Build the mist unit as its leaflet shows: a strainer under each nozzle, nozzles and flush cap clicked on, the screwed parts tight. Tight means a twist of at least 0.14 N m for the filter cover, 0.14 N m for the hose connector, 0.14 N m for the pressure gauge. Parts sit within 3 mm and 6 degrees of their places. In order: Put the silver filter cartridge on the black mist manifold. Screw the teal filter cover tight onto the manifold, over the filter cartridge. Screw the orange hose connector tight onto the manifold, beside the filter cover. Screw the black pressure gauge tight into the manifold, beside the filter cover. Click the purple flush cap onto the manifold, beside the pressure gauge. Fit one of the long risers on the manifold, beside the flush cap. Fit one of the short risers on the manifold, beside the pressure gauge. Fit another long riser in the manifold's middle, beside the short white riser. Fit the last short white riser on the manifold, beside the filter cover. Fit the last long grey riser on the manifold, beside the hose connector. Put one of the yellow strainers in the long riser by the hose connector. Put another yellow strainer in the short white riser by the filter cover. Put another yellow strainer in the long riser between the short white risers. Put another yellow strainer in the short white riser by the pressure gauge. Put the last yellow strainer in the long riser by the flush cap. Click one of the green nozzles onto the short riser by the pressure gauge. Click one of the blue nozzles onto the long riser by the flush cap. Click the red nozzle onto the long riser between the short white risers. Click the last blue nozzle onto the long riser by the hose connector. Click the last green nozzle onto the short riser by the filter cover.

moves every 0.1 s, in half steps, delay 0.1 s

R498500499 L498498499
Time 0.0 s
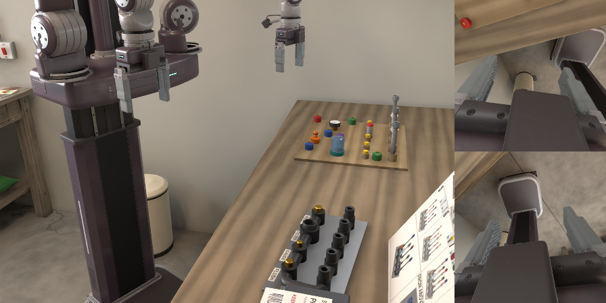C523 R450571498500600500430500429094e414460523 L548584626500600500429500429094e505473614

B499501498
R497498501 B498504491
L497498501 B497507482
B495510474
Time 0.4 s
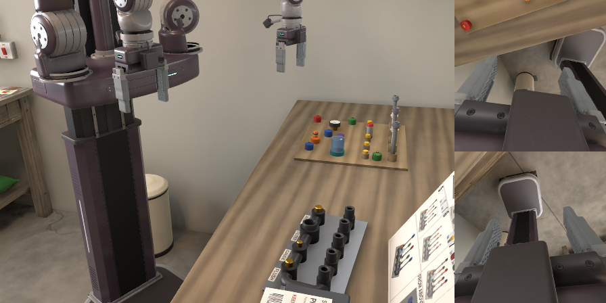C523 R449571499500600500428500430094e413460523 L549584624500600500428500430094e506473614

B492514466
B491518458
B490520451
B489523444
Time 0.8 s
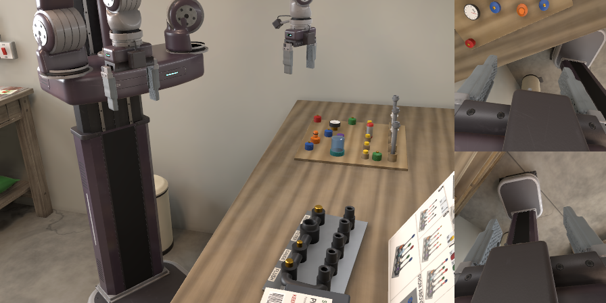C523 R442571503500600500421500439094e410460531 L556584616500600500421500439094e511473611

R498500499 B488526437
B487528433
B486530428
B485531424
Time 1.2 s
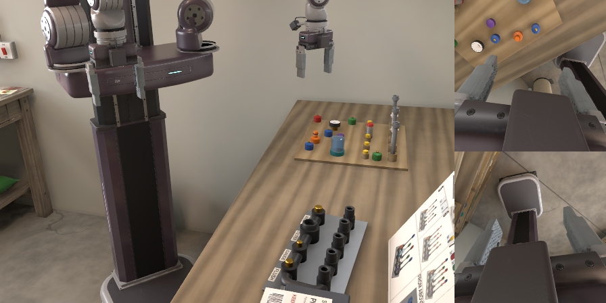C523 R431571511500600500410500456094e405460544 L565584601500600500410500456094e520473605

B485532421
B484534419
B484534419
B485533420
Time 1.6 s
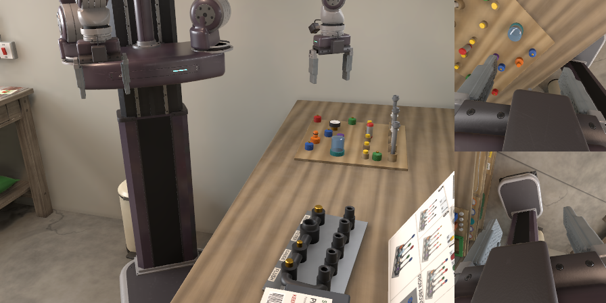C523 R420571525500600500402500479094e403460563 L572584579500600500402500479094e529473594

B485533420
B485532423
B486530427
B486529431
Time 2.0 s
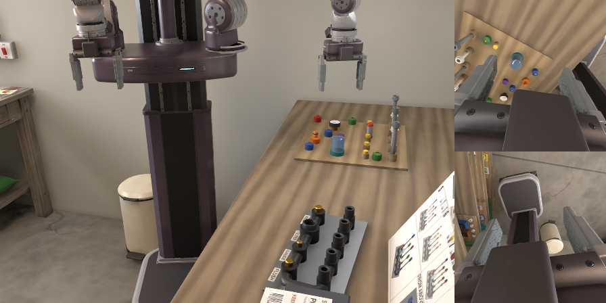C523 R414571541500600500400500503094e406460582 L574584557500600500400500503094e536473581

B487527435
B489524441
B490522447
B490519454
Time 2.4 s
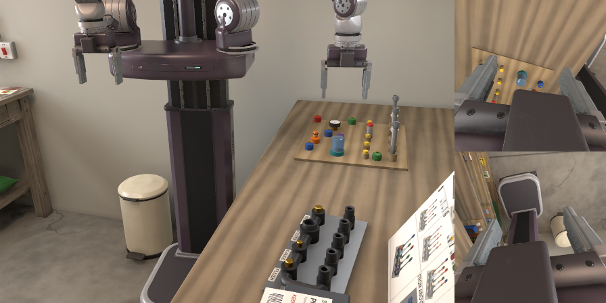C523 R411571554500600500403500522094e412460596 L571584539500600500403500522094e538473570

B492515462
B494512469
B495509478
B497506487
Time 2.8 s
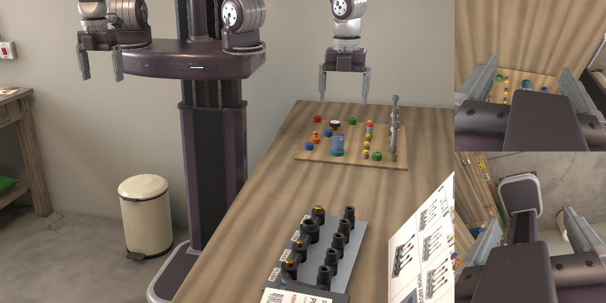C523 R410571562500600500406500533094e416460605 L568584529500600500406500533094e539473563

hold
hold
hold
hold
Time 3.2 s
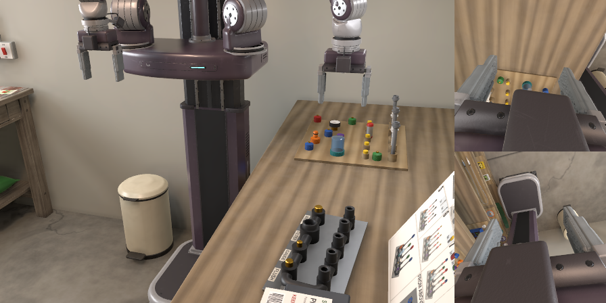C523 R411571563500600500406500534094e418460606 L568584527500600500406500534094e539473561

hold
L501498505
L505500515
L511502528
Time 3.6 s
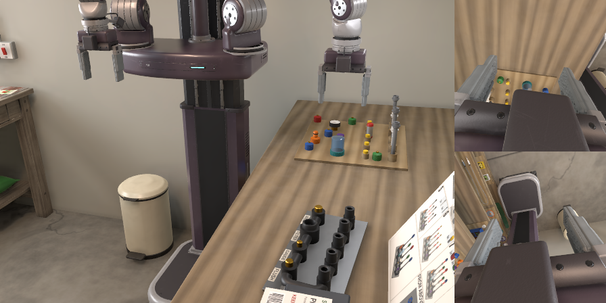C523 R411571563500600500406500534094e418460606 L568584528500600500406500534094e539473562

L520506545
L528508561500500500494
L536508576
L541510588501500498493
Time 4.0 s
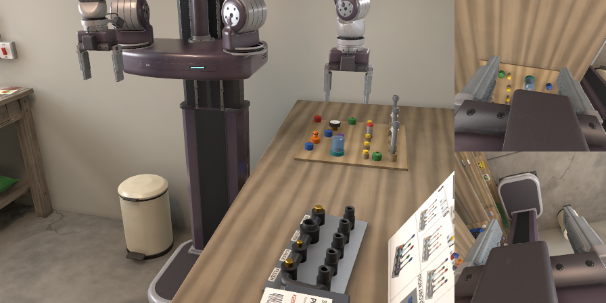C523 R411571563500600500406500534094e418460606 L574586539499600500406500534088e542473566

L542510593
L542512598501498498494
L544510594
L546506591503500499493
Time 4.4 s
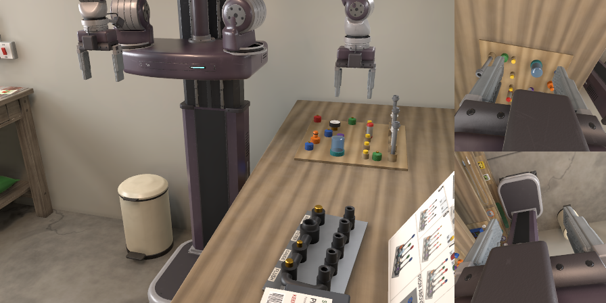C523 R411571563500600500406500534094e418460606 L584589559500600499406500534075e548473575

L544506590503500499500
L541510590503498499493
L544514590
L547514589501500498493
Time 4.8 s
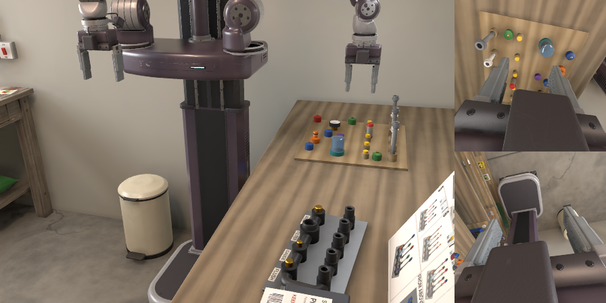C523 R411571563500600500406500534094e418460606 L594591578499600499406499533061e555475585

L547512589
L542512589503498499494
L539518587
L540526585502500497494
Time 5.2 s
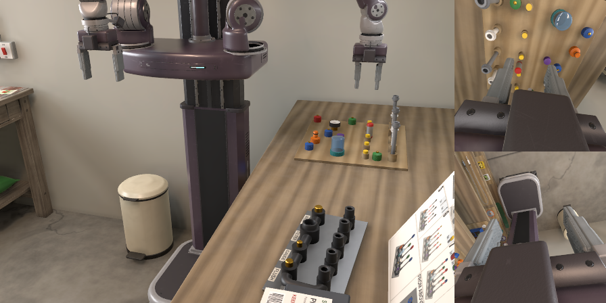C523 R411571563500600500406500534094e418460606 L605594597499600499405499532048e563480596

L538540581
L534554575
L531570561503498499500
L524580545
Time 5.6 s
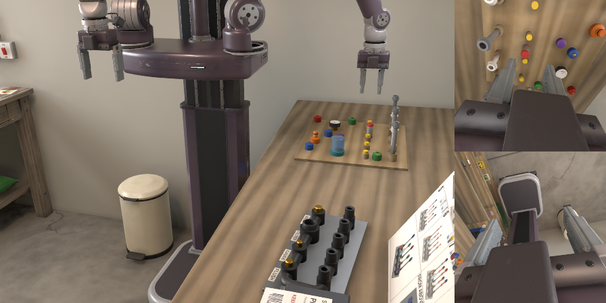C523 R411571563500600500406500534094e418460606 L613605614499600499405500532042e571490606

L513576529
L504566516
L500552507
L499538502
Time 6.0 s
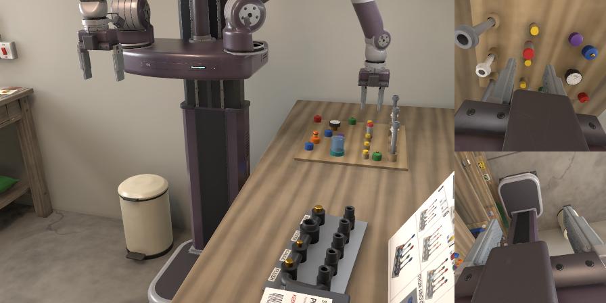C523 R411571563500600500406500534094e418460606 L616621619499600500405499532042e578504611

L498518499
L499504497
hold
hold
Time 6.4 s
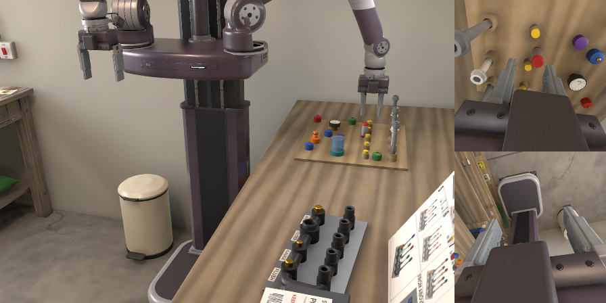C523 R411571563500600500406500534094e418460606 L616625619500600500405500531042e580509611

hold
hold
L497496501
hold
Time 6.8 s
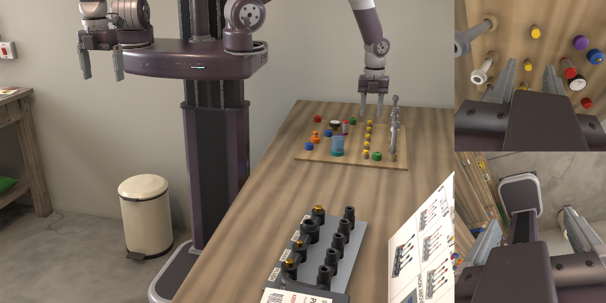C523 R411571563500600500406500534094e418460606 L617625619500600500405500531042e580509611

hold
hold
B498500504
B494499514
L497498501 B490499521
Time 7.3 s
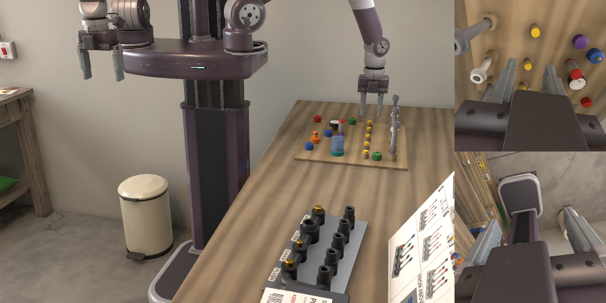C523 R411571563500600500406500534094e418460606 L616625620500600500405500531042e580508612

B491499518
hold
hold
hold
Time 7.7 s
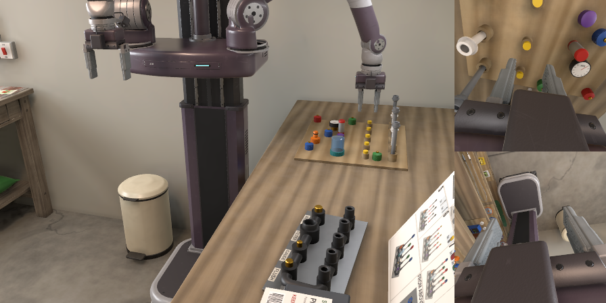C523 R415571565500600500404500529094e419460607 L617625631500600500404500527042e581508620

hold
hold
hold
L483498501
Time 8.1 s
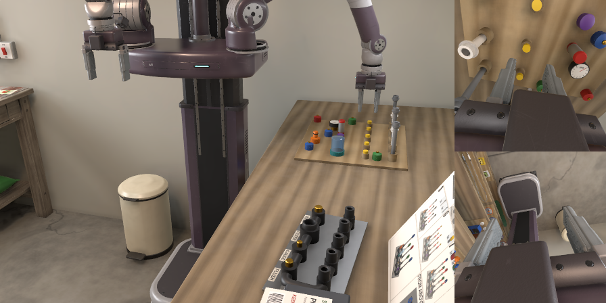C523 R415571563500600500404500530094e419460607 L617625630500600500404500527042e581508620

L465498500500502500503
L446500500500504500500
L433502502500504500493
L428502503500504500500
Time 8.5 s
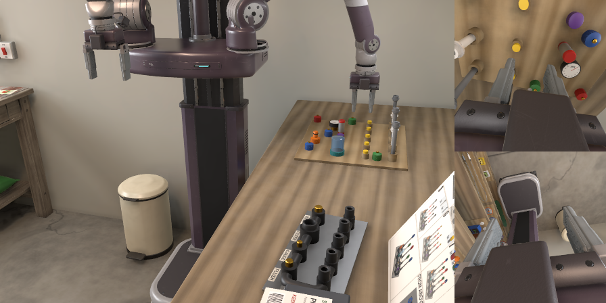C523 R415571564500600500404500530094e419460607 L610625630500600500404500528045e579506621

L431506505500506500500
L450514505
L473520502
L488514500
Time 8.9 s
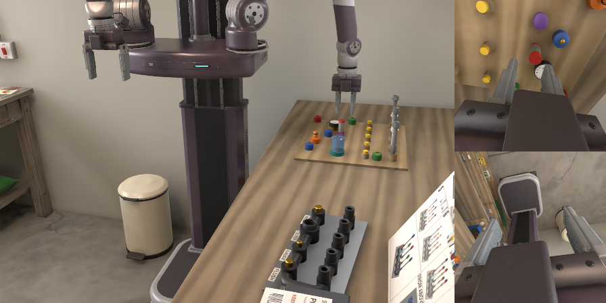C523 R415571564500600500404500530094e419460607 L597627632501600500405501531038e575504624

hold
hold
hold
L497506498
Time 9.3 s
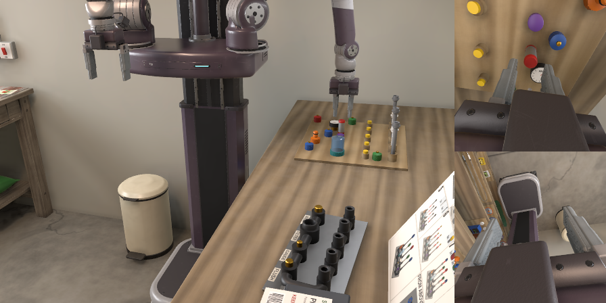C523 R415571564500600500404500530094e419460607 L596629632500600500405500531038e575505624

L495514497
L495522497
L497528498
L497524498
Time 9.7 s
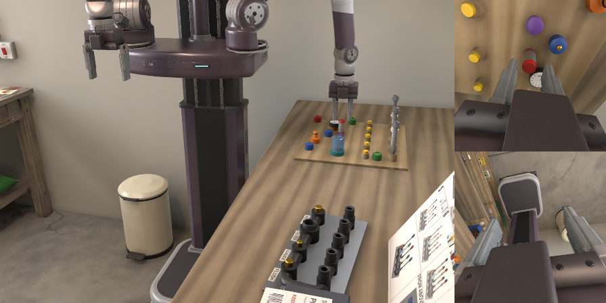C523 R415571564500600500404500530094e419460607 L595633631500600500405500531038e576508625

L497516498
L497508498
L498502499
hold
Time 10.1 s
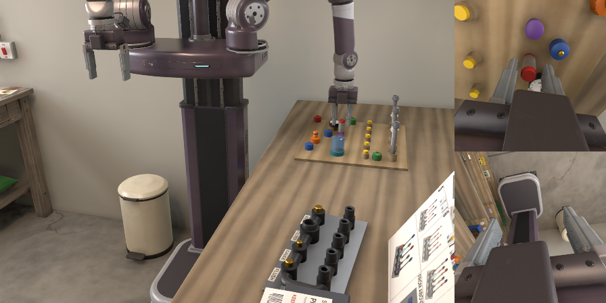C523 R415571564500600500404500530094e419460607 L595637631500600500405500531038e578512625

L498498499500500500496
hold
L498498499500500500496
hold
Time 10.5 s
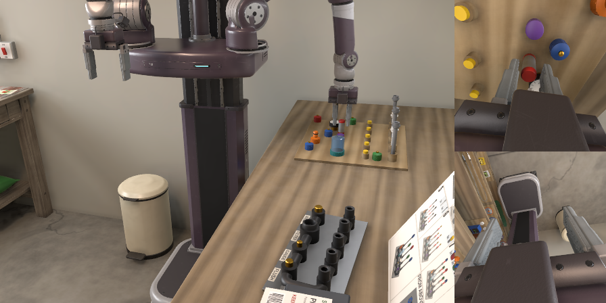C523 R415571564500600500404500530094e419460607 L595637631500600500405500531030e578512625

L497498501500500500496
hold
L498498499498500499496
hold
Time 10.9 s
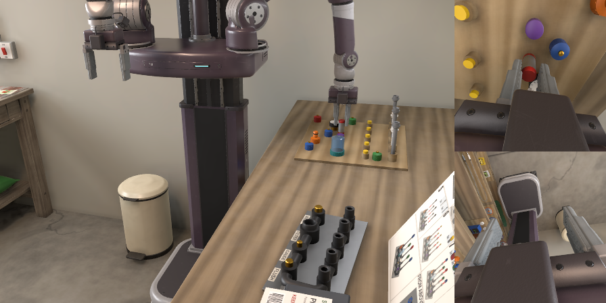C523 R415571564500600500404500530094e419460607 L595637631500600500405500531022e578512625

L497498501500500500496
hold
hold
hold
L498484499500500500496
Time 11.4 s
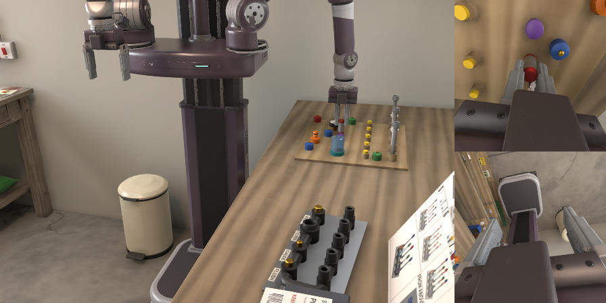C523 R415571564500600500404500530094e419460607 L595637631500600499405500531021e578512625

L499466497
L498448499
L495436497
L492422486
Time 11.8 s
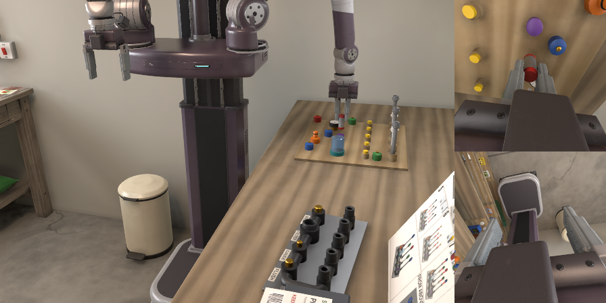C523 R415571564500600500404500530094e419460607 L595630631500600499405500531021e576506624

L488416469
L482432445
L475454424
L472476411
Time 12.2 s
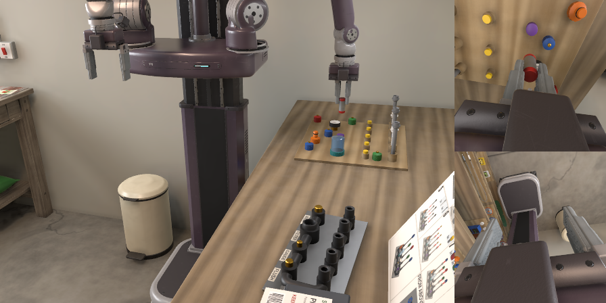C523 R415571564500600500404500530094e419460607 L593614624500600500405500531021e569491618

L467490403
L467498403
L467500403
L467498403
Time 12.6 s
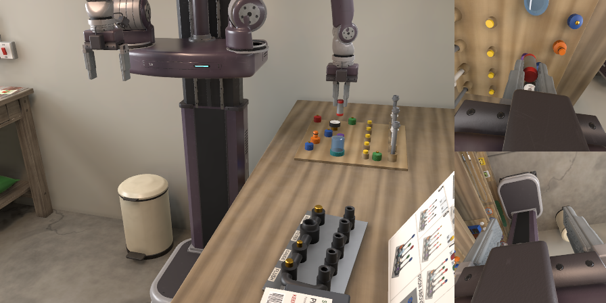C523 R415571564500600500404500530094e419460607 L586611604500600500405500531021e567486604

L468498406
L465498407
L465498407
L467498408
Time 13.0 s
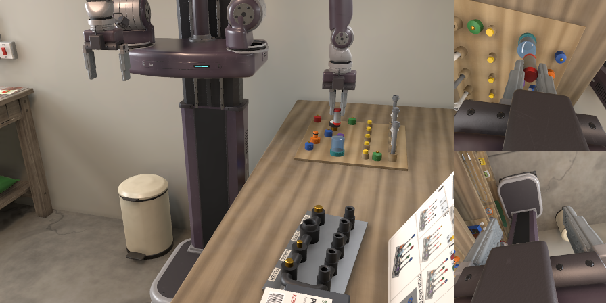C523 R415571563500600500404500530094e419460607 L579611584500600500405500531021e564485588

L468500406
L467500403500502500500
L469500404
L467498403
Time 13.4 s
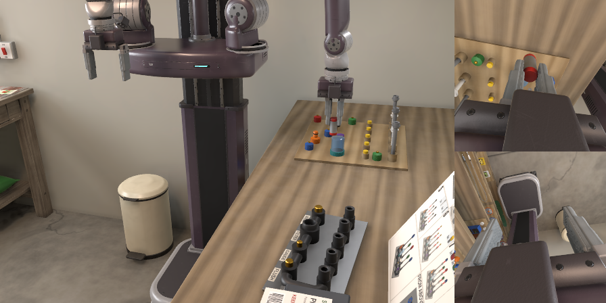C523 R415571563500600500404500530094e419460607 L572611563500600501405500532021e558486572

L466498405
L468498406
L467498408
L468498406
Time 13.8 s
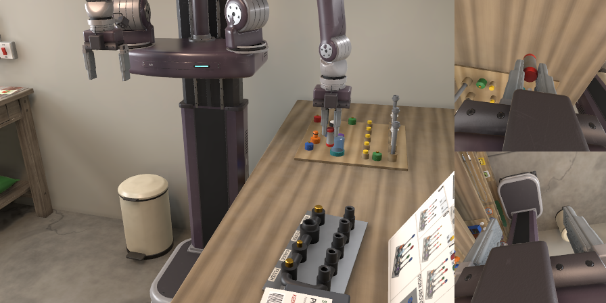C523 R415571563500600500404500530094e419460607 L565611543500600501405500532021e550488558

L467498403
L467496403
L467496403
L467496403
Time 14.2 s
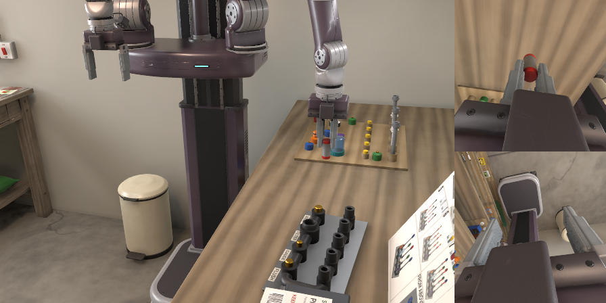C523 R415571563500600500404500530094e419460607 L558611522500600501405500532021e542491548

L468498406
L467500408
L467502408
L467502408
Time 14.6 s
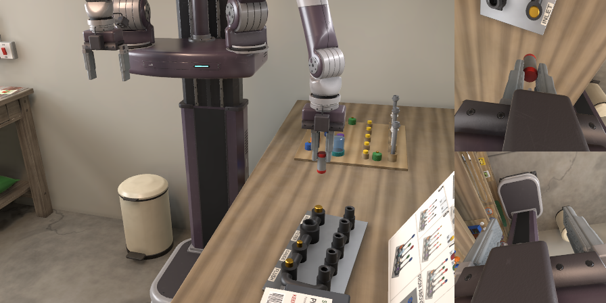C523 R415571563500600500404500530094e419460607 L550611501500600501405500532021e536497539

L466504405
L465510407
L467520415
L477536437
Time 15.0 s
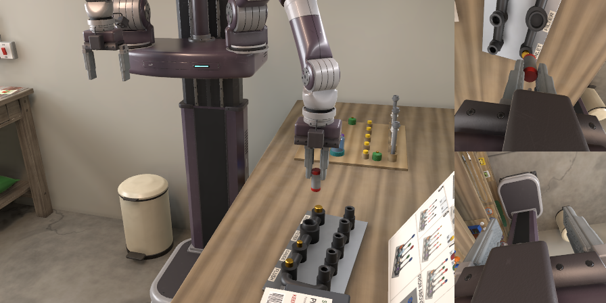C523 R415571563500600500404500530094e419460607 L543612480500600501405500532021e530509530

L485548463
L492544486
L497532498
L496518502
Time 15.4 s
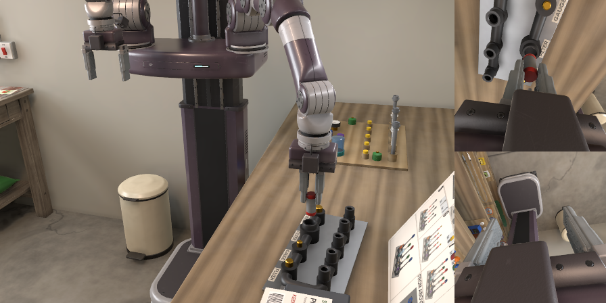C523 R415571563500600500404500530094e419460607 L540621471500600501405500532021e528523525

hold
L499498502
hold
hold
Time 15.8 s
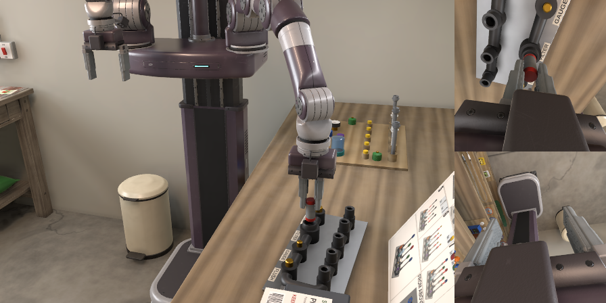C523 R414571563500600500404500530094e419460607 L539624471500600500405500532021e528525525

hold
L500498504
L499498506
hold
hold
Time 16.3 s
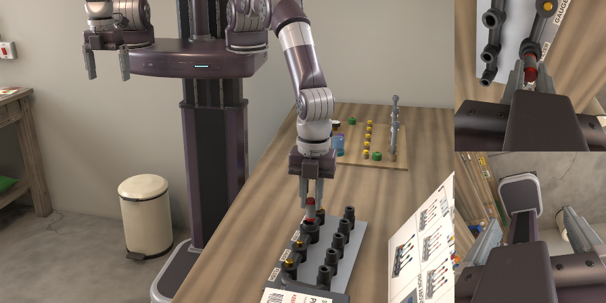C523 R415571563500600500404500530094e419460607 L540624471500600500405500532021e528524525

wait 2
L498502503
L498506503
L499508502
L502506501
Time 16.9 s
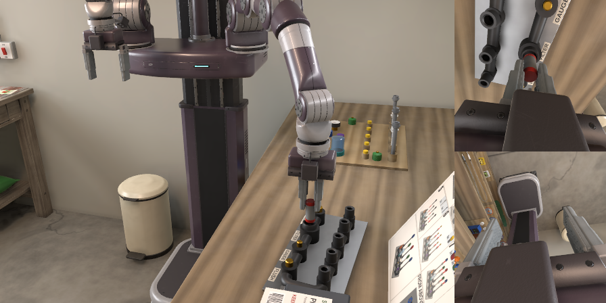C523 R415571563500600500404500530094e419460607 L539625471500600500405500532021e528525525

L501504503
L498506503
L498506503
L501508503
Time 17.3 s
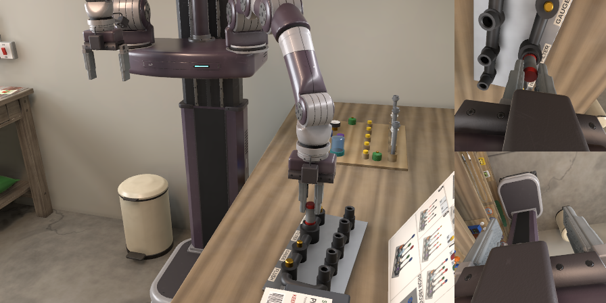C523 R414571563500600500404500530094e419460607 L539627471500600500405500532021e528527525

L501506503
L501506503
L501506503
L501504503
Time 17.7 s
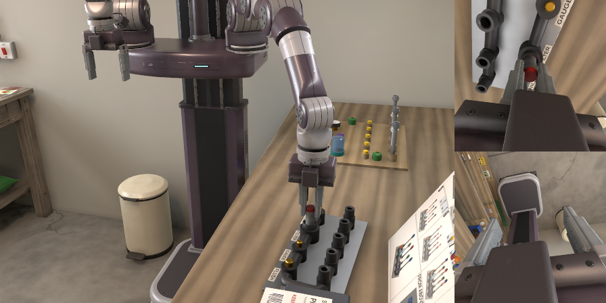C523 R414571563500600500404500530094e419460607 L540629471500600500405500532021e528528524

L499498502
hold
hold
hold
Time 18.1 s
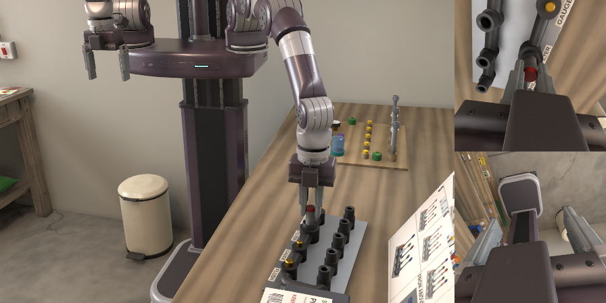C523 R415571563500600500404500530094e419460607 L540629471500600500405500532021e528529524

hold
hold
L499498502500500500515
hold
L501496503
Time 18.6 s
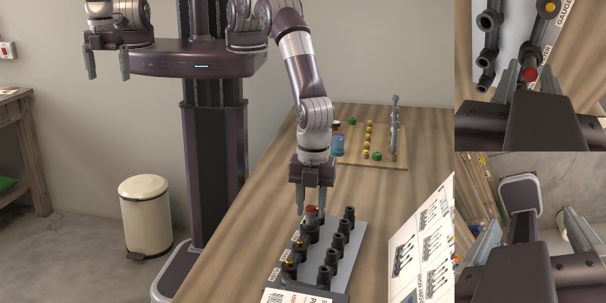C523 R415571563500600500404500530094e419460607 L540629471500600500405500532036e528529524

L500484504
L498468503
L499448506
L502434513
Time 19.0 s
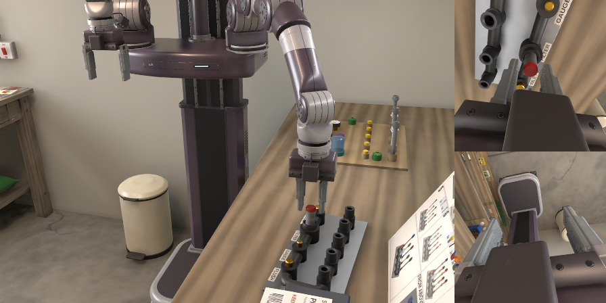C523 R415571563500600500404500530094e419460607 L540625471500600500405500532036e528526525

L511434537
L519440565
L527460587
L532484599502500501503
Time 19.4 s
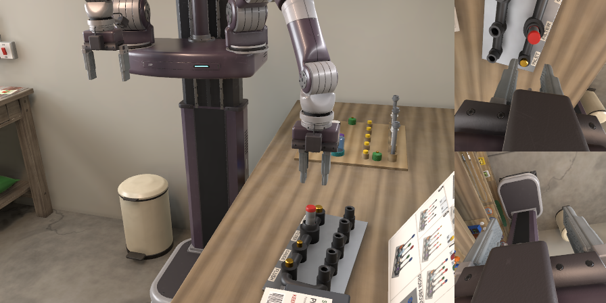C523 R414571563500600500404500530094e419460607 L543612481500600499405500532036e530509530

L534496602
L537500602503500499503
L535500601
L531496603503500499503
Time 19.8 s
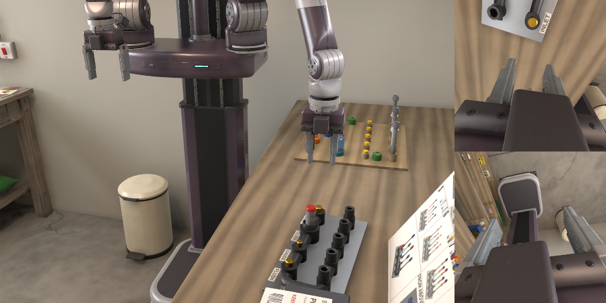C523 R415571563500600500404500530094e419460607 L551611502500600500405500532042e536498539

L531496603
L532498601502498501504
L535500601
L537500602501500498503
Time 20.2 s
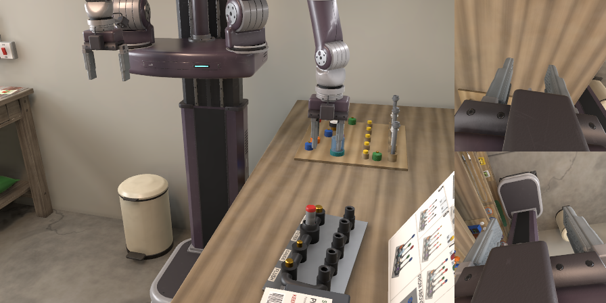C523 R414571563500600500404500530094e419460607 L559611524499600500405499531049e543491548

L536500603
L530498605503500499503
L530498605
L531498603503500499504
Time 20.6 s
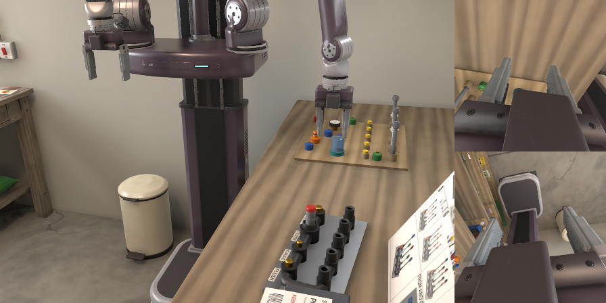C523 R415571563500600500404500530094e419460607 L567611545499600500405500531055e551488560

L531496603
L531496600
L531498600
L533500600
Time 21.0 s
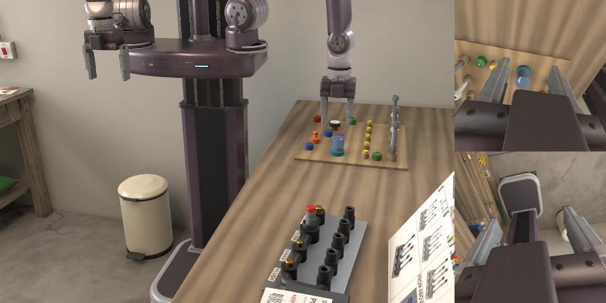C523 R415571563500600500404500530094e419460607 L575610567500600500405500532059e559486574

L532518594
L528542582501500498504
L518558560
L510566534500500500497
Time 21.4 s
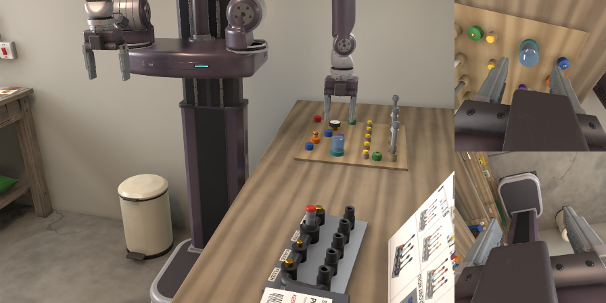C523 R415571564500600500404500530094e419460607 L581617586500600500405500531063e568490587

Re500498500 L505556515e515556509
Re500498500 L502538504e495542504
L497518501
L497504501
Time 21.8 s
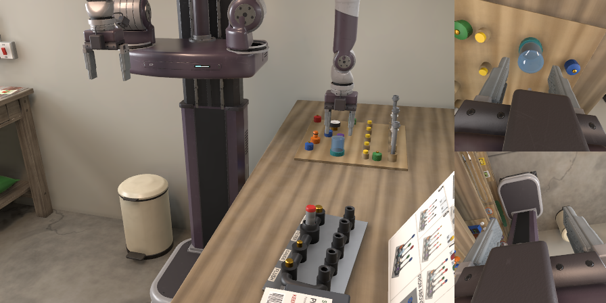C523 R415571563500600500404500530094e419460607 L582628588499600500405499531060e573501590

hold
hold
L500500500
hold
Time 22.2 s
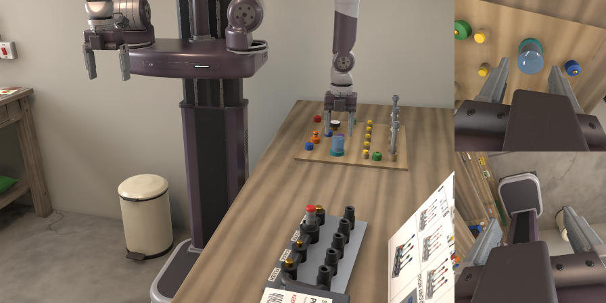C523 R415571563500600500404500530094e419460607 L582629588500600500405500531060e573502590

hold
hold
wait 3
L496500500
hold
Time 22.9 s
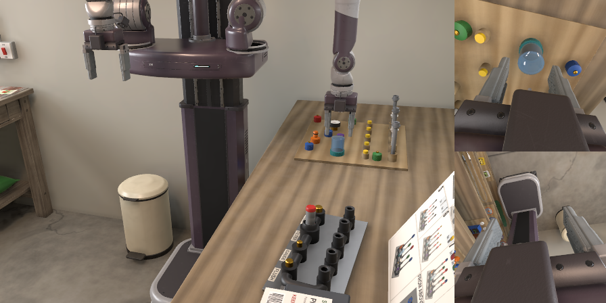C523 R415571563500600500404500530094e419460607 L583629588500600500405500531060e574502590

L497498501
Le491500499
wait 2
L498506499
Re499500502 L497514498e516514496
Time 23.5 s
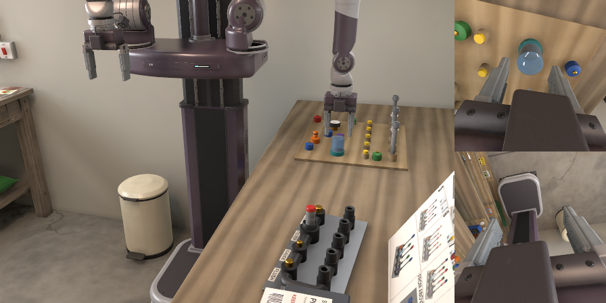C523 R415571563500600500404500530094e419460607 L582629588500600500405500531060e574502590

L497522498e525522494
L498528499e521528492
L501532498e518532494
L498532499
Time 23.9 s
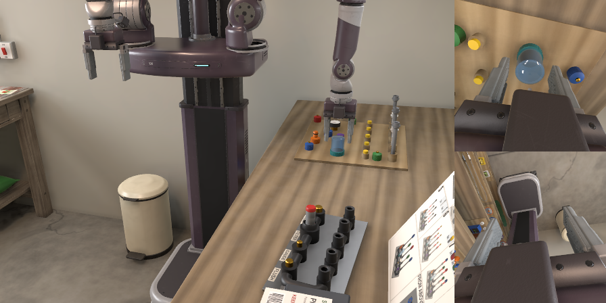C523 R415571564500600500404500530094e419459606 L582635588499600500405499531060e578507589

L497524501
L497516501
hold
L498500499
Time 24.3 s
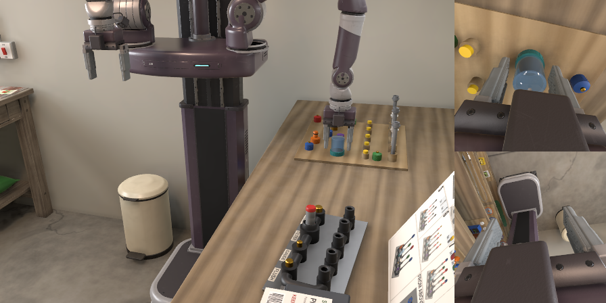C523 R415571564500600500404500530094e419459606 L582640588499600500405499531060e580513588

hold
L499498502500500500494
L499498502
L498498499500500500494
hold
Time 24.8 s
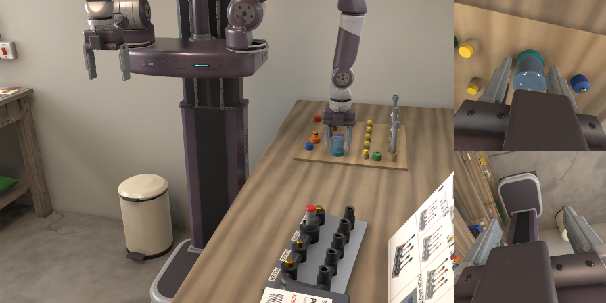C523 R415571563500600500404500530094e419459606 L582640588499600500405499531054e580513588

L499498502500500500494
L499498502
L497498501500500500494
hold
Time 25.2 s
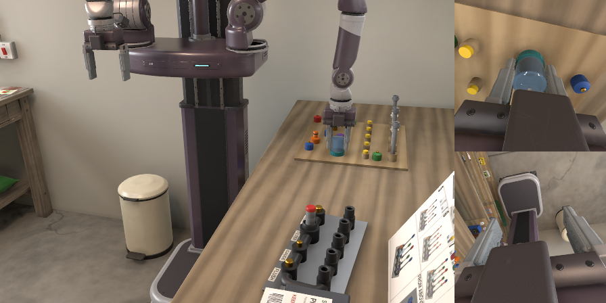C523 R415571563500600500404500530094e419459606 L582640588499600500405499531043e580513588

L500498500501500498494
hold
hold
L497500501
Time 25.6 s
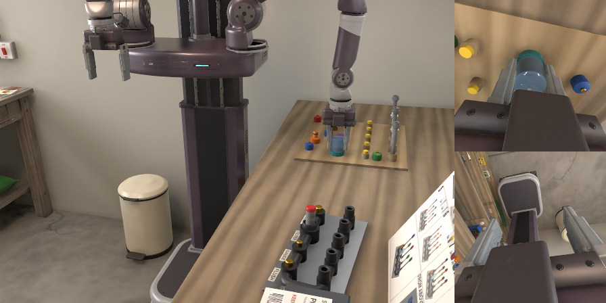C523 R415571563500600500404500530094e419459606 L582640588500600500405500531040e580513588

hold
hold
L497484501
L498468499
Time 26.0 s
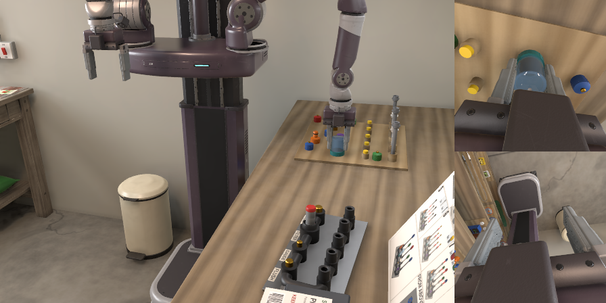C523 R415571563500600500404500530094e419459606 L582640588500600500405500531040e580513588

L498450499
L498434499
L497418493
Re500502500 L491412483499500502500e444420496
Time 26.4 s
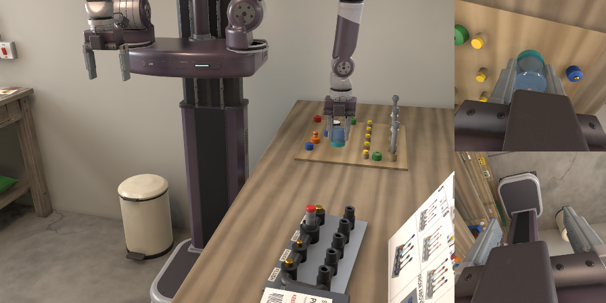C523 R415571563500600500404500530094e419459606 L582630587501600500405500531040e577503588

L486420461e437432481
L478434440
L472456422
L468478413
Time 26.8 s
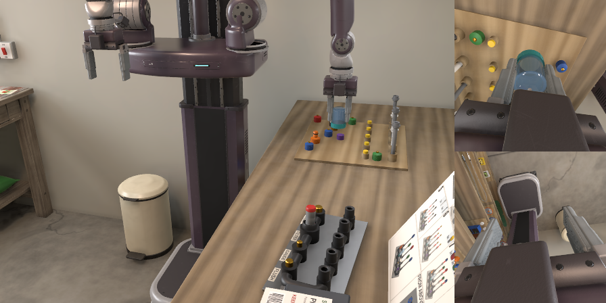C523 R414571564500600500404500530094e419459606 L579613579500600500405500531040e565487584

L469492409
L467498408
L465500407
L465498407
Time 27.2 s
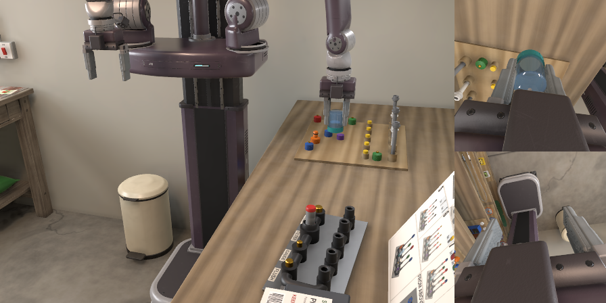C523 R415571563500600500404500530094e419459606 L572610560500600501405500531040e557486570

L464496406
L463498410
L466498409
L468500410
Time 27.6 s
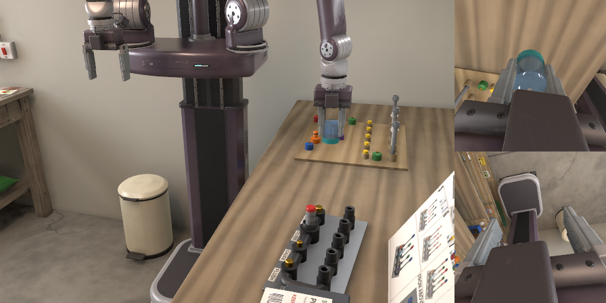C523 R415571563500600500404500530094e419459606 L564610539500600501405500531040e549487558

L468500410
L468500410
L469500409
L467500408
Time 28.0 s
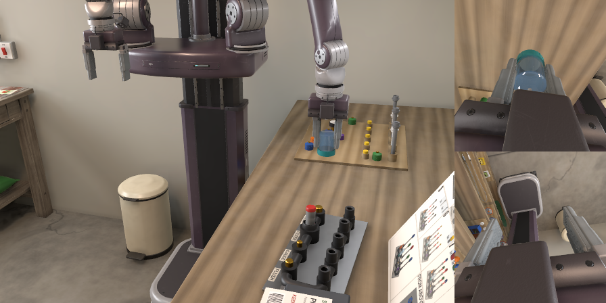C523 R415571563500600500404500530094e419459606 L557610520500600501405500531040e542491548

L467498408
L468498406
L467498408
L466498409
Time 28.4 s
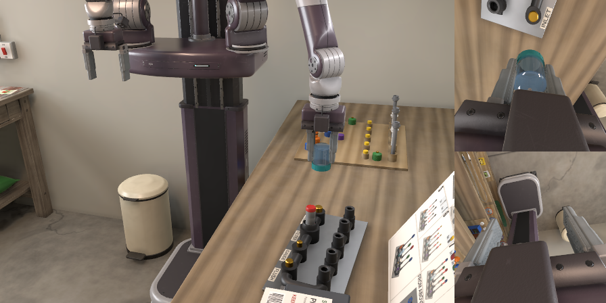C523 R415571563500600500404500530094e419459606 L550610499500600501405500531040e535498538

L466498409
L467500412
L472512427
L478526447
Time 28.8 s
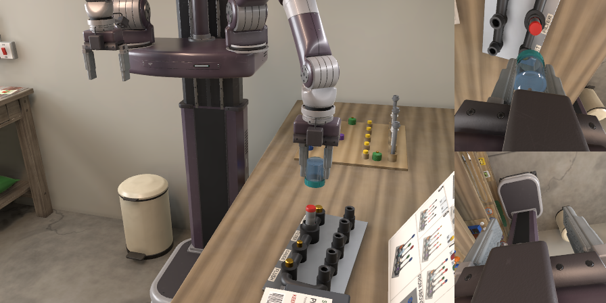C523 R415571563500600500404500530094e419459606 L542610479500600501405500531040e530508530

L487534471
L495532490
L497518498
hold
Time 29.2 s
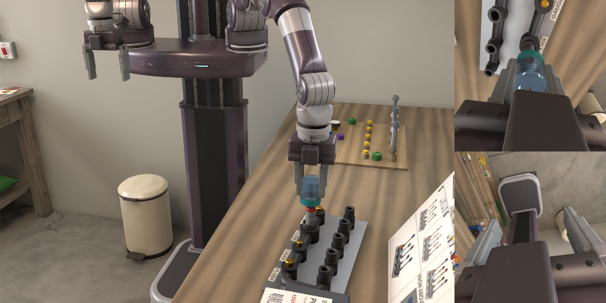C523 R415571563500600500404500530094e419459606 L539617471500600500405500531040e528518526

L499498502
hold
hold
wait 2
L500496504
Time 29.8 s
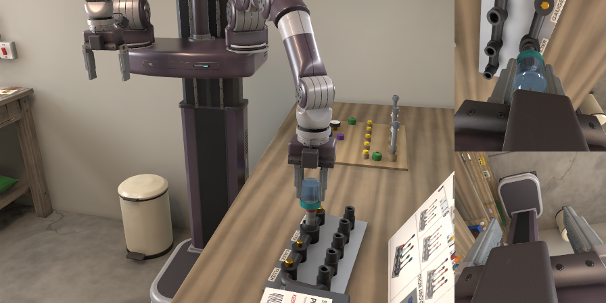C523 R415571563500600500404500530094e419459606 L539618471500600500405500531040e528519526

hold
hold
hold
L501500503
L502504504
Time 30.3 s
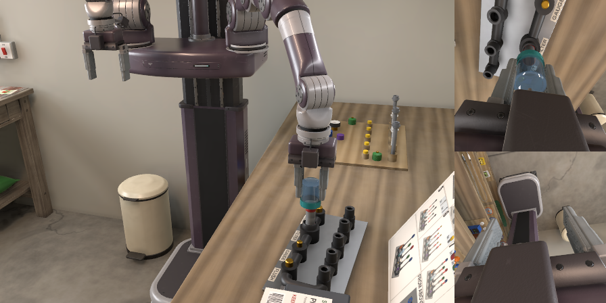C523 R415571563500600500404500530094e419459606 L539618471500600500405500531040e528519526

L501506503
L498508503
L498508503
L499508502
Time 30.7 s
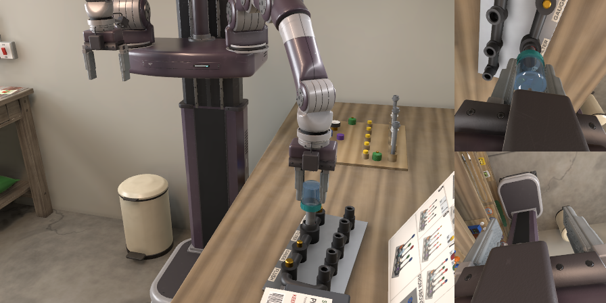C523 R415571563500600500404500530094e419459606 L540620472500600500405500531040e528520526

L499508502
L499508502
L498508503
L498508503
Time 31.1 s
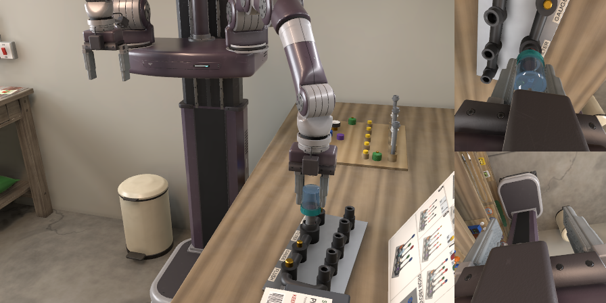C523 R415571563500600500404500530094e419459606 L540623471500600500405500531040e528523525

L499508502
L499508502
L499508502
L499510502
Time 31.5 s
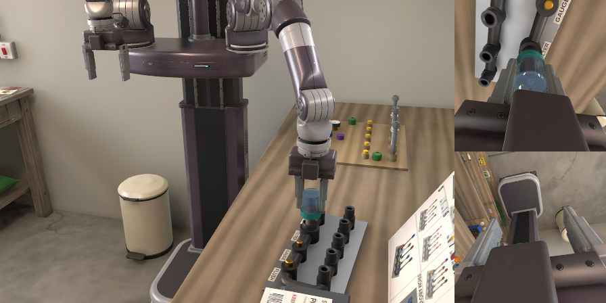C523 R415571563500600500404500530094e419459606 L540625471500600500405500531040e528525525

L499510502
L498508503
L499506502
L499508502
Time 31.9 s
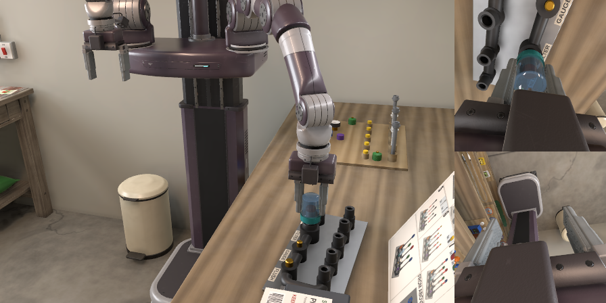C523 R415571563500600500404500530094e419459606 L540628471500600500405500531040e528527525

L499508502
L500510504
L500508504
L498508503
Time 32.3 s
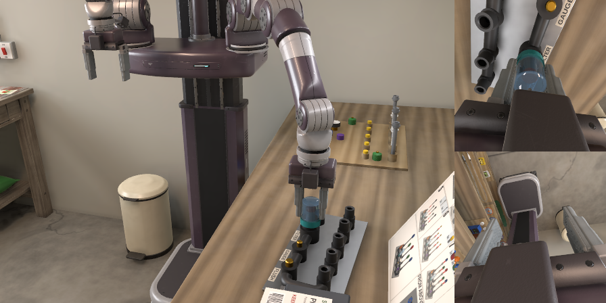C523 R415571563500600500404500530094e419459606 L540630471500600500405500531040e529529525

L498508503
L499496502500500500500
L500496504
hold
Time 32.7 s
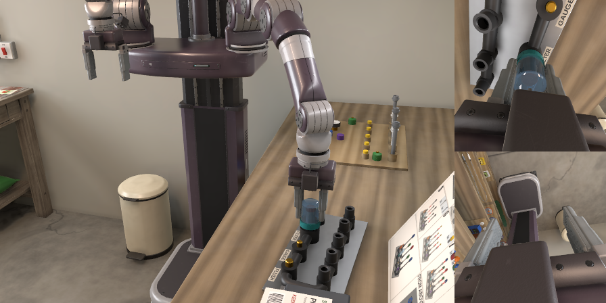C523 R414571563500600500404500530094e419459606 L540631471500600500405500531040e529530525

hold
hold
hold
L498496503500500500506
L500496504
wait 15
L500496504500504500500
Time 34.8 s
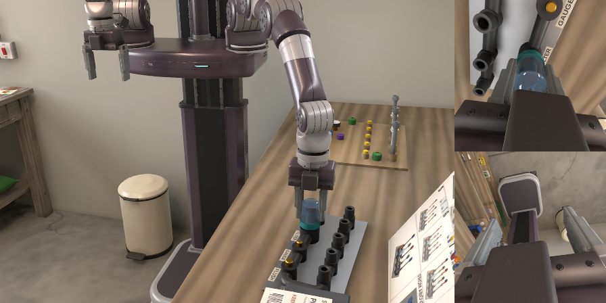C523 R415571563500600500404500530094e419459606 L540631471500600500405500531040e529530525

L500496504500514500500
L500496504500526500500
L500496504500530500500
L500498504500530500500
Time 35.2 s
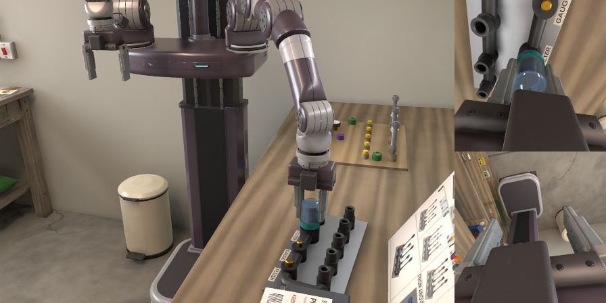C523 R415571563500600500404500530094e419459606 L540631471500600500409500541040e529530525

L500498504500530500500
L500496504500532500500
L500496504500532500500
L500496504500530500500
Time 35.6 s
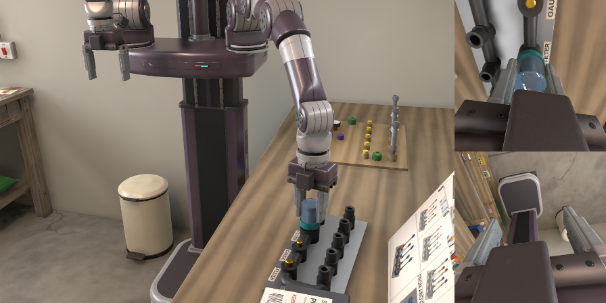C523 R415571563500600500404500530094e419459606 L540631471500600500421500561040e529530525

L500496504500530500500
L500496504500530500500
L500496504500530500500
L500496504500532500500
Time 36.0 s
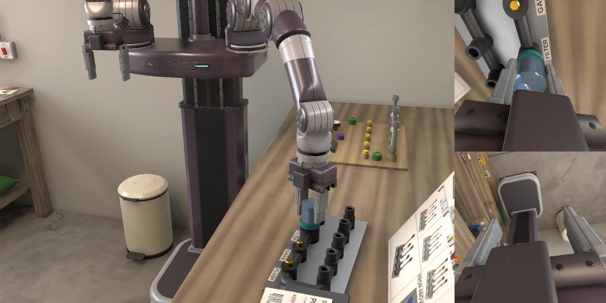C523 R415571563500600500404500530094e419459606 L540631471500600500437500577040e529530525

L500496504500532500500
L500496504500530500500
L500496504500530500500
L500496504500530500500
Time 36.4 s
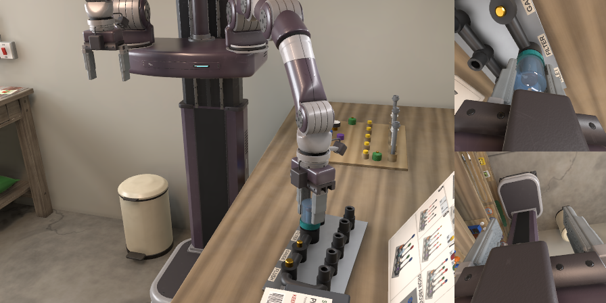C523 R415571563500600500404500530094e419459606 L540631471500600500457500590040e529530525

L500496504500530500500
L500496504500528500500
L500496504500516500500
L500496504500506500500
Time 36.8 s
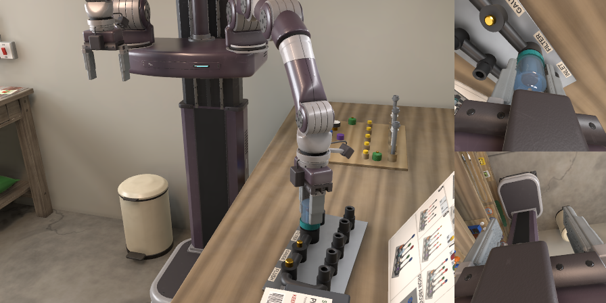C523 R415571563500600500404500530094e419459606 L540631471500600500478500597040e529530525

hold
hold
L500496504500506500500
L500496504500528500500
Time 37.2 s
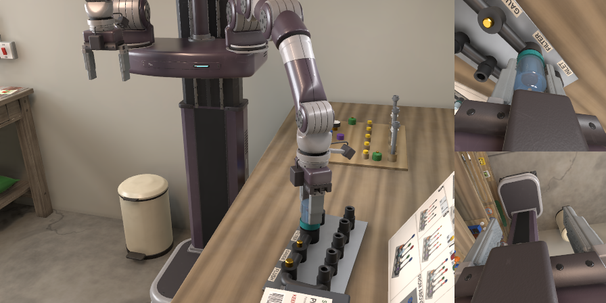C523 R415571563500600500404500530094e419459606 L540631471500600500480500598040e529530525

L500498504500550500500
L498498503500558500500
L498498503500562500500
L500496504500562500500
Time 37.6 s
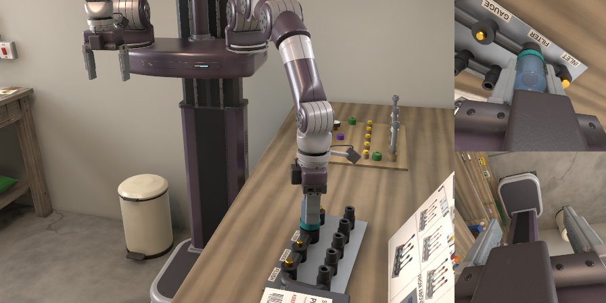C523 R415571563500600500404500530094e419459606 L540631471500600500512500599040e528531525

L500496504500560500500
L500496504500560500500
L500496504500560500500
L499496506500556500500
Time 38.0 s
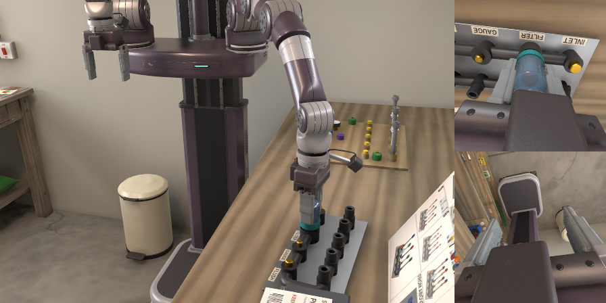C523 R414571563500600500404500530094e419459606 L540631471500600500555500584040e528531525

L499496506500532500500
L499496506500510500500
hold
hold
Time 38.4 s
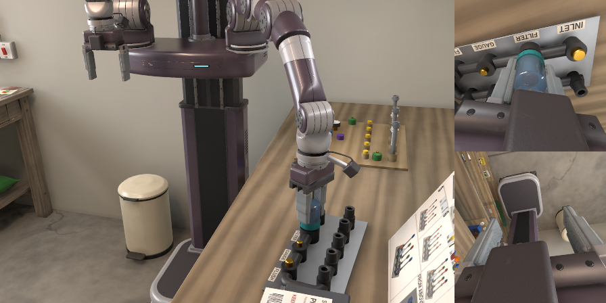C523 R415571563500600500404500530094e419459606 L540631471500600500575500566040e528530525

L498496503500500500521
hold
hold
hold
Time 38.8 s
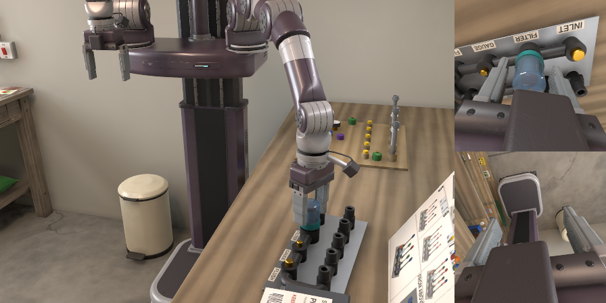C523 R415571563500600500404500530094e419459606 L539631471500600500575500566061e528531525

hold
hold
hold
hold
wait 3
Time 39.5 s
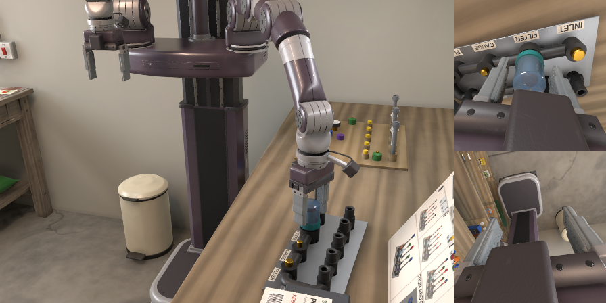C523 R415571563500600500404500530094e419459606 L539631471500600500575500566061e528531525

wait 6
L499498502500494500500
L499498502500472500500
L499498502500450500500
L499496502500440500500
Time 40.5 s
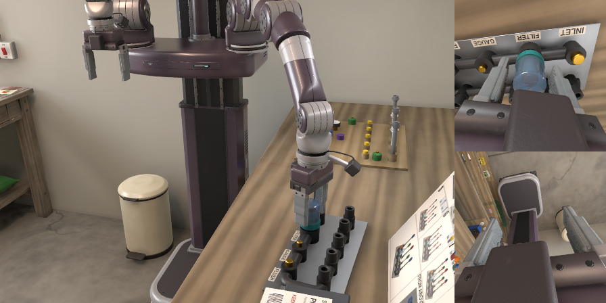C523 R415571563500600500404500530094e419459606 L539631471500600501564500577061e528531524

L500496504498440499500
L500496504498440499500
L498498503500440500500
L497498501502440501500
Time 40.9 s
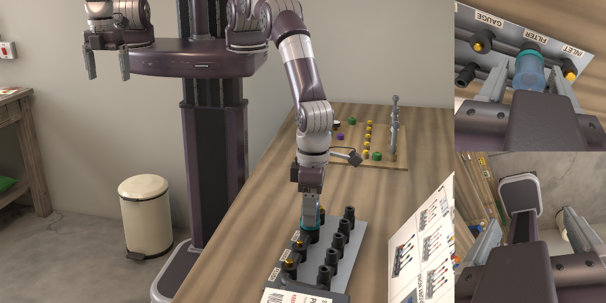C523 R415571563500600500404500530094e419459606 L540631471500600500523500597061e528530525

L497498501502440501500
L499498502500442500500
L499496502501442498500
L498496503501440498500
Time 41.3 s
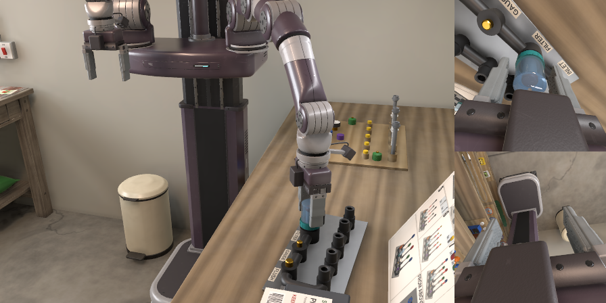C523 R415571563500600500404500530094e419459606 L539631471499600500477499597061e528531525

L498498503500440500500
L501498503500440500500
L501496503500440500500
L499496502500440500500
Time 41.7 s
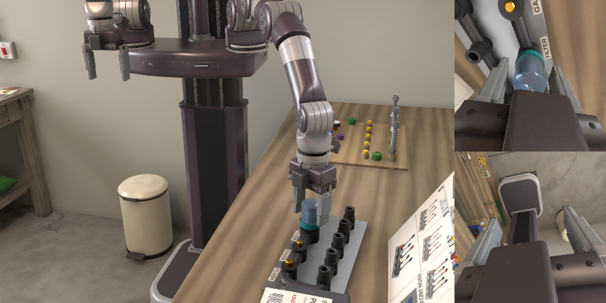C523 R415571563500600500404500530094e419459606 L540631471500600501435499576061e528531525

L499498502500440500500
L499498502500442500500
L499496502500442500500
L498496503500440500500
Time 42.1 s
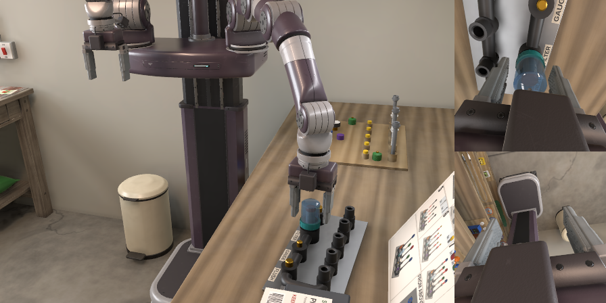C523 R415571563500600500404500530094e419459606 L540631471499600501408499540061e529531525

L498498503500440500500
L497498501500442500500
L499498502500440500500
L498496503500440500500
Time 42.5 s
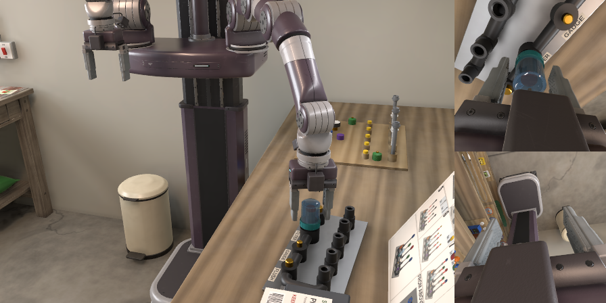C523 R415571563500600500404500530094e419459606 L539631471499600500400499494061e529531525

L498496503500440500500
L499498502501440498500
L499498502501440498500
L499498502500448500500
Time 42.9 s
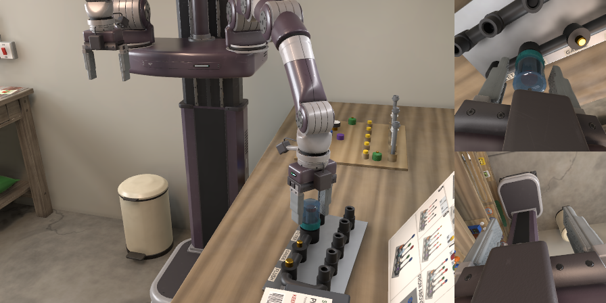C523 R415571563500600500404500530094e419459606 L539631471500600501414500449061e528531525

L499498502500470500500
L499496502498490499500
L498496503
hold
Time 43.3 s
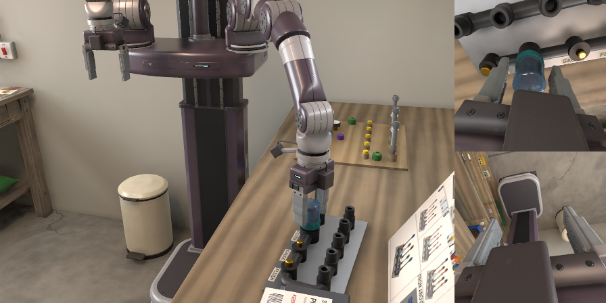C523 R415571563500600500404500530094e419459606 L539631471500600500426500433061e528531525

hold
L501498503
hold
hold
L498496503500500500496
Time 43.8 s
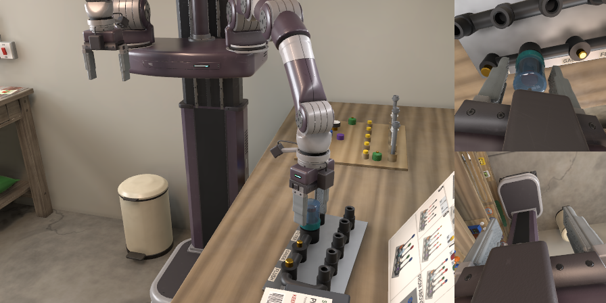C523 R415571563500600500404500530094e419459606 L540631471500600500425500433061e528531525

hold
L499498502500500500496
hold
L499498502500500500496
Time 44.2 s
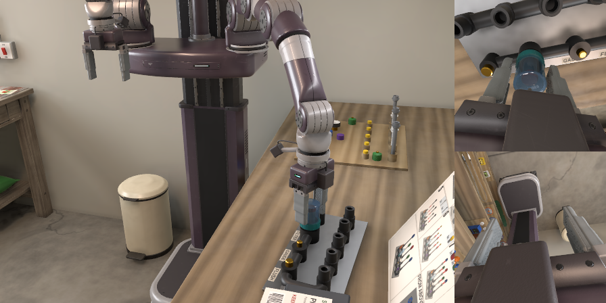C523 R415571563500600500404500530094e419459606 L539631471500600500425500433053e528531525

hold
L499496502500500500496
hold
L498498503500500500496
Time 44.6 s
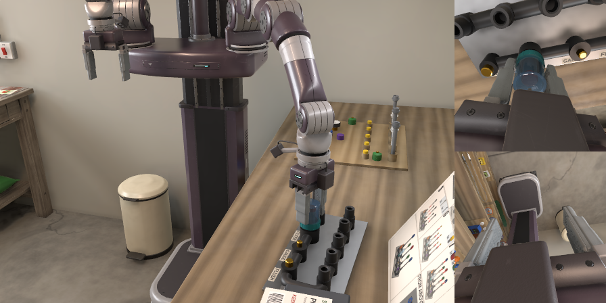C523 R415571563500600500404500530094e419459606 L540631471500600500425500433045e528531525

L498498503
L499496502498500499496
hold
L499496502500500500496
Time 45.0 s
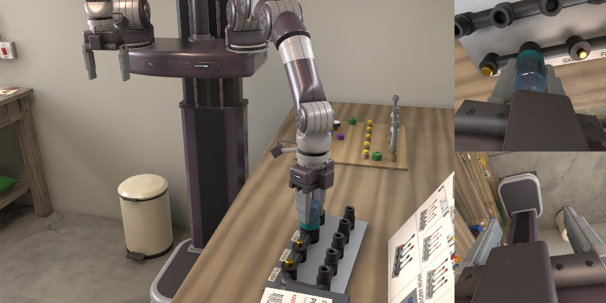C523 R415571563500600500404500530094e419459606 L539631471500600500425500433040e528531525

hold
hold
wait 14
L499496502499508502500
L499496502499538502500
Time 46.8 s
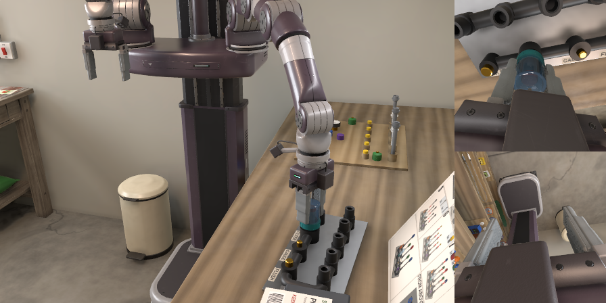C523 R415571563500600500404500530094e419459606 L539631471500600500425500434040e528531525

L501496503500564500500
L498496503500576500500
L498496503499578502500
L498496503499576502500
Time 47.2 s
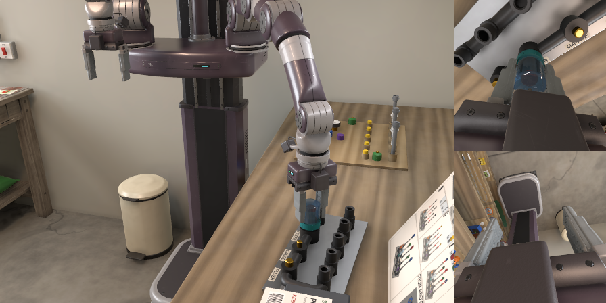C523 R415571563500600500404500530094e419459606 L539631471500600500403500477040e528531525

L498498503500576500500
L498498503500578500500
L498498503499578502500
L498498503499576502500
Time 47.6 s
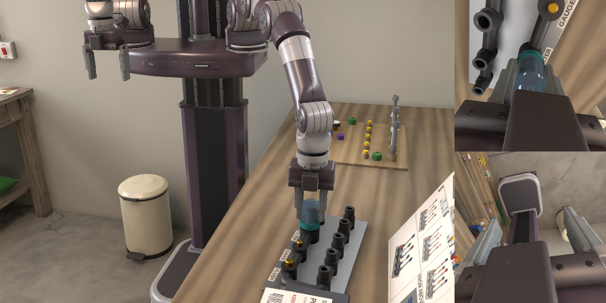C523 R415571563500600500404500530094e419459606 L540631471500600500407500536040e528531525

L498498503500576500500
L498498503500576500500
L498498503500578500500
L498498503500578500500
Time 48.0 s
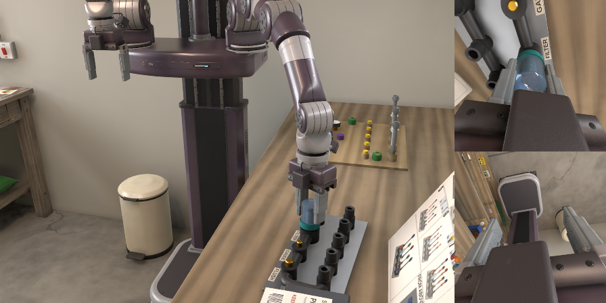C523 R415571563500600500404500530094e419459606 L540631471500600500443500582040e528531525

L498498503500578500500
L498498503500578500500
L498498503500576500500
L499498502500576500500
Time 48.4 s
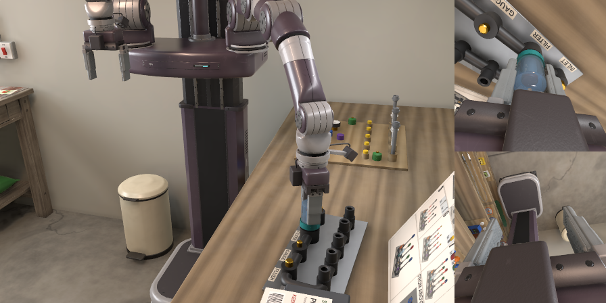C523 R415571563500600500404500530094e419459606 L540631471500600500499500600040e528531525

L499498502500578500500
L498498503500578500500
L499498502500576500500
L501498503500570500500
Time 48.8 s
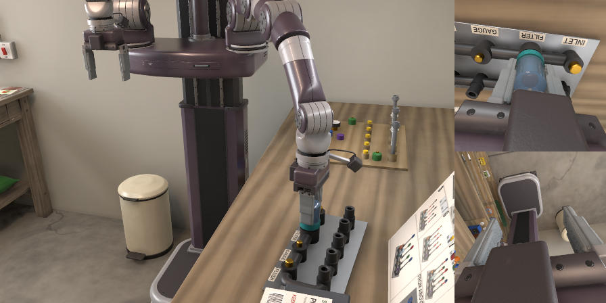C523 R415571563500600500404500530094e419459606 L540631471500600500556500583040e528531525

L501498503500540500500
hold
L500498504500502500500
hold
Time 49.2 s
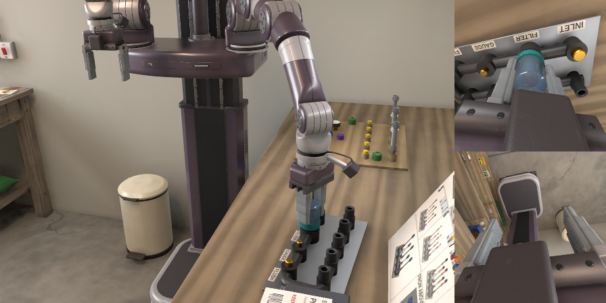C523 R414571563500600500404500530094e419459606 L540631471500600500575500566040e528531525

hold
L499498502500500500521
hold
hold
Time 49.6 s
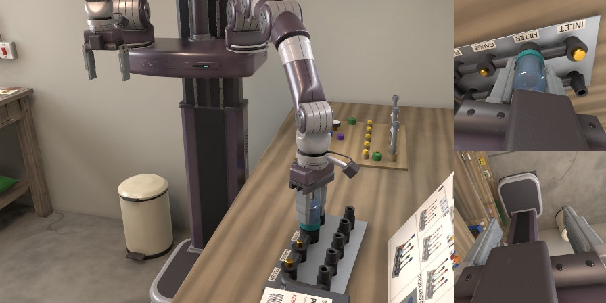C523 R414571563500600500404500530094e419459606 L540632471500600500575500566057e528531525

L499496502
hold
hold
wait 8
L499498502500494500500
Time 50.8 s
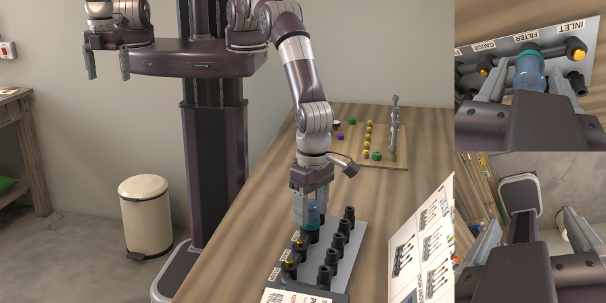C523 R415571563500600500404500530094e419459606 L540631471500600500575500566061e528531525

L499498502500472500500
L498496503500450500500
L498496503500442500500
L499498502500440500500
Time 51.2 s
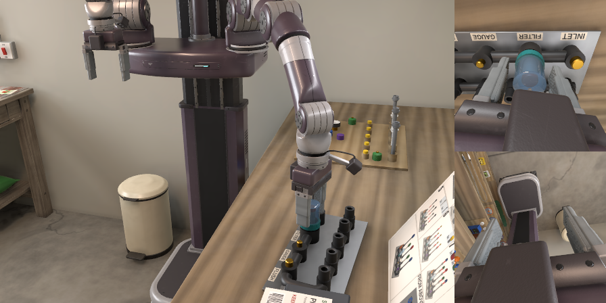C523 R415571563500600500404500530094e419459606 L539631471500600500550500586061e528531525

L499498502500440500500
L499496502500440500500
L498496503501440498500
L498498503501440498500
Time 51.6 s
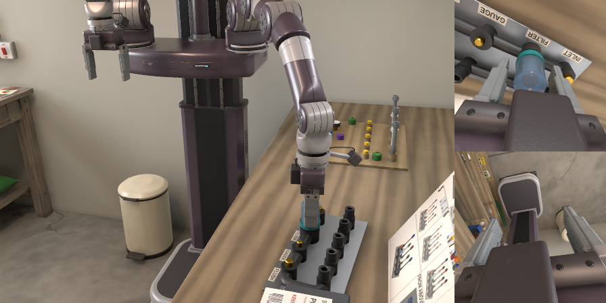C523 R415571563500600500404500530094e419459606 L540631471500600501511500599061e528531525

L499498502500442500500
L499496502500440500500
L498496503500440500500
L498498503500440500500
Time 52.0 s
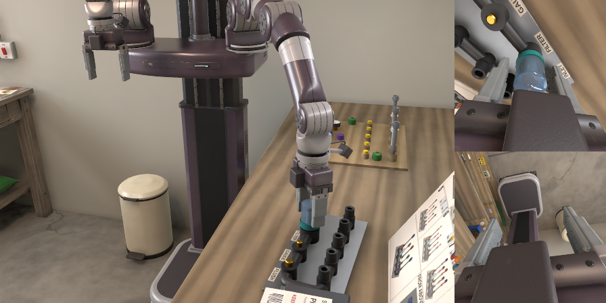C523 R415571563500600500404500530094e419459606 L539631471500600501466499594061e528532525

L501498503500440500500
L499498502500440500500
L498498503500440500500
L498496503500440500500
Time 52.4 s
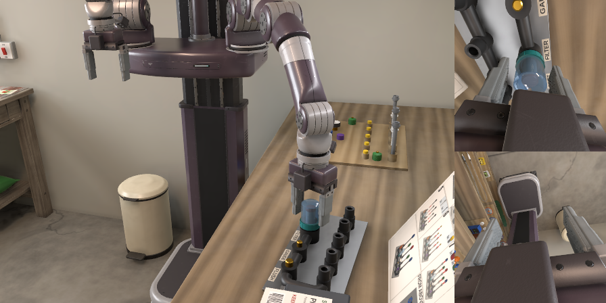C523 R415571563500600500404500530094e419459606 L539632471499600501427499569061e528532525

L499496502500440500500
L499498502501440498500
L498498503501440498500
L498496503500440500500
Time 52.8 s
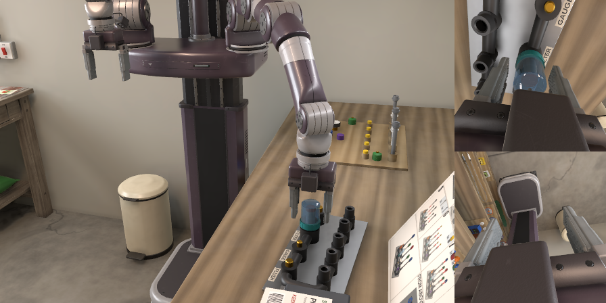C523 R415571563500600500404500530094e419459606 L539632471500600501404500529061e528532525

L498496503500440500500
L499498502500442500500
L499498502500442500500
L499498502500440500500
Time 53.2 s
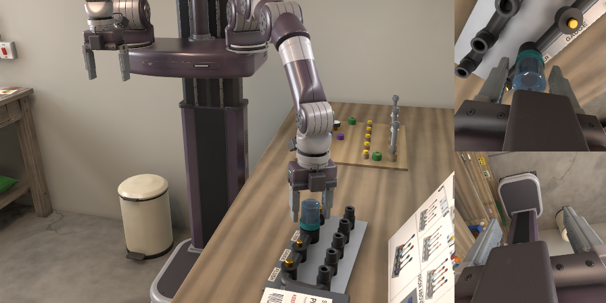C523 R415571563500600500404500530094e419459606 L539632471499600501401500483061e528532525

L498498503500440500500
L498496503500440500500
L501496503498446499500
L501498503498468499500
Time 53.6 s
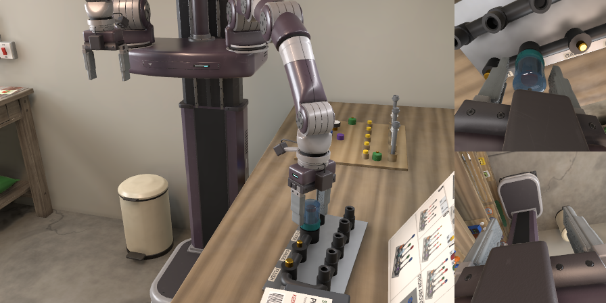C523 R415571563500600500404500530094e419459606 L539631471499600501419500441061e528532525

L499498502500490500500
hold
hold
hold
hold
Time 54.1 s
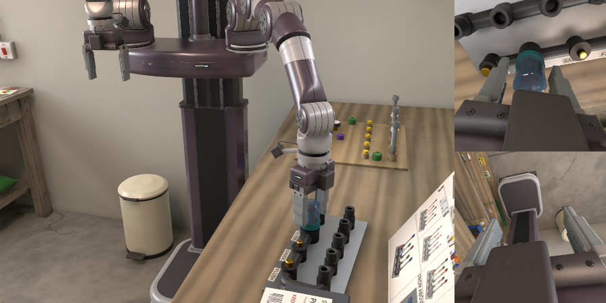C523 R415571563500600500404500530094e419459606 L539632471499600501425500434061e529531525

hold
L499496502500500500496
hold
L498498503500500500496
hold
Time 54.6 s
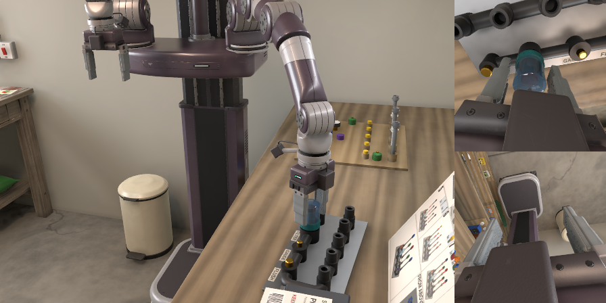C523 R415571563500600500404500530094e419459606 L539631471499600501425500434053e529532525

L499498502500500500496
hold
L499496502498500499496
hold
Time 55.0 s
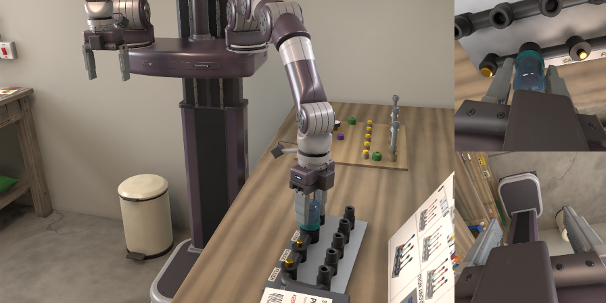C523 R415571563500600500404500530094e419459606 L539632471499600501425500434045e529532525

L498498503500500500496
hold
L499498502500500500496
L499496502
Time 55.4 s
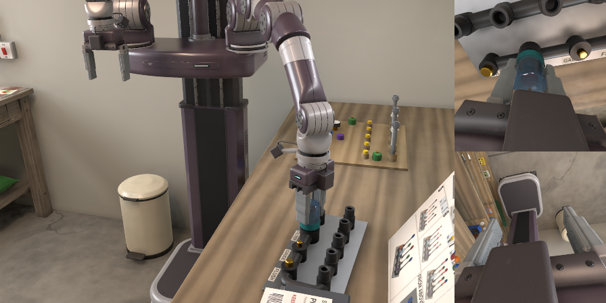C523 R415571563500600500404500530094e419459606 L539632471499600501425500434040e528531525

L499496502500500500496
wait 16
L499496502500508500500
L501496503500536500500
L501496503500564500500
L500496504500576500500
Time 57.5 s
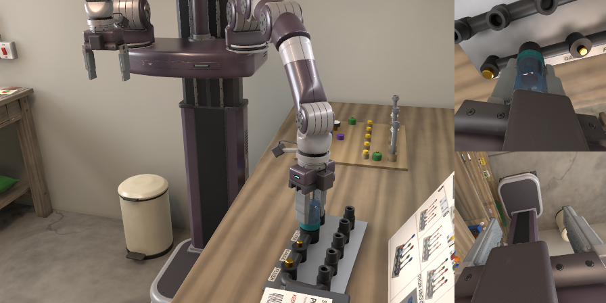C523 R415571563500600500404500530094e419459606 L539632471499600501418500443040e528532525

L500496504500578500500
L498496503500578500500
L498496503499578502500
L498496503499578502500
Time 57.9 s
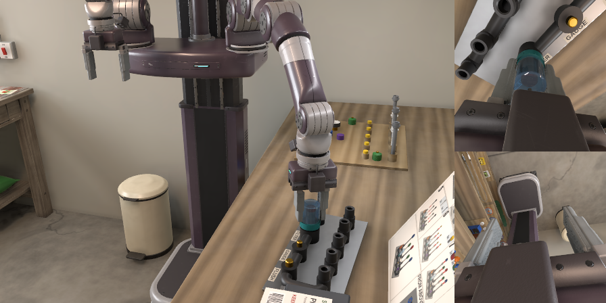C523 R415571563500600500404500530094e419459606 L539632471500600501400500499040e528531525

L498496503499576502500
L498496503499576502500
L498496503500576500500
L498498503500578500500
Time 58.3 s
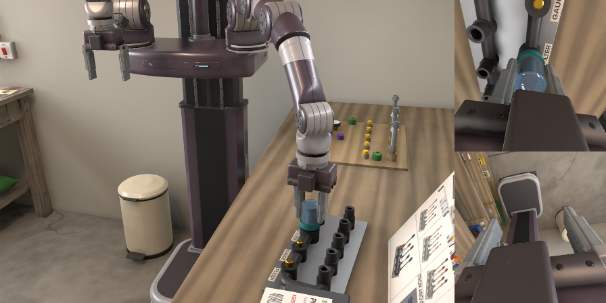C523 R415571563500600500404500530094e419459606 L540632471500600501417500555040e528531525

L498498503499578502500
L498498503500578500500
L498498503500578500500
L498498503500578500500
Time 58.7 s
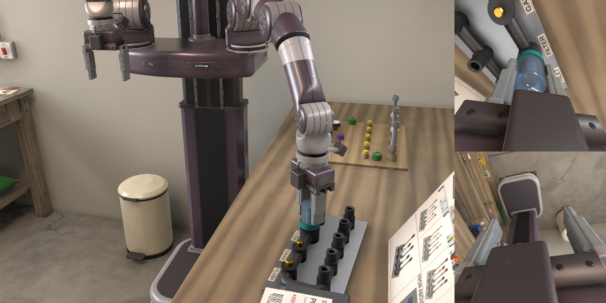C523 R415571563500600500404500530094e419459606 L540632471500600501463500593040e528531525

L498498503500576500500
L498498503500576500500
L499498502500578500500
L499498502500578500500
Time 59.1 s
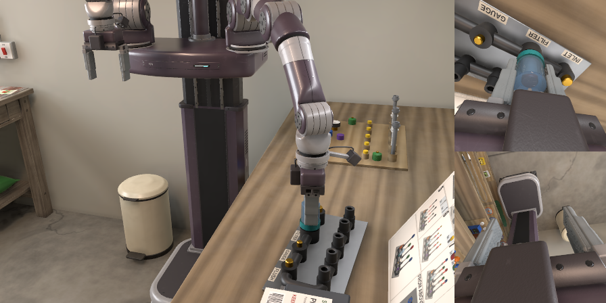C523 R415571563500600500404500530094e419459606 L540632471501600500521500598040e528531525

L498498503500576500500
L498498503500568500500
L498498503500542500500
hold
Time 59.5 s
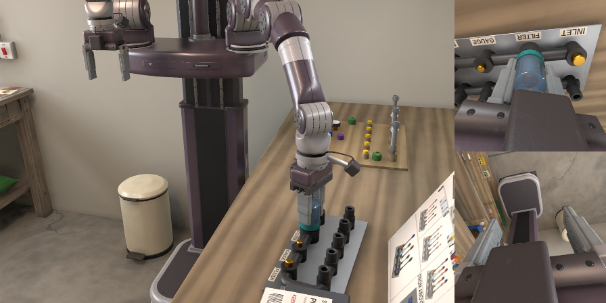C523 R415571563500600500404500530094e419459606 L540632471501600500571500570040e528531525

hold
L499498502500500500521
hold
L499496502
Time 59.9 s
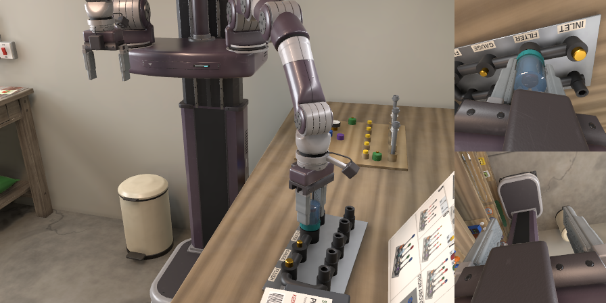C523 R415571563500600500404500530094e419459606 L540632471501600500575500566061e528532525

hold
hold
hold
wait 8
L498498503500494500500
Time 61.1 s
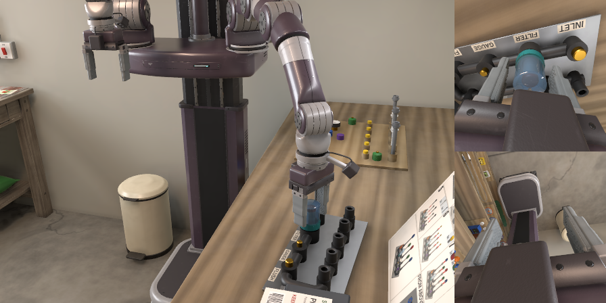C523 R415571563500600500404500530094e419459606 L540632471501600500575500566061e528531525

L498498503500472500500
L498498503500450500500
L499498502500442500500
L501496503500440500500
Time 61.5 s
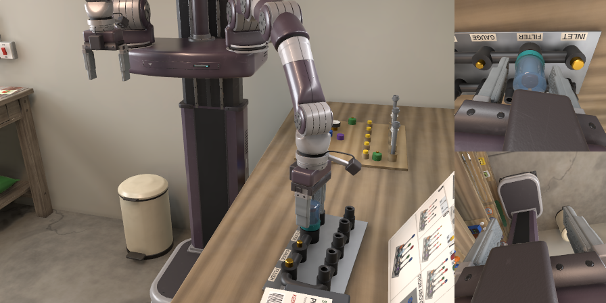C523 R415571563500600500404500530094e419459606 L539632471500600500555500583061e528531525

L501496503500440500500
L498498503500440500500
L498498503501440498500
L498496503501440498500
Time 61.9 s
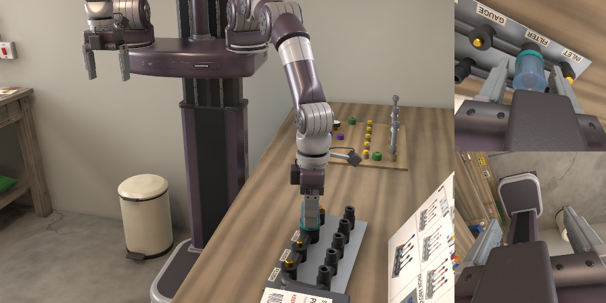C523 R415571563500600500404500530094e419459606 L540632471500600501512499599061e528532525

L497496501500440500500
L499498502500440500500
L499498502500440500500
L499496502500442500500
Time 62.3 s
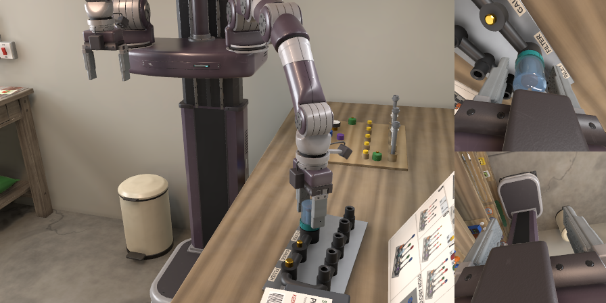C523 R415571563500600500404500530094e419459606 L539632471500600501466499594061e528532525

L499496502500440500500
L498498503500440500500
L498498503500440500500
L499496502500440500500
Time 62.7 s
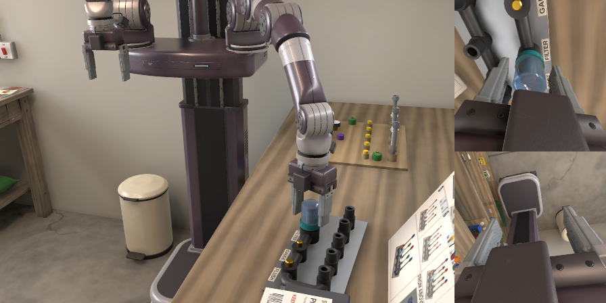C523 R415571563500600500404500530094e419459606 L539632471500600501427499569061e528532525

L499496502500442500500
L499498502500442500500
L499498502500440500500
L498498503500440500500
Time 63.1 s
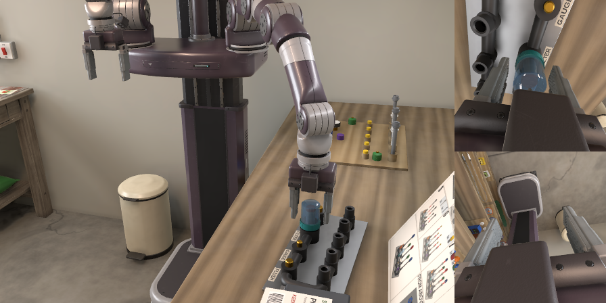C523 R415571563500600500404500530094e419459606 L539632471499600501404499529061e528532525

L498498503500440500500
L499496502501442498500
L499496502501440498500
L499498502500440500500
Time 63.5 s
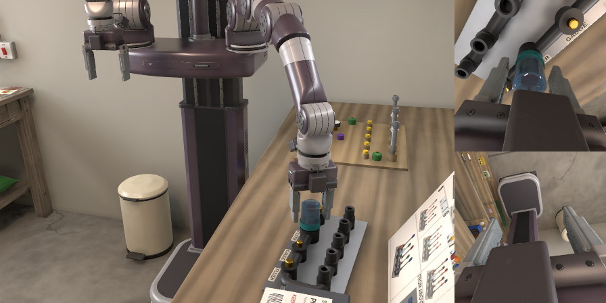C523 R415571563500600500404500530094e419459606 L539632471499600501401499483061e529532525

L499498502500440500500
L499496502500440500500
L498496503498448499500
L498498503498468499500
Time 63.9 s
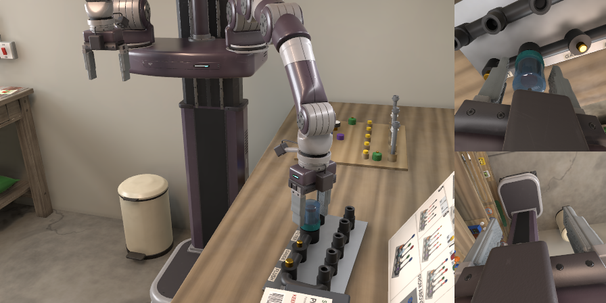C523 R415571563500600500404500530094e419459606 L539632471499600501419499441061e529532525

hold
hold
hold
hold
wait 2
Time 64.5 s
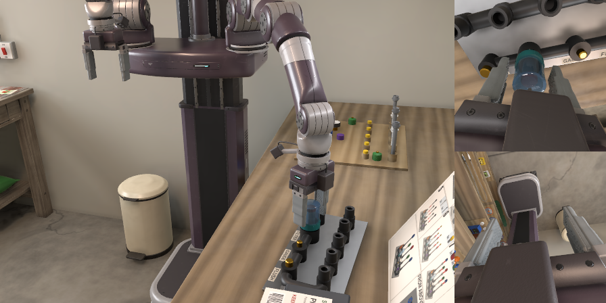C523 R415571563500600500404500530094e419459606 L539632471499600500425499434061e529532525

L500496504500500500496
hold
L499498502500500500496
L499498502500500500496
L499498502500500500496
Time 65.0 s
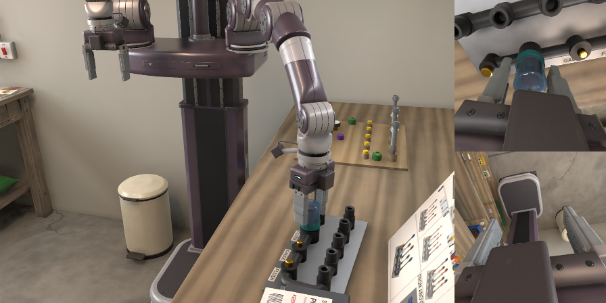C523 R415571563500600500404500530094e419459606 L539632471499600500425499434055e529532525

L499498502500500500496
L498496503500500500496
L498496503500500500496
L499498502500500500496
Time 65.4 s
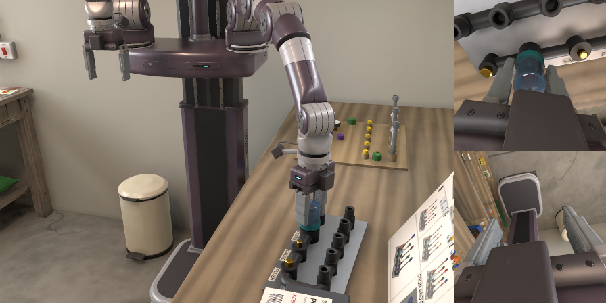C523 R415571563500600500404500530094e419459606 L539632471499600501425499434047e529532525

L499498502500500500496
L499496502500500500496
L499496502500500500496
hold
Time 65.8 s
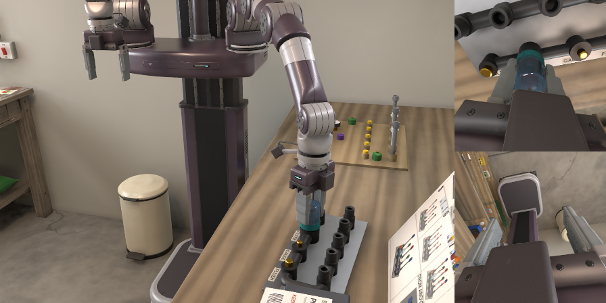C523 R415571563500600500404500530094e419459606 L539632471499600501425500434040e529532525

L499496502498500499496
hold
hold
hold
hold
hold
L499496502500500500500
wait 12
L499496502500508500500
L499496502500536500500
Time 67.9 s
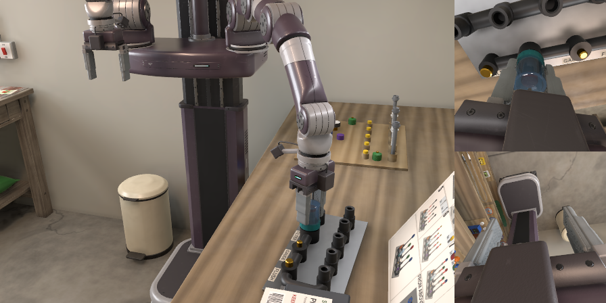C523 R415571563500600500404500530094e419459606 L539632471499600501424500435040e529532525

L498496503500564500500
L498498503500576500500
L498498503500578500500
L499498502499578502500
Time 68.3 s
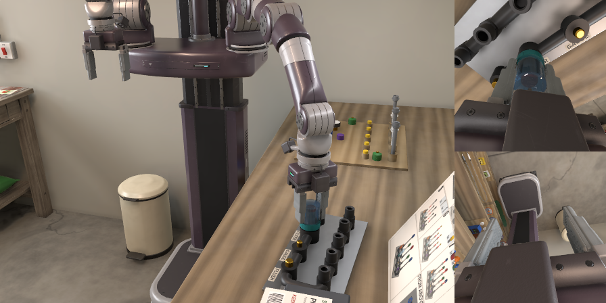C523 R415571563500600500404500530094e419459606 L539632471499600501403500477040e528532525

L499498502499578502500
L499498502500578500500
L499498502500576500500
L499498502499576502500
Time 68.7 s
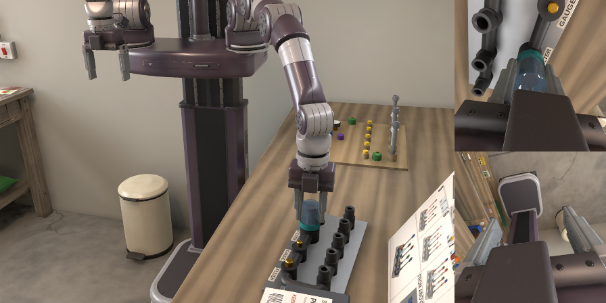C523 R415571563500600500404500530094e419459606 L540632471500600502407499536040e528533525

L498498503499576502500
L498498503500576500500
L498498503500578500500
L499498502500578500500
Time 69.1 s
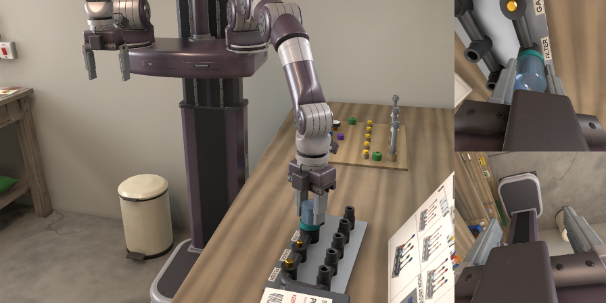C523 R415571563500600500404500530094e419459606 L540632471501600501443499582040e528532525

L499498502500576500500
L499498502500576500500
L499498502500576500500
L499498502500578500500
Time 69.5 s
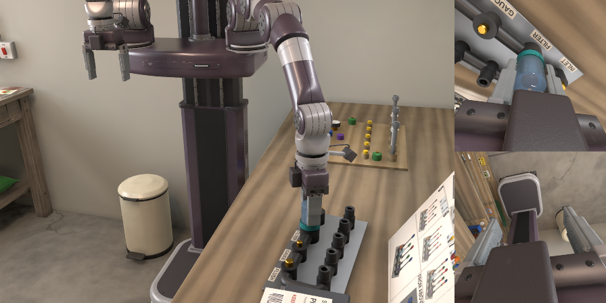C523 R415571563500600500404500530094e419459606 L540632471501600501499499600040e528532525

L498498503500578500500
L498498503500578500500
L498498503500576500500
L498498503500570500500
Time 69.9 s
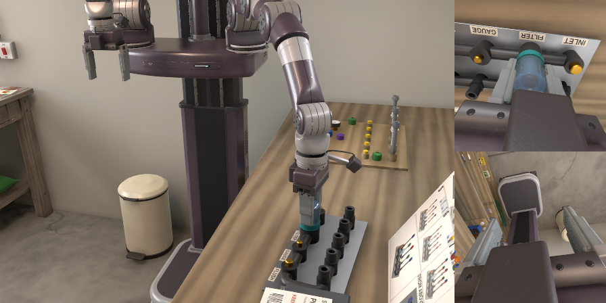C523 R415571563500600500404500530094e419459606 L540632471501600500556499583040e528531525

L498498503500540500500
L498498503500512500500
hold
hold
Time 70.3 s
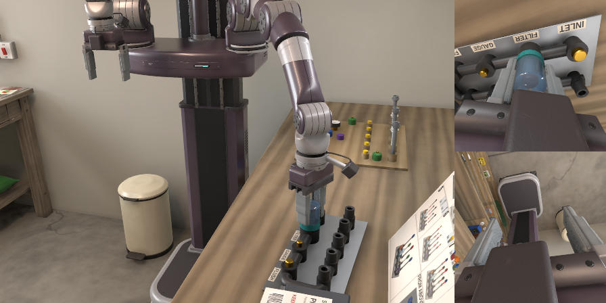C523 R415571563500600500404500530094e419459606 L540632471501600499575499566040e528531525

L499498502500500500521
hold
L499496502
hold
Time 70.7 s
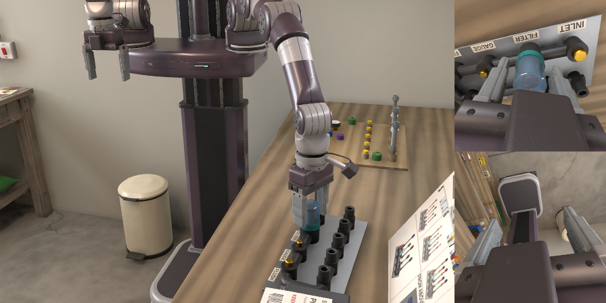C523 R414571563500600500404500530094e419459606 L539632471501600499575499566061e528531525

hold
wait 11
L496498502501500503500
hold
hold
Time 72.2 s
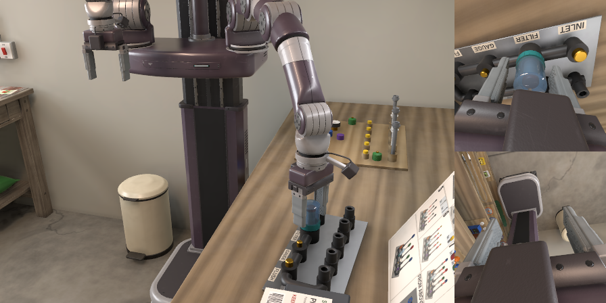C523 R415571563500600500404500530094e419459606 L539632471500600500575500566061e528532525

hold
hold
L499496502500486500500
L501496503500462500500
L501496503500446500500
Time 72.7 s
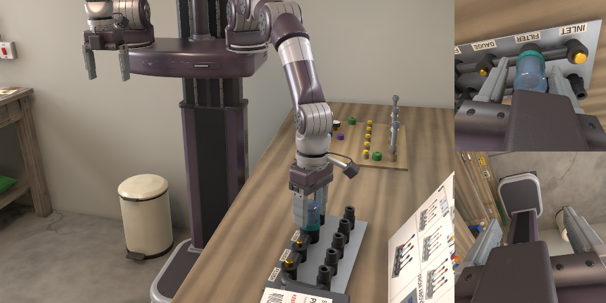C523 R415571563500600500404500530094e419459606 L539632471500600500569500572061e528532525

L498498503500440500500
L498498503500438500500
L498498503500440500500
L499496502500442500500
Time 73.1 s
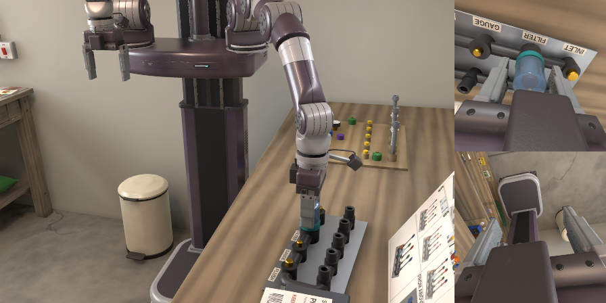C523 R415571563500600500404500530094e419459606 L539632471500600500530500595061e528532525

L499496502500440500500
L499498502500440500500
L499498502500440500500
L499498502500440500500
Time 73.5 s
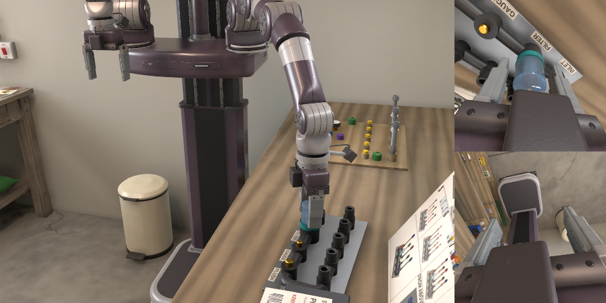C523 R415571563500600500404500530094e419459606 L539632471500600500484500599061e528532525

L500496504500440500500
L500496504500440500500
L499498502500440500500
L497498501500442500500
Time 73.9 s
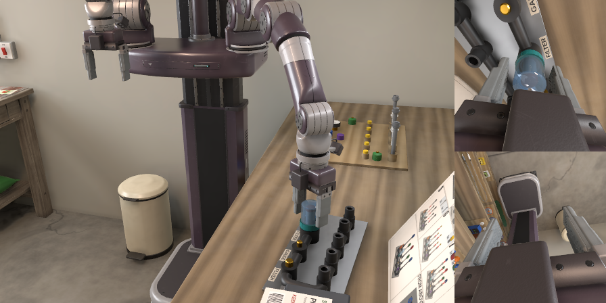C523 R415571563500600500404500530094e419459606 L540632471500600500441500581061e528531525

L499498502500442500500
L499496502500440500500
L498496503500440500500
L498498503500440500500
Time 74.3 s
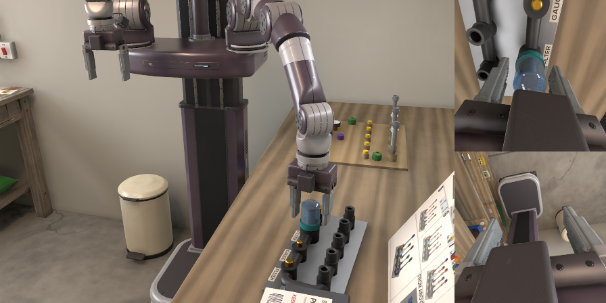C523 R415571563500600500404500530094e419459606 L539632471500600500411500546061e528532525

L501498503500442500500
L501496503500442500500
L499496502500440500500
L499498502500440500500
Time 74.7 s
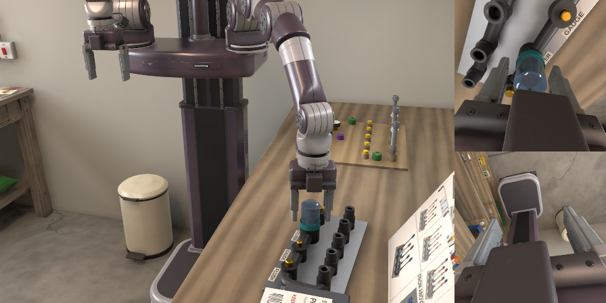C523 R415571563500600500404500530094e419459606 L540632471500600500400500501061e528532525

L499498502500440500500
L498498503500440500500
L496498502500442500500
L497496501500442500500
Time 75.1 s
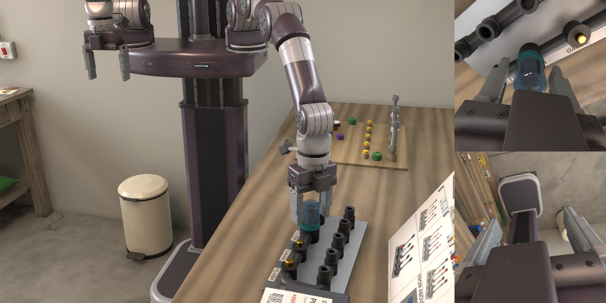C523 R415571563500600500404500530094e419459606 L540632471500600500410500456061e528532525

L499496502500454500500
L500498504500478500500
hold
hold
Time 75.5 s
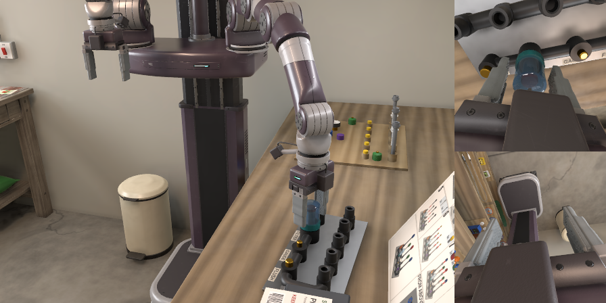C523 R415571563500600500404500530094e419459606 L539632471500600500425500434061e528532525

L499496502
hold
hold
L499498502
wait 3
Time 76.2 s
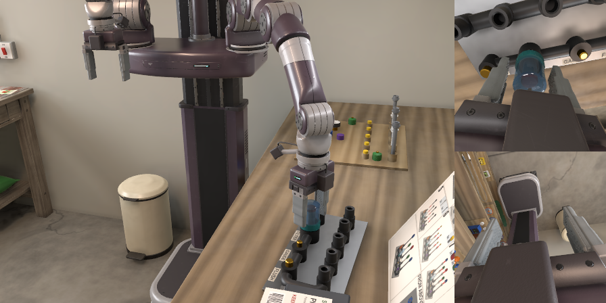C523 R415571563500600500404500530094e419459606 L540632471500600500425500434061e528532525

L499496502500500500496
hold
L498498503500500500496
L498498503498500499496
L499498502498500499496
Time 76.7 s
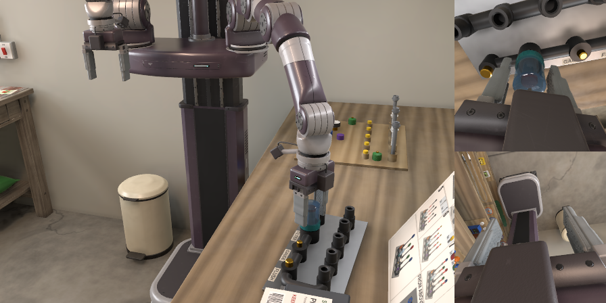C523 R415571563500600500404500530094e419459606 L539632471500600501425500434055e528532525

L499498502500500500496
L499498502500500500496
L499496502500500500496
L498496503500500500496
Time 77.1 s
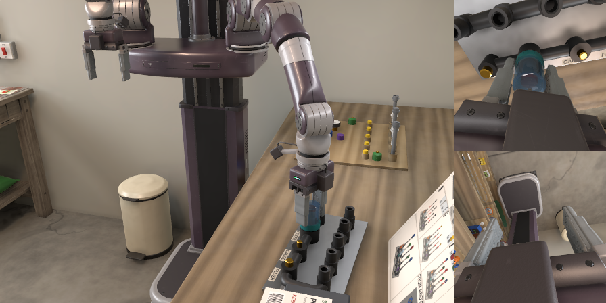C523 R415571563500600500404500530094e419459606 L539632471500600500425500434047e528532525

L498498503500500500496
L499498502500500500496
L499498502500500500496
hold
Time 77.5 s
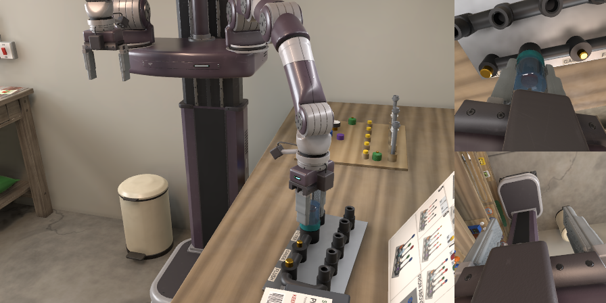C523 R415571563500600500404500530094e419459606 L539632471500600500425500434040e528532525

L499498502500500500496
hold
hold
hold
hold
L499496502
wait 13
L498496503500516500500
L498496503500546500500
L499498502500566500500
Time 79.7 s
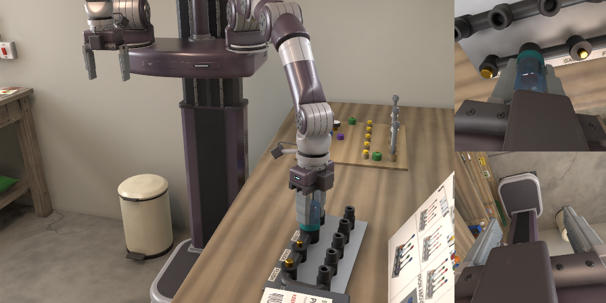C523 R415571563500600500404500530094e419459606 L539632471500600500422500438040e528532525

L499498502500572500500
L498498503500572500500
L498498503499570502500
L498498503499572502500
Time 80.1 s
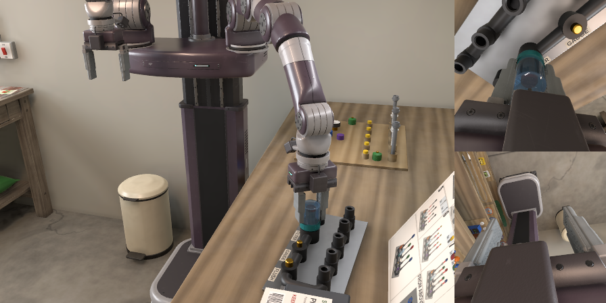C523 R415571563500600500404500530094e419459606 L539632471500600500401500486040e528532525

L498498503500570500500
L498498503500570500500
L498498503499572502500
L498498503499570502500
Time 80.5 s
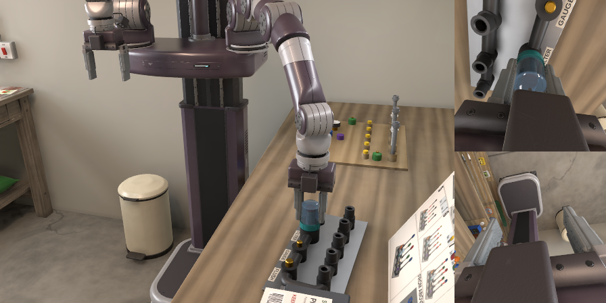C523 R415571563500600500404500530094e419459606 L540632471500600500408500540040e528532525

L498498503500570500500
L498498503500572500500
L498498503499572502500
L501498503500572500500
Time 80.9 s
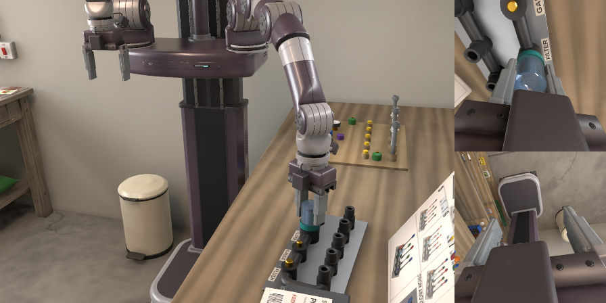C523 R415571563500600500404500530094e419459606 L540632471500600500442500582040e528532525

L501498503500572500500
L499498502500570500500
L499498502500572500500
L499498502500554500500
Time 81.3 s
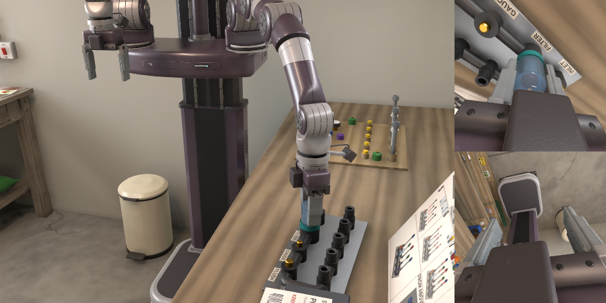C523 R414571563500600500404500530094e419459606 L539632471500600500494500600040e528532525

L498498503500524500500
L498498503500506500500
hold
hold
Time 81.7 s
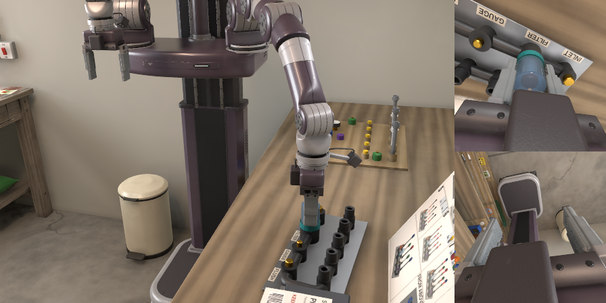C523 R415571563500600500404500530094e419459606 L539632471500600500519500598040e528532525

L501498503500500500521
hold
L499496502
hold
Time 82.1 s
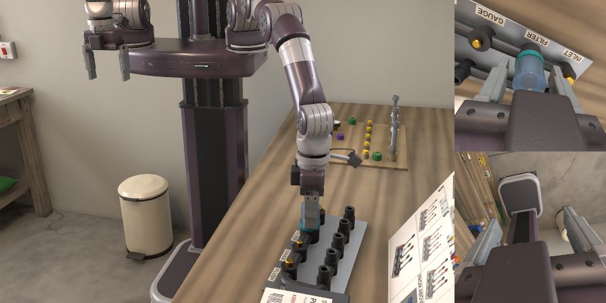C523 R415571563500600500404500530094e419459606 L540632471500600500519500598061e528532525

hold
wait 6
L499498502500500500496
hold
L498496503500500500496
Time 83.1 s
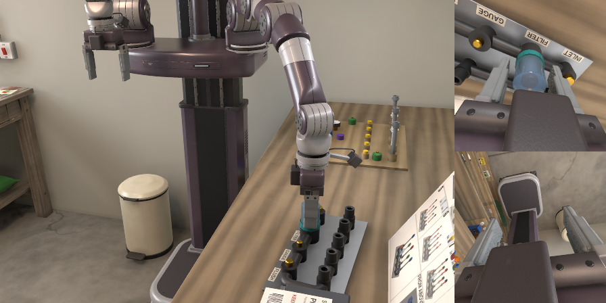C523 R415571563500600500404500530094e419459606 L540632471500600500519500598057e528532525

hold
L499498502500500500496
hold
L499498502498500499496
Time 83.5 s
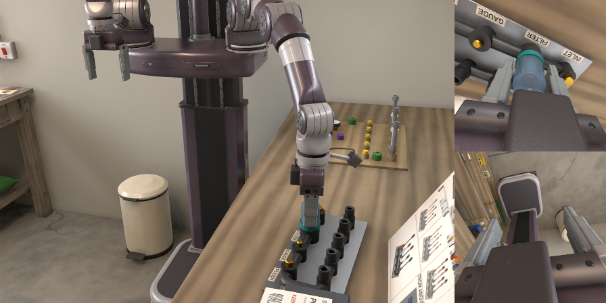C523 R415571563500600500404500530094e419459606 L539632471500600501519499598049e528532525

hold
L498496503500500500496
hold
L501498503500500500496
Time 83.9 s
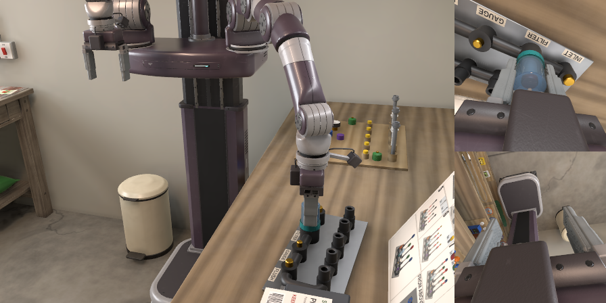C523 R415571563500600500404500530094e419459606 L539632471500600500519500598041e528532525

hold
L501498503500500500496
hold
hold
hold
L499498502
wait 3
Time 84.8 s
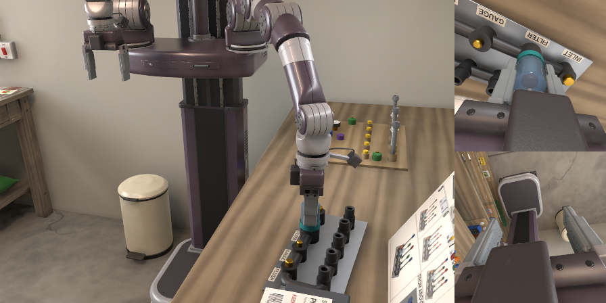C523 R414571563500600500404500530094e419459606 L539632471500600500519500598040e528532525

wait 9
L499498502500506500500
L499498502500518500500
L499498502500528500500
L499498502500530500500
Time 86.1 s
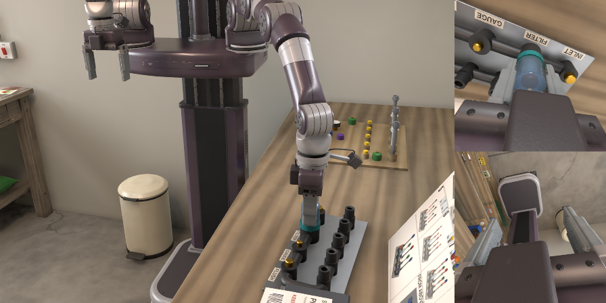C523 R415571563500600500404500530094e419459606 L539632471500600500528500596040e528532525

L499498502499530502500
L499498502499530502500
L499498502500530500500
L499498502500530500500
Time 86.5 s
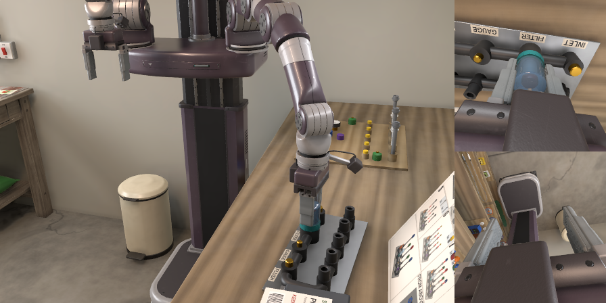C523 R414571563500600500404500530094e419459606 L539632471500600500550500587040e528532525

L499498502499530502500
L499498502500530500500
L499498502500530500500
L499498502499530502500
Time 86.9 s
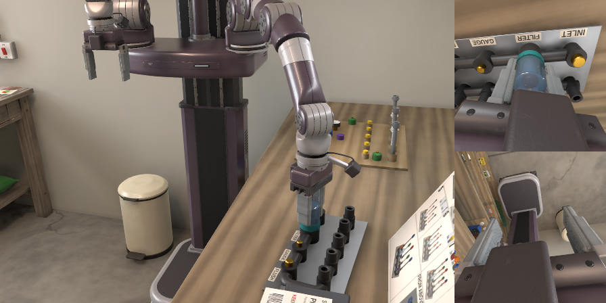C523 R414571563500600500404500530094e419459606 L539632471500600500569500573040e528532525

L498498503499522502500
L499498502500510500500
hold
hold
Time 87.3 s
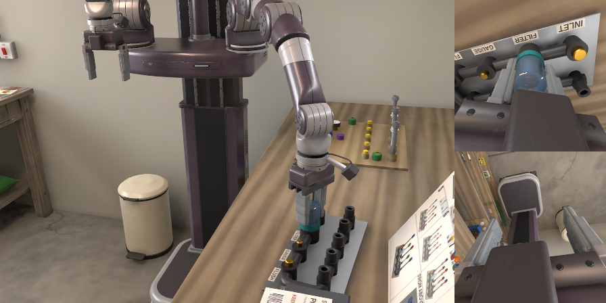C523 R415571563500600500404500530094e419459606 L539632471500600500578500563040e528532525

hold
L499498502500500500521
hold
hold
hold
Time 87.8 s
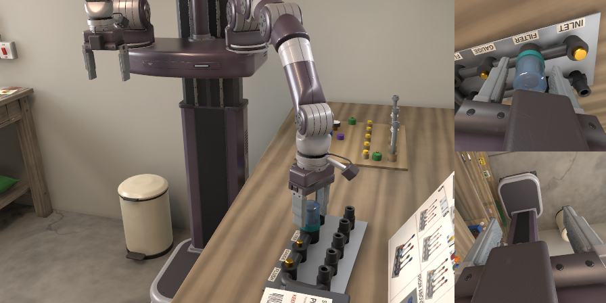C523 R415571563500600500404500530094e419459606 L539632471500600501578500563061e528532525

hold
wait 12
L499496502500486500500
L498496503500462500500
L498498503500446500500
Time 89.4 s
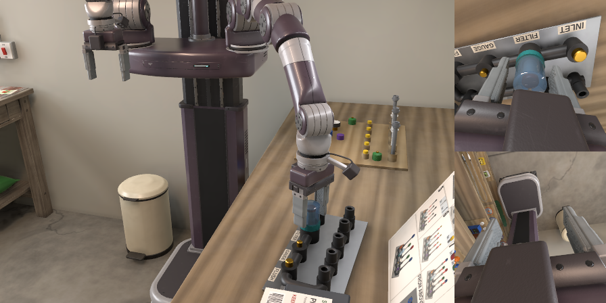C523 R415571563500600500404500530094e419459606 L539632471500600501572500569061e528532525

L499498502500440500500
L499498502500438500500
L500498504500440500500
L500496504500440500500
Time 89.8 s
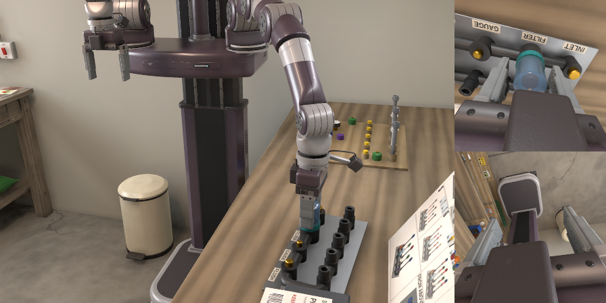C523 R415571563500600500404500530094e419459606 L539632471499600501533500594061e528532525

L499496502501440498500
L497498501501440498500
L497498501500440500500
L499498502500440500500
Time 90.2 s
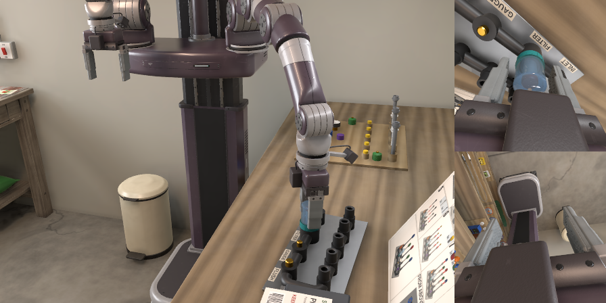C523 R415571563500600500404500530094e419459606 L539632471500600501488499599061e528533525

L500496504500440500500
L500496504500442500500
L499498502500442500500
L499498502500440500500
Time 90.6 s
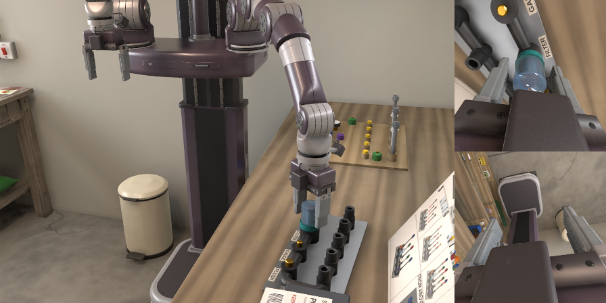C523 R415571563500600500404500530094e419459606 L540632471499600501445499583061e528532525

L498498503500440500500
L498496503500440500500
L499496502500442500500
L499498502500442500500
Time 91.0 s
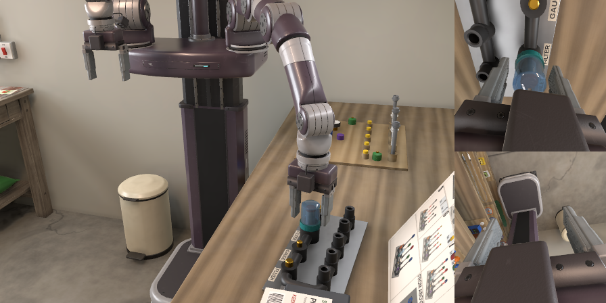C523 R415571563500600500404500530094e419459606 L539632471499600500413499549061e528532525

L499498502500440500500
L499496502500440500500
L499496502500442500500
L498498503500440500500
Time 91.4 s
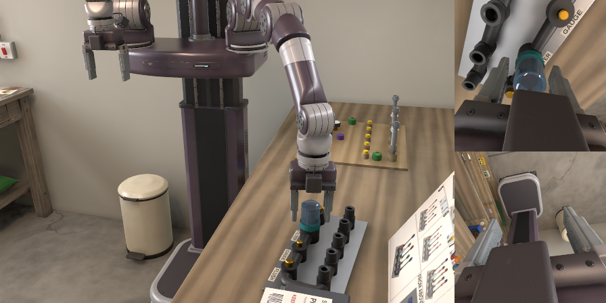C523 R415571563500600500404500530094e419459606 L539632471499600500400499505061e529532525

L498498503500440500500
L499498502500440500500
L499498502500440500500
L499496502500440500500
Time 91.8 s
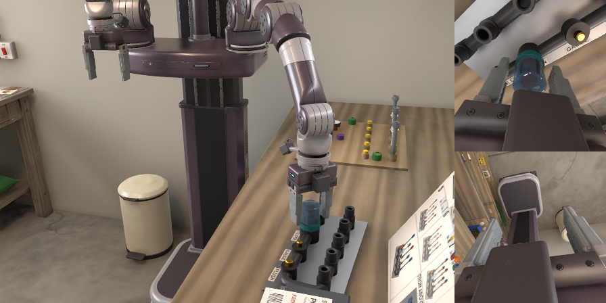C523 R415571563500600500404500530094e419459606 L539632471499600500409499459061e529532525

L499496502500456500500
L499498502500480500500
hold
L498496503500500500500
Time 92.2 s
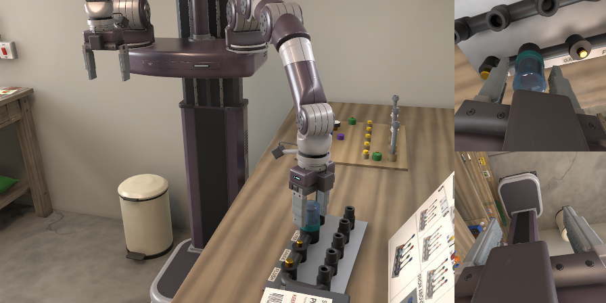C523 R415571563500600500404500530094e419459606 L539632471499600500422499437061e529532525

hold
hold
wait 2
L499498502500500500496
hold
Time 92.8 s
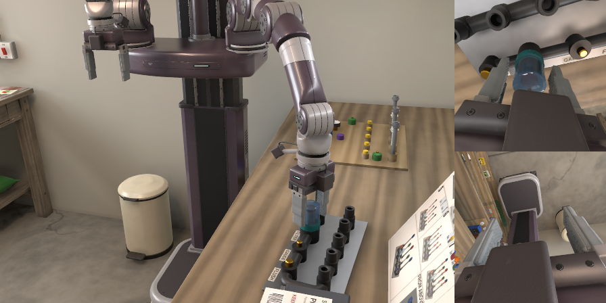C523 R415571563500600500404500530094e419459606 L539632471499600500422499437061e528532525

L501498503498500499496
hold
L498496503500500500496
hold
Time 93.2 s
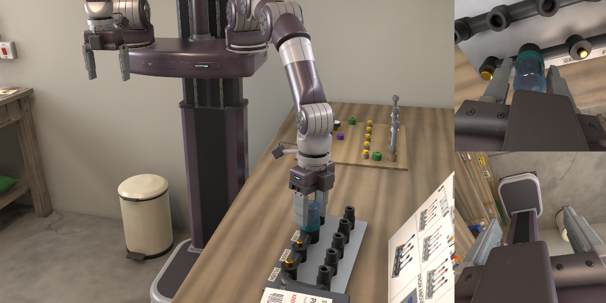C523 R415571563500600500404500530094e419459606 L540632471499600499422499437053e529532525

L499498502500500500496
L499498502
L499498502500500500496
hold
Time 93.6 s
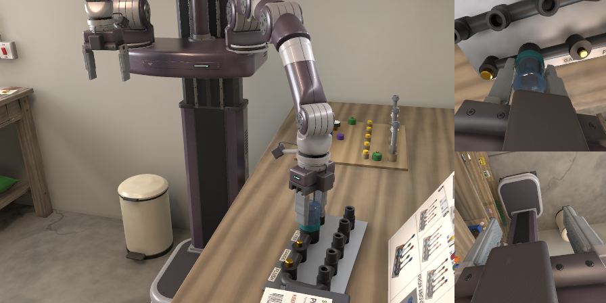C523 R415571563500600500404500530094e419459606 L539632471499600500422499437045e529532525

L498496503500500500496
hold
L498496503500500500496
hold
hold
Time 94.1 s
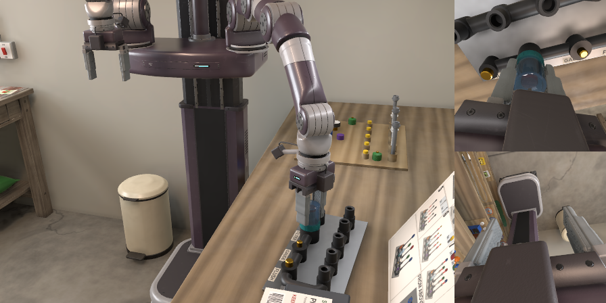C523 R415571563500600500404500530094e419459606 L539632471499600500422499437040e528532525

hold
hold
L499496502
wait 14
L499496502500518500500
L499496502498550499500
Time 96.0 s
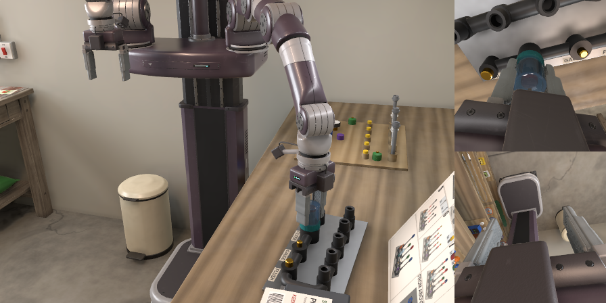C523 R415571563500600500404500530094e419459606 L539632471499600500421499439040e529532525

L499496502498570499500
L499496502500576500500
L499496502500576500500
L498496503500578500500
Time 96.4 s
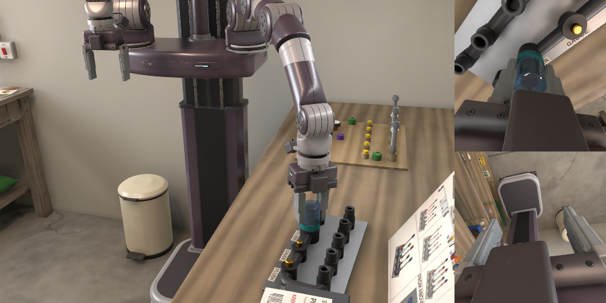C523 R415571563500600500404500530094e419459606 L539632471499600500401499487040e528532525

L498496503500576500500
L498496503500576500500
L498496503500578500500
L498496503499578502500
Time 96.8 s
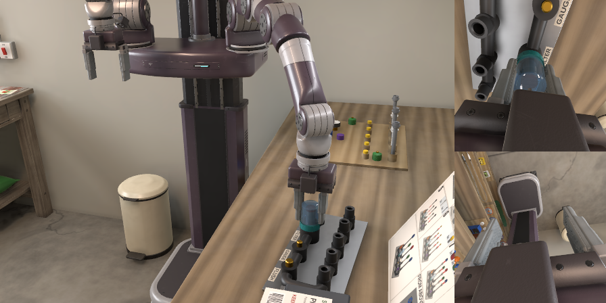C523 R415571563500600500404500530094e419459606 L539632471499600501411499545040e528532525

L498496503499576502500
L498496503500578500500
L498496503500578500500
L498496503500578500500
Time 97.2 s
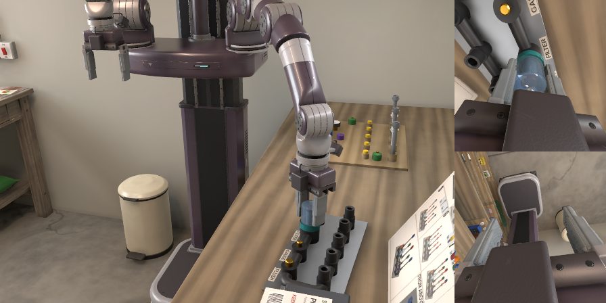C523 R415571563500600500404500530094e419459606 L539633471500600501452499588040e528532525

L499496502500576500500
L499496502499576502500
L499496502499578502500
L499496502500578500500
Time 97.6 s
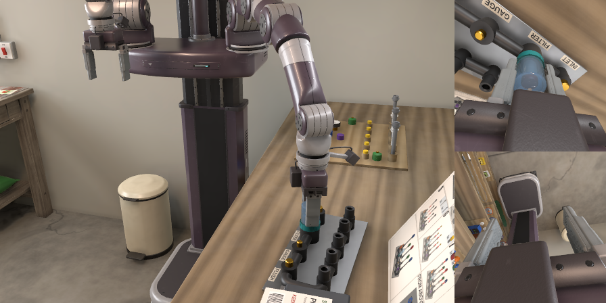C523 R415571563500600500404500530094e419459606 L539633471500600501509499600040e528533525

L499496502498576499500
L499496502498576499500
L499496502500578500500
L499496502500560500500
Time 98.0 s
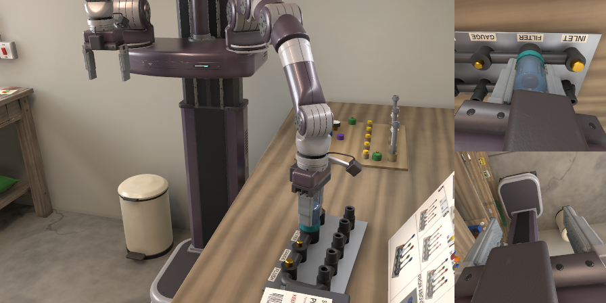C523 R415571563500600500404500530094e419459606 L539633471500600501564499577040e528532525

L498496503500528500500
hold
hold
L498496503500500500521
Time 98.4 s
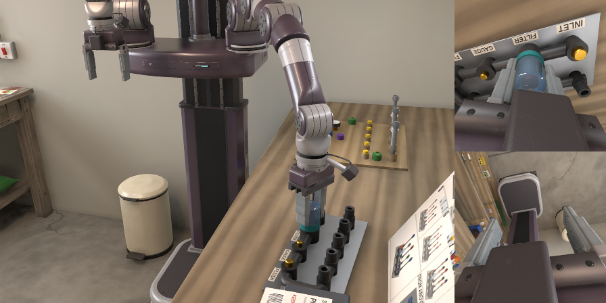C523 R415571563500600500404500530094e419459606 L539633471500600501578499563040e528532525

hold
hold
L499498502
hold
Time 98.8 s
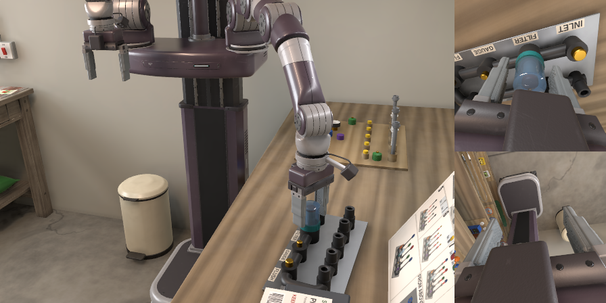C523 R414571563500600500404500530094e419459606 L539632471500600501578499563061e528532525

hold
hold
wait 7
L501498503500486500500
L501498503500462500500
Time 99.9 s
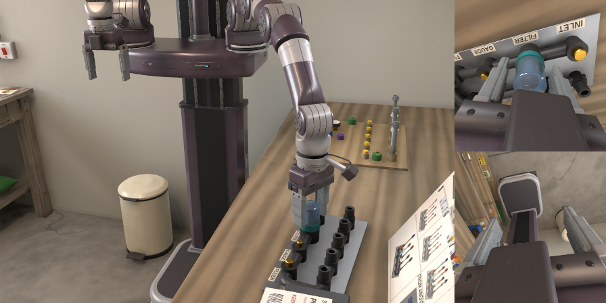C523 R415571563500600500404500530094e419459606 L539633471500600501578499563061e528533525

L499498502500444500500
L498498503500440500500
L498496503500440500500
L498496503500440500500
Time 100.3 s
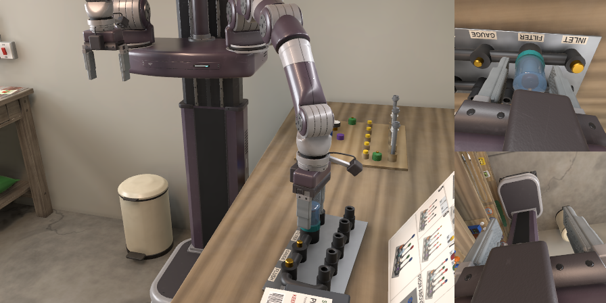C523 R415571563500600500404500530094e419459606 L539633471500600501550499587061e528533525

L499498502500440500500
L499498502501442498500
L499496502501440498500
L498498503500440500500
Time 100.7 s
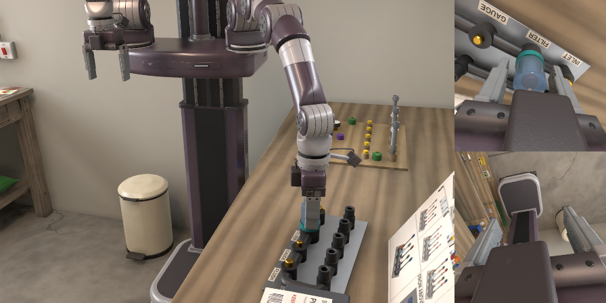C523 R415571563500600500404500530094e419459606 L540633471500600501506499600061e528533525

L498498503500440500500
L498498503500440500500
L499496502500440500500
L499496502500442500500
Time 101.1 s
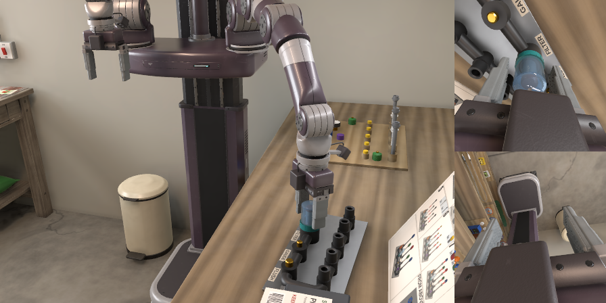C523 R415571563500600500404500530094e419459606 L539633471499600501460499592061e528533525

L499498502500440500500
L498498503500440500500
L498496503500440500500
L499496502500440500500
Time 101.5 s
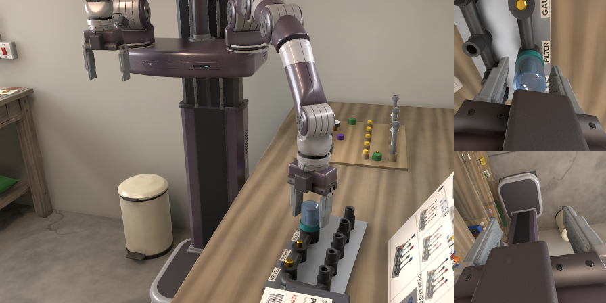C523 R415571563500600500404500530094e419459606 L539633471499600501423499564061e529533525

L499498502500442500500
L499498502500442500500
L499496502500440500500
L499496502500440500500
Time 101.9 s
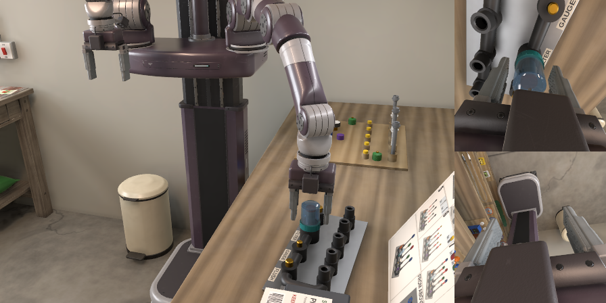C523 R415571563500600500404500530094e419459606 L539633471499600500403499523061e529533525

L501498503500440500500
L501498503500440500500
L499496502500440500500
L497496501500442500500
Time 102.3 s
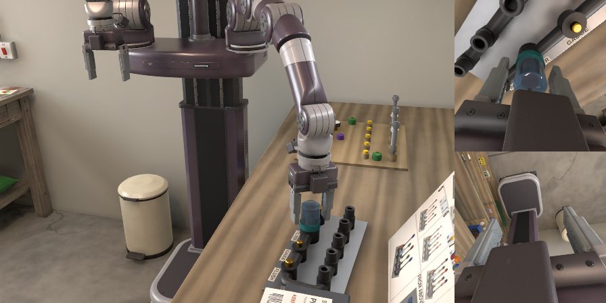C523 R415571563500600500404500530094e419459606 L540633471499600500403499476061e529532525

L496498502500442500500
L498498503500454500500
L499496502500478500500
hold
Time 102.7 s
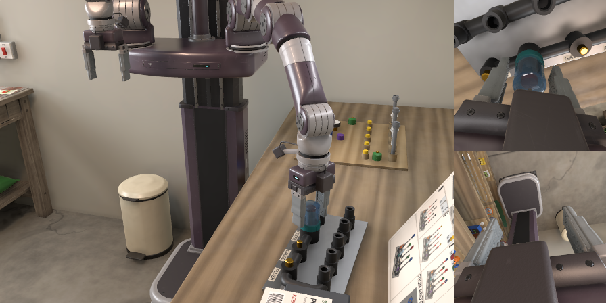C523 R415571563500600500404500530094e419459606 L539633471499600500421499439061e529532525

hold
L501498503
hold
hold
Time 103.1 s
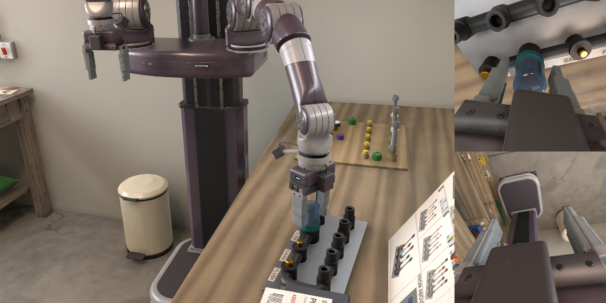C523 R415571563500600500404500530094e419459606 L540633471499600500422499437061e529532525

hold
L499498502500500500496
hold
L498496503498500499496
L498496503
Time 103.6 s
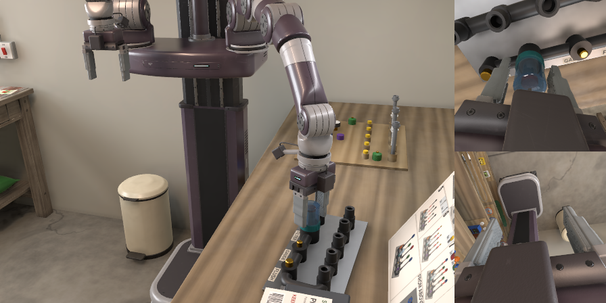C523 R415571563500600500404500530094e419459606 L540633471499600500422499437057e529533525

L499496502500500500496
L499498502
L498498503500500500496
hold
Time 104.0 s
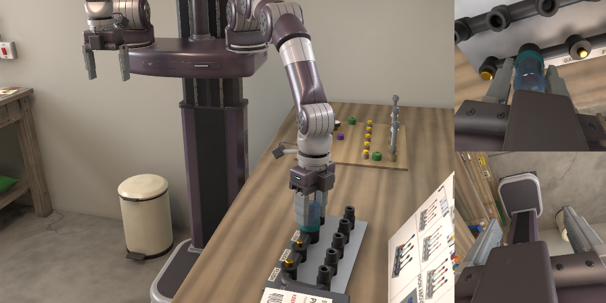C523 R415571563500600500404500530094e419459606 L540633471499600499422499437049e529532525

L499498502500500500496
hold
L499496502500500500496
L499496502
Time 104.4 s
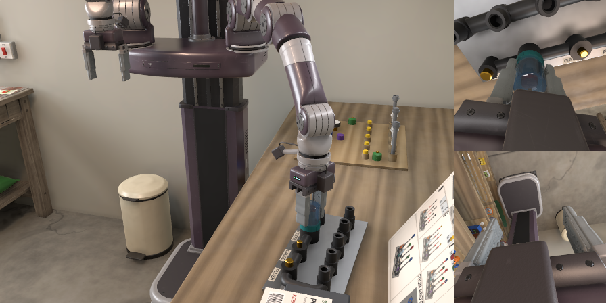C523 R415571563500600500404500530094e419459606 L539633471499600500422499437041e529532525

L499496502500500500496
hold
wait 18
L499496502498518499500
L499496502498550499500
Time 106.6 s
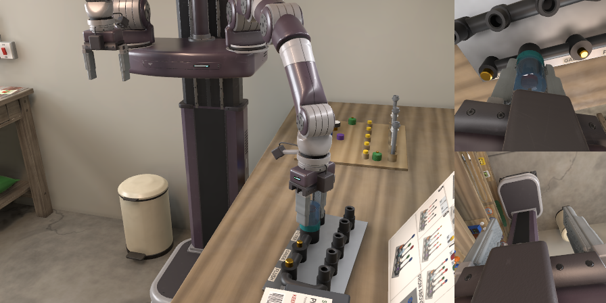C523 R415571563500600500404500530094e419459606 L539633471499600500422499437040e529533525

L499496502500570500500
L499496502500576500500
L499496502500578500500
L498496503500576500500
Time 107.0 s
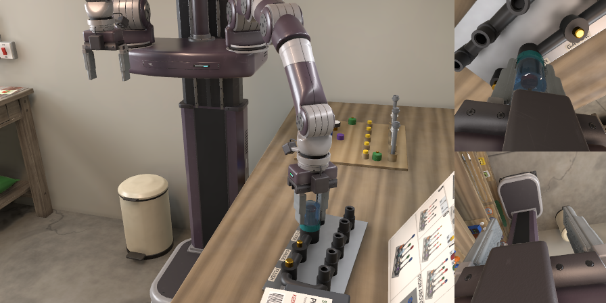C523 R415571563500600500404500530094e419459606 L539633471499600500402499480040e529533525

L498496503499578502500
L498496503499578502500
L498496503500496500500
hold
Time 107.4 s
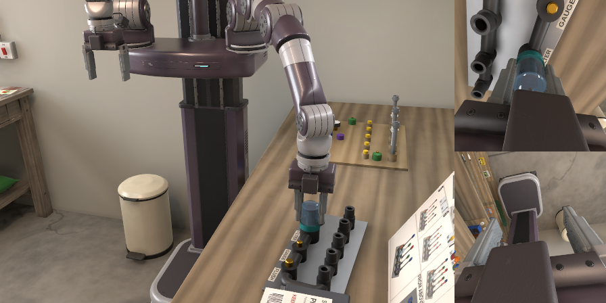C523 R415571563500600500404500530094e419459606 L539633471500600501407499538041e528533525

hold
hold
hold
L498496503500500500520
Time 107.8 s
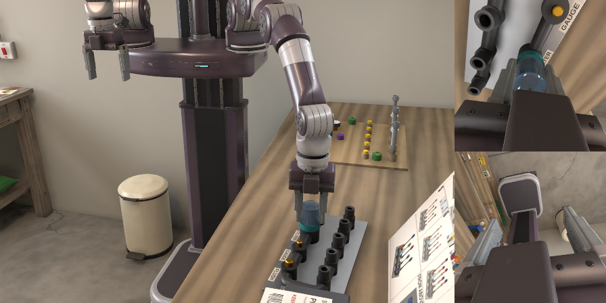C523 R415571563500600500404500530094e419459606 L539633471500600501403500522041e528533525

hold
hold
hold
hold
L499498502
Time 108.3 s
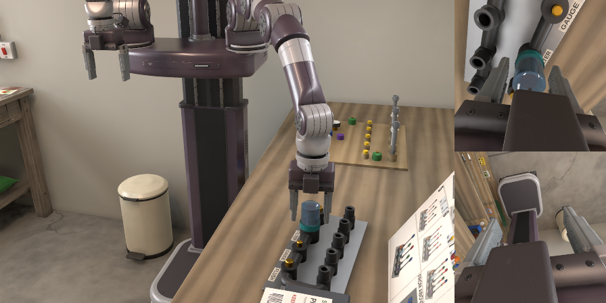C523 R415571563500600500404500530094e419459606 L539633471500600501403500522061e528533525

hold
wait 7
L499498502500492500500
L499498502500470500500
L501498503500448500500
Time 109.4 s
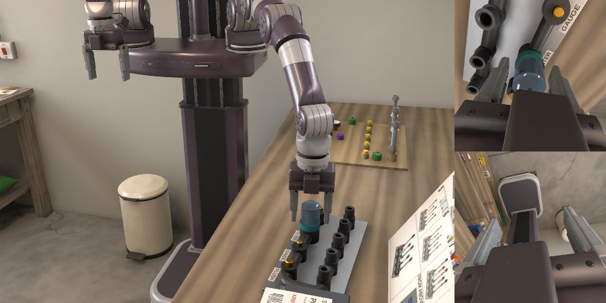C523 R415571563500600500404500530094e419459606 L539633471500600501401500517061e528533525

L500498504500440500500
L498496503500440500500
L498496503500440500500
L498498503500440500500
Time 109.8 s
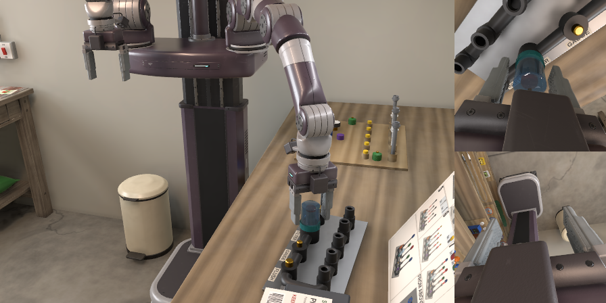C523 R415571563500600500404500530094e419459606 L539633471499600501404500472061e528533525

L499498502500440500500
L499496502500440500500
L499496502500448500500
L499498502500472500500
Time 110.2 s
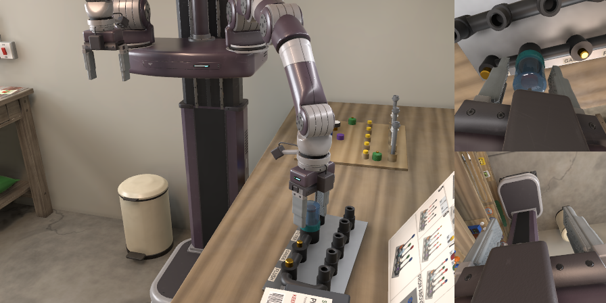C523 R415571563500600500404500530094e419459606 L539633471499600501427500432061e529533525

hold
hold
L499498502498500499500
hold
L498496503
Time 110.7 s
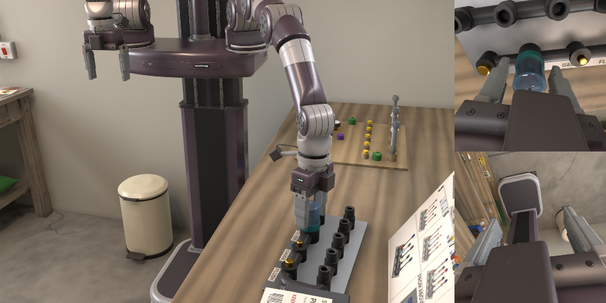C523 R415571563500600500404500530094e419459606 L540633471499600500432500427061e529533525

hold
hold
L499496502500500500496
hold
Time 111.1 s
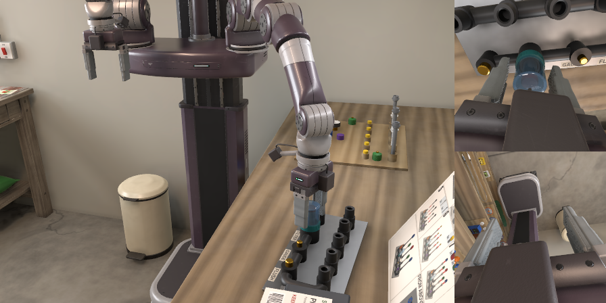C523 R415571563500600500404500530094e419459606 L539633471499600500432500427061e528532525

L499498502500500500496
hold
L499498502500500500496
hold
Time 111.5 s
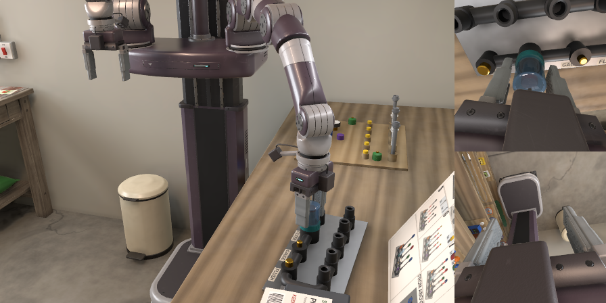C523 R415571563500600500404500530094e419459606 L539633471499600500432500427053e528533525

L498496503500500500496
hold
L499498502500500500496
hold
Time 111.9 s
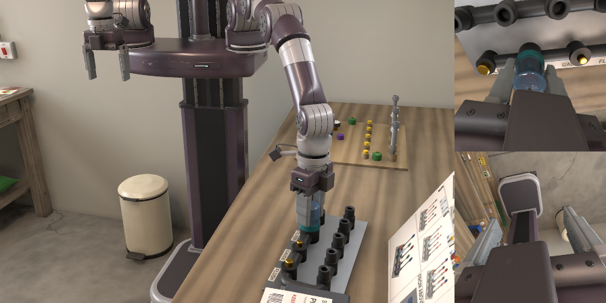C523 R415571563500600500404500530094e419459606 L539633471499600501432500427045e528533525

L499498502500500500496
hold
hold
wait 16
L499498502498504499500
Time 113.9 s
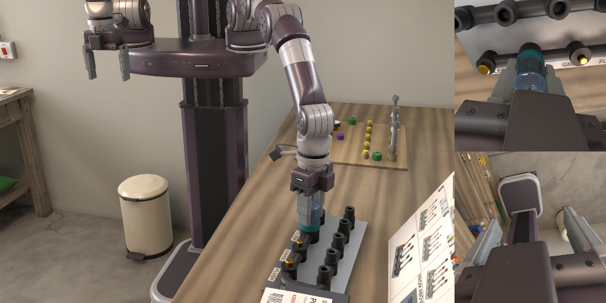C523 R415571563500600500404500530094e419459606 L539633471499600501432500427041e528533525

L499498502498512499500
L499498502500518500500
L499498502500520500500
L499498502500494500500
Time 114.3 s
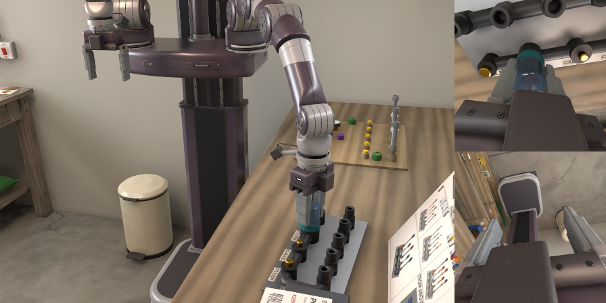C523 R415571563500600500404500530094e419459606 L539633471499600501426500433041e528533525

hold
hold
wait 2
L499498502500498500521
hold
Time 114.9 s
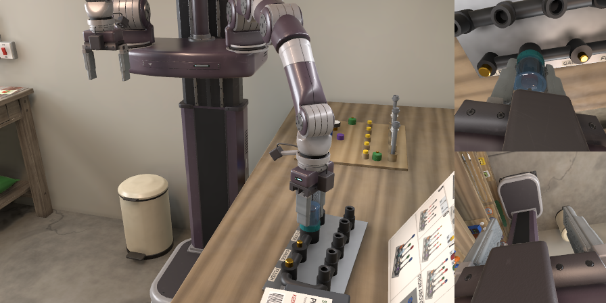C523 R415571563500600500404500530094e419459606 L539633471499600501428500430041e528533525

hold
hold
hold
hold
hold
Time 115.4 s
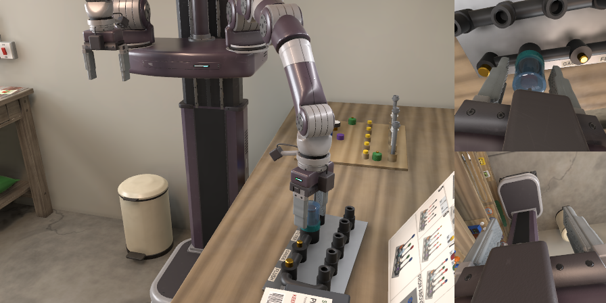C523 R415571563500600500404500530094e419459606 L539633471499600501429500430062e528533525

hold
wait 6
L498482503
L498464503
L499446502
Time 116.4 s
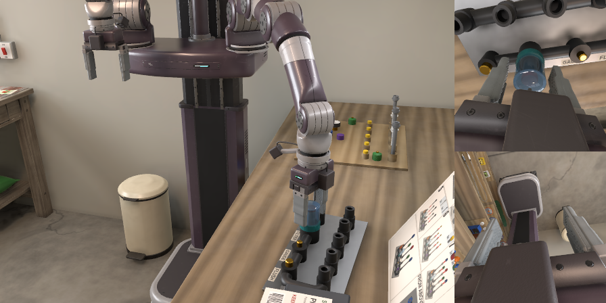C523 R415571563500600500404500530094e419459606 L539630471499600501429500430062e528532525

L500434504500500500503
L500418519500502500500
L503412537500502500495
L508432563500506500500
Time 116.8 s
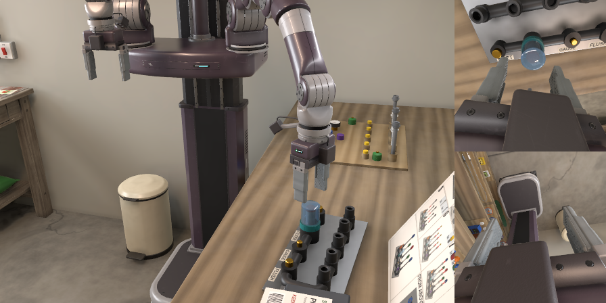C523 R415571563500600500404500530094e419459606 L540615474499600500428499430065e528518527

L514460585502512501496
L518484597503516499500
L521498601503520499500
L521502601502522501500
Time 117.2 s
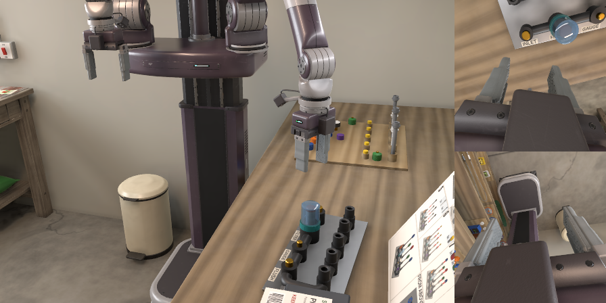C523 R415571563500600500404500530094e419459606 L543608492500600500422499438059e530500536

L521504601502522501500
L516504601501522498503
L513504602501524498497
L513502602503528499500
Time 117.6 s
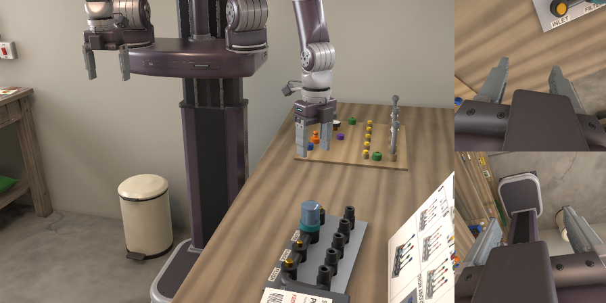C523 R415571563500600500404500530094e419459606 L548609513499600499412499452062e535492545

L516502601503528499500
L521502601500528500500
L523504598500528500500
L522504600503528499500
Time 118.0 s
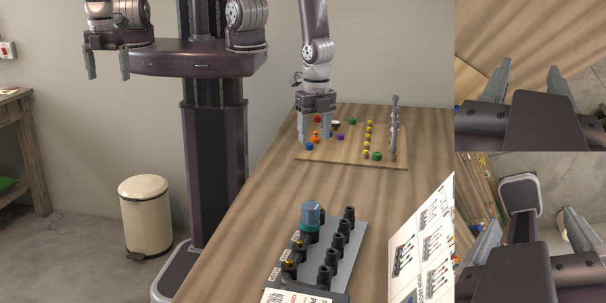C523 R414571563500600500404500530094e419459606 L553610535499600499404499472056e540487554

L521506601503528499497
L518506602501528498500
L517506604501528498500e531500556
Re500500504 L517506604501528498500e520504571
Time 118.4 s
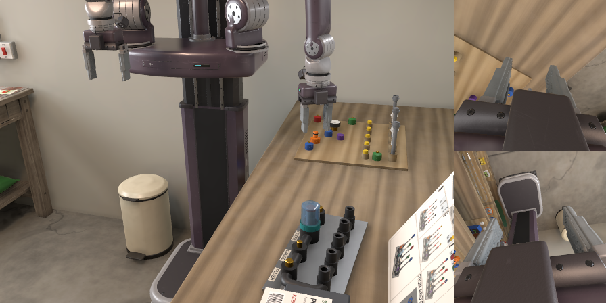C523 R415571563500600500404500530094e419459606 L557611556500600500400500493053e547486565

Re499498502 L518506602500526500500e508508584
Re501496498 L520504603502526501500e499508591
Re499496497 L521502601500524500497e502506585
Re499496497 L518502602500522500507e500508582
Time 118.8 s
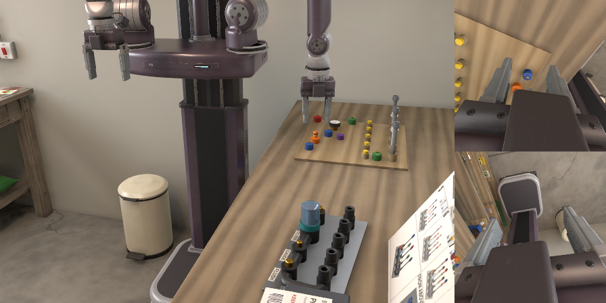C523 R415571564500600500404500530094e419459606 L562613578500600500401500513053e551487582

L518504602501520498500e500508577
Re500500500 L517508604503518499500e512510573
L515514603503516499500
L517534592503512499500
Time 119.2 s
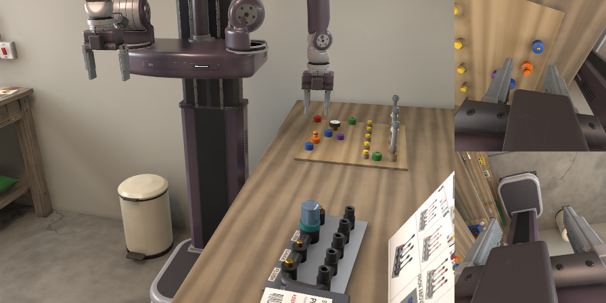C523 R414571564500600500404500530094e419459606 L567615600499600499404500527050e552489599

L516556575503508499500
L508564549
L503562525
L503548511
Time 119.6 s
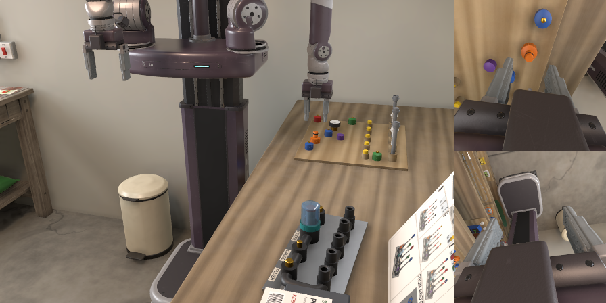C523 R415571564500600500404500530094e419459606 L569627614499600500405499532050e561499611

L500532504
L499516502
hold
L500498500
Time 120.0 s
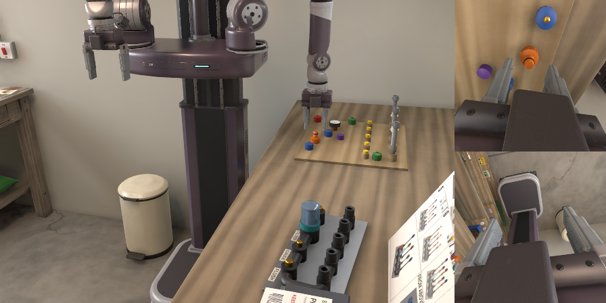C523 R415571564500600500404500530094e419459606 L569634614499600500405500532050e561507613

hold
hold
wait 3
L498500499
hold
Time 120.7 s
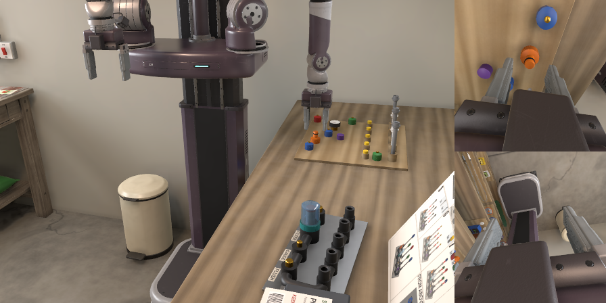C523 R415571564500600500404500530094e419459606 L569634614500600500405500532050e560507612

hold
L499506497
L499514497
L498522499
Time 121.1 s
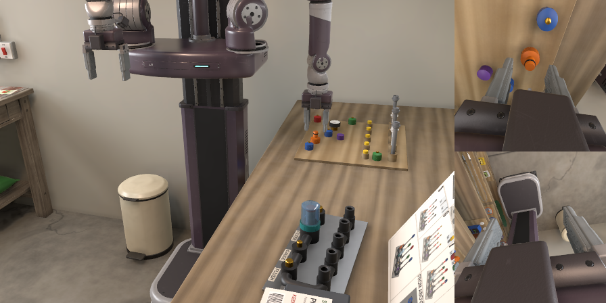C523 R415571564500600500404500530094e419459606 L569635614500600500405500532050e560508612

L500528500
L500530500
L498528499
L498522499
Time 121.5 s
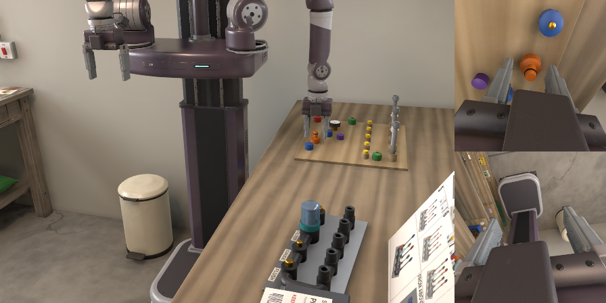C523 R415571564500600500404500530094e419459606 L570641614499600500405499532050e561514612

L500516500
hold
hold
hold
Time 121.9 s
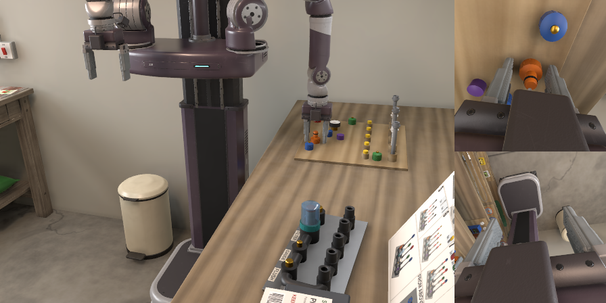C523 R415571564500600500404500530094e419459606 L570644614500600500405500532050e561518612

L498500499500500500494
hold
L499498502500500500494
hold
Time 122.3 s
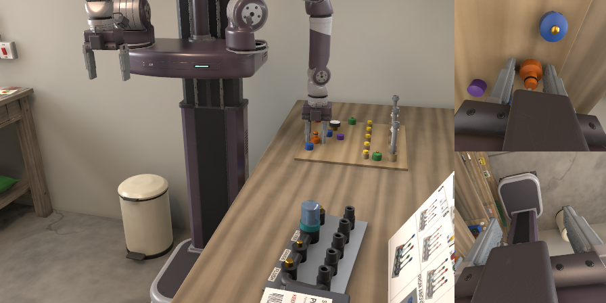C523 R415571564500600500404500530094e419459606 L570645614500600500405500532038e560518612

L498498499500500500494
hold
L498500499500500500494
hold
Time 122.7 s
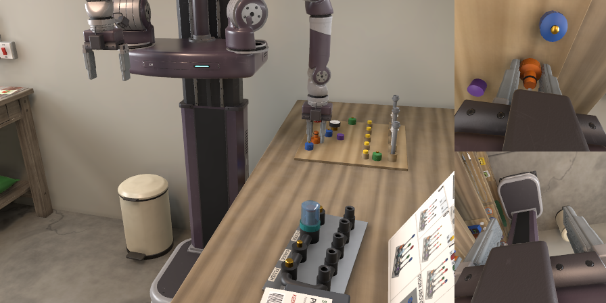C523 R415571564500600500404500530094e419459606 L570644614499600500405499532030e560518612

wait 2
L497484501500500500494
L497468501
L497448501
Re500498500 L497432498e509432501
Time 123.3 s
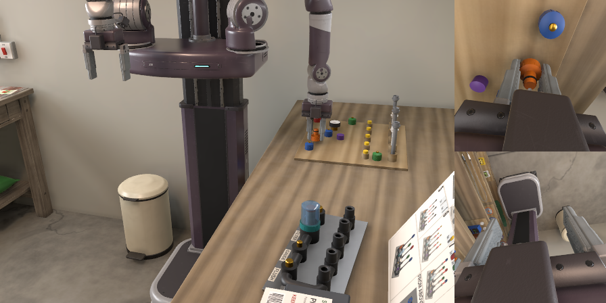C523 R415571564500600500404500530094e419459606 L570641614500600500405500532030e560515612

Re500498500 L496422484e512422491
Re500502500 L495422466e507422474
Re498502503 L490434443e500434453
L485458423e502456438
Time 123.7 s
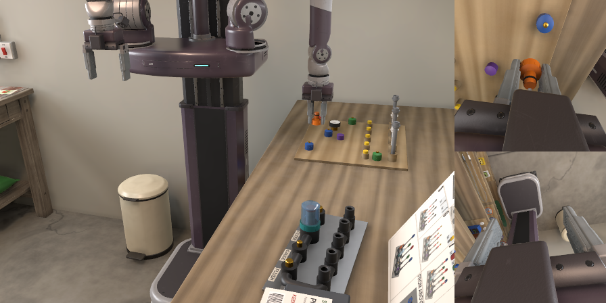C523 R415571564500600500404500530094e419459606 L569625610500600500405500532030e559498608

Re499500502 L483480408
L482498403
L481504404
L482502405e480504420
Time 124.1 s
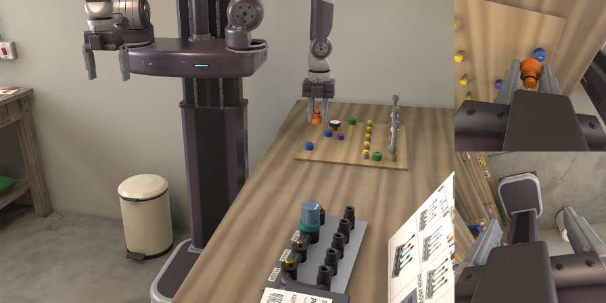C523 R414571564500600500404500529094e419459606 L565619591500600500405500532030e559493592

Re500498496 L486500403e473504421
L489500402498500499500e462504431
Re500502500 L490498401e445508448
L491496399e439510458
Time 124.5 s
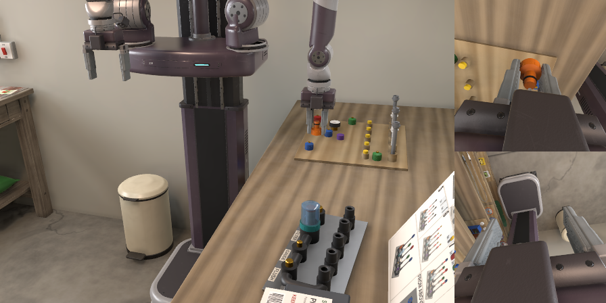C523 R415571563500600500404500530094e419459605 L561621570500600501405500532030e557494573

Re501504505 L488496399e449512457
L478500400
L481502400
L486504400
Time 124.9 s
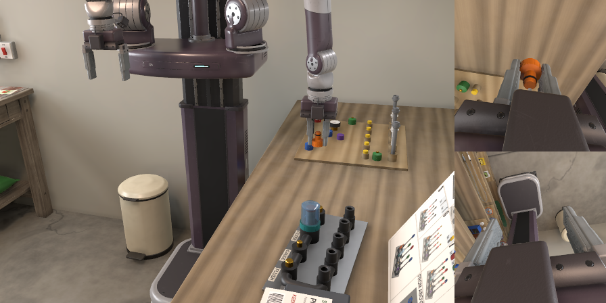C523 R414571563500600500404500530094e419459606 L558621549500600501405500532030e546496562

L486502403
L484502402
L484504402
L483506404
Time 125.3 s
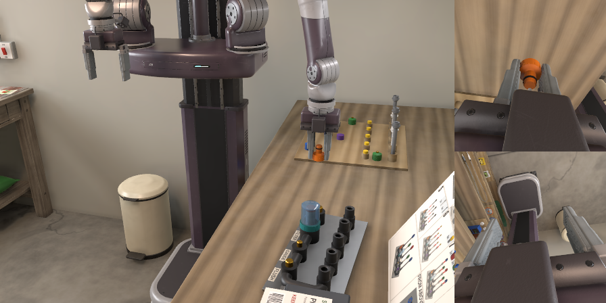C523 R415571563500600500404500530094e419459606 L555622527500600501405500532030e541501551

L485504405
L487502406
L484504406
L485508409
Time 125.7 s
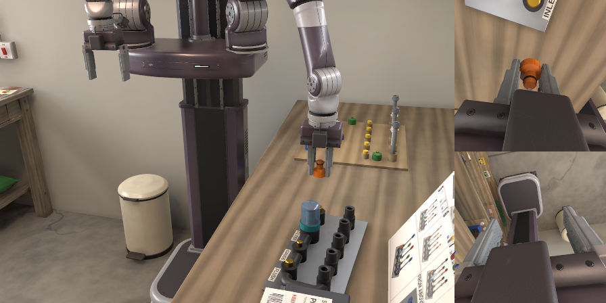C523 R415571563500600500404500530094e419459606 L551623506500600501405500532030e537508541

L484520425
L488532446
L494536471
L497532489
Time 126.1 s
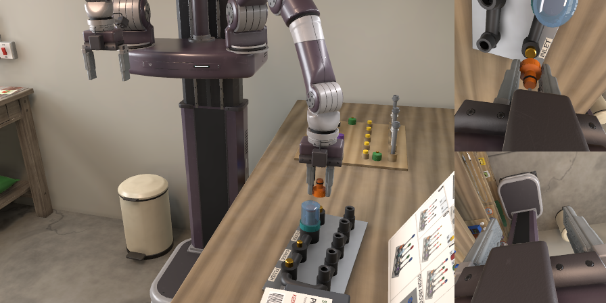C523 R414571563500600500404500530094e419459606 L548628489500600501405499532030e534519533

L497518498
hold
hold
hold
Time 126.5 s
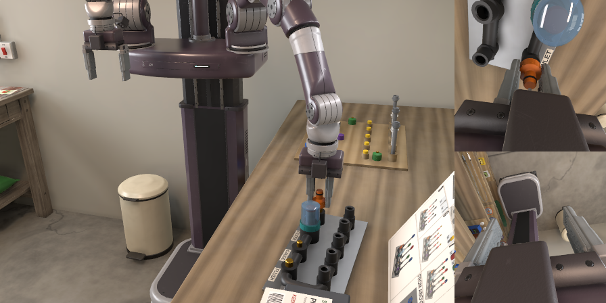C523 R415571563500600500404500530094e419459606 L548632488500600500405500532030e534523532

hold
hold
L501498503
L500496504
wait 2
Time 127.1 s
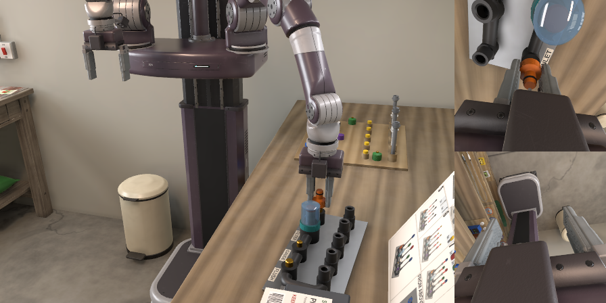C523 R415571563500600500404500530094e419459606 L548632488500600500405500532030e534523532

L499498502
hold
L501500503
L500504504
L500506504
L498506503
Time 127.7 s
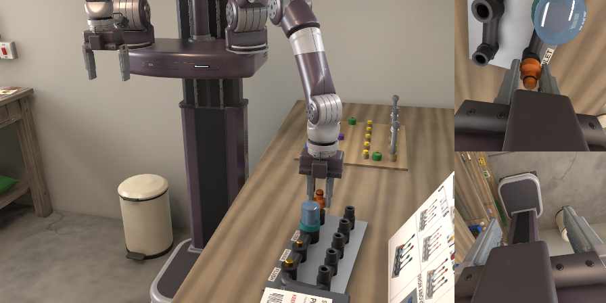C523 R415571563500600500404500530094e419459606 L548633488500600500405500532030e534524532

L499504502
L499504502
L499506502
L499498502
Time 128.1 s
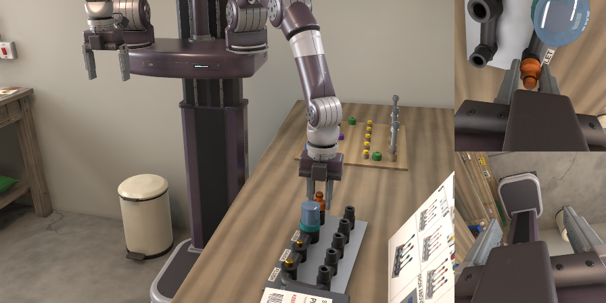C523 R414571563500600500404500530094e419459606 L548634488500600500405500532030e534525532

hold
hold
hold
hold
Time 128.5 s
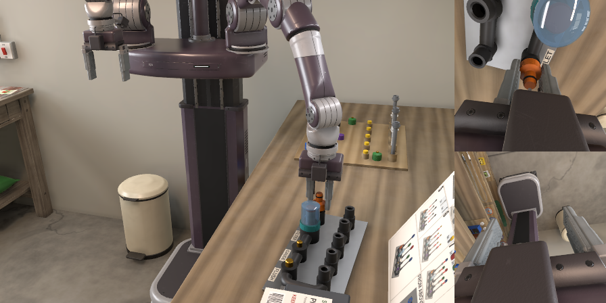C523 R415571563500600500404500530094e419459606 L548635488500600501405500532030e534525532

hold
L499496502500506500500
L499498502500532500500
L501500503498558499500
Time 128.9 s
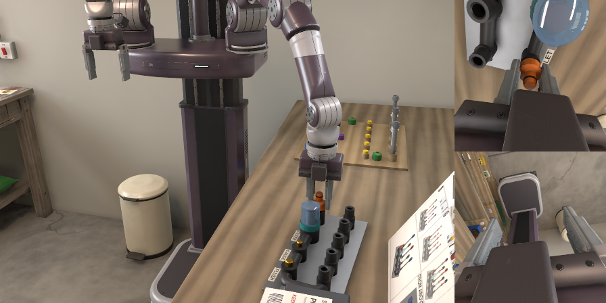C523 R415571563500600500404500530094e419459606 L548634488500600500406500534030e534525532

L501502503498568499500
L499502502500570500500
L499500502500570500500
L499500502500570500500
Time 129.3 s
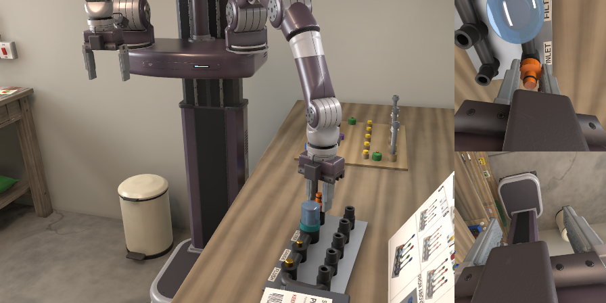C523 R415571563500600500404500530094e419459606 L548635488500600500433500574030e534525532

L499500502500568500500
L498500503500568500500
L498502503500570500500
L500502504500570500500
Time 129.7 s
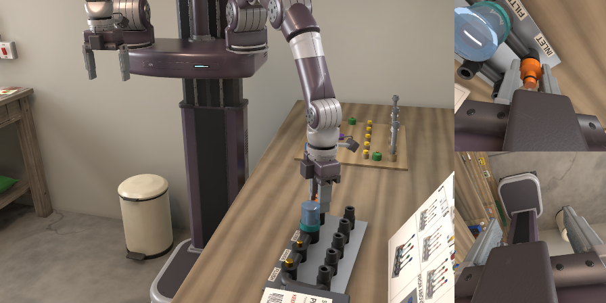C523 R415571563500600500404500530094e419459606 L548635488500600500479500598030e534526532

L500502504500570500500
L500500504500570500500
L500502504500570500500
L500502504500570500500
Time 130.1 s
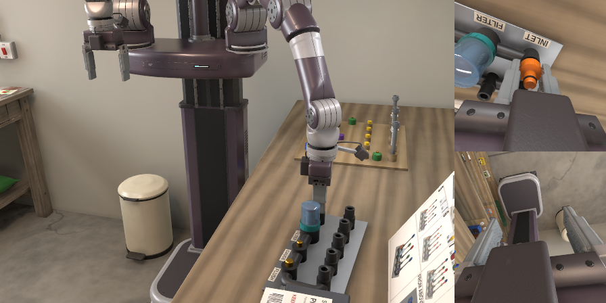C523 R414571563500600500404500530094e419459606 L548635488500600500540500592030e534526532

L499500506500568500500
L499500506500562500500
L499500506500536500500
L499500506500510500500
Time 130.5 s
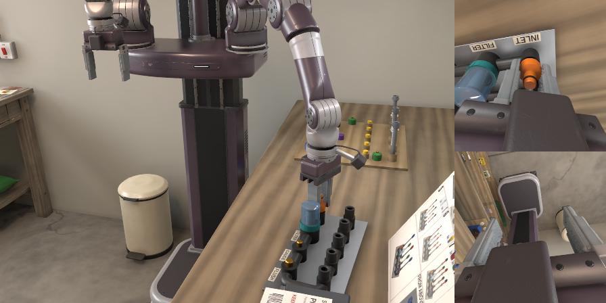C523 R414571563500600500404500530094e419459606 L548635488500600500576500566030e534525532

hold
hold
L500500507500500500506
hold
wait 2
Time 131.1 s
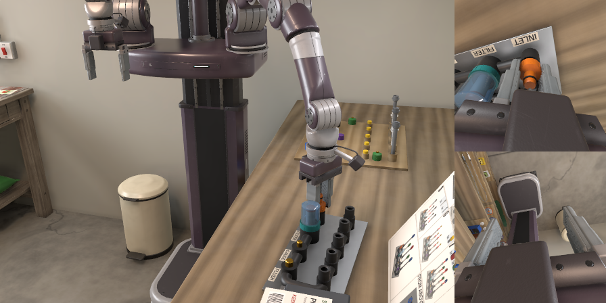C523 R415571563500600500404500530094e419459606 L548635488500600500579500561030e534525532

L499500506
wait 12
L499498502500500500517
hold
hold
hold
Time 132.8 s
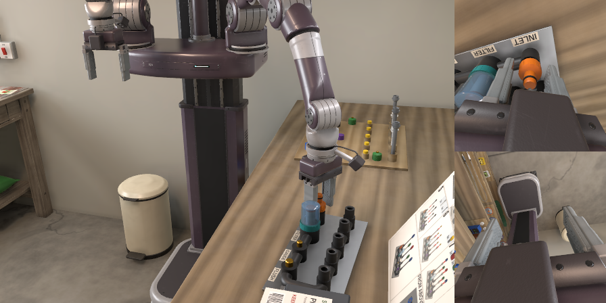C523 R415571563500600500404500530094e419459606 L548635488500600500579500561047e534526532

hold
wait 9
L498496503500494500500
L498496503500472500500
L499498502500450500500
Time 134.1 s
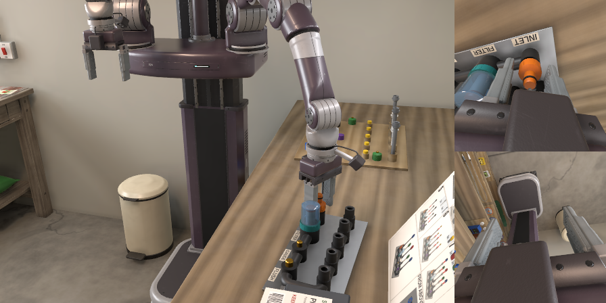C523 R415571563500600500404500530094e419459606 L548635488500600500576500565047e534525532

L499498502498442499500
L501498503498440499500
L501498503500440500500
L499498502500440500500
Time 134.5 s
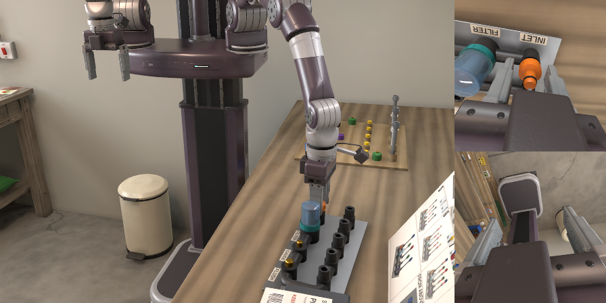C523 R415571563500600500404500530094e419459606 L548635488501600500540500592047e534525532

L498496503500440500500
L498496503500442500500
L499498502500442500500
L499498502500440500500
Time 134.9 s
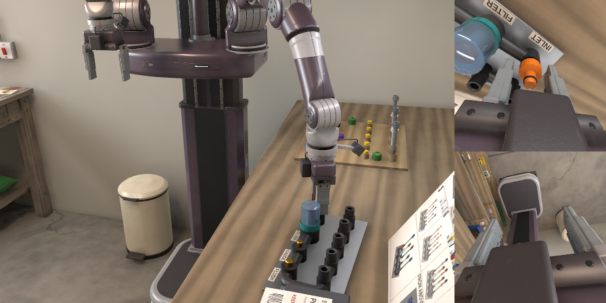C523 R415571563500600500404500530094e419459606 L548635488500600500495500600047e534525532

L499498502500440500500
L497496501501440498500
L497496501501440498500
L499498502500440500500
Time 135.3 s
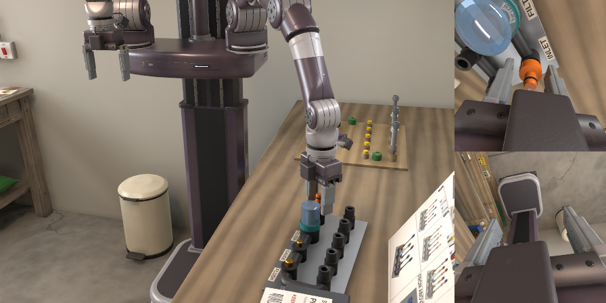C523 R415571563500600500404500530094e419459606 L548635488501600501450500587047e534526531

L499498502500440500500
L499498502498440499500
L499498502498440499500
L500496504500440500500
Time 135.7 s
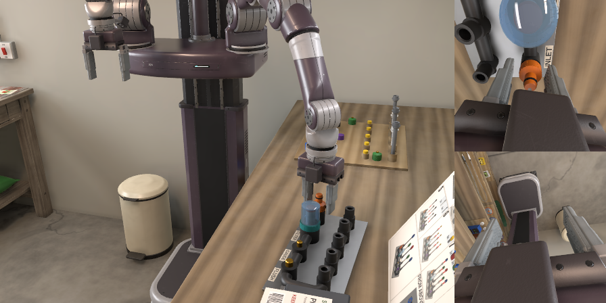C523 R415571563500600500404500530094e419459606 L548636488501600501417500555047e534526531

L500496504500440500500
L499498502500440500500
L499498502500442500500
L499498502500442500500
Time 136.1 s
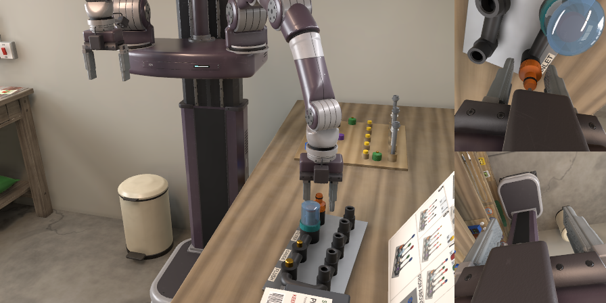C523 R415571563500600500404500530094e419459606 L548635488500600501401500512047e534526531

L498498503500440500500
L498496503498440499500
L499496502498440499500
L499498502500440500500
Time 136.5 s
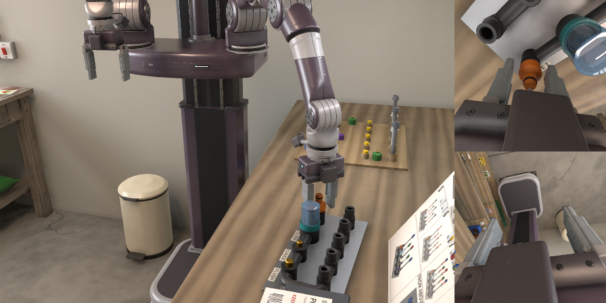C523 R415571563500600500404500530094e419459606 L548635488500600501406501466047e534525531

L499498502500446500500
L499498502500468500500
hold
L499496502
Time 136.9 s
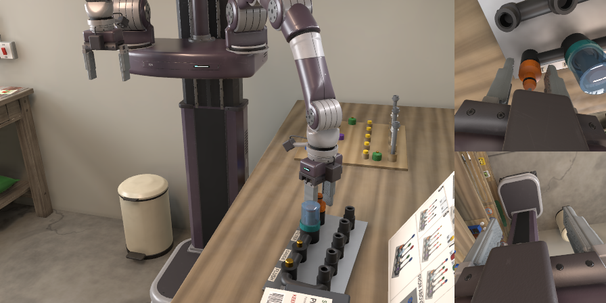C523 R415571563500600500404500530094e419459606 L548635488500600501421501438047e534526531

hold
L499498502
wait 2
L499498502500500500496
hold
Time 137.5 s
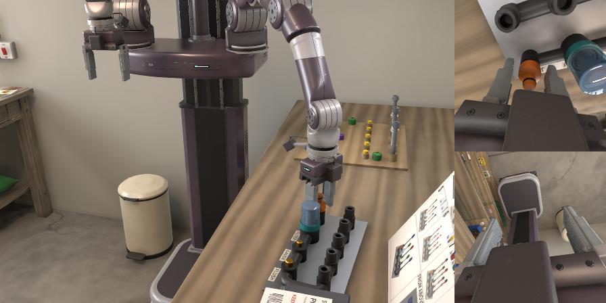C523 R415571563500600500404500530094e419459606 L548635488500600501421501439047e534526531

L498496503500500500496
hold
L499498502498500499496
hold
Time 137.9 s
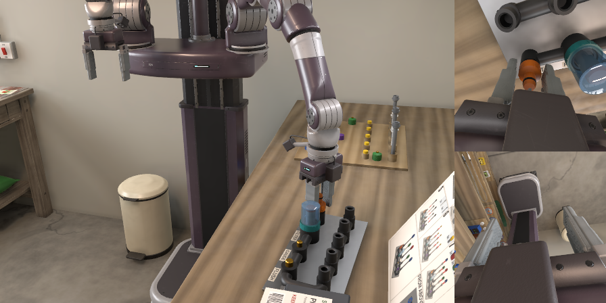C523 R415571563500600500404500530094e419459606 L548635488500600501421501439039e534526531

L499498502500500500496
hold
L499496502500500500496
hold
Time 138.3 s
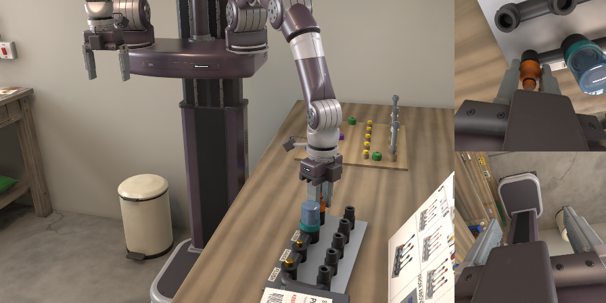C523 R415571563500600500404500530094e419459606 L548635488500600501421501438031e534526531

L499496502500500500496
hold
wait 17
L499496502500504500500
L499496502499514502500
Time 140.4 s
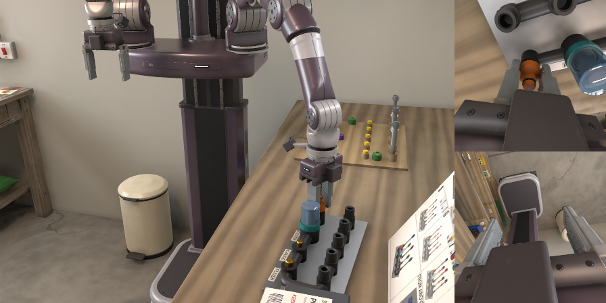C523 R415571563500600500404500530094e419459606 L548635488500600501421501438030e534526531

L499496502499526502500
L498496503500530500500
L498496503500530500500
L498496503500530500500
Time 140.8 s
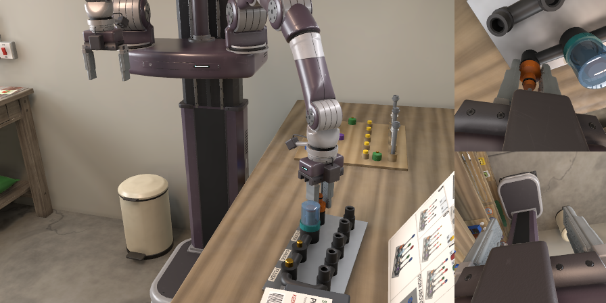C523 R415571563500600500404500530094e419459606 L548635488500600501412501452030e534526531

L498496503500530500500
L498496503500530500500
L498496503500530500500
L498496503500530500500
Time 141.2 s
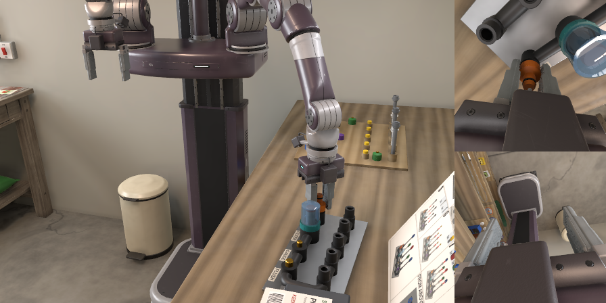C523 R415571563500600500404500530094e419459606 L548636488500600501404501474030e534526531

L499496502500530500500
L499496502499530502500
L499496502499530502500
L501498503500530500500
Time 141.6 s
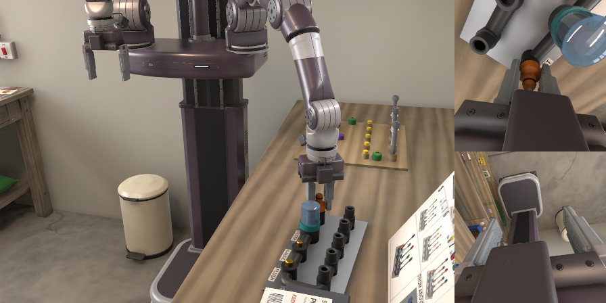C523 R415571563500600500404500530094e419459606 L548636488500600501400500497030e534526531

L498498503500530500500
L498498503500528500500
L498498503500530500500
L498498503500530500500
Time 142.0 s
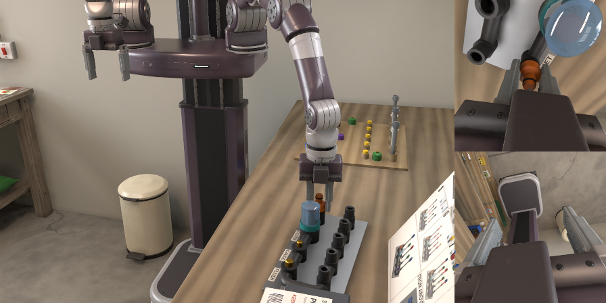C523 R415571563500600500404500530094e419459606 L548636488501600501402500520030e534526531

L498498503500526500500
L498498503500516500500
hold
hold
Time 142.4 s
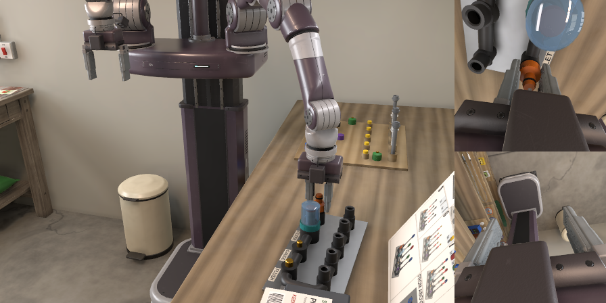C523 R415571563500600500404500530094e419459606 L547636488501600501407500538030e534525531

L499496502500506500500
L498498503500530500500
L498498503500554500500
L498496503500564500500
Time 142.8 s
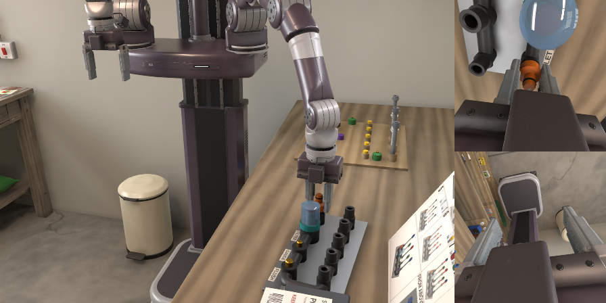C523 R415571563500600500404500530094e419459606 L547636488501600500412501547030e534525531

L498496503500566500500
L498496503502566501500
L499496502500566500500
L501496503500566500500
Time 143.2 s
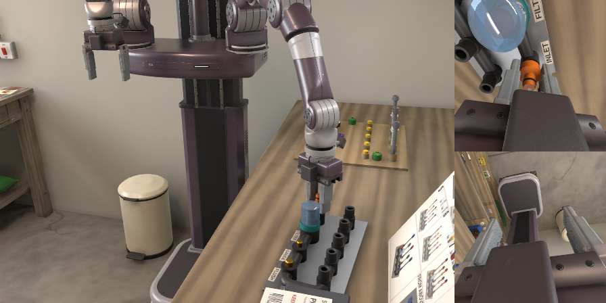C523 R415571563500600500404500530094e419459606 L547636488501600500446500584030e534525531

L501496503500566500500
L501496503500566500500
L499496502500566500500
L499496502500566500500
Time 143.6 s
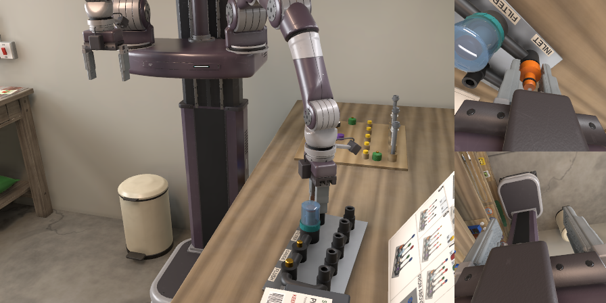C523 R414571563500600500404500530094e419459606 L547636488501600500494500600030e534525531

L499496502500566500500
L499496502500566500500
L499496502500566500500
L499496502500560500500
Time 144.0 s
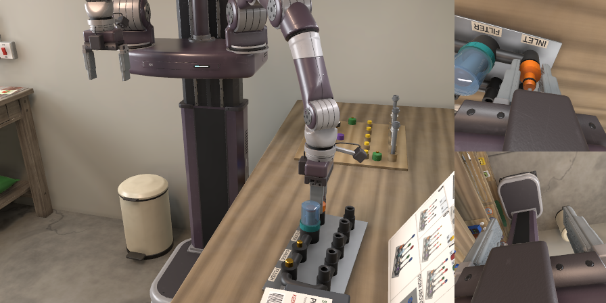C523 R415571563500600500404500530094e419459606 L547636488500600500544500590030e534525531

L499496502500536500500
hold
hold
L499498502500500500517
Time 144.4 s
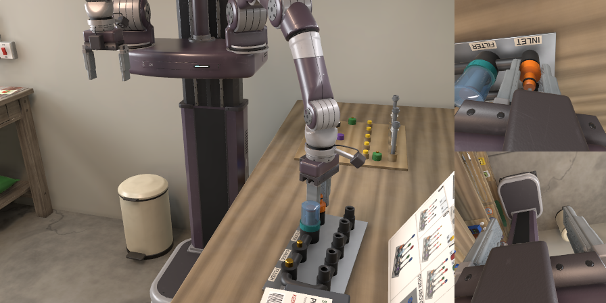C523 R415571563500600500404500530094e419459606 L547636488500600500567500574030e534525531

hold
L498498503
hold
hold
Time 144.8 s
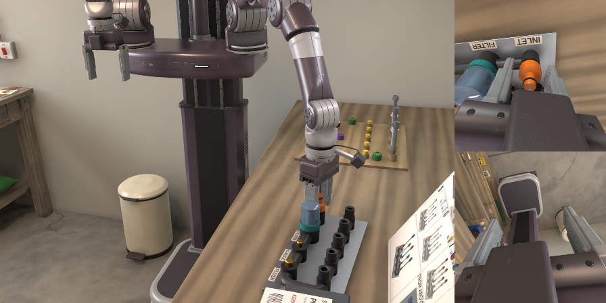C523 R415571563500600500404500530094e419459606 L547636488500600500567500574047e534525531

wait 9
L499498502500494500500
L499498502500472500500
L501496503498450499500
L502496501498440499500
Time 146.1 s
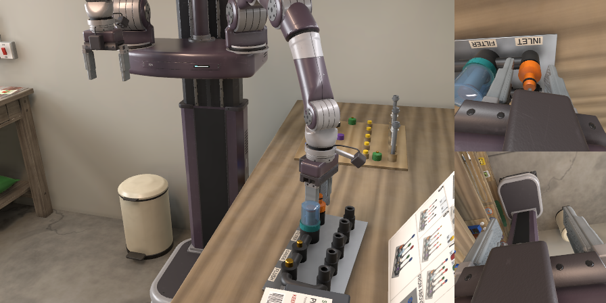C523 R415571563500600500404500530094e419459606 L547636488500600500560500580047e534525531

L499498502500440500500
L499498502500440500500
L499498502500440500500
L499496502500440500500
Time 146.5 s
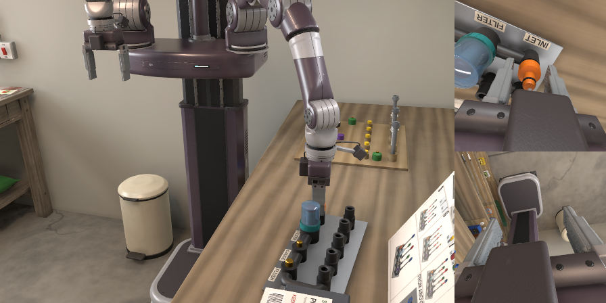C523 R415571563500600500404500530094e419459606 L547636488501600500518500598047e534525531

L499496502500440500500
L499498502500440500500
L501498503500442500500
L501498503500442500500
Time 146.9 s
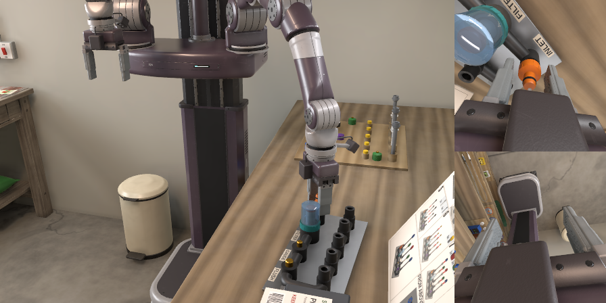C523 R415571563500600500404500530094e419459606 L547636488501600500472500596047e534525531

L499498502500440500500
L499498502501440498500
L499496502501440498500
L497496501500440500500
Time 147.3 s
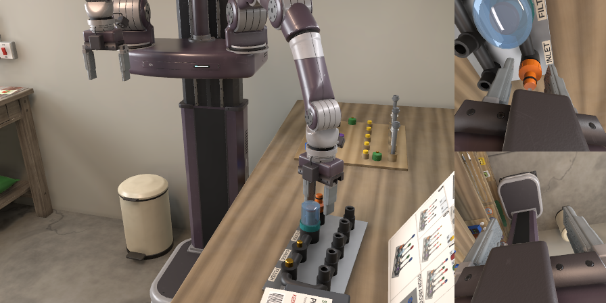C523 R415571563500600500404500530094e419459606 L548636488501600501432500573047e534525531

L497498501500440500500
L498498503498440499500
L498498503498442499500
L498496503500440500500
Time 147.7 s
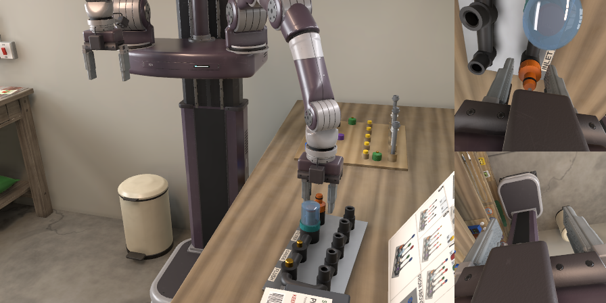C523 R415571563500600500404500530094e419459606 L548636488501600501406501535047e534525531

L499496502500440500500
L499498502500440500500
L501498503500440500500
L501498503500440500500
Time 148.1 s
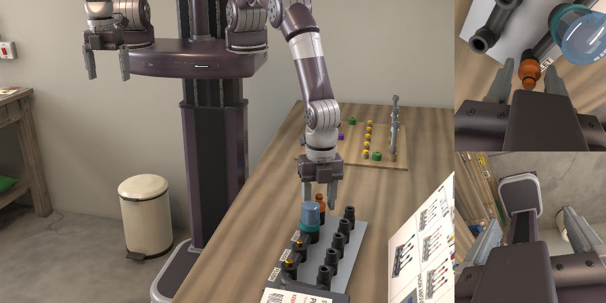C523 R415571563500600500404500530094e419459606 L547636488501600501401501489047e534525531

L499498502500440500500
L498498503498440499500
L498496503498442499500
L499496502500448500500
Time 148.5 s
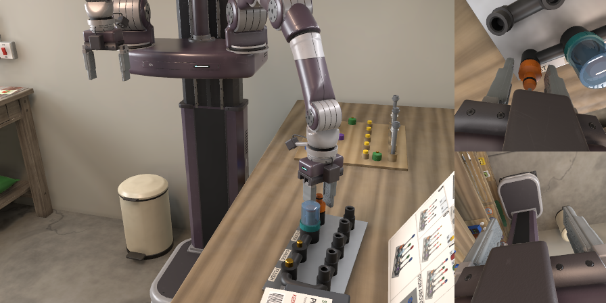C523 R415571563500600500404500530094e419459606 L548636488500600501416501445047e534525531

L499498502500468500500
hold
hold
hold
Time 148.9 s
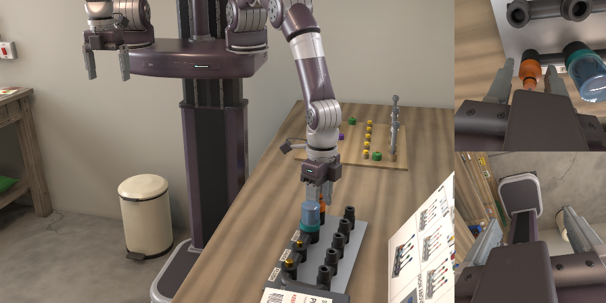C523 R415571563500600500404500530094e419459606 L548636488500600501433501426047e534525531

hold
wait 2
L497496501500500500496
hold
L499498502500500500496
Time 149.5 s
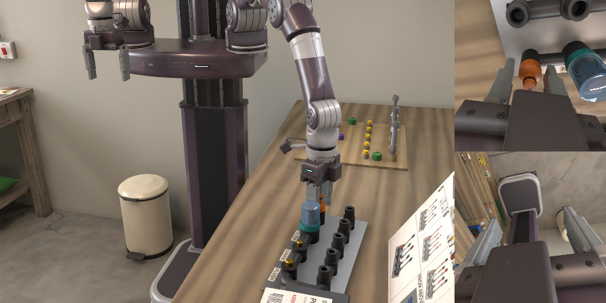C523 R415571563500600500404500530094e419459606 L548636488500600501433501426043e534525531

hold
L499498502500500500496
hold
L498496503498500499496
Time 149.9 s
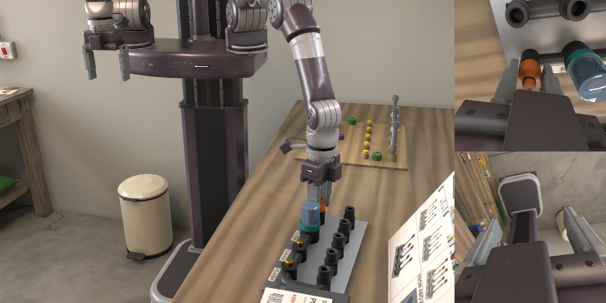C523 R415571563500600500404500530094e419459606 L548636488500600501433501426035e534525531

hold
L499498502500500500496
hold
L499498502500500500496
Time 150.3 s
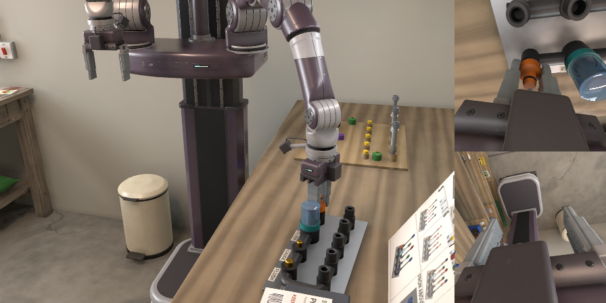C523 R415571563500600500404500530094e419459606 L547636488500600501433501426031e534525531

hold
hold
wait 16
L499498502500508500500
L499498502500536500500
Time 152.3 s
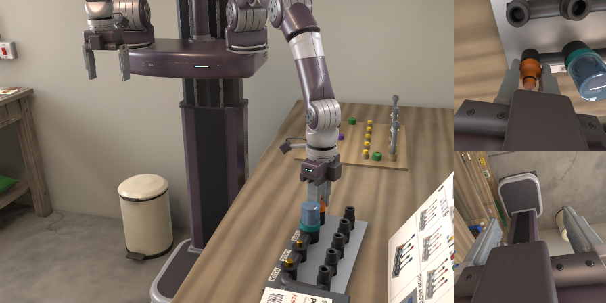C523 R415571563500600500404500530094e419459606 L547636488500600501432501427030e534525531

L499498502500564500500
L499498502500576500500
L499498502500578500500
L499498502500578500500
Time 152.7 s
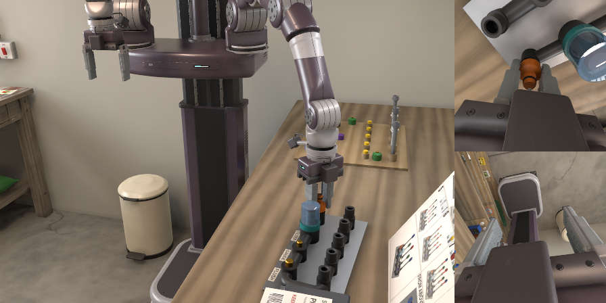C523 R415571563500600500404500530094e419459606 L548636488500600501406501467030e534525531

L499498502500576500500
L499498502500576500500
L499498502502578501500
L499498502502578501500
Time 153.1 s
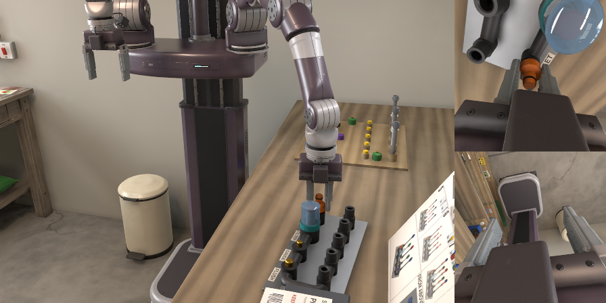C523 R415571563500600500404500530094e419459606 L548636488501600501403501526030e534525531

L499498502500576500500
L501498503499576502500
L500498504500578500500
L500498504500578500500
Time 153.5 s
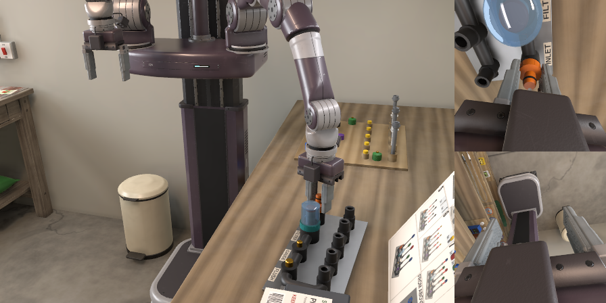C523 R414571563500600500404500530094e419459606 L548636488501600500434500575030e534525531

L498498503500578500500
L498498503500578500500
L498498503500578500500
L498498503500578500500
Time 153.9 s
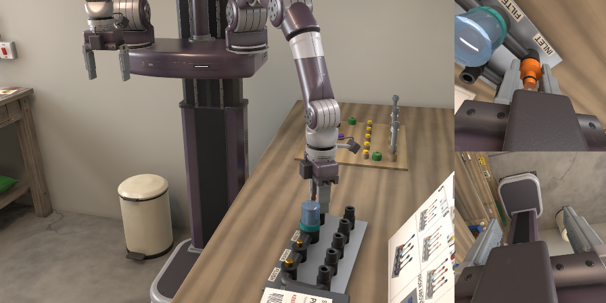C523 R415571563500600500404500530094e419459606 L548636488501600500488500599030e534524531

L499498502500578500500
L499498502500576500500
L499498502500576500500
L499498502500570500500
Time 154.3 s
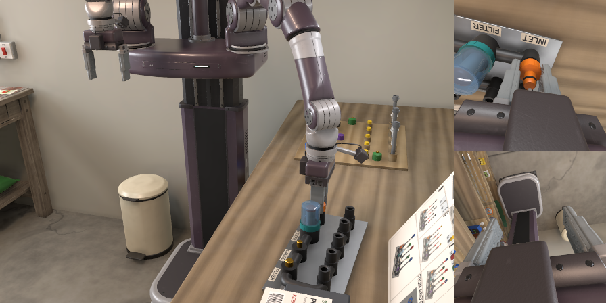C523 R415571563500600500404500530094e419459606 L548636488501600500546500589030e534525531

L498498503500542500500
hold
hold
L499498502500500500517
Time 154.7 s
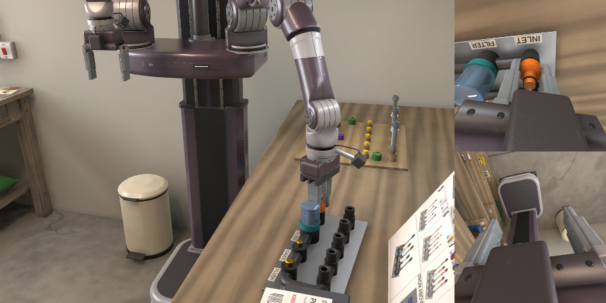C523 R415571563500600500404500530094e419459606 L548636488500600499568500574030e534524531

hold
L499496502
hold
hold
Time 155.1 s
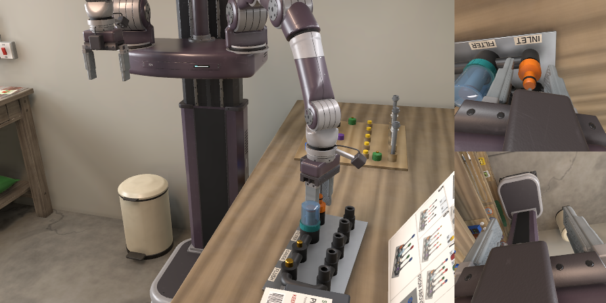C523 R415571563500600500404500530094e419459606 L548636488500600500568500574047e534525531

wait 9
L499498502500494500500
L499498502500472500500
L499498502498450499500
L499496502498440499500
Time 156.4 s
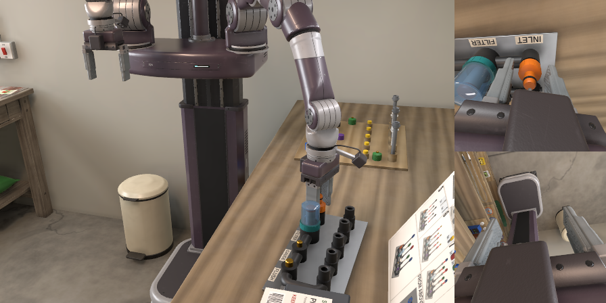C523 R415571563500600500404500530094e419459606 L548636488500600500560500580047e534525531

L498496503500440500500
L498498503500440500500
L498498503500440500500
L499498502500440500500
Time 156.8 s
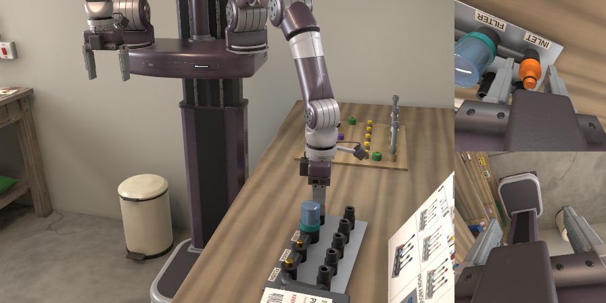C523 R415571563500600500404500530094e419459606 L548636488501600499518500598047e534524531

L499498502500442500500
L498498503500442500500
L501496503500440500500
L501496503500440500500
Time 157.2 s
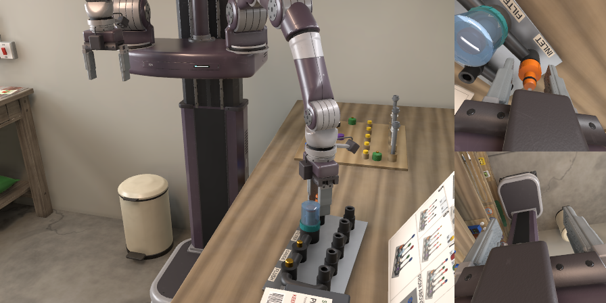C523 R415571563500600500404500530094e419459606 L548636488501600500473500596047e534525531

L499498502500440500500
L499498502500440500500
L499496502500440500500
L499496502501440498500
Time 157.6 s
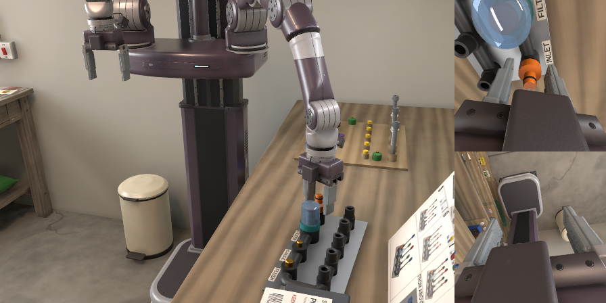C523 R415571563500600500404500530094e419459606 L548636488501600501432500574047e534525530

L499498502501442498500
L497498501500440500500
L498498503498440499500
L498498503498440499500
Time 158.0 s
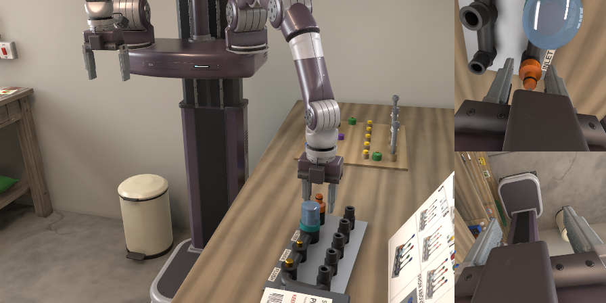C523 R415571563500600500404500530094e419459606 L548636488501600501406500535047e534525530

L498496503500440500500
L499496502500440500500
L499498502500440500500
L499498502500442500500
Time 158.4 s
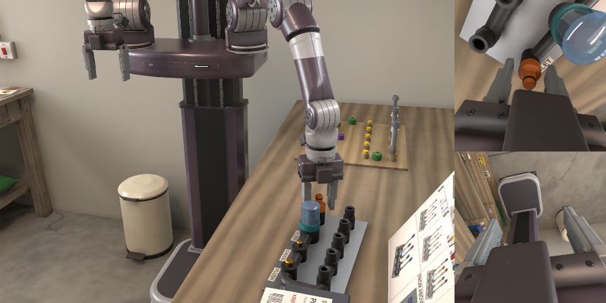C523 R415571563500600500404500530094e419459606 L548636488501600501401501489047e534525530

L499498502500440500500
L499498502498440499500
L500498504498440499500
L498496503500446500500
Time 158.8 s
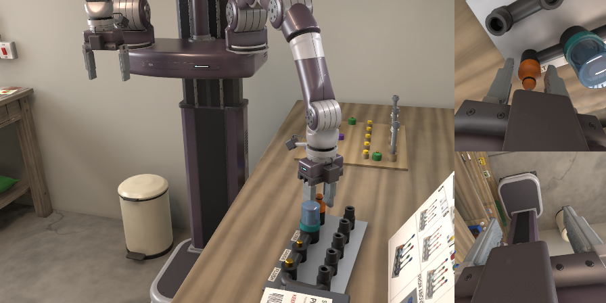C523 R415571563500600500404500530094e419459606 L548636488500600501416501446047e534525530

L499496502500470500500
L499498502500492500500
hold
hold
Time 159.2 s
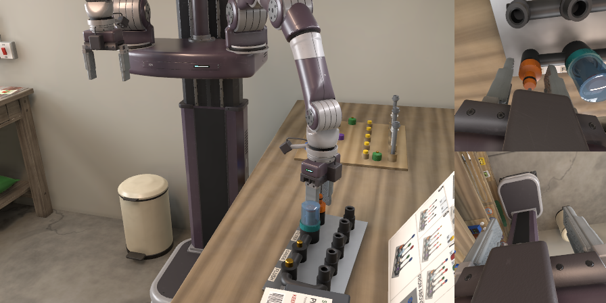C523 R415571563500600500404500530094e419459606 L548636488500600502432501426047e534525530

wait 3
L497496501500500500496
hold
L498498503500500500496
L500498504500500500496
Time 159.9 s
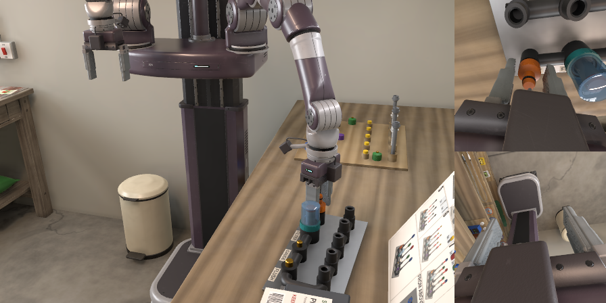C523 R415571563500600500404500530094e419459606 L547636488500600502432501426043e534525530

L499498502498500499496
L499498502498500499496
L499498502500500500496
L499496502500500500496
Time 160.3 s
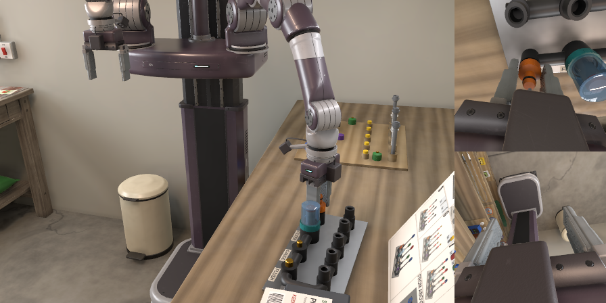C523 R415571563500600500404500530094e419459606 L547636488500600501432501426035e534525530

L499496502500500500496
L499498502500500500496
hold
L499498502500500500496
hold
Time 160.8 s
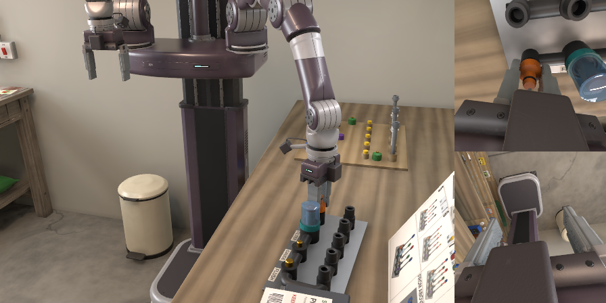C523 R415571563500600500404500530094e419459606 L548636488500600502432501426030e534525530

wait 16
L499498502500508500500
L499498502500536500500
L499498502499564502500
L499498502499576502500
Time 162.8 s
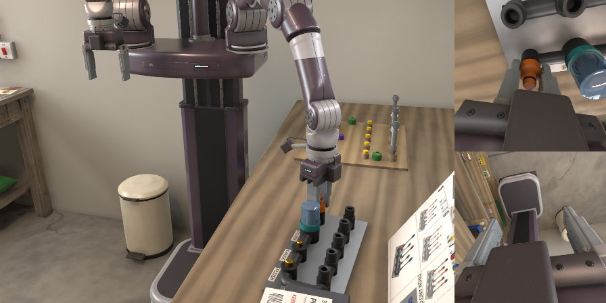C523 R415571563500600500404500530094e419459606 L548636488500600502424501435030e534525530

L499498502500578500500
L499498502500578500500
L499498502500576500500
L499498502500576500500
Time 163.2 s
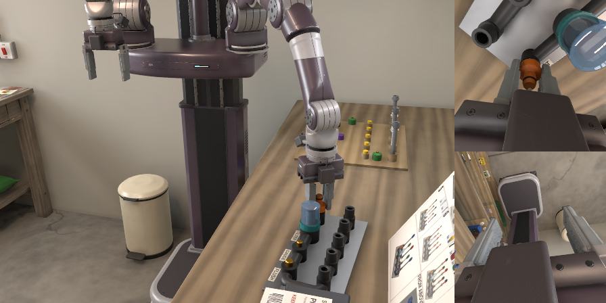C523 R415571563500600500404500530094e419459606 L548636488501600501401501489030e534525530

L499498502500578500500
L499498502500576500500
L499498502500578500500
L499498502500578500500
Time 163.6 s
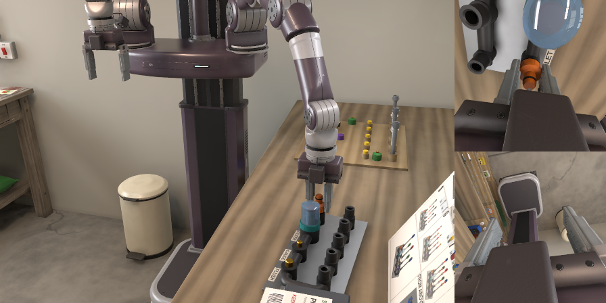C523 R415571563500600500404500530094e419459606 L548636488501600501411501547030e534525530

L499498502502576501500
L499498502502576501500
L499498502500578500500
L498498503500578500500
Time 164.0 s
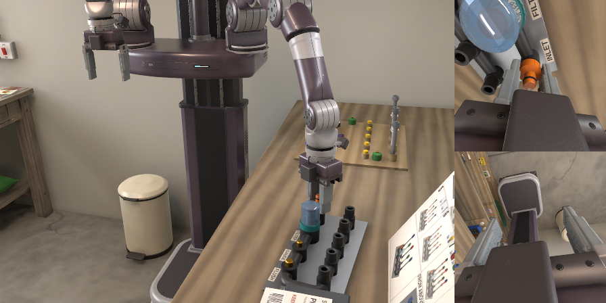C523 R415571563500600500404500530094e419459606 L548636488501600500453500588030e534525530

L498498503500578500500
L498498503500576500500
L498498503500578500500
L498498503502578501500
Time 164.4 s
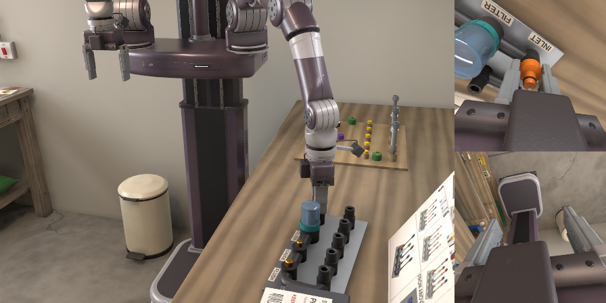C523 R415571563500600500404500530094e419459606 L548636488501600499511500599030e534524530

L498498503502578501500
L498498503500570500500
L498498503500540500500
L498498503500512500500
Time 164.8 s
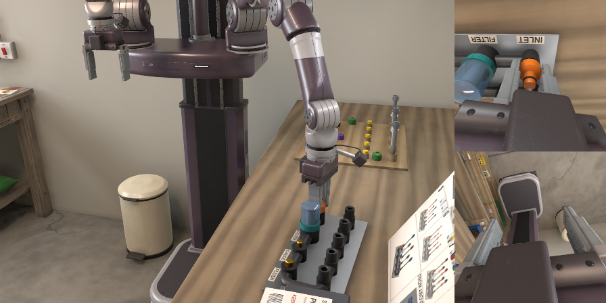C523 R415571563500600500404500530094e419459606 L548636488501600499564500577030e534524530

hold
hold
L499498502500500500517
hold
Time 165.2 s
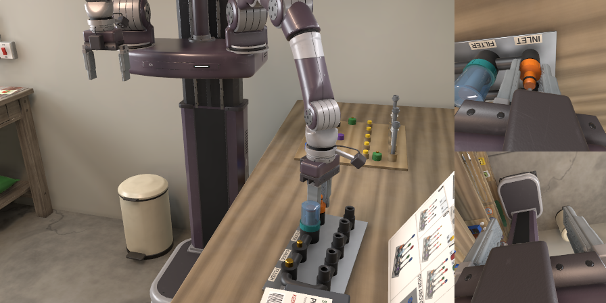C523 R415571563500600500404500530094e419459606 L548636488501600499568500574030e534524530

L499496502
hold
hold
hold
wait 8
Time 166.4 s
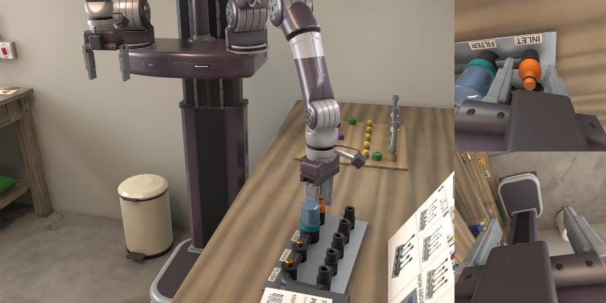C523 R415571563500600500404500530094e419459606 L548636488500600499568500574047e534524530

L499498502500494500500
L499498502500472500500
L499498502498450499500
L499498502498442499500
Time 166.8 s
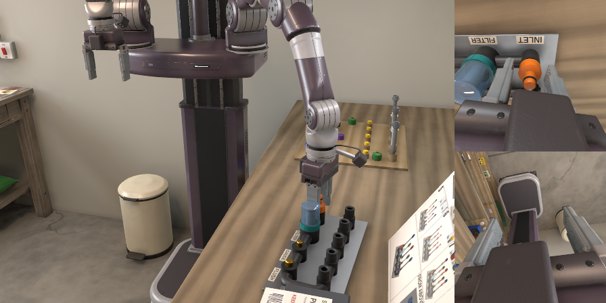C523 R415571563500600500404500530094e419459606 L548636488501600499556500583047e534524530

L498496503500440500500
L498496503500440500500
L499498502500440500500
L499498502500440500500
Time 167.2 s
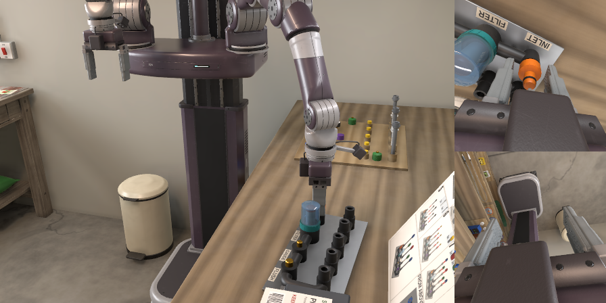C523 R415571563500600500404500530094e419459606 L548636488501600499513500599047e534524530

L501498503500440500500
L499498502500440500500
L499496502500440500500
L498496503500440500500
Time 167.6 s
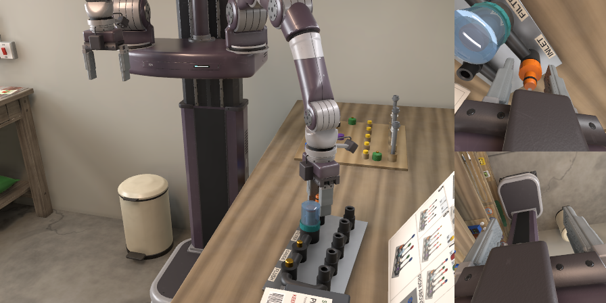C523 R415571563500600500404500530094e419459606 L548636488501600500467500594047e534525530

L498498503500440500500
L499498502500440500500
L499498502500440500500
L499498502500440500500
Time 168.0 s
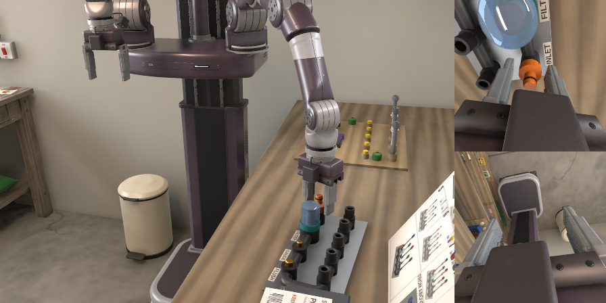C523 R415571563500600500404500530094e419459606 L548636488501600501428500569047e534525530

L499498502501440498500
L498496503501440498500
L498496503500442500500
L499498502500440500500
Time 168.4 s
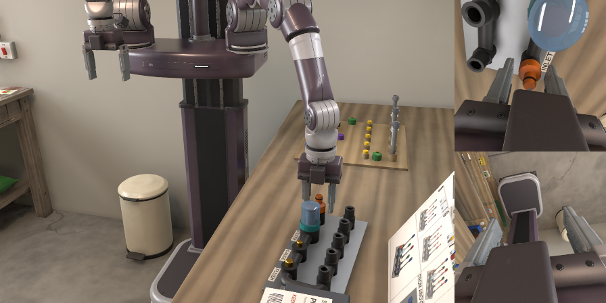C523 R415571563500600500404500530094e419459606 L548636488501600502405501530047e534525530

L499498502498440499500
L499498502498440499500
L498498503500440500500
L498498503500440500500
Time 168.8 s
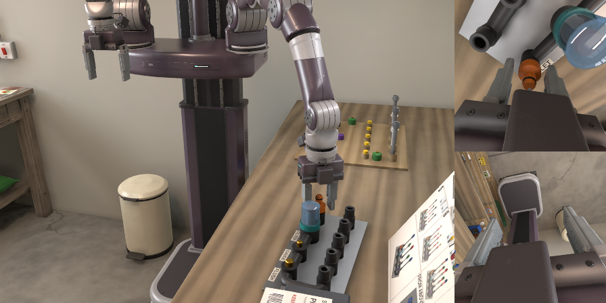C523 R415571563500600500404500530094e419459606 L548636488501600502401501484047e534525530

L499496502500440500500
L501496503500442500500
L501498503498442499500
L499498502498446499500
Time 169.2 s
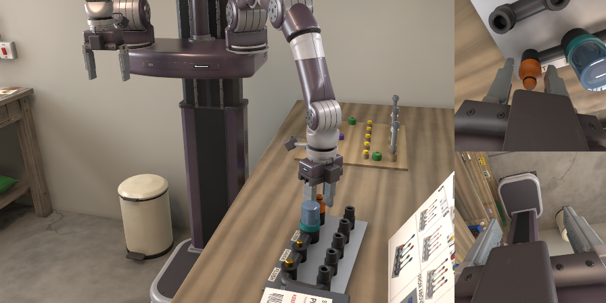C523 R415571563500600500404500530094e419459606 L548636488500600502419501441047e534525530

L496496502500468500500
hold
L499498502
hold
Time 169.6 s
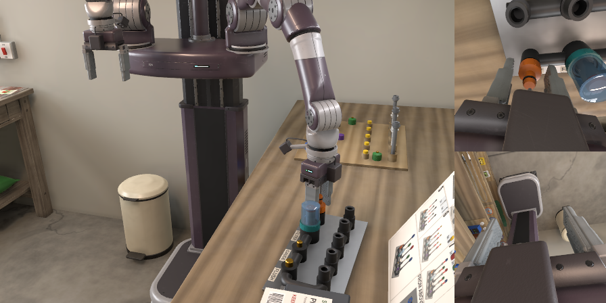C523 R415571563500600500404500530094e419459606 L547636488500600502433501426047e534525530

hold
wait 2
L499498502500500500496
hold
L499496502500500500496
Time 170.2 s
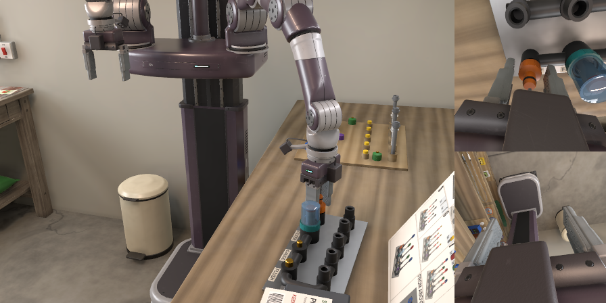C523 R415571563500600500404500530094e419459606 L548636488500600502432501426043e534525530

hold
L499498502498500499496
hold
L498498503500500500496
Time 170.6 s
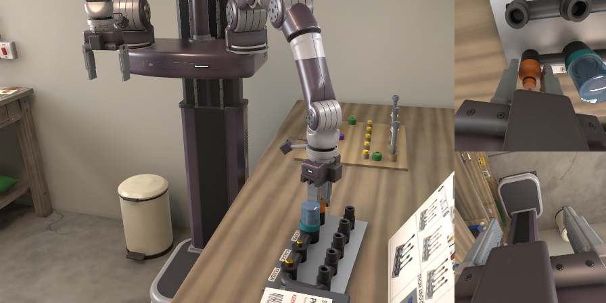C523 R415571563500600500404500530094e419459606 L548636488500600502432501426035e534525530

hold
L499496502500500500496
hold
L499496502500500500496
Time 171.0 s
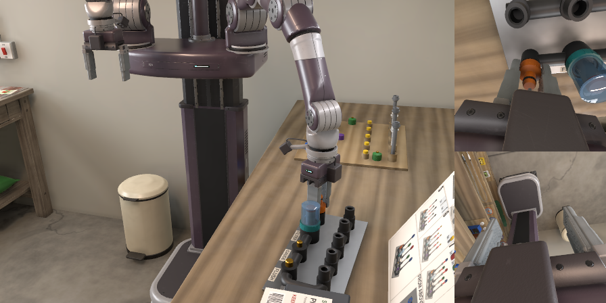C523 R415571563500600500404500530094e419459606 L548636488500600502432501426030e534525530

hold
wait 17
L499496502500508500500
L499496502500536500500
L499496502500564500500
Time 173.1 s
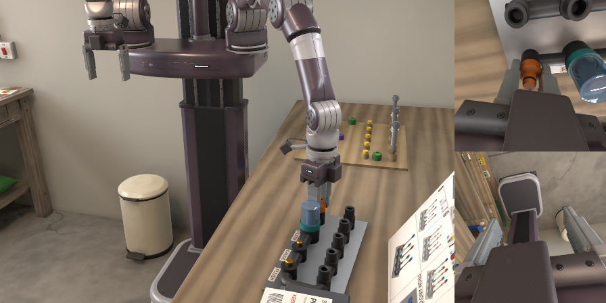C523 R415571563500600500404500530094e419459606 L548636488500600502431501428030e534525530

L499496502500576500500
L499496502500578500500
L499496502500578500500
L499496502500578500500
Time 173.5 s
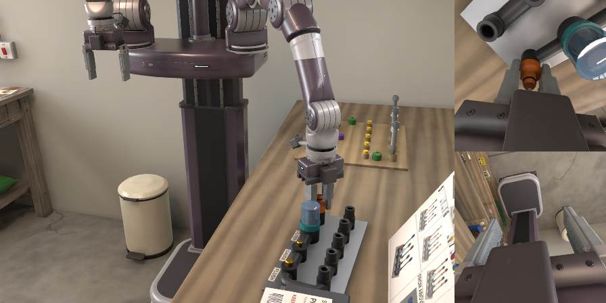C523 R415571563500600500404500530094e419459606 L548636488501600502403501474030e534525530

L499496502500578500500
L499496502500576500500
L499496502500576500500
L499496502502578501500
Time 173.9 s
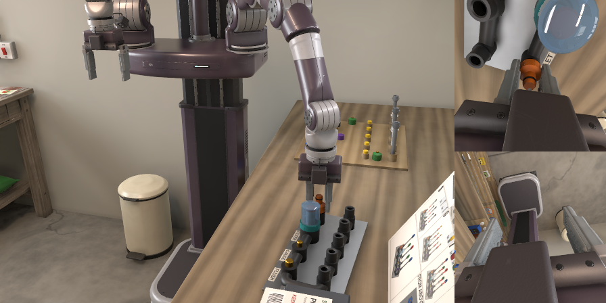C523 R415571563500600500404500530094e419459606 L548636488501600501406501533030e534525530

L499496502502578501500
L498496503500578500500
L498496503500576500500
L498496503500578500500
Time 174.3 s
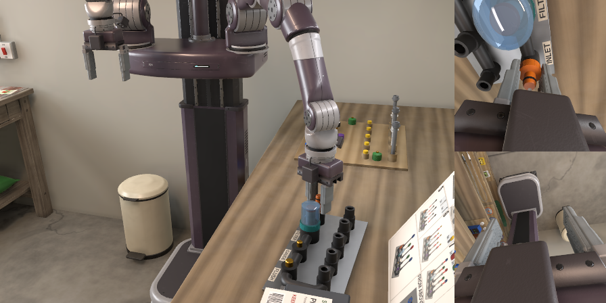C523 R415571563500600500404500530094e419459606 L548636488502600501441501580030e534525530

L498496503500578500500
L498496503502576501500
L498496503502576501500
L498496503500576500500
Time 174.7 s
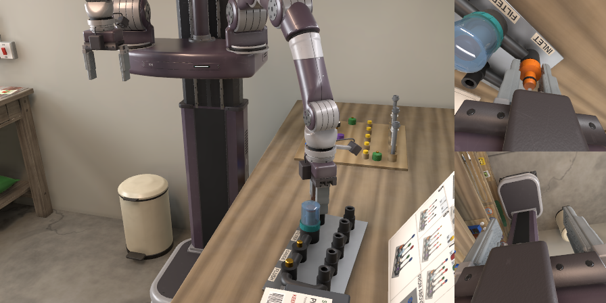C523 R415571563500600500404500530094e419459606 L548636488502600500497500600030e534524530

L498496503500578500500
L498496503500578500500
L499496502500570500500
L499496502502540501500
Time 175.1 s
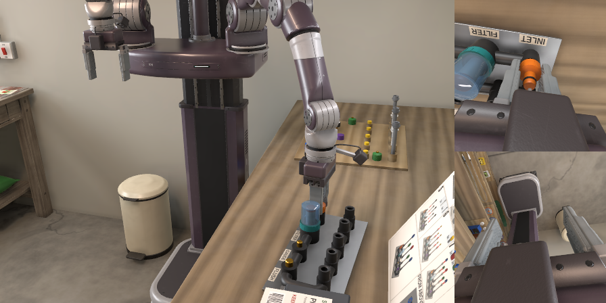C523 R415571563500600500404500530094e419459606 L548636488501600499553500585030e534524530

L499496502500512500500
hold
hold
L499498502500500500517
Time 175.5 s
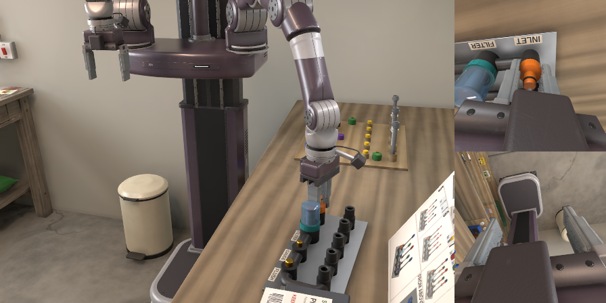C523 R415571563500600500404500530094e419459606 L548636488501600499568500574030e534524530

hold
hold
hold
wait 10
L498496503500494500500
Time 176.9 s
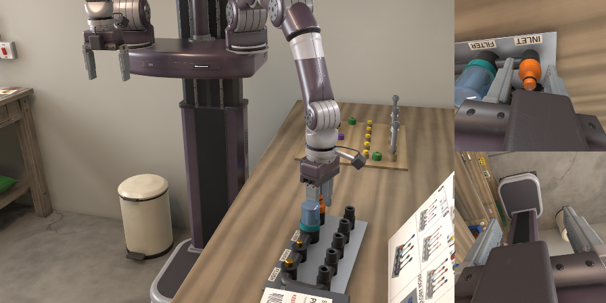C523 R415571563500600500404500530094e419459606 L548636488501600499568500574047e534524530

L498496503500472500500
L499498502498450499500
L499498502498442499500
L499496502500440500500
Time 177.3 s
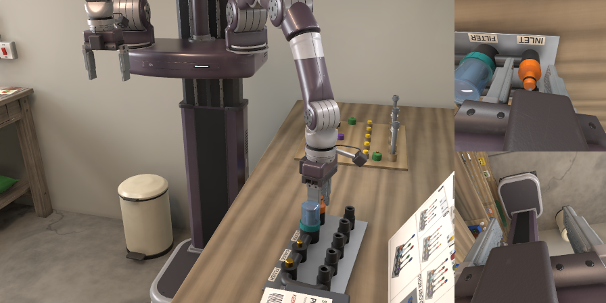C523 R415571563500600500404500530094e419459606 L548636488501600499551500586047e534524530

L499496502500440500500
L499498502500440500500
L500498504500440500500
L501498503500440500500
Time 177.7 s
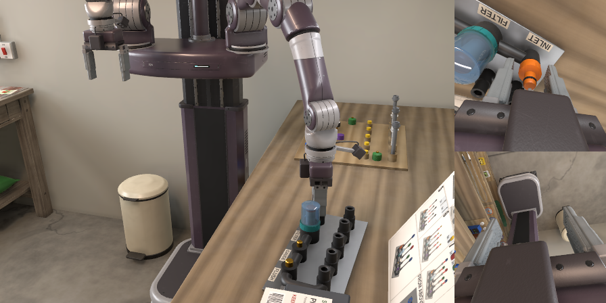C523 R415571563500600500404500530094e419459606 L548636488501600500507500600047e534524530

L499498502500440500500
L498498503500440500500
L498496503500440500500
L499496502500440500500
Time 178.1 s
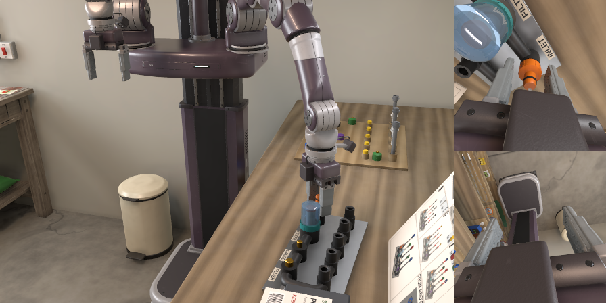C523 R415571563500600500404500530094e419459606 L548636488501600500461500592047e534525530

L499498502500440500500
L498498503500440500500
L499498502501442498500
L499498502501440498500
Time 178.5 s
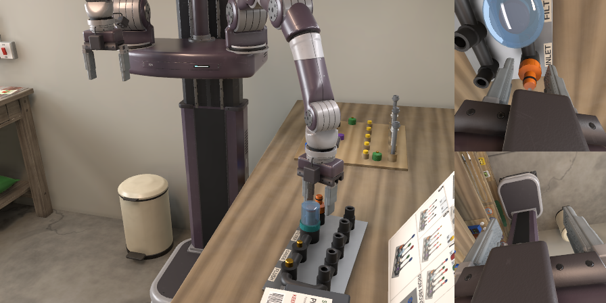C523 R415571563500600500404500530094e419459606 L548636488501600501424500565047e534525530

L497498501500440500500
L499496502500442500500
L498496503498440499500
L498498503498440499500
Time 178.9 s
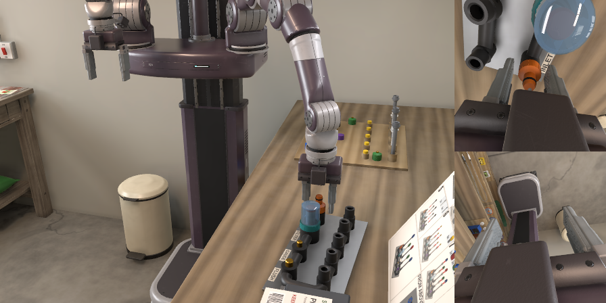C523 R415571563500600500404500530094e419459606 L548636488501600502403500524047e534525530

L498498503500442500500
L499498502500440500500
L499498502500440500500
L499496502500440500500
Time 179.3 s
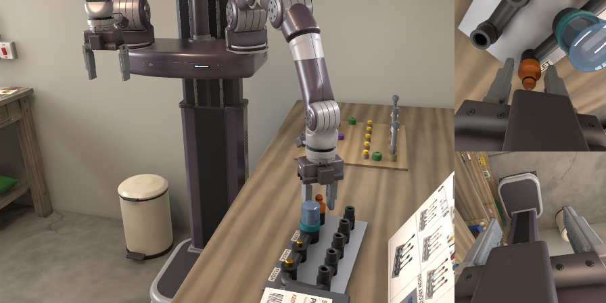C523 R415571563500600500404500530094e419459606 L548636488501600502403501478047e534525530

L501496503500440500500
L500498504498442499500
L498498503498446499500
L497496501500468500500
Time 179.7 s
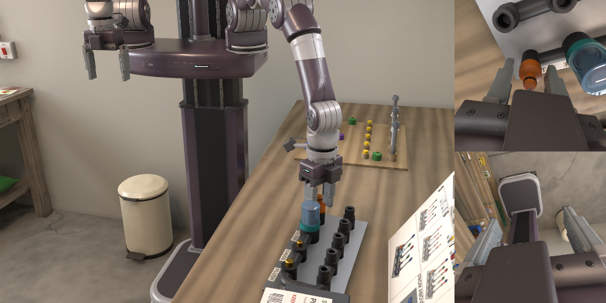C523 R415571563500600500404500530094e419459606 L548636488500600502423501437047e535525530

hold
hold
hold
hold
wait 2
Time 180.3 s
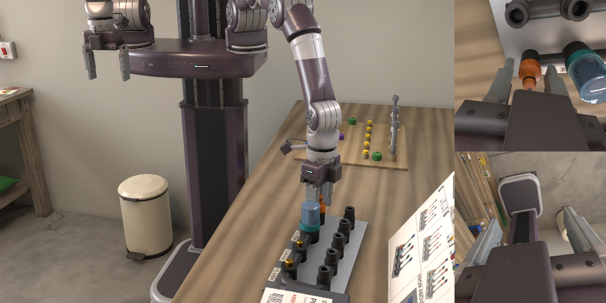C523 R415571563500600500404500530094e419459606 L548636488500600502432501426047e534525530

L499498502500500500496
hold
L499498502500500500496
hold
L498496503498500499496
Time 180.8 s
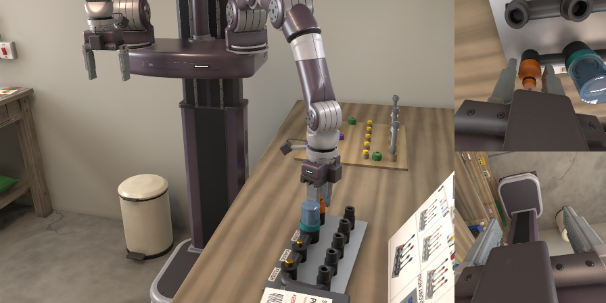C523 R415571563500600500404500530094e419459606 L548636488500600502432501426040e535525530

hold
L499498502500500500496
hold
L499498502500500500496
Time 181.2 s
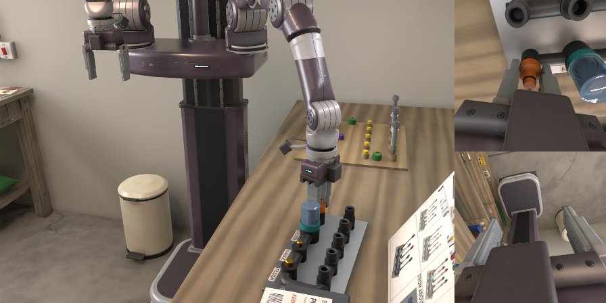C523 R415571563500600500404500530094e419459606 L547636488500600502432501426032e534525530

hold
L499496502500500500496
hold
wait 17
L499496502500508500500
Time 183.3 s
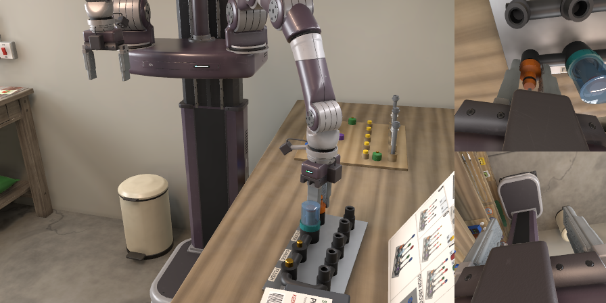C523 R415571563500600500404500530094e419459606 L548636488500600502432501426030e535525530

L499496502500536500500
L499498502500566500500
L499498502500576500500
L499498502500578500500
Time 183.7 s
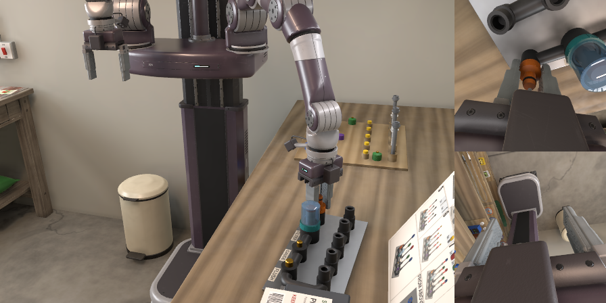C523 R415571563500600500404500530094e419459606 L548636488500600502412501453030e534525530

L499498502500578500500
L499498502500576500500
L499498502499576502500
L499498502499578502500
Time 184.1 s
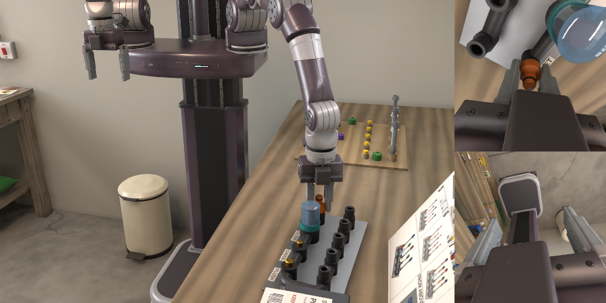C523 R415571563500600500404500530094e419459606 L548636488501600501401501511030e534525530

L499498502500578500500
L499498502500578500500
L499498502500578500500
L499498502500576500500
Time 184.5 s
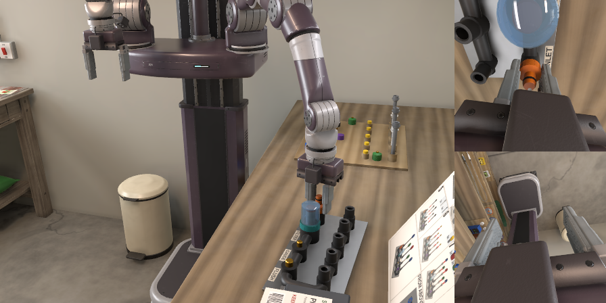C523 R415571563500600500404500530094e419459606 L548636488501600501424501565030e534525530

L499498502500576500500
L498498503500578500500
L498498503502578501500
L499498502502578501500
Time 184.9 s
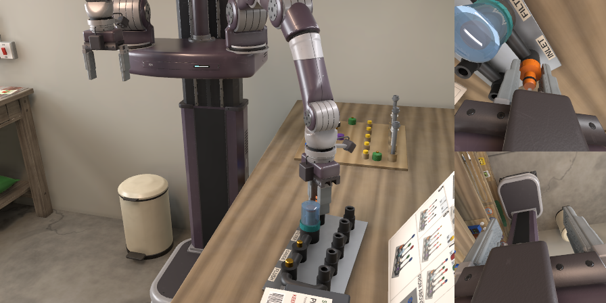C523 R415571563500600500404500530094e419459606 L548636488501600500474501597030e534525530

L499498502500578500500
L499498502500578500500
L498498503500576500500
L498498503500576500500
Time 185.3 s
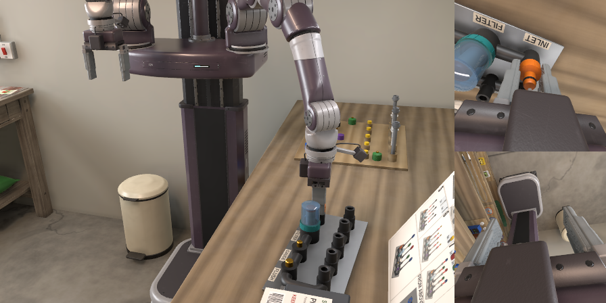C523 R415571563500600500404500530094e419459606 L548637488501600499533500594030e534525530

L498498503500570500500
L498496503500540500500
L498496503500514500500
hold
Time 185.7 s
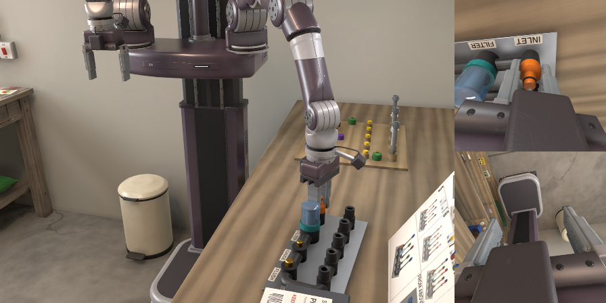C523 R415571563500600500404500530094e419459606 L548637488501600499568500574030e534524530

hold
L498496503500500500517
hold
hold
hold
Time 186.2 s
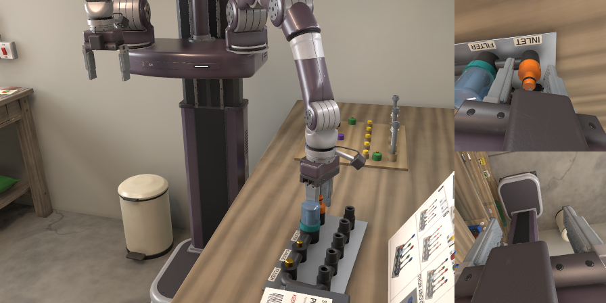C523 R415571563500600500404500530094e419459606 L547636488500600499568500573047e534524530

L500498500
hold
hold
hold
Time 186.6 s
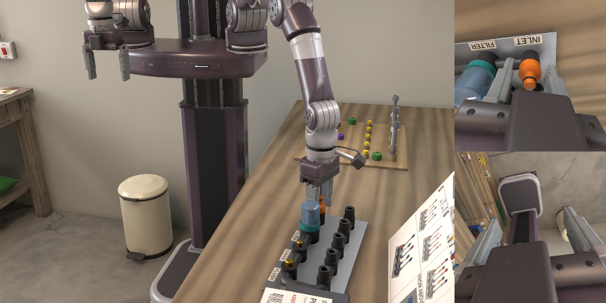C523 R415571563500600500404500530094e419459606 L548636488500600499568500573047e534524530

hold
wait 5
L499498502500494500500
L499498502500472500500
L499498502498450499500
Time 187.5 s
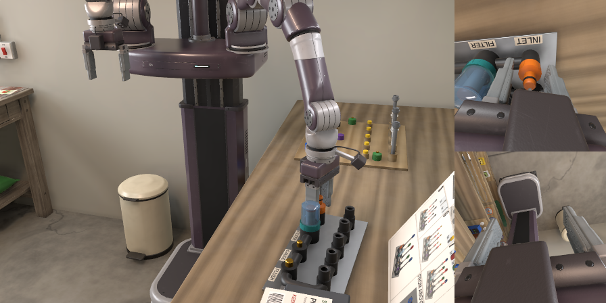C523 R415571563500600500404500530094e419459606 L548637488500600499564500577047e534524530

L498498503498442499500
L498496503500440500500
L501496503500440500500
L501498503500440500500
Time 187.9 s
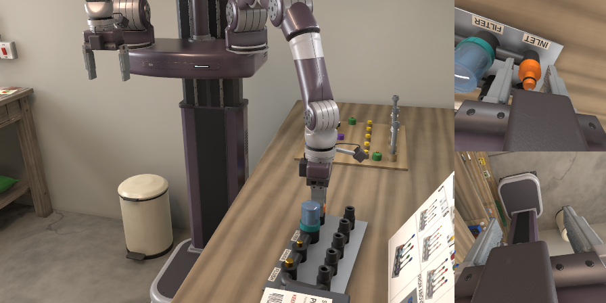C523 R415571563500600500404500530094e419459606 L548636488501600499525501597047e534524530

L499498502500440500500
L499498502500440500500
L499498502500440500500
L499496502500440500500
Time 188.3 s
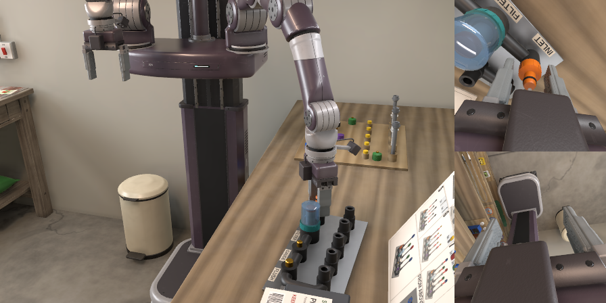C523 R415571563500600500404500530094e419459606 L548637488501600500478500598047e534525530

L499496502500440500500
L499498502500440500500
L498498503500442500500
L498496503501442498500
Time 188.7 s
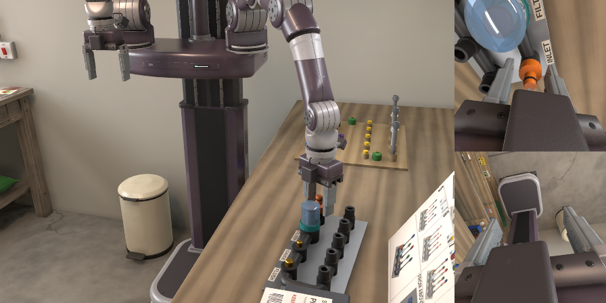C523 R415571563500600500404500530094e419459606 L548637488501600501437500577047e534525530

L497496501501440498500
L497498501500440500500
L499498502498440499500
L501498503498440499500
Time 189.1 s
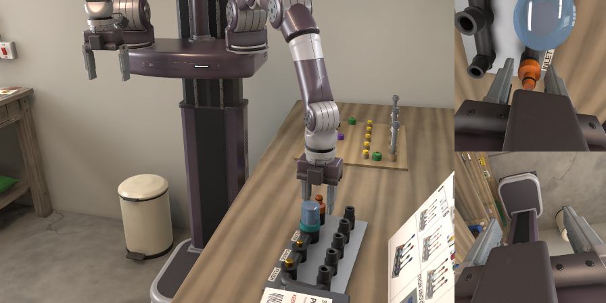C523 R415571563500600500404500530094e419459606 L547637488501600502409501541047e534525529

L499496502500440500500
L499496502500440500500
L499498502500442500500
L500498504500440500500
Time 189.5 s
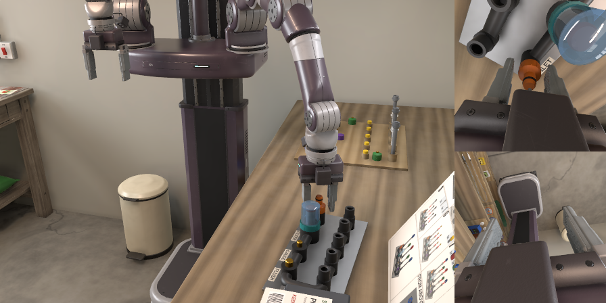C523 R415571563500600500404500530094e419459606 L548636488501600502400501496047e534525529

L500498504500440500500
L499498502498440499500
L497496501498440499500
L496496502500442500500
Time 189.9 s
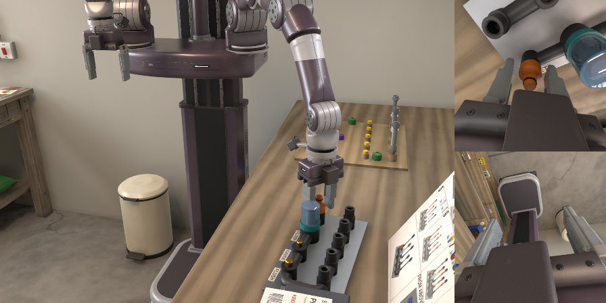C523 R415571563500600500404500530094e419459606 L548637488500600502413501451047e534526530

L498498503500448500500
L499498502500468500500
hold
hold
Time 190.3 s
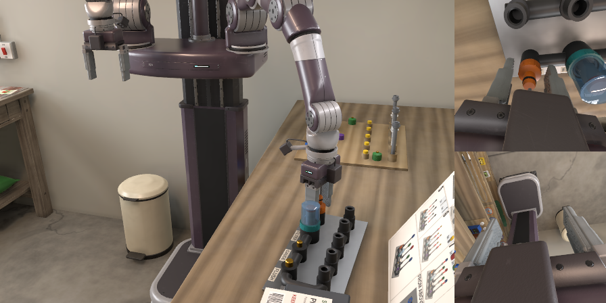C523 R415571563500600500404500530094e419459606 L548636488500600502432501427047e534526530

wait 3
L501498503
hold
hold
L498496503500500500496
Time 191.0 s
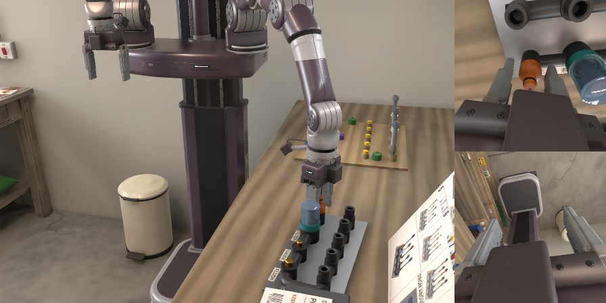C523 R415571563500600500404500530094e419459606 L548637488500600502432501427047e535526530

hold
L499498502500500500496
hold
L499498502498500499496
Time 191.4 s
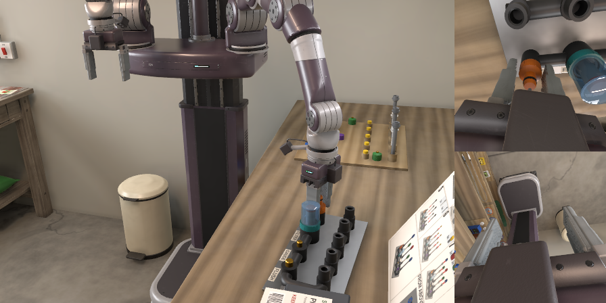C523 R415571563500600500404500530094e419459606 L548637488500600502432501427039e535526530

hold
L498496503500500500496
L499496502
L499498502500500500496
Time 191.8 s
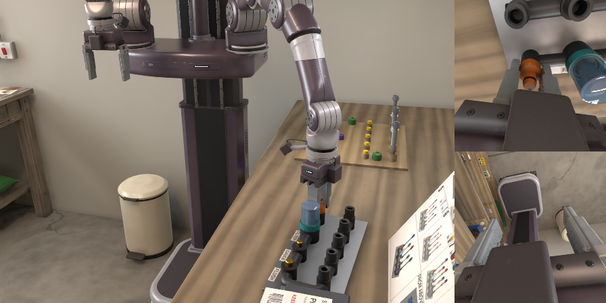C523 R415571563500600500404500530094e419459606 L548637488500600502432501427031e535525530

hold
L499498502500500500496
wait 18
L499498502500508500500
L499498502500536500500
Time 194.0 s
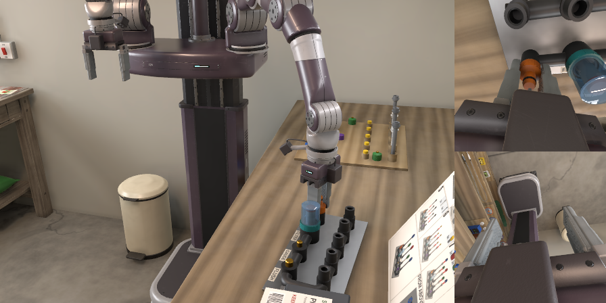C523 R415571563500600500404500530094e419459606 L548636488500600502432501427030e535526530

L499498502500564500500
L499498502499576502500
L499498502499578502500
L499498502500576500500
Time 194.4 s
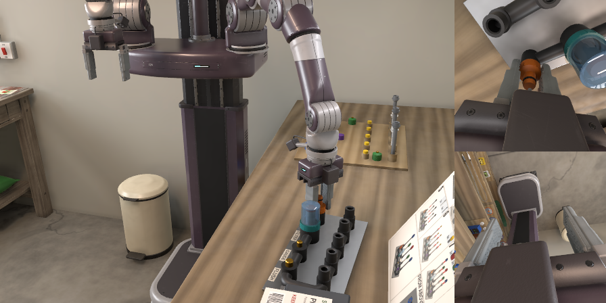C523 R415571563500600500404500530094e419459606 L548637488500600502408501461030e534525530

L499498502500578500500
L499498502500578500500
L499498502500576500500
L499498502500576500500
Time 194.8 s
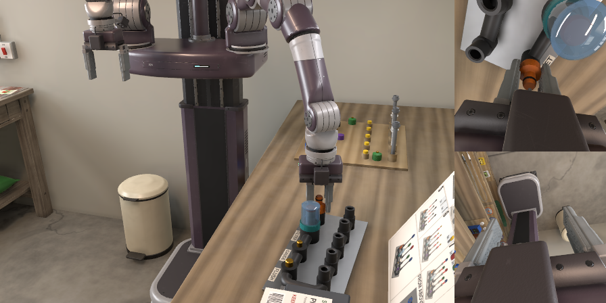C523 R415571563500600500404500530094e419459606 L548637488501600501402501520030e534525530

L499498502500578500500
L499498502500578500500
L499498502500574500500
L501498503500554500500
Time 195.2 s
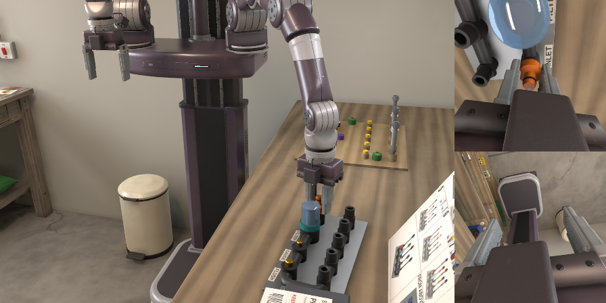C523 R415571563500600500404500530094e419459606 L548637488502600500429501571030e534525530

L499498502500482500500
hold
hold
hold
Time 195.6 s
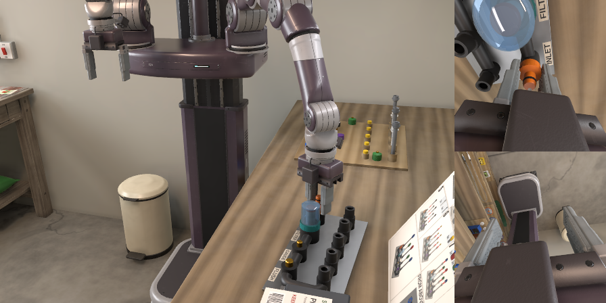C523 R415571563500600500404500530094e419459606 L548637488502600501433500575031e534525530

hold
L499498502500500500517
hold
hold
hold
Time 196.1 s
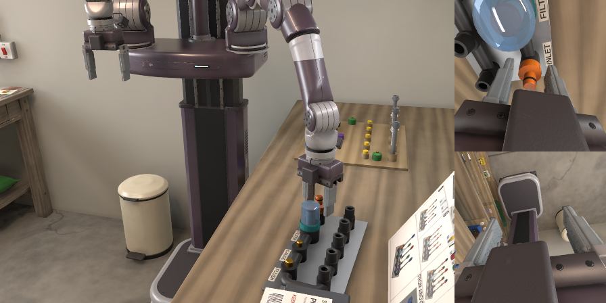C523 R415571563500600500404500530094e419459606 L548637488502600501434500575047e534525529

hold
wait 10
L499498502499500502500
hold
hold
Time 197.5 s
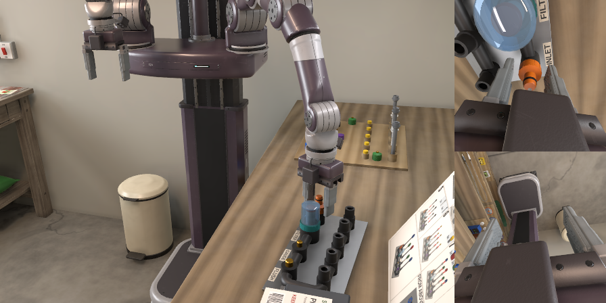C523 R415571563500600500404500530094e419459606 L548637488501600501433500575047e534525530

L498496503499500502500
hold
hold
hold
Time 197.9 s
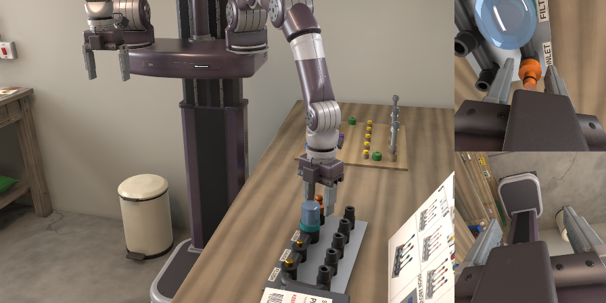C523 R415571563500600500404500530094e419459606 L548637488500600500433500575047e535525530

L497498501500486500500
L497498501500462500500
L499498502498446499500
L499498502498440499500
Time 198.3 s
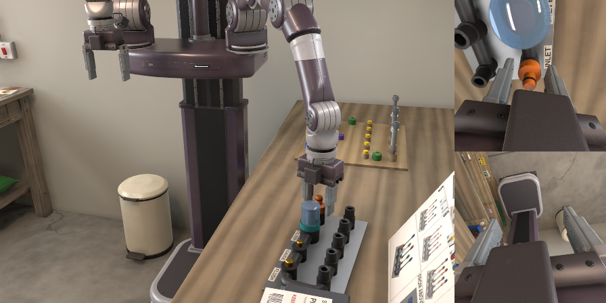C523 R415571563500600500404500530094e419459606 L547637488500600500420500561047e534525530

L499496502500440500500
L499498502500440500500
L498498503500440500500
L498498503500440500500
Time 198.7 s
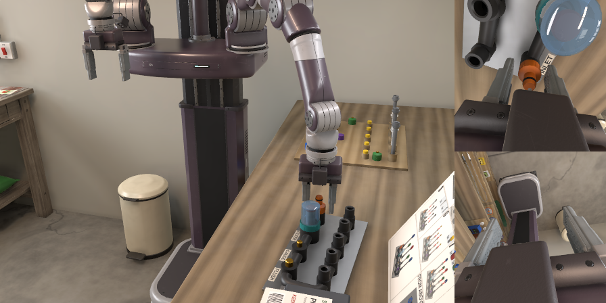C523 R415571563500600500404500530094e419459606 L548637488500600500402500518047e534525530

L501496503500440500500
L501496503500454500500
L499498502500480500500
hold
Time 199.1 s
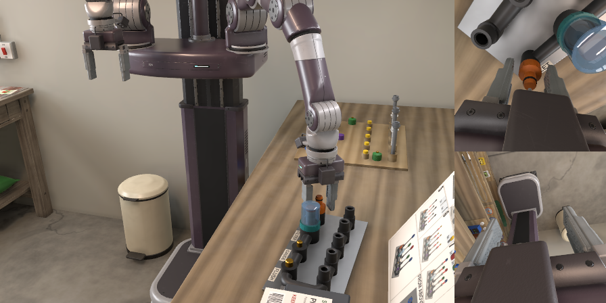C523 R415571563500600500404500530094e419459606 L548637488500600500402500480047e535525530

hold
L498496503
hold
hold
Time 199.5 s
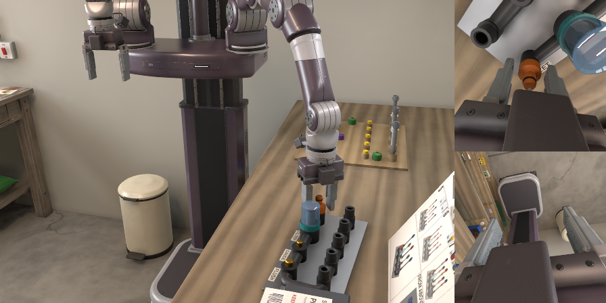C523 R415571563500600500404500530094e419459606 L548637488500600501402500480047e535525530

L499498502
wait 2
L499498502498500499496
hold
L498496503500500500496
hold
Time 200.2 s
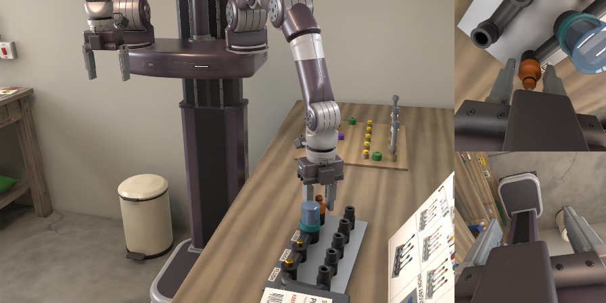C523 R415571563500600500404500530094e419459606 L548637488500600500402500480043e534525530

L499498502500500500496
hold
L499498502500500500496
hold
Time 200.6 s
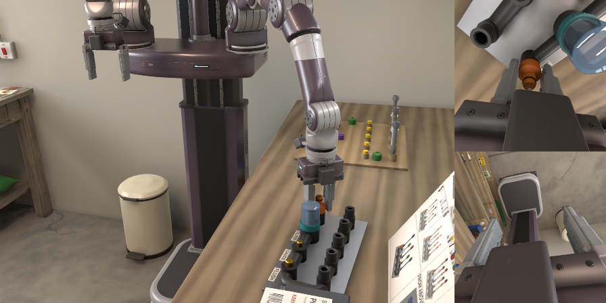C523 R415571563500600500404500530094e419459606 L548637488500600500402500480035e534525530

L499496502500500500496
hold
L499496502500500500496
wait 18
L499496502500504500500
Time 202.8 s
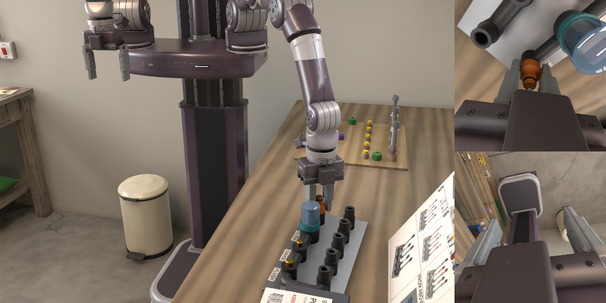C523 R415571563500600500404500530094e419459606 L548637488500600501402500480030e535525530

L499496502500512500500
L499496502498520499500
L499498502500500500500
hold
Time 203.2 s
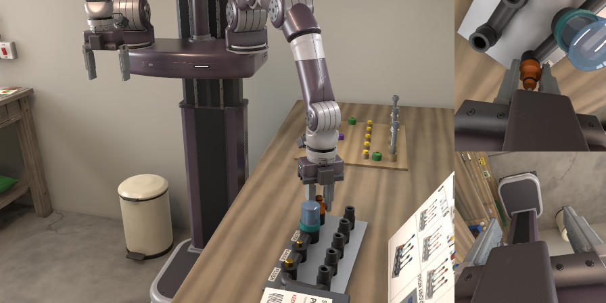C523 R415571563500600500404500530094e419459606 L548637488500600500401500487031e535525530

hold
hold
hold
L498498503500498500517
hold
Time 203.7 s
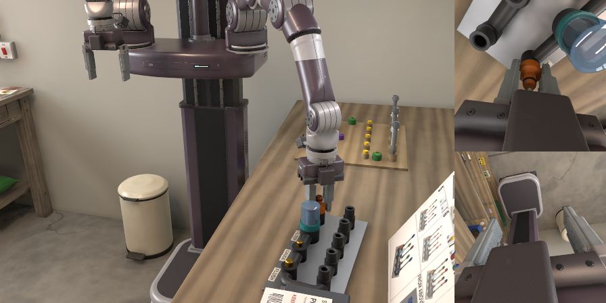C523 R415571563500600500404500530094e419459606 L548637488500600501401500484033e535525530

hold
L499496502
hold
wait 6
L499482502
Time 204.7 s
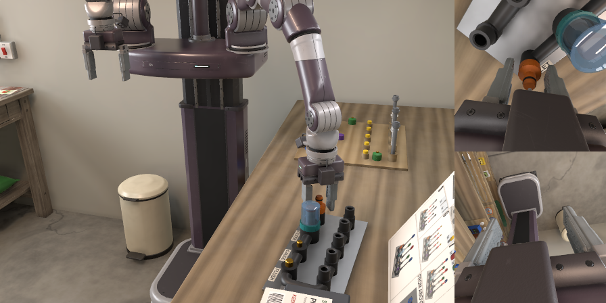C523 R415571563500600500404500530094e419459606 L548637488500600501401500483047e535525530

L499466502
L498450503
L499436506
L504424521
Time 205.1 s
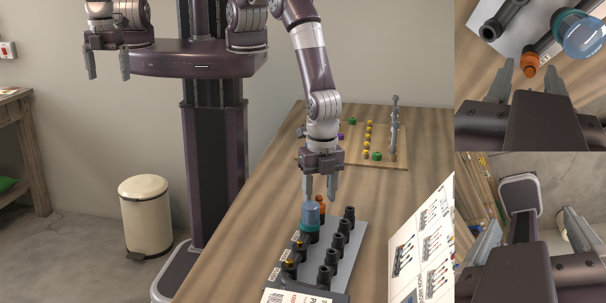C523 R415571563500600500404500530094e419459606 L548628488500600500401500483047e534520531

L508424540500500500504
L515446565500502500500
L520476587502506501500
L524492596502508501500
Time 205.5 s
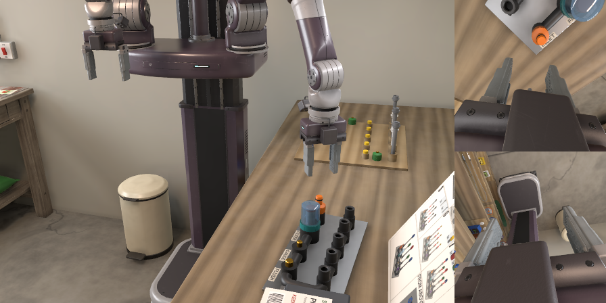C523 R414571563500600500404500530094e419459606 L550616498500600500401500485051e535504537

L524500596503508499500
L523502598503510499500
L521504597502510501500
L523504598500510500500
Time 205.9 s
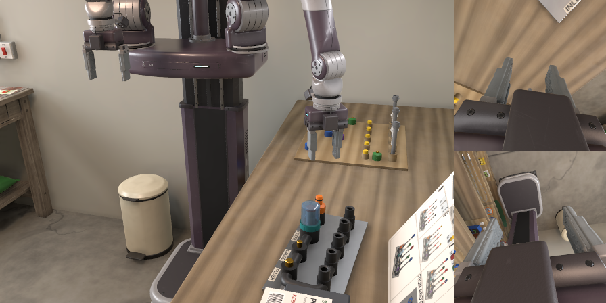C523 R415571563500600500404500530094e419459606 L556616519500600500400500492051e540497546

L524504599501512498504
L523502598503512499500
L523500598503512499500
L523498598501512498500
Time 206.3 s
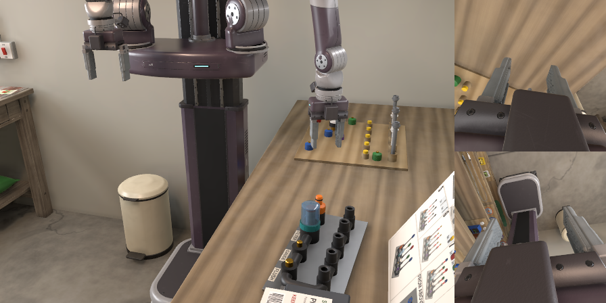C523 R415571563500600500404500530094e419459606 L562617540500600500400500500055e547493556

L523498598500512500500
L524502596502512501500
L525504597503514499500
L525504597501514498500
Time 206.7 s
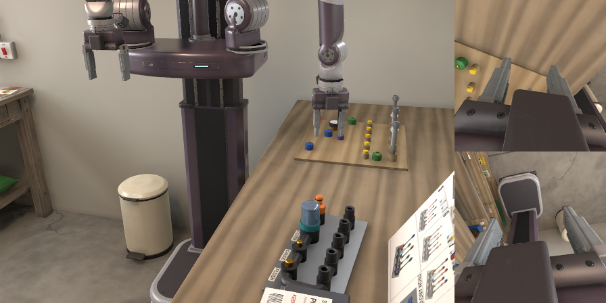C523 R415571563500600500404500530094e419459606 L568617560500600500400500510055e555491568

Re500498500 L525504597500512500504e526504574
L526504600502512501500e514508581
Re501500503 L525502597500512500500e507506581
L524502596500510500500e506506579
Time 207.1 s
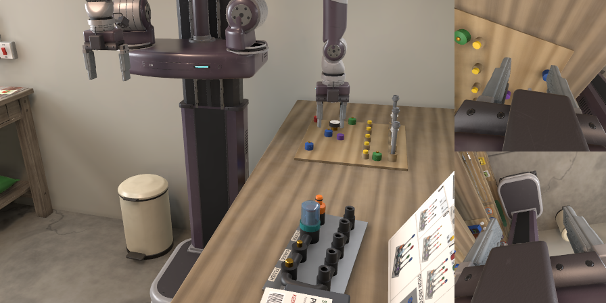C523 R415571563500600500404500530094e419460606 L574618581499600500402500519055e562492583

L524502596501510498503
L523502598503510499500
L525502597503510499500
L527504598503508499500
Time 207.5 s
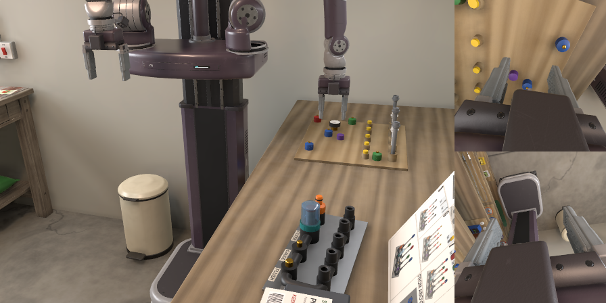C523 R415571563500600500404500530094e419460606 L580619602500600499404500527058e564493600

L528508596501506498500
L526520593502506501500
L526534585503504499500
L516546563
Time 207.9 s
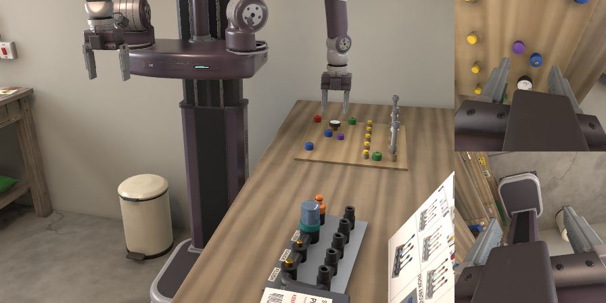C523 R415571564500600500404500530094e419460606 L587622622499600499405500531058e567497616

L507552539
L502548520
L499536506
L497518501
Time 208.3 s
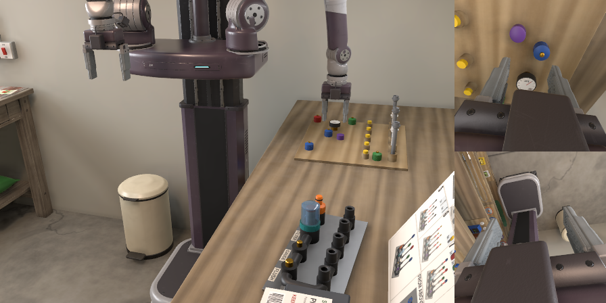C523 R415571564500600500404500530094e419460606 L589633629500600499405500532058e571507623

hold
L497500501
hold
B499500500
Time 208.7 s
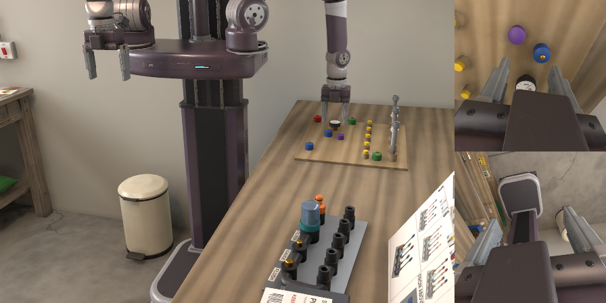C523 R415571564500600500404500530094e419460606 L588635630500600500405500532058e572510623

B491500500
B478500500
B468500501
L503500511 B469500501
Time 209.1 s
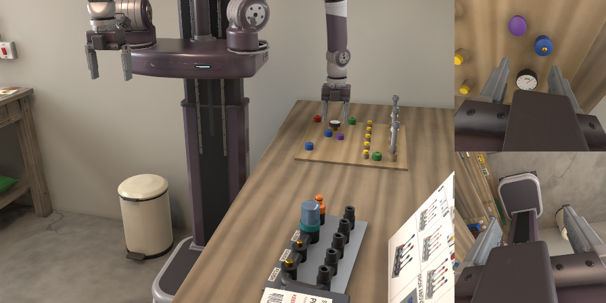C523 R416572568500600501404500529094e421460611 L590635634500600501405500532058e573510628

B480500500
hold
hold
hold
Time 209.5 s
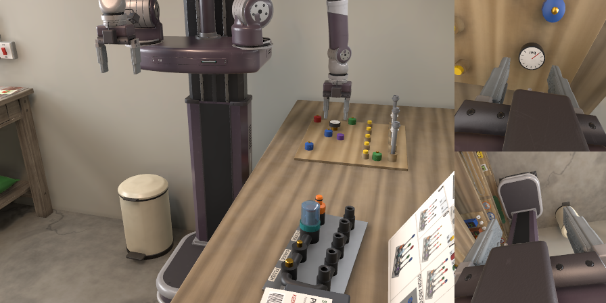C523 R419571578500600499404500529094e423460619 L593635644500600499405500531058e576510637

hold
hold
hold
hold
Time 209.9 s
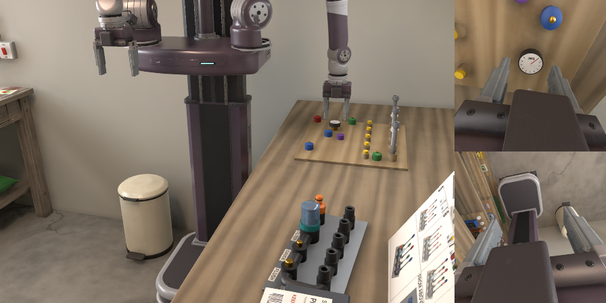C523 R419571576500600500404500529094e423460619 L593635642500600500405500532058e576510636

hold
hold
L496504495
L495514497
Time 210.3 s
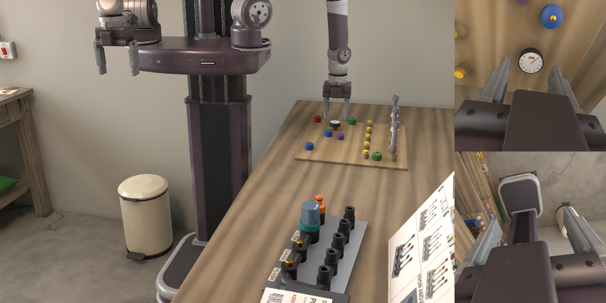C523 R419571576500600500404500529094e423460619 L593635642500600500405500532058e576510636

L496522495
L496526495
L496524495
L497518498
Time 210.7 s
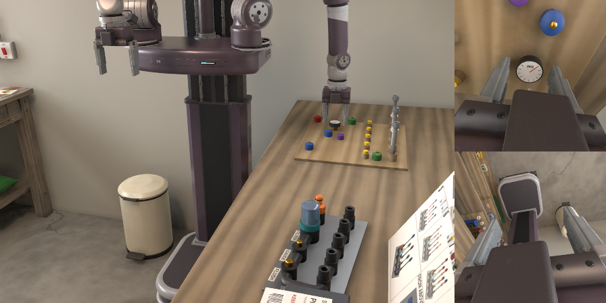C523 R419571576500600500404500529094e423460619 L592640641500600500405500531058e577514636

hold
L498500499
hold
L498498499500500500494
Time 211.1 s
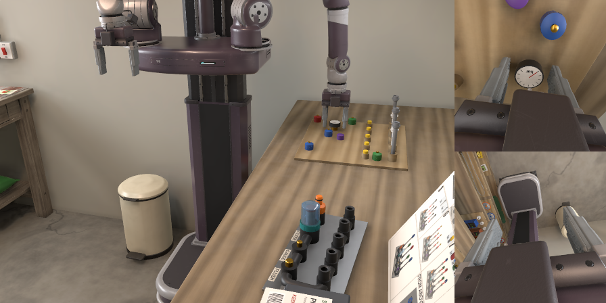C523 R419571576500600500404500529094e423460619 L592642641500600500405500532058e578516636

hold
L497498501500500500494
hold
L498498499500500500494
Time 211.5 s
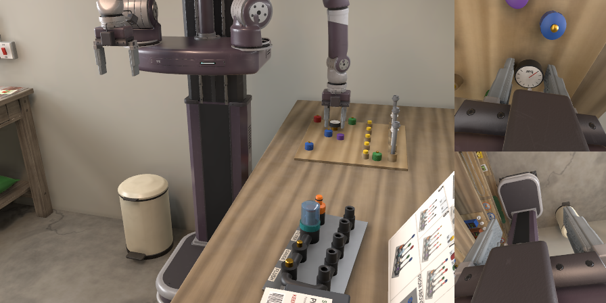C523 R419571576500600500404500529094e423460619 L592642641500600500405500532046e578517636

L498498499
L498498499500500500494
hold
hold
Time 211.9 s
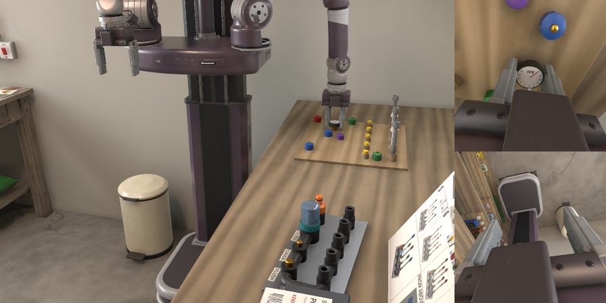C523 R419571576500600500404500529094e423460619 L592642641500600500405500531039e578517636

hold
L497498501501500498494
hold
hold
hold
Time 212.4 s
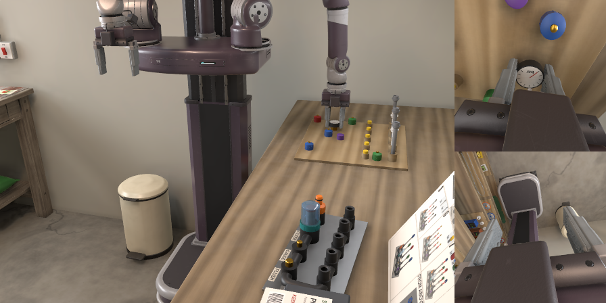C523 R419571576500600500404500529094e423460619 L592642641500600500405500531039e578516636

hold
hold
L498498499
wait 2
L498484499
L499466497
L497446493
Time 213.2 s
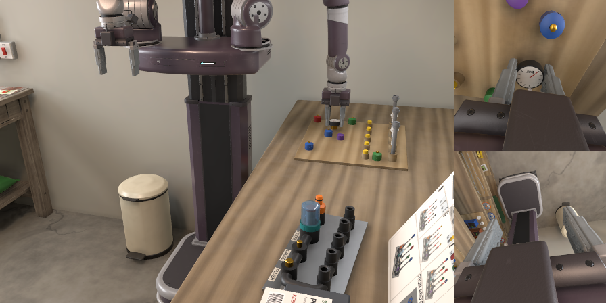C523 R419571576500600500404500529094e423460619 L592640641500600500405500531039e578515636

L494432487
L490422470
L484424449499500502500
L477444426
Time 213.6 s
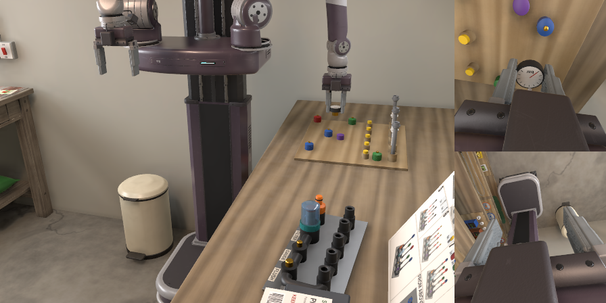C523 R419571576500600500404500529094e423460619 L591625636501600501405501531039e573502632

L470466410
L467482403
L468492401
L468498399
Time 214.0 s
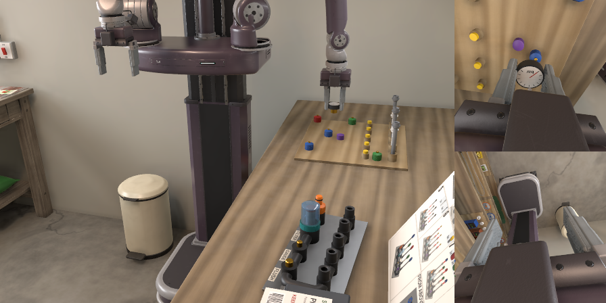C523 R419571576500600500404500529094e423460619 L584618617500600501405500532038e569493618

L465498399
L466494398
L467494396
L467496396
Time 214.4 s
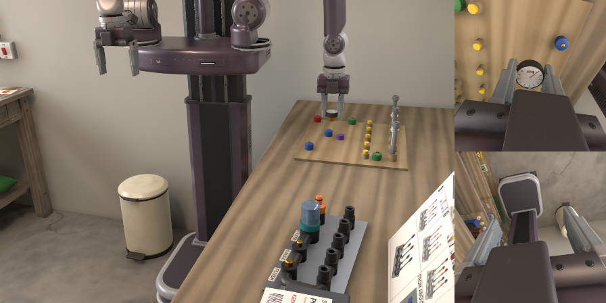C523 R419571576500600500404500529094e423460619 L578617595501600501405500532038e564492601

L468496399
L468494399
L467494400
L467494400
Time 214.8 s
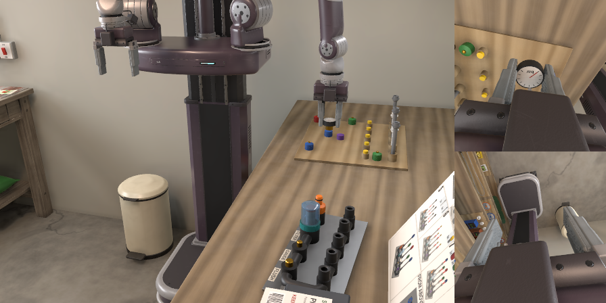C523 R419571576500600500404500529094e423460619 L571616573501600501405500532038e557491585

L468496401
L473494413
L478494428
L484496446
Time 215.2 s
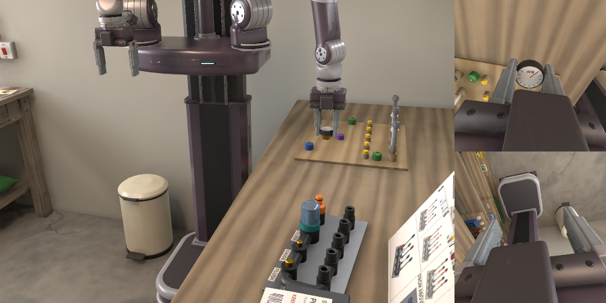C523 R419571576500600500404500529094e423460619 L565615553501600501405500532038e550492573

L489496463
L493498481
hold
hold
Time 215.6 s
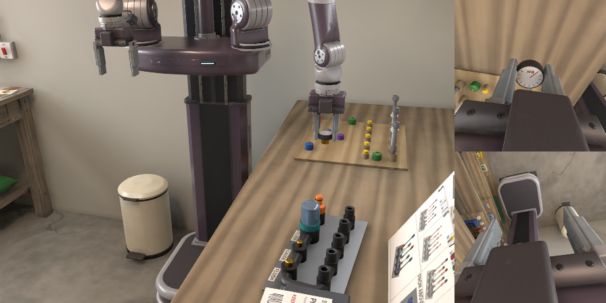C523 R419571576500600500404500529094e423460619 L562615546500600500405500531038e547493568

hold
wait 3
L500498504
hold
hold
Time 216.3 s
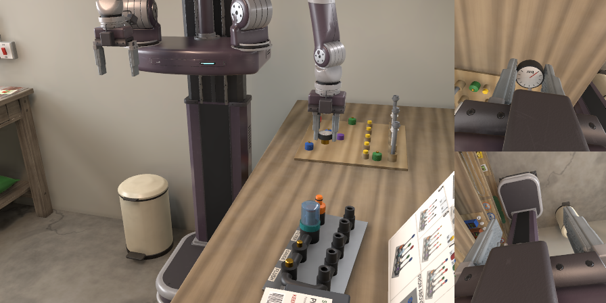C523 R419571576500600500404500529094e423460619 L563615546500600500405500532038e547493568

hold
B504500500
B516499500
B531499500
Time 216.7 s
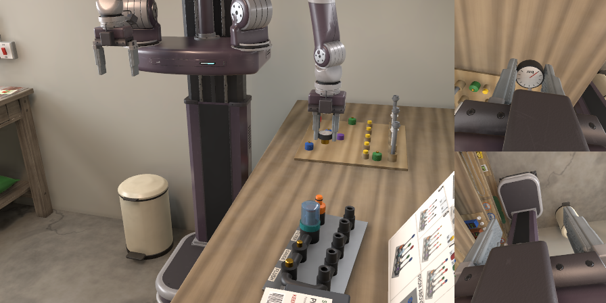C523 R418571575500600500404500529094e423460619 L562615546500600500405500532038e547493568

B542499500
B547499500
B545498500
B536499500
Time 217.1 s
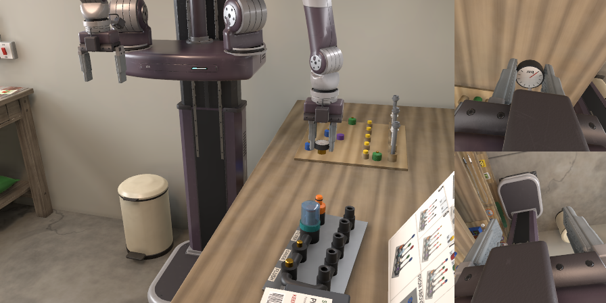C523 R412572556500600500404500529094e418460602 L556615527500600501405500532038e542494552

B522499500
hold
hold
hold
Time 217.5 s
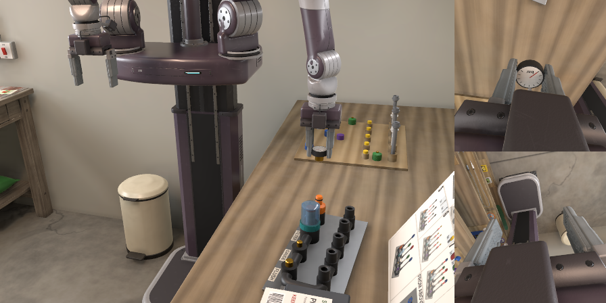C523 R409571550500600500404500529094e414459594 L553615520500600500405500532038e538493542

hold
hold
hold
hold
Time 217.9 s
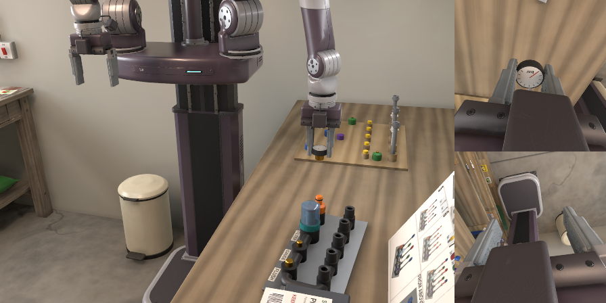C523 R409571549500600500404500529094e414460593 L553615520500600500405500531038e538493542

hold
L495496492
L490496473
L486498457
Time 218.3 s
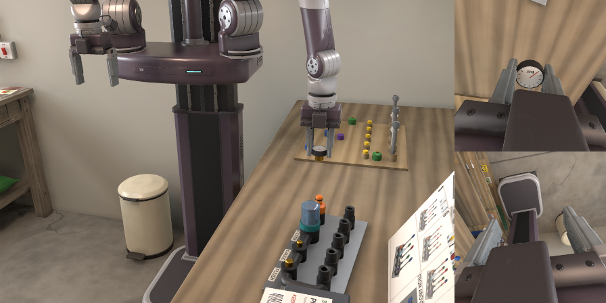C523 R410571550500600500404500529094e414460593 L553615518500600500405500532038e538494542

L482498445
L475496429
L471494417
L469496416
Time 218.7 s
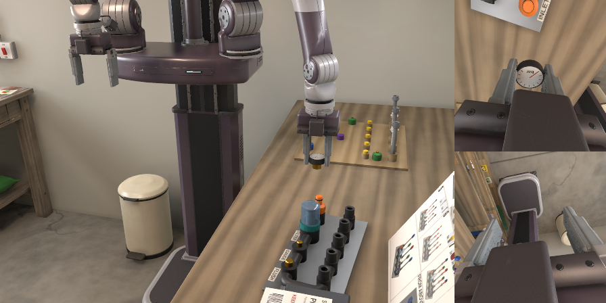C523 R409571550500600500404500529094e414460593 L548615504500600501405500532038e534496536

L471498417
L470498414
L468498413
L468498413
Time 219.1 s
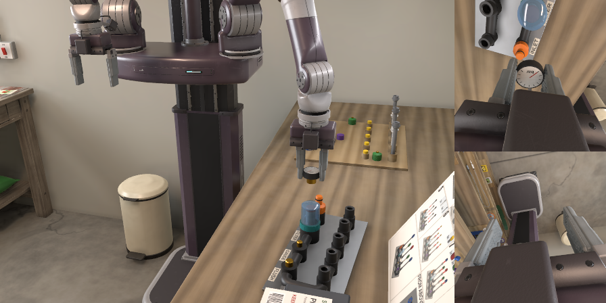C523 R409571550500600500404500529094e414460593 L541615485500600501405500532038e528502527

L470496414
L472494415
L472498418
L474516423
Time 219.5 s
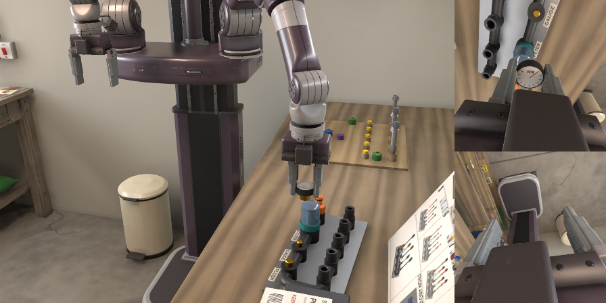C523 R409571550500600500404500529094e414460593 L535614466500600501405500532038e523511518

L478536435
L487552459
L494556482
L498546496
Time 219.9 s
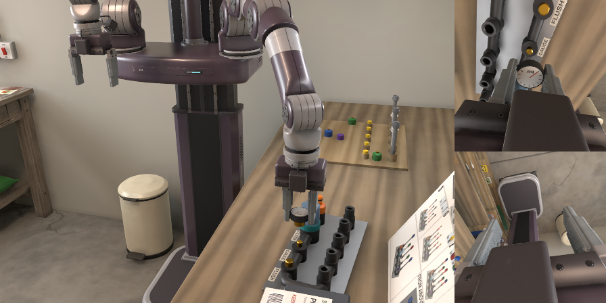C523 R409571549500600500404500529094e414460593 L531624454500600501405500532038e520528512

L501532503
L501516503e503510495
hold
hold
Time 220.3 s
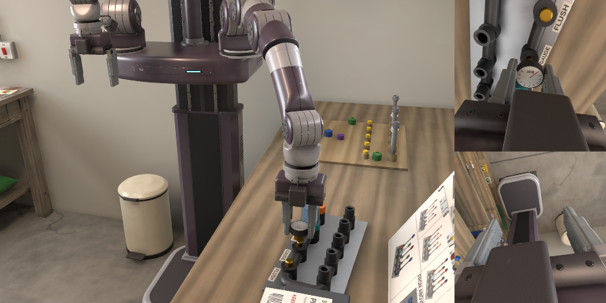C523 R409571550500600500404500529094e414459593 L531630453500600500405500532038e521535511

hold
hold
L500500500
L501504498
L500506500
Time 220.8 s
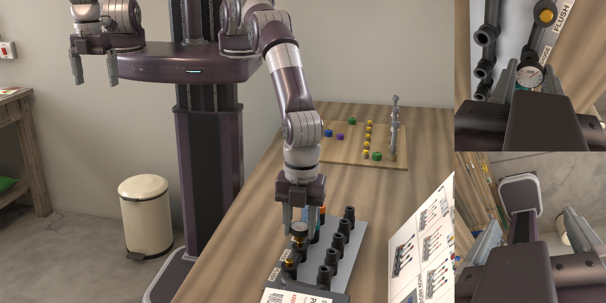C523 R409571550500600500404500529094e414459593 L531630453500600500405500532038e521535510

L502504501
L501506503
L501506503
L499496502
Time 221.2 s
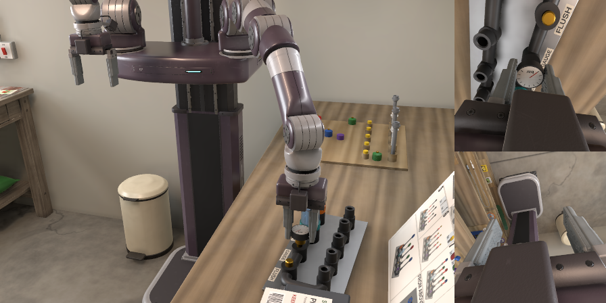C523 R409571550500600500404500529094e414459593 L531632453500600500405500532038e521537510

L501496503
hold
hold
hold
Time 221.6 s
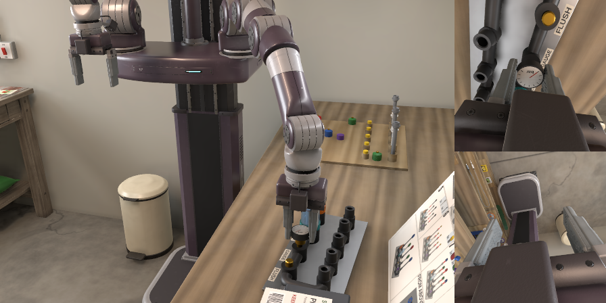C523 R409571550500600500404500529094e414459593 L531632453500600500405500532038e521537510

hold
L498498503
hold
L498500503
L498502503
L498504503
L498506503
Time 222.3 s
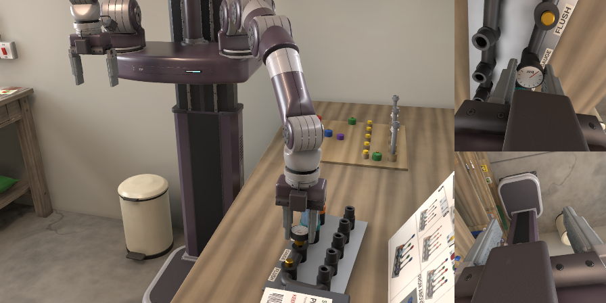C523 R409571550500600500404500529094e414459593 L531632453500600500405500532038e521537510

L499504502
L499496502
hold
hold
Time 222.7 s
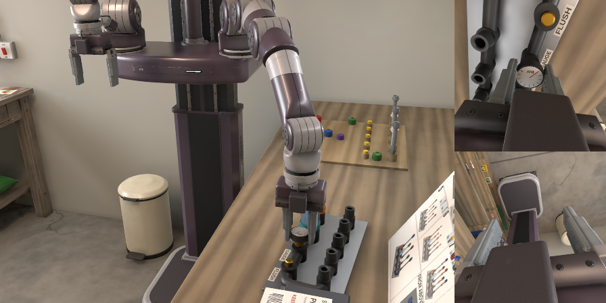C523 R409571550500600500404500529094e414459593 L531633453500600500405500532038e521538510

hold
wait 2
L498498503500506500500
L498498503500532500500
L498500503500560500500
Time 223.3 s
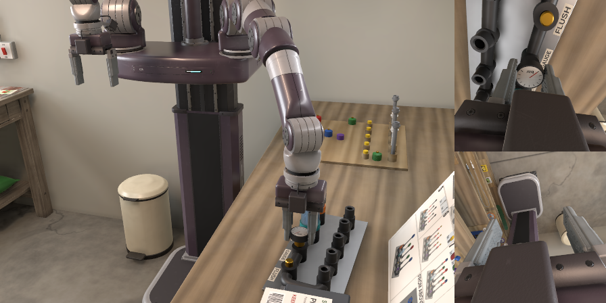C523 R409571550500600500404500529094e414459593 L531633453500600500409500541038e521538510

L498502503500572500500
L498502503500574500500
L498502503500574500500
L498502503500574500500
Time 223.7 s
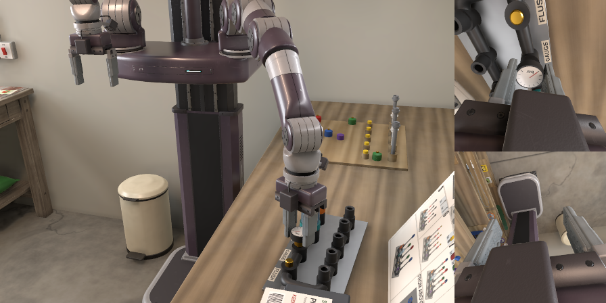C523 R409571550500600500404500529094e414459593 L531633453500600500439500580038e521538510

L498500503500574500500
L498500503500574500500
L498502503500576500500
L498500503500574500500
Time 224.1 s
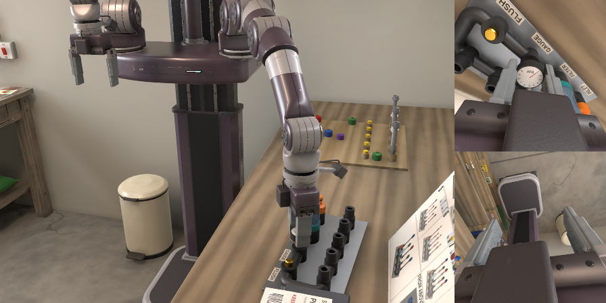C523 R409571550500600500404500529094e414459593 L530633453500600500493500600038e520538510

L500500504500574500500
L500500504500574500500
L500500504500574500500
L500500504500574500500
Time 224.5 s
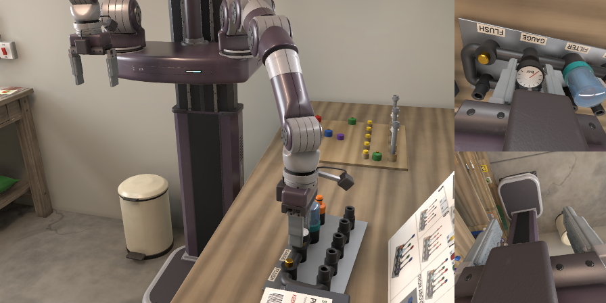C523 R409571550500600500404500529094e414459593 L530633453500600500548500588038e520537510

L500500504500574500500
L500502504500568500500
L498502503500542500500
L498500503500514500500
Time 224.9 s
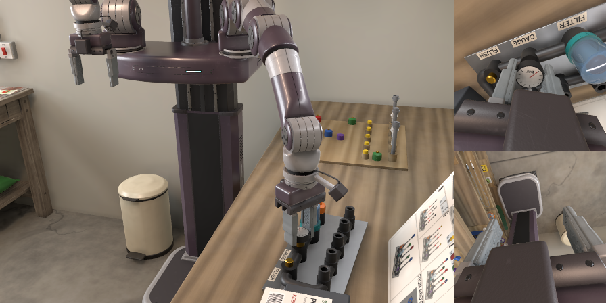C523 R409571550500600500404500529094e414459593 L531633453500600500585500552038e521537510

hold
hold
L499496502500500500500
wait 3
L499498502500500500514
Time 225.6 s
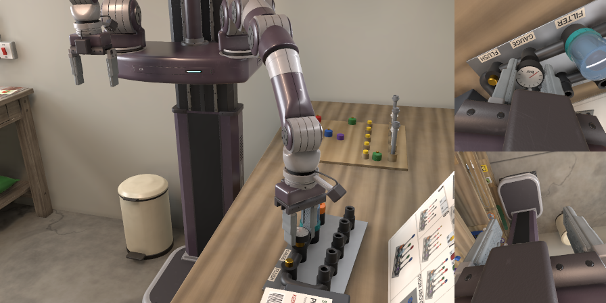C523 R409571550500600500404500529094e414459593 L531633453500600500587500549038e521537510

L499498502500500500510
L498498503500498500500
L498498503500486500500
L501498503500470500500
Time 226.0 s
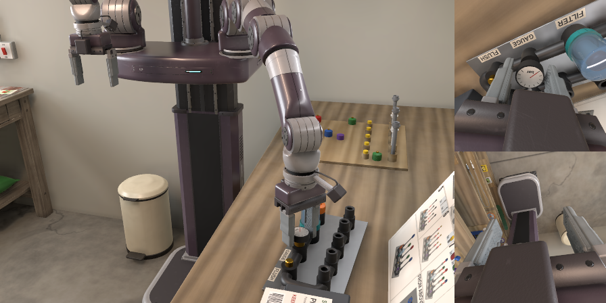C523 R409571550500600500404500529094e414459593 L530633453500600500586500551048e521537510

L501498503500440500500
L498498503500410500500
L498498503498396499500
L499498502498394499500
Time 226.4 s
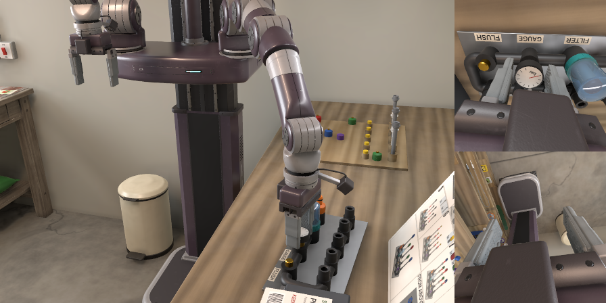C523 R409571550500600500404500529094e414459593 L531633453500600500548500588048e521537510

L499496502500394500500
L499496502500394500500
L499496502500392500500
L498498503500394500500
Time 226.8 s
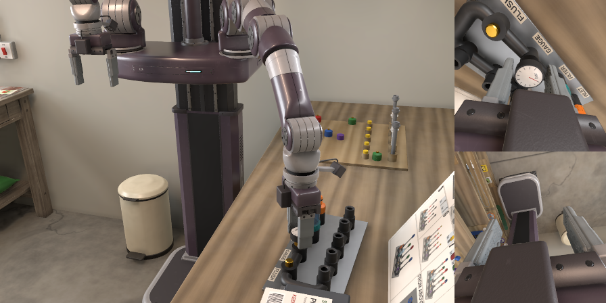C523 R409571550500600500404500529094e414459593 L531633453500600500469500595048e521537510

L500498504500394500500
L500498504500394500500
L499496502500394500500
L499498502500394500500
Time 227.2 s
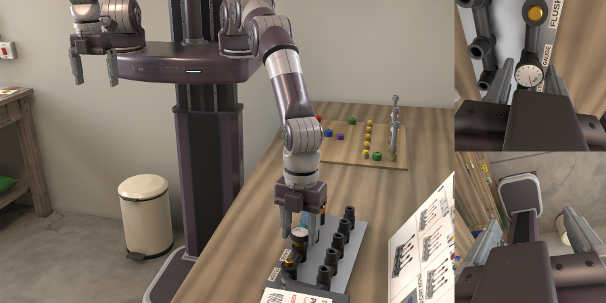C523 R409571550500600500404500529094e414459593 L531633454500600500409500542048e521537510

L498498503500394500500
L498498503500396500500
L499496502500430500500
L499496502500474500500
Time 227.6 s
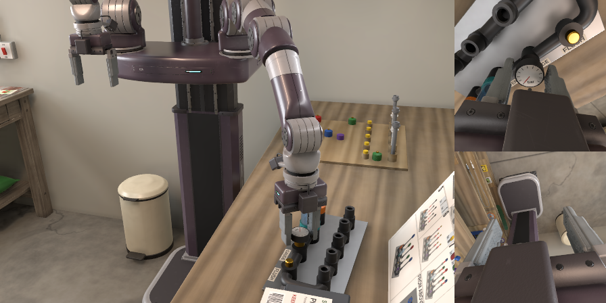C523 R409571550500600500404500529094e414459593 L531633453500600501406501467048e521538510

hold
L498498503
L498498503499500502496
hold
L501498503500500500496
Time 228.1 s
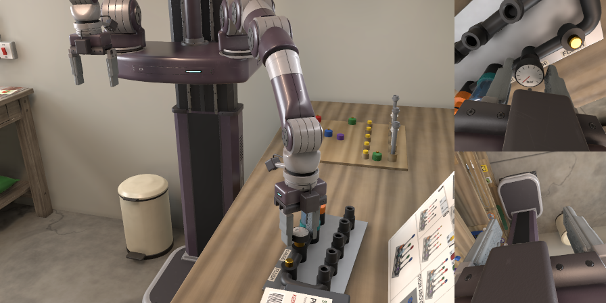C523 R409571550500600500404500529094e414459593 L531633453500600500408500462044e521538510

hold
L499496502500502500496
hold
L498496503498500499496
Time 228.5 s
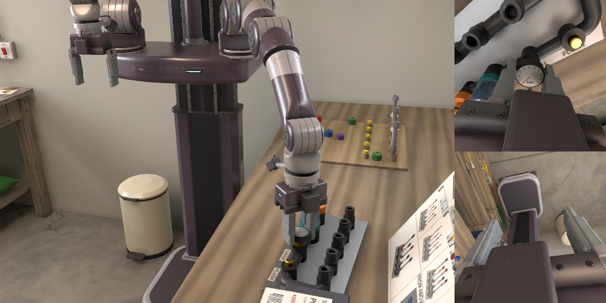C523 R409571550500600500404500529094e414459593 L531633453500600501407500462039e521538510

hold
hold
hold
hold
hold
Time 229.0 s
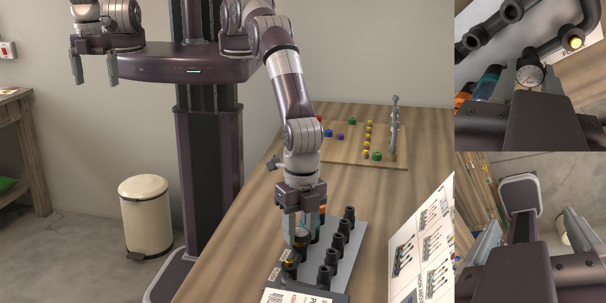C523 R409571550500600500404500529094e414459593 L531633453500600500407500462039e521537510

L499496502
hold
hold
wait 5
L499496502500504500500
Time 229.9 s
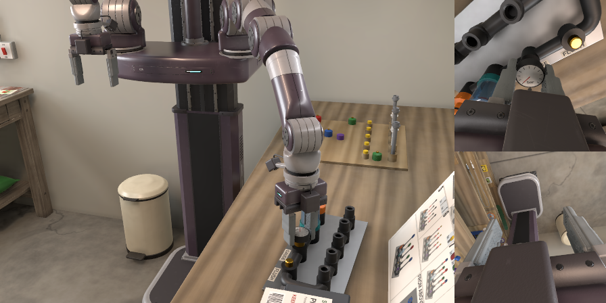C523 R409571550500600500404500529094e414459593 L531633453500600500407500462039e521538510

L499496502500516500500
L499496502500526500500
L498496503500530500500
L498496503500532500500
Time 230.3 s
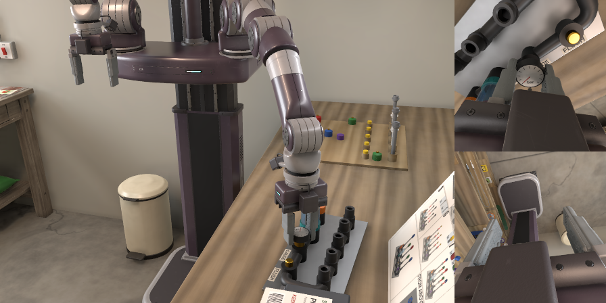C523 R409571550500600500404500529094e414459593 L531633453500600500403500475039e521538510

L498496503500530500500
L498496503500530500500
L498496503500530500500
L498496503500530500500
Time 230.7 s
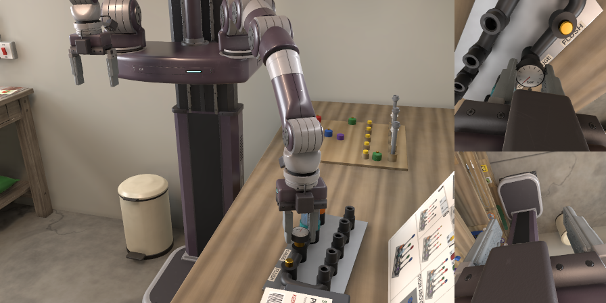C523 R410571550500600500404500529094e414459593 L531634453500600500400500499039e521537510

L498496503500530500500
L498496503500530500500
L498496503500530500500
L498496503500530500500
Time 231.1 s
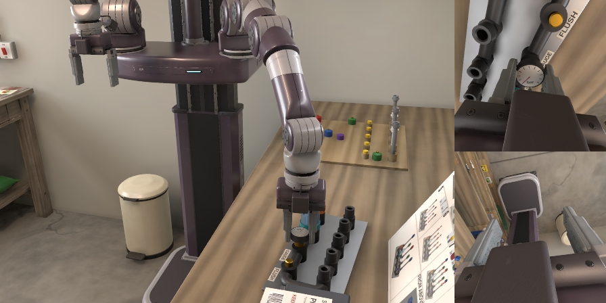C523 R410571550500600500404500529094e414459593 L531634453500600500402500522039e521537510

L498496503500530500500
L499496502500530500500
L499496502500530500500
L497496501500528500500
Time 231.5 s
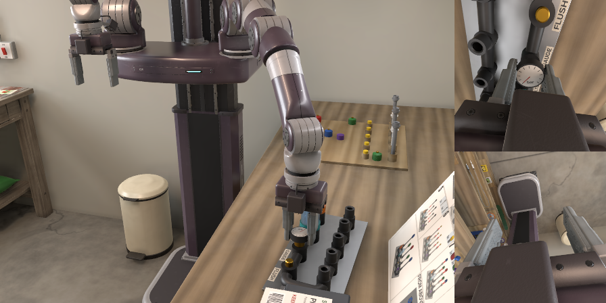C523 R409571550500600500404500529094e414459593 L531634453500600500410500544039e521538510

L499496502500530500500
L499496502500526500500
hold
hold
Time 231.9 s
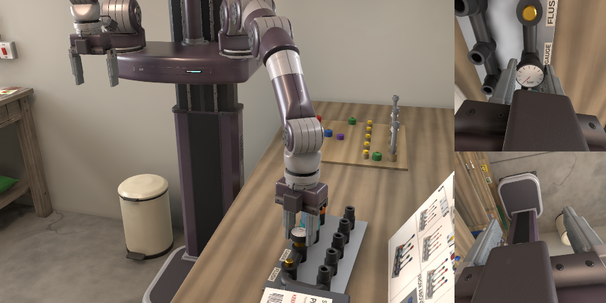C523 R409571550500600500404500529094e414459593 L531634453500600500421500561039e521538510

L498496503500502500500
L499496502500526500500
L499496502500556500500
L499496502500572500500
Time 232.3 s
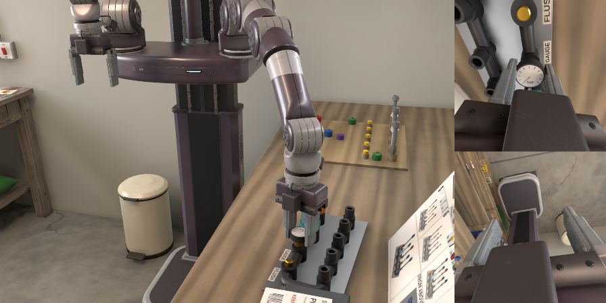C523 R409571550500600500404500529094e414459593 L531634453500600500430500572039e521538510

L498496503500576500500
L498496503500576500500
L498496503502576501500
L498496503502574501500
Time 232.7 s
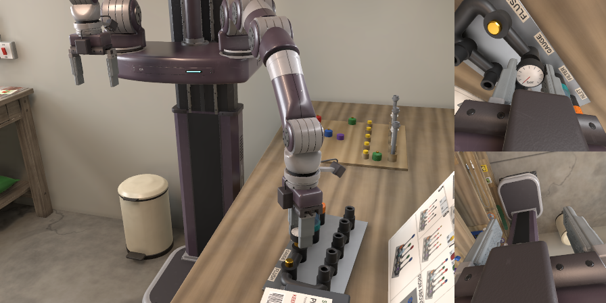C523 R410571550500600500404500529094e414459593 L531634453500600500482500598039e521538510

L498496503499574502500
L498496503499576502500
L498496503500576500500
L498496503500576500500
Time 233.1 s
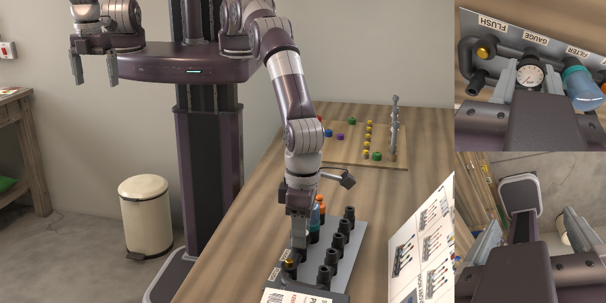C523 R409571550500600500404500529094e414459593 L531634453500600500538500592039e521538510

L498496503500572500500
L498496503500548500500
hold
hold
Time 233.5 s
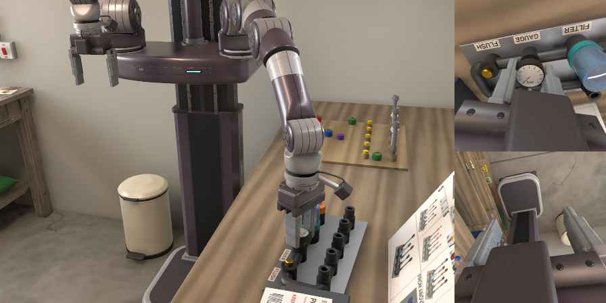C523 R409571550500600500404500529094e414459593 L531634453500600500574500568039e521538510

L498496503500500500520
hold
hold
hold
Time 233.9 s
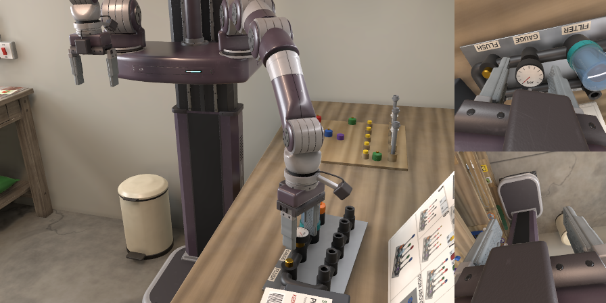C523 R409571550500600500404500529094e414459593 L531633453500600500574500567059e521538510

hold
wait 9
L499498502500490500500
L499498502500466500500
L498498503498448499500
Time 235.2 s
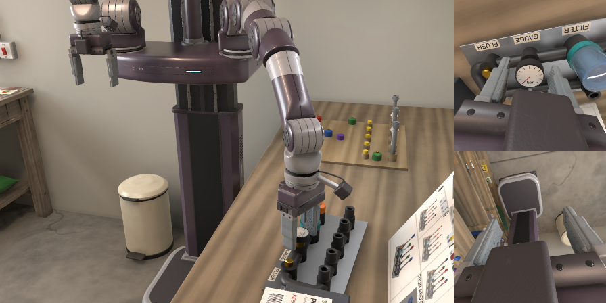C523 R409571550500600500404500529094e414459593 L531634453500600501572500570059e521539510

L498496503498442499500
L498496503500440500500
L501496503500440500500
L501498503500440500500
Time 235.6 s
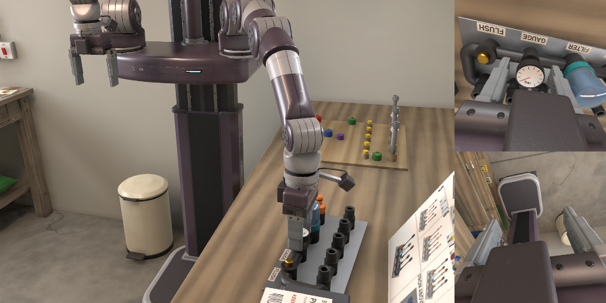C523 R409571550500600500404500529094e414459593 L531634453500600500536500593059e521538510

L498498503500440500500
L498498503500440500500
L498496503500440500500
L498496503501440498500
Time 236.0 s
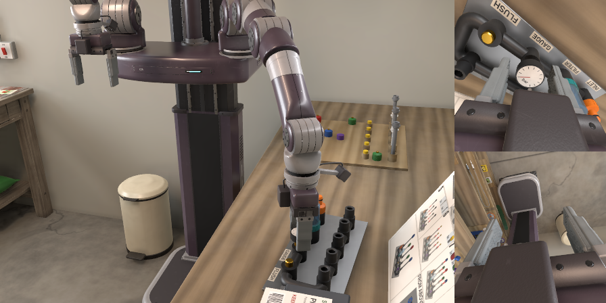C523 R409571550500600500404500529094e414459593 L531634453500600500490500599059e521538510

L498498503501440498500
L499498502500440500500
L499498502500442500500
L499498502500442500500
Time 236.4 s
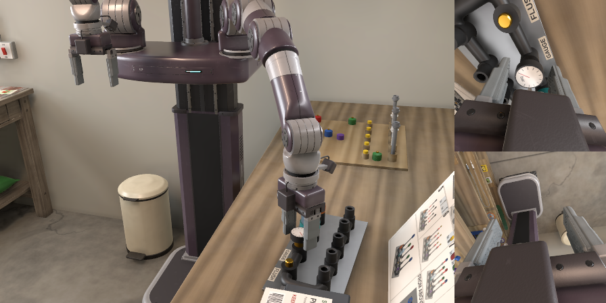C523 R409571550500600500404500529094e414459593 L531634453500600501446500584059e521538510

L499496502500440500500
L499496502500440500500
L498496503500440500500
L498498503500440500500
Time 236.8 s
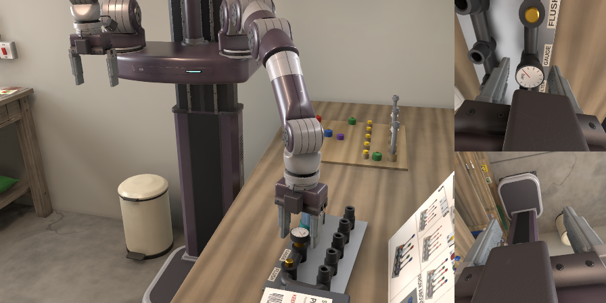C523 R409571550500600500404500529094e414459593 L531634453500600501414500552059e521539510

L499498502498440499500
L501498503498440499500
L499496502500440500500
L498496503500440500500
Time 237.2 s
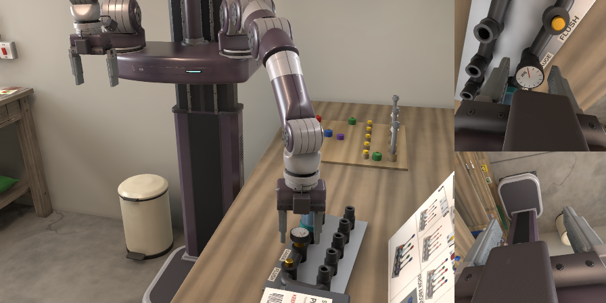C523 R409571550500600500404500529094e414459593 L531634453500600500400500507059e521538510

L498498503500440500500
L499498502500442500500
L499498502500442500500
L499496502500440500500
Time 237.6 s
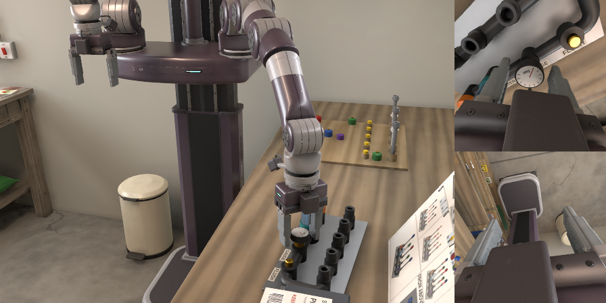C523 R409571550500600500404500529094e414459593 L531634453500600501408500462059e521539510

L499496502500450500500
L498496503500474500500
hold
hold
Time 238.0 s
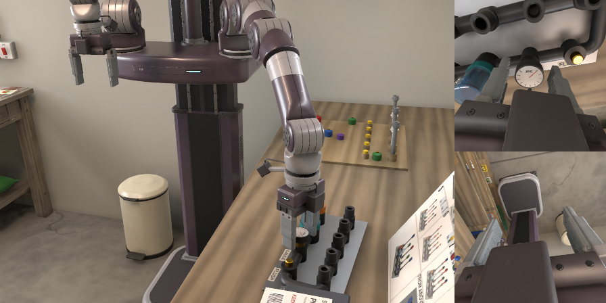C523 R409571550500600500404500529094e414459593 L531634453500600501426500432059e521539510

L501498503
hold
hold
hold
L498498503498500499496
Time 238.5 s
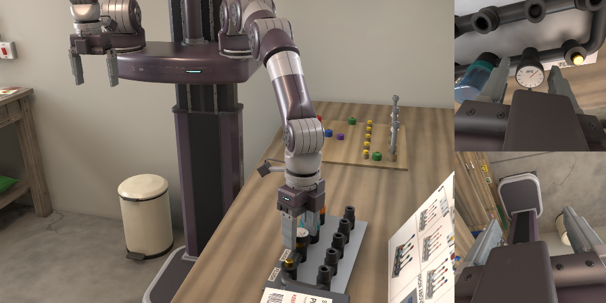C523 R409571550500600500404500529094e414459593 L531634453500600501426500433059e521539510

hold
L499496502500500500496
hold
L499498502500500500496
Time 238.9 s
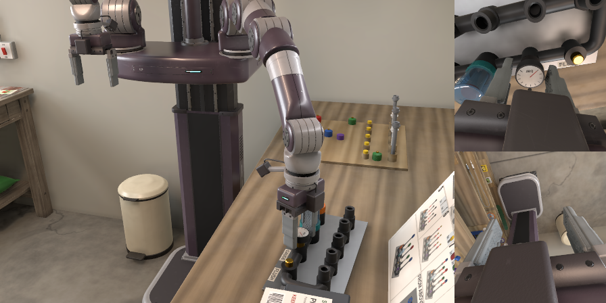C523 R409571550500600500404500529094e414459593 L531634453500600501426500433051e521538510

hold
L498498503500500500496
hold
L499496502500500500496
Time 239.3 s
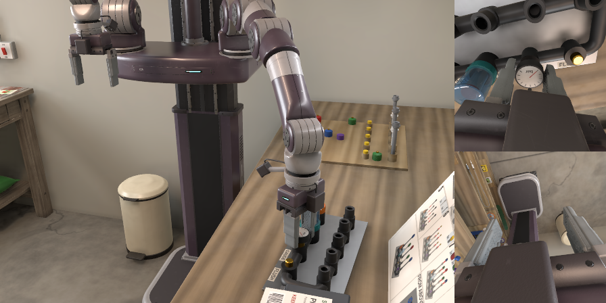C523 R409571550500600500404500529094e414459593 L531634453500600501426500432043e521539510

hold
L499496502498500499496
hold
L499496502500500500496
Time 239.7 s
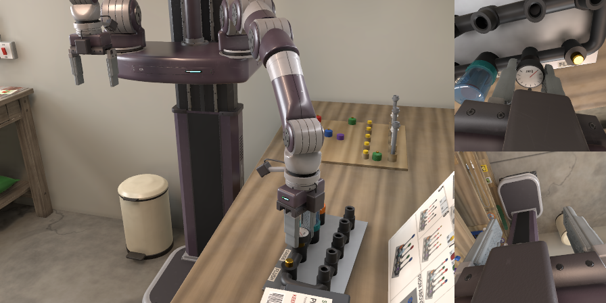C523 R409571550500600500404500529094e414459593 L531634453500600501426500432039e521538510

hold
hold
hold
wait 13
L501496503500512500500
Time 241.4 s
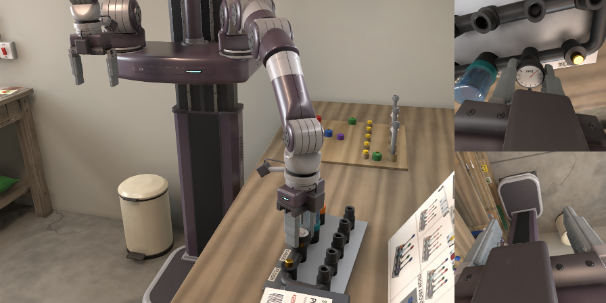C523 R409571550500600500404500529094e414459593 L531634453500600501426500432039e521539510

L501496503500542500500
L500496504500568500500
L498496503500578500500
L498496503500578500500
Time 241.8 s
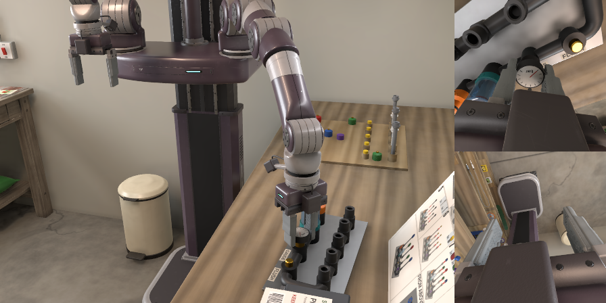C523 R409571550500600500404500529094e414459593 L531634453500600501407500464039e521538510

L498496503499578502500
L498496503500578500500
L500496504500578500500
L500496504500578500500
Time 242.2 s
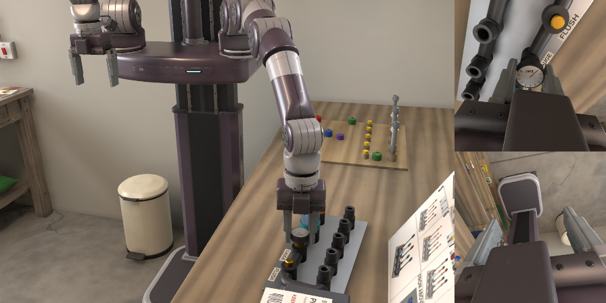C523 R410571550500600500404500529094e414459593 L531634453500600501403500523039e521538510

L498496503500576500500
L498496503500578500500
L498496503500578500500
L498496503502576501500
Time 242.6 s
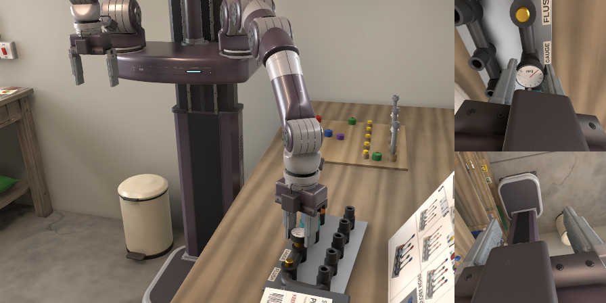C523 R410571550500600500404500529094e414459593 L531634453500600500432500574039e521538510

L498496503500576500500
L498498503500578500500
L498498503500578500500
L498498503499576502500
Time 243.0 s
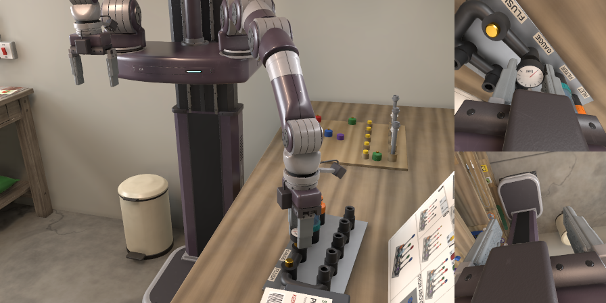C523 R409571550500600500404500529094e414459593 L531634453501600500486500599039e521538510

L498498503502576501500
L498498503500578500500
L498498503500578500500
L498498503500578500500
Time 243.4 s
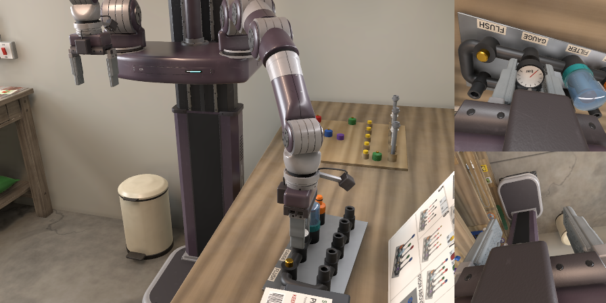C523 R409571550500600500404500529094e414459593 L531634453500600500544500590039e521538510

L498496503500564500500
L498496503500534500500
hold
hold
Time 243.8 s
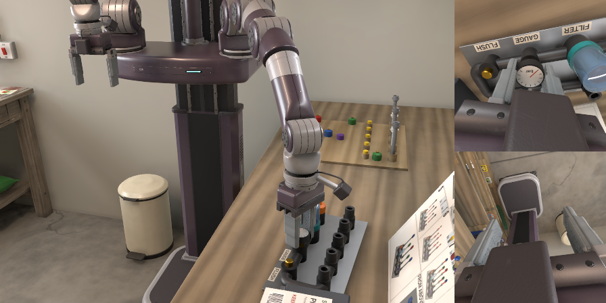C523 R410571550500600500404500529094e414459593 L531634453500600500574500568039e521538510

L498496503500500500520
hold
hold
hold
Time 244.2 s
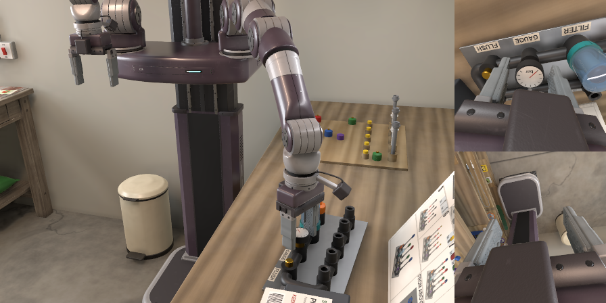C523 R409571550500600500404500529094e414459593 L531634453500600500574500567059e521538510

hold
hold
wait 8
L499498502500490500500
L499498502500466500500
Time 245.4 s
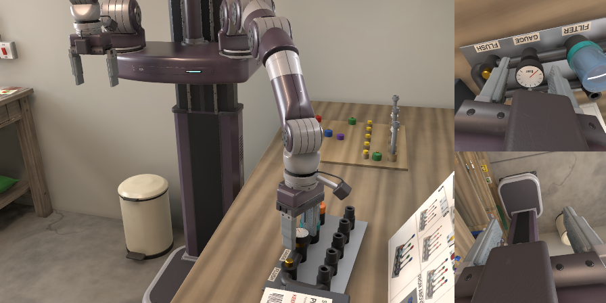C523 R409571550500600500404500529094e414459593 L531634453500600500573500568059e521538510

L501498503500448500500
L501498503498442499500
L498496503498440499500
L498496503500440500500
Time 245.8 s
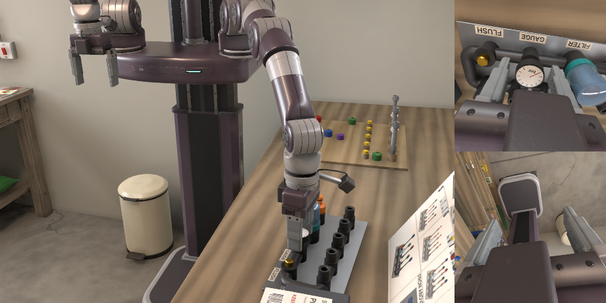C523 R409571550500600500404500529094e414459593 L531634453500600500541500591059e521538510

L499496502500440500500
L499498502501440498500
L498498503501440498500
L498498503500440500500
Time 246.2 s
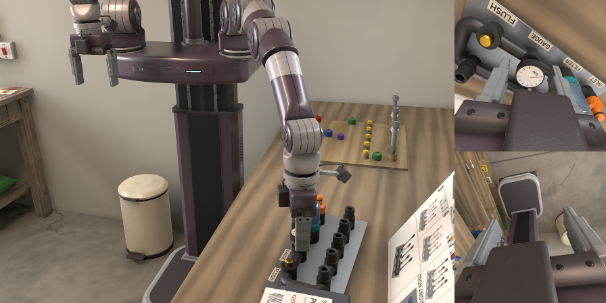C523 R409571550500600500404500529094e414459593 L531634453501600501496499600059e520539510

L499496502500440500500
L499496502500440500500
L499498502500442500500
L499498502500440500500
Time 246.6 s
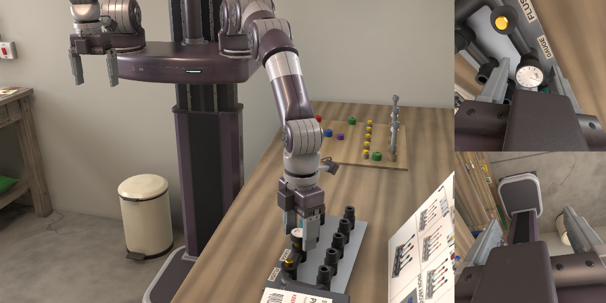C523 R409571550500600500404500529094e414459593 L531634453500600501447499585059e521539510

L498496503500440500500
L498496503500440500500
L501498503498440499500
L501498503498440499500
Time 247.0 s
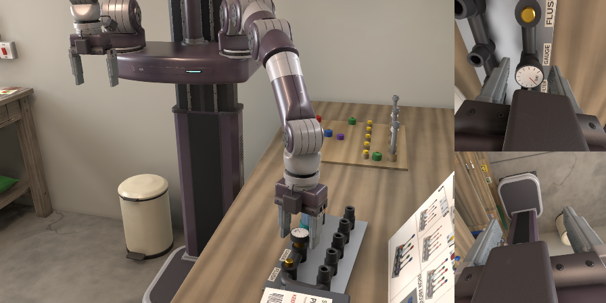C523 R409571550500600500404500529094e414459593 L531634453500600501417499556059e521539510

L498496503500440500500
L498496503500440500500
L499498502500442500500
L499498502500440500500
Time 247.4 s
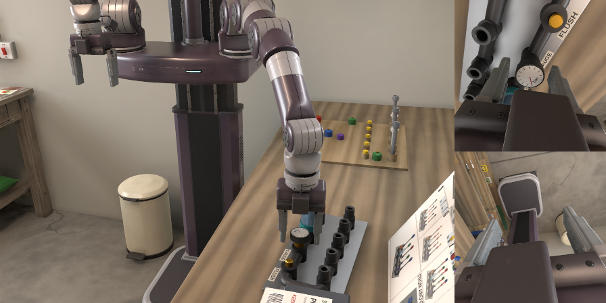C523 R409571550500600500404500529094e414459593 L531634453500600501401500513059e521539510

L498498503500440500500
L498496503500440500500
L499496502500442500500
L499496502500440500500
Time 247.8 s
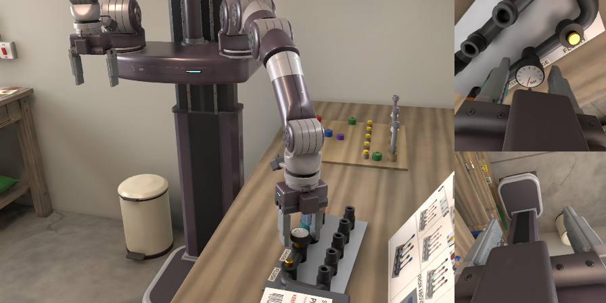C523 R409571550500600500404500529094e414459593 L531634453499600501405500467059e521539510

L497498501500440500500
L499498502500450500500
L499498502500474500500
hold
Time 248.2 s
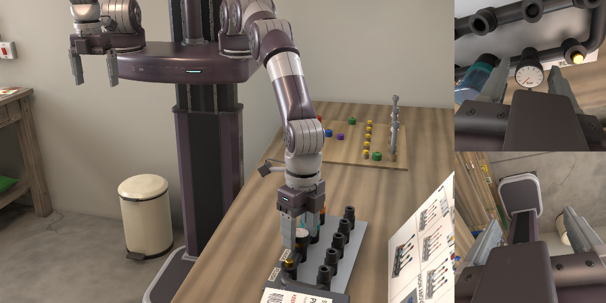C523 R409571550500600500404500529094e414459593 L531634453499600501426500433059e521539510

L498496503
hold
hold
L500498504
hold
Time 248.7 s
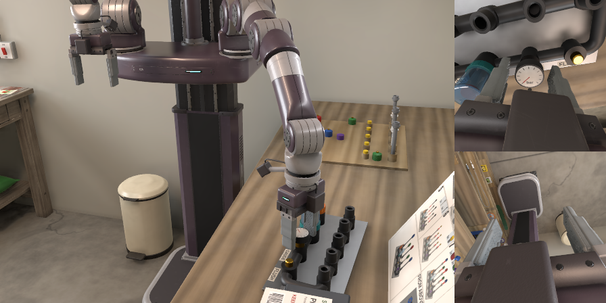C523 R409571550500600500404500529094e414459593 L531634453499600501426500433059e521539510

hold
L499496502500500500496
hold
L499498502498500499496
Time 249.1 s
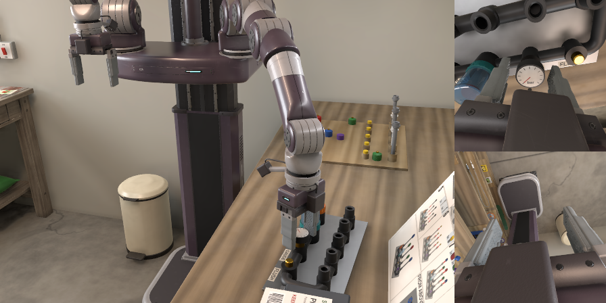C523 R409571550500600500404500529094e414459593 L531634453499600501426500433055e521539510

hold
L498498503500500500496
hold
L499496502500500500496
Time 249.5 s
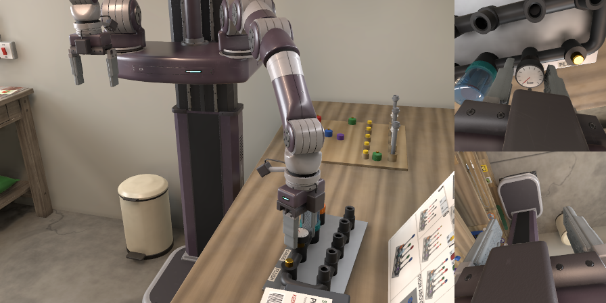C523 R409571550500600500404500529094e414459593 L531634453499600501426500433047e521539510

hold
L499498502500500500496
hold
L499498502500500500496
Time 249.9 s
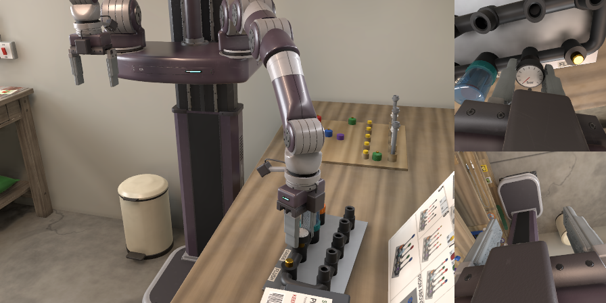C523 R409571550500600500404500529094e414459593 L531634453499600501426500433039e521539510

hold
L498498503500500500496
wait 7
L501498503
hold
hold
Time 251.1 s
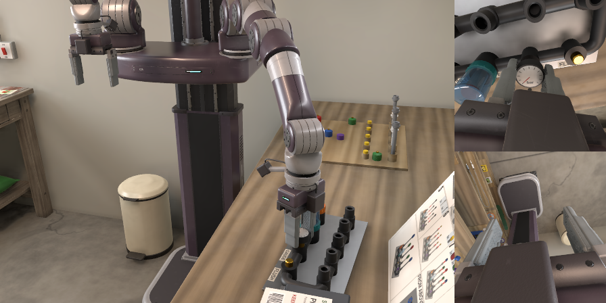C523 R409571550500600500404500529094e414459593 L531634453499600501426500433039e521539510

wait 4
L499498502
hold
hold
L499498502498512499500
L499498502498542499500
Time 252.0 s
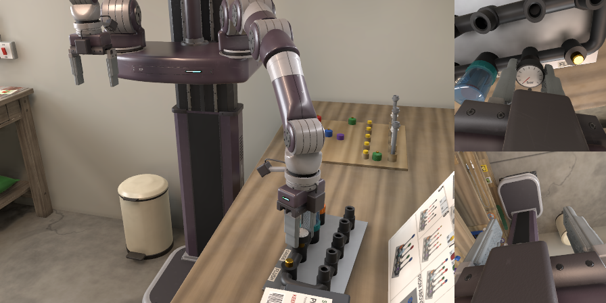C523 R409571550500600500404500529094e414459593 L531634453499600501425500434039e521539510

L501498503500568500500
L501498503500576500500
L499498502500576500500
L499496502500576500500
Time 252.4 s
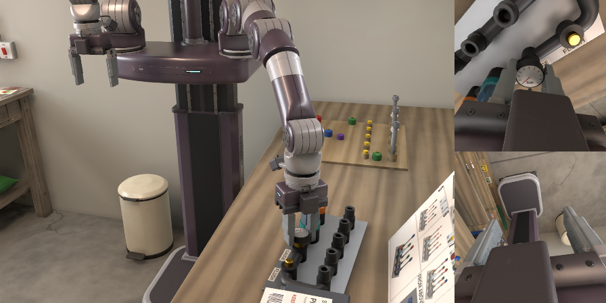C523 R409571550500600500404500529094e414459593 L531634453500600501402500478039e521539510

L499496502500578500500
L499496502500578500500
L499496502499576502500
L499496502499576502500
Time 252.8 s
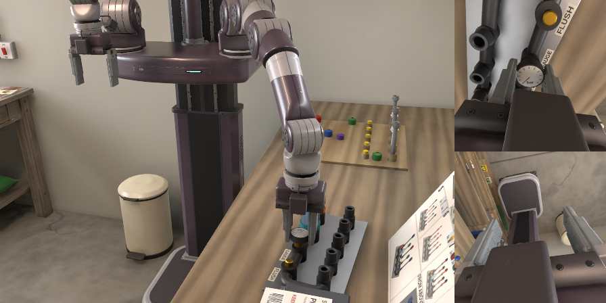C523 R409571550500600500404500529094e414459593 L531634453500600501407500537039e521539510

L499496502500578500500
L499496502500578500500
L498496503500578500500
L498496503500576500500
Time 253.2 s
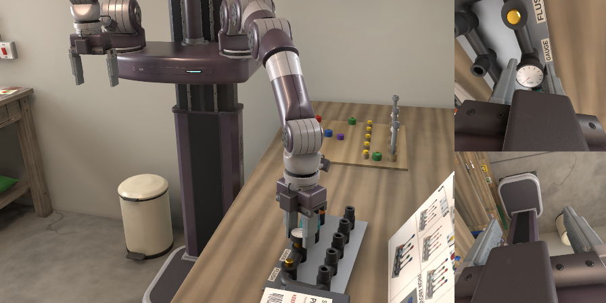C523 R409571550500600500404500529094e414459593 L531634453501600501444500583039e521539510

L498496503500576500500
L498496503500578500500
L498496503502578501500
L498496503500576500500
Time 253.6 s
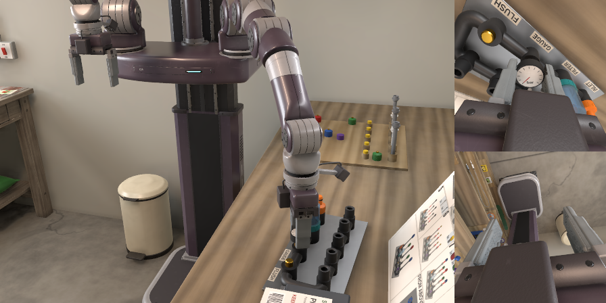C523 R410571550500600500404500529094e414459593 L531634453501600500501500600039e520538510

L498496503500576500500
L498496503500578500500
L498496503500578500500
L498496503500564500500
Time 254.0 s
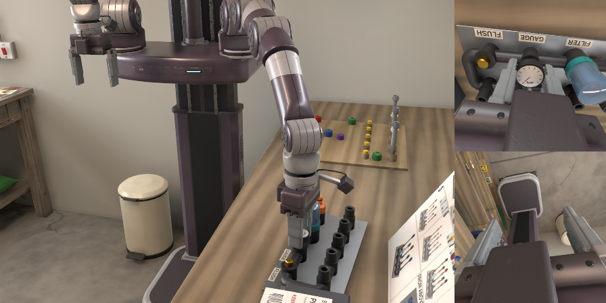C523 R409571550500600500404500529094e414459593 L531634453501600500557500582039e520538510

L498496503500534500500
hold
hold
L498496503500500500520
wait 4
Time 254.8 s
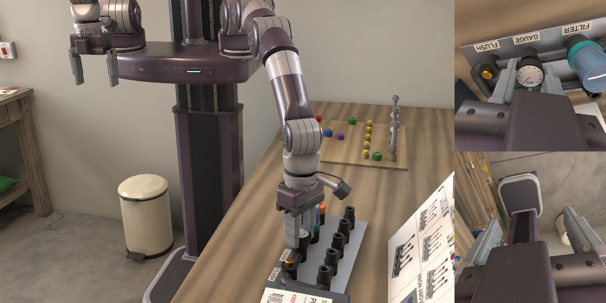C523 R409571550500600500404500529094e414459593 L531634453501600500574500567039e520538510

hold
hold
hold
hold
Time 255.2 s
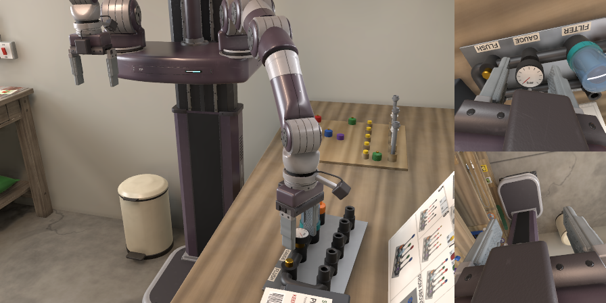C523 R409571550500600500404500529094e414459593 L531634453501600500574499567059e520538510

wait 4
L499498502
hold
hold
hold
L501496503500490500500
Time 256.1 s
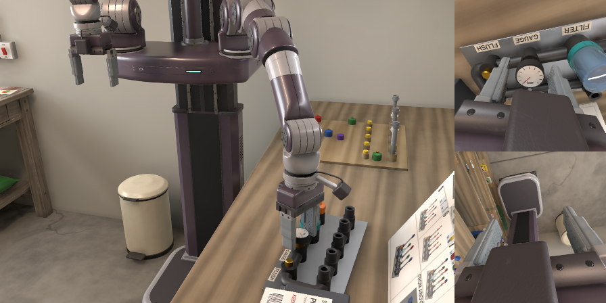C523 R409571550500600500404500529094e414459593 L531634453501600500574500567059e520538510

L501496503500466500500
L498498503500448500500
L498498503500442500500
L498498503500440500500
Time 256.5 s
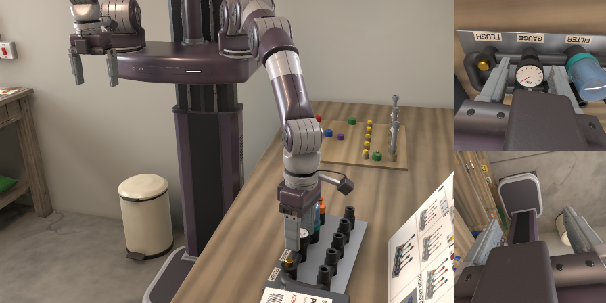C523 R409571550500600500404500529094e414459593 L531634453501600500552500585059e521538510

L501498503501438498500
L501498503501440498500
L498496503498442499500
L496496502498442499500
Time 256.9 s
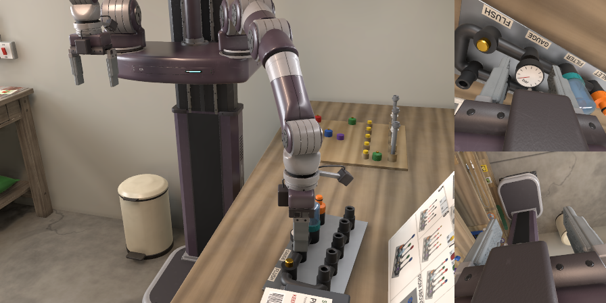C523 R409571550500600500404500529094e414459593 L531634453501600501508499600059e520539510

L498498503500440500500
L499498502500440500500
L499498502500440500500
L499496502500440500500
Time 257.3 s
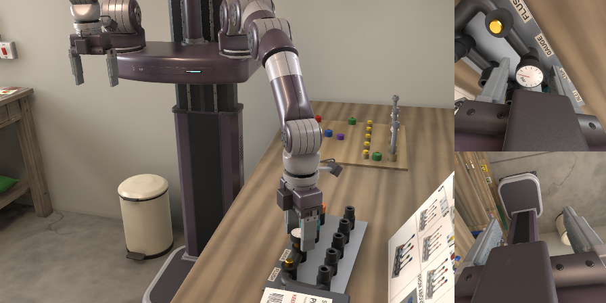C523 R409571550500600500404500529094e414459593 L531634453501600501462499593059e520539510

L501496503500440500500
L501496503500440500500
L499498502500440500500
L498498503500440500500
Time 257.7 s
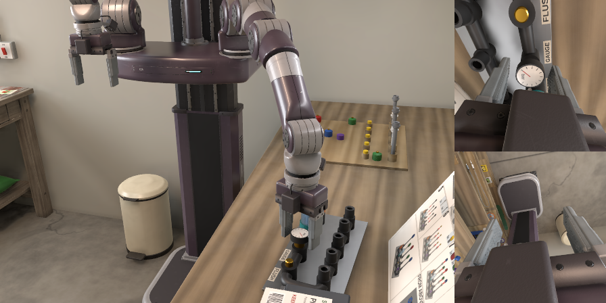C523 R409571550500600500404500529094e414459593 L531634453500600501424499565059e521539510

L498498503500442500500
L498496503500440500500
L498496503500440500500
L498498503500442500500
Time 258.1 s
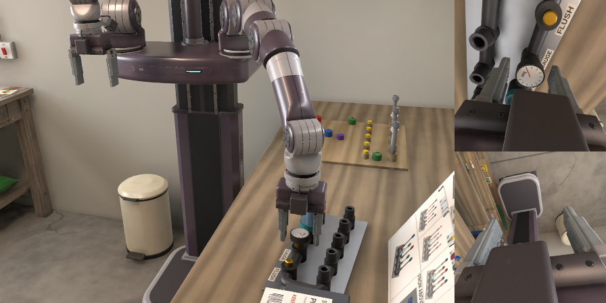C523 R409571550500600500404500529094e414459593 L531634453500600502403499524059e521539510

L499498502501440498500
L499496502501440498500
L496498502500440500500
L498498503500440500500
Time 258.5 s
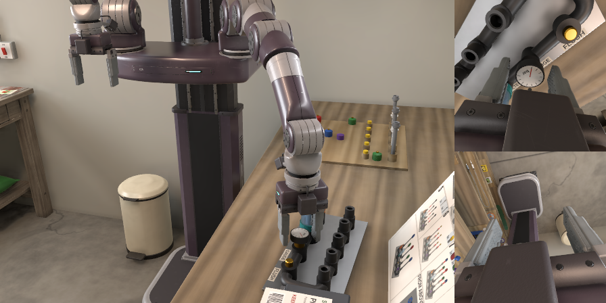C523 R409571550500600500404500529094e414459593 L531634453500600502402500479059e521540510

L499498502500440500500
L499496502498440499500
L498498503498450499500
L498498503500474500500
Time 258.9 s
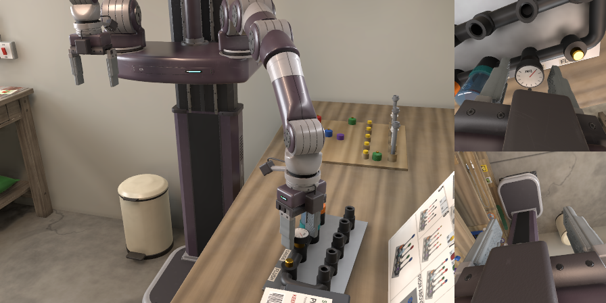C523 R409571550500600500404500529094e414459593 L531634453499600501422500437059e521540510

hold
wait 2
L501496503
hold
hold
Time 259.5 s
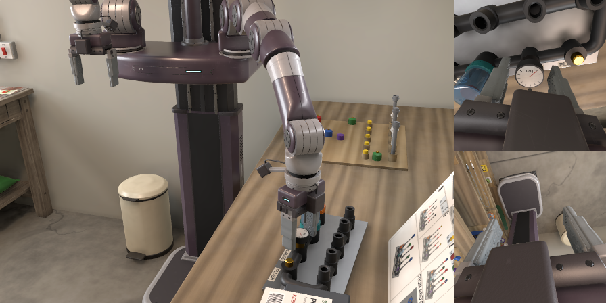C523 R409571550500600500404500529094e414459593 L531634453499600501426500432059e521539510

L499498502500500500496
hold
L498498503500500500496
hold
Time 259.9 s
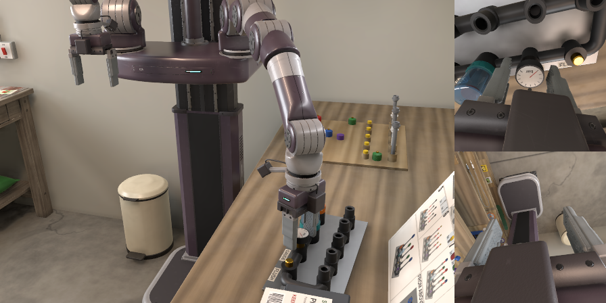C523 R409571550500600500404500529094e414459593 L531634453499600502426500432055e521540510

L499496502498500499496
L499496502
L498498503500500500496
hold
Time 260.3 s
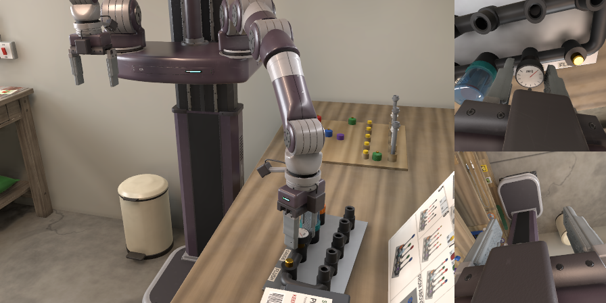C523 R409571550500600500404500529094e414459593 L531634453499600501426500432047e521539510

L499496502500500500496
hold
L499496502500500500496
hold
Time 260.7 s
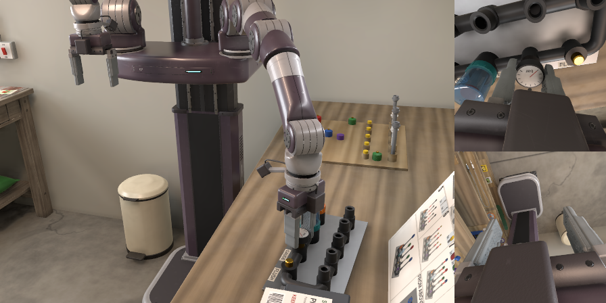C523 R409571550500600500404500529094e414459593 L531634453499600502426500432039e521539510

L499496502500500500496
hold
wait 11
L500496504
hold
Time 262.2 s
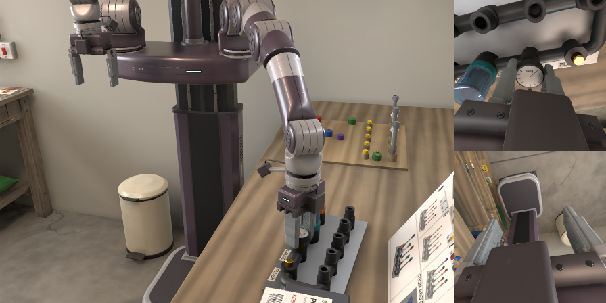C523 R409571550500600500404500529094e414459593 L531634453499600502426500432039e521540510

hold
hold
L498496503500514500500
L498496503500544500500
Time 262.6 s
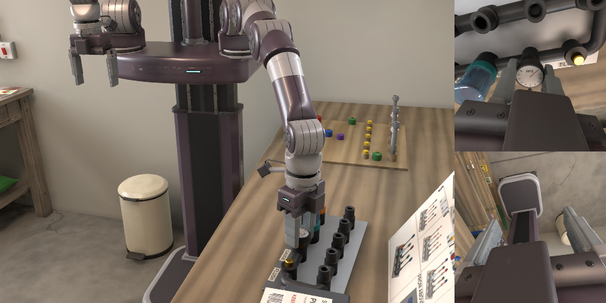C523 R409571550500600500404500529094e414459593 L531634453499600502425500434039e521539510

L500496504499568502500
L501496503499576502500
L501496503500576500500
L499496502500578500500
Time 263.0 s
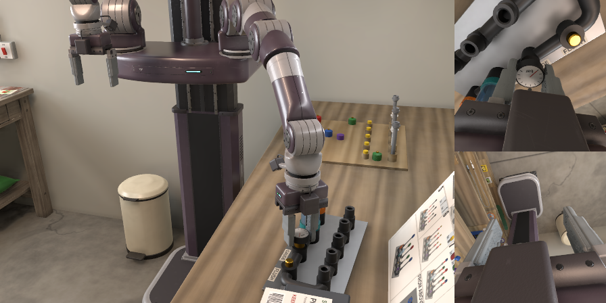C523 R409571550500600500404500529094e414459593 L531634453499600502402500478039e521540510

L499496502499578502500
L499496502499578502500
L499496502500576500500
L499496502500576500500
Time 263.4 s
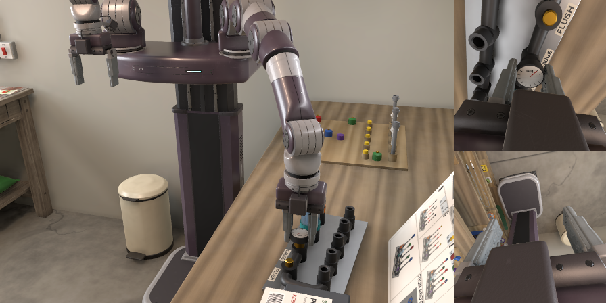C523 R409571550500600500404500529094e414459593 L531634453500600502407500537039e521540510

L499496502499578502500
L499496502500578500500
L498496503500576500500
L498496503500576500500
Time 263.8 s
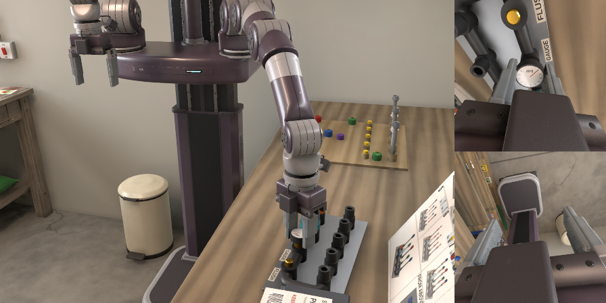C523 R409571550500600500404500529094e414459593 L531634453501600501444500583039e520539510

L498496503500578500500
L498496503500578500500
L498496503500576500500
L498496503502576501500
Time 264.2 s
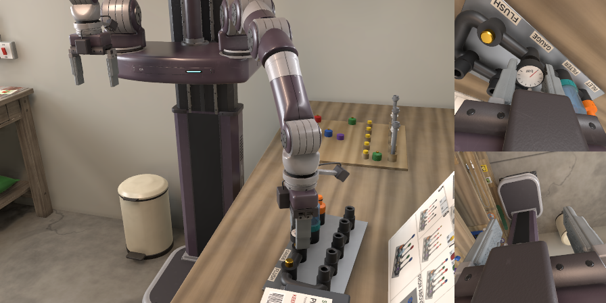C523 R410571550500600500404500529094e414459593 L531634453502600500500500600039e520538510

L498496503502578501500
L498496503500578500500
L498496503500576500500
L498496503500564500500
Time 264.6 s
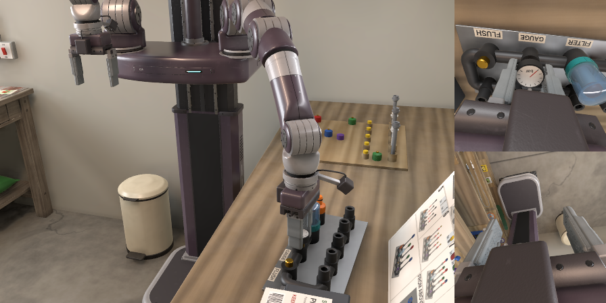C523 R409571550500600500404500529094e414459593 L531634453501600500557499582039e520538510

L498496503500536500500
hold
hold
L498496503500500500520
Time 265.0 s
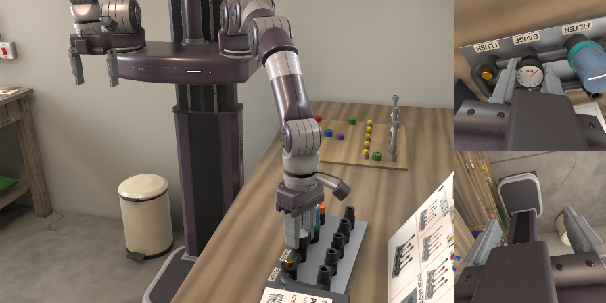C523 R409571550500600500404500529094e414459593 L531634453501600500574499567039e520538510

hold
hold
hold
hold
hold
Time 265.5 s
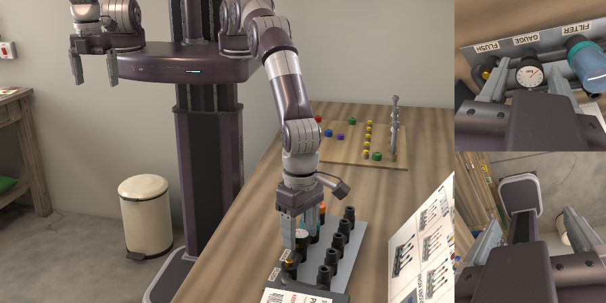C523 R409571550500600500404500529094e414459593 L531634453501600500574499567059e520538510

hold
hold
hold
L499498502
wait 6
L498498503501500503500
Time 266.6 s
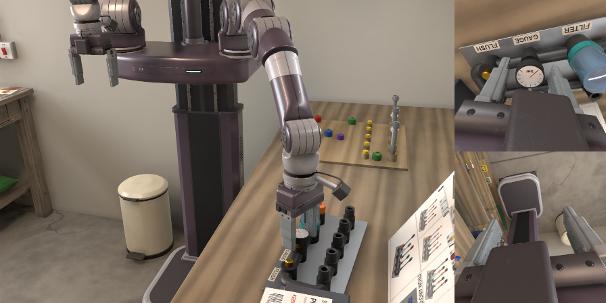C523 R409571550500600500404500529094e414459593 L531634453501600500574499567059e520538510

hold
hold
hold
hold
L499496502500486500500
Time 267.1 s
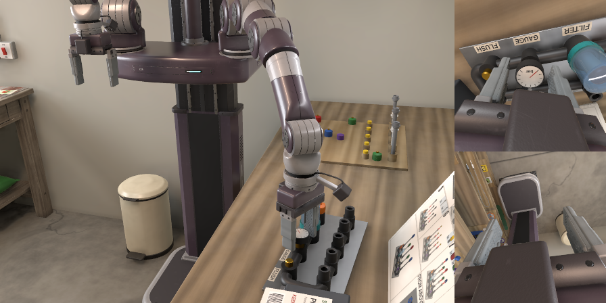C523 R409571550500600500404500529094e414459593 L531634453500600500574500567059e521538510

L499496502500462500500
L501498503500444500500
L500498504500440500500
L498498503500440500500
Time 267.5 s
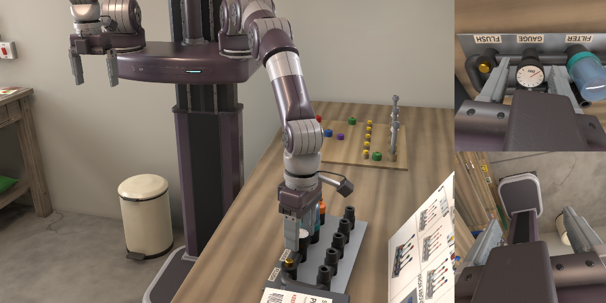C523 R409571550500600500404500529094e414459593 L531634453500600500555500584059e521539510

L496496502500440500500
L499496502500442500500
L499498502500440500500
L499498502500440500500
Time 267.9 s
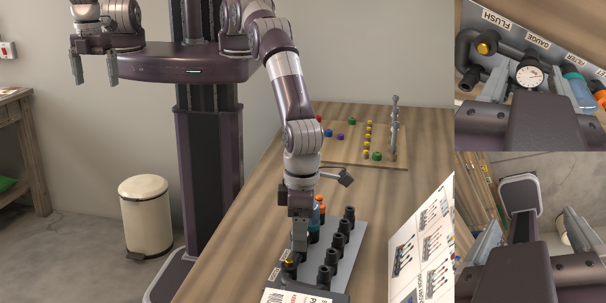C523 R409571550500600500404500529094e414459593 L531634453500600500512500599059e521539510

L499496502500440500500
L500496504500440500500
L500498504500440500500
L498498503501440498500
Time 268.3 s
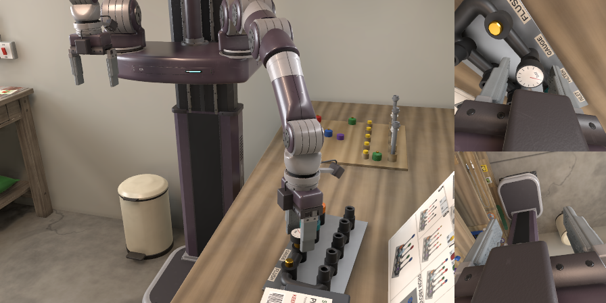C523 R409571550500600500404500529094e414459593 L531634453499600500465500594059e521539510

L499498502501442498500
L499496502500442500500
L499496502500440500500
L499496502500440500500
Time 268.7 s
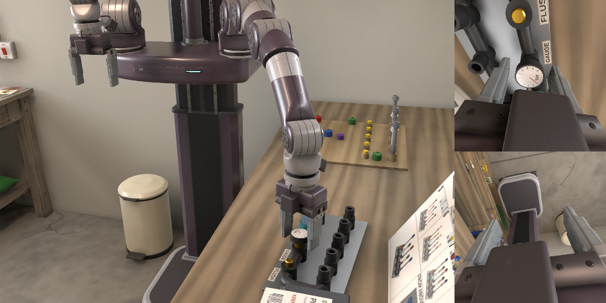C523 R409571550500600500404500529094e414459593 L531634453500600501427500569059e521539510

L499498502500440500500
L499498502498440499500
L498498503498440499500
L498496503500440500500
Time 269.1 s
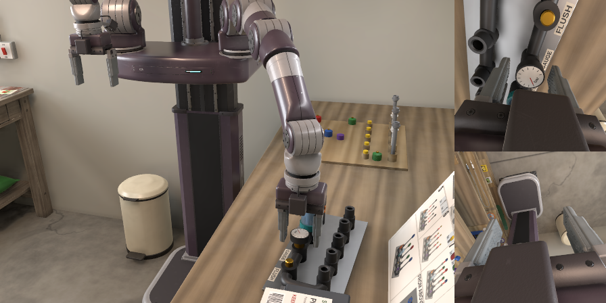C523 R409571550500600500404500529094e414459593 L531634453500600500404500528059e521539510

L498496503500440500500
L499498502500442500500
L499498502500442500500
L500498504500440500500
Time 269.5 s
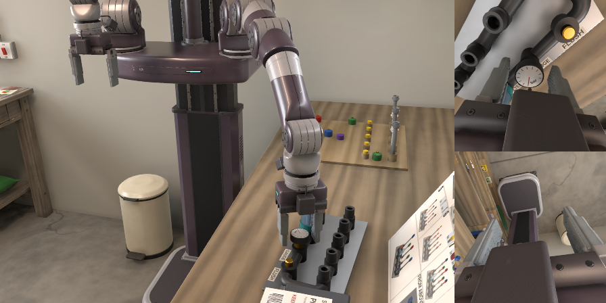C523 R409571550500600500404500529094e414459593 L531634453500600500402500483059e521539510

L498496503500440500500
L498496503500440500500
L499498502500454500500
L501498503500478500500
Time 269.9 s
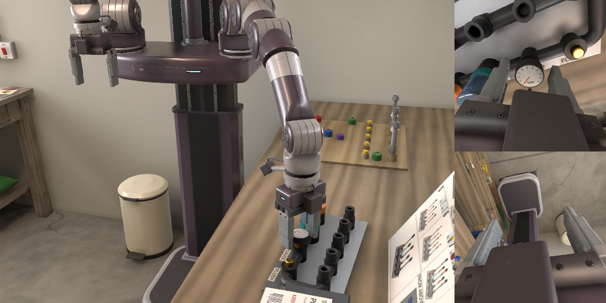C523 R409571550500600500404500529094e414459593 L531634453500600501420500440059e521539510

hold
hold
hold
hold
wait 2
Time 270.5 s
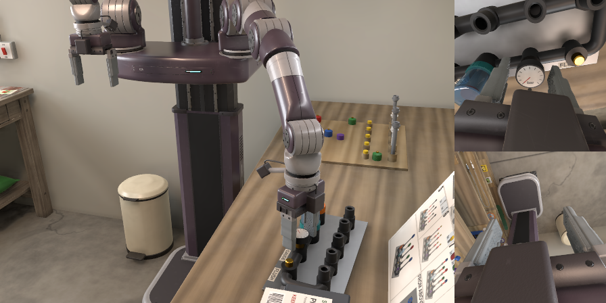C523 R409571550500600500404500529094e414459593 L531634453500600501426500433059e521539510

L499498502500500500496
hold
L499496502498500499496
hold
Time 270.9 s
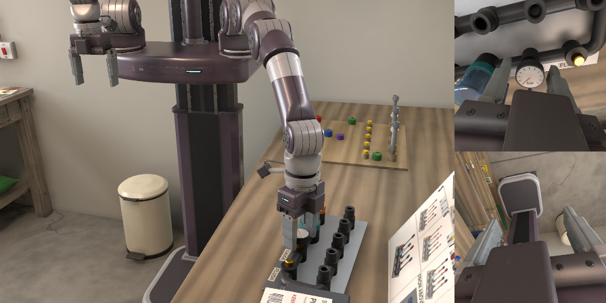C523 R409571550500600500404500529094e414459593 L531634453500600501426500433050e521539510

L499496502500500500496
L498498503
L498498503500500500496
L499498502
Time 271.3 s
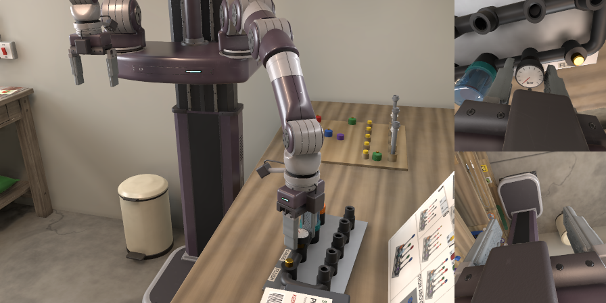C523 R409571550500600500404500529094e414459593 L531634453500600500426500433042e521539510

L499498502500500500496
hold
L499496502500500500496
hold
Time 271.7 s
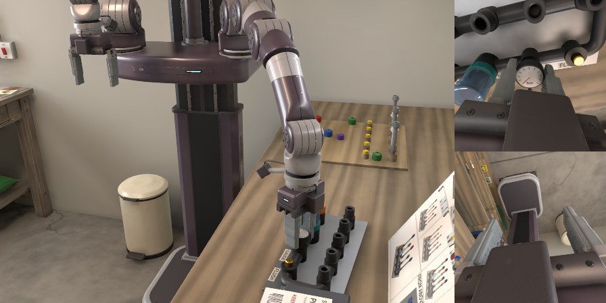C523 R409571550500600500404500529094e414459593 L531634453500600501426500433039e521539510

L499496502500500500496
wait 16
L498496503498518499500
L498496503498550499500
L498496503500572500500
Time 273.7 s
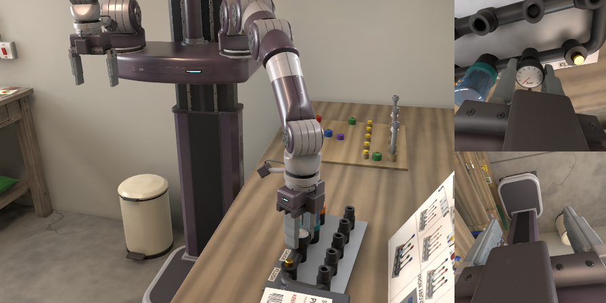C523 R409571550500600500404500529094e414459593 L531634453500600500422500437039e521539510

L498496503500576500500
L498496503500576500500
L498496503502576501500
L498496503502578501500
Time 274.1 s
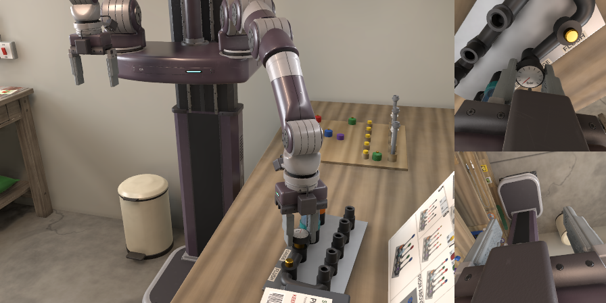C523 R410571550500600500404500529094e414459593 L531634453500600500401500489039e521539510

L498498503499578502500
L498498503499578502500
L498498503500576500500
L498498503500578500500
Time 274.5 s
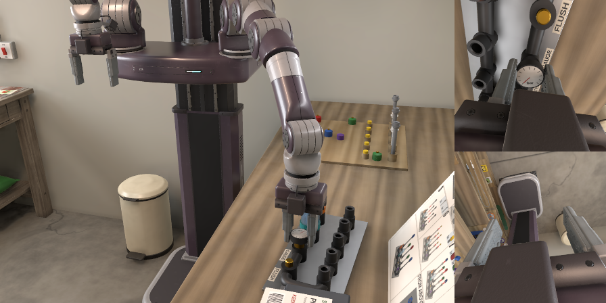C523 R409571550500600500404500529094e414459593 L531634453500600500412500547039e521539510

L498498503500578500500
L498498503500578500500
L498498503500576500500
L498498503500576500500
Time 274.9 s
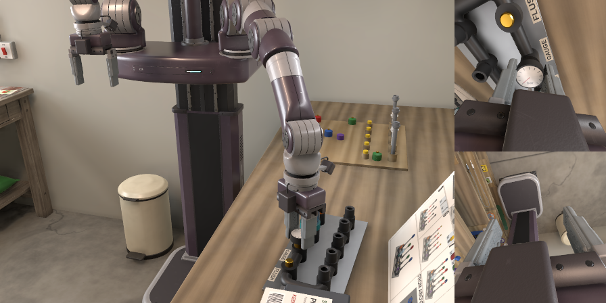C523 R409571550500600500404500529094e414459593 L531634453500600500454500589039e521539510

L498498503502578501500
L500498504502578501500
L500498504500576500500
L498498503500576500500
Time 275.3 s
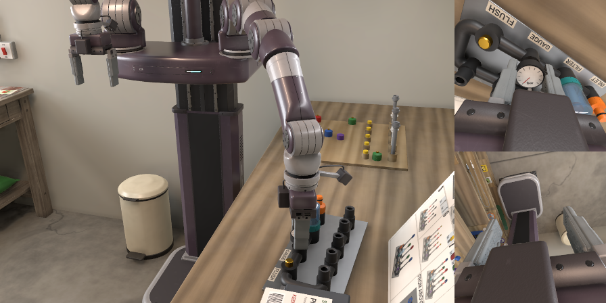C523 R409571550500600500404500529094e414459593 L531634453500600500512500599039e521539510

L498498503500576500500
L498496503500578500500
L499496502500560500500
L498496503500528500500
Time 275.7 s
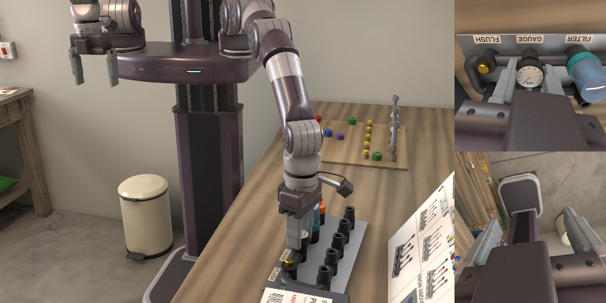C523 R410571550500600500404500529094e414459593 L531635453500600500570500572039e521539510

hold
hold
L498496503500500500520
hold
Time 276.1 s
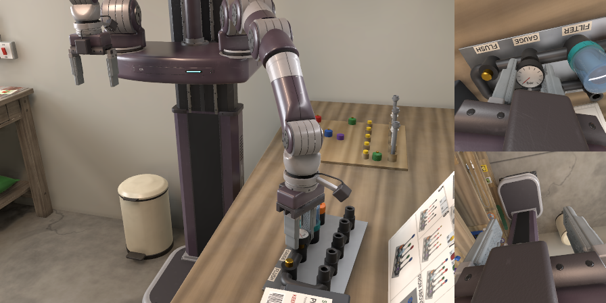C523 R410571550500600500404500529094e414459593 L531635453500600500575500567039e521539510

hold
hold
hold
hold
L499498502
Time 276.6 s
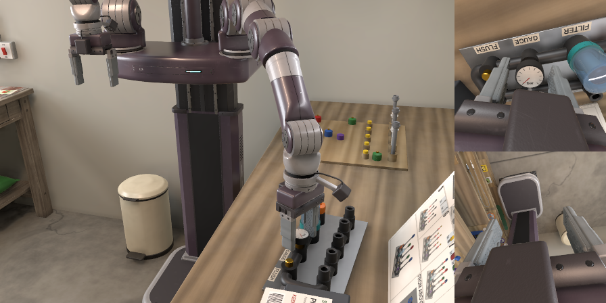C523 R409571550500600500404500529094e414459593 L531634453500600501575500567059e521539510

hold
hold
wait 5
L501496503500486500500
L501498503500462500500
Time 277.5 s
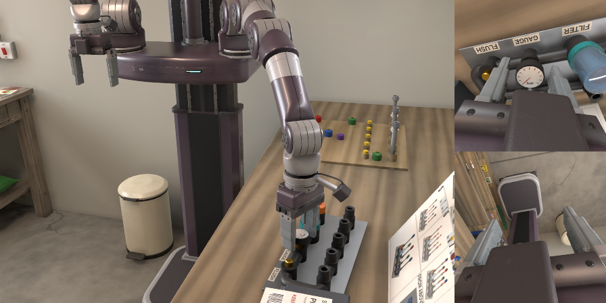C523 R409571550500600500404500529094e414459593 L531635453500600500575500567059e521539510

L499498502498444499500
L499496502498440499500
L498496503500442500500
L500498504500440500500
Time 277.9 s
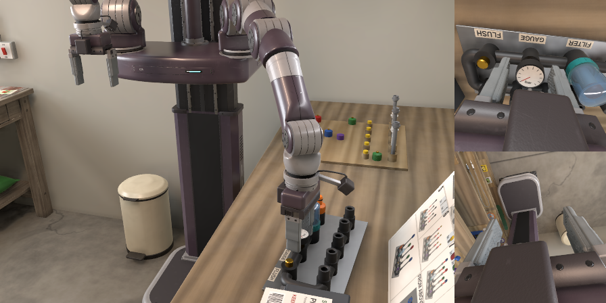C523 R409571550500600500404500529094e414459593 L531634453500600500545500589059e521539510

L499498502500440500500
L499498502500440500500
L498498503500440500500
L498496503501440498500
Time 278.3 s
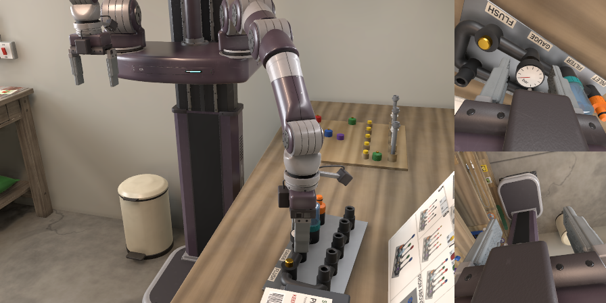C523 R409571550500600500404500529094e414459593 L531635453500600500501500600059e521539510

L499496502501440498500
L499498502500440500500
L499498502500440500500
L499496502500440500500
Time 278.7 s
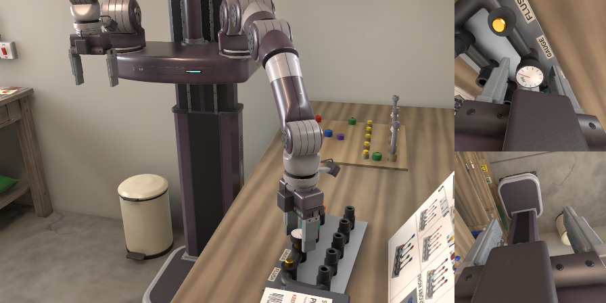C523 R409571550500600500404500529094e414459593 L531635453500600501455499590059e521540510

L498496503500440500500
L500498504500442500500
L498498503500442500500
L499498502500440500500
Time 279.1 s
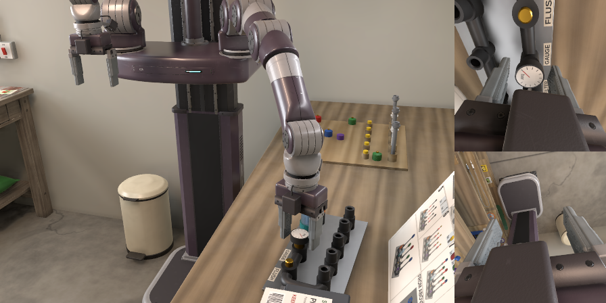C523 R409571550500600500404500529094e414459593 L531635453500600501420499560059e521540510

L499496502500440500500
L498498503500440500500
L498498503500440500500
L498498503500440500500
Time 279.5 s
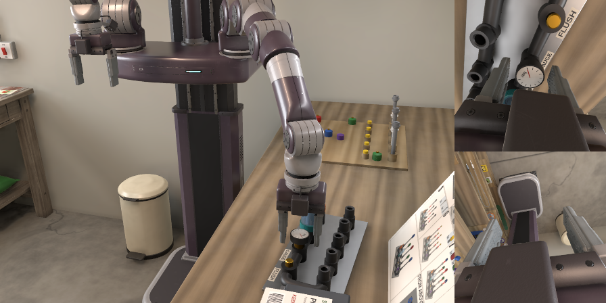C523 R409571550500600500404500529094e414459593 L531635453500600501402499518059e521540510

L499496502498440499500
L499496502498440499500
L499496502500442500500
L500498504500440500500
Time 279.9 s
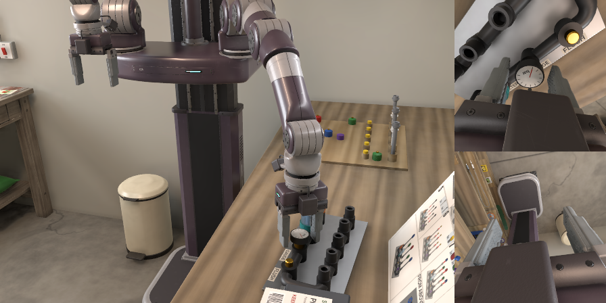C523 R409571550500600500404500529094e414459593 L531635453500600500404500472059e521539510

L501498503500440500500
L499496502500454500500
L499496502500478500500
hold
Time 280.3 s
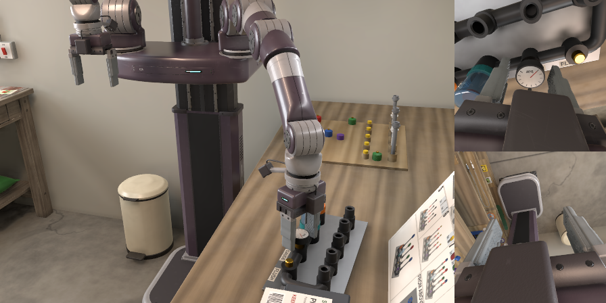C523 R409571550500600500404500529094e414459593 L531635453499600501424500435059e521539510

hold
L496498502
hold
hold
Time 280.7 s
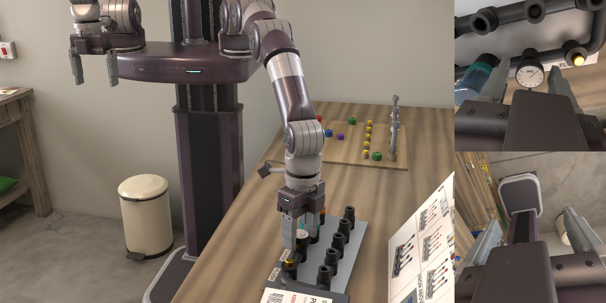C523 R409571550500600500404500529094e414459593 L531635453499600501426500433059e521539510

hold
L499496502500500500496
hold
L501498503500500500496
L501498503500500500496
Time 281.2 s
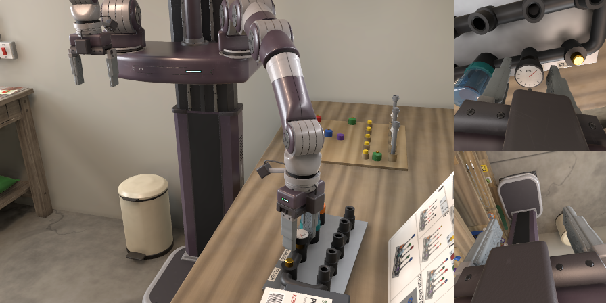C523 R409571550500600500404500529094e414459593 L531634453499600501426500433055e521539510

L498498503500500500496
L498498503500502500496
L499496502498502499496
L499496502498500499496
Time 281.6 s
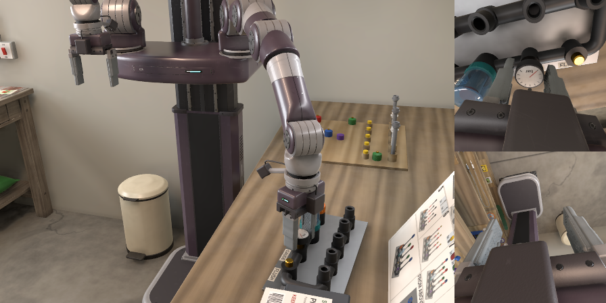C523 R409571550500600500404500529094e414459593 L531635453499600501425500434047e521540510

L498498503500500500496
L498498503500500500496
L499496502500500500496
L499496502500500500496
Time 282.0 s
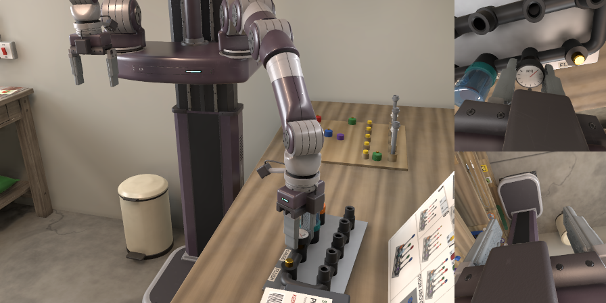C523 R409571550500600500404500529094e414459593 L531635453499600501425500434039e521539510

hold
L499496502500500500496
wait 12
L498496503
hold
hold
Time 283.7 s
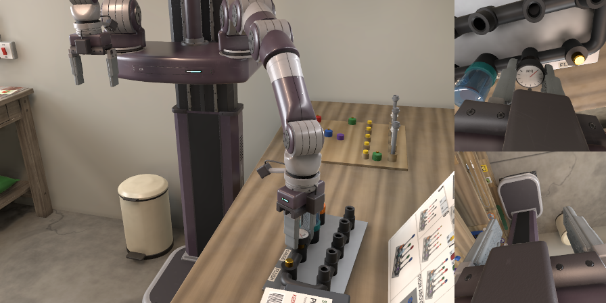C523 R409571550500600500404500529094e414459593 L531635453499600501425500434039e521539510

L498496503500516500500
L500496504500548500500
L500496504500572500500
L500496504500578500500
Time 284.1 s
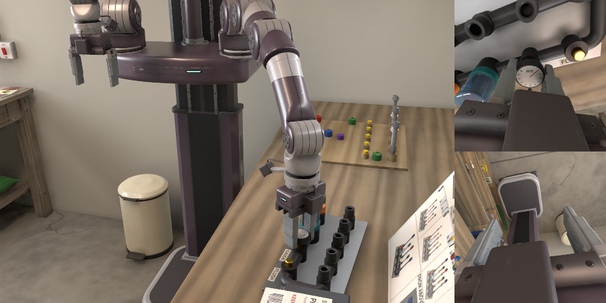C523 R409571550500600500404500529094e414459593 L531635453499600501415500447039e521539510

L499496502500576500500
L499496502500576500500
L499496502499578502500
L499496502499578502500
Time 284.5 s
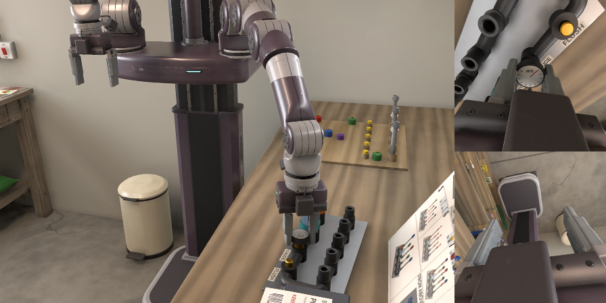C523 R409571550500600500404500529094e414459593 L531635453500600501400500505039e521540510

L499496502500576500500
L499496502500566500500
L498498503500478500500
L500498504
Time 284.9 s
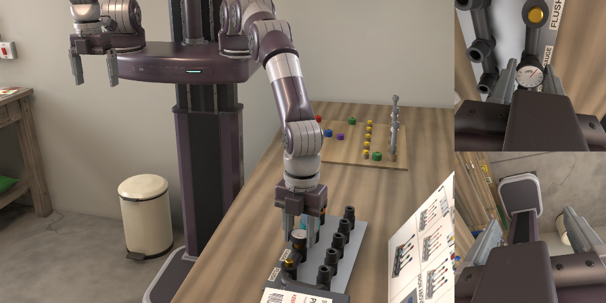C523 R409571550500600500404500529094e414459593 L531635453500600501417500556040e521540510

hold
hold
hold
L499498502500500500520
hold
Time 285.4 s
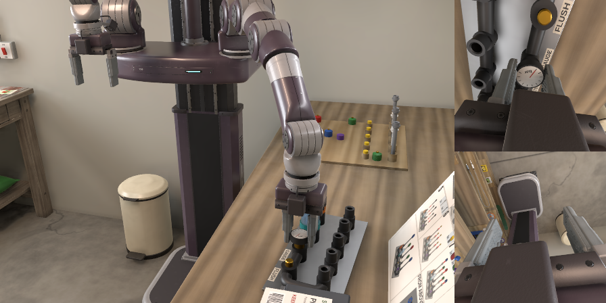C523 R409571550500600500404500529094e414459593 L531635453500600501408500539039e521540510

hold
hold
L498496503
hold
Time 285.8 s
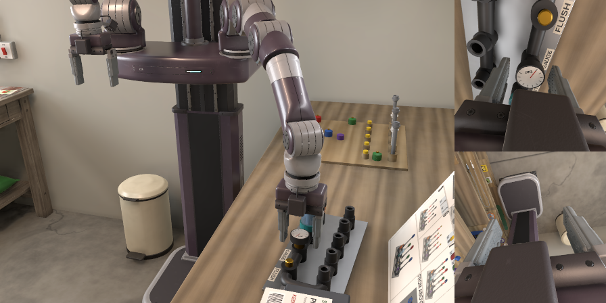C523 R409571550500600500404500529094e414459593 L531635453500600501408500539059e521540510

hold
hold
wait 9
L501498503500490500500
L501498503500466500500
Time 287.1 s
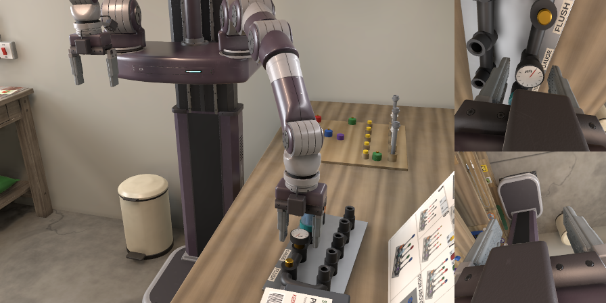C523 R409571550500600500404500529094e414459593 L531635453500600501407500536059e521540510

L498498503500448500500
L498498503500442500500
L499496502498440499500
L499496502498440499500
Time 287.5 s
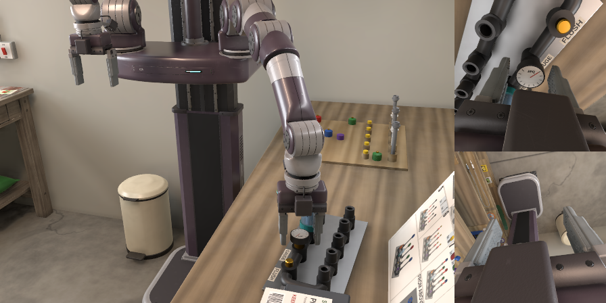C523 R409571550500600500404500529094e414459593 L531635453500600501400500499059e521540510

L496496502500440500500
L499496502500440500500
L499498502500440500500
L499498502500450500500
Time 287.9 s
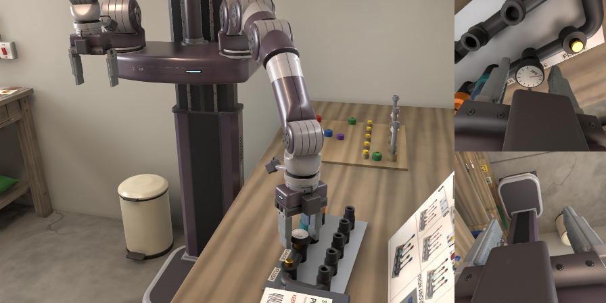C523 R409571550500600500404500529094e414459593 L531635453500600501411500454059e521540510

L499498502500474500500
hold
hold
hold
L498496503
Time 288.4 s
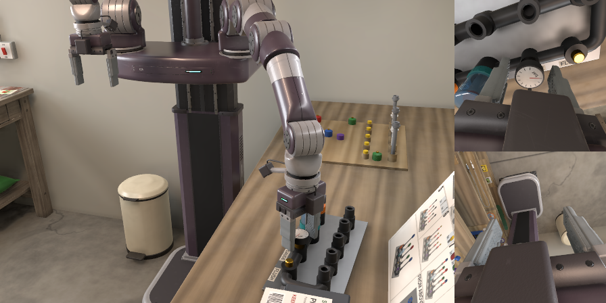C523 R409571550500600500404500529094e414459593 L531635453499600501421500439059e521540510

hold
hold
L498498503500500500496
hold
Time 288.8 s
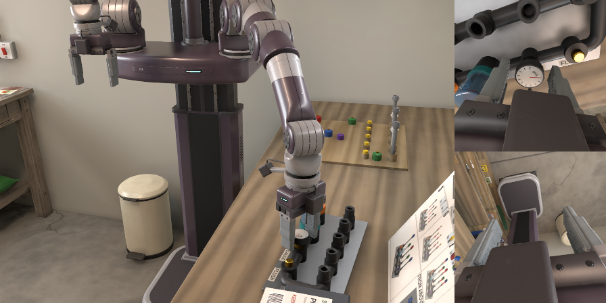C523 R409571550500600500404500529094e414459593 L531635453499600501420500439059e521540510

L499498502500500500496
hold
L500496504500500500496
hold
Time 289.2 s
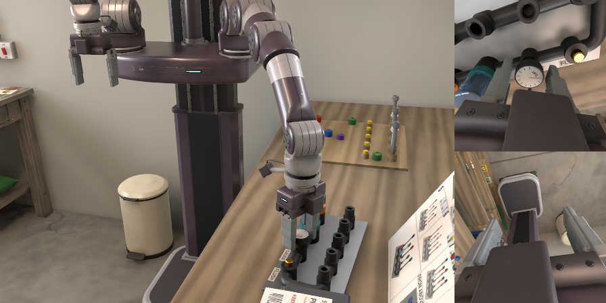C523 R409571550500600500404500529094e414459593 L531635453499600501420500439047e521540510

L499498502498500499496
hold
L499496502500500500496
hold
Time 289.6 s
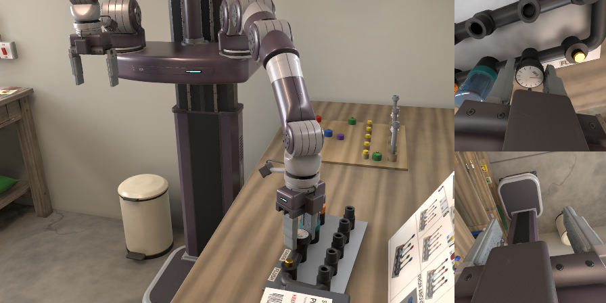C523 R409571550500600500404500529094e414459593 L531635453500600501420500439040e521540510

L499496502500500500496
hold
L499496502500500500496
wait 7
L498496503
hold
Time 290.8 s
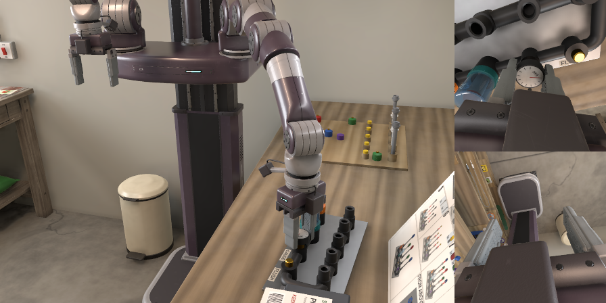C523 R409571550500600500404500529094e414459593 L531635453499600501421500439039e521540510

hold
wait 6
L498498503500504500500
L498498503500512500500
L499498502500520500500
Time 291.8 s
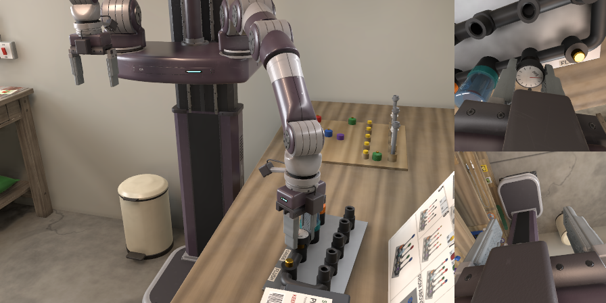C523 R409571550500600500404500529094e414459593 L531635453499600501420500440039e521540510

L499498502500520500500
L499496502498514499500
L499498502500496500500
hold
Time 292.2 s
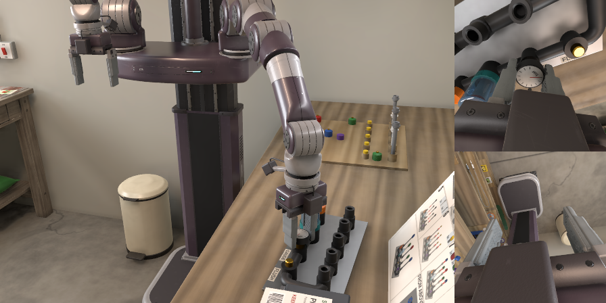C523 R409571550500600500404500529094e414459593 L531635453500600501413500450039e521540510

hold
hold
hold
L499498502500498500520
hold
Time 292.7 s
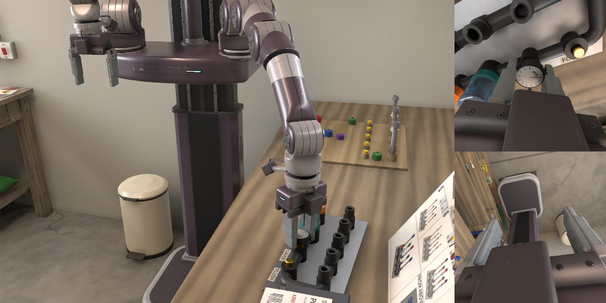C523 R409571550500600500404500529094e414459593 L531635453499600501415500448039e521540510

hold
hold
hold
hold
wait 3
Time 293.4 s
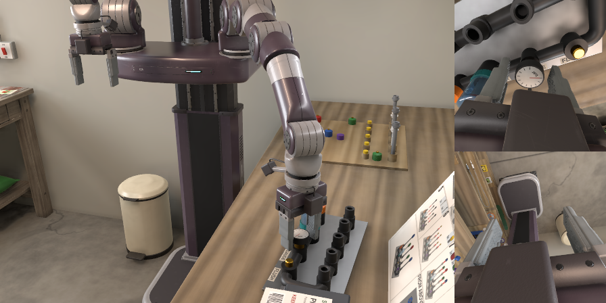C523 R409571550500600500404500529094e414459593 L531635453499600502415500447059e521541510

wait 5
L500482504
L500464504
L497446505
L498432508
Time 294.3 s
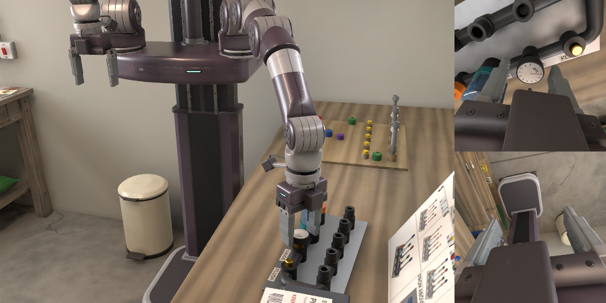C523 R409571550500600500404500529094e414459593 L531631453499600501415500447059e521536510

L503422518
L510420534500500500503
L518442560
L526466581502500501497
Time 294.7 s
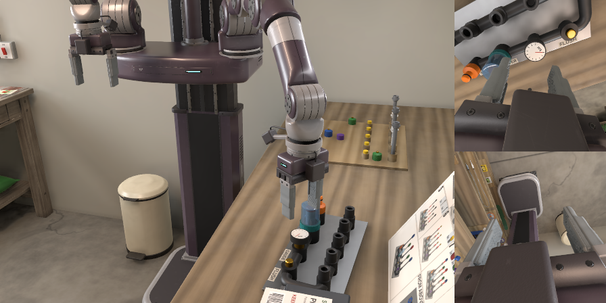C523 R409571550500600500404500529094e414459593 L532616457499600501415500447059e522519513

L532484594502502501500
L536494599501502498496
L533500600501502498500
L530502597
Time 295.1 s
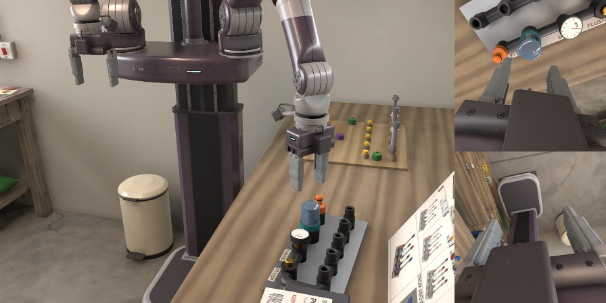C523 R409571550500600500404500529094e414459593 L539612476499600500415500448055e526503521

L530502597503502499500
L531500600503502499497
L533500597502502501507
L534502598500502500500
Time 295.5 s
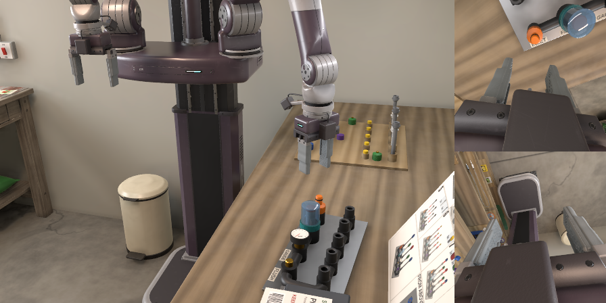C523 R409571550500600500404500529094e414459593 L546612497500600500414500449052e532496530

L534504598501504498500
L533504597503504499497
L533504597503502499507
L533504597501502498500
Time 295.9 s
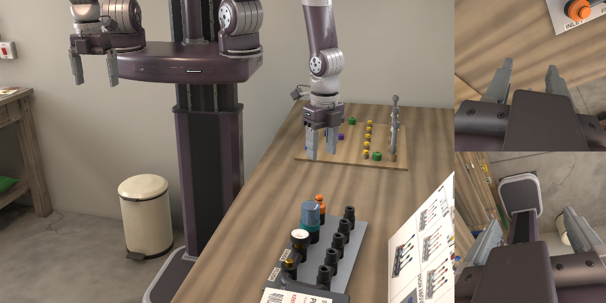C523 R409571550500600500404500529094e414459593 L554613517499600500413499451049e540492540

L531502596
L531502596501502498497
L531502596502504501500
L532502594502504501506
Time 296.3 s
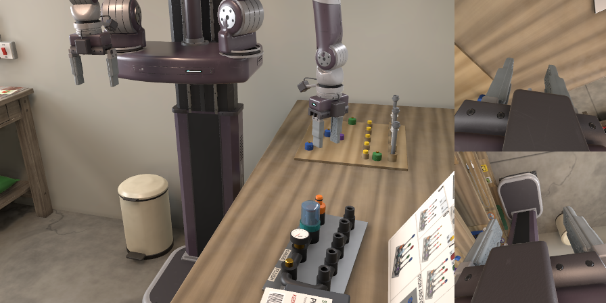C523 R409571550500600500404500529094e414459593 L562614538500600500412500452049e548490551

L533502597501502498500
L529500599501502498500
L531500596
L531502596501502498497
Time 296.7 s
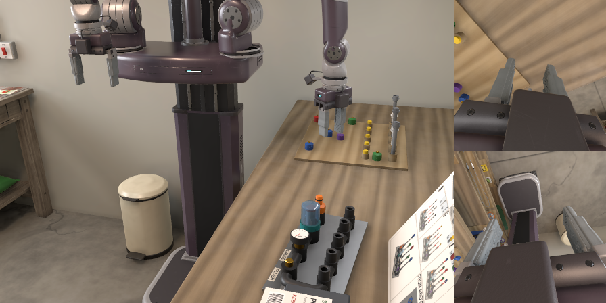C523 R410571550500600500404500529094e414459593 L569615558499600499411499455045e556489565

L529504595501504498500
L530504597
L530502597503502499500
L530500597503502499500
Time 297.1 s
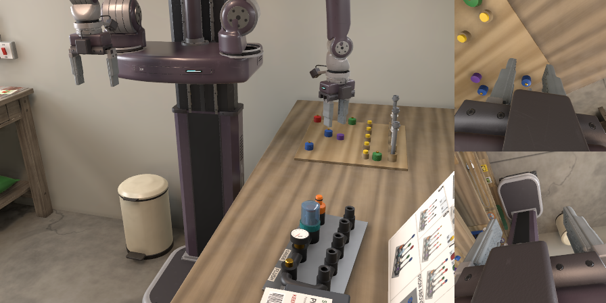C523 R410571550500600500404500529094e414459593 L578616581499600499410499457042e562491585

L530500597
L530502597503502499503
L533510597
L533520592501502498496
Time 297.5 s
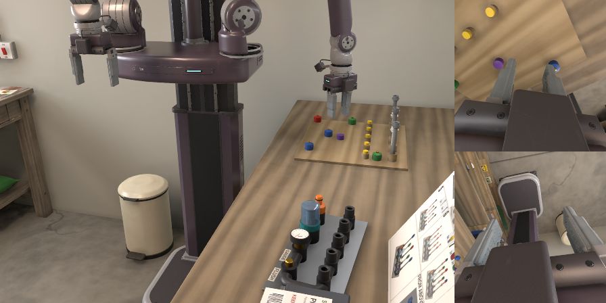C523 R410571550500600500404500529094e414459593 L584616599499600499409499458045e564492597

L529540583
L524558568503500499500
L514564543
L505562522
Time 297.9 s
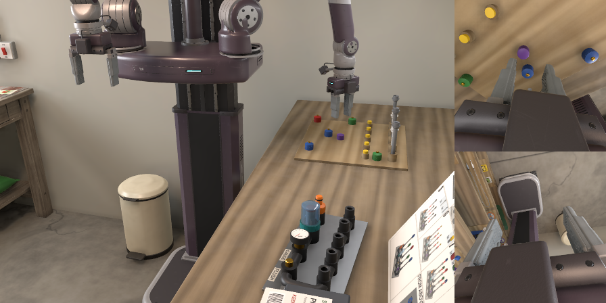C523 R410571550500600500404500529094e414459593 L591625617499600499409499459041e568502609

L502550508
L498534503
L496518502
hold
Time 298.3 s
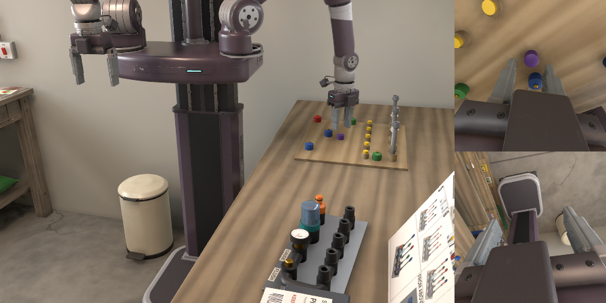C523 R410571550500600500404500529094e414459593 L592636620499600499409499458041e572513612

hold
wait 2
L498498499
L498498496
hold
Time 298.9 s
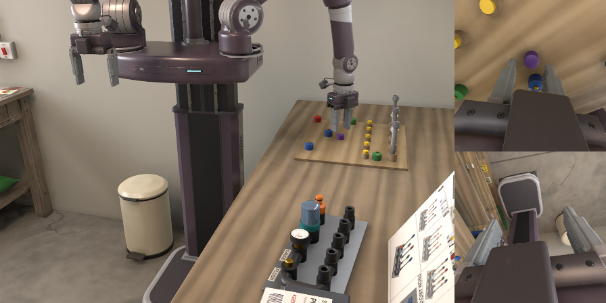C523 R410571550500600500404500529094e414459593 L592637620500600500409499458041e572513612

L497498498
hold
hold
L498506499
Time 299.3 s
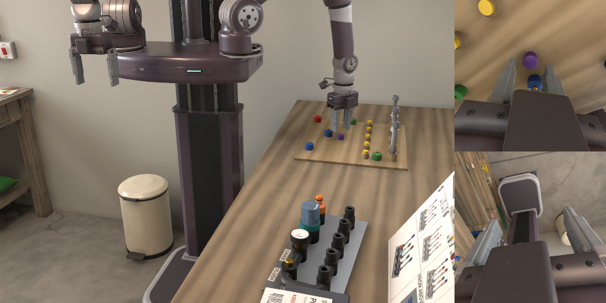C523 R410571550500600500404500529094e414459593 L592637619500600500409500458041e572513612

L498514496
L498520496
L498526496
L499524497
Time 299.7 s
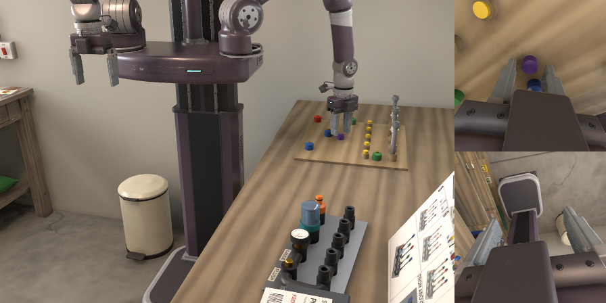C523 R410571550500600500404500529094e414459593 L592641619499600500409499458041e573516612

L498516499
hold
hold
hold
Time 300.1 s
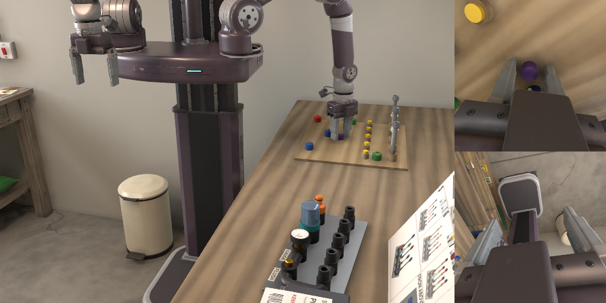C523 R410571550500600500404500529094e414459593 L592644619500600500409499458041e573520612

L498498499500500500460
hold
hold
hold
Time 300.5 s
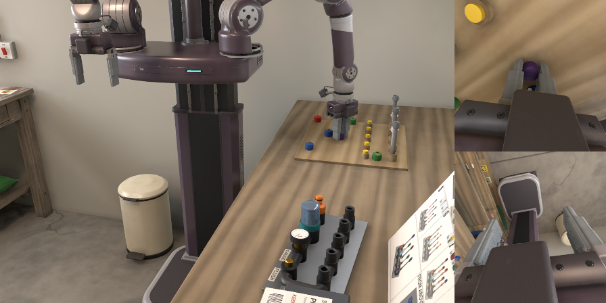C523 R410571550500600500404500529094e414459593 L592644619499600500409499458023e573520612

L497498501
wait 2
L498484499
L498468499
L497452498
L496438495
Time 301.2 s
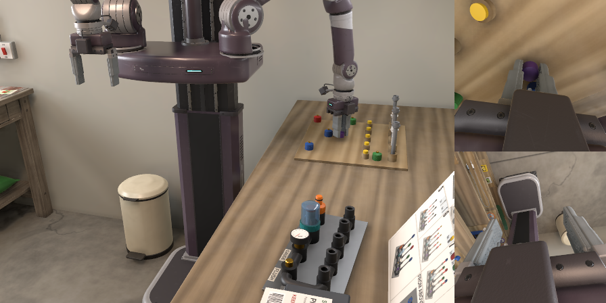C523 R410571550500600500404500529094e414459593 L592641619500600500409500458023e573517612

L491426480500504500500
L483422462499510502500
L478434440499518502500
L473454425499524502500
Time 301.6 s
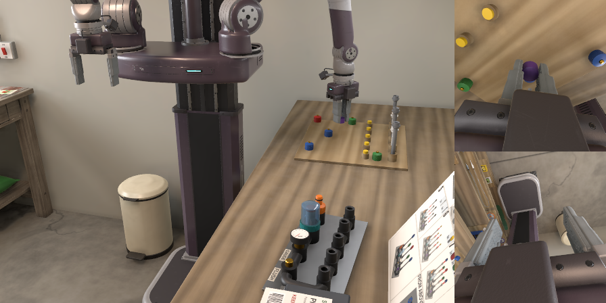C523 R410571550500600500404500529094e414459593 L590626615500600500408500462023e568502607

L467474415499526502500
L463488410499528502500
L463496410498532499500
L462498412497534501500
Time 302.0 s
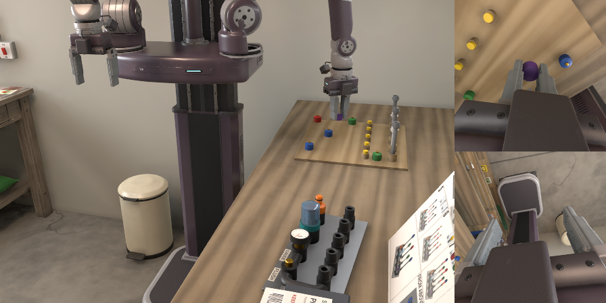C523 R410571550500600500404500529094e414459593 L583619597500600501402500480023e565494595

L462494412499534502500
L462492412499534502500
L462494412497532501500
L463494410498530499500
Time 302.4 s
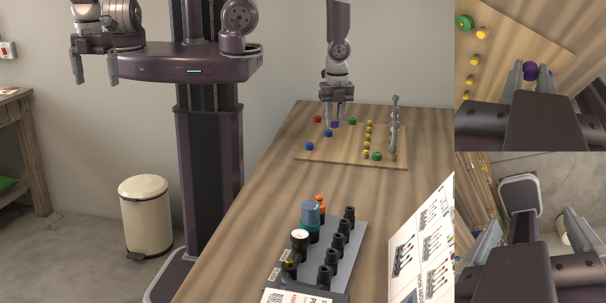C523 R410571550500600500404500529094e414459593 L575618578500600501400500506023e562492579

L463490410500528500500
L463490414499524502500
L466492425499518502500
L473496437500512500500
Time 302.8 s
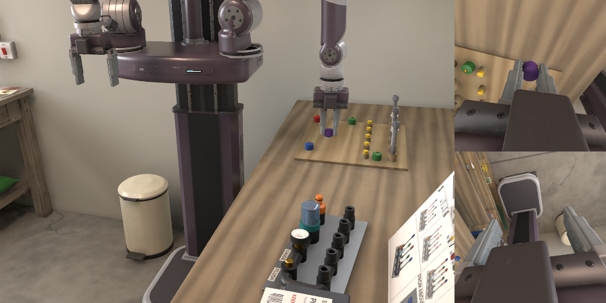C523 R410571550500600500404500529094e414459593 L567617559500600500403500526023e557491564

L481498451500506500500
L486500466
L490500482
L496498495
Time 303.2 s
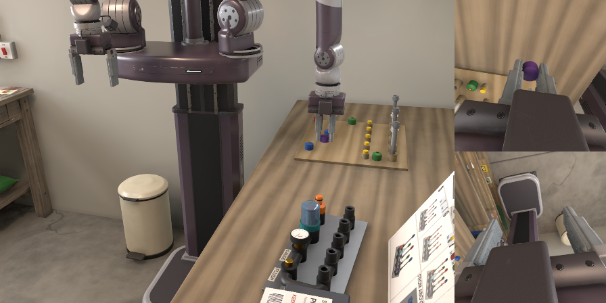C523 R409571550500600500404500529094e414459593 L562617548500600501405499531023e552491555

hold
hold
hold
hold
hold
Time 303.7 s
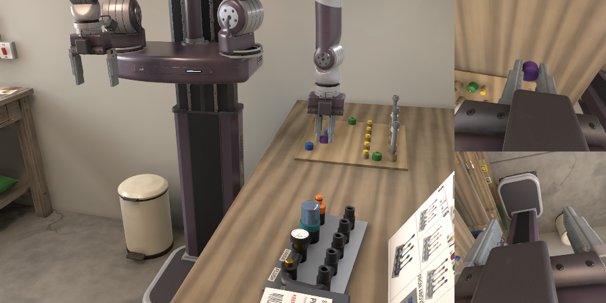C523 R410571550500600500404500529094e414459593 L562617547499600500405499531023e552491555

L498498503
hold
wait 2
B504500500
B515500500
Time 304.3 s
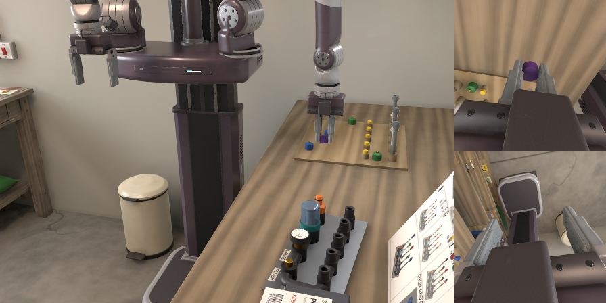C523 R410571550500600500404500529094e414459593 L562617547499600500405499531023e552491555

B530500500
B543499500
L496502488 B550499500
B553499500
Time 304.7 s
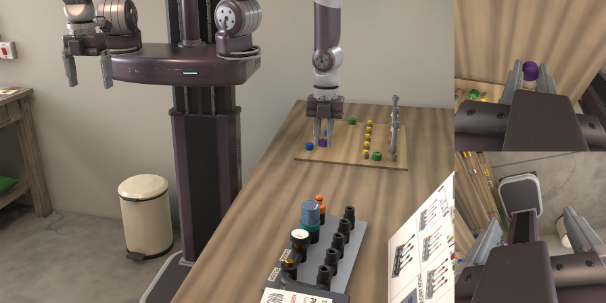C523 R406571540500600499404500529094e410460581 L559617537499600500405499531023e548491543

B550500500
B541500500
B527499500
B512499500
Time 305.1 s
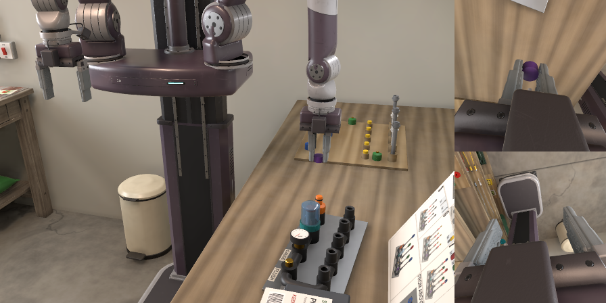C523 R399572517500600501404500529094e404459561 L552617514500600501405499531023e542491523

hold
hold
hold
hold
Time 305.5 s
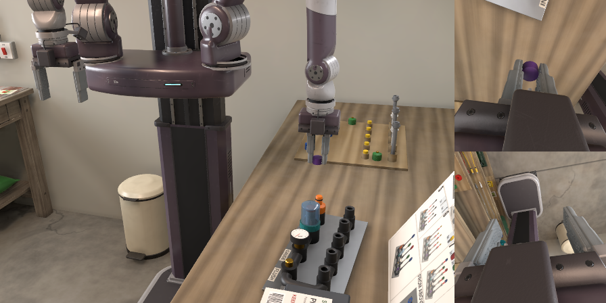C523 R398571516500600500404500529094e403459559 L551617513500600500405500531023e541491521

hold
hold
hold
hold
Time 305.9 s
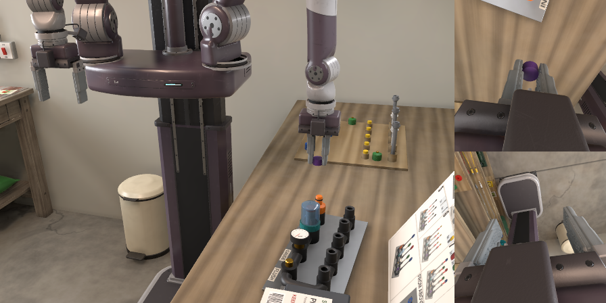C523 R398571515500600500404500529094e403459558 L551617512500600500405499531023e541491520

L495498490
L488498469
L482500449
L476502434
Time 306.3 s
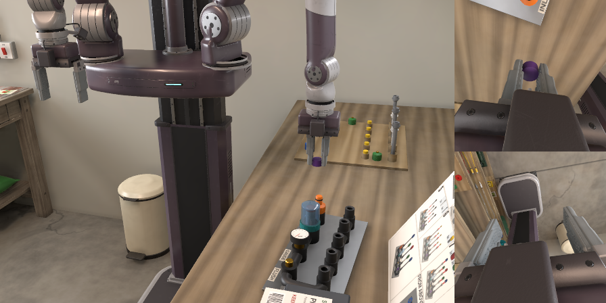C523 R398571515500600500404500529094e403459558 L550617509500600500405499531023e539491518

L471500420
L464498408
L461498406
L464496406
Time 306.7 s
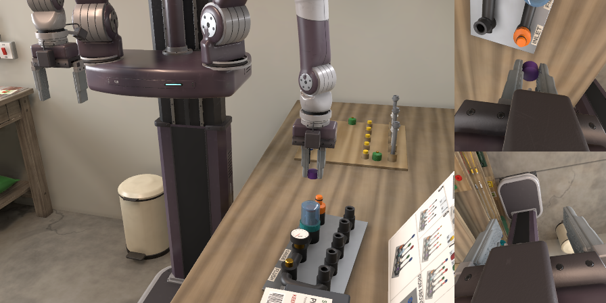C523 R398571515500600500404500529094e403459558 L544617492500600501405500531023e532493507

L465496407
L464498408
L465500407
L468500406
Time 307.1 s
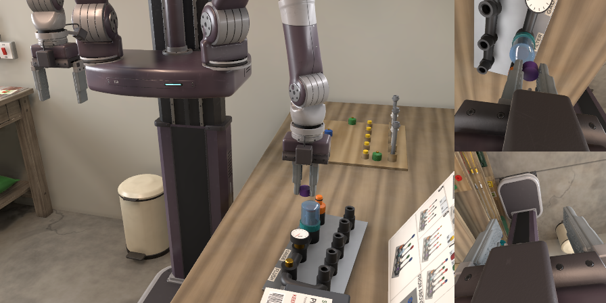C523 R398571515500600500404500529094e403459558 L536617471500600501405500531023e523496497

L467500408
L464502408
L465514411
L469528416
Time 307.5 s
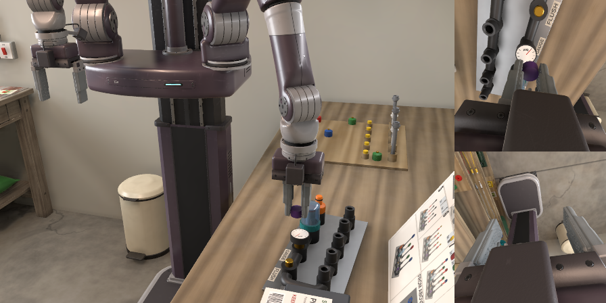C523 R398571515500600500404500529094e403459558 L528618451500600501405500531023e516503488

L479546445
L489558475
L498552492
L501536498
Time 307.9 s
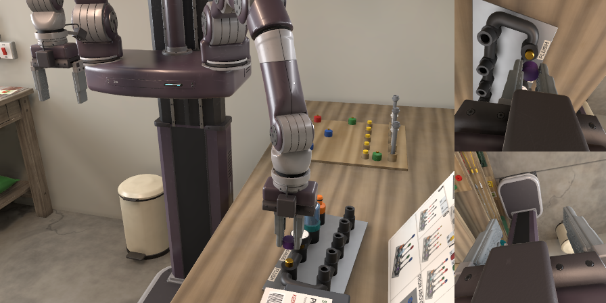C523 R398571515500600500404500529094e403459558 L523628438500600501405499531023e513517481

L501516503
hold
hold
L499498502
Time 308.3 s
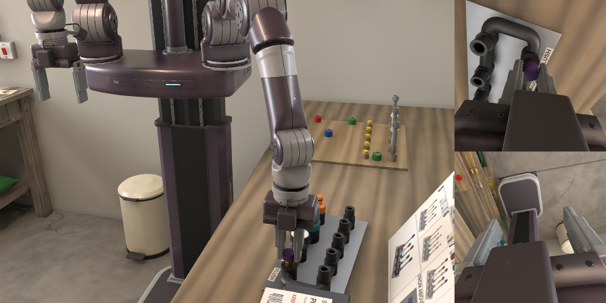C523 R398571515500600500404500529094e403459558 L523633438500600500405500531023e513521480

hold
L500498500
L501498498
L500502500
L499504502
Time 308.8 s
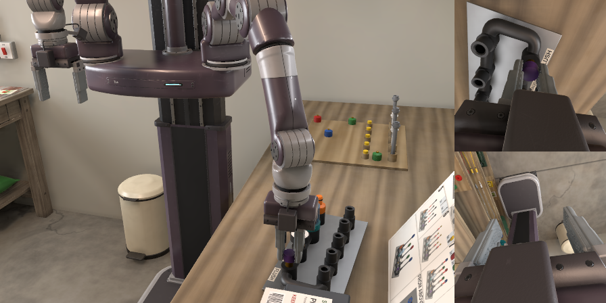C523 R398571515500600500404500529094e403459558 L524633437500600500405499531023e513522480

L499504502
L501506503
L501506503
L501508503
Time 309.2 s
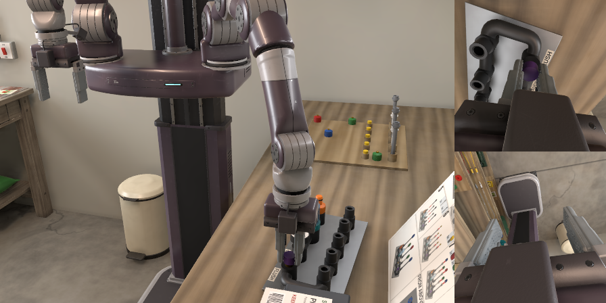C523 R398571515500600500404500529094e403459558 L523634437499600500405499531023e514523480

L499508502
L499508502
L499506502
L499508502
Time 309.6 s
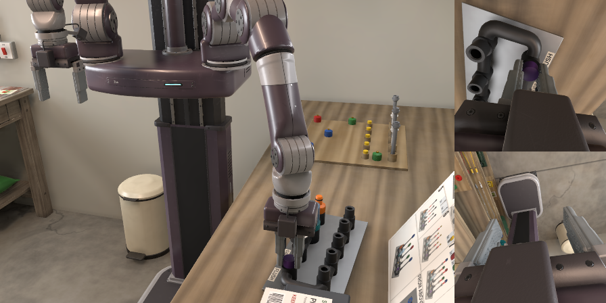C523 R398571515500600500404500529094e403459558 L523636437499600500405499531023e513524479

L499512502
L499516502
hold
hold
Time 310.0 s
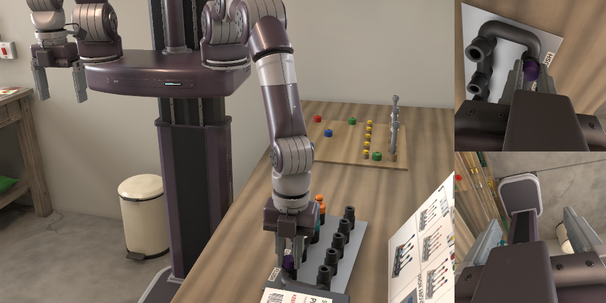C523 R398571516500600500404500529094e403459558 L523636437500600500405500531023e514525479

hold
L501510503
L501504503
L502500501
L502496501
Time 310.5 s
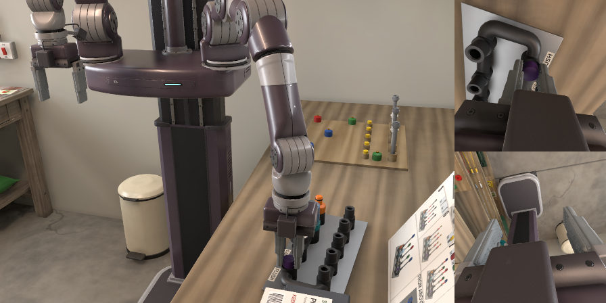C523 R398571515500600500404500529094e403459558 L523636437499600500405499531023e514525479

hold
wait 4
L502494501
L502492501
hold
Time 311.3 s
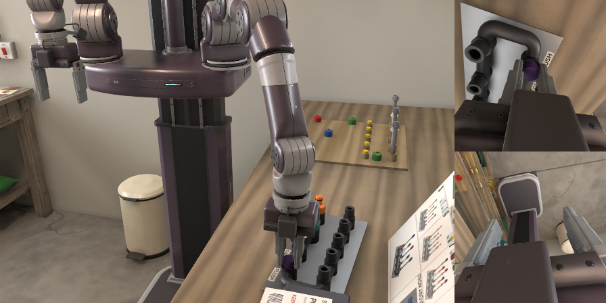C523 R398571515500600500404500529094e403459558 L523636437499600501405499531023e514525480

hold
hold
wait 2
L499498502500500500500
hold
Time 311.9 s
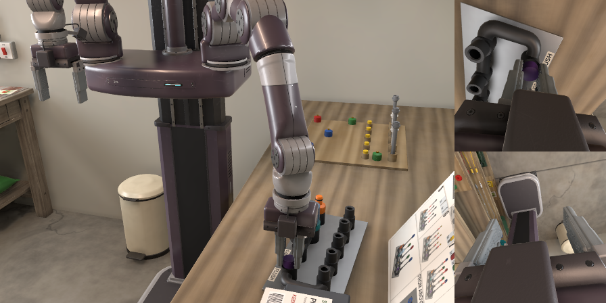C523 R398571515500600500404500529094e403459558 L523636437499600501405499531023e514525480

hold
hold
L501498503500500500515
hold
hold
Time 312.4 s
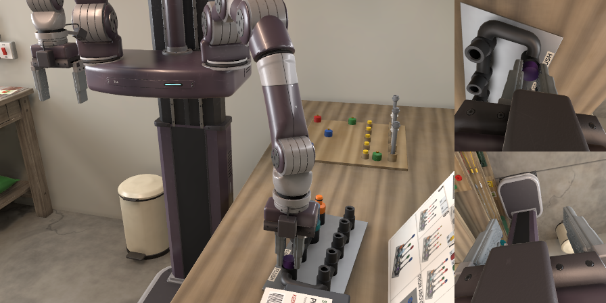C523 R398571515500600500404500529094e403459558 L523636437499600501405499531028e514525480

L498496503
L498490503
L499474502499500497500
L499456502
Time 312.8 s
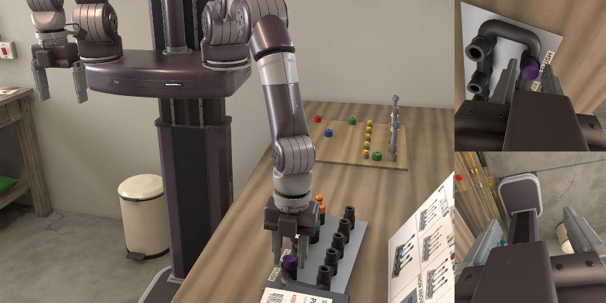C523 R398571515500600500404500529094e403459558 L523636437499600501405499531038e514524480

L499440502
L505426508
L512418519
L522422537
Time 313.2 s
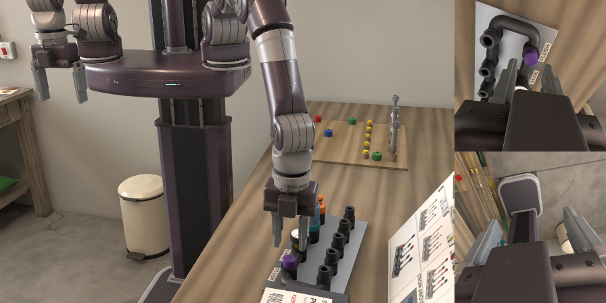C523 R398571515500600500404500529094e403459558 L524624438500600500405500531038e513513482

L537440559
L550460577
L555478582
L557488583
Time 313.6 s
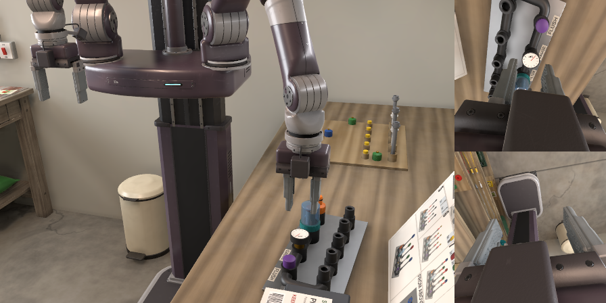C523 R398571515500600500404500529094e403459558 L532611449500600500405500531038e518499491

L556494585
L557494588
L558494589
L558496589
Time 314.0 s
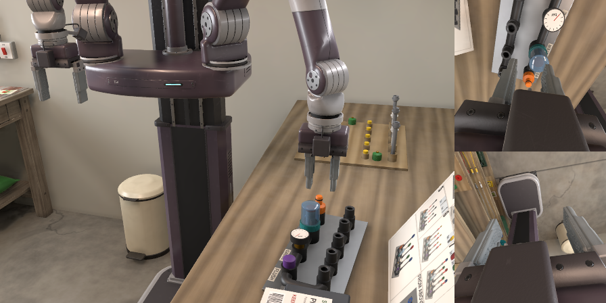C523 R398571515500600500404500529094e403459558 L545609467499600500405500531038e526493500

L557496588
L558496586
L557494583
L555494582501500498503
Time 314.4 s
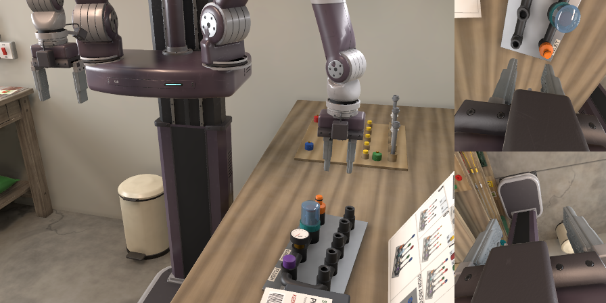C523 R398571515500600500404500529094e403459558 L558608485499600500405499531038e536490510

L557496583
L558496586503500499496
L559494587
L558494586
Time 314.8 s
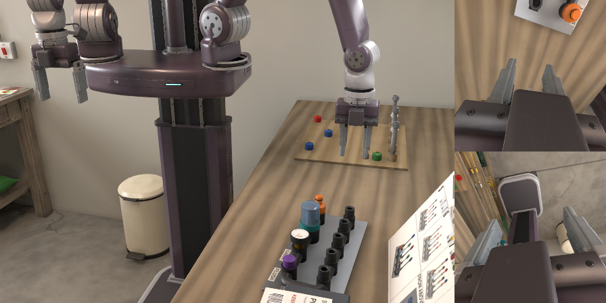C523 R398571515500600500404500529094e403459558 L571607503499600500405499532037e544489522

L553494586
L553494586
L553496586
L558496586501500498503
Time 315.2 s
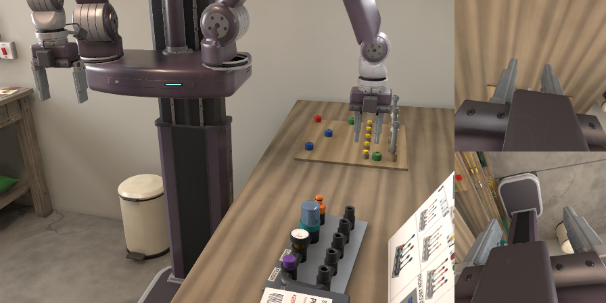C523 R398571515500600500404500529094e403459558 L584606521499600500405499532037e551489533

L557494583
L558492582501500498496
L556492581
L557492579
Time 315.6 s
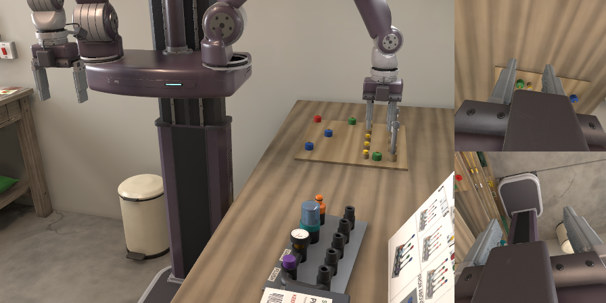C523 R398571515500600500404500529094e403459558 L597605539499600499405499532038e557492545

L556494581
L555496582
L555496582
L551502578
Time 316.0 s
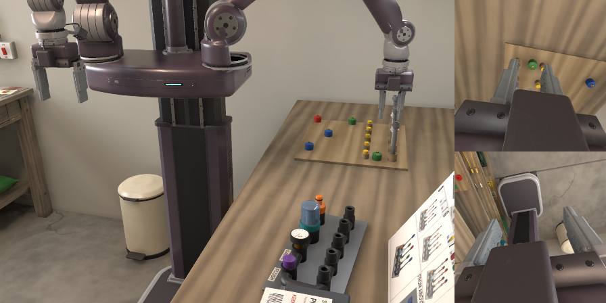C523 R398571515500600500404500529094e403459558 L610604556499600499405500532036e562497555

L543516564
L530528546
L515534525
L505528510
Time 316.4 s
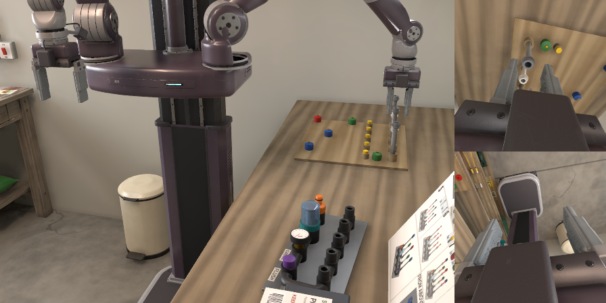C523 R398571516500600500404500529094e403459558 L620607570499600499405499532036e567506563

L499516502
hold
hold
hold
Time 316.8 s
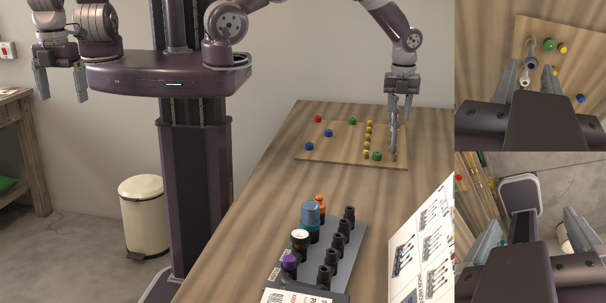C523 R398571515500600500404500529094e403459558 L621612571500600500405500532036e568509564

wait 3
L498496499
hold
L498498499
hold
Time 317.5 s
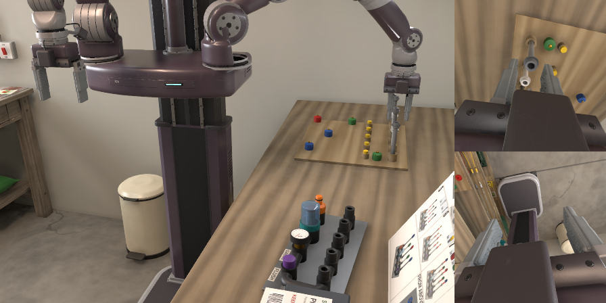C523 R398571516500600500404500529094e403459558 L621611571500600500405500532036e568509564

hold
L496504500
L493514503
L493518503
L497516501
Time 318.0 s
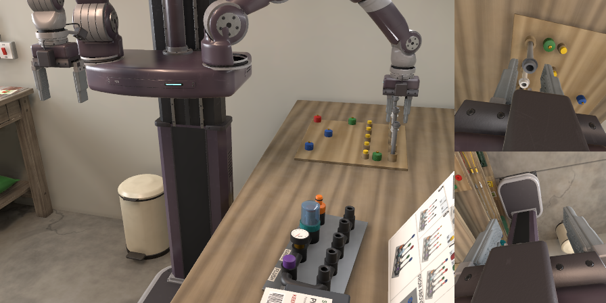C523 R398571515500600500404500529094e403459558 L620614571500600500405500532036e568510564

L500508500
hold
L497498501
L496498500500500500464
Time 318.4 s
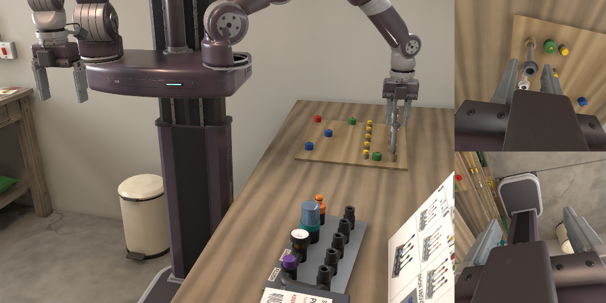C523 R398571515500600500404500529094e403459558 L621616571500600500405500532036e569512564

hold
L498498499
hold
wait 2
L497482501
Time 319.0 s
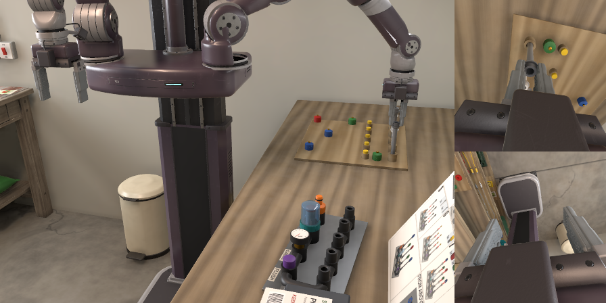C523 R398571515500600500404500529094e403459558 L620616571500600500405500532018e569512564

L497464501
L497444498
L494432491
L481432470
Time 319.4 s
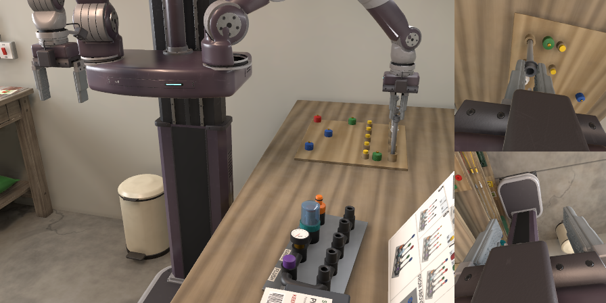C523 R398571516500600500404500529094e403459558 L620609571500600500405500532018e567507564

L468438448
L456462426
L450486412
L450496409
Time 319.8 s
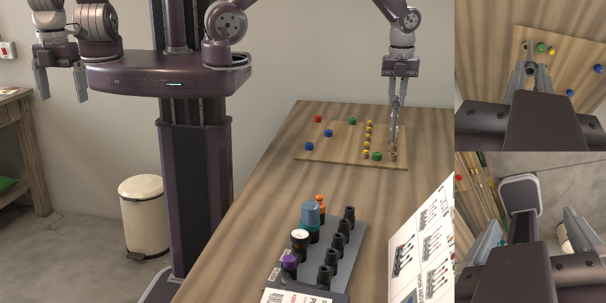C523 R398571516500600500404500529094e403459558 L614597561500600500405500532018e561494557

L450496409
L449496411
L450496412
L450498412
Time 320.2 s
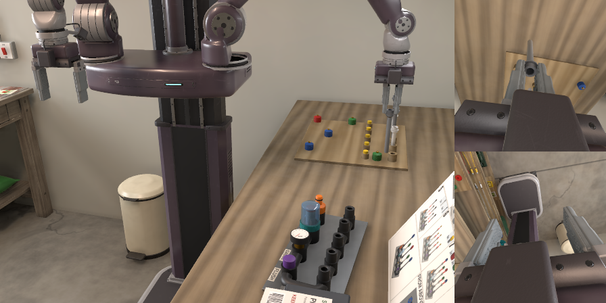C523 R398571515500600500404500529094e403459558 L603596541500600501405500532018e555488546

L446498411
L447498410
L446498407
L446502407
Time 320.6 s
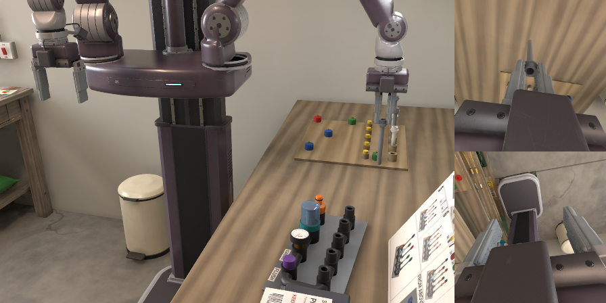C523 R398571515500600500404500529094e403459558 L591596519500600501405500532018e548485533

L447502410
L447502410
L449500411
L449498411
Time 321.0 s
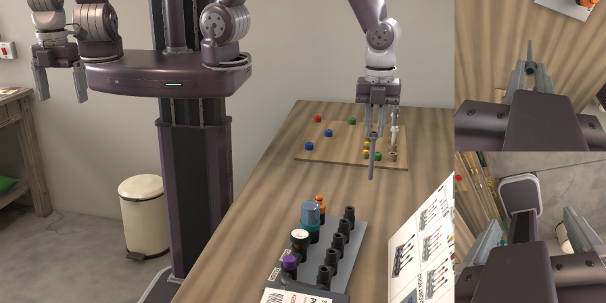C523 R398571515500600500404500529094e403459558 L580597502500600501405500532018e543485524

L447498410
L445498409
L446496407
L450498409
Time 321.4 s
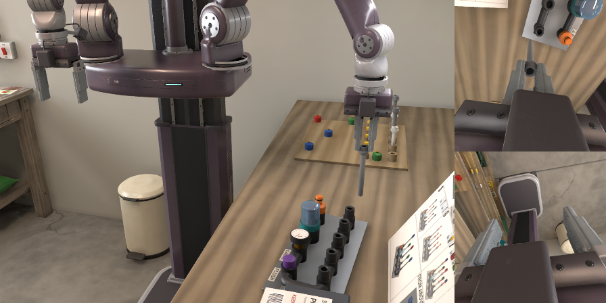C523 R398571515500600500404500529094e403459558 L569596482500600501405500532018e537486513

L453500408
L451500407
L449496406
L449496411
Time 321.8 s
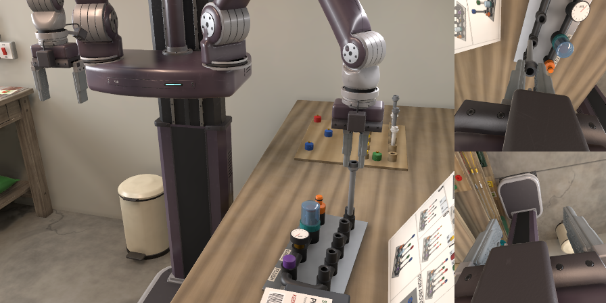C523 R398571515500600500404500529094e403459558 L558597461500600501405500532018e530490502

L449498411
L449500411
L448500415
L454502425
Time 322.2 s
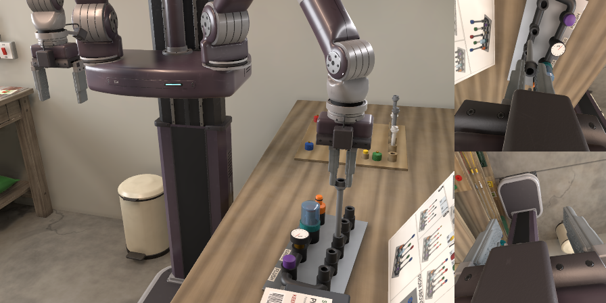C523 R398571515500600500404500529094e403459558 L547596442500600501405500532018e524497492

L464508439
L477518460
L488526481
L496518495
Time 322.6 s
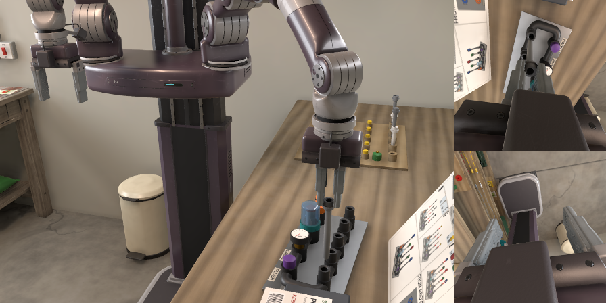C523 R398571515500600500404500529094e403459558 L539599428500600501405500532018e519506484

hold
hold
hold
hold
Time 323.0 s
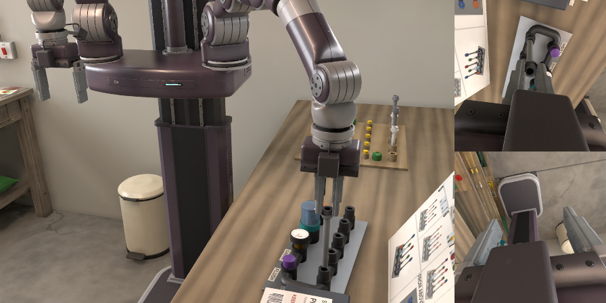C523 R398571515500600500404500529094e403459558 L538601427500600500405500532018e519508484

hold
hold
L500496504
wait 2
L498498503
hold
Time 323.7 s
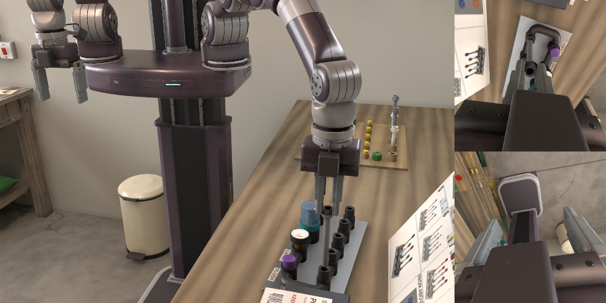C523 R398571515500600500404500529094e403459558 L538601427500600500405500532018e519508484

L498498503
L498500503
L498504503
L500508504
L500508504
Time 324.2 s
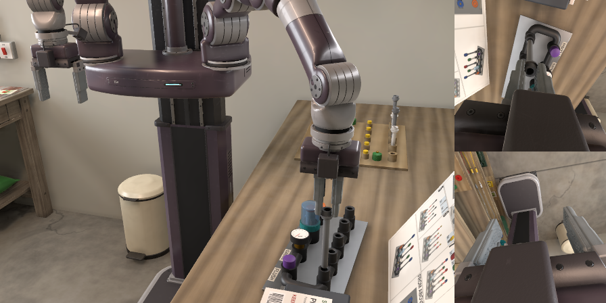C523 R398571515500600500404500529094e403459558 L538602428500600500405500532018e519508484

L498508503
L496508502
L498508503
L498508503
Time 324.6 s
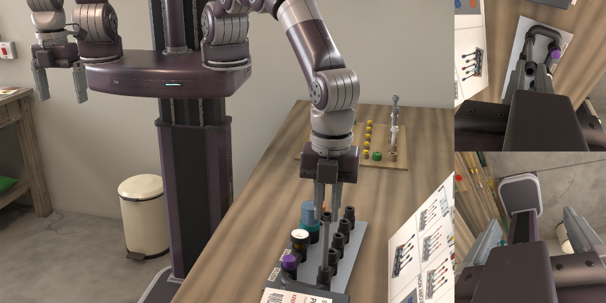C523 R398571515500600500404500529094e403459558 L538605428500600500405500532018e520510483

L498508503
L498508503
L498508503
L500508504
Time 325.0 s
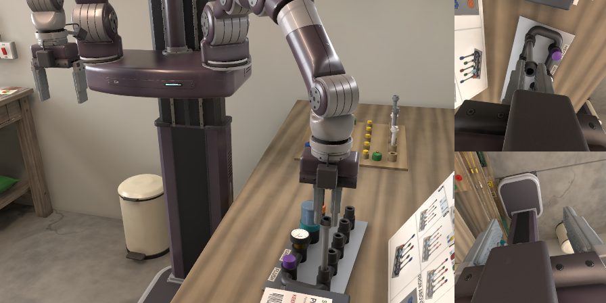C523 R398571515500600500404500529094e403459558 L538607428500600500405500532018e520511483

L500508504
L499508502
L499510502
L498516503
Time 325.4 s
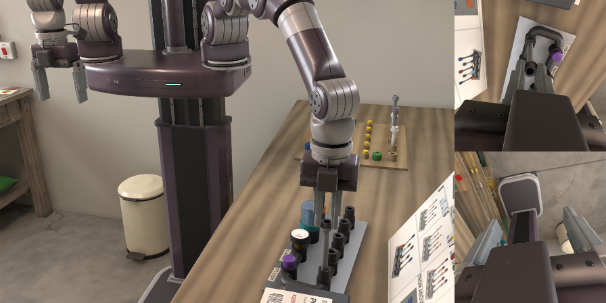C523 R398571515500600500404500529094e403459558 L538608428500600500405500532018e520513482

L498520503
L500500500
L499500502
L499500502
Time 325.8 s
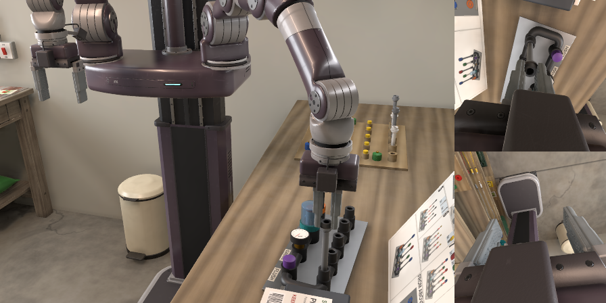C523 R398571515500600500404500529094e403459558 L538608427500600500405500532018e520513482

hold
hold
hold
L499496506
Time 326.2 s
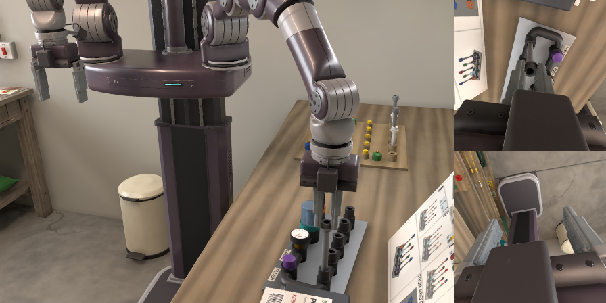C523 R398571515500600500404500529094e403459558 L538608427500600500405500532018e520513482

L499494506
hold
L498494503
hold
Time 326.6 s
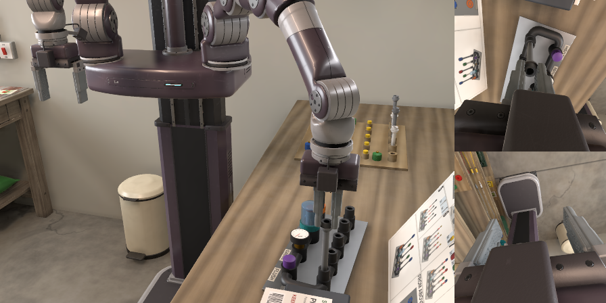C523 R398571515500600500404500529094e403459558 L538608428500600500405500532018e520512483

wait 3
L498498503
L499500502
L499504502
L499506502
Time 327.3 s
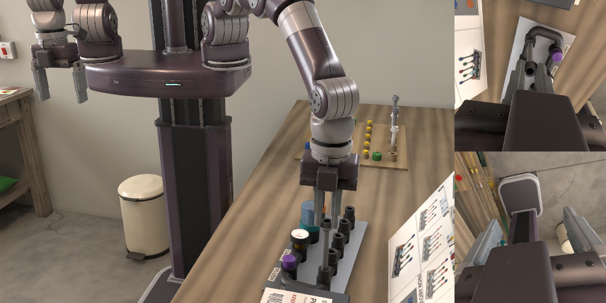C523 R398571515500600500404500529094e403459558 L538608428500600500405500532018e520512483

L498508503
L498512503
L499516502
L501520503
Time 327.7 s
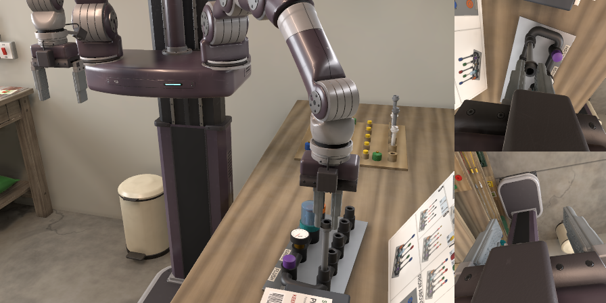C523 R398571515500600500404500529094e403459558 L538609428500600500405500532018e520513482

L500524504
L499528506
L499532506
L499534506
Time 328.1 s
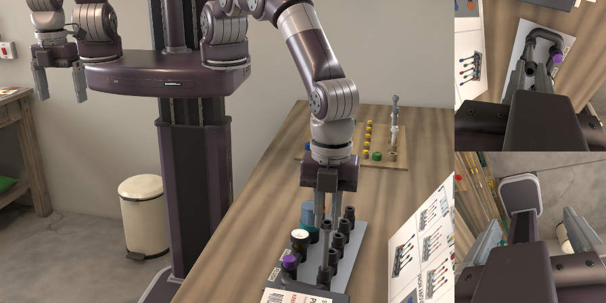C523 R398571516500600500404500529094e403459558 L538609427500600499405501532018e520514482

L498534508
L502502497502500501500
hold
hold
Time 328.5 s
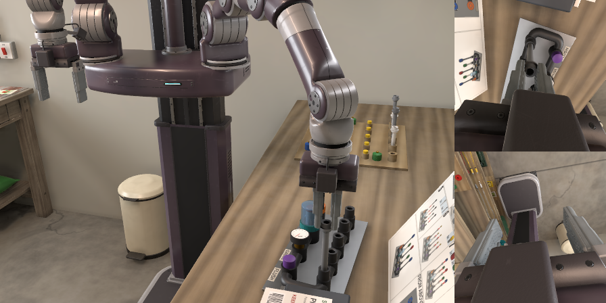C523 R398571516500600500404500529094e403459558 L538609427500600499405500532018e520514482

hold
hold
hold
L501500503
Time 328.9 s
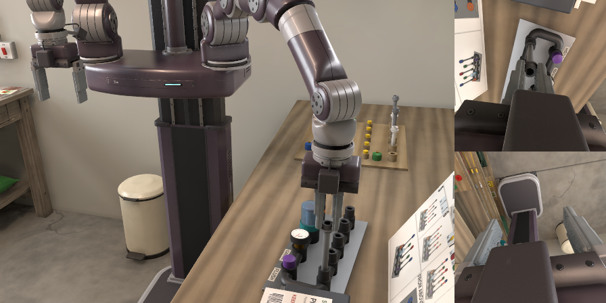C523 R398571515500600500404500529094e403459558 L539609427499600500405499532018e520514482

L502496504
hold
hold
hold
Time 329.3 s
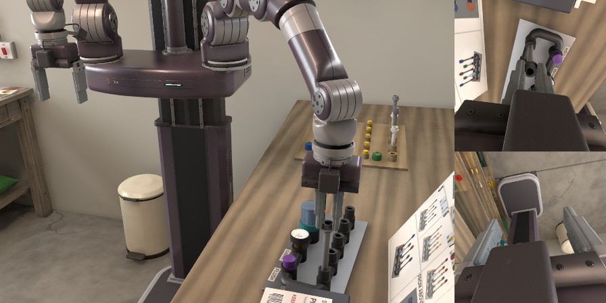C523 R398571515500600500404500529094e403459558 L539609427499600499405499532018e520513482

hold
hold
L499496502499500497518
hold
hold
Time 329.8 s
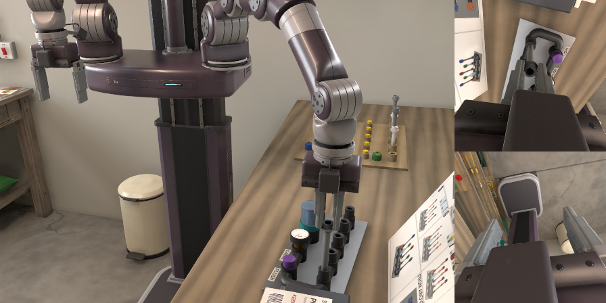C523 R398571515500600500404500529094e403459558 L539608427499600499405500532032e520513482

hold
L498490503
L498474503
L504462512
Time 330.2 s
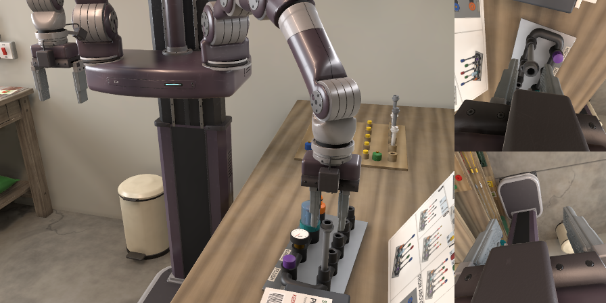C523 R398571515500600500404500529094e403459558 L539608427500600499405500532036e520512483

L511458528
L524468549
L535486573
L543498587
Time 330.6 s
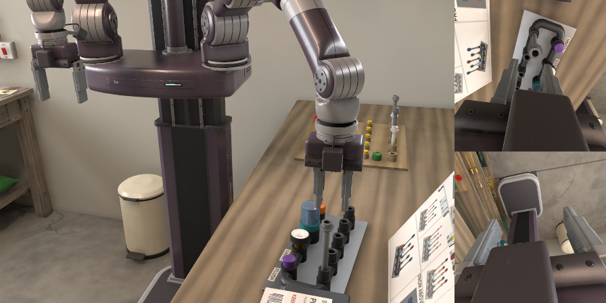C523 R398571515500600500404500529094e403459558 L542600432500600499405500532036e521504487

L543502591
L543504591
L544502590
L544500590
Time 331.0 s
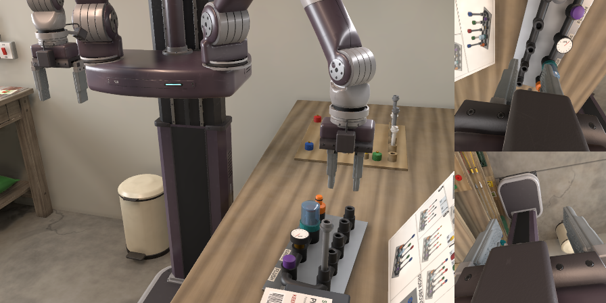C523 R398571515500600500404500529094e403459558 L552601451500600498405500532036e528496496

L543500591
L543502591
L543502591
L545502592
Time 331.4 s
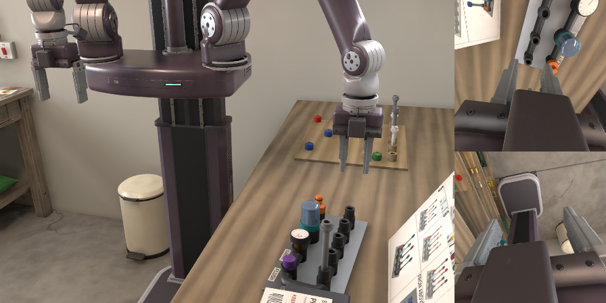C523 R398571515500600500404500529094e403459558 L562602470500600498405500532036e534491506

L548502594
L548502594
L548504594
L547504592
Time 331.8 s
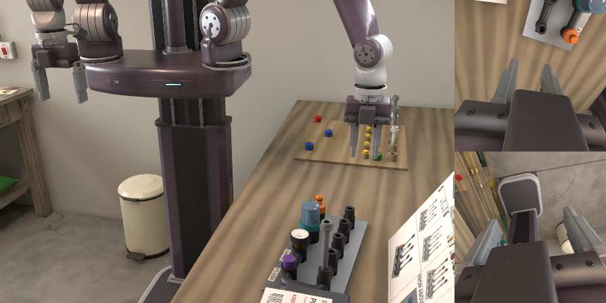C523 R398571515500600500404500529094e403459558 L573603490500600498405500532036e541489517

L550504588
L548504587
L547502589
L544500590
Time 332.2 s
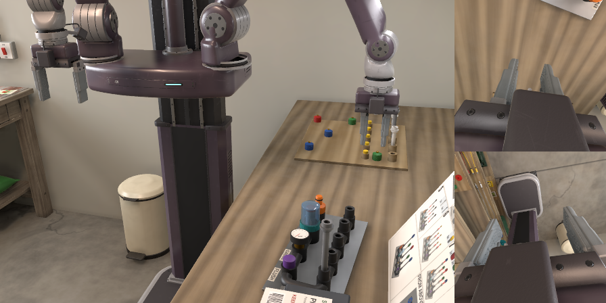C523 R398571515500600500404500529094e403459558 L584604510499600498405500532036e549489528

L541500588
L541500588
L545502588
L547502589
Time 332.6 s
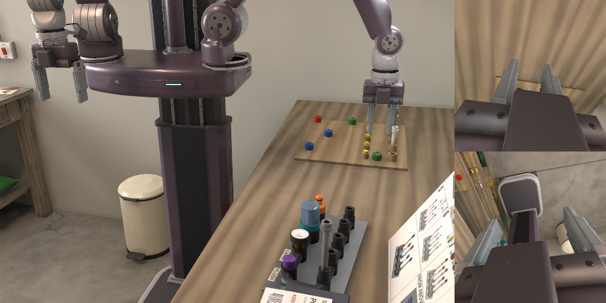C523 R398571515500600500404500529094e403459558 L594604529499600498405500532036e554491539

L546504591
L546504591
L548504587
L545502588501500498500
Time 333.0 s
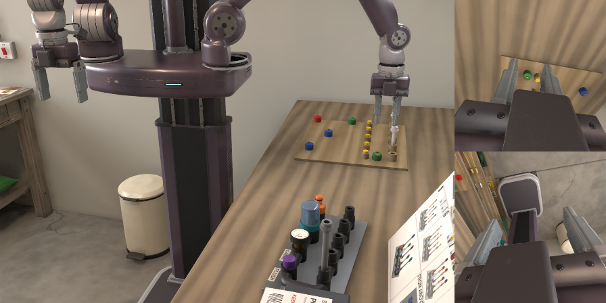C523 R398571515500600500404500529094e403459558 L605605548499600498405500532036e560495551

L542502589
L544502590
L544504590
L543512587
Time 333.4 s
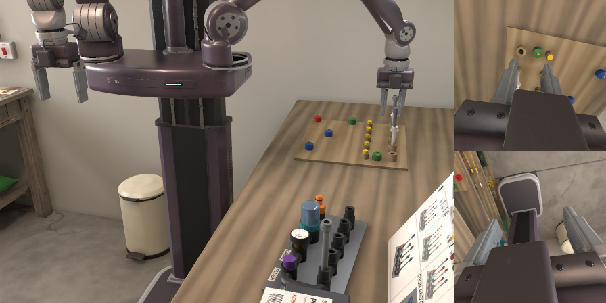C523 R398571515500600500404500529094e403459558 L615606567499600498405500532036e564502562

L541524583
L534540567
L524554542
L513554522
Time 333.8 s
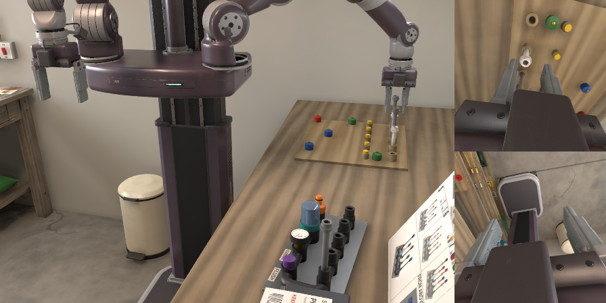C523 R398571516500600500404500529094e403459558 L624612585499600498405500532036e569515572

L506542509
L501526503
L500510500
hold
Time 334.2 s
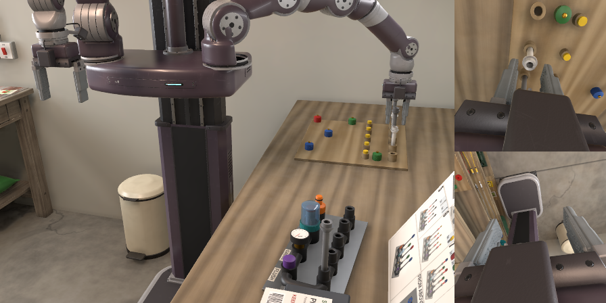C523 R398571516500600500404500529094e403459558 L626622588500600498405500532036e571525574

hold
hold
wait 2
L498496496
hold
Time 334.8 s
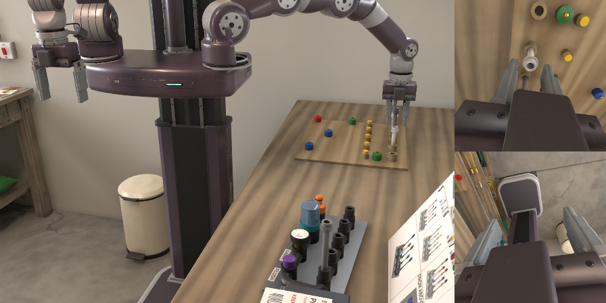C523 R398571516500600500404500529094e403459558 L626622588500600499405500532036e571525574

L497498498
hold
hold
L497506501
L498512503
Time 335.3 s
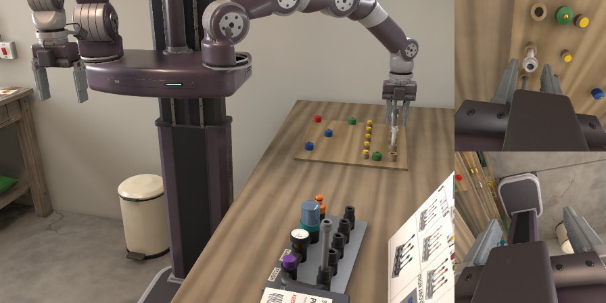C523 R398571516500600500404500529094e403459558 L626622587500600499405500532036e571525573

L498516503
L499514502503500499500
L498508499
hold
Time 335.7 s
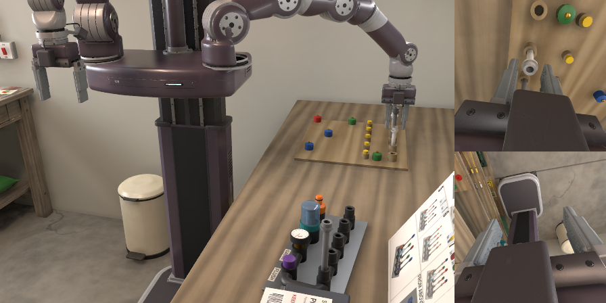C523 R398571516500600500404500529094e403459558 L626625588500600499405500532036e571528574

hold
L497498501500500500464
hold
hold
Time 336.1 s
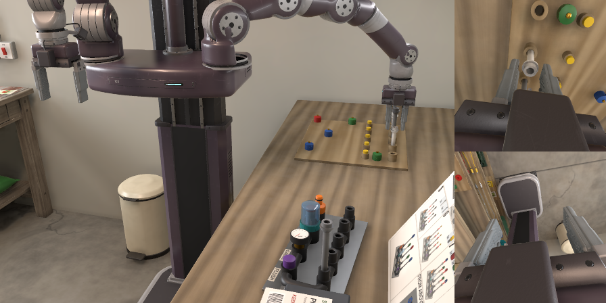C523 R398571516500600500404500529094e403459558 L626626588500600500405500532018e571529574

hold
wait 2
L497484498
L497466498
L497448498
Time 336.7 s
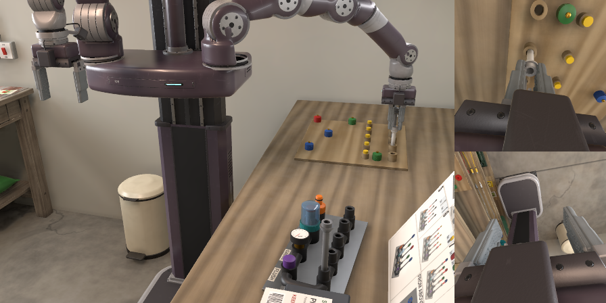C523 R398571516500600500404500529094e403459558 L626625588500600500405500532018e571527573

L494436491
L483430471
L473434448
L463456429
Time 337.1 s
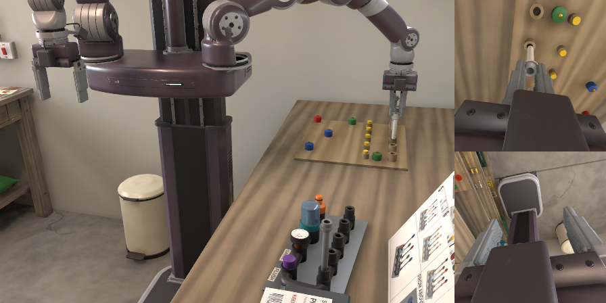C523 R398571516500600500404500529094e403459558 L625612585501600500405501532018e569515571

L459480417
L456494415
L453496416
L449496413
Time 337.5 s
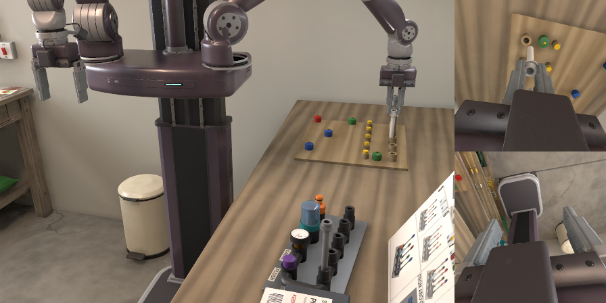C523 R398571515500600500404500529094e403459558 L616606569501600500405500532018e565502562

L449498411
L449498411
L452498410
L452500410
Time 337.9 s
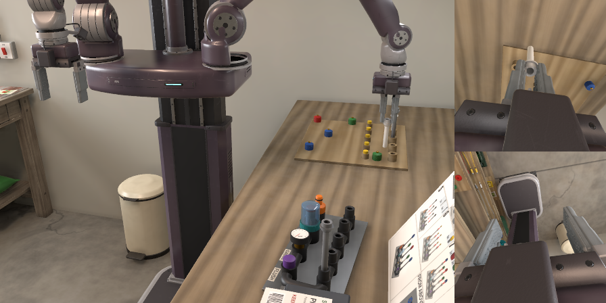C523 R398571515500600500404500529094e403459558 L606606550501600500405500532018e560496551

L453502408
L452502410
L450500412
L452498413
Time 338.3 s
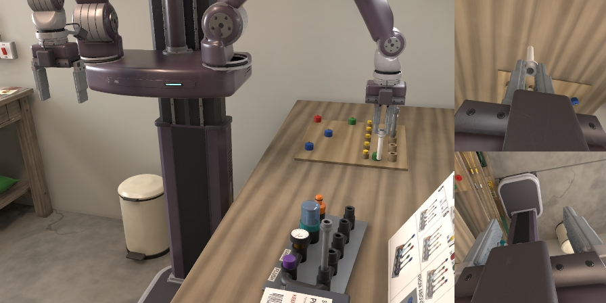C523 R398571515500600500404500529094e403459558 L595606530500600500405500532018e555492539

L453496411
L454496414
L451500414
L450498412
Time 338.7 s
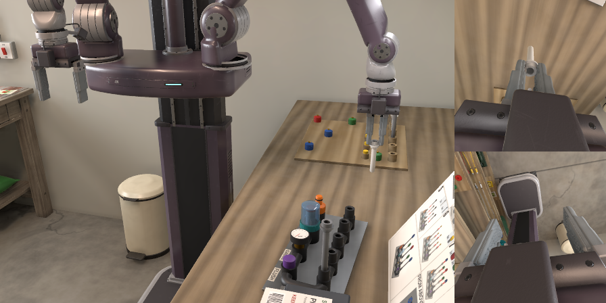C523 R398571515500600500404500529094e403459558 L585606511500600500405500532018e549491528

L452496413
L452498413
L452498413
L453498416
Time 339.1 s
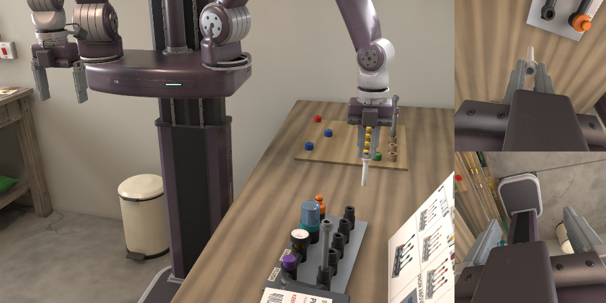C523 R398571515500600500404500529094e403459558 L574606492500600501405500532018e543491516

L453500416
L454500414
L452498413
L450498412
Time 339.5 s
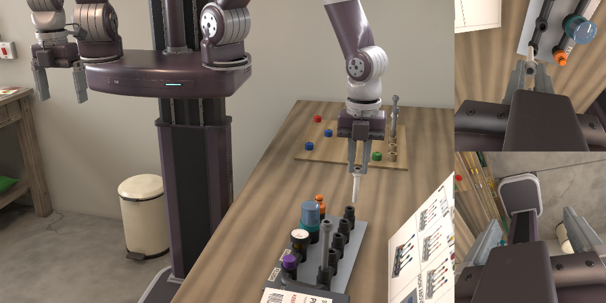C523 R398571515500600500404500529094e403459558 L564606473500600501405500532018e536493506

L448498412
L449498413
L451500414
L457506428
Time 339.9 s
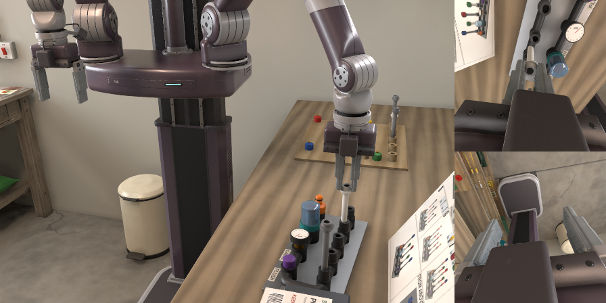C523 R398571515500600500404500529094e403459558 L553606454500600501405500532018e529498496

L467514443
L478522463
L488528486
L495518497
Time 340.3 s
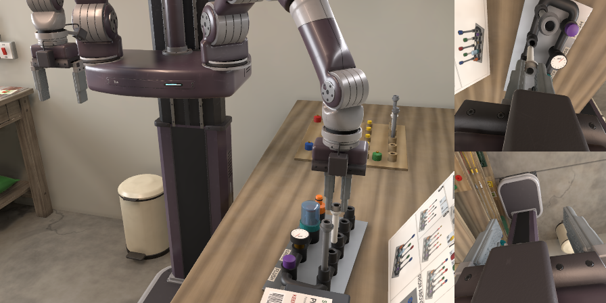C523 R398571515500600500404500529094e403459558 L546609441500600501405500532018e525505489

hold
hold
hold
hold
L500498504
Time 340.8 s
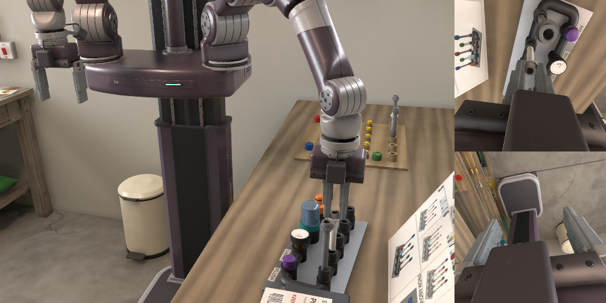C523 R398571515500600500404500529094e403459558 L545611440500600500405500532018e524507488

L499498506
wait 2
L499496502
hold
L498498503
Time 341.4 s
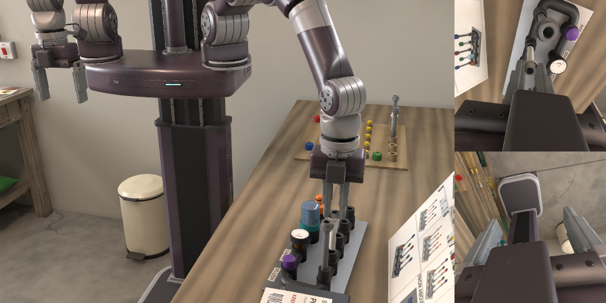C523 R398571515500600500404500529094e403459558 L545611441500600500405500532018e524507488

L500502504
L500504504
L498506503
L498506503
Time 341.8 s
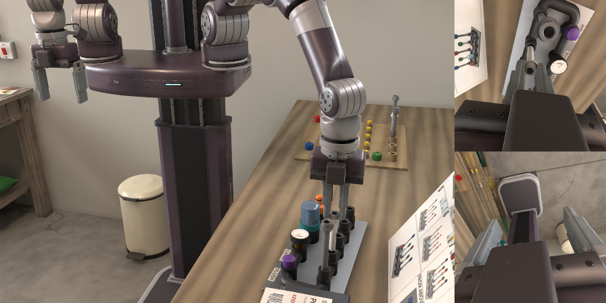C523 R398571515500600500404500529094e403459558 L545613441500600500405500532018e525508488

L499506502
L499508502
L499508502
L499508502
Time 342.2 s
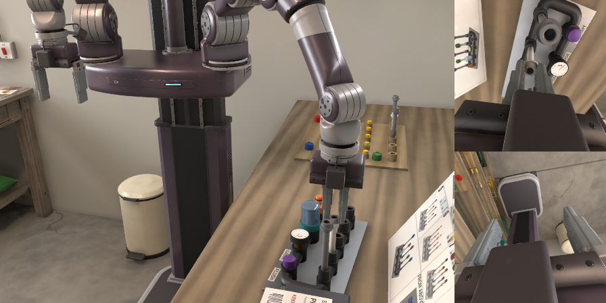C523 R398571515500600500404500529094e403459558 L545615441500600500405500532018e525509487

L499506502
L499506502
L499508502
L499508502
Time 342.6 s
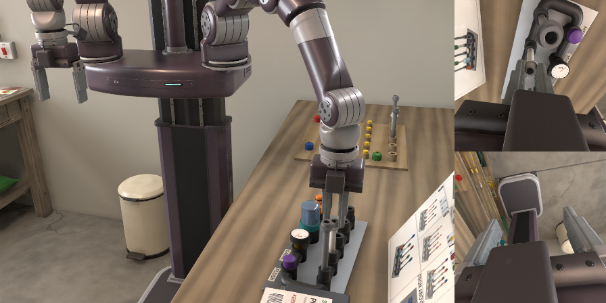C523 R398571515500600500404500529094e403459558 L545617441500600500405500532018e525511487

L499506502
L500506504
L500508504
L499498502
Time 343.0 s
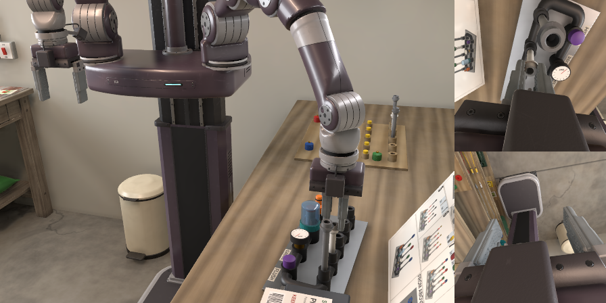C523 R398571515500600500404500529094e403459558 L545618441500600500405500532018e525512487

hold
hold
hold
hold
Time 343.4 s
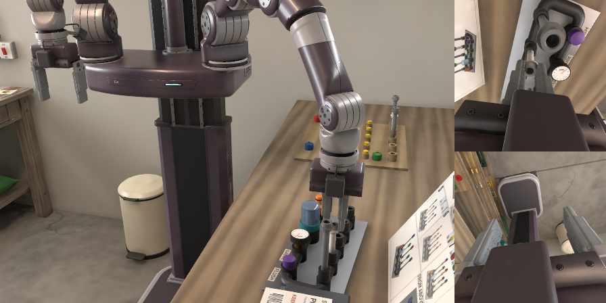C523 R398571515500600500404500529094e403459558 L545618441500600500405500532018e525512486

hold
L499498502500500500518
hold
hold
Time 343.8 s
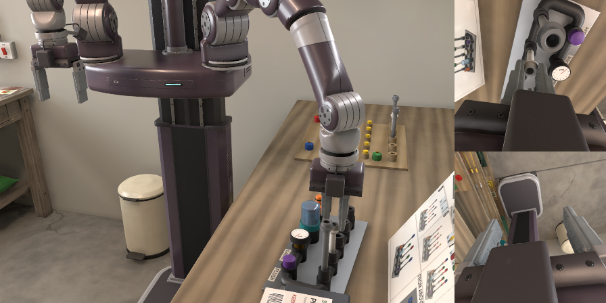C523 R398571515500600500404500529094e403459558 L545618441500600500405500532034e525512486

L500496504498500499500
L500492504
L498480503
L495464504
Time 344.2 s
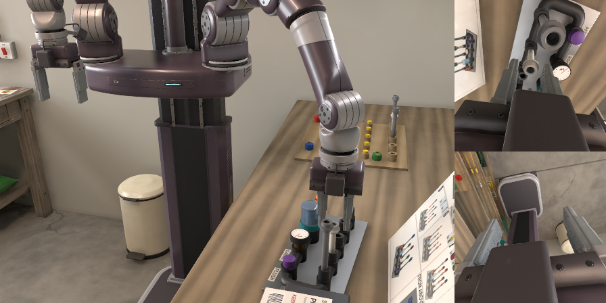C523 R398571515500600500404500529094e403459558 L545618441500600499405500532036e525512487

L498448508
L506438518
L520448545
L535464570
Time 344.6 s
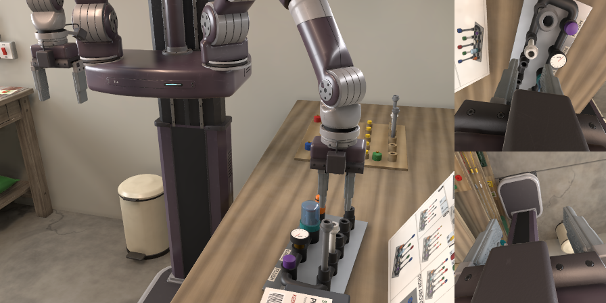C523 R398571515500600500404500529094e403459558 L546607444500600499405501532036e524503490

L543482584
L546496591
L549500593
L547500592
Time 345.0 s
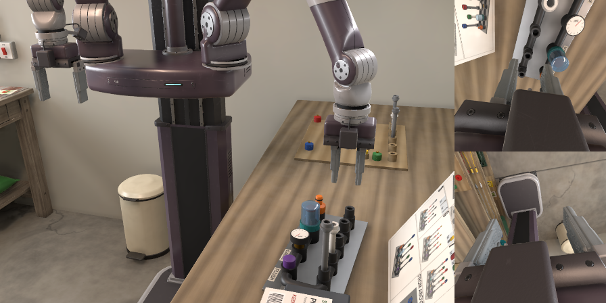C523 R398571515500600500404500529094e403459558 L556604462500600499405500532036e530494500

L546500593
L546500591
L545498588
L543498591
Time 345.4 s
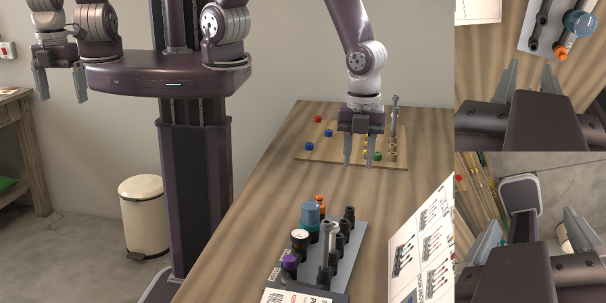C523 R398571515500600500404500529094e403459558 L569604484500600499405500532036e539490513

L543500591
L547500592
L547500592
L547500592
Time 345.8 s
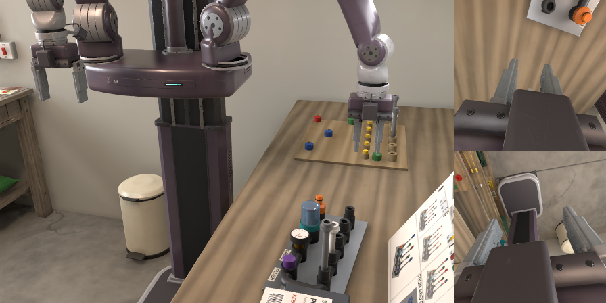C523 R398571515500600500404500529094e403459558 L578604501500600499405500532036e544489521

L548498590
L548498590
L547498592
L547498592
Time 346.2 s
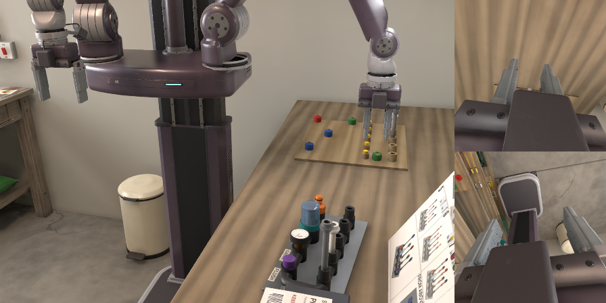C523 R398571515500600500404500529094e403459558 L589604520500600499405500532036e550489533

L546498591
L543500587
L545500588
L545498588
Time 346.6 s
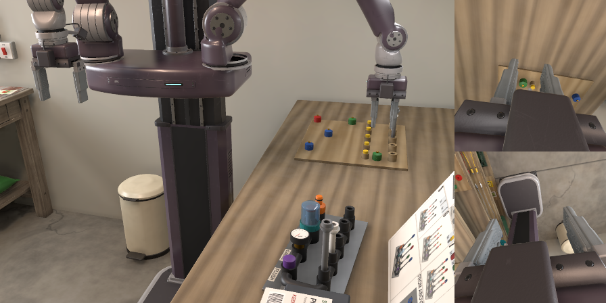C523 R398571515500600500404500529094e403459558 L599604539499600499405500532036e556492544

L545498592
L546498593
L546498593
L546498591
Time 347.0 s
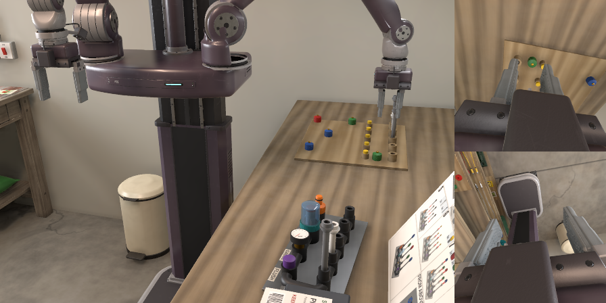C523 R398571515500600500404500529094e403459558 L610604559500600499405500532036e561496555

L546498591
L543502587
L535516573
L526526553
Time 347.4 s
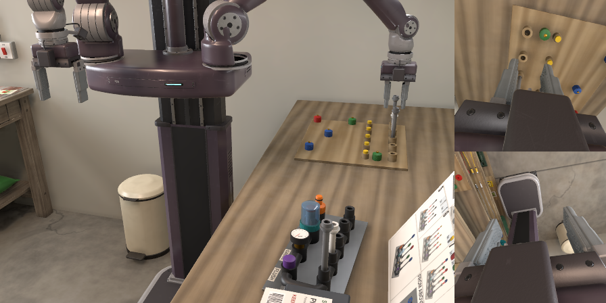C523 R398571516500600500404500529094e403459558 L620604578499600499405500532036e565504566

L515530530
L505530510
L502518501
hold
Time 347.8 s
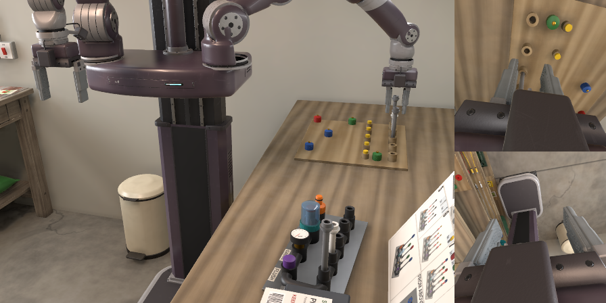C523 R398571516500600500404500529094e403459558 L624611583500600499405500532036e568513571

hold
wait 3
L497498498
hold
hold
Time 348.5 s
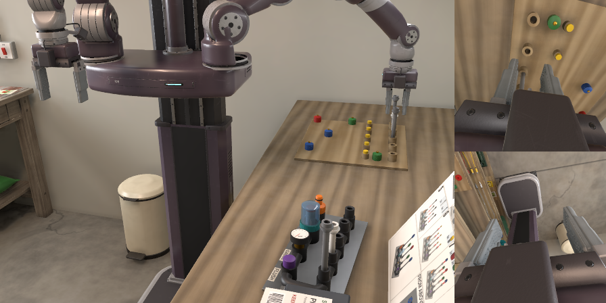C523 R398571516500600500404500529094e403459558 L624611583500600499405500532036e568513570

hold
L498498499 B495500500
B482501500
B468502500
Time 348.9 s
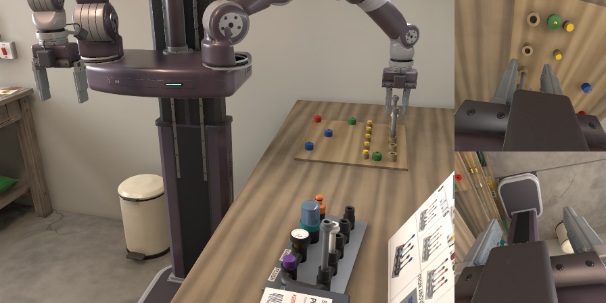C523 R399571516500600500404500529094e403459559 L624611584500600500405500532036e569513571

B458503501
B456503501
B463502500
B477501500
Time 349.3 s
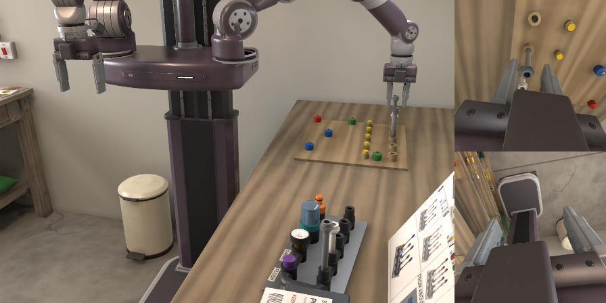C523 R406571535500600499404500529094e409459575 L631612603500600499405500531036e575514587

hold
hold
hold
hold
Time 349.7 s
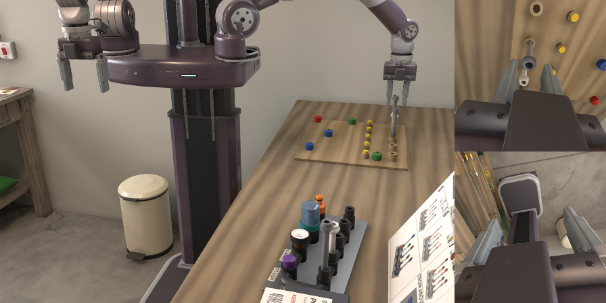C523 R406572536500600500404500529094e411460579 L631611604500600500405500532036e576513592

hold
hold
hold
hold
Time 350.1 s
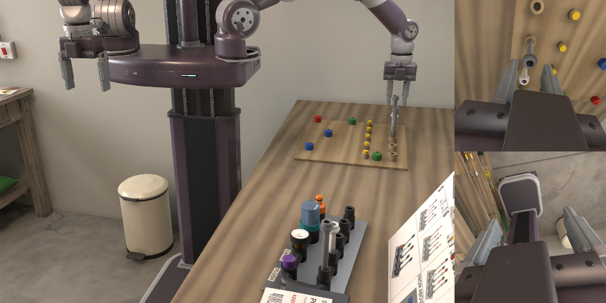C523 R407571538500600500404500529094e411459580 L632611605500600499405500531036e576513592

L497502493
L497508493
L498512496
L499516497
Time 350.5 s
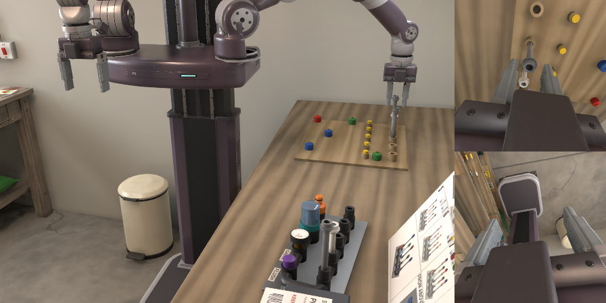C523 R406571537500600500404500529094e411459579 L632613604500600499405500532036e577514592

L499514497
L498508499
L497502498
L498498499501500498500
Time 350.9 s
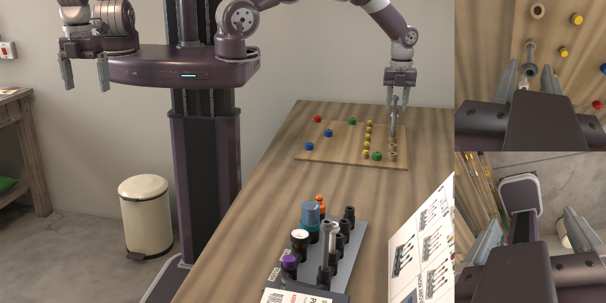C523 R407571537500600500404500529094e411459580 L632616604500600499405500532036e577517592

hold
L498498499500500500464
hold
hold
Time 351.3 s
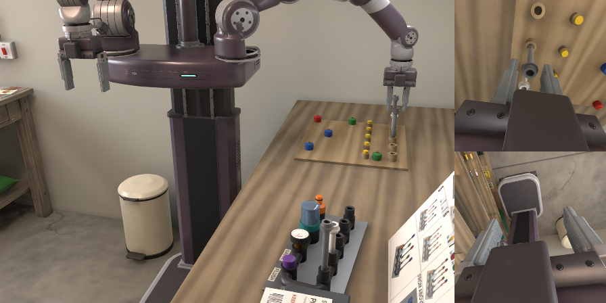C523 R406571537500600500404500529094e411459579 L632616604500600500405500532021e577516592

hold
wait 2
L497482501
L497466501
L497448498
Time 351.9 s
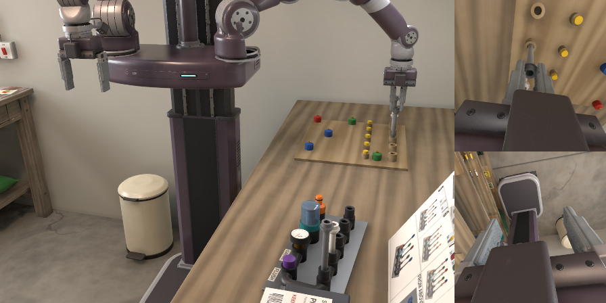C523 R407571537500600500404500529094e411459579 L632614604500600500405501532018e577515592

L494434491
L484430472
L473436448
L460458427
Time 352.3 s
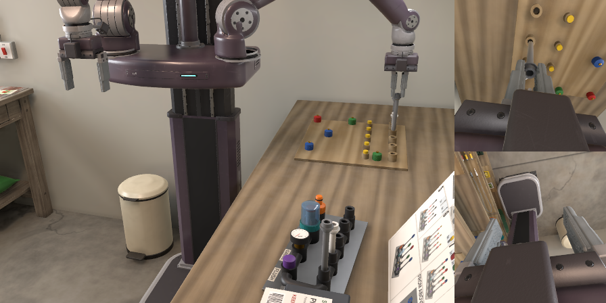C523 R407571537500600500404500529094e411459579 L631602601501600500405501531018e574505590

L454484414
L453496411
L455498412
L453498411
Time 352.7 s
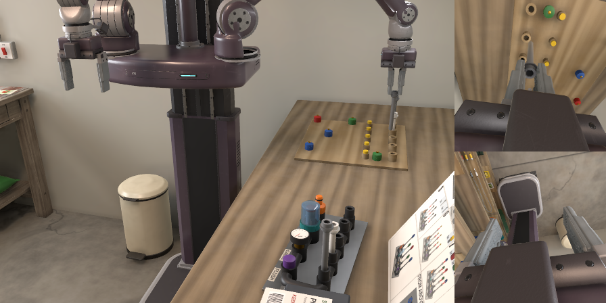C523 R406571537500600500404500529094e411459579 L621596584501600500405501531018e568494580

L450500409
L448498408
L452496410
L453498408
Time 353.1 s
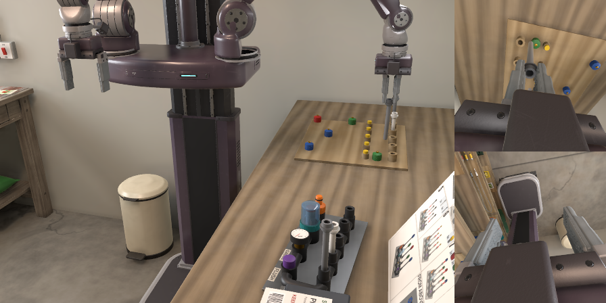C523 R406571537500600500404500529094e411459580 L611596565501600500405501531018e563488569

L453498408
L452498410
L453498411
L454498409
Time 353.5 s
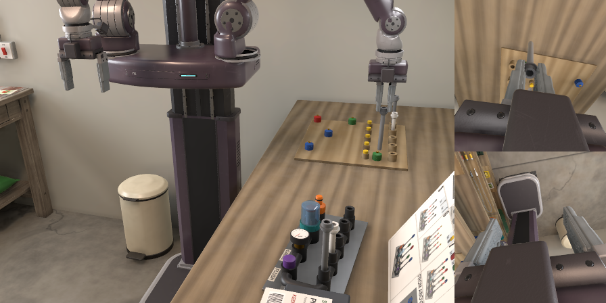C523 R406571537500600500404500529094e411459580 L600596545501600500405501531018e557485558

L453496411
L453498411
L452502413
L451502414
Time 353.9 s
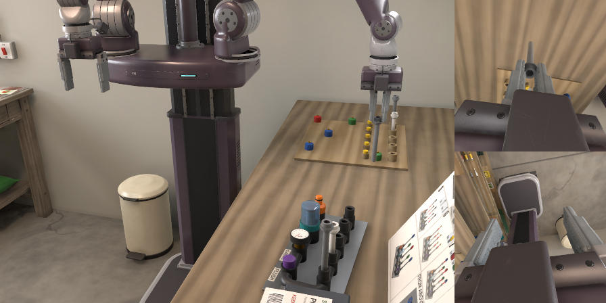C523 R406571537500600500404500529094e411459580 L590596525501600500405501531018e552485547

L451500414
L452500410
L454498409
L453498411
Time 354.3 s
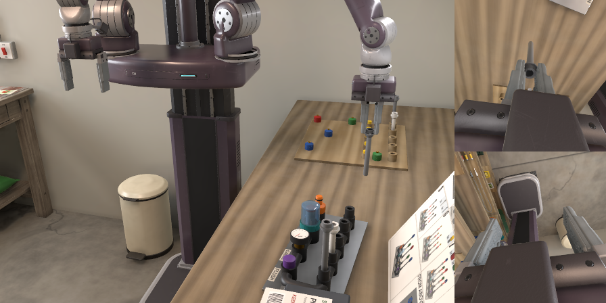C523 R406571537500600500404500529094e411459580 L580597506501600500405500531018e546486537

L450500412
L452498410
L455498412
L453500411
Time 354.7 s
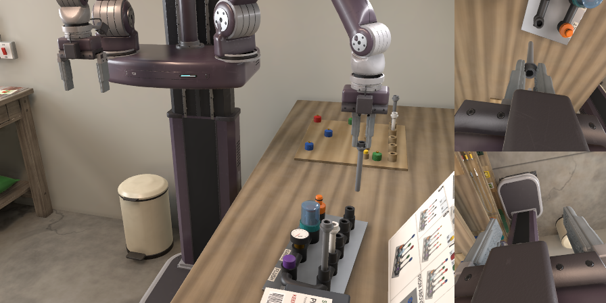C523 R406571537500600500404500529094e411459580 L568596484501600501405500531018e538491524

L450500412
L450498409
L452498413
L458502426
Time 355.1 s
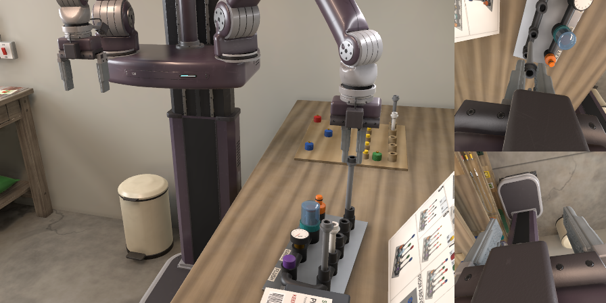C523 R406571537500600500404500529094e411459580 L559597467500600501405500531018e534496516

L465506442
L477516465
L490524485
L496518495
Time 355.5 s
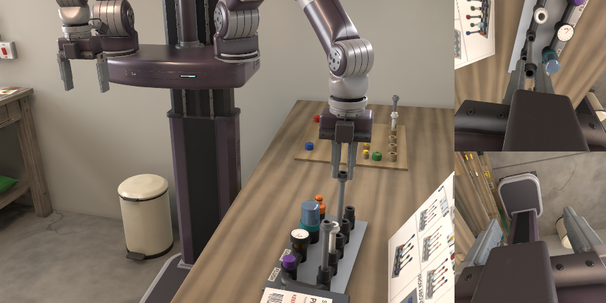C523 R406571536500600500404500529094e411459580 L551599454500600500405500531018e530504509

hold
hold
hold
hold
hold
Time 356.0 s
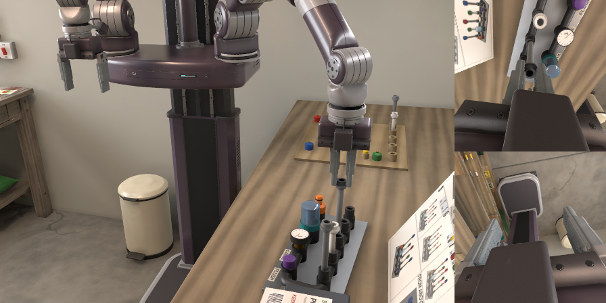C523 R406571537500600500404500529094e411459580 L551601453500600500405500532018e530506508

L501496505
L500496507
hold
hold
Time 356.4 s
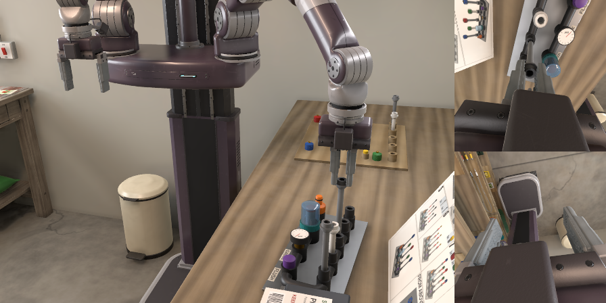C523 R406571537500600500404500529094e411459580 L551601454500600500405500532018e530505508

hold
L499498502
L502500501
L503504502
L501506503
L500508504
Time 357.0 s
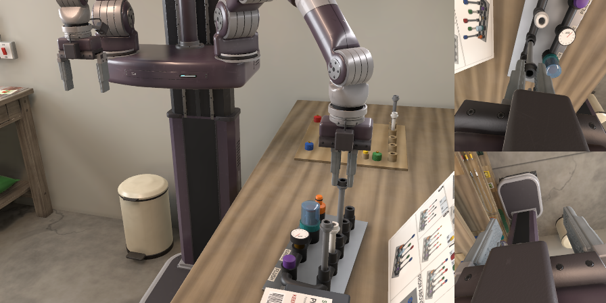C523 R406571537500600500404500529094e411459580 L552602454500600500405500532018e530506508

L497510505
L497510505
L498510503
L498508503
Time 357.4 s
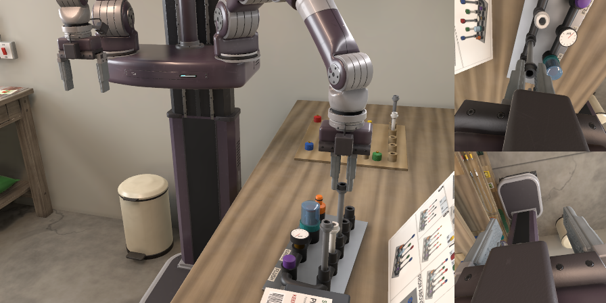C523 R406571537500600500404500529094e411459580 L551604454500600500405500532018e530507508

L498508503
L499508502
L499508502
L499508502
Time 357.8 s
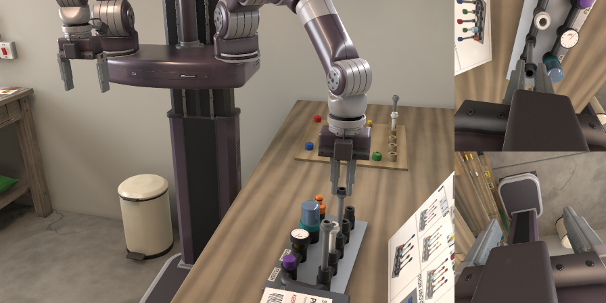C523 R406571537500600500404500529094e411459580 L551607454500600500405500532018e531509507

L499510502
L501510503
L499498502
L499498502
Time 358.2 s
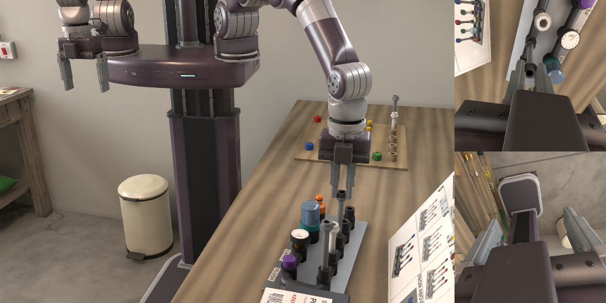C523 R406571537500600500404500529094e411459580 L551608454500600500405500532018e531511507

hold
hold
L500498504
hold
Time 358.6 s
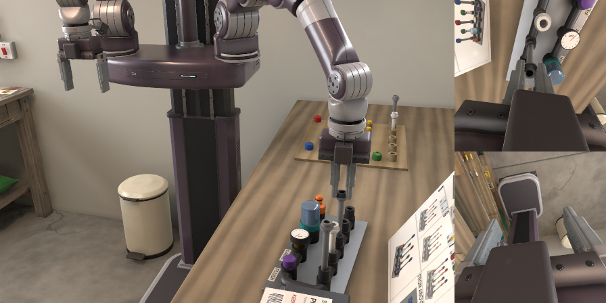C523 R406571536500600500404500529094e411459580 L551608454500600500405500532018e531510507

L499498502500500500518
L499498502
hold
L500486504
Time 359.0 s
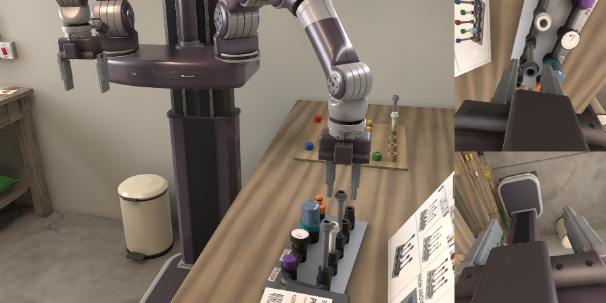C523 R406571537500600500404500529094e411459580 L552609454500600500405500532036e531510507

L500470504
L507460516
L515458533
L527472556
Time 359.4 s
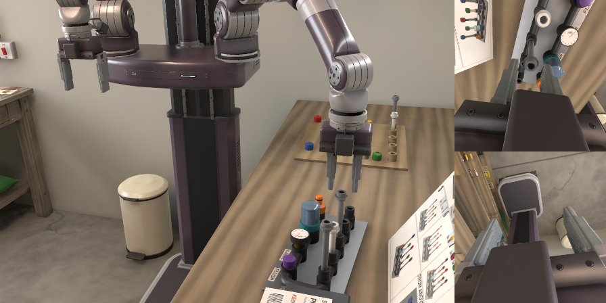C523 R406571536500600500404500529094e411459580 L552604455500600499405500532036e531506508

L538492577
L542502589
L545504592
L545504592
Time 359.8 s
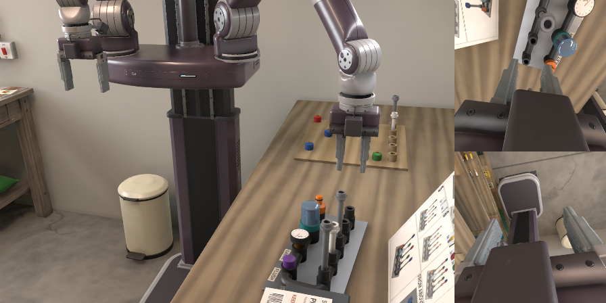C523 R406571537500600500404500529094e411459580 L560601470500600499405500532036e536497517

L545504592
L545504592
L545502592
L544502590
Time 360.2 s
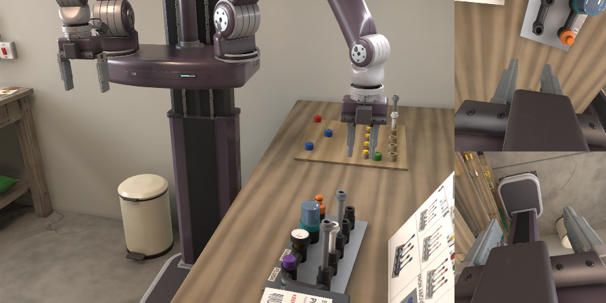C523 R406571537500600500404500529094e411459579 L571602490500600499405500532036e542493527

L543502591
L544502594
L545504592
L546504591
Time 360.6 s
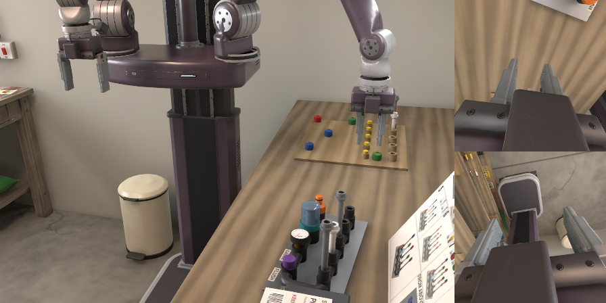C523 R406571537500600500404500529094e411459579 L581603509500600499405500532036e549490537

L544502590
L541500590
L543500591
L544502590
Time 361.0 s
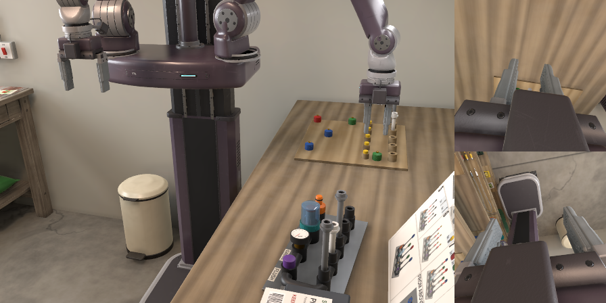C523 R406571537500600500404500529094e411459579 L592604529500600499405500532036e556490548

L544504590
L544506590
L545508592
L547506592
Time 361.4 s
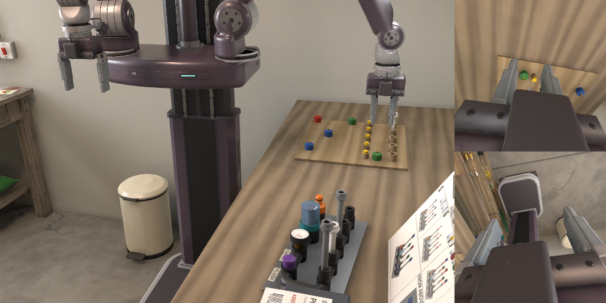C523 R406571537500600500404500529094e411459579 L602605548500600499405500532036e562492559

L547504589
L547502589
L547502592
L546502591
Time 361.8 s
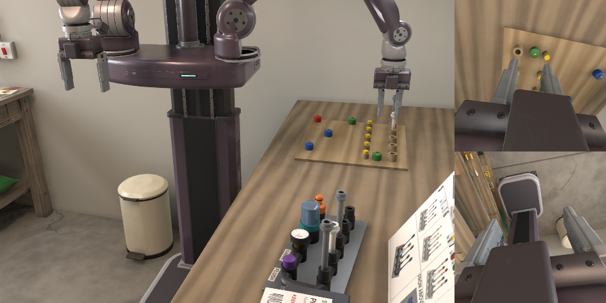C523 R406571537500600500404500529094e411459579 L613606567500600499405500532036e568496571

L546504591
L546504591
L544506590
L542512586
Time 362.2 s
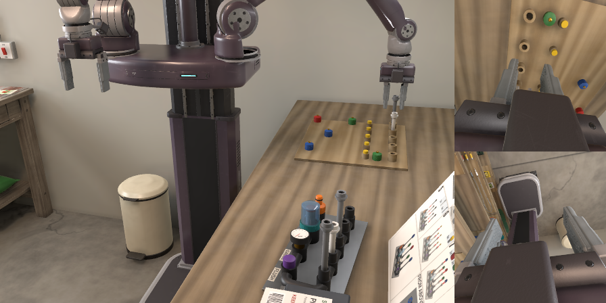C523 R406571537500600500404500529094e411459579 L623607587500600499405500532036e573503582

L541520583
L532534566
L523550544
L511550521
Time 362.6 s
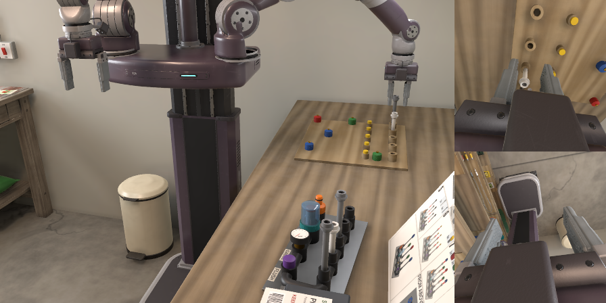C523 R407571537500600500404500529094e411459579 L632612604499600499405500532036e577515592

L503540507
L499524502
hold
hold
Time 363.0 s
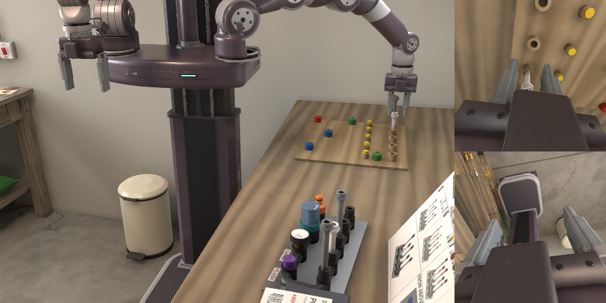C523 R407571537500600500404500529094e411459579 L634621607500600499405500532036e579524594

hold
hold
hold
L498498496
L497498493
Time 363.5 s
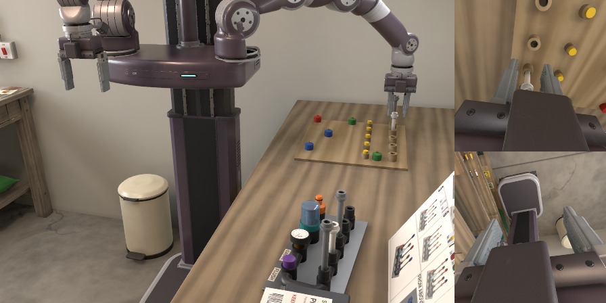C523 R407571537500600500404500529094e411459579 L634621607500600500405500532036e579524594

hold
hold
hold
B496500500
B484499500
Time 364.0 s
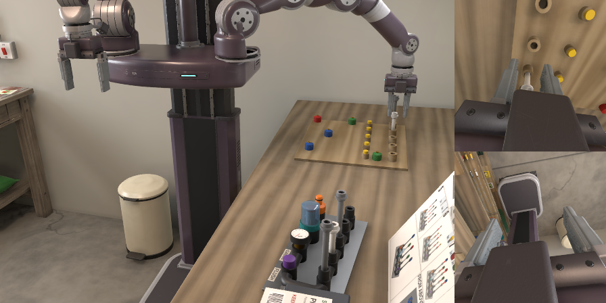C523 R407571537500600500404500529094e411459579 L634621606500600500405500532036e579524593

B471498499
B465497499
B470498500
B482499500
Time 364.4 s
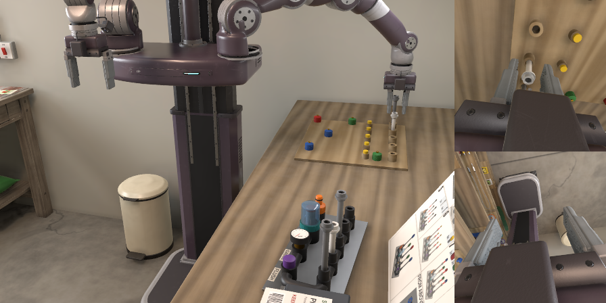C523 R409571547500600500404500529094e413459590 L636621616500600500405500532036e581524604

hold
L494496482
hold
hold
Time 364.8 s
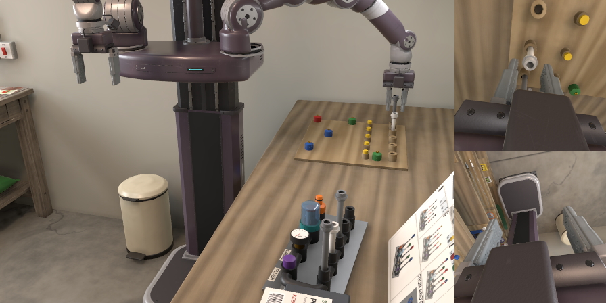C523 R410571551500600500404500529094e414460593 L637622620500600500405500532036e582523607

hold
hold
hold
hold
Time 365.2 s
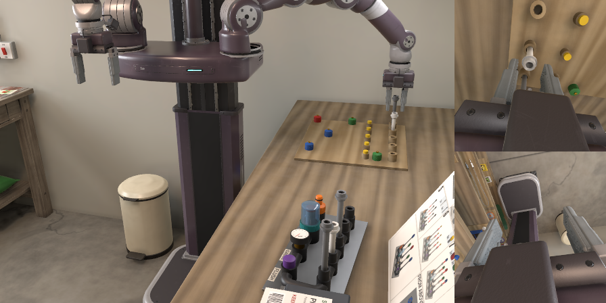C523 R410571552500600500404500529094e414459594 L637622621500600499405500532036e582524608

hold
L497504498
L498512499
L498516499
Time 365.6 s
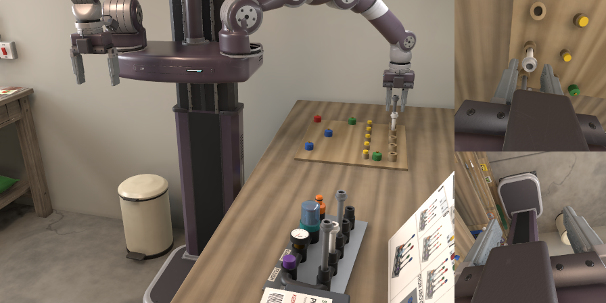C523 R410571552500600500404500529094e414459594 L637622621500600500405500532036e582524608

L498516499
L498508499
hold
hold
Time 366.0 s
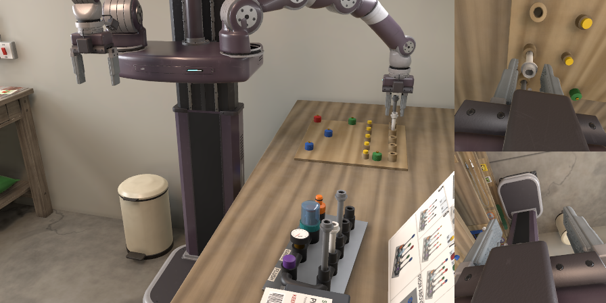C523 R410571552500600500404500529094e414459594 L637626621500600499405500532036e583527608

L498498499501500498464
hold
hold
hold
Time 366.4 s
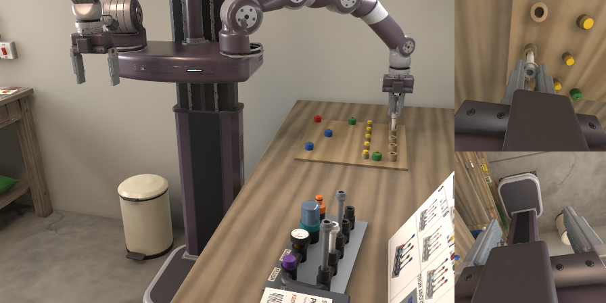C523 R410571552500600500404500529094e414459594 L637626621501600500405501532018e583527608

hold
hold
L498482499
L498464499
L497448498
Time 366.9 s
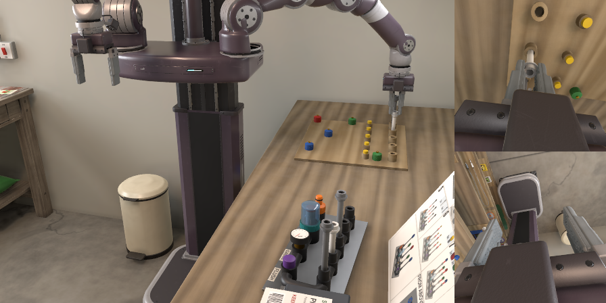C523 R410571552500600500404500529094e414459594 L638623621501600500405501532018e582526608

L494436494
L486430473
L474436447
L460460427
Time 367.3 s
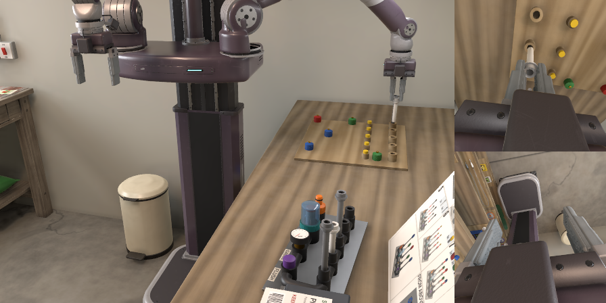C523 R410571552500600500404500529094e414459594 L636610617501600500405501532018e580514606

L451482414
L450494409
L453498408
L453500408
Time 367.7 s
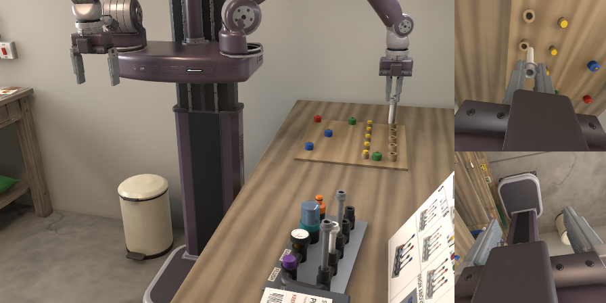C523 R410571552500600500404500529094e414459594 L626606598501600501405501532018e575502596

L454500409
L455500408
L457500409
L457500409
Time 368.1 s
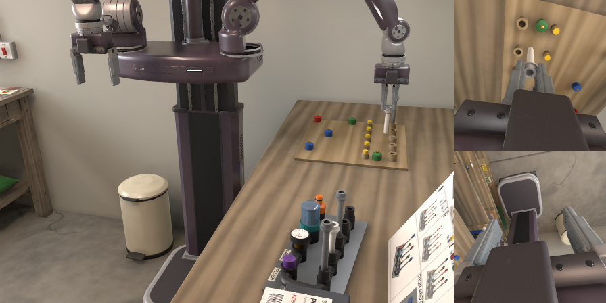C523 R410571552500600500404500529094e414459594 L614607576501600501405501532018e570495581

L456500410
L453498408
L448496408
L450494409
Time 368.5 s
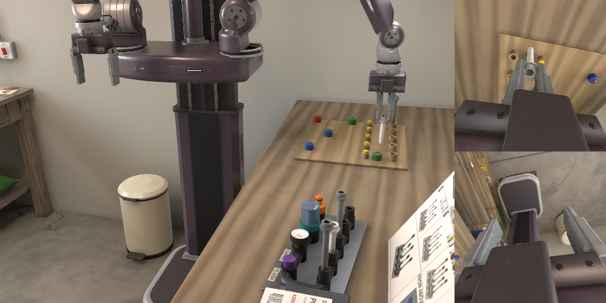C523 R410571552500600500404500529094e414459594 L606607558501600501405501532018e566494572

L452494410
L453498411
L453502411
L452502410
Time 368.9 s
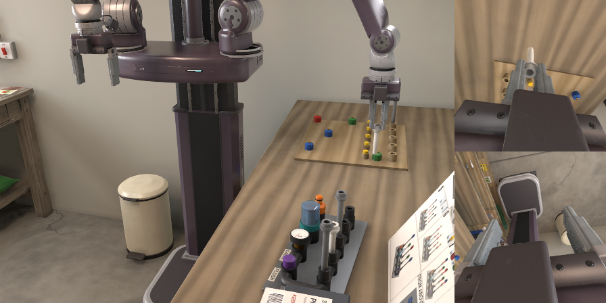C523 R410571552500600500404500529094e414459594 L595606539501600501405501532018e560492560

L450500409
L450498409
L452498410
L452498410
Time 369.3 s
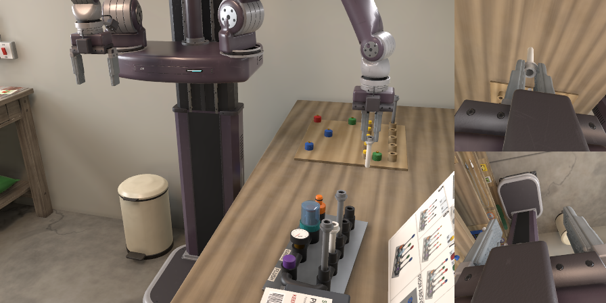C523 R410571551500600500404500529094e414459594 L584606519501600501405501532018e553493549

L453498411
L455498412
L456500410
L454498409
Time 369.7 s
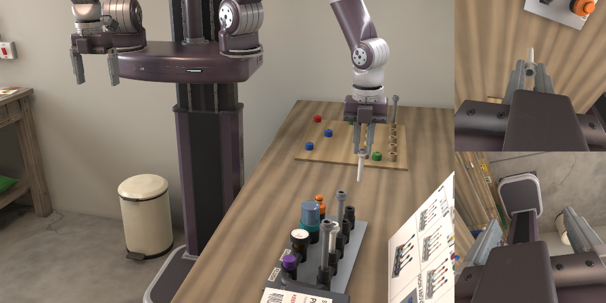C523 R410571551500600500404500529094e414459594 L574607500501600501405501532018e547497538

L453498408
L453500408
L453500411497500501500
L459504424
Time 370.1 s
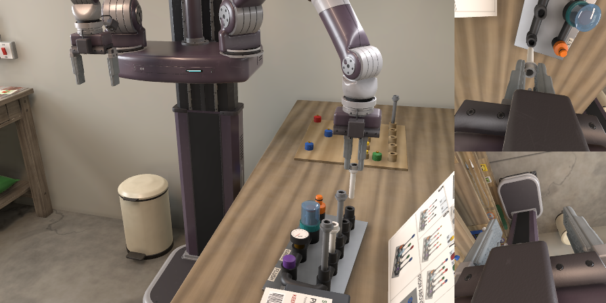C523 R410571551500600500404500529094e414459594 L564607479501600501405500532018e540504528

L467510438
L481518463
L493524481
L497516493
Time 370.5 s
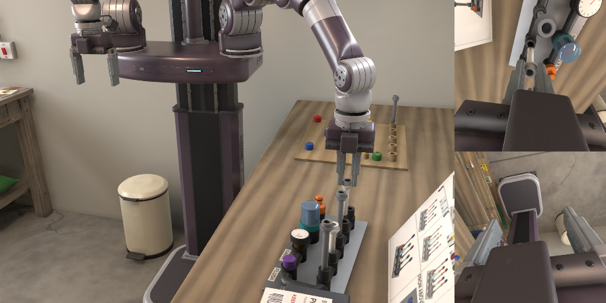C523 R410571551500600500404500529094e414459595 L558610468500600501405500532018e536512521

L497504501
hold
hold
hold
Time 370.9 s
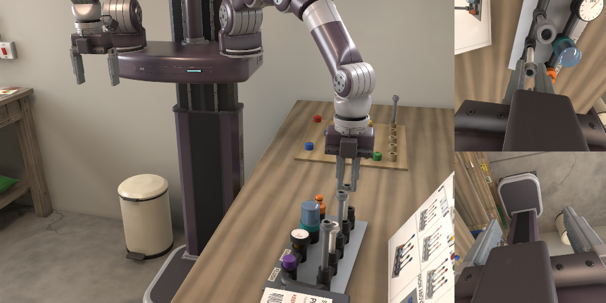C523 R410571551500600500404500529094e414459594 L558612468500600500405500532018e536514520

hold
L501498503
L501498505
hold
hold
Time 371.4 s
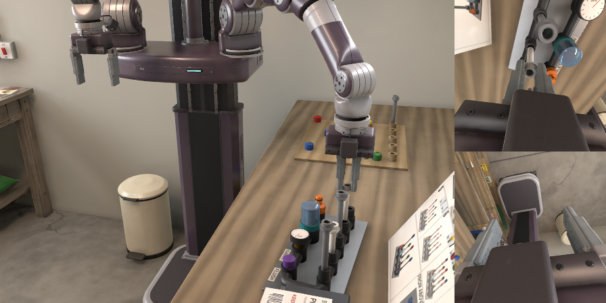C523 R410571551500600500404500529094e414459594 L558612468500600500405500532018e536514520

L498496503
hold
L499498502
L499502502
L499504502
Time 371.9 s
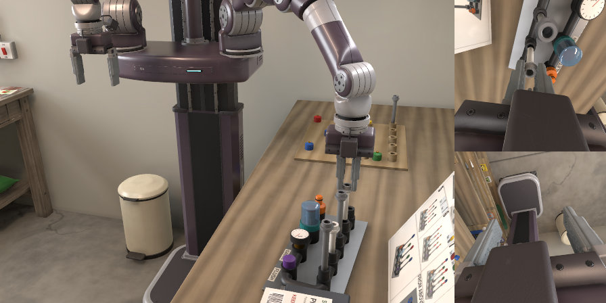C523 R410571551500600500404500529094e414459594 L558612468500600500405500532018e536514521

L499504502
L499506502
L499508502
L499508502
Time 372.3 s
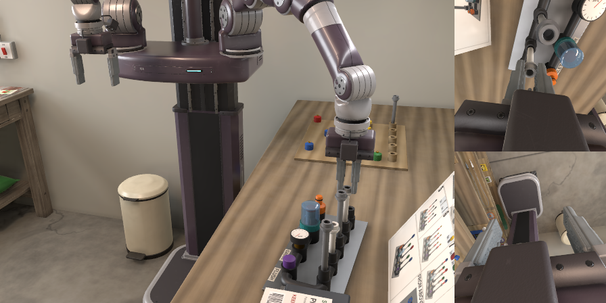C523 R410571551500600500404500529094e414459594 L558613468500600500405500532018e536516520

L499510502
L499508502
L498506503
L498508503
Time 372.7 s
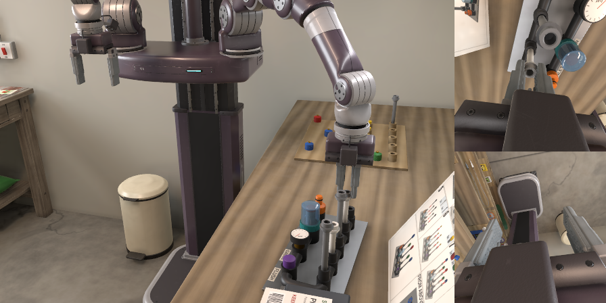C523 R410571551500600500404500529094e414459594 L558616468500600500405500532018e536518520

L498508503
L499508502
L499508502
L498508503
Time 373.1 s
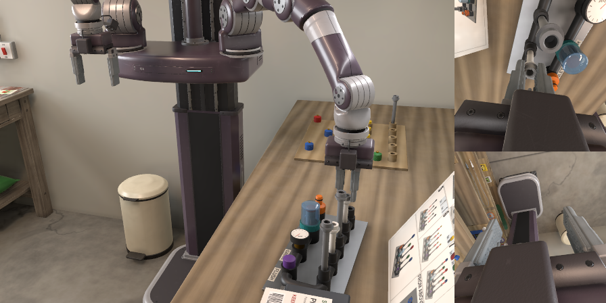C523 R410571551500600500404500529094e414459594 L558618468500600500405500532018e536520519

L498514503
L499498502
hold
hold
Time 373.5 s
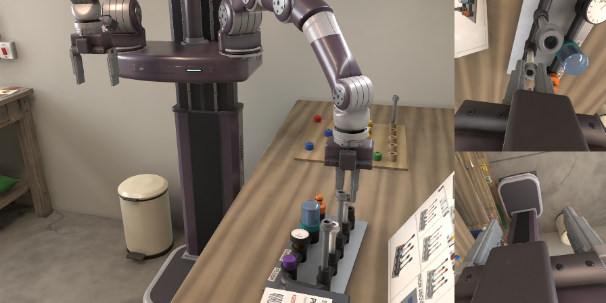C523 R409571552500600500404500529094e414459594 L558618468501600500405501532018e536520519

hold
hold
hold
L498498503500500500518
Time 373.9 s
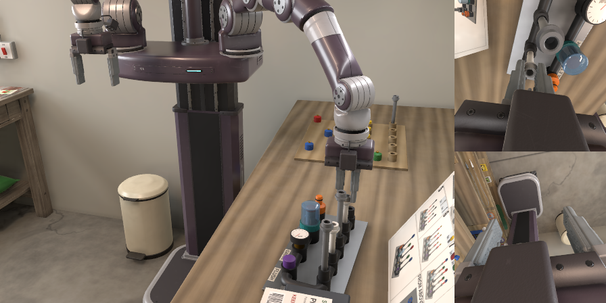C523 R410571551500600500404500529094e414459594 L558618468500600500405501532018e536520519

hold
hold
hold
L500490504
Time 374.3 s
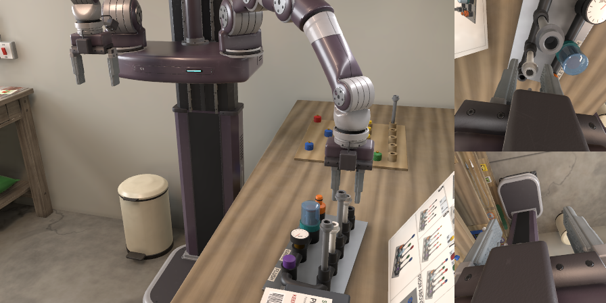C523 R410571551500600500404500529094e414459594 L558619468500600500405500532036e536520519

L500476504
L500460504
L500444507
L508440521
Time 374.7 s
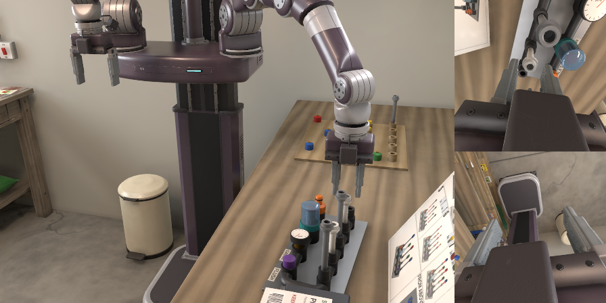C523 R410571551500600500404500529094e414459594 L558614468500600500405501532036e536516520

L523448551
L533466576
L540484589
L542496593
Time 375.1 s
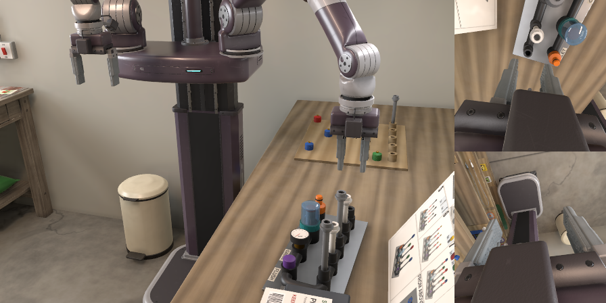C523 R410571551500600500404500529094e414459594 L563604478501600499405501532036e538503527

L541498595
L541498595
L542500593
L545500592
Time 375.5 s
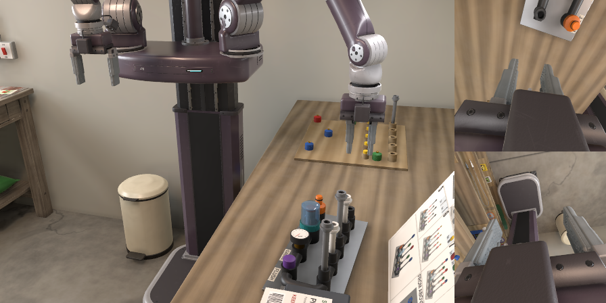C523 R410571551500600500404500529094e414459594 L573603497500600499405501532036e544496537

L545502592
L542502593
L545500592
L548498594
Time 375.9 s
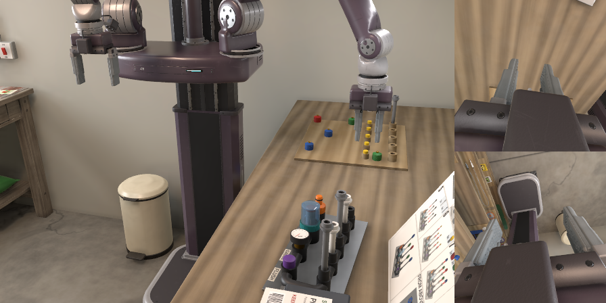C523 R410571551500600500404500529094e414459594 L583604517500600499405500532036e551492548

L547500596
L546500593
L543500591
L542498593
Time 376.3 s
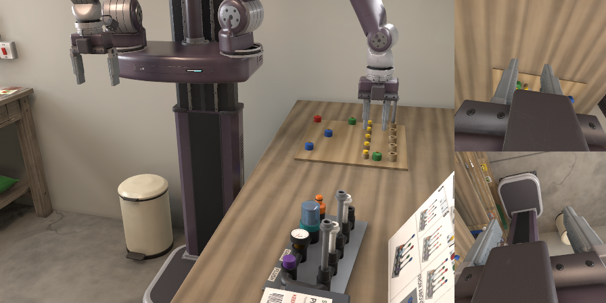C523 R410571552500600500404500529094e414459594 L594604537500600499405500532036e558491559

L544498594
L545500592
L543500591
L542498593
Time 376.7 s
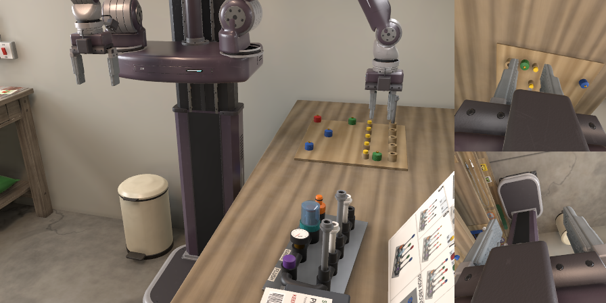C523 R410571552500600500404500529094e414459594 L604604557500600499405500532036e564491571

L542498593
L540498592
L542496593
L545498595
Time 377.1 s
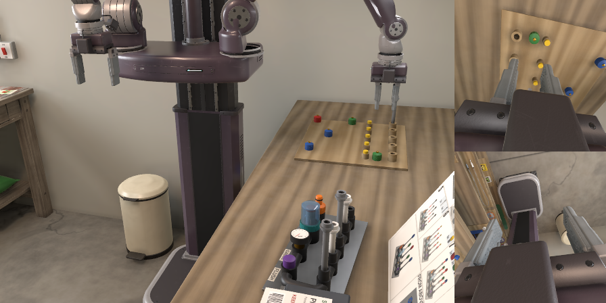C523 R410571552500600500404500529094e414459594 L613604577500600499405500532036e569493582

L545500592
L545500592503498499500
L543500591
L542500589
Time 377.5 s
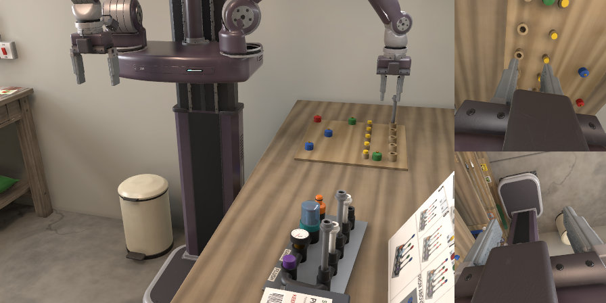C523 R410571552500600500404500529094e414459594 L624604597500600499405500531036e574499594

L542498593
L541502588
L532516571
L521528550
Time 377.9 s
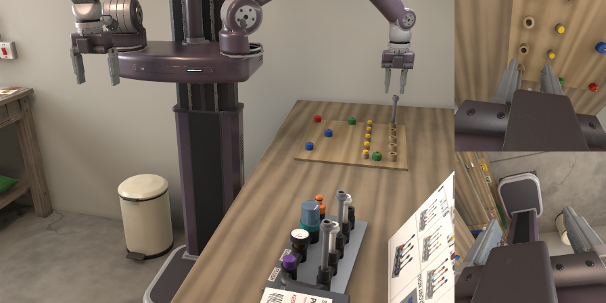C523 R410571552500600500404500529094e414459594 L633604616499600499405500531036e578507605

L510532527
L504526509
L501514503
hold
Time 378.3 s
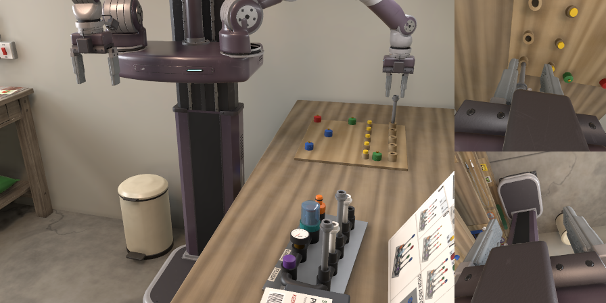C523 R410571552500600500404500529094e414459594 L637611623500600500405500531036e580516609

hold
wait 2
L497498498
L496498495
hold
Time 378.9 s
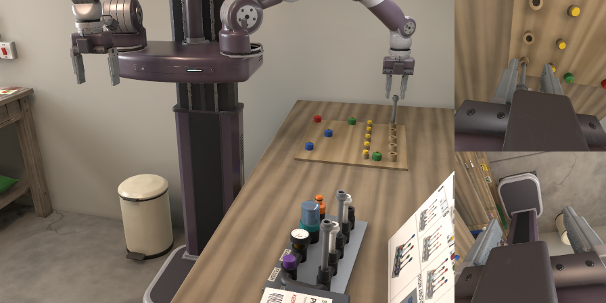C523 R410571552500600500404500529094e414459594 L637611623500600500405500531036e580516609

hold
hold
B497500500
B487501500
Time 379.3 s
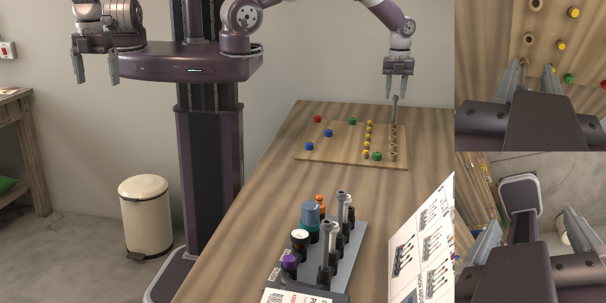C523 R410571552500600500404500529094e414459594 L637611623500600500405500531036e580516608

B474502499
B465502498
B467502499
B478501499
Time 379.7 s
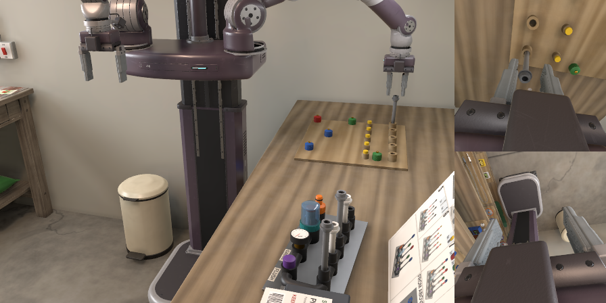C523 R414571563500600500405500530094e418459604 L641611633500600500405500531036e584516617

hold
hold
hold
hold
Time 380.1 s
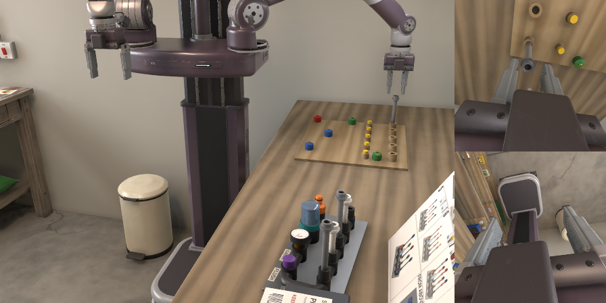C523 R414572566500600500405500530094e419460608 L642611636500600500405500531036e586515622

hold
hold
hold
hold
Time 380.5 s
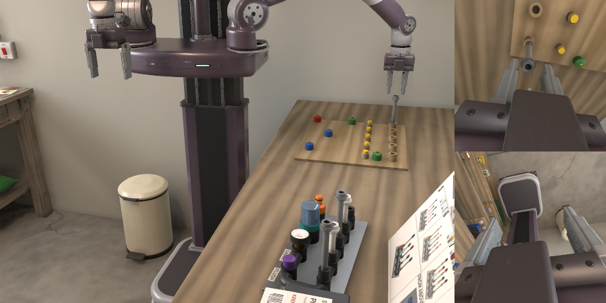C523 R415571567500600500405500530094e420459609 L642611637500600500405500531036e586516622

hold
hold
L499502502
L502508504
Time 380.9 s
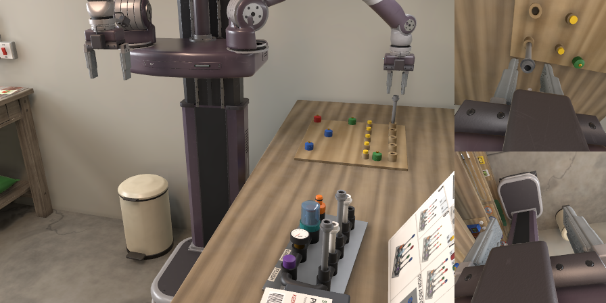C523 R415571566500600500405500530094e420459609 L642611636500600500405500531036e586516622

L502512501
L500516500
L500514500
L498510499
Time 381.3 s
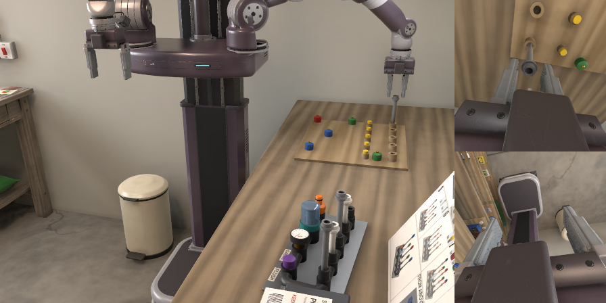C523 R415571567500600500405500530094e420459609 L643615637500600500405500531036e586519623

hold
hold
L498496499500500500464
hold
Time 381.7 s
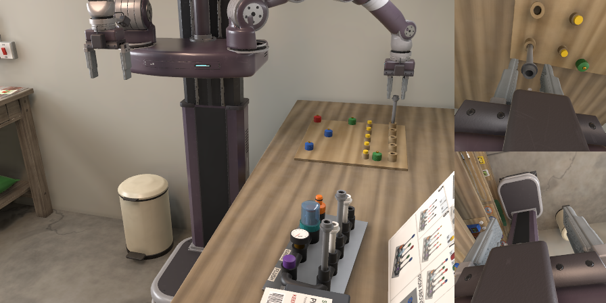C523 R415571567500600500405500530094e420459609 L643616637500600500405500531035e587520623

hold
hold
L497498501
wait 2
L498482499
L498464499
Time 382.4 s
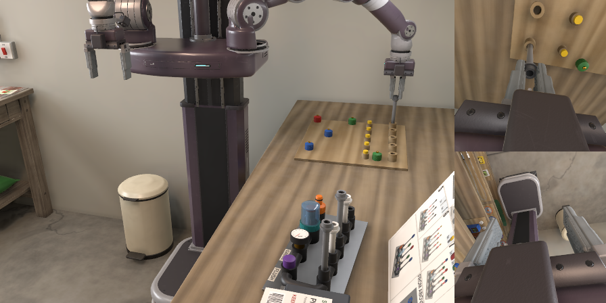C523 R415571567500600500405500530094e420459609 L643616637500600500405500531018e587520623

L495446497
L494436491
L484430469
L471438443
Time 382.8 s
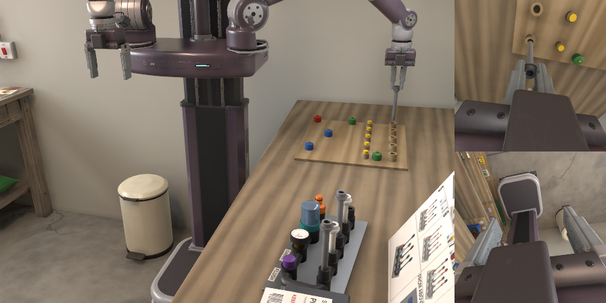C523 R415571567500600500405500530094e420459609 L643605636500600500405500531018e585512622

L462460423
L455484412
L453496408
L453498408
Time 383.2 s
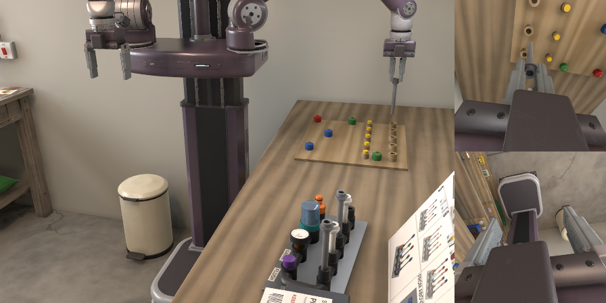C523 R415571566500600500405500530094e420459609 L635597621501600501405500531018e579498613

L453498408
L454498407
L452498406
L451498407
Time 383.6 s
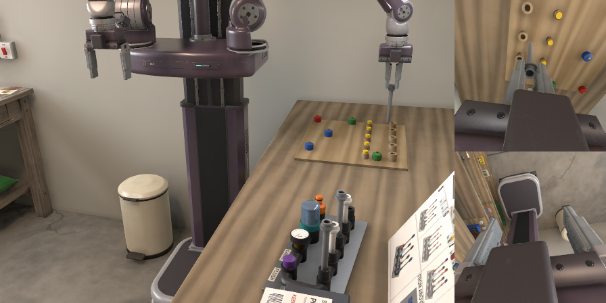C523 R415571566500600500405500530094e420459609 L625597601500600501405500531018e574491602

L452498406
L450498405
L449500406
L451500407
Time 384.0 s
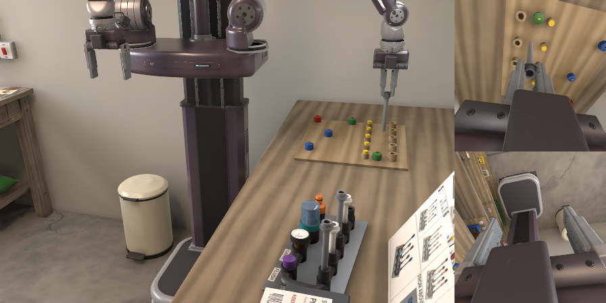C523 R415571566500600500405500530094e420459609 L614596581500600501405500531018e569487591

L455498408
L459498410
L456500410
L453500411
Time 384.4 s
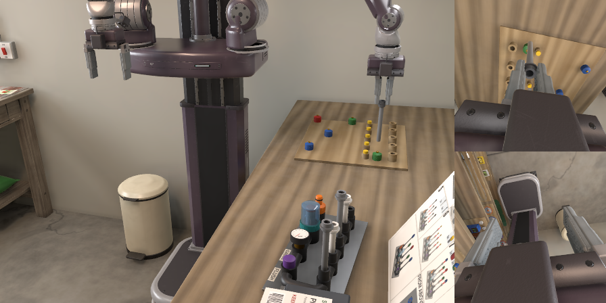C523 R415571566500600500405500530094e420459609 L604596561500600501405500531018e563486580

L452500410
L453502408
L455502408
L455502408
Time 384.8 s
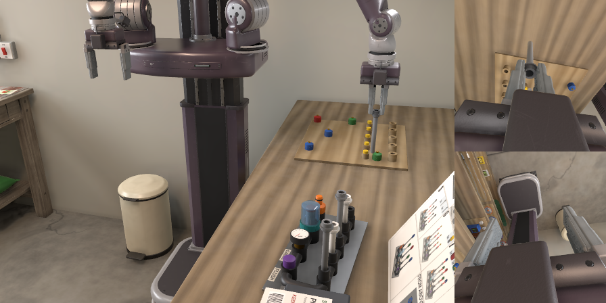C523 R415571566500600500405500530094e420459609 L594597541500600501405500531018e558487569

L455500408
L453500411
L452498410
L453498411
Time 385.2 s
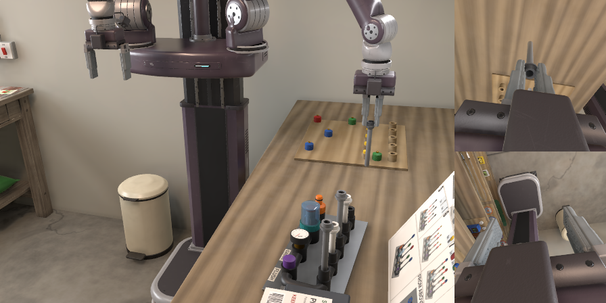C523 R415571566500600500405500530094e420459609 L584597521500600501405500531018e552490558

L453496411
L454496409
L454496407
L455496412
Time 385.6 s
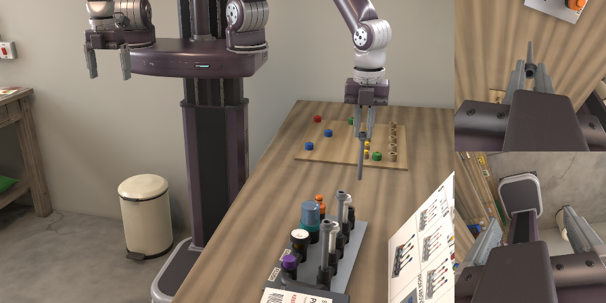C523 R415571566500600500405500530094e420459609 L574597501500600501405500531018e546496547

L459502424
L467512435
L480522460
L490526482
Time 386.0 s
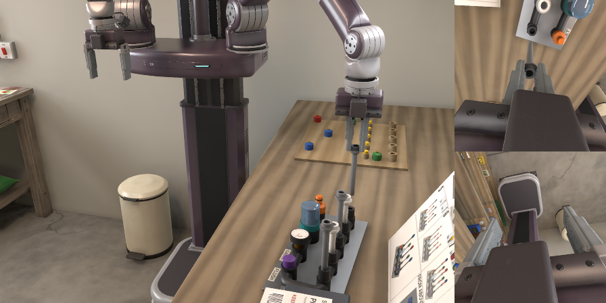C523 R415571566500600500405500530094e420459609 L565598484500600501405500531018e541505538

L496516495
hold
hold
hold
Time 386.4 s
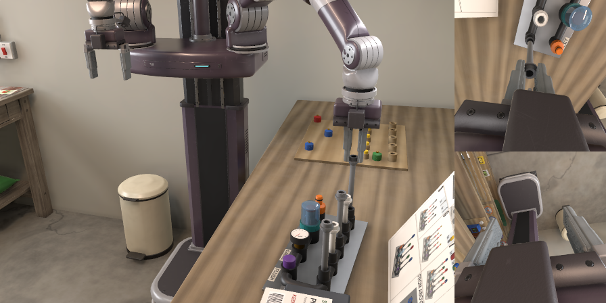C523 R415571566500600500405500530094e420459609 L564602481500600500405500531018e541509536

hold
hold
L500498504
L499498506
hold
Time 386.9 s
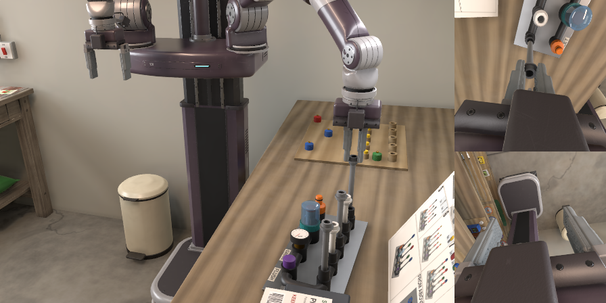C523 R415571566500600500405500530094e420459609 L564602481500600500405500531018e541509536

L498496503
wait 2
L500500500
L499502497
L499504497
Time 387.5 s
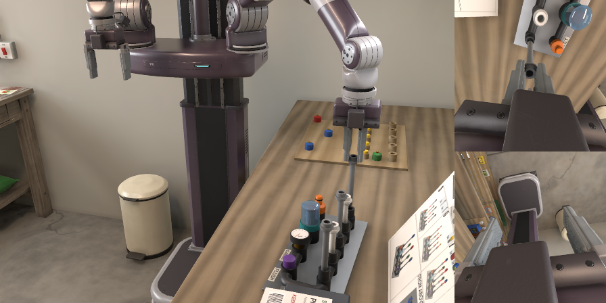C523 R415571566500600500405500530094e420459609 L564602481500600500405500531018e541509536

L500506500
L499508502
L499508502
L499508502
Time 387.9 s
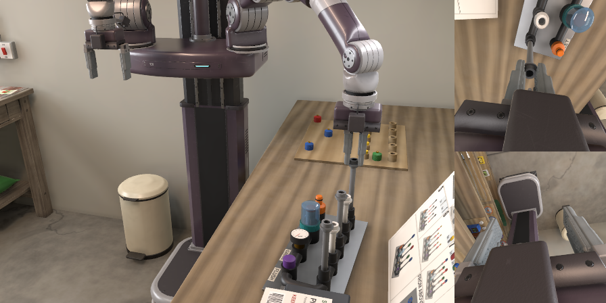C523 R415571566500600500405500530094e420459609 L564604481500600500405500531018e541511536

L499508502
L499508502
L499510502
L501510503
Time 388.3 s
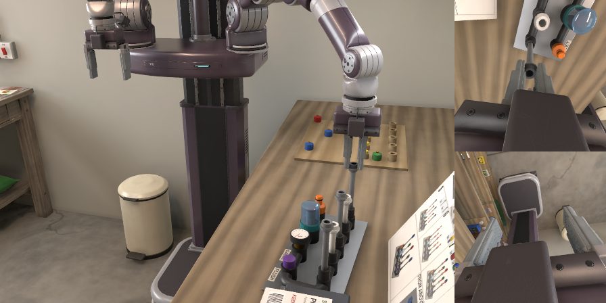C523 R415571566500600500405500530094e420459609 L564606481500600500405500531018e541512535

L501508503
L499506502
L499508502499500497500
L499510502
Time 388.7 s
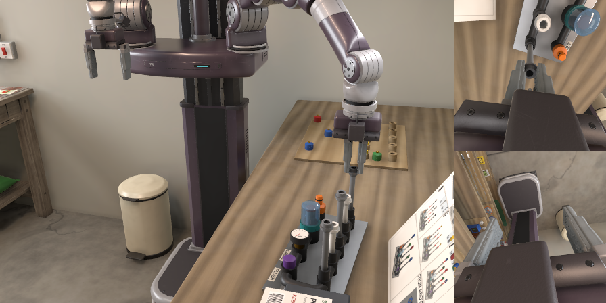C523 R415571566500600500405500530094e420459609 L564609481499600500405499531018e542514535

L499514502
L501498503
hold
hold
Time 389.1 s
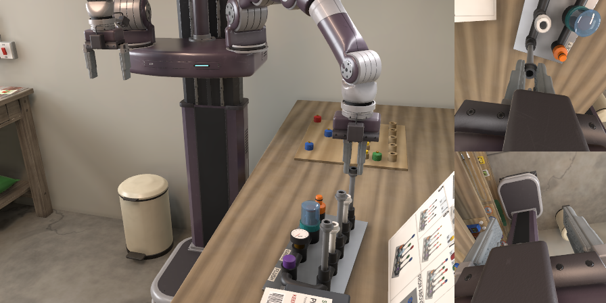C523 R414571566500600500405500530094e420459609 L564609481501600500405501531018e541514535

hold
hold
hold
L501498503500500500518
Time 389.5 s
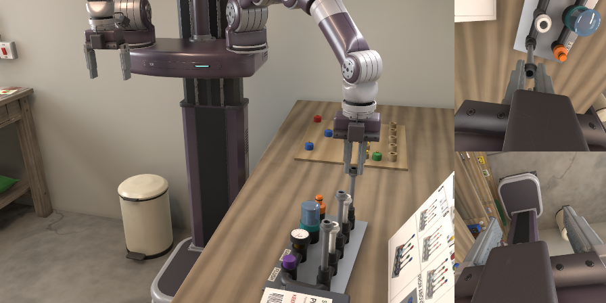C523 R415571566500600500405500530094e420459609 L564609481500600500405500531018e542514535

hold
hold
hold
L496490502
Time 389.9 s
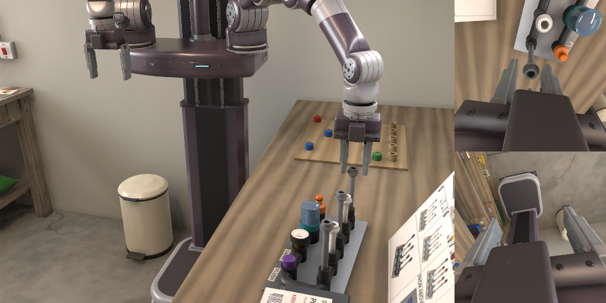C523 R415571566500600500405500530094e420459609 L565609481500600500405500531036e542514535

L496476502
L500464512
L507460530
L516464551
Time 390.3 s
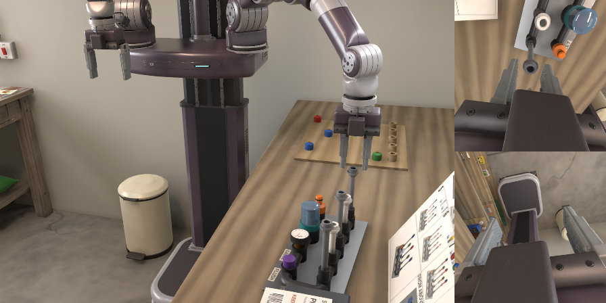C523 R415571566500600500405500530094e420459609 L565605481500600500405500531036e541510536

L525484576
L530502593
L534508598
L535510596
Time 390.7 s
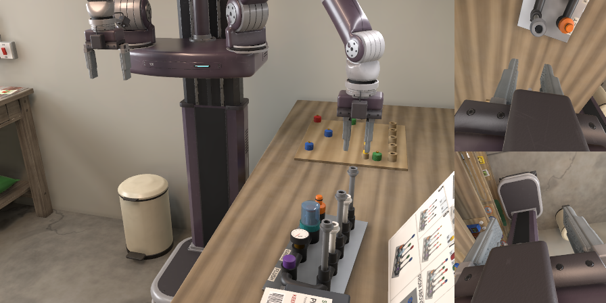C523 R415571566500600500405500530094e420459609 L570601496500600499405500531036e545500544

L532510599
L527510598
L528508601
L531506600
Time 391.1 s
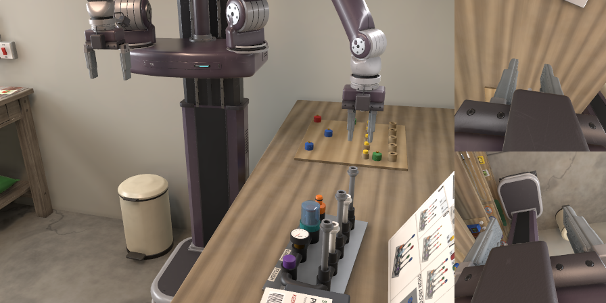C523 R415571566500600500405500530094e420459609 L578604517500600499405500531036e550494554

L532508601
L532510601503500499503
L531510603
L532508599501500498496
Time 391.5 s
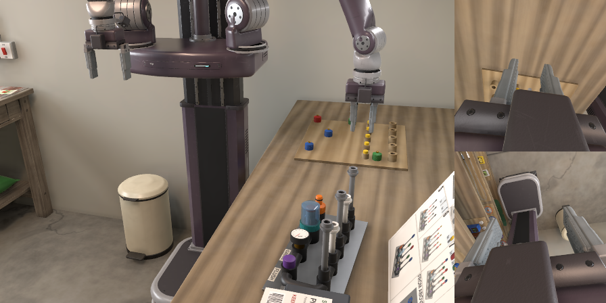C523 R415571566500600500405500530094e420459609 L585606539500600499405500531039e556491565

L532508599
L530508597503500499495
L531508596503500499505
L533508597
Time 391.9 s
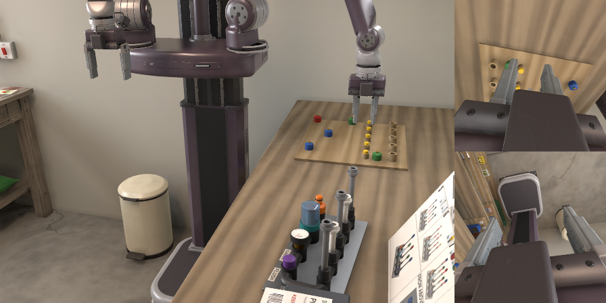C523 R415571566500600500405500530094e420459609 L593608560500600499405500531034e563490577

L533508597
L534510598
L534510598
L534510598
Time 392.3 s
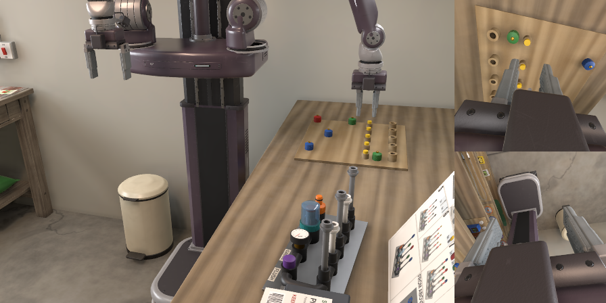C523 R415571566500600500405500530094e420459609 L601611581500600499405500531034e569492589

L533510600
L532510599503500499503
L532510599
L532508601501500498495
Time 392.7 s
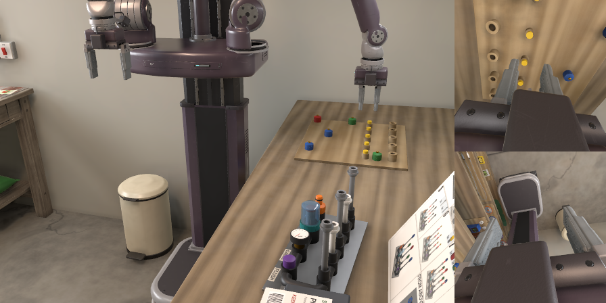C523 R415571566500600500405500530094e420459609 L608613602500600499405500531037e574495603

L535506601501500498500
L533508597
L531512596
L529524592
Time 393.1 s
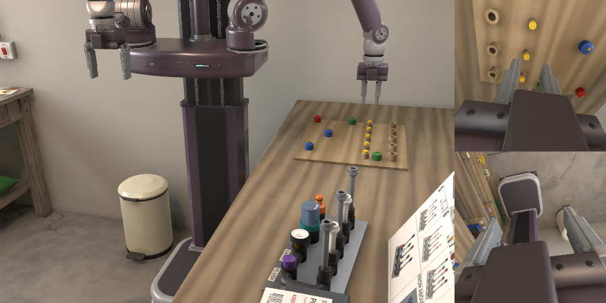C523 R415571566500600500405500530094e420459609 L616615623500600499405500531032e577501616

L527546584
L522564567
L515568542
L508562521
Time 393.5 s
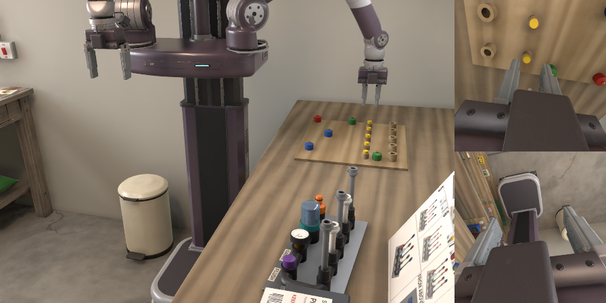C523 R415571567500600500405500530094e420459609 L622625641499600499405500532032e581514627

L504546509
L501530503
L500514500
hold
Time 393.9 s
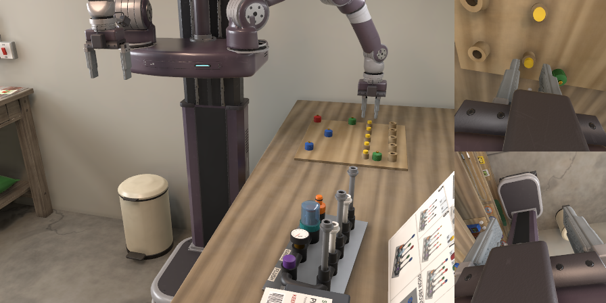C523 R415571567500600500405500530094e420459609 L624636644500600500405500532032e583524629

hold
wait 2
L497498498
L496498495
L498498496
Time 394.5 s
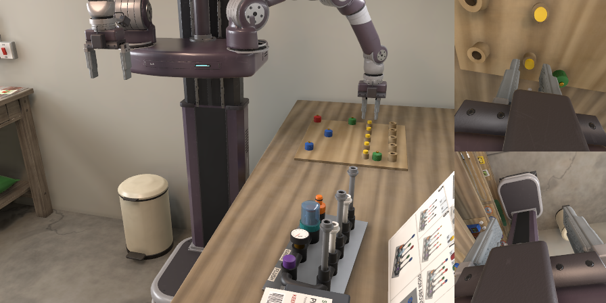C523 R415571567500600500405500530094e420459609 L624636644500600500405500532032e583524629

hold
hold
L500506500
L500514500
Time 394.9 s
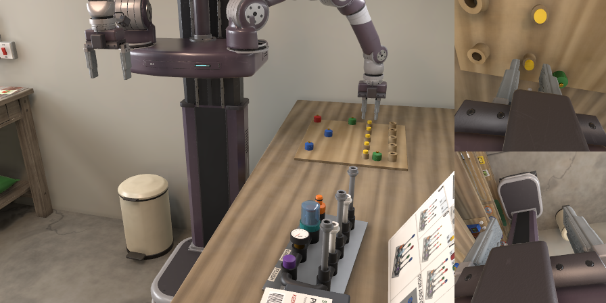C523 R415571567500600500405500530094e420459609 L624637644500600500405500532032e583524629

L499518502
L499516502
hold
hold
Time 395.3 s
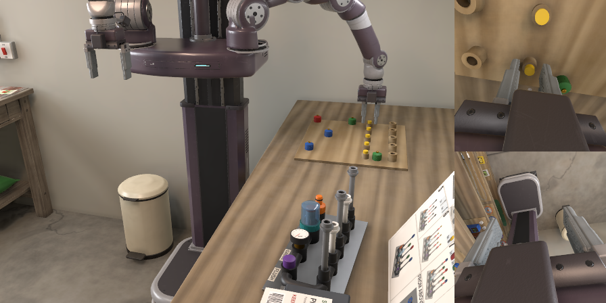C523 R415571567500600500405500530094e420459609 L624641644500600500405500532032e583528629

L498498499
L498498499500500500497
hold
L498498499500500500497
hold
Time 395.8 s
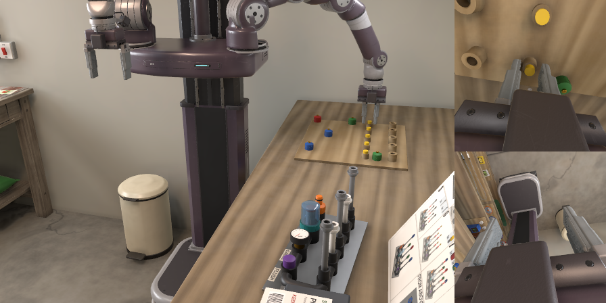C523 R415571567500600500405500530094e420459609 L624641644500600500405500532029e583529629

L498498499500500500497
hold
L497498501501500498497
hold
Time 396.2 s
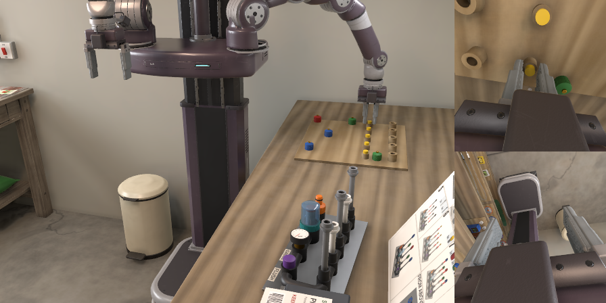C523 R415571567500600500405500530094e420459609 L624641644500600500405500532023e584529629

L498498499500500500497
hold
L498498499500500500497
hold
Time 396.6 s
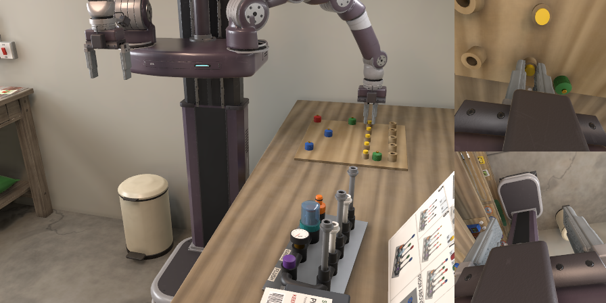C523 R415571567500600500405500530094e420459609 L624641644500600500405500532017e583529629

L498496499500500500497
hold
L498498499500500500497
hold
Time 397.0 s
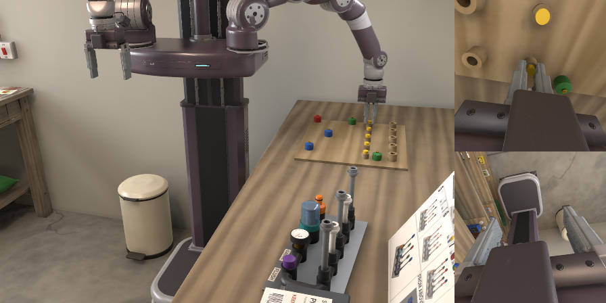C523 R415571567500600500405500530094e420459609 L624641644500600500405500532014e584529629

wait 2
L498482499
L499466497
L499448495
L495436490
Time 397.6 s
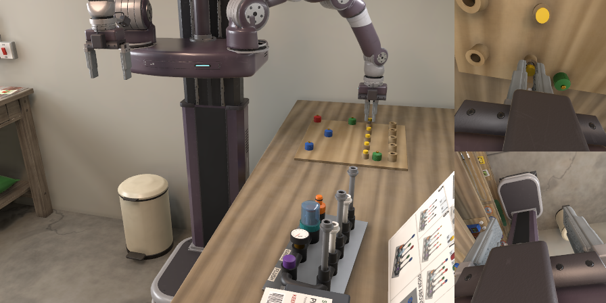C523 R415571567500600500405500530094e420459609 L624637644500600500405500532014e583526629

L486430468
L478436444
L471450424
L468470410
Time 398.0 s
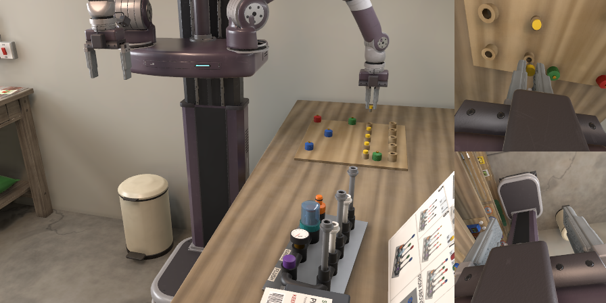C523 R415571567500600500405500530094e420459609 L622623637501600500405501531014e580511625

L466480405
L465482404
L463484403
L462486405
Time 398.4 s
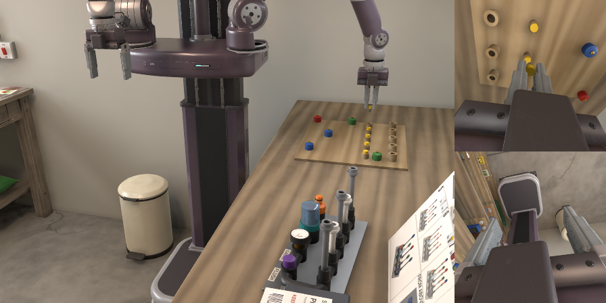C523 R415571566500600500405500530094e420459609 L615618618501600501405500531014e577502612

L460486404
L463486403
L464486401
L466484402
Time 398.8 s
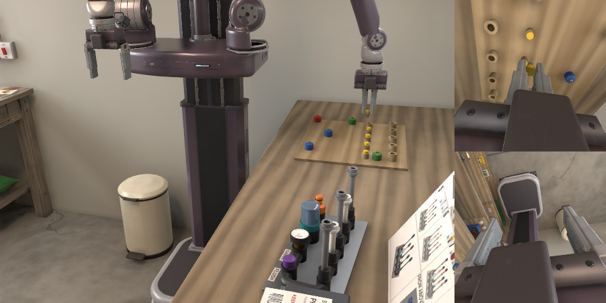C523 R415571566500600500405500530094e420459609 L607615597500600501405500531014e574496599

L465484404
L464486406
L464486406
L465484404
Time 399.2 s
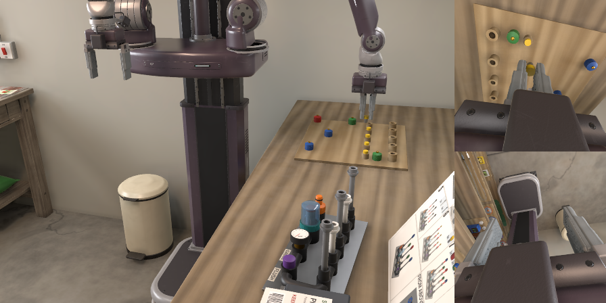C523 R415571566500600500405500530094e420459609 L599612576500600501405500531014e568493585

L465484404
L463486403
L464486406
L465484407
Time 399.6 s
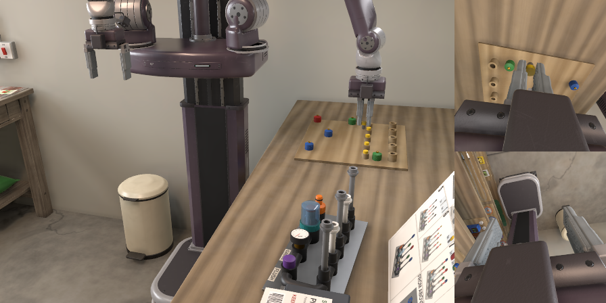C523 R415571566500600500405500530094e420459609 L591609555500600501405500531014e562491573

L464484406
L465486407
L464486406
L466484405
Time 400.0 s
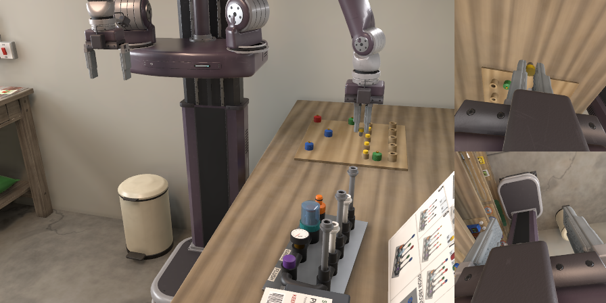C523 R415571566500600500405500530094e420459609 L583606534500600501405500531014e555491562

L465484404
L464484406
L465484407
L468484406
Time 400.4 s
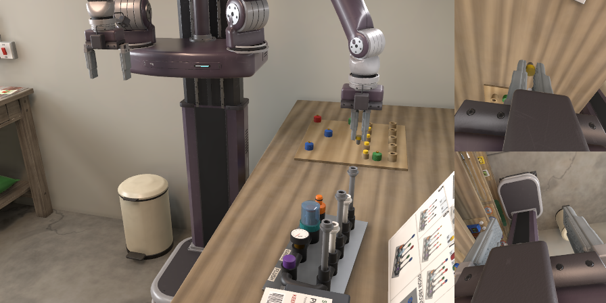C523 R415571566500600500405500530094e420459609 L576603513500600501405500531014e548494552

L468484406
L467486408
L470488419
L473492432
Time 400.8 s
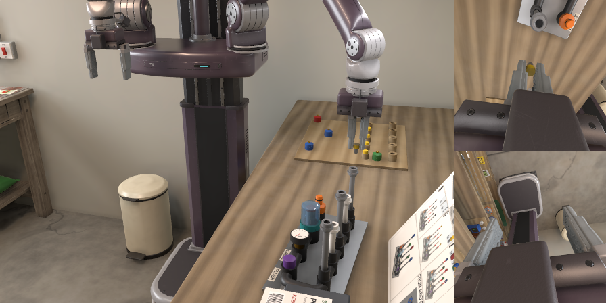C523 R415571566500600500405500530094e420459609 L568600493500600501405500531014e543501542

L483502455
L489514475
L496512491
hold
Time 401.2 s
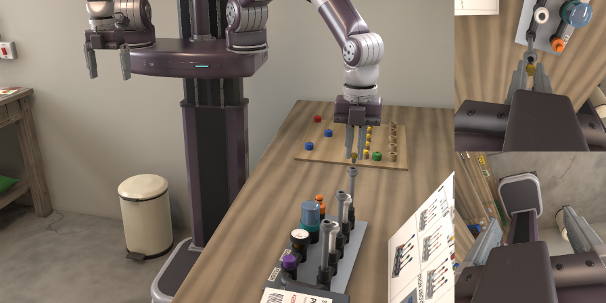C523 R415571566500600500405500530094e420459609 L564601482500600501405500531014e541508536

hold
hold
hold
hold
L498496503
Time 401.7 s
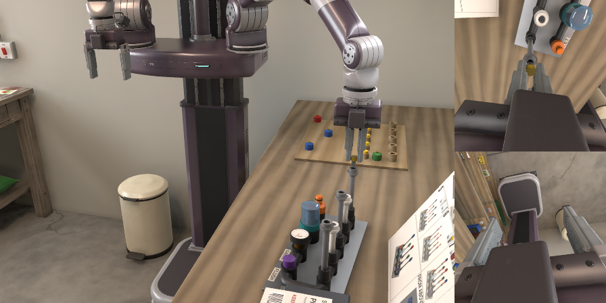C523 R415571566500600500405500530094e420459609 L564601481500600500405500532014e541509536

L499496506
hold
L498498503
hold
hold
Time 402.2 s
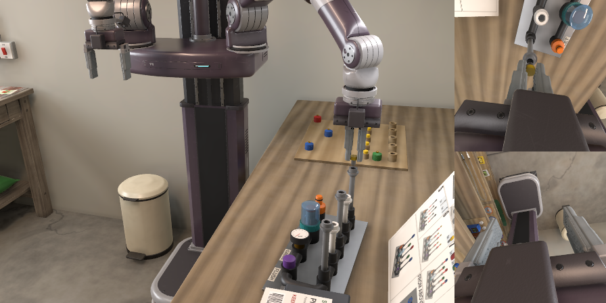C523 R415571566500600500405500530094e420459609 L564601482500600500405500532014e541508537

L499502502
L500504504
L500506504
L500506504
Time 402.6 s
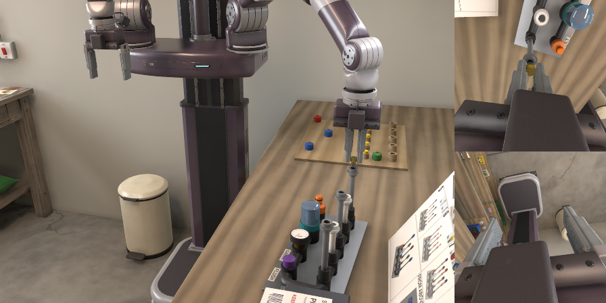C523 R415571566500600500405500530094e420459609 L564602482500600500405500532014e541509536

L498506503
L499504502
L499504502
L499506502
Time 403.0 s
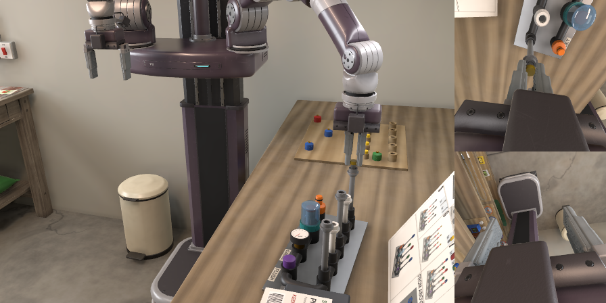C523 R415571566500600500405500530094e420459609 L565604482500600500405500532014e541510536

L499508502
L499506502
L499506502
L499506502
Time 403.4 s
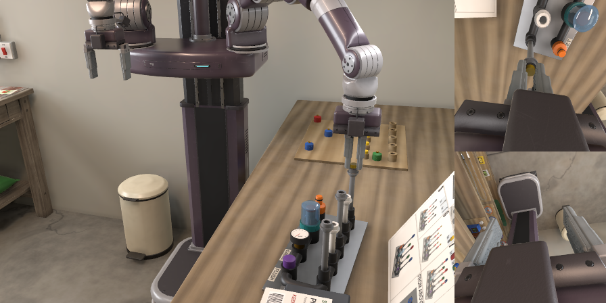C523 R415571566500600500405500530094e420459609 L565606482500600500405500532014e542511536

L499498502
L498498503
hold
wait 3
L499498502500500500518
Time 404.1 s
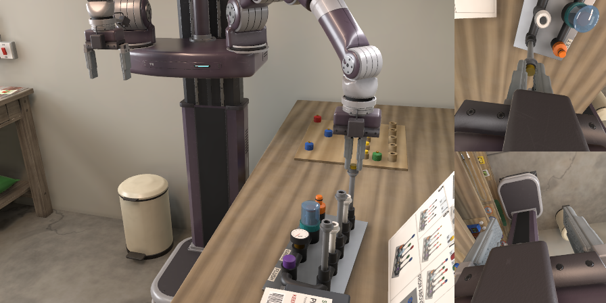C523 R415571566500600500405500530094e420459609 L565607482500600500405500532014e542512536

hold
hold
L498496503
hold
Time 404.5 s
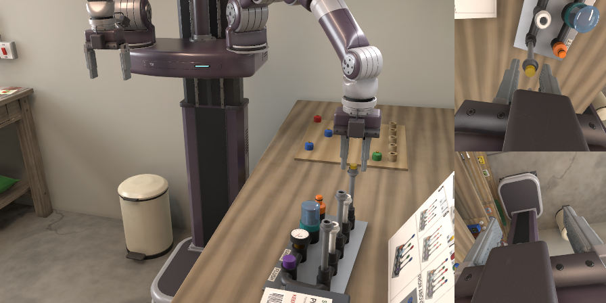C523 R415571566500600500405500530094e420459609 L565607482500600500405500532032e542512535

L498488503
L498474503
L503464514
L511464532
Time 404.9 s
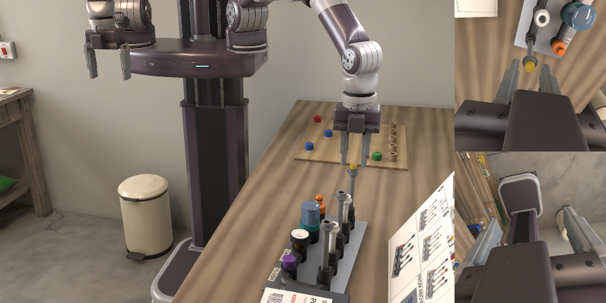C523 R415571566500600500405500530094e420459609 L565603482500600500405500532032e541510536

L517476557
L524494580
L529506592
L528510596
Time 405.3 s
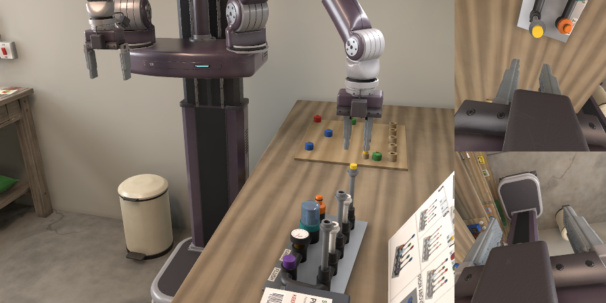C523 R415571566500600500405500530094e420459609 L570600495500600499405500532032e544500543

L528510596
L529508595
L532508594
L534510595
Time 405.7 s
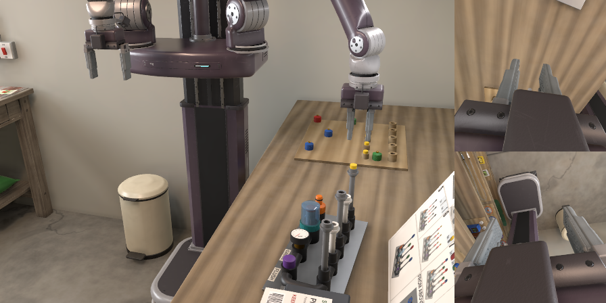C523 R415571566500600500405500530094e420459609 L577603516500600499405500532032e549494553

L534510598
L532506599
L530506597
L531510596
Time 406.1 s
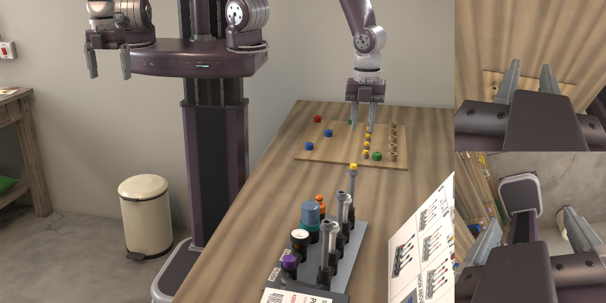C523 R415571566500600500405500530094e420459609 L585605537500600499405500531032e555491563

L533510592
L531510591
L533510592
L533510592
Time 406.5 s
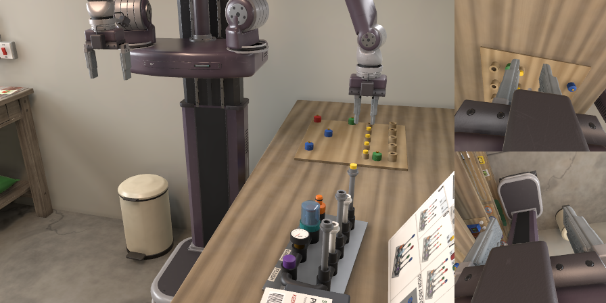C523 R415571566500600500405500530094e420459609 L592608557500600499405500532032e561490574

L530510593
L531512596
L531512596
L530510593
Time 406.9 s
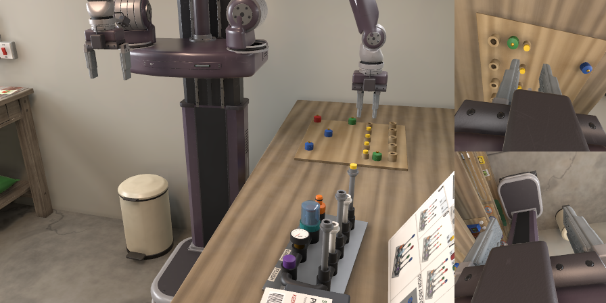C523 R415571566500600500405500530094e420459609 L600610577499600499405500532032e567491586

L533510592
L532512594
L532512594
L529512595
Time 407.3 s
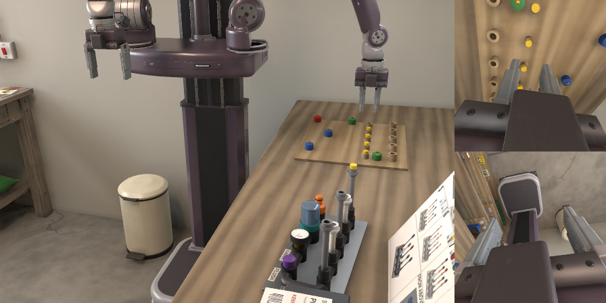C523 R415571566500600500405500530094e420459609 L607613597499600499405500531032e573494598

L530516593
L531522591
L528536585
L524556573
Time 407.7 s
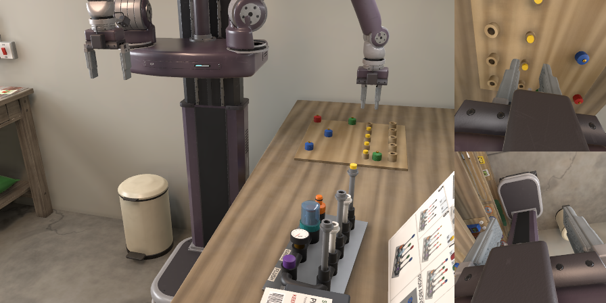C523 R415571566500600500405500530094e420459609 L614618617499600499405500531032e577500611

L517566553
L509562531
L504550516
L502540508
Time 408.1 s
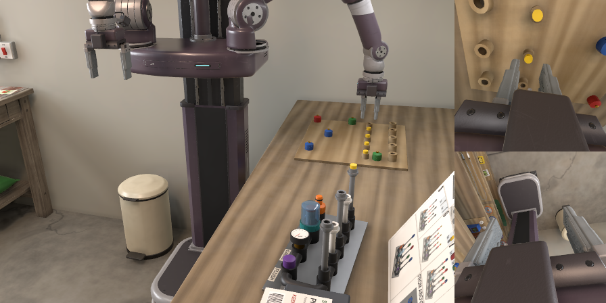C523 R415571567500600500405500530094e420459609 L618631627499600499405499532032e582513619

L500524504
L497508501
L498500499
hold
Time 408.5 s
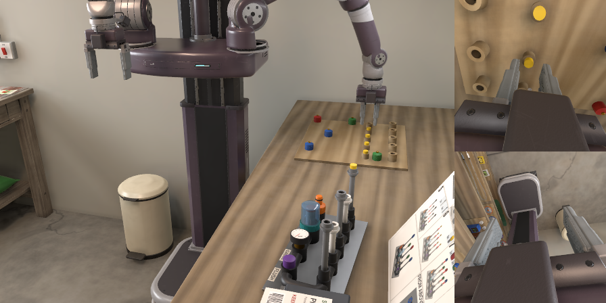C523 R415571566500600500405500530094e420459609 L618636628500600500405500532032e583519620

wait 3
L498498499
L499498497
hold
hold
L497500501
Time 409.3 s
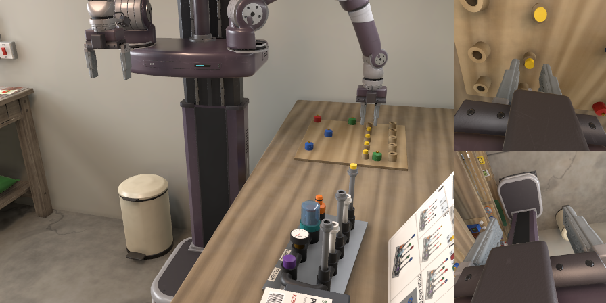C523 R415571566500600500405500530094e420459609 L618636628500600500405500532032e583519620

L497506501
L498514499
L498518499
L498516499
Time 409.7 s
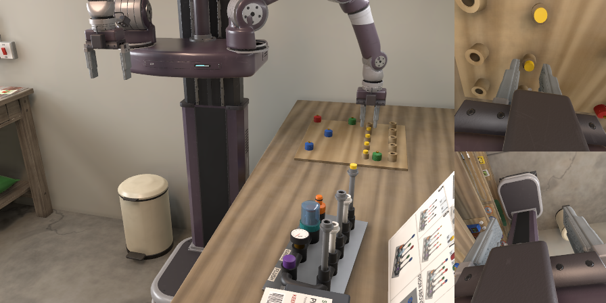C523 R415571566500600500405500530094e420459609 L618638628500600500405500532032e583521620

L498508499
hold
L498498499
L498498499500500500497
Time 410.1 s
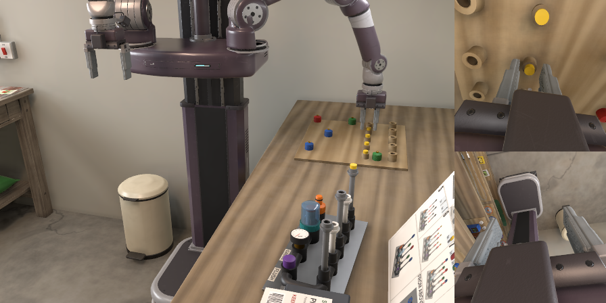C523 R415571566500600500405500530094e420459609 L618640627500600500405500532032e584523620

hold
L497498501500500500497
hold
L498498499501500498497
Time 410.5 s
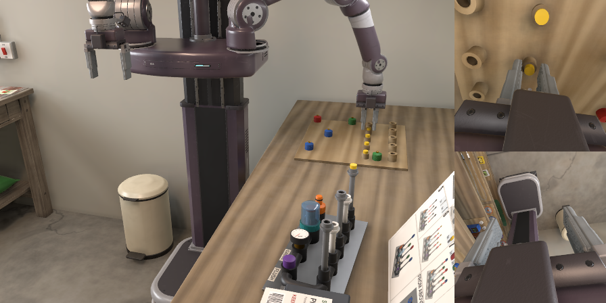C523 R415571566500600500405500530094e420459609 L618640628500600500405500532026e584523620

hold
L498498499500500500497
hold
L497498501500500500497
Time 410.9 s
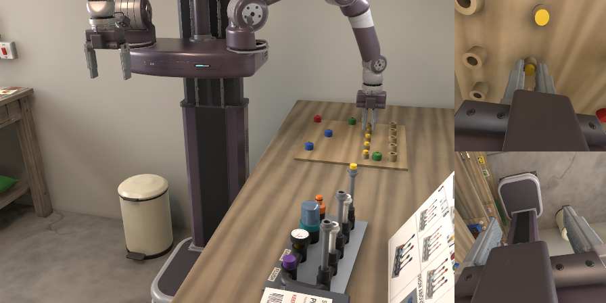C523 R415571566500600500405500530094e420459609 L619640627500600500405500531020e584523620

hold
L498498499500500500497
hold
L498498499500500500497
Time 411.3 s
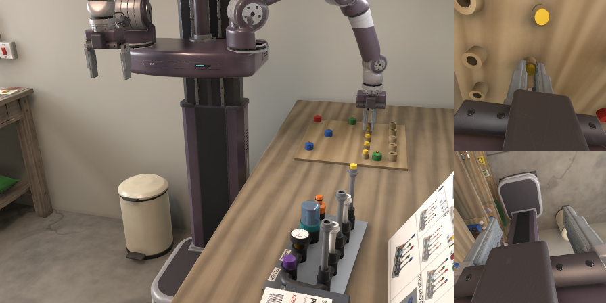C523 R415571566500600500405500530094e420459609 L618640627500600500405500531015e584523620

hold
L497498501500500500497
hold
L498498499500500500497
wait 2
L497482501
L499464502
L499446497
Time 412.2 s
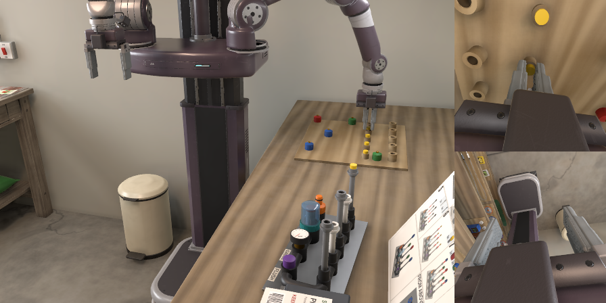C523 R415571566500600500405500530094e420459609 L618639628500600500405500531014e584521620

L500432493
L494420480
L486416461
L476432439
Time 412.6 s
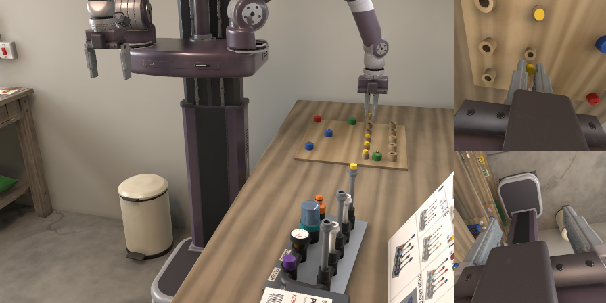C523 R415571567500600500405500530094e420459609 L618625626500600500405500531014e580509618

L469450420
L464464408
L462474405
L459480405
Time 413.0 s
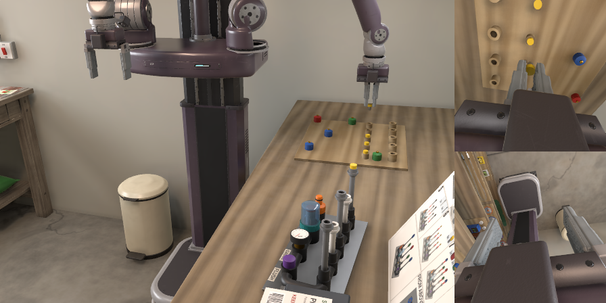C523 R415571566500600500405500530094e420459609 L612613610501600501405500531014e575496607

L461480406
L462478405
L463478403
L464478406
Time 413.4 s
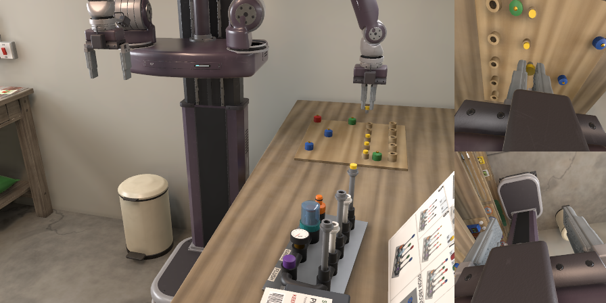C523 R415571566500600500405500530094e420459609 L603609589500600501405500531014e569491594

L465476407
L465476407
L460478404
L458480402
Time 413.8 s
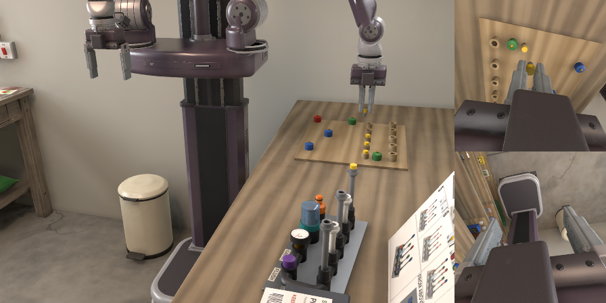C523 R415571566500600500405500530094e420459609 L596604568500600501405500531014e562486582

L461480402
L466480414497502501500
L471482431
L480486448
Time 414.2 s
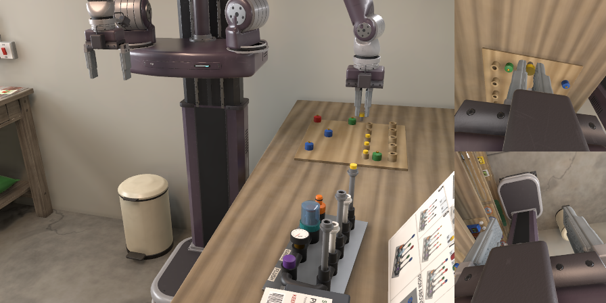C523 R415571566500600500405500530094e420459609 L587600548500600501405500532014e555485572

L485490463
L491496480
hold
hold
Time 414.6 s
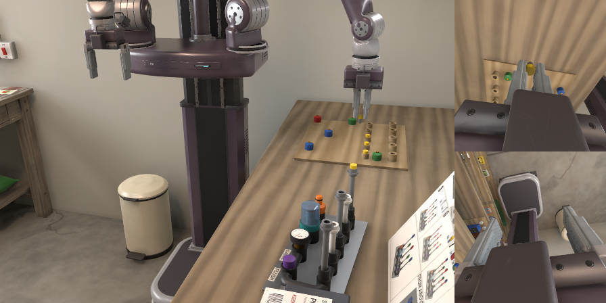C523 R415571566500600500405500530094e420459609 L584598540500600500405500532014e553485568

hold
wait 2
L498496503
hold
L498498503
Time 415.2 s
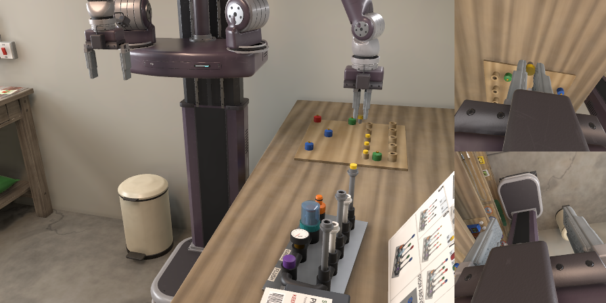C523 R415571566500600500405500530094e420459609 L584598540500600500405500532014e553485568

hold
hold
B501500500
B509500500
B524499500
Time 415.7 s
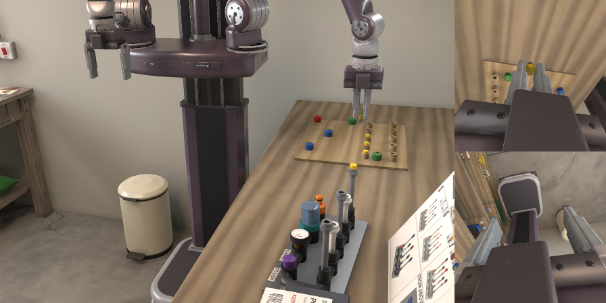C523 R415571566500600500405500530094e420459609 L584598540500600500405500532014e553485568

B538499500
B546499501
B548499501
B541499500
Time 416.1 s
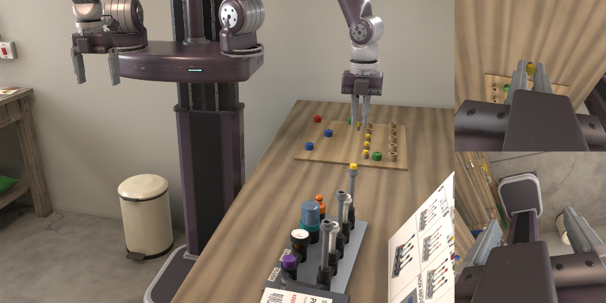C523 R409571549500600500405500530094e415460594 L578598523500600500405500532014e548485553

B528499500
B512499500
hold
hold
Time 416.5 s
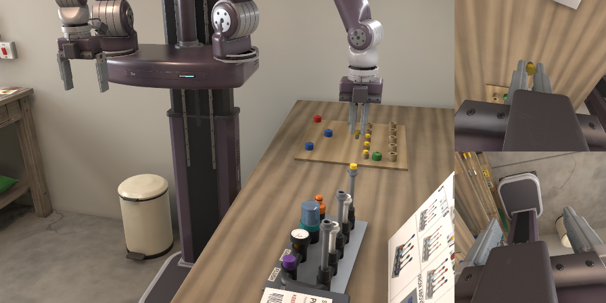C523 R406571539500600500405500530094e411459583 L575598513500600500405500532014e544484542

hold
hold
hold
hold
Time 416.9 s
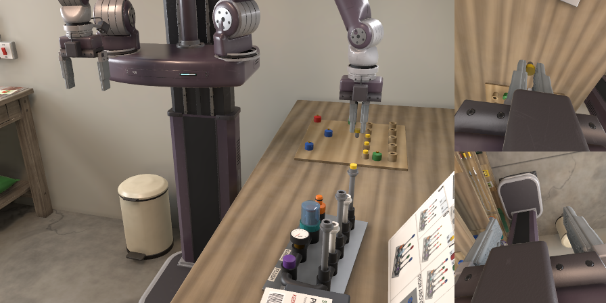C523 R406571540500600500405500530094e411459583 L575598514500600500405500532014e544485542

hold
hold
hold
L493498489
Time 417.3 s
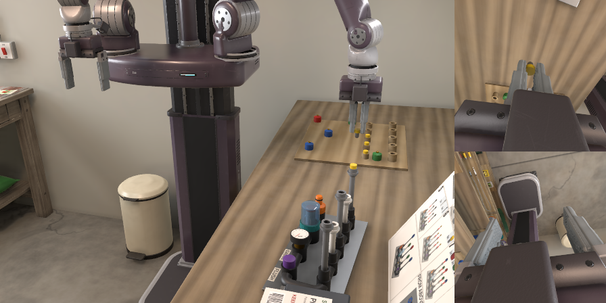C523 R406571540500600500405500530094e411459583 L575598514500600500405500532014e544485542

L488498474
L483496459
L478494447
L475494433
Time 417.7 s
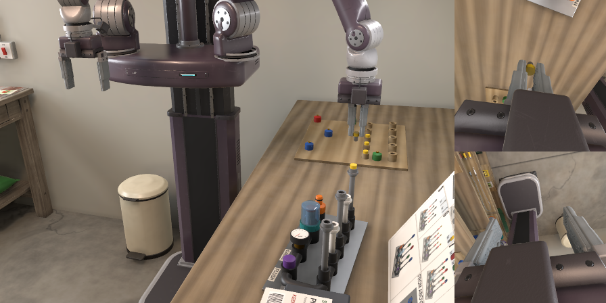C523 R406571540500600500405500530094e411459583 L572598507500600500405500532014e542485539

L471494424
L471496420
L471496417
L468496418
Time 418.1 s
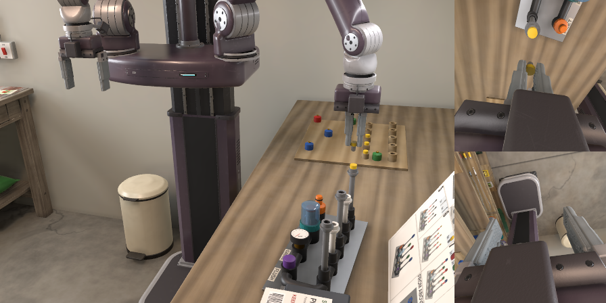C523 R406571540500600500405500530094e411459583 L566597490500600501405500532014e539489530

L467498419
L470514426
L475536436
L484550460
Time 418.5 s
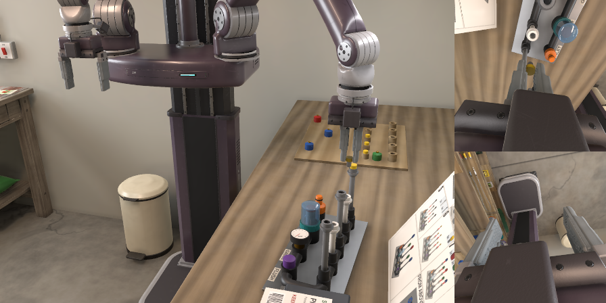C523 R406571540500600500405500530094e411459583 L559599472500600501405500532014e535496520

L494554482
L498546496
L499532502
L501514503
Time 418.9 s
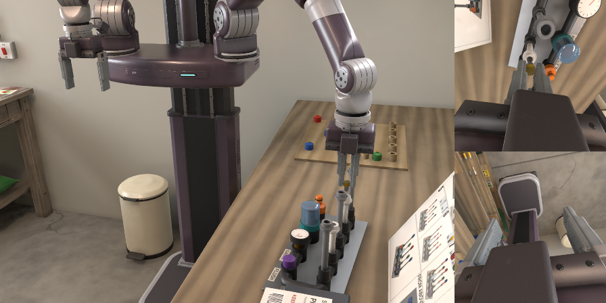C523 R406571540500600500405500530094e411459583 L558610468500600501405500532014e535506514

hold
L498498503
hold
L499498502
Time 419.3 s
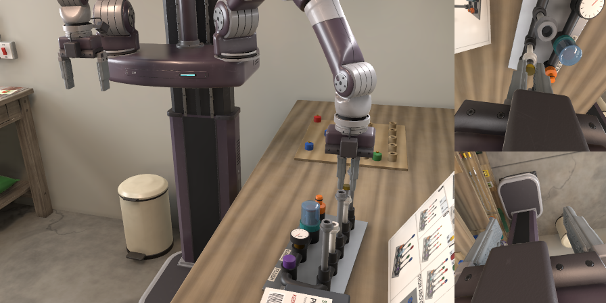C523 R406571540500600500405500530094e411459583 L558612468500600500405500532014e535507514

L499500502
L499504502
L500504500
L500504500
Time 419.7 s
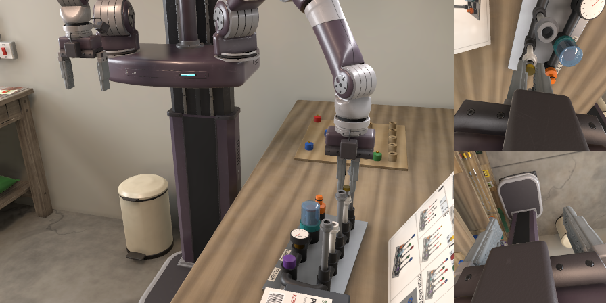C523 R406571540500600500405500530094e411459583 L558613468500600500405500532014e535508514

L499506502
L499506502
L499506502
L499506502
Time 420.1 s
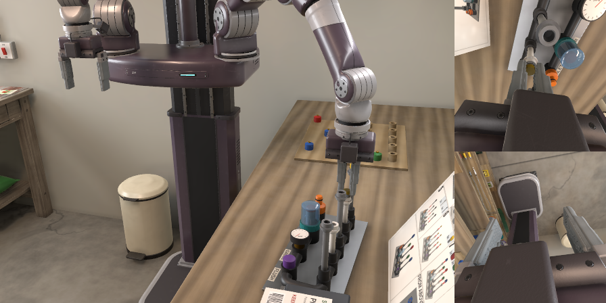C523 R406571540500600500405500530094e411459583 L558615468500600500405500532014e535509513

L499506502
L499504502
L498504503
L498504503
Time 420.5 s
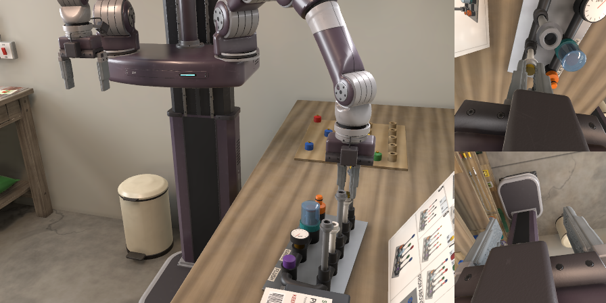C523 R406571540500600500405500530094e411459583 L558616468500600500405500532014e536511513

L499498502
hold
L499498502
hold
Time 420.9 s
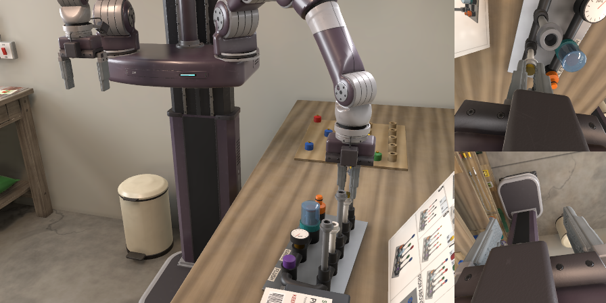C523 R406571540500600500405500530094e411459583 L558616467500600500405500532014e536511513

hold
hold
L498498503500498500518
hold
hold
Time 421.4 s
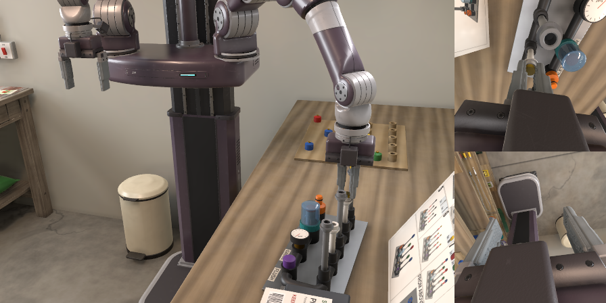C523 R406571540500600500405500530094e411459583 L558616468500600500405500531016e536511513

hold
L499494502
L499482502
L499466502
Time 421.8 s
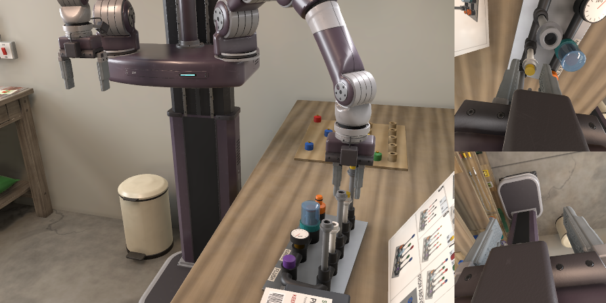C523 R406571540500600500405500530094e411459583 L558616468500600500405500531032e536511513

L499448502
L499436506
L507430523
L516434543
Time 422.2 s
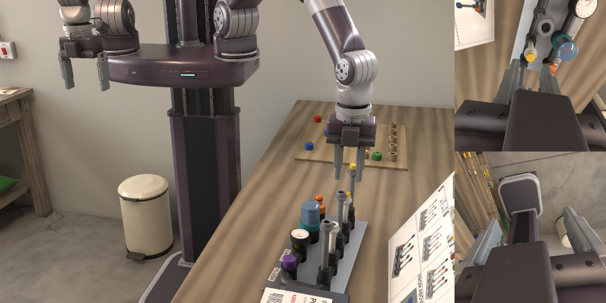C523 R406571540500600500405500530094e411459583 L558604468500600500405500531032e534503516

L525462567
L530492586
L532508594
L531512596
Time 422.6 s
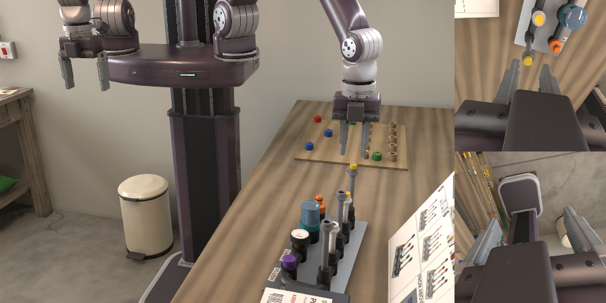C523 R406571540500600500405500530094e411459583 L564598483500600499405500531032e537493524

L531512596
L531512596
L528510596
L525510597
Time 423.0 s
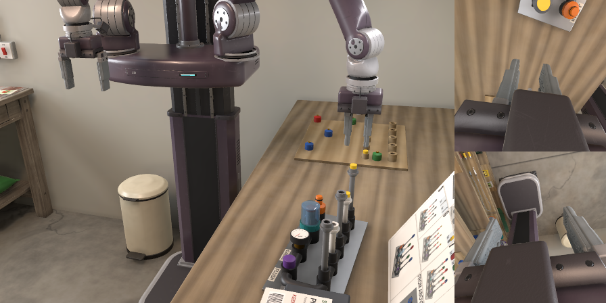C523 R406571540500600500405500530094e411459583 L572601504500600500405500531032e542489534

L528508596
L531508596
L532510594
L532512594
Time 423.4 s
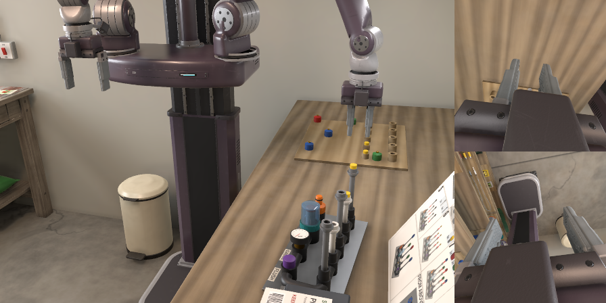C523 R406571540500600500405500530094e411459583 L579603524500600499405500531032e548487545

L532512594
L530510593
L530510593
L534510595
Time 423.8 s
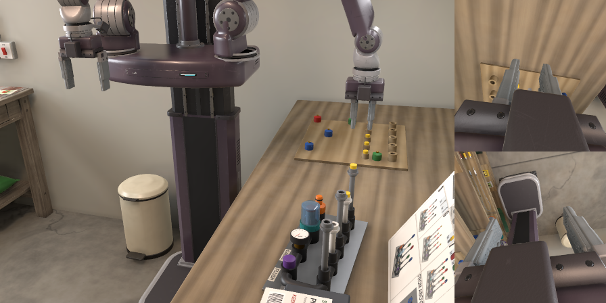C523 R406571540500600500405500530094e411459583 L586606544499600499405500531032e554488556

L535512593
L535512593
L534510595
L530510593
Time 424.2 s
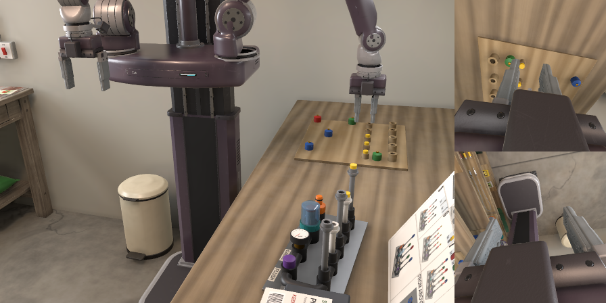C523 R406571540500600500405500530094e411459583 L594609564499600499405500531032e560491568

L529512595
L529514595
L534514595
L535514593
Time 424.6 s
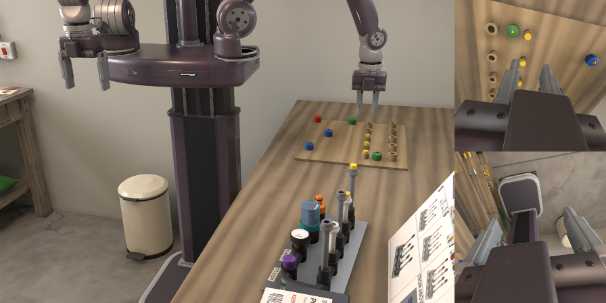C523 R406571540500600500405500530094e411459583 L602612584499600499405500531032e565495581

L532518590
L529528588
L527546575
L522564560
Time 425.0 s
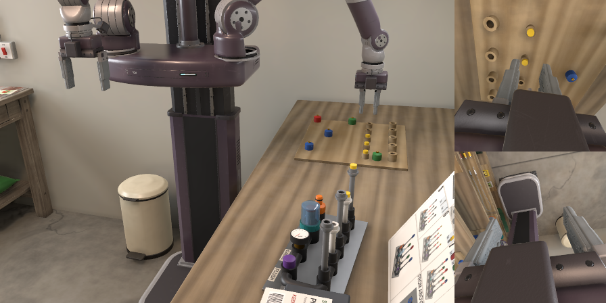C523 R406571540500600500405500530094e411459583 L609618603499600499405500531032e569503593

L516568540
L507566523
L503552511
L501538503
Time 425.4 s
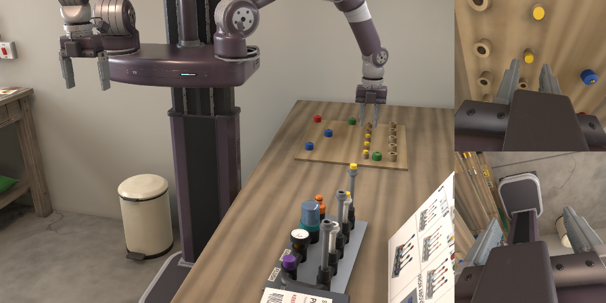C523 R406571540500600500405500530094e411459583 L613632611499600499405499531032e573517599

L498520499
hold
hold
hold
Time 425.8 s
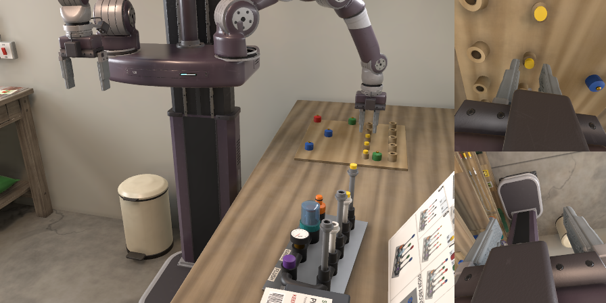C523 R406571540500600500405500530094e411459583 L613636611500600500405500531032e574522599

hold
hold
L499498497
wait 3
L498506499
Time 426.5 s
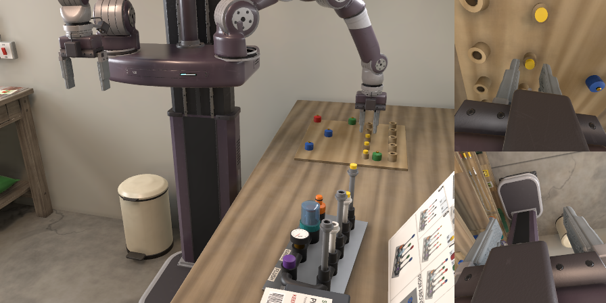C523 R406571540500600500405500530094e411459583 L613636611500600500405500531032e574522599

L498514499
L497518501
L497516501
L498508499
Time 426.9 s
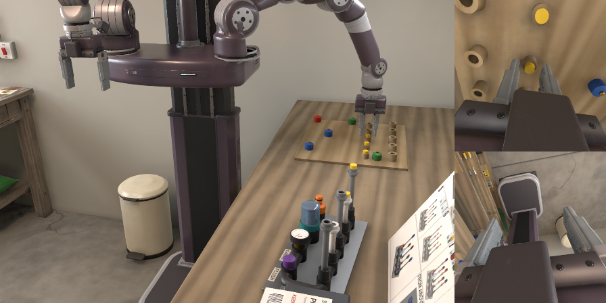C523 R406571540500600500405500530094e411459583 L613640611500600500405500531032e575525599

hold
hold
L496498500500500500497
hold
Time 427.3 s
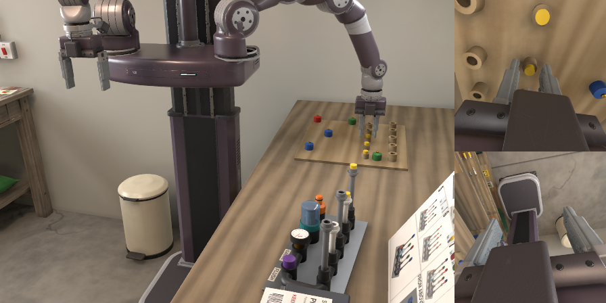C523 R406571540500600500405500530094e411459583 L613640611500600500405500531031e575526599

L498498499500500500497
hold
L498498499500500500497
hold
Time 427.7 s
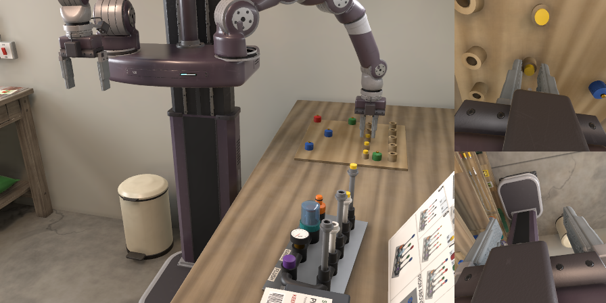C523 R406571540500600500405500530094e411459583 L613641611500600500405500531023e575526599

L498498499500500500497
hold
L498498499501500498497
hold
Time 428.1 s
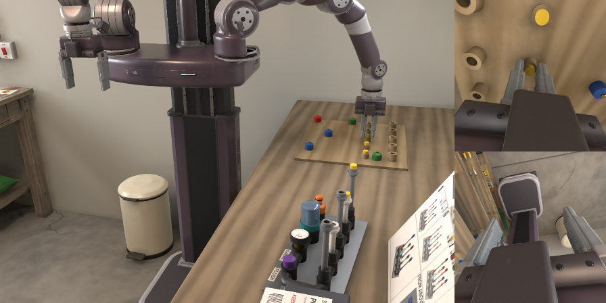C523 R406571540500600500405500530094e411459583 L613641611500600500405500531017e575526599

L497498501500500500497
hold
L498498499500500500497
hold
L498496499500500500497
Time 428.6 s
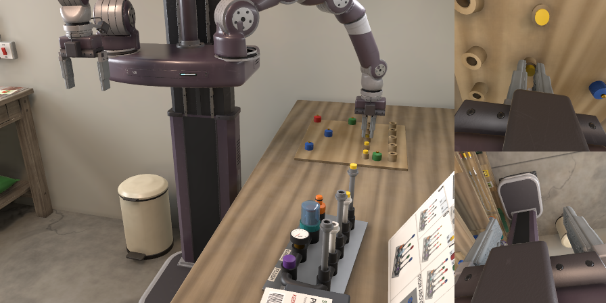C523 R406571540500600500405500530094e411459583 L613641611500600500405500531014e575526599

hold
L497498501500500500497
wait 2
L498482499
L499464497
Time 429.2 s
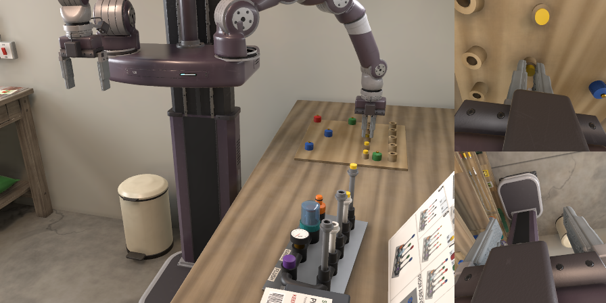C523 R406571540500600500405500530094e411459583 L613641611500600500405500531014e575526600

L499446497
L496432495
L490418482
L484414465
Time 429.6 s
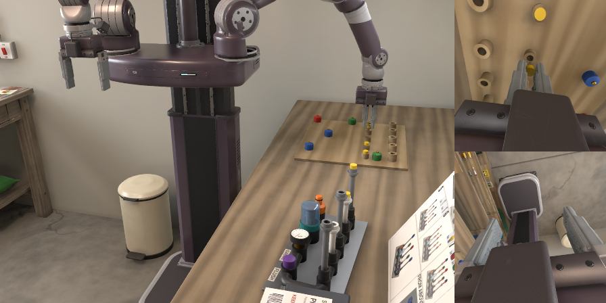C523 R406571540500600500405500530094e411459583 L613630610500600500405500531014e573516599

L475428441
L467448419
L463466410
L460476408
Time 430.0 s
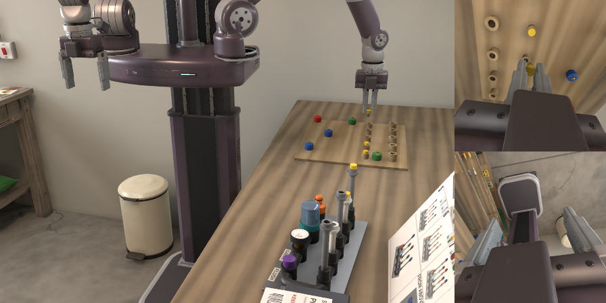C523 R406571540500600500405500530094e411459583 L608615599500600500405500531014e568500590

L457480409
L458480407
L459482405
L460482404
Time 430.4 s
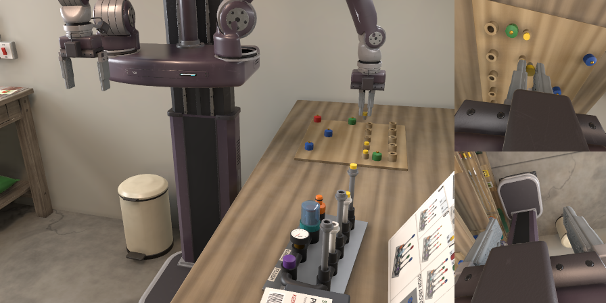C523 R406571540500600500405500530094e411459583 L598610576500600501405500531014e562491575

L460480404
L463480403
L464480406
L461482406
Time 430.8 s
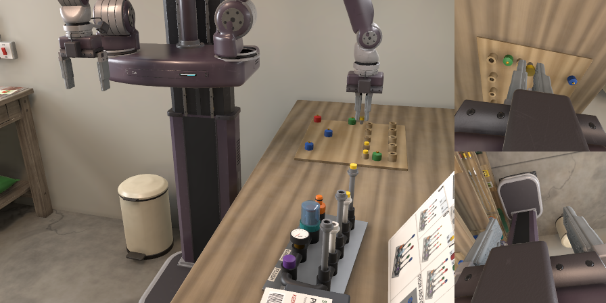C523 R406571540500600500405500530094e411459583 L590606558500600501405500531014e557488565

L461482406
L462480405
L462480405
L462480405
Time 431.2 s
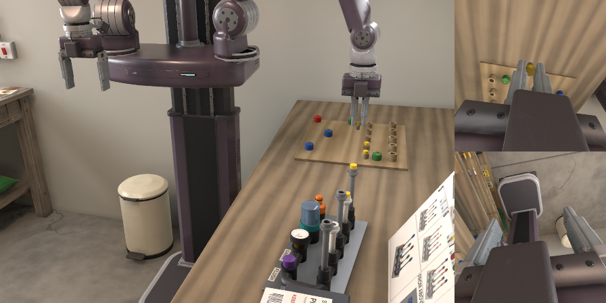C523 R406571540500600500405500530094e411459583 L582602537500600501405500531014e550485553

L462480405
L463482403
L463486403
L462486405
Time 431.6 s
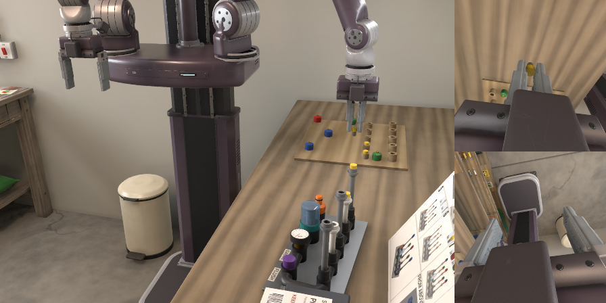C523 R406571540500600500405500530094e411459583 L574598516500600501405500531014e543484543

L461488409
L463490407
L465494404
L468496399
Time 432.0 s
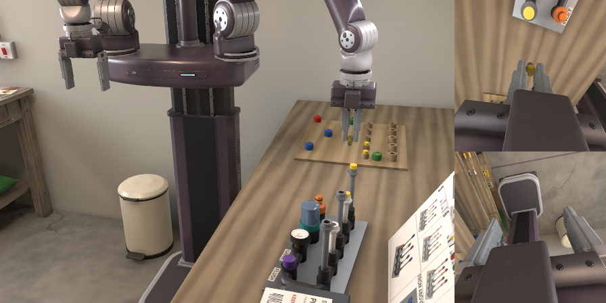C523 R406571540500600500405500530094e411459583 L565596496500600501405500531014e538487532

L468496399
L467496400
L467496403
L466498405
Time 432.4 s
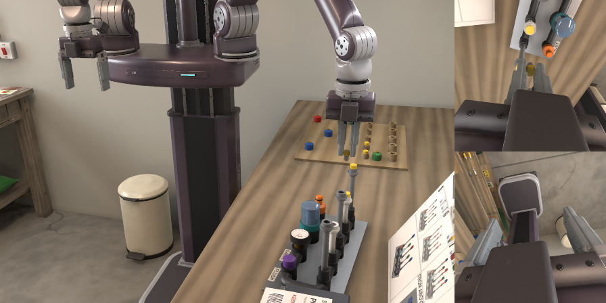C523 R406571540500600500405500530094e411459583 L558596474500600501405499531014e533494521

L470506419
L476516439
L485524463
L494528487
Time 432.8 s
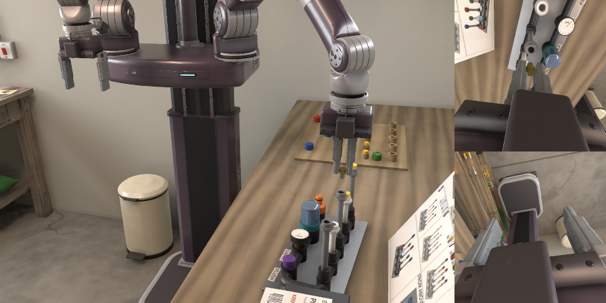C523 R406571540500600500405500530094e411459583 L552598456500600501405499531014e530505511

L497518498
hold
L499498502498500499500
hold
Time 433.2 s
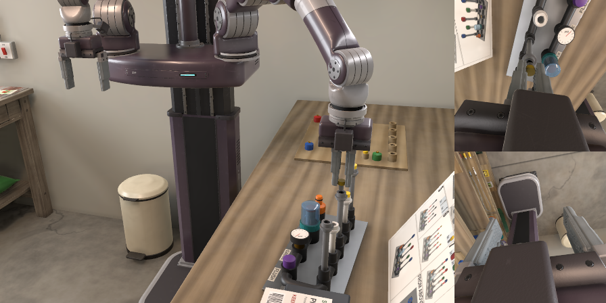C523 R406571540500600500405500530094e411459583 L551602454500600500405499531014e530509510

hold
L500500504
L500504504
L501506503
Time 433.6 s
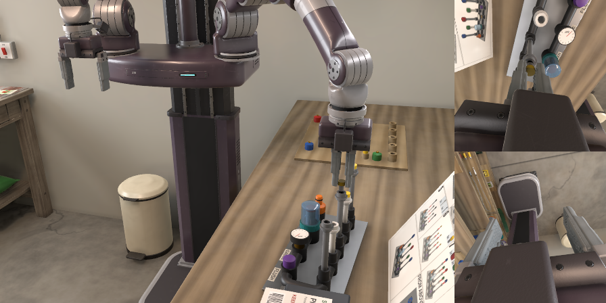C523 R406571540500600500405500530094e411459583 L551602454500600500405500531014e530508510

L501504503
L501504503
L500506504
L498506503
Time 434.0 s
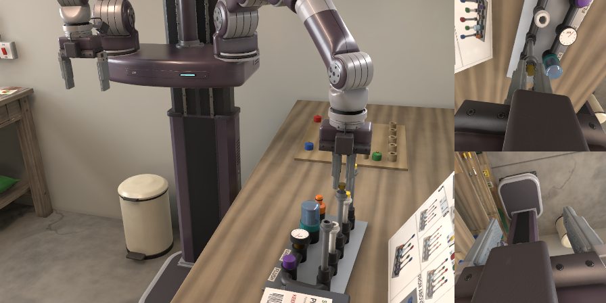C523 R406571540500600500405500530094e411459583 L552604454500600500405500531014e530510509

L499504502
L497504501
L497506501
L499506502
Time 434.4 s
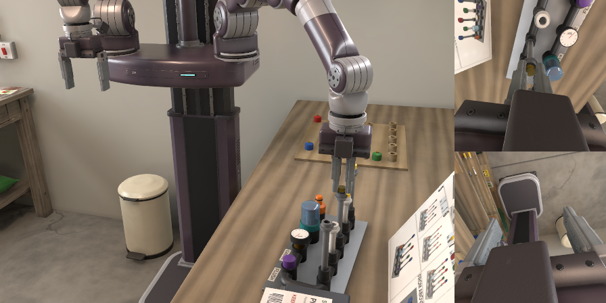C523 R406571540500600500405500530094e411459583 L551606454500600500405500531014e530511509

L499504502
L498498503
hold
hold
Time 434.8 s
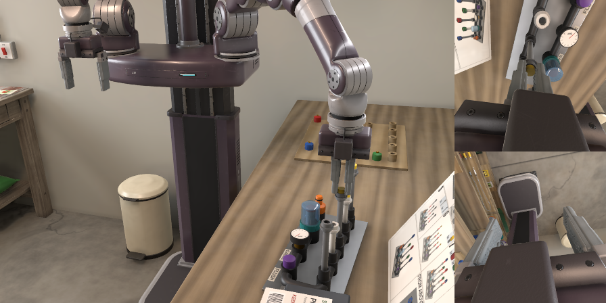C523 R406571540500600500405500530094e411459583 L551606454500600500405500531014e530511509

hold
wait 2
L499498502500500500518
hold
hold
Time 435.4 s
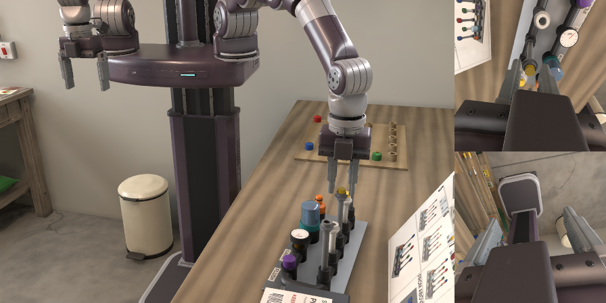C523 R406571540500600500405500530094e411459583 L551607454500600500405500531032e530512509

hold
L499492502
L501480503
L501468505
L503460518
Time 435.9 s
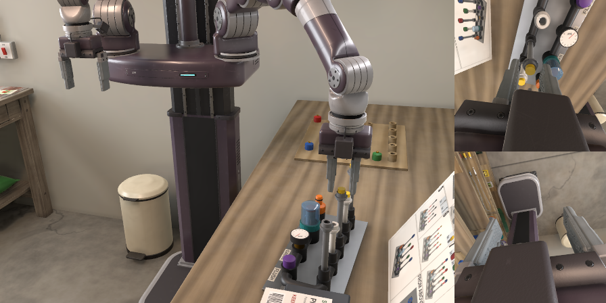C523 R406571540500600500405500530094e411459583 L552605454500600500405500531032e530510509

L509460536
L522478565
L533498588
L535506593
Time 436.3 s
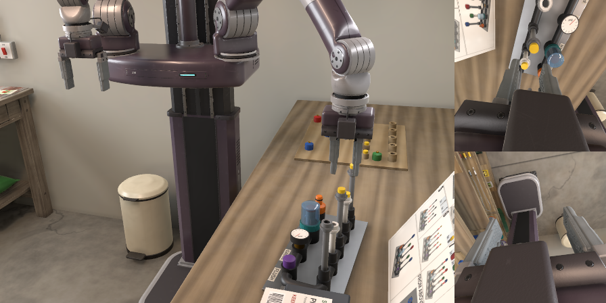C523 R406571540500600500405500530094e411459583 L555598462500600500405500531032e532501514

L532508594
L530508593
L530508593
L532510594
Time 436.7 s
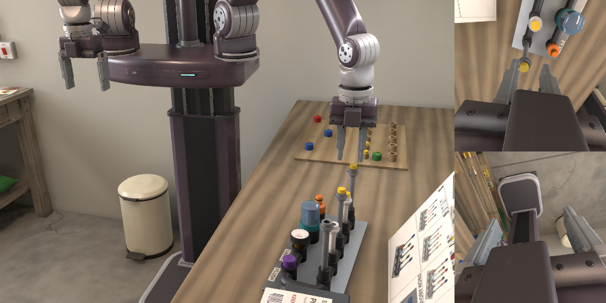C523 R406571540500600500405500530094e411459583 L563600482500600499405500531032e537494524

L531512596
L531512596
L533510592
L533508592
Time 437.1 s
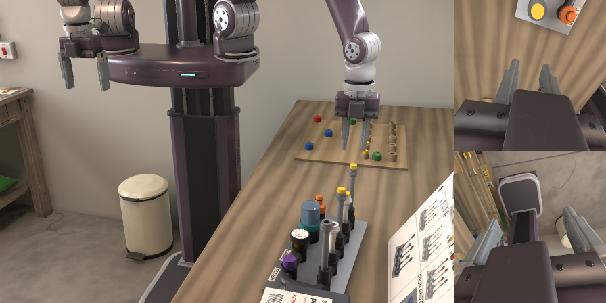C523 R406571540500600500405500530094e411459583 L570603502500600499405500531032e542490534

L533508592
L535508593
L533508592
L535508593
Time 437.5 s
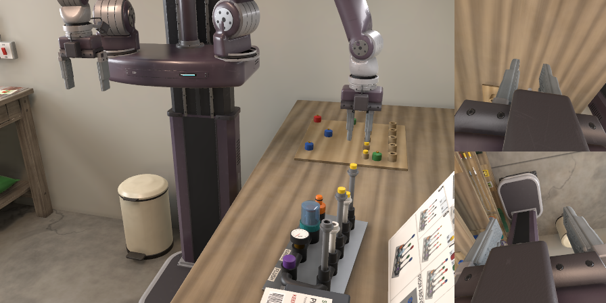C523 R406571540500600500405500530094e411459583 L578605522500600499405500531032e549489544

L535510593
L533512592
L533514592
L533512592
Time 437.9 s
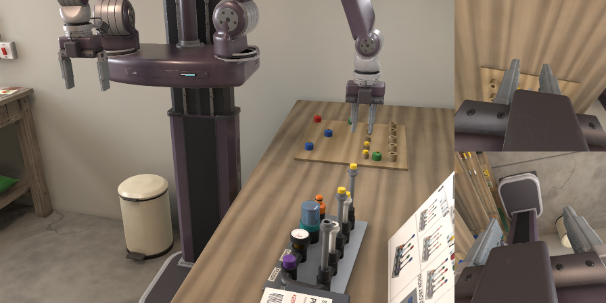C523 R406571540500600500405500530094e411459583 L586608541499600499405500531032e556490555

L532508594
L532510594
L534512595
L535510593
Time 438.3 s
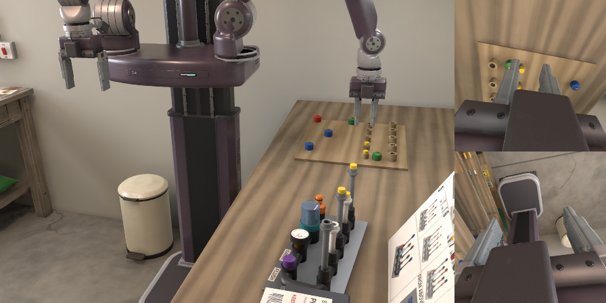C523 R406571540500600500405500530094e411459583 L595611564499600499405500531032e563493571

L535512593
L534520591
L531534584
L525556571
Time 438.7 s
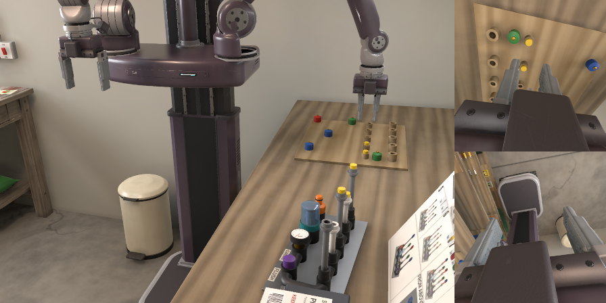C523 R406571540500600500405500530094e411459583 L602614581499600499405500531032e566497580

L518572555
L513574533
L507566516
L501550505
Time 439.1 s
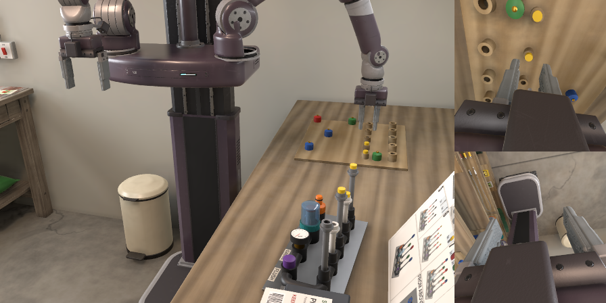C523 R406571540500600500405500530094e411459583 L607629593499600499405499531032e572511588

L499532502
L499516502
hold
hold
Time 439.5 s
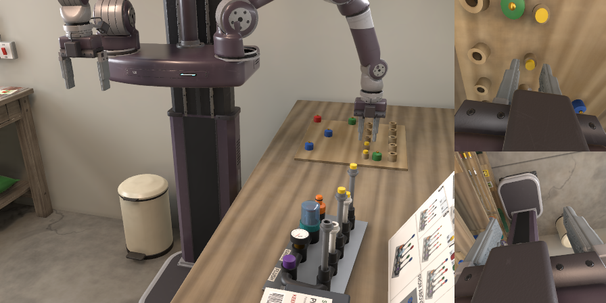C523 R406571540500600500405500530094e411459583 L607637594500600500405500531032e574518589

hold
L498504499
L498512499
L498514499
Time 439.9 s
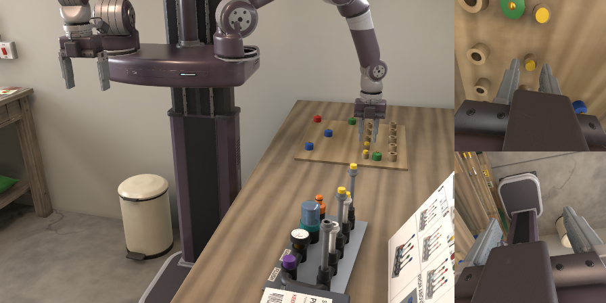C523 R406571540500600500405500530094e411459583 L607638594500600500405500531032e574519589

L497512501
L496506500
hold
L498498499
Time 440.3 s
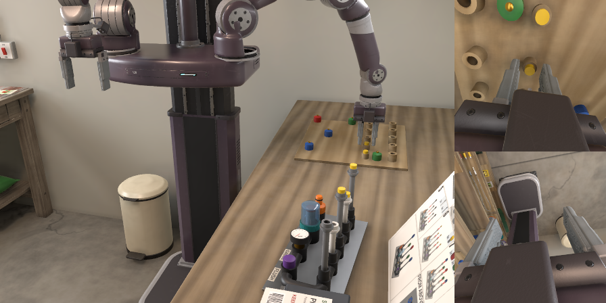C523 R406571540500600500405500530094e411459583 L607640594500600500405500531032e575521589

L500498500500500500497
hold
L498498499500500500497
hold
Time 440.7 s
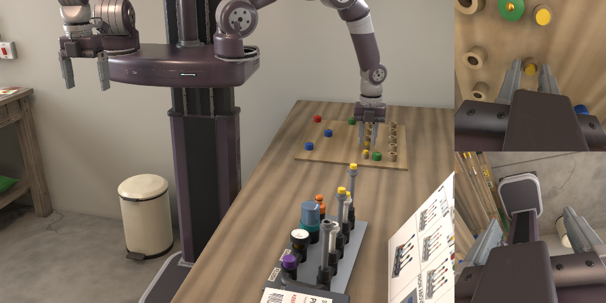C523 R406571540500600500405500530094e411459583 L607640594500600500405500531026e575521589

L497498501500500500497
hold
L498498499500500500497
L498498499
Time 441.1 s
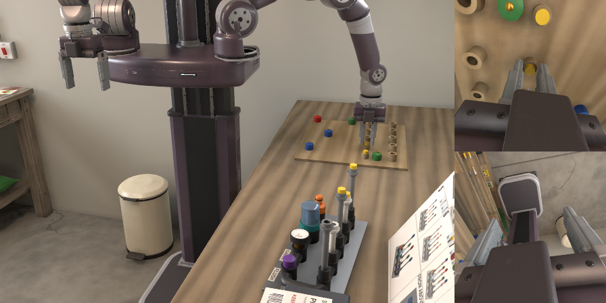C523 R406571540500600500405500530094e411459583 L607640594500600500405500531020e575521589

L498498499501500498497
hold
L497498501500502500497
hold
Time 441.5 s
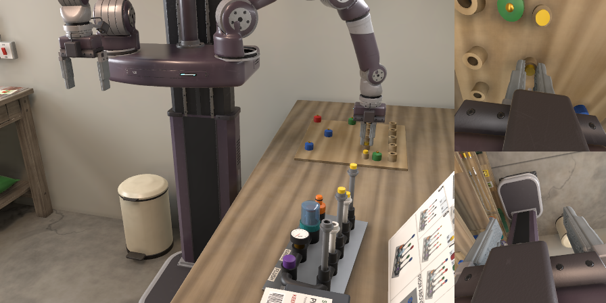C523 R406571540500600500405500530094e411459583 L607640594500600500405500531014e575521589

L500498500500500500497
hold
L498498499500500500497
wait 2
L497484501500500500497
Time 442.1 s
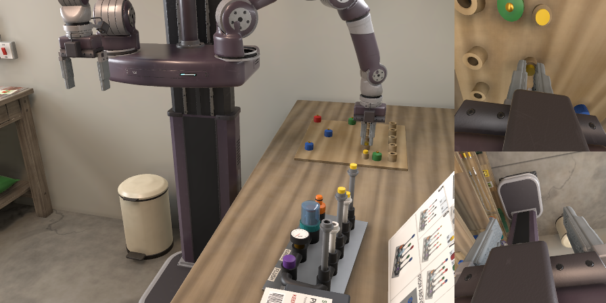C523 R406571540500600500405500530094e411459583 L607640594500600500405500532014e575521589

L499466502
L497448501
L495432497
L490418482
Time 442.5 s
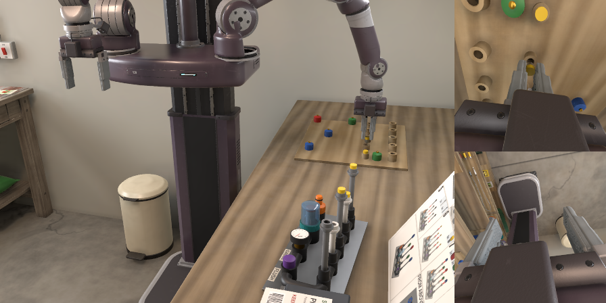C523 R406571540500600500405500530094e411459583 L607634595500600500405500532014e574515589

L483412466
L476420443
L470438426
L465454416
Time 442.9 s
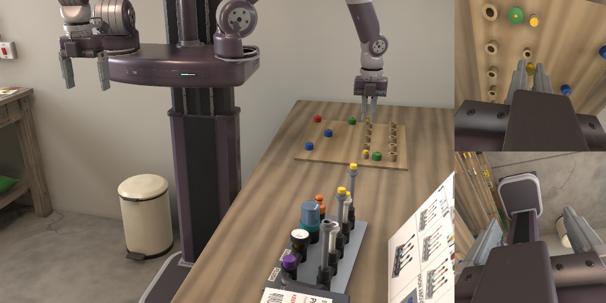C523 R406571540500600500405500530094e411459583 L604616587500600500405500532014e567499584

L462464412
L461466409
L461468409
L460468408
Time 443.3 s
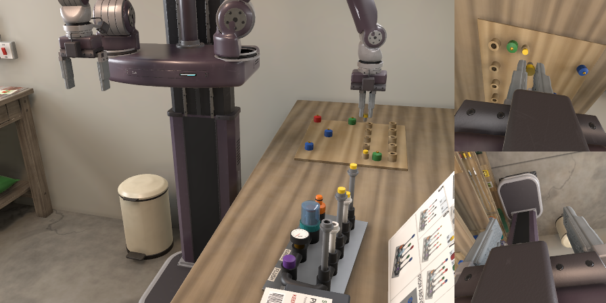C523 R406571540500600500405500530094e411459583 L596607568500600501405500532014e560490572

L461468409
L464472420497500501500
L469478435
L477482449
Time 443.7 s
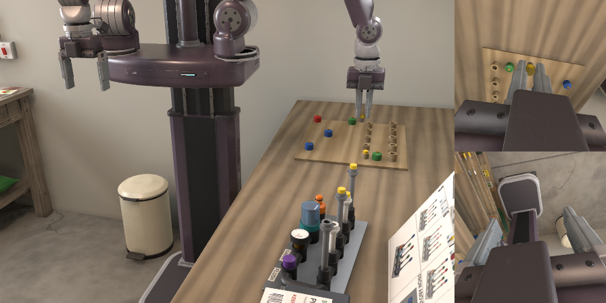C523 R406571540500600500405500530094e411459583 L588601549501600501405500532014e553484561

L485484463
L491492480
hold
hold
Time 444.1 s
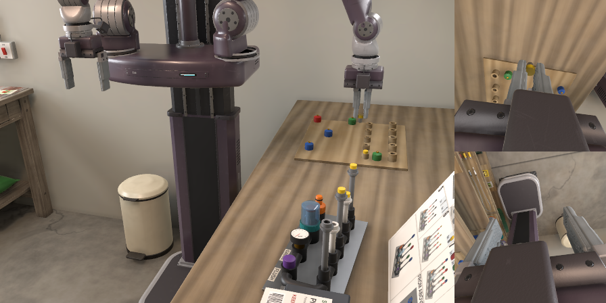C523 R406571540500600500405500530094e411459583 L584598541500600500405500532014e550482557

hold
hold
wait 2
L498496503
hold
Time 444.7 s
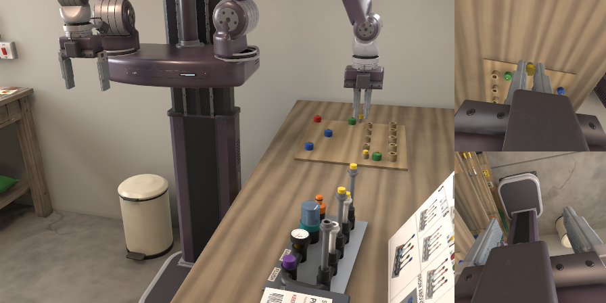C523 R406571540500600500405500530094e411459583 L584598541500600500405500532014e550482557

hold
hold
B504500500
B516500500
B532500501
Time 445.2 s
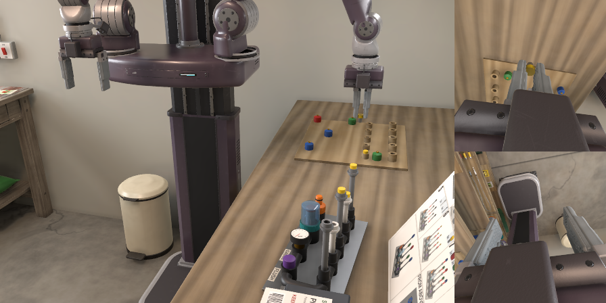C523 R406571540500600500405500530094e410459582 L584598541500600500405500532014e549482556

L495500490 B544501502
B549501502
B547500501
B538500501
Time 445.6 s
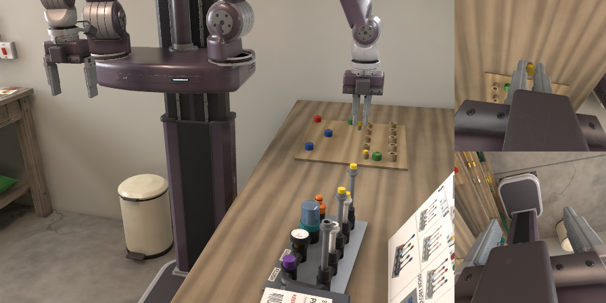C523 R401571522500600500404500529094e406460565 L579598524500600500405500531014e545482540

B523500501
hold
hold
hold
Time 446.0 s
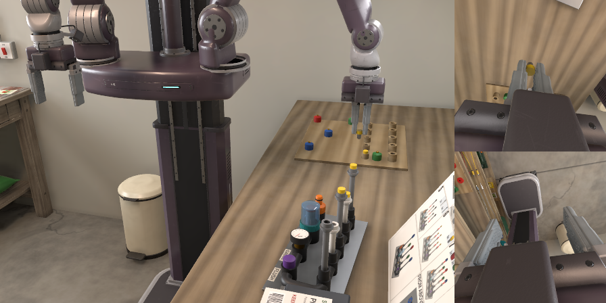C523 R398571511500600500404500529094e403459555 L576598513500600500405500531014e542482530

hold
hold
hold
hold
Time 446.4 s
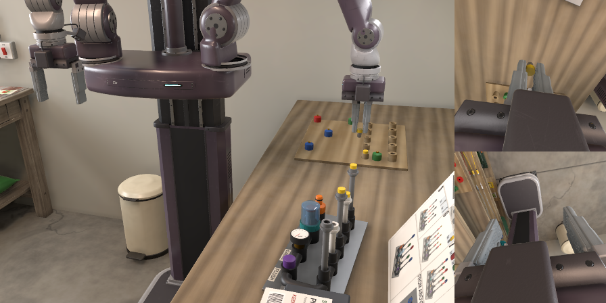C523 R398571512500600500404500529094e403459555 L577598515500600500405500531014e542482530

hold
L493498489
L485498470
L477496453
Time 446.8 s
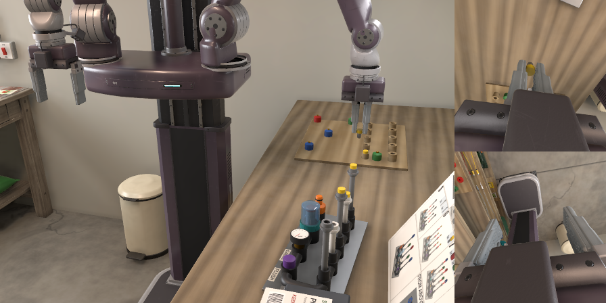C523 R398571512500600500404500529094e402459555 L576598513500600500405500531014e541482529

L471494440
L466494425
L463494414
L461494409
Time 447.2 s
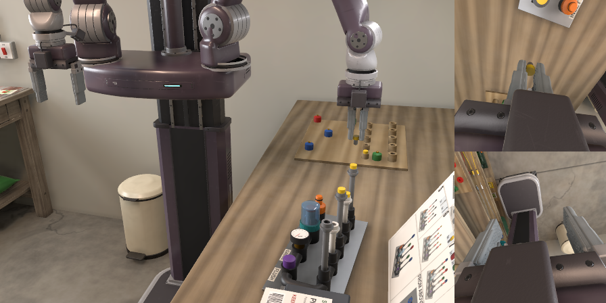C523 R398571512500600500404500529094e403459555 L570597500500600500405500531014e537482522

L460494408
L460494408
L461494406
L460494408
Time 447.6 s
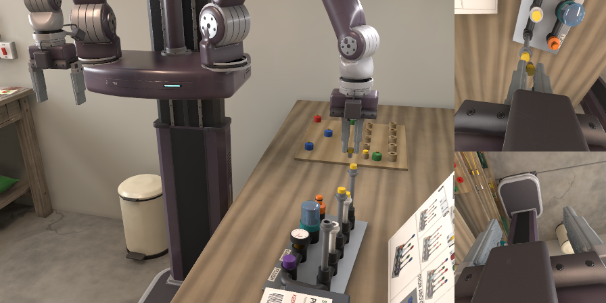C523 R398571512500600500404500529094e403459555 L561596480500600501405500531014e532484511

L460494408
L463496407
L464500408
L465512411
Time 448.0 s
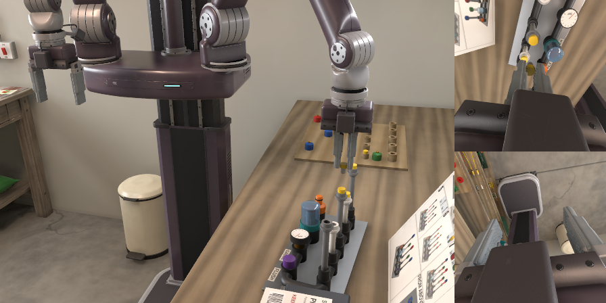C523 R398571512500600500404500529094e403459555 L553596459500600501405500531014e527489500

L465526416
L475544445
L487558476
L494550494
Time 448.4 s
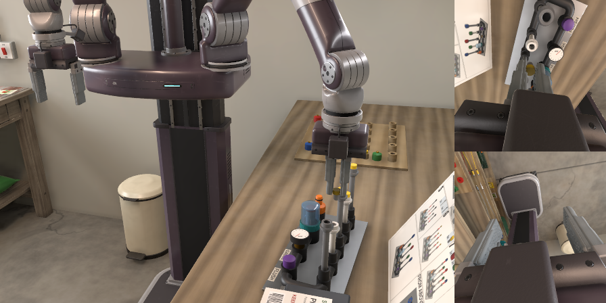C523 R398571512500600500404500529094e403459555 L546602442500600501405500531014e524499489

L499538502
L500520504
hold
hold
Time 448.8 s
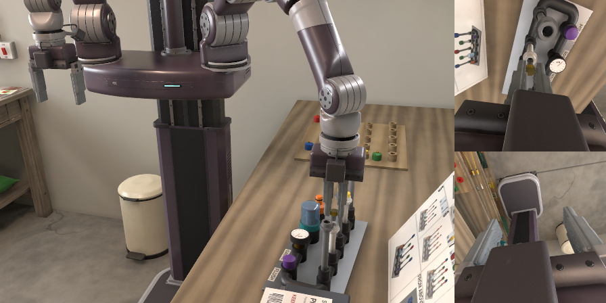C523 R398571512500600500404500529094e403459555 L545611441500600500405500531014e524505487

hold
L499500502
L499504502
L499506502
L501506503
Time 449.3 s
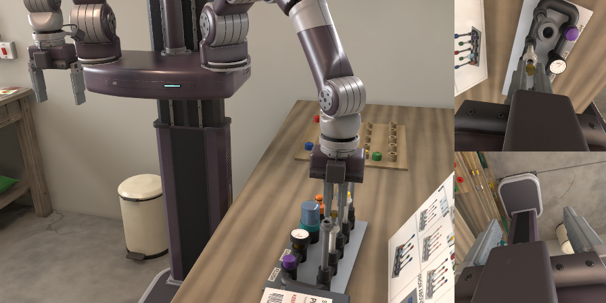C523 R398571512500600500404500529094e403459555 L545612441500600500405500531014e524506486

L501506503
L499506502
L498506503
L498508503
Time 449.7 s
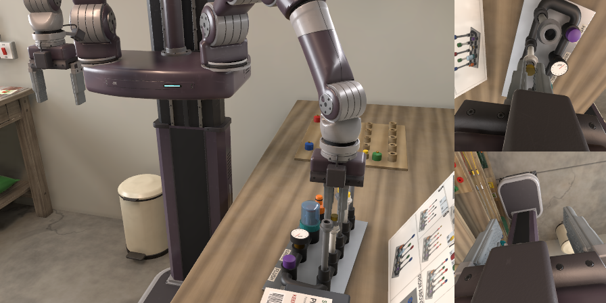C523 R398571512500600500404500529094e403459555 L545614441500600500405500531014e525507486

L498508503
L498506503
L499506502
L499506502
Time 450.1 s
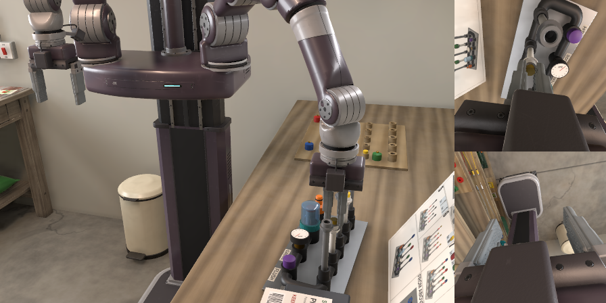C523 R398571512500600500404500529094e403459555 L545616441500600500405500531014e525509486

L498498503
hold
hold
hold
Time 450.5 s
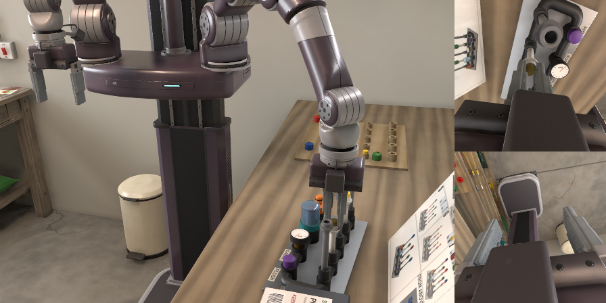C523 R398571512500600500404500529094e402459555 L545616441500600500405500531014e525509485

hold
hold
L499498502500500500518
hold
hold
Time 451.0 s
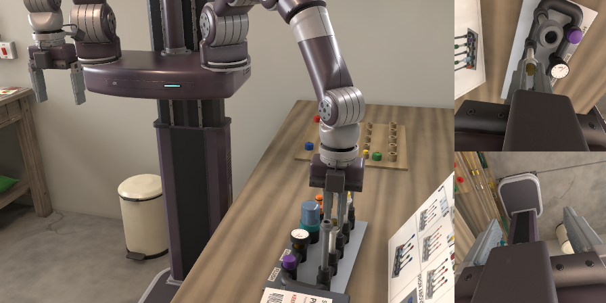C523 R398571512500600500404500529094e403459555 L545616441500600500405500531019e525509485

hold
L498494503
L498484503
L499470502
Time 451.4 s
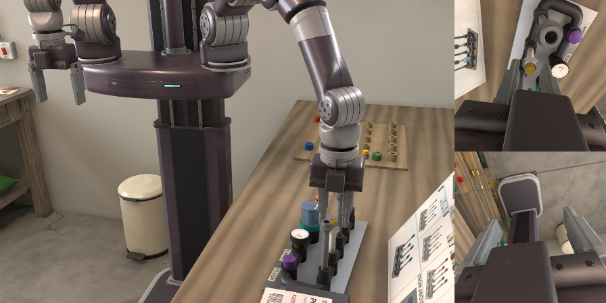C523 R398571512500600500404500529094e403459555 L545616441500600500405500531032e525509485

L499452502
L498436503
L502426515
L511424532
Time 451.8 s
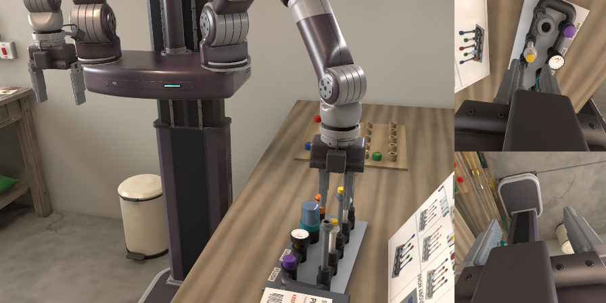C523 R398571512500600500404500529094e403459555 L545604441500600500405500531032e524502488

L521448557500498500500
L528484578500494500500
L533502588502488501500
L536506592502482501500
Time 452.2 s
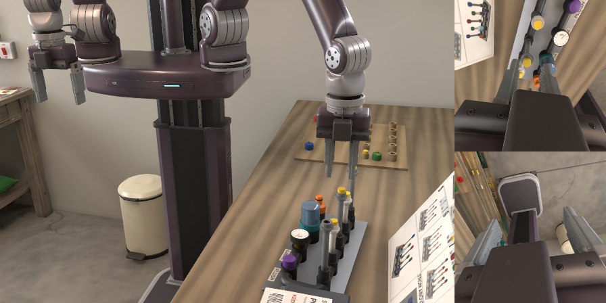C523 R398571512500600500404500529094e403459555 L550596455500600499404500528032e525491497

L535506593502478501500
L533506592503474499500
L534504595501472498500
L534504598501470498500
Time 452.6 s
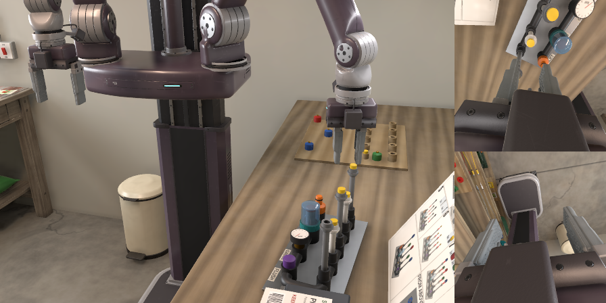C523 R398571512500600500404500529094e403459555 L559598474500600499401500511032e531487506

L535506596503468499500
L536508592503468499500
L536508592500466500500
L535510593500464500500
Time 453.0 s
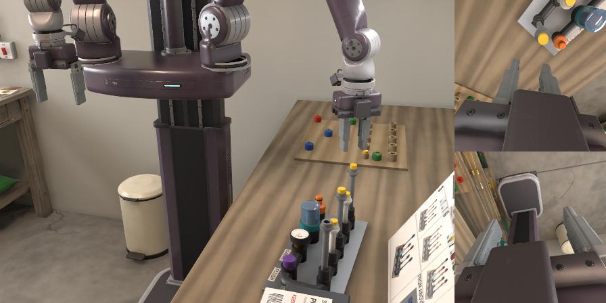C523 R398571512500600500404500529094e402459555 L567600494500600499401500487032e536484517

L536510594503464499500
L534510595503464499503
L535508593503462499500
L536508594503462499497
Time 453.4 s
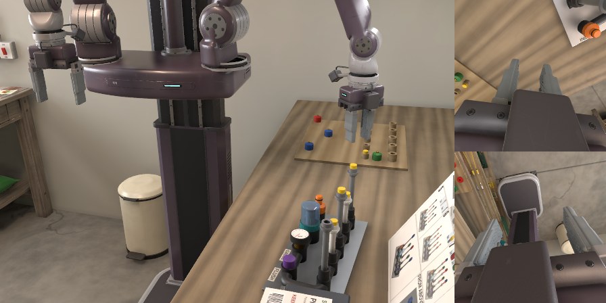C523 R398571512500600500404500529094e402459555 L576602514499600499408499460035e543485528

L536508594501464498500
L534508595501464498500
L534508595503464499500
L535510593503466499500
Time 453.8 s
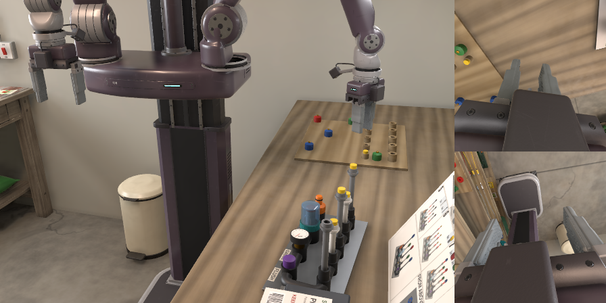C523 R398571512500600500404500529094e402459555 L584604535499600499423499436030e549487540

L535510593503468499500
L535510593503470499500
L531512591501472498500
L531518591501474498500
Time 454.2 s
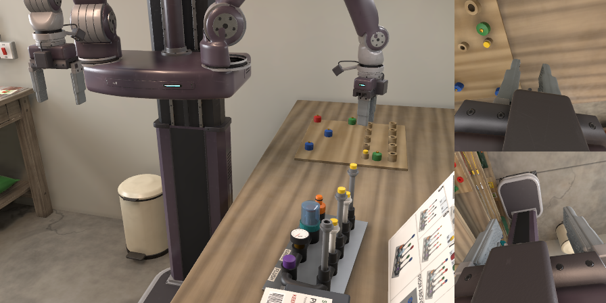C523 R398571512500600500404500529094e402459555 L592607555499600499440499420030e554491552

L532532587503476499500
L528548578503478499500
L525564564504486498500
L520578547502492497500
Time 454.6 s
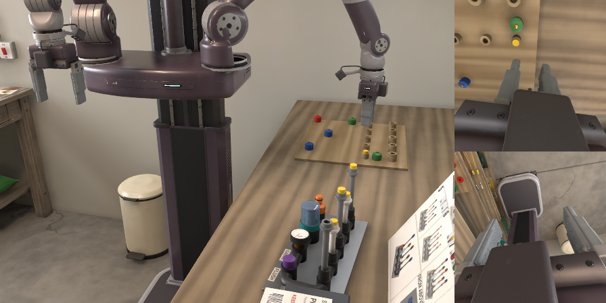C523 R398571512500600500404500529094e402459555 L599616572499600499454499411030e559500563

L511578528501496498500
L503568514
L501552505
L499536502
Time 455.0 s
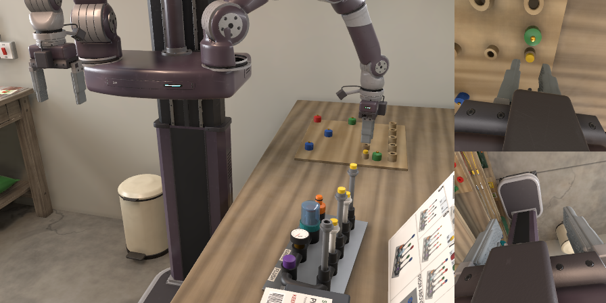C523 R398571512500600500404500529094e402459555 L602632578499600499457499410030e565515568

L497520501
hold
hold
hold
hold
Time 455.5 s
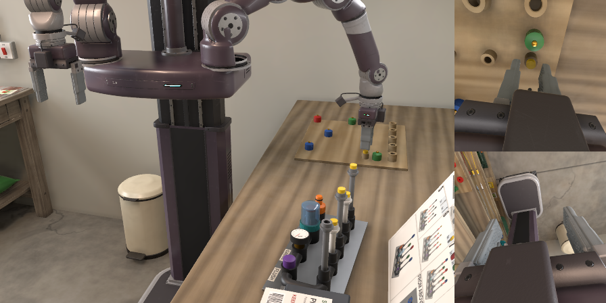C523 R398571512500600500404500529094e402459555 L602636578500600500457500410030e566519569

hold
hold
L499498497
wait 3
L497502501
L497506501
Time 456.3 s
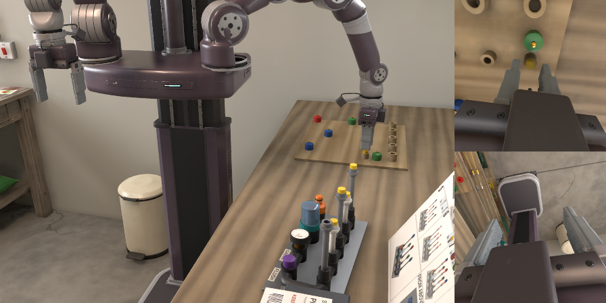C523 R398571512500600500404500529094e402459555 L602636578500600500457500410030e566519568

L497512498
L497516498
L496516500
L497510501
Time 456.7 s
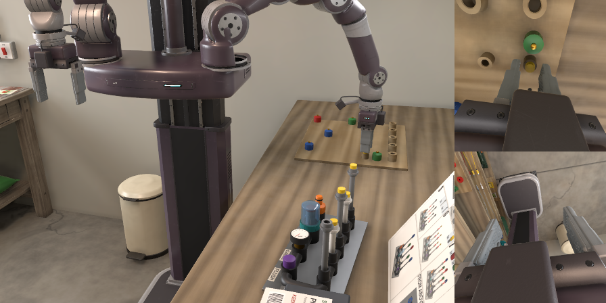C523 R398571512500600500404500529094e402459555 L602639578500600500457500410030e566522569

hold
hold
L498498499500500500497
hold
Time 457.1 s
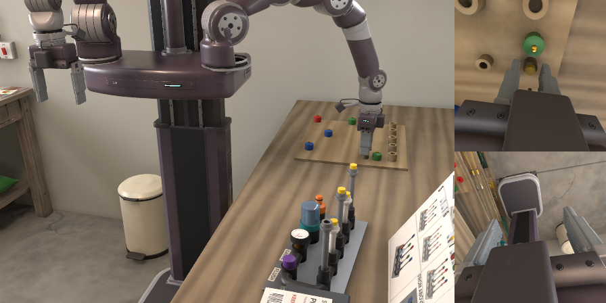C523 R398571512500600500404500529094e402459555 L602640578500600500457500410030e567523569

L498498499500500500497
hold
L498498499501500498497
hold
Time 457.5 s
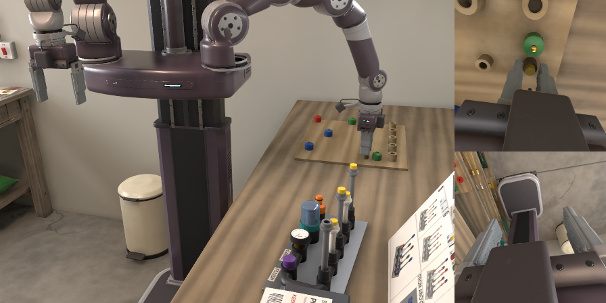C523 R398571512500600500404500529094e402459555 L602640578500600500457500410024e567523569

L498498499500500500497
hold
L497498501500500500497
hold
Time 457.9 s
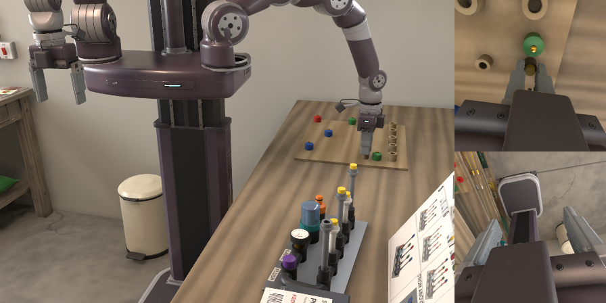C523 R398571512500600500404500529094e402459555 L602640578500600500457500410018e567523569

L498498499500500500497
hold
L498498499500500500497
hold
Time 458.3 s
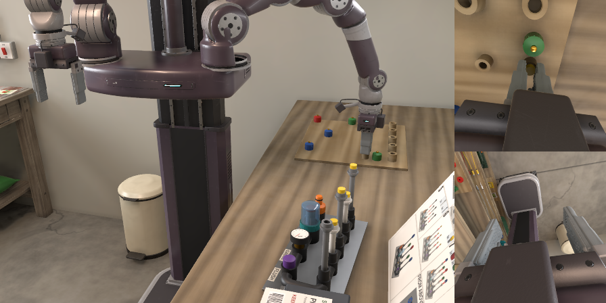C523 R398571512500600500404500529094e402459555 L602640578500600500457500410014e567523569

hold
L498498499500500500497
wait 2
L497484501
L497466501
L496448500
L494434499
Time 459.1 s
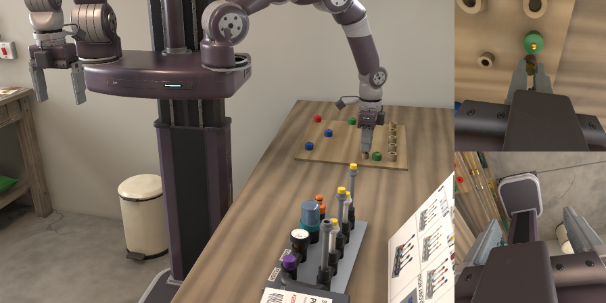C523 R398571512500600500404500529094e402459555 L602637578500600500457500410014e566520569

L489420487
L481414470500500500500
L471426447
L464446432
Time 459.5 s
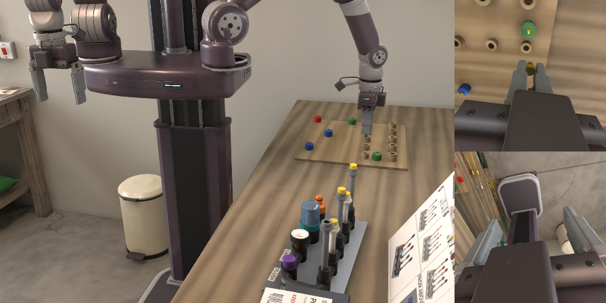C523 R398571512500600500404500529094e402459555 L599620575501600500457501410014e561505566

L458460419
L456470410
L456476410
L456476410
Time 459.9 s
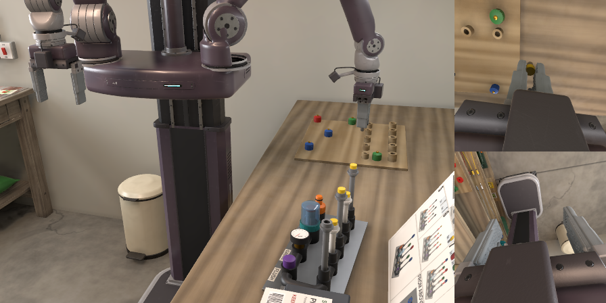C523 R398571512500600500404500529094e403459555 L591611558501600501457501410014e555494555

L454474409
L456474410
L457476413
L457478413
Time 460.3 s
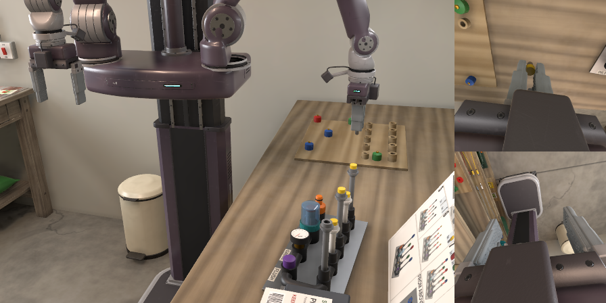C523 R398571512500600500404500529094e403459555 L582606539501600501457501410014e549487543

L456478415
L455476412
L456476410
L457480409
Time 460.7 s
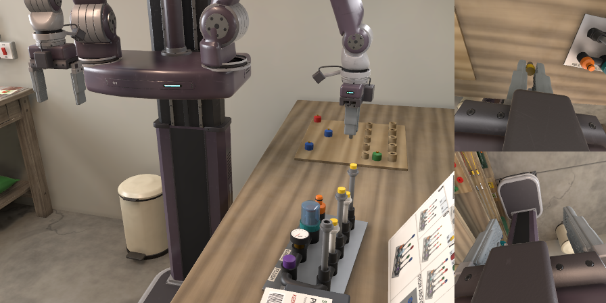C523 R398571512500600500404500529094e403459555 L572601520501600501457501410014e541482532

L460482408
L464482406
L465486407
L464492406
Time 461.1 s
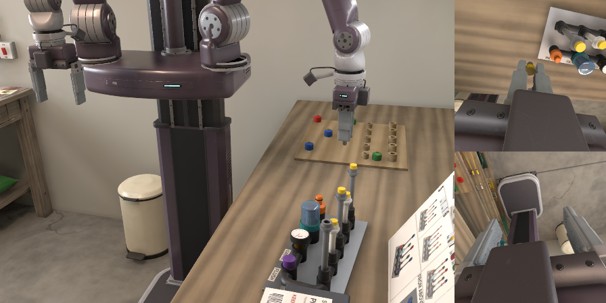C523 R398571512500600500404500529094e403459555 L563597500501600501457501410014e534480521

L465494404
L465496404
L467498403
L468498401
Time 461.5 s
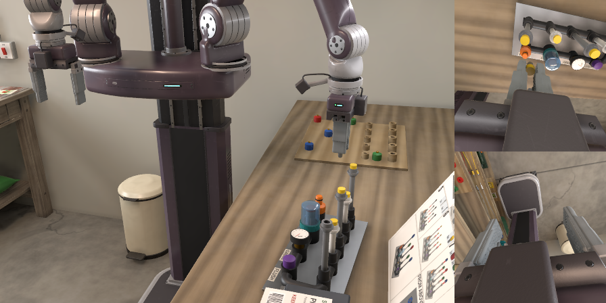C523 R398571512500600500404500529094e403459555 L556596479500600501457501410014e529483510

L467498403
L466500405
L468500406
L469500404
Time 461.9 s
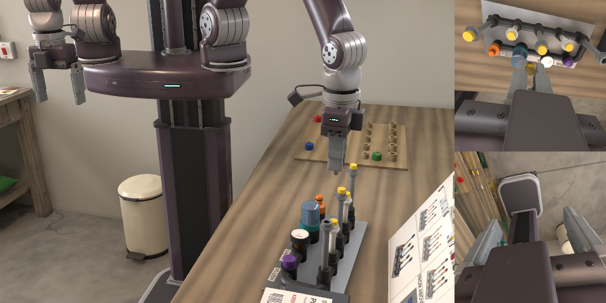C523 R398571512500600500404500529094e403459555 L549596457500600501457501410014e525488499

L469500404
L468502406
L472508422
L478514440
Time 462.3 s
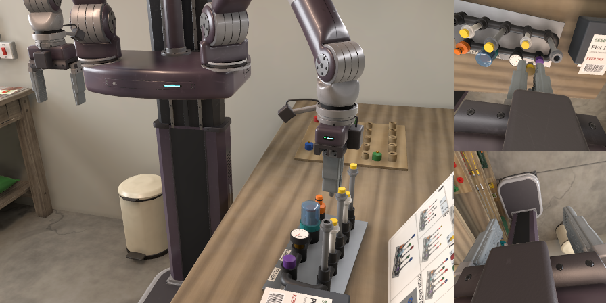C523 R398571512500600500404500529094e403459555 L542596436500600501457501410014e521498488

L487522464
L494526487
L496518500
hold
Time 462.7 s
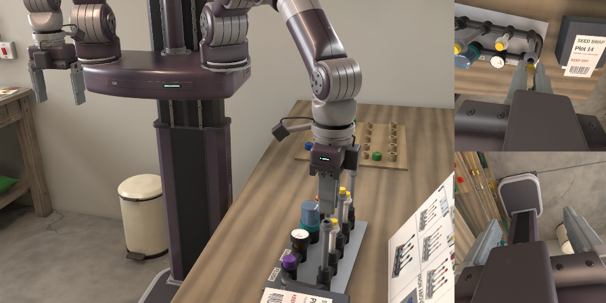C523 R398571512500600500404500529094e403459555 L538601427500600501457501410014e519506482

hold
hold
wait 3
L500496504
hold
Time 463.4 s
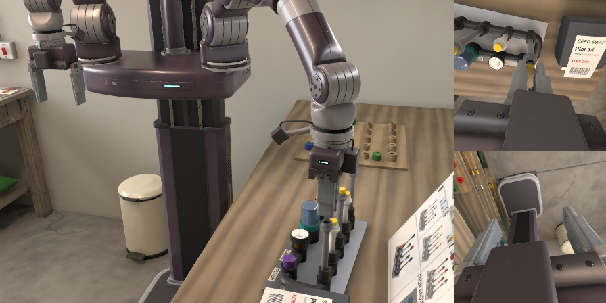C523 R398571512500600500404500529094e403459555 L538602427500600500457500410014e519506482

hold
L498498503500498500500
hold
L499500502
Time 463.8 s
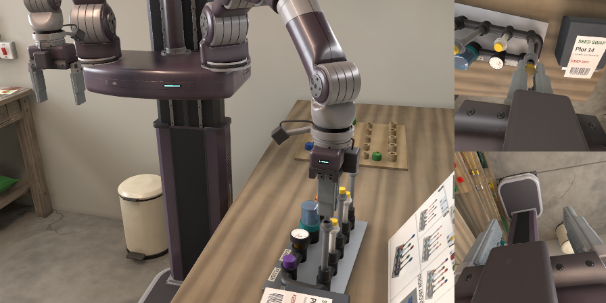C523 R398571512500600500404500529094e403459555 L538602428500600500457500410014e519506482

L499502502
L499504502
L499504502
L499504502
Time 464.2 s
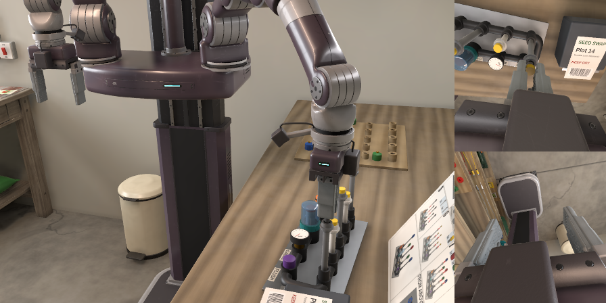C523 R398571512500600500404500529094e403459555 L538603428500600500457500410014e519507482

L498506503
L498506503
L499504502
L499504502
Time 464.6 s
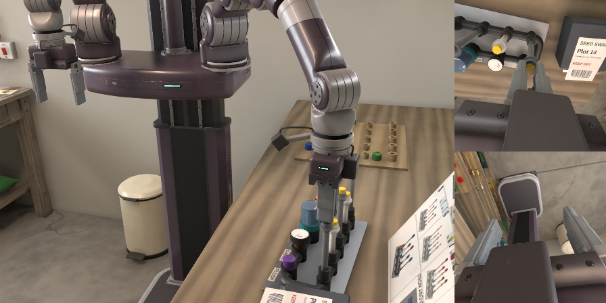C523 R398571512500600500404500529094e403459555 L538605428500600500457500410014e519508482

L499506502
L498506503
L500504504
L500504504
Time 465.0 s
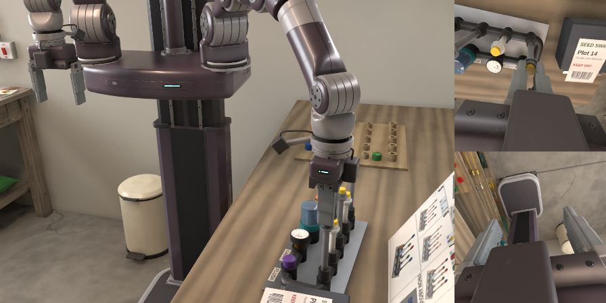C523 R398571512500600500404500529094e403459555 L538606428500600500457500410014e520509481

L498498503
hold
hold
hold
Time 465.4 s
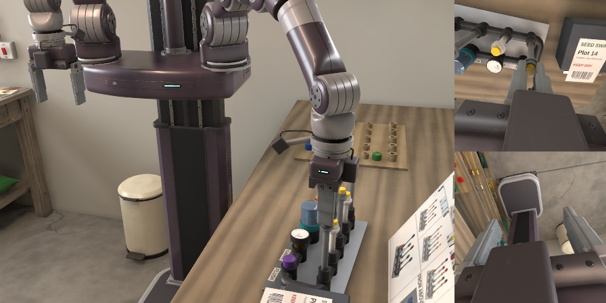C523 R398571512500600500404500529094e403459555 L538606428500600500457500410014e520509481

hold
hold
L499498502500500500518
hold
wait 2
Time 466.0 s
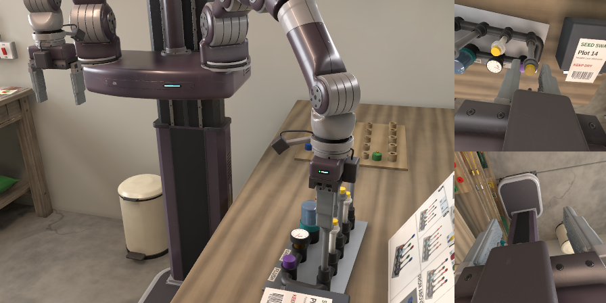C523 R398571512500600500404500529094e403459555 L538606428500600500457500410032e520509481

L498490503
L499476502
L501462505
L506450520
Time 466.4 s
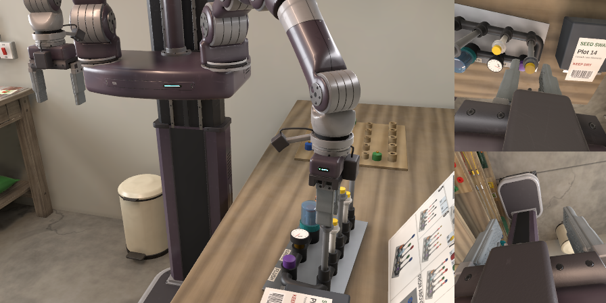C523 R398571512500600500404500529094e403459555 L538604428500600500457500410032e519508482

L516454540
L528476566
L537498586500500500500
L540506592
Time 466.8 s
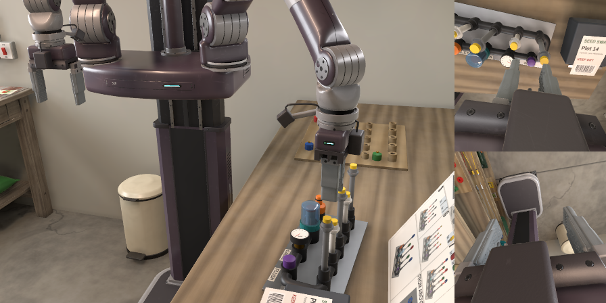C523 R398571512500600500404500529094e403459555 L542596436500600500457500410032e521498488

L540506592
L540508592
L540508592
L539508594
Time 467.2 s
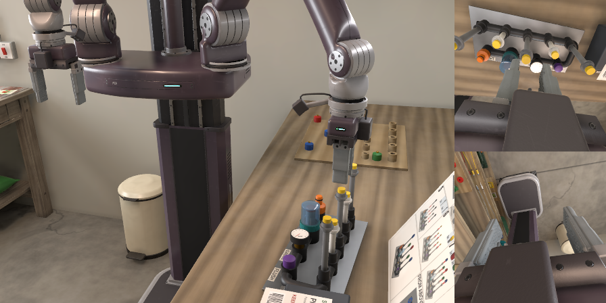C523 R398571512500600500404500529094e403459555 L552598455500600499457499410032e527491498

L539506594501498498505
L541506595
L542506593503500499503
L542506593
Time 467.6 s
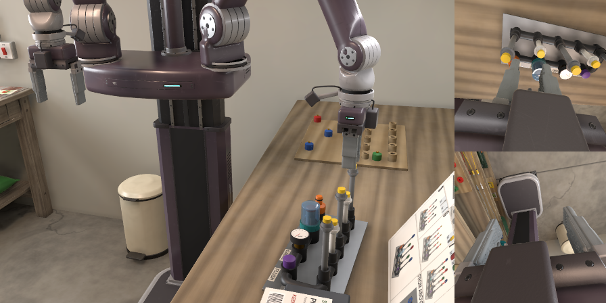C523 R398571512500600500404500529094e402459555 L561600475500600499458499409032e533488508

L542508593503498499504
L542510593
L543510591
L544508594500498500500
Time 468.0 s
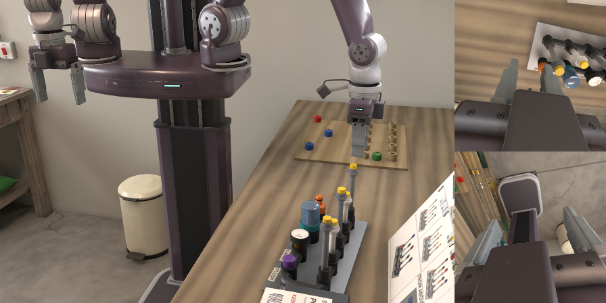C523 R398571512500600500404500529094e402459555 L571603495500600500459500409036e540487518

L541506595
L539506594501500498505
L539506591503498499503
L539504591503498499500
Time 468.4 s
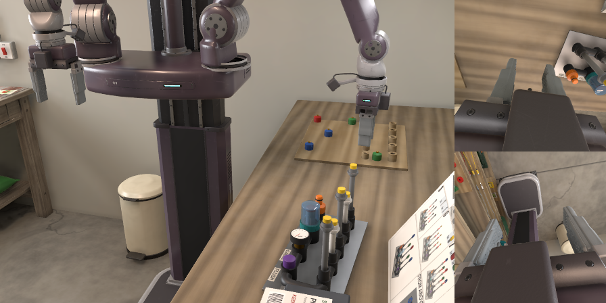C523 R398571512500600500404500529094e402459555 L581604515499600499459499409041e547488530

L542504593
L544508594
L542508593
L540508592501498498500
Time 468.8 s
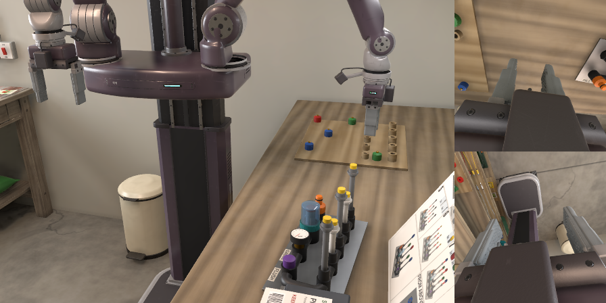C523 R398571512500600500404500529094e402459555 L591606535499600499460499408039e553490542

L540510592502498497503
L539514591
L539520591503498499500
L537530586
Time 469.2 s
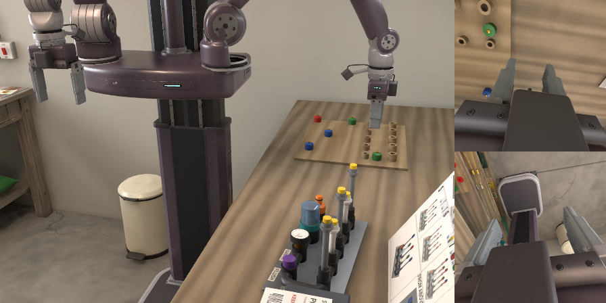C523 R398571512500600500404500529094e402459555 L600609555500600499461499408042e558496553

L535546577
L527566563
L520576547
L513576529
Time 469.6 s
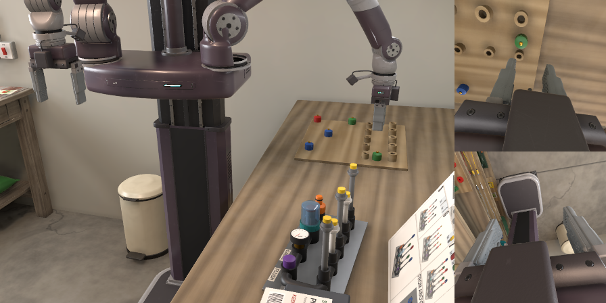C523 R398571512500600500404500529094e402459555 L608619571499600499461499408042e564508563

L509564512
L503548502
L498532499
L498514499
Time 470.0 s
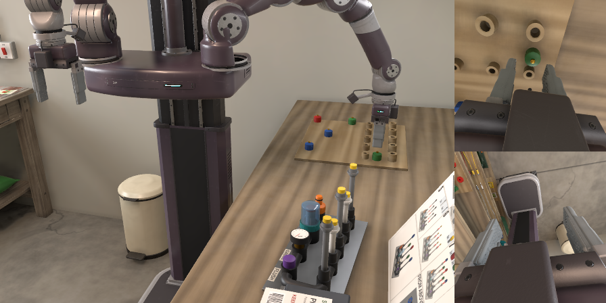C523 R398571512500600500404500529094e402459555 L610634575499600500461500408042e568522566

hold
hold
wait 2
L499498497
L498498496
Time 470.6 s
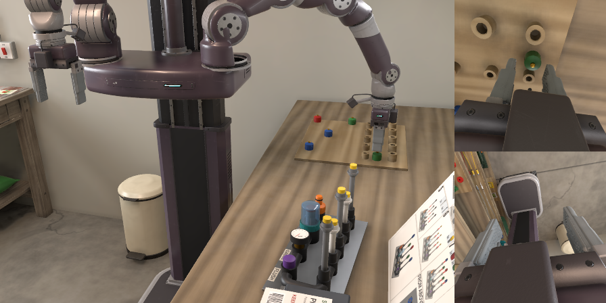C523 R398571512500600500404500529094e402459555 L610636575500600500461500408042e568523566

hold
hold
L497506498
L498516496
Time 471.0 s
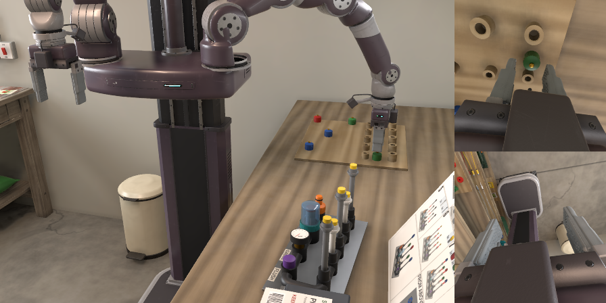C523 R398571512500600500404500529094e402459555 L610636575500600500461500408042e568523566

L498526496
L498530499
L498526499
L498518499
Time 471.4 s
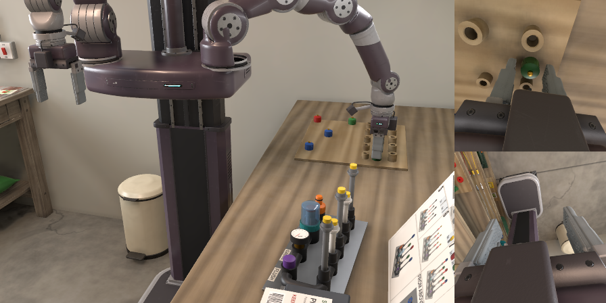C523 R398571512500600500404500529094e402459555 L610642574500600500461500408042e569528566

L498508499
hold
hold
L497498501500500500460
L497498501500500500460
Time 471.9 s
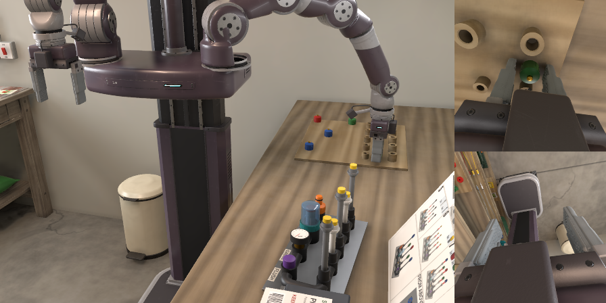C523 R398571512500600500404500529094e402459555 L610644574500600500461500408042e569531566

L498498499500500500460
L498498499500500500490
L498498499500500500490
L498498499500500500490
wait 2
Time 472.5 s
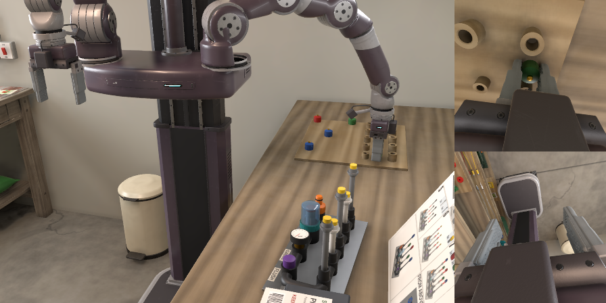C523 R398571512500600500404500529094e402459555 L610644574499600500461500408026e569531566

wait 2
L497484501
L496470500
L497454498
L496438495
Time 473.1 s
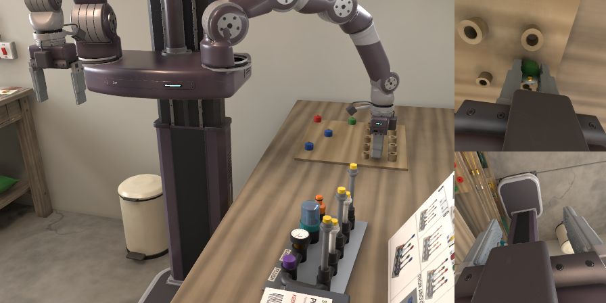C523 R398571512500600500404500529094e402459555 L609640574500600500461500408026e569528566

L493424489500500500500
L485418479
L474426461499502502500
L469440444499506502500
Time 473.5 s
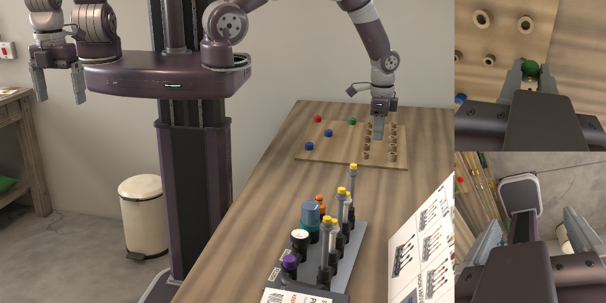C523 R398571512500600500404500529094e402459555 L607624571501600500461501408026e566513564

L461456432499512502500
L456468426499518502500
L451474422499520502500
L451476422499524502500
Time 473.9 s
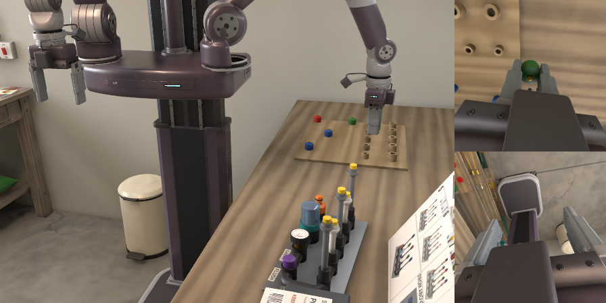C523 R398571512500600500404500529094e403459555 L599615556501600500452501412026e561501555

L455476424499526502500
L455476424499528502500
L456478422499530502500
L456480422499532502500
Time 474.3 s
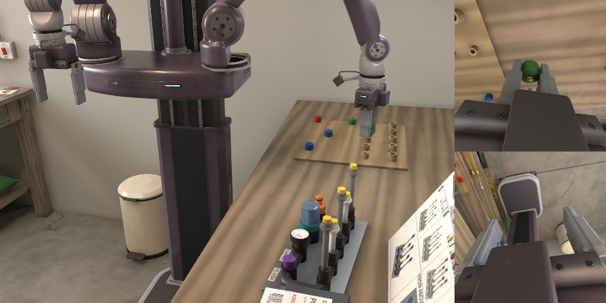C523 R398571512500600500404500529094e403459555 L589610540500600501436501423026e555493545

L456478422497534501500
L454476421497534501500
L454476421499536502500
L453476423499536502500
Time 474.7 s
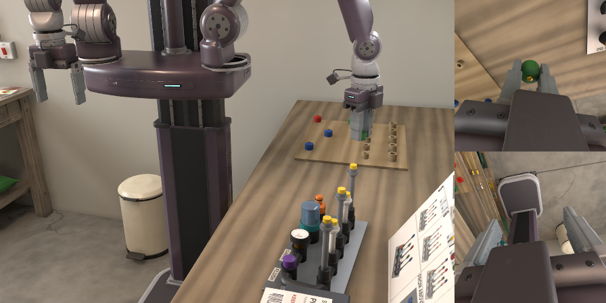C523 R398571512500600500404500529094e403459555 L579606522501600500418501442026e548488534

L453478423499536502500
L455478419499536502500
L457480420497536501500
L459482421497536501500
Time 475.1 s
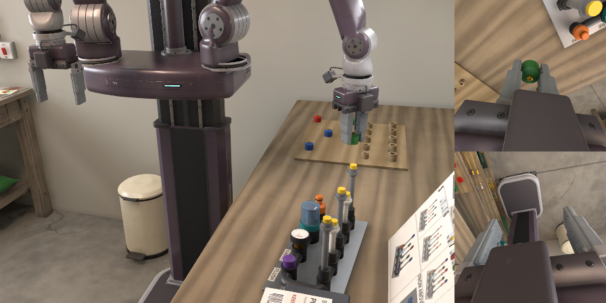C523 R398571512500600500404500529094e403459555 L569601505500600501406501466026e540484524

L460486420499536502500
L464490417499534502500
L468494418497532501500
L472494415497532501500
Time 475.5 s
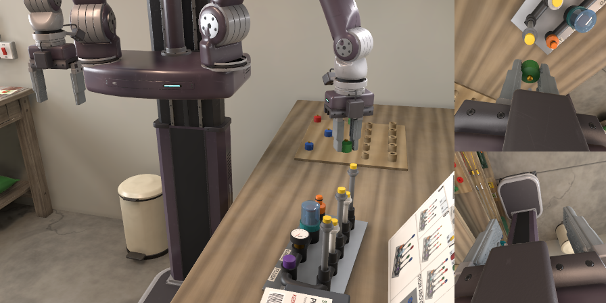C523 R398571512500600500404500529094e403459555 L561598488500600501400500492026e533483515

L472496415499532502500
L471498417497530501500
L467498415498526499500
L467498412498524499500
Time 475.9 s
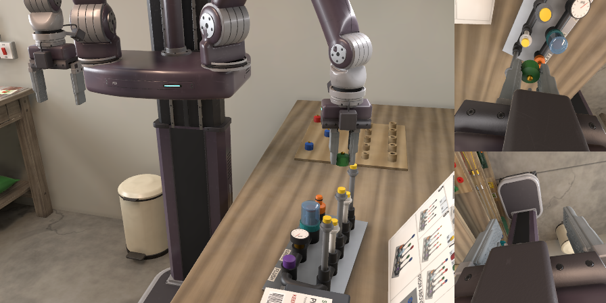C523 R398571512500600500404500529094e403459555 L554598469500600500401500515026e529486506

L470498414497522501500
L472500415497520501500
L473514421497514501500
L475530429
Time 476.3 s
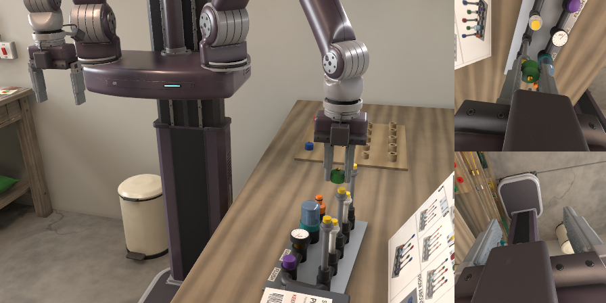C523 R398571512500600500404500529094e403459555 L548599450500600500405500530026e525492496

L482544452
L493550477
L497544493498502499500
L498532499
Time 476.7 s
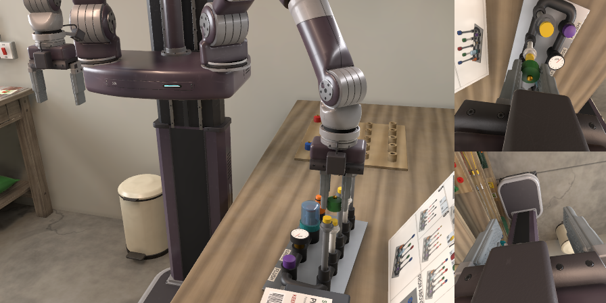C523 R398571512500600500404500529094e403459555 L545609441500600500405500531026e524502488

L499516502
hold
hold
L499498502
hold
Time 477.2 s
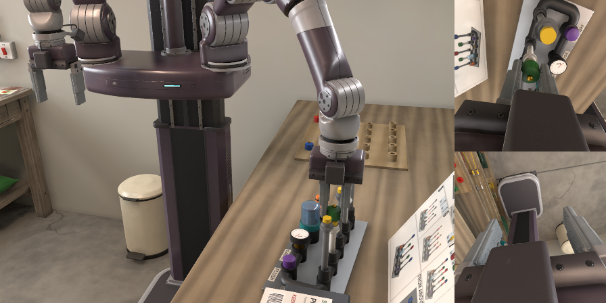C523 R398571512500600500404500529094e402459555 L545612441500600500405500532026e524506486

hold
hold
L500496504
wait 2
L498498503
hold
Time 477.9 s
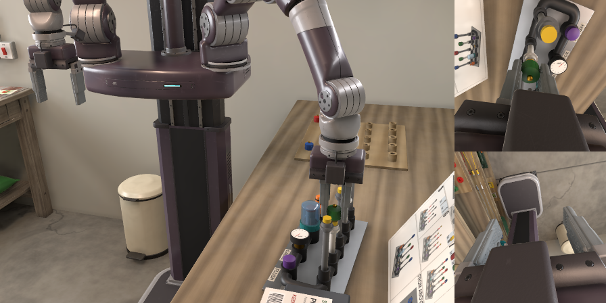C523 R398571512500600500404500529094e403459555 L545612441500600500405500532026e524506486

L499500502
L499502502
L499504502
L499504502
L499506502
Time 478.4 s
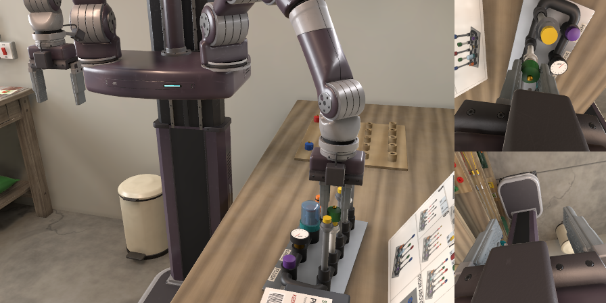C523 R398571512500600500404500529094e403459555 L545613441500600500405500532026e524507486

L499506502
L499506502
L498506503
L498506503
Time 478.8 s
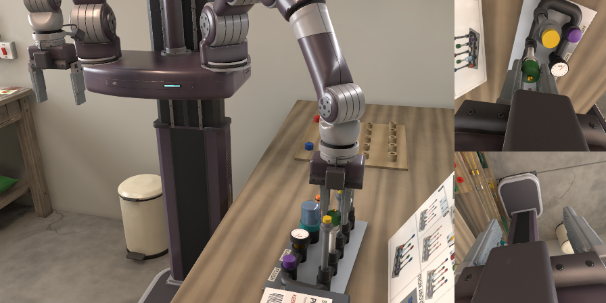C523 R398571512500600500404500529094e403459555 L545615441500600500405500532026e525508486

L498508503
L498508503
L498508503
L499510502
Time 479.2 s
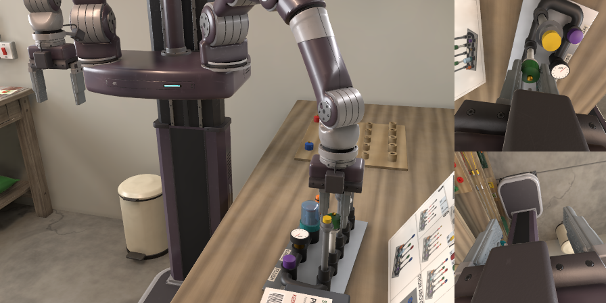C523 R398571512500600500404500529094e403459555 L545617441500600500405500532026e525509485

L499512502
L499514502
L499518502
hold
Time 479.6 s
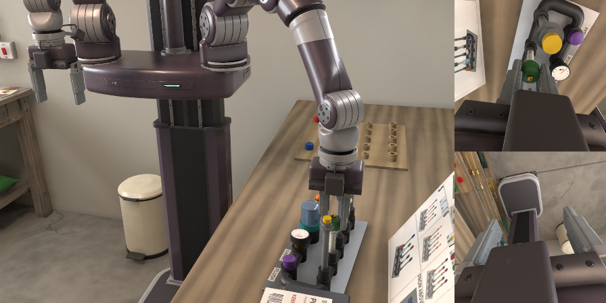C523 R398571512500600500404500529094e403459555 L545618441500600500405500532026e525511485

L500514504
hold
hold
L498508503
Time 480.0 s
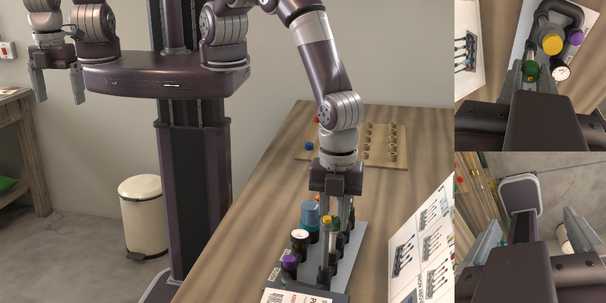C523 R398571512500600500404500529094e403459555 L545618441500600499405501532026e525511485

L498500503
L501496503
L501492503
L501490503
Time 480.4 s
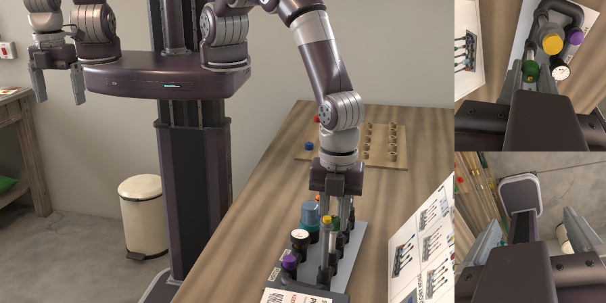C523 R398571512500600500404500529094e403459555 L545618441500600500405500532026e525510485

L499492502
hold
hold
hold
L499504502
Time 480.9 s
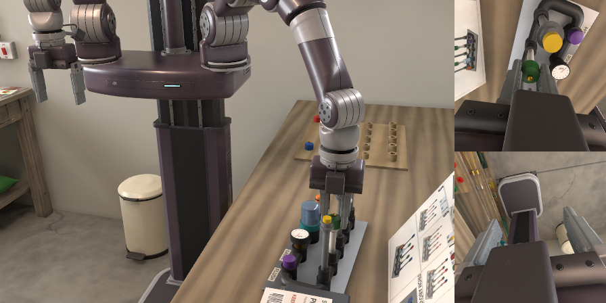C523 R398571512500600500404500529094e403459555 L545617441500600500405500532026e525510485

L499508502
hold
hold
hold
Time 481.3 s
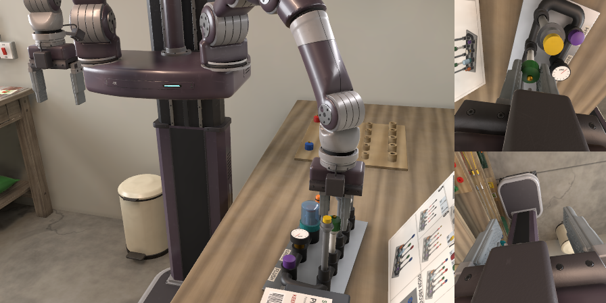C523 R398571512500600500404500529094e403459555 L545618441500600500405500532026e525511485

L499500502500500500516
hold
hold
hold
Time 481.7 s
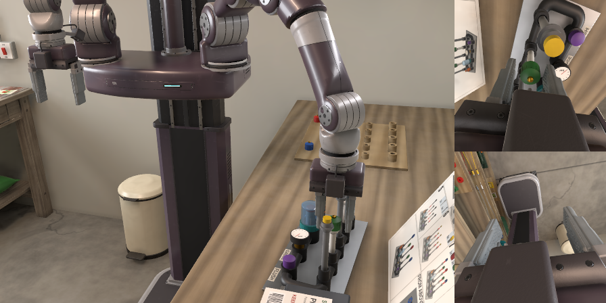C523 R398571512500600500404500529094e403459555 L545618441500600500405500532042e525511485

L500488504
L497474505
L497458505
L495444504
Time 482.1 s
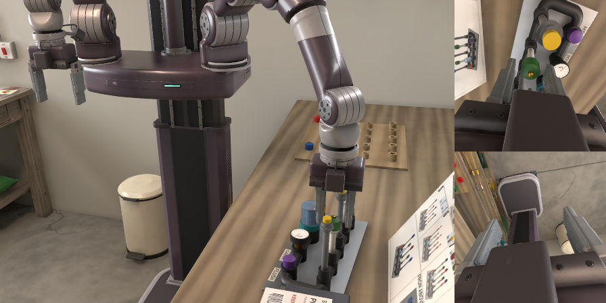C523 R398571512500600500404500529094e403459555 L545615441500600500405500532042e525509486

L498430508
L499418518
L500434542
L502470574
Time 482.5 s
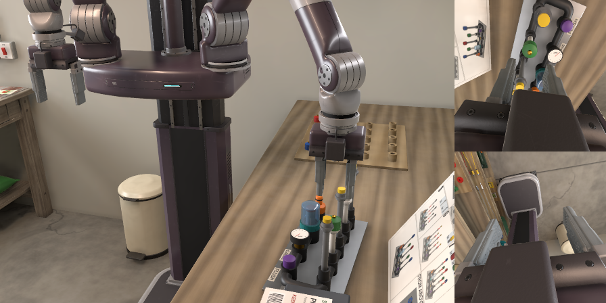C523 R398571512500600500404500529094e403459555 L545599444501600499405501532042e523497490

L503498595
L502508604
L502510604
L504512605
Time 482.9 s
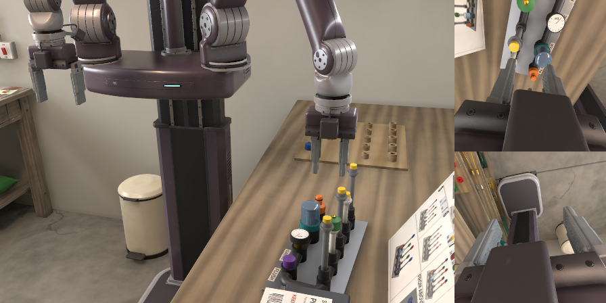C523 R398571512500600500404500529094e403459555 L546599464500600499405500532042e524488500

L504512605
L502512602
L500514600
L503512600
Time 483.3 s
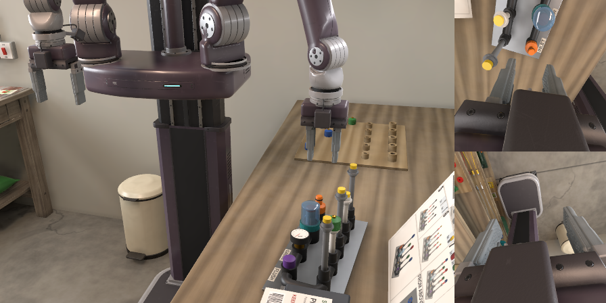C523 R398571512500600500404500529094e403459555 L548602486500600499405500532042e527483510

L504510598
L500510596
L499512598
L502512602
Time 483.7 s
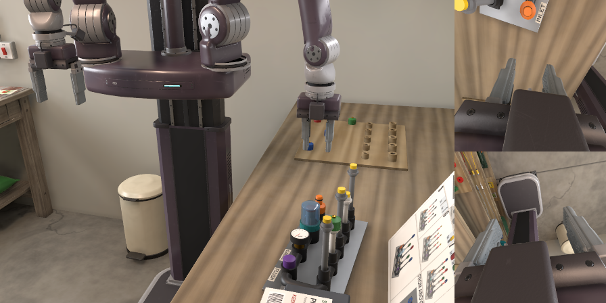C523 R398571512500600500404500529094e402459555 L549605507500600499405500532042e530481520

L502512602
L502512602
Re501500498 L503512600e515508565
Re500498500 L501514599e504514570
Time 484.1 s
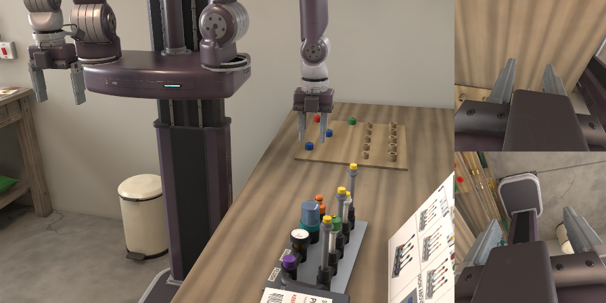C523 R398571512500600500404500529094e402459555 L550608529500600499405500532042e536482532

Re500498500 L501514599e496516572
L502512602e498516576
L503516600e511518574
L503528595e528526573
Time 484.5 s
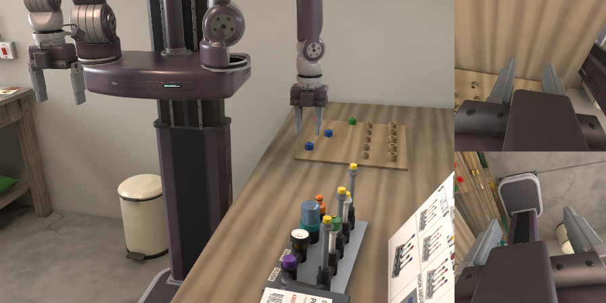C523 R398571512500600500404500529094e402459555 L551611550500600499405500532042e538485549

L505544585
L507564570
L507570551
L505566531
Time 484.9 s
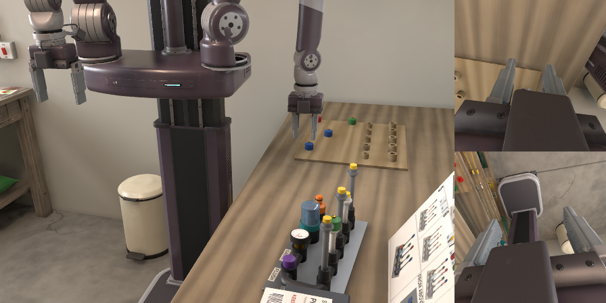C523 R398571512500600500404500529094e402459554 L552624567499600499405500532042e546494565

L502554515
L501542505
L502524501
L500508500
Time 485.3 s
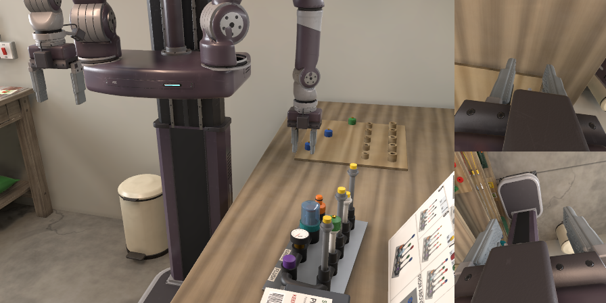C523 R398571512500600500404500529094e402459554 L552635570500600500405500532042e545508568

L499500502
hold
hold
hold
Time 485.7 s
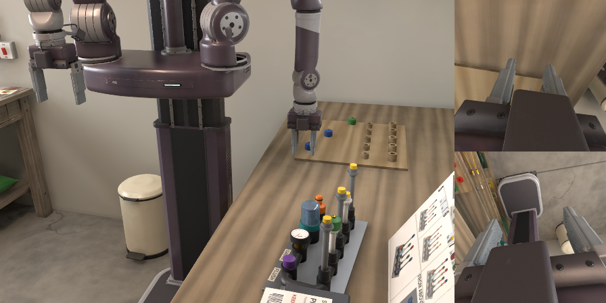C523 R398571512500600500404500529094e402459554 L552636570500600500405500532042e544509567

hold
L499500497
hold
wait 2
B496500500
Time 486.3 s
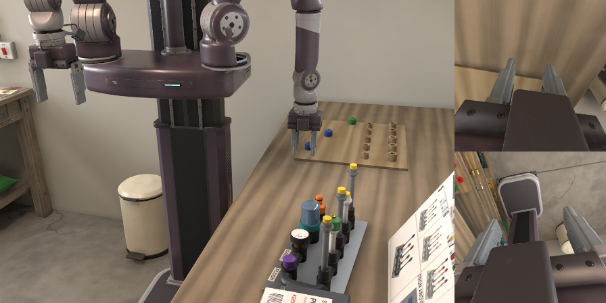C523 R398571512500600500404500529094e402459554 L552636570500600500405500532042e544509567

B485500500
B470500500
B458501500
B450501500
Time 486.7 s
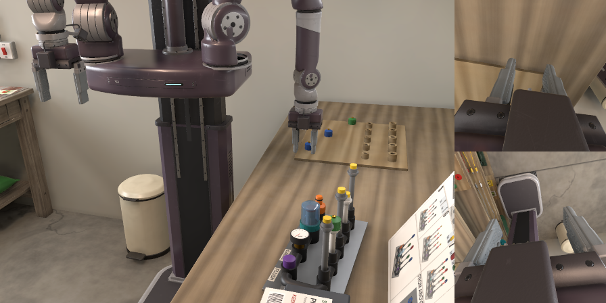C523 R399572517500600501404500529094e404459561 L554636575500600501405500532042e546509573

B450500501
B457500501
B468500500
B483500500
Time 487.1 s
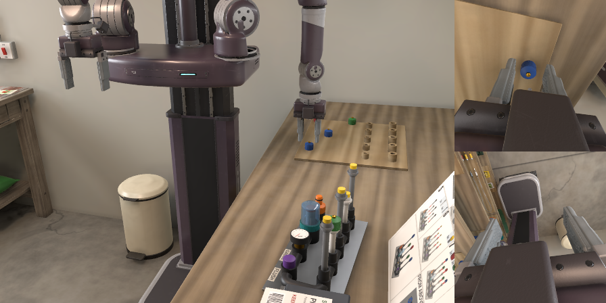C523 R407571540500600499404500529094e411459580 L561636597500600499405500532042e552509593

hold
hold
hold
hold
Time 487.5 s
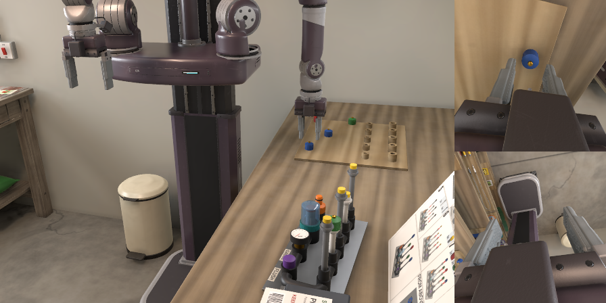C523 R407571542500600500404500529094e412459584 L562636600500600500405500532042e553509597

hold
hold
hold
hold
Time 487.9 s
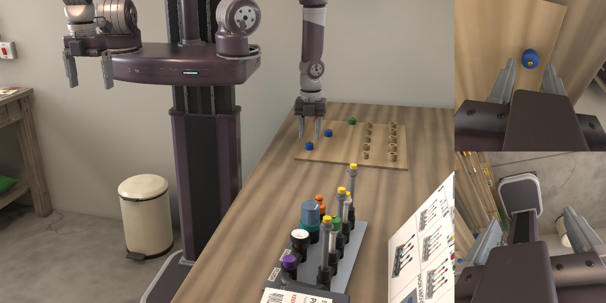C523 R408571543500600500404500529094e412459585 L562636601500600500405500532042e553509598

L498508496
L498518499
L498528499
L499532497
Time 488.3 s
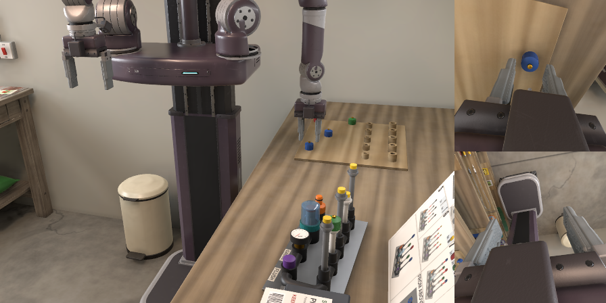C523 R407571542500600500404500529094e412459585 L562638600500600500405500532042e553512597

L498526496
L498518499
hold
L498500499
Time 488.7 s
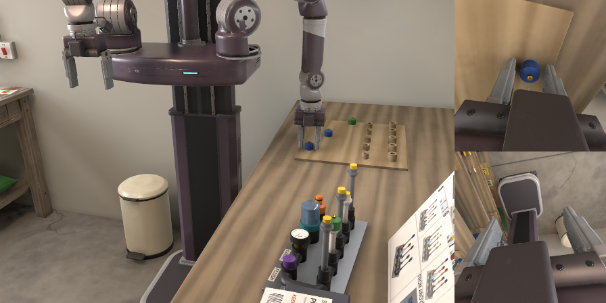C523 R408571543500600500404500529094e412459585 L562644600500600500405500532042e554518597

hold
L500498500500500500460
L500498500500500500460
L498498499500500500472
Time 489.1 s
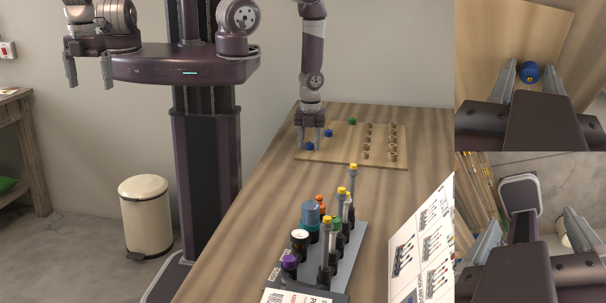C523 R408571543500600500404500529094e412459585 L562645600500600500405500532028e553518597

hold
hold
hold
L499484502
L499468502
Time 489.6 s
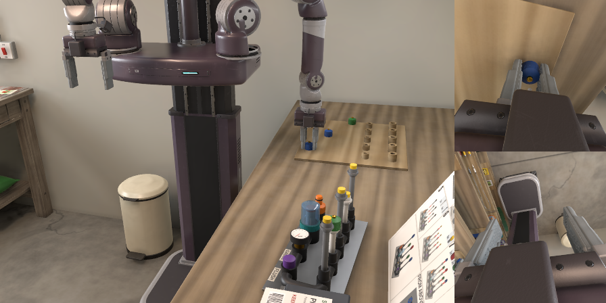C523 R408571543500600500404500529094e412459585 L562644599500600500405500532026e554518597

L498450499
Re500502500 L498434496e503436499
Re500502500 L501420487e510420492
Re500502500 L503416472e511416478
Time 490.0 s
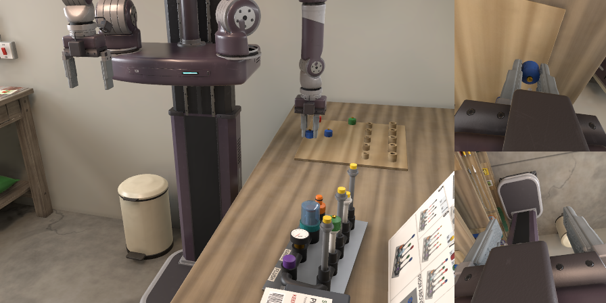C523 R407571543500600500404500529094e412459585 L562632599501600500405501531026e552507596

Re500502500 L506424452e512424461
Re500502500 L508436432e516436447
Re500502500 L512448418e519448434
L513460412
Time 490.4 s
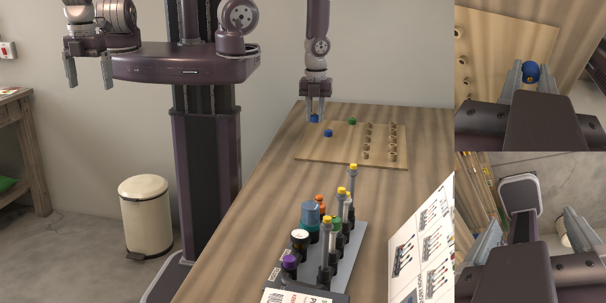C523 R407571543500600500404500529094e412459585 L564615587501600500405501531026e554490588

L517462410e474470426
L520458409
L515458409
L513462409
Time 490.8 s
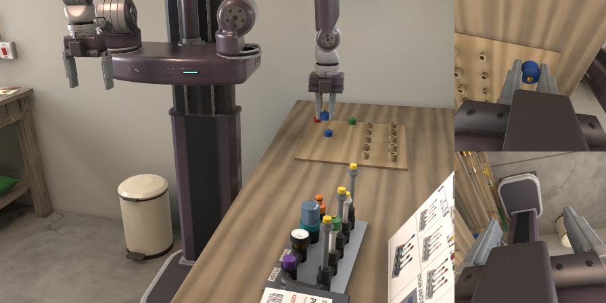C523 R408571542500600500404500529094e412459585 L567607567500600501405500532026e551483572

L514468419
L513472433
L509478450
L507484465
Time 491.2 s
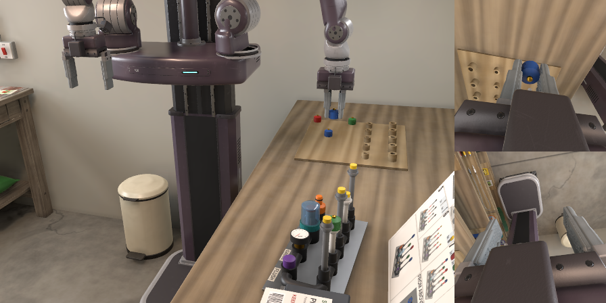C523 R408571542500600500404500529094e412459585 L570601551500600501405500532026e546479562

L503492483
L500496496
hold
hold
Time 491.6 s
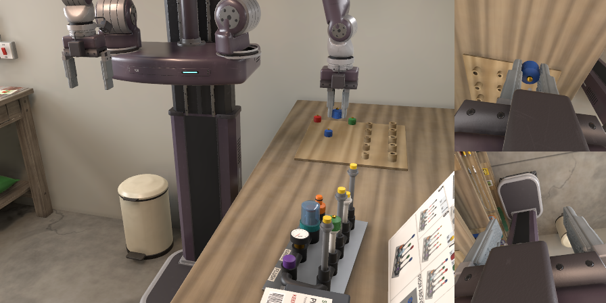C523 R408571542500600500404500529094e412459585 L570599548500600500405500532026e545478560

hold
hold
hold
L496498502
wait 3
B504500500
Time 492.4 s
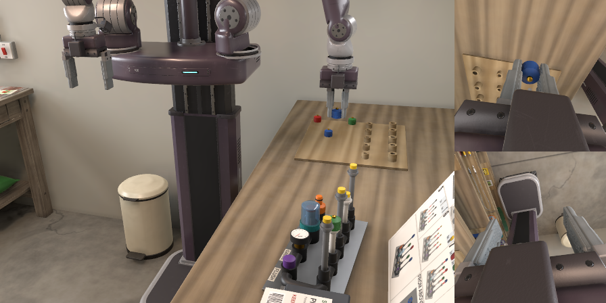C523 R408571542500600500404500529094e412459585 L570599548500600500405500532026e545478561

B516500500
B531500500
B544500500
B550500499
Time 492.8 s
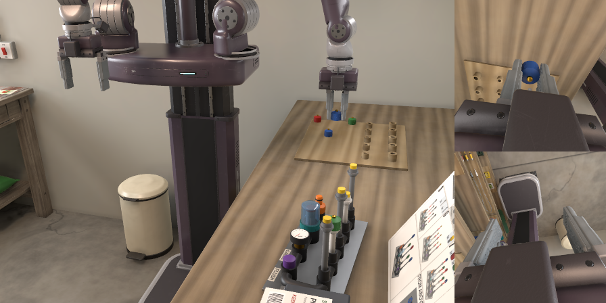C523 R405571535500600499404500529094e410459578 L568599540500600499405500531026e543478554

L497500493 B549500499
B541500500
B528500500
B512500500
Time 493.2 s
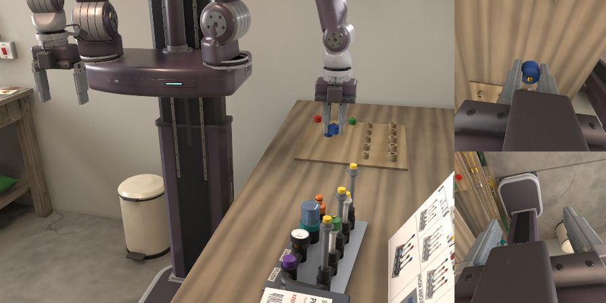C523 R398572513500600501404500529094e404459559 L561600518500600501405500532026e537478534

hold
hold
hold
hold
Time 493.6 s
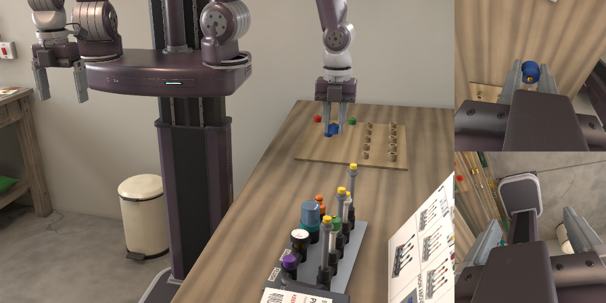C523 R399571514500600500404500529094e403459557 L561599519500600499405500532026e536478531

hold
hold
hold
hold
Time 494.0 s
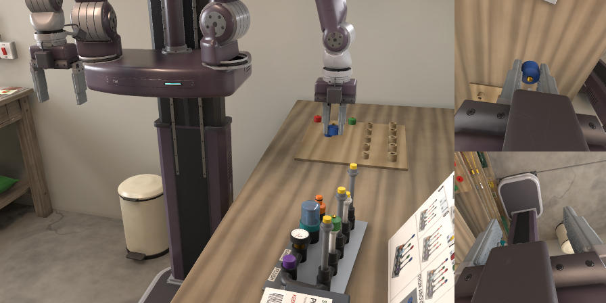C523 R398571513500600500404500529094e403459556 L561599518500600500405500532026e536478531

L496498488
L491496469
L487496452
L482498438
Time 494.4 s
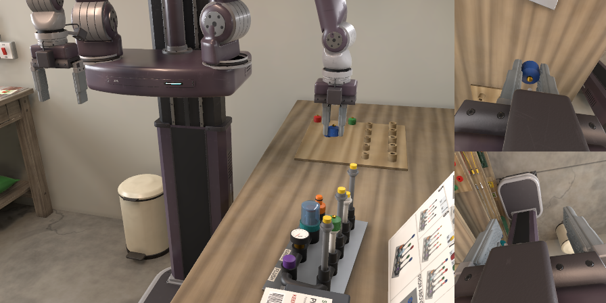C523 R399571513500600500404500529094e403459556 L560599513500600500405500532026e535478529

L481496423
L482494410
L478494405
L476494404
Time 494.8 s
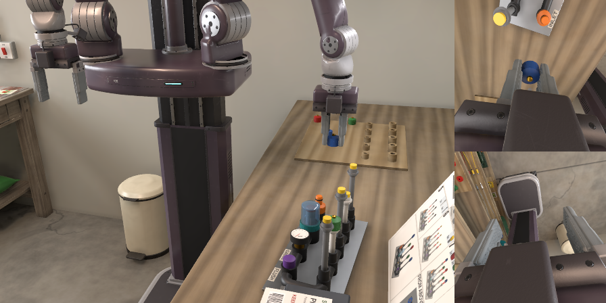C523 R399571513500600500404500529094e403459556 L556599496500600501405500532026e532480520

L477494407
L477494407
L477494407
L476494408
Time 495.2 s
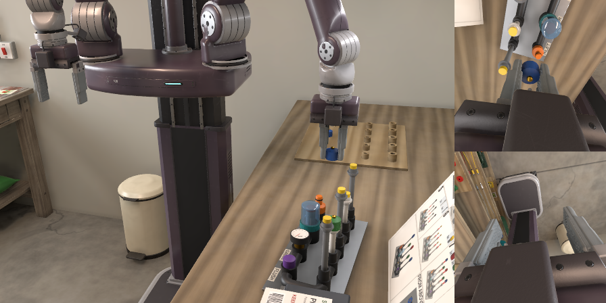C523 R399571513500600500404500529094e403459556 L551598475500600501405500532026e528483509

L475496410
L476494408
L476494408
L477494411
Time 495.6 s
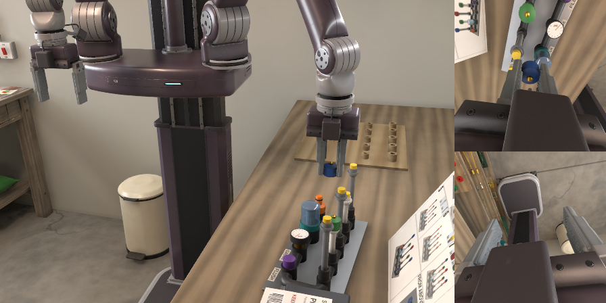C523 R399571513500600500404500529094e403459556 L545597454500600501405500532026e524489498

L478494409
L478498409
L479506422
L484512441
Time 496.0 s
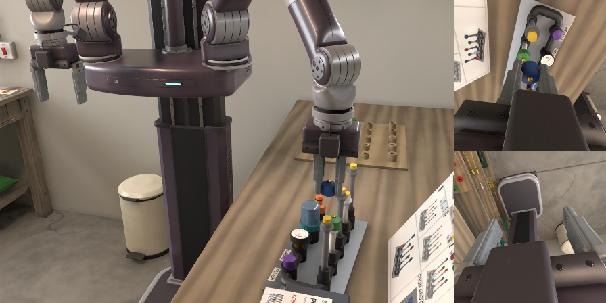C523 R399571513500600500404500529094e403459556 L540597434500600501405500532026e520498488

L492520467
L497524489
L500516500
hold
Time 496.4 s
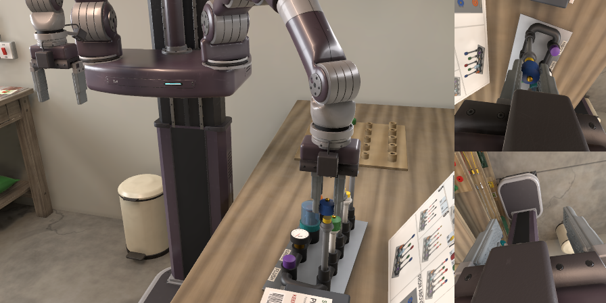C523 R399571513500600500404500529094e403459556 L538602428500600500405500532026e519506483

hold
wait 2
L499498502
L500500500
L500502500
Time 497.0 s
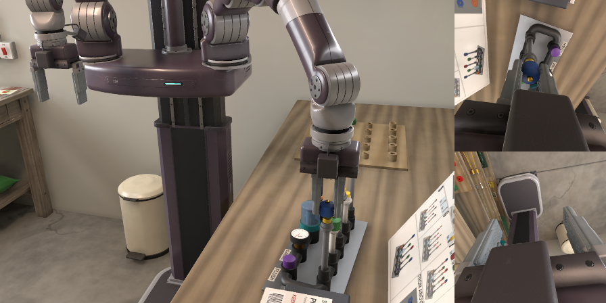C523 R399571513500600500404500529094e403459556 L538602428500600500405500532026e520507483

L500506500
L499508502
L498506503
L498506503
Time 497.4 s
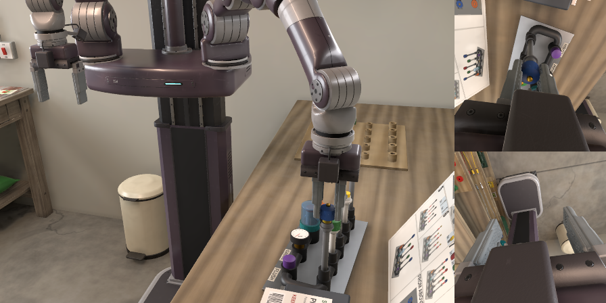C523 R399571513500600500404500529094e403459556 L539604427500600500405500532026e520508482

L498506503
L499506502
L499506502
L499506502
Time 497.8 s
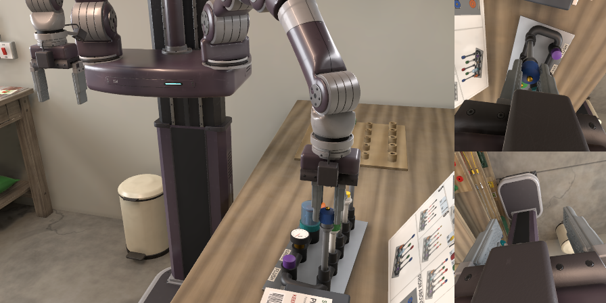C523 R399571513500600500404500529094e403459556 L539606427500600500405500532026e520509482

L498508503
L498508503
L500512504
L501514503
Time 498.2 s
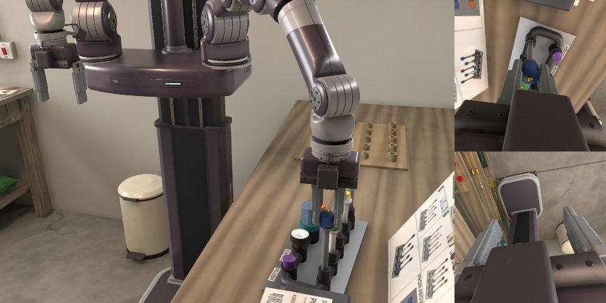C523 R398571513500600500404500529094e403459556 L538607427500600500405500532026e520510482

L500516504
L498516503
hold
L500514504
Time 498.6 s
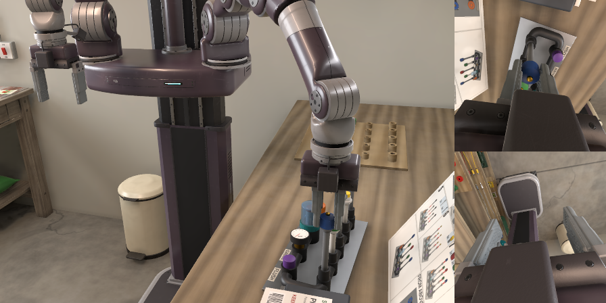C523 R398571513500600500404500529094e403459556 L539608427500600499405500532026e520511481

L500514504
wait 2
L500508504
L500504504
L500498504
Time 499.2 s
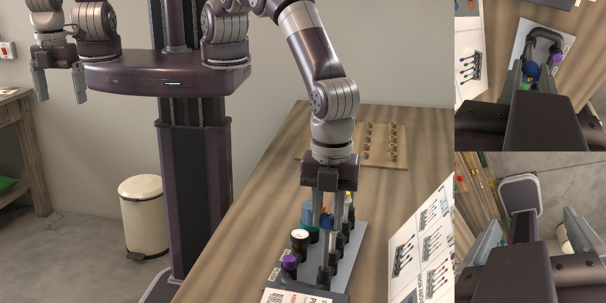C523 R398571513500600500404500529094e403459556 L539608427500600499405500532026e520511481

L500494504
hold
hold
hold
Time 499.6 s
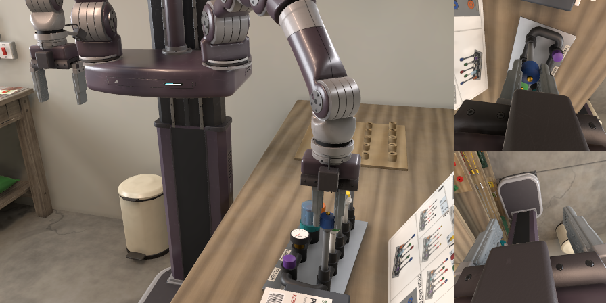C523 R399571513500600500404500529094e403459556 L539608427500600500405500532026e520511482

hold
hold
L499500502
L499504502
hold
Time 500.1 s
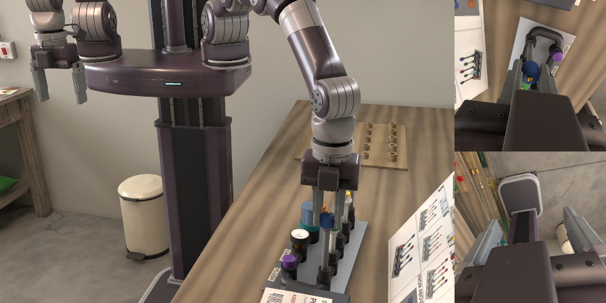C523 R399571513500600500404500529094e403459556 L539608427500600500405500532026e520511482

hold
hold
L500502504500500500516
hold
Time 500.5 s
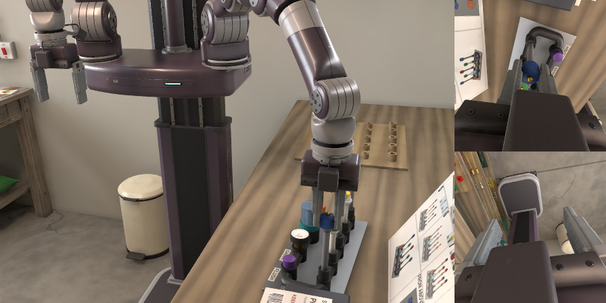C523 R398571513500600500404500529094e403459556 L539608428500600500405500532031e520511481

hold
hold
L499488502
L498474503
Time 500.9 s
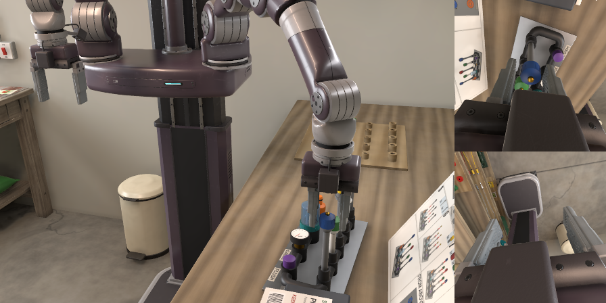C523 R399571513500600500404500529094e403459556 L539609428500600500405500532042e520511481

L499458506
L498444511
L498450534
L502478571
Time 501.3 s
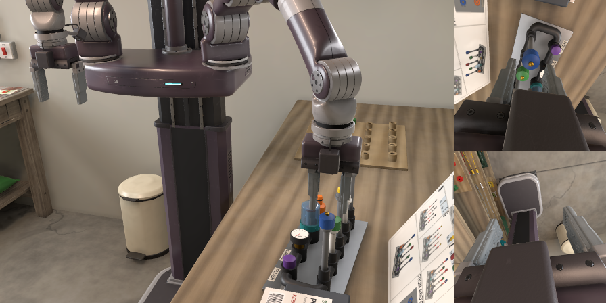C523 R399571513500600500404500529094e403459556 L539599429500600499405500532042e520505484

L504500594
L505508604
L505508604
L502506604
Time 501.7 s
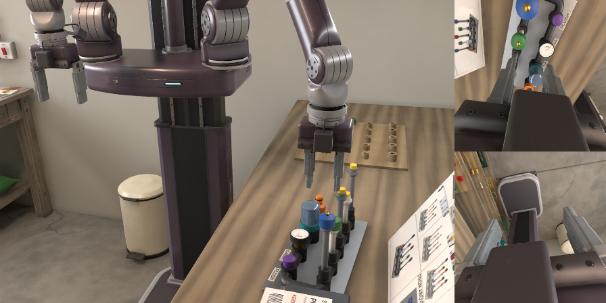C523 R399571513500600500404500529094e403459556 L541599449500600499405500532042e521493493

L501506603
L502508604
L504510605
L506510606
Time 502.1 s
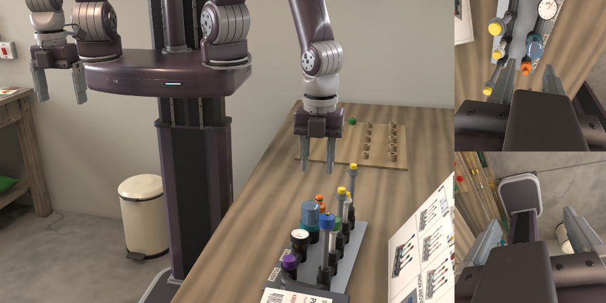C523 R398571513500600500404500529094e403459556 L542601472500600499405500532042e523486503

L505508604
L505508601
L505510601
L505510601
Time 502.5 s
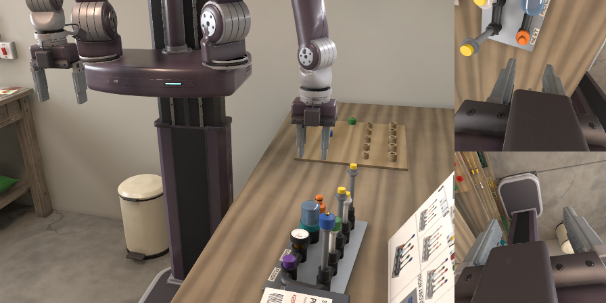C523 R399571513500600500404500529094e403459556 L544604494500600499405500532042e526482513

L505510601
L505512604
L505512604
L506510602
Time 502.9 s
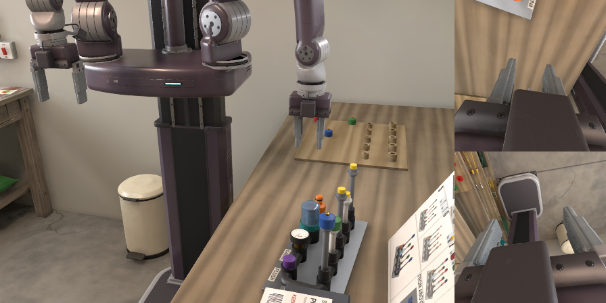C523 R399571513500600500404500529094e403459556 L545606516500600499405500532042e532481524

L505510601
L504514603
L505514601
L510510604
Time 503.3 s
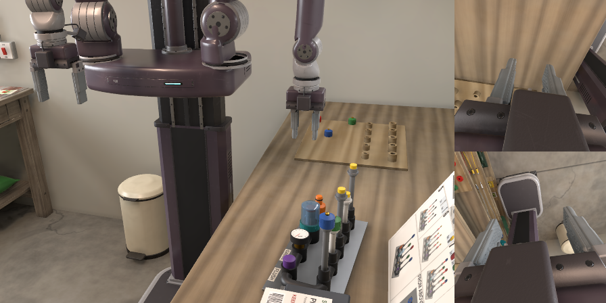C523 R398571513500600500404500529094e403459556 L546610538500600499405500532042e540482537

L511512602
L509520597
L508534587
L508556572
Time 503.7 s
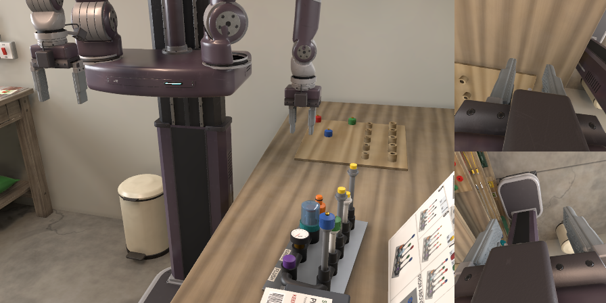C523 R399571513500600500404500529094e403459556 L548615559500600498405500532042e543487557

L506568552
L504566533
L502556515
L502544504
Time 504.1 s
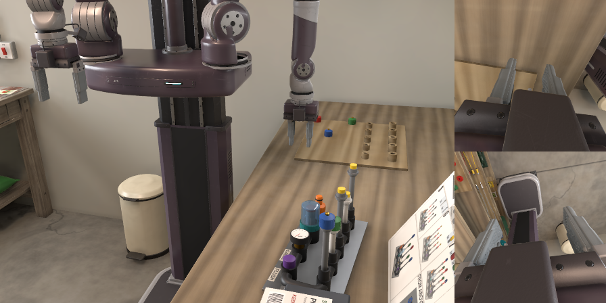C523 R399571513500600500404500529094e403459556 L549630569499600499405500532042e543501567

L502528501
hold
L500500500
hold
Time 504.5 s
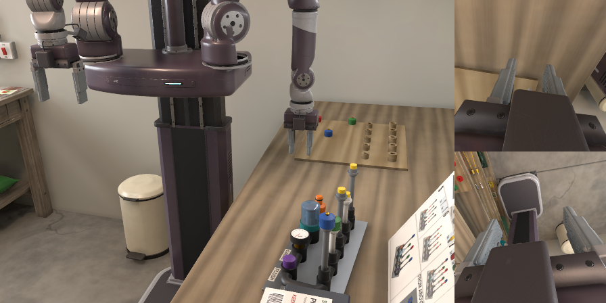C523 R399571513500600500404500529094e403459556 L549635569500600500405500532042e542508567

hold
hold
hold
L498500499
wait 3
B498500500
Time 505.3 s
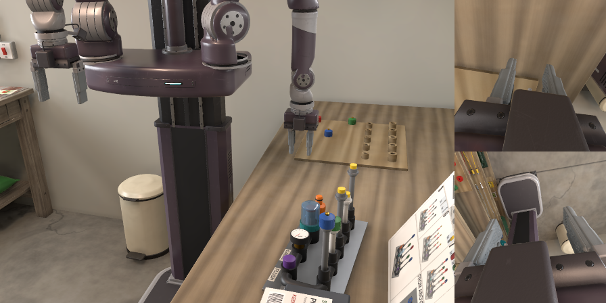C523 R399571513500600500404500529094e403459556 L549635569500600500405500532042e541509566

B492500500
B483500500
B473501500
B464501499
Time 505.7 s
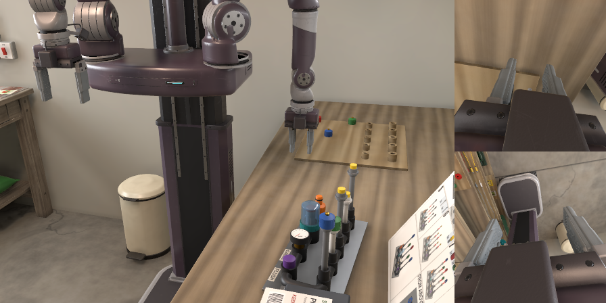C523 R400572517500600501404500529094e404459559 L551635573500600500405500532042e542509570

B457501499
B450501500
B445501500
B440501499
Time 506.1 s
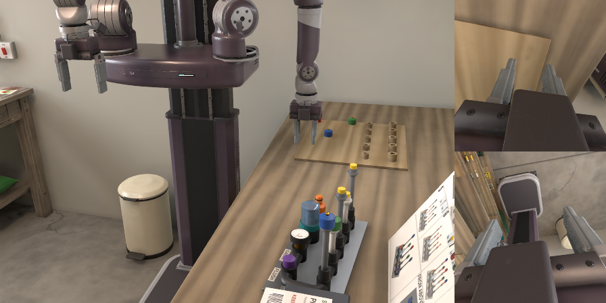C523 R406571537500600500404500529094e410459577 L557635593500600500405500532042e548509587

B437501499
B434501500
B434501500
B435501499
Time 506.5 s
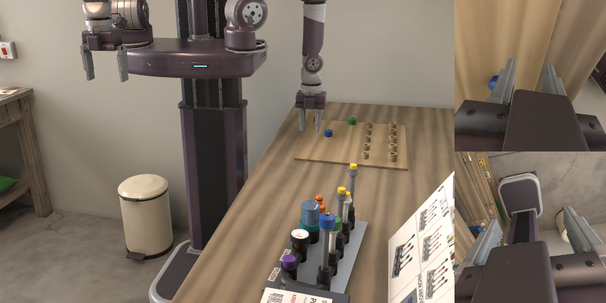C523 R415571565500600500404500529094e419459604 L566635620500600500405500532042e557509614

B437501499
B441501500
B446501500
B451501500
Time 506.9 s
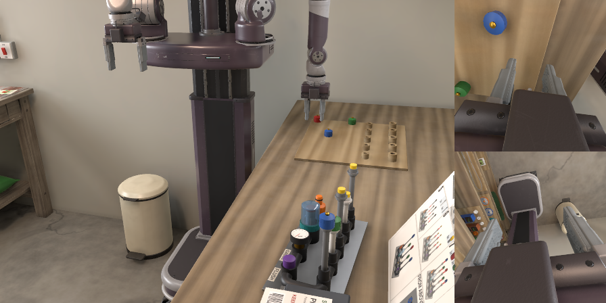C523 R424571591500600500404500530094e427459631 L575635646500600500405500532042e565509640

B457500500
B465500499
B473501499
B483501500
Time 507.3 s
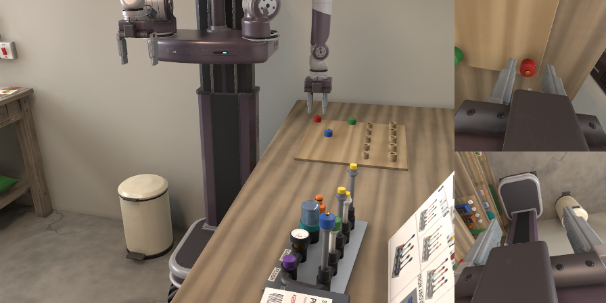C523 R429571609500600500405500530094e433459649 L580635663500600499405500532042e571509658

B492500500
hold
hold
hold
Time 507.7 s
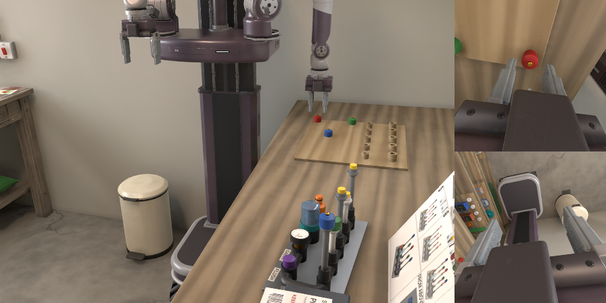C523 R430571611500600500405500530094e435459653 L581635665500600500405500532042e573509663

hold
hold
hold
hold
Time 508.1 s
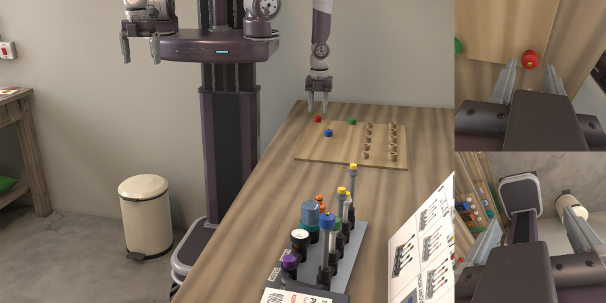C523 R430571611500600500405500530094e435459653 L581635666500600500405500532042e573509663

L498504499
L498512499
L500518500
L500522500
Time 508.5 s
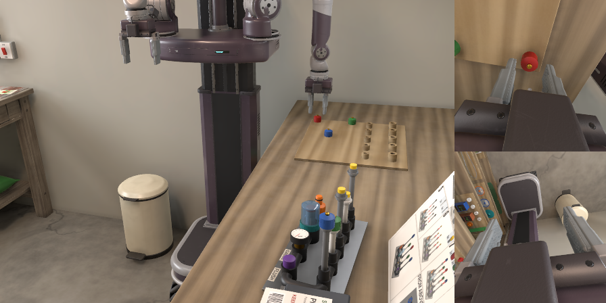C523 R430571611500600500405500530094e435459653 L581637665500600500405500532042e573510663

L498524499
L500524500
L498518499
L500512500
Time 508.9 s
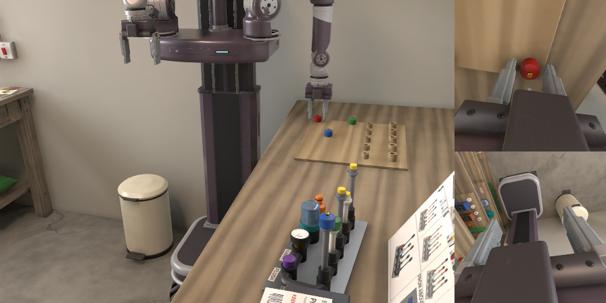C523 R430571611500600500405500530094e435459653 L581643665500600500405500532042e573516663

L497506501
hold
L500498500
L500498500500500500460
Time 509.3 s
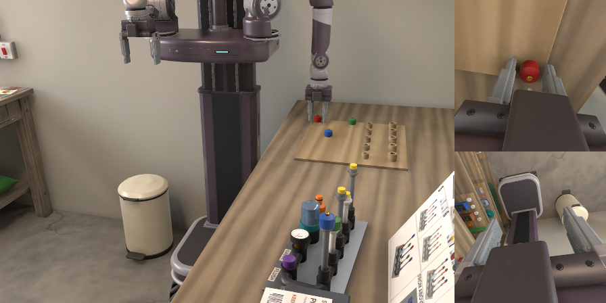C523 R430571611500600500405500530094e435459653 L581644665500600500405500532042e573518663

L498498499500500500460
L498498499500500500463
hold
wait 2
L500484500
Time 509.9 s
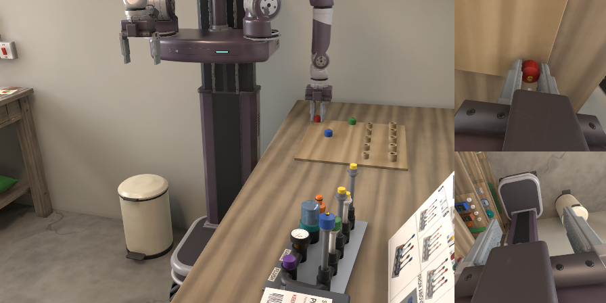C523 R430571611500600500405500530094e435459653 L581644665500600500405500532026e573517663

L498468499
L498452496
L499438490
L503426472
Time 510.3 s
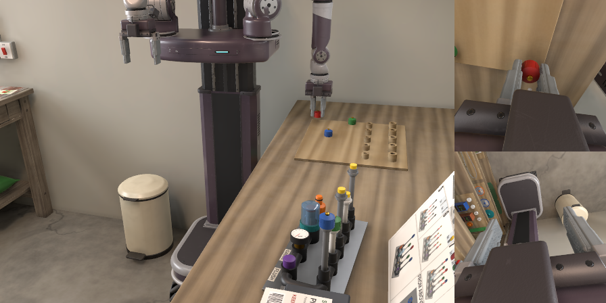C523 R430571611500600500405500530094e435459653 L581638665500600500405500532026e572511662

L507426453
L512440430
L514458415
L516466407
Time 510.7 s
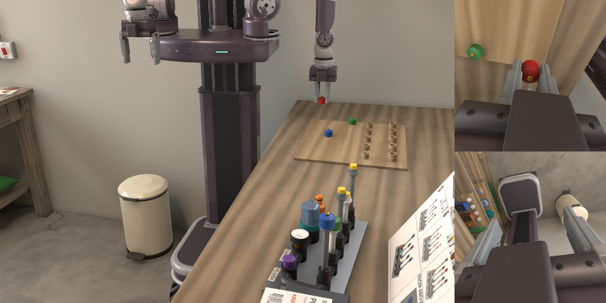C523 R430571611500600500405500530094e435459653 L583622655500600501405500532026e573496654

L515468406
L512470407
L510472406
L511474408
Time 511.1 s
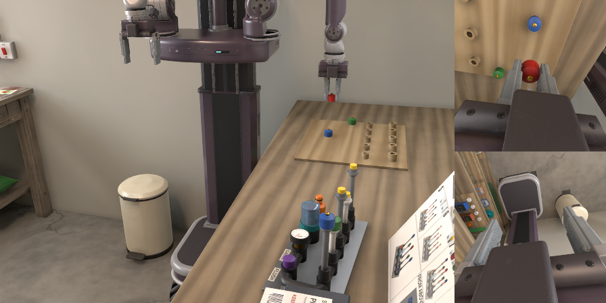C523 R430571611500600500405500530094e435459653 L587614635500600501405500532026e576488637

L512474411
L514474408
L517470405
L516470407
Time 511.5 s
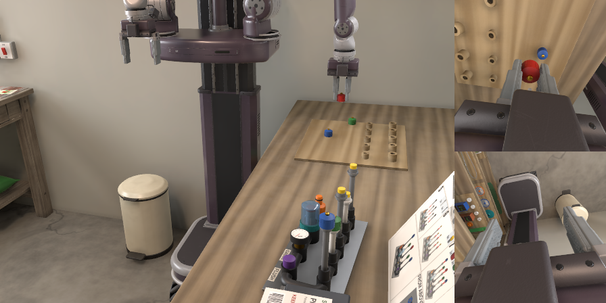C523 R430571611500600500405500530094e435459653 L591608614500600501405500532026e575483622

L514470411
L513472421498498499500
L511474432
L507482450
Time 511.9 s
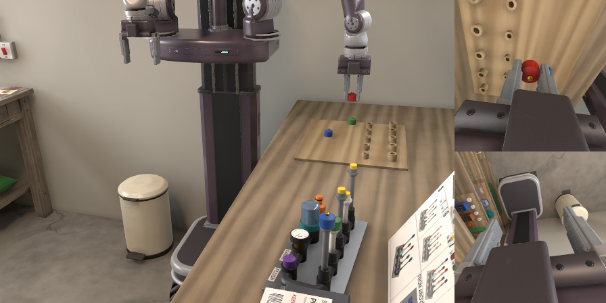C523 R430571611500600500405500530094e435459653 L594602595500600501405500532026e570482614

L505488465
L504494481
hold
L499498502
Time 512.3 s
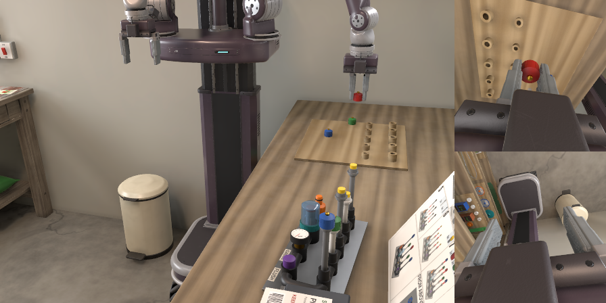C523 R430571611500600500405500530094e435459653 L595600586500600500405500532026e569482611

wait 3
L498498503
hold
L498496503
hold
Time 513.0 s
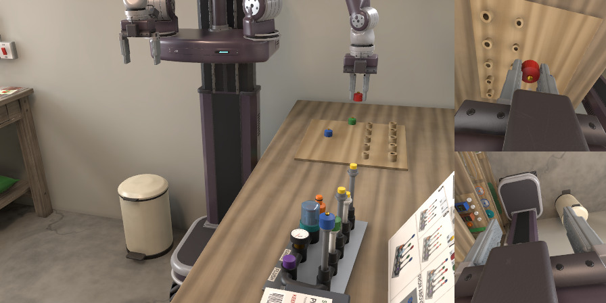C523 R430571611500600500405500530094e435459653 L595600587500600500405500532026e569482611

hold
hold
B503500500
B510500500
B521499500
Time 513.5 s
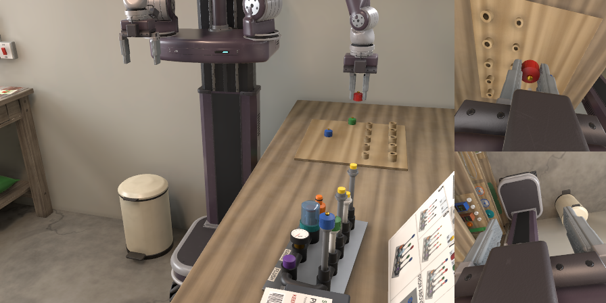C523 R430571610500600500405500530094e434459653 L595599587500600500405500532026e568482610

B533499500
B543499500
B551498500
B557498500
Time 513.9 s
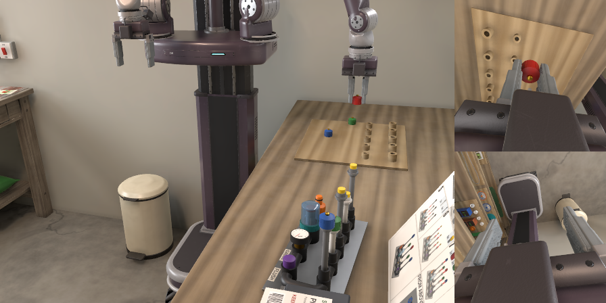C523 R425571598500600500405500530094e430459640 L591599574500600500405500532026e564482597

L499498502 B560498500
B562498500
B562499500
B561499500
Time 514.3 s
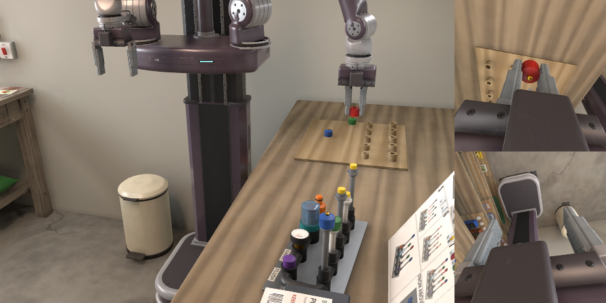C523 R417571573500600500405500530094e421459616 L582600549500600500405500531026e556482573

B555498500
B550498500
B542499500
B532499500
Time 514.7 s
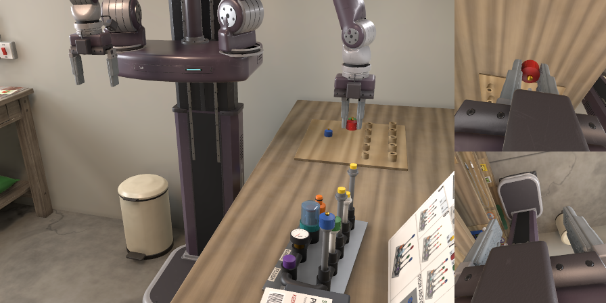C523 R408571548500600500404500530094e413459592 L574600525500600500405500532026e548482549

B521499500
B510500500
hold
hold
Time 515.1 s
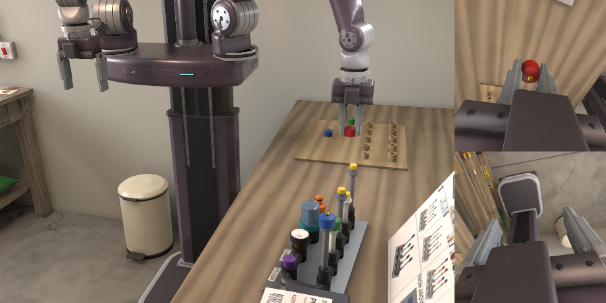C523 R405571539500600500405500530094e410459583 L571600515500600500405500532026e544482540

hold
hold
hold
hold
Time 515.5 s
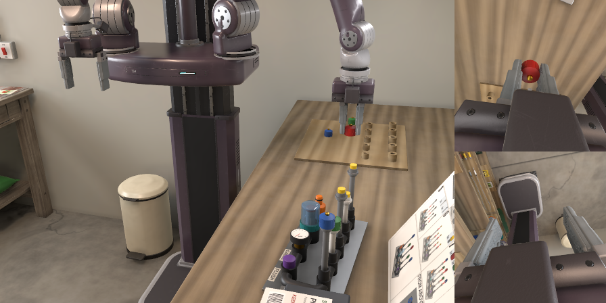C523 R406571540500600500405500530094e410459582 L571599516500600500405500532026e544482540

hold
hold
L493498489
L487498471
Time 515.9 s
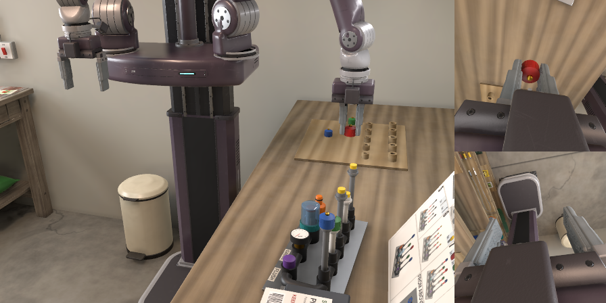C523 R405571540500600500405500530094e410459582 L571599516500600500405500532026e544482540

L484496453
L480496436
L474494423
L470494414
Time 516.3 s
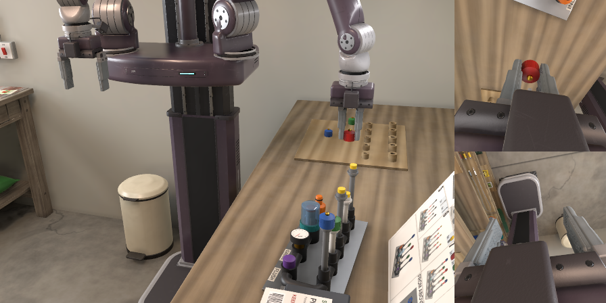C523 R405571540500600500405500530094e410459582 L568599506500600501405500531026e542484534

L469494409
L471494405
L470496403
L469498404
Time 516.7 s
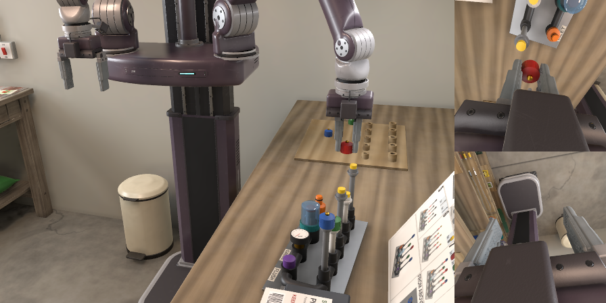C523 R405571540500600500405500530094e410459582 L561598485500600501405500531026e536489524

L471494405
L473490409
L476496420
L480504436
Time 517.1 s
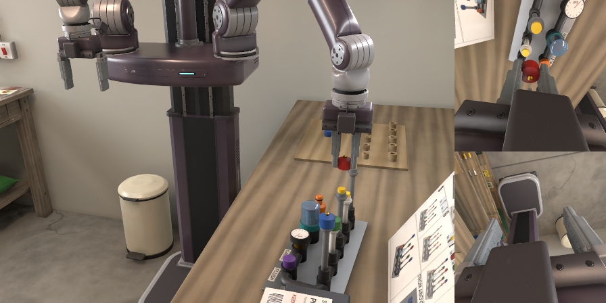C523 R405571539500600500404500530094e410459583 L555598464500600501405500531026e532498514

L488516462
L495524485
L498516499
hold
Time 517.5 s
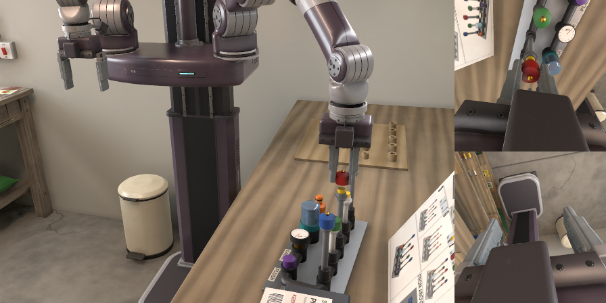C523 R405571539500600500405500530094e410459583 L552601455500600501405500532026e530506509

hold
hold
hold
L499500502
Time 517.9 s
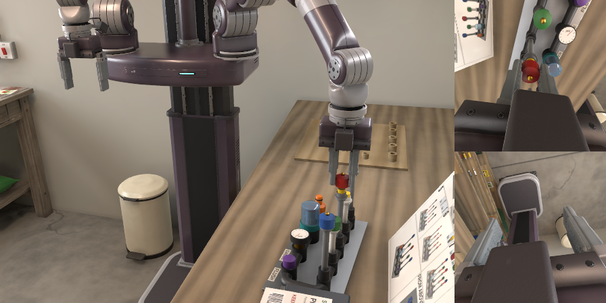C523 R405571540500600500405500530094e410459583 L552602455500600500405500532026e530506509

L498504503
L498506503
L498506503
L498506503
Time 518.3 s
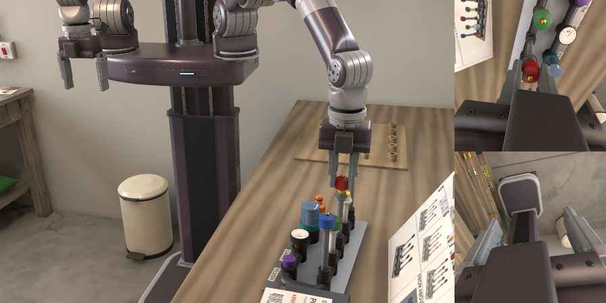C523 R405571540500600500405500530094e410459583 L551603455500600500405500532026e530507508

L498508503
L499508502
L499506502
L499506502
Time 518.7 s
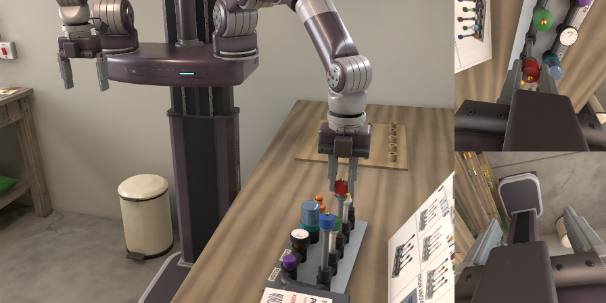C523 R405571540500600500405500530094e410459583 L551606455500600500405500532026e530508508

L499506502
L499508502
L498510503
L498514503
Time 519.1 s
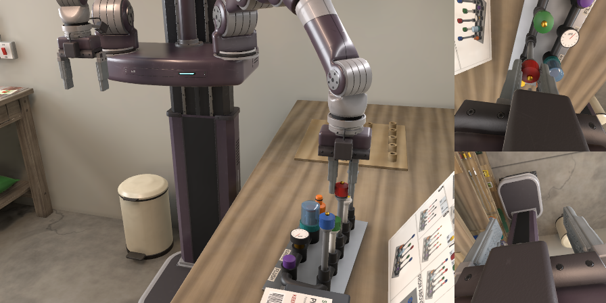C523 R405571540500600500405500530094e410459583 L551607454500600500405500532026e531510508

L500514504
L500516504
L500516504
hold
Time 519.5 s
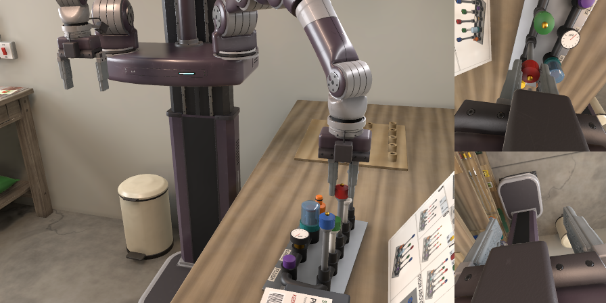C523 R405571540500600500405500530094e410459582 L552608454500600500405500532026e531511507

hold
hold
L500510504
L500504504
L500498504
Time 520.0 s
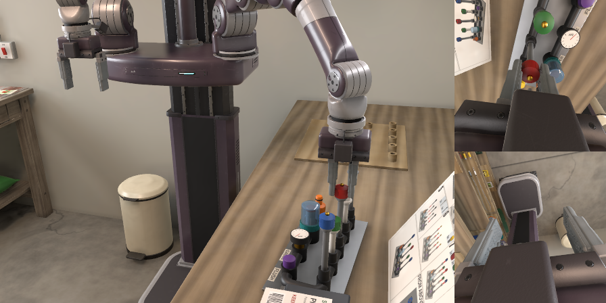C523 R405571540500600500405500530094e410459582 L552608454500600499405500532026e531511507

L500496504
L498494503
hold
hold
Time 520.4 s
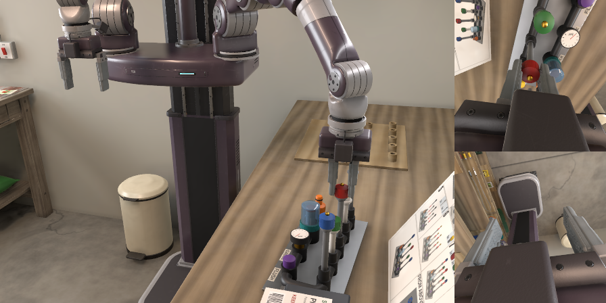C523 R405571539500600500405500530094e410459583 L552608454500600500405500531026e531510508

hold
hold
L499500502
L499502502
hold
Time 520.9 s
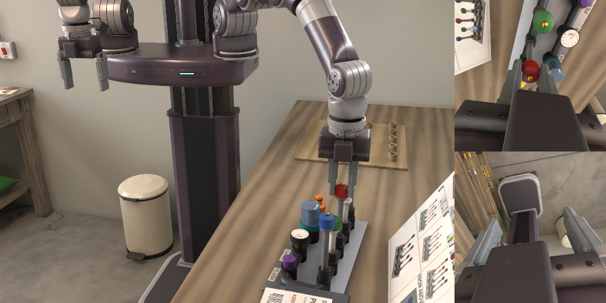C523 R405571540500600500405500530094e410459583 L551608454500600500405500532026e531510507

hold
hold
L498500503500500500516
hold
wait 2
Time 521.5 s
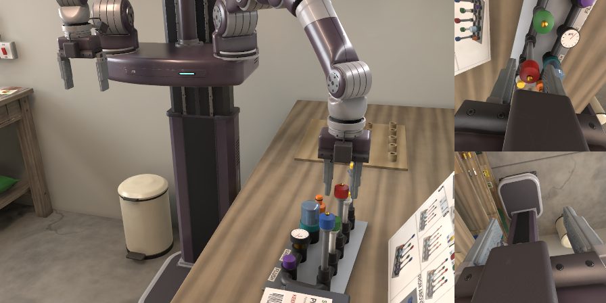C523 R405571539500600500405500530094e410459583 L551608455500600500405500532042e531511507

L499488502
L499474502
L499458506
L499446513
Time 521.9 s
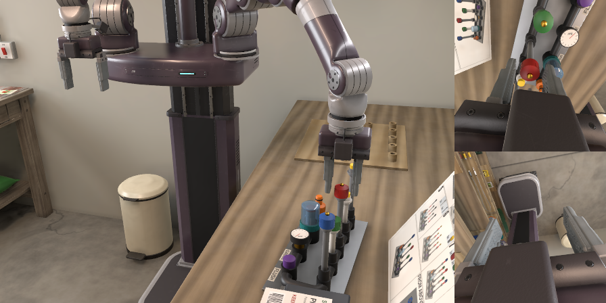C523 R405571539500600500405500530094e410459583 L551606454500600500405500531042e530509508

L503454534
L507478570
L509496594
L512504601
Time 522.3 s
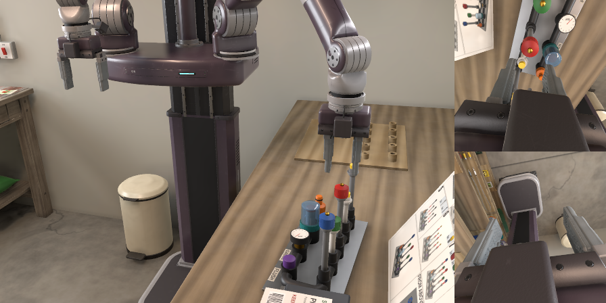C523 R405571539500600500405500530094e410459583 L552598462500600500405500531042e531498513

L513508599
L512508601
L510510599
L511510598
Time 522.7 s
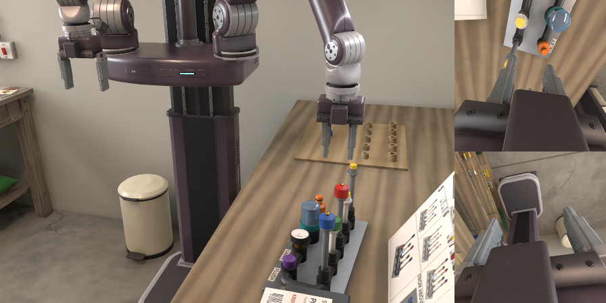C523 R405571540500600500405500530094e410459582 L556599484500600499405500532042e534489523

L512512596
L511514598
L510512599
L510510599
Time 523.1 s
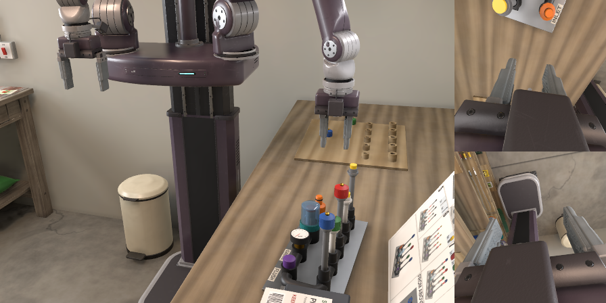C523 R405571540500600500405500530094e410459582 L559602505500600499405500532042e538484532

L511510602
L511510602
L512510601
L514510600
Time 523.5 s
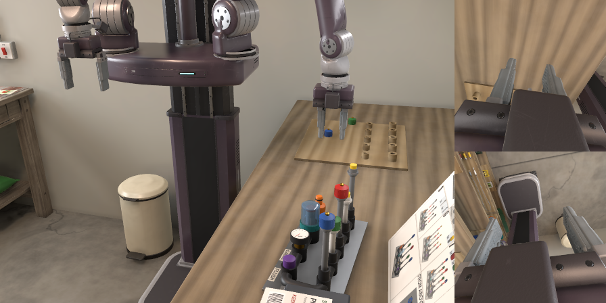C523 R405571540500600500405500530094e410459582 L562605527500600499405500532042e543482543

L516510598
L514508597
L510508599
L511510602
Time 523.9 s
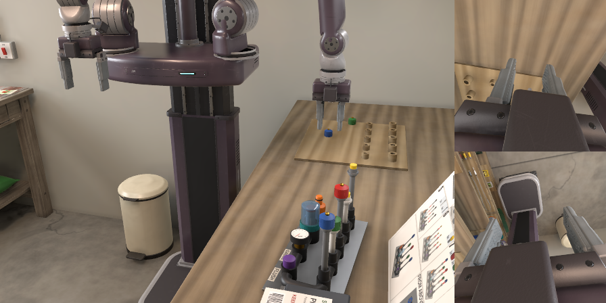C523 R405571540500600500405500530094e410459582 L565607548500600499405500531042e550482555

L512510601
Re500502500 L513510599e531508572
L515512595e530510574
Re501500498 L516510594500502500500e522512576
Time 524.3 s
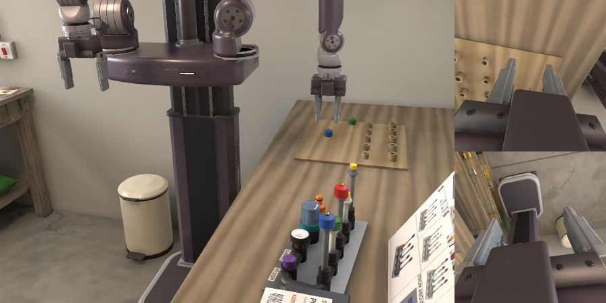C523 R405571540500600500405500530094e410459582 L568610570500600500405500532042e557484571

Re500502500 L518512595e519514581
L515522595
L514540585
L514558574
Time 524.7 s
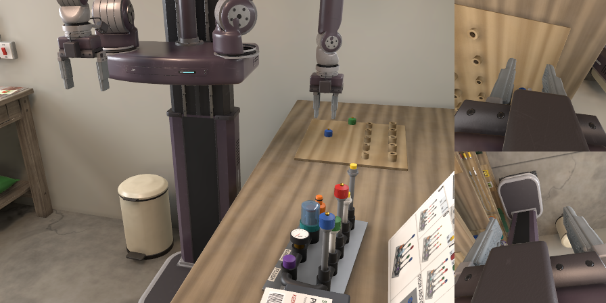C523 R406571540500600500405500530094e410459582 L571615590500600500405500532042e564488589

L512566554
L509566531
L505556515
L502542504
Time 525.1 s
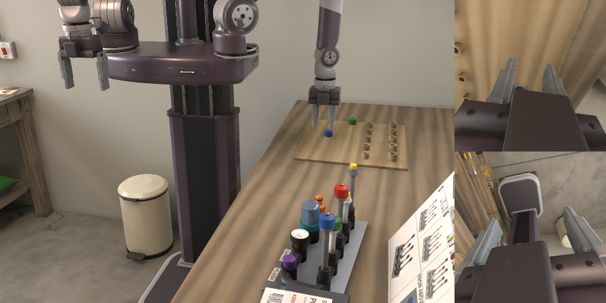C523 R406571540500600500405500530094e410459582 L573629601500600499405500532042e567502600

L503524499
hold
L500500500
hold
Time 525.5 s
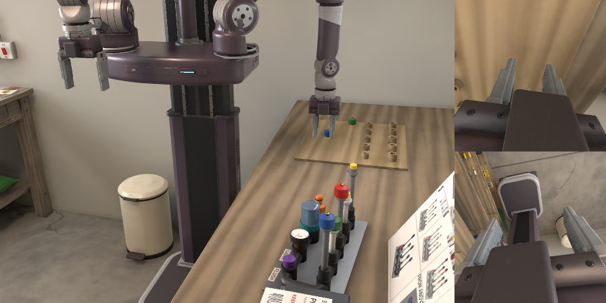C523 R406571540500600500405500530094e410459582 L573635602500600500405500532042e566509599

hold
B496500500
B484501500
B470502501
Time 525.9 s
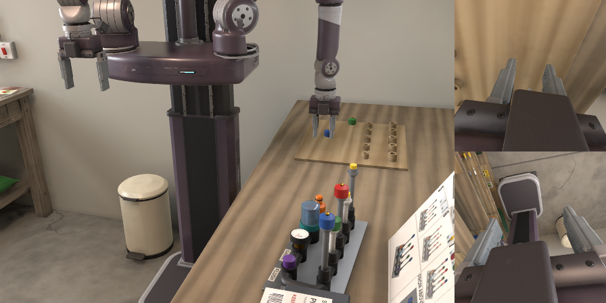C523 R406571540500600500405500530094e410459583 L574636602500600500405500532042e566509600

B458503501
B453503501
B455503501
B465502501
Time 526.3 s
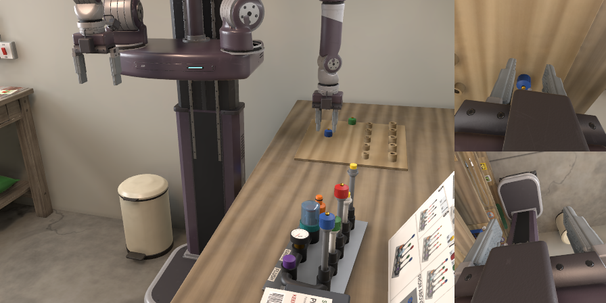C523 R412571556500600500404500529094e417459599 L580636619500600500405500532042e572509616

B479501501
hold
hold
hold
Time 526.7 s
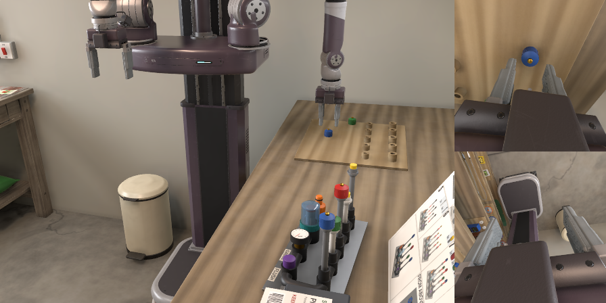C523 R416571566500600500404500529094e420460607 L584636629500600499405500532042e575509625

hold
hold
hold
hold
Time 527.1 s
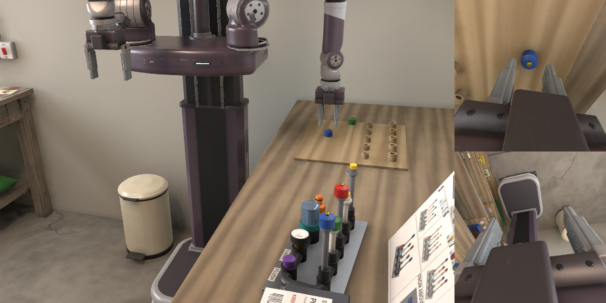C523 R416571565500600500404500529094e420459608 L583636628500600500405500532042e575509625

hold
L498506496
L498516496
L499526495
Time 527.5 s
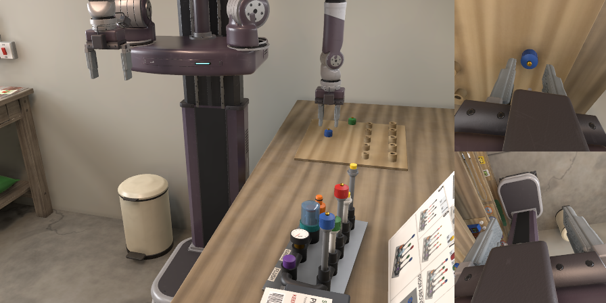C523 R415571565500600500404500529094e420459608 L583636628500600500405500532042e575510625

Re500498500 L499532495e489534491
Re500498500 L498528496e486532492
L498518499e495522497
Re501502503 L498508499e497512498
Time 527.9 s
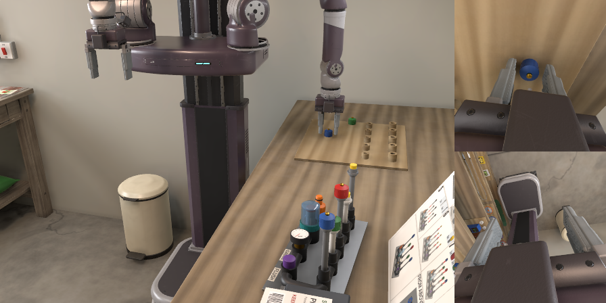C523 R416571565500600500404500529094e420459608 L583643627500600500405500532042e574516624

L498502499
L500498500
L498498499500500500460
L497498501500500500460
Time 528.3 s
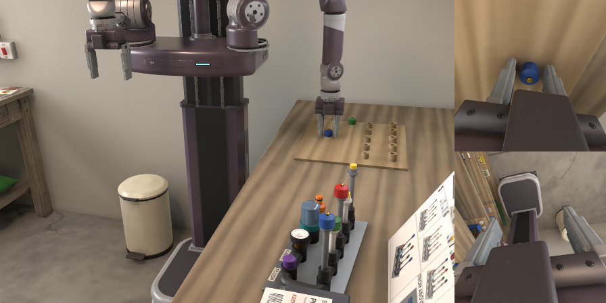C523 R416571565500600500404500529094e420460608 L583644627500600500405500532042e574518624

L497498501501500498460
hold
L498498499500500500500
hold
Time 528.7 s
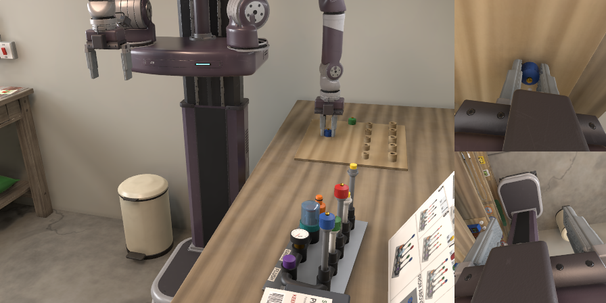C523 R416571565500600500404500529094e420460608 L583644627501600500405500532026e574518624

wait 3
L498498499
hold
hold
L498484499
L497468501
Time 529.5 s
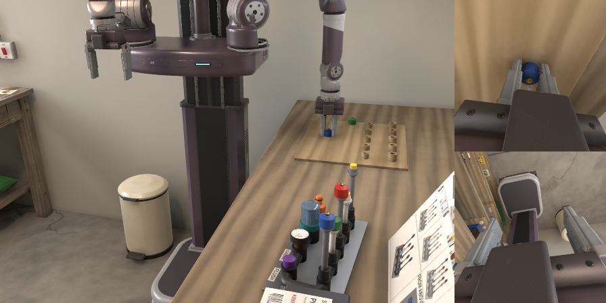C523 R416571565500600500404500529094e420460608 L583644627500600500405500532026e574518624

L497450498
L495436490
L495428469
L493432446
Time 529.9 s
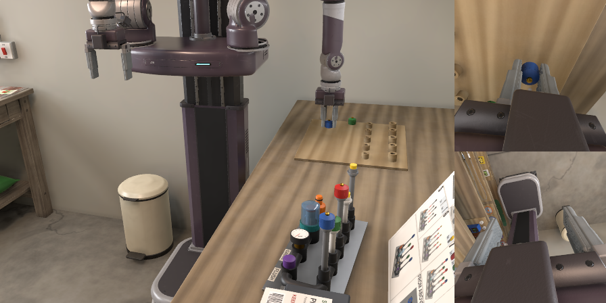C523 R416571565500600500404500529094e420460608 L583634626501600500405501532026e572508622

L490448424
L488466408
Re500498500 L486474400e486476419
L485480397e481482416
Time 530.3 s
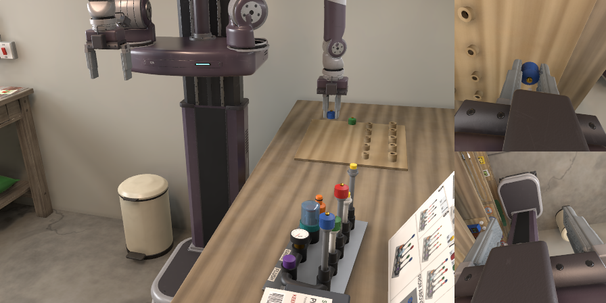C523 R415571565500600500404500529094e420460608 L581622611501600500405501532026e569496609

L488482397e480486418
L488482397e478488421
L487480398e474486423
L485478397
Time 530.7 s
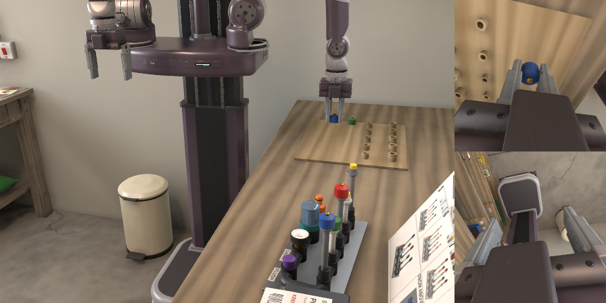C523 R416571565500600500404500529094e420460608 L579618589501600501405500532026e564492591

L484478399
L484480399
L486482400
L487484401
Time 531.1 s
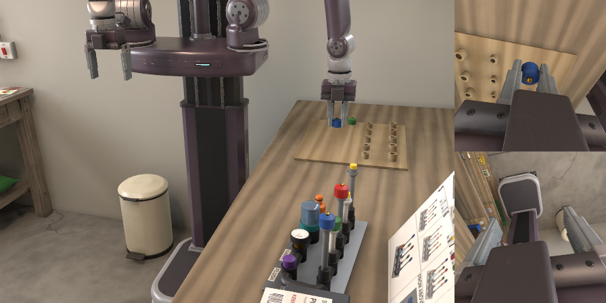C523 R415571565500600500404500529094e420460608 L575614567501600501405500532026e557490577

L489482402
L489480402
L487478401
L487476401
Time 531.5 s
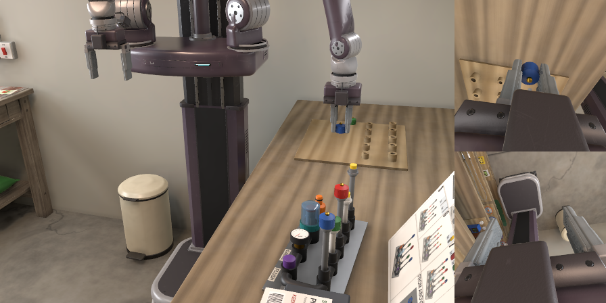C523 R415571565500600500404500529094e420460608 L573610545501600501405500532026e551489566

L487480401
L488484404
L486482403
L485480405
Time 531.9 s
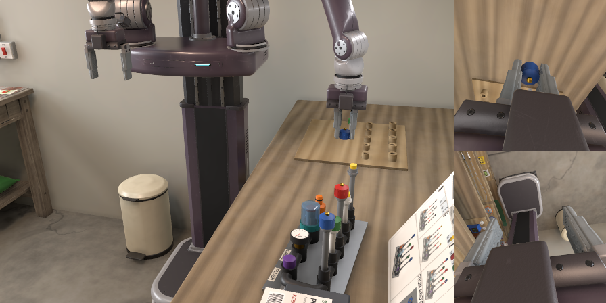C523 R415571565500600500404500529094e420460608 L570606524501600501405500532026e547491556

L485478405
L488478404
L487476406
L486476407
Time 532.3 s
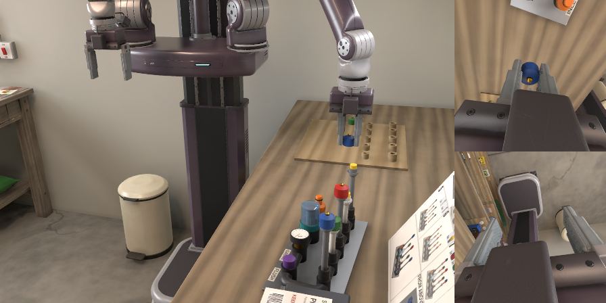C523 R415571565500600500404500529094e420460608 L567601502500600501405500532026e543496546

L490482417
L494492433
L494510459
L497524482
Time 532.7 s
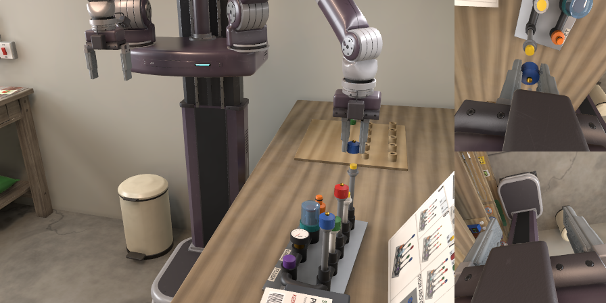C523 R415571565500600500404500529094e420460608 L565598484500600501405500532026e541504538

L499518495
hold
hold
hold
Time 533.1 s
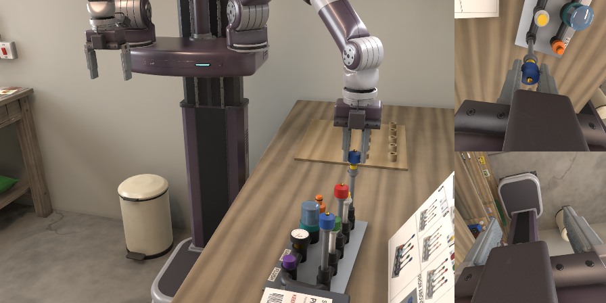C523 R415571565500600500404500529094e420460608 L565602481500600500405500532026e541509536

hold
hold
L500496504
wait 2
L498498503
hold
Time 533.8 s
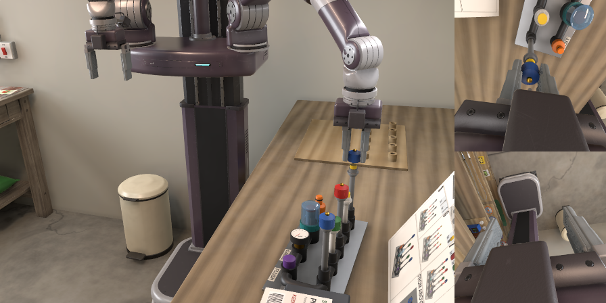C523 R415571565500600500404500529094e420460608 L565602482500600500405500532026e541508536

hold
L497500501
L498504499
L498506499
L499508502
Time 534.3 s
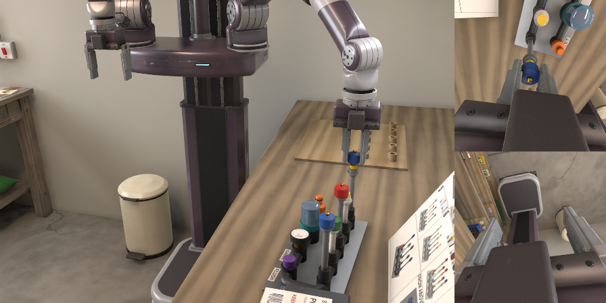C523 R415571565500600500404500529094e420460608 L564602481500600500405500532026e541509536

L499508502
L499506502
L498506503
L498506503
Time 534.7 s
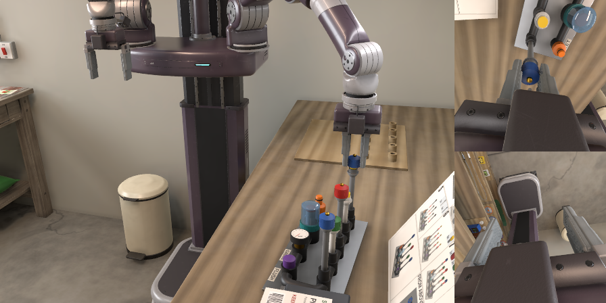C523 R415571565500600500404500529094e420460608 L565605481500600500405500532026e541511535

L498506503
L499506502
L499508502
L499510502
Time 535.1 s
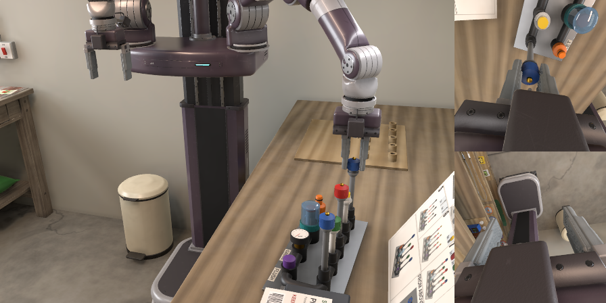C523 R415571565500600500404500529094e420460608 L564606481500600500405500532026e542512535

L499512502
L498514503
L498516503
L498516503
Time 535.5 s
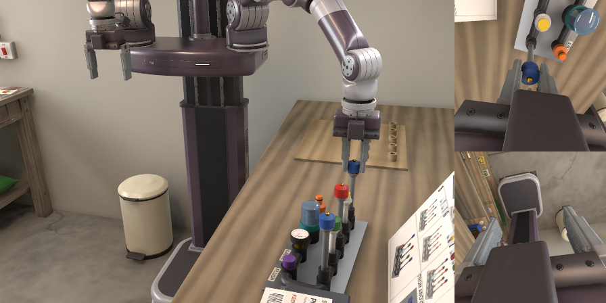C523 R415571565500600500404500529094e420460608 L564608481500600500405501532026e542513535

hold
hold
L500508504
L499504506
L500500504
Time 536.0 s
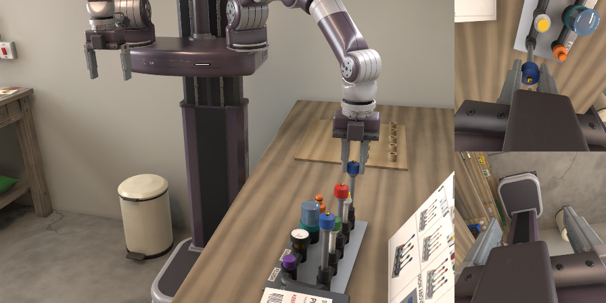C523 R415571565500600500404500529094e420460608 L564608481500600500405500532026e542514535

L498496503
hold
hold
hold
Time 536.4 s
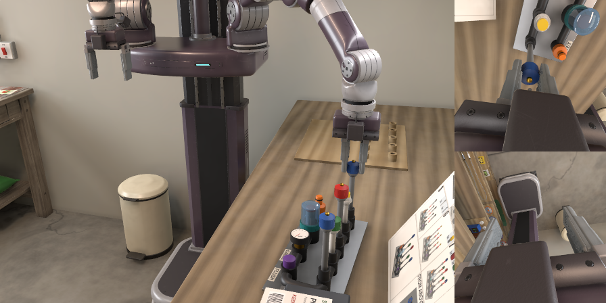C523 R415571565500600500404500529094e420460608 L564608481500600500405500532026e541513535

L498494503
L499492502
L499492502
L498494503
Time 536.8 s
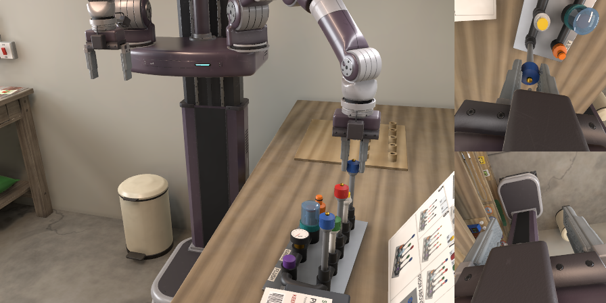C523 R415571565500600500404500529094e420460608 L564607481500600500405500532026e541513535

hold
hold
hold
L499500502
L501504503
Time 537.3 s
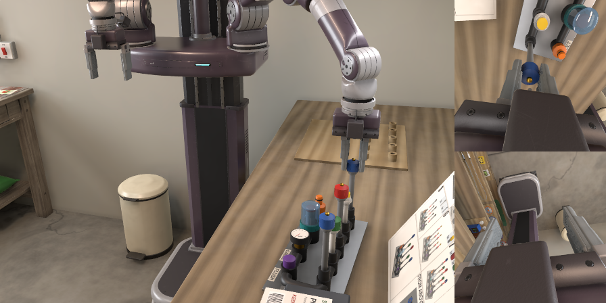C523 R415571565500600500404500529094e420460608 L564607481500600500405500532026e541512535

hold
hold
hold
L498498503500500500516
hold
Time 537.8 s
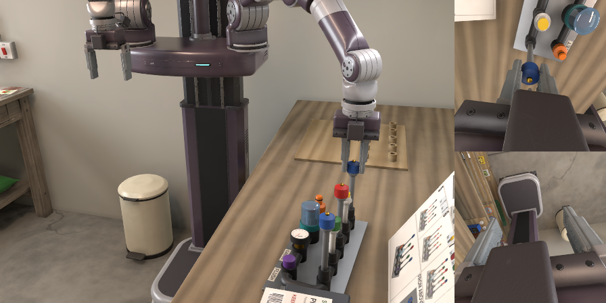C523 R415571565500600500404500529094e420460608 L564608481500600500405500532026e542513535

hold
hold
L499488502
L498474503
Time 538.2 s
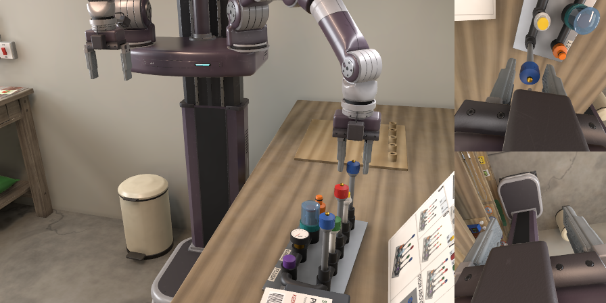C523 R415571565500600500404500529094e420460608 L564608481500600500405500532042e542513535

L499458509
L501446517
L507454539
L517482573
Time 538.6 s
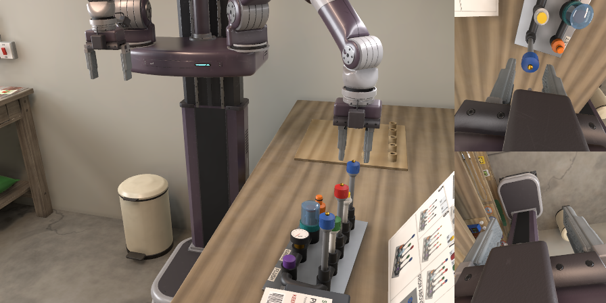C523 R415571565500600500404500529094e420460608 L565600482500600500405500532042e541506537

L524504596
L524508603
L522508602
L522510602
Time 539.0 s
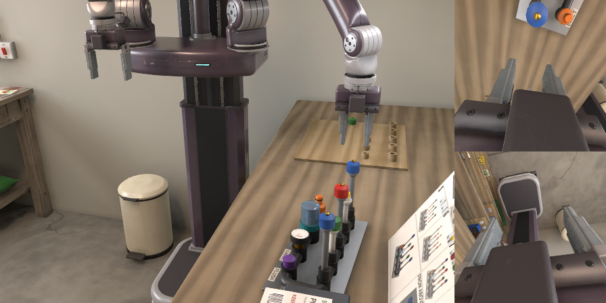C523 R415571565500600500404500529094e420460608 L570599501500600499405500532042e544496547

L521510601
L522508602
L522508602
L521508604
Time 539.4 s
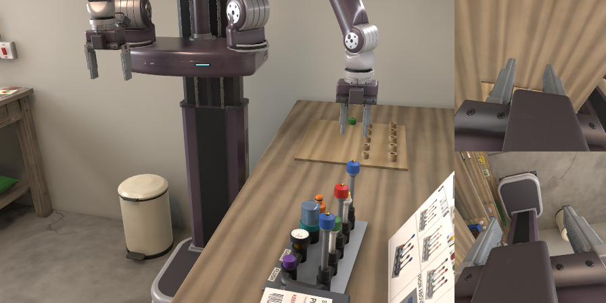C523 R415571565500600500404500529094e420460608 L575602523500600499405500532042e549490557

L522510602
L522512602
L524512603
L527508603
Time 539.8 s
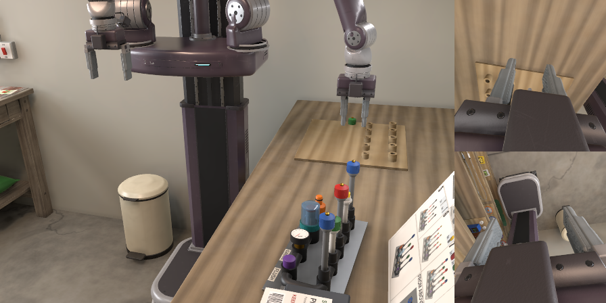C523 R415571565500600500404500529094e420460608 L581604545500600499405500532042e554487568

L525508602
L521512601503498499500
L521514601
L521514601
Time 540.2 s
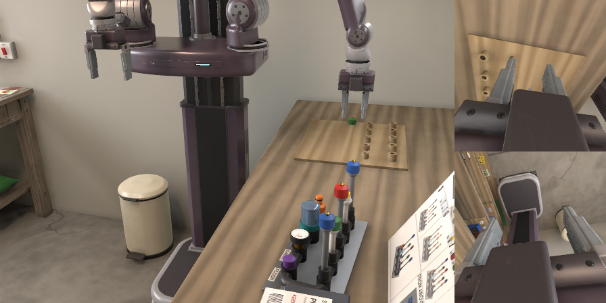C523 R416571565500600500404500529094e420460608 L587607567500600499405500531042e560487580

L522514602
L522514602
L522514602
L522514602
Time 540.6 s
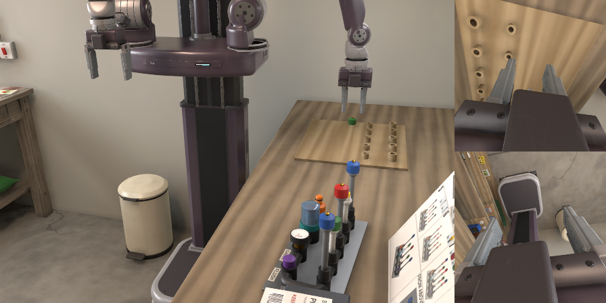C523 R416571565500600500404500529094e420460608 L592610589500600499405500531042e565489594

L522512602
L524510603
L525512602
L523518601
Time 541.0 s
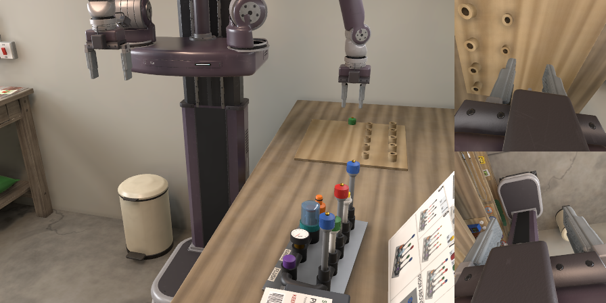C523 R416571565500600500404500529094e420460608 L598613611500600499405500531042e569492608

L522534595
L519552581
L513564564
L508566540
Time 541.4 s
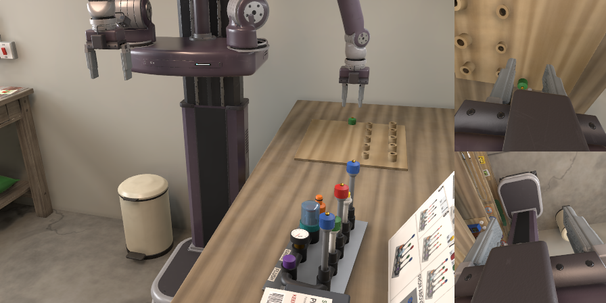C523 R416571565500600500404500529094e420460608 L603621631499600499405500531042e574501622

L504560521
L502546508
L501528503
L497512501
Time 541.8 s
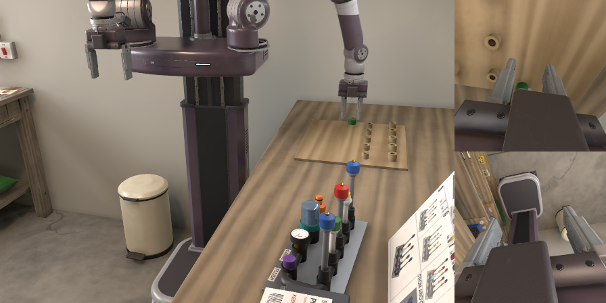C523 R416571565500600500404500529094e420460608 L605634636499600500405499531042e577513626

hold
hold
hold
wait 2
L499498497
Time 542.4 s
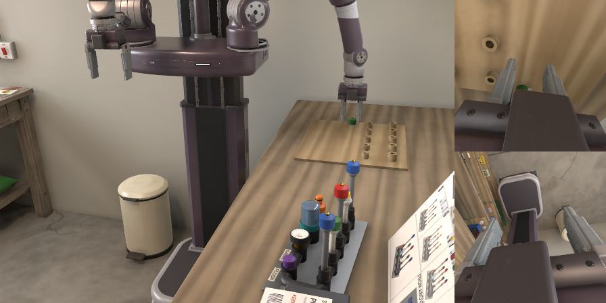C523 R416571565500600500404500529094e420460608 L605636637500600500405500531042e578515627

hold
hold
hold
B496500500
B484501499
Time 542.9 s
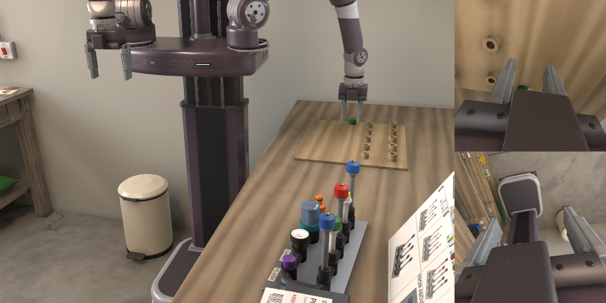C523 R416571565500600500404500529094e420460608 L605636636500600500405500531042e578515626

B469501499
B460501499
B460501498
B467501498
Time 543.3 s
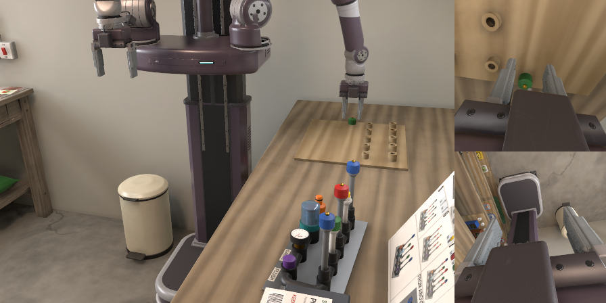C523 R419571576500600500404500529094e424459620 L609635647500600501405500531042e581515637

B482501500
hold
hold
hold
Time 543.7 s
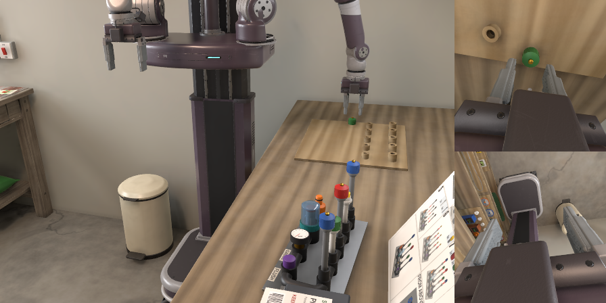C523 R422571586500600500404500530094e427460627 L612636656500600500405500532042e585514645

L499500506
hold
hold
hold
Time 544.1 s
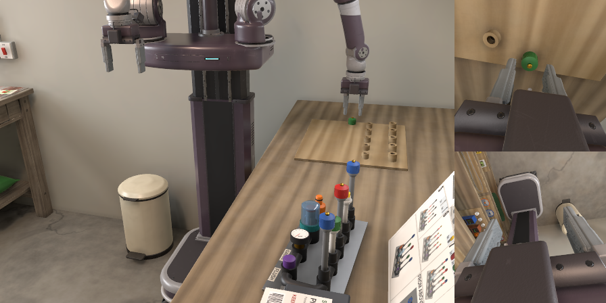C523 R422571585500600500405500530094e427460628 L611636655500600500405500531042e584515645

hold
hold
L497504501
L497510501
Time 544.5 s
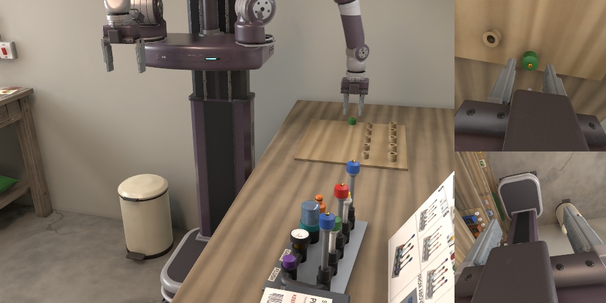C523 R422571585500600500404500530094e427460628 L611636655500600500405500532042e584515645

L497518501
L498524499
L498526499
L498524499
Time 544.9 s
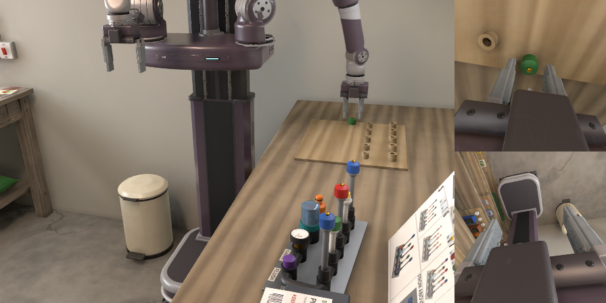C523 R422571585500600500404500530094e427460628 L612640655500600500405500532042e585518646

L498518499
L498510499
L497506498
hold
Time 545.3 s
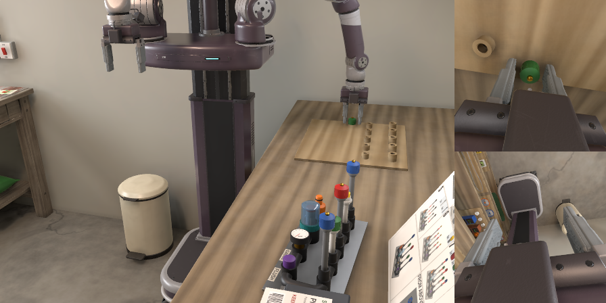C523 R422571585500600500404500530094e427460628 L612644655500600500405500532042e586523646

hold
L500496500500500500460
L500496500500500500460
L498498499500500500473
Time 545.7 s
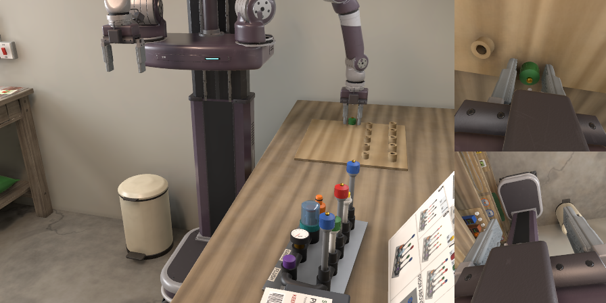C523 R422571585500600500404500530094e427460628 L612645655500600500405500532027e586523646

hold
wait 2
L497482501
L497466501
L495448497
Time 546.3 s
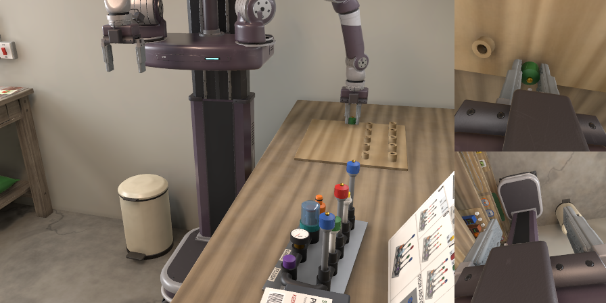C523 R422571585500600500404500530094e427460628 L612643655500600500405500532027e586522646

L494434491
L490426470
L485426447
L481442423
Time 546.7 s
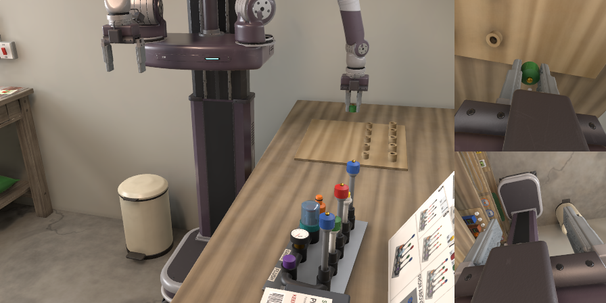C523 R422571585500600500405500530094e427460628 L610630652500600501405500531027e583509643

L477458407
L476468401
L474472400
L474472400
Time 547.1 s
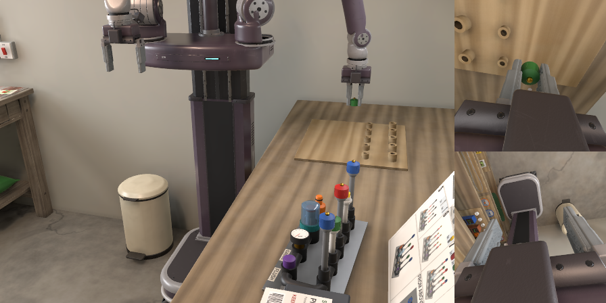C523 R422571585500600500404500530094e427460628 L606620634500600501405500531027e579498630

L473472402
L470472403
L470470403
L470470403
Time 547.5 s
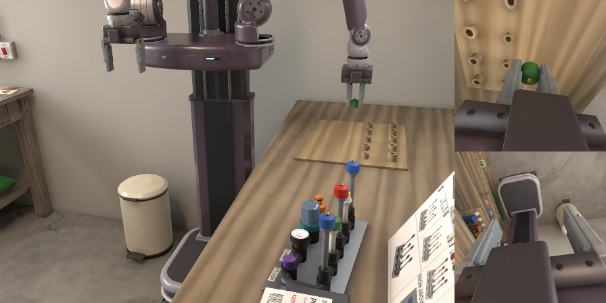C523 R422571585500600500404500530094e427460628 L600614612500600501405500532027e574491615

L473472402
L476472404
L475472406
L475474406
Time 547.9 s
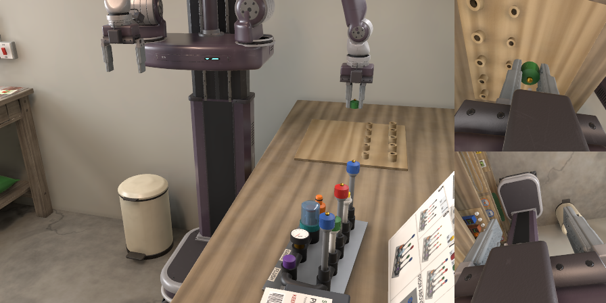C523 R422571585500600500404500530094e427460628 L594607591500600501405500532027e567487602

L473474405
L472474404
L472476406
L476476416
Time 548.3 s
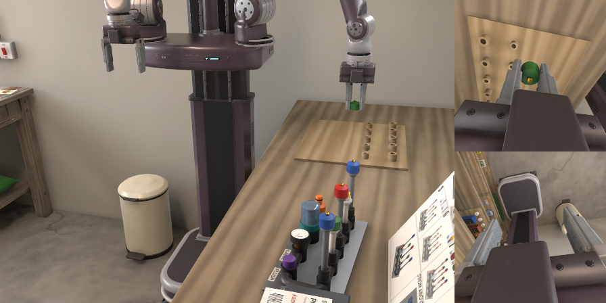C523 R422571585500600500404500530094e427460628 L588602570500600501405500532027e560484591

L481478428
L485482447
L490486462
L494492480
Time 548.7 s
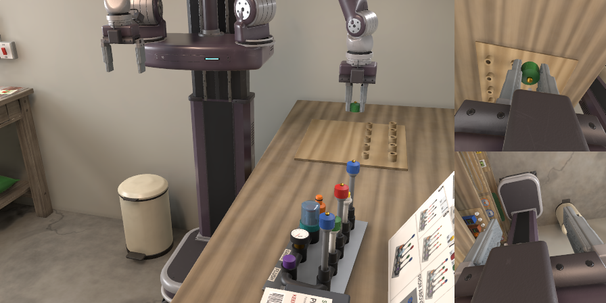C523 R422571585500600500404500530094e427460628 L584598554500600501405500532027e556484584

hold
hold
hold
hold
hold
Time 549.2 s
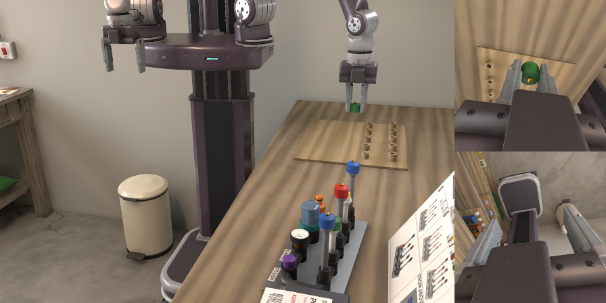C523 R422571585500600500404500530094e427460628 L583597552500600500405500532027e555484583

L498498503
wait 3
B503500500
B514500500
B529499501
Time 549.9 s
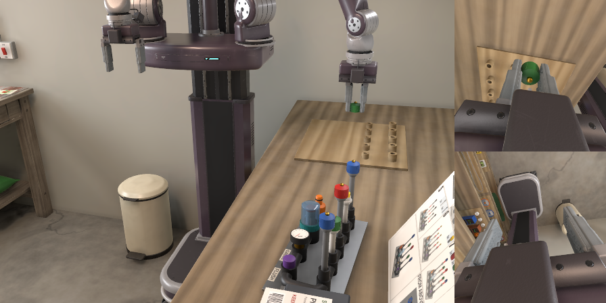C523 R422571584500600500404500530094e427460627 L583597551500600500405500532027e555484582

L495500492 B541499501
B550499500
B554499500
B552499501
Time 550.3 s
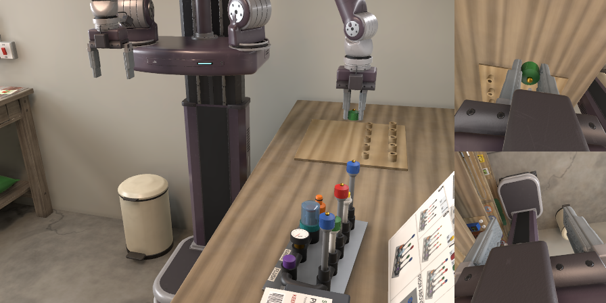C523 R415571565500600500404500530094e421460611 L577597532500600500405500532027e550484566

B544499501
B535499500
B521499500
hold
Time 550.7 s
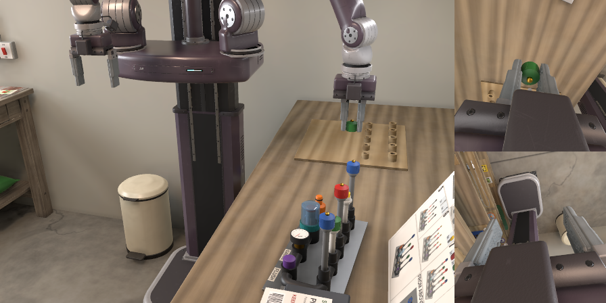C523 R410571548500600500404500529094e415459593 L571597515500600501405500531027e544484548

hold
hold
hold
hold
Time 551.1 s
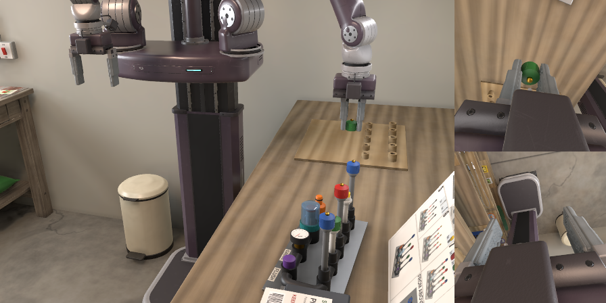C523 R410571549500600500404500529094e415459591 L572597516499600500405500531027e543484547

hold
hold
hold
hold
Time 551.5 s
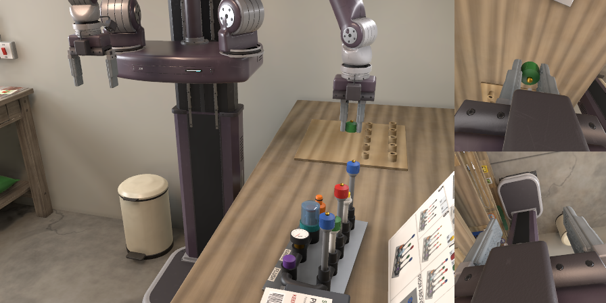C523 R410571547500600500404500529094e414460591 L571597515500600501405500531027e543484546

hold
L496498488
L490496473
L485496458
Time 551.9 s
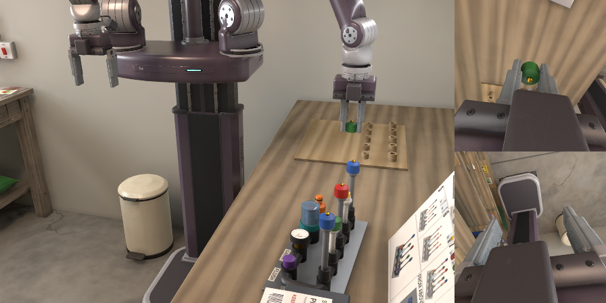C523 R410571548500600500404500529094e414460591 L571597513500600501405500531027e543484546

L482496445
L480494429
L476492416
L474492412
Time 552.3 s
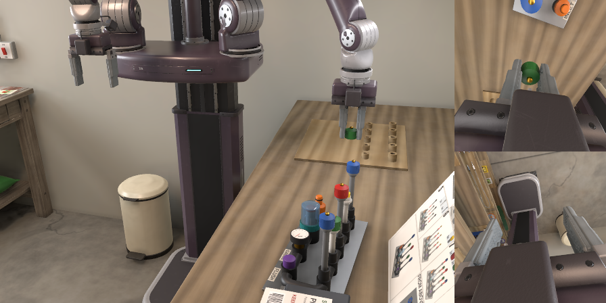C523 R410571548500600500404500529094e414460591 L567596499500600501405499531027e541487539

L474492412
L474494415
L475500417
L479520427
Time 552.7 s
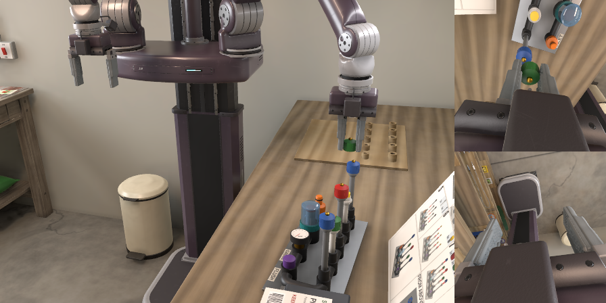C523 R410571547500600500404500529094e414460591 L561595480500600501405499531027e537494529

L483544439
L489558463
L494560487
L496550500
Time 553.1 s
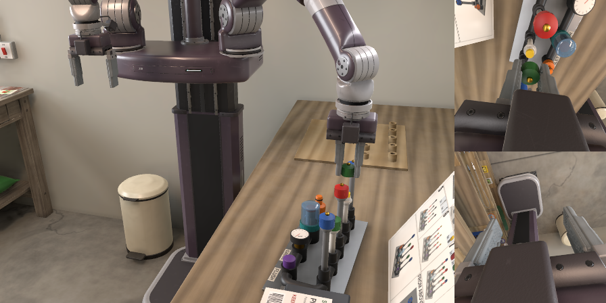C523 R410571547500600500404500529094e414460591 L558606468500600501405499531027e536506520

L497534505
L500516504
hold
L499498502
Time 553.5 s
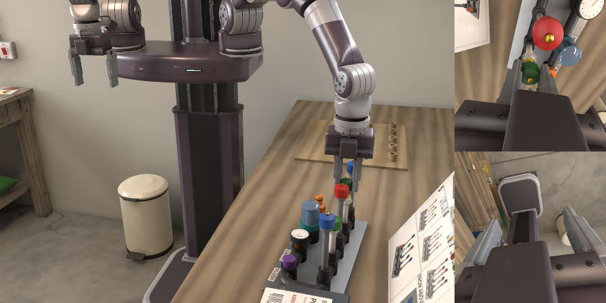C523 R410571548500600500404500529094e414460591 L558612468500600501405499531027e536512518

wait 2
L499500502
L500504500
L503506499
L502508501
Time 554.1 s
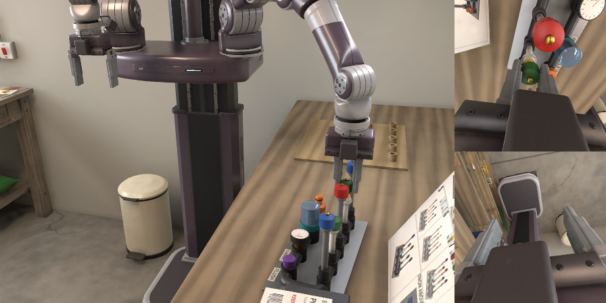C523 R410571548500600500404500529094e414460591 L558613468500600500405499531027e536513518

L498508503
L498506503
L498506503
L498506503
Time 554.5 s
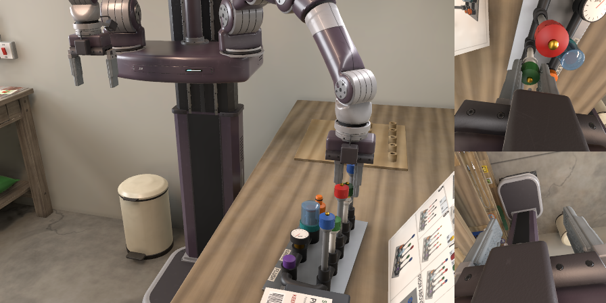C523 R410571548500600500404500529094e414460591 L558615468500600500405499531027e537515518

L498506503
L498506503
L498506503
L500508504
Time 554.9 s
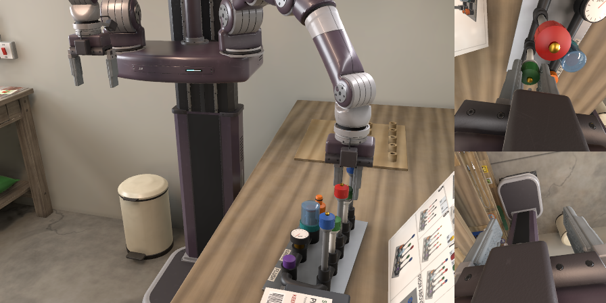C523 R410571548500600500404500529094e414460591 L558617468500600500405500531027e537516517

L500512504
L499514502
L499514502
L498516503
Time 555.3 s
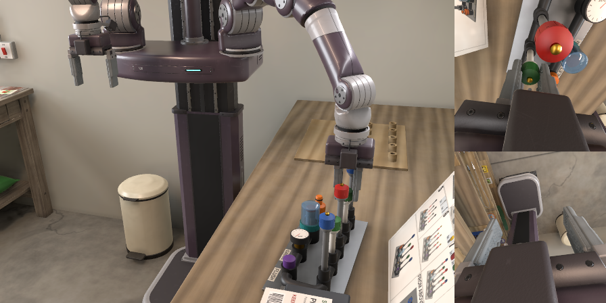C523 R410571548500600500404500529094e414460591 L558618468500600500405500531027e537517517

hold
hold
L499506506
L500502504
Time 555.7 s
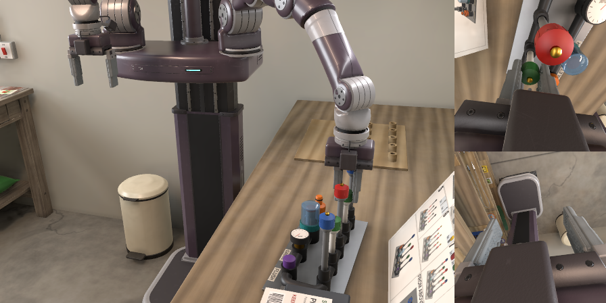C523 R409571548500600500404500529094e414460591 L558619468500600500405500531027e537517517

L500496504
L500492504
hold
L498492503
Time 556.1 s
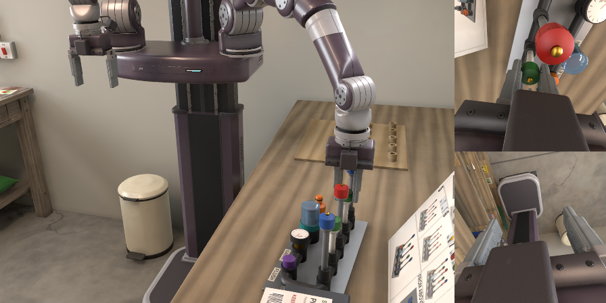C523 R410571547500600500404500529094e414460591 L558618468499600500405499531027e537517517

hold
hold
hold
L498502503
L500506504
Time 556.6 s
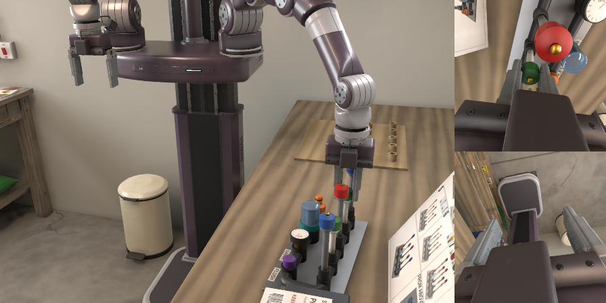C523 R410571548500600500404500529094e414460591 L558618468500600500405500531027e537516517

hold
hold
hold
L499500502500502500515
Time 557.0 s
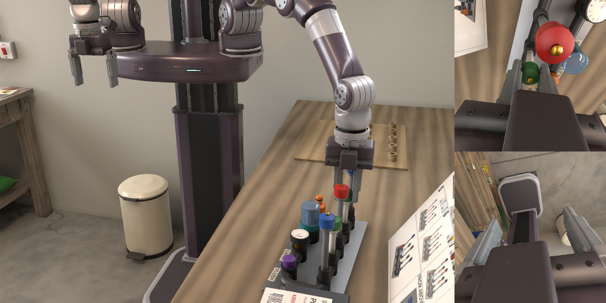C523 R410571548500600500404500529094e414460591 L558618468500600500405500531027e537517517

hold
hold
hold
L498488503
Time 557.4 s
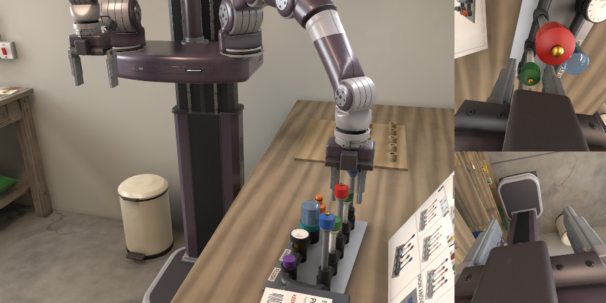C523 R410571548500600500404500529094e414460591 L558619468499600500405499532042e537517517

L498476503
L499460502
L499446502
L497430501
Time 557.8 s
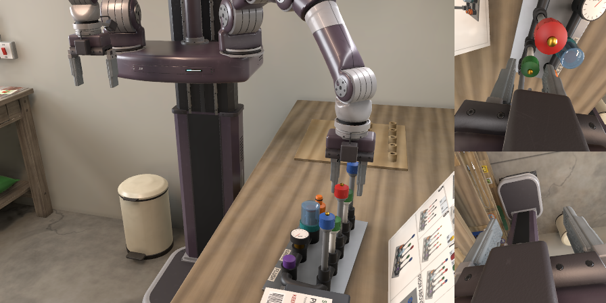C523 R410571548500600500404500529094e414460591 L558613468500600500405500532042e537513518

L495414501
L496416519
L499430548
L501452573502500501509
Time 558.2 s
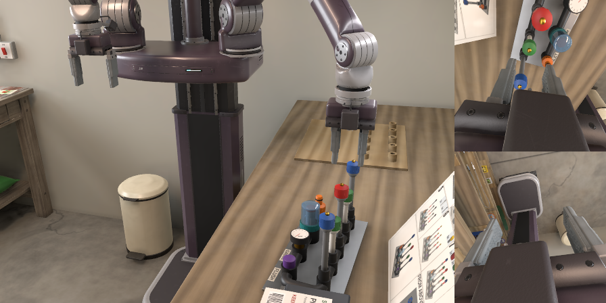C523 R410571547500600500404500529094e414460591 L558596470500600499405500532042e535501522

L501472587
L501486594503500499518
L500488596
L499488598502500501510
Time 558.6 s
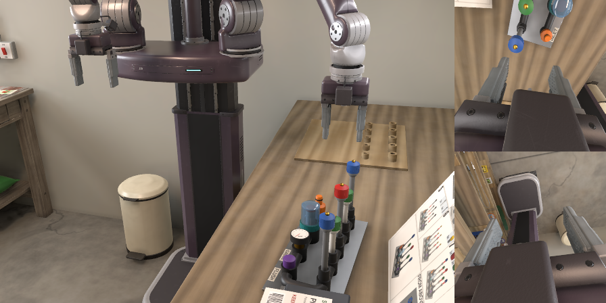C523 R410571548500600500404500529094e414460591 L558590489500600500405500532061e534488533

L499490598
L501490599502498501511
L502490597
L502490597503500499510
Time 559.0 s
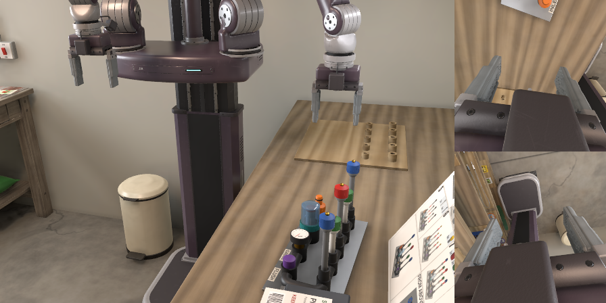C523 R410571548500600500404500529094e414460591 L559588510500600499405500531082e534479545

L499490595
L497492590
L496492577
L495494562
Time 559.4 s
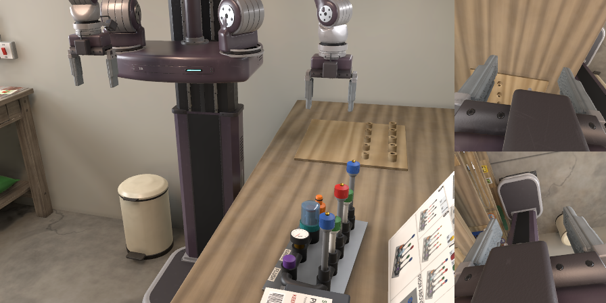C523 R410571548500600500404500529094e414460591 L560587529500600500405500532092e533473557

L497496547
L497498528
L497500512
hold
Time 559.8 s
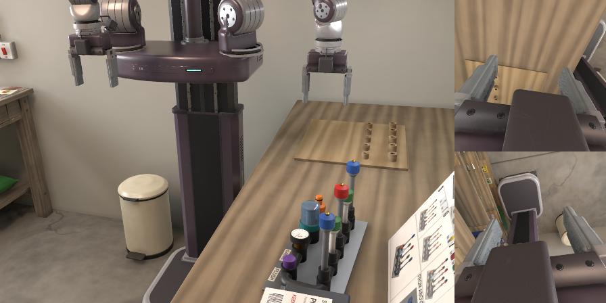C523 R410571548500600500404500529094e414460591 L559586537500600500405500532092e532470563

hold
hold
hold
hold
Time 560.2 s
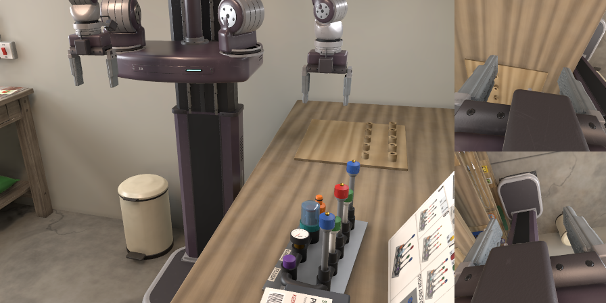C523 R410571548500600500404500529094e414460591 L559586537500600501405500532092e532470563

hold
hold
hold
hold
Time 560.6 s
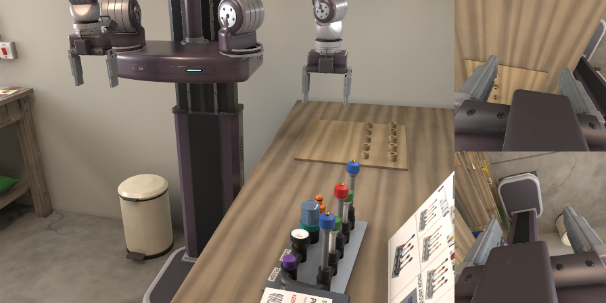C523 R410571548500600500404500529094e414460591 L559586537500600501405500532092e532470563

done
